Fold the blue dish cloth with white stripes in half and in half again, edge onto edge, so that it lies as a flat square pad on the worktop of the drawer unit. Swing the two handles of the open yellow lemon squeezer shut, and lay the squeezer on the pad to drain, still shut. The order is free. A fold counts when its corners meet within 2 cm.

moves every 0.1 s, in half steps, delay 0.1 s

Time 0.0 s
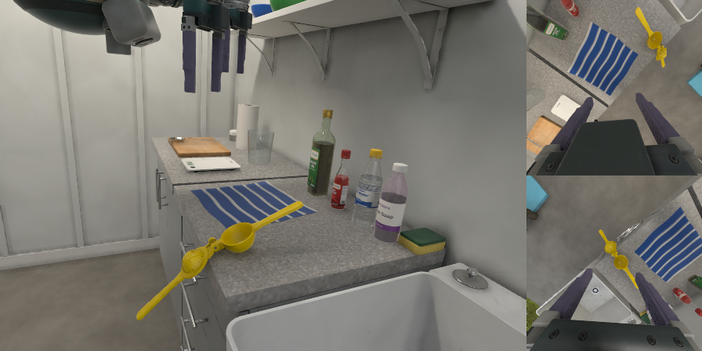C517 R469508404500600500536500593080e430455365 L477498471500600500464500407080e465446525

hold
R500502500 L500502500
R500510500e500510500 L500510500e500510500
R500520500e500520500 L500520500e500520500
R500530500e500532500 L500530500e500532500
R500538500e500540500 L500538500e500540500
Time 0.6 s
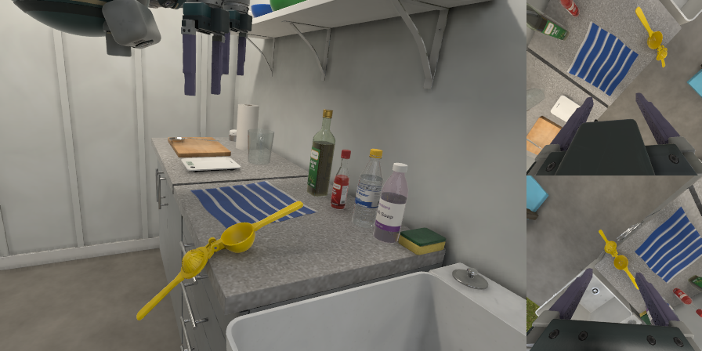C517 R469510404500600500536500593080e430456365 L477500471500600500464500407080e465448525

R500548500e500546500 L500548500e500546500
R500558500e500550500 L500558500e500550502
R500558500e500554500 L500560500e500552502
R500556500e500554500 L500556500e500552502
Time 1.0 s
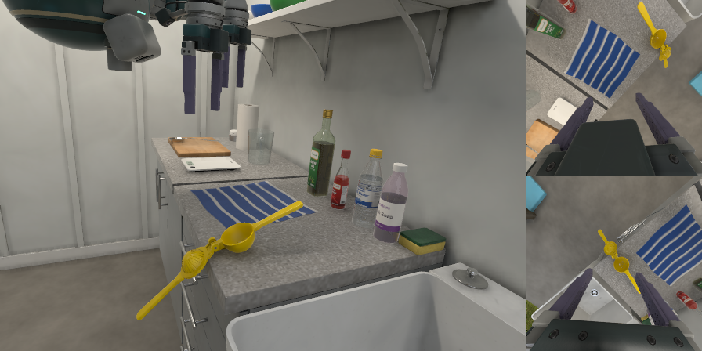C517 R469519404500600500536500593080e430465365 L477509471500600500464500407080e465457525

R500548500e500550500 L500548500e500550500
R500552500e500550500 L500550500e500552500
R500546500e500548500 L500546500e500548500
R500548500e500548500 L500548500e500548500
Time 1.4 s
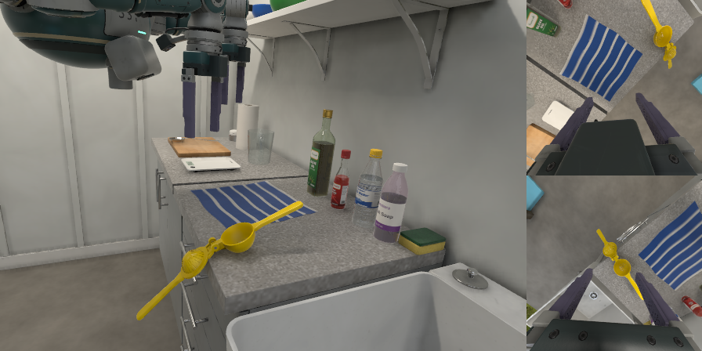C517 R469529404500600500536500593080e430475365 L477519471500600500464500407080e465467525

R500548500e500548500 L500548500e500548500
R500546500e500546500 L500546500e500548500
R500548500e500548500 L500548500e500548500
R500546500e500546500 L500544500e500546500
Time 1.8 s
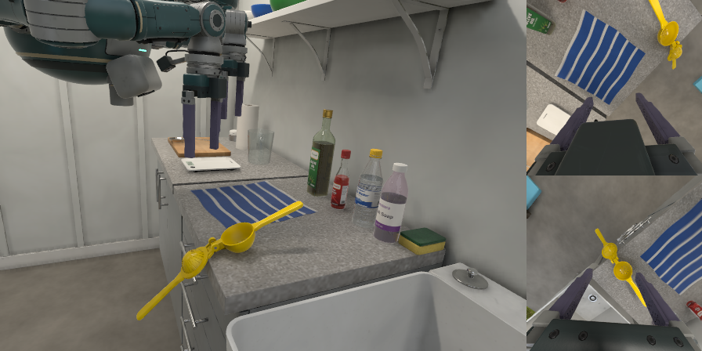C517 R469538404500600500536500593080e430484365 L477529471500600500464500407080e465476525

R500548500e500548500 L500548500e500546500
R500546500e500546500 L500546500e500546500
R500548500e500548500 L500548500e500548500
R500546500e500548500 L500546500e500548500
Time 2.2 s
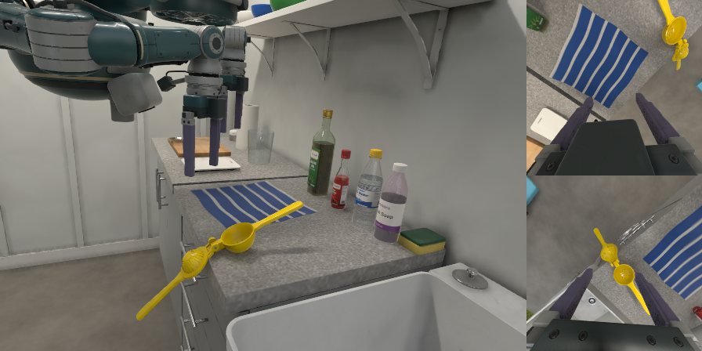C517 R469547404500600500536500593080e430493365 L477538471500600500464500407080e465485525

R500546500e500548500 L500546500e500548500
R500546500e500546500 L500546500e500546500
R500546500e500546500 L500548500e500546500
R500546500e500546500 L500546500e500546500
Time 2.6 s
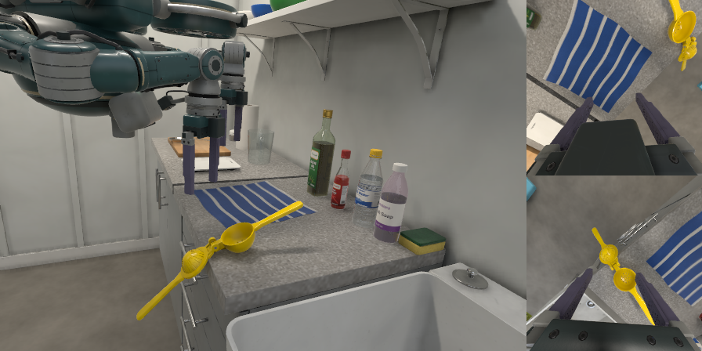C517 R469557404500600500536500593080e430503365 L477547471500600500464500407080e465494525

R500546500e500546500 L500546500e500546500
R500544500e500544500 L500544500e500544500
R500540500e500542500 L500542500e500542500
R500534500e500538500 L500534500e500540500
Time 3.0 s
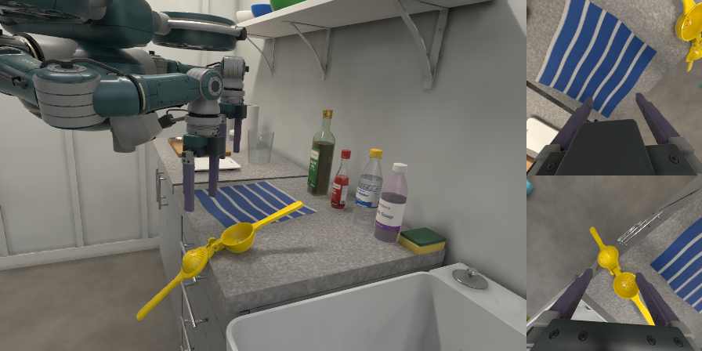C517 R469565404500600500536500593080e430511365 L477556471500600500464500407080e465503525

R500526500e502532500 L500524500e500534498
R500514500 L500514500
R500506500
hold
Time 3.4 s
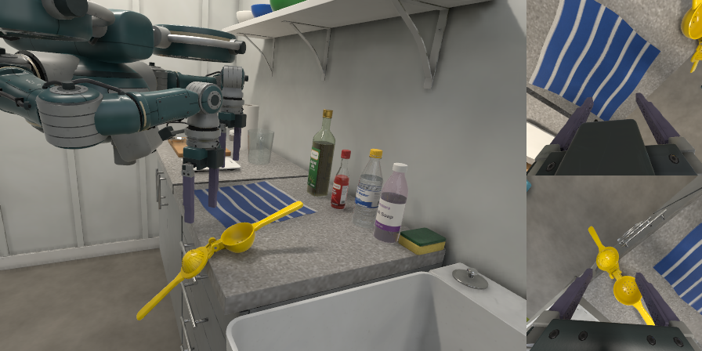C517 R469571404500600500536500593080e430518365 L477561471500600500464500407080e465510525

hold
hold
hold
R502496529499492496494 L531502517499494494494
R506488559500486492485 L564502534499488487485
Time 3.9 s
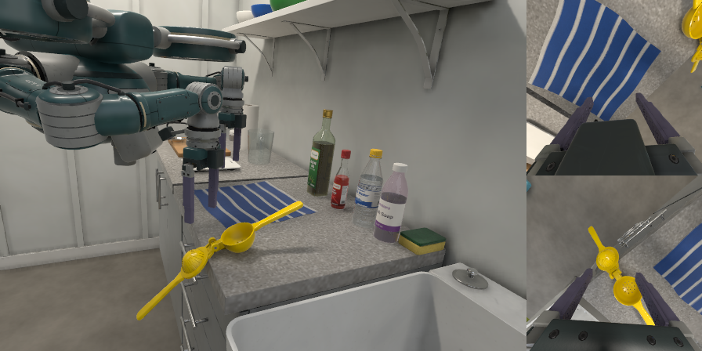C517 R469571404500600500536500593080e430518365 L477561471500600500464500407080e465510525

R508482588501478488500 L594504550498482481500
R510480598499476485476 L607504555499478477476
R508480606499472484500 L614504559497476475500
R510480608499472484473 L618504561498476473485
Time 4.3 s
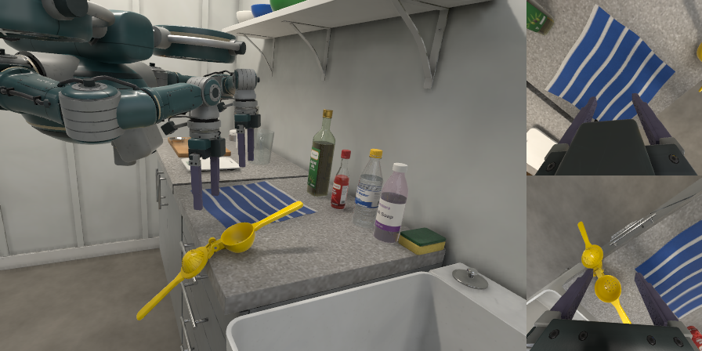C517 R471568418507600500524499597073e434516373 L492562479510599499474502403061e462510529

R508482608501470486500 L616506563499476473500
R506486608501468486485 L612510560499472473493
R501498600501464486500 L595516553499468475500
R496512589501462486500 L575526544498464479500
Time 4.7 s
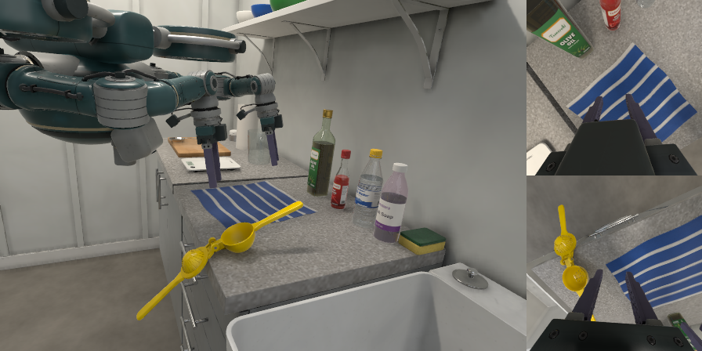C517 R472564439517599502504497600040e439513388 L514563491526597501491504400040e461511530

R491526574501458488500 L550534533500462482500
R487536561502458492500 L530540523499462485500
R484544548501458494500 L511544515501462488500
R481548543501456494500 L500548510500460490500
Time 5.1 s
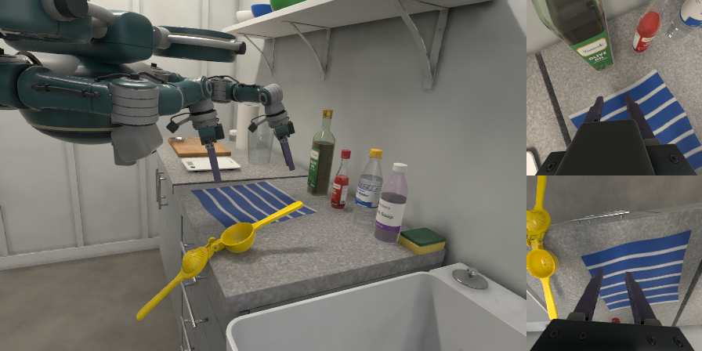C517 R471568454523597507477498597040e440514397 L525569498536593508516503401040e461514529

R480550537501456494500 L492550507500460492500
R480550535501460496500 L491546504499462494500e506514489
R482542529500466498500 L493538505499468494500e506506491
R487530522500474498500 L495528505499476496500e506506491
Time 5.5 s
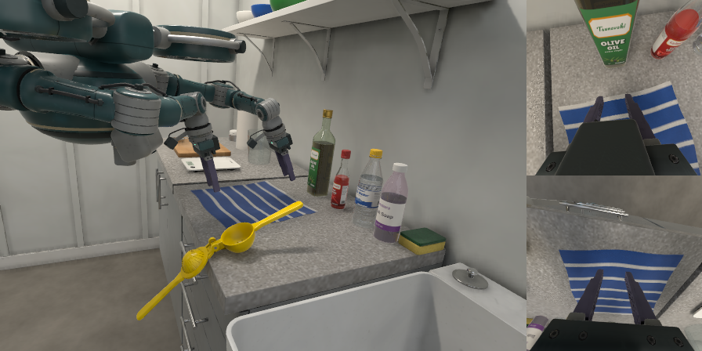C517 R467578461523596514451499587040e439519399 L524578500537591518541501409040e462517527

R494516511500486498500 L498516502
hold
L500502500500500500500
hold
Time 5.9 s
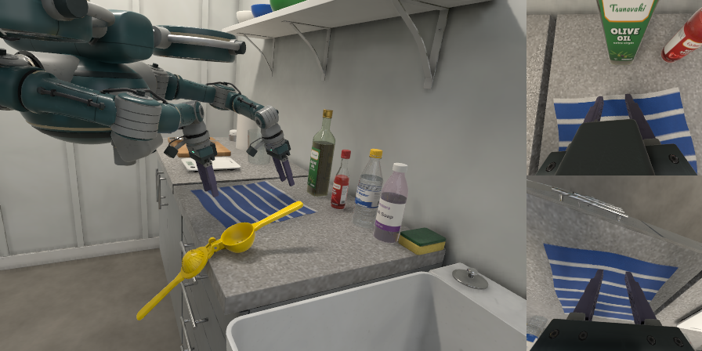C517 R465582464523596517441500581040e439521400 L524582500537590522551500414040e463518526

hold
R493522496e497516495 L493520494
R487542493500502500500e493530492 L486540489
R486552491 L486552489
R493544496 L493544494
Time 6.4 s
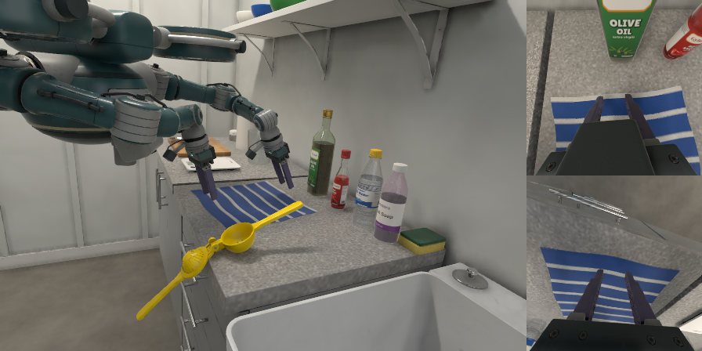C517 R464586464523596517441500581040e438524400 L523585499537590522551500414040e463519526

R498528500 L500528500
hold
hold
hold
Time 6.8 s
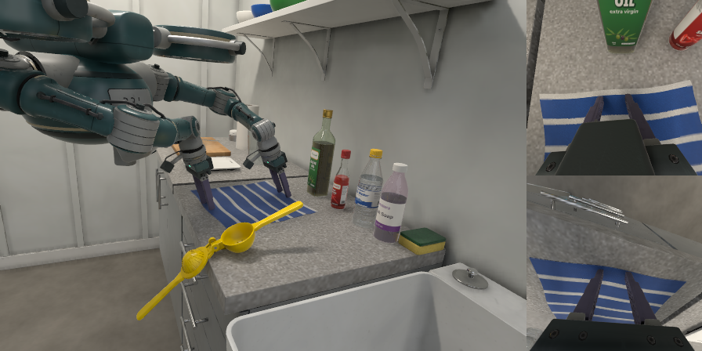C517 R463592463523596517442500581040e437527400 L522591499537590522551500414040e463522525

L500500500
R502502500 L500502500
R502504500 L502504500
R502506500 L502506502
R500506500 L502506502
R502506500 L502506502
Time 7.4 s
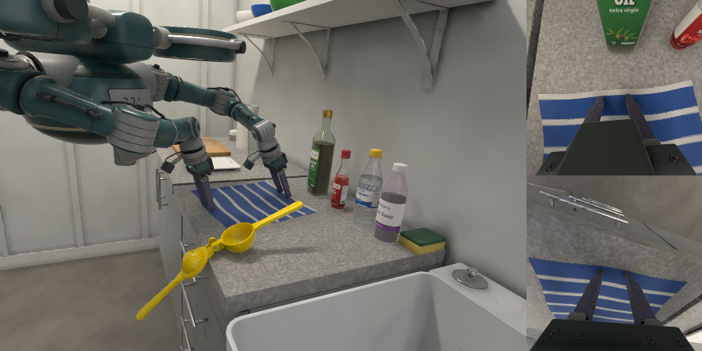C517 R464592463523596517442500581040e437527400 L522592499537590522551500414040e463522525

hold
R500506500
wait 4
R498506500500500502490 L498506500500500500490
R496506497
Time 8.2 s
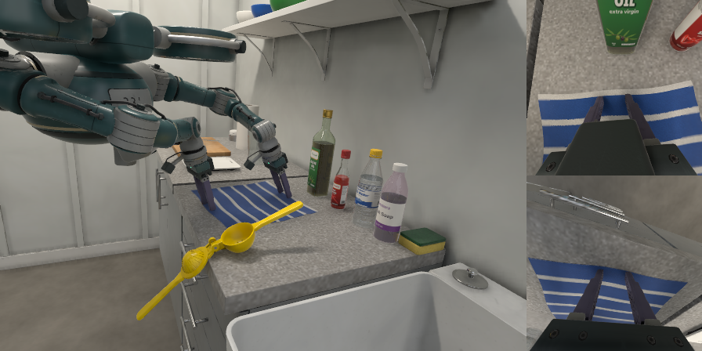C517 R464592464523596517441500581040e437527400 L523592499537590522551500414040e463522525

R496506497500500500490 L498506500500502500490
R498504500
L498506500500500500490
R496506497500500502490 L496506499500500500490
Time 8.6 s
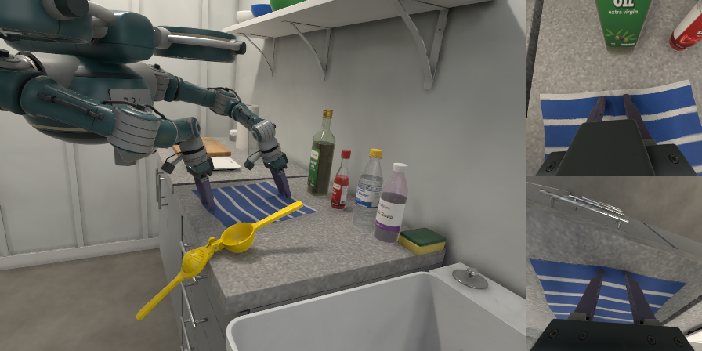C517 R464592464523596517441500581034e437527400 L523592499538590522550500413030e463522525

R496506497500500502490 L496506499500500502490
R498506498500500502490 L498506502500500502490
R498506500500502500490
R496506499500500500490 L496508499500500500490
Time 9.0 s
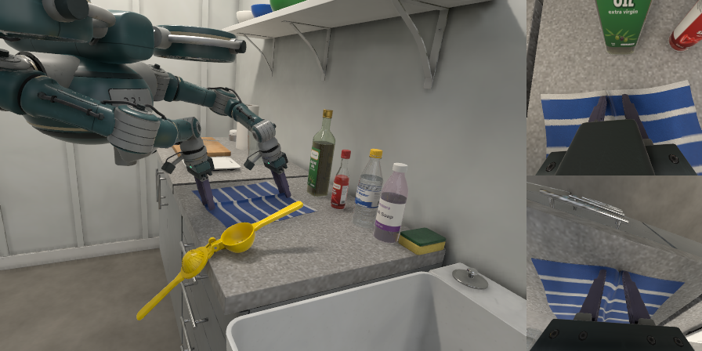C517 R464592464523596517441500581026e437527400 L523592499537590522550500414024e463522525

R494506499500500502490 L496508499500500500490
R495506497500500502490 L496508499500500500492
R494506499500500502490 L496508501502500502494
hold
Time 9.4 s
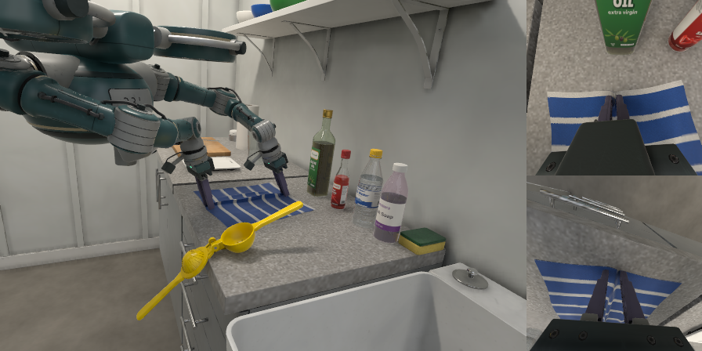C517 R464592464523596517442500581020e437527400 L523592499538590521550499414006e463522525

hold
R496506497500500502494 L496508501500500500500
R496506497500500500494
R496506497500502500494
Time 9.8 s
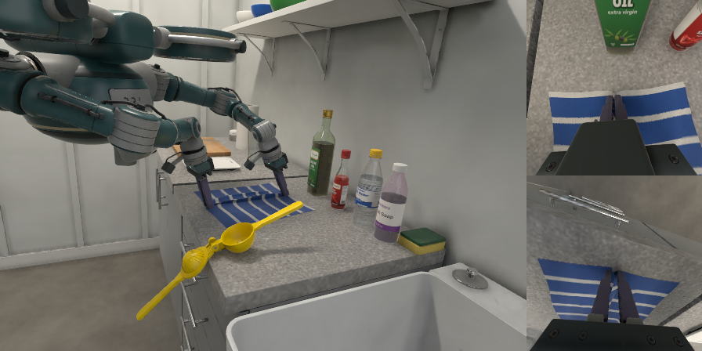C517 R464592464523596517441500581011e437527400 L523592499538590522550500414003e464522525

hold
hold
hold
R501476496509502508500 L500478500502502502500
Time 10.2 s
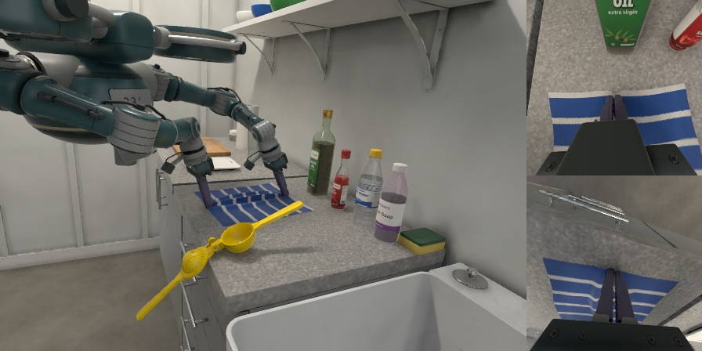C517 R464592464524596517442500581003e437527400 L523592499538590522550500414003e463522525

R505444497518504514500 L504446499503504505500
R513416497525506516500 L513416497503504505500
R516408499527508516500 L517406497503506505500
R516404499529508518500 L515402499505506505500
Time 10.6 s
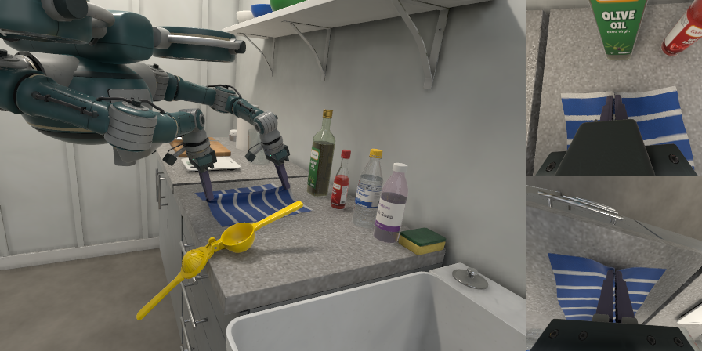C517 R465583463517595526444488582003e438525395 L524583499536590522548502413003e464519525

R511404504531508519500 L514404503505506505500
R501412525533508519500 L505414513507508506500
R486426548533508519500 L494426527507510506500
R470444573533508519500 L481444541509510506500
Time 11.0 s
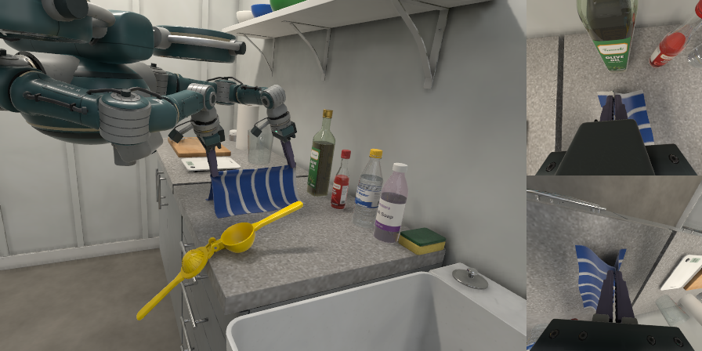C517 R467565464508590544451465580003e438520389 L526565499534591523544506411003e465513524

R460458586531508517500 L475458550509510506500
R454466591531508517500 L473468552509510508500
R455470589529508516500 L473470552509512508500
R461476578527506516500 L476476544509510506500
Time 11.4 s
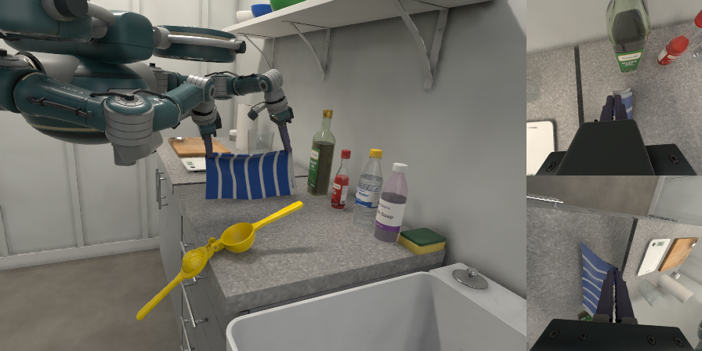C517 R460556480501579561461444573003e438522393 L522556508532591526537513408003e462510529

R468484563524506513500 L481486533509510504500
R485504523e492530507 L493508505508506502500
R500524490504502503500 L504526480506504499500e512504490
R511536466496500499500 L511538466507502497500e520504482
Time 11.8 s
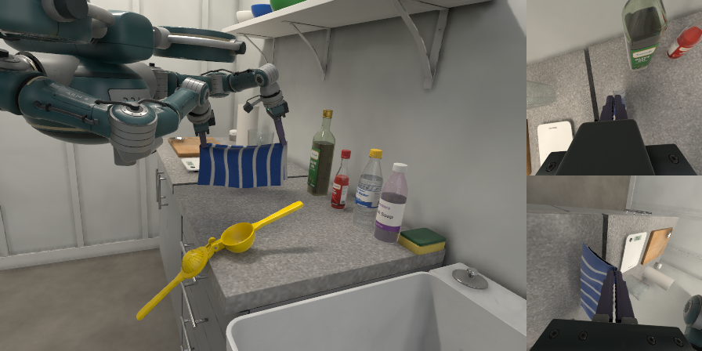C517 R454553492497569572469431565003e437526398 L518553514532590529531519407003e458509533

R514538460494498499500 L512536462507502495500
R513538460494498499500 L513536460507502495500
R515538456494498501500 L515536456507502495500
R517540448492500498500 L519540449508502493500
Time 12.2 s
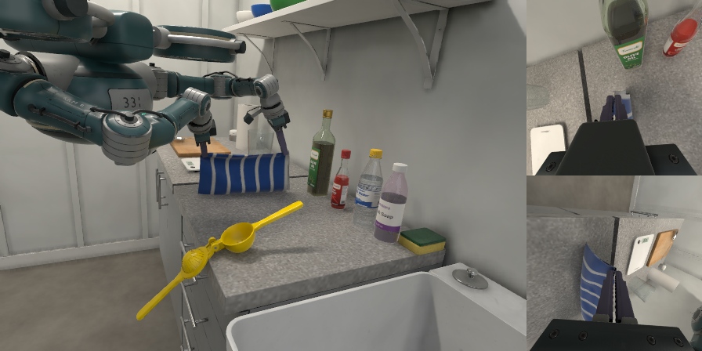C517 R456560485497571571469432567003e436530393 L520560507534588532530523407003e462510528

R520540443492500498500 L520540443510504492500
R521540437490498498500 L521540437510504492500
R521538437490498500500 L521540437510504492500
R521538437490498498500 L521538437510504492500
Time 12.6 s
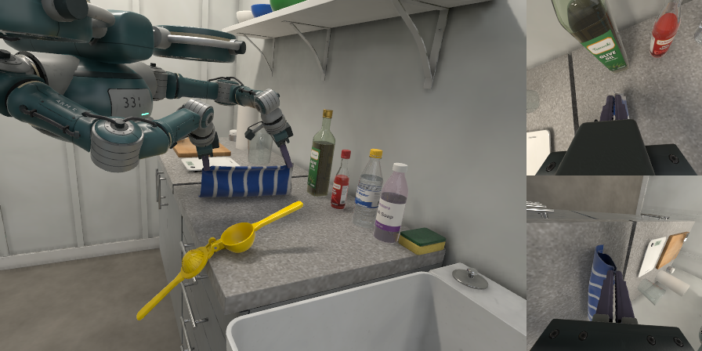C517 R460567474497574567468436570003e434532387 L524567497538584537529527408003e468514519

R521540437492500498500 L519540439512504492500
R521542439492500498500 L521540439510504492500
R521542441492500500500 L521540441510504492500
R518542443490498500500 L520540443509504494500
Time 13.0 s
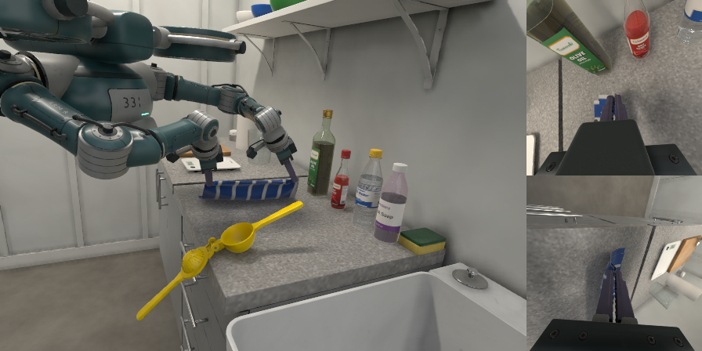C517 R464575462498578563467440573003e432534380 L528575485543579543529532410003e473519506

R518542444490498498500 L518542444509504494500
R520544445492500498500 L518544444508504491500
R519544447492500498500 L517544446508504491500
R517542448492500498500 L519542449508504493500
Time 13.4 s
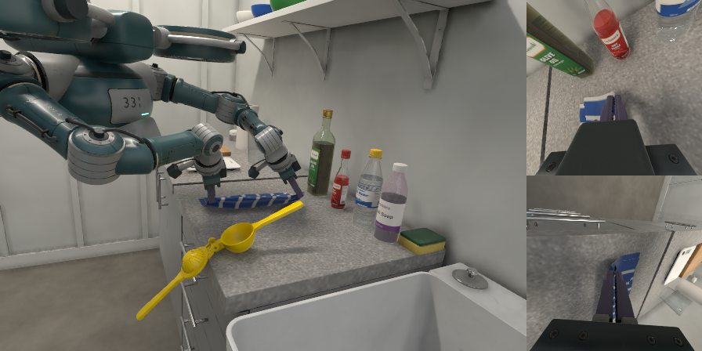C517 R468583451498581558466445576003e430535377 L532583474548574547529537412003e474525491

R514538454 L516536454507504495500
R508524471496500499500 L510522471505502497500
R504510489
L502500498
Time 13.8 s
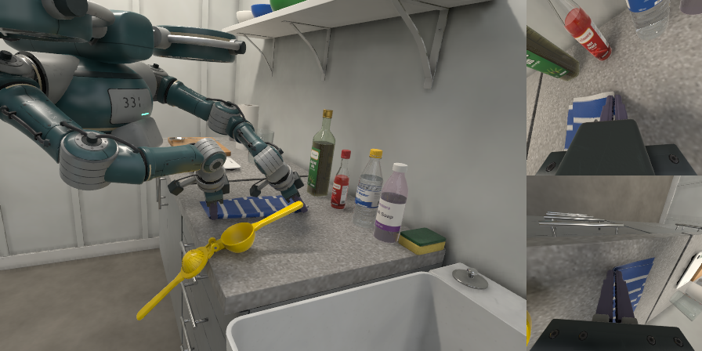C517 R471590443498583555465448578003e428536375 L535590465551571549528540413003e471529476

hold
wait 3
L500500500500500500521
L500498500
L500496500
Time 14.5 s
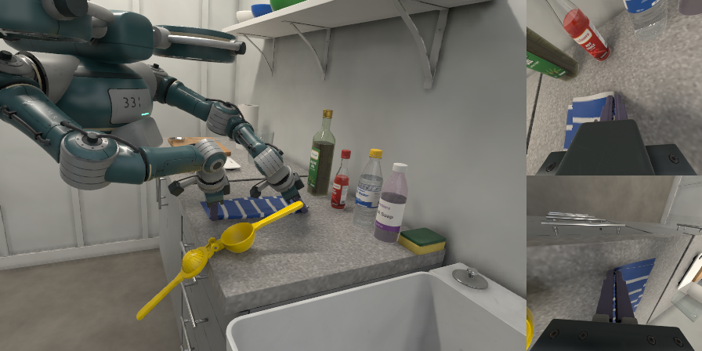C517 R471590442498584555465448578003e429536375 L535590465551570549528540413003e471529476

L502494498500500500507
L504490491
L508486481500502498500
L509480475498502498494
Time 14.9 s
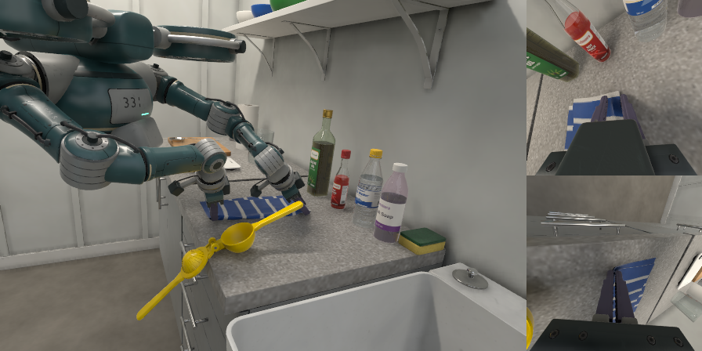C517 R471590442498584555465448578003e429536375 L535589465551570549528540413024e471529475

L511476476498500498504
L509470477
L508464481500500500511
L504452501496500501500
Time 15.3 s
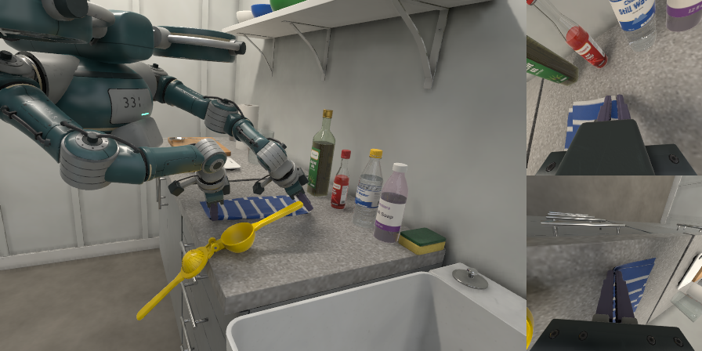C517 R471590442498584555465448578003e429536375 L537585460552570549529539413011e470527470

L501446525487498501492e529462576
L496464556476496505500
L494492578468496508483
L489512590463494509500
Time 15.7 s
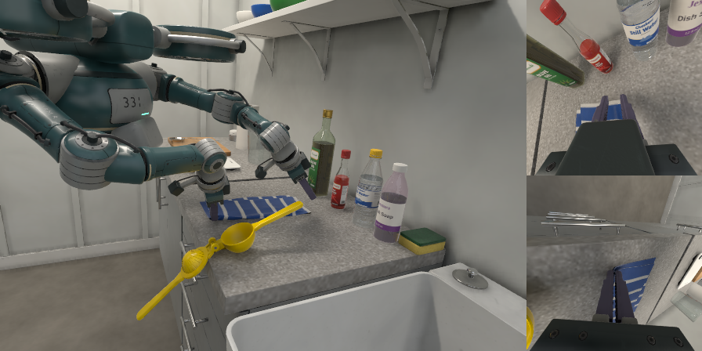C517 R471590442498584555465448578003e429536375 L537576463551574543529533410017e474521481

L489518592463494509492
L487528593463494511500
L483538590467494510500
L480544577474496507500
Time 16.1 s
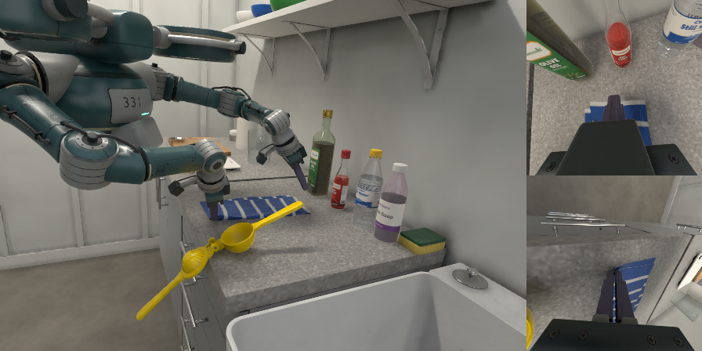C517 R471590442498584555465448578003e429536375 L535579481545586525531512406000e472521507

L482542557481498504500
L490528531
hold
L500502500
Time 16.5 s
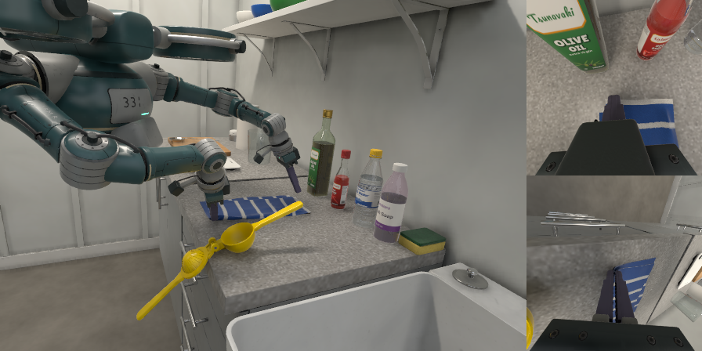C517 R471590442498584555465448578003e429536375 L532586493542590514532500405000e466522520

hold
L500500502
L500504502500502500500
L498514502500506502500
L496522501500510502500
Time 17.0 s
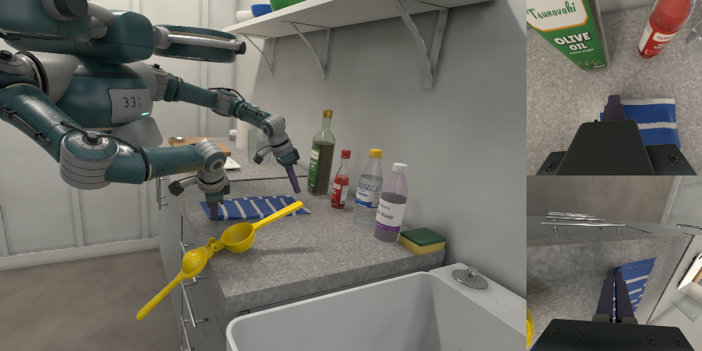C517 R471590442498584555465448578003e429536375 L532587493542590514532500405000e466522521

L496526501500512502500
L498522502500510500500
L498512502500506500500
hold
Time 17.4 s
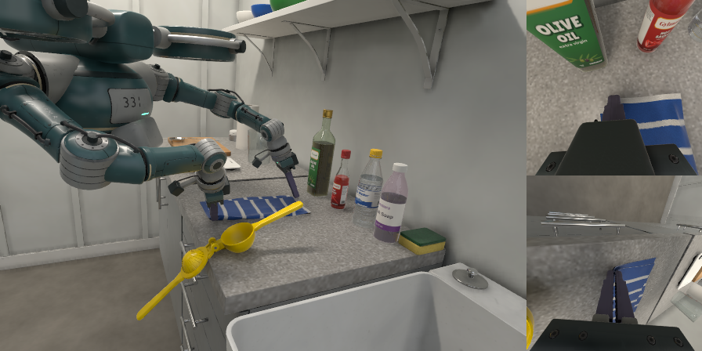C517 R471590442498584555465448578003e429536375 L532591493542590511525500403000e465524521

L500500500
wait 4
L500502500
L502504500
hold
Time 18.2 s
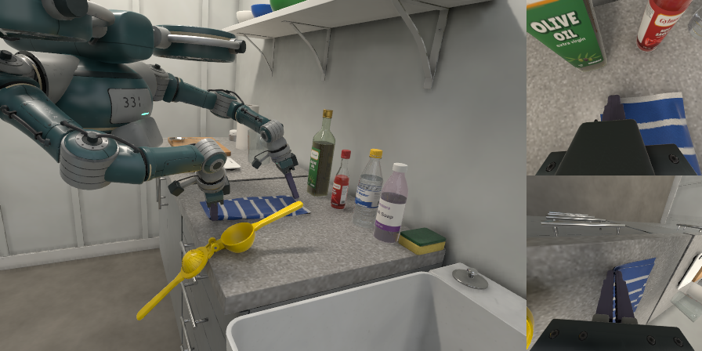C517 R471590442498584555465448578003e429536375 L532592493542590510524500403000e465524522

L497504504
L492504507
L489506512
L489506512
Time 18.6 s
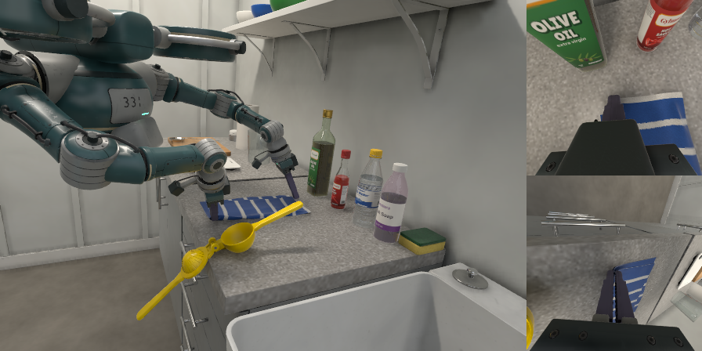C517 R471590442498584555465448578003e429536375 L531592494542590510524500403000e465524522

L487506514
L487506514
L489508512
L492508511
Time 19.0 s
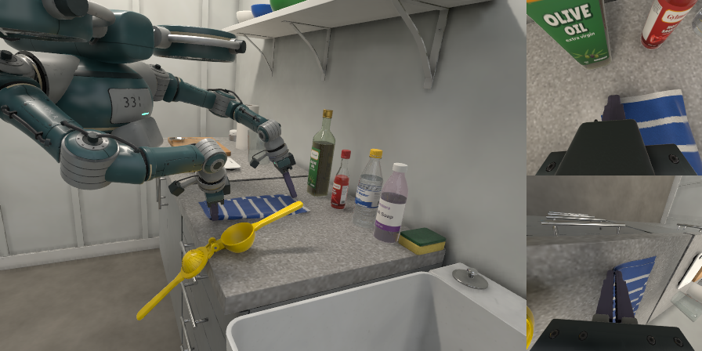C517 R471590442498584555465448578003e429536375 L530592496542590510524499403000e463523524

hold
hold
hold
L496496501
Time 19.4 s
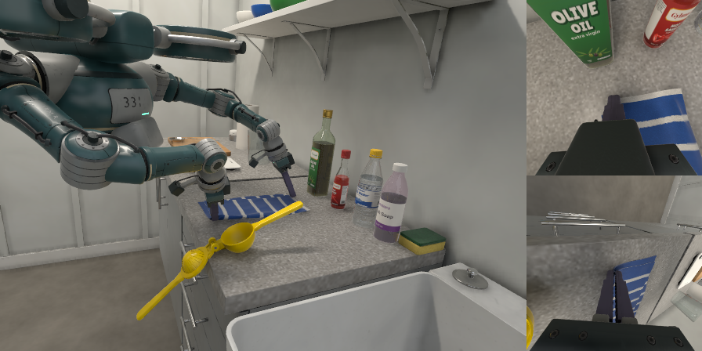C517 R471590442498584555465448578003e429536375 L529592497543590510524499403000e463523525

L493492503502498502540
L495486503502486500540
L495486505502472500540
L493488503500462500540
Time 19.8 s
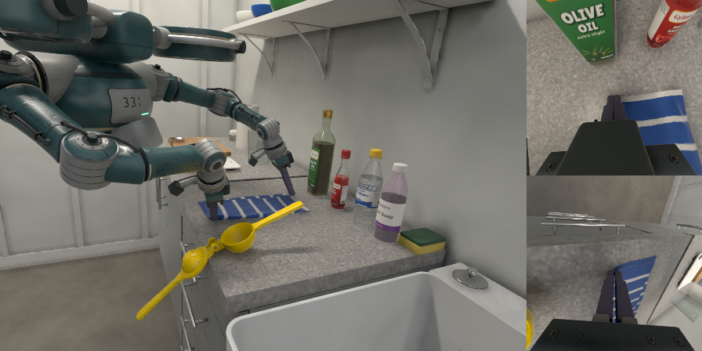C517 R471590442498584555465448578003e429536375 L528590497541590513530500404005e463523525

L491496502500460500538
L491500504500458500500
L491500504502458500500
L491500504502460500500
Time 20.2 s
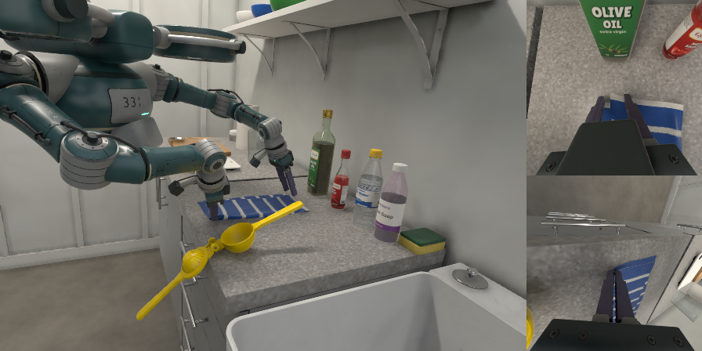C517 R471590442498584555465448578003e429536375 L527589498536590524554500416041e465524522

L493500505502460500500
L493506503500464500500
L494510501500470500500
L496516501
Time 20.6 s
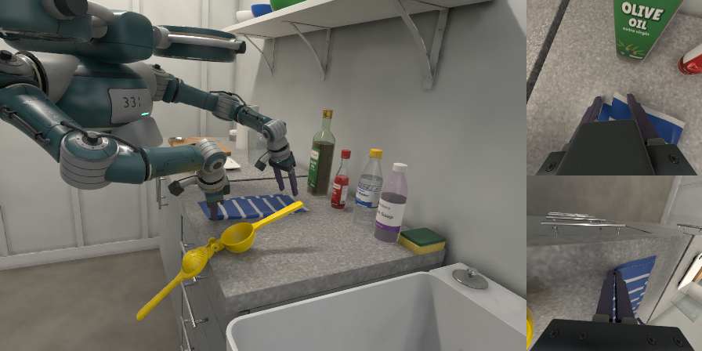C517 R471590442498584555465448578003e429536375 L525590499529590532574501432047e467525516

L498516502
L500514502500500500500
L500510500
hold
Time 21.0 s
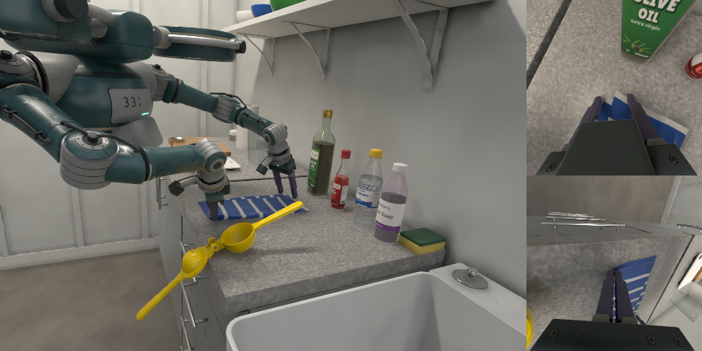C517 R471590442498584555465448578003e429536375 L525592499527590534577501436047e468527515

hold
L498504500
L498502500500500502495
L500500498
L503500496
L505502497
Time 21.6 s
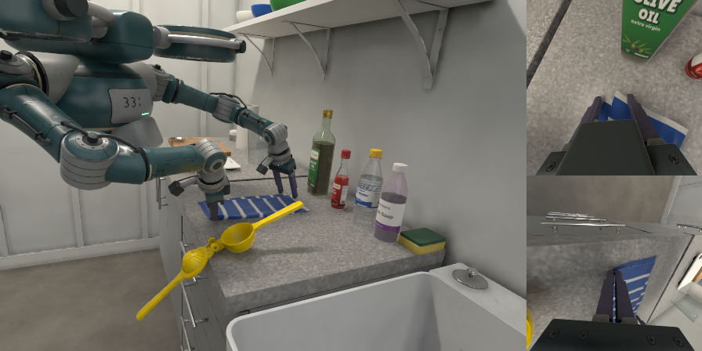C517 R471590442498584555465448578003e429536375 L525592499527590534577501436046e468527515

hold
L500504500
L500506500
L498508500
L498510500
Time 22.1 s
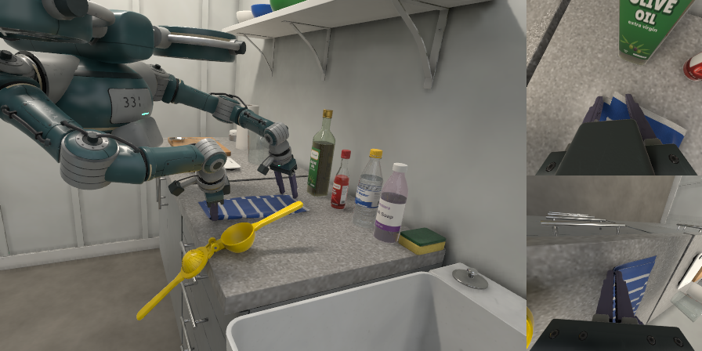C517 R471590442498584555465448578003e429536375 L526592498527590534577501436042e468527514

L498510500
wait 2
L496500499
L496490499500498500497
L496486501500488500500
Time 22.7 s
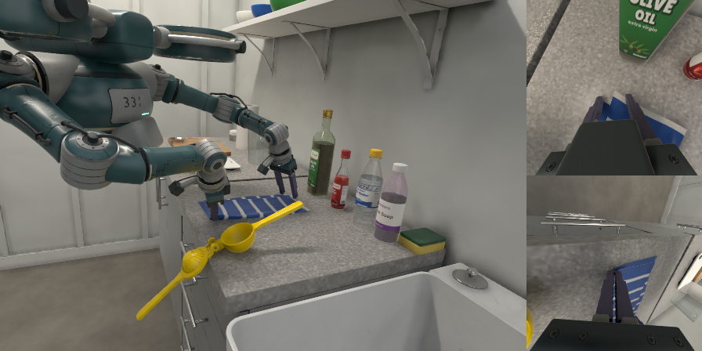C517 R471590442498584555465448578003e429536375 L526592498527590534577501436042e468527514

L495488503500474500500
L495496503500464500500
L494500501500462500500e512496470
L493502503500464500500
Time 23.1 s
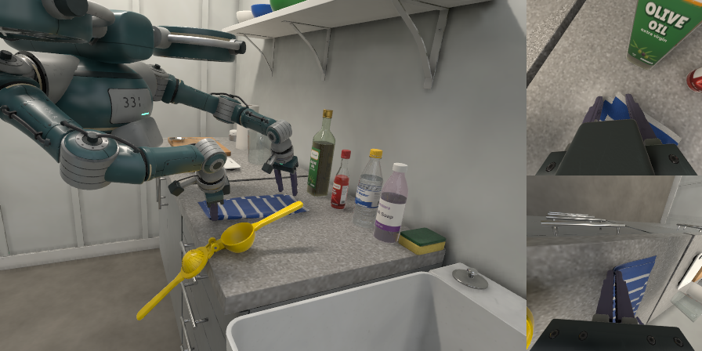C517 R471590442498584555465448578003e429536375 L525590499521590538587500451042e469527512

L495502503500466498500
L495502503500478500500
hold
L500500500
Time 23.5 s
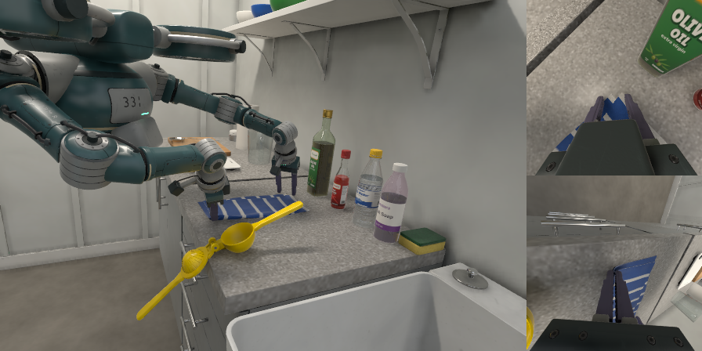C517 R471590442498584555465448578003e429536375 L524590499514590541595500468039e471526507

hold
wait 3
L502502500500500498504
hold
L502506500
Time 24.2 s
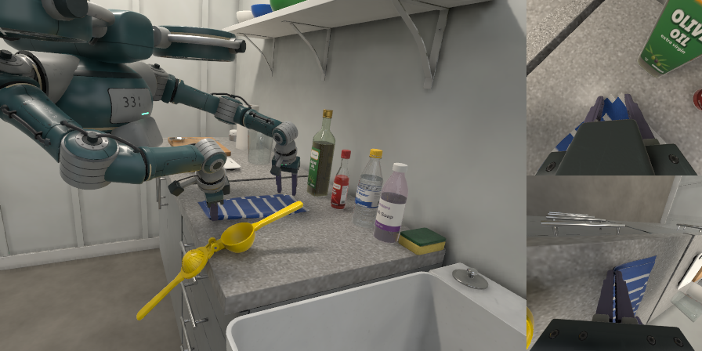C517 R471590442498584555465448578003e429536375 L524590499514590541595500468039e471526506

L502508500
L500510500
L500508500500502500496
L498506502
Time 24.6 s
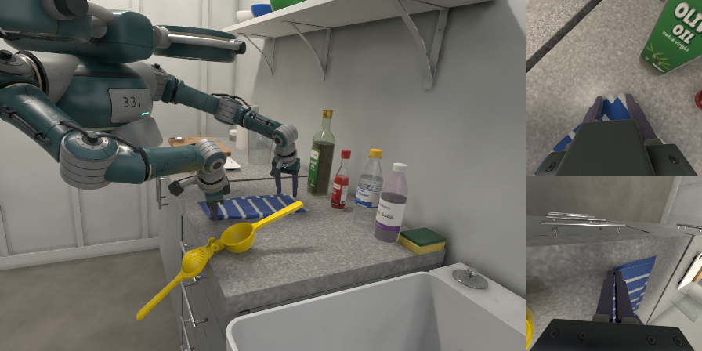C517 R471590442498584555465448578003e429536375 L524592499514590541595500468042e471527506

L497504504500500500490
L493504503
L493504503500500500490
L491504504
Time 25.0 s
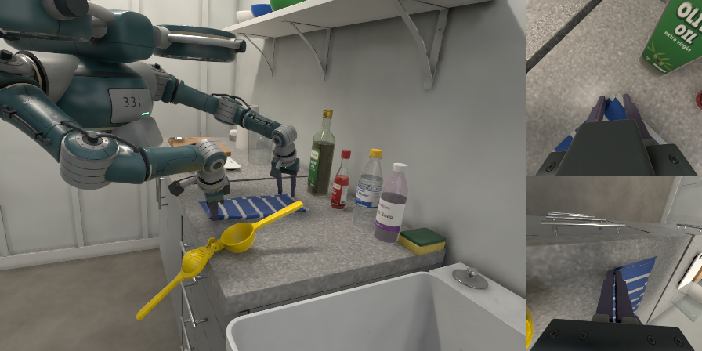C517 R471590442498584555465448578003e429536375 L524592499515590541595499468029e471527507

L491504504500500500497
L491504506
L491504506
L491504506
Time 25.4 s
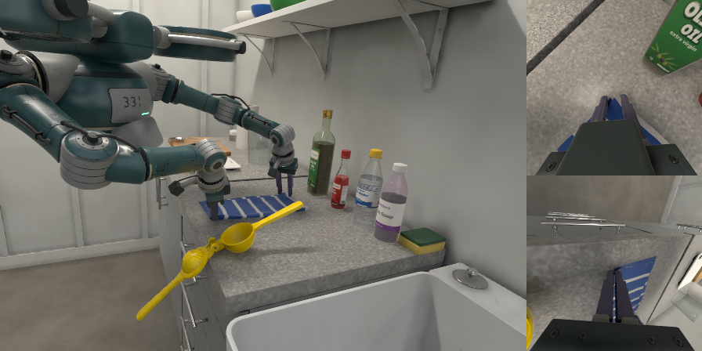C517 R471590442498584555465448578003e429536375 L522592500515590541595499468024e470527508

L491504504
L493504505
L493504503
hold
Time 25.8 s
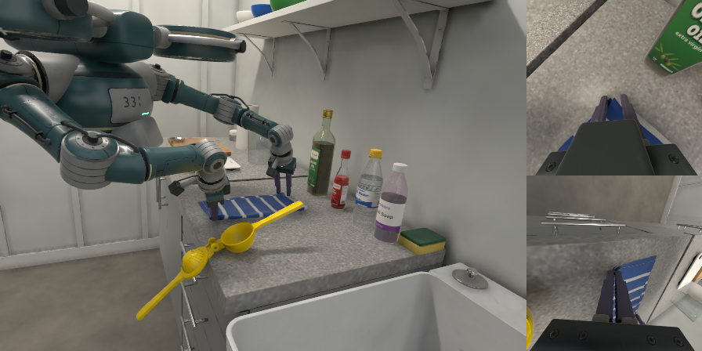C517 R471590442498584555465448578003e429536375 L521592501515590541595499468024e470527510

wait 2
R498500500500500500521 L498506502
R498498500
R498496500
R500494498500500500508
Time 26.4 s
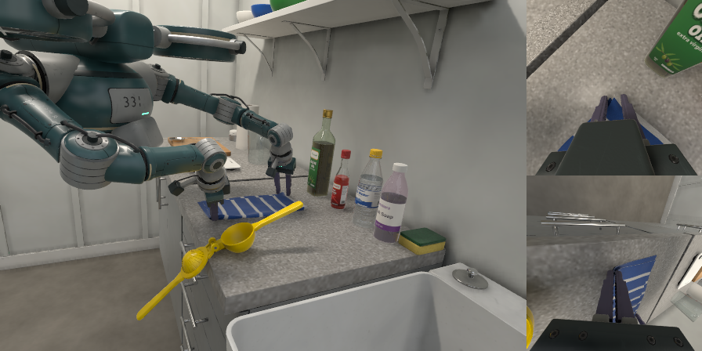C517 R471590442498584555465448578007e429536375 L521592501515590541595499468024e470527510

R502490490
R506484479
R508478473
R507472475500500500509
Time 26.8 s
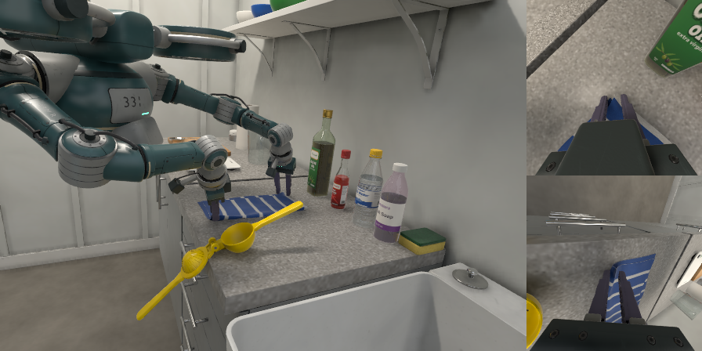C517 R472588440499584555465448578011e429535374 L521592501515590541595499468024e470527510

R503458484
R500446500498498500504
R493454542493492492500
R489474583487486485494
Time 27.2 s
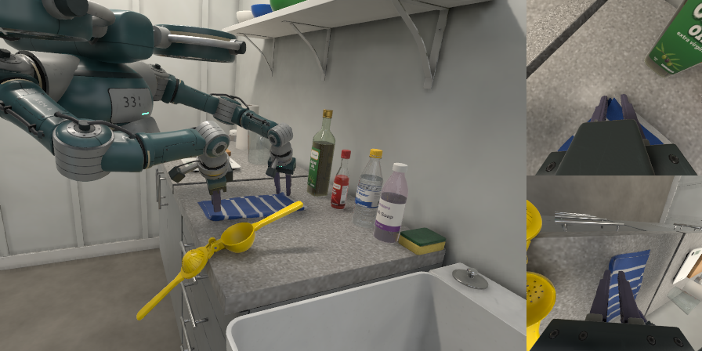C517 R473579438499584554464449578018e429531371 L521592501515590541595499468024e470527510

R483498609484482480500
R482512615482482478478
R479532610484482480500
R479548600486484481500
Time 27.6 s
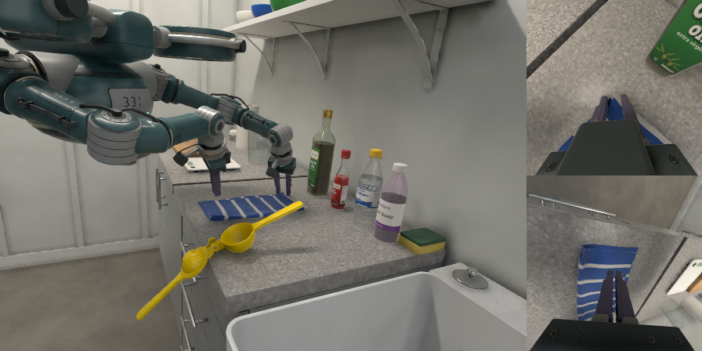C517 R470579459504589545449464578000e435528384 L521592501515590541595499468024e470527510

R478562575489488485500
R481562551492492488500
R489542524
R494518509498498498500
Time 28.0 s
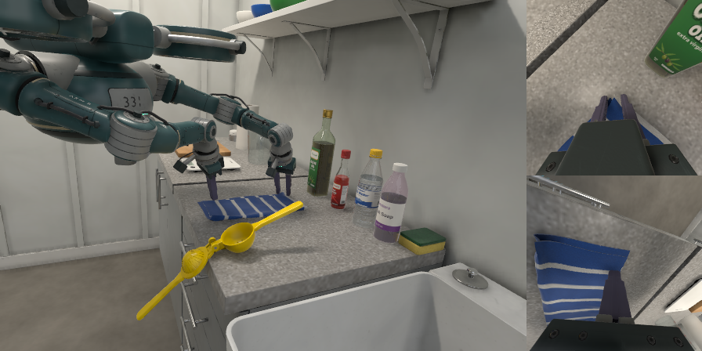C517 R466590472509592538440474576000e436530399 L521592501515590541595499468024e470527510

hold
hold
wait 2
R498506500
R498510500
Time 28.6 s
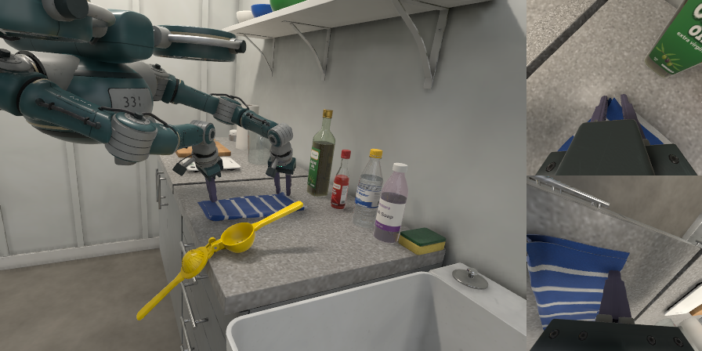C517 R466591473510592538440475576000e436531400 L521592501515590541595499468024e470527510

hold
R495504497
R491504496
R487504493
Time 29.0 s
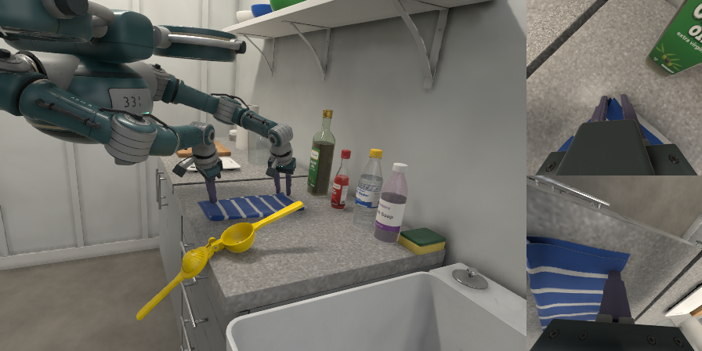C517 R466592472510592538440475576000e436531400 L521592501515590541595499468024e470527510

R485504493
R485504493
R485504493
R487504493
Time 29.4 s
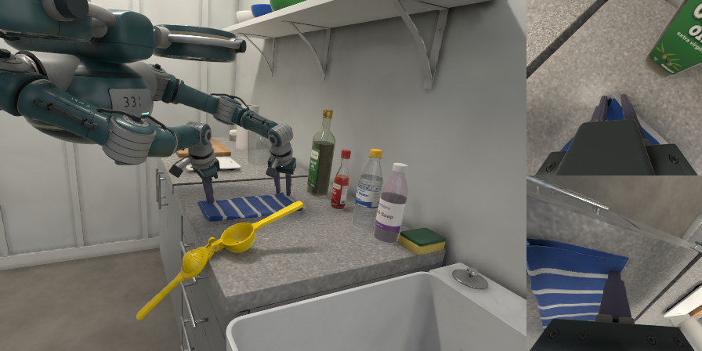C517 R464592472510592538440475576000e436532398 L521592501515590541595499468024e470527510

hold
hold
hold
R495482497 L498484502
R498460491500500502510 L496464499500504502503
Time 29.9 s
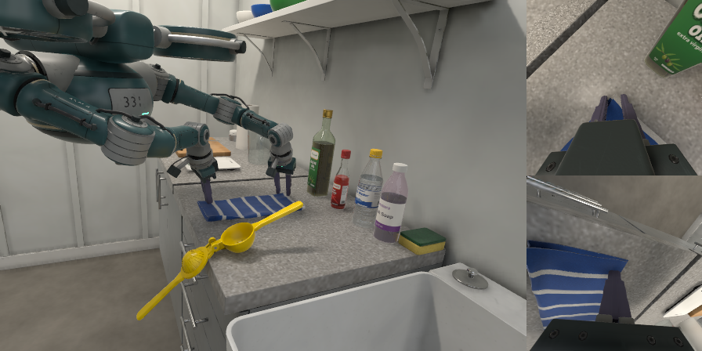C517 R463592471510592538440475576000e435532397 L521592501515590541595499468024e470527510

R507446475498504502507 L493456492499512504500
R518446453495506503509 L490462488501524506507
R522452433495510505500 L485474483500532508500
R527456422495510505508 L483480482500538510505
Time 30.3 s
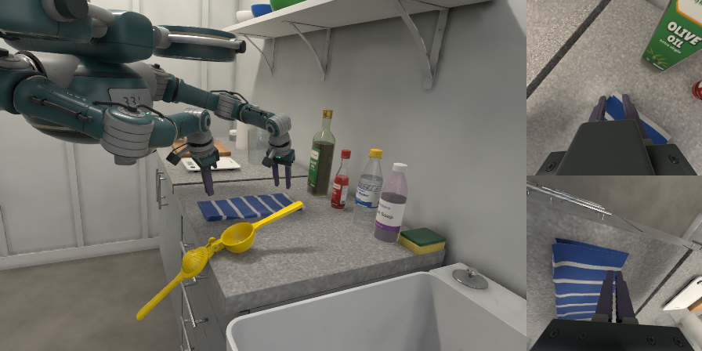C517 R464582465510593536442476578005e437527393 L519584499516590540591502458031e469525513

R529456418493512505500 L482484480500540510500
R527456418493512505504 L482484480500540510503
R525458417493512505500 L482484480500540510500
R522462417493510505505e489482455 L482484478500540510503
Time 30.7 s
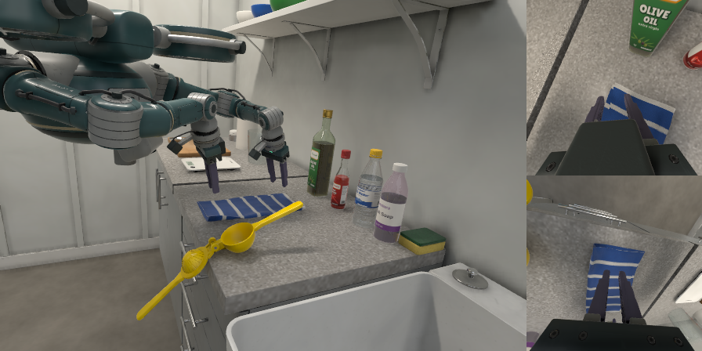C517 R470573449510594532450477583016e437521383 L516581496521592535576507435037e468523517

R514466415493512505500 L480486477499540512500
R504470411491512504504 L480490477499540512500
R495476409491514506500 L482492480500540510500e495488513
R487480407491512506504 L482494480500540510505e495486513
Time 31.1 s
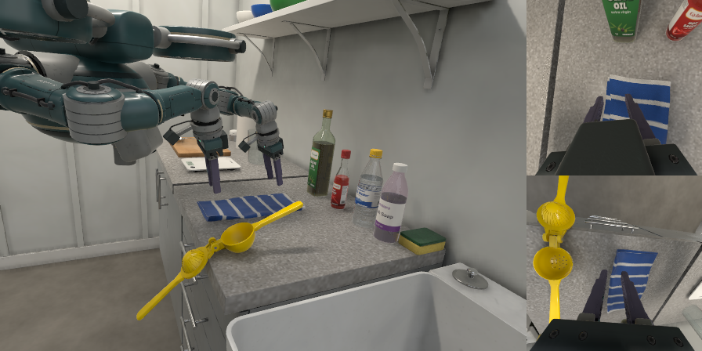C517 R472566432510596527457480588025e434517373 L512578491523593528555512417040e467521519

R477488403492514507500 L482496480500540510500
R470492402493514505504 L482498478499540512500
R462496398491514506500 L482500478499542512500
R460496400491512506505 L482500478500540510504
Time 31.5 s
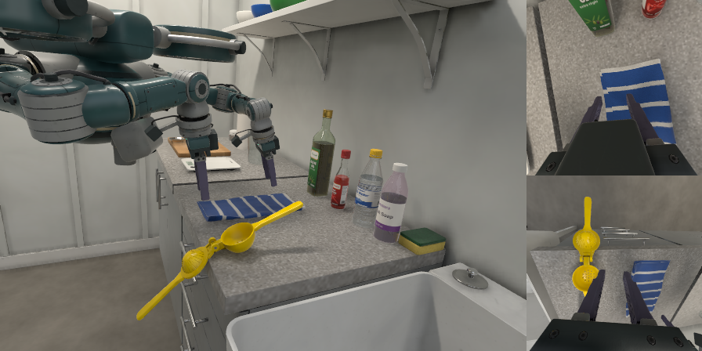C517 R467564413509597521466483593033e427515361 L509578487523595522529515406045e466519521

R460496400491514506500 L482500478498540510500
R460496400491514506504 L480500477498540510500
R458496399491514506500 L482500480500540510500
R460496400491514506505 L480502479500540510504
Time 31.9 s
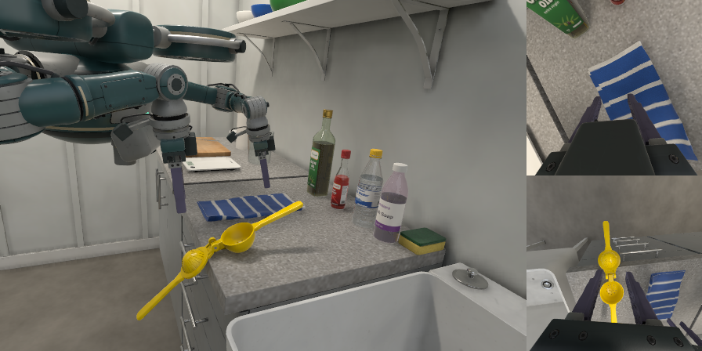C517 R460563394507599515475487596042e416514350 L505577483522596515502515401049e466519523

R460496400491514506500 L482500478500540510500
R460496400492514507504 L480500477500542510500
R459496402492514507500 L482500478500540510500
R459496402491514506504 L480500479500540510505
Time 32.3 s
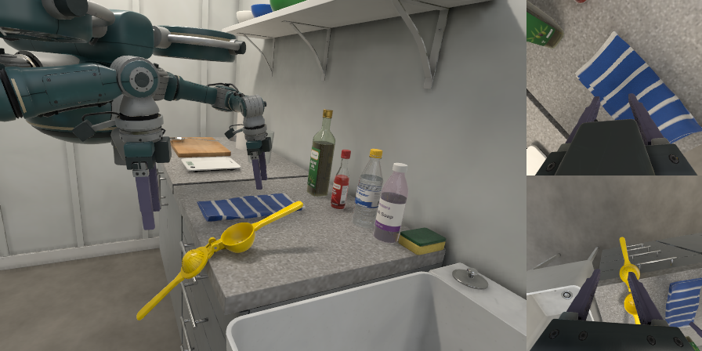C517 R452562374504599509485492598051e403512342 L502578479519598510474515405053e465519523

R460496400491514506500 L480500479500540510500
R460496400491512506504 L480500479500540510500
R460496406491512504500 L482502480500540510500
R465496415491512504500 L483502482500542510500
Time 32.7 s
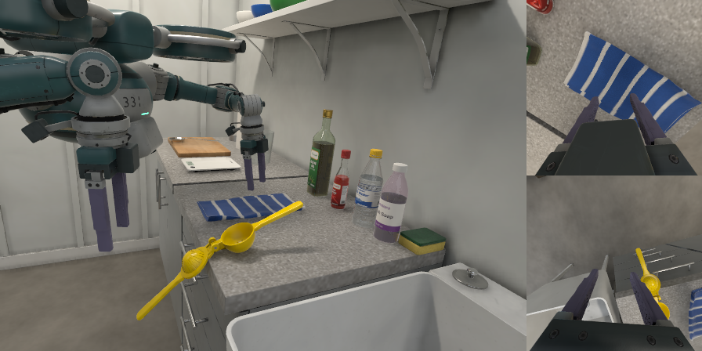C517 R444561355501600504494497600059e392511339 L498578475514599505448512415058e466519522

R476498440 L484506487500540510500
R485498462495506503500 L488510487500540510500
R493500484 L492516490499540512500
L493518492499540512500
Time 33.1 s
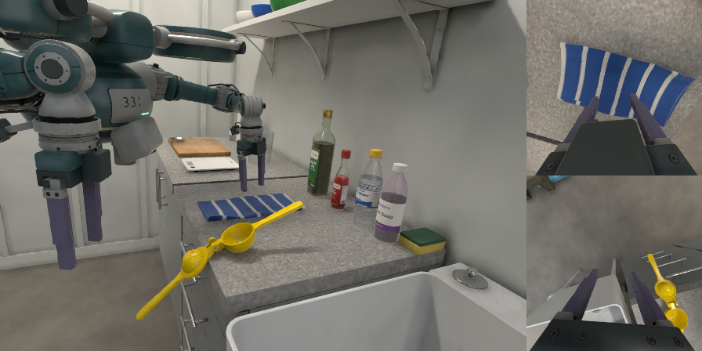C517 R439561344500600500499500600059e386511338 L495579472508600502426508433058e466519521

R500500500500500500500 L493516494498540510500
L493516494498540508500e503500495
L495514495498532508500e503500495
L497510495501524506500e506496491
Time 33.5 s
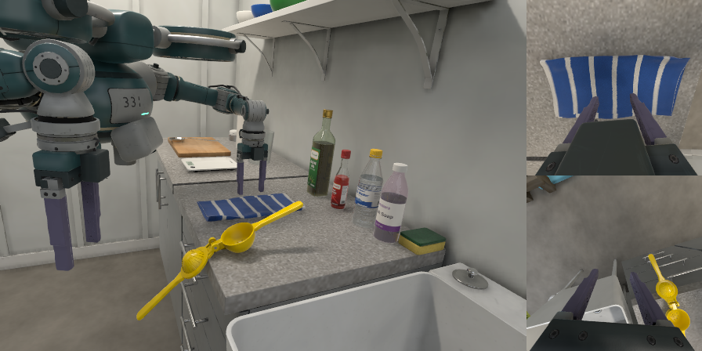C517 R439561344499600500499500600059e385511338 L494582471502600500411501455058e467520520

L498504498499514504500e503500495
L498502498
hold
hold
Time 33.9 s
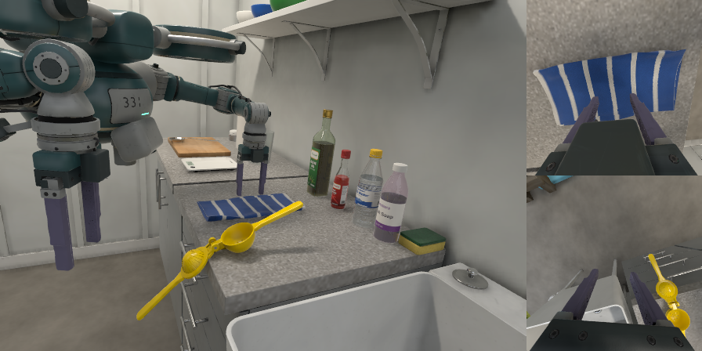C517 R439561344499600500499500600059e385511338 L493583470499600500407499462058e467520519

hold
L502518502500496498500
L504534503500494498500
L502540502502494498500
L502534500
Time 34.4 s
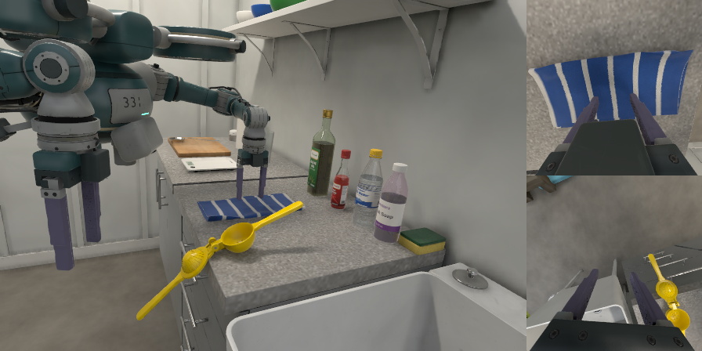C517 R439561344499600500499500600059e385511338 L494587470500600500408500460058e467521519

L502528500500498498500
L500524500
L500514500
hold
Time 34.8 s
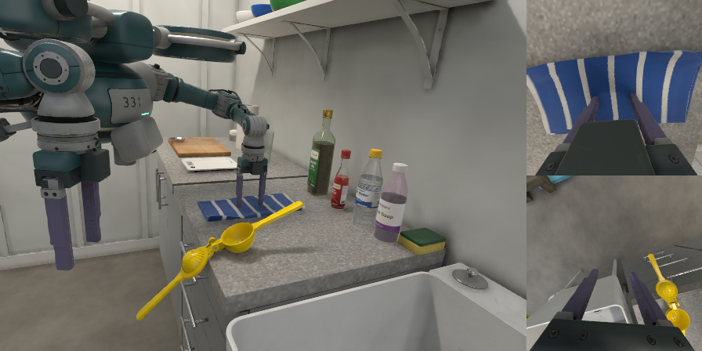C517 R439561344499600500499500600059e385511338 L494593470501600500409501459058e467524518

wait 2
L500504500
L500506500500500502500
L500508500
L500506500500500502500
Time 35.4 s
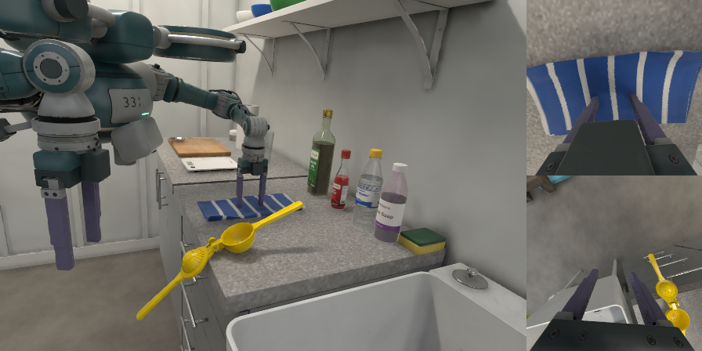C517 R439561344499600500499500600059e385511338 L494593470500600500409500459058e467524518

L498506502500500502490
L498508502500500502490
L498506502500500500490
hold
L496508499500500502490
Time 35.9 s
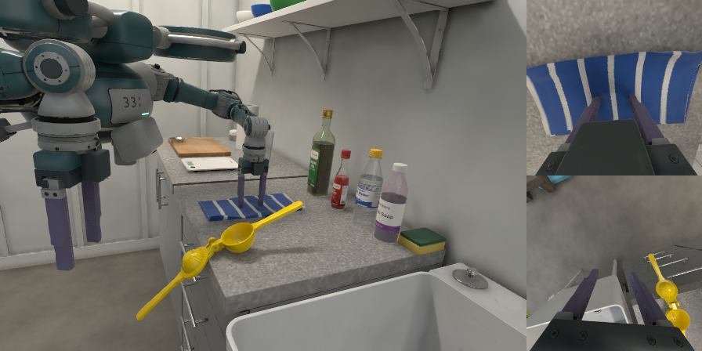C517 R440561344499600500499500600059e385511338 L494593471500600500409500459049e467524518

L496508501500500502490
L496508501500500502490
L496506501500500502490
L496508499500500502490
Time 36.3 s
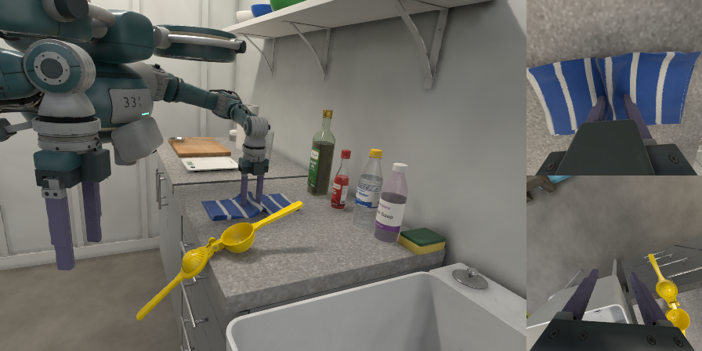C517 R440561344499600500499500600059e385511338 L494593471500600500409500459034e467524518

L496508501502500502490
L494508501502500502490
L494506499500500502490
L494508499500500500493
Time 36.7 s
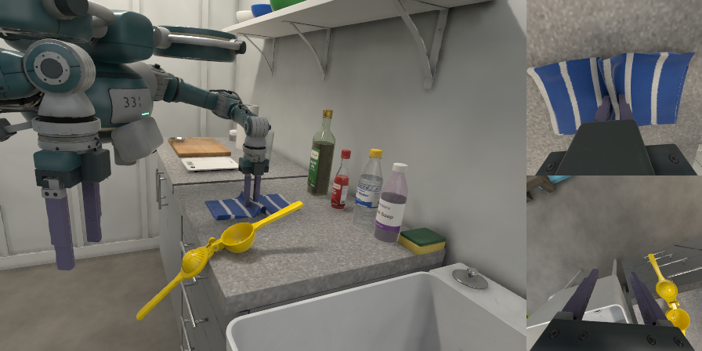C517 R440561344499600500499500600059e385511338 L495593471500600500409500459015e467524518

L496508501500500500495
hold
hold
hold
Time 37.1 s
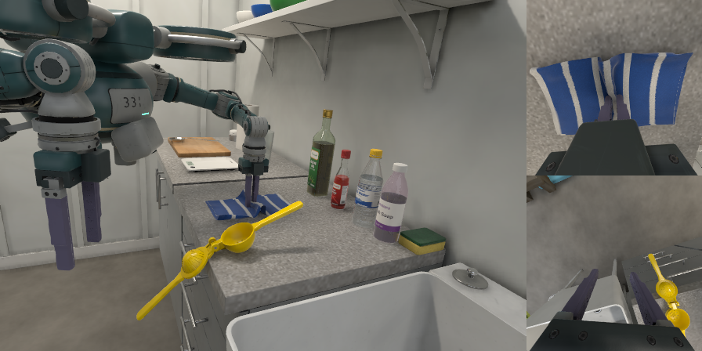C517 R440561344499600500499500600059e385511338 L494593471500600500409500459008e467524518

L496472501
L494442501
R500500500 L498414500
L498406500
L495404495500500502500
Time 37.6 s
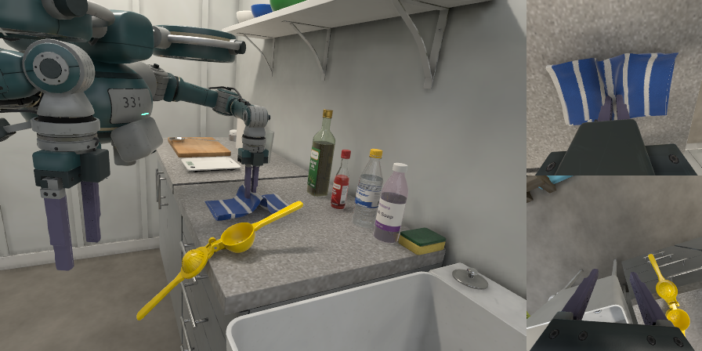C517 R439561344499600500499500600059e385511338 L494584471500600500409500459007e467521519

L486408489499496504500
L465424472496488509500
L444442456493480513500
L431460441490476516500
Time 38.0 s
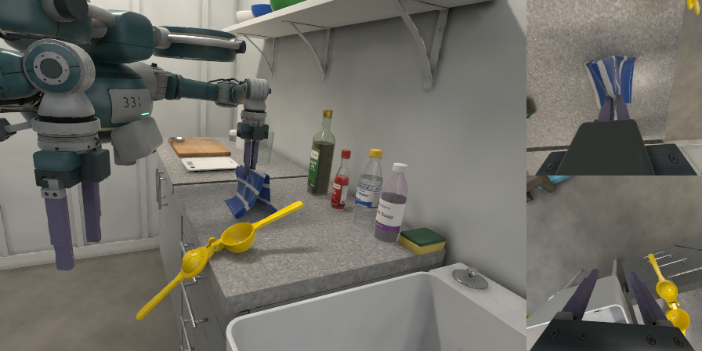C517 R439561344499600500499500600059e386511338 L491566468498600498410497456007e468515519

L426468435490474518500
L426474435490472518500e511494478
L424474435488472518500e511488476
L424472433488472518500e511492478
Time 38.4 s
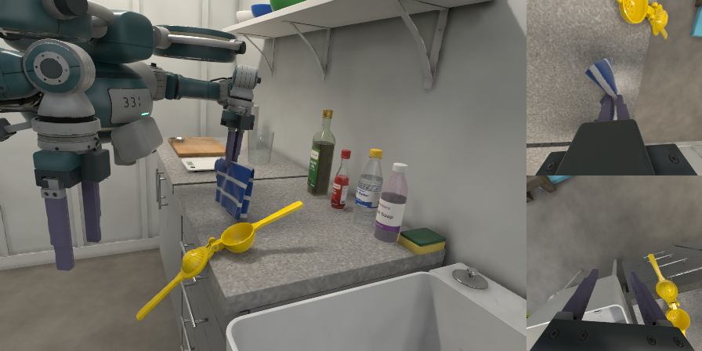C517 R439561344499600500499500600059e386510338 L477559457488599491420485442007e471514514

L427476438488474518500
L451490459490480516500
L479510485491486512500
L504526509494492509500
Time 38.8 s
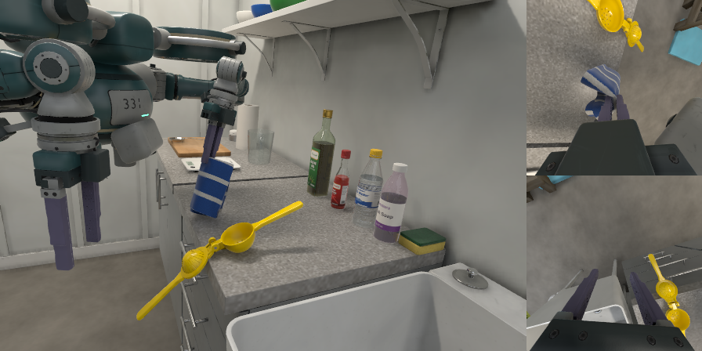C517 R439560344499600500499500600059e386511338 L464555446480596482433473431007e473513510

L518534520495498505500
L525538526495500505500
L528536530495500503500
L531538535495500505500
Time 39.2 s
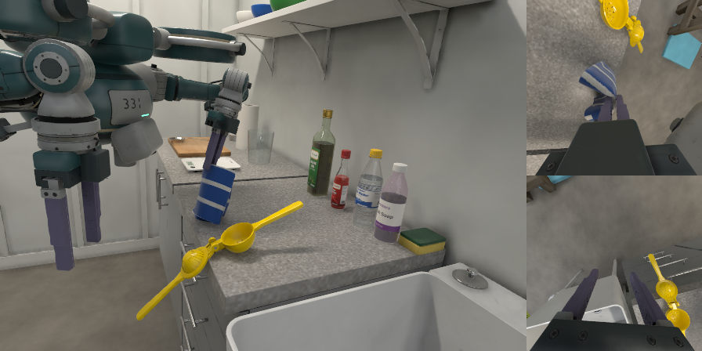C517 R439561344499600500499500600059e386511338 L466560448476594477437467430007e470516515

L535538538495500505500
L540540545494500507500
L543538548495500505500
L545538548493500505500
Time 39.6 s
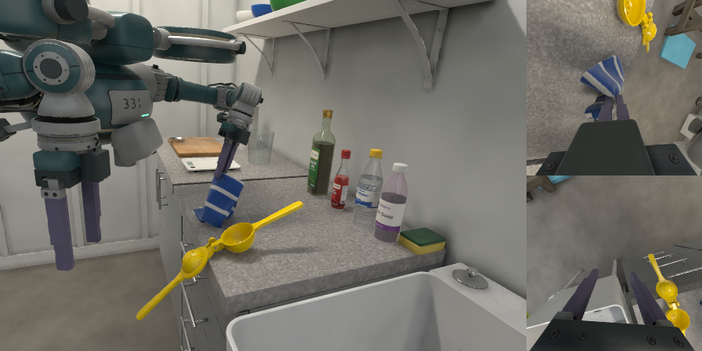C517 R439561344499600500499500600059e386511338 L473568456472592474438462431007e466519522

L545538548493500505500
L545538550492500507500
L543538548494500507500
L542540545495500505500
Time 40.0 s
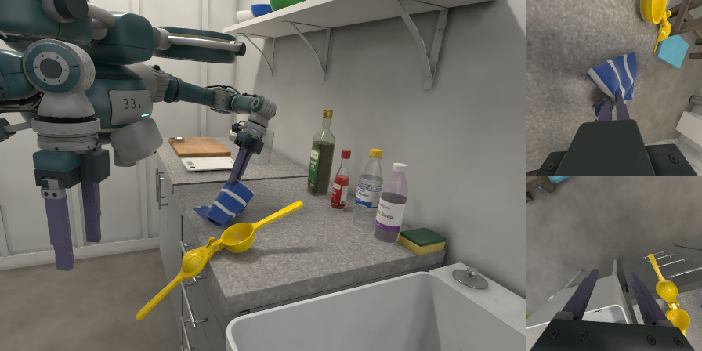C517 R439561344499600500499500600059e386511338 L481575465468590469440456433007e463521525

L540542545495500505500
L538542543495500505500
L538542543495500505500
L538540541495500503500
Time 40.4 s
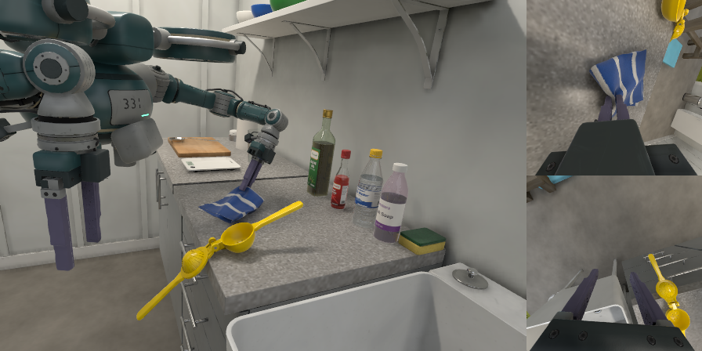C517 R439561344499600500499500600059e386511338 L489583474464587465442450435007e464524524

L533534536497500504500
L522522523
L509510508500500500500
L502502502
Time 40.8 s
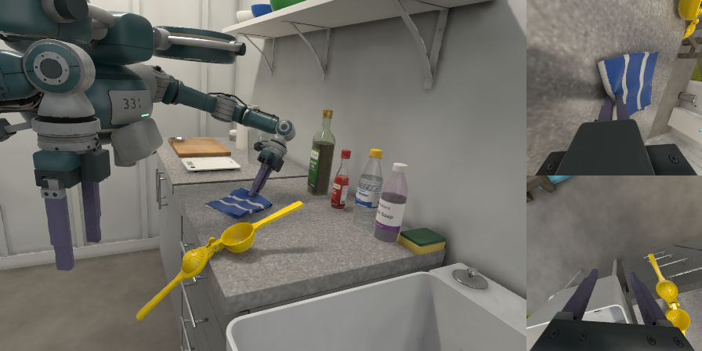C517 R439561344499600500499500600059e386511338 L495590481461584463444446437007e466527518

hold
hold
L501484506507492497500
L499468512511482496500
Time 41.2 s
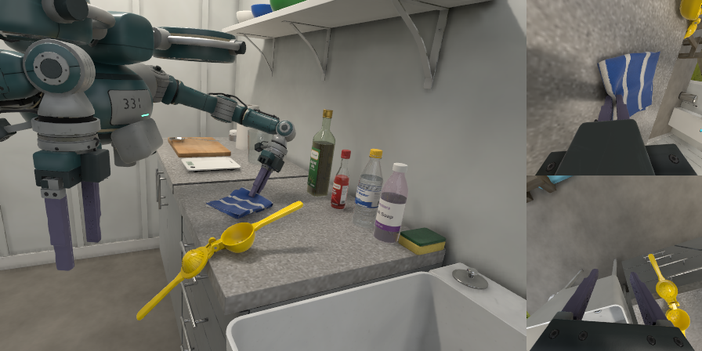C517 R439561344499600500499500600059e386511338 L495590481462584463444447437007e466527518

L500452518515474495500e480464545
L500446520517470495500
L501440523518468493500
L499440524518468493500
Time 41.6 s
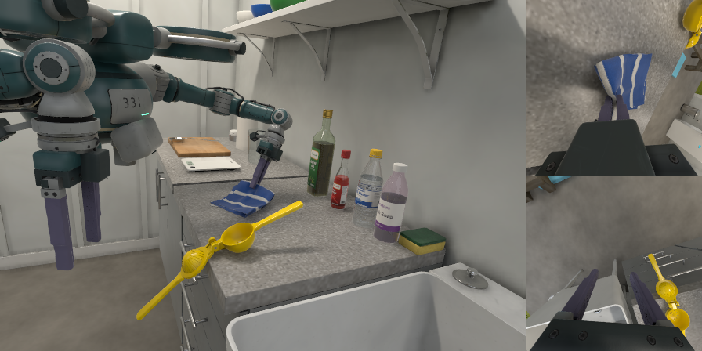C517 R439560344499600500499500600059e386511338 L495582484470589466452455424007e463521526

L499440526519468496500
L499440526519468496500
L500442529519468496500
L499446533520468494500
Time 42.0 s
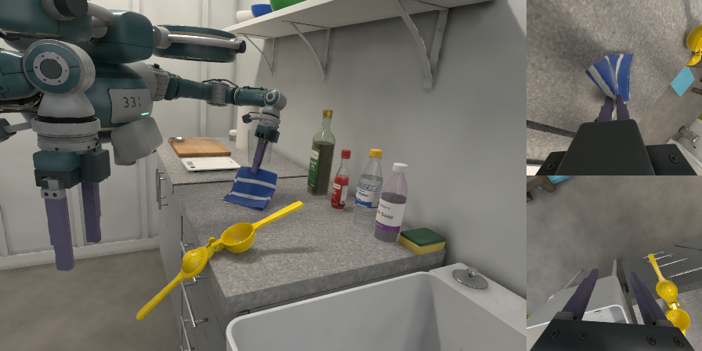C517 R439561344499600500499500600059e385511338 L495570489480594472469467411007e458516532

L500452541520468494500
L498458549519466496500
L498462557517468495500
L499468561517468495500
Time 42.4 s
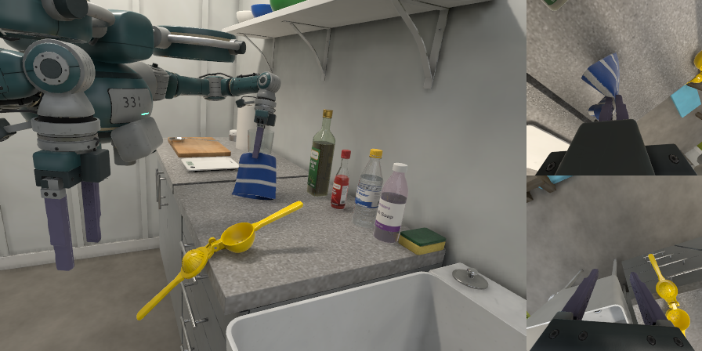C517 R439561344499600500499500600059e385511338 L495560497490598482489480403005e455512536

L499470565520470494500
L499472563519470496490
L499476555515474495500
L500484541511480496500
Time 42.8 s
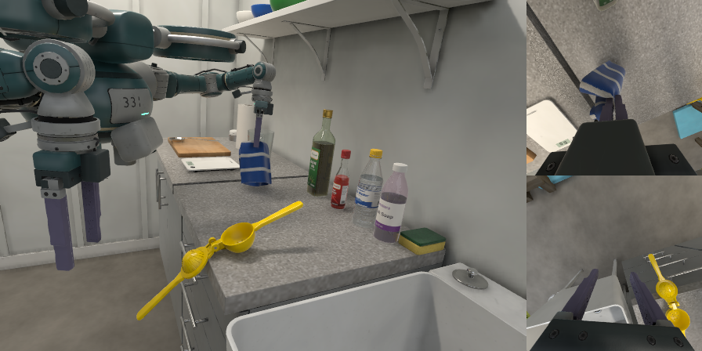C517 R439561344499600500499500600059e385511338 L495554509496600492509493401003e450509540

L501490523
L500496508504496501500
hold
L500500500
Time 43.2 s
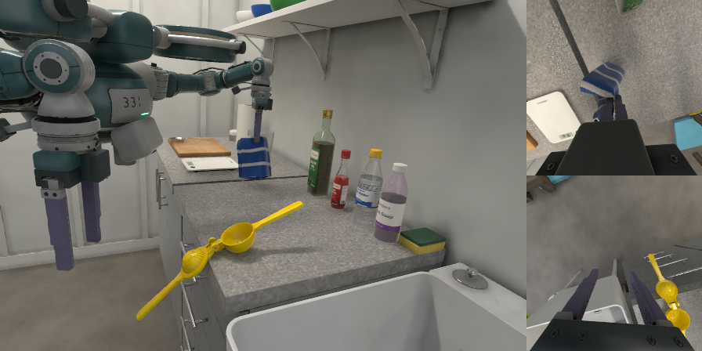C517 R439561344499600500499500600059e385511338 L495552514498600497518497402003e449508541

hold
hold
hold
hold
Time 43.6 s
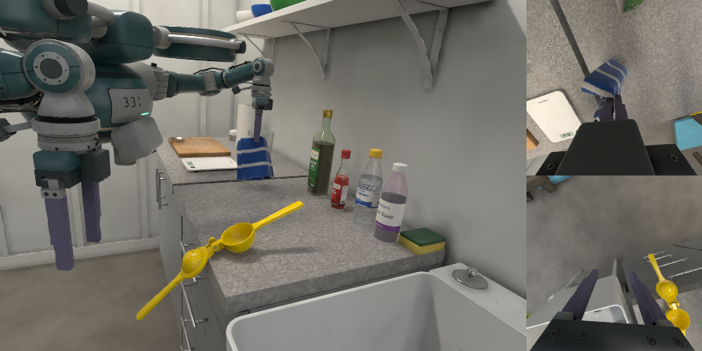C517 R439561344499600500499500600059e386511338 L495552514498600497518498402003e449508540

hold
hold
hold
hold
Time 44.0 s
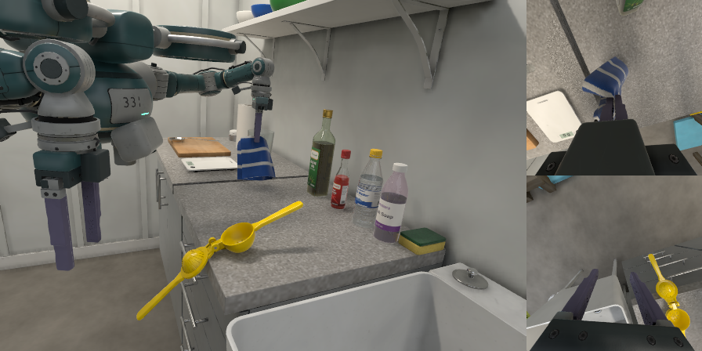C517 R439561344499600500499500600059e386511338 L495552514498600497518498402003e449508540

hold
hold
hold
hold
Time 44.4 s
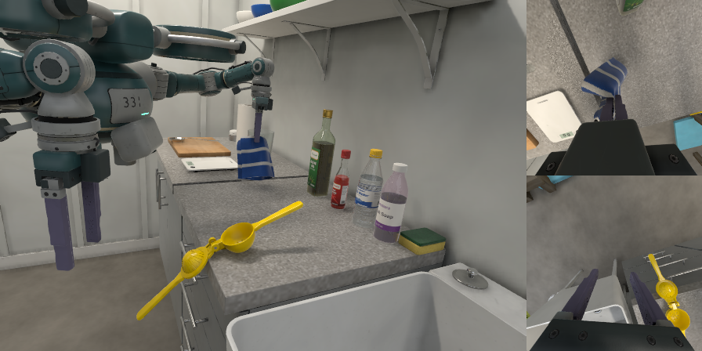C517 R439561344499600500499500600059e386511338 L495552514498600497518498402003e449508540

hold
hold
hold
hold
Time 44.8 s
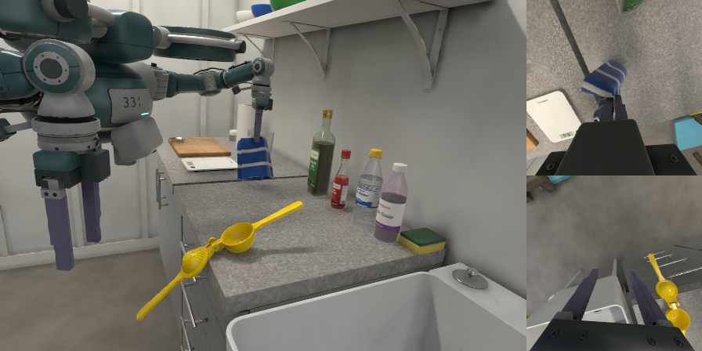C517 R439561344499600500499500600059e386511338 L495552514498600497518498402003e449508540

hold
hold
hold
hold
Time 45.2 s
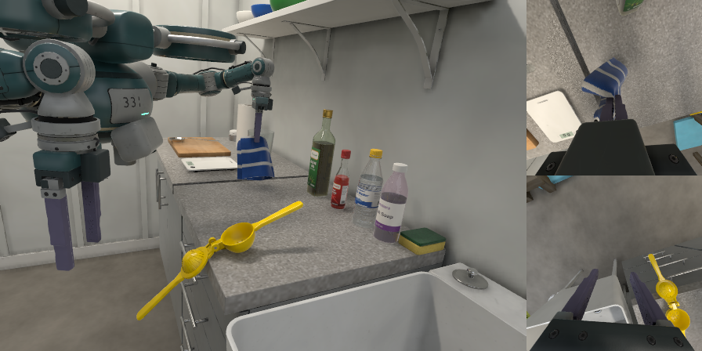C517 R439561344499600500499500600059e386511338 L495552514498600497518498402003e449508540

hold
hold
hold
hold
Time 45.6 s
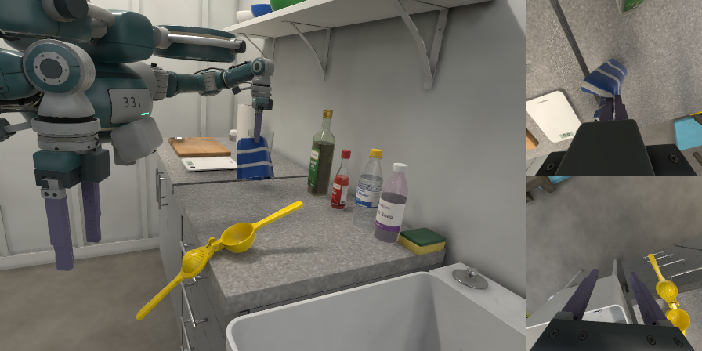C517 R439561344499600500499500600059e386511338 L495552514498600497518498402003e449508540

hold
hold
hold
hold
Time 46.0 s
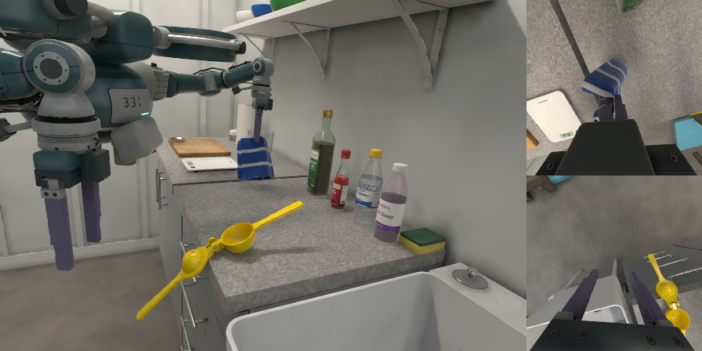C517 R439561344499600500499500600059e386511338 L495552514498600497518498402003e449508540

hold
hold
hold
hold
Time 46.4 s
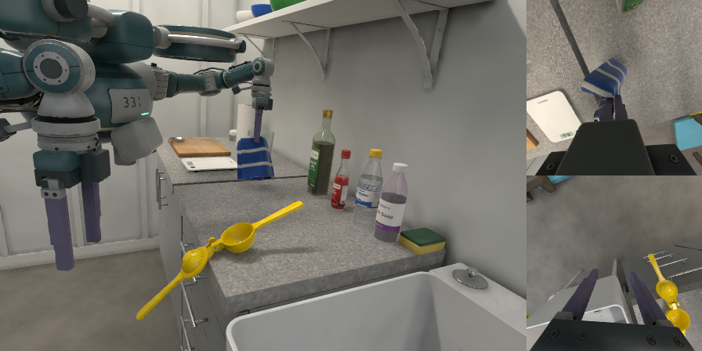C517 R439561344499600500499500600059e386511338 L495552514498600497518498402003e449508540

hold
hold
hold
hold
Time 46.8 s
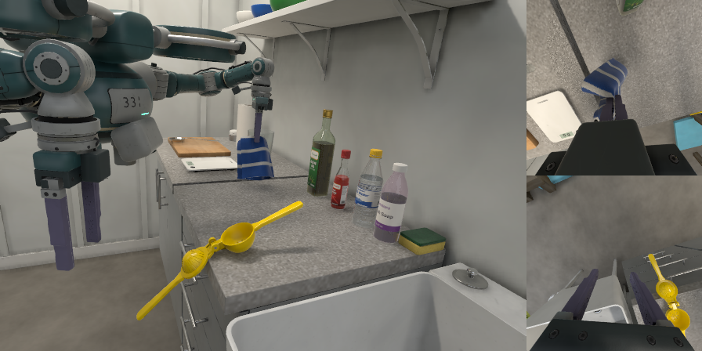C517 R439561344499600500499500600059e386511338 L495552514498600497518498402003e449508540

hold
hold
hold
hold
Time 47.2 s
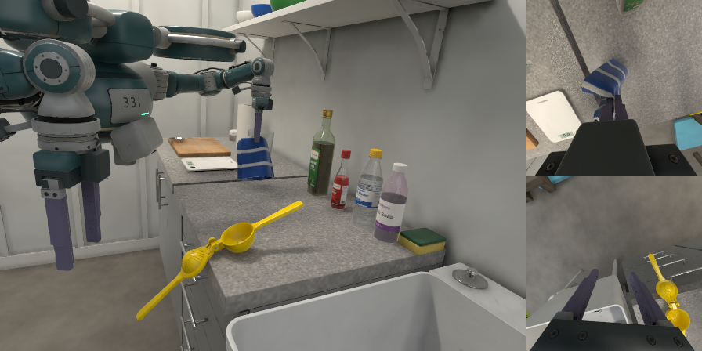C517 R439561344499600500499500600059e386511338 L495552514498600497518498402003e449508540

hold
hold
hold
hold
L502512488502500500500
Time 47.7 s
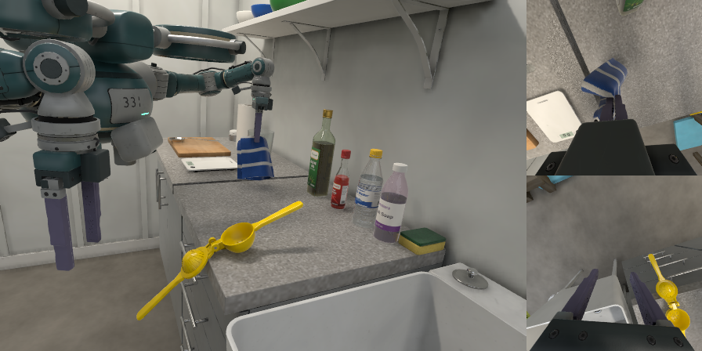C517 R439561344499600500499500600059e386511338 L495552514498600497518498402003e449508540

L505522478504500501500
L504530470506500501500
L504530470506500499500
L504530470508500500500
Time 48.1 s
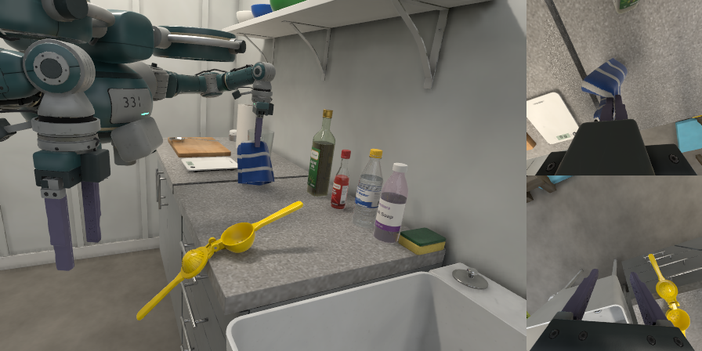C517 R439561344499600500499500600059e386511338 L496556510497600500518501402003e451509539

L506530471508500502500
L507528469508500502500
L507528467508500502500
L508528463508500500500
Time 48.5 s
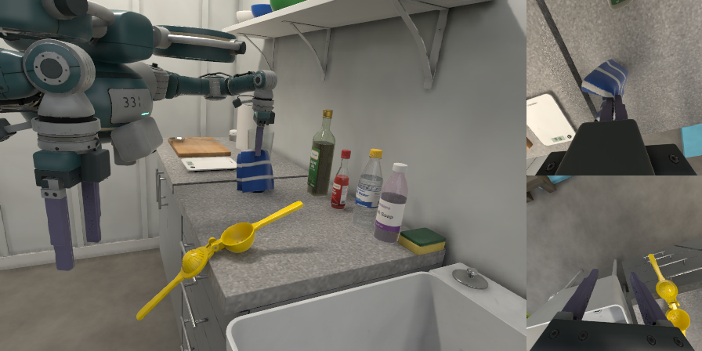C517 R439561344499600500499500600059e386511338 L497562504497600506518506402003e455512535

L509530459510500500500
L507530455512500501500e535510460
L508528453512500502500
L508526453512500501500
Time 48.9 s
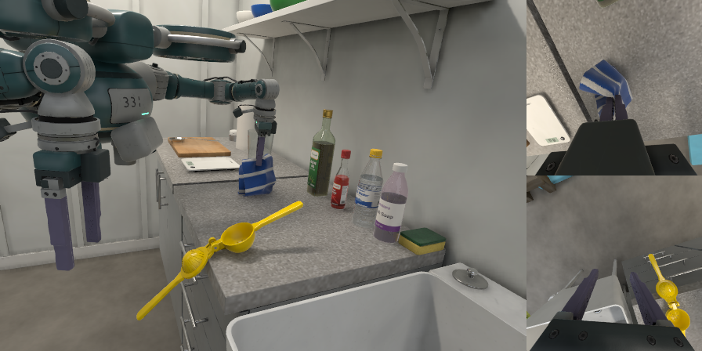C517 R439561344499600500499500600059e386511338 L498568496496599513518514403003e461514529

L510526453512500501500
L508526453512500501500
L508526453512500502500
L507528455512500502500
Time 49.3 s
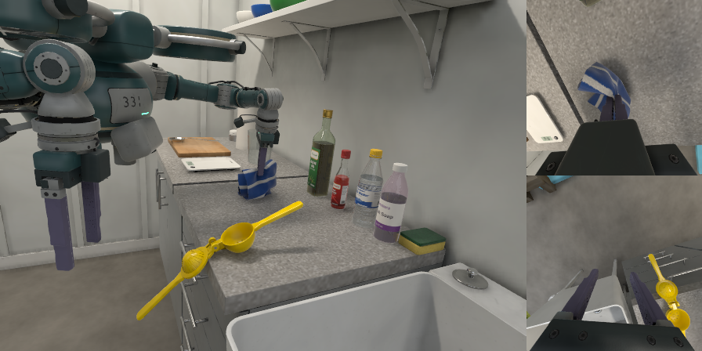C517 R439561344499600500499500600059e385510338 L500573487495598521518522404003e468517519

L507530455512500501500e525506438
L509530455512500501500e521500439
L509528455512500501500
L509530455512500501500
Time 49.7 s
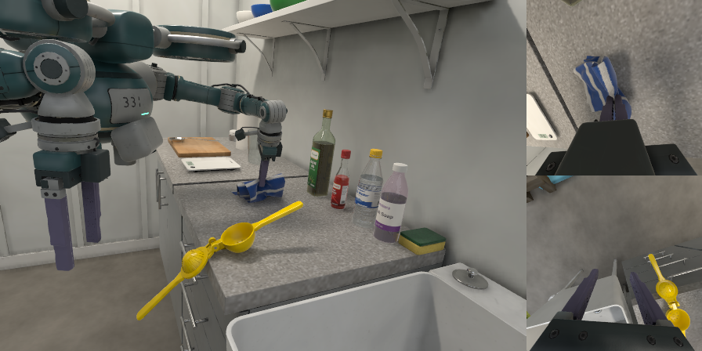C517 R439561344499600500499500600059e386511338 L502578478493595529517530406003e473519507

L507532457512502501500
L507532457512502501500
L509532457510500502500
L509532457510500500500
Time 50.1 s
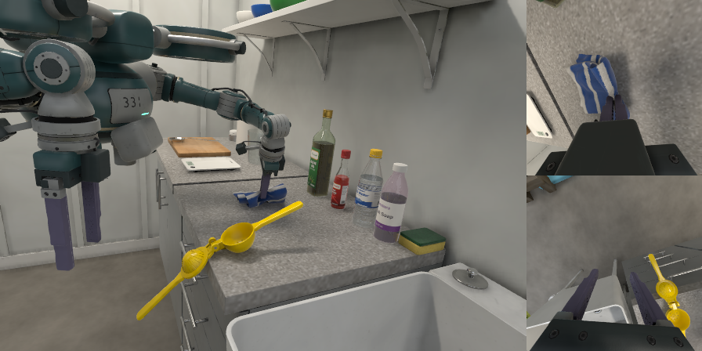C517 R439561344499600500499500600059e386511338 L503584470492592537516538409003e475521493

L508530461510500500500
L503518474
hold
L502500500
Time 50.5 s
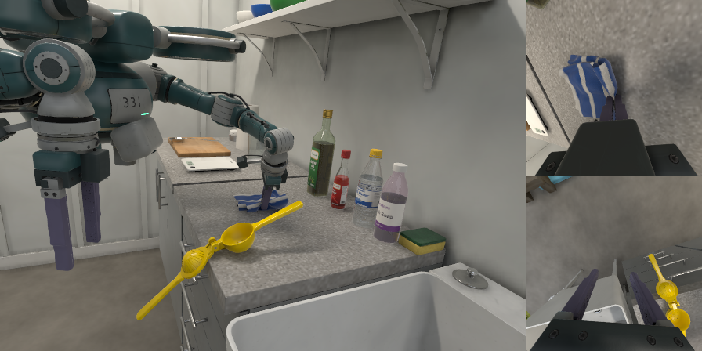C517 R439561344499600500499500600059e386511338 L504589463492590542517543411003e473524479

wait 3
L500500500
hold
hold
L482482496497490505500
L463462492492480509500
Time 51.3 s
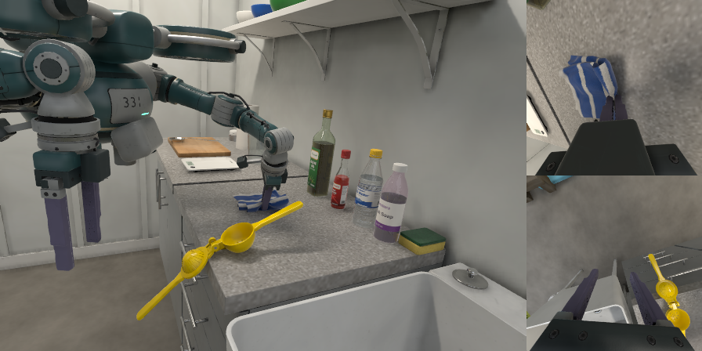C517 R439561344499600500499500600059e385511338 L504589463492590542517543411003e473524479

L447444489487470512500e514472542
L437436489487466514500e512460550
L433430488486464518500e511454547
L431428486484462517500e508454549
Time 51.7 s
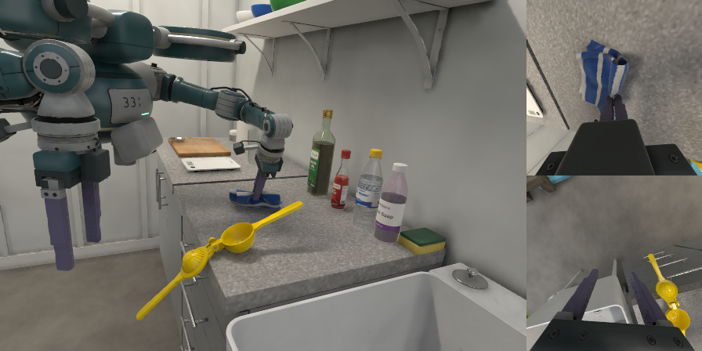C517 R439561344499600500499500600059e385511338 L496580461481592533529538412003e475519486

L431430486484462517500e504456550
L431428486484462517500e499456555
Re500498498 L432432484484462519500e495458552
L432436482484460519500
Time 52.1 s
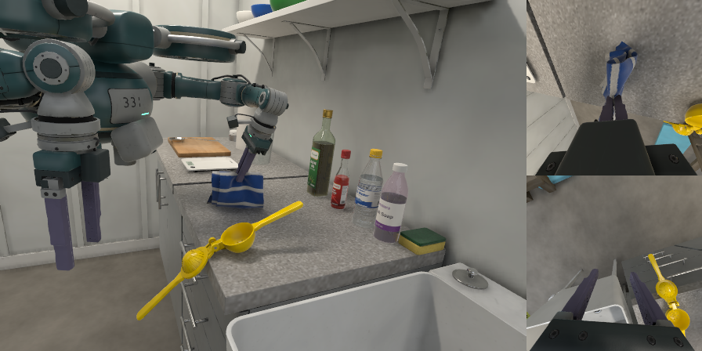C517 R439561344499600500499500600059e385510338 L483567459465592517546532417003e476511496

L431446479484460519500
L431454477484460517500
L432468475484462517500
L434478476484462517500
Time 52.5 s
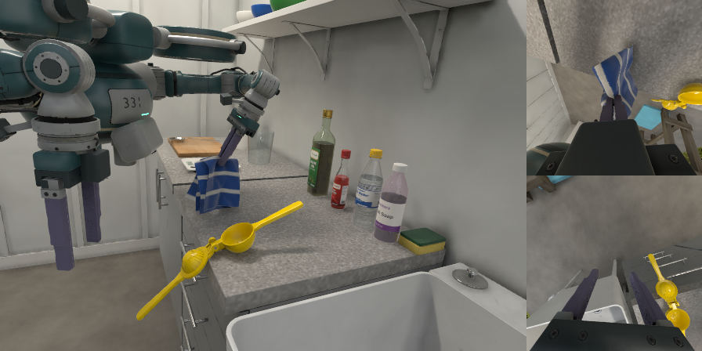C517 R439561344499600500499500600059e385511338 L470556455454589497563530428003e474507507

L434484474484462517500
L434488474484460517500
L432490472482460517500
L434490474482462517500
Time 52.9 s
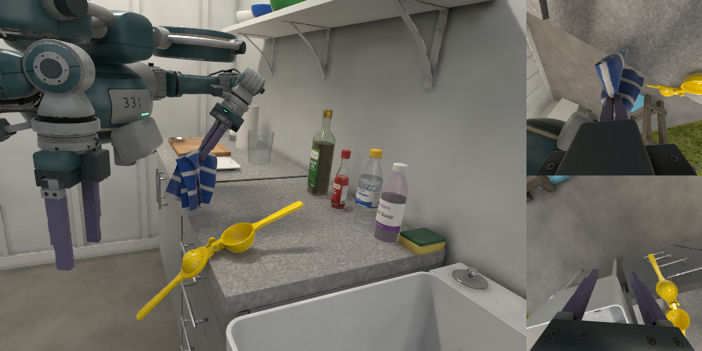C517 R439561344499600500499500600059e385510338 L457552450449582476576530442003e470508517

L434490474482462517500
L440492475484462517500
L452512478492464519500
L466538485502470521500
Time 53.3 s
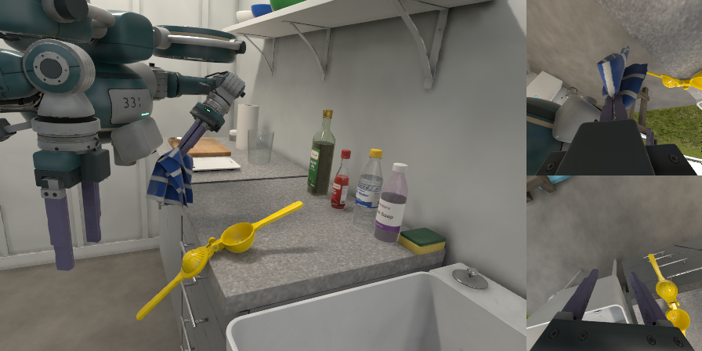C517 R439561344499600500499500600059e385510338 L445551445450573454585533459003e463510527

L483558492510478522500
L496570499516482520500
L504576503521486519500
L507578504521486519500e513522478
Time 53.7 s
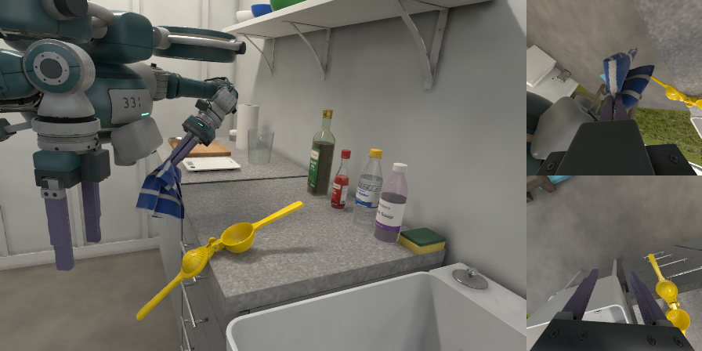C517 R439561344499600500499500600059e385510338 L440560443448568449585547475003e462515529

L507576504521486519500
L505574503521486519500
L504568503519488516500
L504556501516490513500
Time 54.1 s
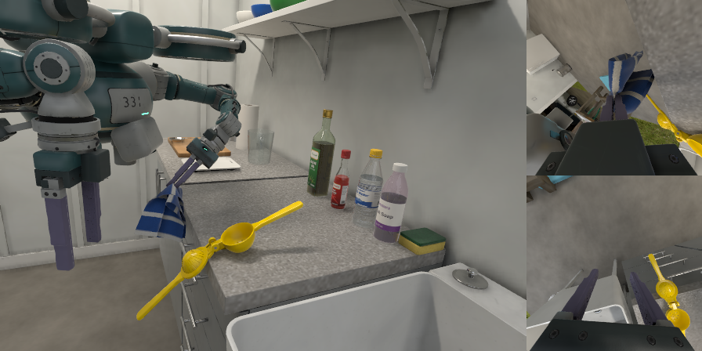C517 R439561344499600500499500600059e385510338 L441575444443568453579560490003e464520524

L504534501509494508500
L502514500
hold
hold
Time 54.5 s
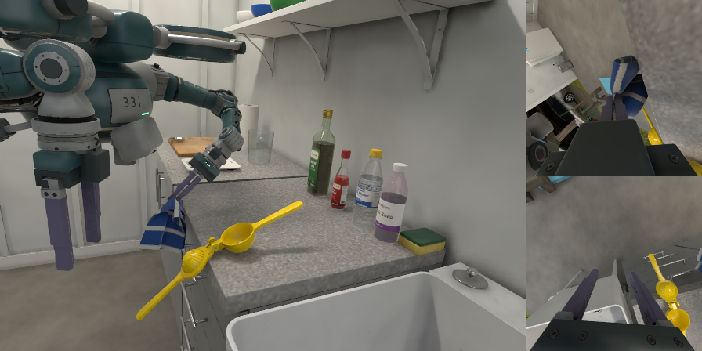C517 R439561344499600500499500600059e385510338 L442583444441567455575566498003e465523521

hold
hold
hold
hold
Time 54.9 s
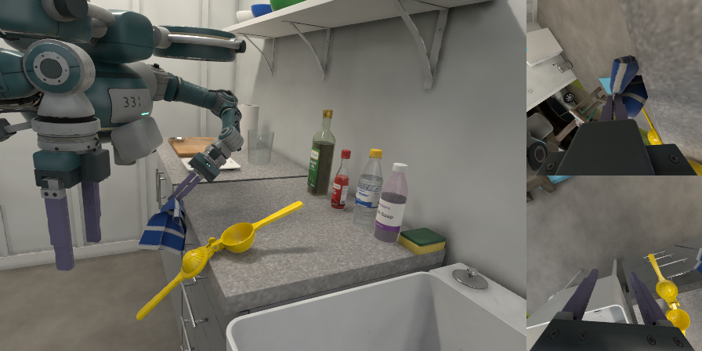C517 R439561344499600500499500600059e385510338 L442583444441567455576565498003e465523521

hold
hold
hold
hold
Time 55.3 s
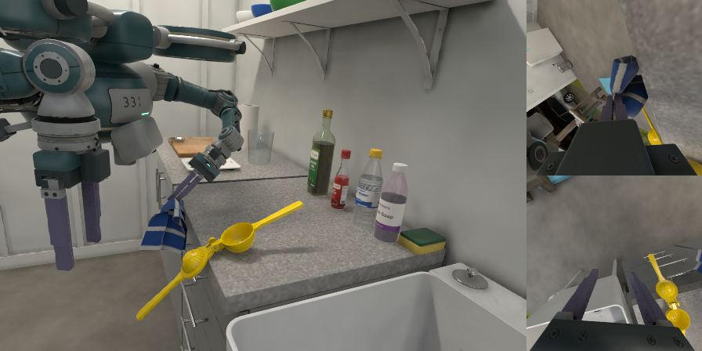C517 R439561344499600500499500600059e385510338 L442583444441567455576565498003e465523521

hold
hold
hold
hold
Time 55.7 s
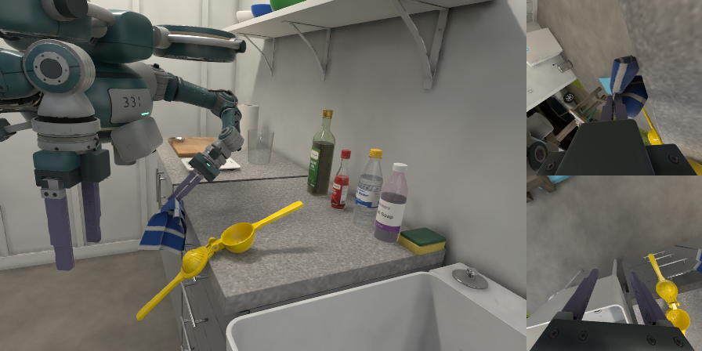C517 R439561344499600500499500600059e385510338 L442583444441567455576565498003e465523521

hold
hold
hold
hold
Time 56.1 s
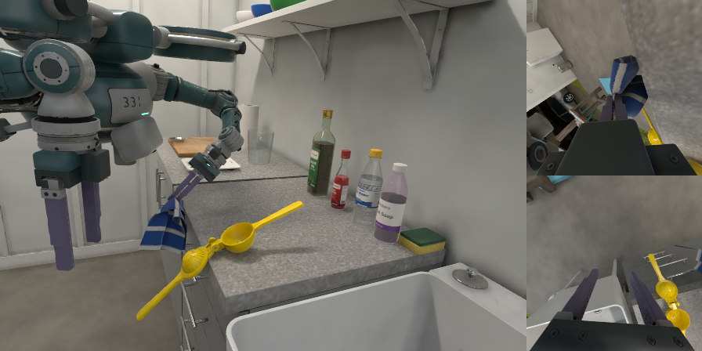C517 R439561344499600500499500600059e385510338 L442583444441567455576565498003e465523521

L498496500496508497500
L496494501489516492500
L492492500484524487500
L489490502481530484500
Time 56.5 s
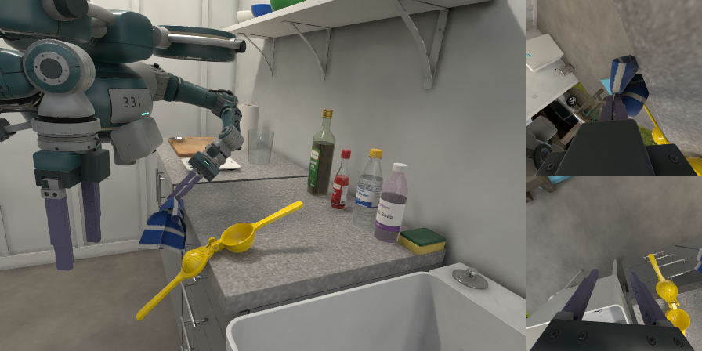C517 R439561344499600500499500600059e385510338 L441582444440567457577562490003e465523521

L490488500481532482500
L490488500479532481500
L490488500479532481500
L489490502479534483500
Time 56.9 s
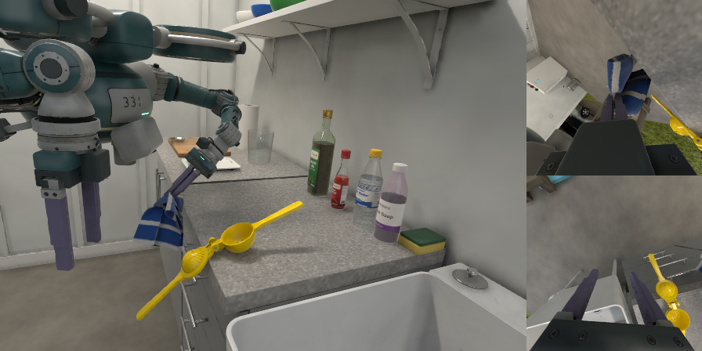C517 R439561344499600500499500600059e385510338 L439580444440569460580550466003e466523521

L490490500479534483500
L490488500479534481500
L490488500479532481500
L490490500479532481500
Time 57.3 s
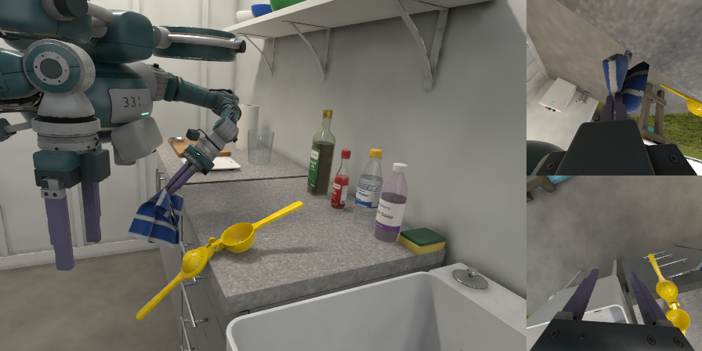C517 R439561344499600500499500600059e385510338 L437578444440572464575534443003e467523520

L492492500479534483500
L491492502481534484500e506494491
L493492503481534486500e506494491
L495494503482536486500e508494489
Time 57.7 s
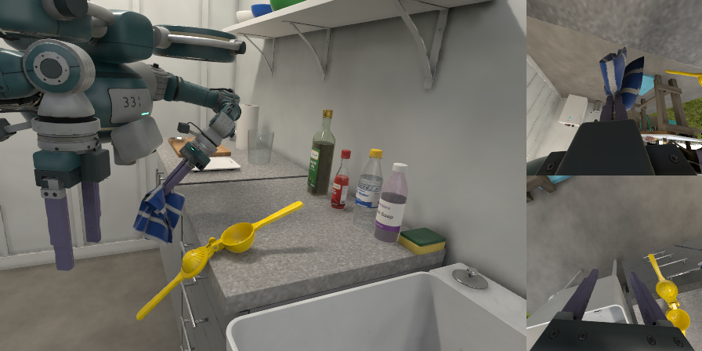C517 R439561344499600500499500600059e385510338 L436576445441574468562517424003e467522519

L497496504482536486500
L497498504484536487500
L497498504482536486500
L499498504484538487500
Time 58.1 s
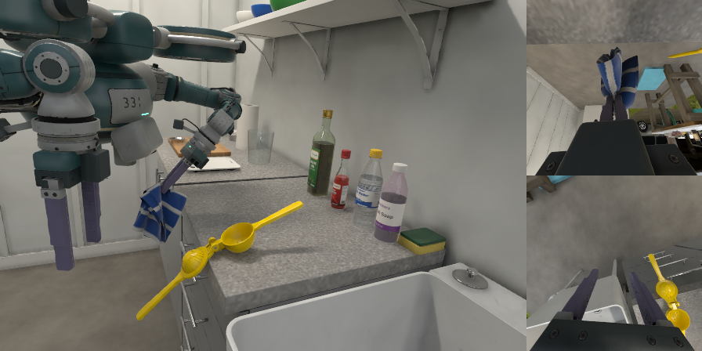C517 R439561344499600500499500600059e385510338 L435575445440576474543502410003e469521516

L499498504484538487500
L499500504484538487500
L499500504482536486500
L499500506482536486500
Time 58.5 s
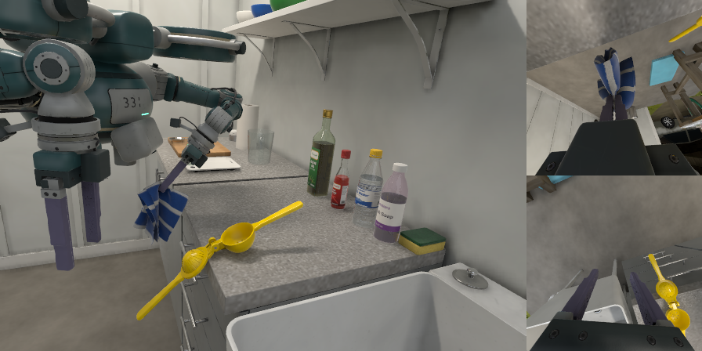C517 R439561344499600500499500600059e385510338 L435575446442579480519489402003e470522513

L499498506484538487500
L501500506484538487500
L503502505486538487500
L503504507486536487500
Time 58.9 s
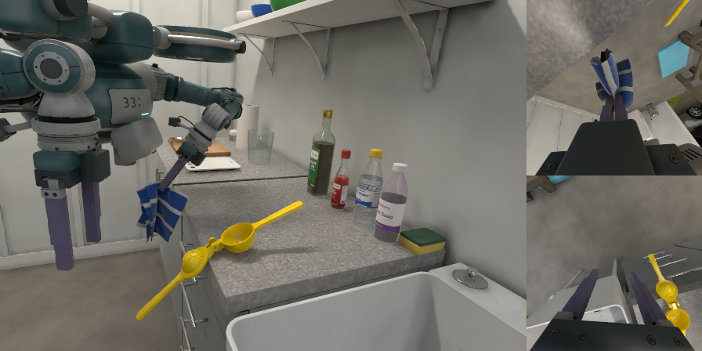C517 R439561344499600500499500600059e385510338 L435575447445582485493478403003e471521511

L503504505487536485500
L505506507487536485500
L507508508487538483500
L508508510487538483500
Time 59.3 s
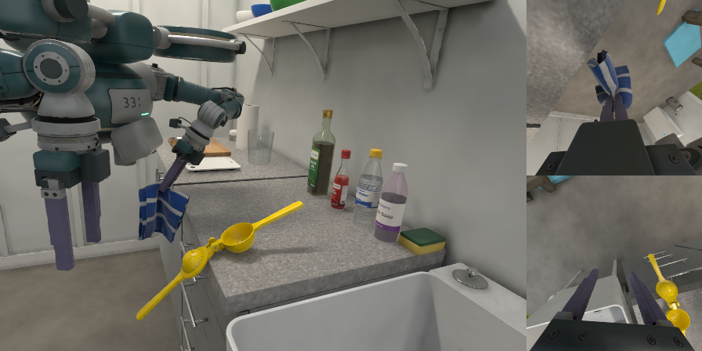C517 R439561344499600500499500600059e385510338 L436576448450586491467471410003e472521509

L508508510487538483500e504490493
L509508508487538485500
L507508508487538485500
L507508508487536483500
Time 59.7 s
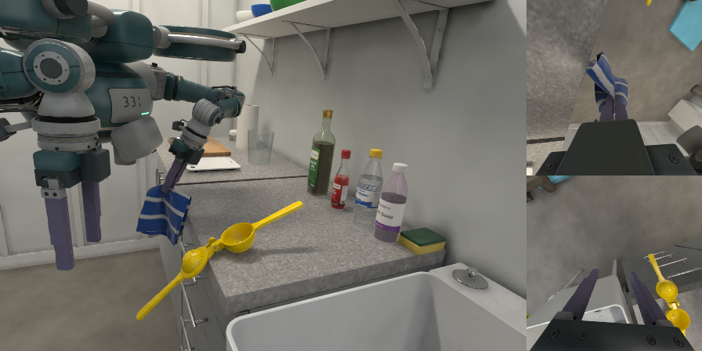C517 R439561344499600500499500600059e385510338 L437578450458591495442469425003e472520508

L507508508489536483500
L509508508489538483500
L509508506489538485500
L507506506489534485500
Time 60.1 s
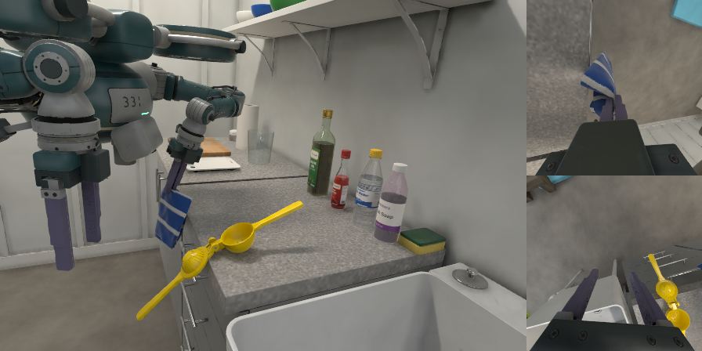C517 R439561344499600500499500600059e385510338 L439579451467594497422471444003e473520507

L505504505490526488500
L504504503494518491500
L502502502497510495500
hold
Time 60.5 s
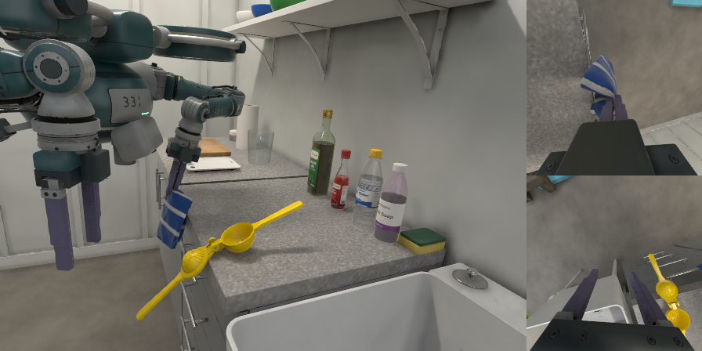C517 R439561344499600500499500600059e385510338 L439580452474596496412475459003e473520507

hold
hold
hold
hold
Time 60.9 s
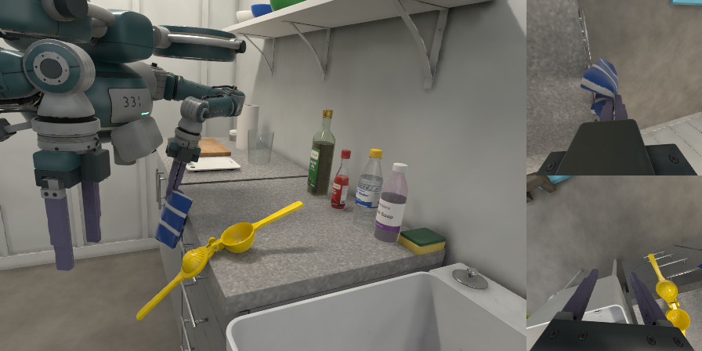C517 R439561344499600500499500600059e385510338 L439580452474597496412475460003e473520507

hold
hold
hold
hold
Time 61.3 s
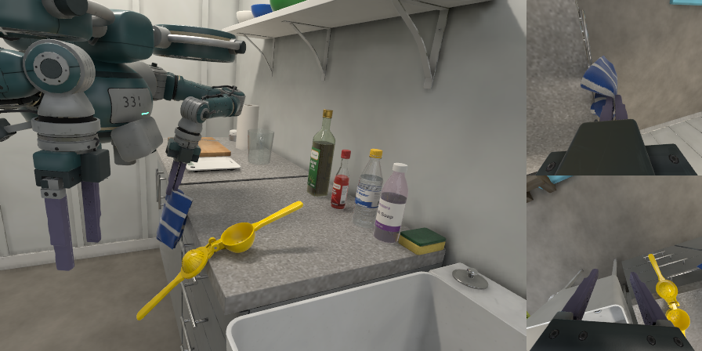C517 R439561344499600500499500600059e385510338 L439580452474596496412475460003e473520507

hold
hold
hold
hold
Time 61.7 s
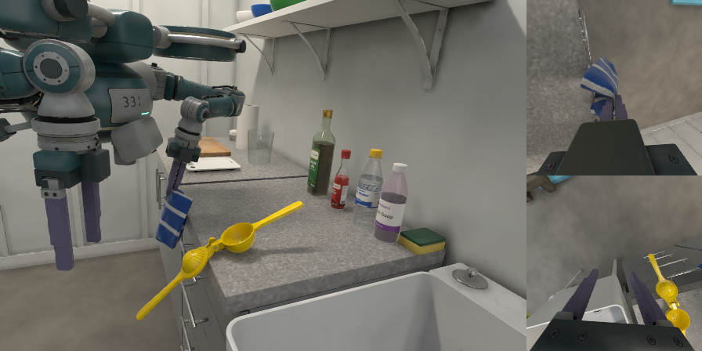C517 R439561344499600500499500600059e385510338 L439580452474596496412475460003e473520507

hold
hold
hold
hold
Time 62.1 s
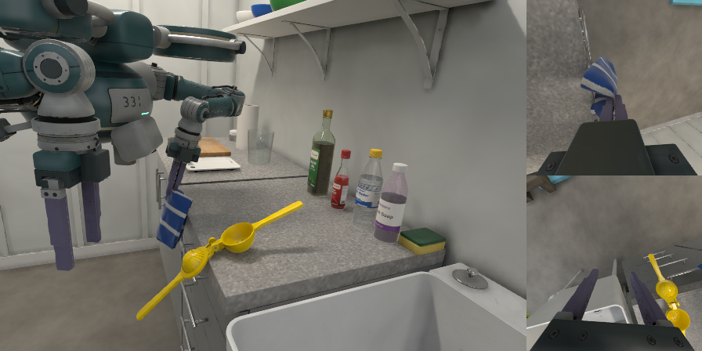C517 R439561344499600500499500600059e385510338 L439580452474596496412475460003e473520507

hold
hold
hold
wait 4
L504514503
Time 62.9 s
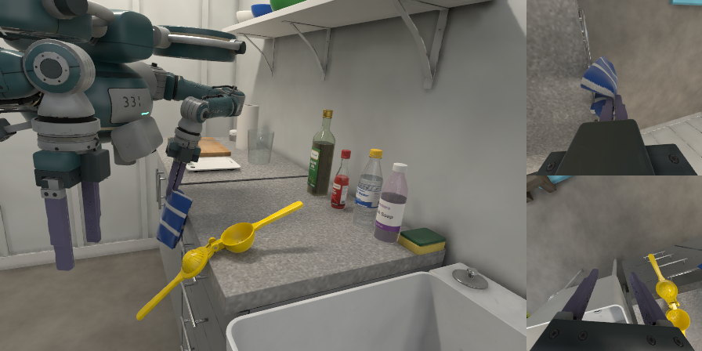C517 R439561344499600500499500600059e385510338 L439580452474596496412475460003e473520507

L507528506
L511534508498500502500
L514530511497500504500
L521520515495498505500
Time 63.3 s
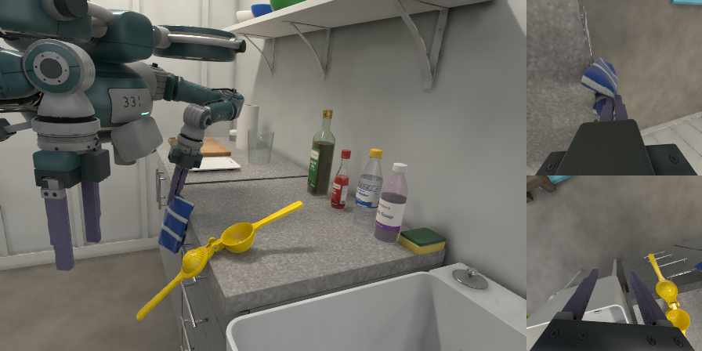C517 R439561344499600500499500600059e385510338 L441585453473596496412474460003e472522509

L525514519492498507500
L526506520492498507500
L528504522492498509500
L528502520492498509500
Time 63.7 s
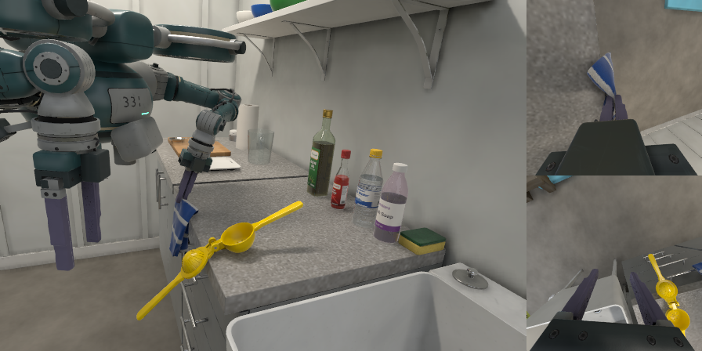C517 R439561344499600500499500600059e385510338 L445588457469595491414468460003e469522516

L530504521492500509500
L530504521492500509500
L530504521492498509500
L532502521492498509500
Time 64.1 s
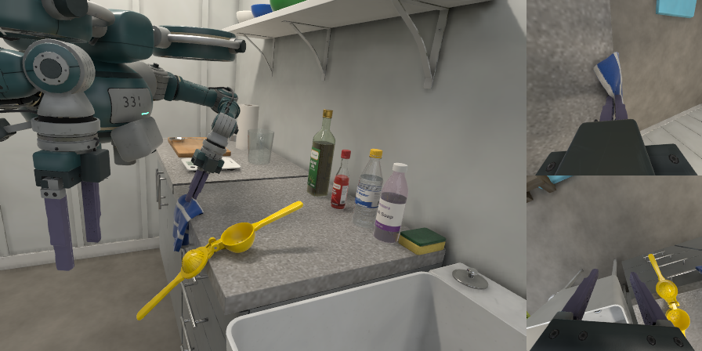C517 R439561344499600500499500600059e385510338 L451588461463592486417460462003e465521522

L533504519492498509500
L537504520492498509500
L537504520492498509500
L537504520492500509500
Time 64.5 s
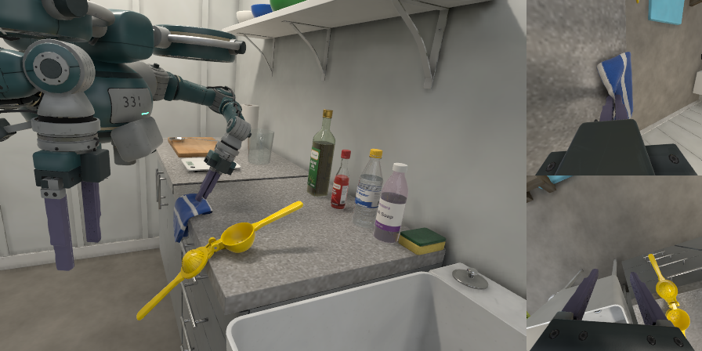C517 R439561344499600500499500600059e385510338 L458589465458588480420453463003e463521526

L535504520494500507500
L539502520495500505500
L545500522
L548500522
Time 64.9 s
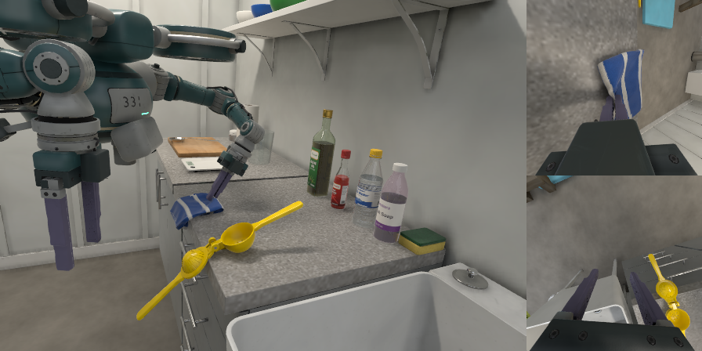C517 R439561344499600500499500600059e385510338 L465589469454585476422448465003e462521526

L549500520500500500500
L547500520
L546502522
L548502522
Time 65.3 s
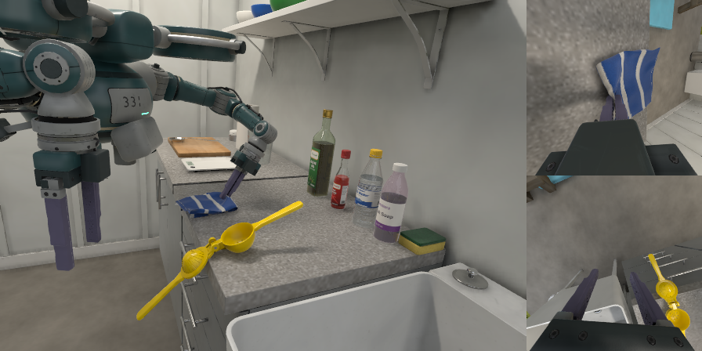C517 R439561344499600500499500600059e385510338 L474589473453585476423447465003e464521524

L548500522
L549500520
L548500522
L546502522
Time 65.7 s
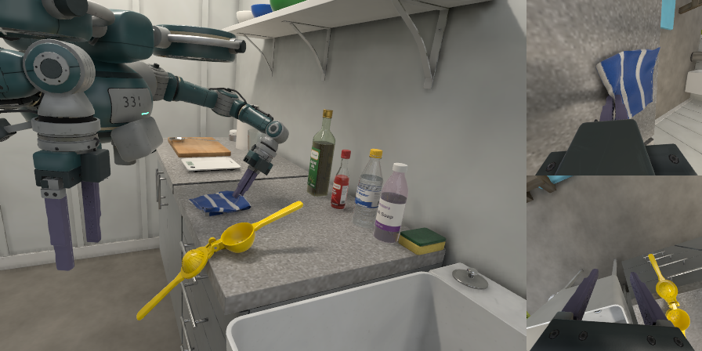C517 R439561344499600500499500600059e385510338 L484590477453585476423447465003e466522520

L543500519
L528500512
hold
hold
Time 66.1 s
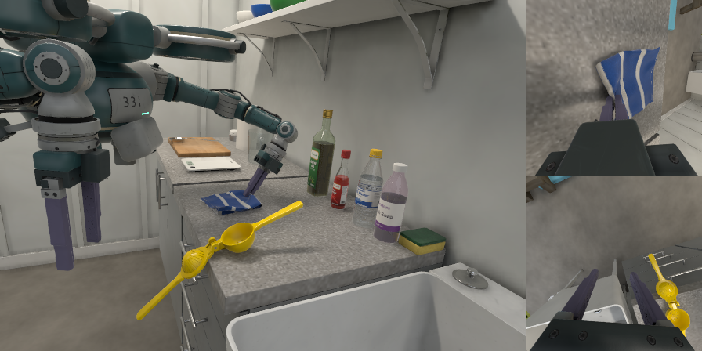C517 R439561344499600500499500600059e385510338 L491589480453585476423447465003e469523514

hold
R507500534504498501491
R513498572506494499477
R521498605511492498500
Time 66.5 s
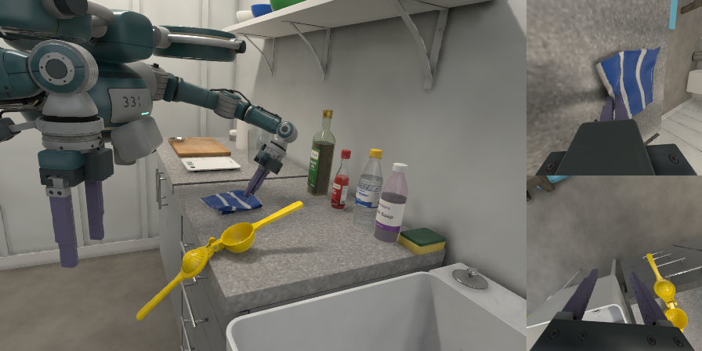C517 R440561348499600501499499600059e386510338 L491590480453585476423448465003e469523514

R524498619513492499464
R525502626512492501500
R525504626514490501472
R523510625514490501500
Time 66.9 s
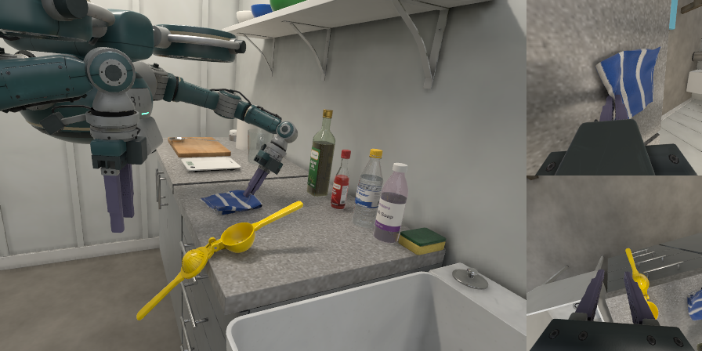C517 R445561371499600508493492599032e395512339 L491590480453585476423448465003e469523514

R523514625516490501487
R523522623516492503500
R523526623515492505497
R523528623515492505500
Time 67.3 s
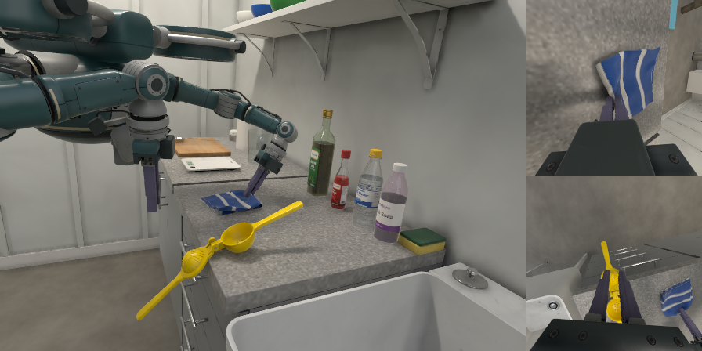C517 R449564394497599517487483598012e410515346 L491590480453585476423448465003e469523514

R521530623517492506500
R523530623518492504500
R522530621516492503496
R524530621516492503500
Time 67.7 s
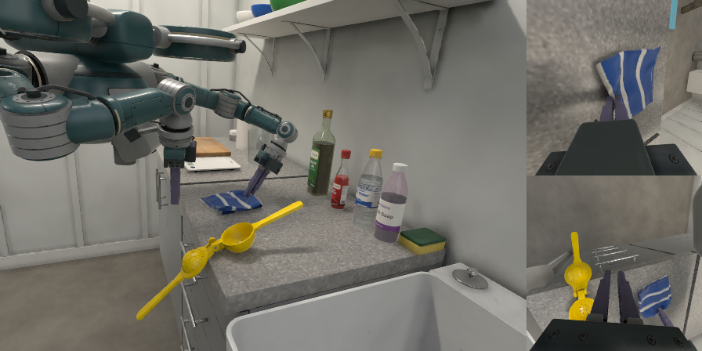C517 R453569418492596526482473595008e423520357 L491590480453585476423448465003e469523514

R523532623515492505500
R523532623515492505500
R524530621516492503494
R522530617516494503500
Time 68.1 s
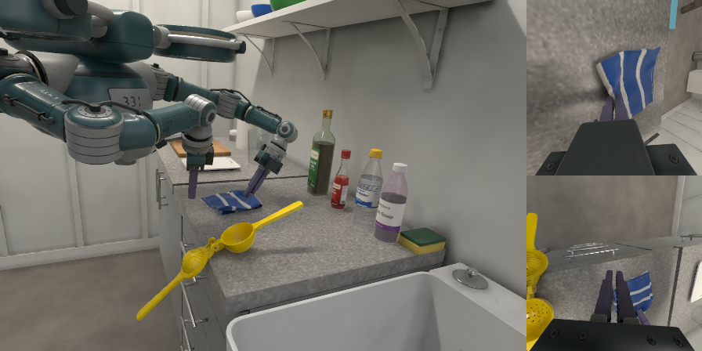C517 R457575442486593534478463590002e433525374 L491590480453585476423448465003e469523514

R522528611516494503500
R516522587512494502500
R512514560508496502500
R508508530
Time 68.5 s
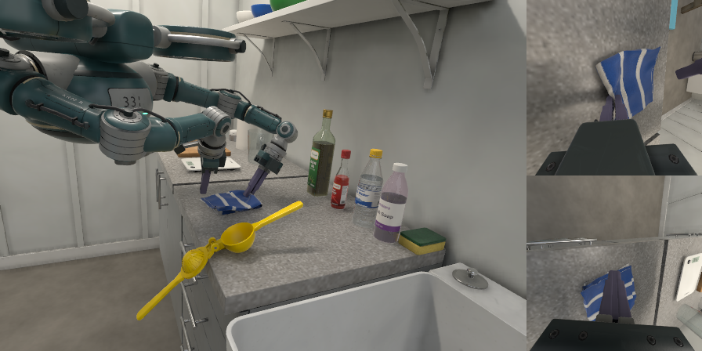C517 R460580461481589541476455586000e436528392 L491590481453585476423448465003e469523514

hold
hold
hold
hold
R495528503
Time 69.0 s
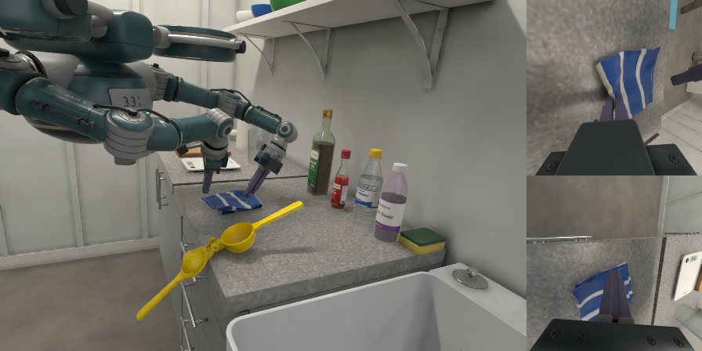C517 R461580463481589542476454585000e437528395 L491590480453585476423448465003e469523514

R493554505500500498500
R491558506
R493540505
R498522502
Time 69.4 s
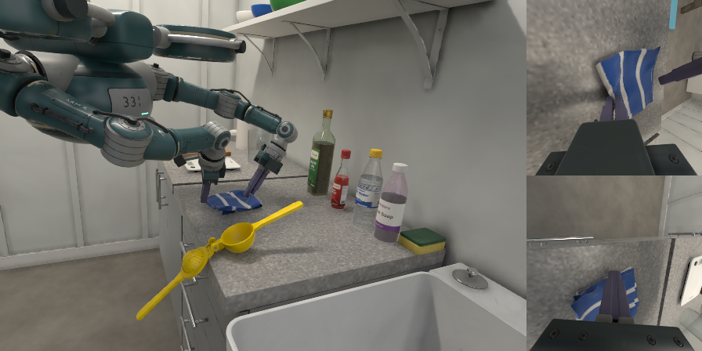C517 R460589464482589542475454585000e435532396 L491590480453585476423448465003e469523514

R500516500
R500510500
R500508500
hold
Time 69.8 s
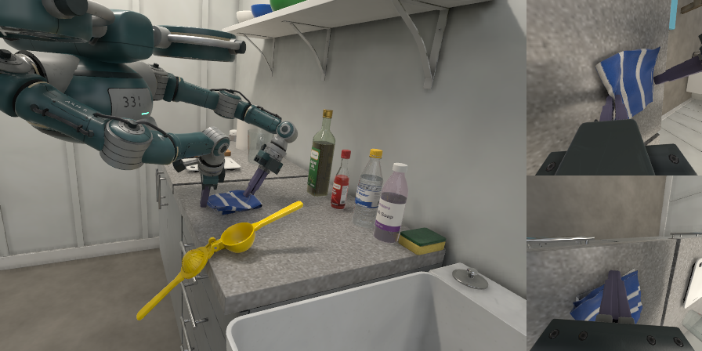C517 R459592464482589542475454585000e435534397 L491590480453585476423448465003e469523514

hold
R500500500
R502496502
R504496503
R505496505 L500500500
R507500506
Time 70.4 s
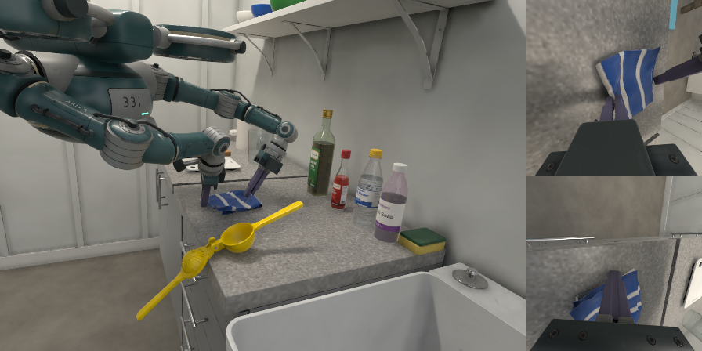C517 R460592465482589542475454585000e435534397 L491590480453585476423448465003e469523514

R509500506
R509500504
R507500504
hold
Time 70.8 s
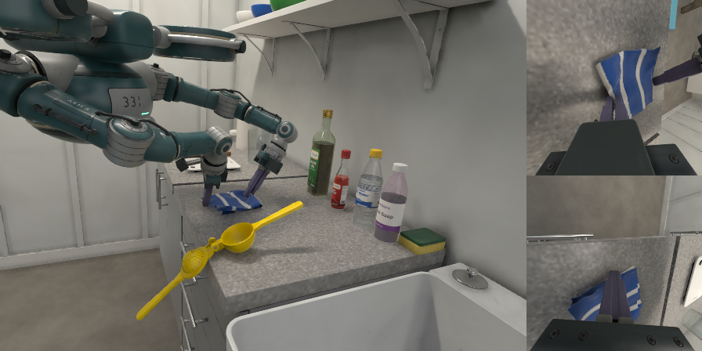C517 R461591466482589542475454585000e435533399 L491590480453585476423448465003e469523514

R502502500
hold
R502504500
hold
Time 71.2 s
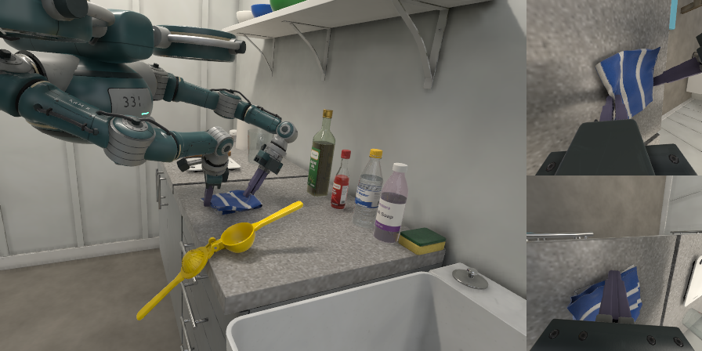C517 R462592466482589542475454585000e435533400 L491590480453585476423448465003e469523514

R500502500
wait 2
R493500496
R485500493
R481498492
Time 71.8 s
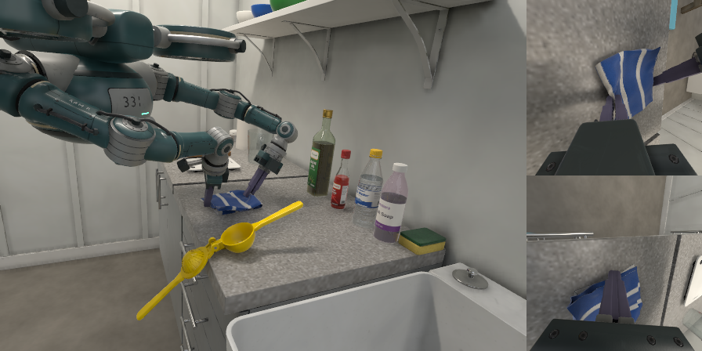C517 R462592466482589542475454585000e435533400 L491590481453585476423448465003e469523514

R482494490
R486484481
R486472470
R487464465
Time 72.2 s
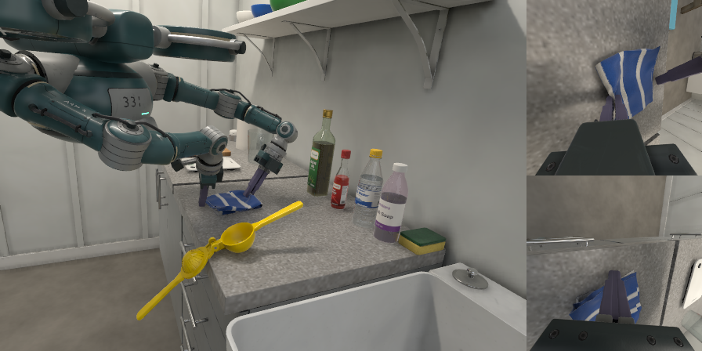C517 R458591464482589542475454585000e435534394 L491590481453585476423447465003e469523514

R487464465
R493478476
R496490489
hold
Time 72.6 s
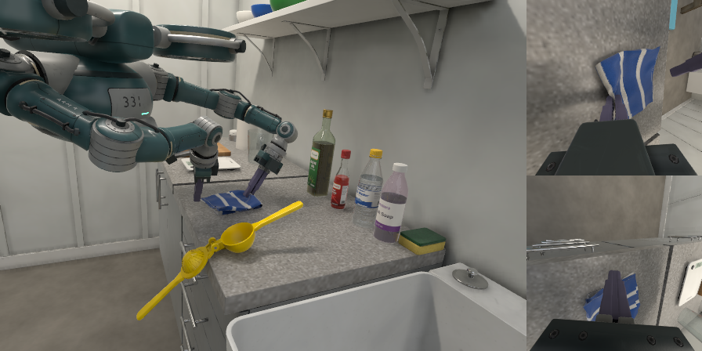C517 R456584457482589542475454585000e434532386 L491590480453585476423447465003e469523514

hold
hold
R500496502 L500496500e502490500
R500484502e500482498 L500484500e502478498
R500466500e500464498 L500466500e502462498
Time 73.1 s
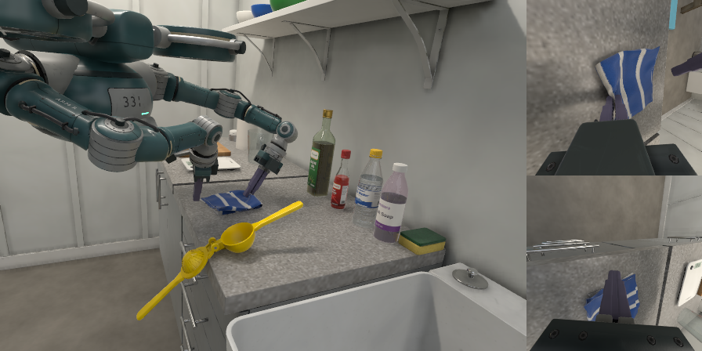C517 R456584457482589542475454585000e434532386 L491589480453585476423447465003e469522514

R502450498e501450496 L500450500e500452500
R502440500e501448496 L500440500e500448502
R500444500e500450498 L500444500e500450502
R500448500e500452498 L500448500e500450500
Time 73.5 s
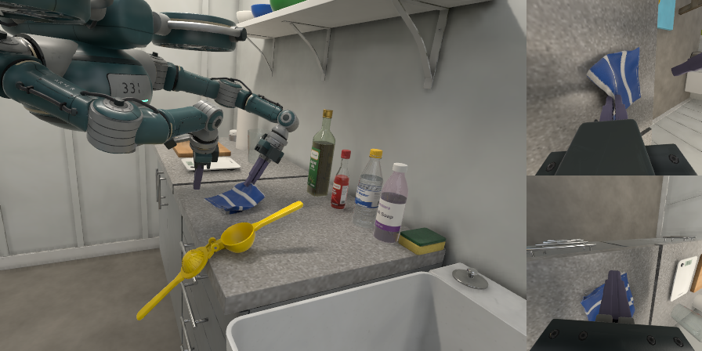C517 R456574457482589543475454585000e435523386 L491579480453585476423448465003e469514515

R500458500e498456498 L500456500e500456498
R500464500e498460500 L500464500e501460496
R500480500e498472500 L500480500e501472494
hold
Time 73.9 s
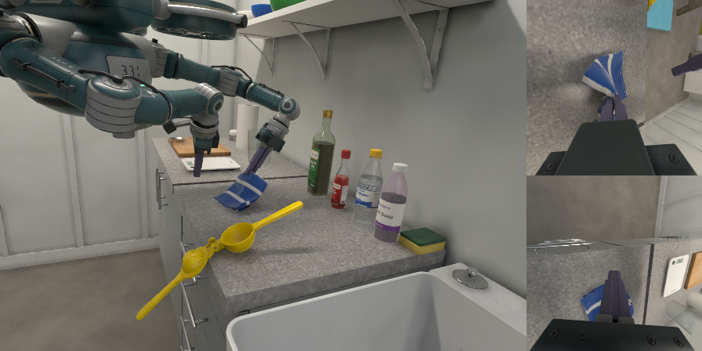C517 R456566457482589543475454585000e435514386 L491571481453585476423447465003e469505515

hold
hold
hold
hold
R508494473496504499500 L494486489506496491500
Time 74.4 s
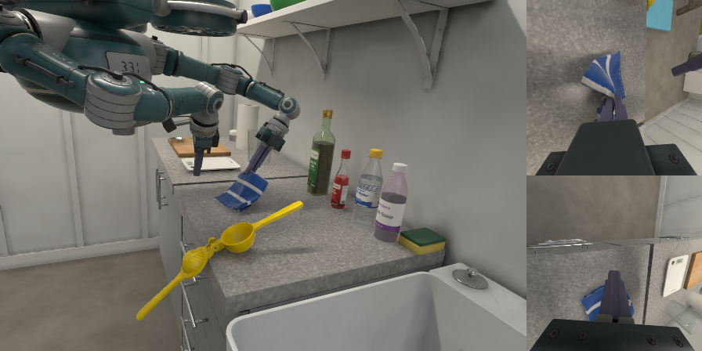C517 R456566457482589542475454585000e435513386 L491571480453585476423447465003e469503514

R514490442491506496500 L487470475514490482500
R522484413485508495500 L480454461518486473500
R523484401481508494500 L477450454520486472500
R526482397480510496500 L475448454521486470500
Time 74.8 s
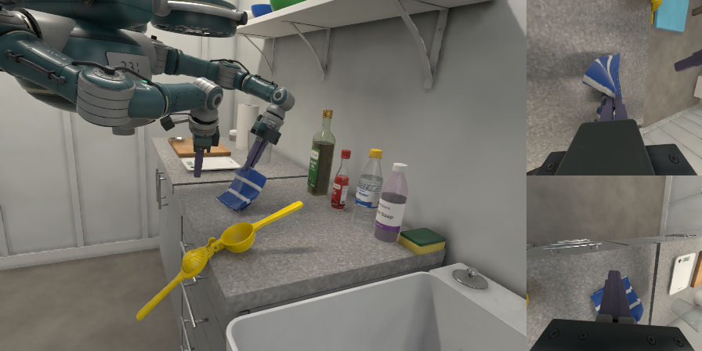C517 R458564448485591538477459588000e434511380 L489566476464591481420459457003e467499520

R524482397480510496500 L475448454523484470500
R519482398480508496500 L473450453523484468500
R513482400480508496500 L475456454523484468500
R506482403481508494500 L475466456523484468500
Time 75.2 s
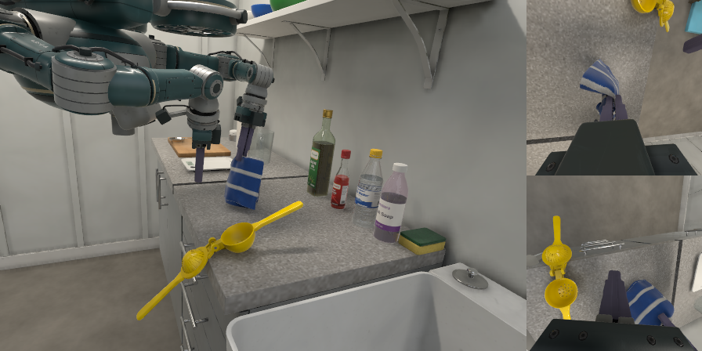C517 R463560428491596527482471594000e431505370 L484556468486599493418484444003e467493521

R501482406481510494500 L476472456523484470500
R495482407480510496500 L475478456523484470500
R493480409480510496500 L475482456523484468500
R490482410480508496500 L475484456523484468500
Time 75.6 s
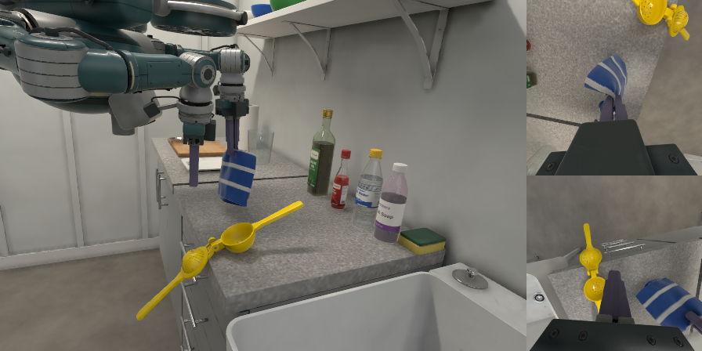C517 R463557409496599515487484598000e427500361 L479550459507599508424511436003e473489510

R489482414480508496500 L476484458521484468500e513474388
R491486427482508496500 L481486465518486473500e504478403
R493488445486506497500 L485488474514490481500e499492426
R496494471 L491494486508494491500e497502456
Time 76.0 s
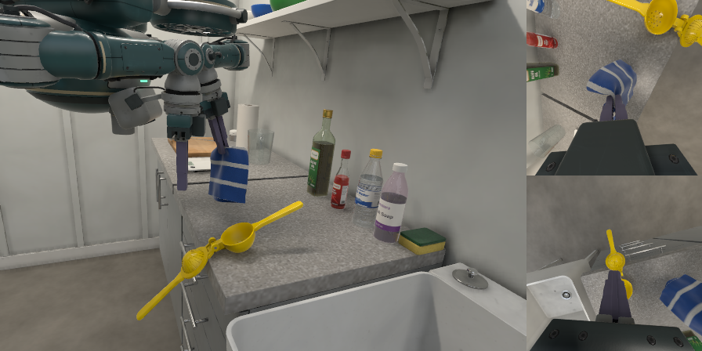C517 R461553393499600503492497600000e421496354 L475547451527594523436535432003e476485490

R499496487 L497496493503498496500
hold
L500500502
hold
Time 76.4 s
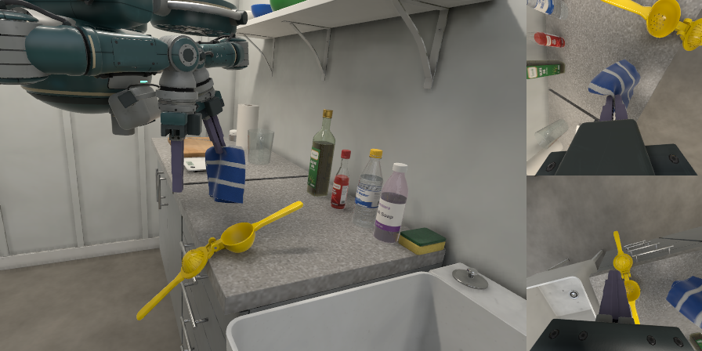C517 R461553389500600500494500600000e419496352 L474546449530591527439540432003e475485484

hold
L500500500
hold
hold
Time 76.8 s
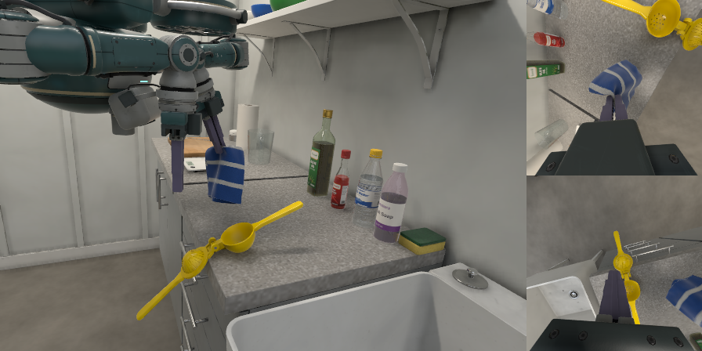C517 R461553389500600500494500600000e419496352 L474547449530591527439540432003e475485484

hold
hold
hold
hold
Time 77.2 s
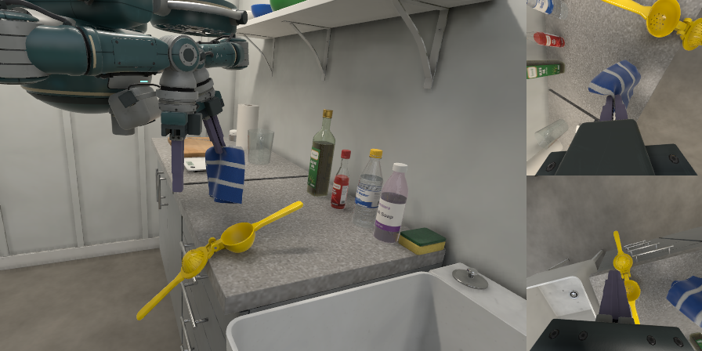C517 R461553389500600500494500600000e419496352 L474547449530591527439540432003e475485484

hold
hold
hold
hold
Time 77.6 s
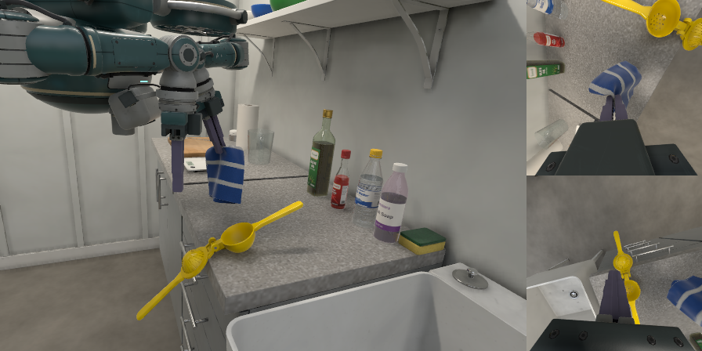C517 R461553389500600500494500600000e419496352 L474547449530591527439540432003e475485484

hold
hold
hold
hold
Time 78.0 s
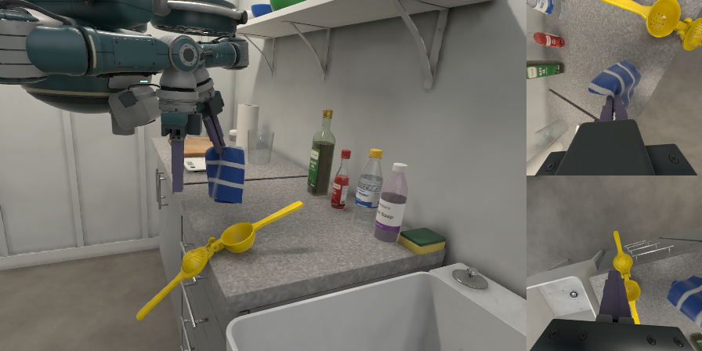C517 R461553389500600500494500600000e419496352 L474547449530591527439540432003e475485484

hold
hold
hold
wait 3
L513500507500510500500
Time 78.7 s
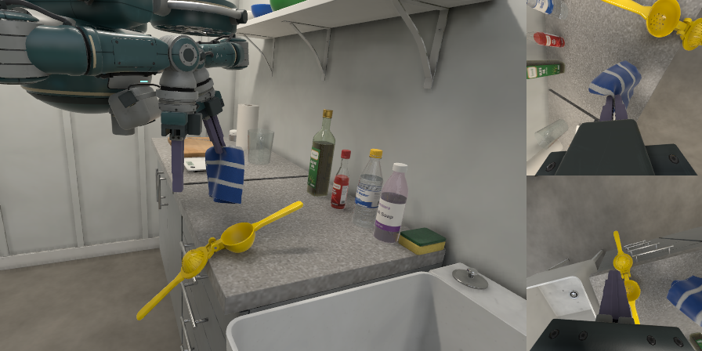C517 R461553389500600500494500600000e419496352 L474547449530591527439540432003e475485484

L528500514500522500500
L543500521500532498500
L548500524502538498500
L552500527502542498500
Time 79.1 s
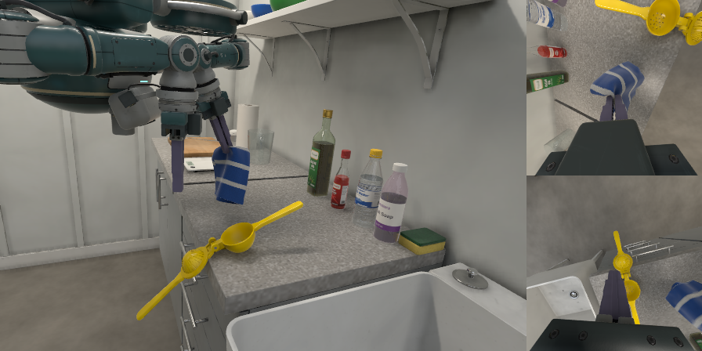C517 R461553389500600500494500600000e419496352 L479547452534591523429540442003e476485490

L552500527500542500500
L552500527500542500500
L550498525500542498500
L544498526500542498500
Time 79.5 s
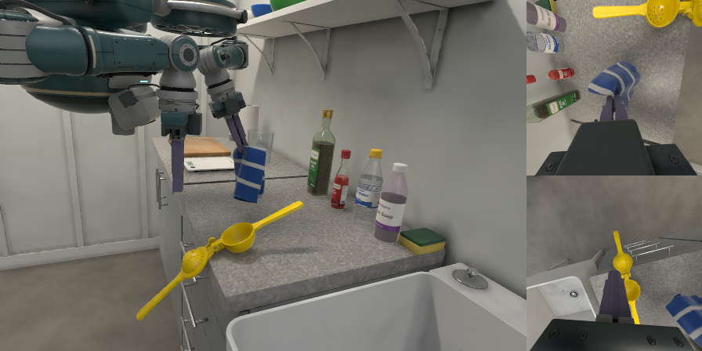C517 R461553389500600500494500600000e419496352 L489547457539591513416541464003e474485503

L539500527499542496500e477512571
L531500527497542495500e472518568
L525500526497542493500e467514571
L517500526495540493500
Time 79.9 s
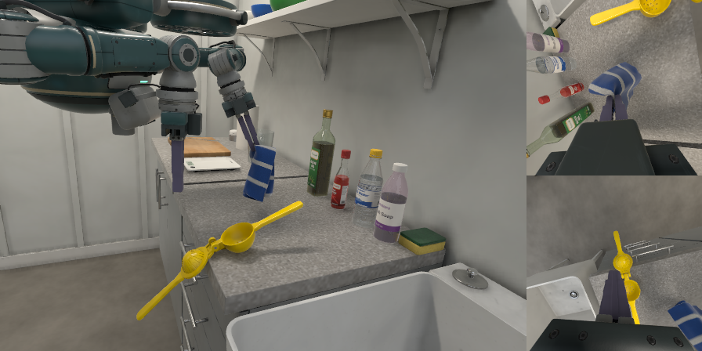C517 R461553389500600500494500600000e419496352 L496547462543590500410542488003e470487516

L511500527494540491500
L504500527494540491500
L501500527494540491500
L501500527492540490500
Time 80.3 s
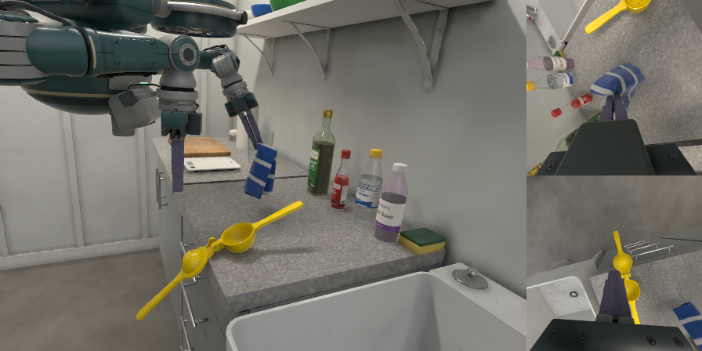C517 R461552389500600500494500600000e419496352 L498547467546587484413548510003e461489529

L501500527492540490500
L499500526492540490500
L494500527492540488500
L488500530492540488500
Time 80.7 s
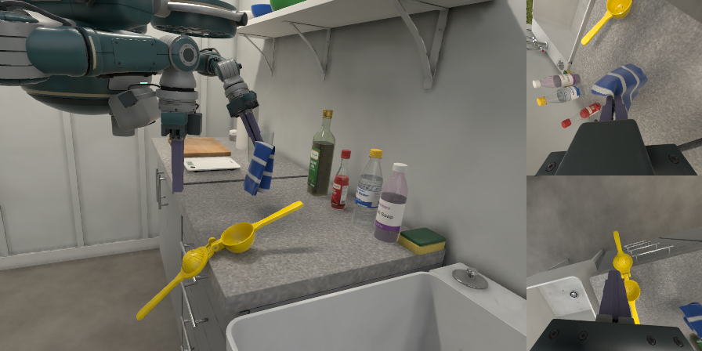C517 R461553389500600500494500600000e419496352 L498547472545583468421554530003e449492541

L481500531492540488500
L473500533494540489500
L466500534495540487500
L458500536495540485500
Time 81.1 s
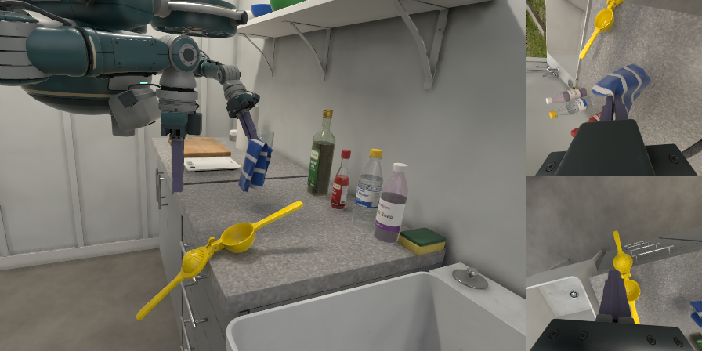C517 R461553389500600500494500600000e419496352 L494547479541578452436562546003e434493547

L451500537495540485500
L447502538495540485500
L447500538493540484500
L447500538493540484500
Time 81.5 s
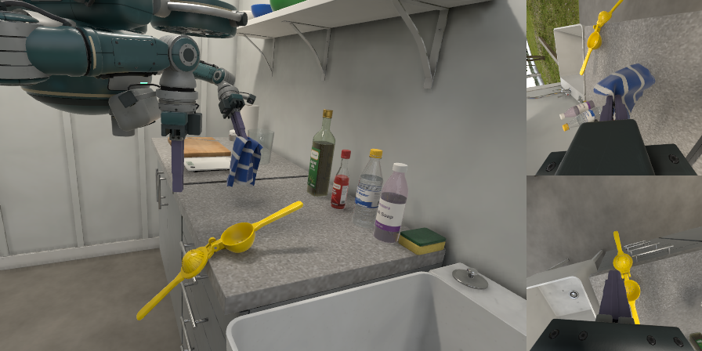C517 R461553389500600500494500600000e419496352 L485547486534572440456569557003e419494550

L448500534493538484500e444530492
L457500528495532487500e459532491
L467500520496524489500e473522492
L481502512499514496500
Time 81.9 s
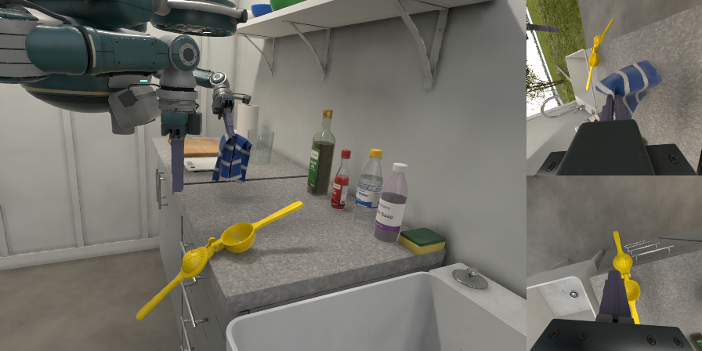C517 R461553389500600500494500600000e419495352 L476547492526566430476575561003e407498549

L493500505500506498500
hold
hold
hold
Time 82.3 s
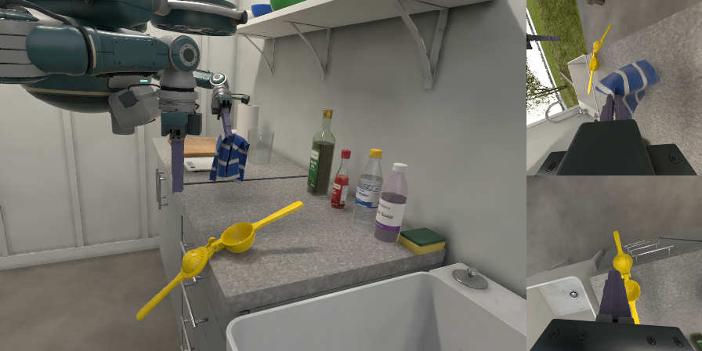C517 R461553389500600500494500600000e419496352 L474547493524565428480576562003e406500549

hold
hold
hold
hold
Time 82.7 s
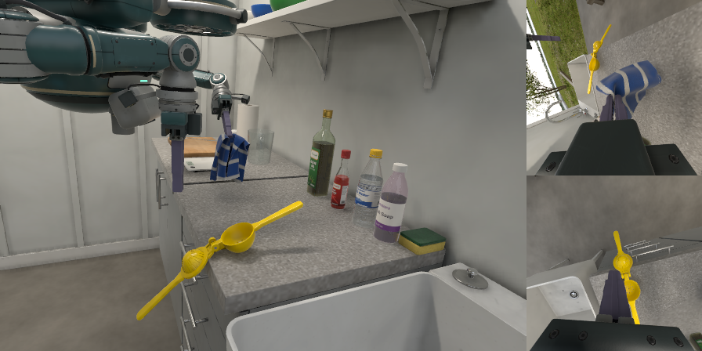C517 R461553389500600500494500600000e419496352 L474547493525565428480576562003e406499549

hold
hold
hold
hold
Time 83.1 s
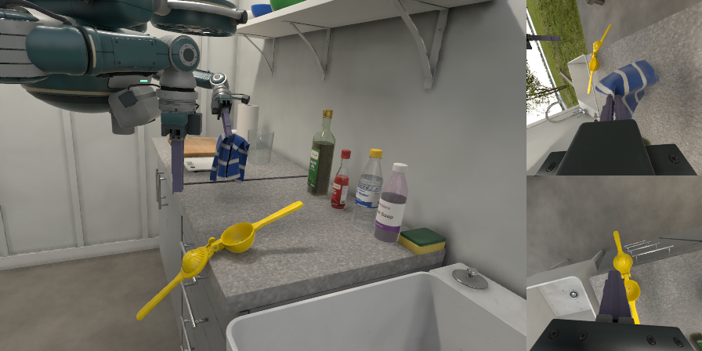C517 R461553389500600500494500600000e419496352 L474547493525565428480576562003e406499549

hold
hold
hold
hold
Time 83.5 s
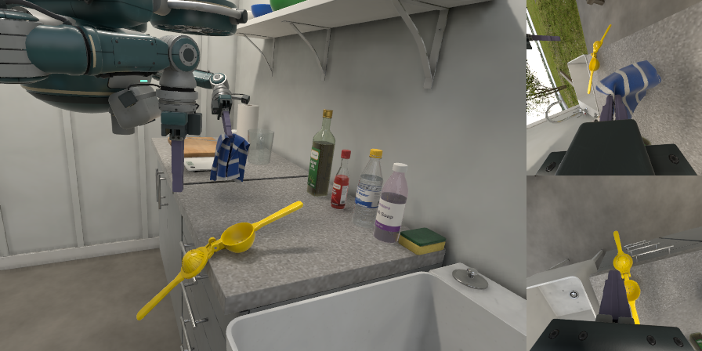C517 R461553389500600500494500600000e419496352 L474547493525565428480576562003e406499549

hold
hold
hold
hold
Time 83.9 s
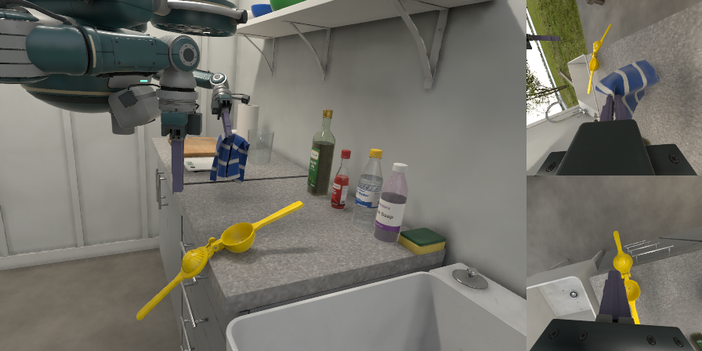C517 R461553389500600500494500600000e419496352 L474547493525565428480576562003e406499549

hold
hold
hold
hold
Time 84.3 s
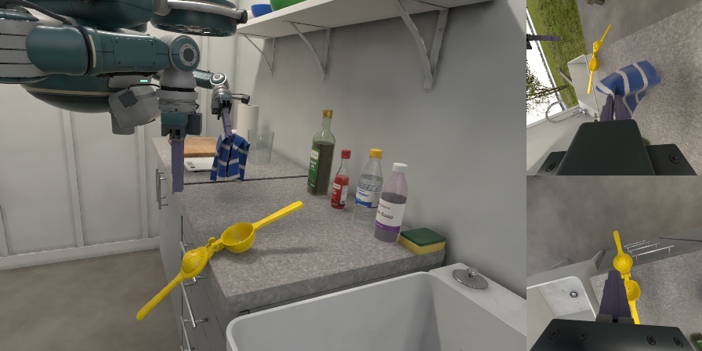C517 R461553389500600500494500600000e419496352 L474547493525565428480576562003e406499549

hold
hold
hold
hold
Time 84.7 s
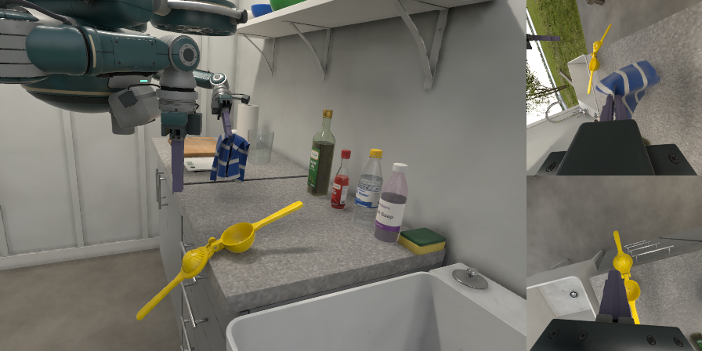C517 R461553389500600500494500600000e419496352 L474547493525565428480576562003e406499549

hold
hold
hold
hold
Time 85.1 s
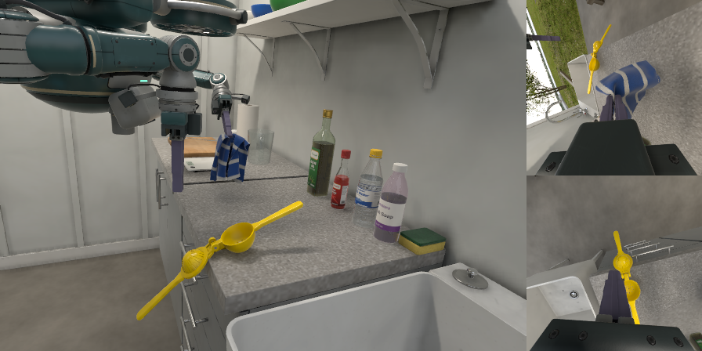C517 R461553389500600500494500600000e419496352 L474547493525565428480576562003e406499549

hold
hold
hold
hold
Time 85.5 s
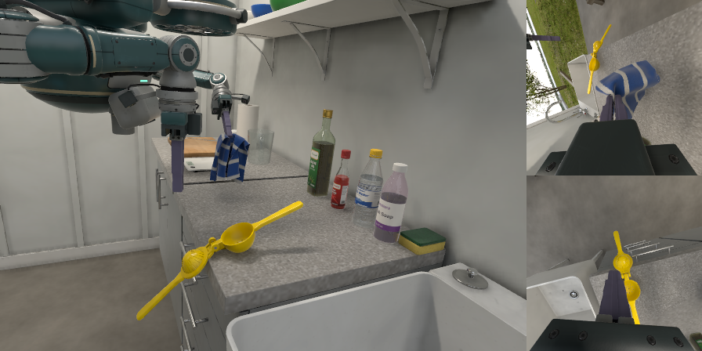C517 R461553389500600500494500600000e419496352 L474547493525565428480576562003e406499549

hold
hold
hold
hold
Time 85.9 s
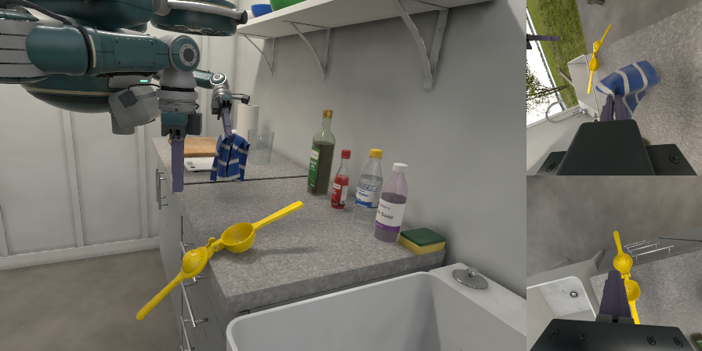C517 R461553389500600500494500600000e419496352 L474547493525565428480576562003e406499549

hold
hold
hold
hold
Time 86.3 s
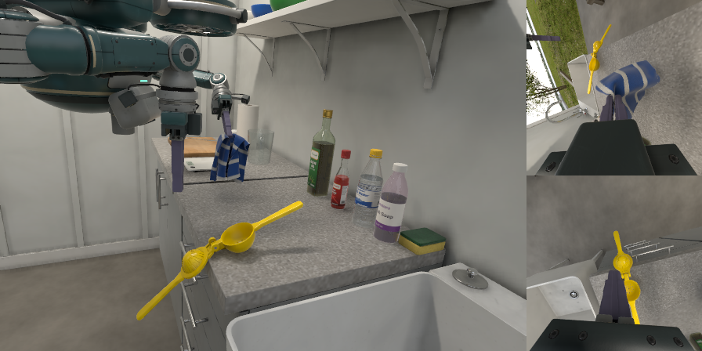C517 R461553389500600500494500600000e419496352 L474547493525565428480576562003e406499549

hold
hold
R500502508504506501500 L502498498502504500500
R502502519507514504500 L503496496504506499500
R504504529511522508500 L508496493506508499500
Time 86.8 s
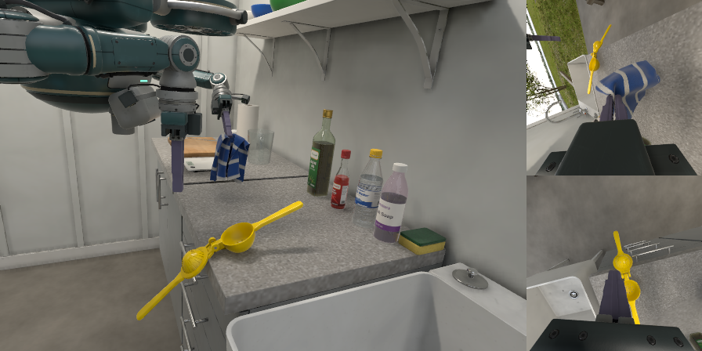C517 R461553389500600501495499600000e419496352 L474547493524566429481575563003e406499549

R507506536514526511500 L508494491508510500500
R507508542516530512500 L510494490508512500500
R507506546518532512500 L510492490510514500500
R508506549520534512500 L510494490510514500500
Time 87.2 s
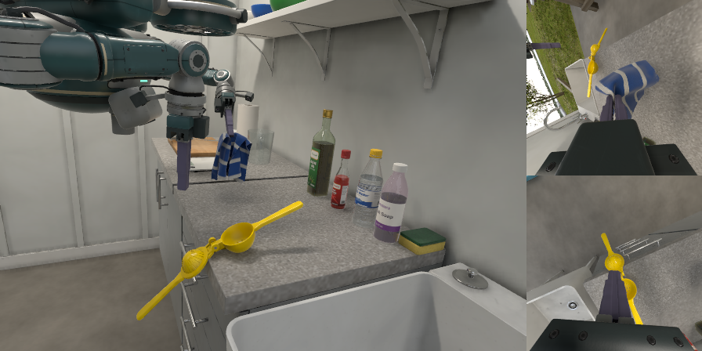C517 R462554396494599510512491599000e422497355 L476545492520569430485572568003e411498550

R510506549520534512500 L512492490510514500500
R510506549520536512500 L510492490510514500500
R510506549520536512500 L511492488510514500500
R509506547520536512500 L511492488510514500500
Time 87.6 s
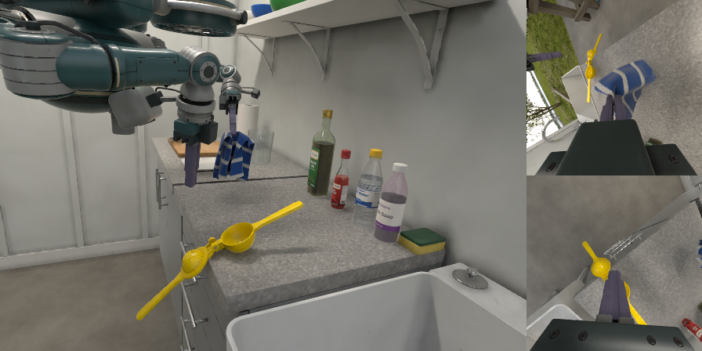C517 R464555405490596524535481592000e425500359 L478544490513574434491567573003e419496550

R511506547518534512500 L512492490511514498500
R511506547518534512500 L512492490511514498500
R510504549518534510500 L512492490510514500500
R510504549520536510500 L510492490510514500500
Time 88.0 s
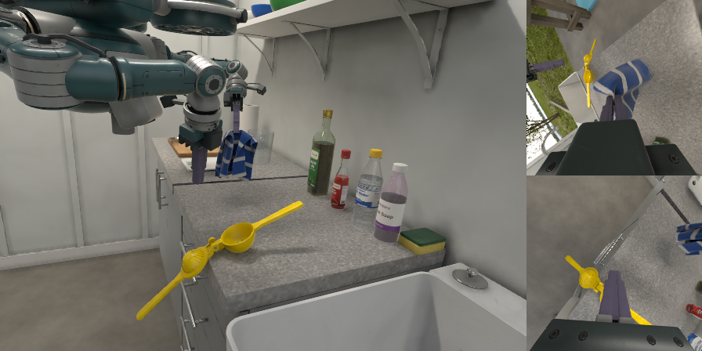C517 R466556414489592538557474578000e426504361 L480543488507578438499562579003e426494549

R513504548520534512500 L510492490510514500500
R513506546520534512500 L510492490510514500500
R513504548520534512500 L512492490510514500500
R513504548520536512500 L512492490510514500500
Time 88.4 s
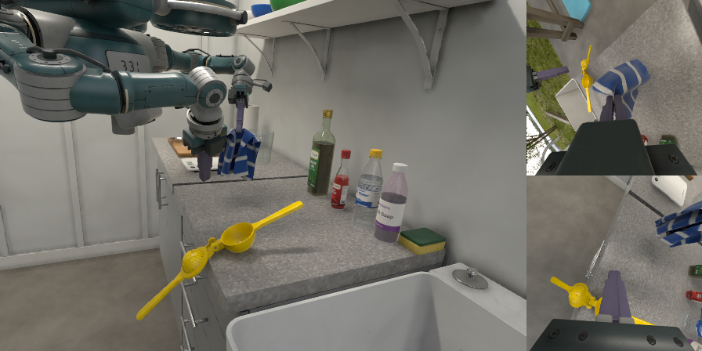C517 R468557424492585552575471559000e426508363 L482541486501583444506556582003e433493548

R513504548518534512500 L512492490511514498500
R513504546518534512500 L512492490511514498500
R513504546520534512500 L512492490510514500500
R513504546520534512500 L512492490510514500500
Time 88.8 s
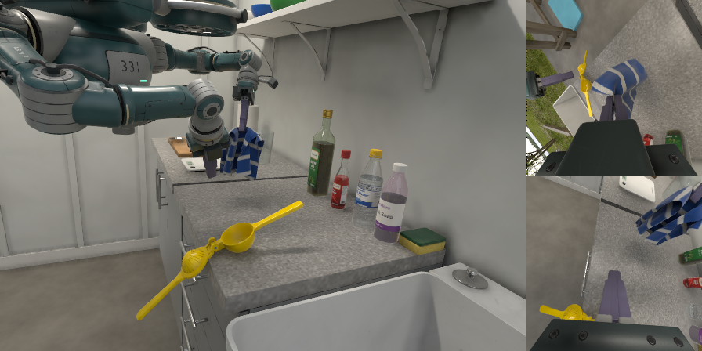C517 R470558433499578563589472536000e425512364 L484540484497586450514550585003e440491545

R515504544520534512500 L510490490510514500500
R515504546518536512500 L512490490510514500500
R515504546518536512500 L512492492510514500500
R515504544518534512500 L512494492510514500500
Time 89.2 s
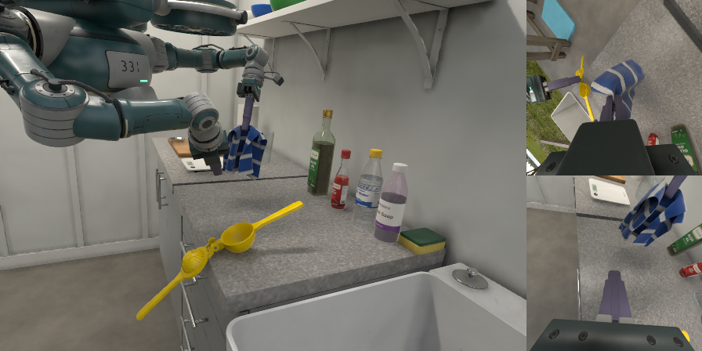C517 R473559442508569572597477511000e423517366 L487538482492590456522545587003e447489541

R516504542520534512500 L512492490511514498500
R516506542520536512500 L512492490511514498500
R513506544518536512500 L512492490510514500500
R513504544518534512500 L512492492510514500500
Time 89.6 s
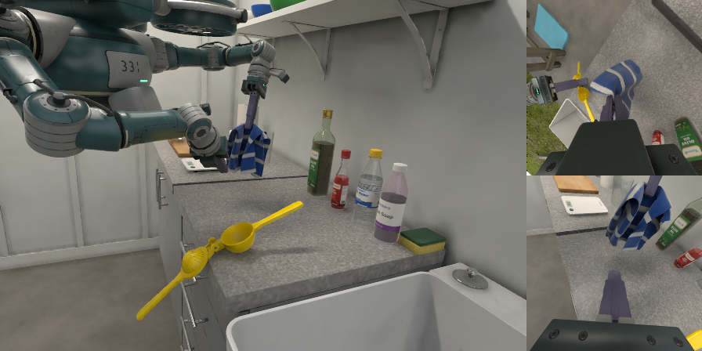C517 R476560450520561577598486485000e422522368 L489536480488592464531538587003e453487537

R514504540518532510500 L512490492510514500500
R512502531515526507500 L509492494508510500500
R508502522511518506500 L507496495504508499500
R505502513507512506500 L505498497502506498500
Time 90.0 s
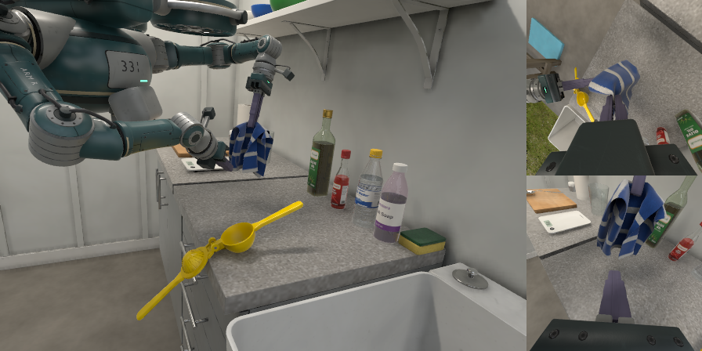C517 R479560458533554578593495464000e421526371 L491535479485594471538533586003e458485532

R506502511505510503500 L503498496502504498500
R502500509504508503500 L502498498502502500500
hold
hold
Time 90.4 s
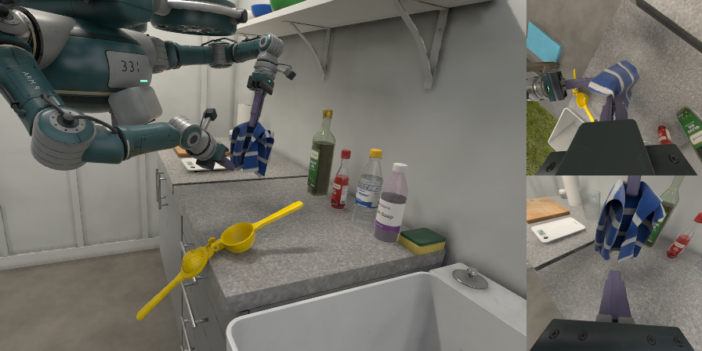C517 R479561461537552577590500457000e420528373 L492534478485595473541531586003e460484531

hold
hold
hold
hold
hold
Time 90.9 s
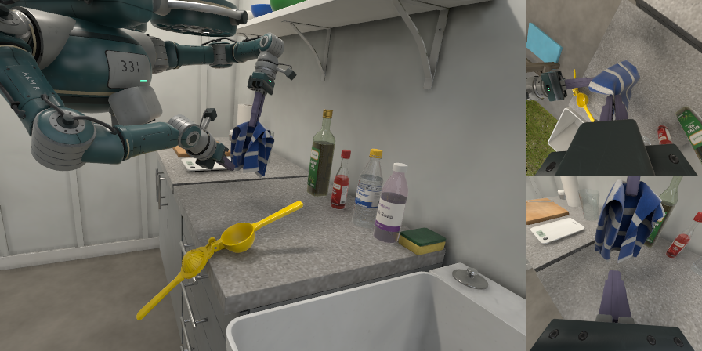C517 R479560461537552577590500457000e420528373 L492534478484595473541531586003e460484531

R500502500 L500502500
R500514500e502512498 L500514500e500514498
R500532500e502530498 L500532500e500532498
R500548498e500546498 L500548500e500548498
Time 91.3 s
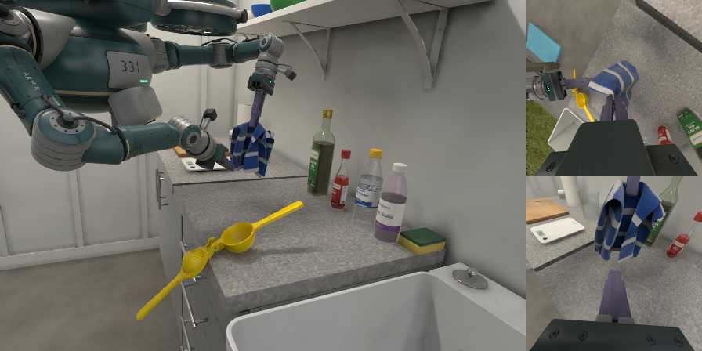C517 R479561461537552577590500457000e420529373 L492535478484595473541531586003e460485531

R500556500e498552502 L500556500e500552500
R502558500e498552502 L500556500e500552500
R500554502e500550502 L500554500e500550500
R500548500e500548500 L500548500e500548500
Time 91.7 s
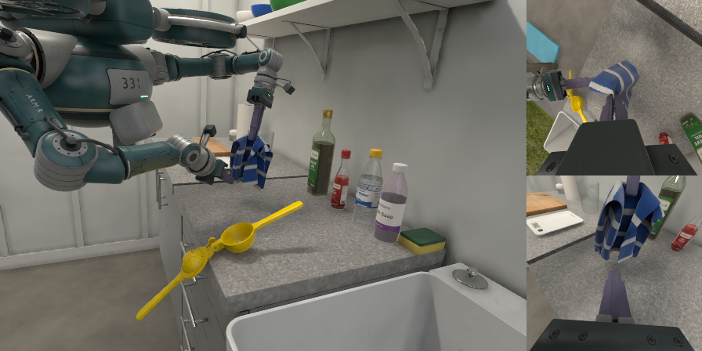C517 R479572461537552577590500457000e420538373 L492545478484595473541531586003e460495531

R500536500e500544498 L500538500e500544498
R500520498e503530496 L500520500e500530498
hold
hold
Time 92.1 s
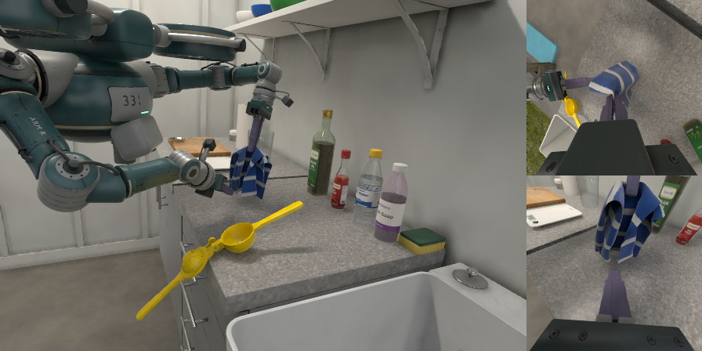C517 R479579461537552577590500457000e420546373 L492553478484595473541531586003e460503531

R500502502
hold
hold
hold
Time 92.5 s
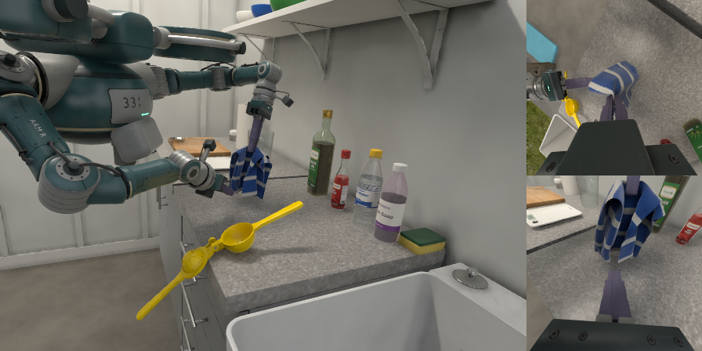C517 R480579461537552577590500457000e420547373 L492553478484595473541531586003e460503531

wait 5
R507502518
R513502535
R518504551500498498500
R520504553
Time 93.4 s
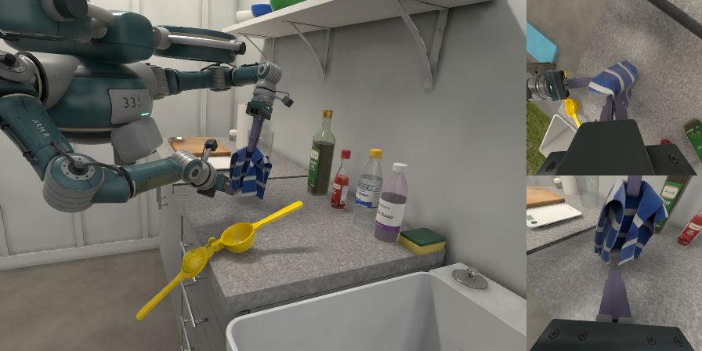C517 R481580464537552577590500457000e422547376 L492553478484595473541531586003e460503531

R520504553500500500500
R520502551500502500510
R519502545
R518502539500500500530
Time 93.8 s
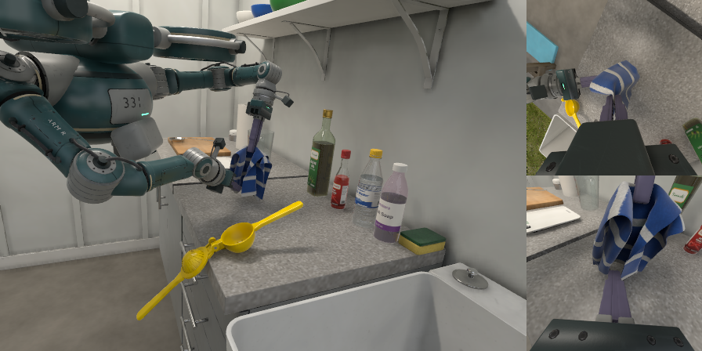C517 R484580474537552577590500457000e426546386 L492553478484595473541531586003e460503531

R515502526
R513502515500500500540
R511500504500500500540
R513500499500500500540
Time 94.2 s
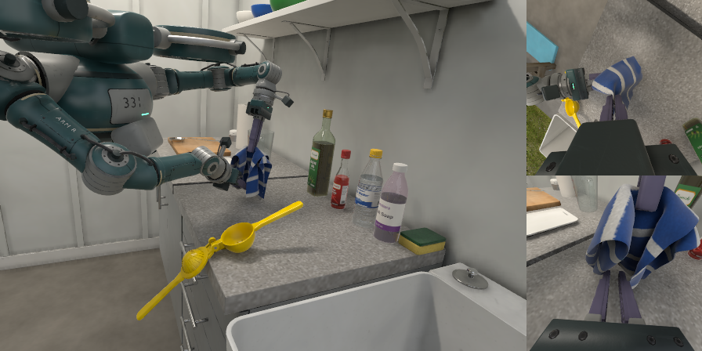C517 R487581480536552577591500458019e428545393 L492553478484595473541531586003e460503531

R515500497500500500540
R517500497500500500540
R516498499500500500534
R516500499
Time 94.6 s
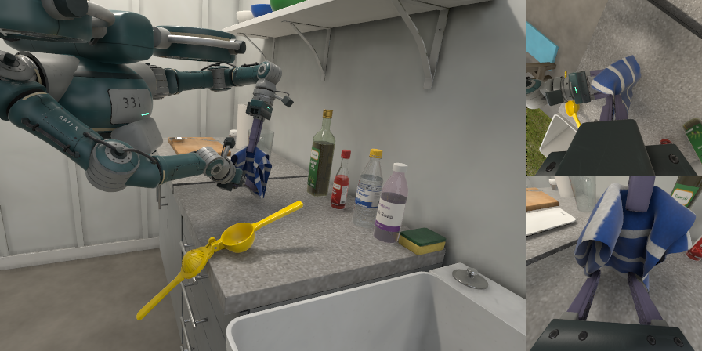C517 R490581480536552578591500458055e429544394 L492553478484595473541531586003e460503531

R516500503
R515500505
R515500507
R512500509
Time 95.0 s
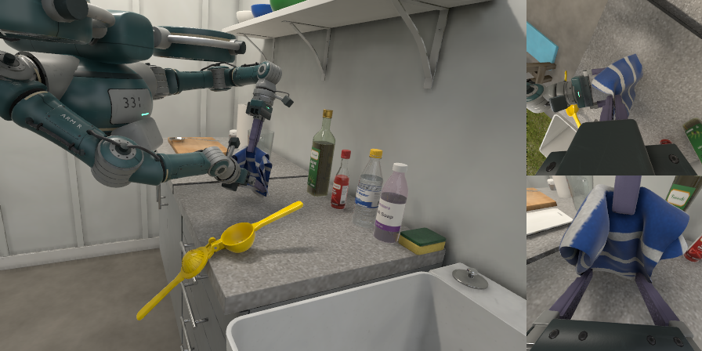C517 R493581480536552578591500458080e430543397 L492553478484595473541531586003e460503531

R509500508
hold
hold
hold
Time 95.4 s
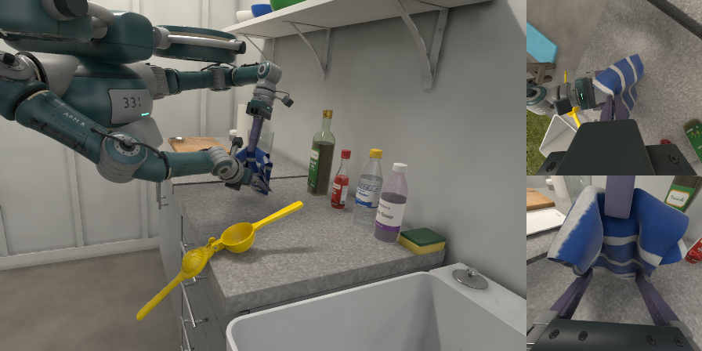C517 R495581481536552578591500458080e430542400 L492553478484595473541531586003e460503531

hold
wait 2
R494508501500502500500 L497510493500500498500
R489516502 L493518484499498496500
R484526501 L488526477
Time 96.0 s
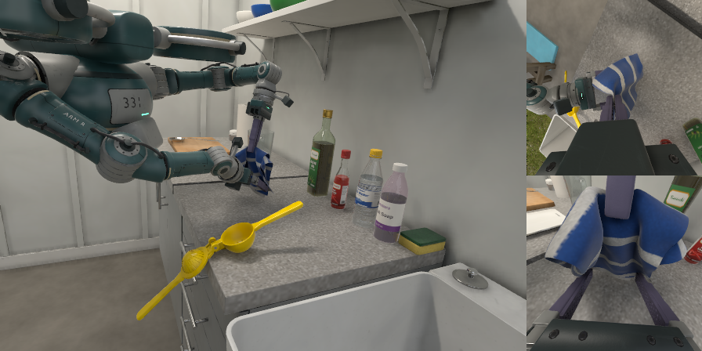C517 R495581481537552577590500457080e430542400 L492553478485595473541531586003e460503531

R482530498 L487530473
R479530492 L486532468
R479528485 L483534466500500498500
R480522477 L481530463502500498500
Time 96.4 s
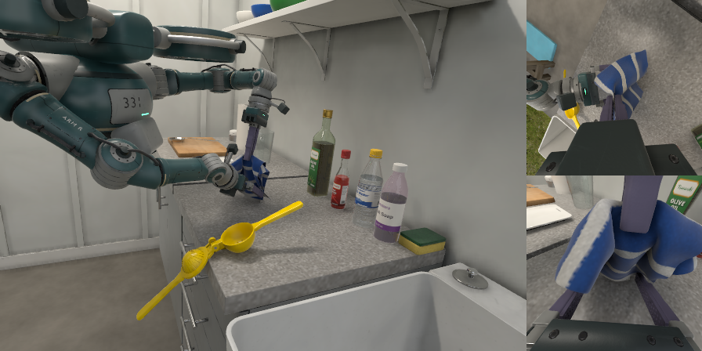C517 R491586481537552577590500457080e428545399 L490559473486595472541531586003e460505530

R481518472 L481528463502500498500
R478512457 L483526462505500497500
R470506439 L482528461507500497500
R461498422500500500500 L480530459509500496500
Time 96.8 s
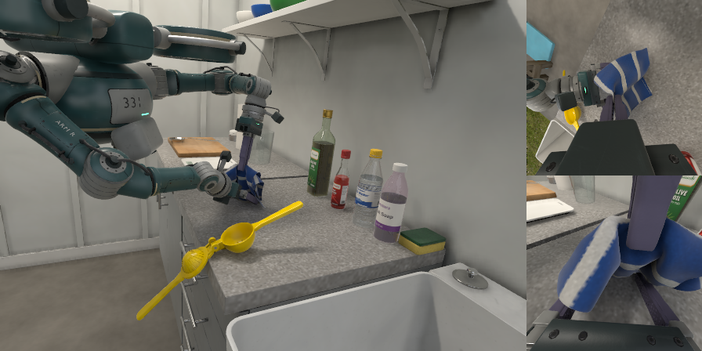C517 R488590476537552577590500457080e425548392 L486565466487596474541529587003e463506528

R457492413 L480532457511500494500
R457486413 L482532461512500492500
R461484420 L485528466512500492500
R474488448 L488520479
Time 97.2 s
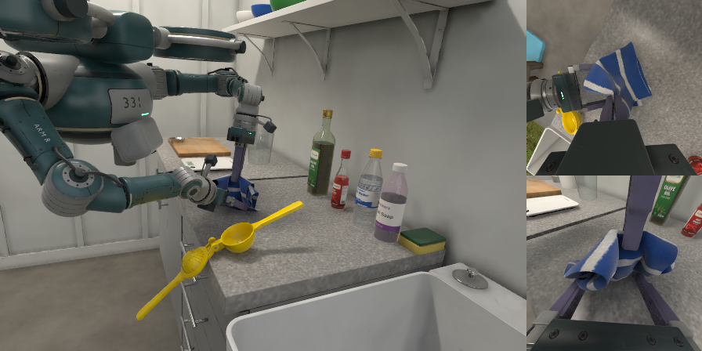C517 R480589460538552577590500456080e418550375 L482571458491598481542521588003e468507521

L496508491
hold
hold
hold
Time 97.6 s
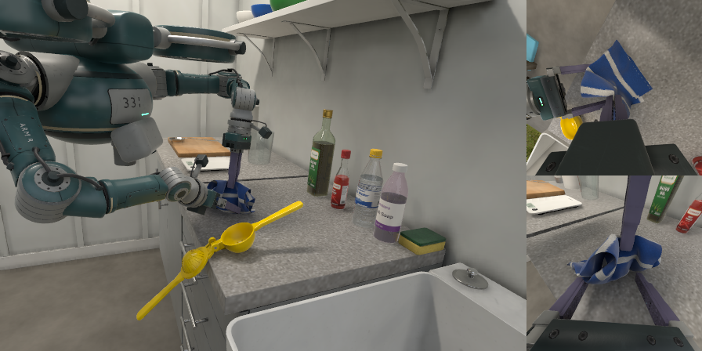C517 R476587453537552577590500457080e414549369 L481573455493599484542517589003e469507517

hold
R500500500 L500500500
L500500500502500500500
R500502498 L500494500e500488498
R501504496 L500482500
R497504493500498500500 L498470502498502502500
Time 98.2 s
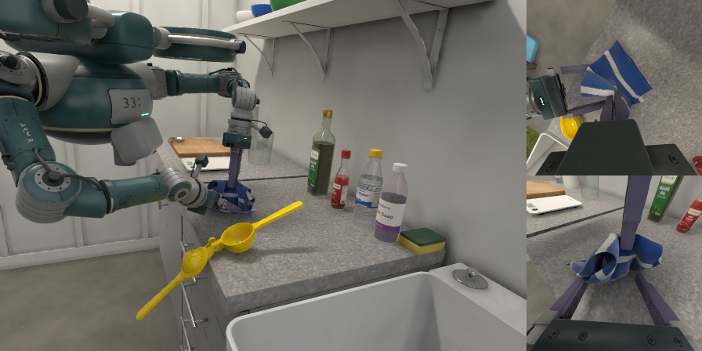C517 R476587453537552577590500457080e414549369 L481573455493599485542517589003e470506517

R493504486 L496464501
R483504476 L496464501498500502500
R473500462 L496470501498500502500
R464492448 L496478501
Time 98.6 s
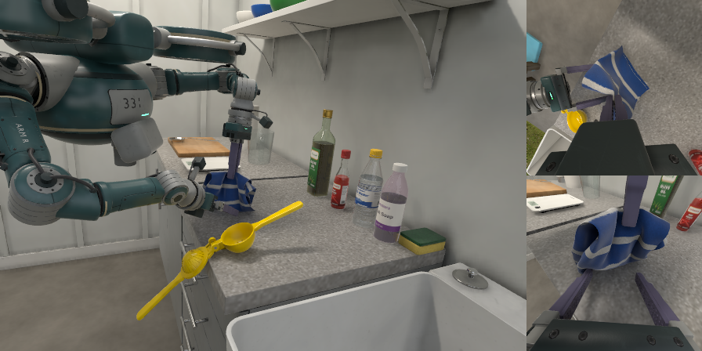C517 R474588450537552577591500457080e413549367 L480566455492598483542518589003e469504518

R456482438 L498486502
R455476440 L500492500
R460476447
R472482466
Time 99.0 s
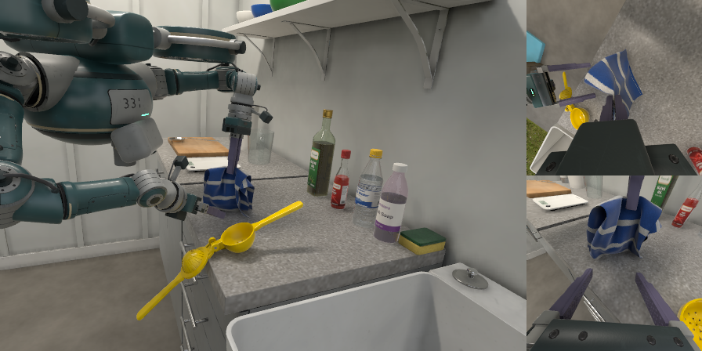C517 R466585438537552577590500457080e404546357 L480563456491598483542519589003e468503519

R485492483 L500500500
hold
hold
hold
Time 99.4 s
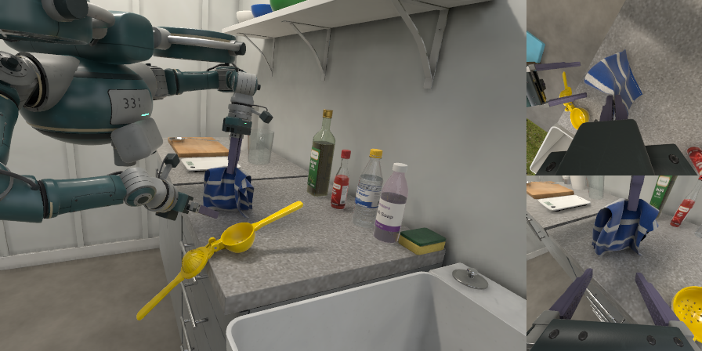C517 R464583435537552577590500457080e400544352 L480563456491598483542519589003e468503519

R519506526500500500470e525502517 L500500500498500500500
R536512551500500500460
R548512571 L500500502
R548512573
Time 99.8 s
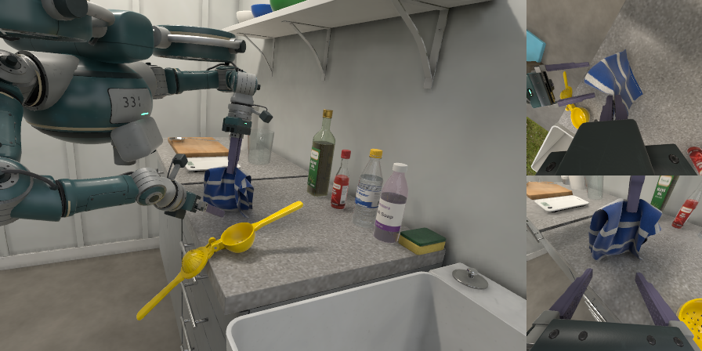C517 R468584441536552578591500458080e404545356 L480563456491598482542520588003e468502519

R541508568
R537506559500502500482
R529504545
R524504534498502500520
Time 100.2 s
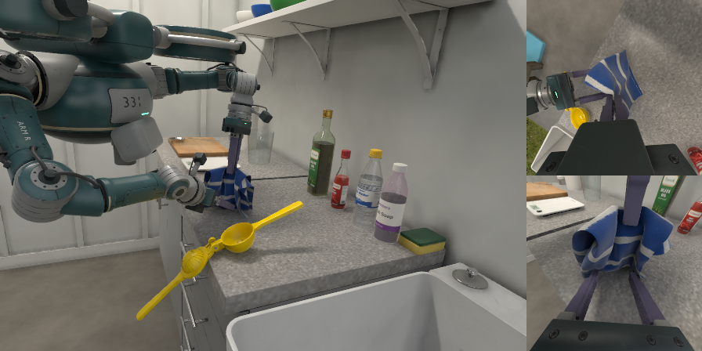C517 R476586454536552578591500458051e414548367 L480563456491598482542520588003e468503519

R522502523
R521502515500500500531
R522502511 L500502500
R522504511
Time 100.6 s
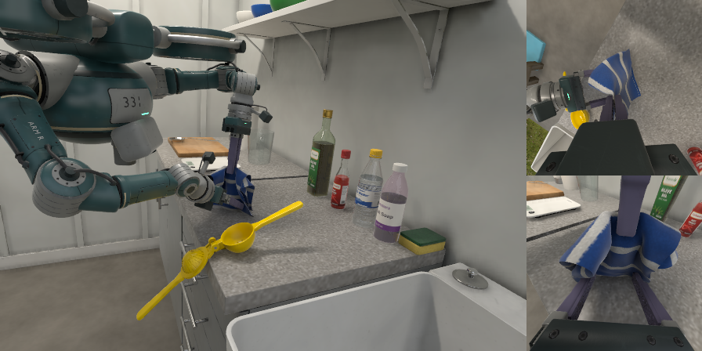C517 R480587458536552577590500457072e418549373 L480563456491598482542520588003e468503519

R523504515 L500504500
R523504519 L500504500
R520506523 L500508500
R515510526 L500512500
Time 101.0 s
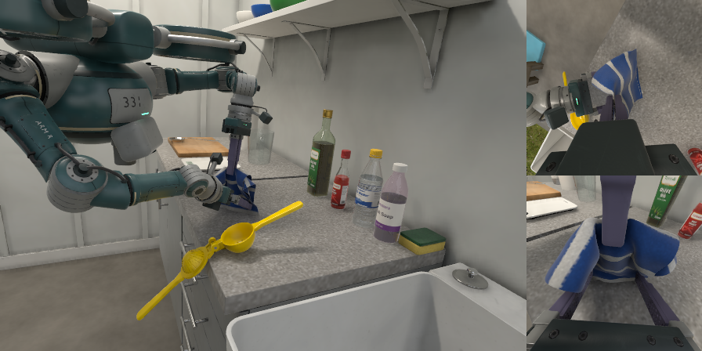C517 R484587461536552577590500457080e421548378 L480564456491598482542520588003e468503519

R508512528 L500514500
R504512529 L500516500
R500510529 L500516500
R497508524 L500514500
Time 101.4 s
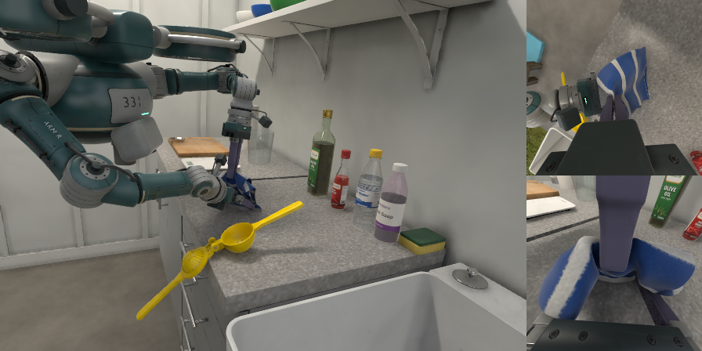C517 R486589467536552577590500457080e423549383 L480567456491598482542520588003e468504519

R497506514
hold
hold
hold
R498500500507500495500 L500506500
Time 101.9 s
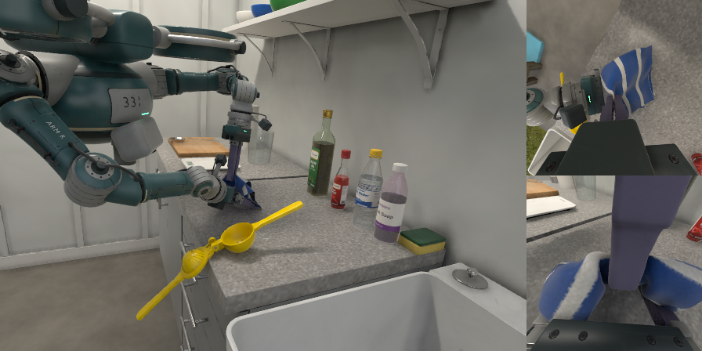C517 R486590469537552577590500457080e423549386 L480568456491598482542520588003e468505519

R496498497516500491490 L502510500
R493500492520500490500 L500516500
R493498484520500492490 L500518500
R482500468513500495500 L498518500
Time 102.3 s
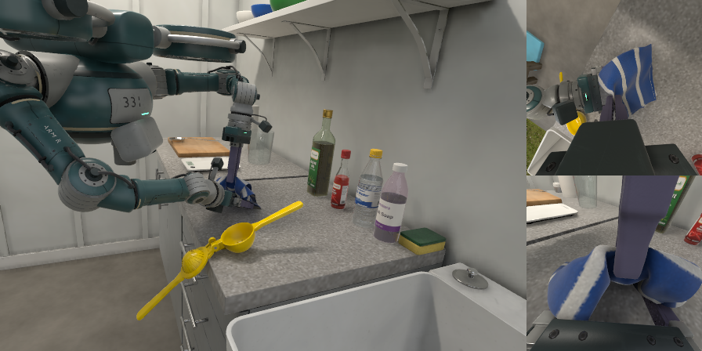C517 R485590469538544581590500457080e420552385 L480570456491598482542520588003e468505519

R472500447 L500516498
R458500426500500498490 L497516495500500498500
R451496414496500501490 L496516491
R444490408493500505490 L494518489505500497500
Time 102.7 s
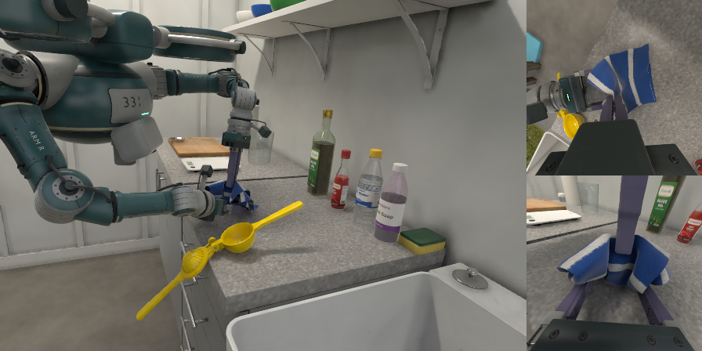C517 R480590459540538584590500457070e413555377 L480573455492598482542520588003e469507519

R442484408489500506490 L493518484507498497500
R442476414486500507490 L493516482509500496500
R444474425486498507490 L492516482509500494500
R453474443488498508490 L493512486509500496500
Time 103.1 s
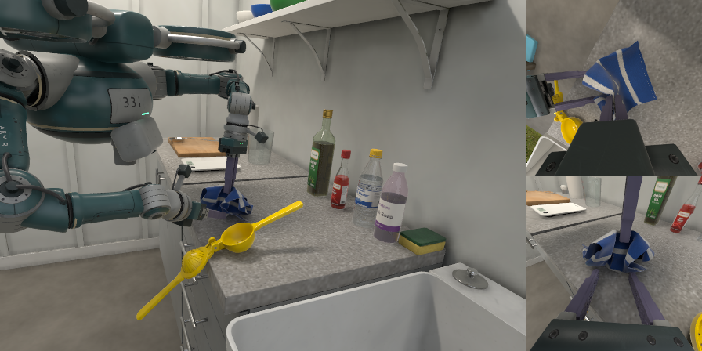C517 R469587442539545580590499456050e403550360 L478577453493599486542516589003e471508515

R467478460491498504500 L492510488507500497500
R481486482493500503500 L497504493504500499500
R493494494498500502500
hold
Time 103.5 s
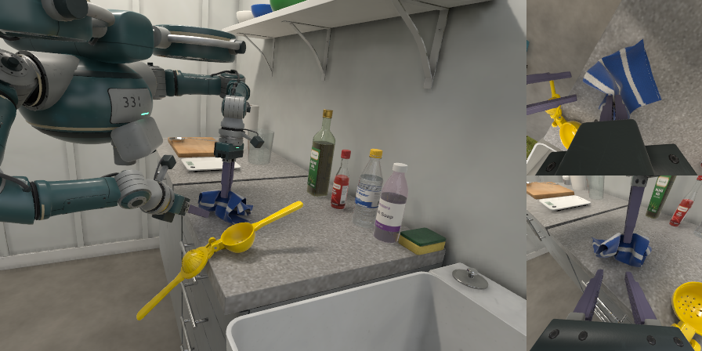C517 R462583433537552577590500457040e397544352 L477579450496599490543511590003e473508510

R502500500
hold
hold
hold
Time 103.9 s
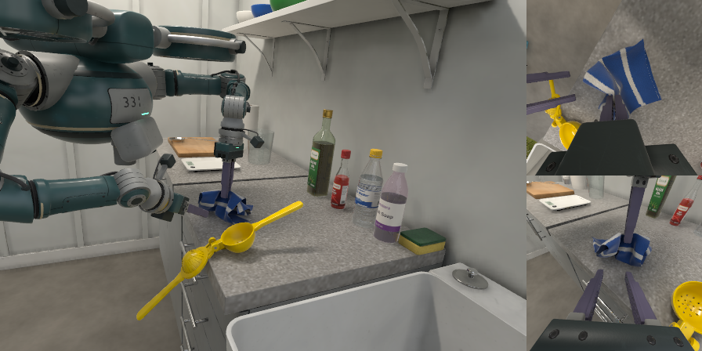C517 R462583433537552577590500457040e397544352 L477579450496599491542510590003e473508510

R523498499494498501490 L494502501502492490500
R546494495485498501478 L488502499502484482500
R567490492480498500500 L484502499501476474500
R575490491476498499467 L482502500502472472500
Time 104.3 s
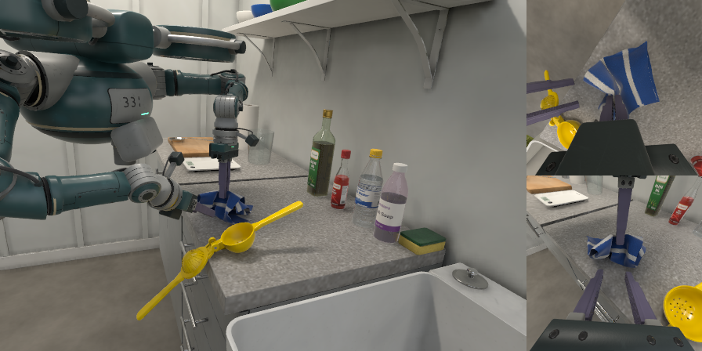C517 R467582432536556575591498458040e401543353 L476579450504600491537507593003e473507510

R581492493473496501500 L480502500502470470500
R586494500473496501468 L480502500502472470500
R587504522473498501500 L484502499501476476500
R588516549471498500500 L488500499501482484500e507500465
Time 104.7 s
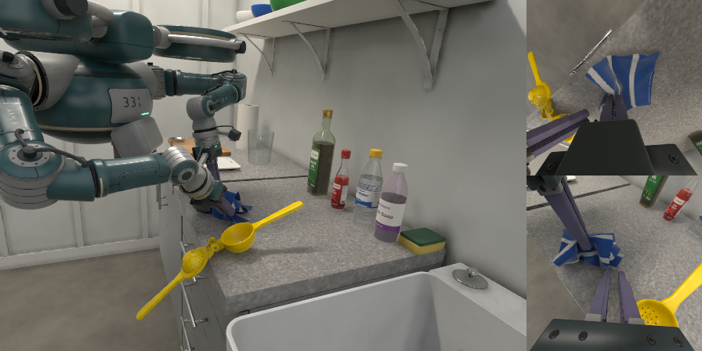C517 R483581432534568565592491461009e415539359 L472579450525597495520500598003e474507505

R573522562475498501500e578474596 L494500501502490492500e505496478
R555520559482498500500
R529512535 L500500500
R511508515 L500502500500500500500
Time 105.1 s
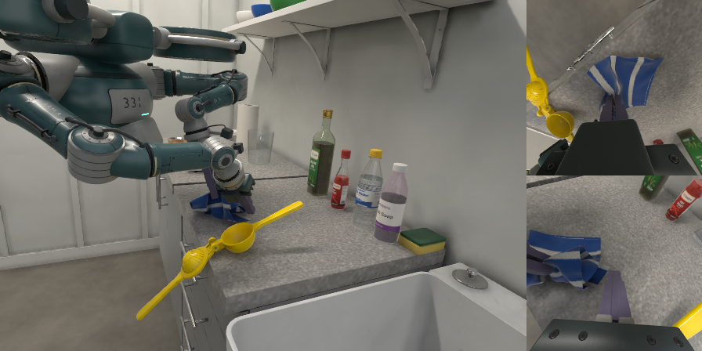C517 R496585443532577555593487465000e431534377 L471579450531595497514498599003e475507500

L500500500
hold
hold
R500500500498500500500
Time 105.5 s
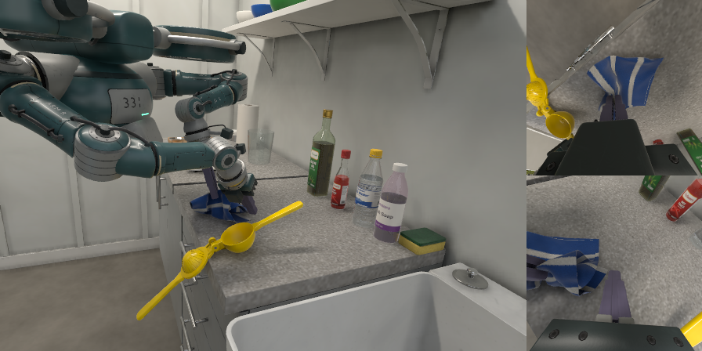C517 R497585443532577555593486465000e432534380 L471579450531595497514498599003e475507500

hold
hold
R497512514
R493524523
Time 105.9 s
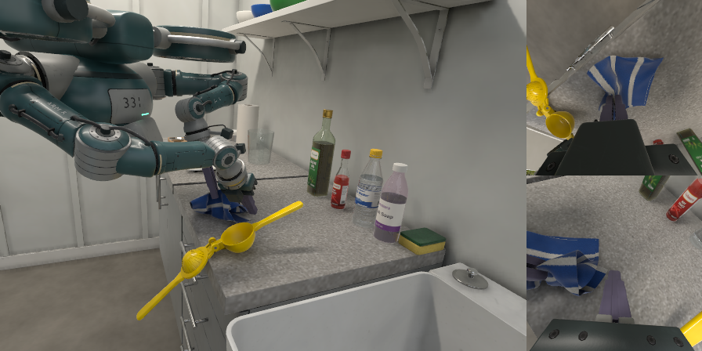C517 R497585443532578554593486465000e432534380 L471579450531595497514498599003e475507500

R492528527
R496520518500502498500
R498514510
R499512504
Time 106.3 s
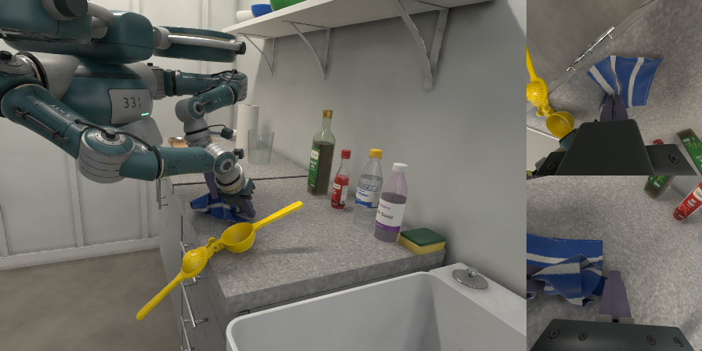C517 R496590448533577554592485464000e432536383 L471579450531595497514498599003e475507500

R500510502
R500508500
R500506502
hold
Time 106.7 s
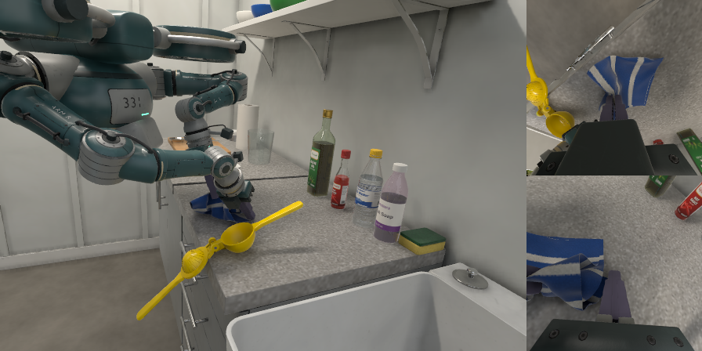C517 R496591448533577554592485464000e431537383 L471579450531595497514498599003e475507500

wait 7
R501504506502498500500 L498502500
R503504515504498499500 L498502498
R505504526507498497500 L497502495
R504504529507498497500 L497502495
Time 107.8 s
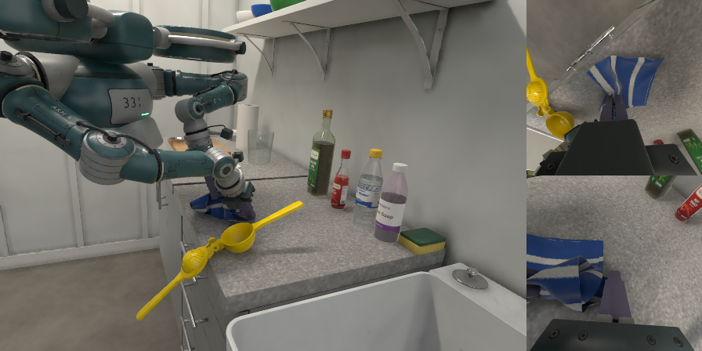C517 R496591449533576555592485464000e432537384 L471579450531595497514498599003e475508500

R506504532509498498500 L497502495
R506504532509498498500 L497502495
R504504531509498498500 L497502495
R502504529507498497500 L496502497
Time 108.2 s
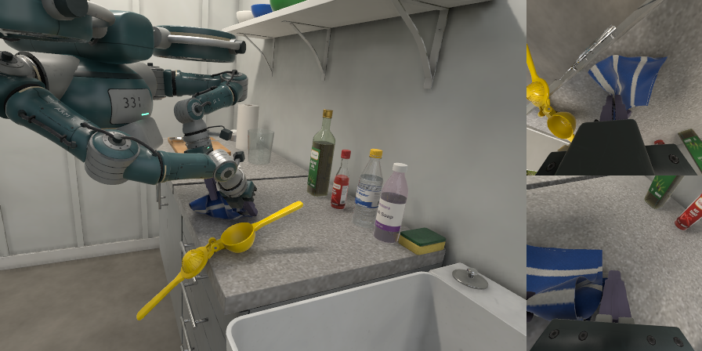C517 R498591455534572560593486465000e432538388 L471580449531595497514498599003e475508499

R501504525507498497500 L496502497
R502504521507498497500 L497502495
hold
hold
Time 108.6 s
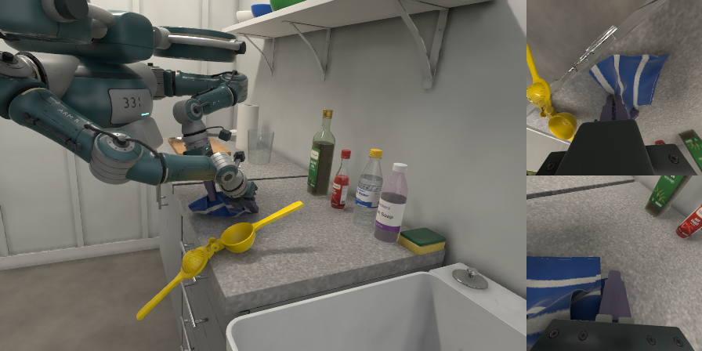C517 R498591460535569564593485465000e432539392 L470580448531595497514498599003e475508497

R498504502
hold
hold
L499512494496510499500
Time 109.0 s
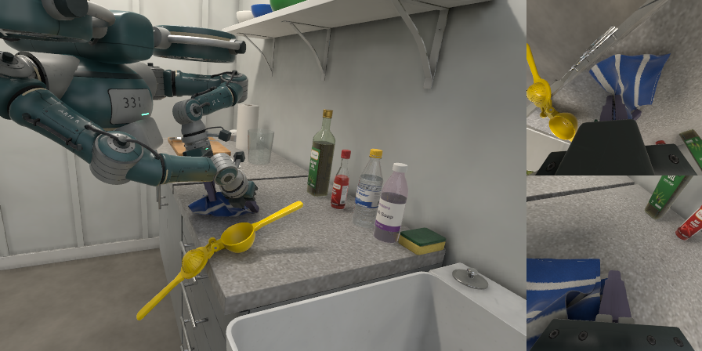C517 R498591460535568565593486465000e432540392 L470580448531595497514498599003e476508497

L499524487490518498500
L498536481486526497500
L499538477484530497500
L500534480486528497500
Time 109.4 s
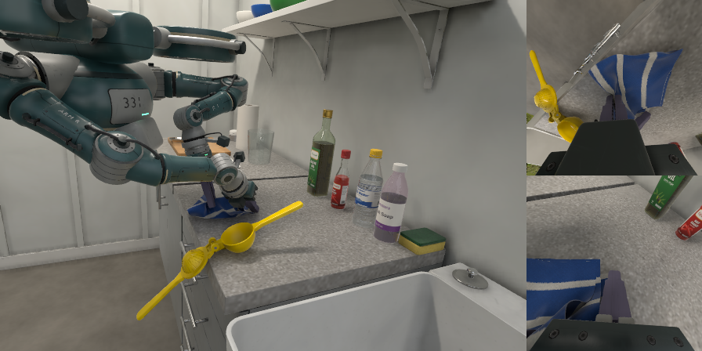C517 R498591461535568565593485465000e432540392 L470585445531594487526504596003e475511499

L499526485488522498500
L498516491
hold
hold
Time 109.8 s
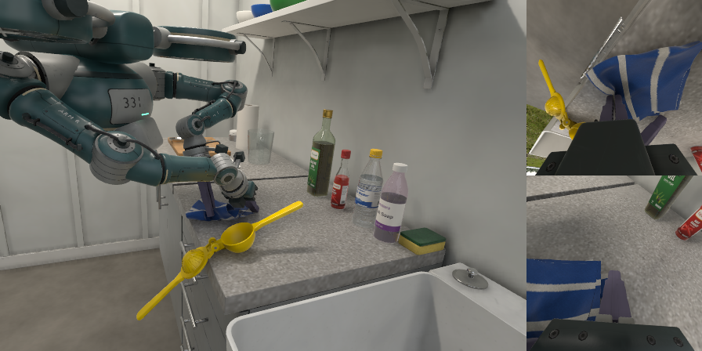C517 R498591461535568565593485465000e432540392 L470589442530593478538510592003e474515503

hold
hold
L500500500500500500521
hold
L500498500
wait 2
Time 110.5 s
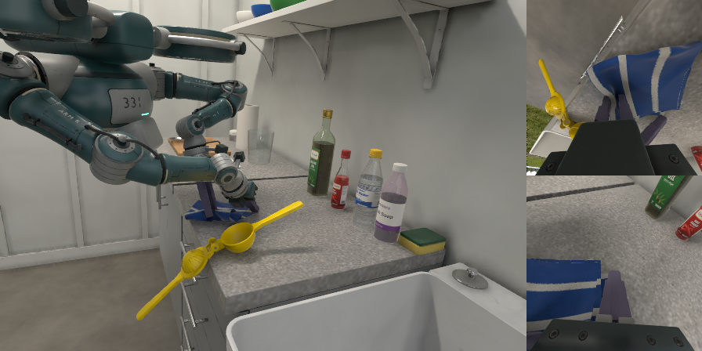C517 R498591460535568565593485465000e432540392 L470589442530593478538510592020e474515503

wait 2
L500496500
L496490497
L490482488500502500500
L485478483
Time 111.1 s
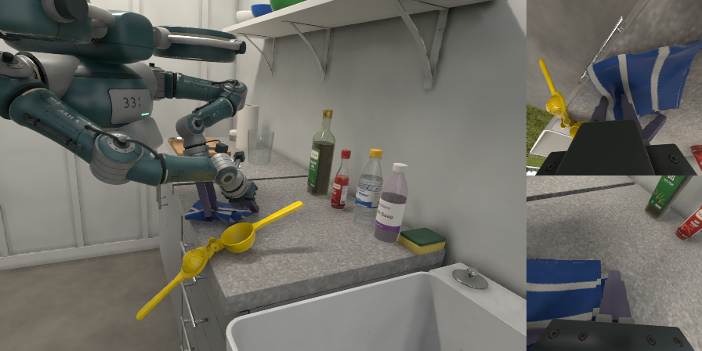C517 R498591461535568565593485465000e432540392 L470588442530593478538510592024e474514503

L484474480502500500500
L485470485504494503500
L489466494505486507500
L491462502504478511500
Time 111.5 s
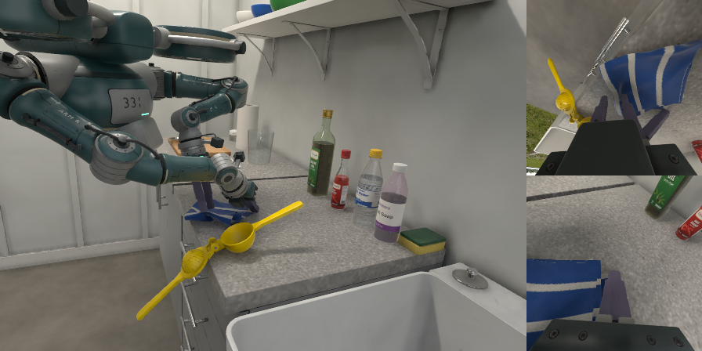C517 R498591461535568565593485465000e431540392 L467583439530593479537509592024e475512498

L494458511505472513500
L493458513507472514500
L496464511508476512500
L496476507505484507500
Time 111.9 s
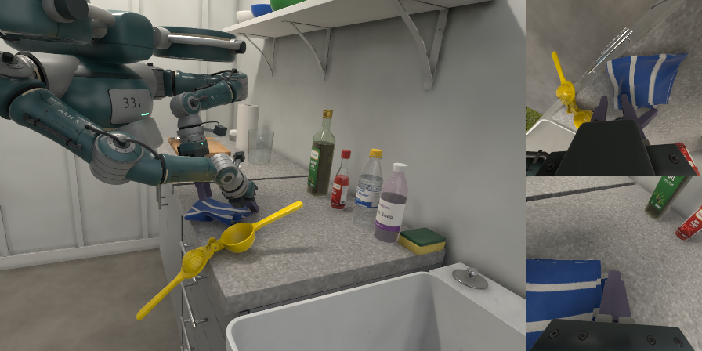C517 R498591461535568565593485465000e431540392 L466575440525596487521508597024e476507497

L497488504
hold
hold
L501502506500490502500
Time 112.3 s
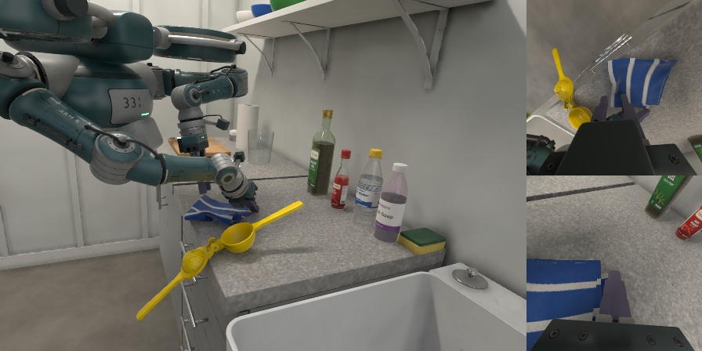C517 R498591461535568565593485465000e432540392 L465572441523597490514507599024e475504496

L499506514501482506496
L499508524500470508500
L498510530500464508494
L497510532498460508500
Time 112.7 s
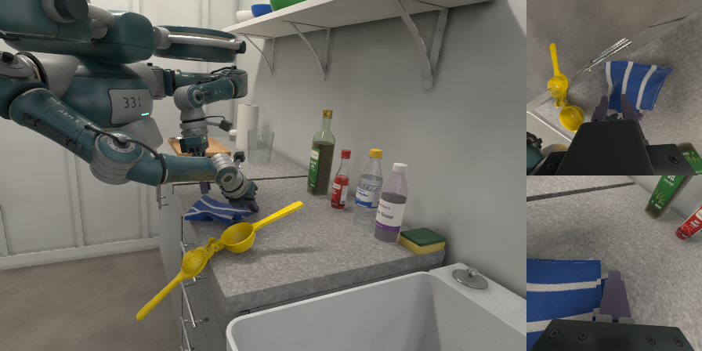C517 R498591461535568565593486465000e431540392 L465573444521598493499507600019e475505498

L497512534498460510500
L497510534500460510500
L497510534500460510496e494502529
L497510534500458510500e492504527
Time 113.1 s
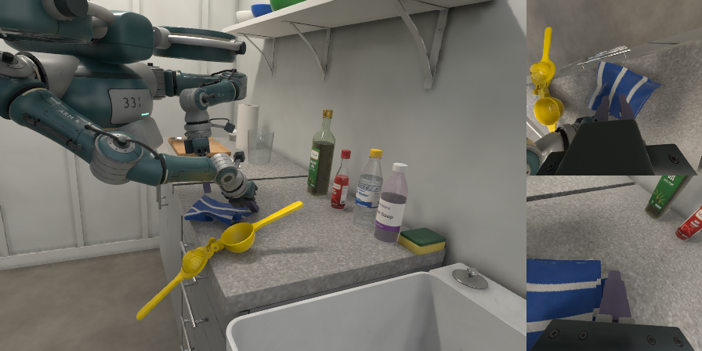C517 R498591461535568565593486465000e431540392 L465575451516599497472507596015e474507503

L497512534500458510497e491506531
L497512534500458510500e490508529
L497512534500458510500
L497510532500460508500
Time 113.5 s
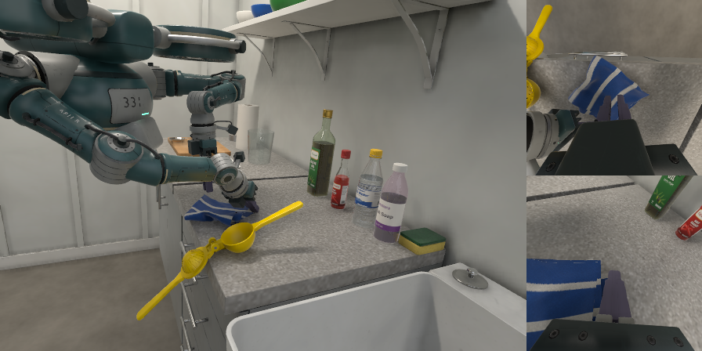C517 R498591461535568565593485465000e431540392 L464577457509600500446505584011e473508509

L497510532500460508497
L495510532498460510500
L495510532498460510500
L495510532500458510500
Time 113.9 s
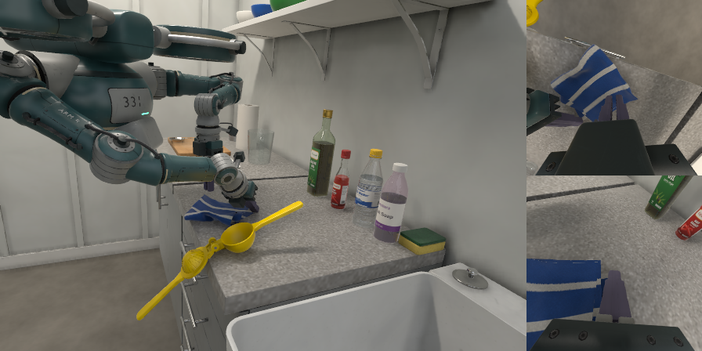C517 R498591461535568565593486465000e431539393 L464579463503600501425501567006e470510516

L497510532500458510500
L497510532500458510500
L498510530500460508494
L496510528500464508500
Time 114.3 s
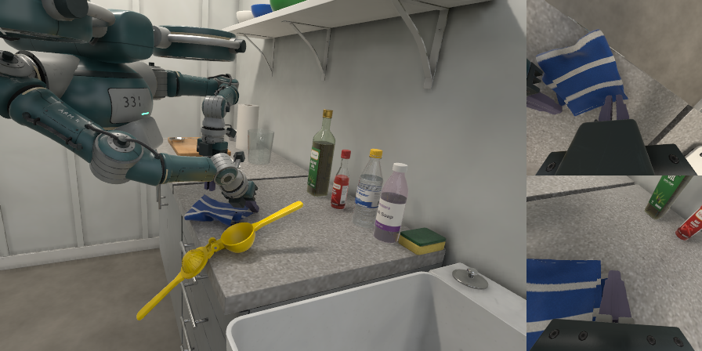C517 R498591461535568565593486465000e431539393 L463581470496600500410496543006e466511523

L497508524498470508500
L498506518499478506500
L499504512499484504500
hold
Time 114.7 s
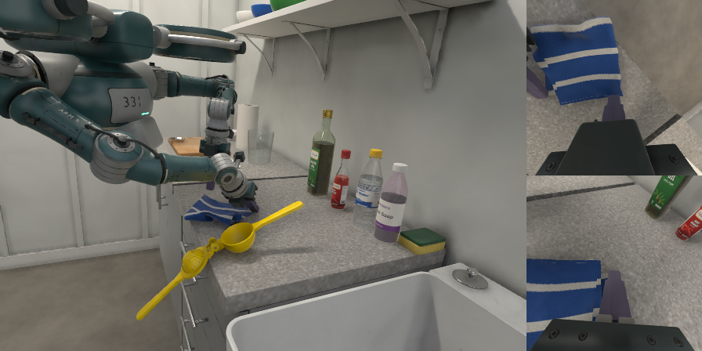C517 R498591461535568565593486465000e431539393 L463583474491600498404492525000e462512529

hold
hold
L500518500
L500536500
L500548500
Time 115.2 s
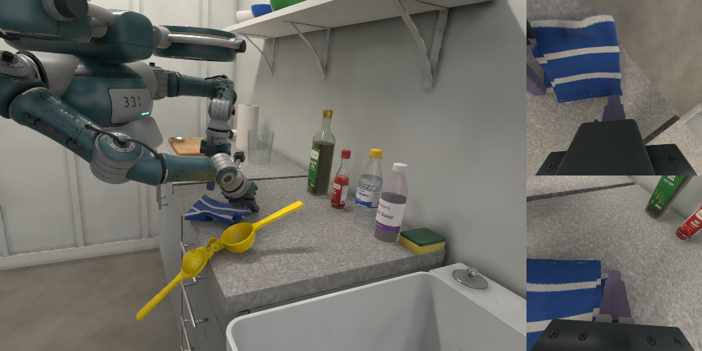C517 R498591461535568565593486465000e431539393 L463584474491600498403492523000e461512529

L500544500500500498500
L500528500
L500510500
hold
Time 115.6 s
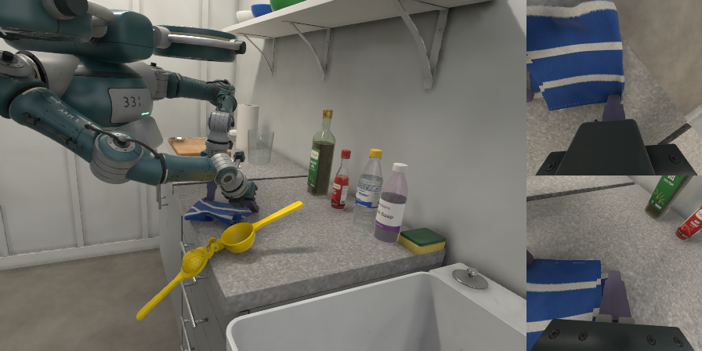C517 R498591461535568565593486465000e431539393 L463592474491600499403492523000e462516528

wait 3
L500502500
L500504500
L498504500
L496504501
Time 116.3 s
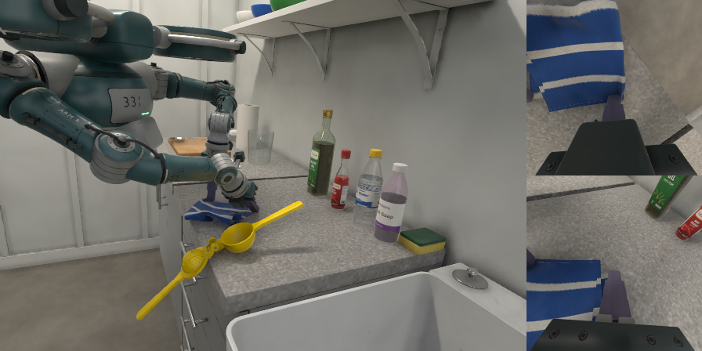C517 R498591461535568565593486465000e431539393 L463592474492600498403492523000e462516528

L492504500
L489502502
L485502503
L485502503
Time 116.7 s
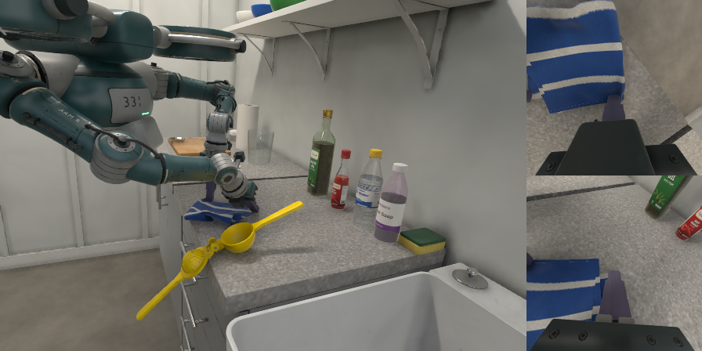C517 R498591461535568565593486465000e431539393 L462592474492600498403492523000e462516528

L485502503
L487502501
L491502502
hold
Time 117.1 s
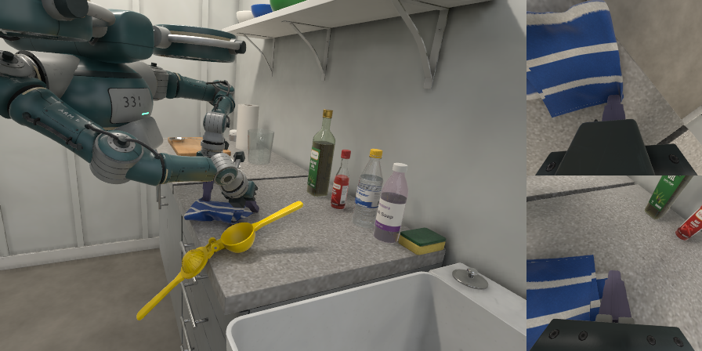C517 R498591461535568565593486465000e431539393 L460592475492600498403492523000e461516529

hold
hold
R482476488498496502510 L513478507495506503500
R463450474497492505525 L528454512491514506500
R444432456494490507500 L549442518484522509500
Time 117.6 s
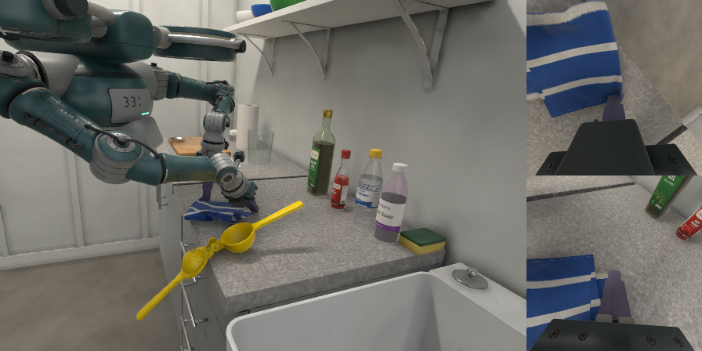C517 R497590460534568565593486466000e431539391 L460591475491600498403492524000e461515530

R437436448492488509530 L563446521480528510500
R448452456490486508500 L572460519478530510500
R473470474492484511500 L580474511476532509500
R501488496492484511500 L583490503476534509500
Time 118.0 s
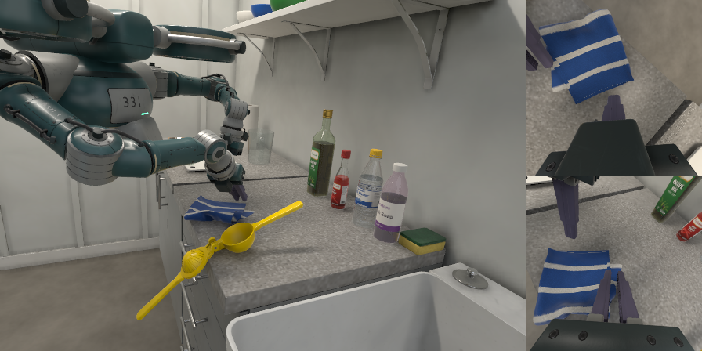C517 R487579451527573563596488473015e430534376 L471581479483598487409490541000e456511535

R516500510492484511500 L584502497475534511500
R518508522492486511500 L582506489477534512500
R512510531492486511500 L575508475478532510500
R490514555490486508500 L555508444476532507500
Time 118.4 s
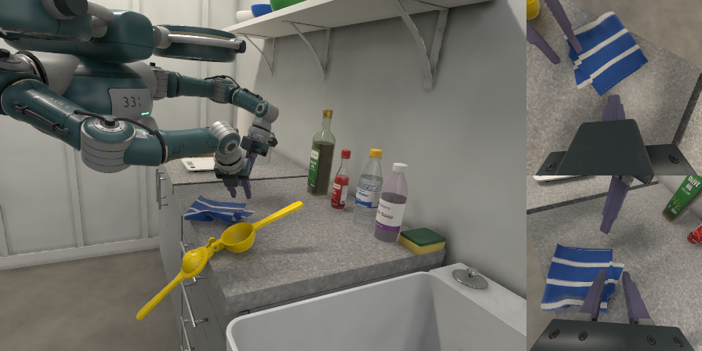C517 R488578452515578561598494484030e434530383 L487580479472593476421491561000e463513528

R472516576490486508500 L536512418478530508500
R461518580492490507500 L519510410482526507500
R465514568495492505500 L511508420487520505500
R479510541 L504506454491512502500
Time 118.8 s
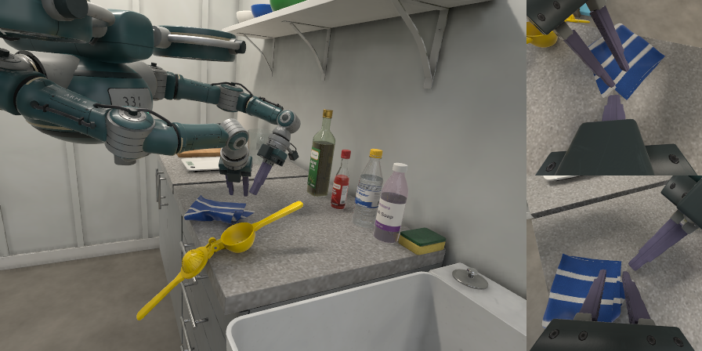C517 R484581465505582558600499493030e437528398 L496582466460587470435497576000e472518510

L500504480
hold
R500500500500500500500
hold
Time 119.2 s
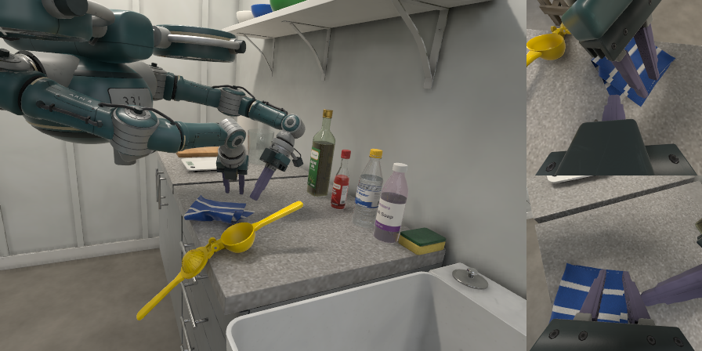C517 R482582470503582557600500495030e437528402 L496582459458585469440499580000e473519504

hold
R500518500 L500520500
R500538500 L496538499
R500550500 L494550499e498518491
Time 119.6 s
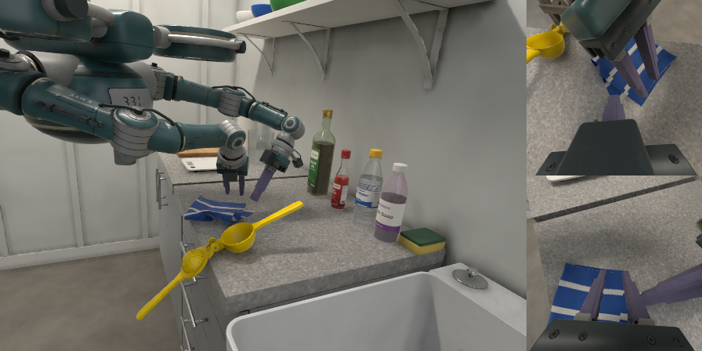C517 R482584470503582557600500495030e437528402 L496584459458585469440500580000e473520504

R500548498 L494548499e498514491
R502530498 L498532502500500498500e499510496
R500512500
hold
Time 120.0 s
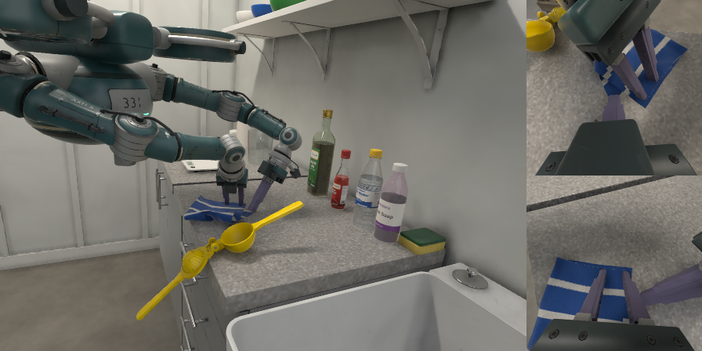C517 R482591470503582557600500495030e435532405 L495592459458585468440500580000e473523502

hold
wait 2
R500504500
R500506502
hold
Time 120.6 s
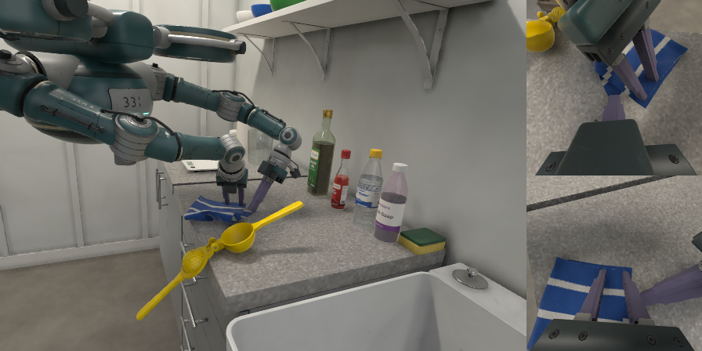C517 R482591470503582557600500495030e435532405 L495592459458585468440500580000e473523502

R498504500498502500494
R496504499
R496506499
R496506501500500502500
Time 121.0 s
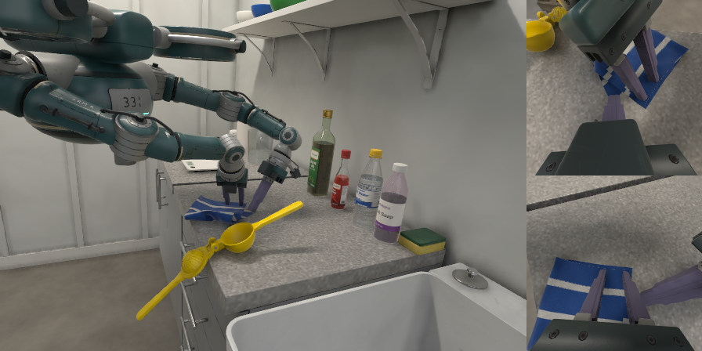C517 R482591470504583556600499494028e435532405 L495592459458585468440500580000e473523502

hold
hold
R496506499500500500495
R494506501
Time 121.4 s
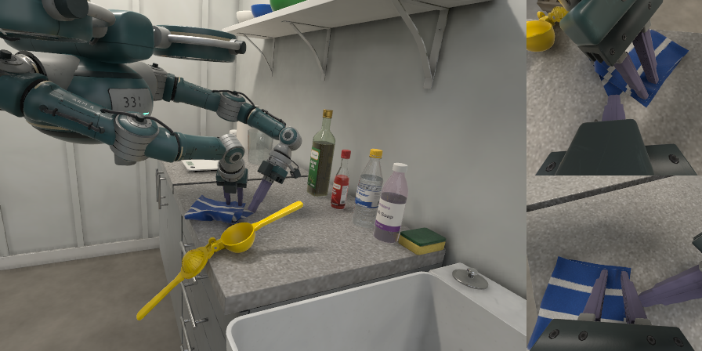C517 R482591470504582557600500494024e435532405 L495592459458585468440500580000e473523502

R492508500498500502494 L498504500
R490508500
R490506500498500502495
R488506499
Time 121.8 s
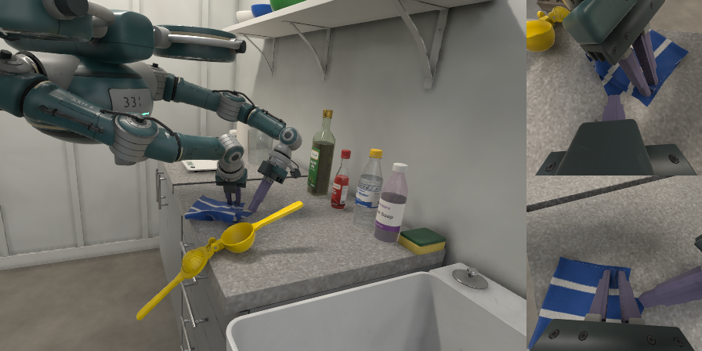C517 R482591471504583556600500494014e435532405 L495592459458585468440500580000e473523502

R490508500500500502497
R490508498
R490508498
R488508499
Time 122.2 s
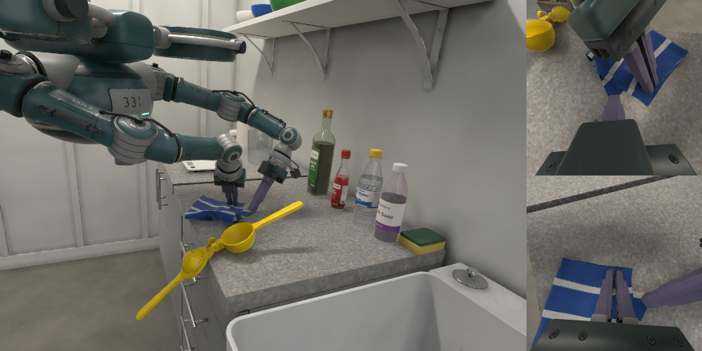C517 R481591471504582557600500494005e435533403 L495592459458585468440500580000e473523502

R488508499
hold
R492508498
hold
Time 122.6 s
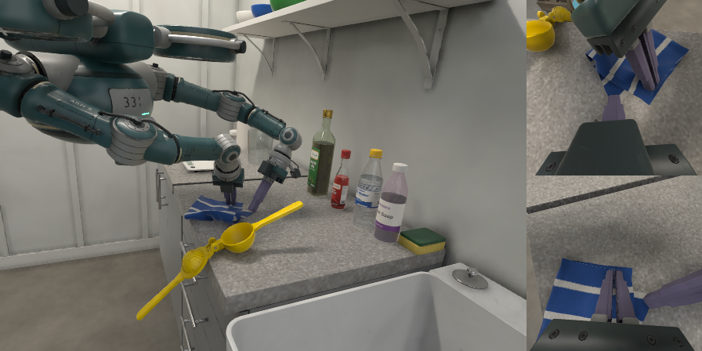C517 R480591471504582557600500494005e435533402 L495592459458585468440500580000e473523502

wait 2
R495508497498498502505
R496506497498498502512
R498506498
R502506498500500500518
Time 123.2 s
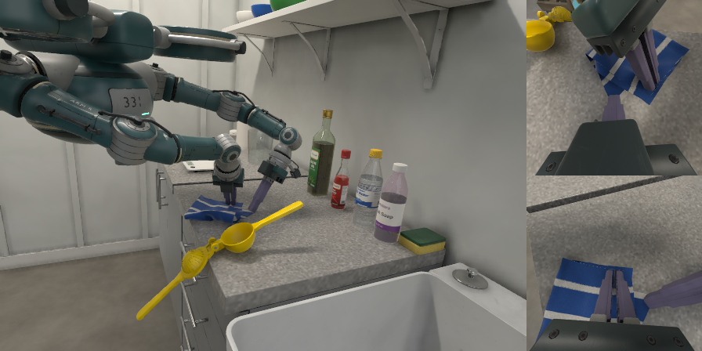C517 R479591471503582557600500495010e435533402 L495592459458585468440500580000e473523502

R505506497
R505506497498500500505
R507506497498500502500
R509506498
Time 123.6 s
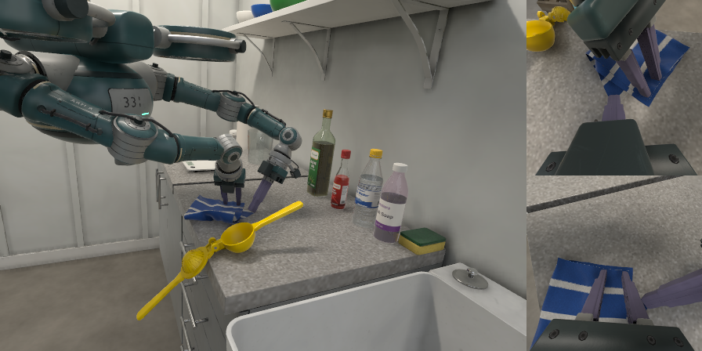C517 R480591471503582557600500495028e435533403 L495592459458585468440500580000e473523502

R509506496498504500500
R510506492498506500500
R511506488498508500500
R512506484498510500500
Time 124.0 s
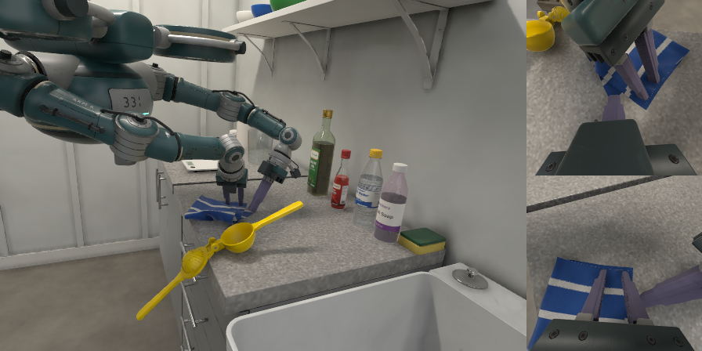C517 R482591470504582557600500493028e435532405 L495592459458585468440500580000e473523502

R512506482498512500500
R512506482498514500500
R510506484500512502500
R507506487500510502500
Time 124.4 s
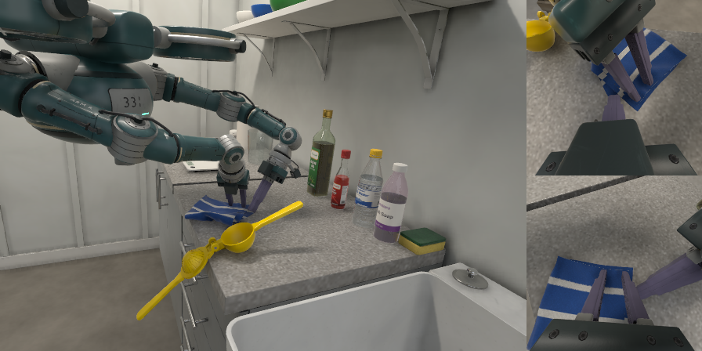C517 R485591468509582556599500485028e435532403 L495592459458585468440500580000e473523502

R504506491
R501506494498502500500
hold
hold
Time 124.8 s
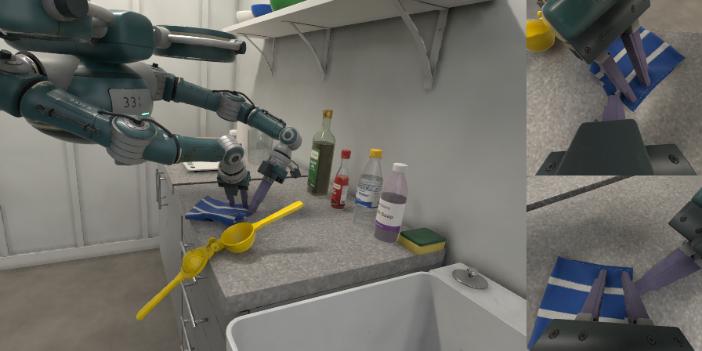C517 R486591467510582556598500482028e435532401 L495592459458585468440500580000e473523502

R500488500496504501490 L502486488
R501474506496504501490 L506472479
R502474509498504500490 L506472479
R501486504500502500477
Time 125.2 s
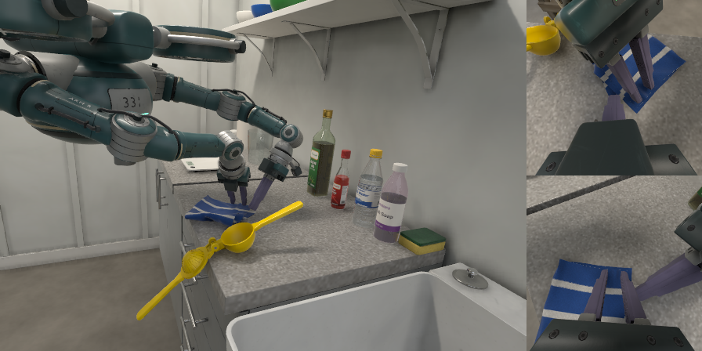C517 R486588468511583555598500481019e436531401 L496588457458585469440500580000e474522501

hold
hold
hold
L500500500
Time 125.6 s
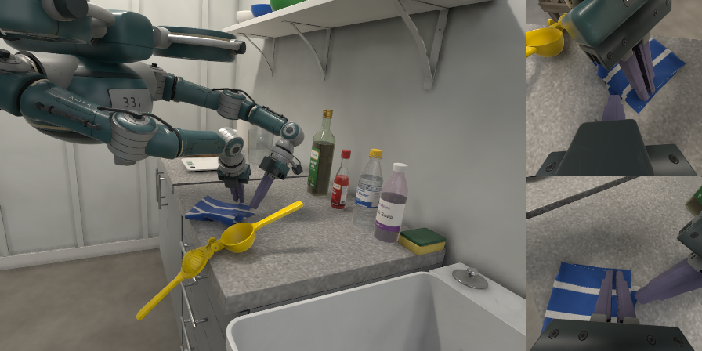C517 R486587468511583555598500480001e436530401 L496588456458585469440500580000e474521500

hold
hold
R503512505 L504512499
R507522508502502500500 L508524500
R505524507 L508526500
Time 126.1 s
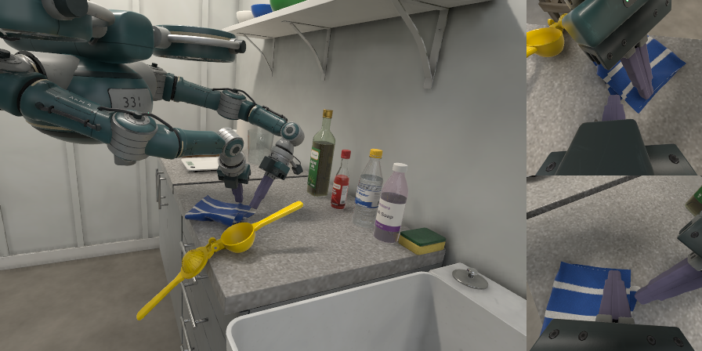C517 R486588468511583555598500480000e436530401 L496588456458585469440500580000e474522500

R504518503 L504518501
R502510500 L502510500
hold
R503504496498502500500
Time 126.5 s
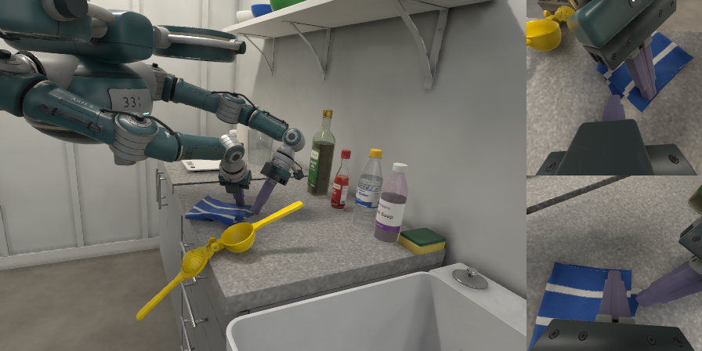C517 R487591469511582555598501479000e435531405 L497592456458585469440500580000e474524496

R508504493498504500500
R513504488498508500500
R515504487500510500500
R517504485500510500500
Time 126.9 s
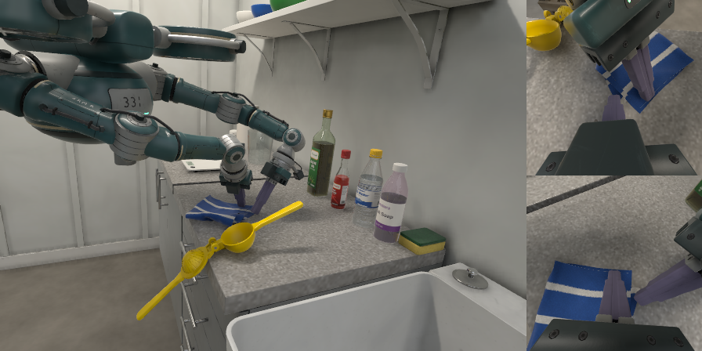C517 R488591469513583555597500477000e435531405 L497592456458585468440500580000e474524496

R517504485498510500500
R515504487498508500500
R513504488498508500500
hold
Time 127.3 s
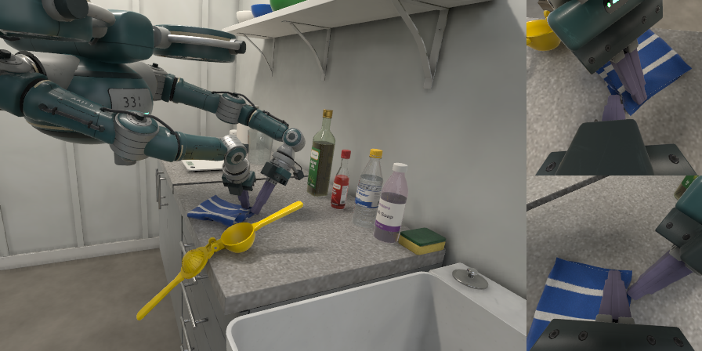C517 R491591466516583554596500471000e435531405 L497592456458585468440500580000e474524496

hold
hold
hold
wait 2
R500492498511502496500
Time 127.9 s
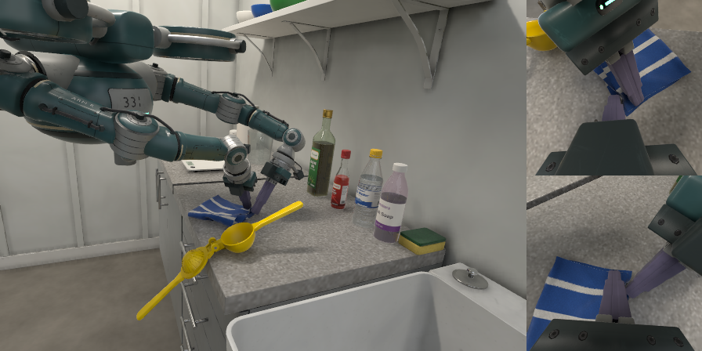C517 R492591466517582554595500469000e435531405 L497592456458585468440500580000e474524496

R504480503520502492500
R508480518524502491500
R515490538522502492500
R513508535515502495500
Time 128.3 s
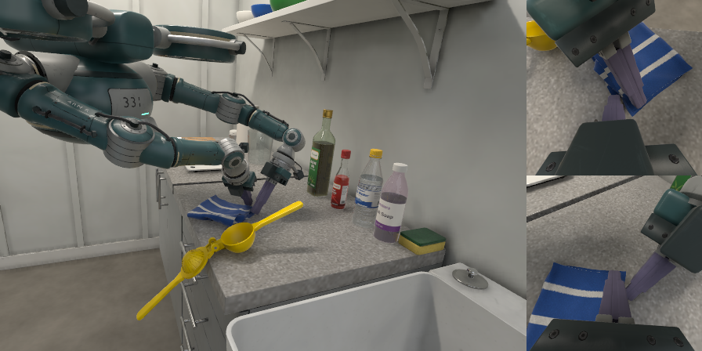C517 R493588468522575563595500468000e435533399 L497592456458585468440500580000e474524496

R506520520
R501520504
R498514498
R496506489
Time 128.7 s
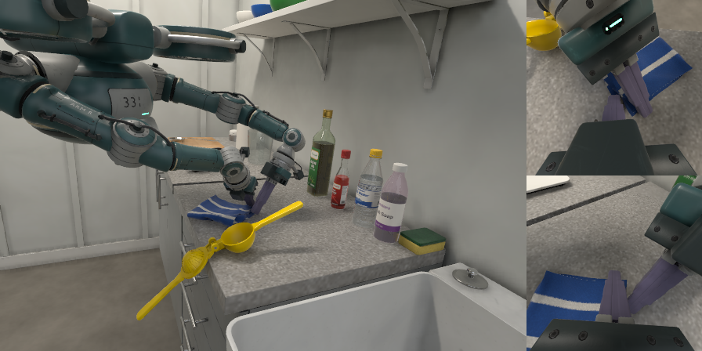C517 R495591471523571566594500467000e434535405 L497592456458585469440500580000e474524496

R492504482
R488502477
R488502477
R490502480
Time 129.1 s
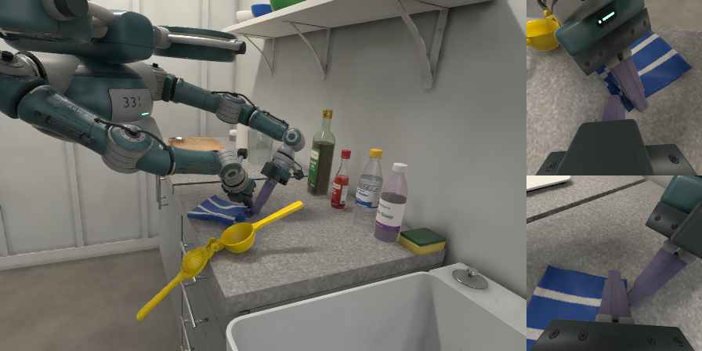C517 R493592468524571567594499467000e433537401 L497592456458585468440500580000e474524496

R492502482
R492502488
hold
hold
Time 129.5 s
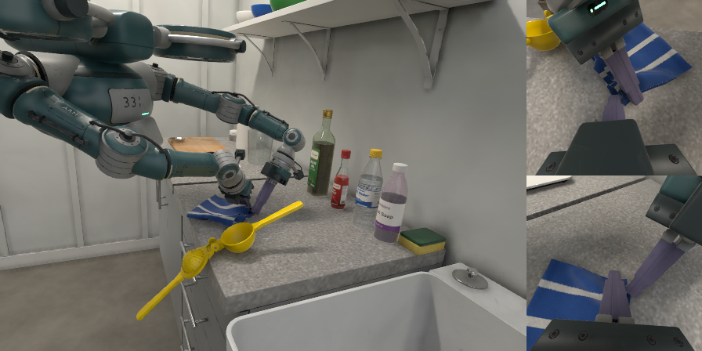C517 R492592466524571567594499467000e433538396 L497592456458585468440500580000e474524496

hold
L500496500500498500500
L500488498
L504474499
L504466499
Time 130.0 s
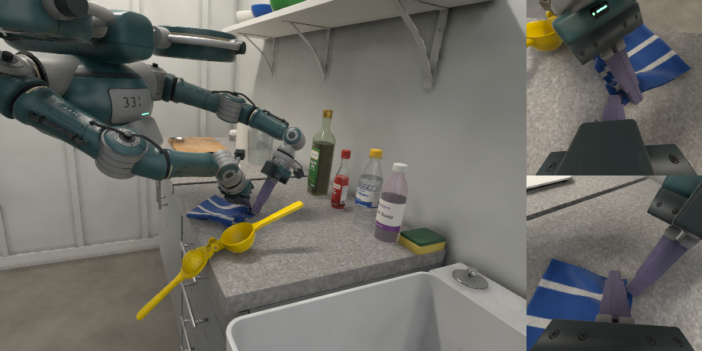C517 R492592466524571567594499467000e433538395 L498590456458585468439500579000e474524497

L504474501
L500488500
hold
hold
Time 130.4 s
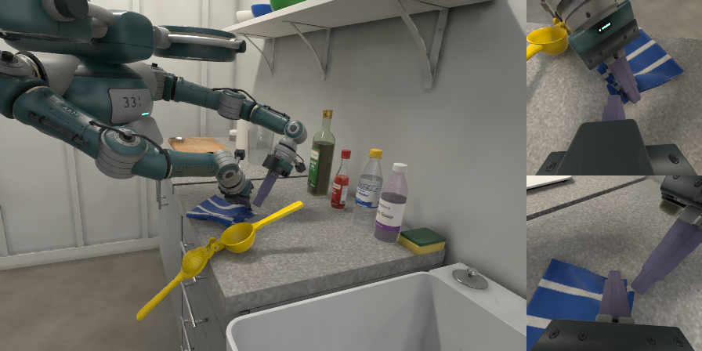C517 R492592466524571566594500467000e433538395 L498586456459585468439500579000e474521498

hold
hold
hold
L498502498
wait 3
R500502502 L498498502500492500500
R497500505498500502500 L495494503500484498500
R485500513 L491492506500476500500
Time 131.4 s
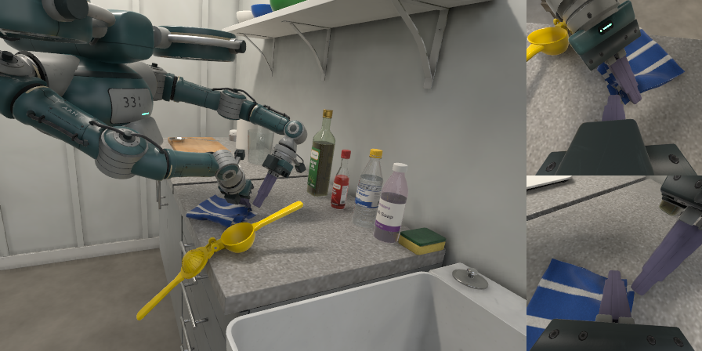C517 R492592466524571566594500467000e433538395 L498586456459585468438500578000e474521499

R471500521 L486492509500474500500
R467500520 L483496515500474500500
R470500516 L480500516500478500500e482488556
R478500508 L481506512498486502500
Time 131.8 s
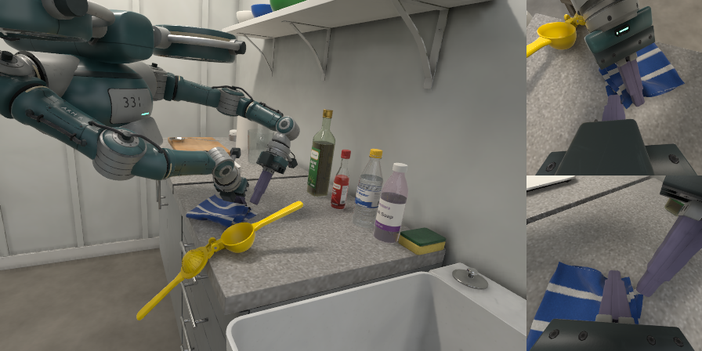C517 R488592468524572566594499467000e432538394 L496585458466586462426500567000e472520510

R488502498 L480510506498494502500
L482520496
L488526489
L489526485
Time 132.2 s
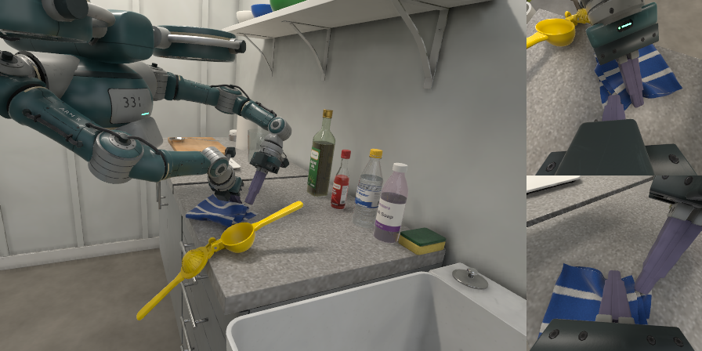C517 R485592469523572566594500467000e432539392 L493587459468585459422501562000e469519516

L490522488
L493516492
L495514495
hold
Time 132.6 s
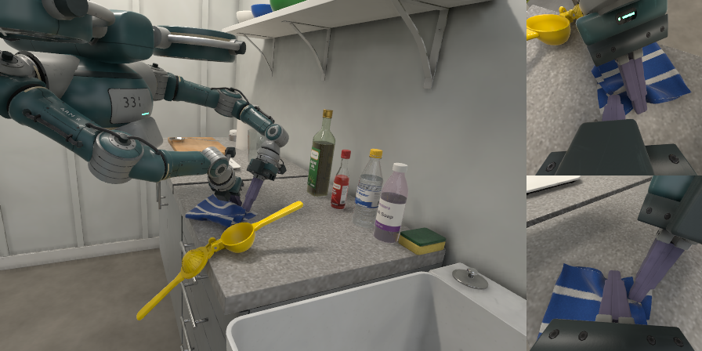C517 R485592469523571566594500467000e432539392 L491591457468585459422500562000e469521515

L496506497
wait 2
R502494502500500500500
R503484505
R503470505489496504500
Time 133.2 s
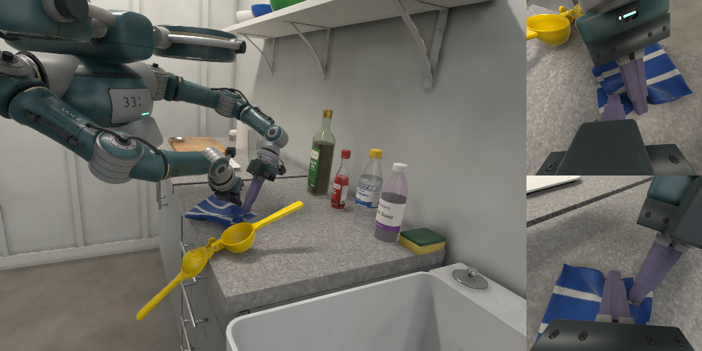C517 R485592469523572566594500467000e432539392 L491591457468585459422500562000e469522515

R502464500478492508500
R500472498480492506500
hold
hold
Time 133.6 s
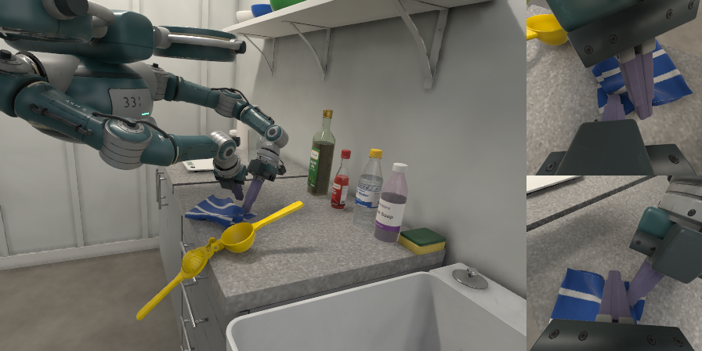C517 R486586469518578559596500471000e435532395 L491591457468585459422500562000e469522514

hold
R495516495 L498506500502500500500
R492532490500498500500
R490536490
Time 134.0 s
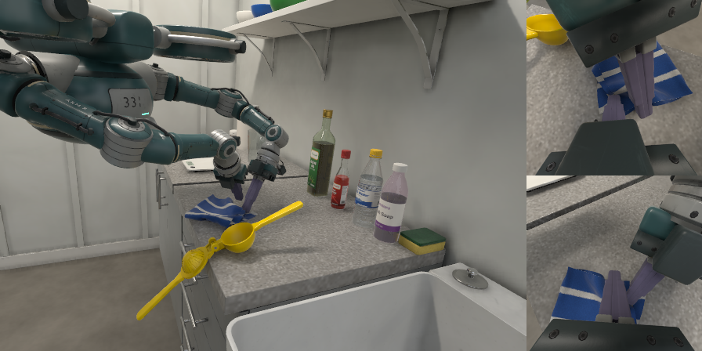C517 R486587469518579559596500471000e435532395 L491591457467585459422500562000e469522514

R495526493 L498504502
R496514497 L503492507
L512480511502502498500
L531476498500514498500
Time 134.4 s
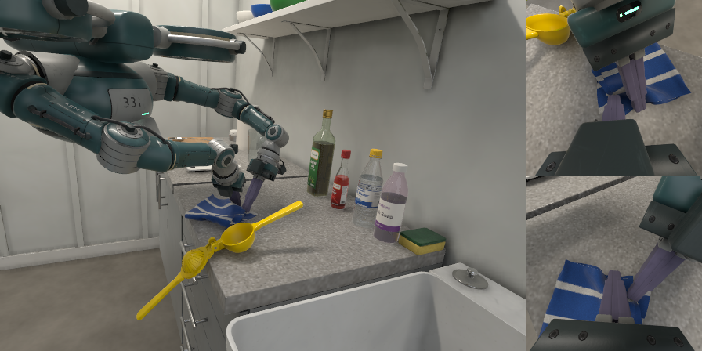C517 R485591468518579559596500472000e434535395 L491590457467585459422500562000e469521514

L545482479500526500500
L540500467500534500500
L522516472500534500500
L506526483500526500500
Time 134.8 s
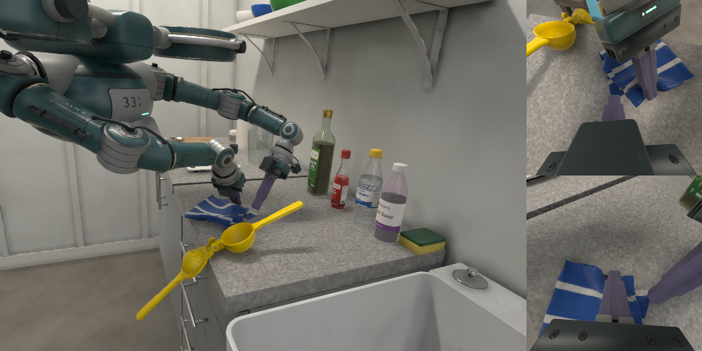C517 R485591468518579559596500472000e434535395 L498588454461585465433500574000e473522502

L498526491
L498518498
hold
R503504496500502502500
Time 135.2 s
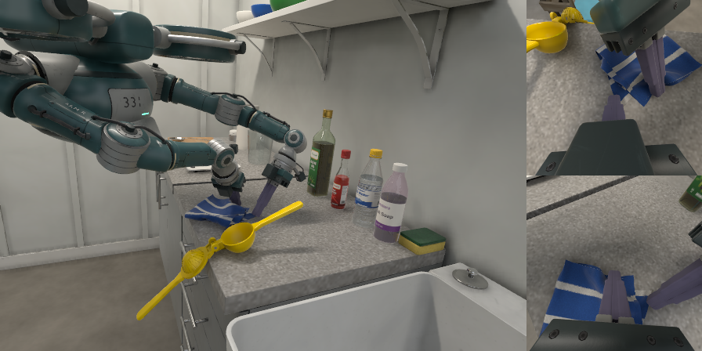C517 R485591468518579559596500472000e434535395 L498592452458585468440500580000e474525491

R508504493500504502500
R515504489498508500500
R522504484498510500500
R524504483498510500500
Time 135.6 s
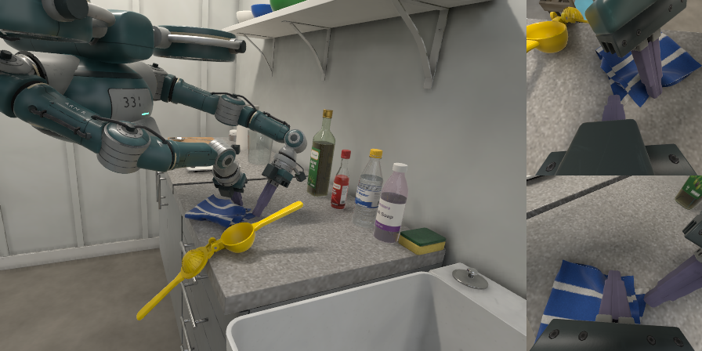C517 R487591467519579559595500469000e434535395 L498592452458585468440500580000e474525491

R524504483500510500500
R522504484500510500500
R522504484498510500500
R519504486498510500500
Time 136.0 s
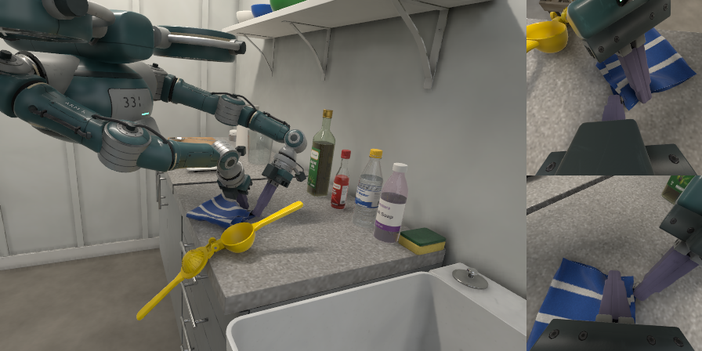C517 R491591464523578558593500463000e434535395 L498592452458585468440500580000e474525491

R517504487498508500500
hold
R505504495
hold
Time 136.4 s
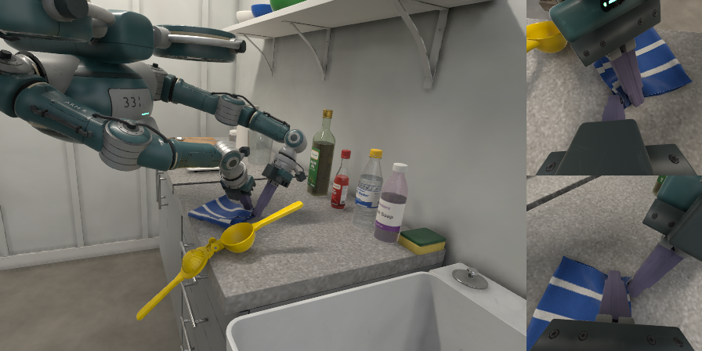C517 R494591462525579556591500459000e435534396 L498592452458585468440500580000e474525491

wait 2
L500500500
L505494497500496500500
L516488491500484500500
L527482487500472500500
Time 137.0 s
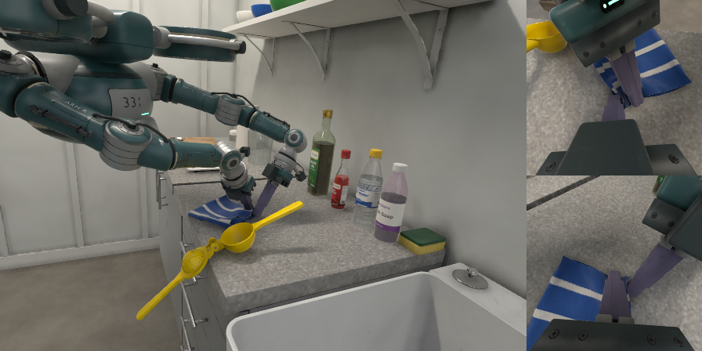C517 R494591462526579556591500459000e435534396 L499591452459585468439500579000e474525491

L526472493500464498500
L515464499500466498500
L504470503500478500500e499476553
hold
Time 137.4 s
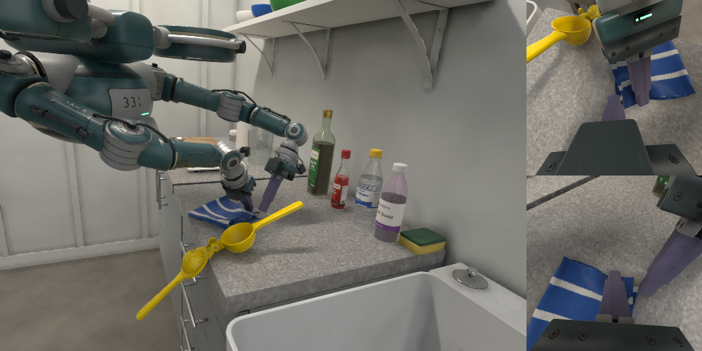C517 R494591462526579556591500459000e435534396 L503587451466586461424500565000e474522497

hold
hold
L494512491500490500500
L487524483500480500500
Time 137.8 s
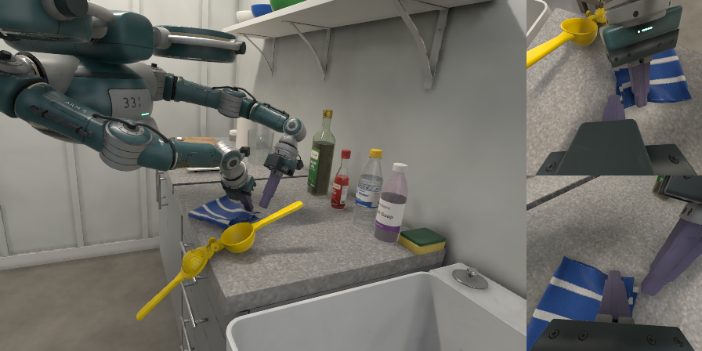C517 R494591462526579556591500459000e435534396 L503585451468586459422500562000e474520500

L485532485498482502500
L488532491
L493524494
L494518499
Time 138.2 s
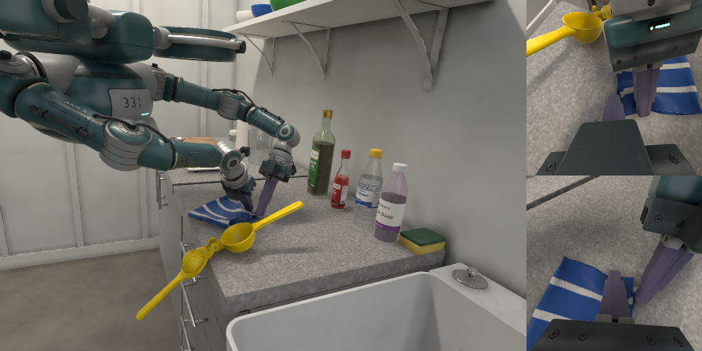C517 R494591462526579556591500459000e435534396 L501590448471585456416500554000e473522503

L497510504500502500500
L496506511500506500500
L492504517502512500500
L492504521502514500500
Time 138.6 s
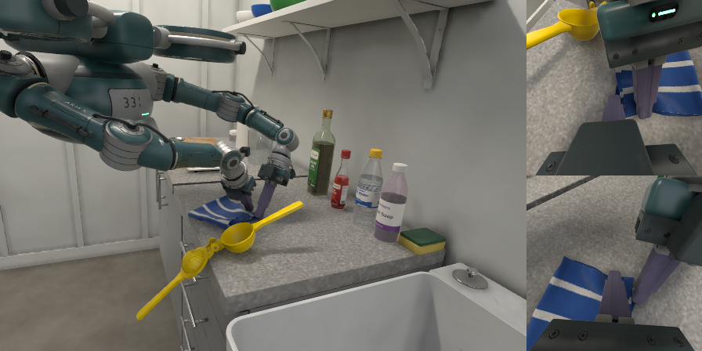C517 R494591462526579556591500459000e435534396 L500592449471585456417500555000e473524503

L492504521502516500500
L492504519500514500500
L493504513
hold
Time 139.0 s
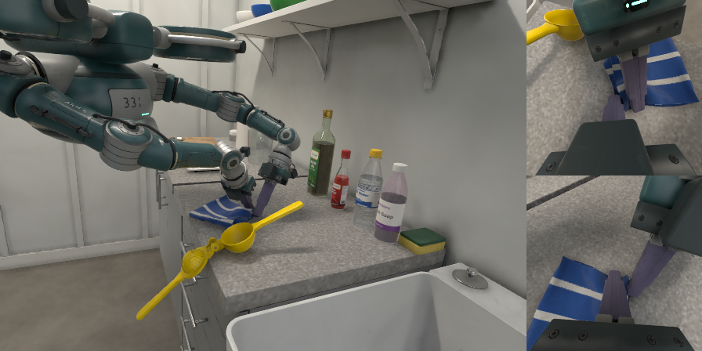C517 R494591462526579556591500459000e435534396 L499592452467585459422500563000e473524503

L497504504502502500500
hold
hold
R498496500500500502500 L497504504502500498500
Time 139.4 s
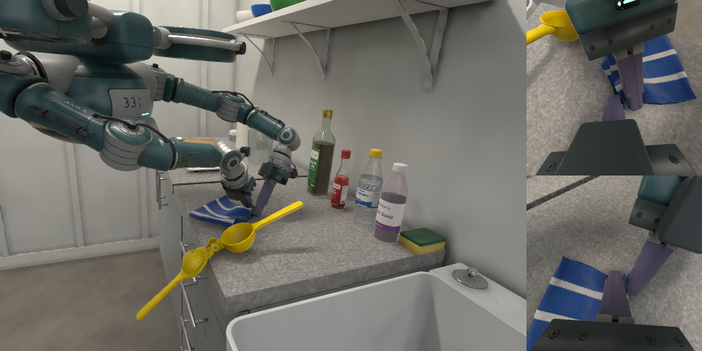C517 R494591462526579556591500459000e435534396 L499592453466585459424500564000e473524503

R496490499
R493486494 L499504504
R492490490 L500504502502502500500
R491502486
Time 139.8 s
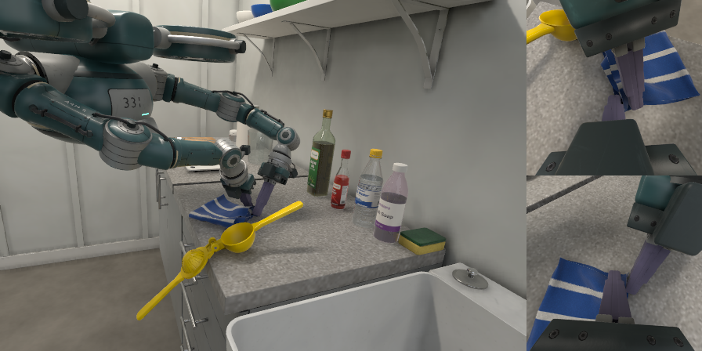C517 R494590462525579556591500459000e435533395 L499592453467585460423500564000e473524503

R493512486
R494516491
R495512493
R497508495 L500500500
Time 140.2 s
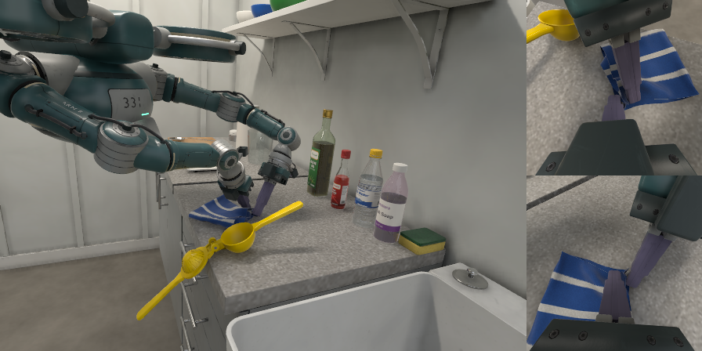C517 R492591459525579556591500459000e434534392 L499592453466585460424500565000e473524503

R497508495498500502500 L502494498502498500500
L513488488500486500500
L522482482500474500500
L519470486500478500500
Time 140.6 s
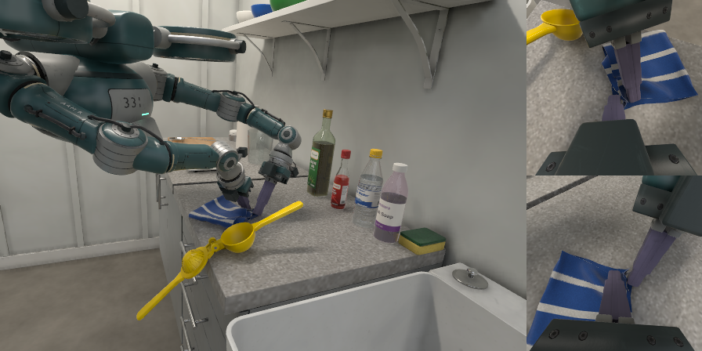C517 R492591459525579556591500459000e434534391 L500591452467586460422499562000e473523502

L511460496
L502470500
hold
L498498500500500500500
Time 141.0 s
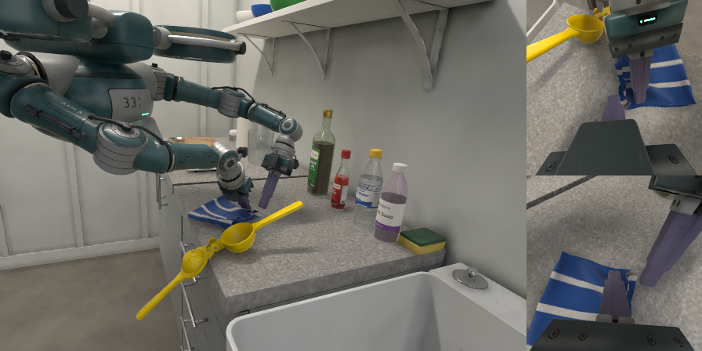C517 R492591459525579556591500459000e434534391 L503584451472586457416500555000e473520504

hold
hold
hold
L491500531498498500500e496492530
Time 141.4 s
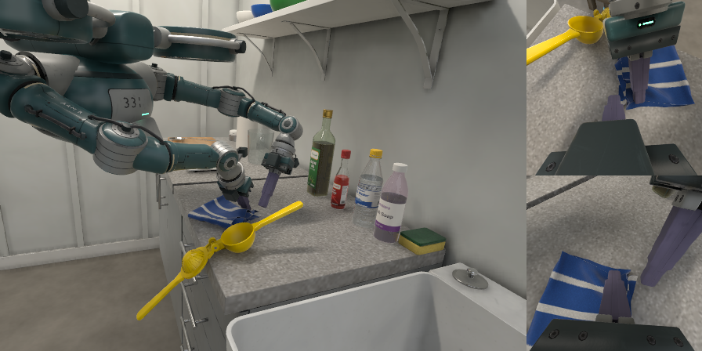C517 R492591459525579556591500459000e434534391 L503584451472586457416500555000e473520505

L483498562498496502500
L462498576498486502500
L440500561500476502500
L424504531500480500500
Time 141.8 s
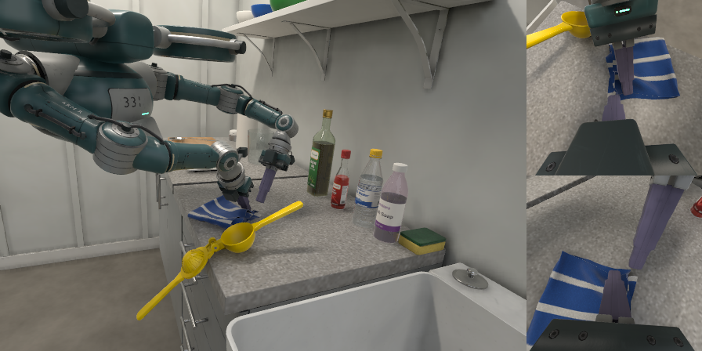C517 R492591459525579556591500459000e434534391 L500584460473585455414500551000e470518515

L425510505
L446520487
L471530482
L486534481
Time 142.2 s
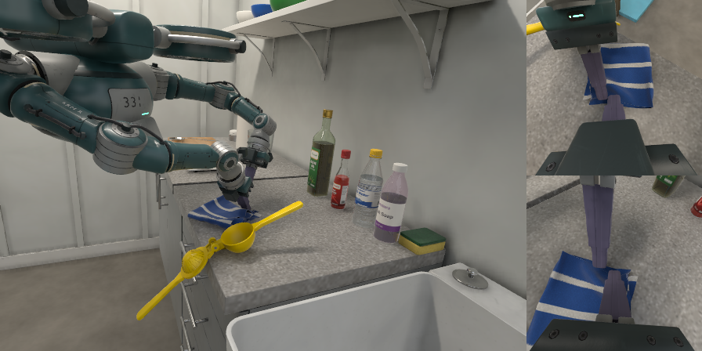C517 R492591459525579556591500459000e434534391 L487586463478585453410501543000e462517528

L491530484
L492520488
L495512493
R498504500 L497508495
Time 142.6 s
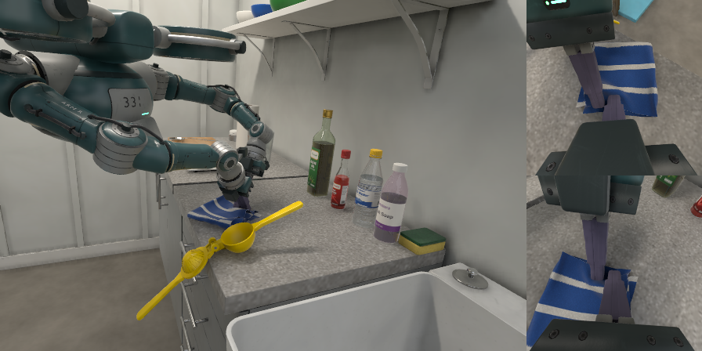C517 R492591459525579556591500459000e434534391 L485591460477585453410500544000e463520526

R496500497
R492500488
R488500477
R487500467498500502500
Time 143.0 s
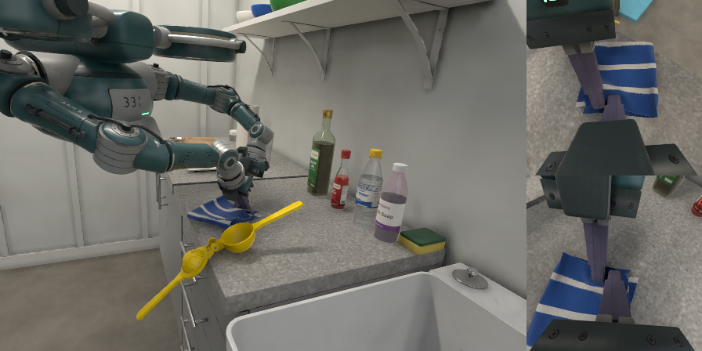C517 R492591458525579556591500459000e434534390 L485591460477585453410500544000e463520526

R485500462495500503500
R486500458493500503500
R486502460493500503500
R485502462493500503500
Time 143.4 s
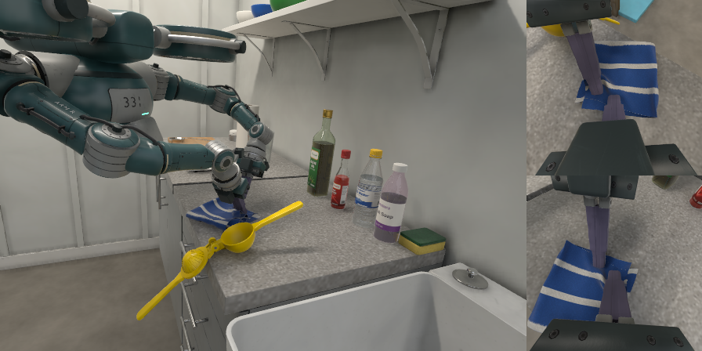C517 R489591452524581554591500459000e433534384 L485591460477585453410500544000e463520526

R487500467495500503500
R490500478
hold
hold
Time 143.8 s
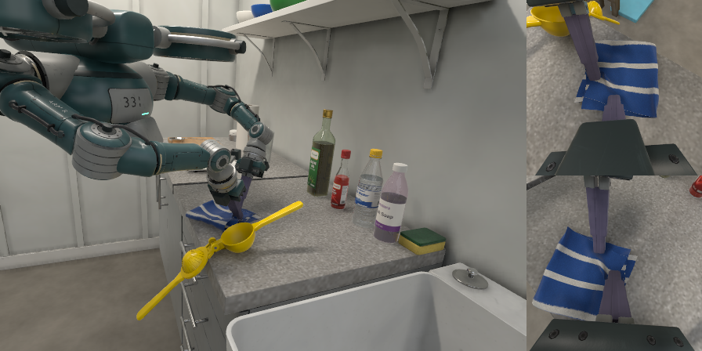C517 R487591445523583551591500458000e432533379 L485591460477585453410500543000e463520526

hold
R502502502
R505502507
R506502509500498500500
R506502511
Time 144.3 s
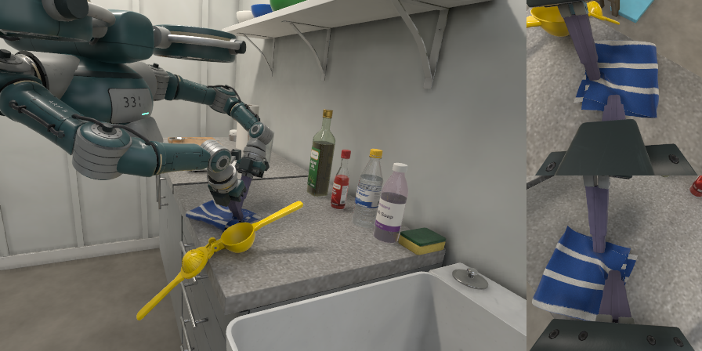C517 R488591446523583551591500459000e432533379 L485591460477585453410500543000e463520526

R506500509
R506500509
hold
R501502504
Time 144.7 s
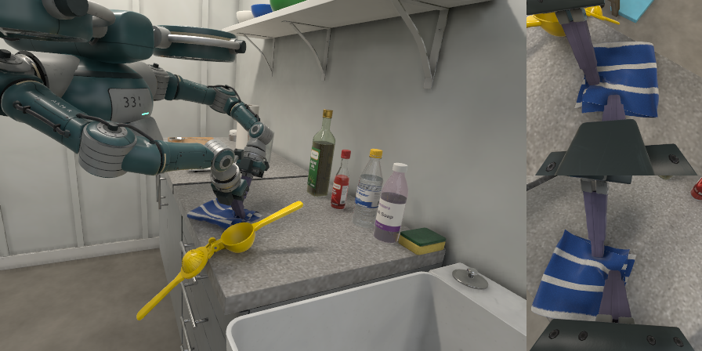C517 R489591448522583551591500459000e433533382 L485591460477585453410500543000e463520526

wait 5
R498502498
hold
hold
R498502500
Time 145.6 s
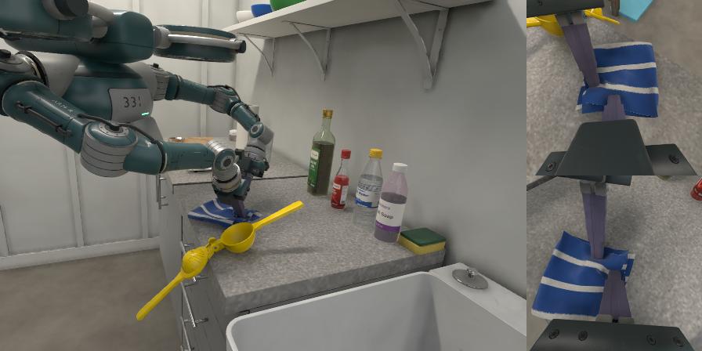C517 R489591448523583551591500459000e433533383 L485591460477585453410500543000e463520526

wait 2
R498496500
R500488502500502500500
R499472504
R494456507
R479444512
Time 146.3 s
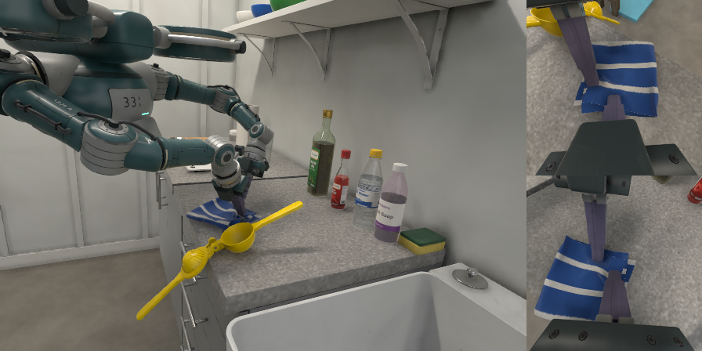C517 R489588449523583551591500459000e433532382 L485591460477585453410500543000e463520526

R461442518
R437452530
R418466540
R410486549
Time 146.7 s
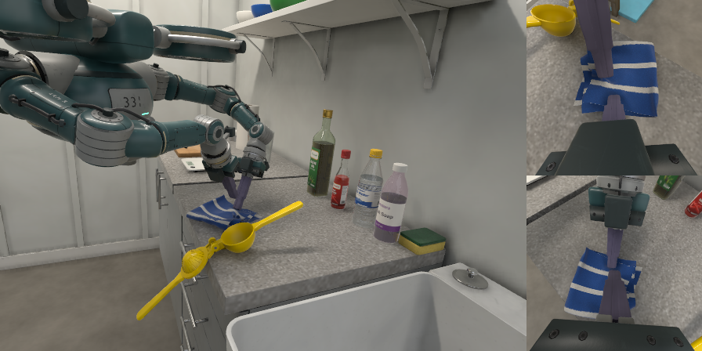C517 R481577453524583551591500458000e434527378 L485591460477585453410500543000e463520526

R413502553
R425516556
R442524551500498500500
R467520532
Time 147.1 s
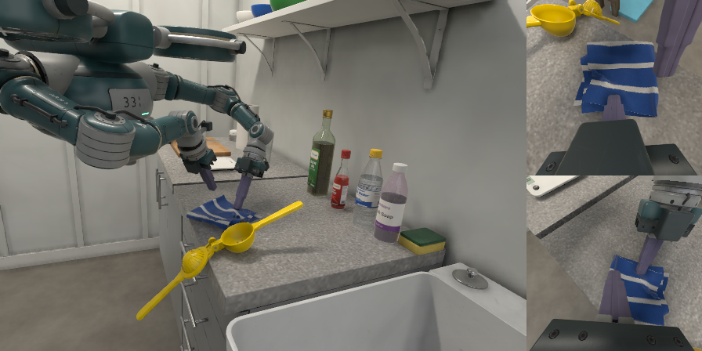C517 R465578463524583551591500458000e434529379 L485591460477585453410500543000e463520526

R485510513
hold
hold
R517490479 L496502499
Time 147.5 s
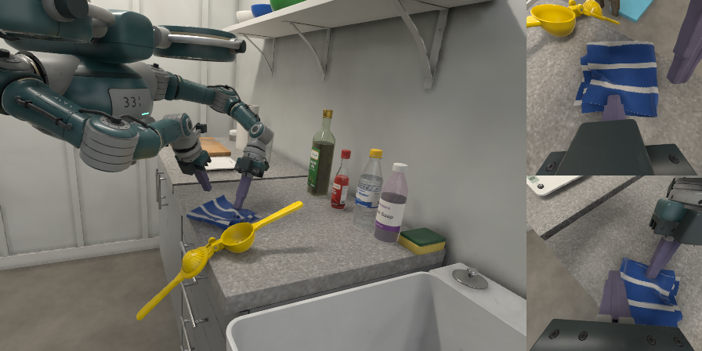C517 R463580466523583551591499459000e434531382 L485591460477585453410500543000e463520526

R536482456 L496496499
R560482437500502500500 L498488500
R573490436 L502480502500500500513
R586500442 L504476509500504500500
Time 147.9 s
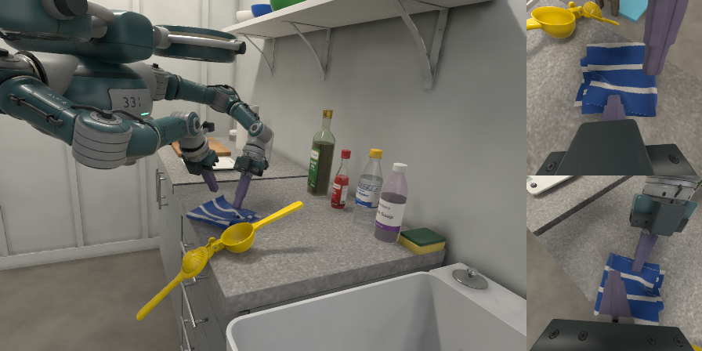C517 R470577458523583551591500459000e433528377 L484590459477585453410500544000e463519526

R592508450 L503478513500510500526
R596518461500500500500 L503484515500514500500
R592526472 L503490517500514500500
R581534486 L501498515500512500500
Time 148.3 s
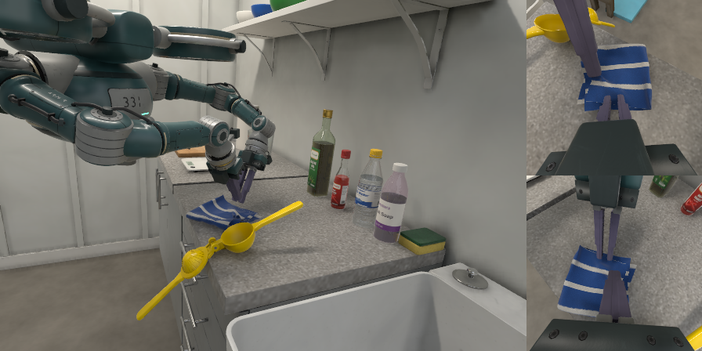C517 R488579449523583551591500459000e434527378 L485586462474585454413500549016e463518527

R564536495 L499502512500510500500
R543532501 L498506508e502494498
R523528505 L499506504
R511518504
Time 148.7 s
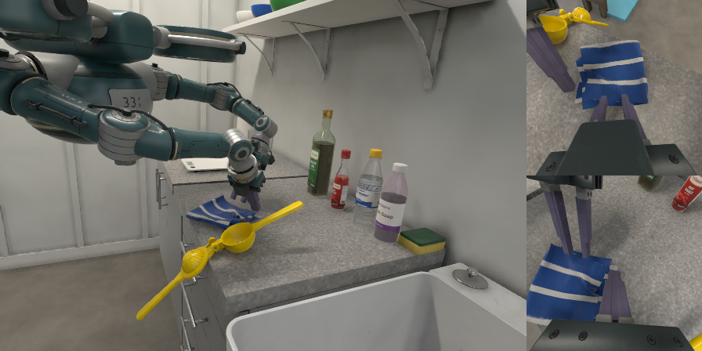C517 R499585447523583552591501459000e436528390 L485586464472585456416500554026e463518526

hold
R502502500
R500502500500500500500
hold
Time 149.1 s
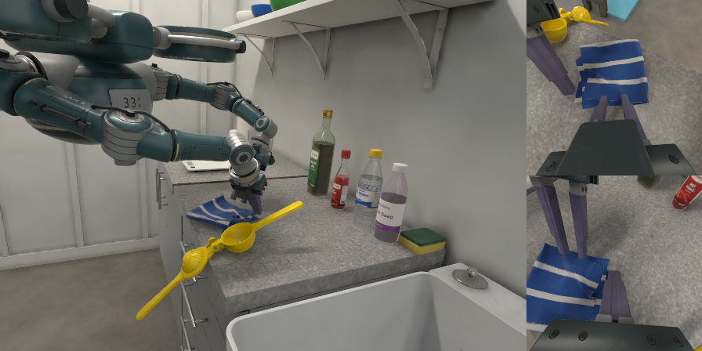C517 R500587448523583551591500458000e437529393 L485587464472585456416500554026e463517526

hold
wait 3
R502498500 L502500500
hold
hold
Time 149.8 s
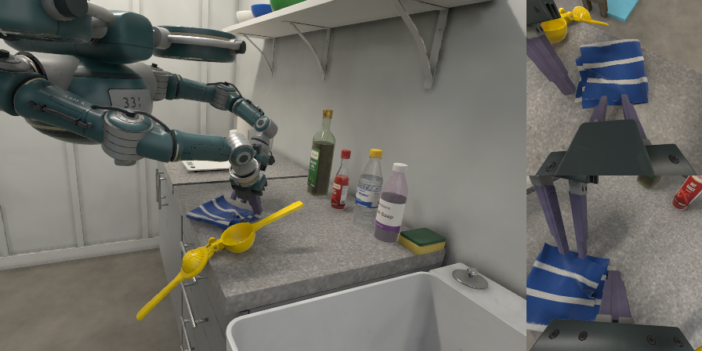C517 R500587448523583551591500459000e437529394 L485587464472585456416500554026e463517526

hold
R500506500 L515504489502494500500
R500512500 L527508479502490502500
R500516500 L532514474500488500500
R500518500500498500500 L525518479500490500500
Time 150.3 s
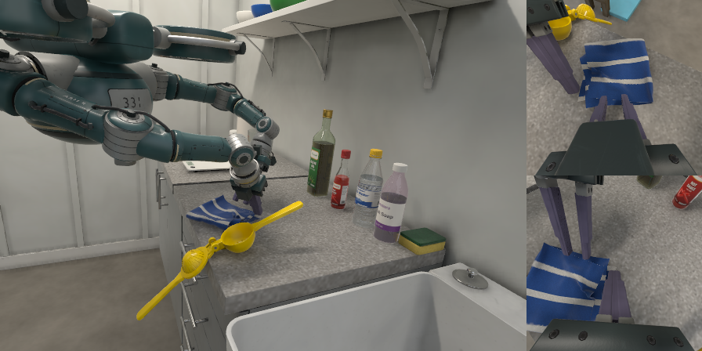C517 R500588448523583551591500458000e437529394 L488587462473585456414499551026e465518524

R498518502 L517520489
R498516500 L507518495
R500512500 L502514498
R502510500 L500510498
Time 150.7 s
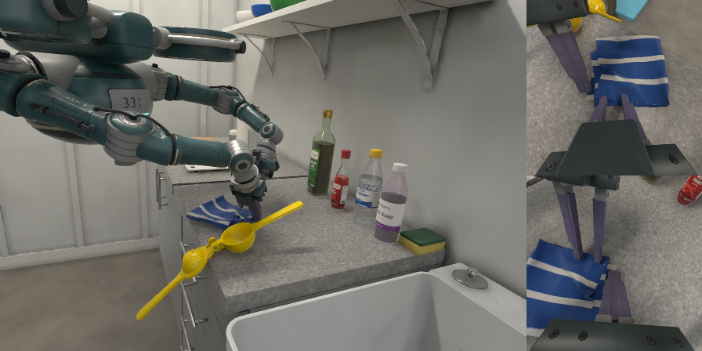C517 R500591448523583552591500459000e436530396 L491591459475585454412499547026e467520520

hold
R498506500
hold
hold
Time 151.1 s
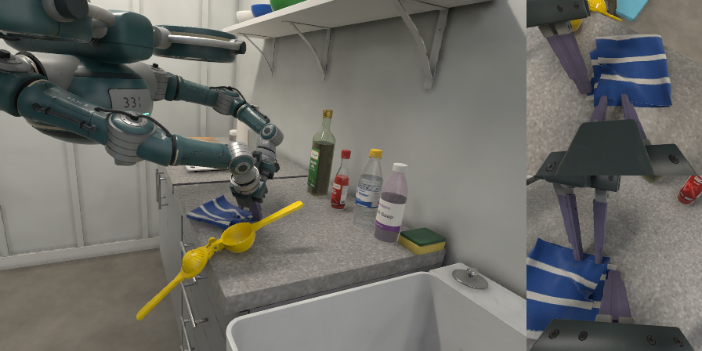C517 R501592448523582552591500459000e436530397 L491591459475585454412499547026e467520520

hold
L495504503500500500492
L493504505500500498490
L491504504500500498490
L491504506
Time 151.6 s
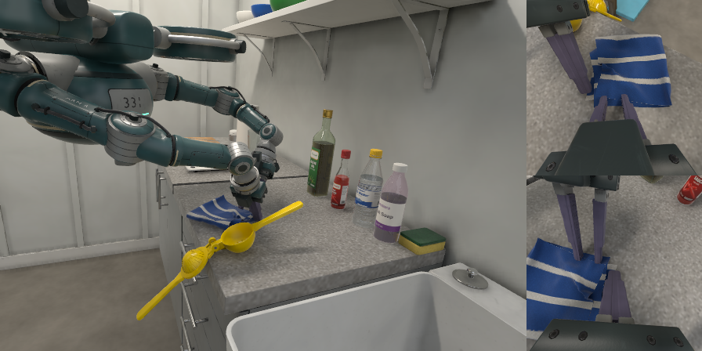C517 R501592448523582552591500459000e436530397 L491591459475585454412500547026e466520521

L489504506
R498506498 L491504504500500502490
L491504504500500502492
L491504504500500500492
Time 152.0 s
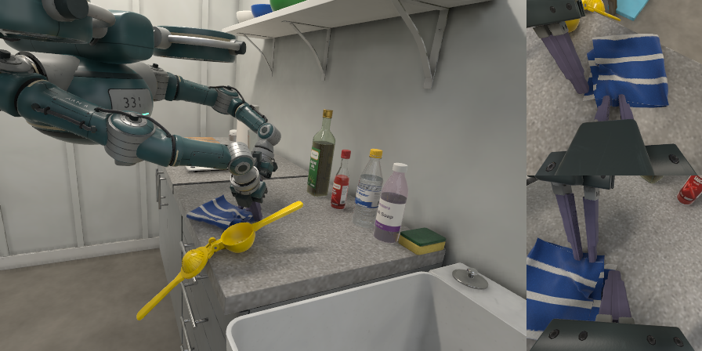C517 R501592448523582552591500459000e436530397 L490591460476585454412501547016e466520522

L491504504502500500492
hold
hold
L496504501500500500495
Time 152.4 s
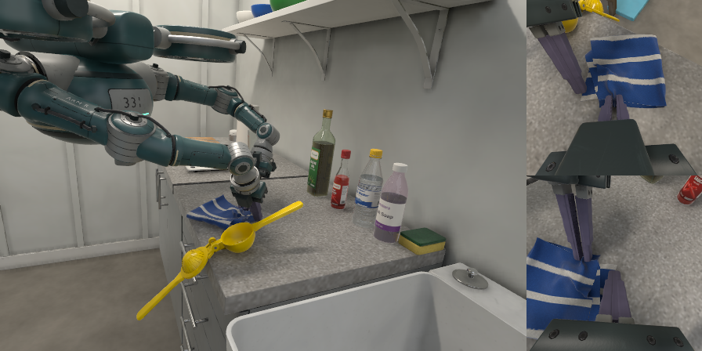C517 R501592448523582552591500459000e436530397 L489591461476585454412500547007e465520523

hold
hold
hold
hold
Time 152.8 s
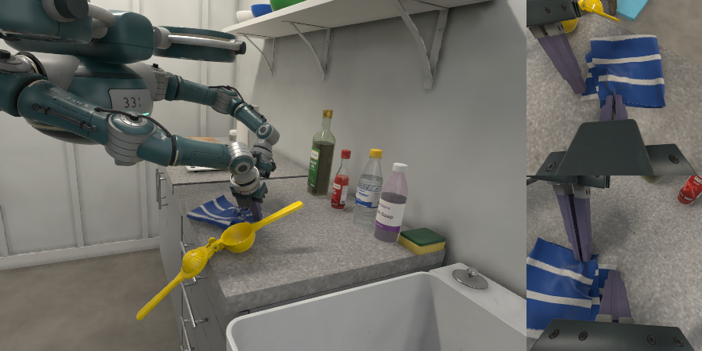C517 R501592448523582552591500459000e436530397 L489591461476585454412501547004e465520523

hold
L496498501
L496490499502500502500
L494476499
L493464496
L487456495
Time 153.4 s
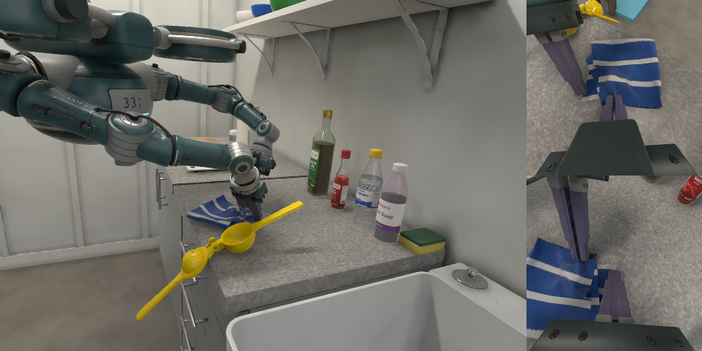C517 R501592448523582552591500459000e436530397 L488589460475585454412499547003e465519523

L486452491500502500500
L484450487500506500500
L489454483500510500500
L496462481500512502500
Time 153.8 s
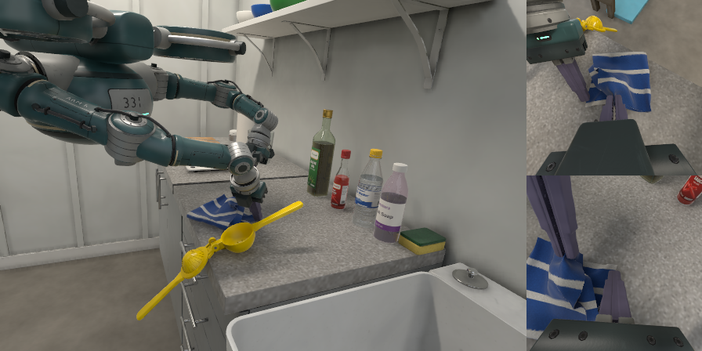C517 R501592448523582552591500459000e436530397 L486579459475586455413500549003e464516526

L501472484500510502500
L504484491500506500500
L503494496500504500500
hold
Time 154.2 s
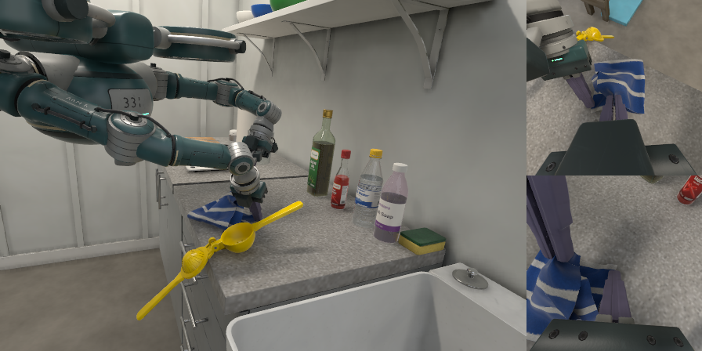C517 R501592448523582552591500459000e436530397 L486574456472586456416499554003e466514523

hold
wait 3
L496492497498504500500
L495482493498506498500e502484498
L496472491498508498500e506486493
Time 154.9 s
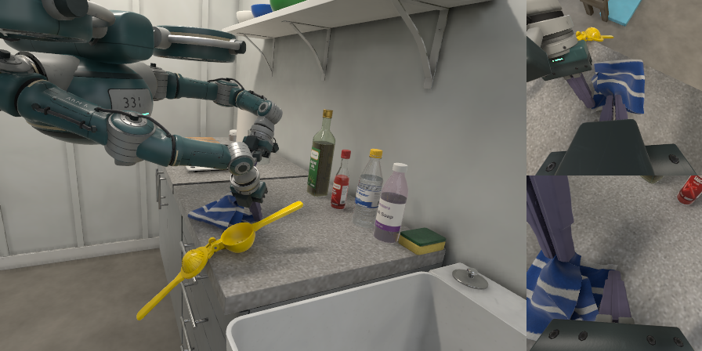C517 R501592448523582552591500459000e436530397 L486574456471585456416499555003e466514522

L498474491500508500500e506490491
L499484496e506498491
Le503496496
hold
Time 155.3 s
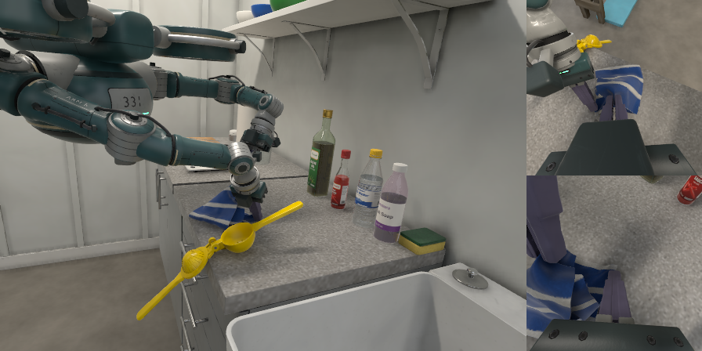C517 R501592448523582552591500459000e436530398 L486569454470585458419500558003e467512521

hold
hold
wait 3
L507510497500502500500
L516520493
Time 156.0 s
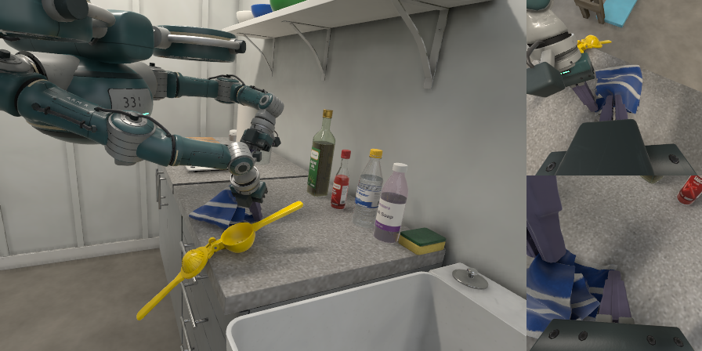C517 R501592448523582552591500459000e436530397 L486569455470585458419500558003e467512521

L522530492
L524536493
L524542495
L521544496
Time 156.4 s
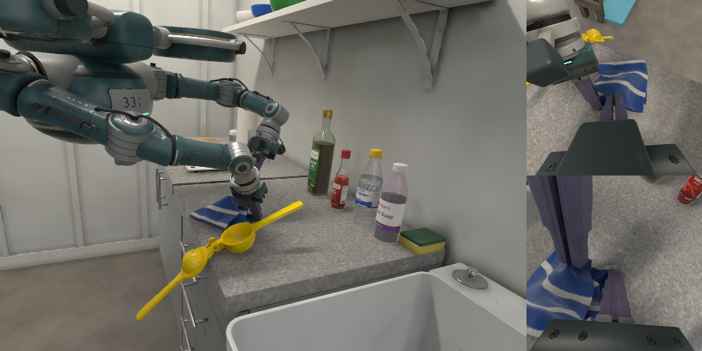C517 R501592448523582552591500459000e436530397 L490575453469585458419500559003e469514517

L518544500
L514542501
L508528500
hold
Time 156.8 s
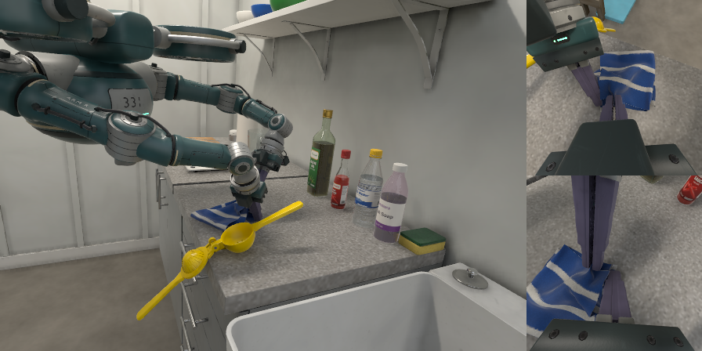C517 R501592448523582552591500459000e436530398 L493584453469585458419500559003e471518513

hold
hold
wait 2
Re500494498
Re503488496
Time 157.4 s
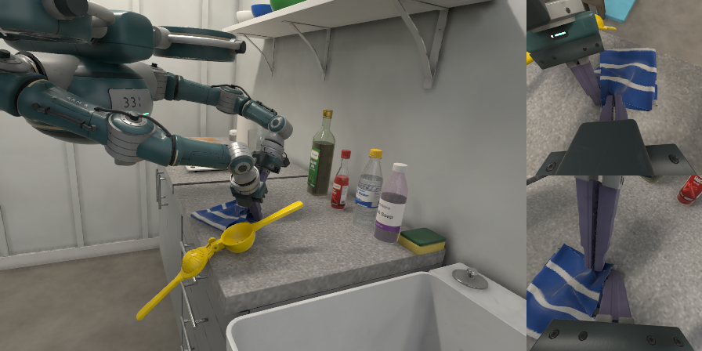C517 R501592448523582552591500459000e436530397 L494584453469585458419500559003e471519513

Re503484496
Re504482499
hold
Re504484503
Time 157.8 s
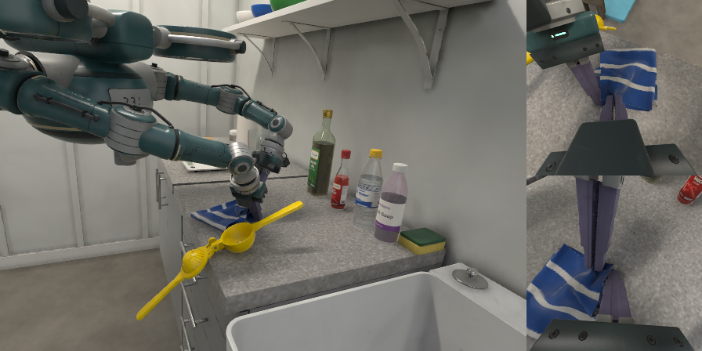C517 R501592448523582552591500459000e437527397 L494584453469585458419500559003e471519513

hold
Re503486505 L500502500
R503504495498502500500 L500506502
R508504489 L500508502
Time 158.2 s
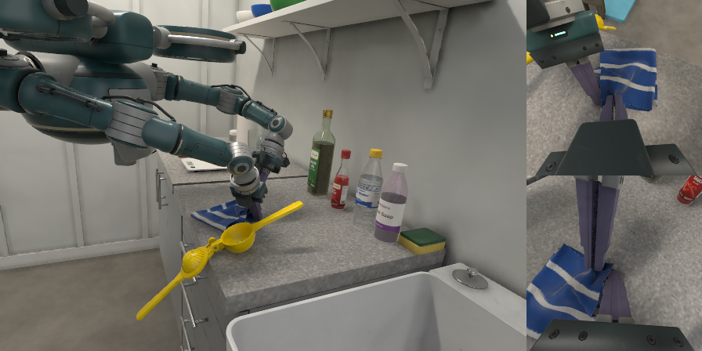C517 R501592448523582552591500459000e438525397 L494584453469585458419500559003e471519513

R511504488 L502508500
R513504488 L502506500
R510504490e491514553 L502506500
R504504493e493514552
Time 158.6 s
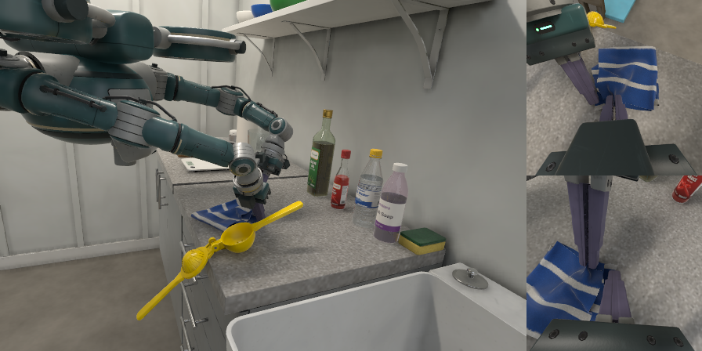C517 R503592446524582551591500458000e438525401 L494586453469585458419500559003e471520512

hold
hold
hold
hold
hold
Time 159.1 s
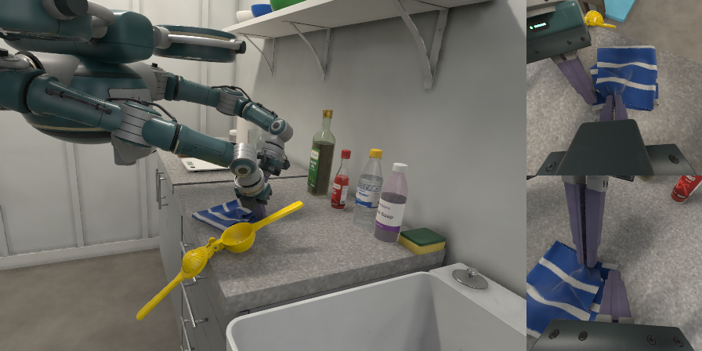C517 R504592446524582552591500459000e437526407 L494586453469585458419500559003e471520512

R496506497498500502500e501498486 L502510498500496500500
R495504497e506498473 L504518499500492500500
Re505498475 L505524497500490502500
L502524498500492500500
L502520498500494500500
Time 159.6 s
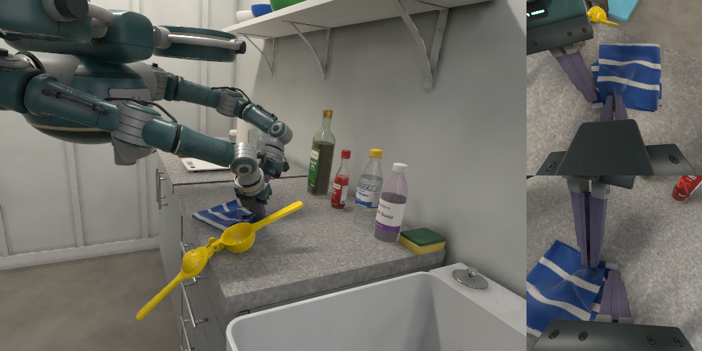C517 R503592445523583551591500459000e437526404 L495589453471585457417500556003e471521512

L500518500
R498498498
R500492498
R499478494
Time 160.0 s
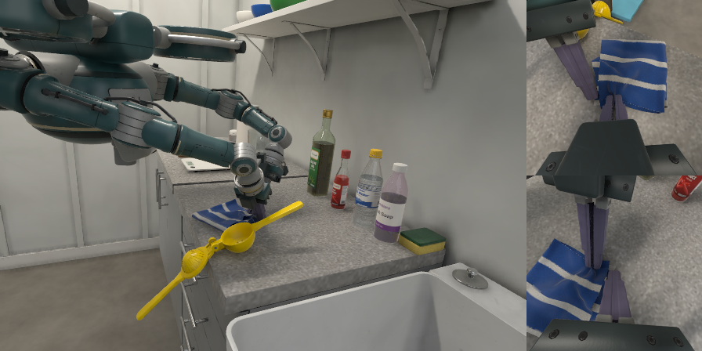C517 R503592445523583551591500459000e437526403 L496591453472585455415500553003e470522511

R496466491
R484456480
R474456480
R475468483
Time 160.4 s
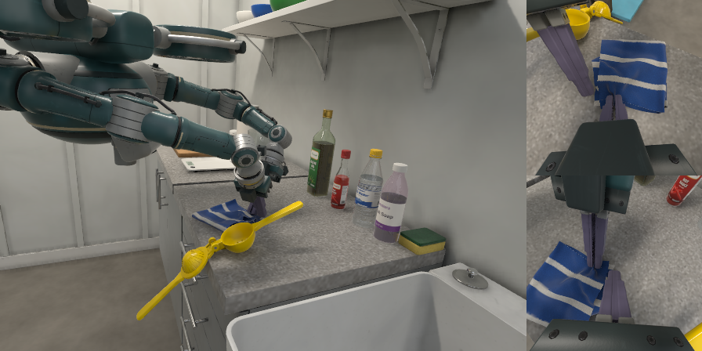C517 R503586444523583550591500459000e439521394 L496591453472585455415500553003e470522511

hold
hold
hold
hold
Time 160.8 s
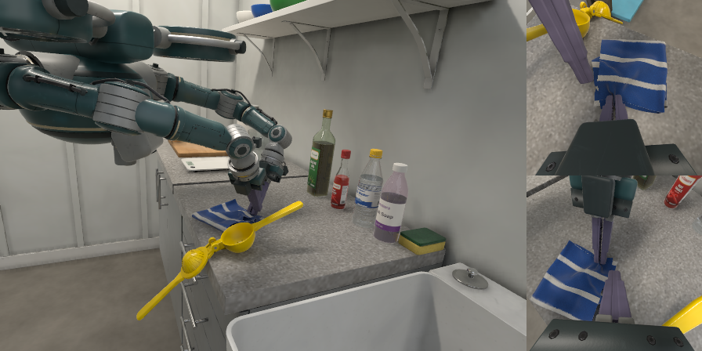C517 R500582442523583550591500458000e438516386 L496591453472585455415500553003e470522511

hold
L500506498502502500510
R498500500 L502506498502502498512
L505506497502502498500
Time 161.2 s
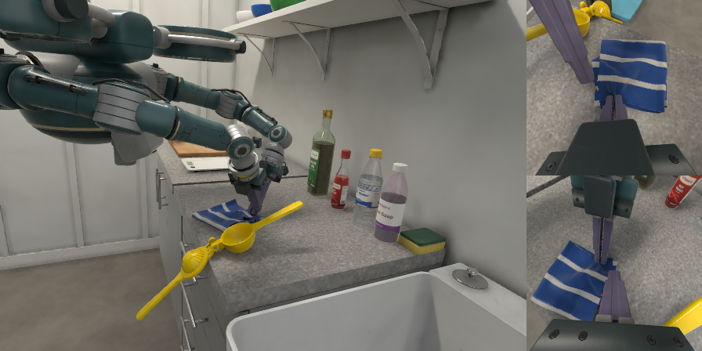C517 R500582442523583551591500459000e438516386 L496591453471585456416500554003e471522511

L505506497502502498515
L505504495
L503504495500500500505
L505504495
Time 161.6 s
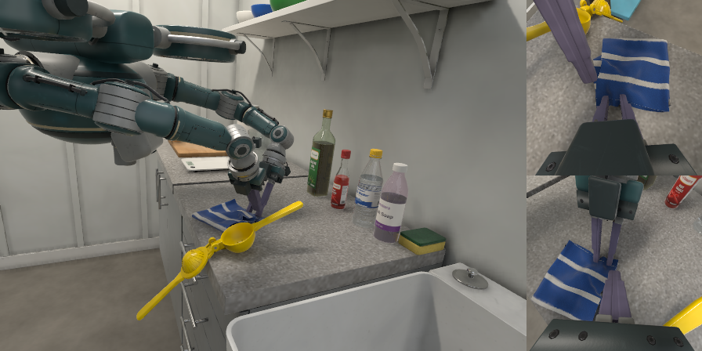C517 R500582442523583551591500459000e438516386 L497591452472586457416500555024e471523509

hold
L503504496
hold
hold
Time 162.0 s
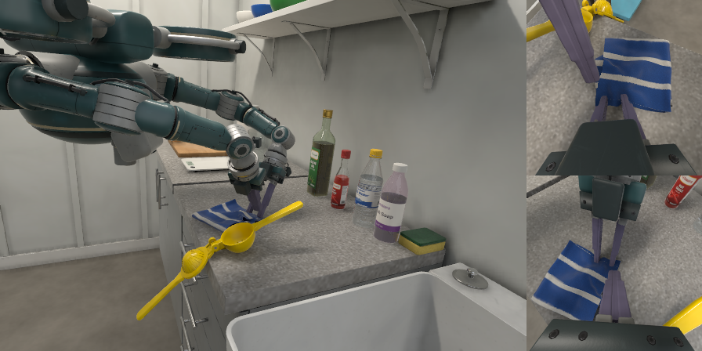C517 R500582442523583551591500459000e438516386 L498591452471585456416500554025e472523508

hold
R499514494498512502500
R499528485495526503500
R498538481491534504500
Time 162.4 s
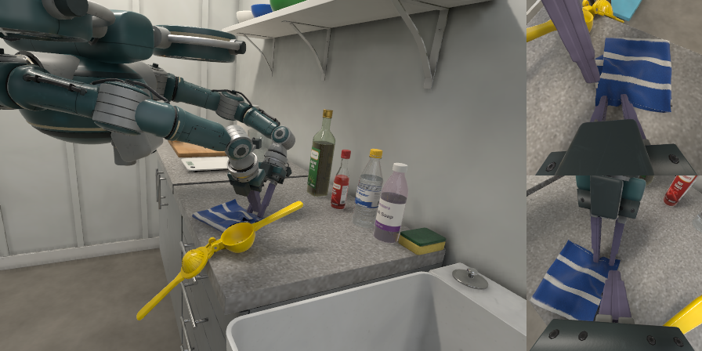C517 R499583441525584549589500454000e438516386 L498591452471585456416500554025e472523508

R499536484491534504500
R498532491493528505500
R496524497495522505500
R493518503
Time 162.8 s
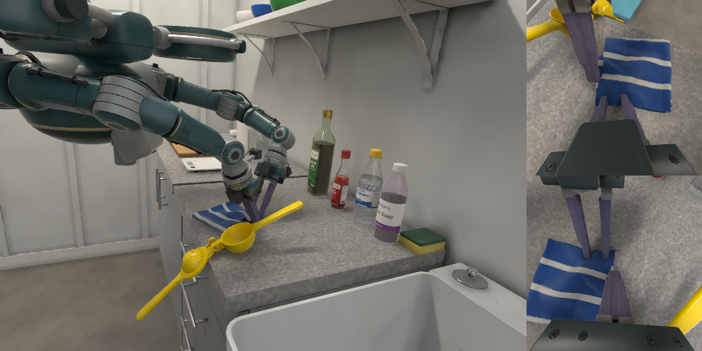C517 R499590438531587539578500437000e439514387 L498591452471585456416500554025e472523508

R495514503498504502500 L500502498
L500498498
R498504500 L500492498500500498490
L501484496
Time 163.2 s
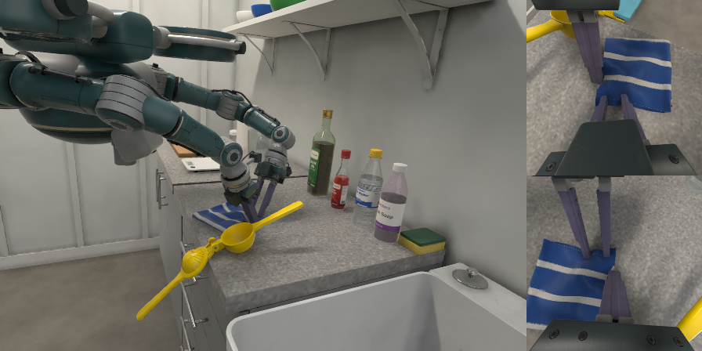C517 R499592439532587537575500434000e439514388 L498591451471585457416500554025e472523508

L502480492498500500490
L501482484498504500500
L501490476500506500500
L501500474500508500484
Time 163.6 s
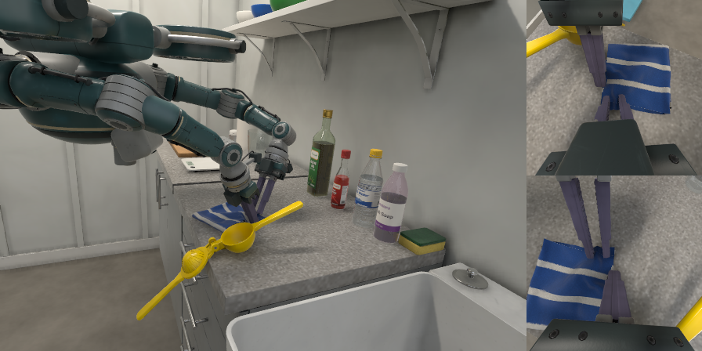C517 R499592439532587537575500434000e439514388 L498588449472585456417501555015e472522508

L501508478500508500500
L499516485
L499518494
L500516500
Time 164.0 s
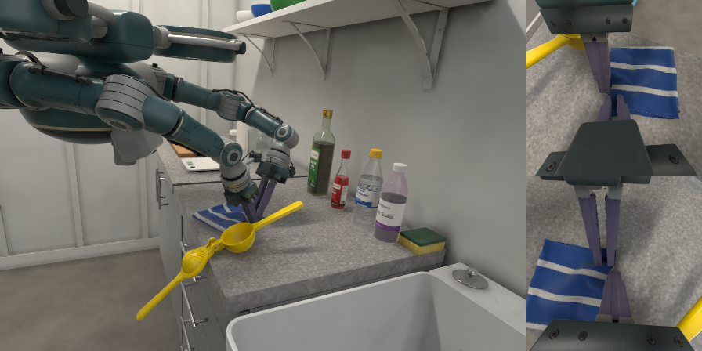C517 R499592439532587537575500434000e439514388 L498590445470585458419500559005e473523502

L500512500
hold
hold
hold
R498504500498500502500 L500496502
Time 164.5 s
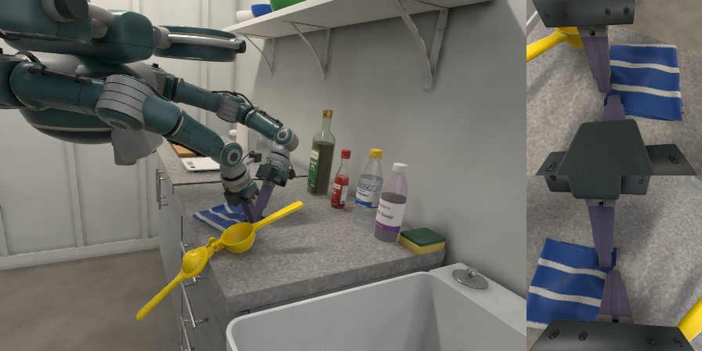C517 R499592439532587537575500434000e439514388 L498591445470585458419501559000e473524501

L499488504502500502500
R500498500 L500478508e503482505
R502490498 L503474517500500500515
R506478499502496498500 L505474536
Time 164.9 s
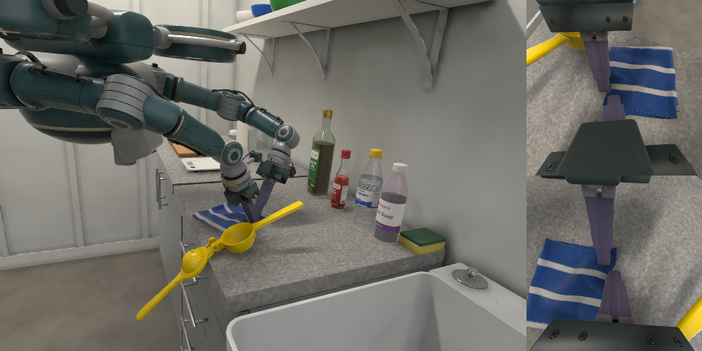C517 R499591439531588536575500434000e439514389 L499588446469585458419499559000e473523502

R509468504505492497521 L506478550500500500530
R511470517509490494500 L504486558
R514478530510490492500 L502494560
R514492540512490490500 L500504551
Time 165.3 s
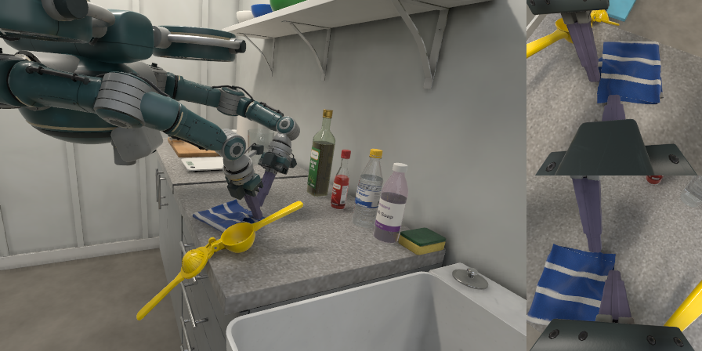C517 R501586441532586541578500438000e439513387 L500585456469585458419500559000e472520508

R515500546512490490500 L498508536
R514510542512490492500 L500508520
R513514535508490493500
R510514522505494497500 L502502502
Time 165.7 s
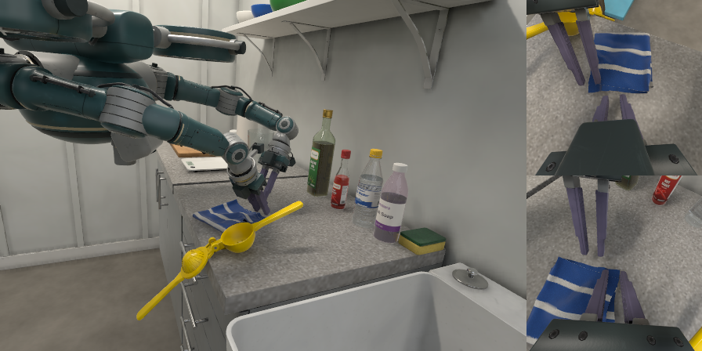C517 R503586449533580549582500443021e439518391 L499586462469585458419500559024e471520513

R505512513
R503508505
hold
hold
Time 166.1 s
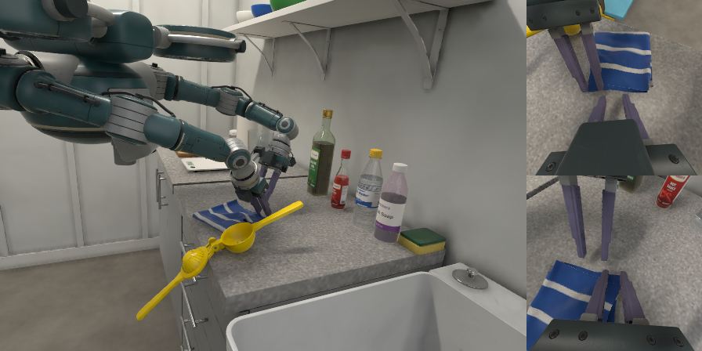C517 R504589451533579551584500445021e438522395 L500586463469585458419500559030e471520513

R500500500
hold
R504502499500500500495 L498500502
R509508498500498498500 L493496505
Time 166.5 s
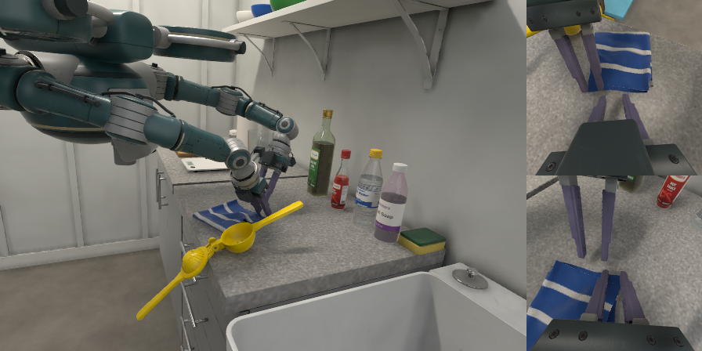C517 R504589451533579551583500445021e438522395 L500586462469585458419500559030e471520513

R510514500 L490494508
R508516500 L490494508
R504514501 L491494504
R502512498 L493496503
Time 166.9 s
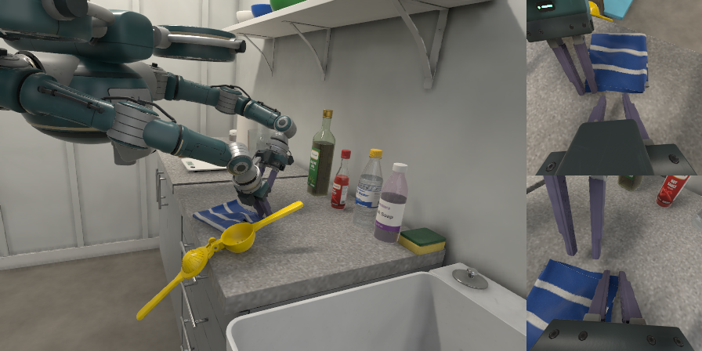C517 R506591451533579551584500446016e438525399 L498585464469585458419500559030e470519515

R500508500 L496498501
L498500502
hold
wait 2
R496506499498502500494
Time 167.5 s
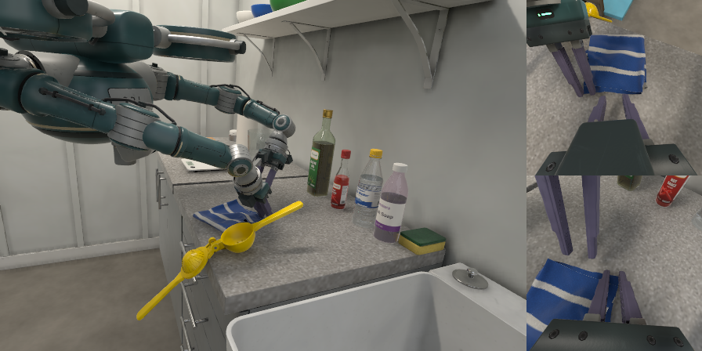C517 R506591451534579552584500446016e437526401 L497585464469585458419500559030e469519516

R494506501498502502492
R491506502
R491506504
R491506504500500500493
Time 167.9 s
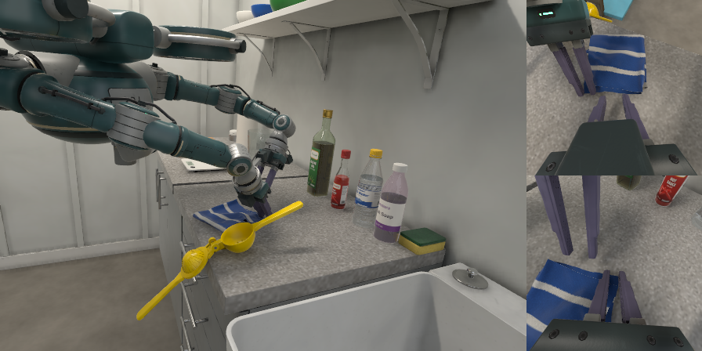C517 R506591451534579551583500445014e438526399 L497584464469585458419500559030e469519516

R491506502
hold
hold
hold
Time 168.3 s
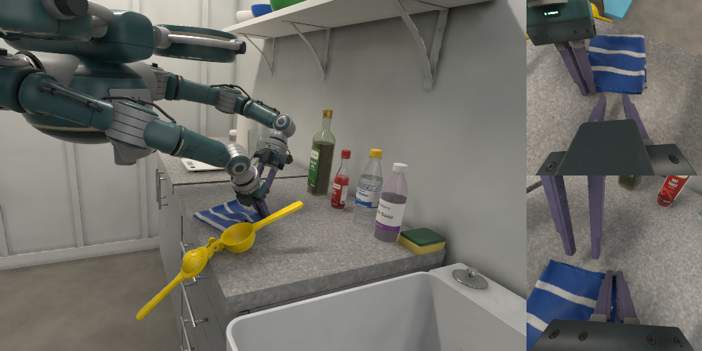C517 R505591452535579551583500445006e438525398 L497584464469585458419500559030e469519516

hold
R494502501
R494496501
R494486501
R496480499500500500495
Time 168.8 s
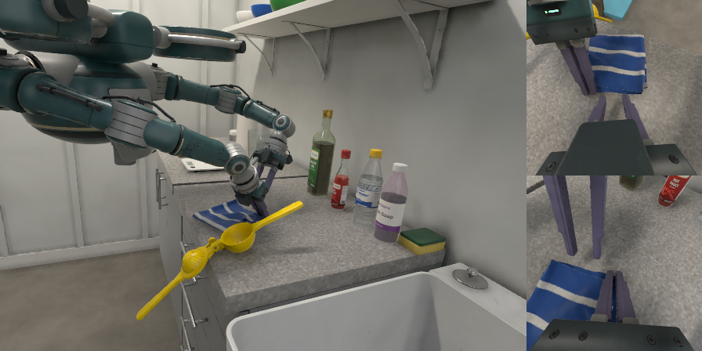C517 R504591452534579551583500445005e438525397 L497585464469585458419500559030e469519516

R498482500
hold
hold
hold
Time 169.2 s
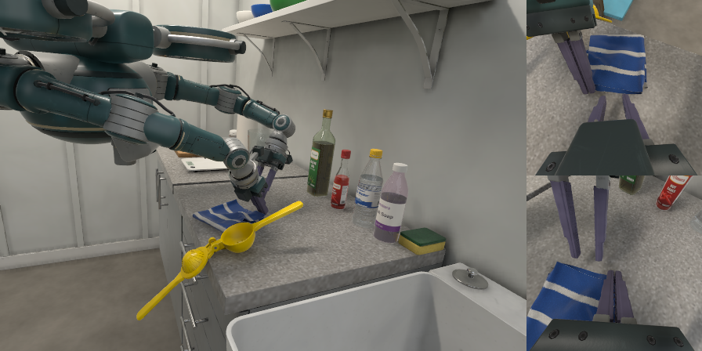C517 R504588452534579551583500445002e438522395 L497584464469585458419500559030e469519516

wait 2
R495488497500500502500 L500500498
R489472496 L501500494498500500500
R481460492 L502500488
R473456490500498500500 L504502482
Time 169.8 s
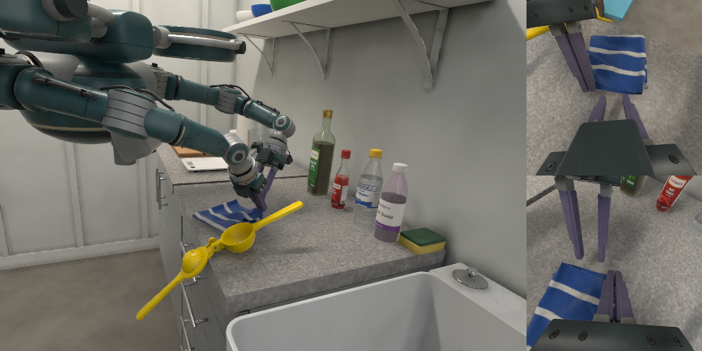C517 R503585451534579551583500445002e439520393 L497584463469585458419500559030e469519516

R468458487 L503504478
R468462487 L503506478
R475474491 L500506482
R483486494 L501506488
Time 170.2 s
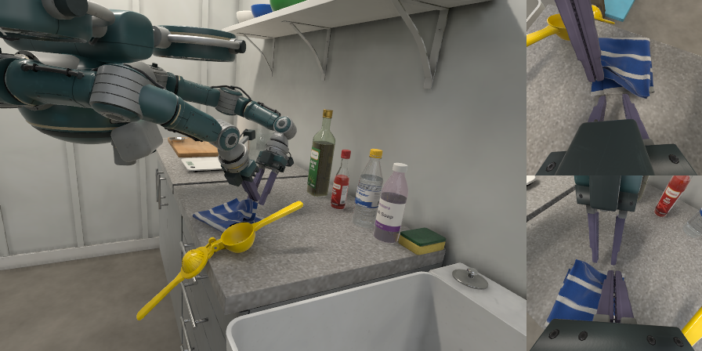C517 R497577449534579551584500445002e439510385 L498585459469585457419500559030e470520513

L502504492
L501502496
hold
hold
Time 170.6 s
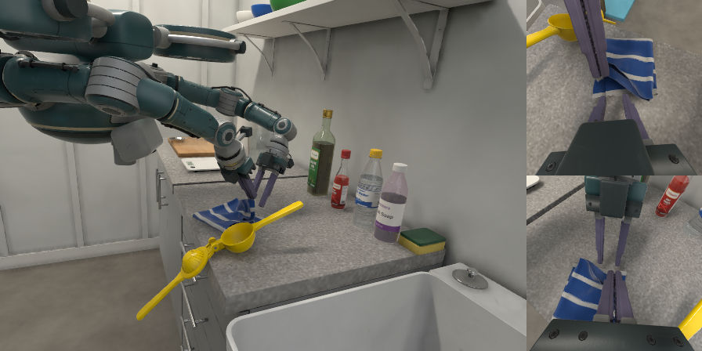C517 R496576449533579551584500445002e438507383 L498586458469585457419500559030e471520512

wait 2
L499506485502504500492
L498512473502506500500
L493516466e510502471
L489516473500502500500
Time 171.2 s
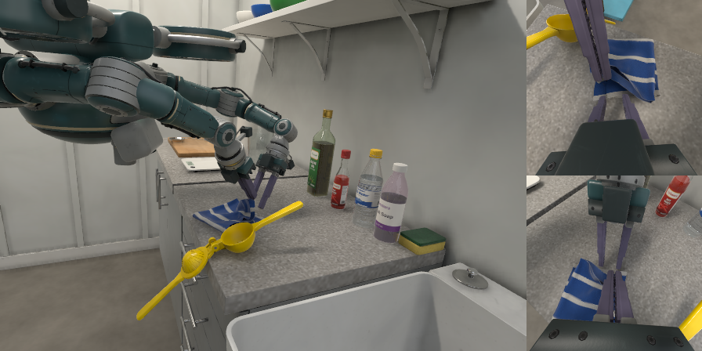C517 R496576449533579551584500445002e438507383 L497587456468585459420500561029e471521510

L490514481
L490516490
L493512496
L496508501
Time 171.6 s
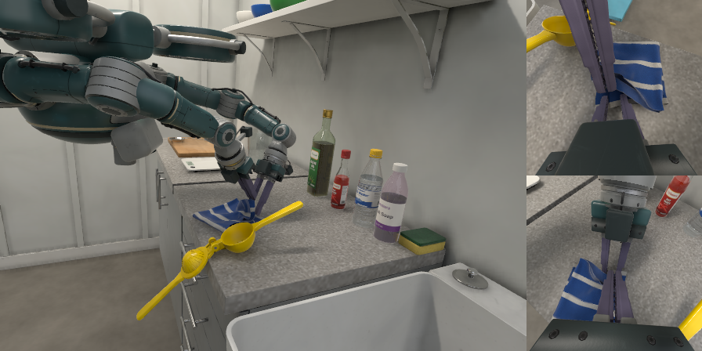C517 R496576449533579551584500445002e438507383 L496590452468585459421500561022e472522507

L495504505
L492504507
L493504505
L497506504
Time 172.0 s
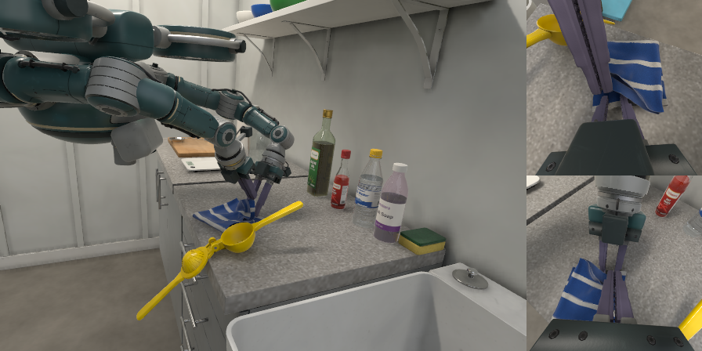C517 R496576449533579551584500445002e438507383 L494591452468585459421500561022e472522508

hold
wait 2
L500504500
L500506500500502500505
hold
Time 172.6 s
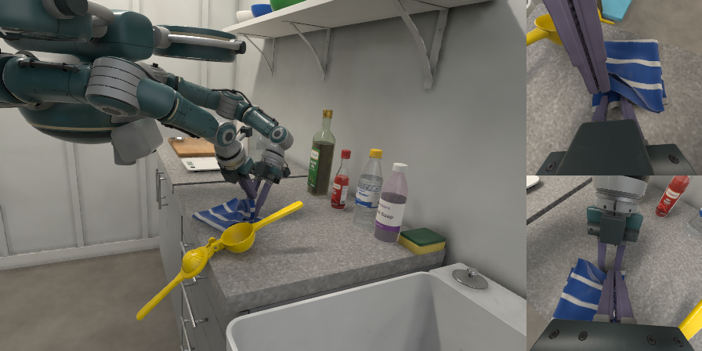C517 R496576449533579551584500445002e438507383 L494591452468585459421500561022e471522509

L502504498500500498512
L505504495
L507506495502500500515
L505506495
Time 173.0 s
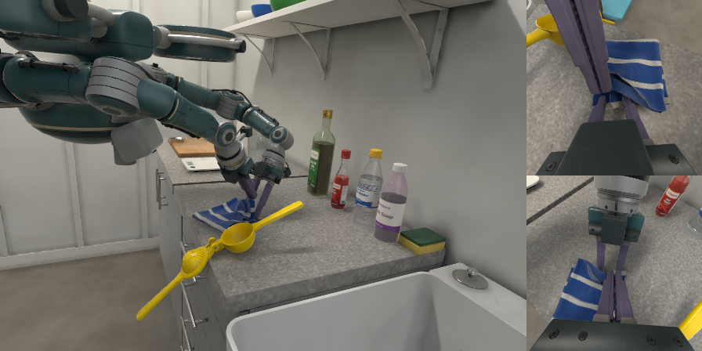C517 R496576449533579551584500445002e438507383 L495591452468585458421501562033e472523508

L505504495502500500508
L505504495
L507504495500500498507
L507504495
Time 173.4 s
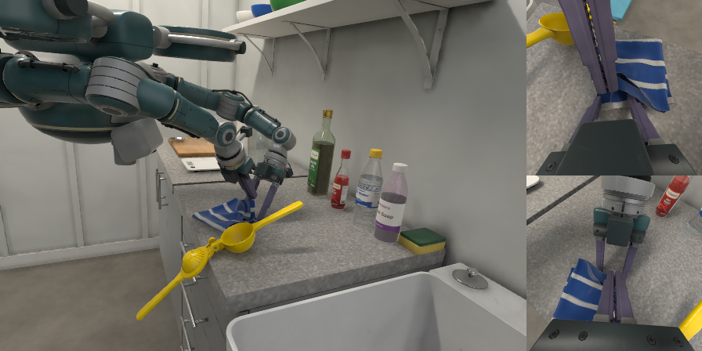C517 R496576449533579551584500445002e438507383 L496592451468585459421500562048e472523506

L505506495500500500500
L503504495
L503504496
hold
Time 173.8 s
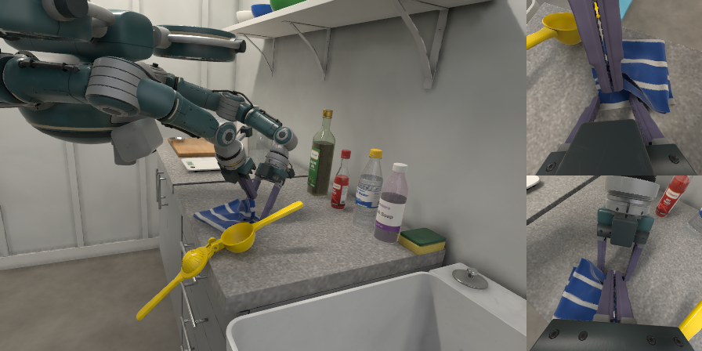C517 R496576449533579551584500445002e438507383 L497591450468585459421500562054e473523504

hold
hold
L500500500
L500496500
R500500500500502500500 L502488502
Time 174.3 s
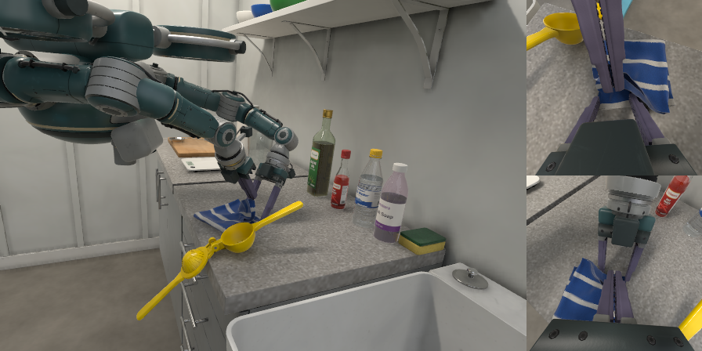C517 R496576449533579551584500445002e438507383 L497591450468585459421500562055e473523504

L504482509
L511478525
L514478542500498500485
R509506504 L509480553
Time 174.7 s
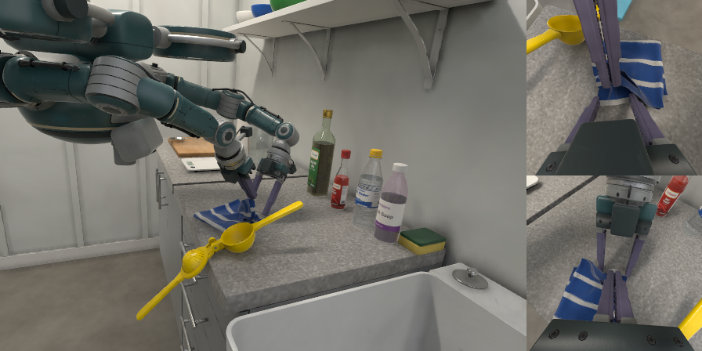C517 R496576449534579551583500445002e438507383 L499588453468585459421500562055e473522505

R519514508 L501482555500500500470
R528526512 L492488547
R534534511 L488490536500500500465
R533538507 L487494522
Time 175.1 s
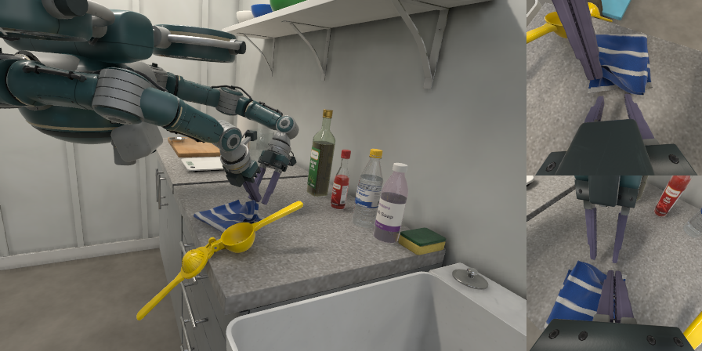C517 R499579450533579551584500445002e439511386 L499585463469585459421500561033e471520512

R528538504 L492496511500500502471
R518534502 L495498503
R510528500
R504518499
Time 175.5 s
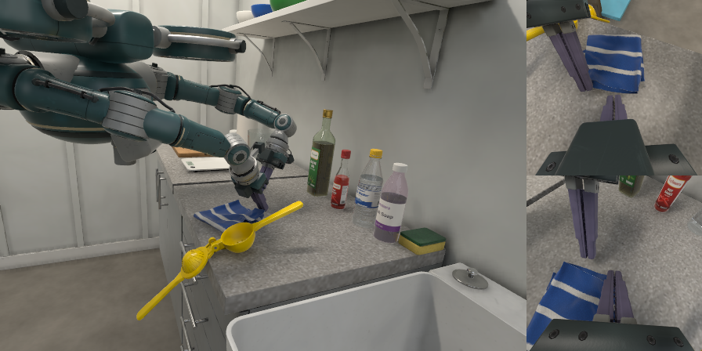C517 R504586451533579551583500445002e439520393 L497584465468585459421500561000e469519516

hold
hold
hold
R500506500
R500514500
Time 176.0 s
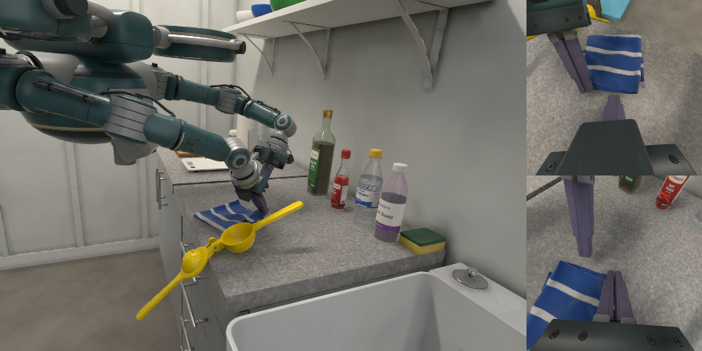C517 R504588451534579551583500445002e438522395 L497584465468585459421500561000e469519516

R500518500500498500500
R498514502
R495510503
R493508505
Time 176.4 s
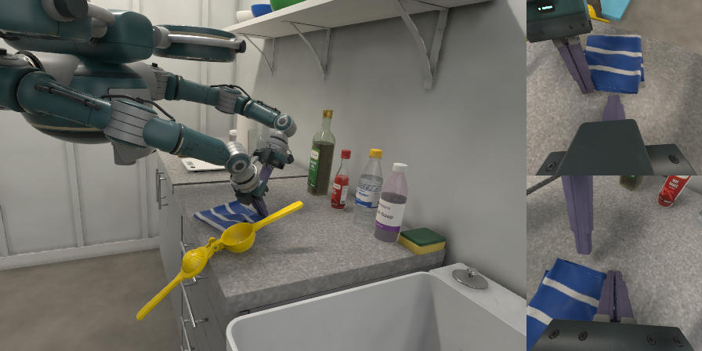C517 R504591451533579551584500446002e438524396 L497584465468585459421500561000e469519516

R493508503
hold
R494508501
hold
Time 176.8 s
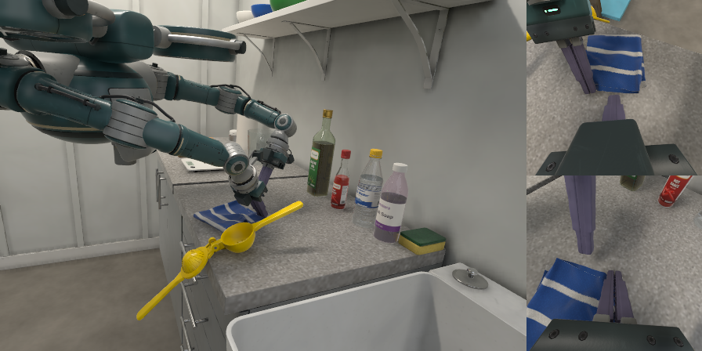C517 R504591452534579552584499445002e438524396 L497584465468585459421500561000e469519516

hold
R496508499497500504510
R498508498497500504511
R501506496
R503504495500500502512
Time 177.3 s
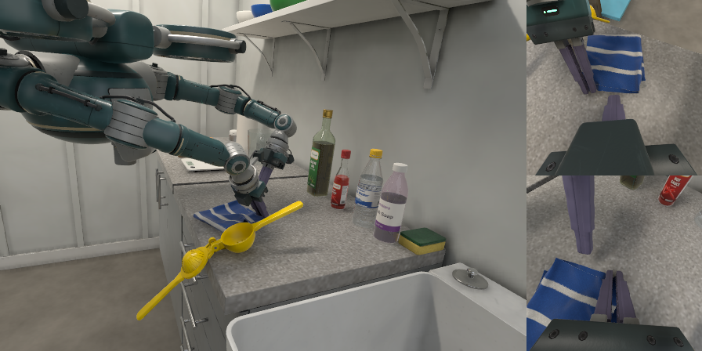C517 R504591451533579551584500445010e438524396 L497584465468585459421500561000e469519516

R503506495
R503506496
R503504496
hold
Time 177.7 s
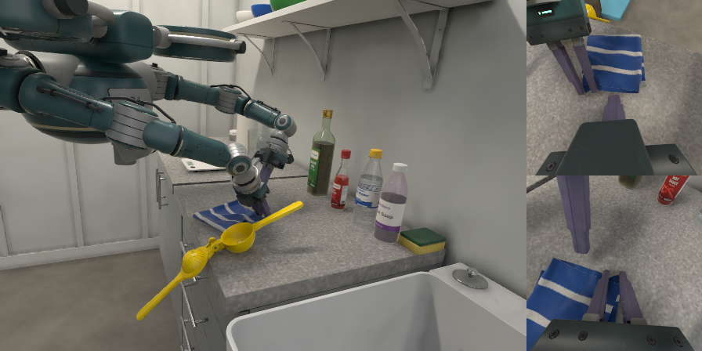C517 R505591451533579551584501445018e438525398 L497584465468585459421500561000e469519516

hold
hold
R500498500
R498492500
R499480496
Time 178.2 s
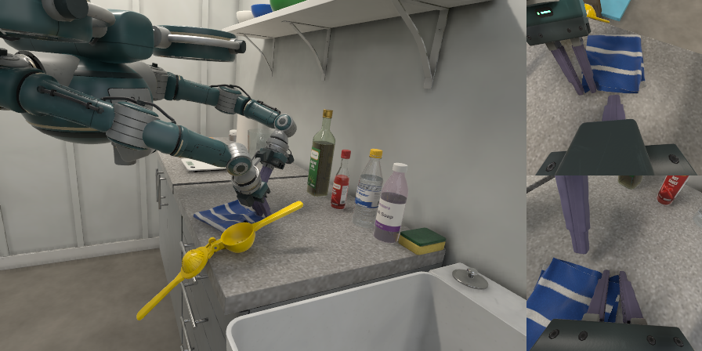C517 R505591451533579551584501445018e438525398 L497584465468585459421500561000e469519516

R498470489498502500491 L500500498
R495470476495506503500 L502500488
R489478463491512506482 L505502477
R484492452486516509500 L508502461e515496468
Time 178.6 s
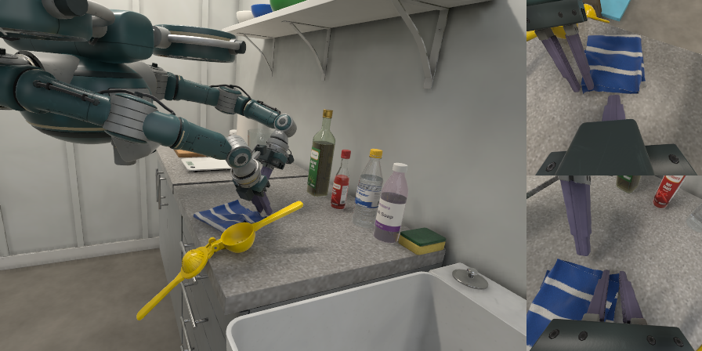C517 R505586449533580549583500444018e439521394 L497584464468585459421500561000e470519515

R480504449483518511500 L511502449
R483518456485516513500 L512504441
R485524466487512512500 L509508438500500498500
R487528483 L506510444
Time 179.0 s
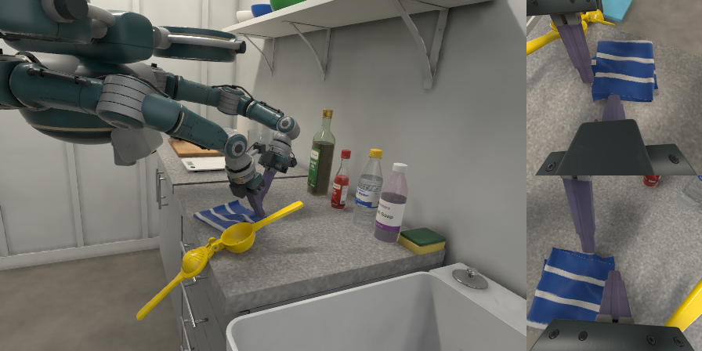C517 R502587439533587537576499435000e439514389 L499585455468585459421500561000e472519508

R491526496497502504500 L504512452
R494520501 L501516467
R498514502 L500520482
L500522492500500500500
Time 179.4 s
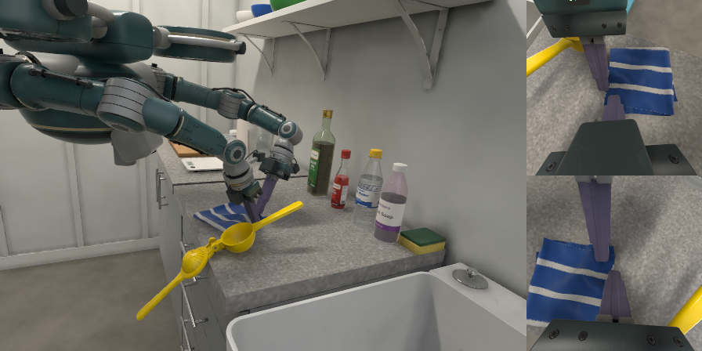C517 R500591437530589534574500433000e439515389 L500587446468585459421500561000e474521500

L501520496
L500516498
L500510500
L500506500
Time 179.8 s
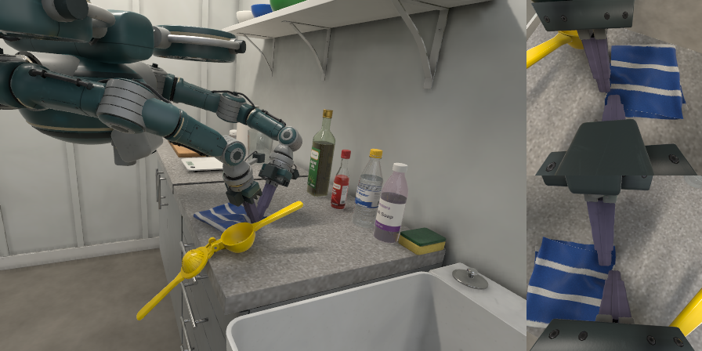C517 R500592437531589534574500433000e439516389 L500591444468585459421500561000e474523497

hold
hold
L501502504
L502502509
L503502513
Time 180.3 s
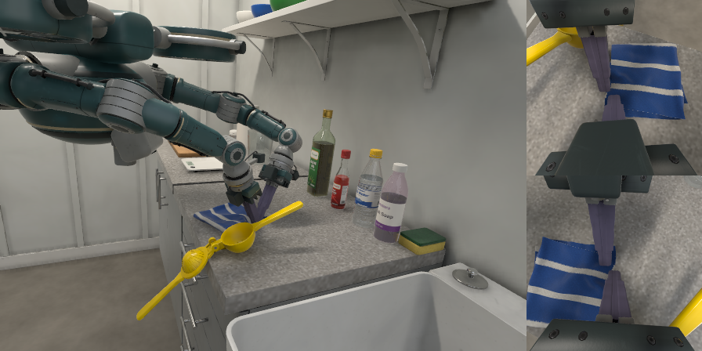C517 R500592437531589534574500433000e439516389 L500591445468585459421500561000e474524497

L505502515
L505502515
L505502515
L502504511
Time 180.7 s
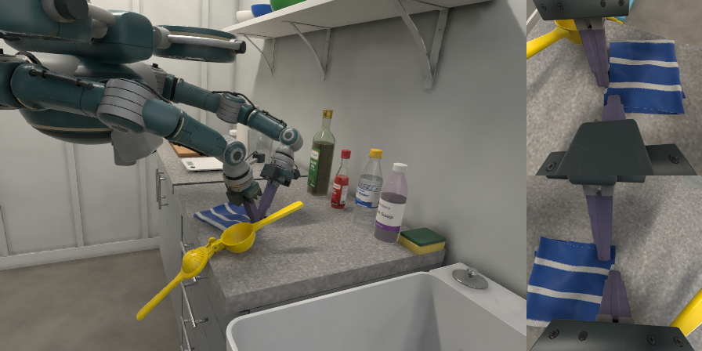C517 R500592437531589534574500433000e439516389 L501591447468585459421500561000e474524498

L501506506
L500506502
hold
hold
hold
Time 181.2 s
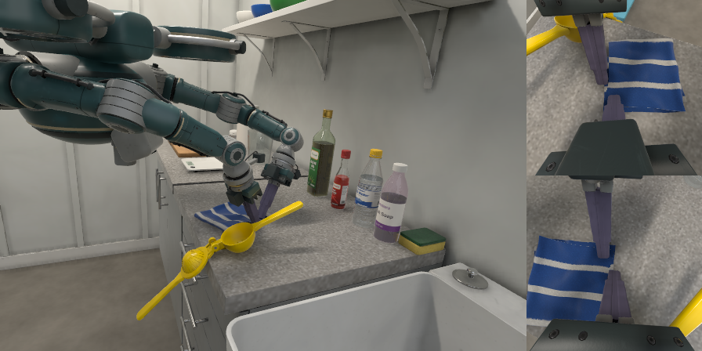C517 R500592437531589534574500433000e439516389 L502591448468585458421500561000e474524498

R498500500
R498492502
R497480504
R494470509500500498500e502464498
R483462523e499454496
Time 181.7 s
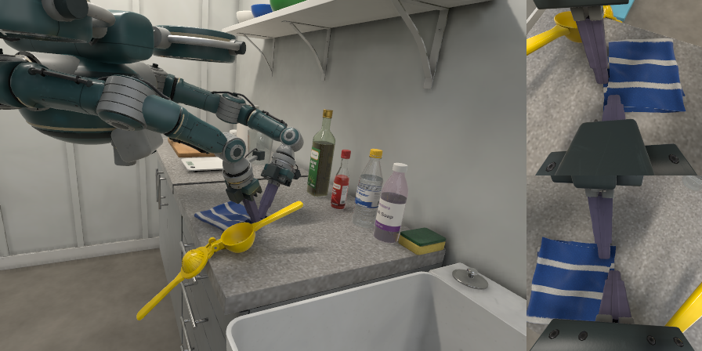C517 R500589438531589534574500433000e439514389 L502591448468585458421500561000e474524498

R469460541503496496500e499454496
R460470565508494493500e502474502
R458486585510494492500e502486519
R463500599512494492500e503504533 L498506502
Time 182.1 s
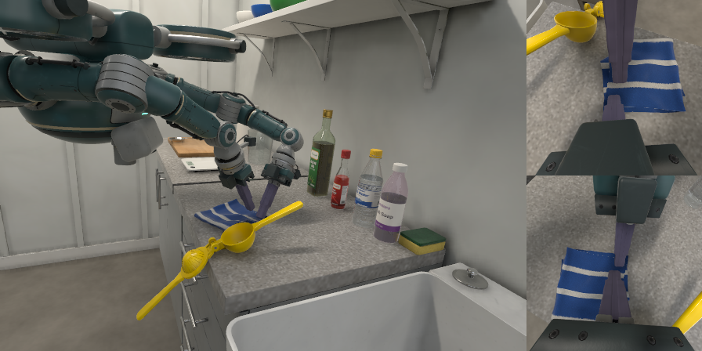C517 R494583447533587537576499435000e439506389 L502591448468585458421500561000e474524498

R474508595510494492500e506522542
R484518576507496495500e503540535 Le500500500
R490524555505496497500e500542529
R496518528e499530514
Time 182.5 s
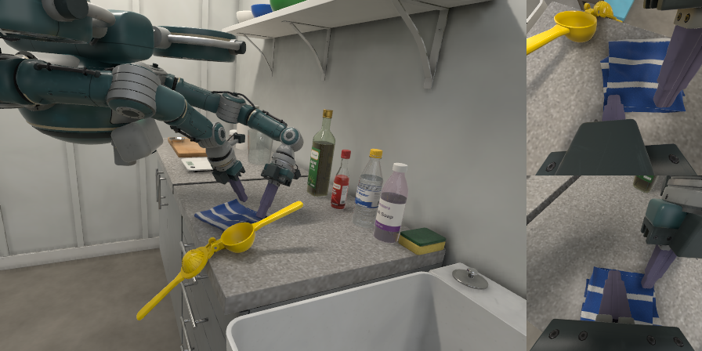C517 R489585463535583543578499437000e440510396 L502591448468585458421500561000e474524498

R498508512
hold
hold
hold
R500514500502500500500
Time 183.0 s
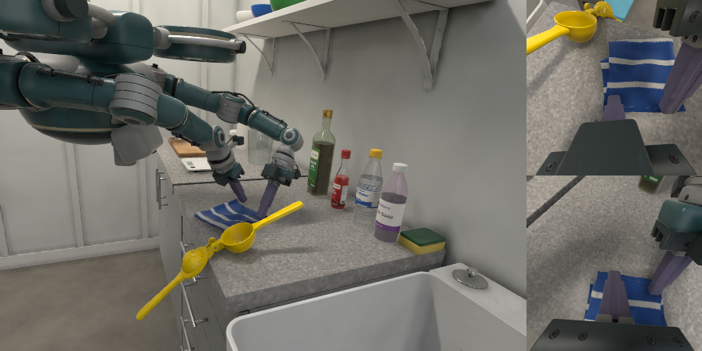C517 R489586466535583544578499438000e440513398 L502591448468585458421500561000e474524498

R500526500e496532497
R498530500e495536495
R498522500
R500514500
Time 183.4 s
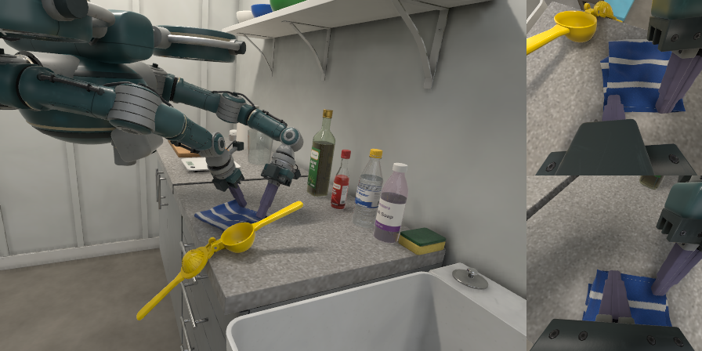C517 R489591466535582544578500438000e439518397 L502591448468585458421500561000e474524498

R500508502
R496506501
R489506502
R487506503
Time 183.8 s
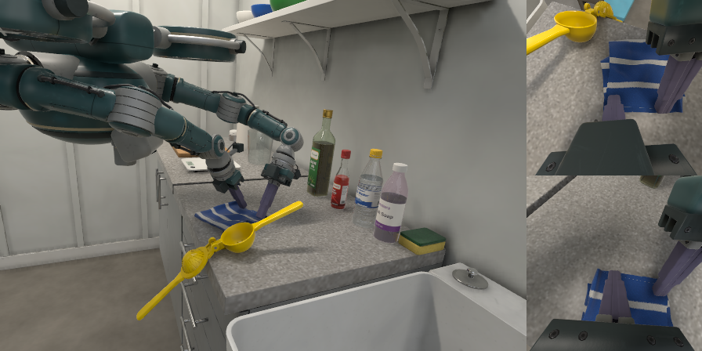C517 R489591466536582545578500438000e439519397 L502591448468585458421500561000e474524498

R485506505
hold
hold
hold
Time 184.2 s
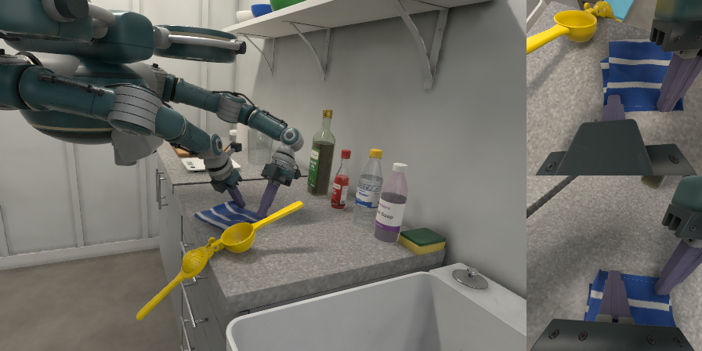C517 R488591466536582544578499438000e439518397 L502591448468585459421500561000e474524498

R494502501499498504500
R496496501
R497480504499500504500
R496466507500504502500
R485462515500508502500
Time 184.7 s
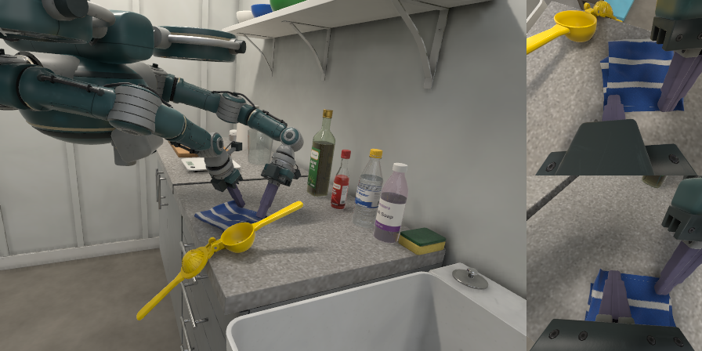C517 R488590466535583544579500438000e439518397 L502591448468585459421500561000e474524498

R471468522497512504500e501480506
R457482530497514504500
R451500529497514504500
R457518522497512504500e498512518
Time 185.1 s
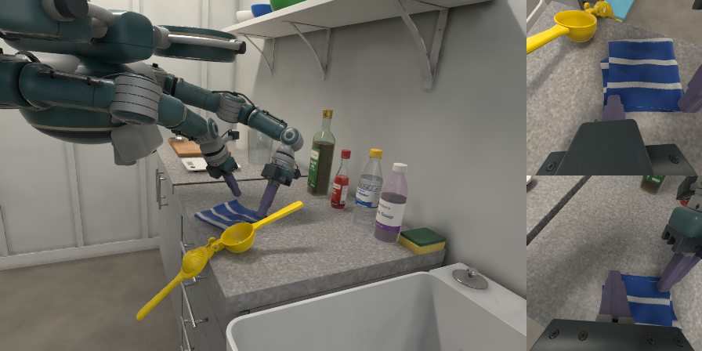C517 R483584470536584541574501433000e440513399 L502591448468585459421500561000e474524498

R471524510497508504500e498528512
R485520505e497526504
hold
hold
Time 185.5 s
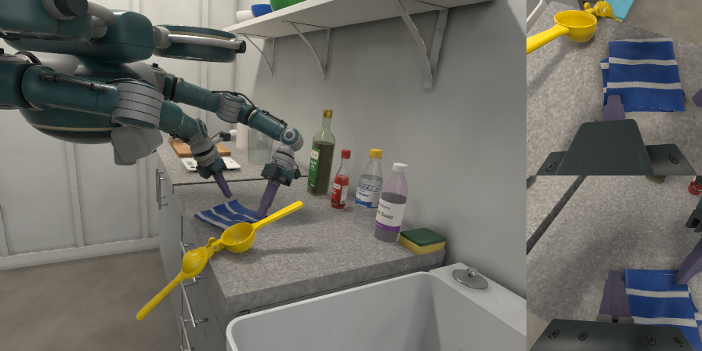C517 R477587473537585537570501429000e439517401 L502591448468585459421500561000e474524498

hold
R498510498500502498500
R499520494
R499524494500502498500
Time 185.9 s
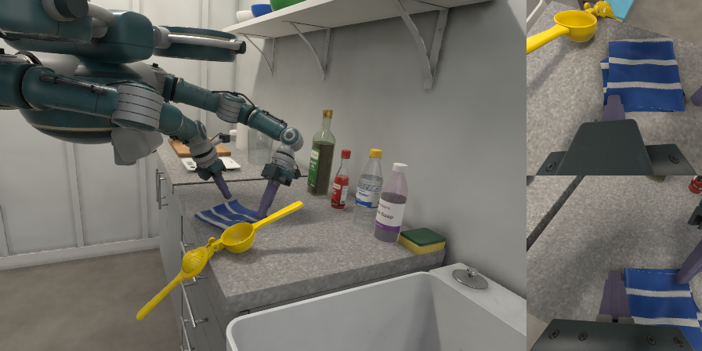C517 R477588473538585537569501428000e439517401 L502591448468585459421500561000e474524498

R501520496e496522497
R498512500e496522497
R500506500e496518497
R504504503e498510502
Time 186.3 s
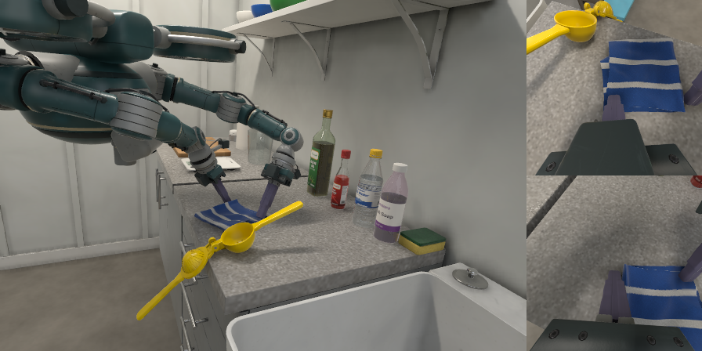C517 R477592472538585537569500428000e439521400 L502591448468585459421500561000e474524498

R507502504
R509502506
R511502508
R511502508
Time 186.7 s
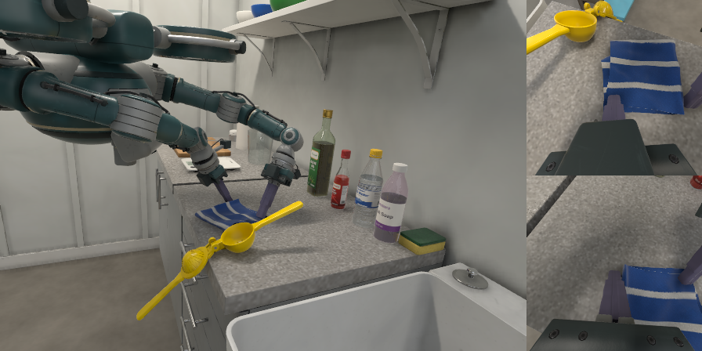C517 R479592473538585537569500428000e438522401 L502591448468585459421500561000e474524498

R511502506
hold
hold
hold
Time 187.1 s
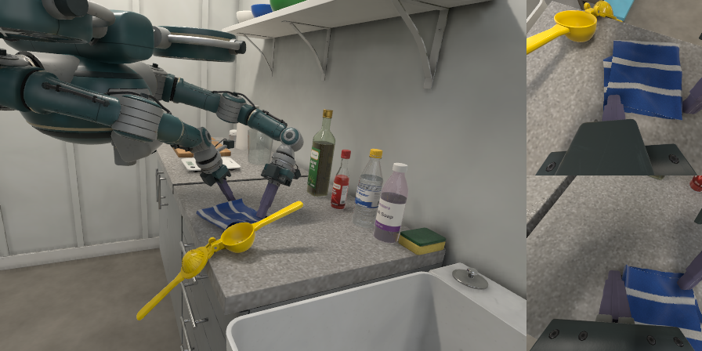C517 R481592474538585537569500428000e438523403 L502591448468585459421500561000e474524498

hold
R498496502
R498488502
R497476504498500502500
R499466504
R507466504497500504500
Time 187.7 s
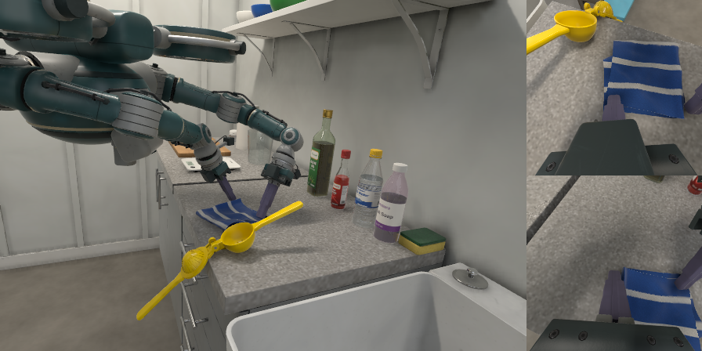C517 R480589474538585536569500428000e438521403 L502591448468585458421500561000e474524498

R519474498497500504500
R530490494497500504500
R530504492497500504500
R519508496
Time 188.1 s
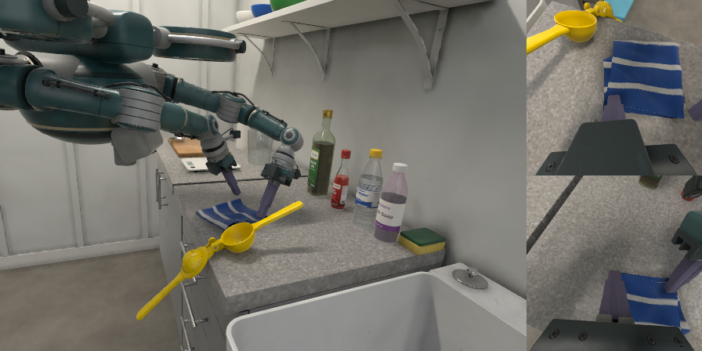C517 R485585474536587535569500428000e439518404 L502591448468585459421500561000e474524498

hold
R500502500
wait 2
R500500500
R500502500
R496508501
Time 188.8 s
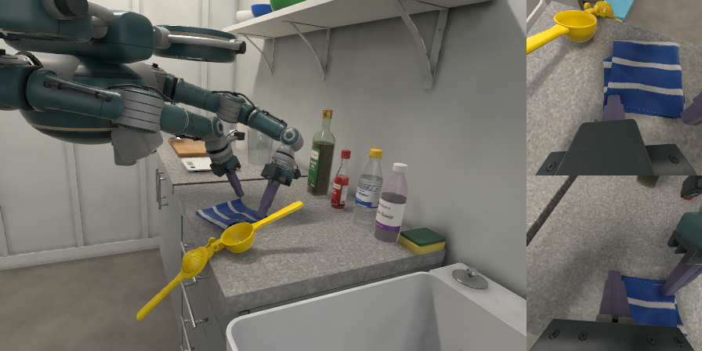C517 R486586473536587534569500428000e438519406 L502591448468585458421500561000e474524498

R494516501
R494520501
R496518499500500498500
R498512500
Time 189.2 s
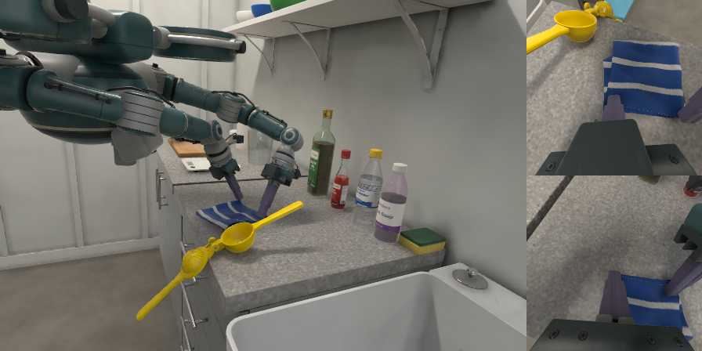C517 R486588473536587534569500428000e438521406 L502591448468585459421500561000e474524498

hold
hold
hold
R498508502
R498516502498500502500
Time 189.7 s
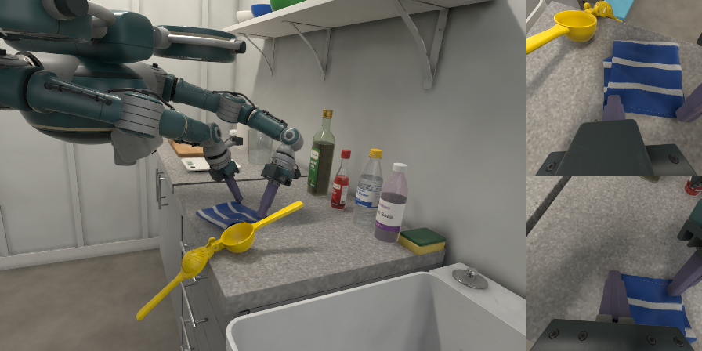C517 R486589473536586535569500428000e438522406 L502591448468585458421500561000e474524498

R496516501
R496512501e495516503
R495506503e495514497
R493504505e496512499
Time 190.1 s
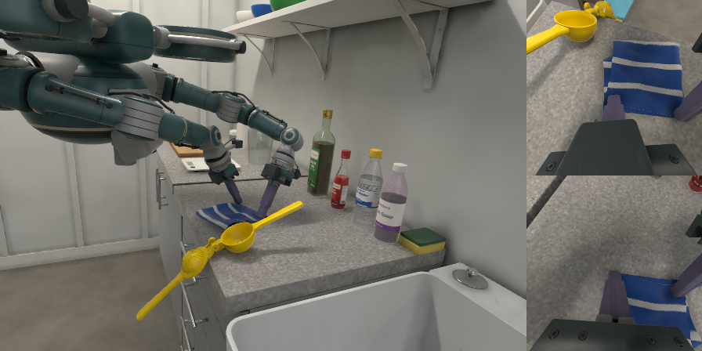C517 R485592474536587534569499428000e437523407 L502591448468585459421500561000e474524498

R493498503
R496492501
R496478497
R491468494
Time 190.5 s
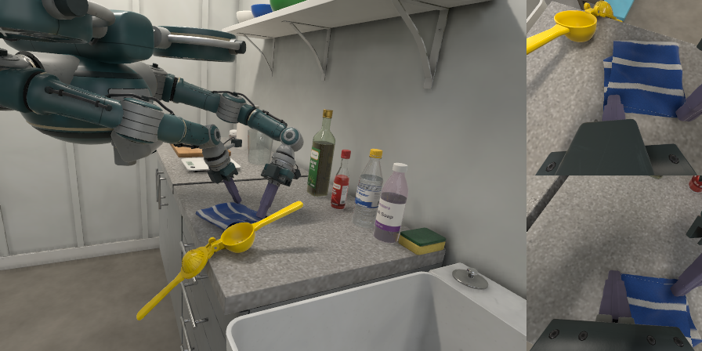C517 R485591474536587534569499428000e437524407 L502591448468585458421500561000e474524498

R471466473497498504500
R456470458495496505500
R463480464495496505500
R481492484
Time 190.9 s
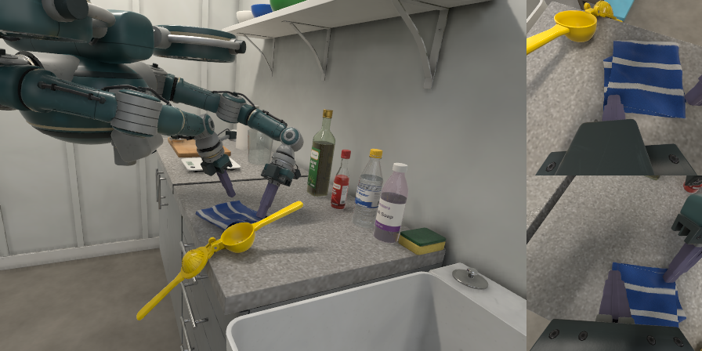C517 R479584469534588532570499429000e439520400 L502591448468585458421500561000e474524498

hold
hold
hold
R469500471497496505500
R439500440492494511500
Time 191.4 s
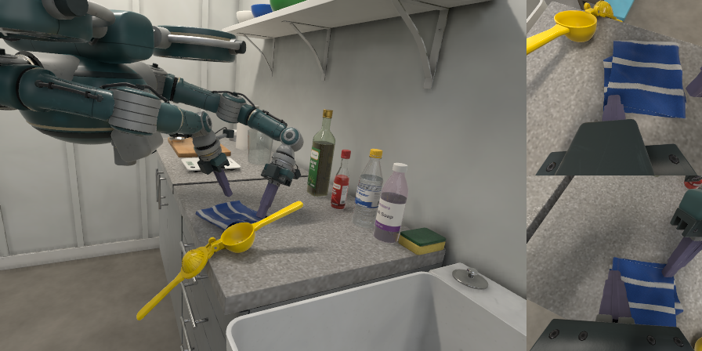C517 R478584468533589532571499429000e439519398 L502591448468585458421500561000e474524498

R424504415489490514500
R427510417489490512500
R444518435492494511500
R462522459492498507500
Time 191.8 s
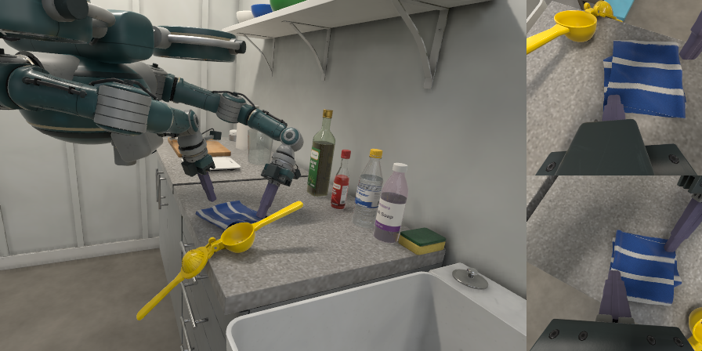C517 R466584455525592529574500433000e438516385 L502591448468585458421500561000e474524498

R479526481
R489524492
R493516494
R492508490
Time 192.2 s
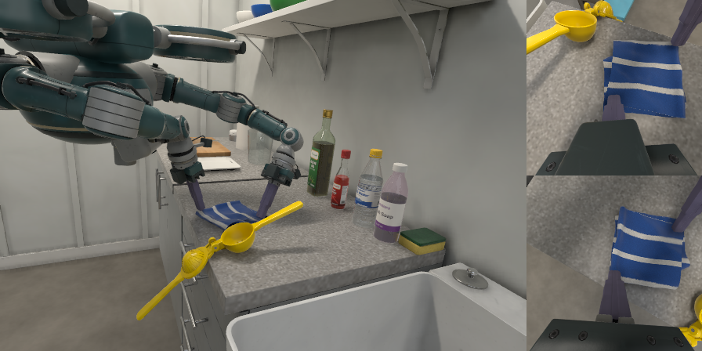C517 R461589449523594526575500434000e437518381 L502591448468585459421500561000e474524498

R488504489
R488502489
R491502494
hold
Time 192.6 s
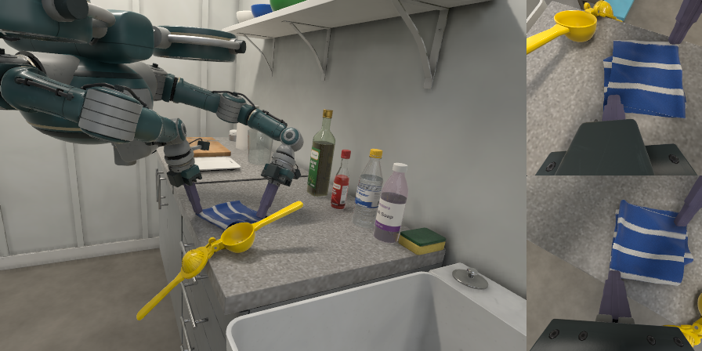C517 R459590447523594526575500434000e436518379 L502591448468585459421500561000e474524498

hold
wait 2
R504496503
R509492508500498500500
R512494513
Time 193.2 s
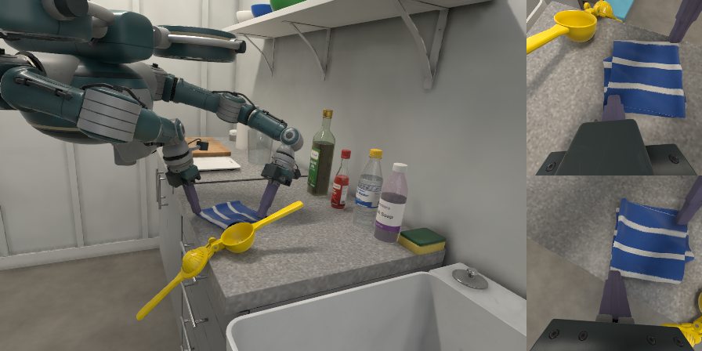C517 R459590447522594526575500434000e436518379 L502591448468585459421500561000e474524498

R513500515
R510508510
R503512505
R496510497
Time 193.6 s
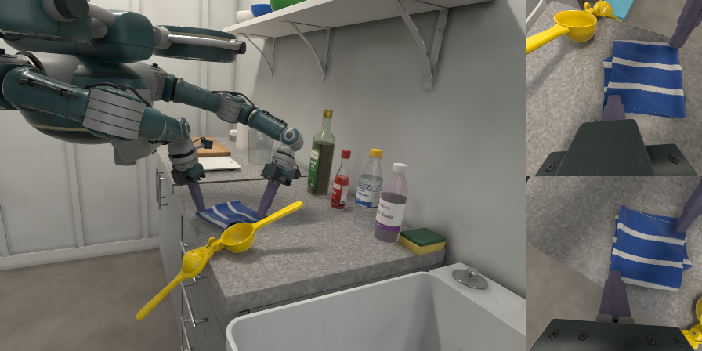C517 R461589450522594526575500434000e437518382 L502591448468585459421500561000e474524498

R491506494
R488502489
R488502489
R491500492
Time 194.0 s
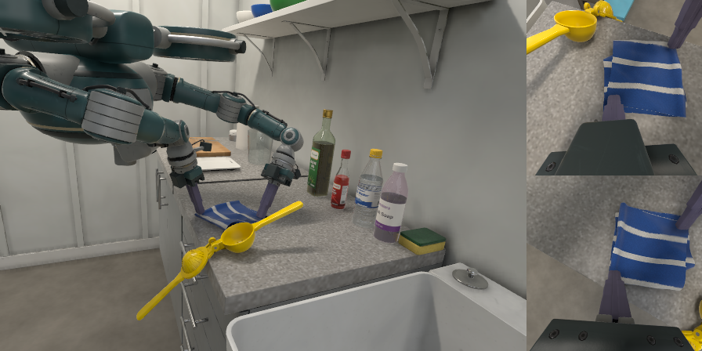C517 R460591449522594526576500434000e437519381 L502591448468585459421500561000e474524498

hold
hold
hold
R500502500 L498500500
L496494499
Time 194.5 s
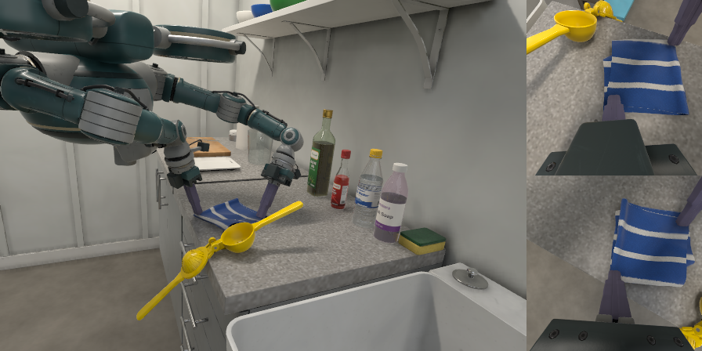C517 R459591448522594526575500434000e436519379 L502591448468585459421500561000e474524498

L495482503
L494468509
R500500500 L486458528
L473460543
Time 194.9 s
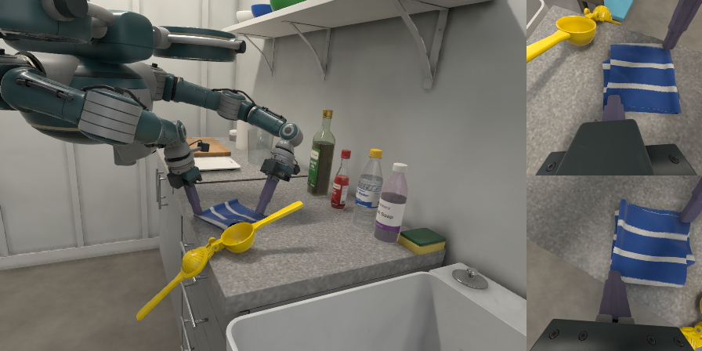C517 R459591448522594526576500434000e436519380 L501587449468585459421500561000e474522501

L476474536
L486490518
hold
hold
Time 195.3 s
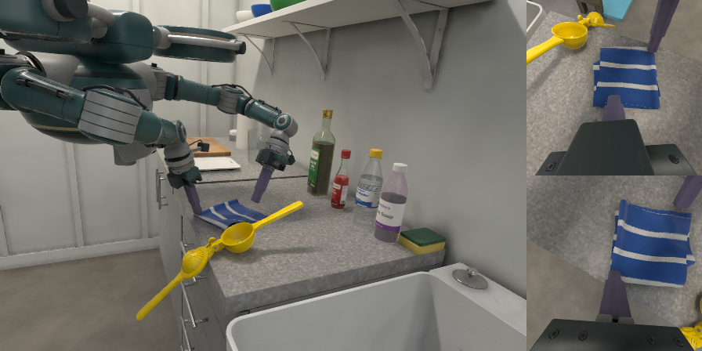C517 R459591448522594526575500434000e436519379 L497583455469586459421500561000e472519511

hold
L471496531
L440492561500500502500
L414494578e446480603
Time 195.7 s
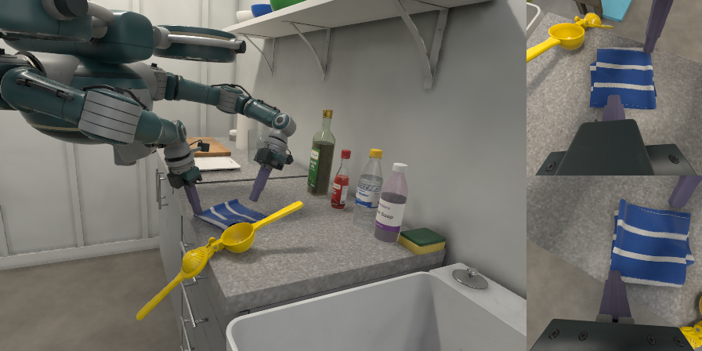C517 R459591447522594526576500434000e436519380 L494582458468585459421500561000e471518513

L410500569
L418512550
L434522533
L456528515
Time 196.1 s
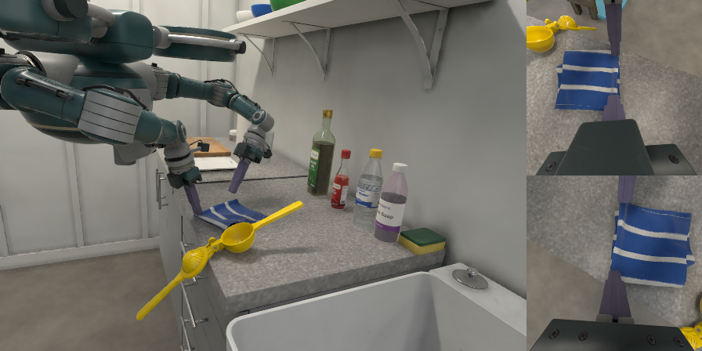C517 R459591448522594526576500434000e436519379 L478583470468585459421500561000e460515531

L479526504
L492518498
hold
hold
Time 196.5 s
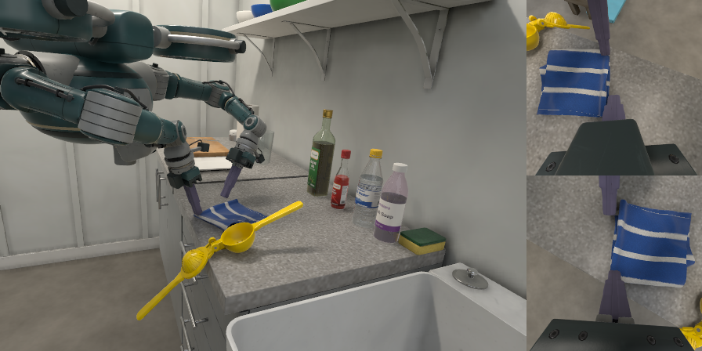C517 R459591448522594526575500434000e436519380 L474587471468585459421500561000e457516533

hold
L504508499
L509518498500502500500
L509522498
L507518497
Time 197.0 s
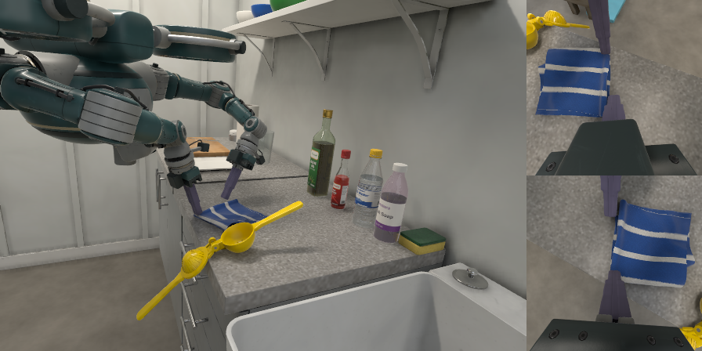C517 R459591448522594526576500434000e436519380 L474589471467585459421499562000e458517532

L504512499
L504508501
L504504503
L505502507
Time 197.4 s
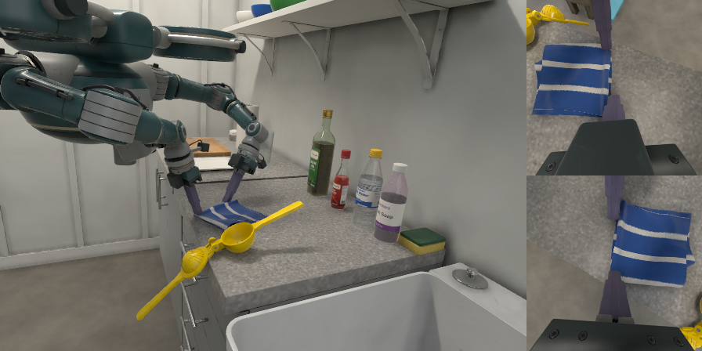C517 R459591448522594526575500434000e436519380 L475592471467585459422499562000e459518531

L507502508
R500502500 L508502510
L509502508
L507502508
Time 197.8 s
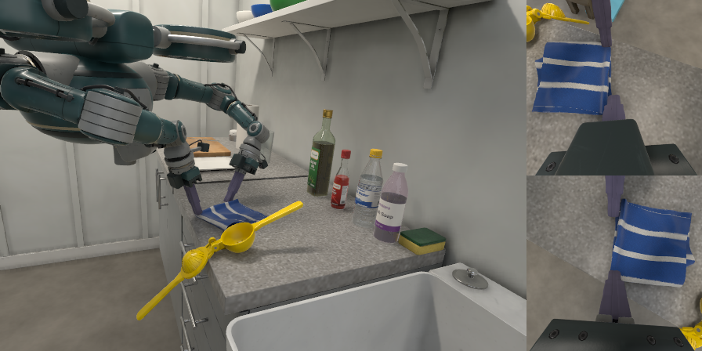C517 R459591448522594526575500434000e436519380 L477592472467585459422500562000e459518531

L505502505
hold
hold
hold
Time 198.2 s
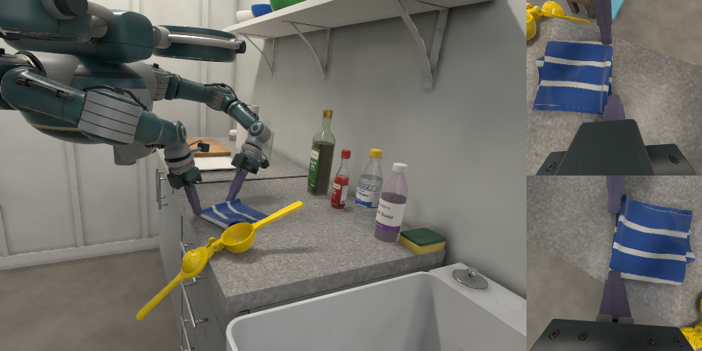C517 R459591448522594526575500434000e436519380 L478592473467585459422500562000e459518531

R500502500498502502500
R500506500
R500506500495500503500
R500506500495500503500
hold
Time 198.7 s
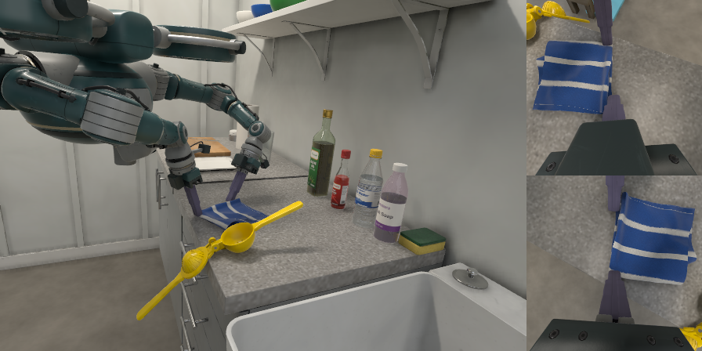C517 R459592448521595524575500434000e437519381 L478592473467585459422500562000e459518531

hold
R498494500
R498486500
R498474498
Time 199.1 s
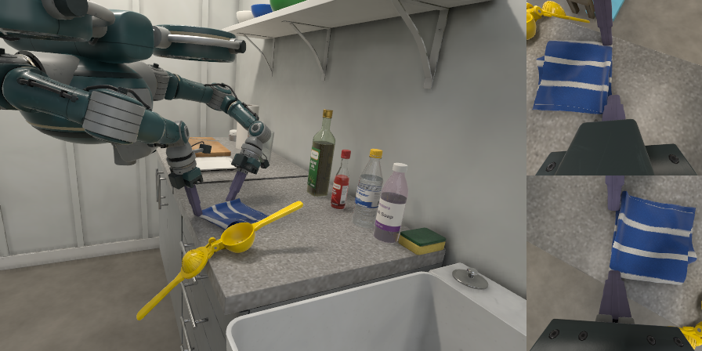C517 R459591448521595523575500434000e437519382 L478592473467585459422500562000e459518531

R500466498e503472496
R500474498500500502500
R500488500
hold
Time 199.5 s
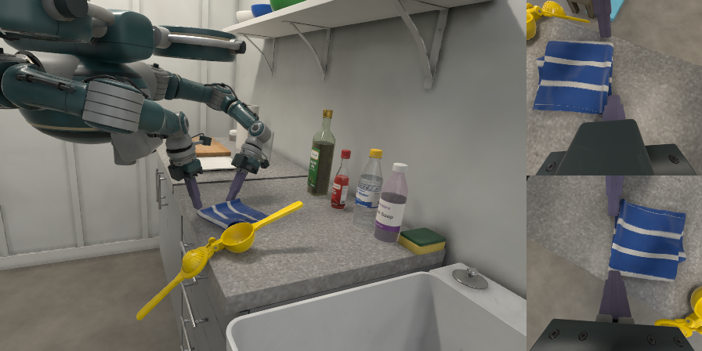C517 R459586447520595523575500434000e437515381 L478592473467585459422500562000e459518531

hold
R507488495498500502500
R517478485495498503500
R538476463492496507500
R559482441490496508500
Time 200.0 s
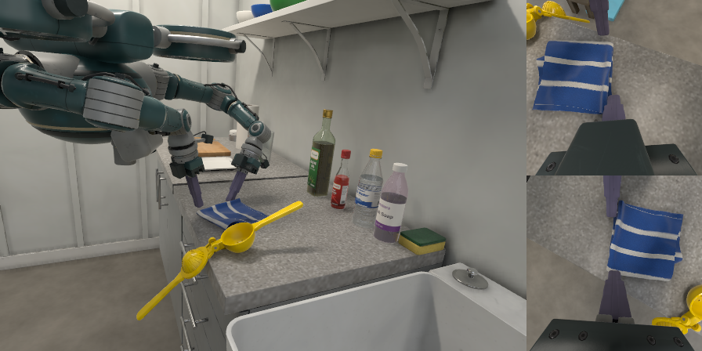C517 R461584446519596522575500434000e437513381 L478592473467585459422500562000e459518531

R576490432488496510500
R579498435488496510500
R566510448490496508500
R551520462493498505500
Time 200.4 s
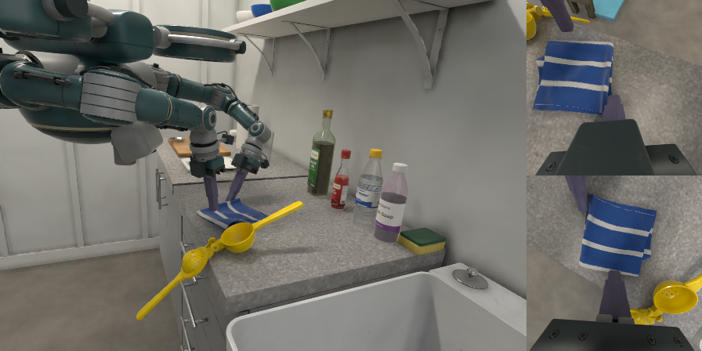C517 R474582435512598515577500436000e437512380 L478592473467585459422500562000e459518531

R532532476
R517536487498500500500
R505536495
R501530496
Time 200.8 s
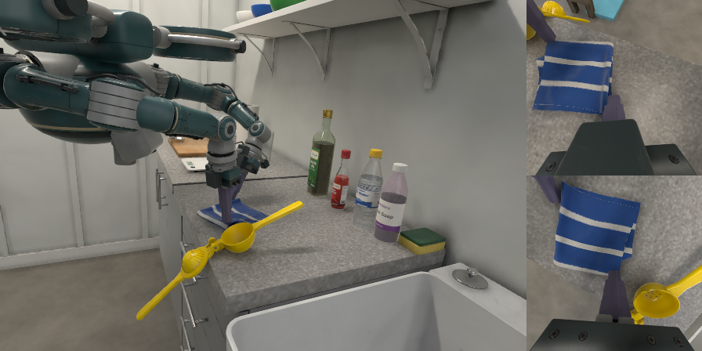C517 R481587429509599512578501437000e438515383 L478592473467585459422500562000e459518531

R498524498
R500514500
R500508500
R500502500
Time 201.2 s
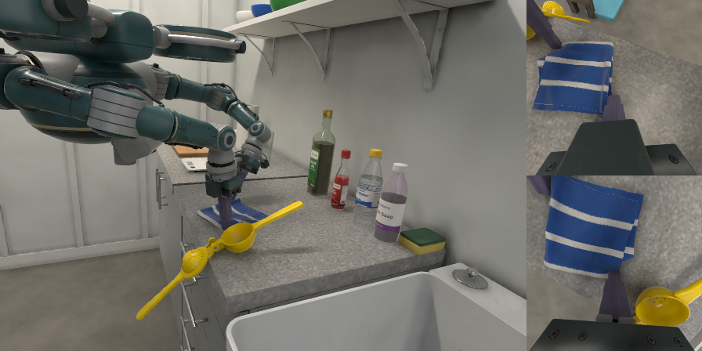C517 R481592429510599512578500437000e438518383 L478592473467585459422500562000e459518531

R500492500
R500478500
R497454504
R495440505
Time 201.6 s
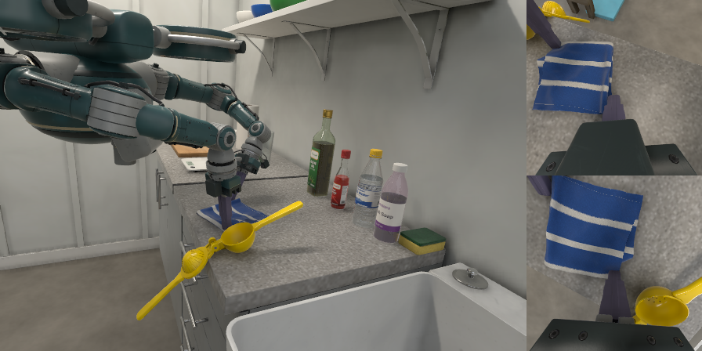C517 R481591429510599512578500437000e438517383 L478592473467585459422500562000e459518531

R495452505
hold
hold
hold
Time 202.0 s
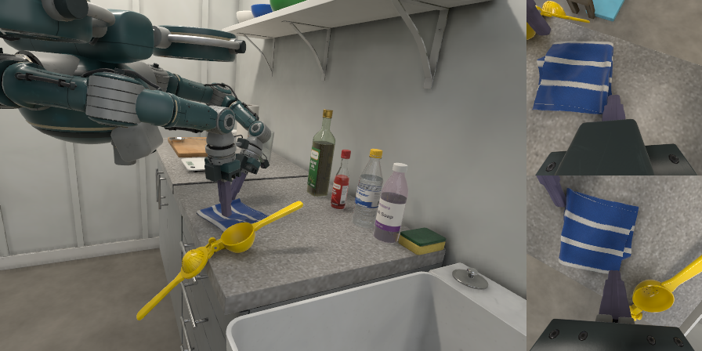C517 R480582429510599512577500437000e438512382 L478592473467585459422500562000e459518531

R519498514 L498502500502498498500
R539496527
R554506534500502500500 L500502502
R551520531500504500500
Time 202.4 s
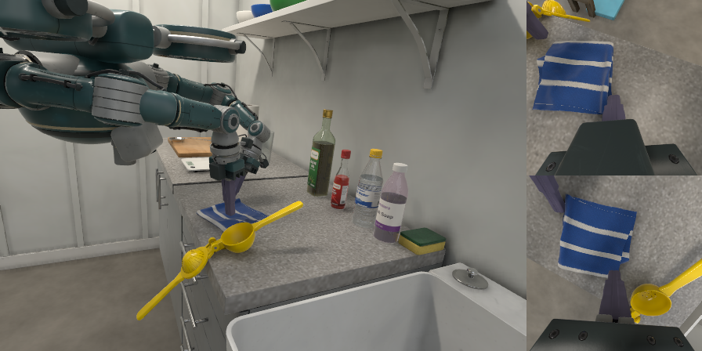C517 R484582432509599512578500437000e439513387 L478592473468586459421500561000e459518531

R536534522
R520540512
R509538504
R505532503
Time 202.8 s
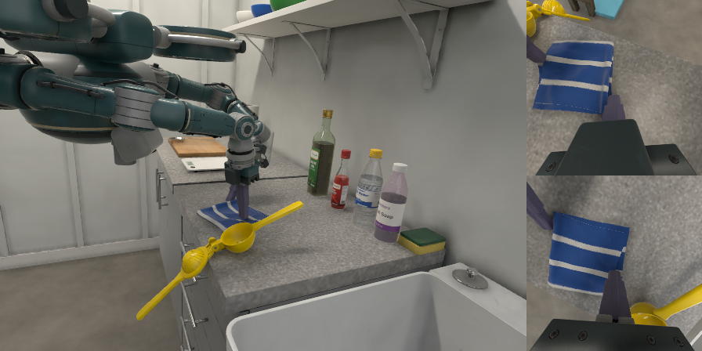C517 R491587436509599512576501436000e439518400 L478592473468586459421500561000e459518531

R502522502
R500512500 L498500500
R500506500 L498498500
R500502500 L498492500
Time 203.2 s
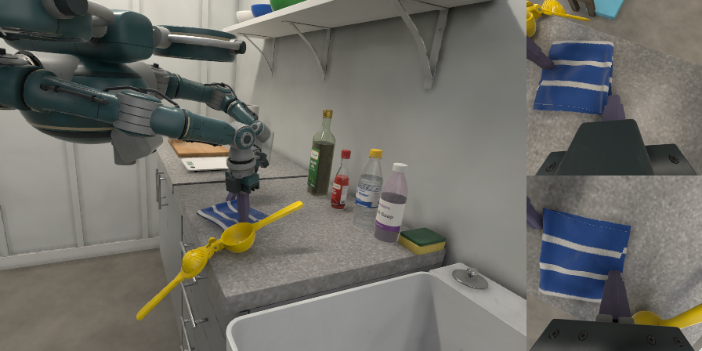C517 R492592437510599512576500436000e439520403 L478592473468586459421500561000e459518531

R500494500 L497486504
R500480500 L497478505
R496456499 L494468509
R490432498 L492460511
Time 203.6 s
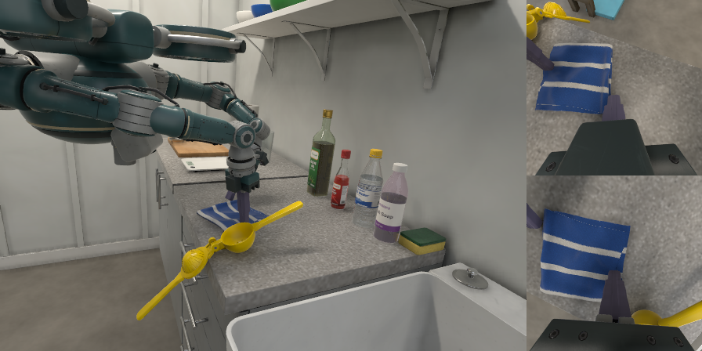C517 R492590437510599512576500436000e439520402 L477589474468586459421500561000e458517532

R481412494 L492452511
R473408490 L492452509
R479436494 L495468505
R489472496
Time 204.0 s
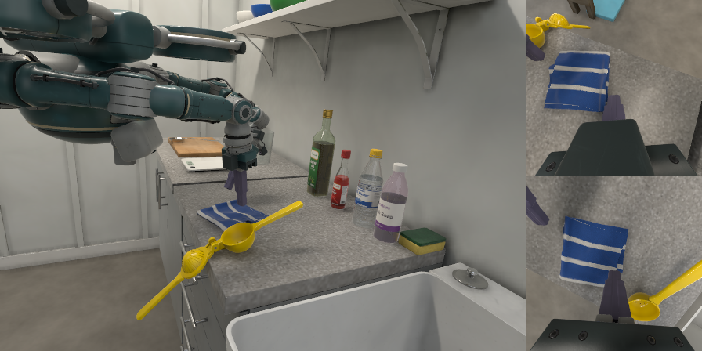C517 R489575436510599512576500436000e440510394 L476581476469586459421500561000e455514536

hold
hold
hold
R488498479 L493500486495506495510
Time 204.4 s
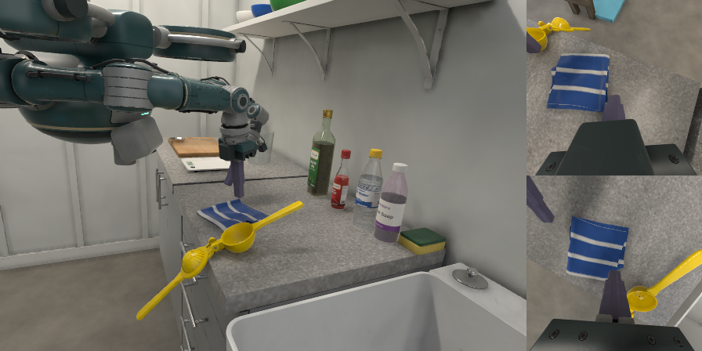C517 R487571435510599512576500435000e440508392 L476579476468586459421500561000e454514536

R473496452 L486498468492514490500
R460492420 L480498449487520485500
R451490404500498502500 L476496438483526482515
R445488392498498502500 L471496433482528480500
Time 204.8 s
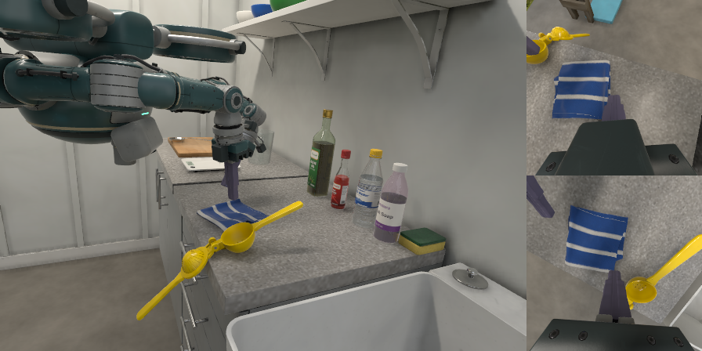C517 R483571427510599512576500436000e438507381 L473579471470585458426507567003e455514536

R443490390 L470496430482530478510e515498489
R441490390498498502500 L470496430480530477500
R441488392 L472496431480530477506
R441488390499498504500 L471496433482530480500
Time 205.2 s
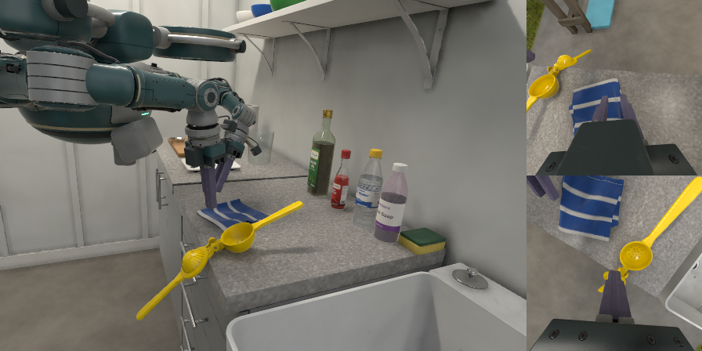C517 R472569407510599511577499436000e427505361 L468578457473584453443525578022e458515533

R441488390497498504500 L470496430482530480506
R443490390497498504500e416492442 L472494431482528480500
R443490392 L472494431480528477506
R443490390497498504500 L471494433480528477500
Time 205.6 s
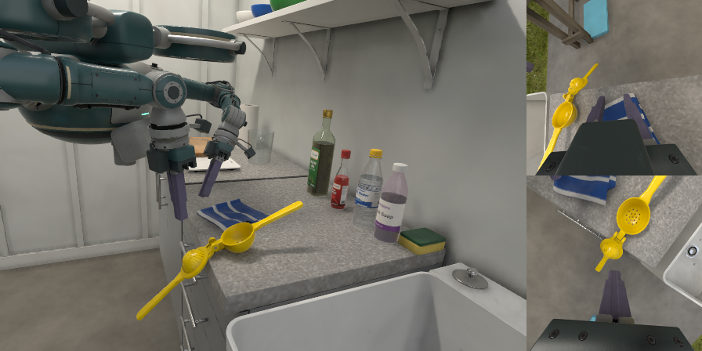C517 R461566386509599510578499437000e411504347 L462577444475582448464542583034e462517527

R443488390 L469496432480530479506
R443488390 L469496432482530480500
R443488390498498502500 L470496430482528478507e525512448
R441490390 L470500428481526476500e523512448
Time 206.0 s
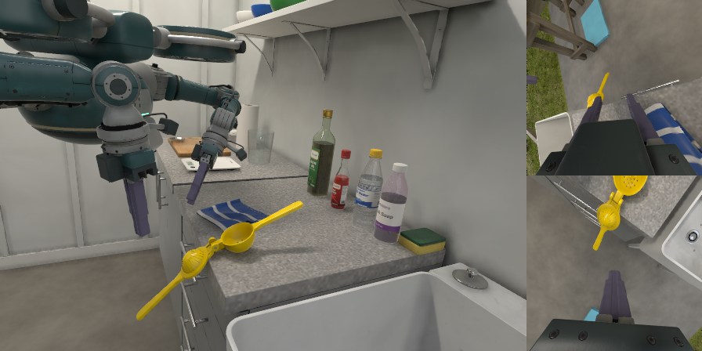C517 R451564365508599510579500438000e394504339 L456576431476578443488556582046e467520520

R444490394498498502500 L472508431479522473503
R453492411 L475520435478512471500
R464492429 L477528442476500470500
R475494452 L483536454476488470500
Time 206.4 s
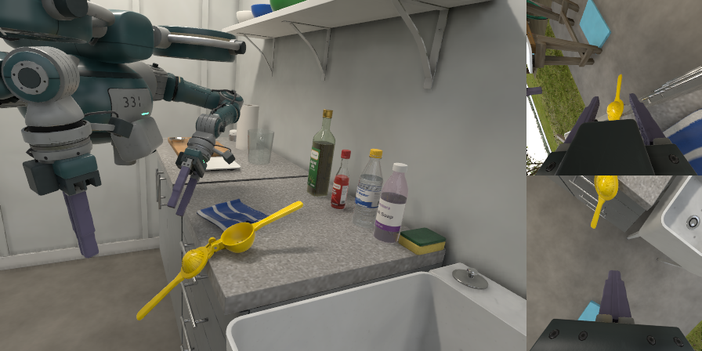C517 R440562345508599509579500439000e380506337 L451578417481574436510566574056e471524510

R486498470498500502500 L489540463476482470500
R493500486 L496544473477476473500
L499544477479472475500
L500544482479470475500
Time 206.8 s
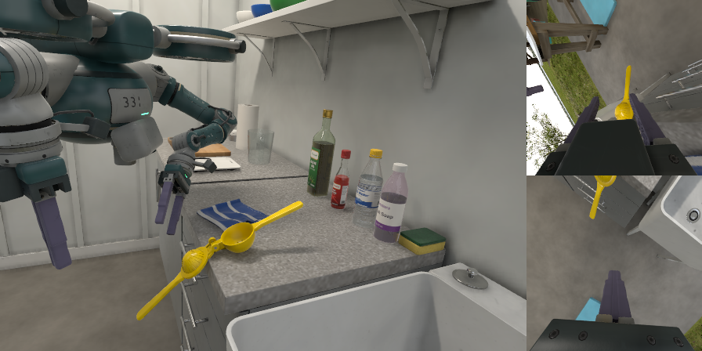C517 R436561338507599509579500439000e377506337 L448585409500565424518575564056e465540507

L499546484479468475500
L499546485479470475500
L499546485479470475500
L499546485481470476500
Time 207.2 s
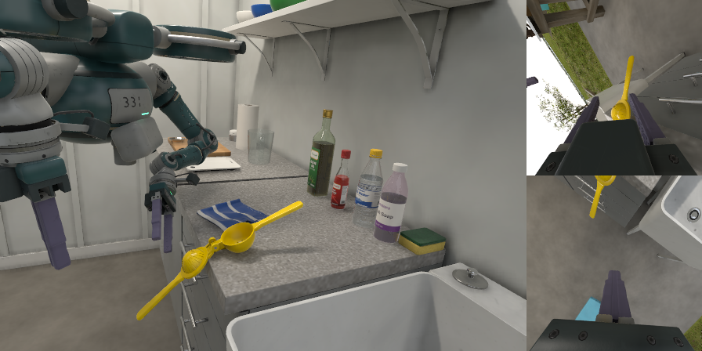C517 R436561338507599508579500439000e377506337 L448594405525552418519580556056e449557507

L499548487481470476500
L496546489481470476500
L496546491481472476500e424528451
L494544491483472476500
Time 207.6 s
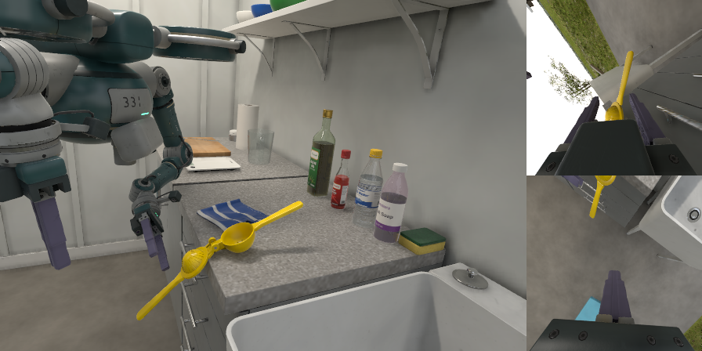C517 R436561338507599508579500439000e377506337 L447602402548534419522584549056e429566503

L496538489482476478500
L496526491485482485500
L497516493490488490500
hold
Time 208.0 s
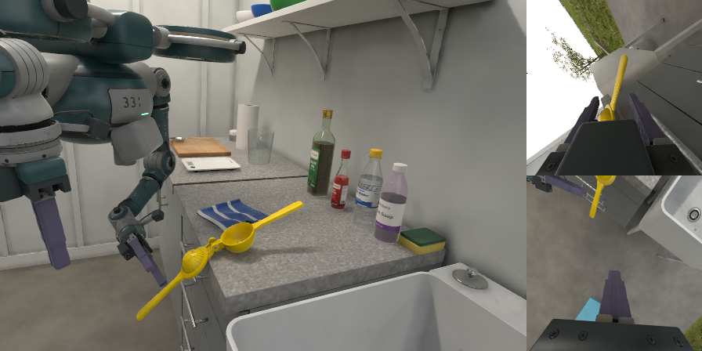C517 R436561338507599508579500439000e377506337 L446610400564517425527587542056e420569490

L498504500500498498500
hold
hold
hold
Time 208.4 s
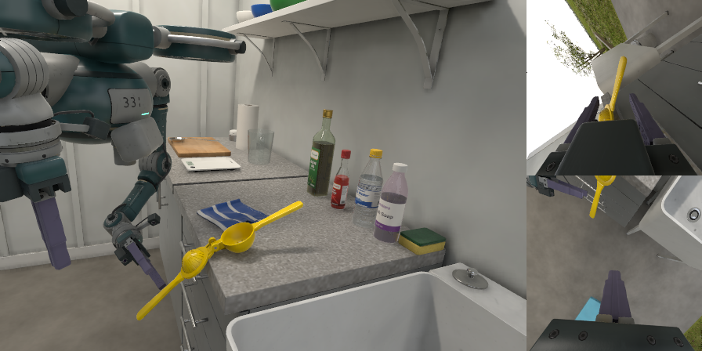C517 R436561338507599508579500439000e377506338 L446610400567514427528587542056e418569487

L513504486
L526506473
L534508462
L532508464
R500500500 L532508464
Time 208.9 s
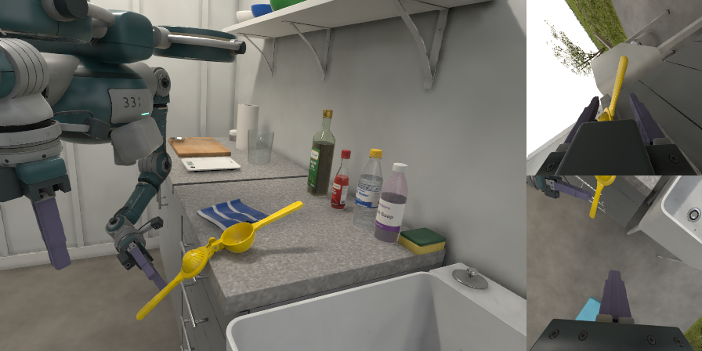C517 R436561338507599508579499439000e377506337 L450611395567514427528587542056e419569482

L532506466500500502497
L525498466499502504500
L515488468499506506500
L501474476496510509500
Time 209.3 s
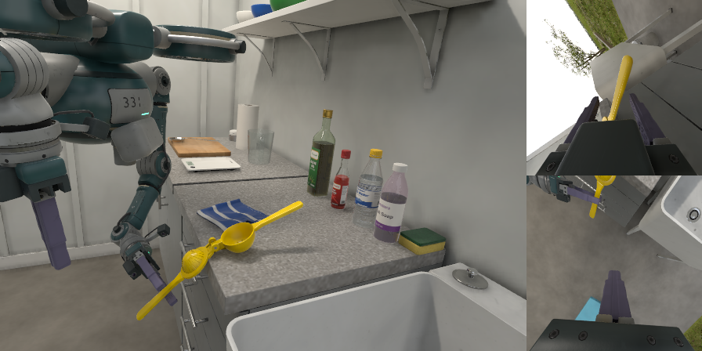C517 R436561338507599508579499439000e377506338 L456612389566514426527587541056e421567474

L489462483493514513495
L484450490490518518500
L483442492487522522497
L485436493483526523500
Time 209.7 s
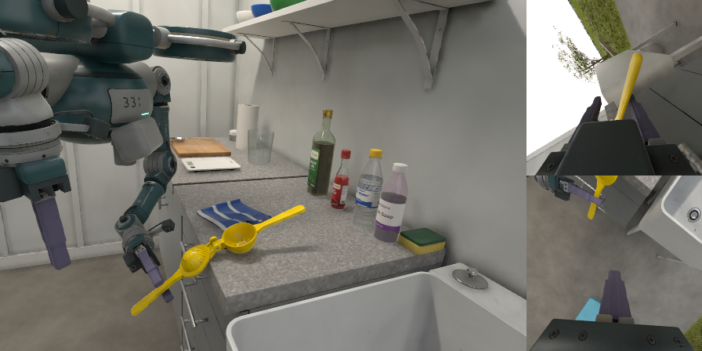C517 R436561338507599508579500439000e377506337 L454606385558517421523591536048e425568480

L485434493483526525497
L485432495482526527500
L487434495482524527496
L487436495484524529500
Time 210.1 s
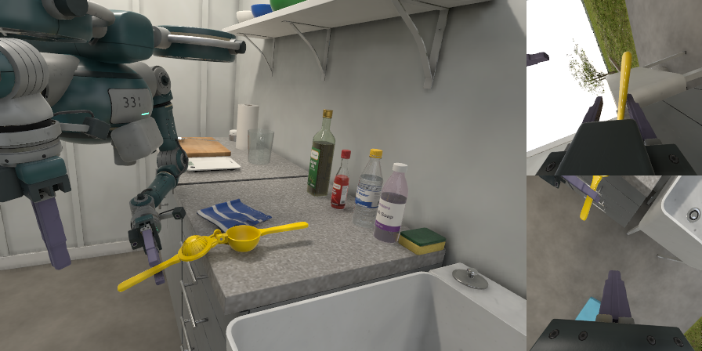C517 R436561338507599508579500439000e377506337 L452593384541516410511597523042e432567490

L487438495484524529497
L488446498486522526500
L490458498490516520500
L494474499
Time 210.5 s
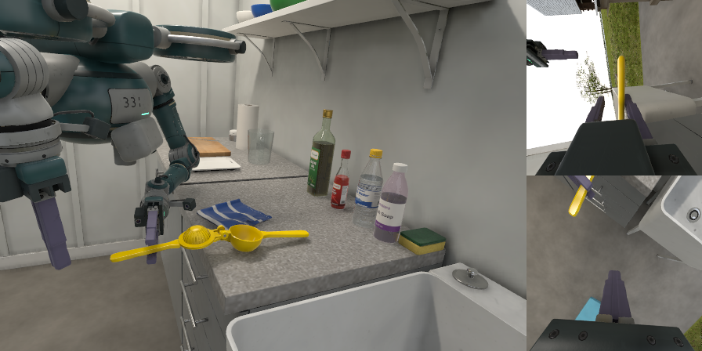C517 R436561338507599508579500439000e377506338 L449582383524513404496599512036e439564495

L496490499497504505500
hold
L500500500
hold
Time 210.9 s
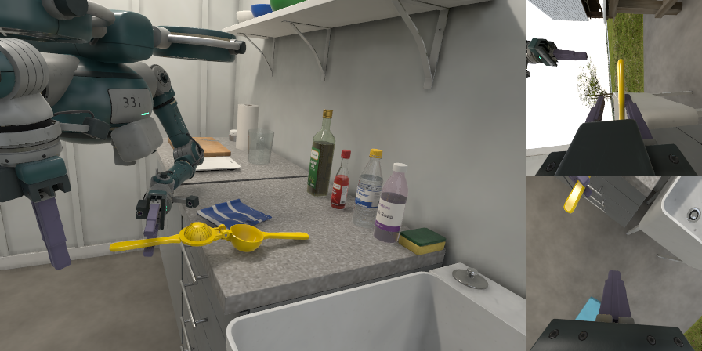C517 R436561338507599508579500439000e377506337 L448579383519511403491599510036e442563496

hold
hold
L506486501496498509500
L512470502491496523496
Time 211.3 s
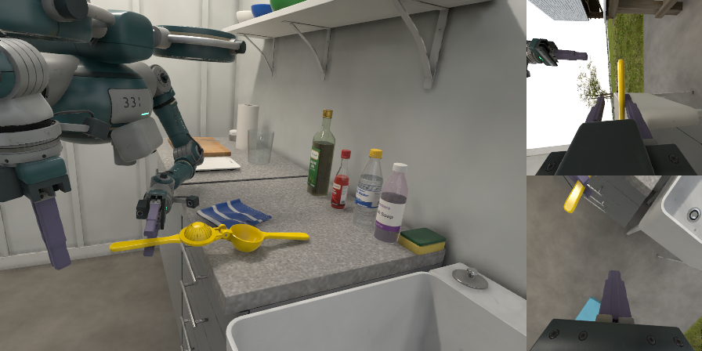C517 R436561338507599508579500439000e377506337 L448579383519511403490599510036e442563496

L518454504487494532500
L520450504484494536494
L520448504482494537500
L522448505482494539500
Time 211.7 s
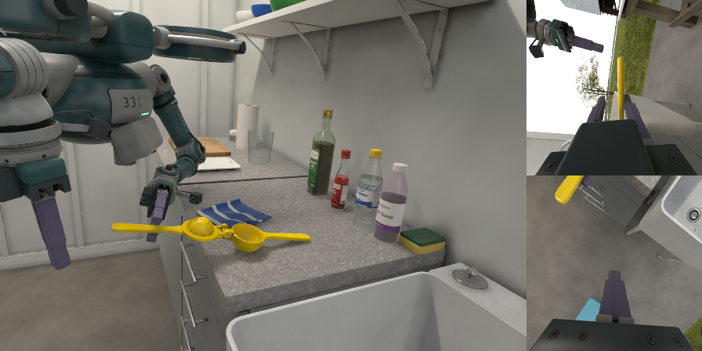C517 R436561338507599508579500439000e377506337 L452570384521507402469595500030e443562497

L523448507484496538500
L527450510484496538500
L527452510482496537500
L526452512482496539500
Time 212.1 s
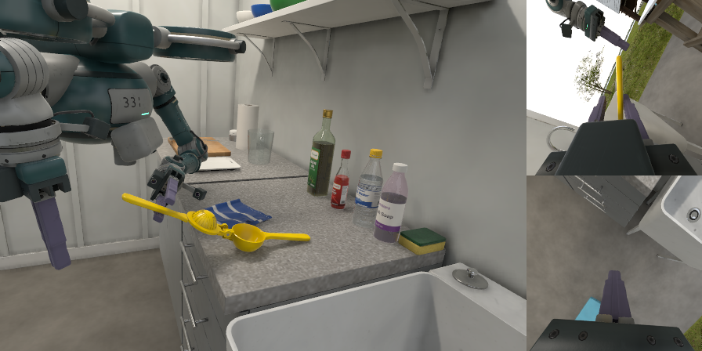C517 R437561338507599508579500439000e377506337 L456560385523502403446584489030e445561499

L526454512482496537497
L530456512482496537500
L534460513482496537500
L539464516482496539500
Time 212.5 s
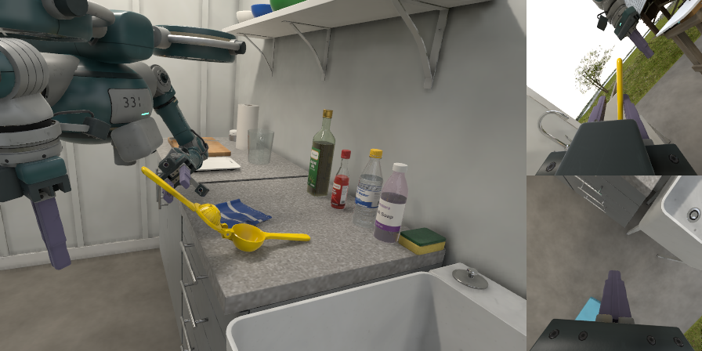C517 R436561338507599508579500439000e377506337 L462552387526496403427565478030e445561500

L545466520482494539500
L545468520482494539500
L545470520484494538500
L545472520484496538500
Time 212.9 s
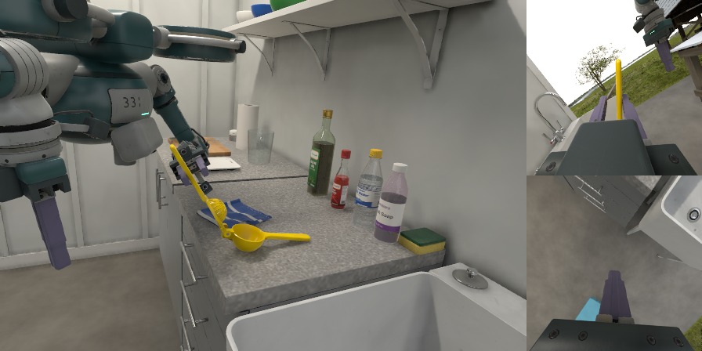C517 R436561338507599508579500439000e377506337 L470545391530492405414541469027e445561502

L549476520484494538500
L549482520482494537500
L551490521484494538500
L550496523484494538500
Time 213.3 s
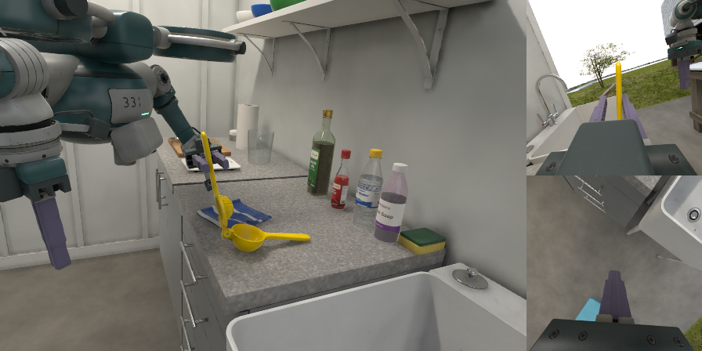C517 R436561338507599508579500439000e377506337 L479541395536490407408514463027e446560503

L552498523486492540500
L552500523486492540500
L553500521486492538500
L552504523486492538500
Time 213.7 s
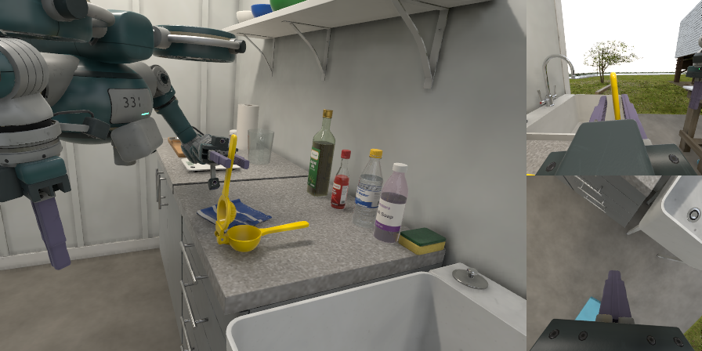C517 R436561338507599508579500439000e377506337 L489540399542491410410486459027e446559504

L548510522486492538500
L548518522486492538500
L549522520488492538500e507494506
L548522522487492540500
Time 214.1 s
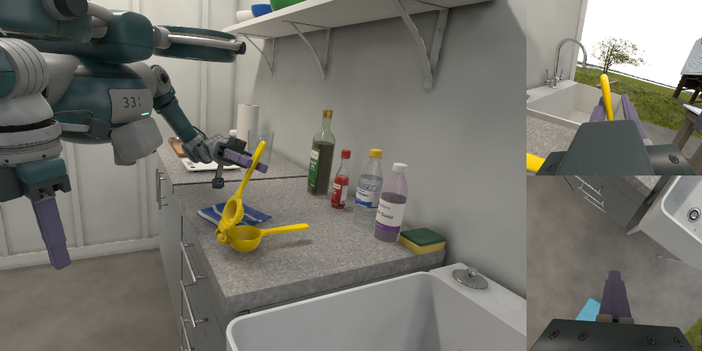C517 R436561338507599508579500439000e377506337 L499543404549494413419460457027e446559505

L548522522487492540500
L545526522487494540500
L543532519490494539500
L539536520490494539500
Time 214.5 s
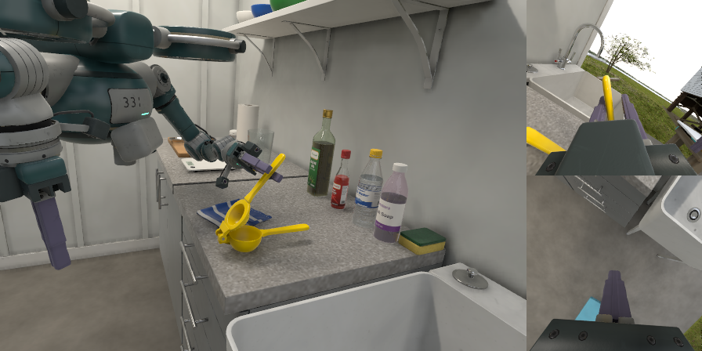C517 R436561338507599508579500439000e377506337 L508547408553501415435437458027e448557506

L537542520489492541500
L535544520491492541500
L533548517491494541500
L531548517491494541504
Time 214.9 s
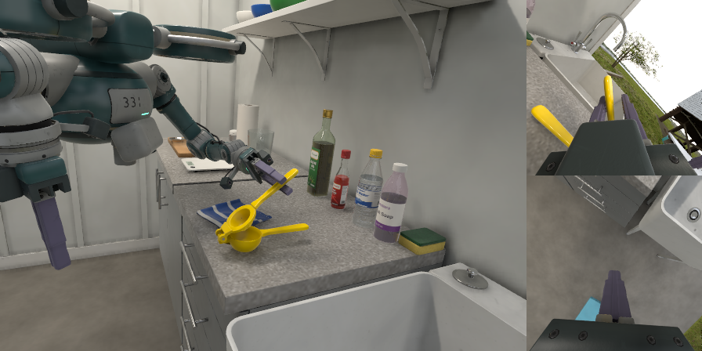C517 R436561338507599508579500439000e377506337 L515556411556510418457419460027e450556506

L525550517491494541500
L521554517493494542507
L517554516493496542500
L513554515495498542515
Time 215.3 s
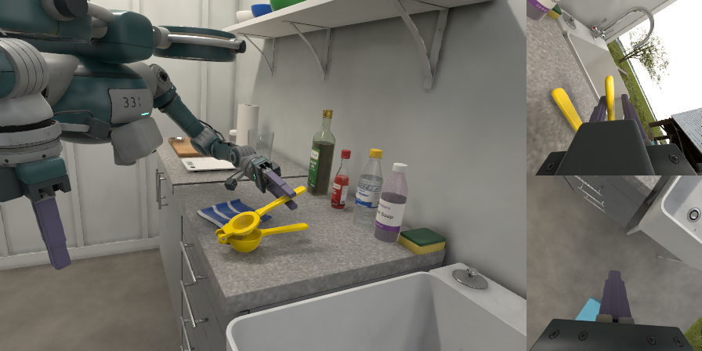C517 R436561338507599508579500439000e377506337 L520565415554521419482408464029e453553507

L507550518495498542500
L501546523496500540504
L492530529498500530500
L488512536501500523504
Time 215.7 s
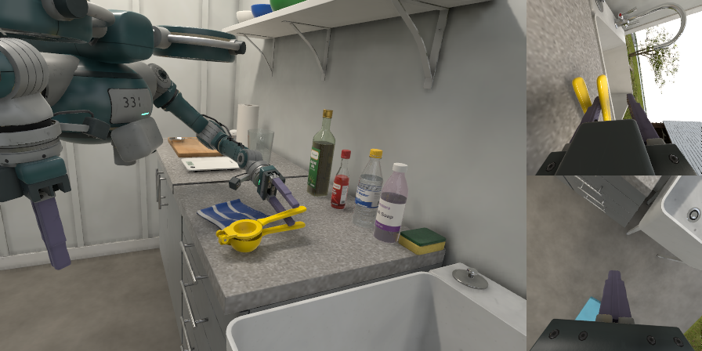C517 R436561338507599508579500439000e377506337 L521575418547532418508406468046e457548510

L482494537505502515500
L482486535506502509500
L487488524
hold
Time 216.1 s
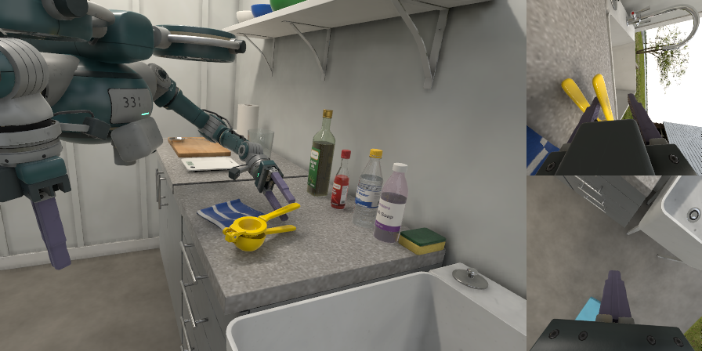C517 R436561338507599508579500439000e377506337 L518574425544538419516408465050e457544516

hold
hold
hold
hold
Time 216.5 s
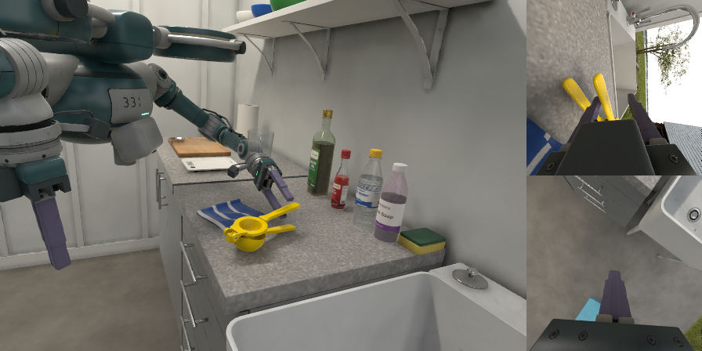C517 R436561338507599508579500439000e377506337 L517574426544539419516408465050e457543518

L502508502
L507516506e506492501
L512522511
L519520516
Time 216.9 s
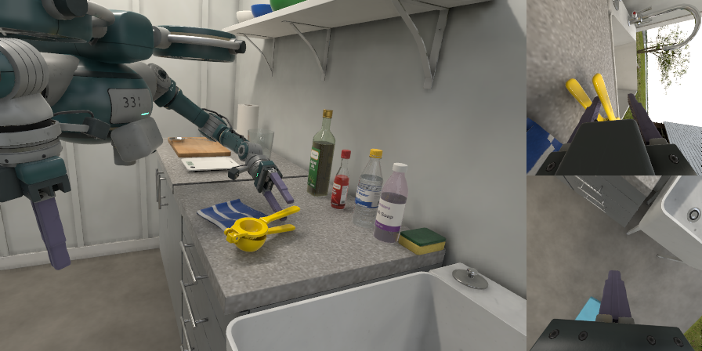C517 R436561338507599508579500439000e377506337 L518576426544539419516408465050e457543518

L526518524
L531514529
L534510532
L534508532
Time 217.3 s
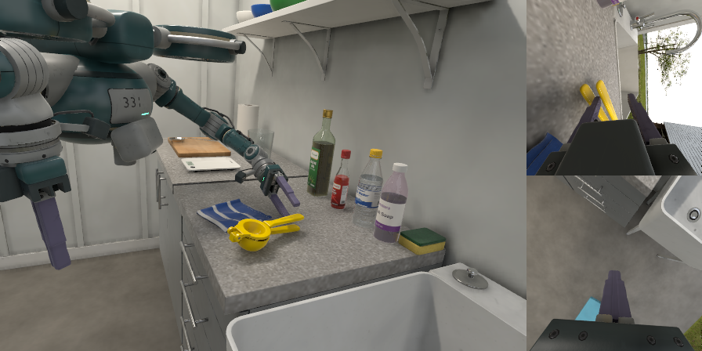C517 R436561338507599508579500439000e377506337 L523579431544539419516408465050e458542518

L532506531
L531504529
L527504526
L522502521
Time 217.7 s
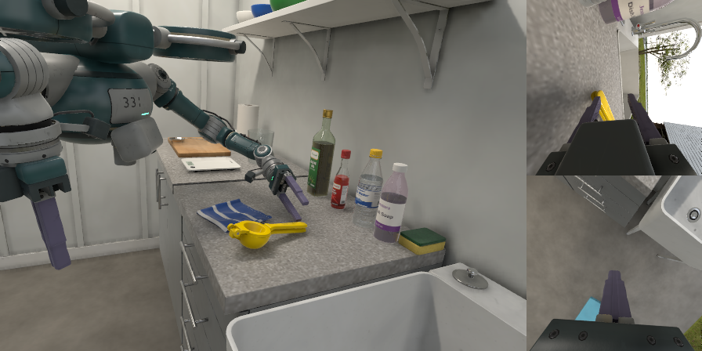C517 R436561338507599508579500439000e377506337 L529580437544539419516408465050e457544516

L516500513
L507500506
hold
hold
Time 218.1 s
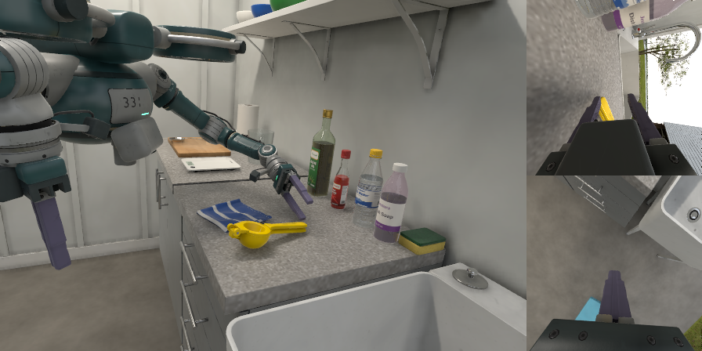C517 R436561338507599508579500439000e377506337 L532580439544539419516408465050e458545514

hold
R520502523502502498510 L494488519505498505500
R541504547505504497514 L488476538511496508500
R564506575505508495500 L483460562516494512500
R574508587506510493523e560492504 L479454571517494516500
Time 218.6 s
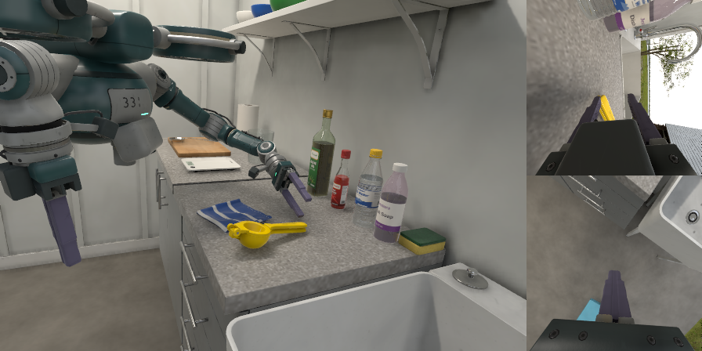C517 R440562342508599509579500438000e380506337 L530578442544542421519409462050e458541519

R578508594508512491500e568492508 L475452579519494518500
R581508599508512489519e569492512 L475452581521494519500
R582508597508512489500e576494520 L473452578521494517500
R582508595508510491510 L473450578521494517500e479442541
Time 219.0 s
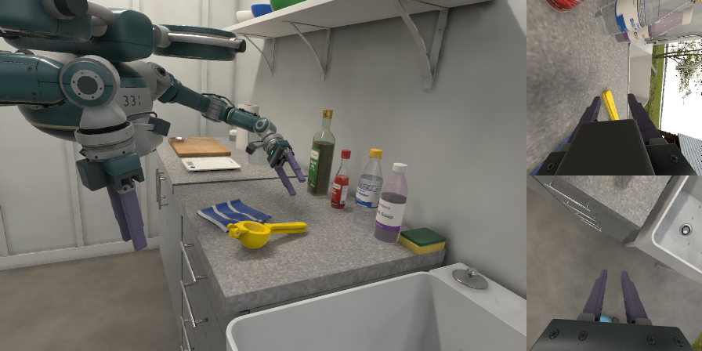C517 R455563360513598513574499432030e393505339 L526569457542556429530417452050e456527531

R582506595508510491500 L473448578521494517500
R584506597508512489509 L475446579521494517500
R582510595508512489500 L473450578521494519500
R581508593508512489509 L473450578519494518500
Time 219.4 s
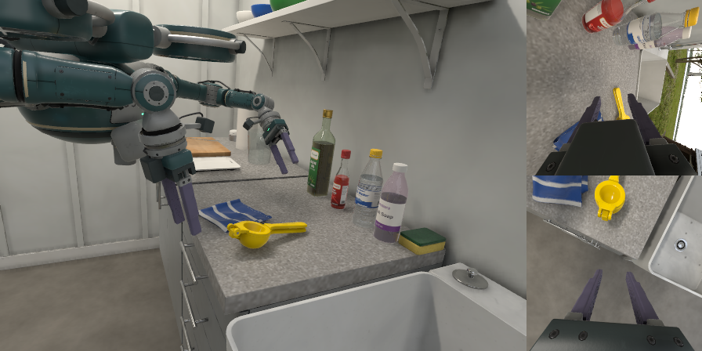C517 R471565378519597516569499427048e409503345 L521559472539570440541429443050e451517538

R582508595508510489500 L476450577519494516500
R584510597508510489503 L477454571519494514500
R584516595511510488500 L482462557516496513500
R585522591511508486500 L485472542510498510500
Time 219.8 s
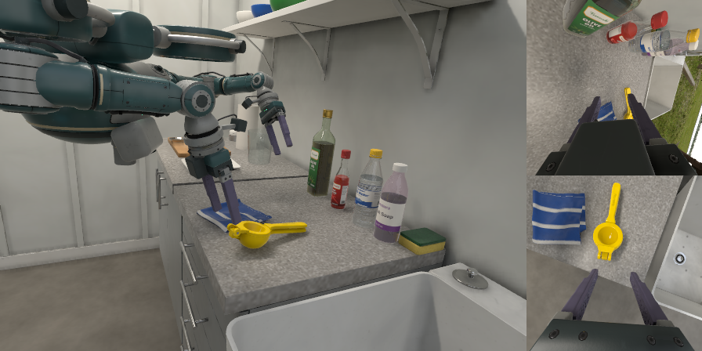C517 R486567397526595520563499423060e423506356 L516550487533581451551441437050e448511541

R585528589512506484500 L491484523505500505500
R584530587513506484500 L496494511504500503500
R572528574511506486500 L499498504
R556524555509504488500
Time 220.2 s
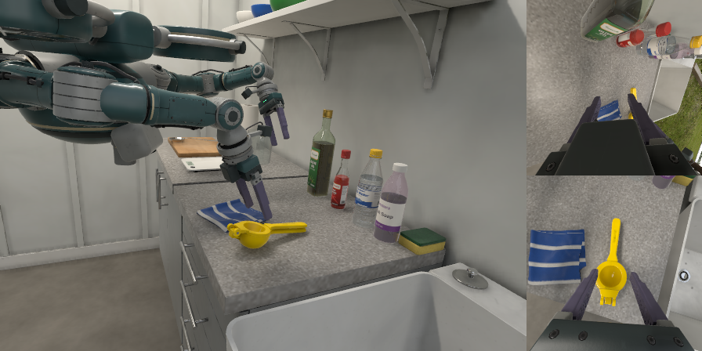C517 R502572415534590526560500420060e434511371 L514546493530585456554447435050e447510541

R532514531
R514506509
R504500499
R502500498500500498500
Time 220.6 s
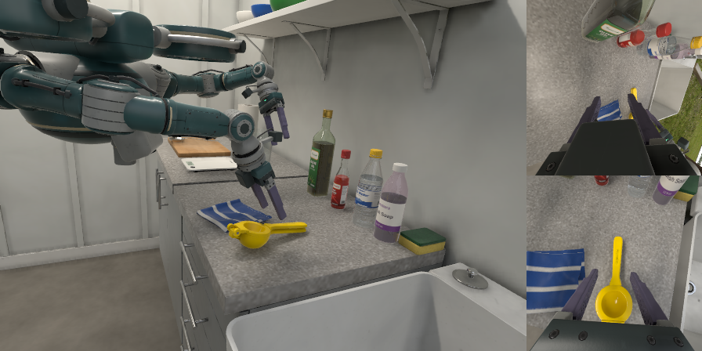C517 R509575423539587529558501419060e437515380 L514546493530585456554447435050e448510541

hold
R500500498
hold
R502510500500500500495
R508528502
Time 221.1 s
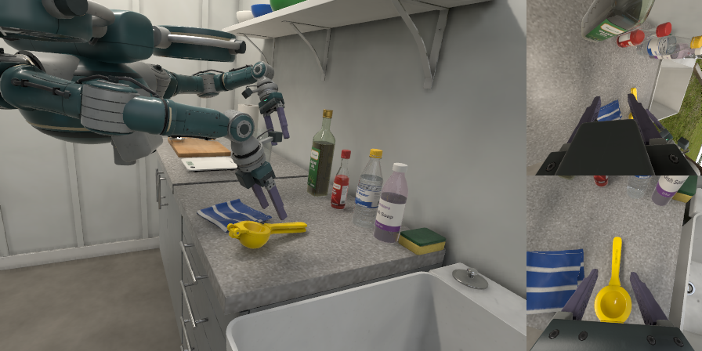C517 R509575422540587529558500419060e437515379 L514546493530585456554447435050e448510541

R511542504500500500491
R513548505
R513548507500502500495
R513546507
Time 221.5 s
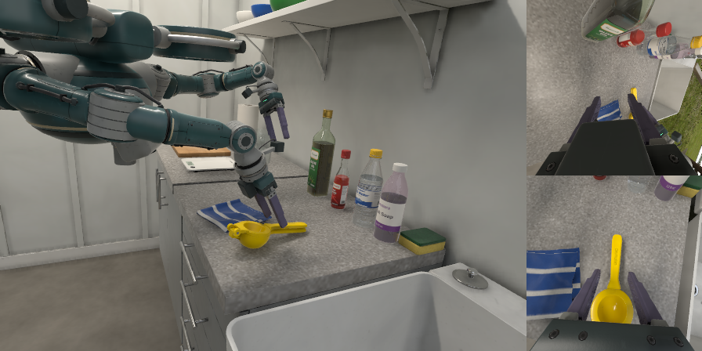C517 R511582423540587529558500419051e437519383 L514546493530585456554447435050e448510541

R509536504
R506520501
hold
hold
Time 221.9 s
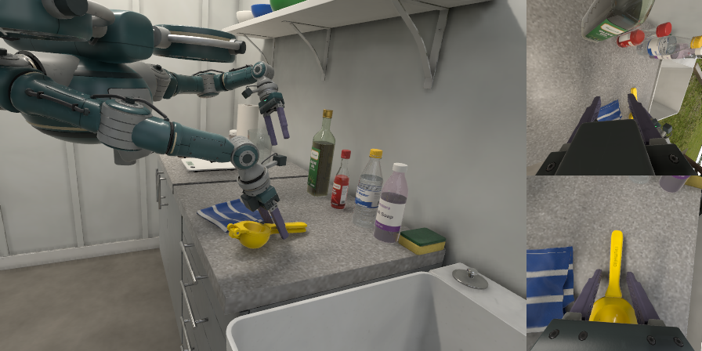C517 R513589424540587529558501418046e438524390 L514546493530585456554447435050e448510541

R500500500500500498460
R500500500500500500460
R500500500500500500460
R500500502500500500460
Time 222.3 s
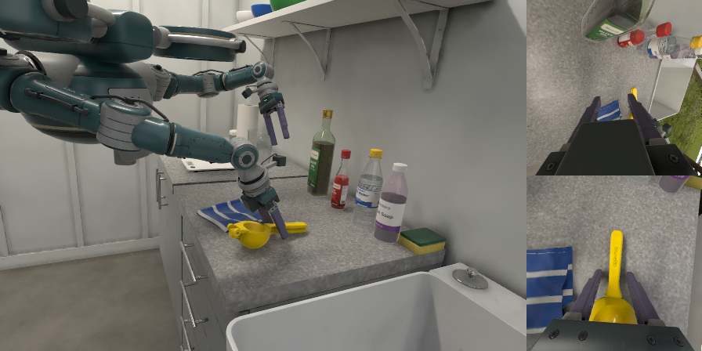C517 R513589424540587529558500418043e438524389 L514546493530585456554447435050e448510541

R500500500500500500466
hold
hold
hold
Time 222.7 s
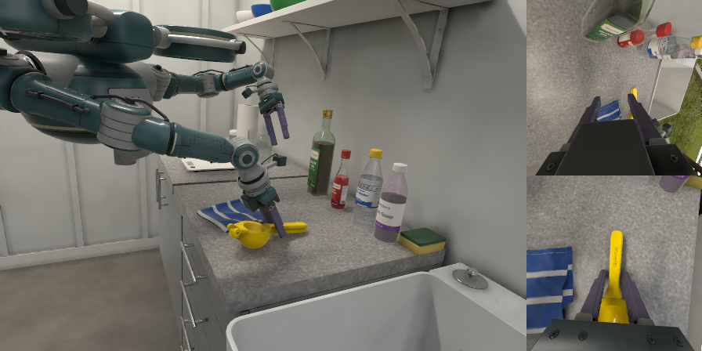C517 R513589424540587529558500418029e438524390 L514546493530585456554447435050e448510541

hold
hold
R498474498498500500500
R498448498
R492428498498494500500
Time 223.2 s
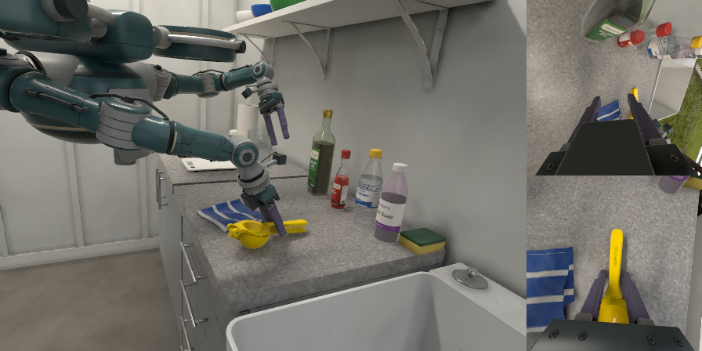C517 R513586424541587528558500418029e438523389 L514546493530585456554447435050e448510541

R485434503500488500500
R469452512500476500500
R457474522500468500500
R448490526500462500500
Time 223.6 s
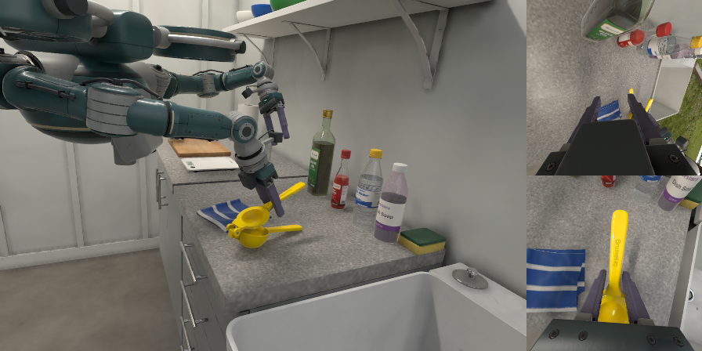C517 R509575425538587532566499425029e437516382 L514546493530585456554447435050e448510541

R447496528500460502500
R447500530500458502500
R448502536500458502500
R450506545500460502500
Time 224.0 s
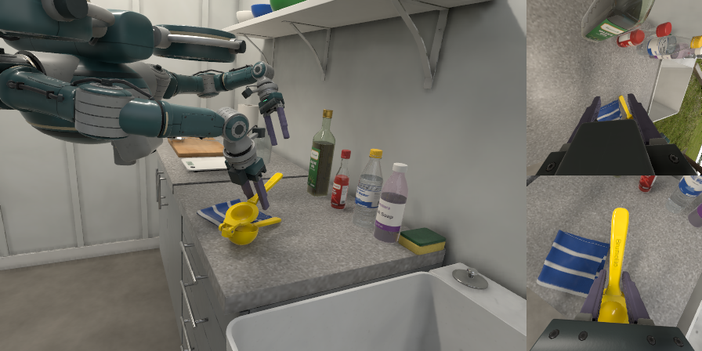C517 R499574430528587541584499445029e436516377 L514546493530585456554447435050e448510541

R454510554500460502500
R455514566502460500500
R458514575502460500500
R458518581502460500500
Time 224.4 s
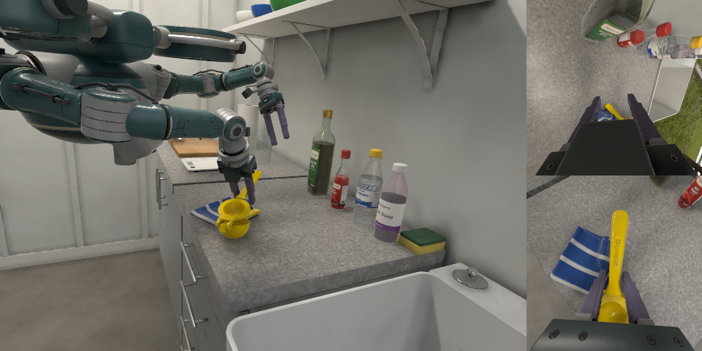C517 R490576441516587546595499469029e436518379 L514546493530585456554447435050e448510541

R462518582502460500500 L500500500
R469516571502468500500
R476512554500476500500
R488506530500486500500
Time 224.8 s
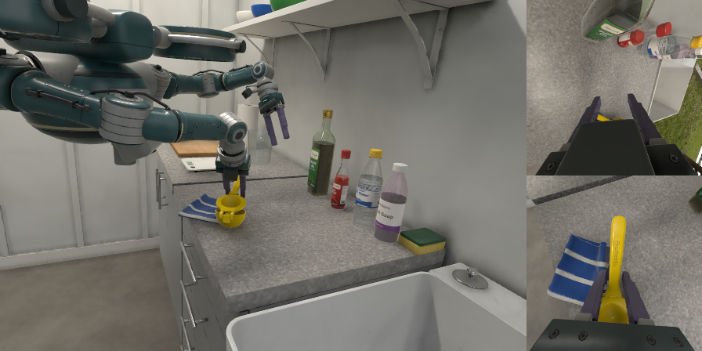C517 R483580456504587549600500493029e438521390 L514546493530585456554447435050e448510541

hold
hold
hold
R517500489500506500500
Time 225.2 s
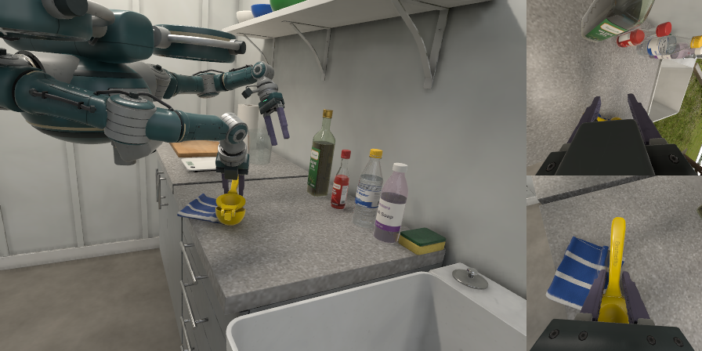C517 R482580458501587549600500498029e438522394 L514546493530585456554447435050e448510541

R533500478500512500500
R545500469500518500500
R546500467500520498500
R545500460500528498500
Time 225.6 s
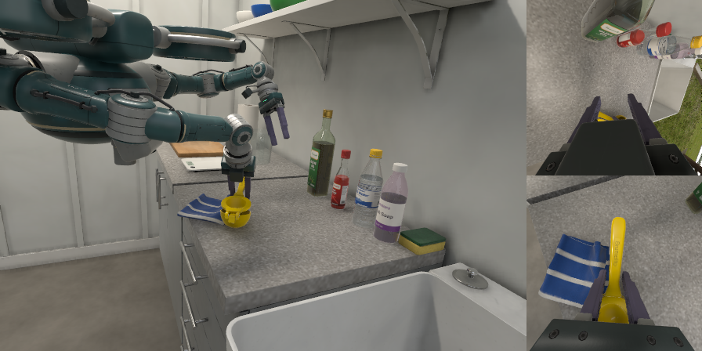C517 R488580454505587549599500489029e439521395 L514546493530585456554447435050e448510541

R544502454498536498500
R543504450498540500500
R541504449500542500500
R540504447500542500500
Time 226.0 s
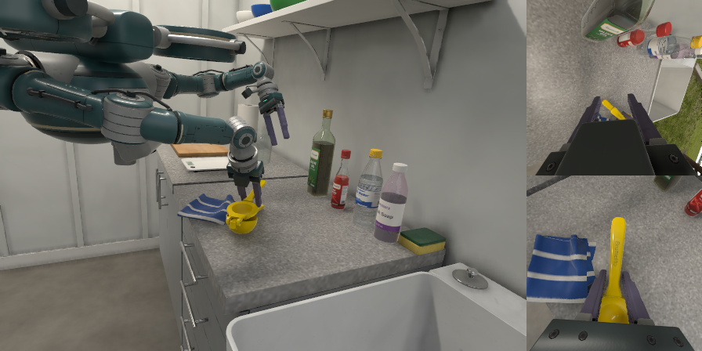C517 R496581446517587546594499466029e438521391 L514546493530585456554447435050e448510541

R537506449500542500500
R533510452500540500500
R529516457500538500500
R525522460498534498500
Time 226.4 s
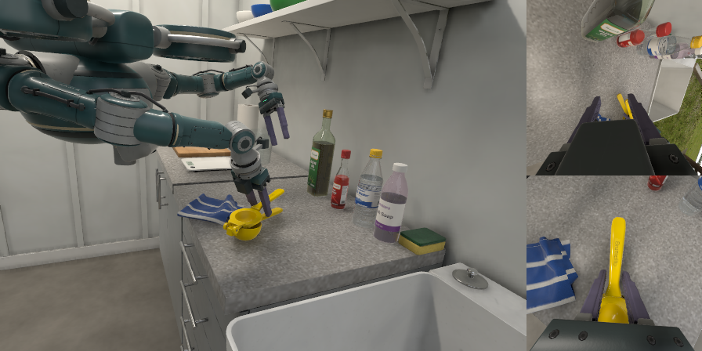C517 R503582436529587540581500442029e438521387 L514546493530585456554447435050e448510541

R522524462498534500500
R520524465500530500500
R516522471500526500500
R510514482500516498500
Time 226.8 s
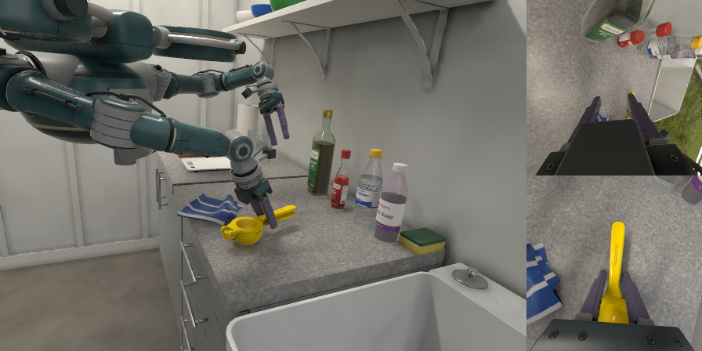C517 R507587429537587533567500426029e437522385 L514546493530585456554447435050e448510541

hold
hold
hold
R500500500500500500521
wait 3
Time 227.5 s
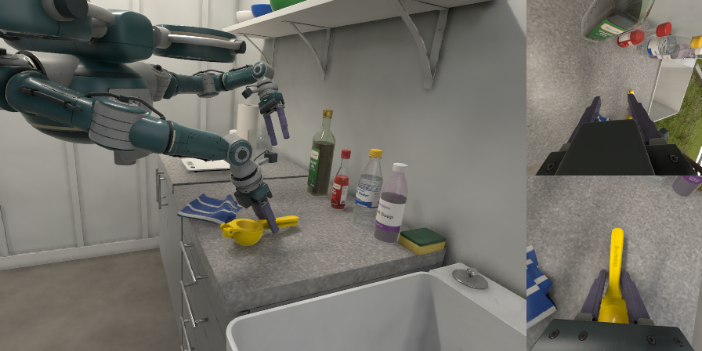C517 R508588427539587531563499422029e437523385 L514546493530585456554447435050e448510541

hold
hold
hold
hold
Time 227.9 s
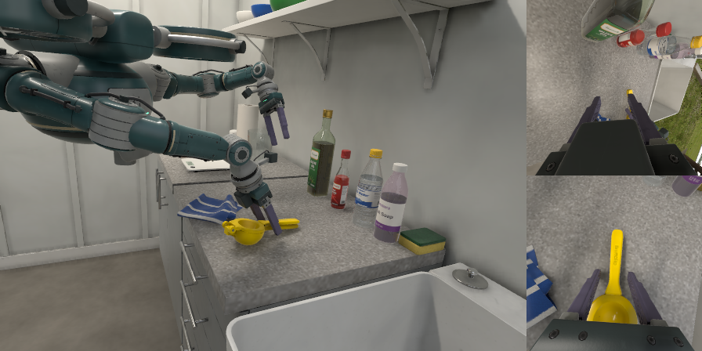C517 R508588427539587531563499422050e437523385 L514546493530585456554447435050e448510541

R496488497 L496502499500506498496
R493464494 L491508496502516492500
R489438492 L485512493502526488492
R486422489 L483514492501534484500
R483424492500498502497 L481516492501538484496
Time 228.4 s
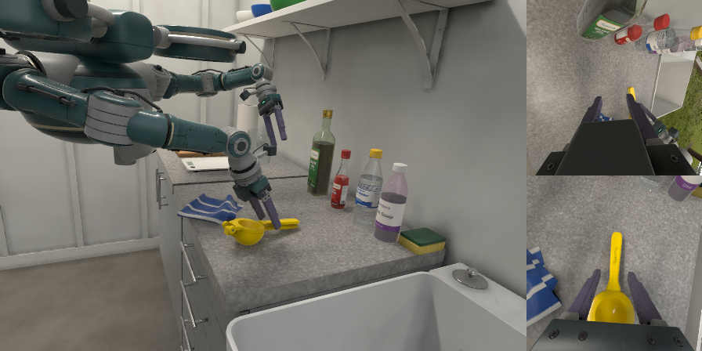C517 R507582427539587531563499422050e437519381 L513547492529584454546446430042e446509542

R479440502500496502500 L481518492502540482500
R476464517500494500500 L483520492504538482497
R471486531502492500500 L484520490504538482500
R470500537502490500492 L486520489501538484496
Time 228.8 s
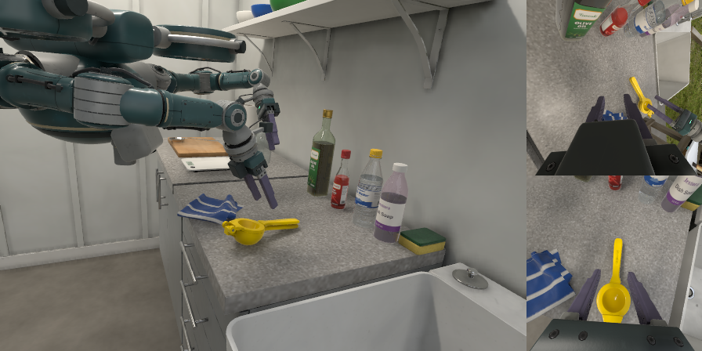C517 R503570427538587531564499424047e436512376 L509551491526581448520443420035e443508544

R467506538502488500500 L486520489501538484500
R467506540500488500496 L486522491501540484497
R467506540500490500500e501494504 L486522491504540482500
R469504541500490500495e504492509 L486522491504538482496
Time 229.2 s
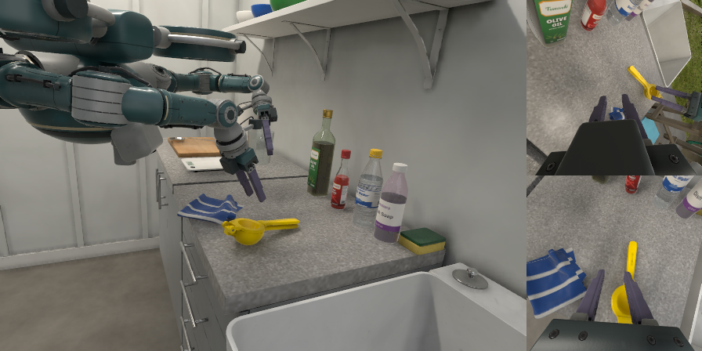C517 R497571434536587534570500428035e436512375 L506555489521580443492443418028e443508544

R469506541502490500500 L486520491504538482500
R467506540502488500496 L484520490501538484497
R467504540502488500500 L486520491501538484500
R467504540500488500496 L486522491502538482496
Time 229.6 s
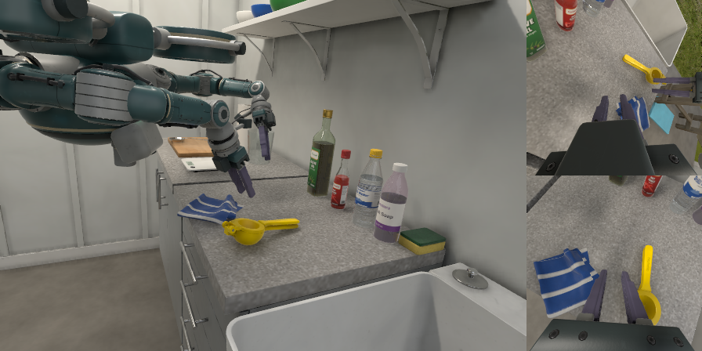C517 R491571442534586537574500433026e436511377 L504559487515579440465448422021e443510544

R467506540500490500500 L486522489504540482500
R467504538500490500495 L486522491504538482497
R467506538502490500500 L486522491504538482500
R469504539502488500496 L483522492503538484496
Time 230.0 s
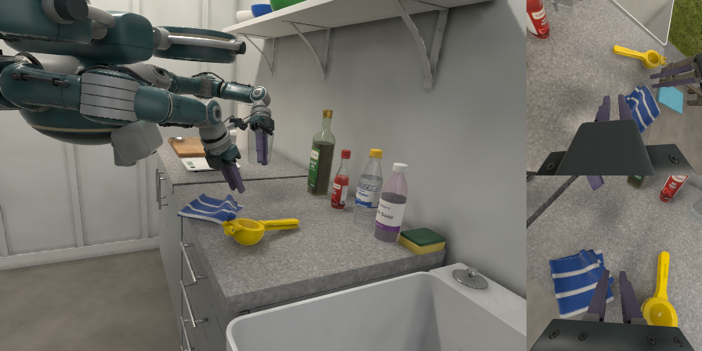C517 R485572449531586540579500439017e437511379 L501563485508578438440454434014e445512543

R469506541502488500500 L486522491501540484500
R467504540500488500496 L485522493502538482500
R467504540500490500500 L485522493502538482500
R467504538500490500500 L485522493504538482497
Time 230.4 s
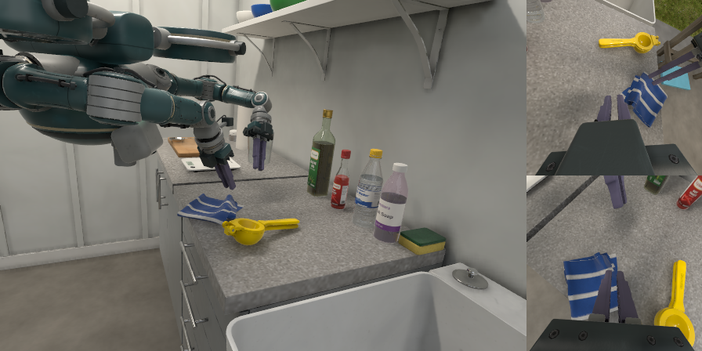C517 R479573457528586543584500445008e438512382 L498568483501578438420463452010e446514542

R467506540502490498500 L486522491504540482500
R467506538502490498492 L486522491503538484495
R470508537502490500500 L484524490503538484500
R472512535500488500500 L482526488502538482500e512502492
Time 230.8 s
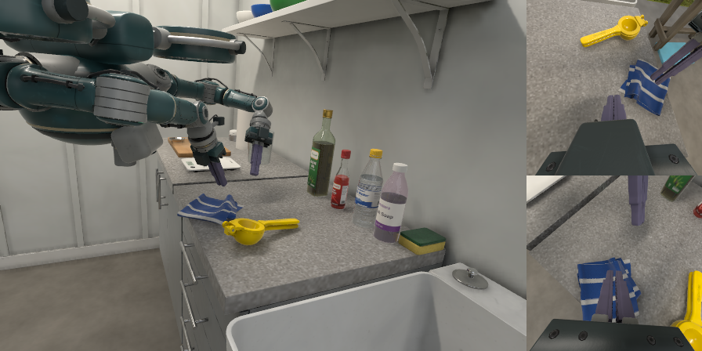C517 R472574465526586545587500451000e439513386 L495572482494580440407474474000e448516540

R477516532500490500500 L479528485502538482500e508504493
R480520526500490500500 L477526485502538482500
R483522523500492500500 L475530483503538484500
R483524523500492500500 L475530481504538482500
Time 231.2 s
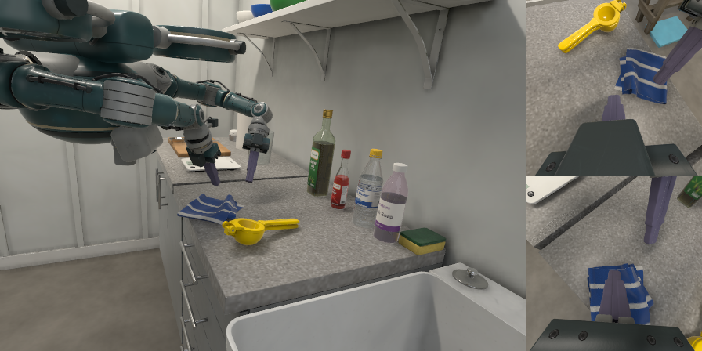C517 R468577471522586547590500457000e439514391 L491577479489582444401486499000e450518539

R483524523502492500500 L474530478503538484500
R484524519502492500500 L475528483501534484500
R488518516500492498500 L481522486501528488500
R492512511 L488514491502518492500
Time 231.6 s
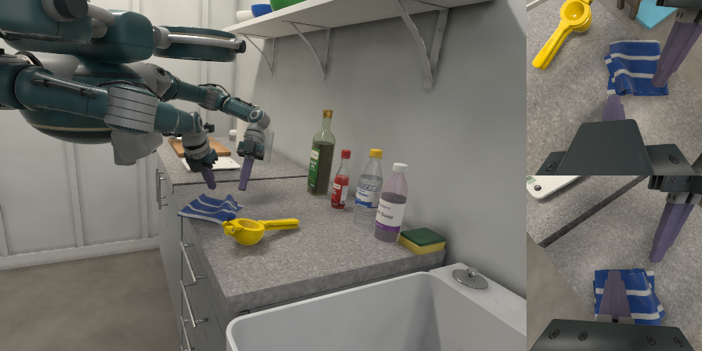C517 R464582475520585548592500462000e439518394 L486583475484584449403496524000e451520537

R497506505500498500500 L495506495501508496500
hold
hold
hold
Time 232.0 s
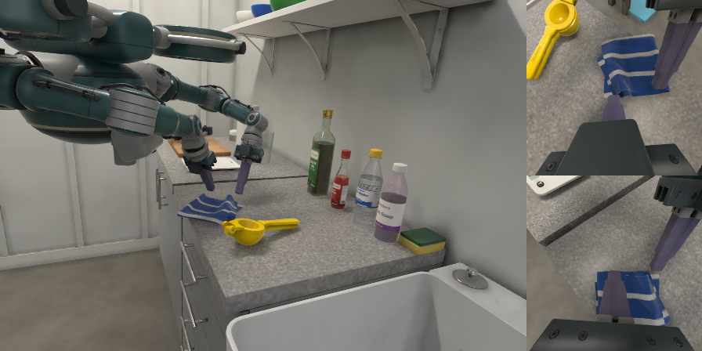C517 R463584477519585549593500464000e439519395 L485585474484585450405500531000e452521537

R498514498 L497508495500492498500
R497528495 L494518489499484496500
R495534495 L491526486
R495530497 L490526488
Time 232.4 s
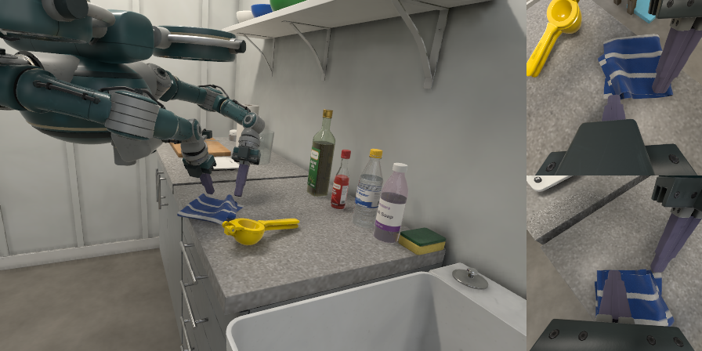C517 R463587476519585549593500464000e439520395 L484587473488585449403502525000e451521538

R498524500 L494522491
R500518500 L495518495
R500512500 L498512500
L500508500
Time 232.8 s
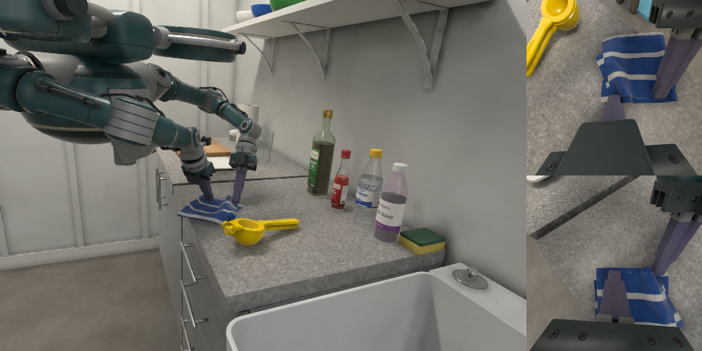C517 R463591476519585549593500464000e438523395 L483591471489585449403502525000e451522538

L500504500
L500504500
L502504500
L506502501
L510502500
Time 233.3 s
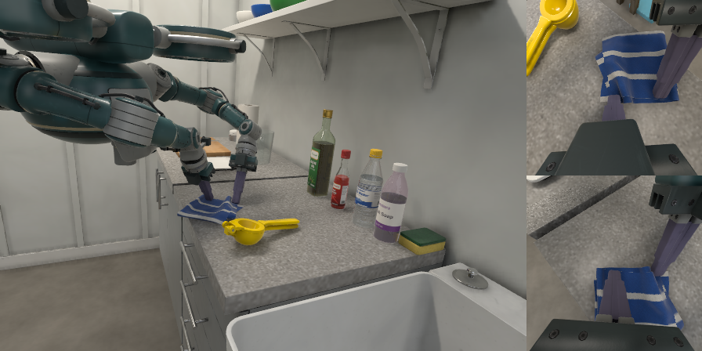C517 R463591476519585549593500464000e438523395 L483592471489585449403502525000e451523537

L513502499
hold
hold
hold
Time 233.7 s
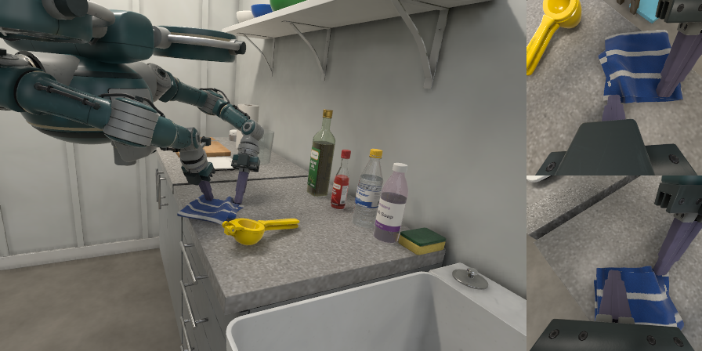C517 R463591476519585549593500464000e438523395 L485592471489585449403502525000e451524536

L502498500493496503500
L504492501487494505500
L505494503480492506500
L509498504479490504500
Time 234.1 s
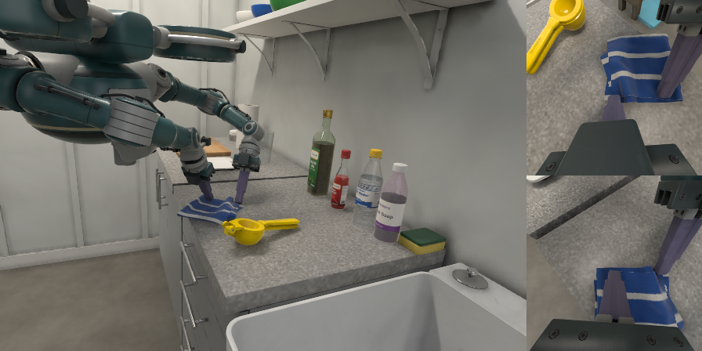C517 R463591476519585549593500464000e438523395 L485591471488582444402501522000e451524537

L507504504485492501500
L506508501
hold
L500504500
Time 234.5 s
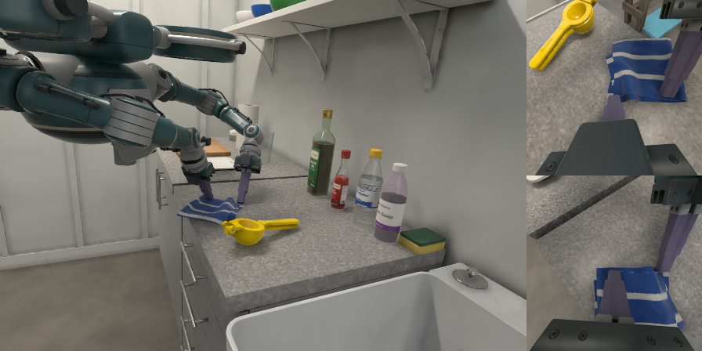C517 R463591476519585549593500464000e438523395 L487591472490577437402502518000e450524538

L499504504
L500504508
L503504515
L503504517
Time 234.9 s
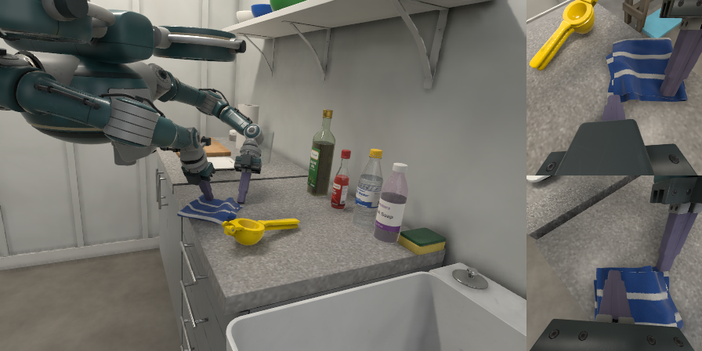C517 R463591476519585549593500464000e438523395 L487591472490576436402502518000e450524538

hold
hold
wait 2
L491504504
L482504507
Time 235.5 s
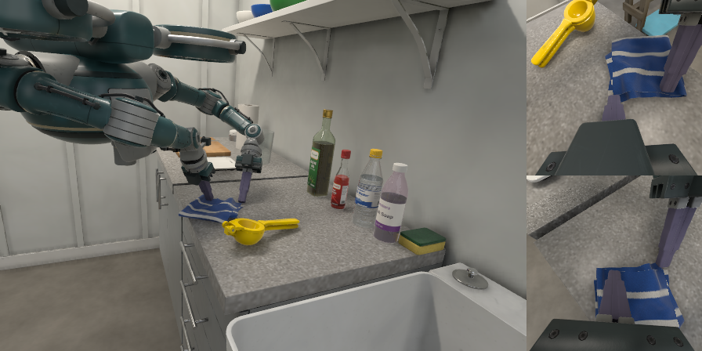C517 R463591476519585549593500464000e438523395 L487591474490576436402502518000e449524538

L478504510502502502500
L476504509
L476502507
L476502507
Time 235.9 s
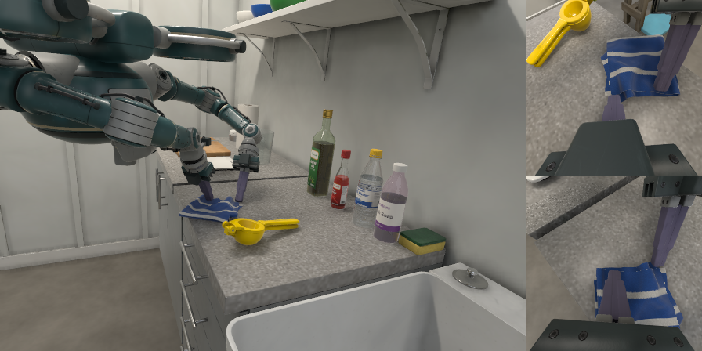C517 R463591476519585549593500464000e438523395 L484591475489577436402502518000e448522540

hold
hold
hold
hold
L497496504500502502500
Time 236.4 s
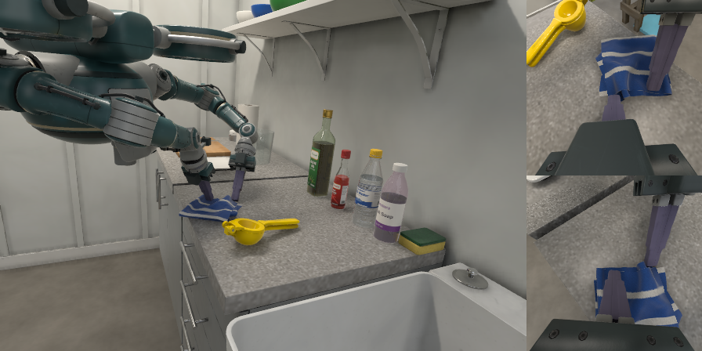C517 R463591476519585549593500464000e438523395 L482591476489577437402501518000e446520541

L496490507500504502522
L497484516
L493484523
L483490525
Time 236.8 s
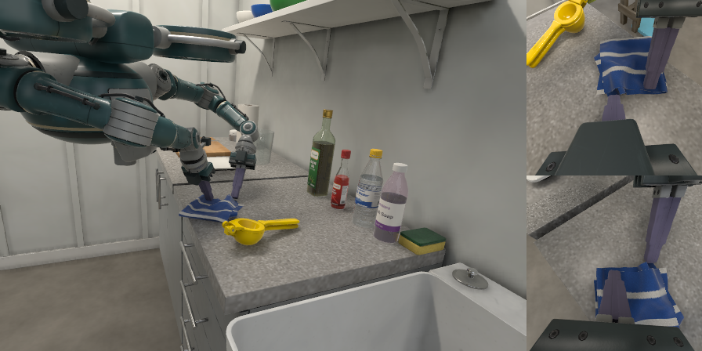C517 R463591476519585549593500464000e438523395 L481589478488576437402501520002e446519541

L474494517
L476500507
L486500499
L493502496
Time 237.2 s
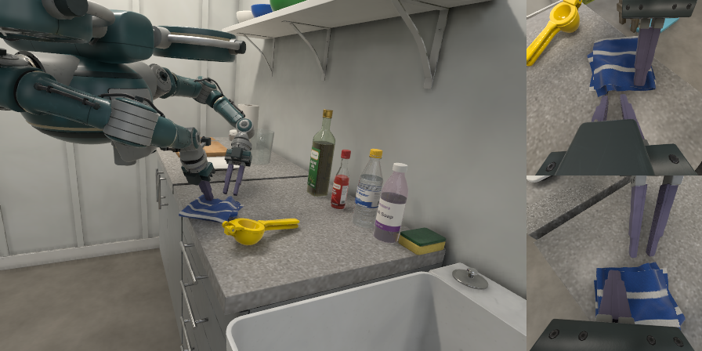C517 R463591476519585549593500464000e438523395 L477588481488577437402501520022e444514543

hold
hold
hold
R500492500 L513498505500500502478
R504480501500500500530 L526496512
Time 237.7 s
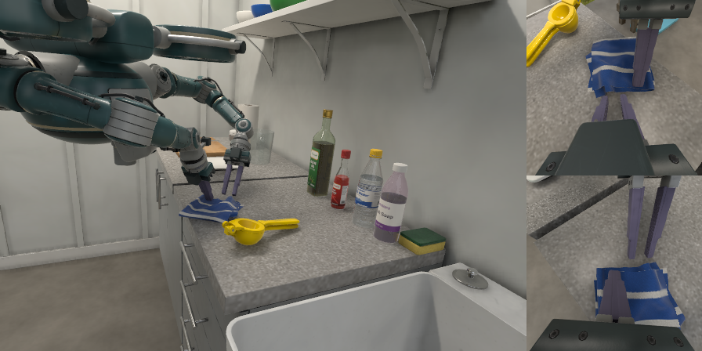C517 R463591476519585549593500464000e438523395 L477589481487576437402500520022e443514543

R518466502500498500500 L543494511
R532462503500496500500 L552498507
R550470504500494500500 L556502497
R560484504500492500500 L550506488502500500500
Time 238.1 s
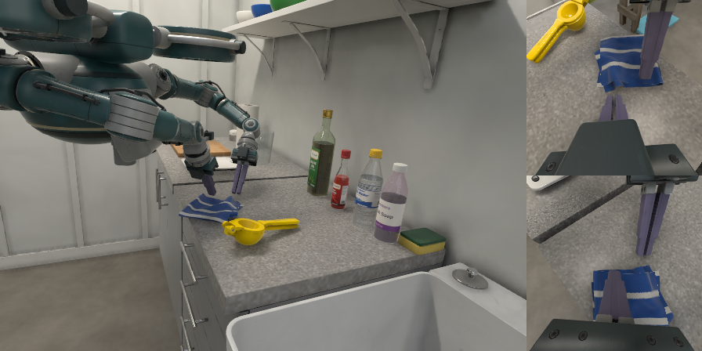C517 R466586476518585549594500465000e439520395 L484588482487576436402500520000e446518541

R561496503500490500500 L538506483
R553504501500490500500 L528506483
R531506500 L514504491
hold
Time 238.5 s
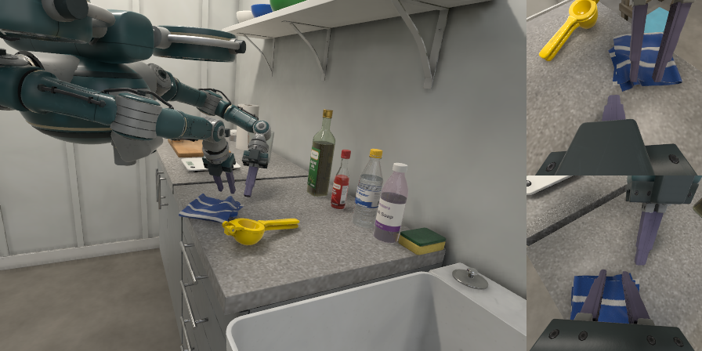C517 R477584477515585550596501471030e439522401 L492589480486576437402499520000e451525537

hold
hold
R502512498500498498500
R502522498
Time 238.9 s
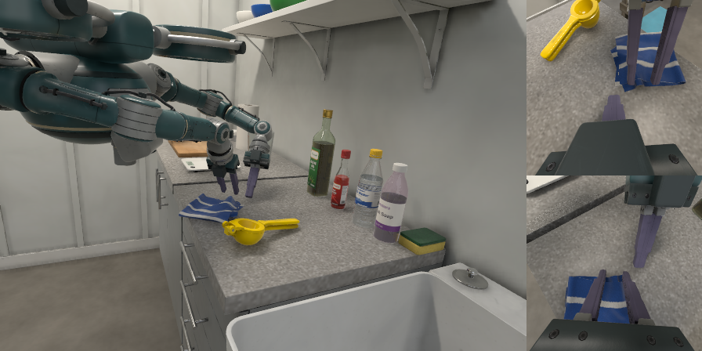C517 R478585477515585550596500472030e438522402 L492589479486577437402499520000e451525536

R502528498 L500500500
R500524498
R500518498
hold
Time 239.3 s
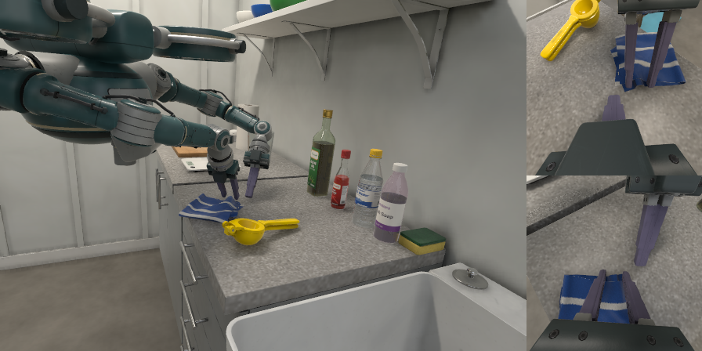C517 R479589477515585550596500473030e438525403 L492589479486577437402499520000e451525536

hold
hold
R500500500500500500470
hold
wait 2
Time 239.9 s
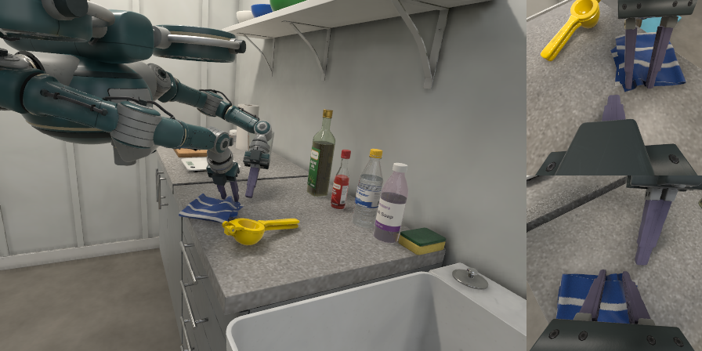C517 R479590476515585550596500473030e437526403 L492589479486577437402499520000e451525536

hold
hold
hold
hold
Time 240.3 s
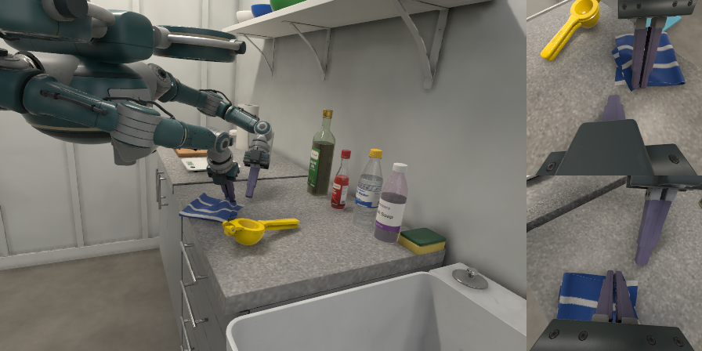C517 R479590476515585550596500472003e437526403 L492589479486577437402499520000e451525536

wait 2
R498494500
R494484499
R488478498
R482476498
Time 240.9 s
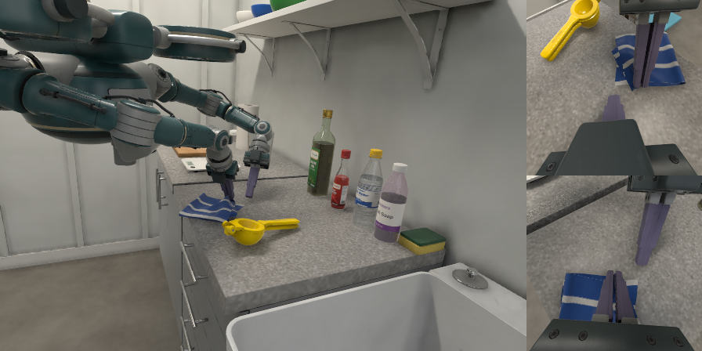C517 R478588476515585550596500472003e438525402 L492589479486577437402499520000e451525536

R482482498
hold
R498496500
hold
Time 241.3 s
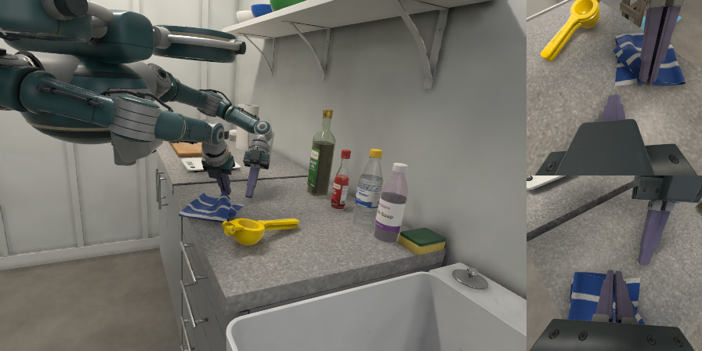C517 R475585476515585550596500472003e439522399 L492589479486577437402499520000e451525536

hold
hold
L485500511500488498530
L467500520498474498500
L451502529500466500500
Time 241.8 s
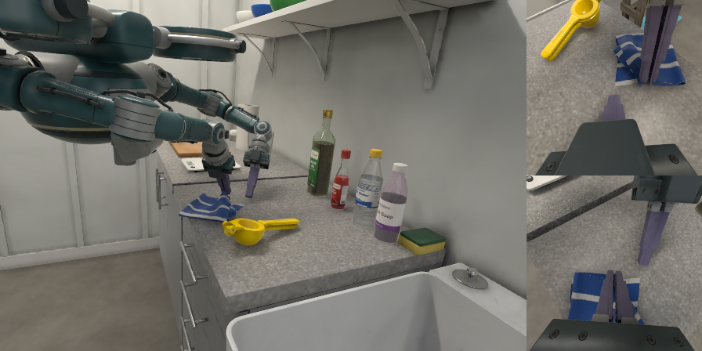C517 R475585476515585550596500473003e439522399 L492589480488577437402500518000e450524537

L448502526500466500500
L449502518500464500500
L449502512498464500500
L458502504498466500500
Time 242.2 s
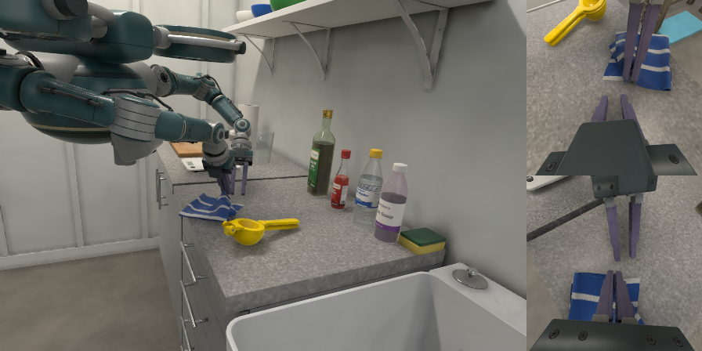C517 R475585476515585551596500473003e439522399 L482589485504577436400500495027e441510545

L470502498500472500500
L485500495500482500500
L493500496
hold
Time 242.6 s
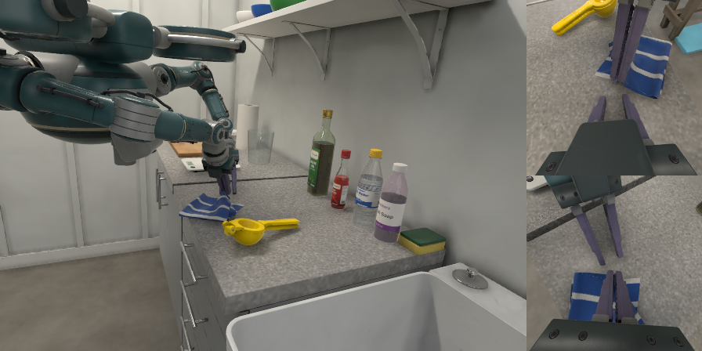C517 R475585476515585550596500472003e439522399 L476590485516576438403501476030e438502546

hold
R502502500496508489500 L501500506500502502500
R502504500492516478500 L502498511
R502504500490520471500 L501498515
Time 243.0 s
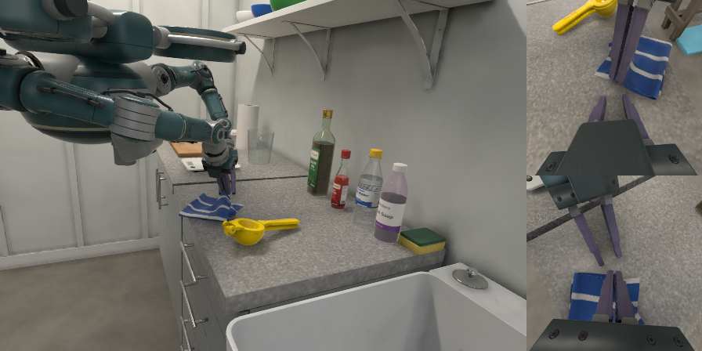C517 R475585476517585549596498471003e439521399 L475590485516576437403500475030e438502546

R504502501492518472500 L499498512
R504502501492518472500 L498498508
R504502501493518474531e497516516
R504500501496512481500
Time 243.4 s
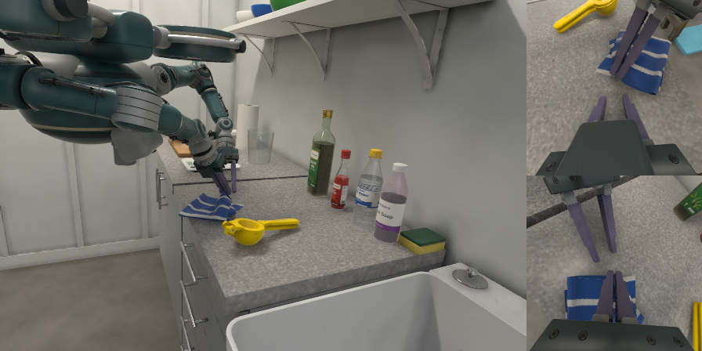C517 R476586476539583541589478461003e439518401 L475589487515576437403500476030e437501546

hold
hold
hold
hold
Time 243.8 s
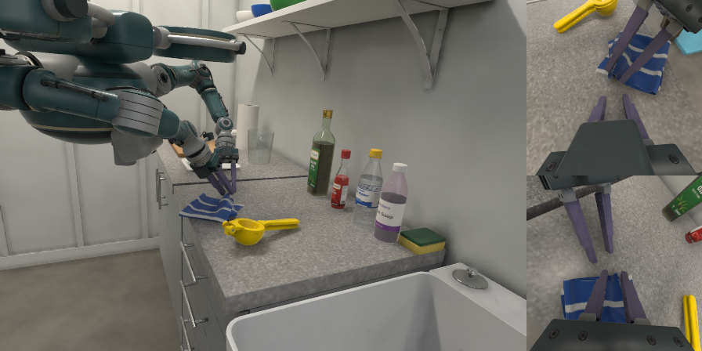C517 R477586476548580537585470457028e439520402 L475589487515576437403500476030e437501546

hold
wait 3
R500502498502494511500
R501502494505488524500
R504502491508484530500
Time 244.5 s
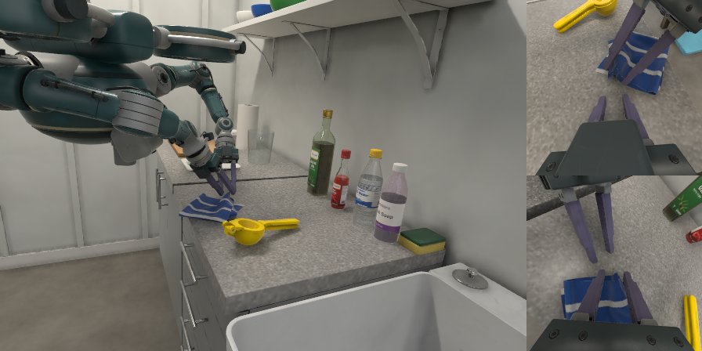C517 R476586476546581538586471458034e439520402 L475589487515576437403500476030e437501546

R504502493510482531500
R501506494510482529500
R501508494509482526500
R499506496507488518500
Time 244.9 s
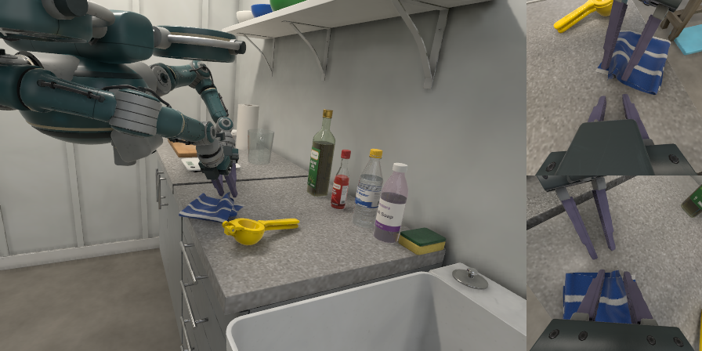C517 R477587475524585547594492466034e439520399 L475589487515576437403500476030e437501546

hold
hold
R498500500500500500466
hold
R500502500
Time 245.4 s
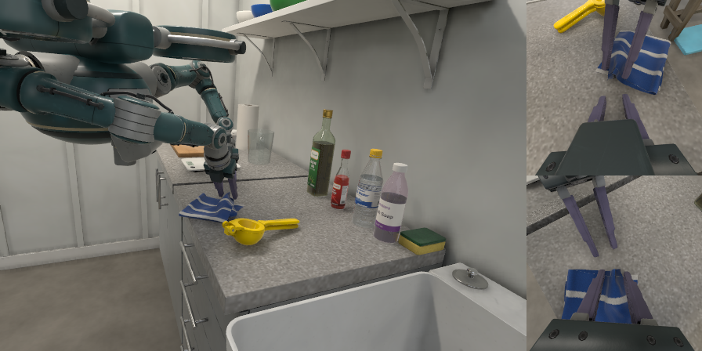C517 R477587474515585550596500471034e438523399 L475589487515576437403500476030e437501546

hold
hold
hold
hold
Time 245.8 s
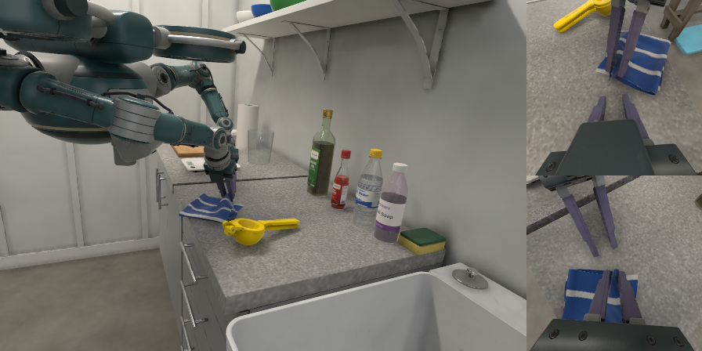C517 R477588474515585550596500471011e438523399 L475589487515576437403500476030e437501546

hold
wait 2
R500498500
R498488502
R493478503
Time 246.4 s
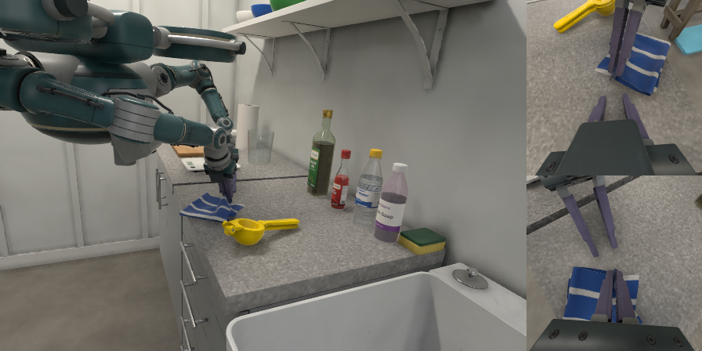C517 R477588474515585550596500471005e438523399 L475589487515576437403500476030e437501546

R489472506
R484472507
hold
R496492501
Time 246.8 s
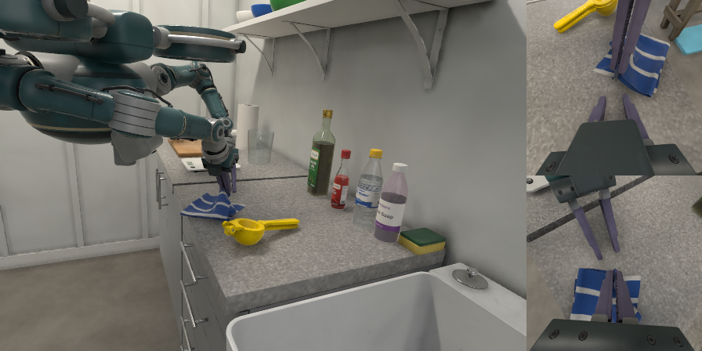C517 R475583475515585550596500471005e439520398 L475589487515576437403500476030e437501546

hold
hold
hold
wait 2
R502502498496504491500
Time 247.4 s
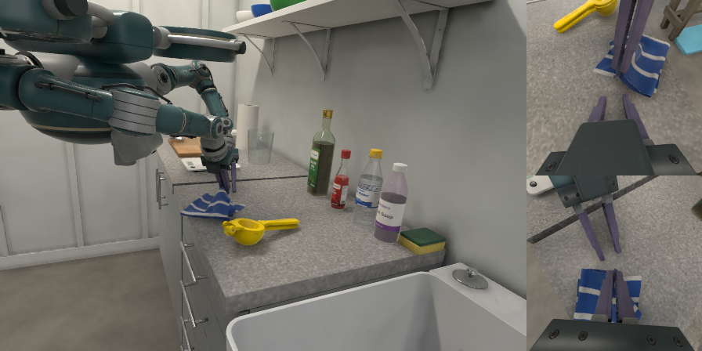C517 R474582475515585550596500471005e439519398 L475589487515576437403500476030e437501546

R507504497492510480500
R509504498491514474500
R509506498493516474500
R509510498493516474500
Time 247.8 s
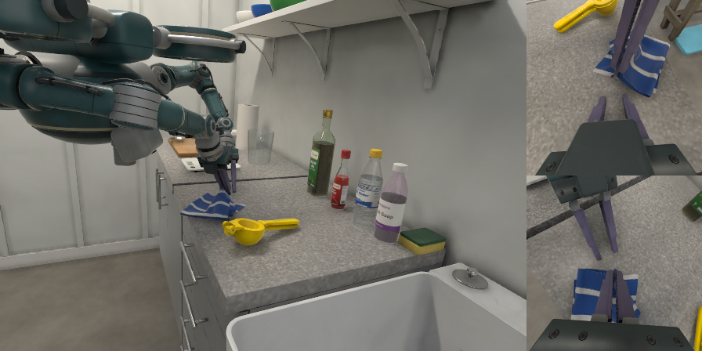C517 R476583475527585546593489466005e440516398 L475589487515576437403500476030e437501546

R509512498493516474500
R508512500495512483500
R508512500498506491500
R504512501e497520504
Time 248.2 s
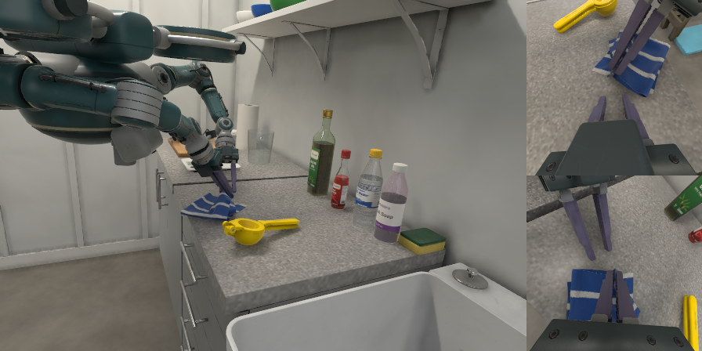C517 R477585475544581539587473458005e439516400 L475589487515576437403500476030e437501546

R498512502e496524497
R493512503
R491512504
R489510506 L500500500
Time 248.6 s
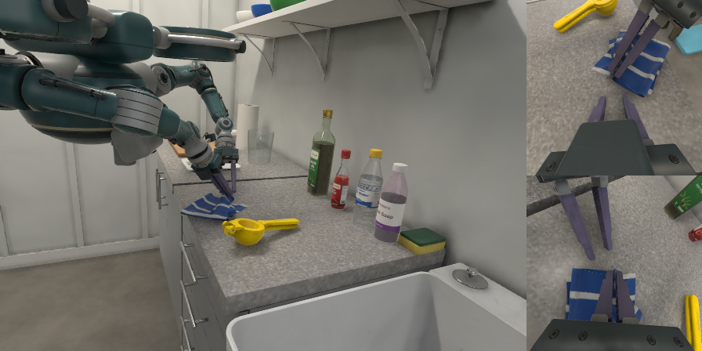C517 R477587475545581538586472458005e439520401 L475589487515576437403500476030e437501546

R486508507
R489506504
R496504501
hold
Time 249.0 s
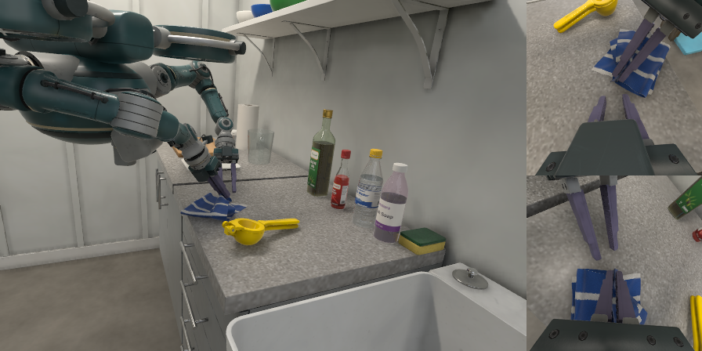C517 R475588476545581538586472458005e439521402 L475589487515576437403500476030e437501546

hold
R500500500
R500498500502500502517
hold
hold
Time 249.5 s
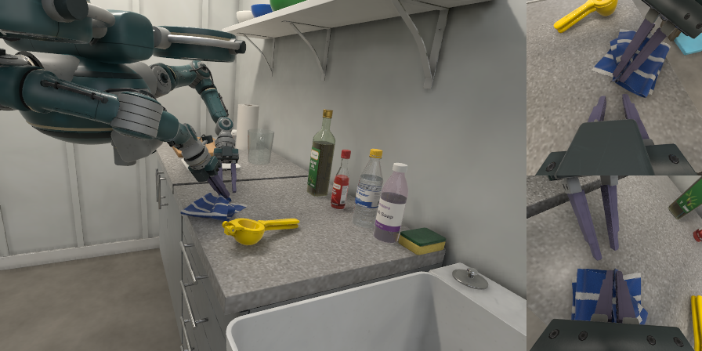C517 R475588476544581539586473458005e439521401 L475589487515576437403500476030e437501546

hold
hold
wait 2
R500498500
R500496500
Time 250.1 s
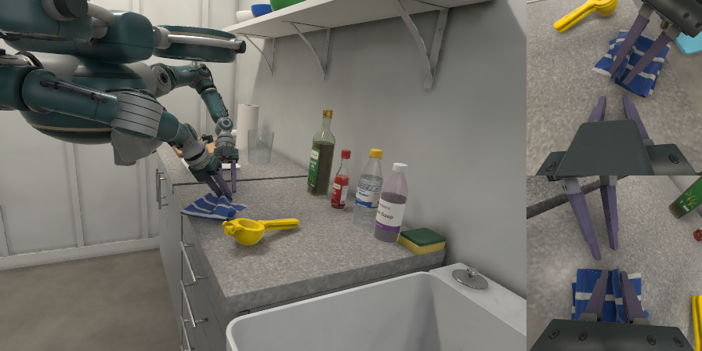C517 R475588476544581539587473458022e439521401 L475589487515576437403500476030e437501546

R498486500502496509500
R496476499504490519500
R492464498507484526500
R486462499509482526500
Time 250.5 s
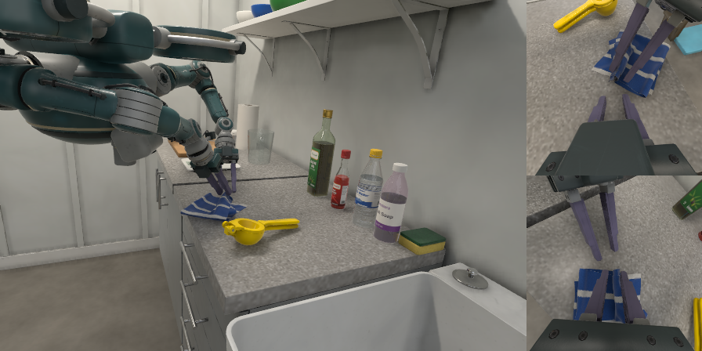C517 R474585476536583542590481461022e439519400 L475589487515576437403500476030e437501546

R469470502511488527500
R458484504509494524500
R464496505505498517500
hold
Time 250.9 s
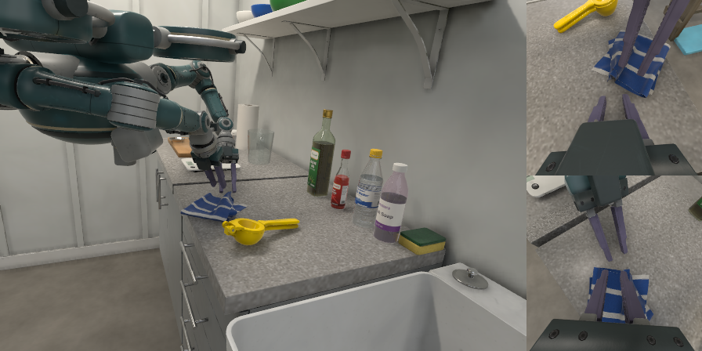C517 R468580476519585549594498467022e439516396 L475589487515576437403500476030e437501546

R496500499
hold
hold
R523498497502496500503 L502502498494510499494
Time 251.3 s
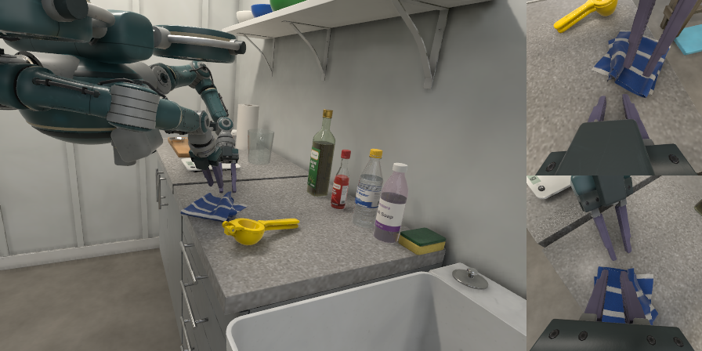C517 R467580476517585549594500467022e439516395 L475589487515576437403500476030e437501546

R544498493502492500500 L505502495488522498500
R553506491502492500500 L510500492482530496500
R545516491500494500500 L508498489480532498500
R528526494 L508500491480532500500
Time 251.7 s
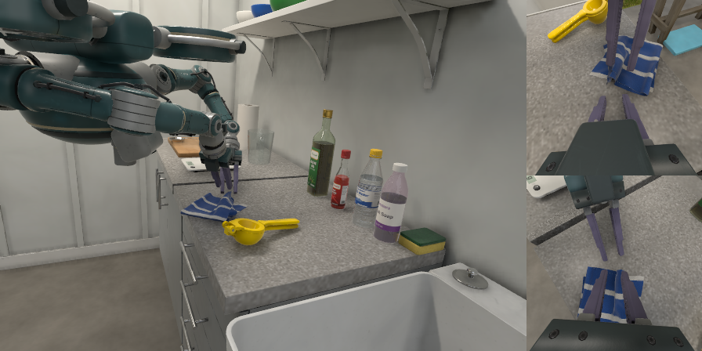C517 R475581475515585551596501471025e439518396 L476589486507571430401500490025e438506546

R513530499 L508500491482532500500
R502528500500500498500 L508500491482530500500
R500522500 L506500493484528501500
L505500495487518501500
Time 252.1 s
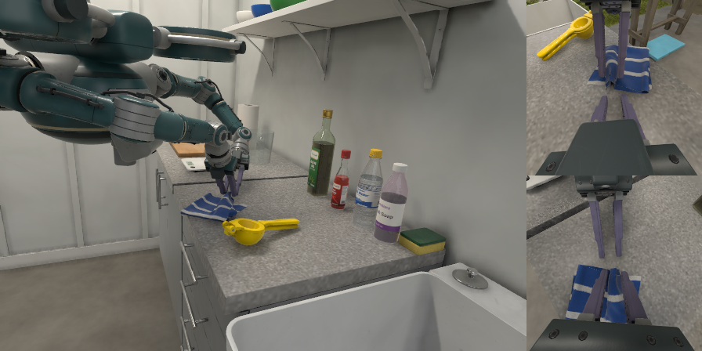C517 R477586474515585551596500472025e439522399 L478589485491561421401500511024e442515544

L502500498496508501500
R500500500
R500500500500500500475 L500500500
hold
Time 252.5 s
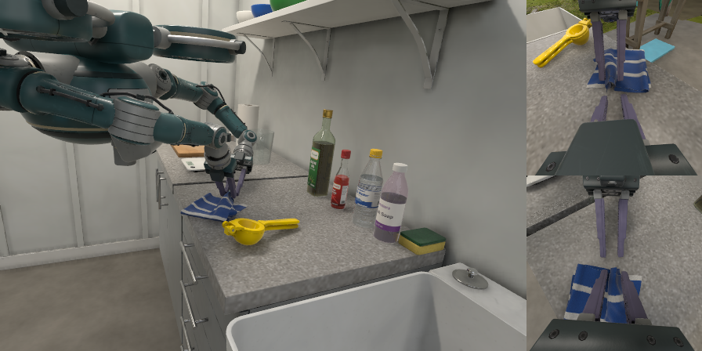C517 R477587474515585551596500472025e438523399 L478589484486558420401499517024e445519542

hold
hold
hold
hold
hold
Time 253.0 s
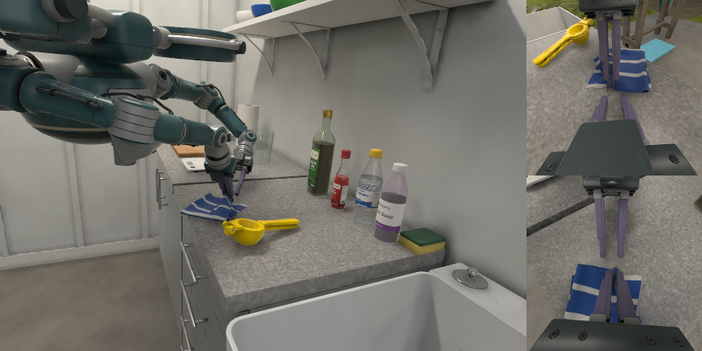C517 R477587474515585551596500472005e438523399 L478589484486558420401499517024e445519542

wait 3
R500498500
R500488500499502496500
R498478500498506491500
R498476500493510484500
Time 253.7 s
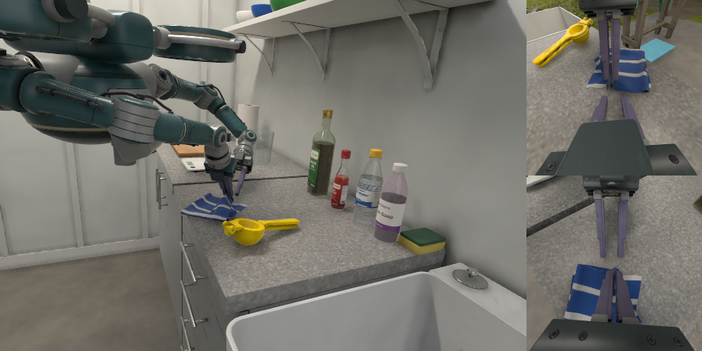C517 R477586474516585550596499471005e438522399 L478589484486558420401499517024e445519542

R498478502492516478500
R500486502492518472500e505458507
R502492502492520470500
R502496500494514478500
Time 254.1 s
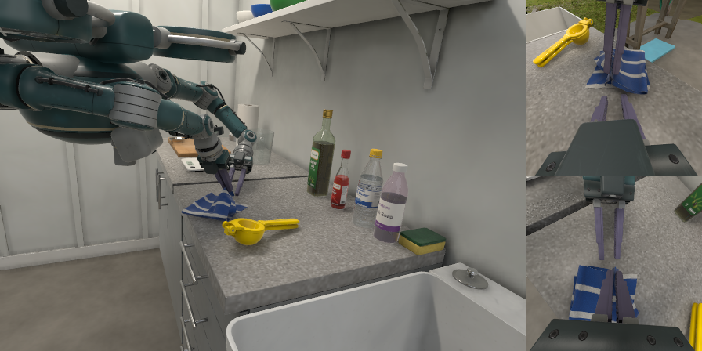C517 R477582474532584544592484463005e440515398 L478589484486558420401499517024e445519542

hold
hold
hold
hold
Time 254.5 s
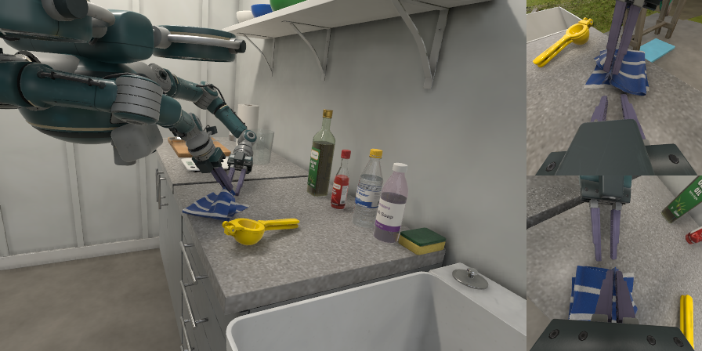C517 R477581474542581540587475459005e440514400 L478589484486558420401499517024e445519542

L502496498496512489494
L507490497490522480500
L509488494487528473500
L508488493487528473500
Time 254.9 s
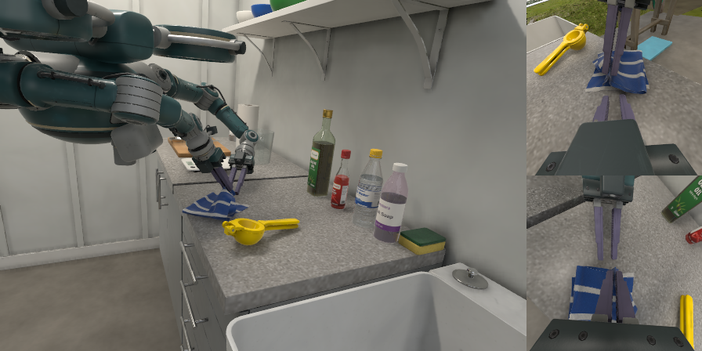C517 R477581474542581540587475458005e440514400 L479588484484556419404508525018e446520541

L506488491489528473500
L508486491489528475500
L508488491487528475500
L506488491485526474500
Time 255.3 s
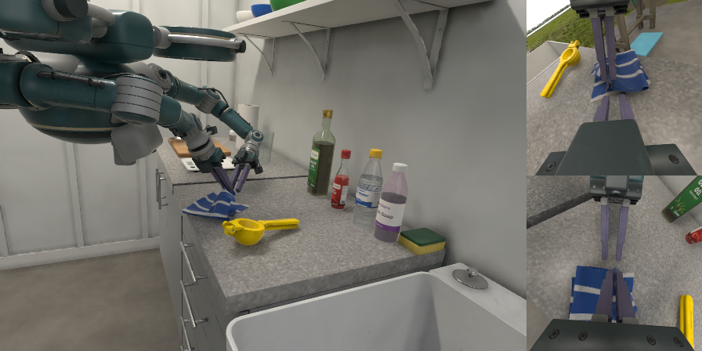C517 R477581474542581540587475458005e440514400 L480586482478554418413527541018e448522539

L504488491485526474500
L506488491487526475500
L506490489487526475500
L507492487485526474500
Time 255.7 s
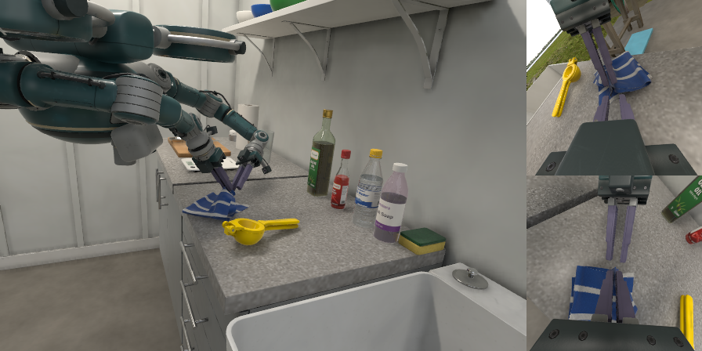C517 R477581474542581540587475458005e440514400 L482583481472550418428546552018e450525537

L505496487485524476500
L505498487484522478500
L502500492491516486500
L501500496495508493500
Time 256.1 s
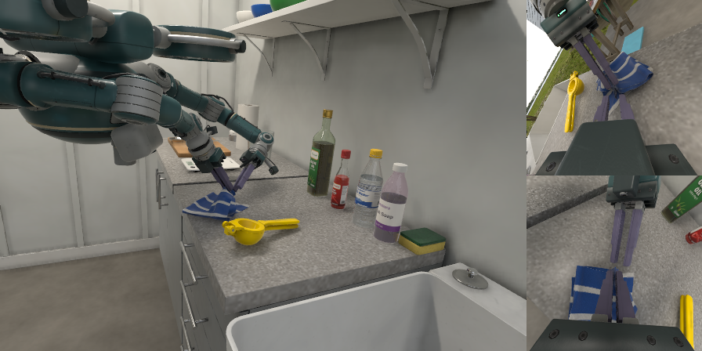C517 R477581474542581540587475458005e440514400 L483583478467546418445561557018e453529533

hold
hold
hold
L501510494
L501518488502498500500e497518493
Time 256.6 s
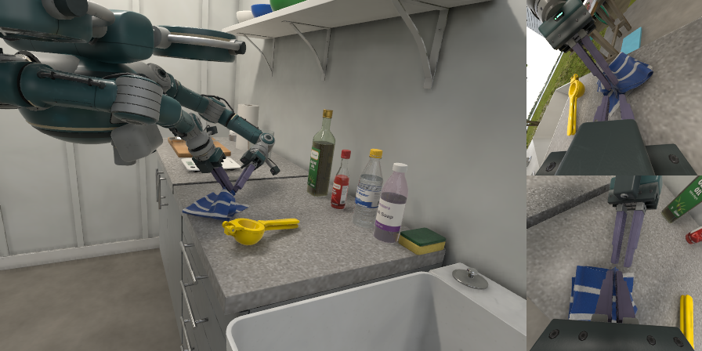C517 R477581474542581540588475458005e440514400 L483583478466546418447563557018e454530532

L495524476e495522493
L490522471e491522496
L488518469e493518496
L487514473
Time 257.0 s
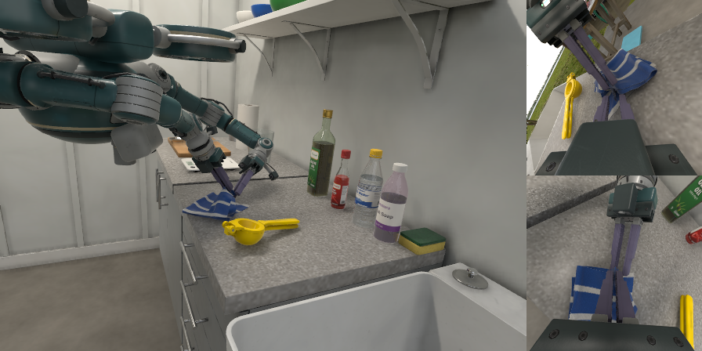C517 R477581474542581540587475458005e440514400 L482587473466547418447562557018e453533531

L488506481
L490500490
hold
hold
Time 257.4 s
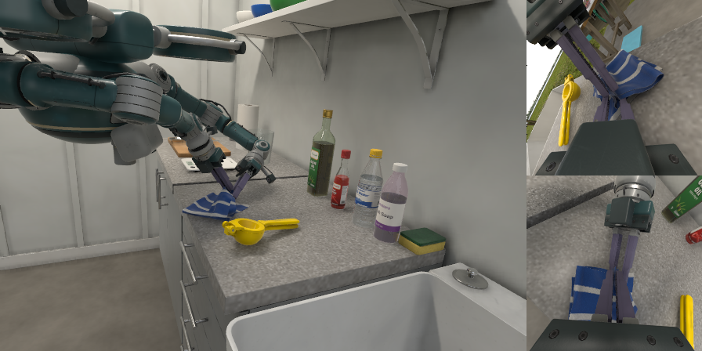C517 R477581474542581540588475458005e440514400 L479588470467547418447562557018e452534531

hold
L500500502500500500491
L500500500500500500491
L500500500500500500482
hold
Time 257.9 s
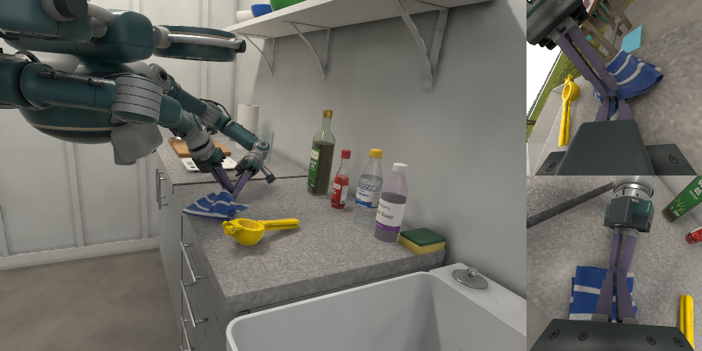C517 R477581474542581540588475458005e440514400 L479588470467547418447562557009e451534532

hold
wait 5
R500500500500500500511
R500500500500500498513
R496498501
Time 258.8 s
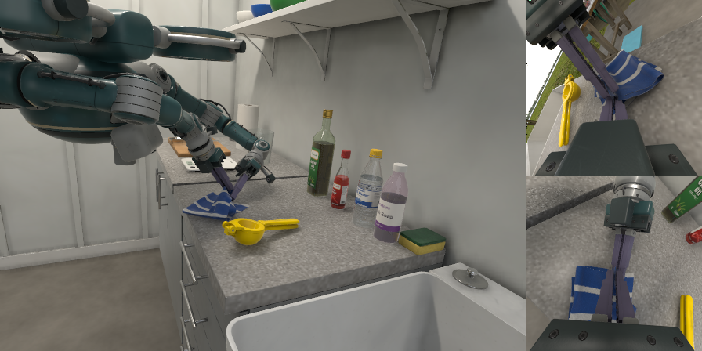C517 R477582474542581540587475458005e440514400 L479588470467547418446562557003e451534531

R491496502500500500500
R486486499501498504500
R481476492502494511500
R476472489503490517500
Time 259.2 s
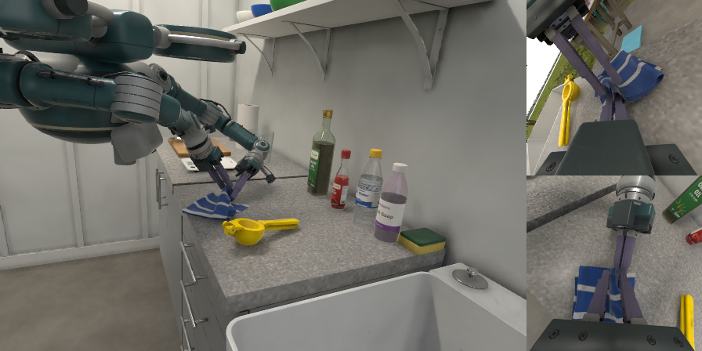C517 R475580474541581541588476459018e440513399 L479588470467547418447562557003e451534531

R471474494506488522482
R462490506507490524500
R456508517509494524500
R461534522506500520500
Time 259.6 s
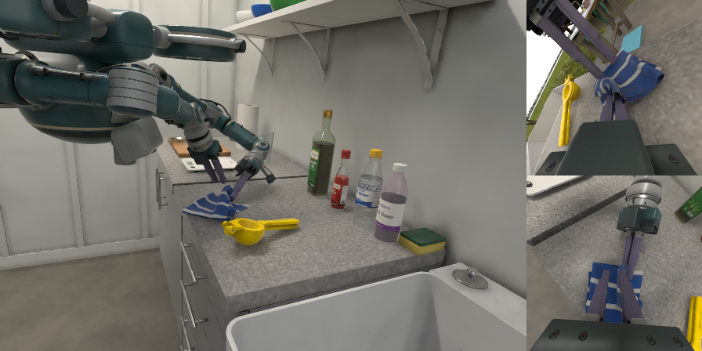C517 R469576474527585546593490464017e440510394 L479588470467547418447562557003e451534532

R472552519505502515500
R487558512
R497554505
R500542502
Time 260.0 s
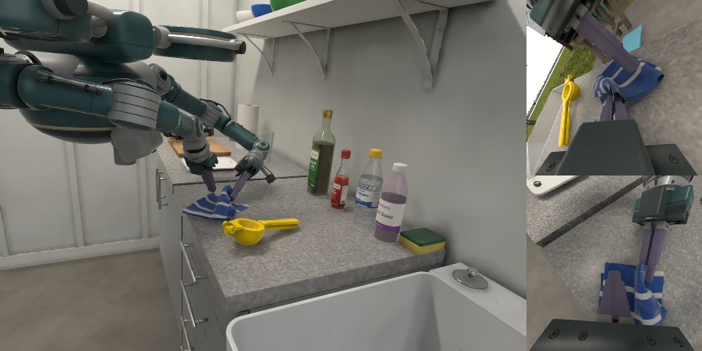C517 R464586477519585549593500464000e439516397 L479588470467547418447562557003e451534531

R500528500
R500518498
R500514500
hold
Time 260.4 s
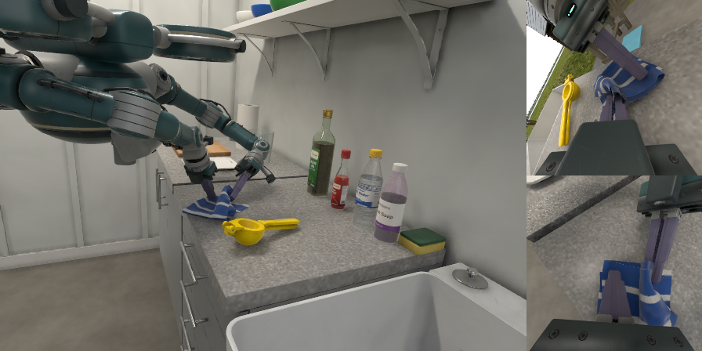C517 R464591477519585549593500464000e439521398 L479588470467547418447562557003e451534531

hold
hold
L509500498496506491500
L519500496494512480500
L526500493493516474500
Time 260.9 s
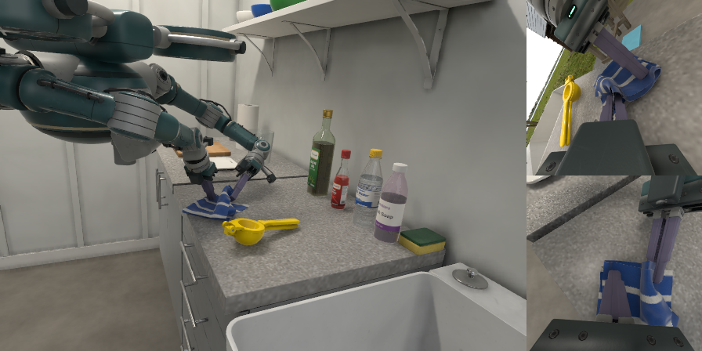C517 R464591477519585549593499464000e439521398 L480588470466547418450565557003e452535531

L526500495494516472500
L526502495494514472500
L526502495495514474500
L524500495497514477500e507524475
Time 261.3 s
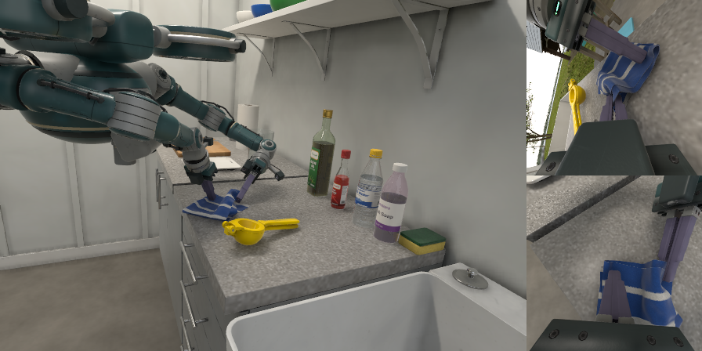C517 R464591477520585549593499464000e439521398 L485588469467549420469575559003e455536527

L520498494496512479500e498542469
L515500495495510483500e491554457
L510502500498506489500e492542461
Le497524477
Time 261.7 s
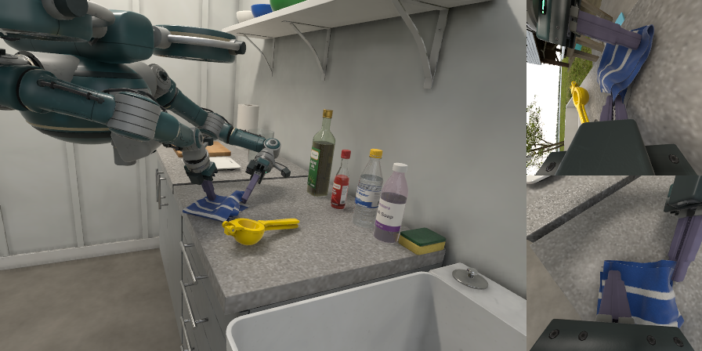C517 R464591477519585549593499464000e439521398 L489588468467551421484580558003e455543521

Re501496504 L502502502
hold
hold
L505500495502490500500
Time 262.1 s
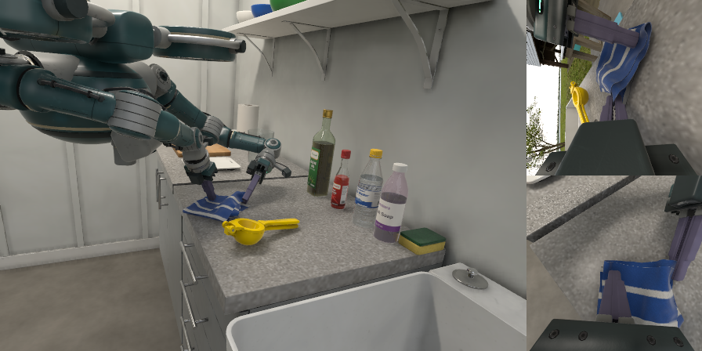C517 R464591477520585549593499464000e439520398 L489588468467552421485579559003e455546518

R500506498500500502500 L510502492502482500500
L512502492504480501500
L514500493502482500500
L509498496502488500500
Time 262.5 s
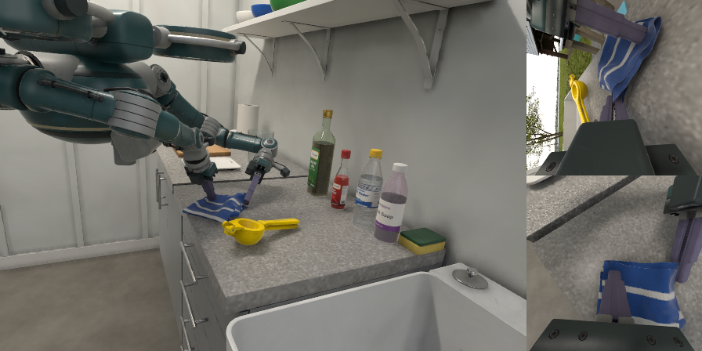C517 R464591477519585549593500464000e439520398 L491589467475553419478578558003e452547520

hold
hold
hold
L500502500500500502511
hold
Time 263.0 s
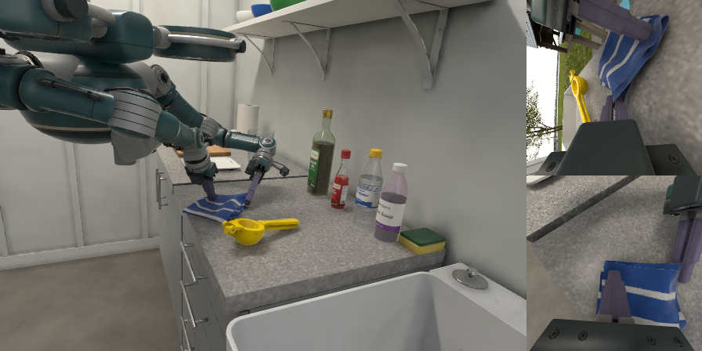C517 R465591477519585549593500464000e439520398 L492588467478554419476578558003e450547521

L500500498
L500496498502502500500
L500496498
L502498498502500500500
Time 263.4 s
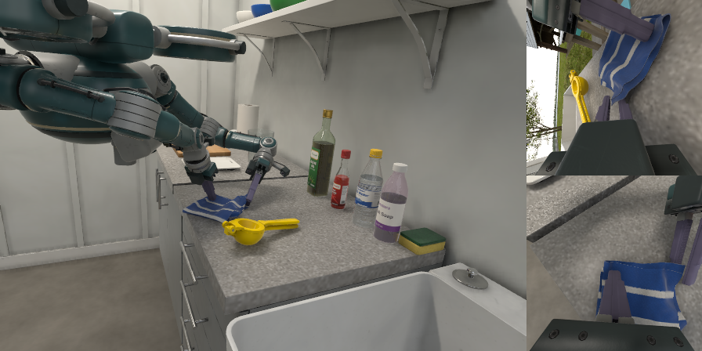C517 R465591477519585549593500464000e439520398 L492588466477554419476577558014e451547521

L513500497503492505500
L524500495507486508500
L533498499513480515500
L537496508520474521500
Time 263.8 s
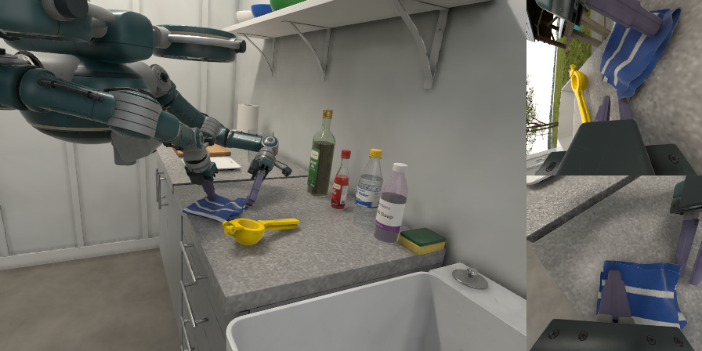C517 R465591477519585549593500464000e439520398 L495588466480556419470575559014e452547520

L536494522524472523500
L532492533524476523500
L519494526515484515500
hold
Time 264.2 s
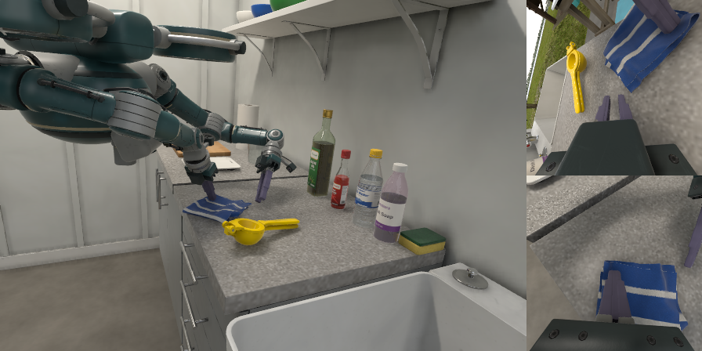C517 R465591477519585549593500464000e439521398 L502587470484564425449559562014e456543519

L500500502
hold
hold
L499502504501494513500
L500502508503486525500
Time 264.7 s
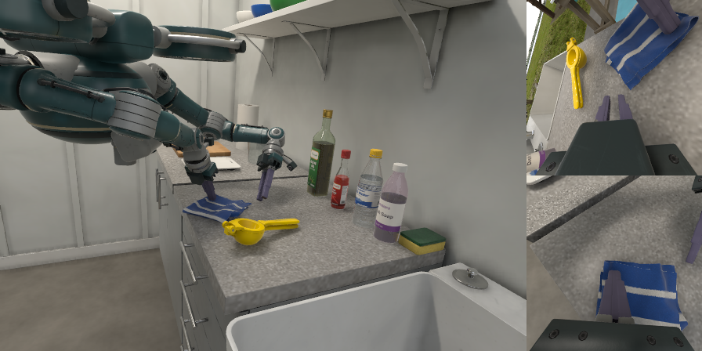C517 R465591477519585549593500464000e439521398 L502586471484565426447558562014e457542520

L499502512505480534500
L497502514505480534526
L493504515506480532500
L490504516506482532500
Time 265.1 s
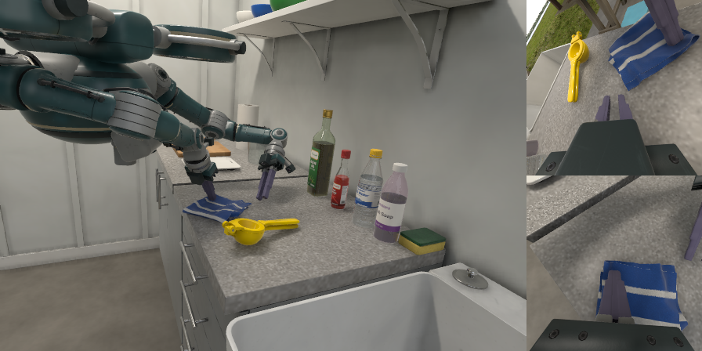C517 R465591477519585549593500464000e439521398 L502587473480564425431545557014e459541518

L486506519507482534500
L484506519507482534500
L480508516508482532500
L476508515508482532500
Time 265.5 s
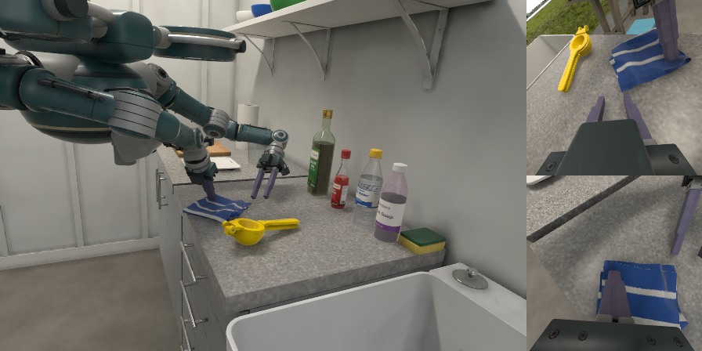C517 R465591477519585549593500464000e439521398 L500588476476562425416526548039e460540517

L470508514509482535500
L468508514510484533500
L478506510506488522500
hold
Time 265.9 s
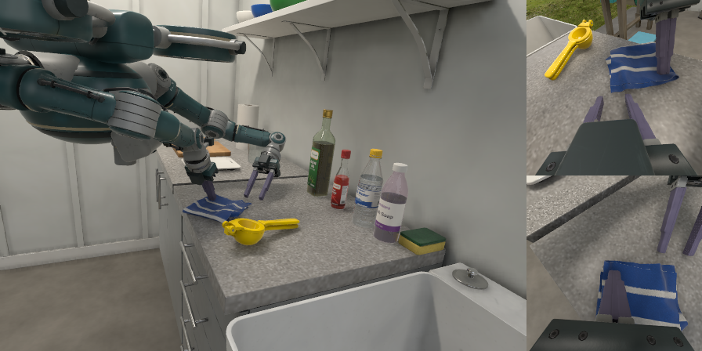C517 R465591477519585549593500464000e439521398 L495589479471560425408504539040e458541519

hold
hold
L497494493513500495460
L495486487525498489500
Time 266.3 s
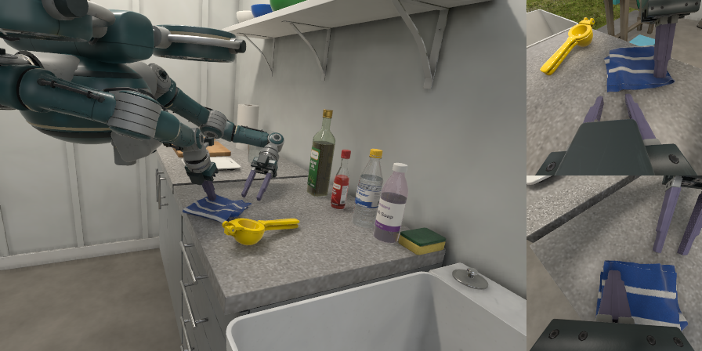C517 R465591477519585549593500464000e439521398 L494589480471560425407499536040e457541520

L487480473534496485500
L480482461536494485500e473486541
L476490450533494487500
L474500448531496490500
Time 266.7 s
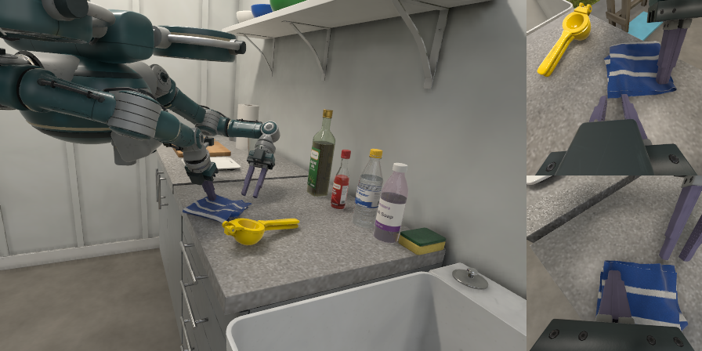C517 R465591477519585549593500464000e439521398 L492587475478576439406500534022e452540527

L478512457520498494500
L485520472
L493524486
L497522495500500500500
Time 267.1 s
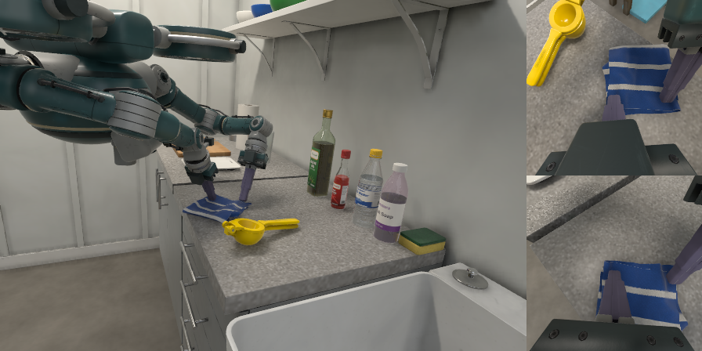C517 R465591477519585549593500464000e439521398 L488588467484585451405500532000e451541527

L498516500
L500512502
L500508500
hold
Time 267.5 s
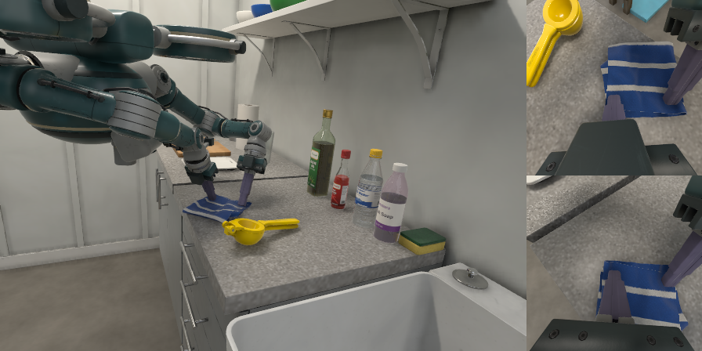C517 R465591477519585549593500464000e439520398 L488591466484585450405501532000e451542526

R502504502 L503506505
R507504508 L508506510
R513504515 L513506517
R518504520 L516506522
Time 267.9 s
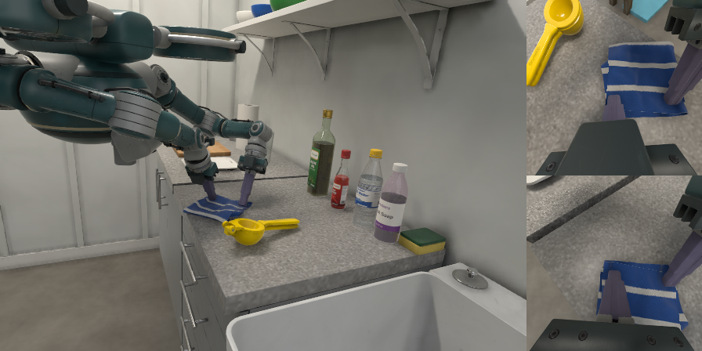C517 R465591478519585549593500464000e439521399 L489591467484585450405501532000e451542526

R520504521 L519506524
R520504521 L519506524
R518504520 L518506522
R515504517e493520523 L514506519
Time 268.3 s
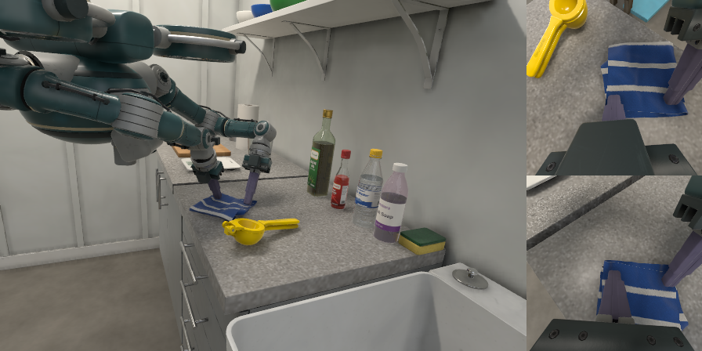C517 R469591482519585549593500464000e438522404 L492591471483585450405501532000e452541526

R508504512 L510506512
hold
hold
R500504500
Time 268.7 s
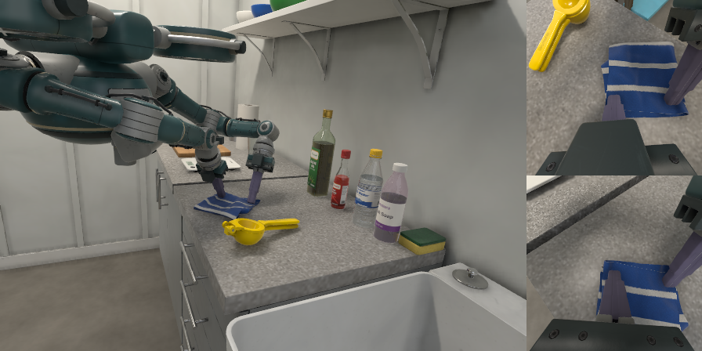C517 R471591484519585549593500464000e437524406 L494591473484585450405501532000e453541525

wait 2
R498478498 L500484502
R499452487498504500511 L500464500504502499510
R501438455498512500500 L508454489507506497500
R501446416500522500522 L515462479511510494520
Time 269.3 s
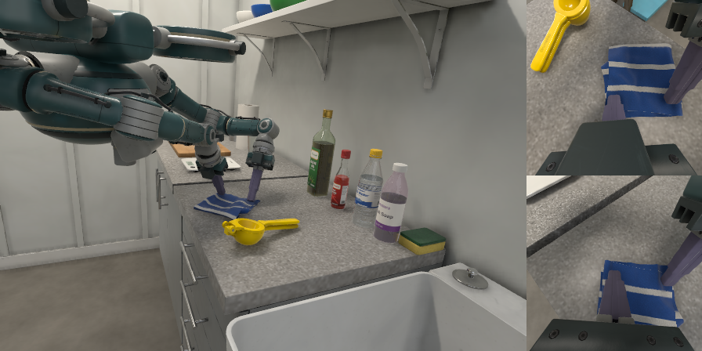C517 R471587484519585548593500463000e438522405 L494588473484586451405500532000e454540526

R501454390500528500500 L519470469514514493500
R498458383500530500522 L519476467516516493530
R500458382500532502500 L519476469518516493500
R501458380500532502515 L519476469518516493540
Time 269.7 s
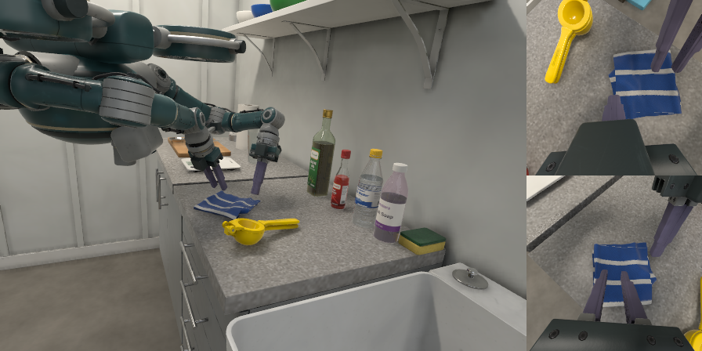C517 R471577465528585544586499448029e439513387 L497582468484590460408501540000e460537520

R499460379500532502500 L519476469516516493500
R496462381498530502508 L519478467516516493534
R495466376498532502500e445468411 L518482463516516491500
R493470376498534502500e438482415 L515486458514516491500e526474452
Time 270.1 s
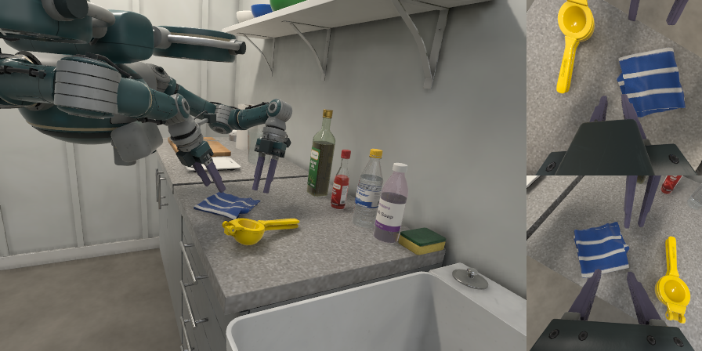C517 R471569442536585538573500431050e432507368 L501577462484595472413500550030e467534510

R490480373499536504500e431500420 L512494451515516489500e522476454
R488486373499536506500 L509498447513518488500
R486492372497536505500 L508502442513518488500
R484492372497536505500 L508502442513518488500
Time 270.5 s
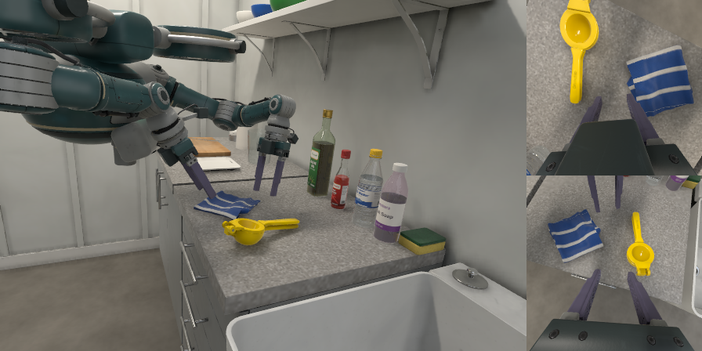C517 R469565418542586528555501416050e419505352 L504575453488598484420500559046e471530500

R484494372497538505500 L508502442513518488500
R484492372497538505500 L508502440511518488500
R484492372496538507500 L508502440511516488500
R482492370496538507500e423494476 L508502440513518486500
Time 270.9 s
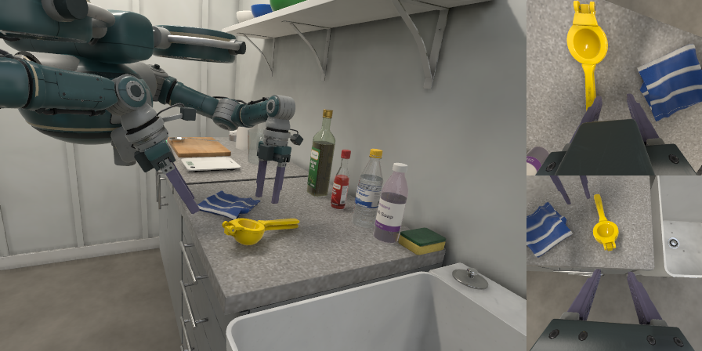C517 R466563394545588516533501406050e403505342 L505576442494600493428500569046e473527487

R483492374497536505500e432494484 L508502442513518488500
R484492382497534504500 L508500444511516488500
R487494405497528504500 L507500457508512489500
R490496430497520504500 L505500468506510493500
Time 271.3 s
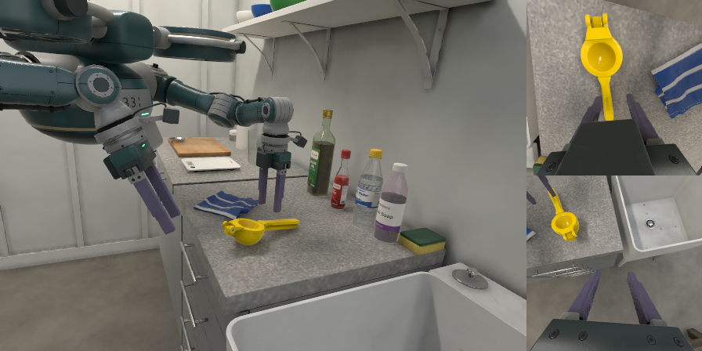C517 R463561369545589504510500400050e389505338 L507576431501600502436499577046e472523473

R495496464500510502500 L503500484503506496500
hold
L500500498
hold
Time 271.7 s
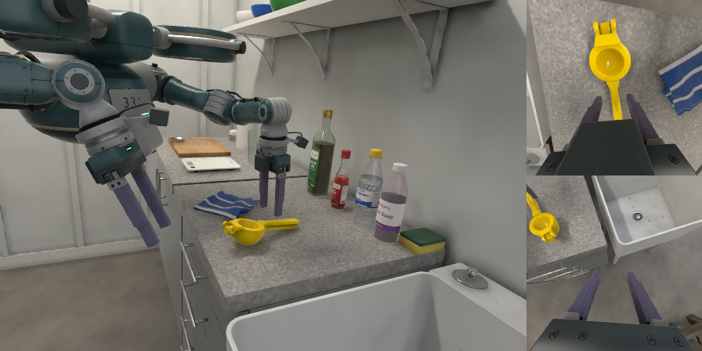C517 R461560360543590500500500400050e384505338 L507576426505600504440499580046e470521467

hold
hold
L504524503500496500494
L507546506500492500490
L505560505
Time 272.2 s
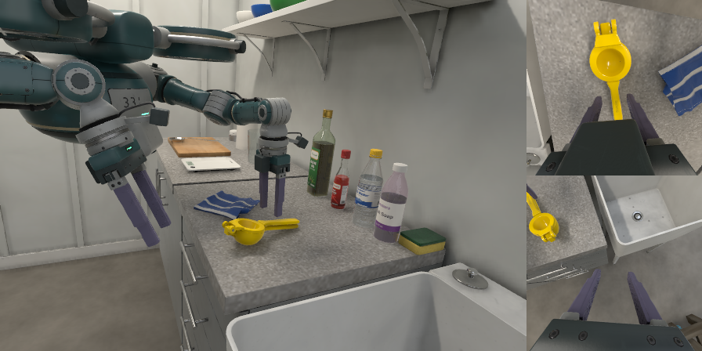C517 R462560360543590500500500400050e385505338 L508577426505600504439500579046e470522467

L502558502
L500546500
L500534500
L502516498
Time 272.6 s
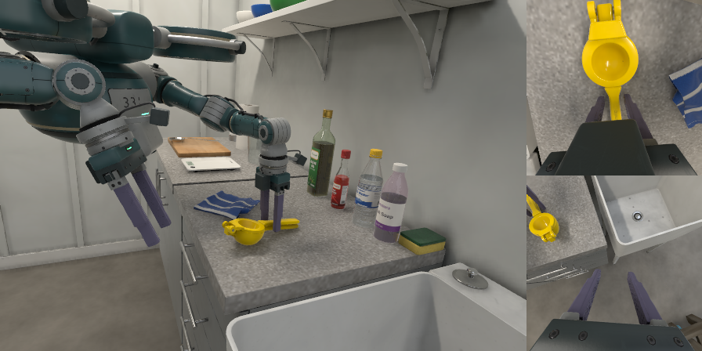C517 R462560360543590500500500400050e385505338 L508588427504600505437499578036e468526466

L502506500
hold
L500500500500500500464
hold
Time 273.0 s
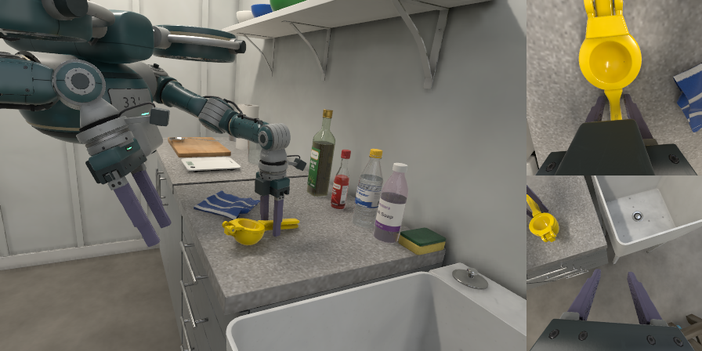C517 R462560360543590500500500400050e385505338 L508590427505600504437500578036e468526465

hold
hold
hold
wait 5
L500490498498500500500
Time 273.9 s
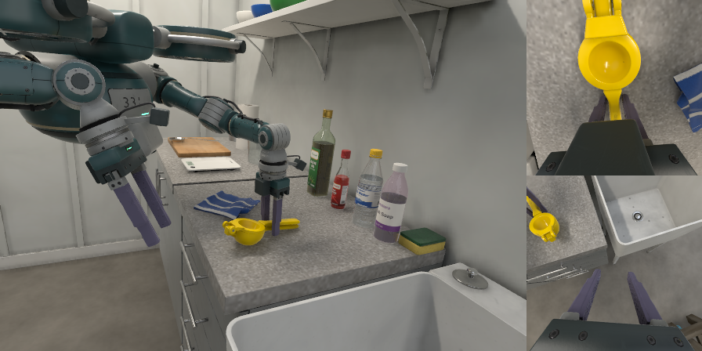C517 R462560360543590500500500400050e385505338 L508590427505600504437499578028e468526465

L500478498
L500462498
L500456500
L500464500
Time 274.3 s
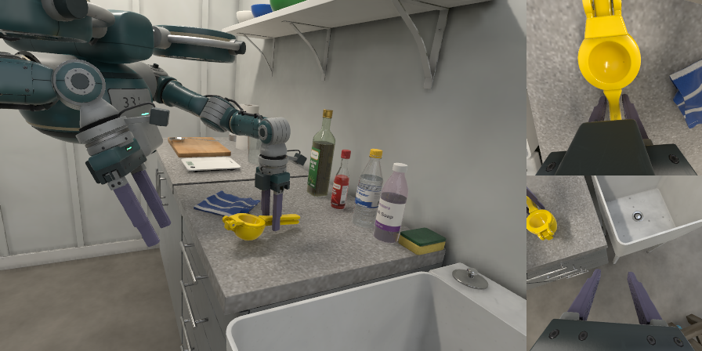C517 R462560360543590500500500400050e385505338 L508586427505600504437500578028e468525466

L500482500
hold
hold
hold
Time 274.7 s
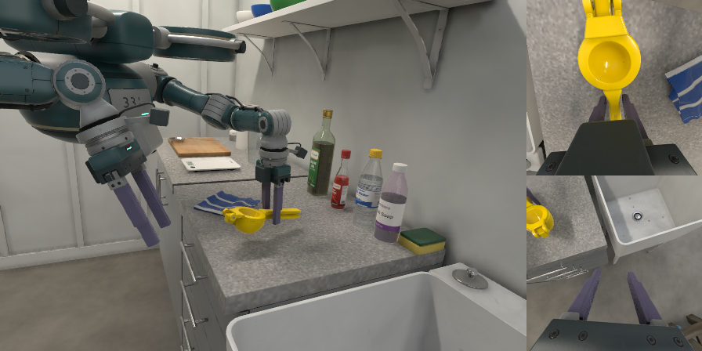C517 R462560360543590500500500400050e385505338 L508583427505600504437500578028e469524467

L491474514500502502500
L479450532500506502500
L465448558500512502500
L452466574500514502500e520508608
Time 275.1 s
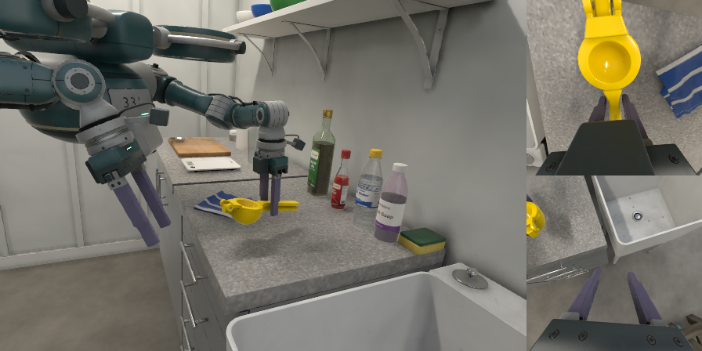C517 R462560360543590500500500400050e385505338 L506577430505600503439501579028e471524472

L441484588500516502500e515498624
L431496596502518502500e504490629
L426504599501520504500e491492623
L426506599501520504500
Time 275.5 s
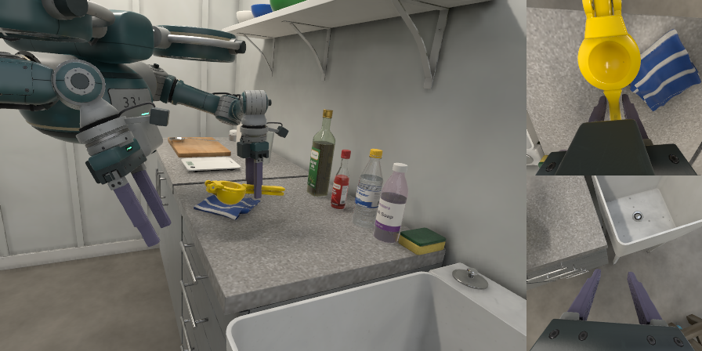C517 R462560360543590500500500400050e385505338 L495574447506600502449501586028e474525494

L429508597501520504500
L434512592502518502500
L451530567502514502500
L474548537
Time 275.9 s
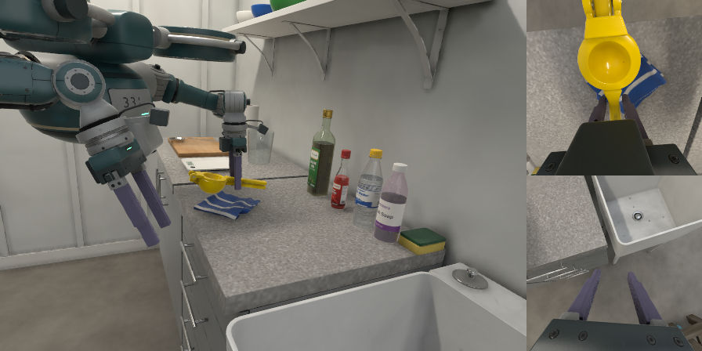C517 R461560360543590500500500400050e385505338 L481576465506600502460501592028e468525516

L489554512
L495546503
L498534502
L500522500
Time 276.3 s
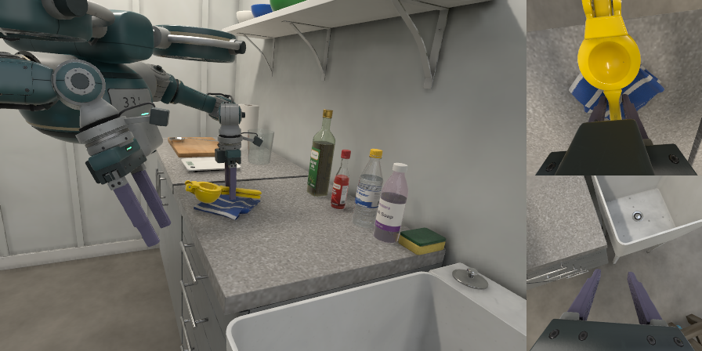C517 R462560360543590500500500400050e385505338 L479586468505600502461500592028e464528521

L500514500
L502508500
L500504500
hold
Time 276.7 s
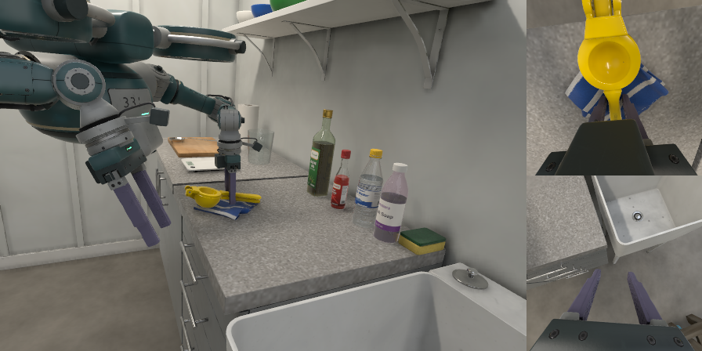C517 R462560360543590500500500400050e385505338 L479589468505600502461500592028e464529521

hold
L498500500
L498502500
hold
L500502500500502500511
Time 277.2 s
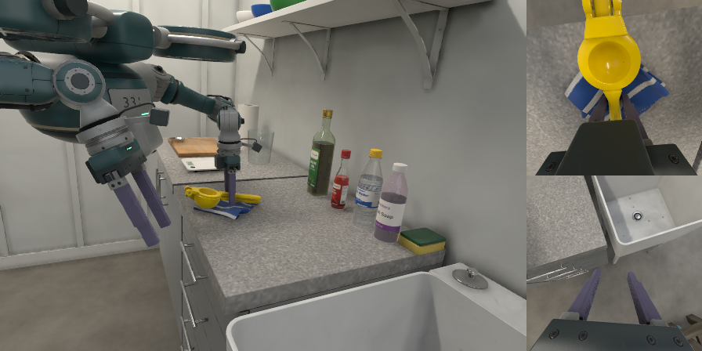C517 R462560360543590500500500400050e385505338 L479589468506600502461500592028e464529521

L500500500
hold
hold
hold
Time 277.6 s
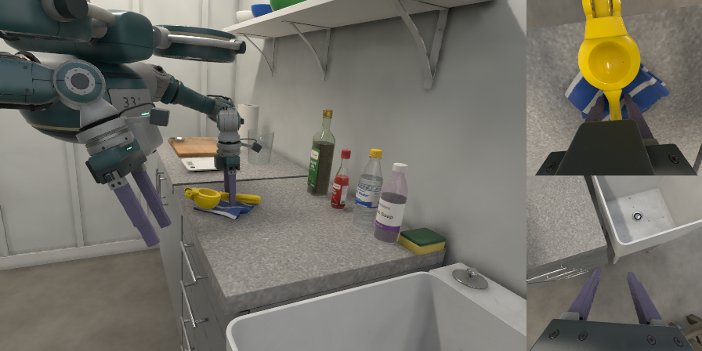C517 R462560360543590500500500400050e385505338 L479589468506600502462500593039e464529521

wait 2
L500498500
hold
L500498500
hold
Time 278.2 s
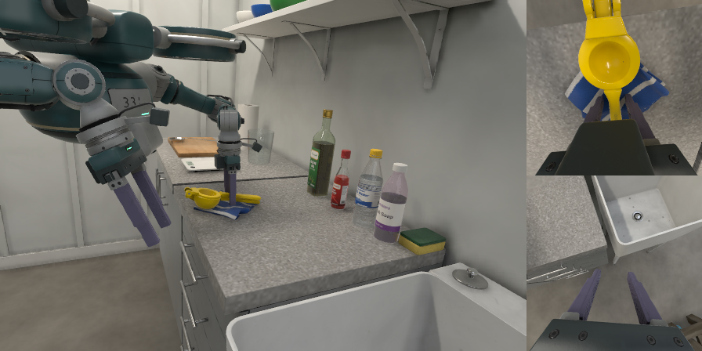C517 R462560360543590500500500400050e385505338 L479589468505600502462500593039e464529521

hold
L500470500500498500507
L500440500500498500513
L505422505
L512422513500500500520
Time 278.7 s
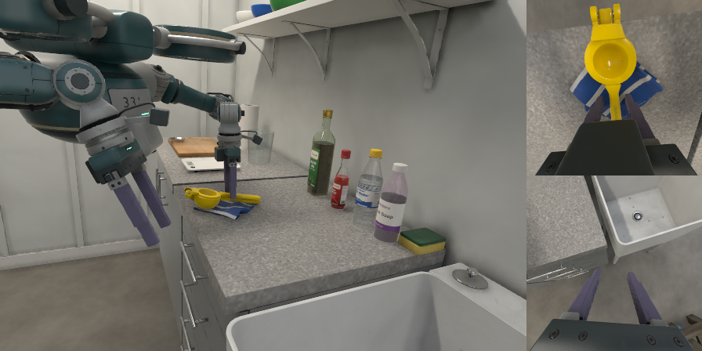C517 R462560360543590500500500400050e385505338 L479582468506600502461500592042e464527521

L533432536
L553444558500500500511
L566452573
L568456574500500500504
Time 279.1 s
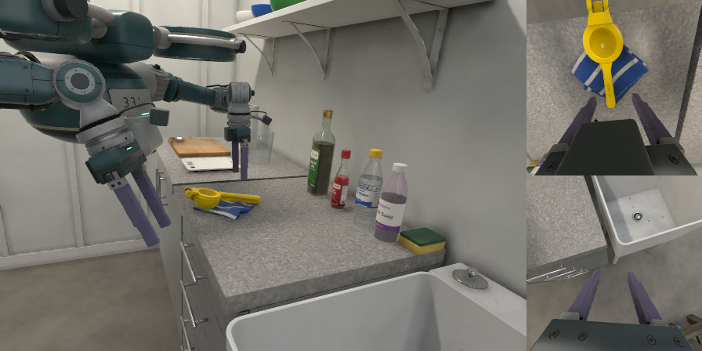C517 R462560360544590500500500400050e385505338 L486569476506600502461501592066e464521525

L562460566
L548470553502500500500
L528482530
hold
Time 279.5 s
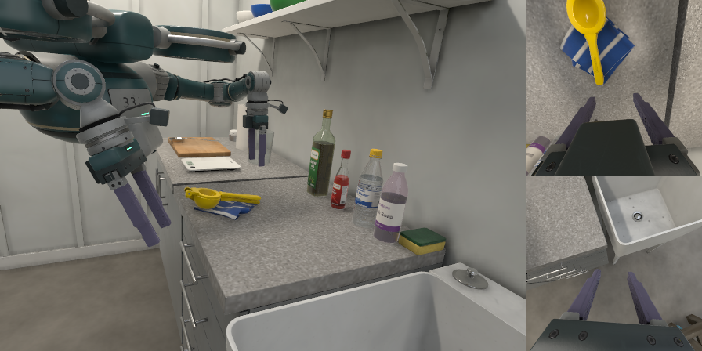C517 R462560360544590500500500400050e385505338 L497562488505600502461500592070e461516529

hold
L500500500
hold
hold
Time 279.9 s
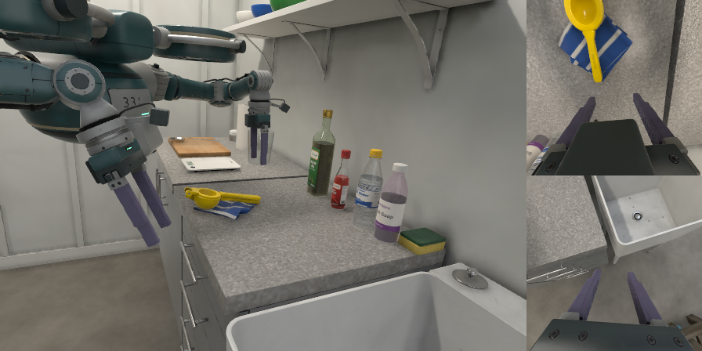C517 R462560360543590500500500400050e385505338 L498562488505600502461500592070e461516529

hold
hold
hold
hold
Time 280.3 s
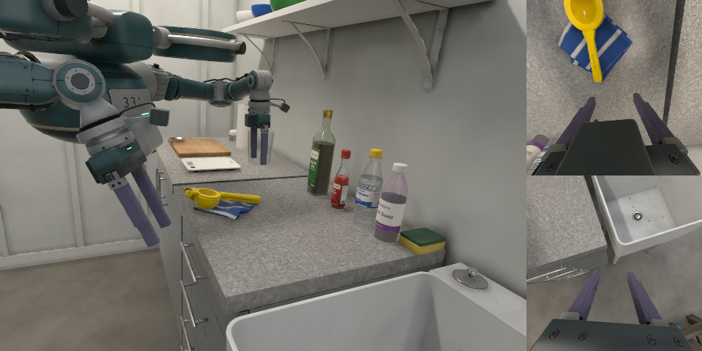C517 R462560360543590500500500400050e385505338 L498562488505600502461500592070e461516529

hold
hold
hold
hold
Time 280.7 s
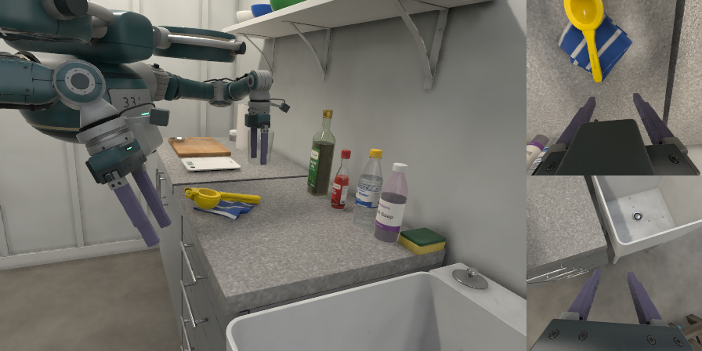C517 R462560360543590500500500400050e385505338 L498562488505600502461500592070e461516529

done
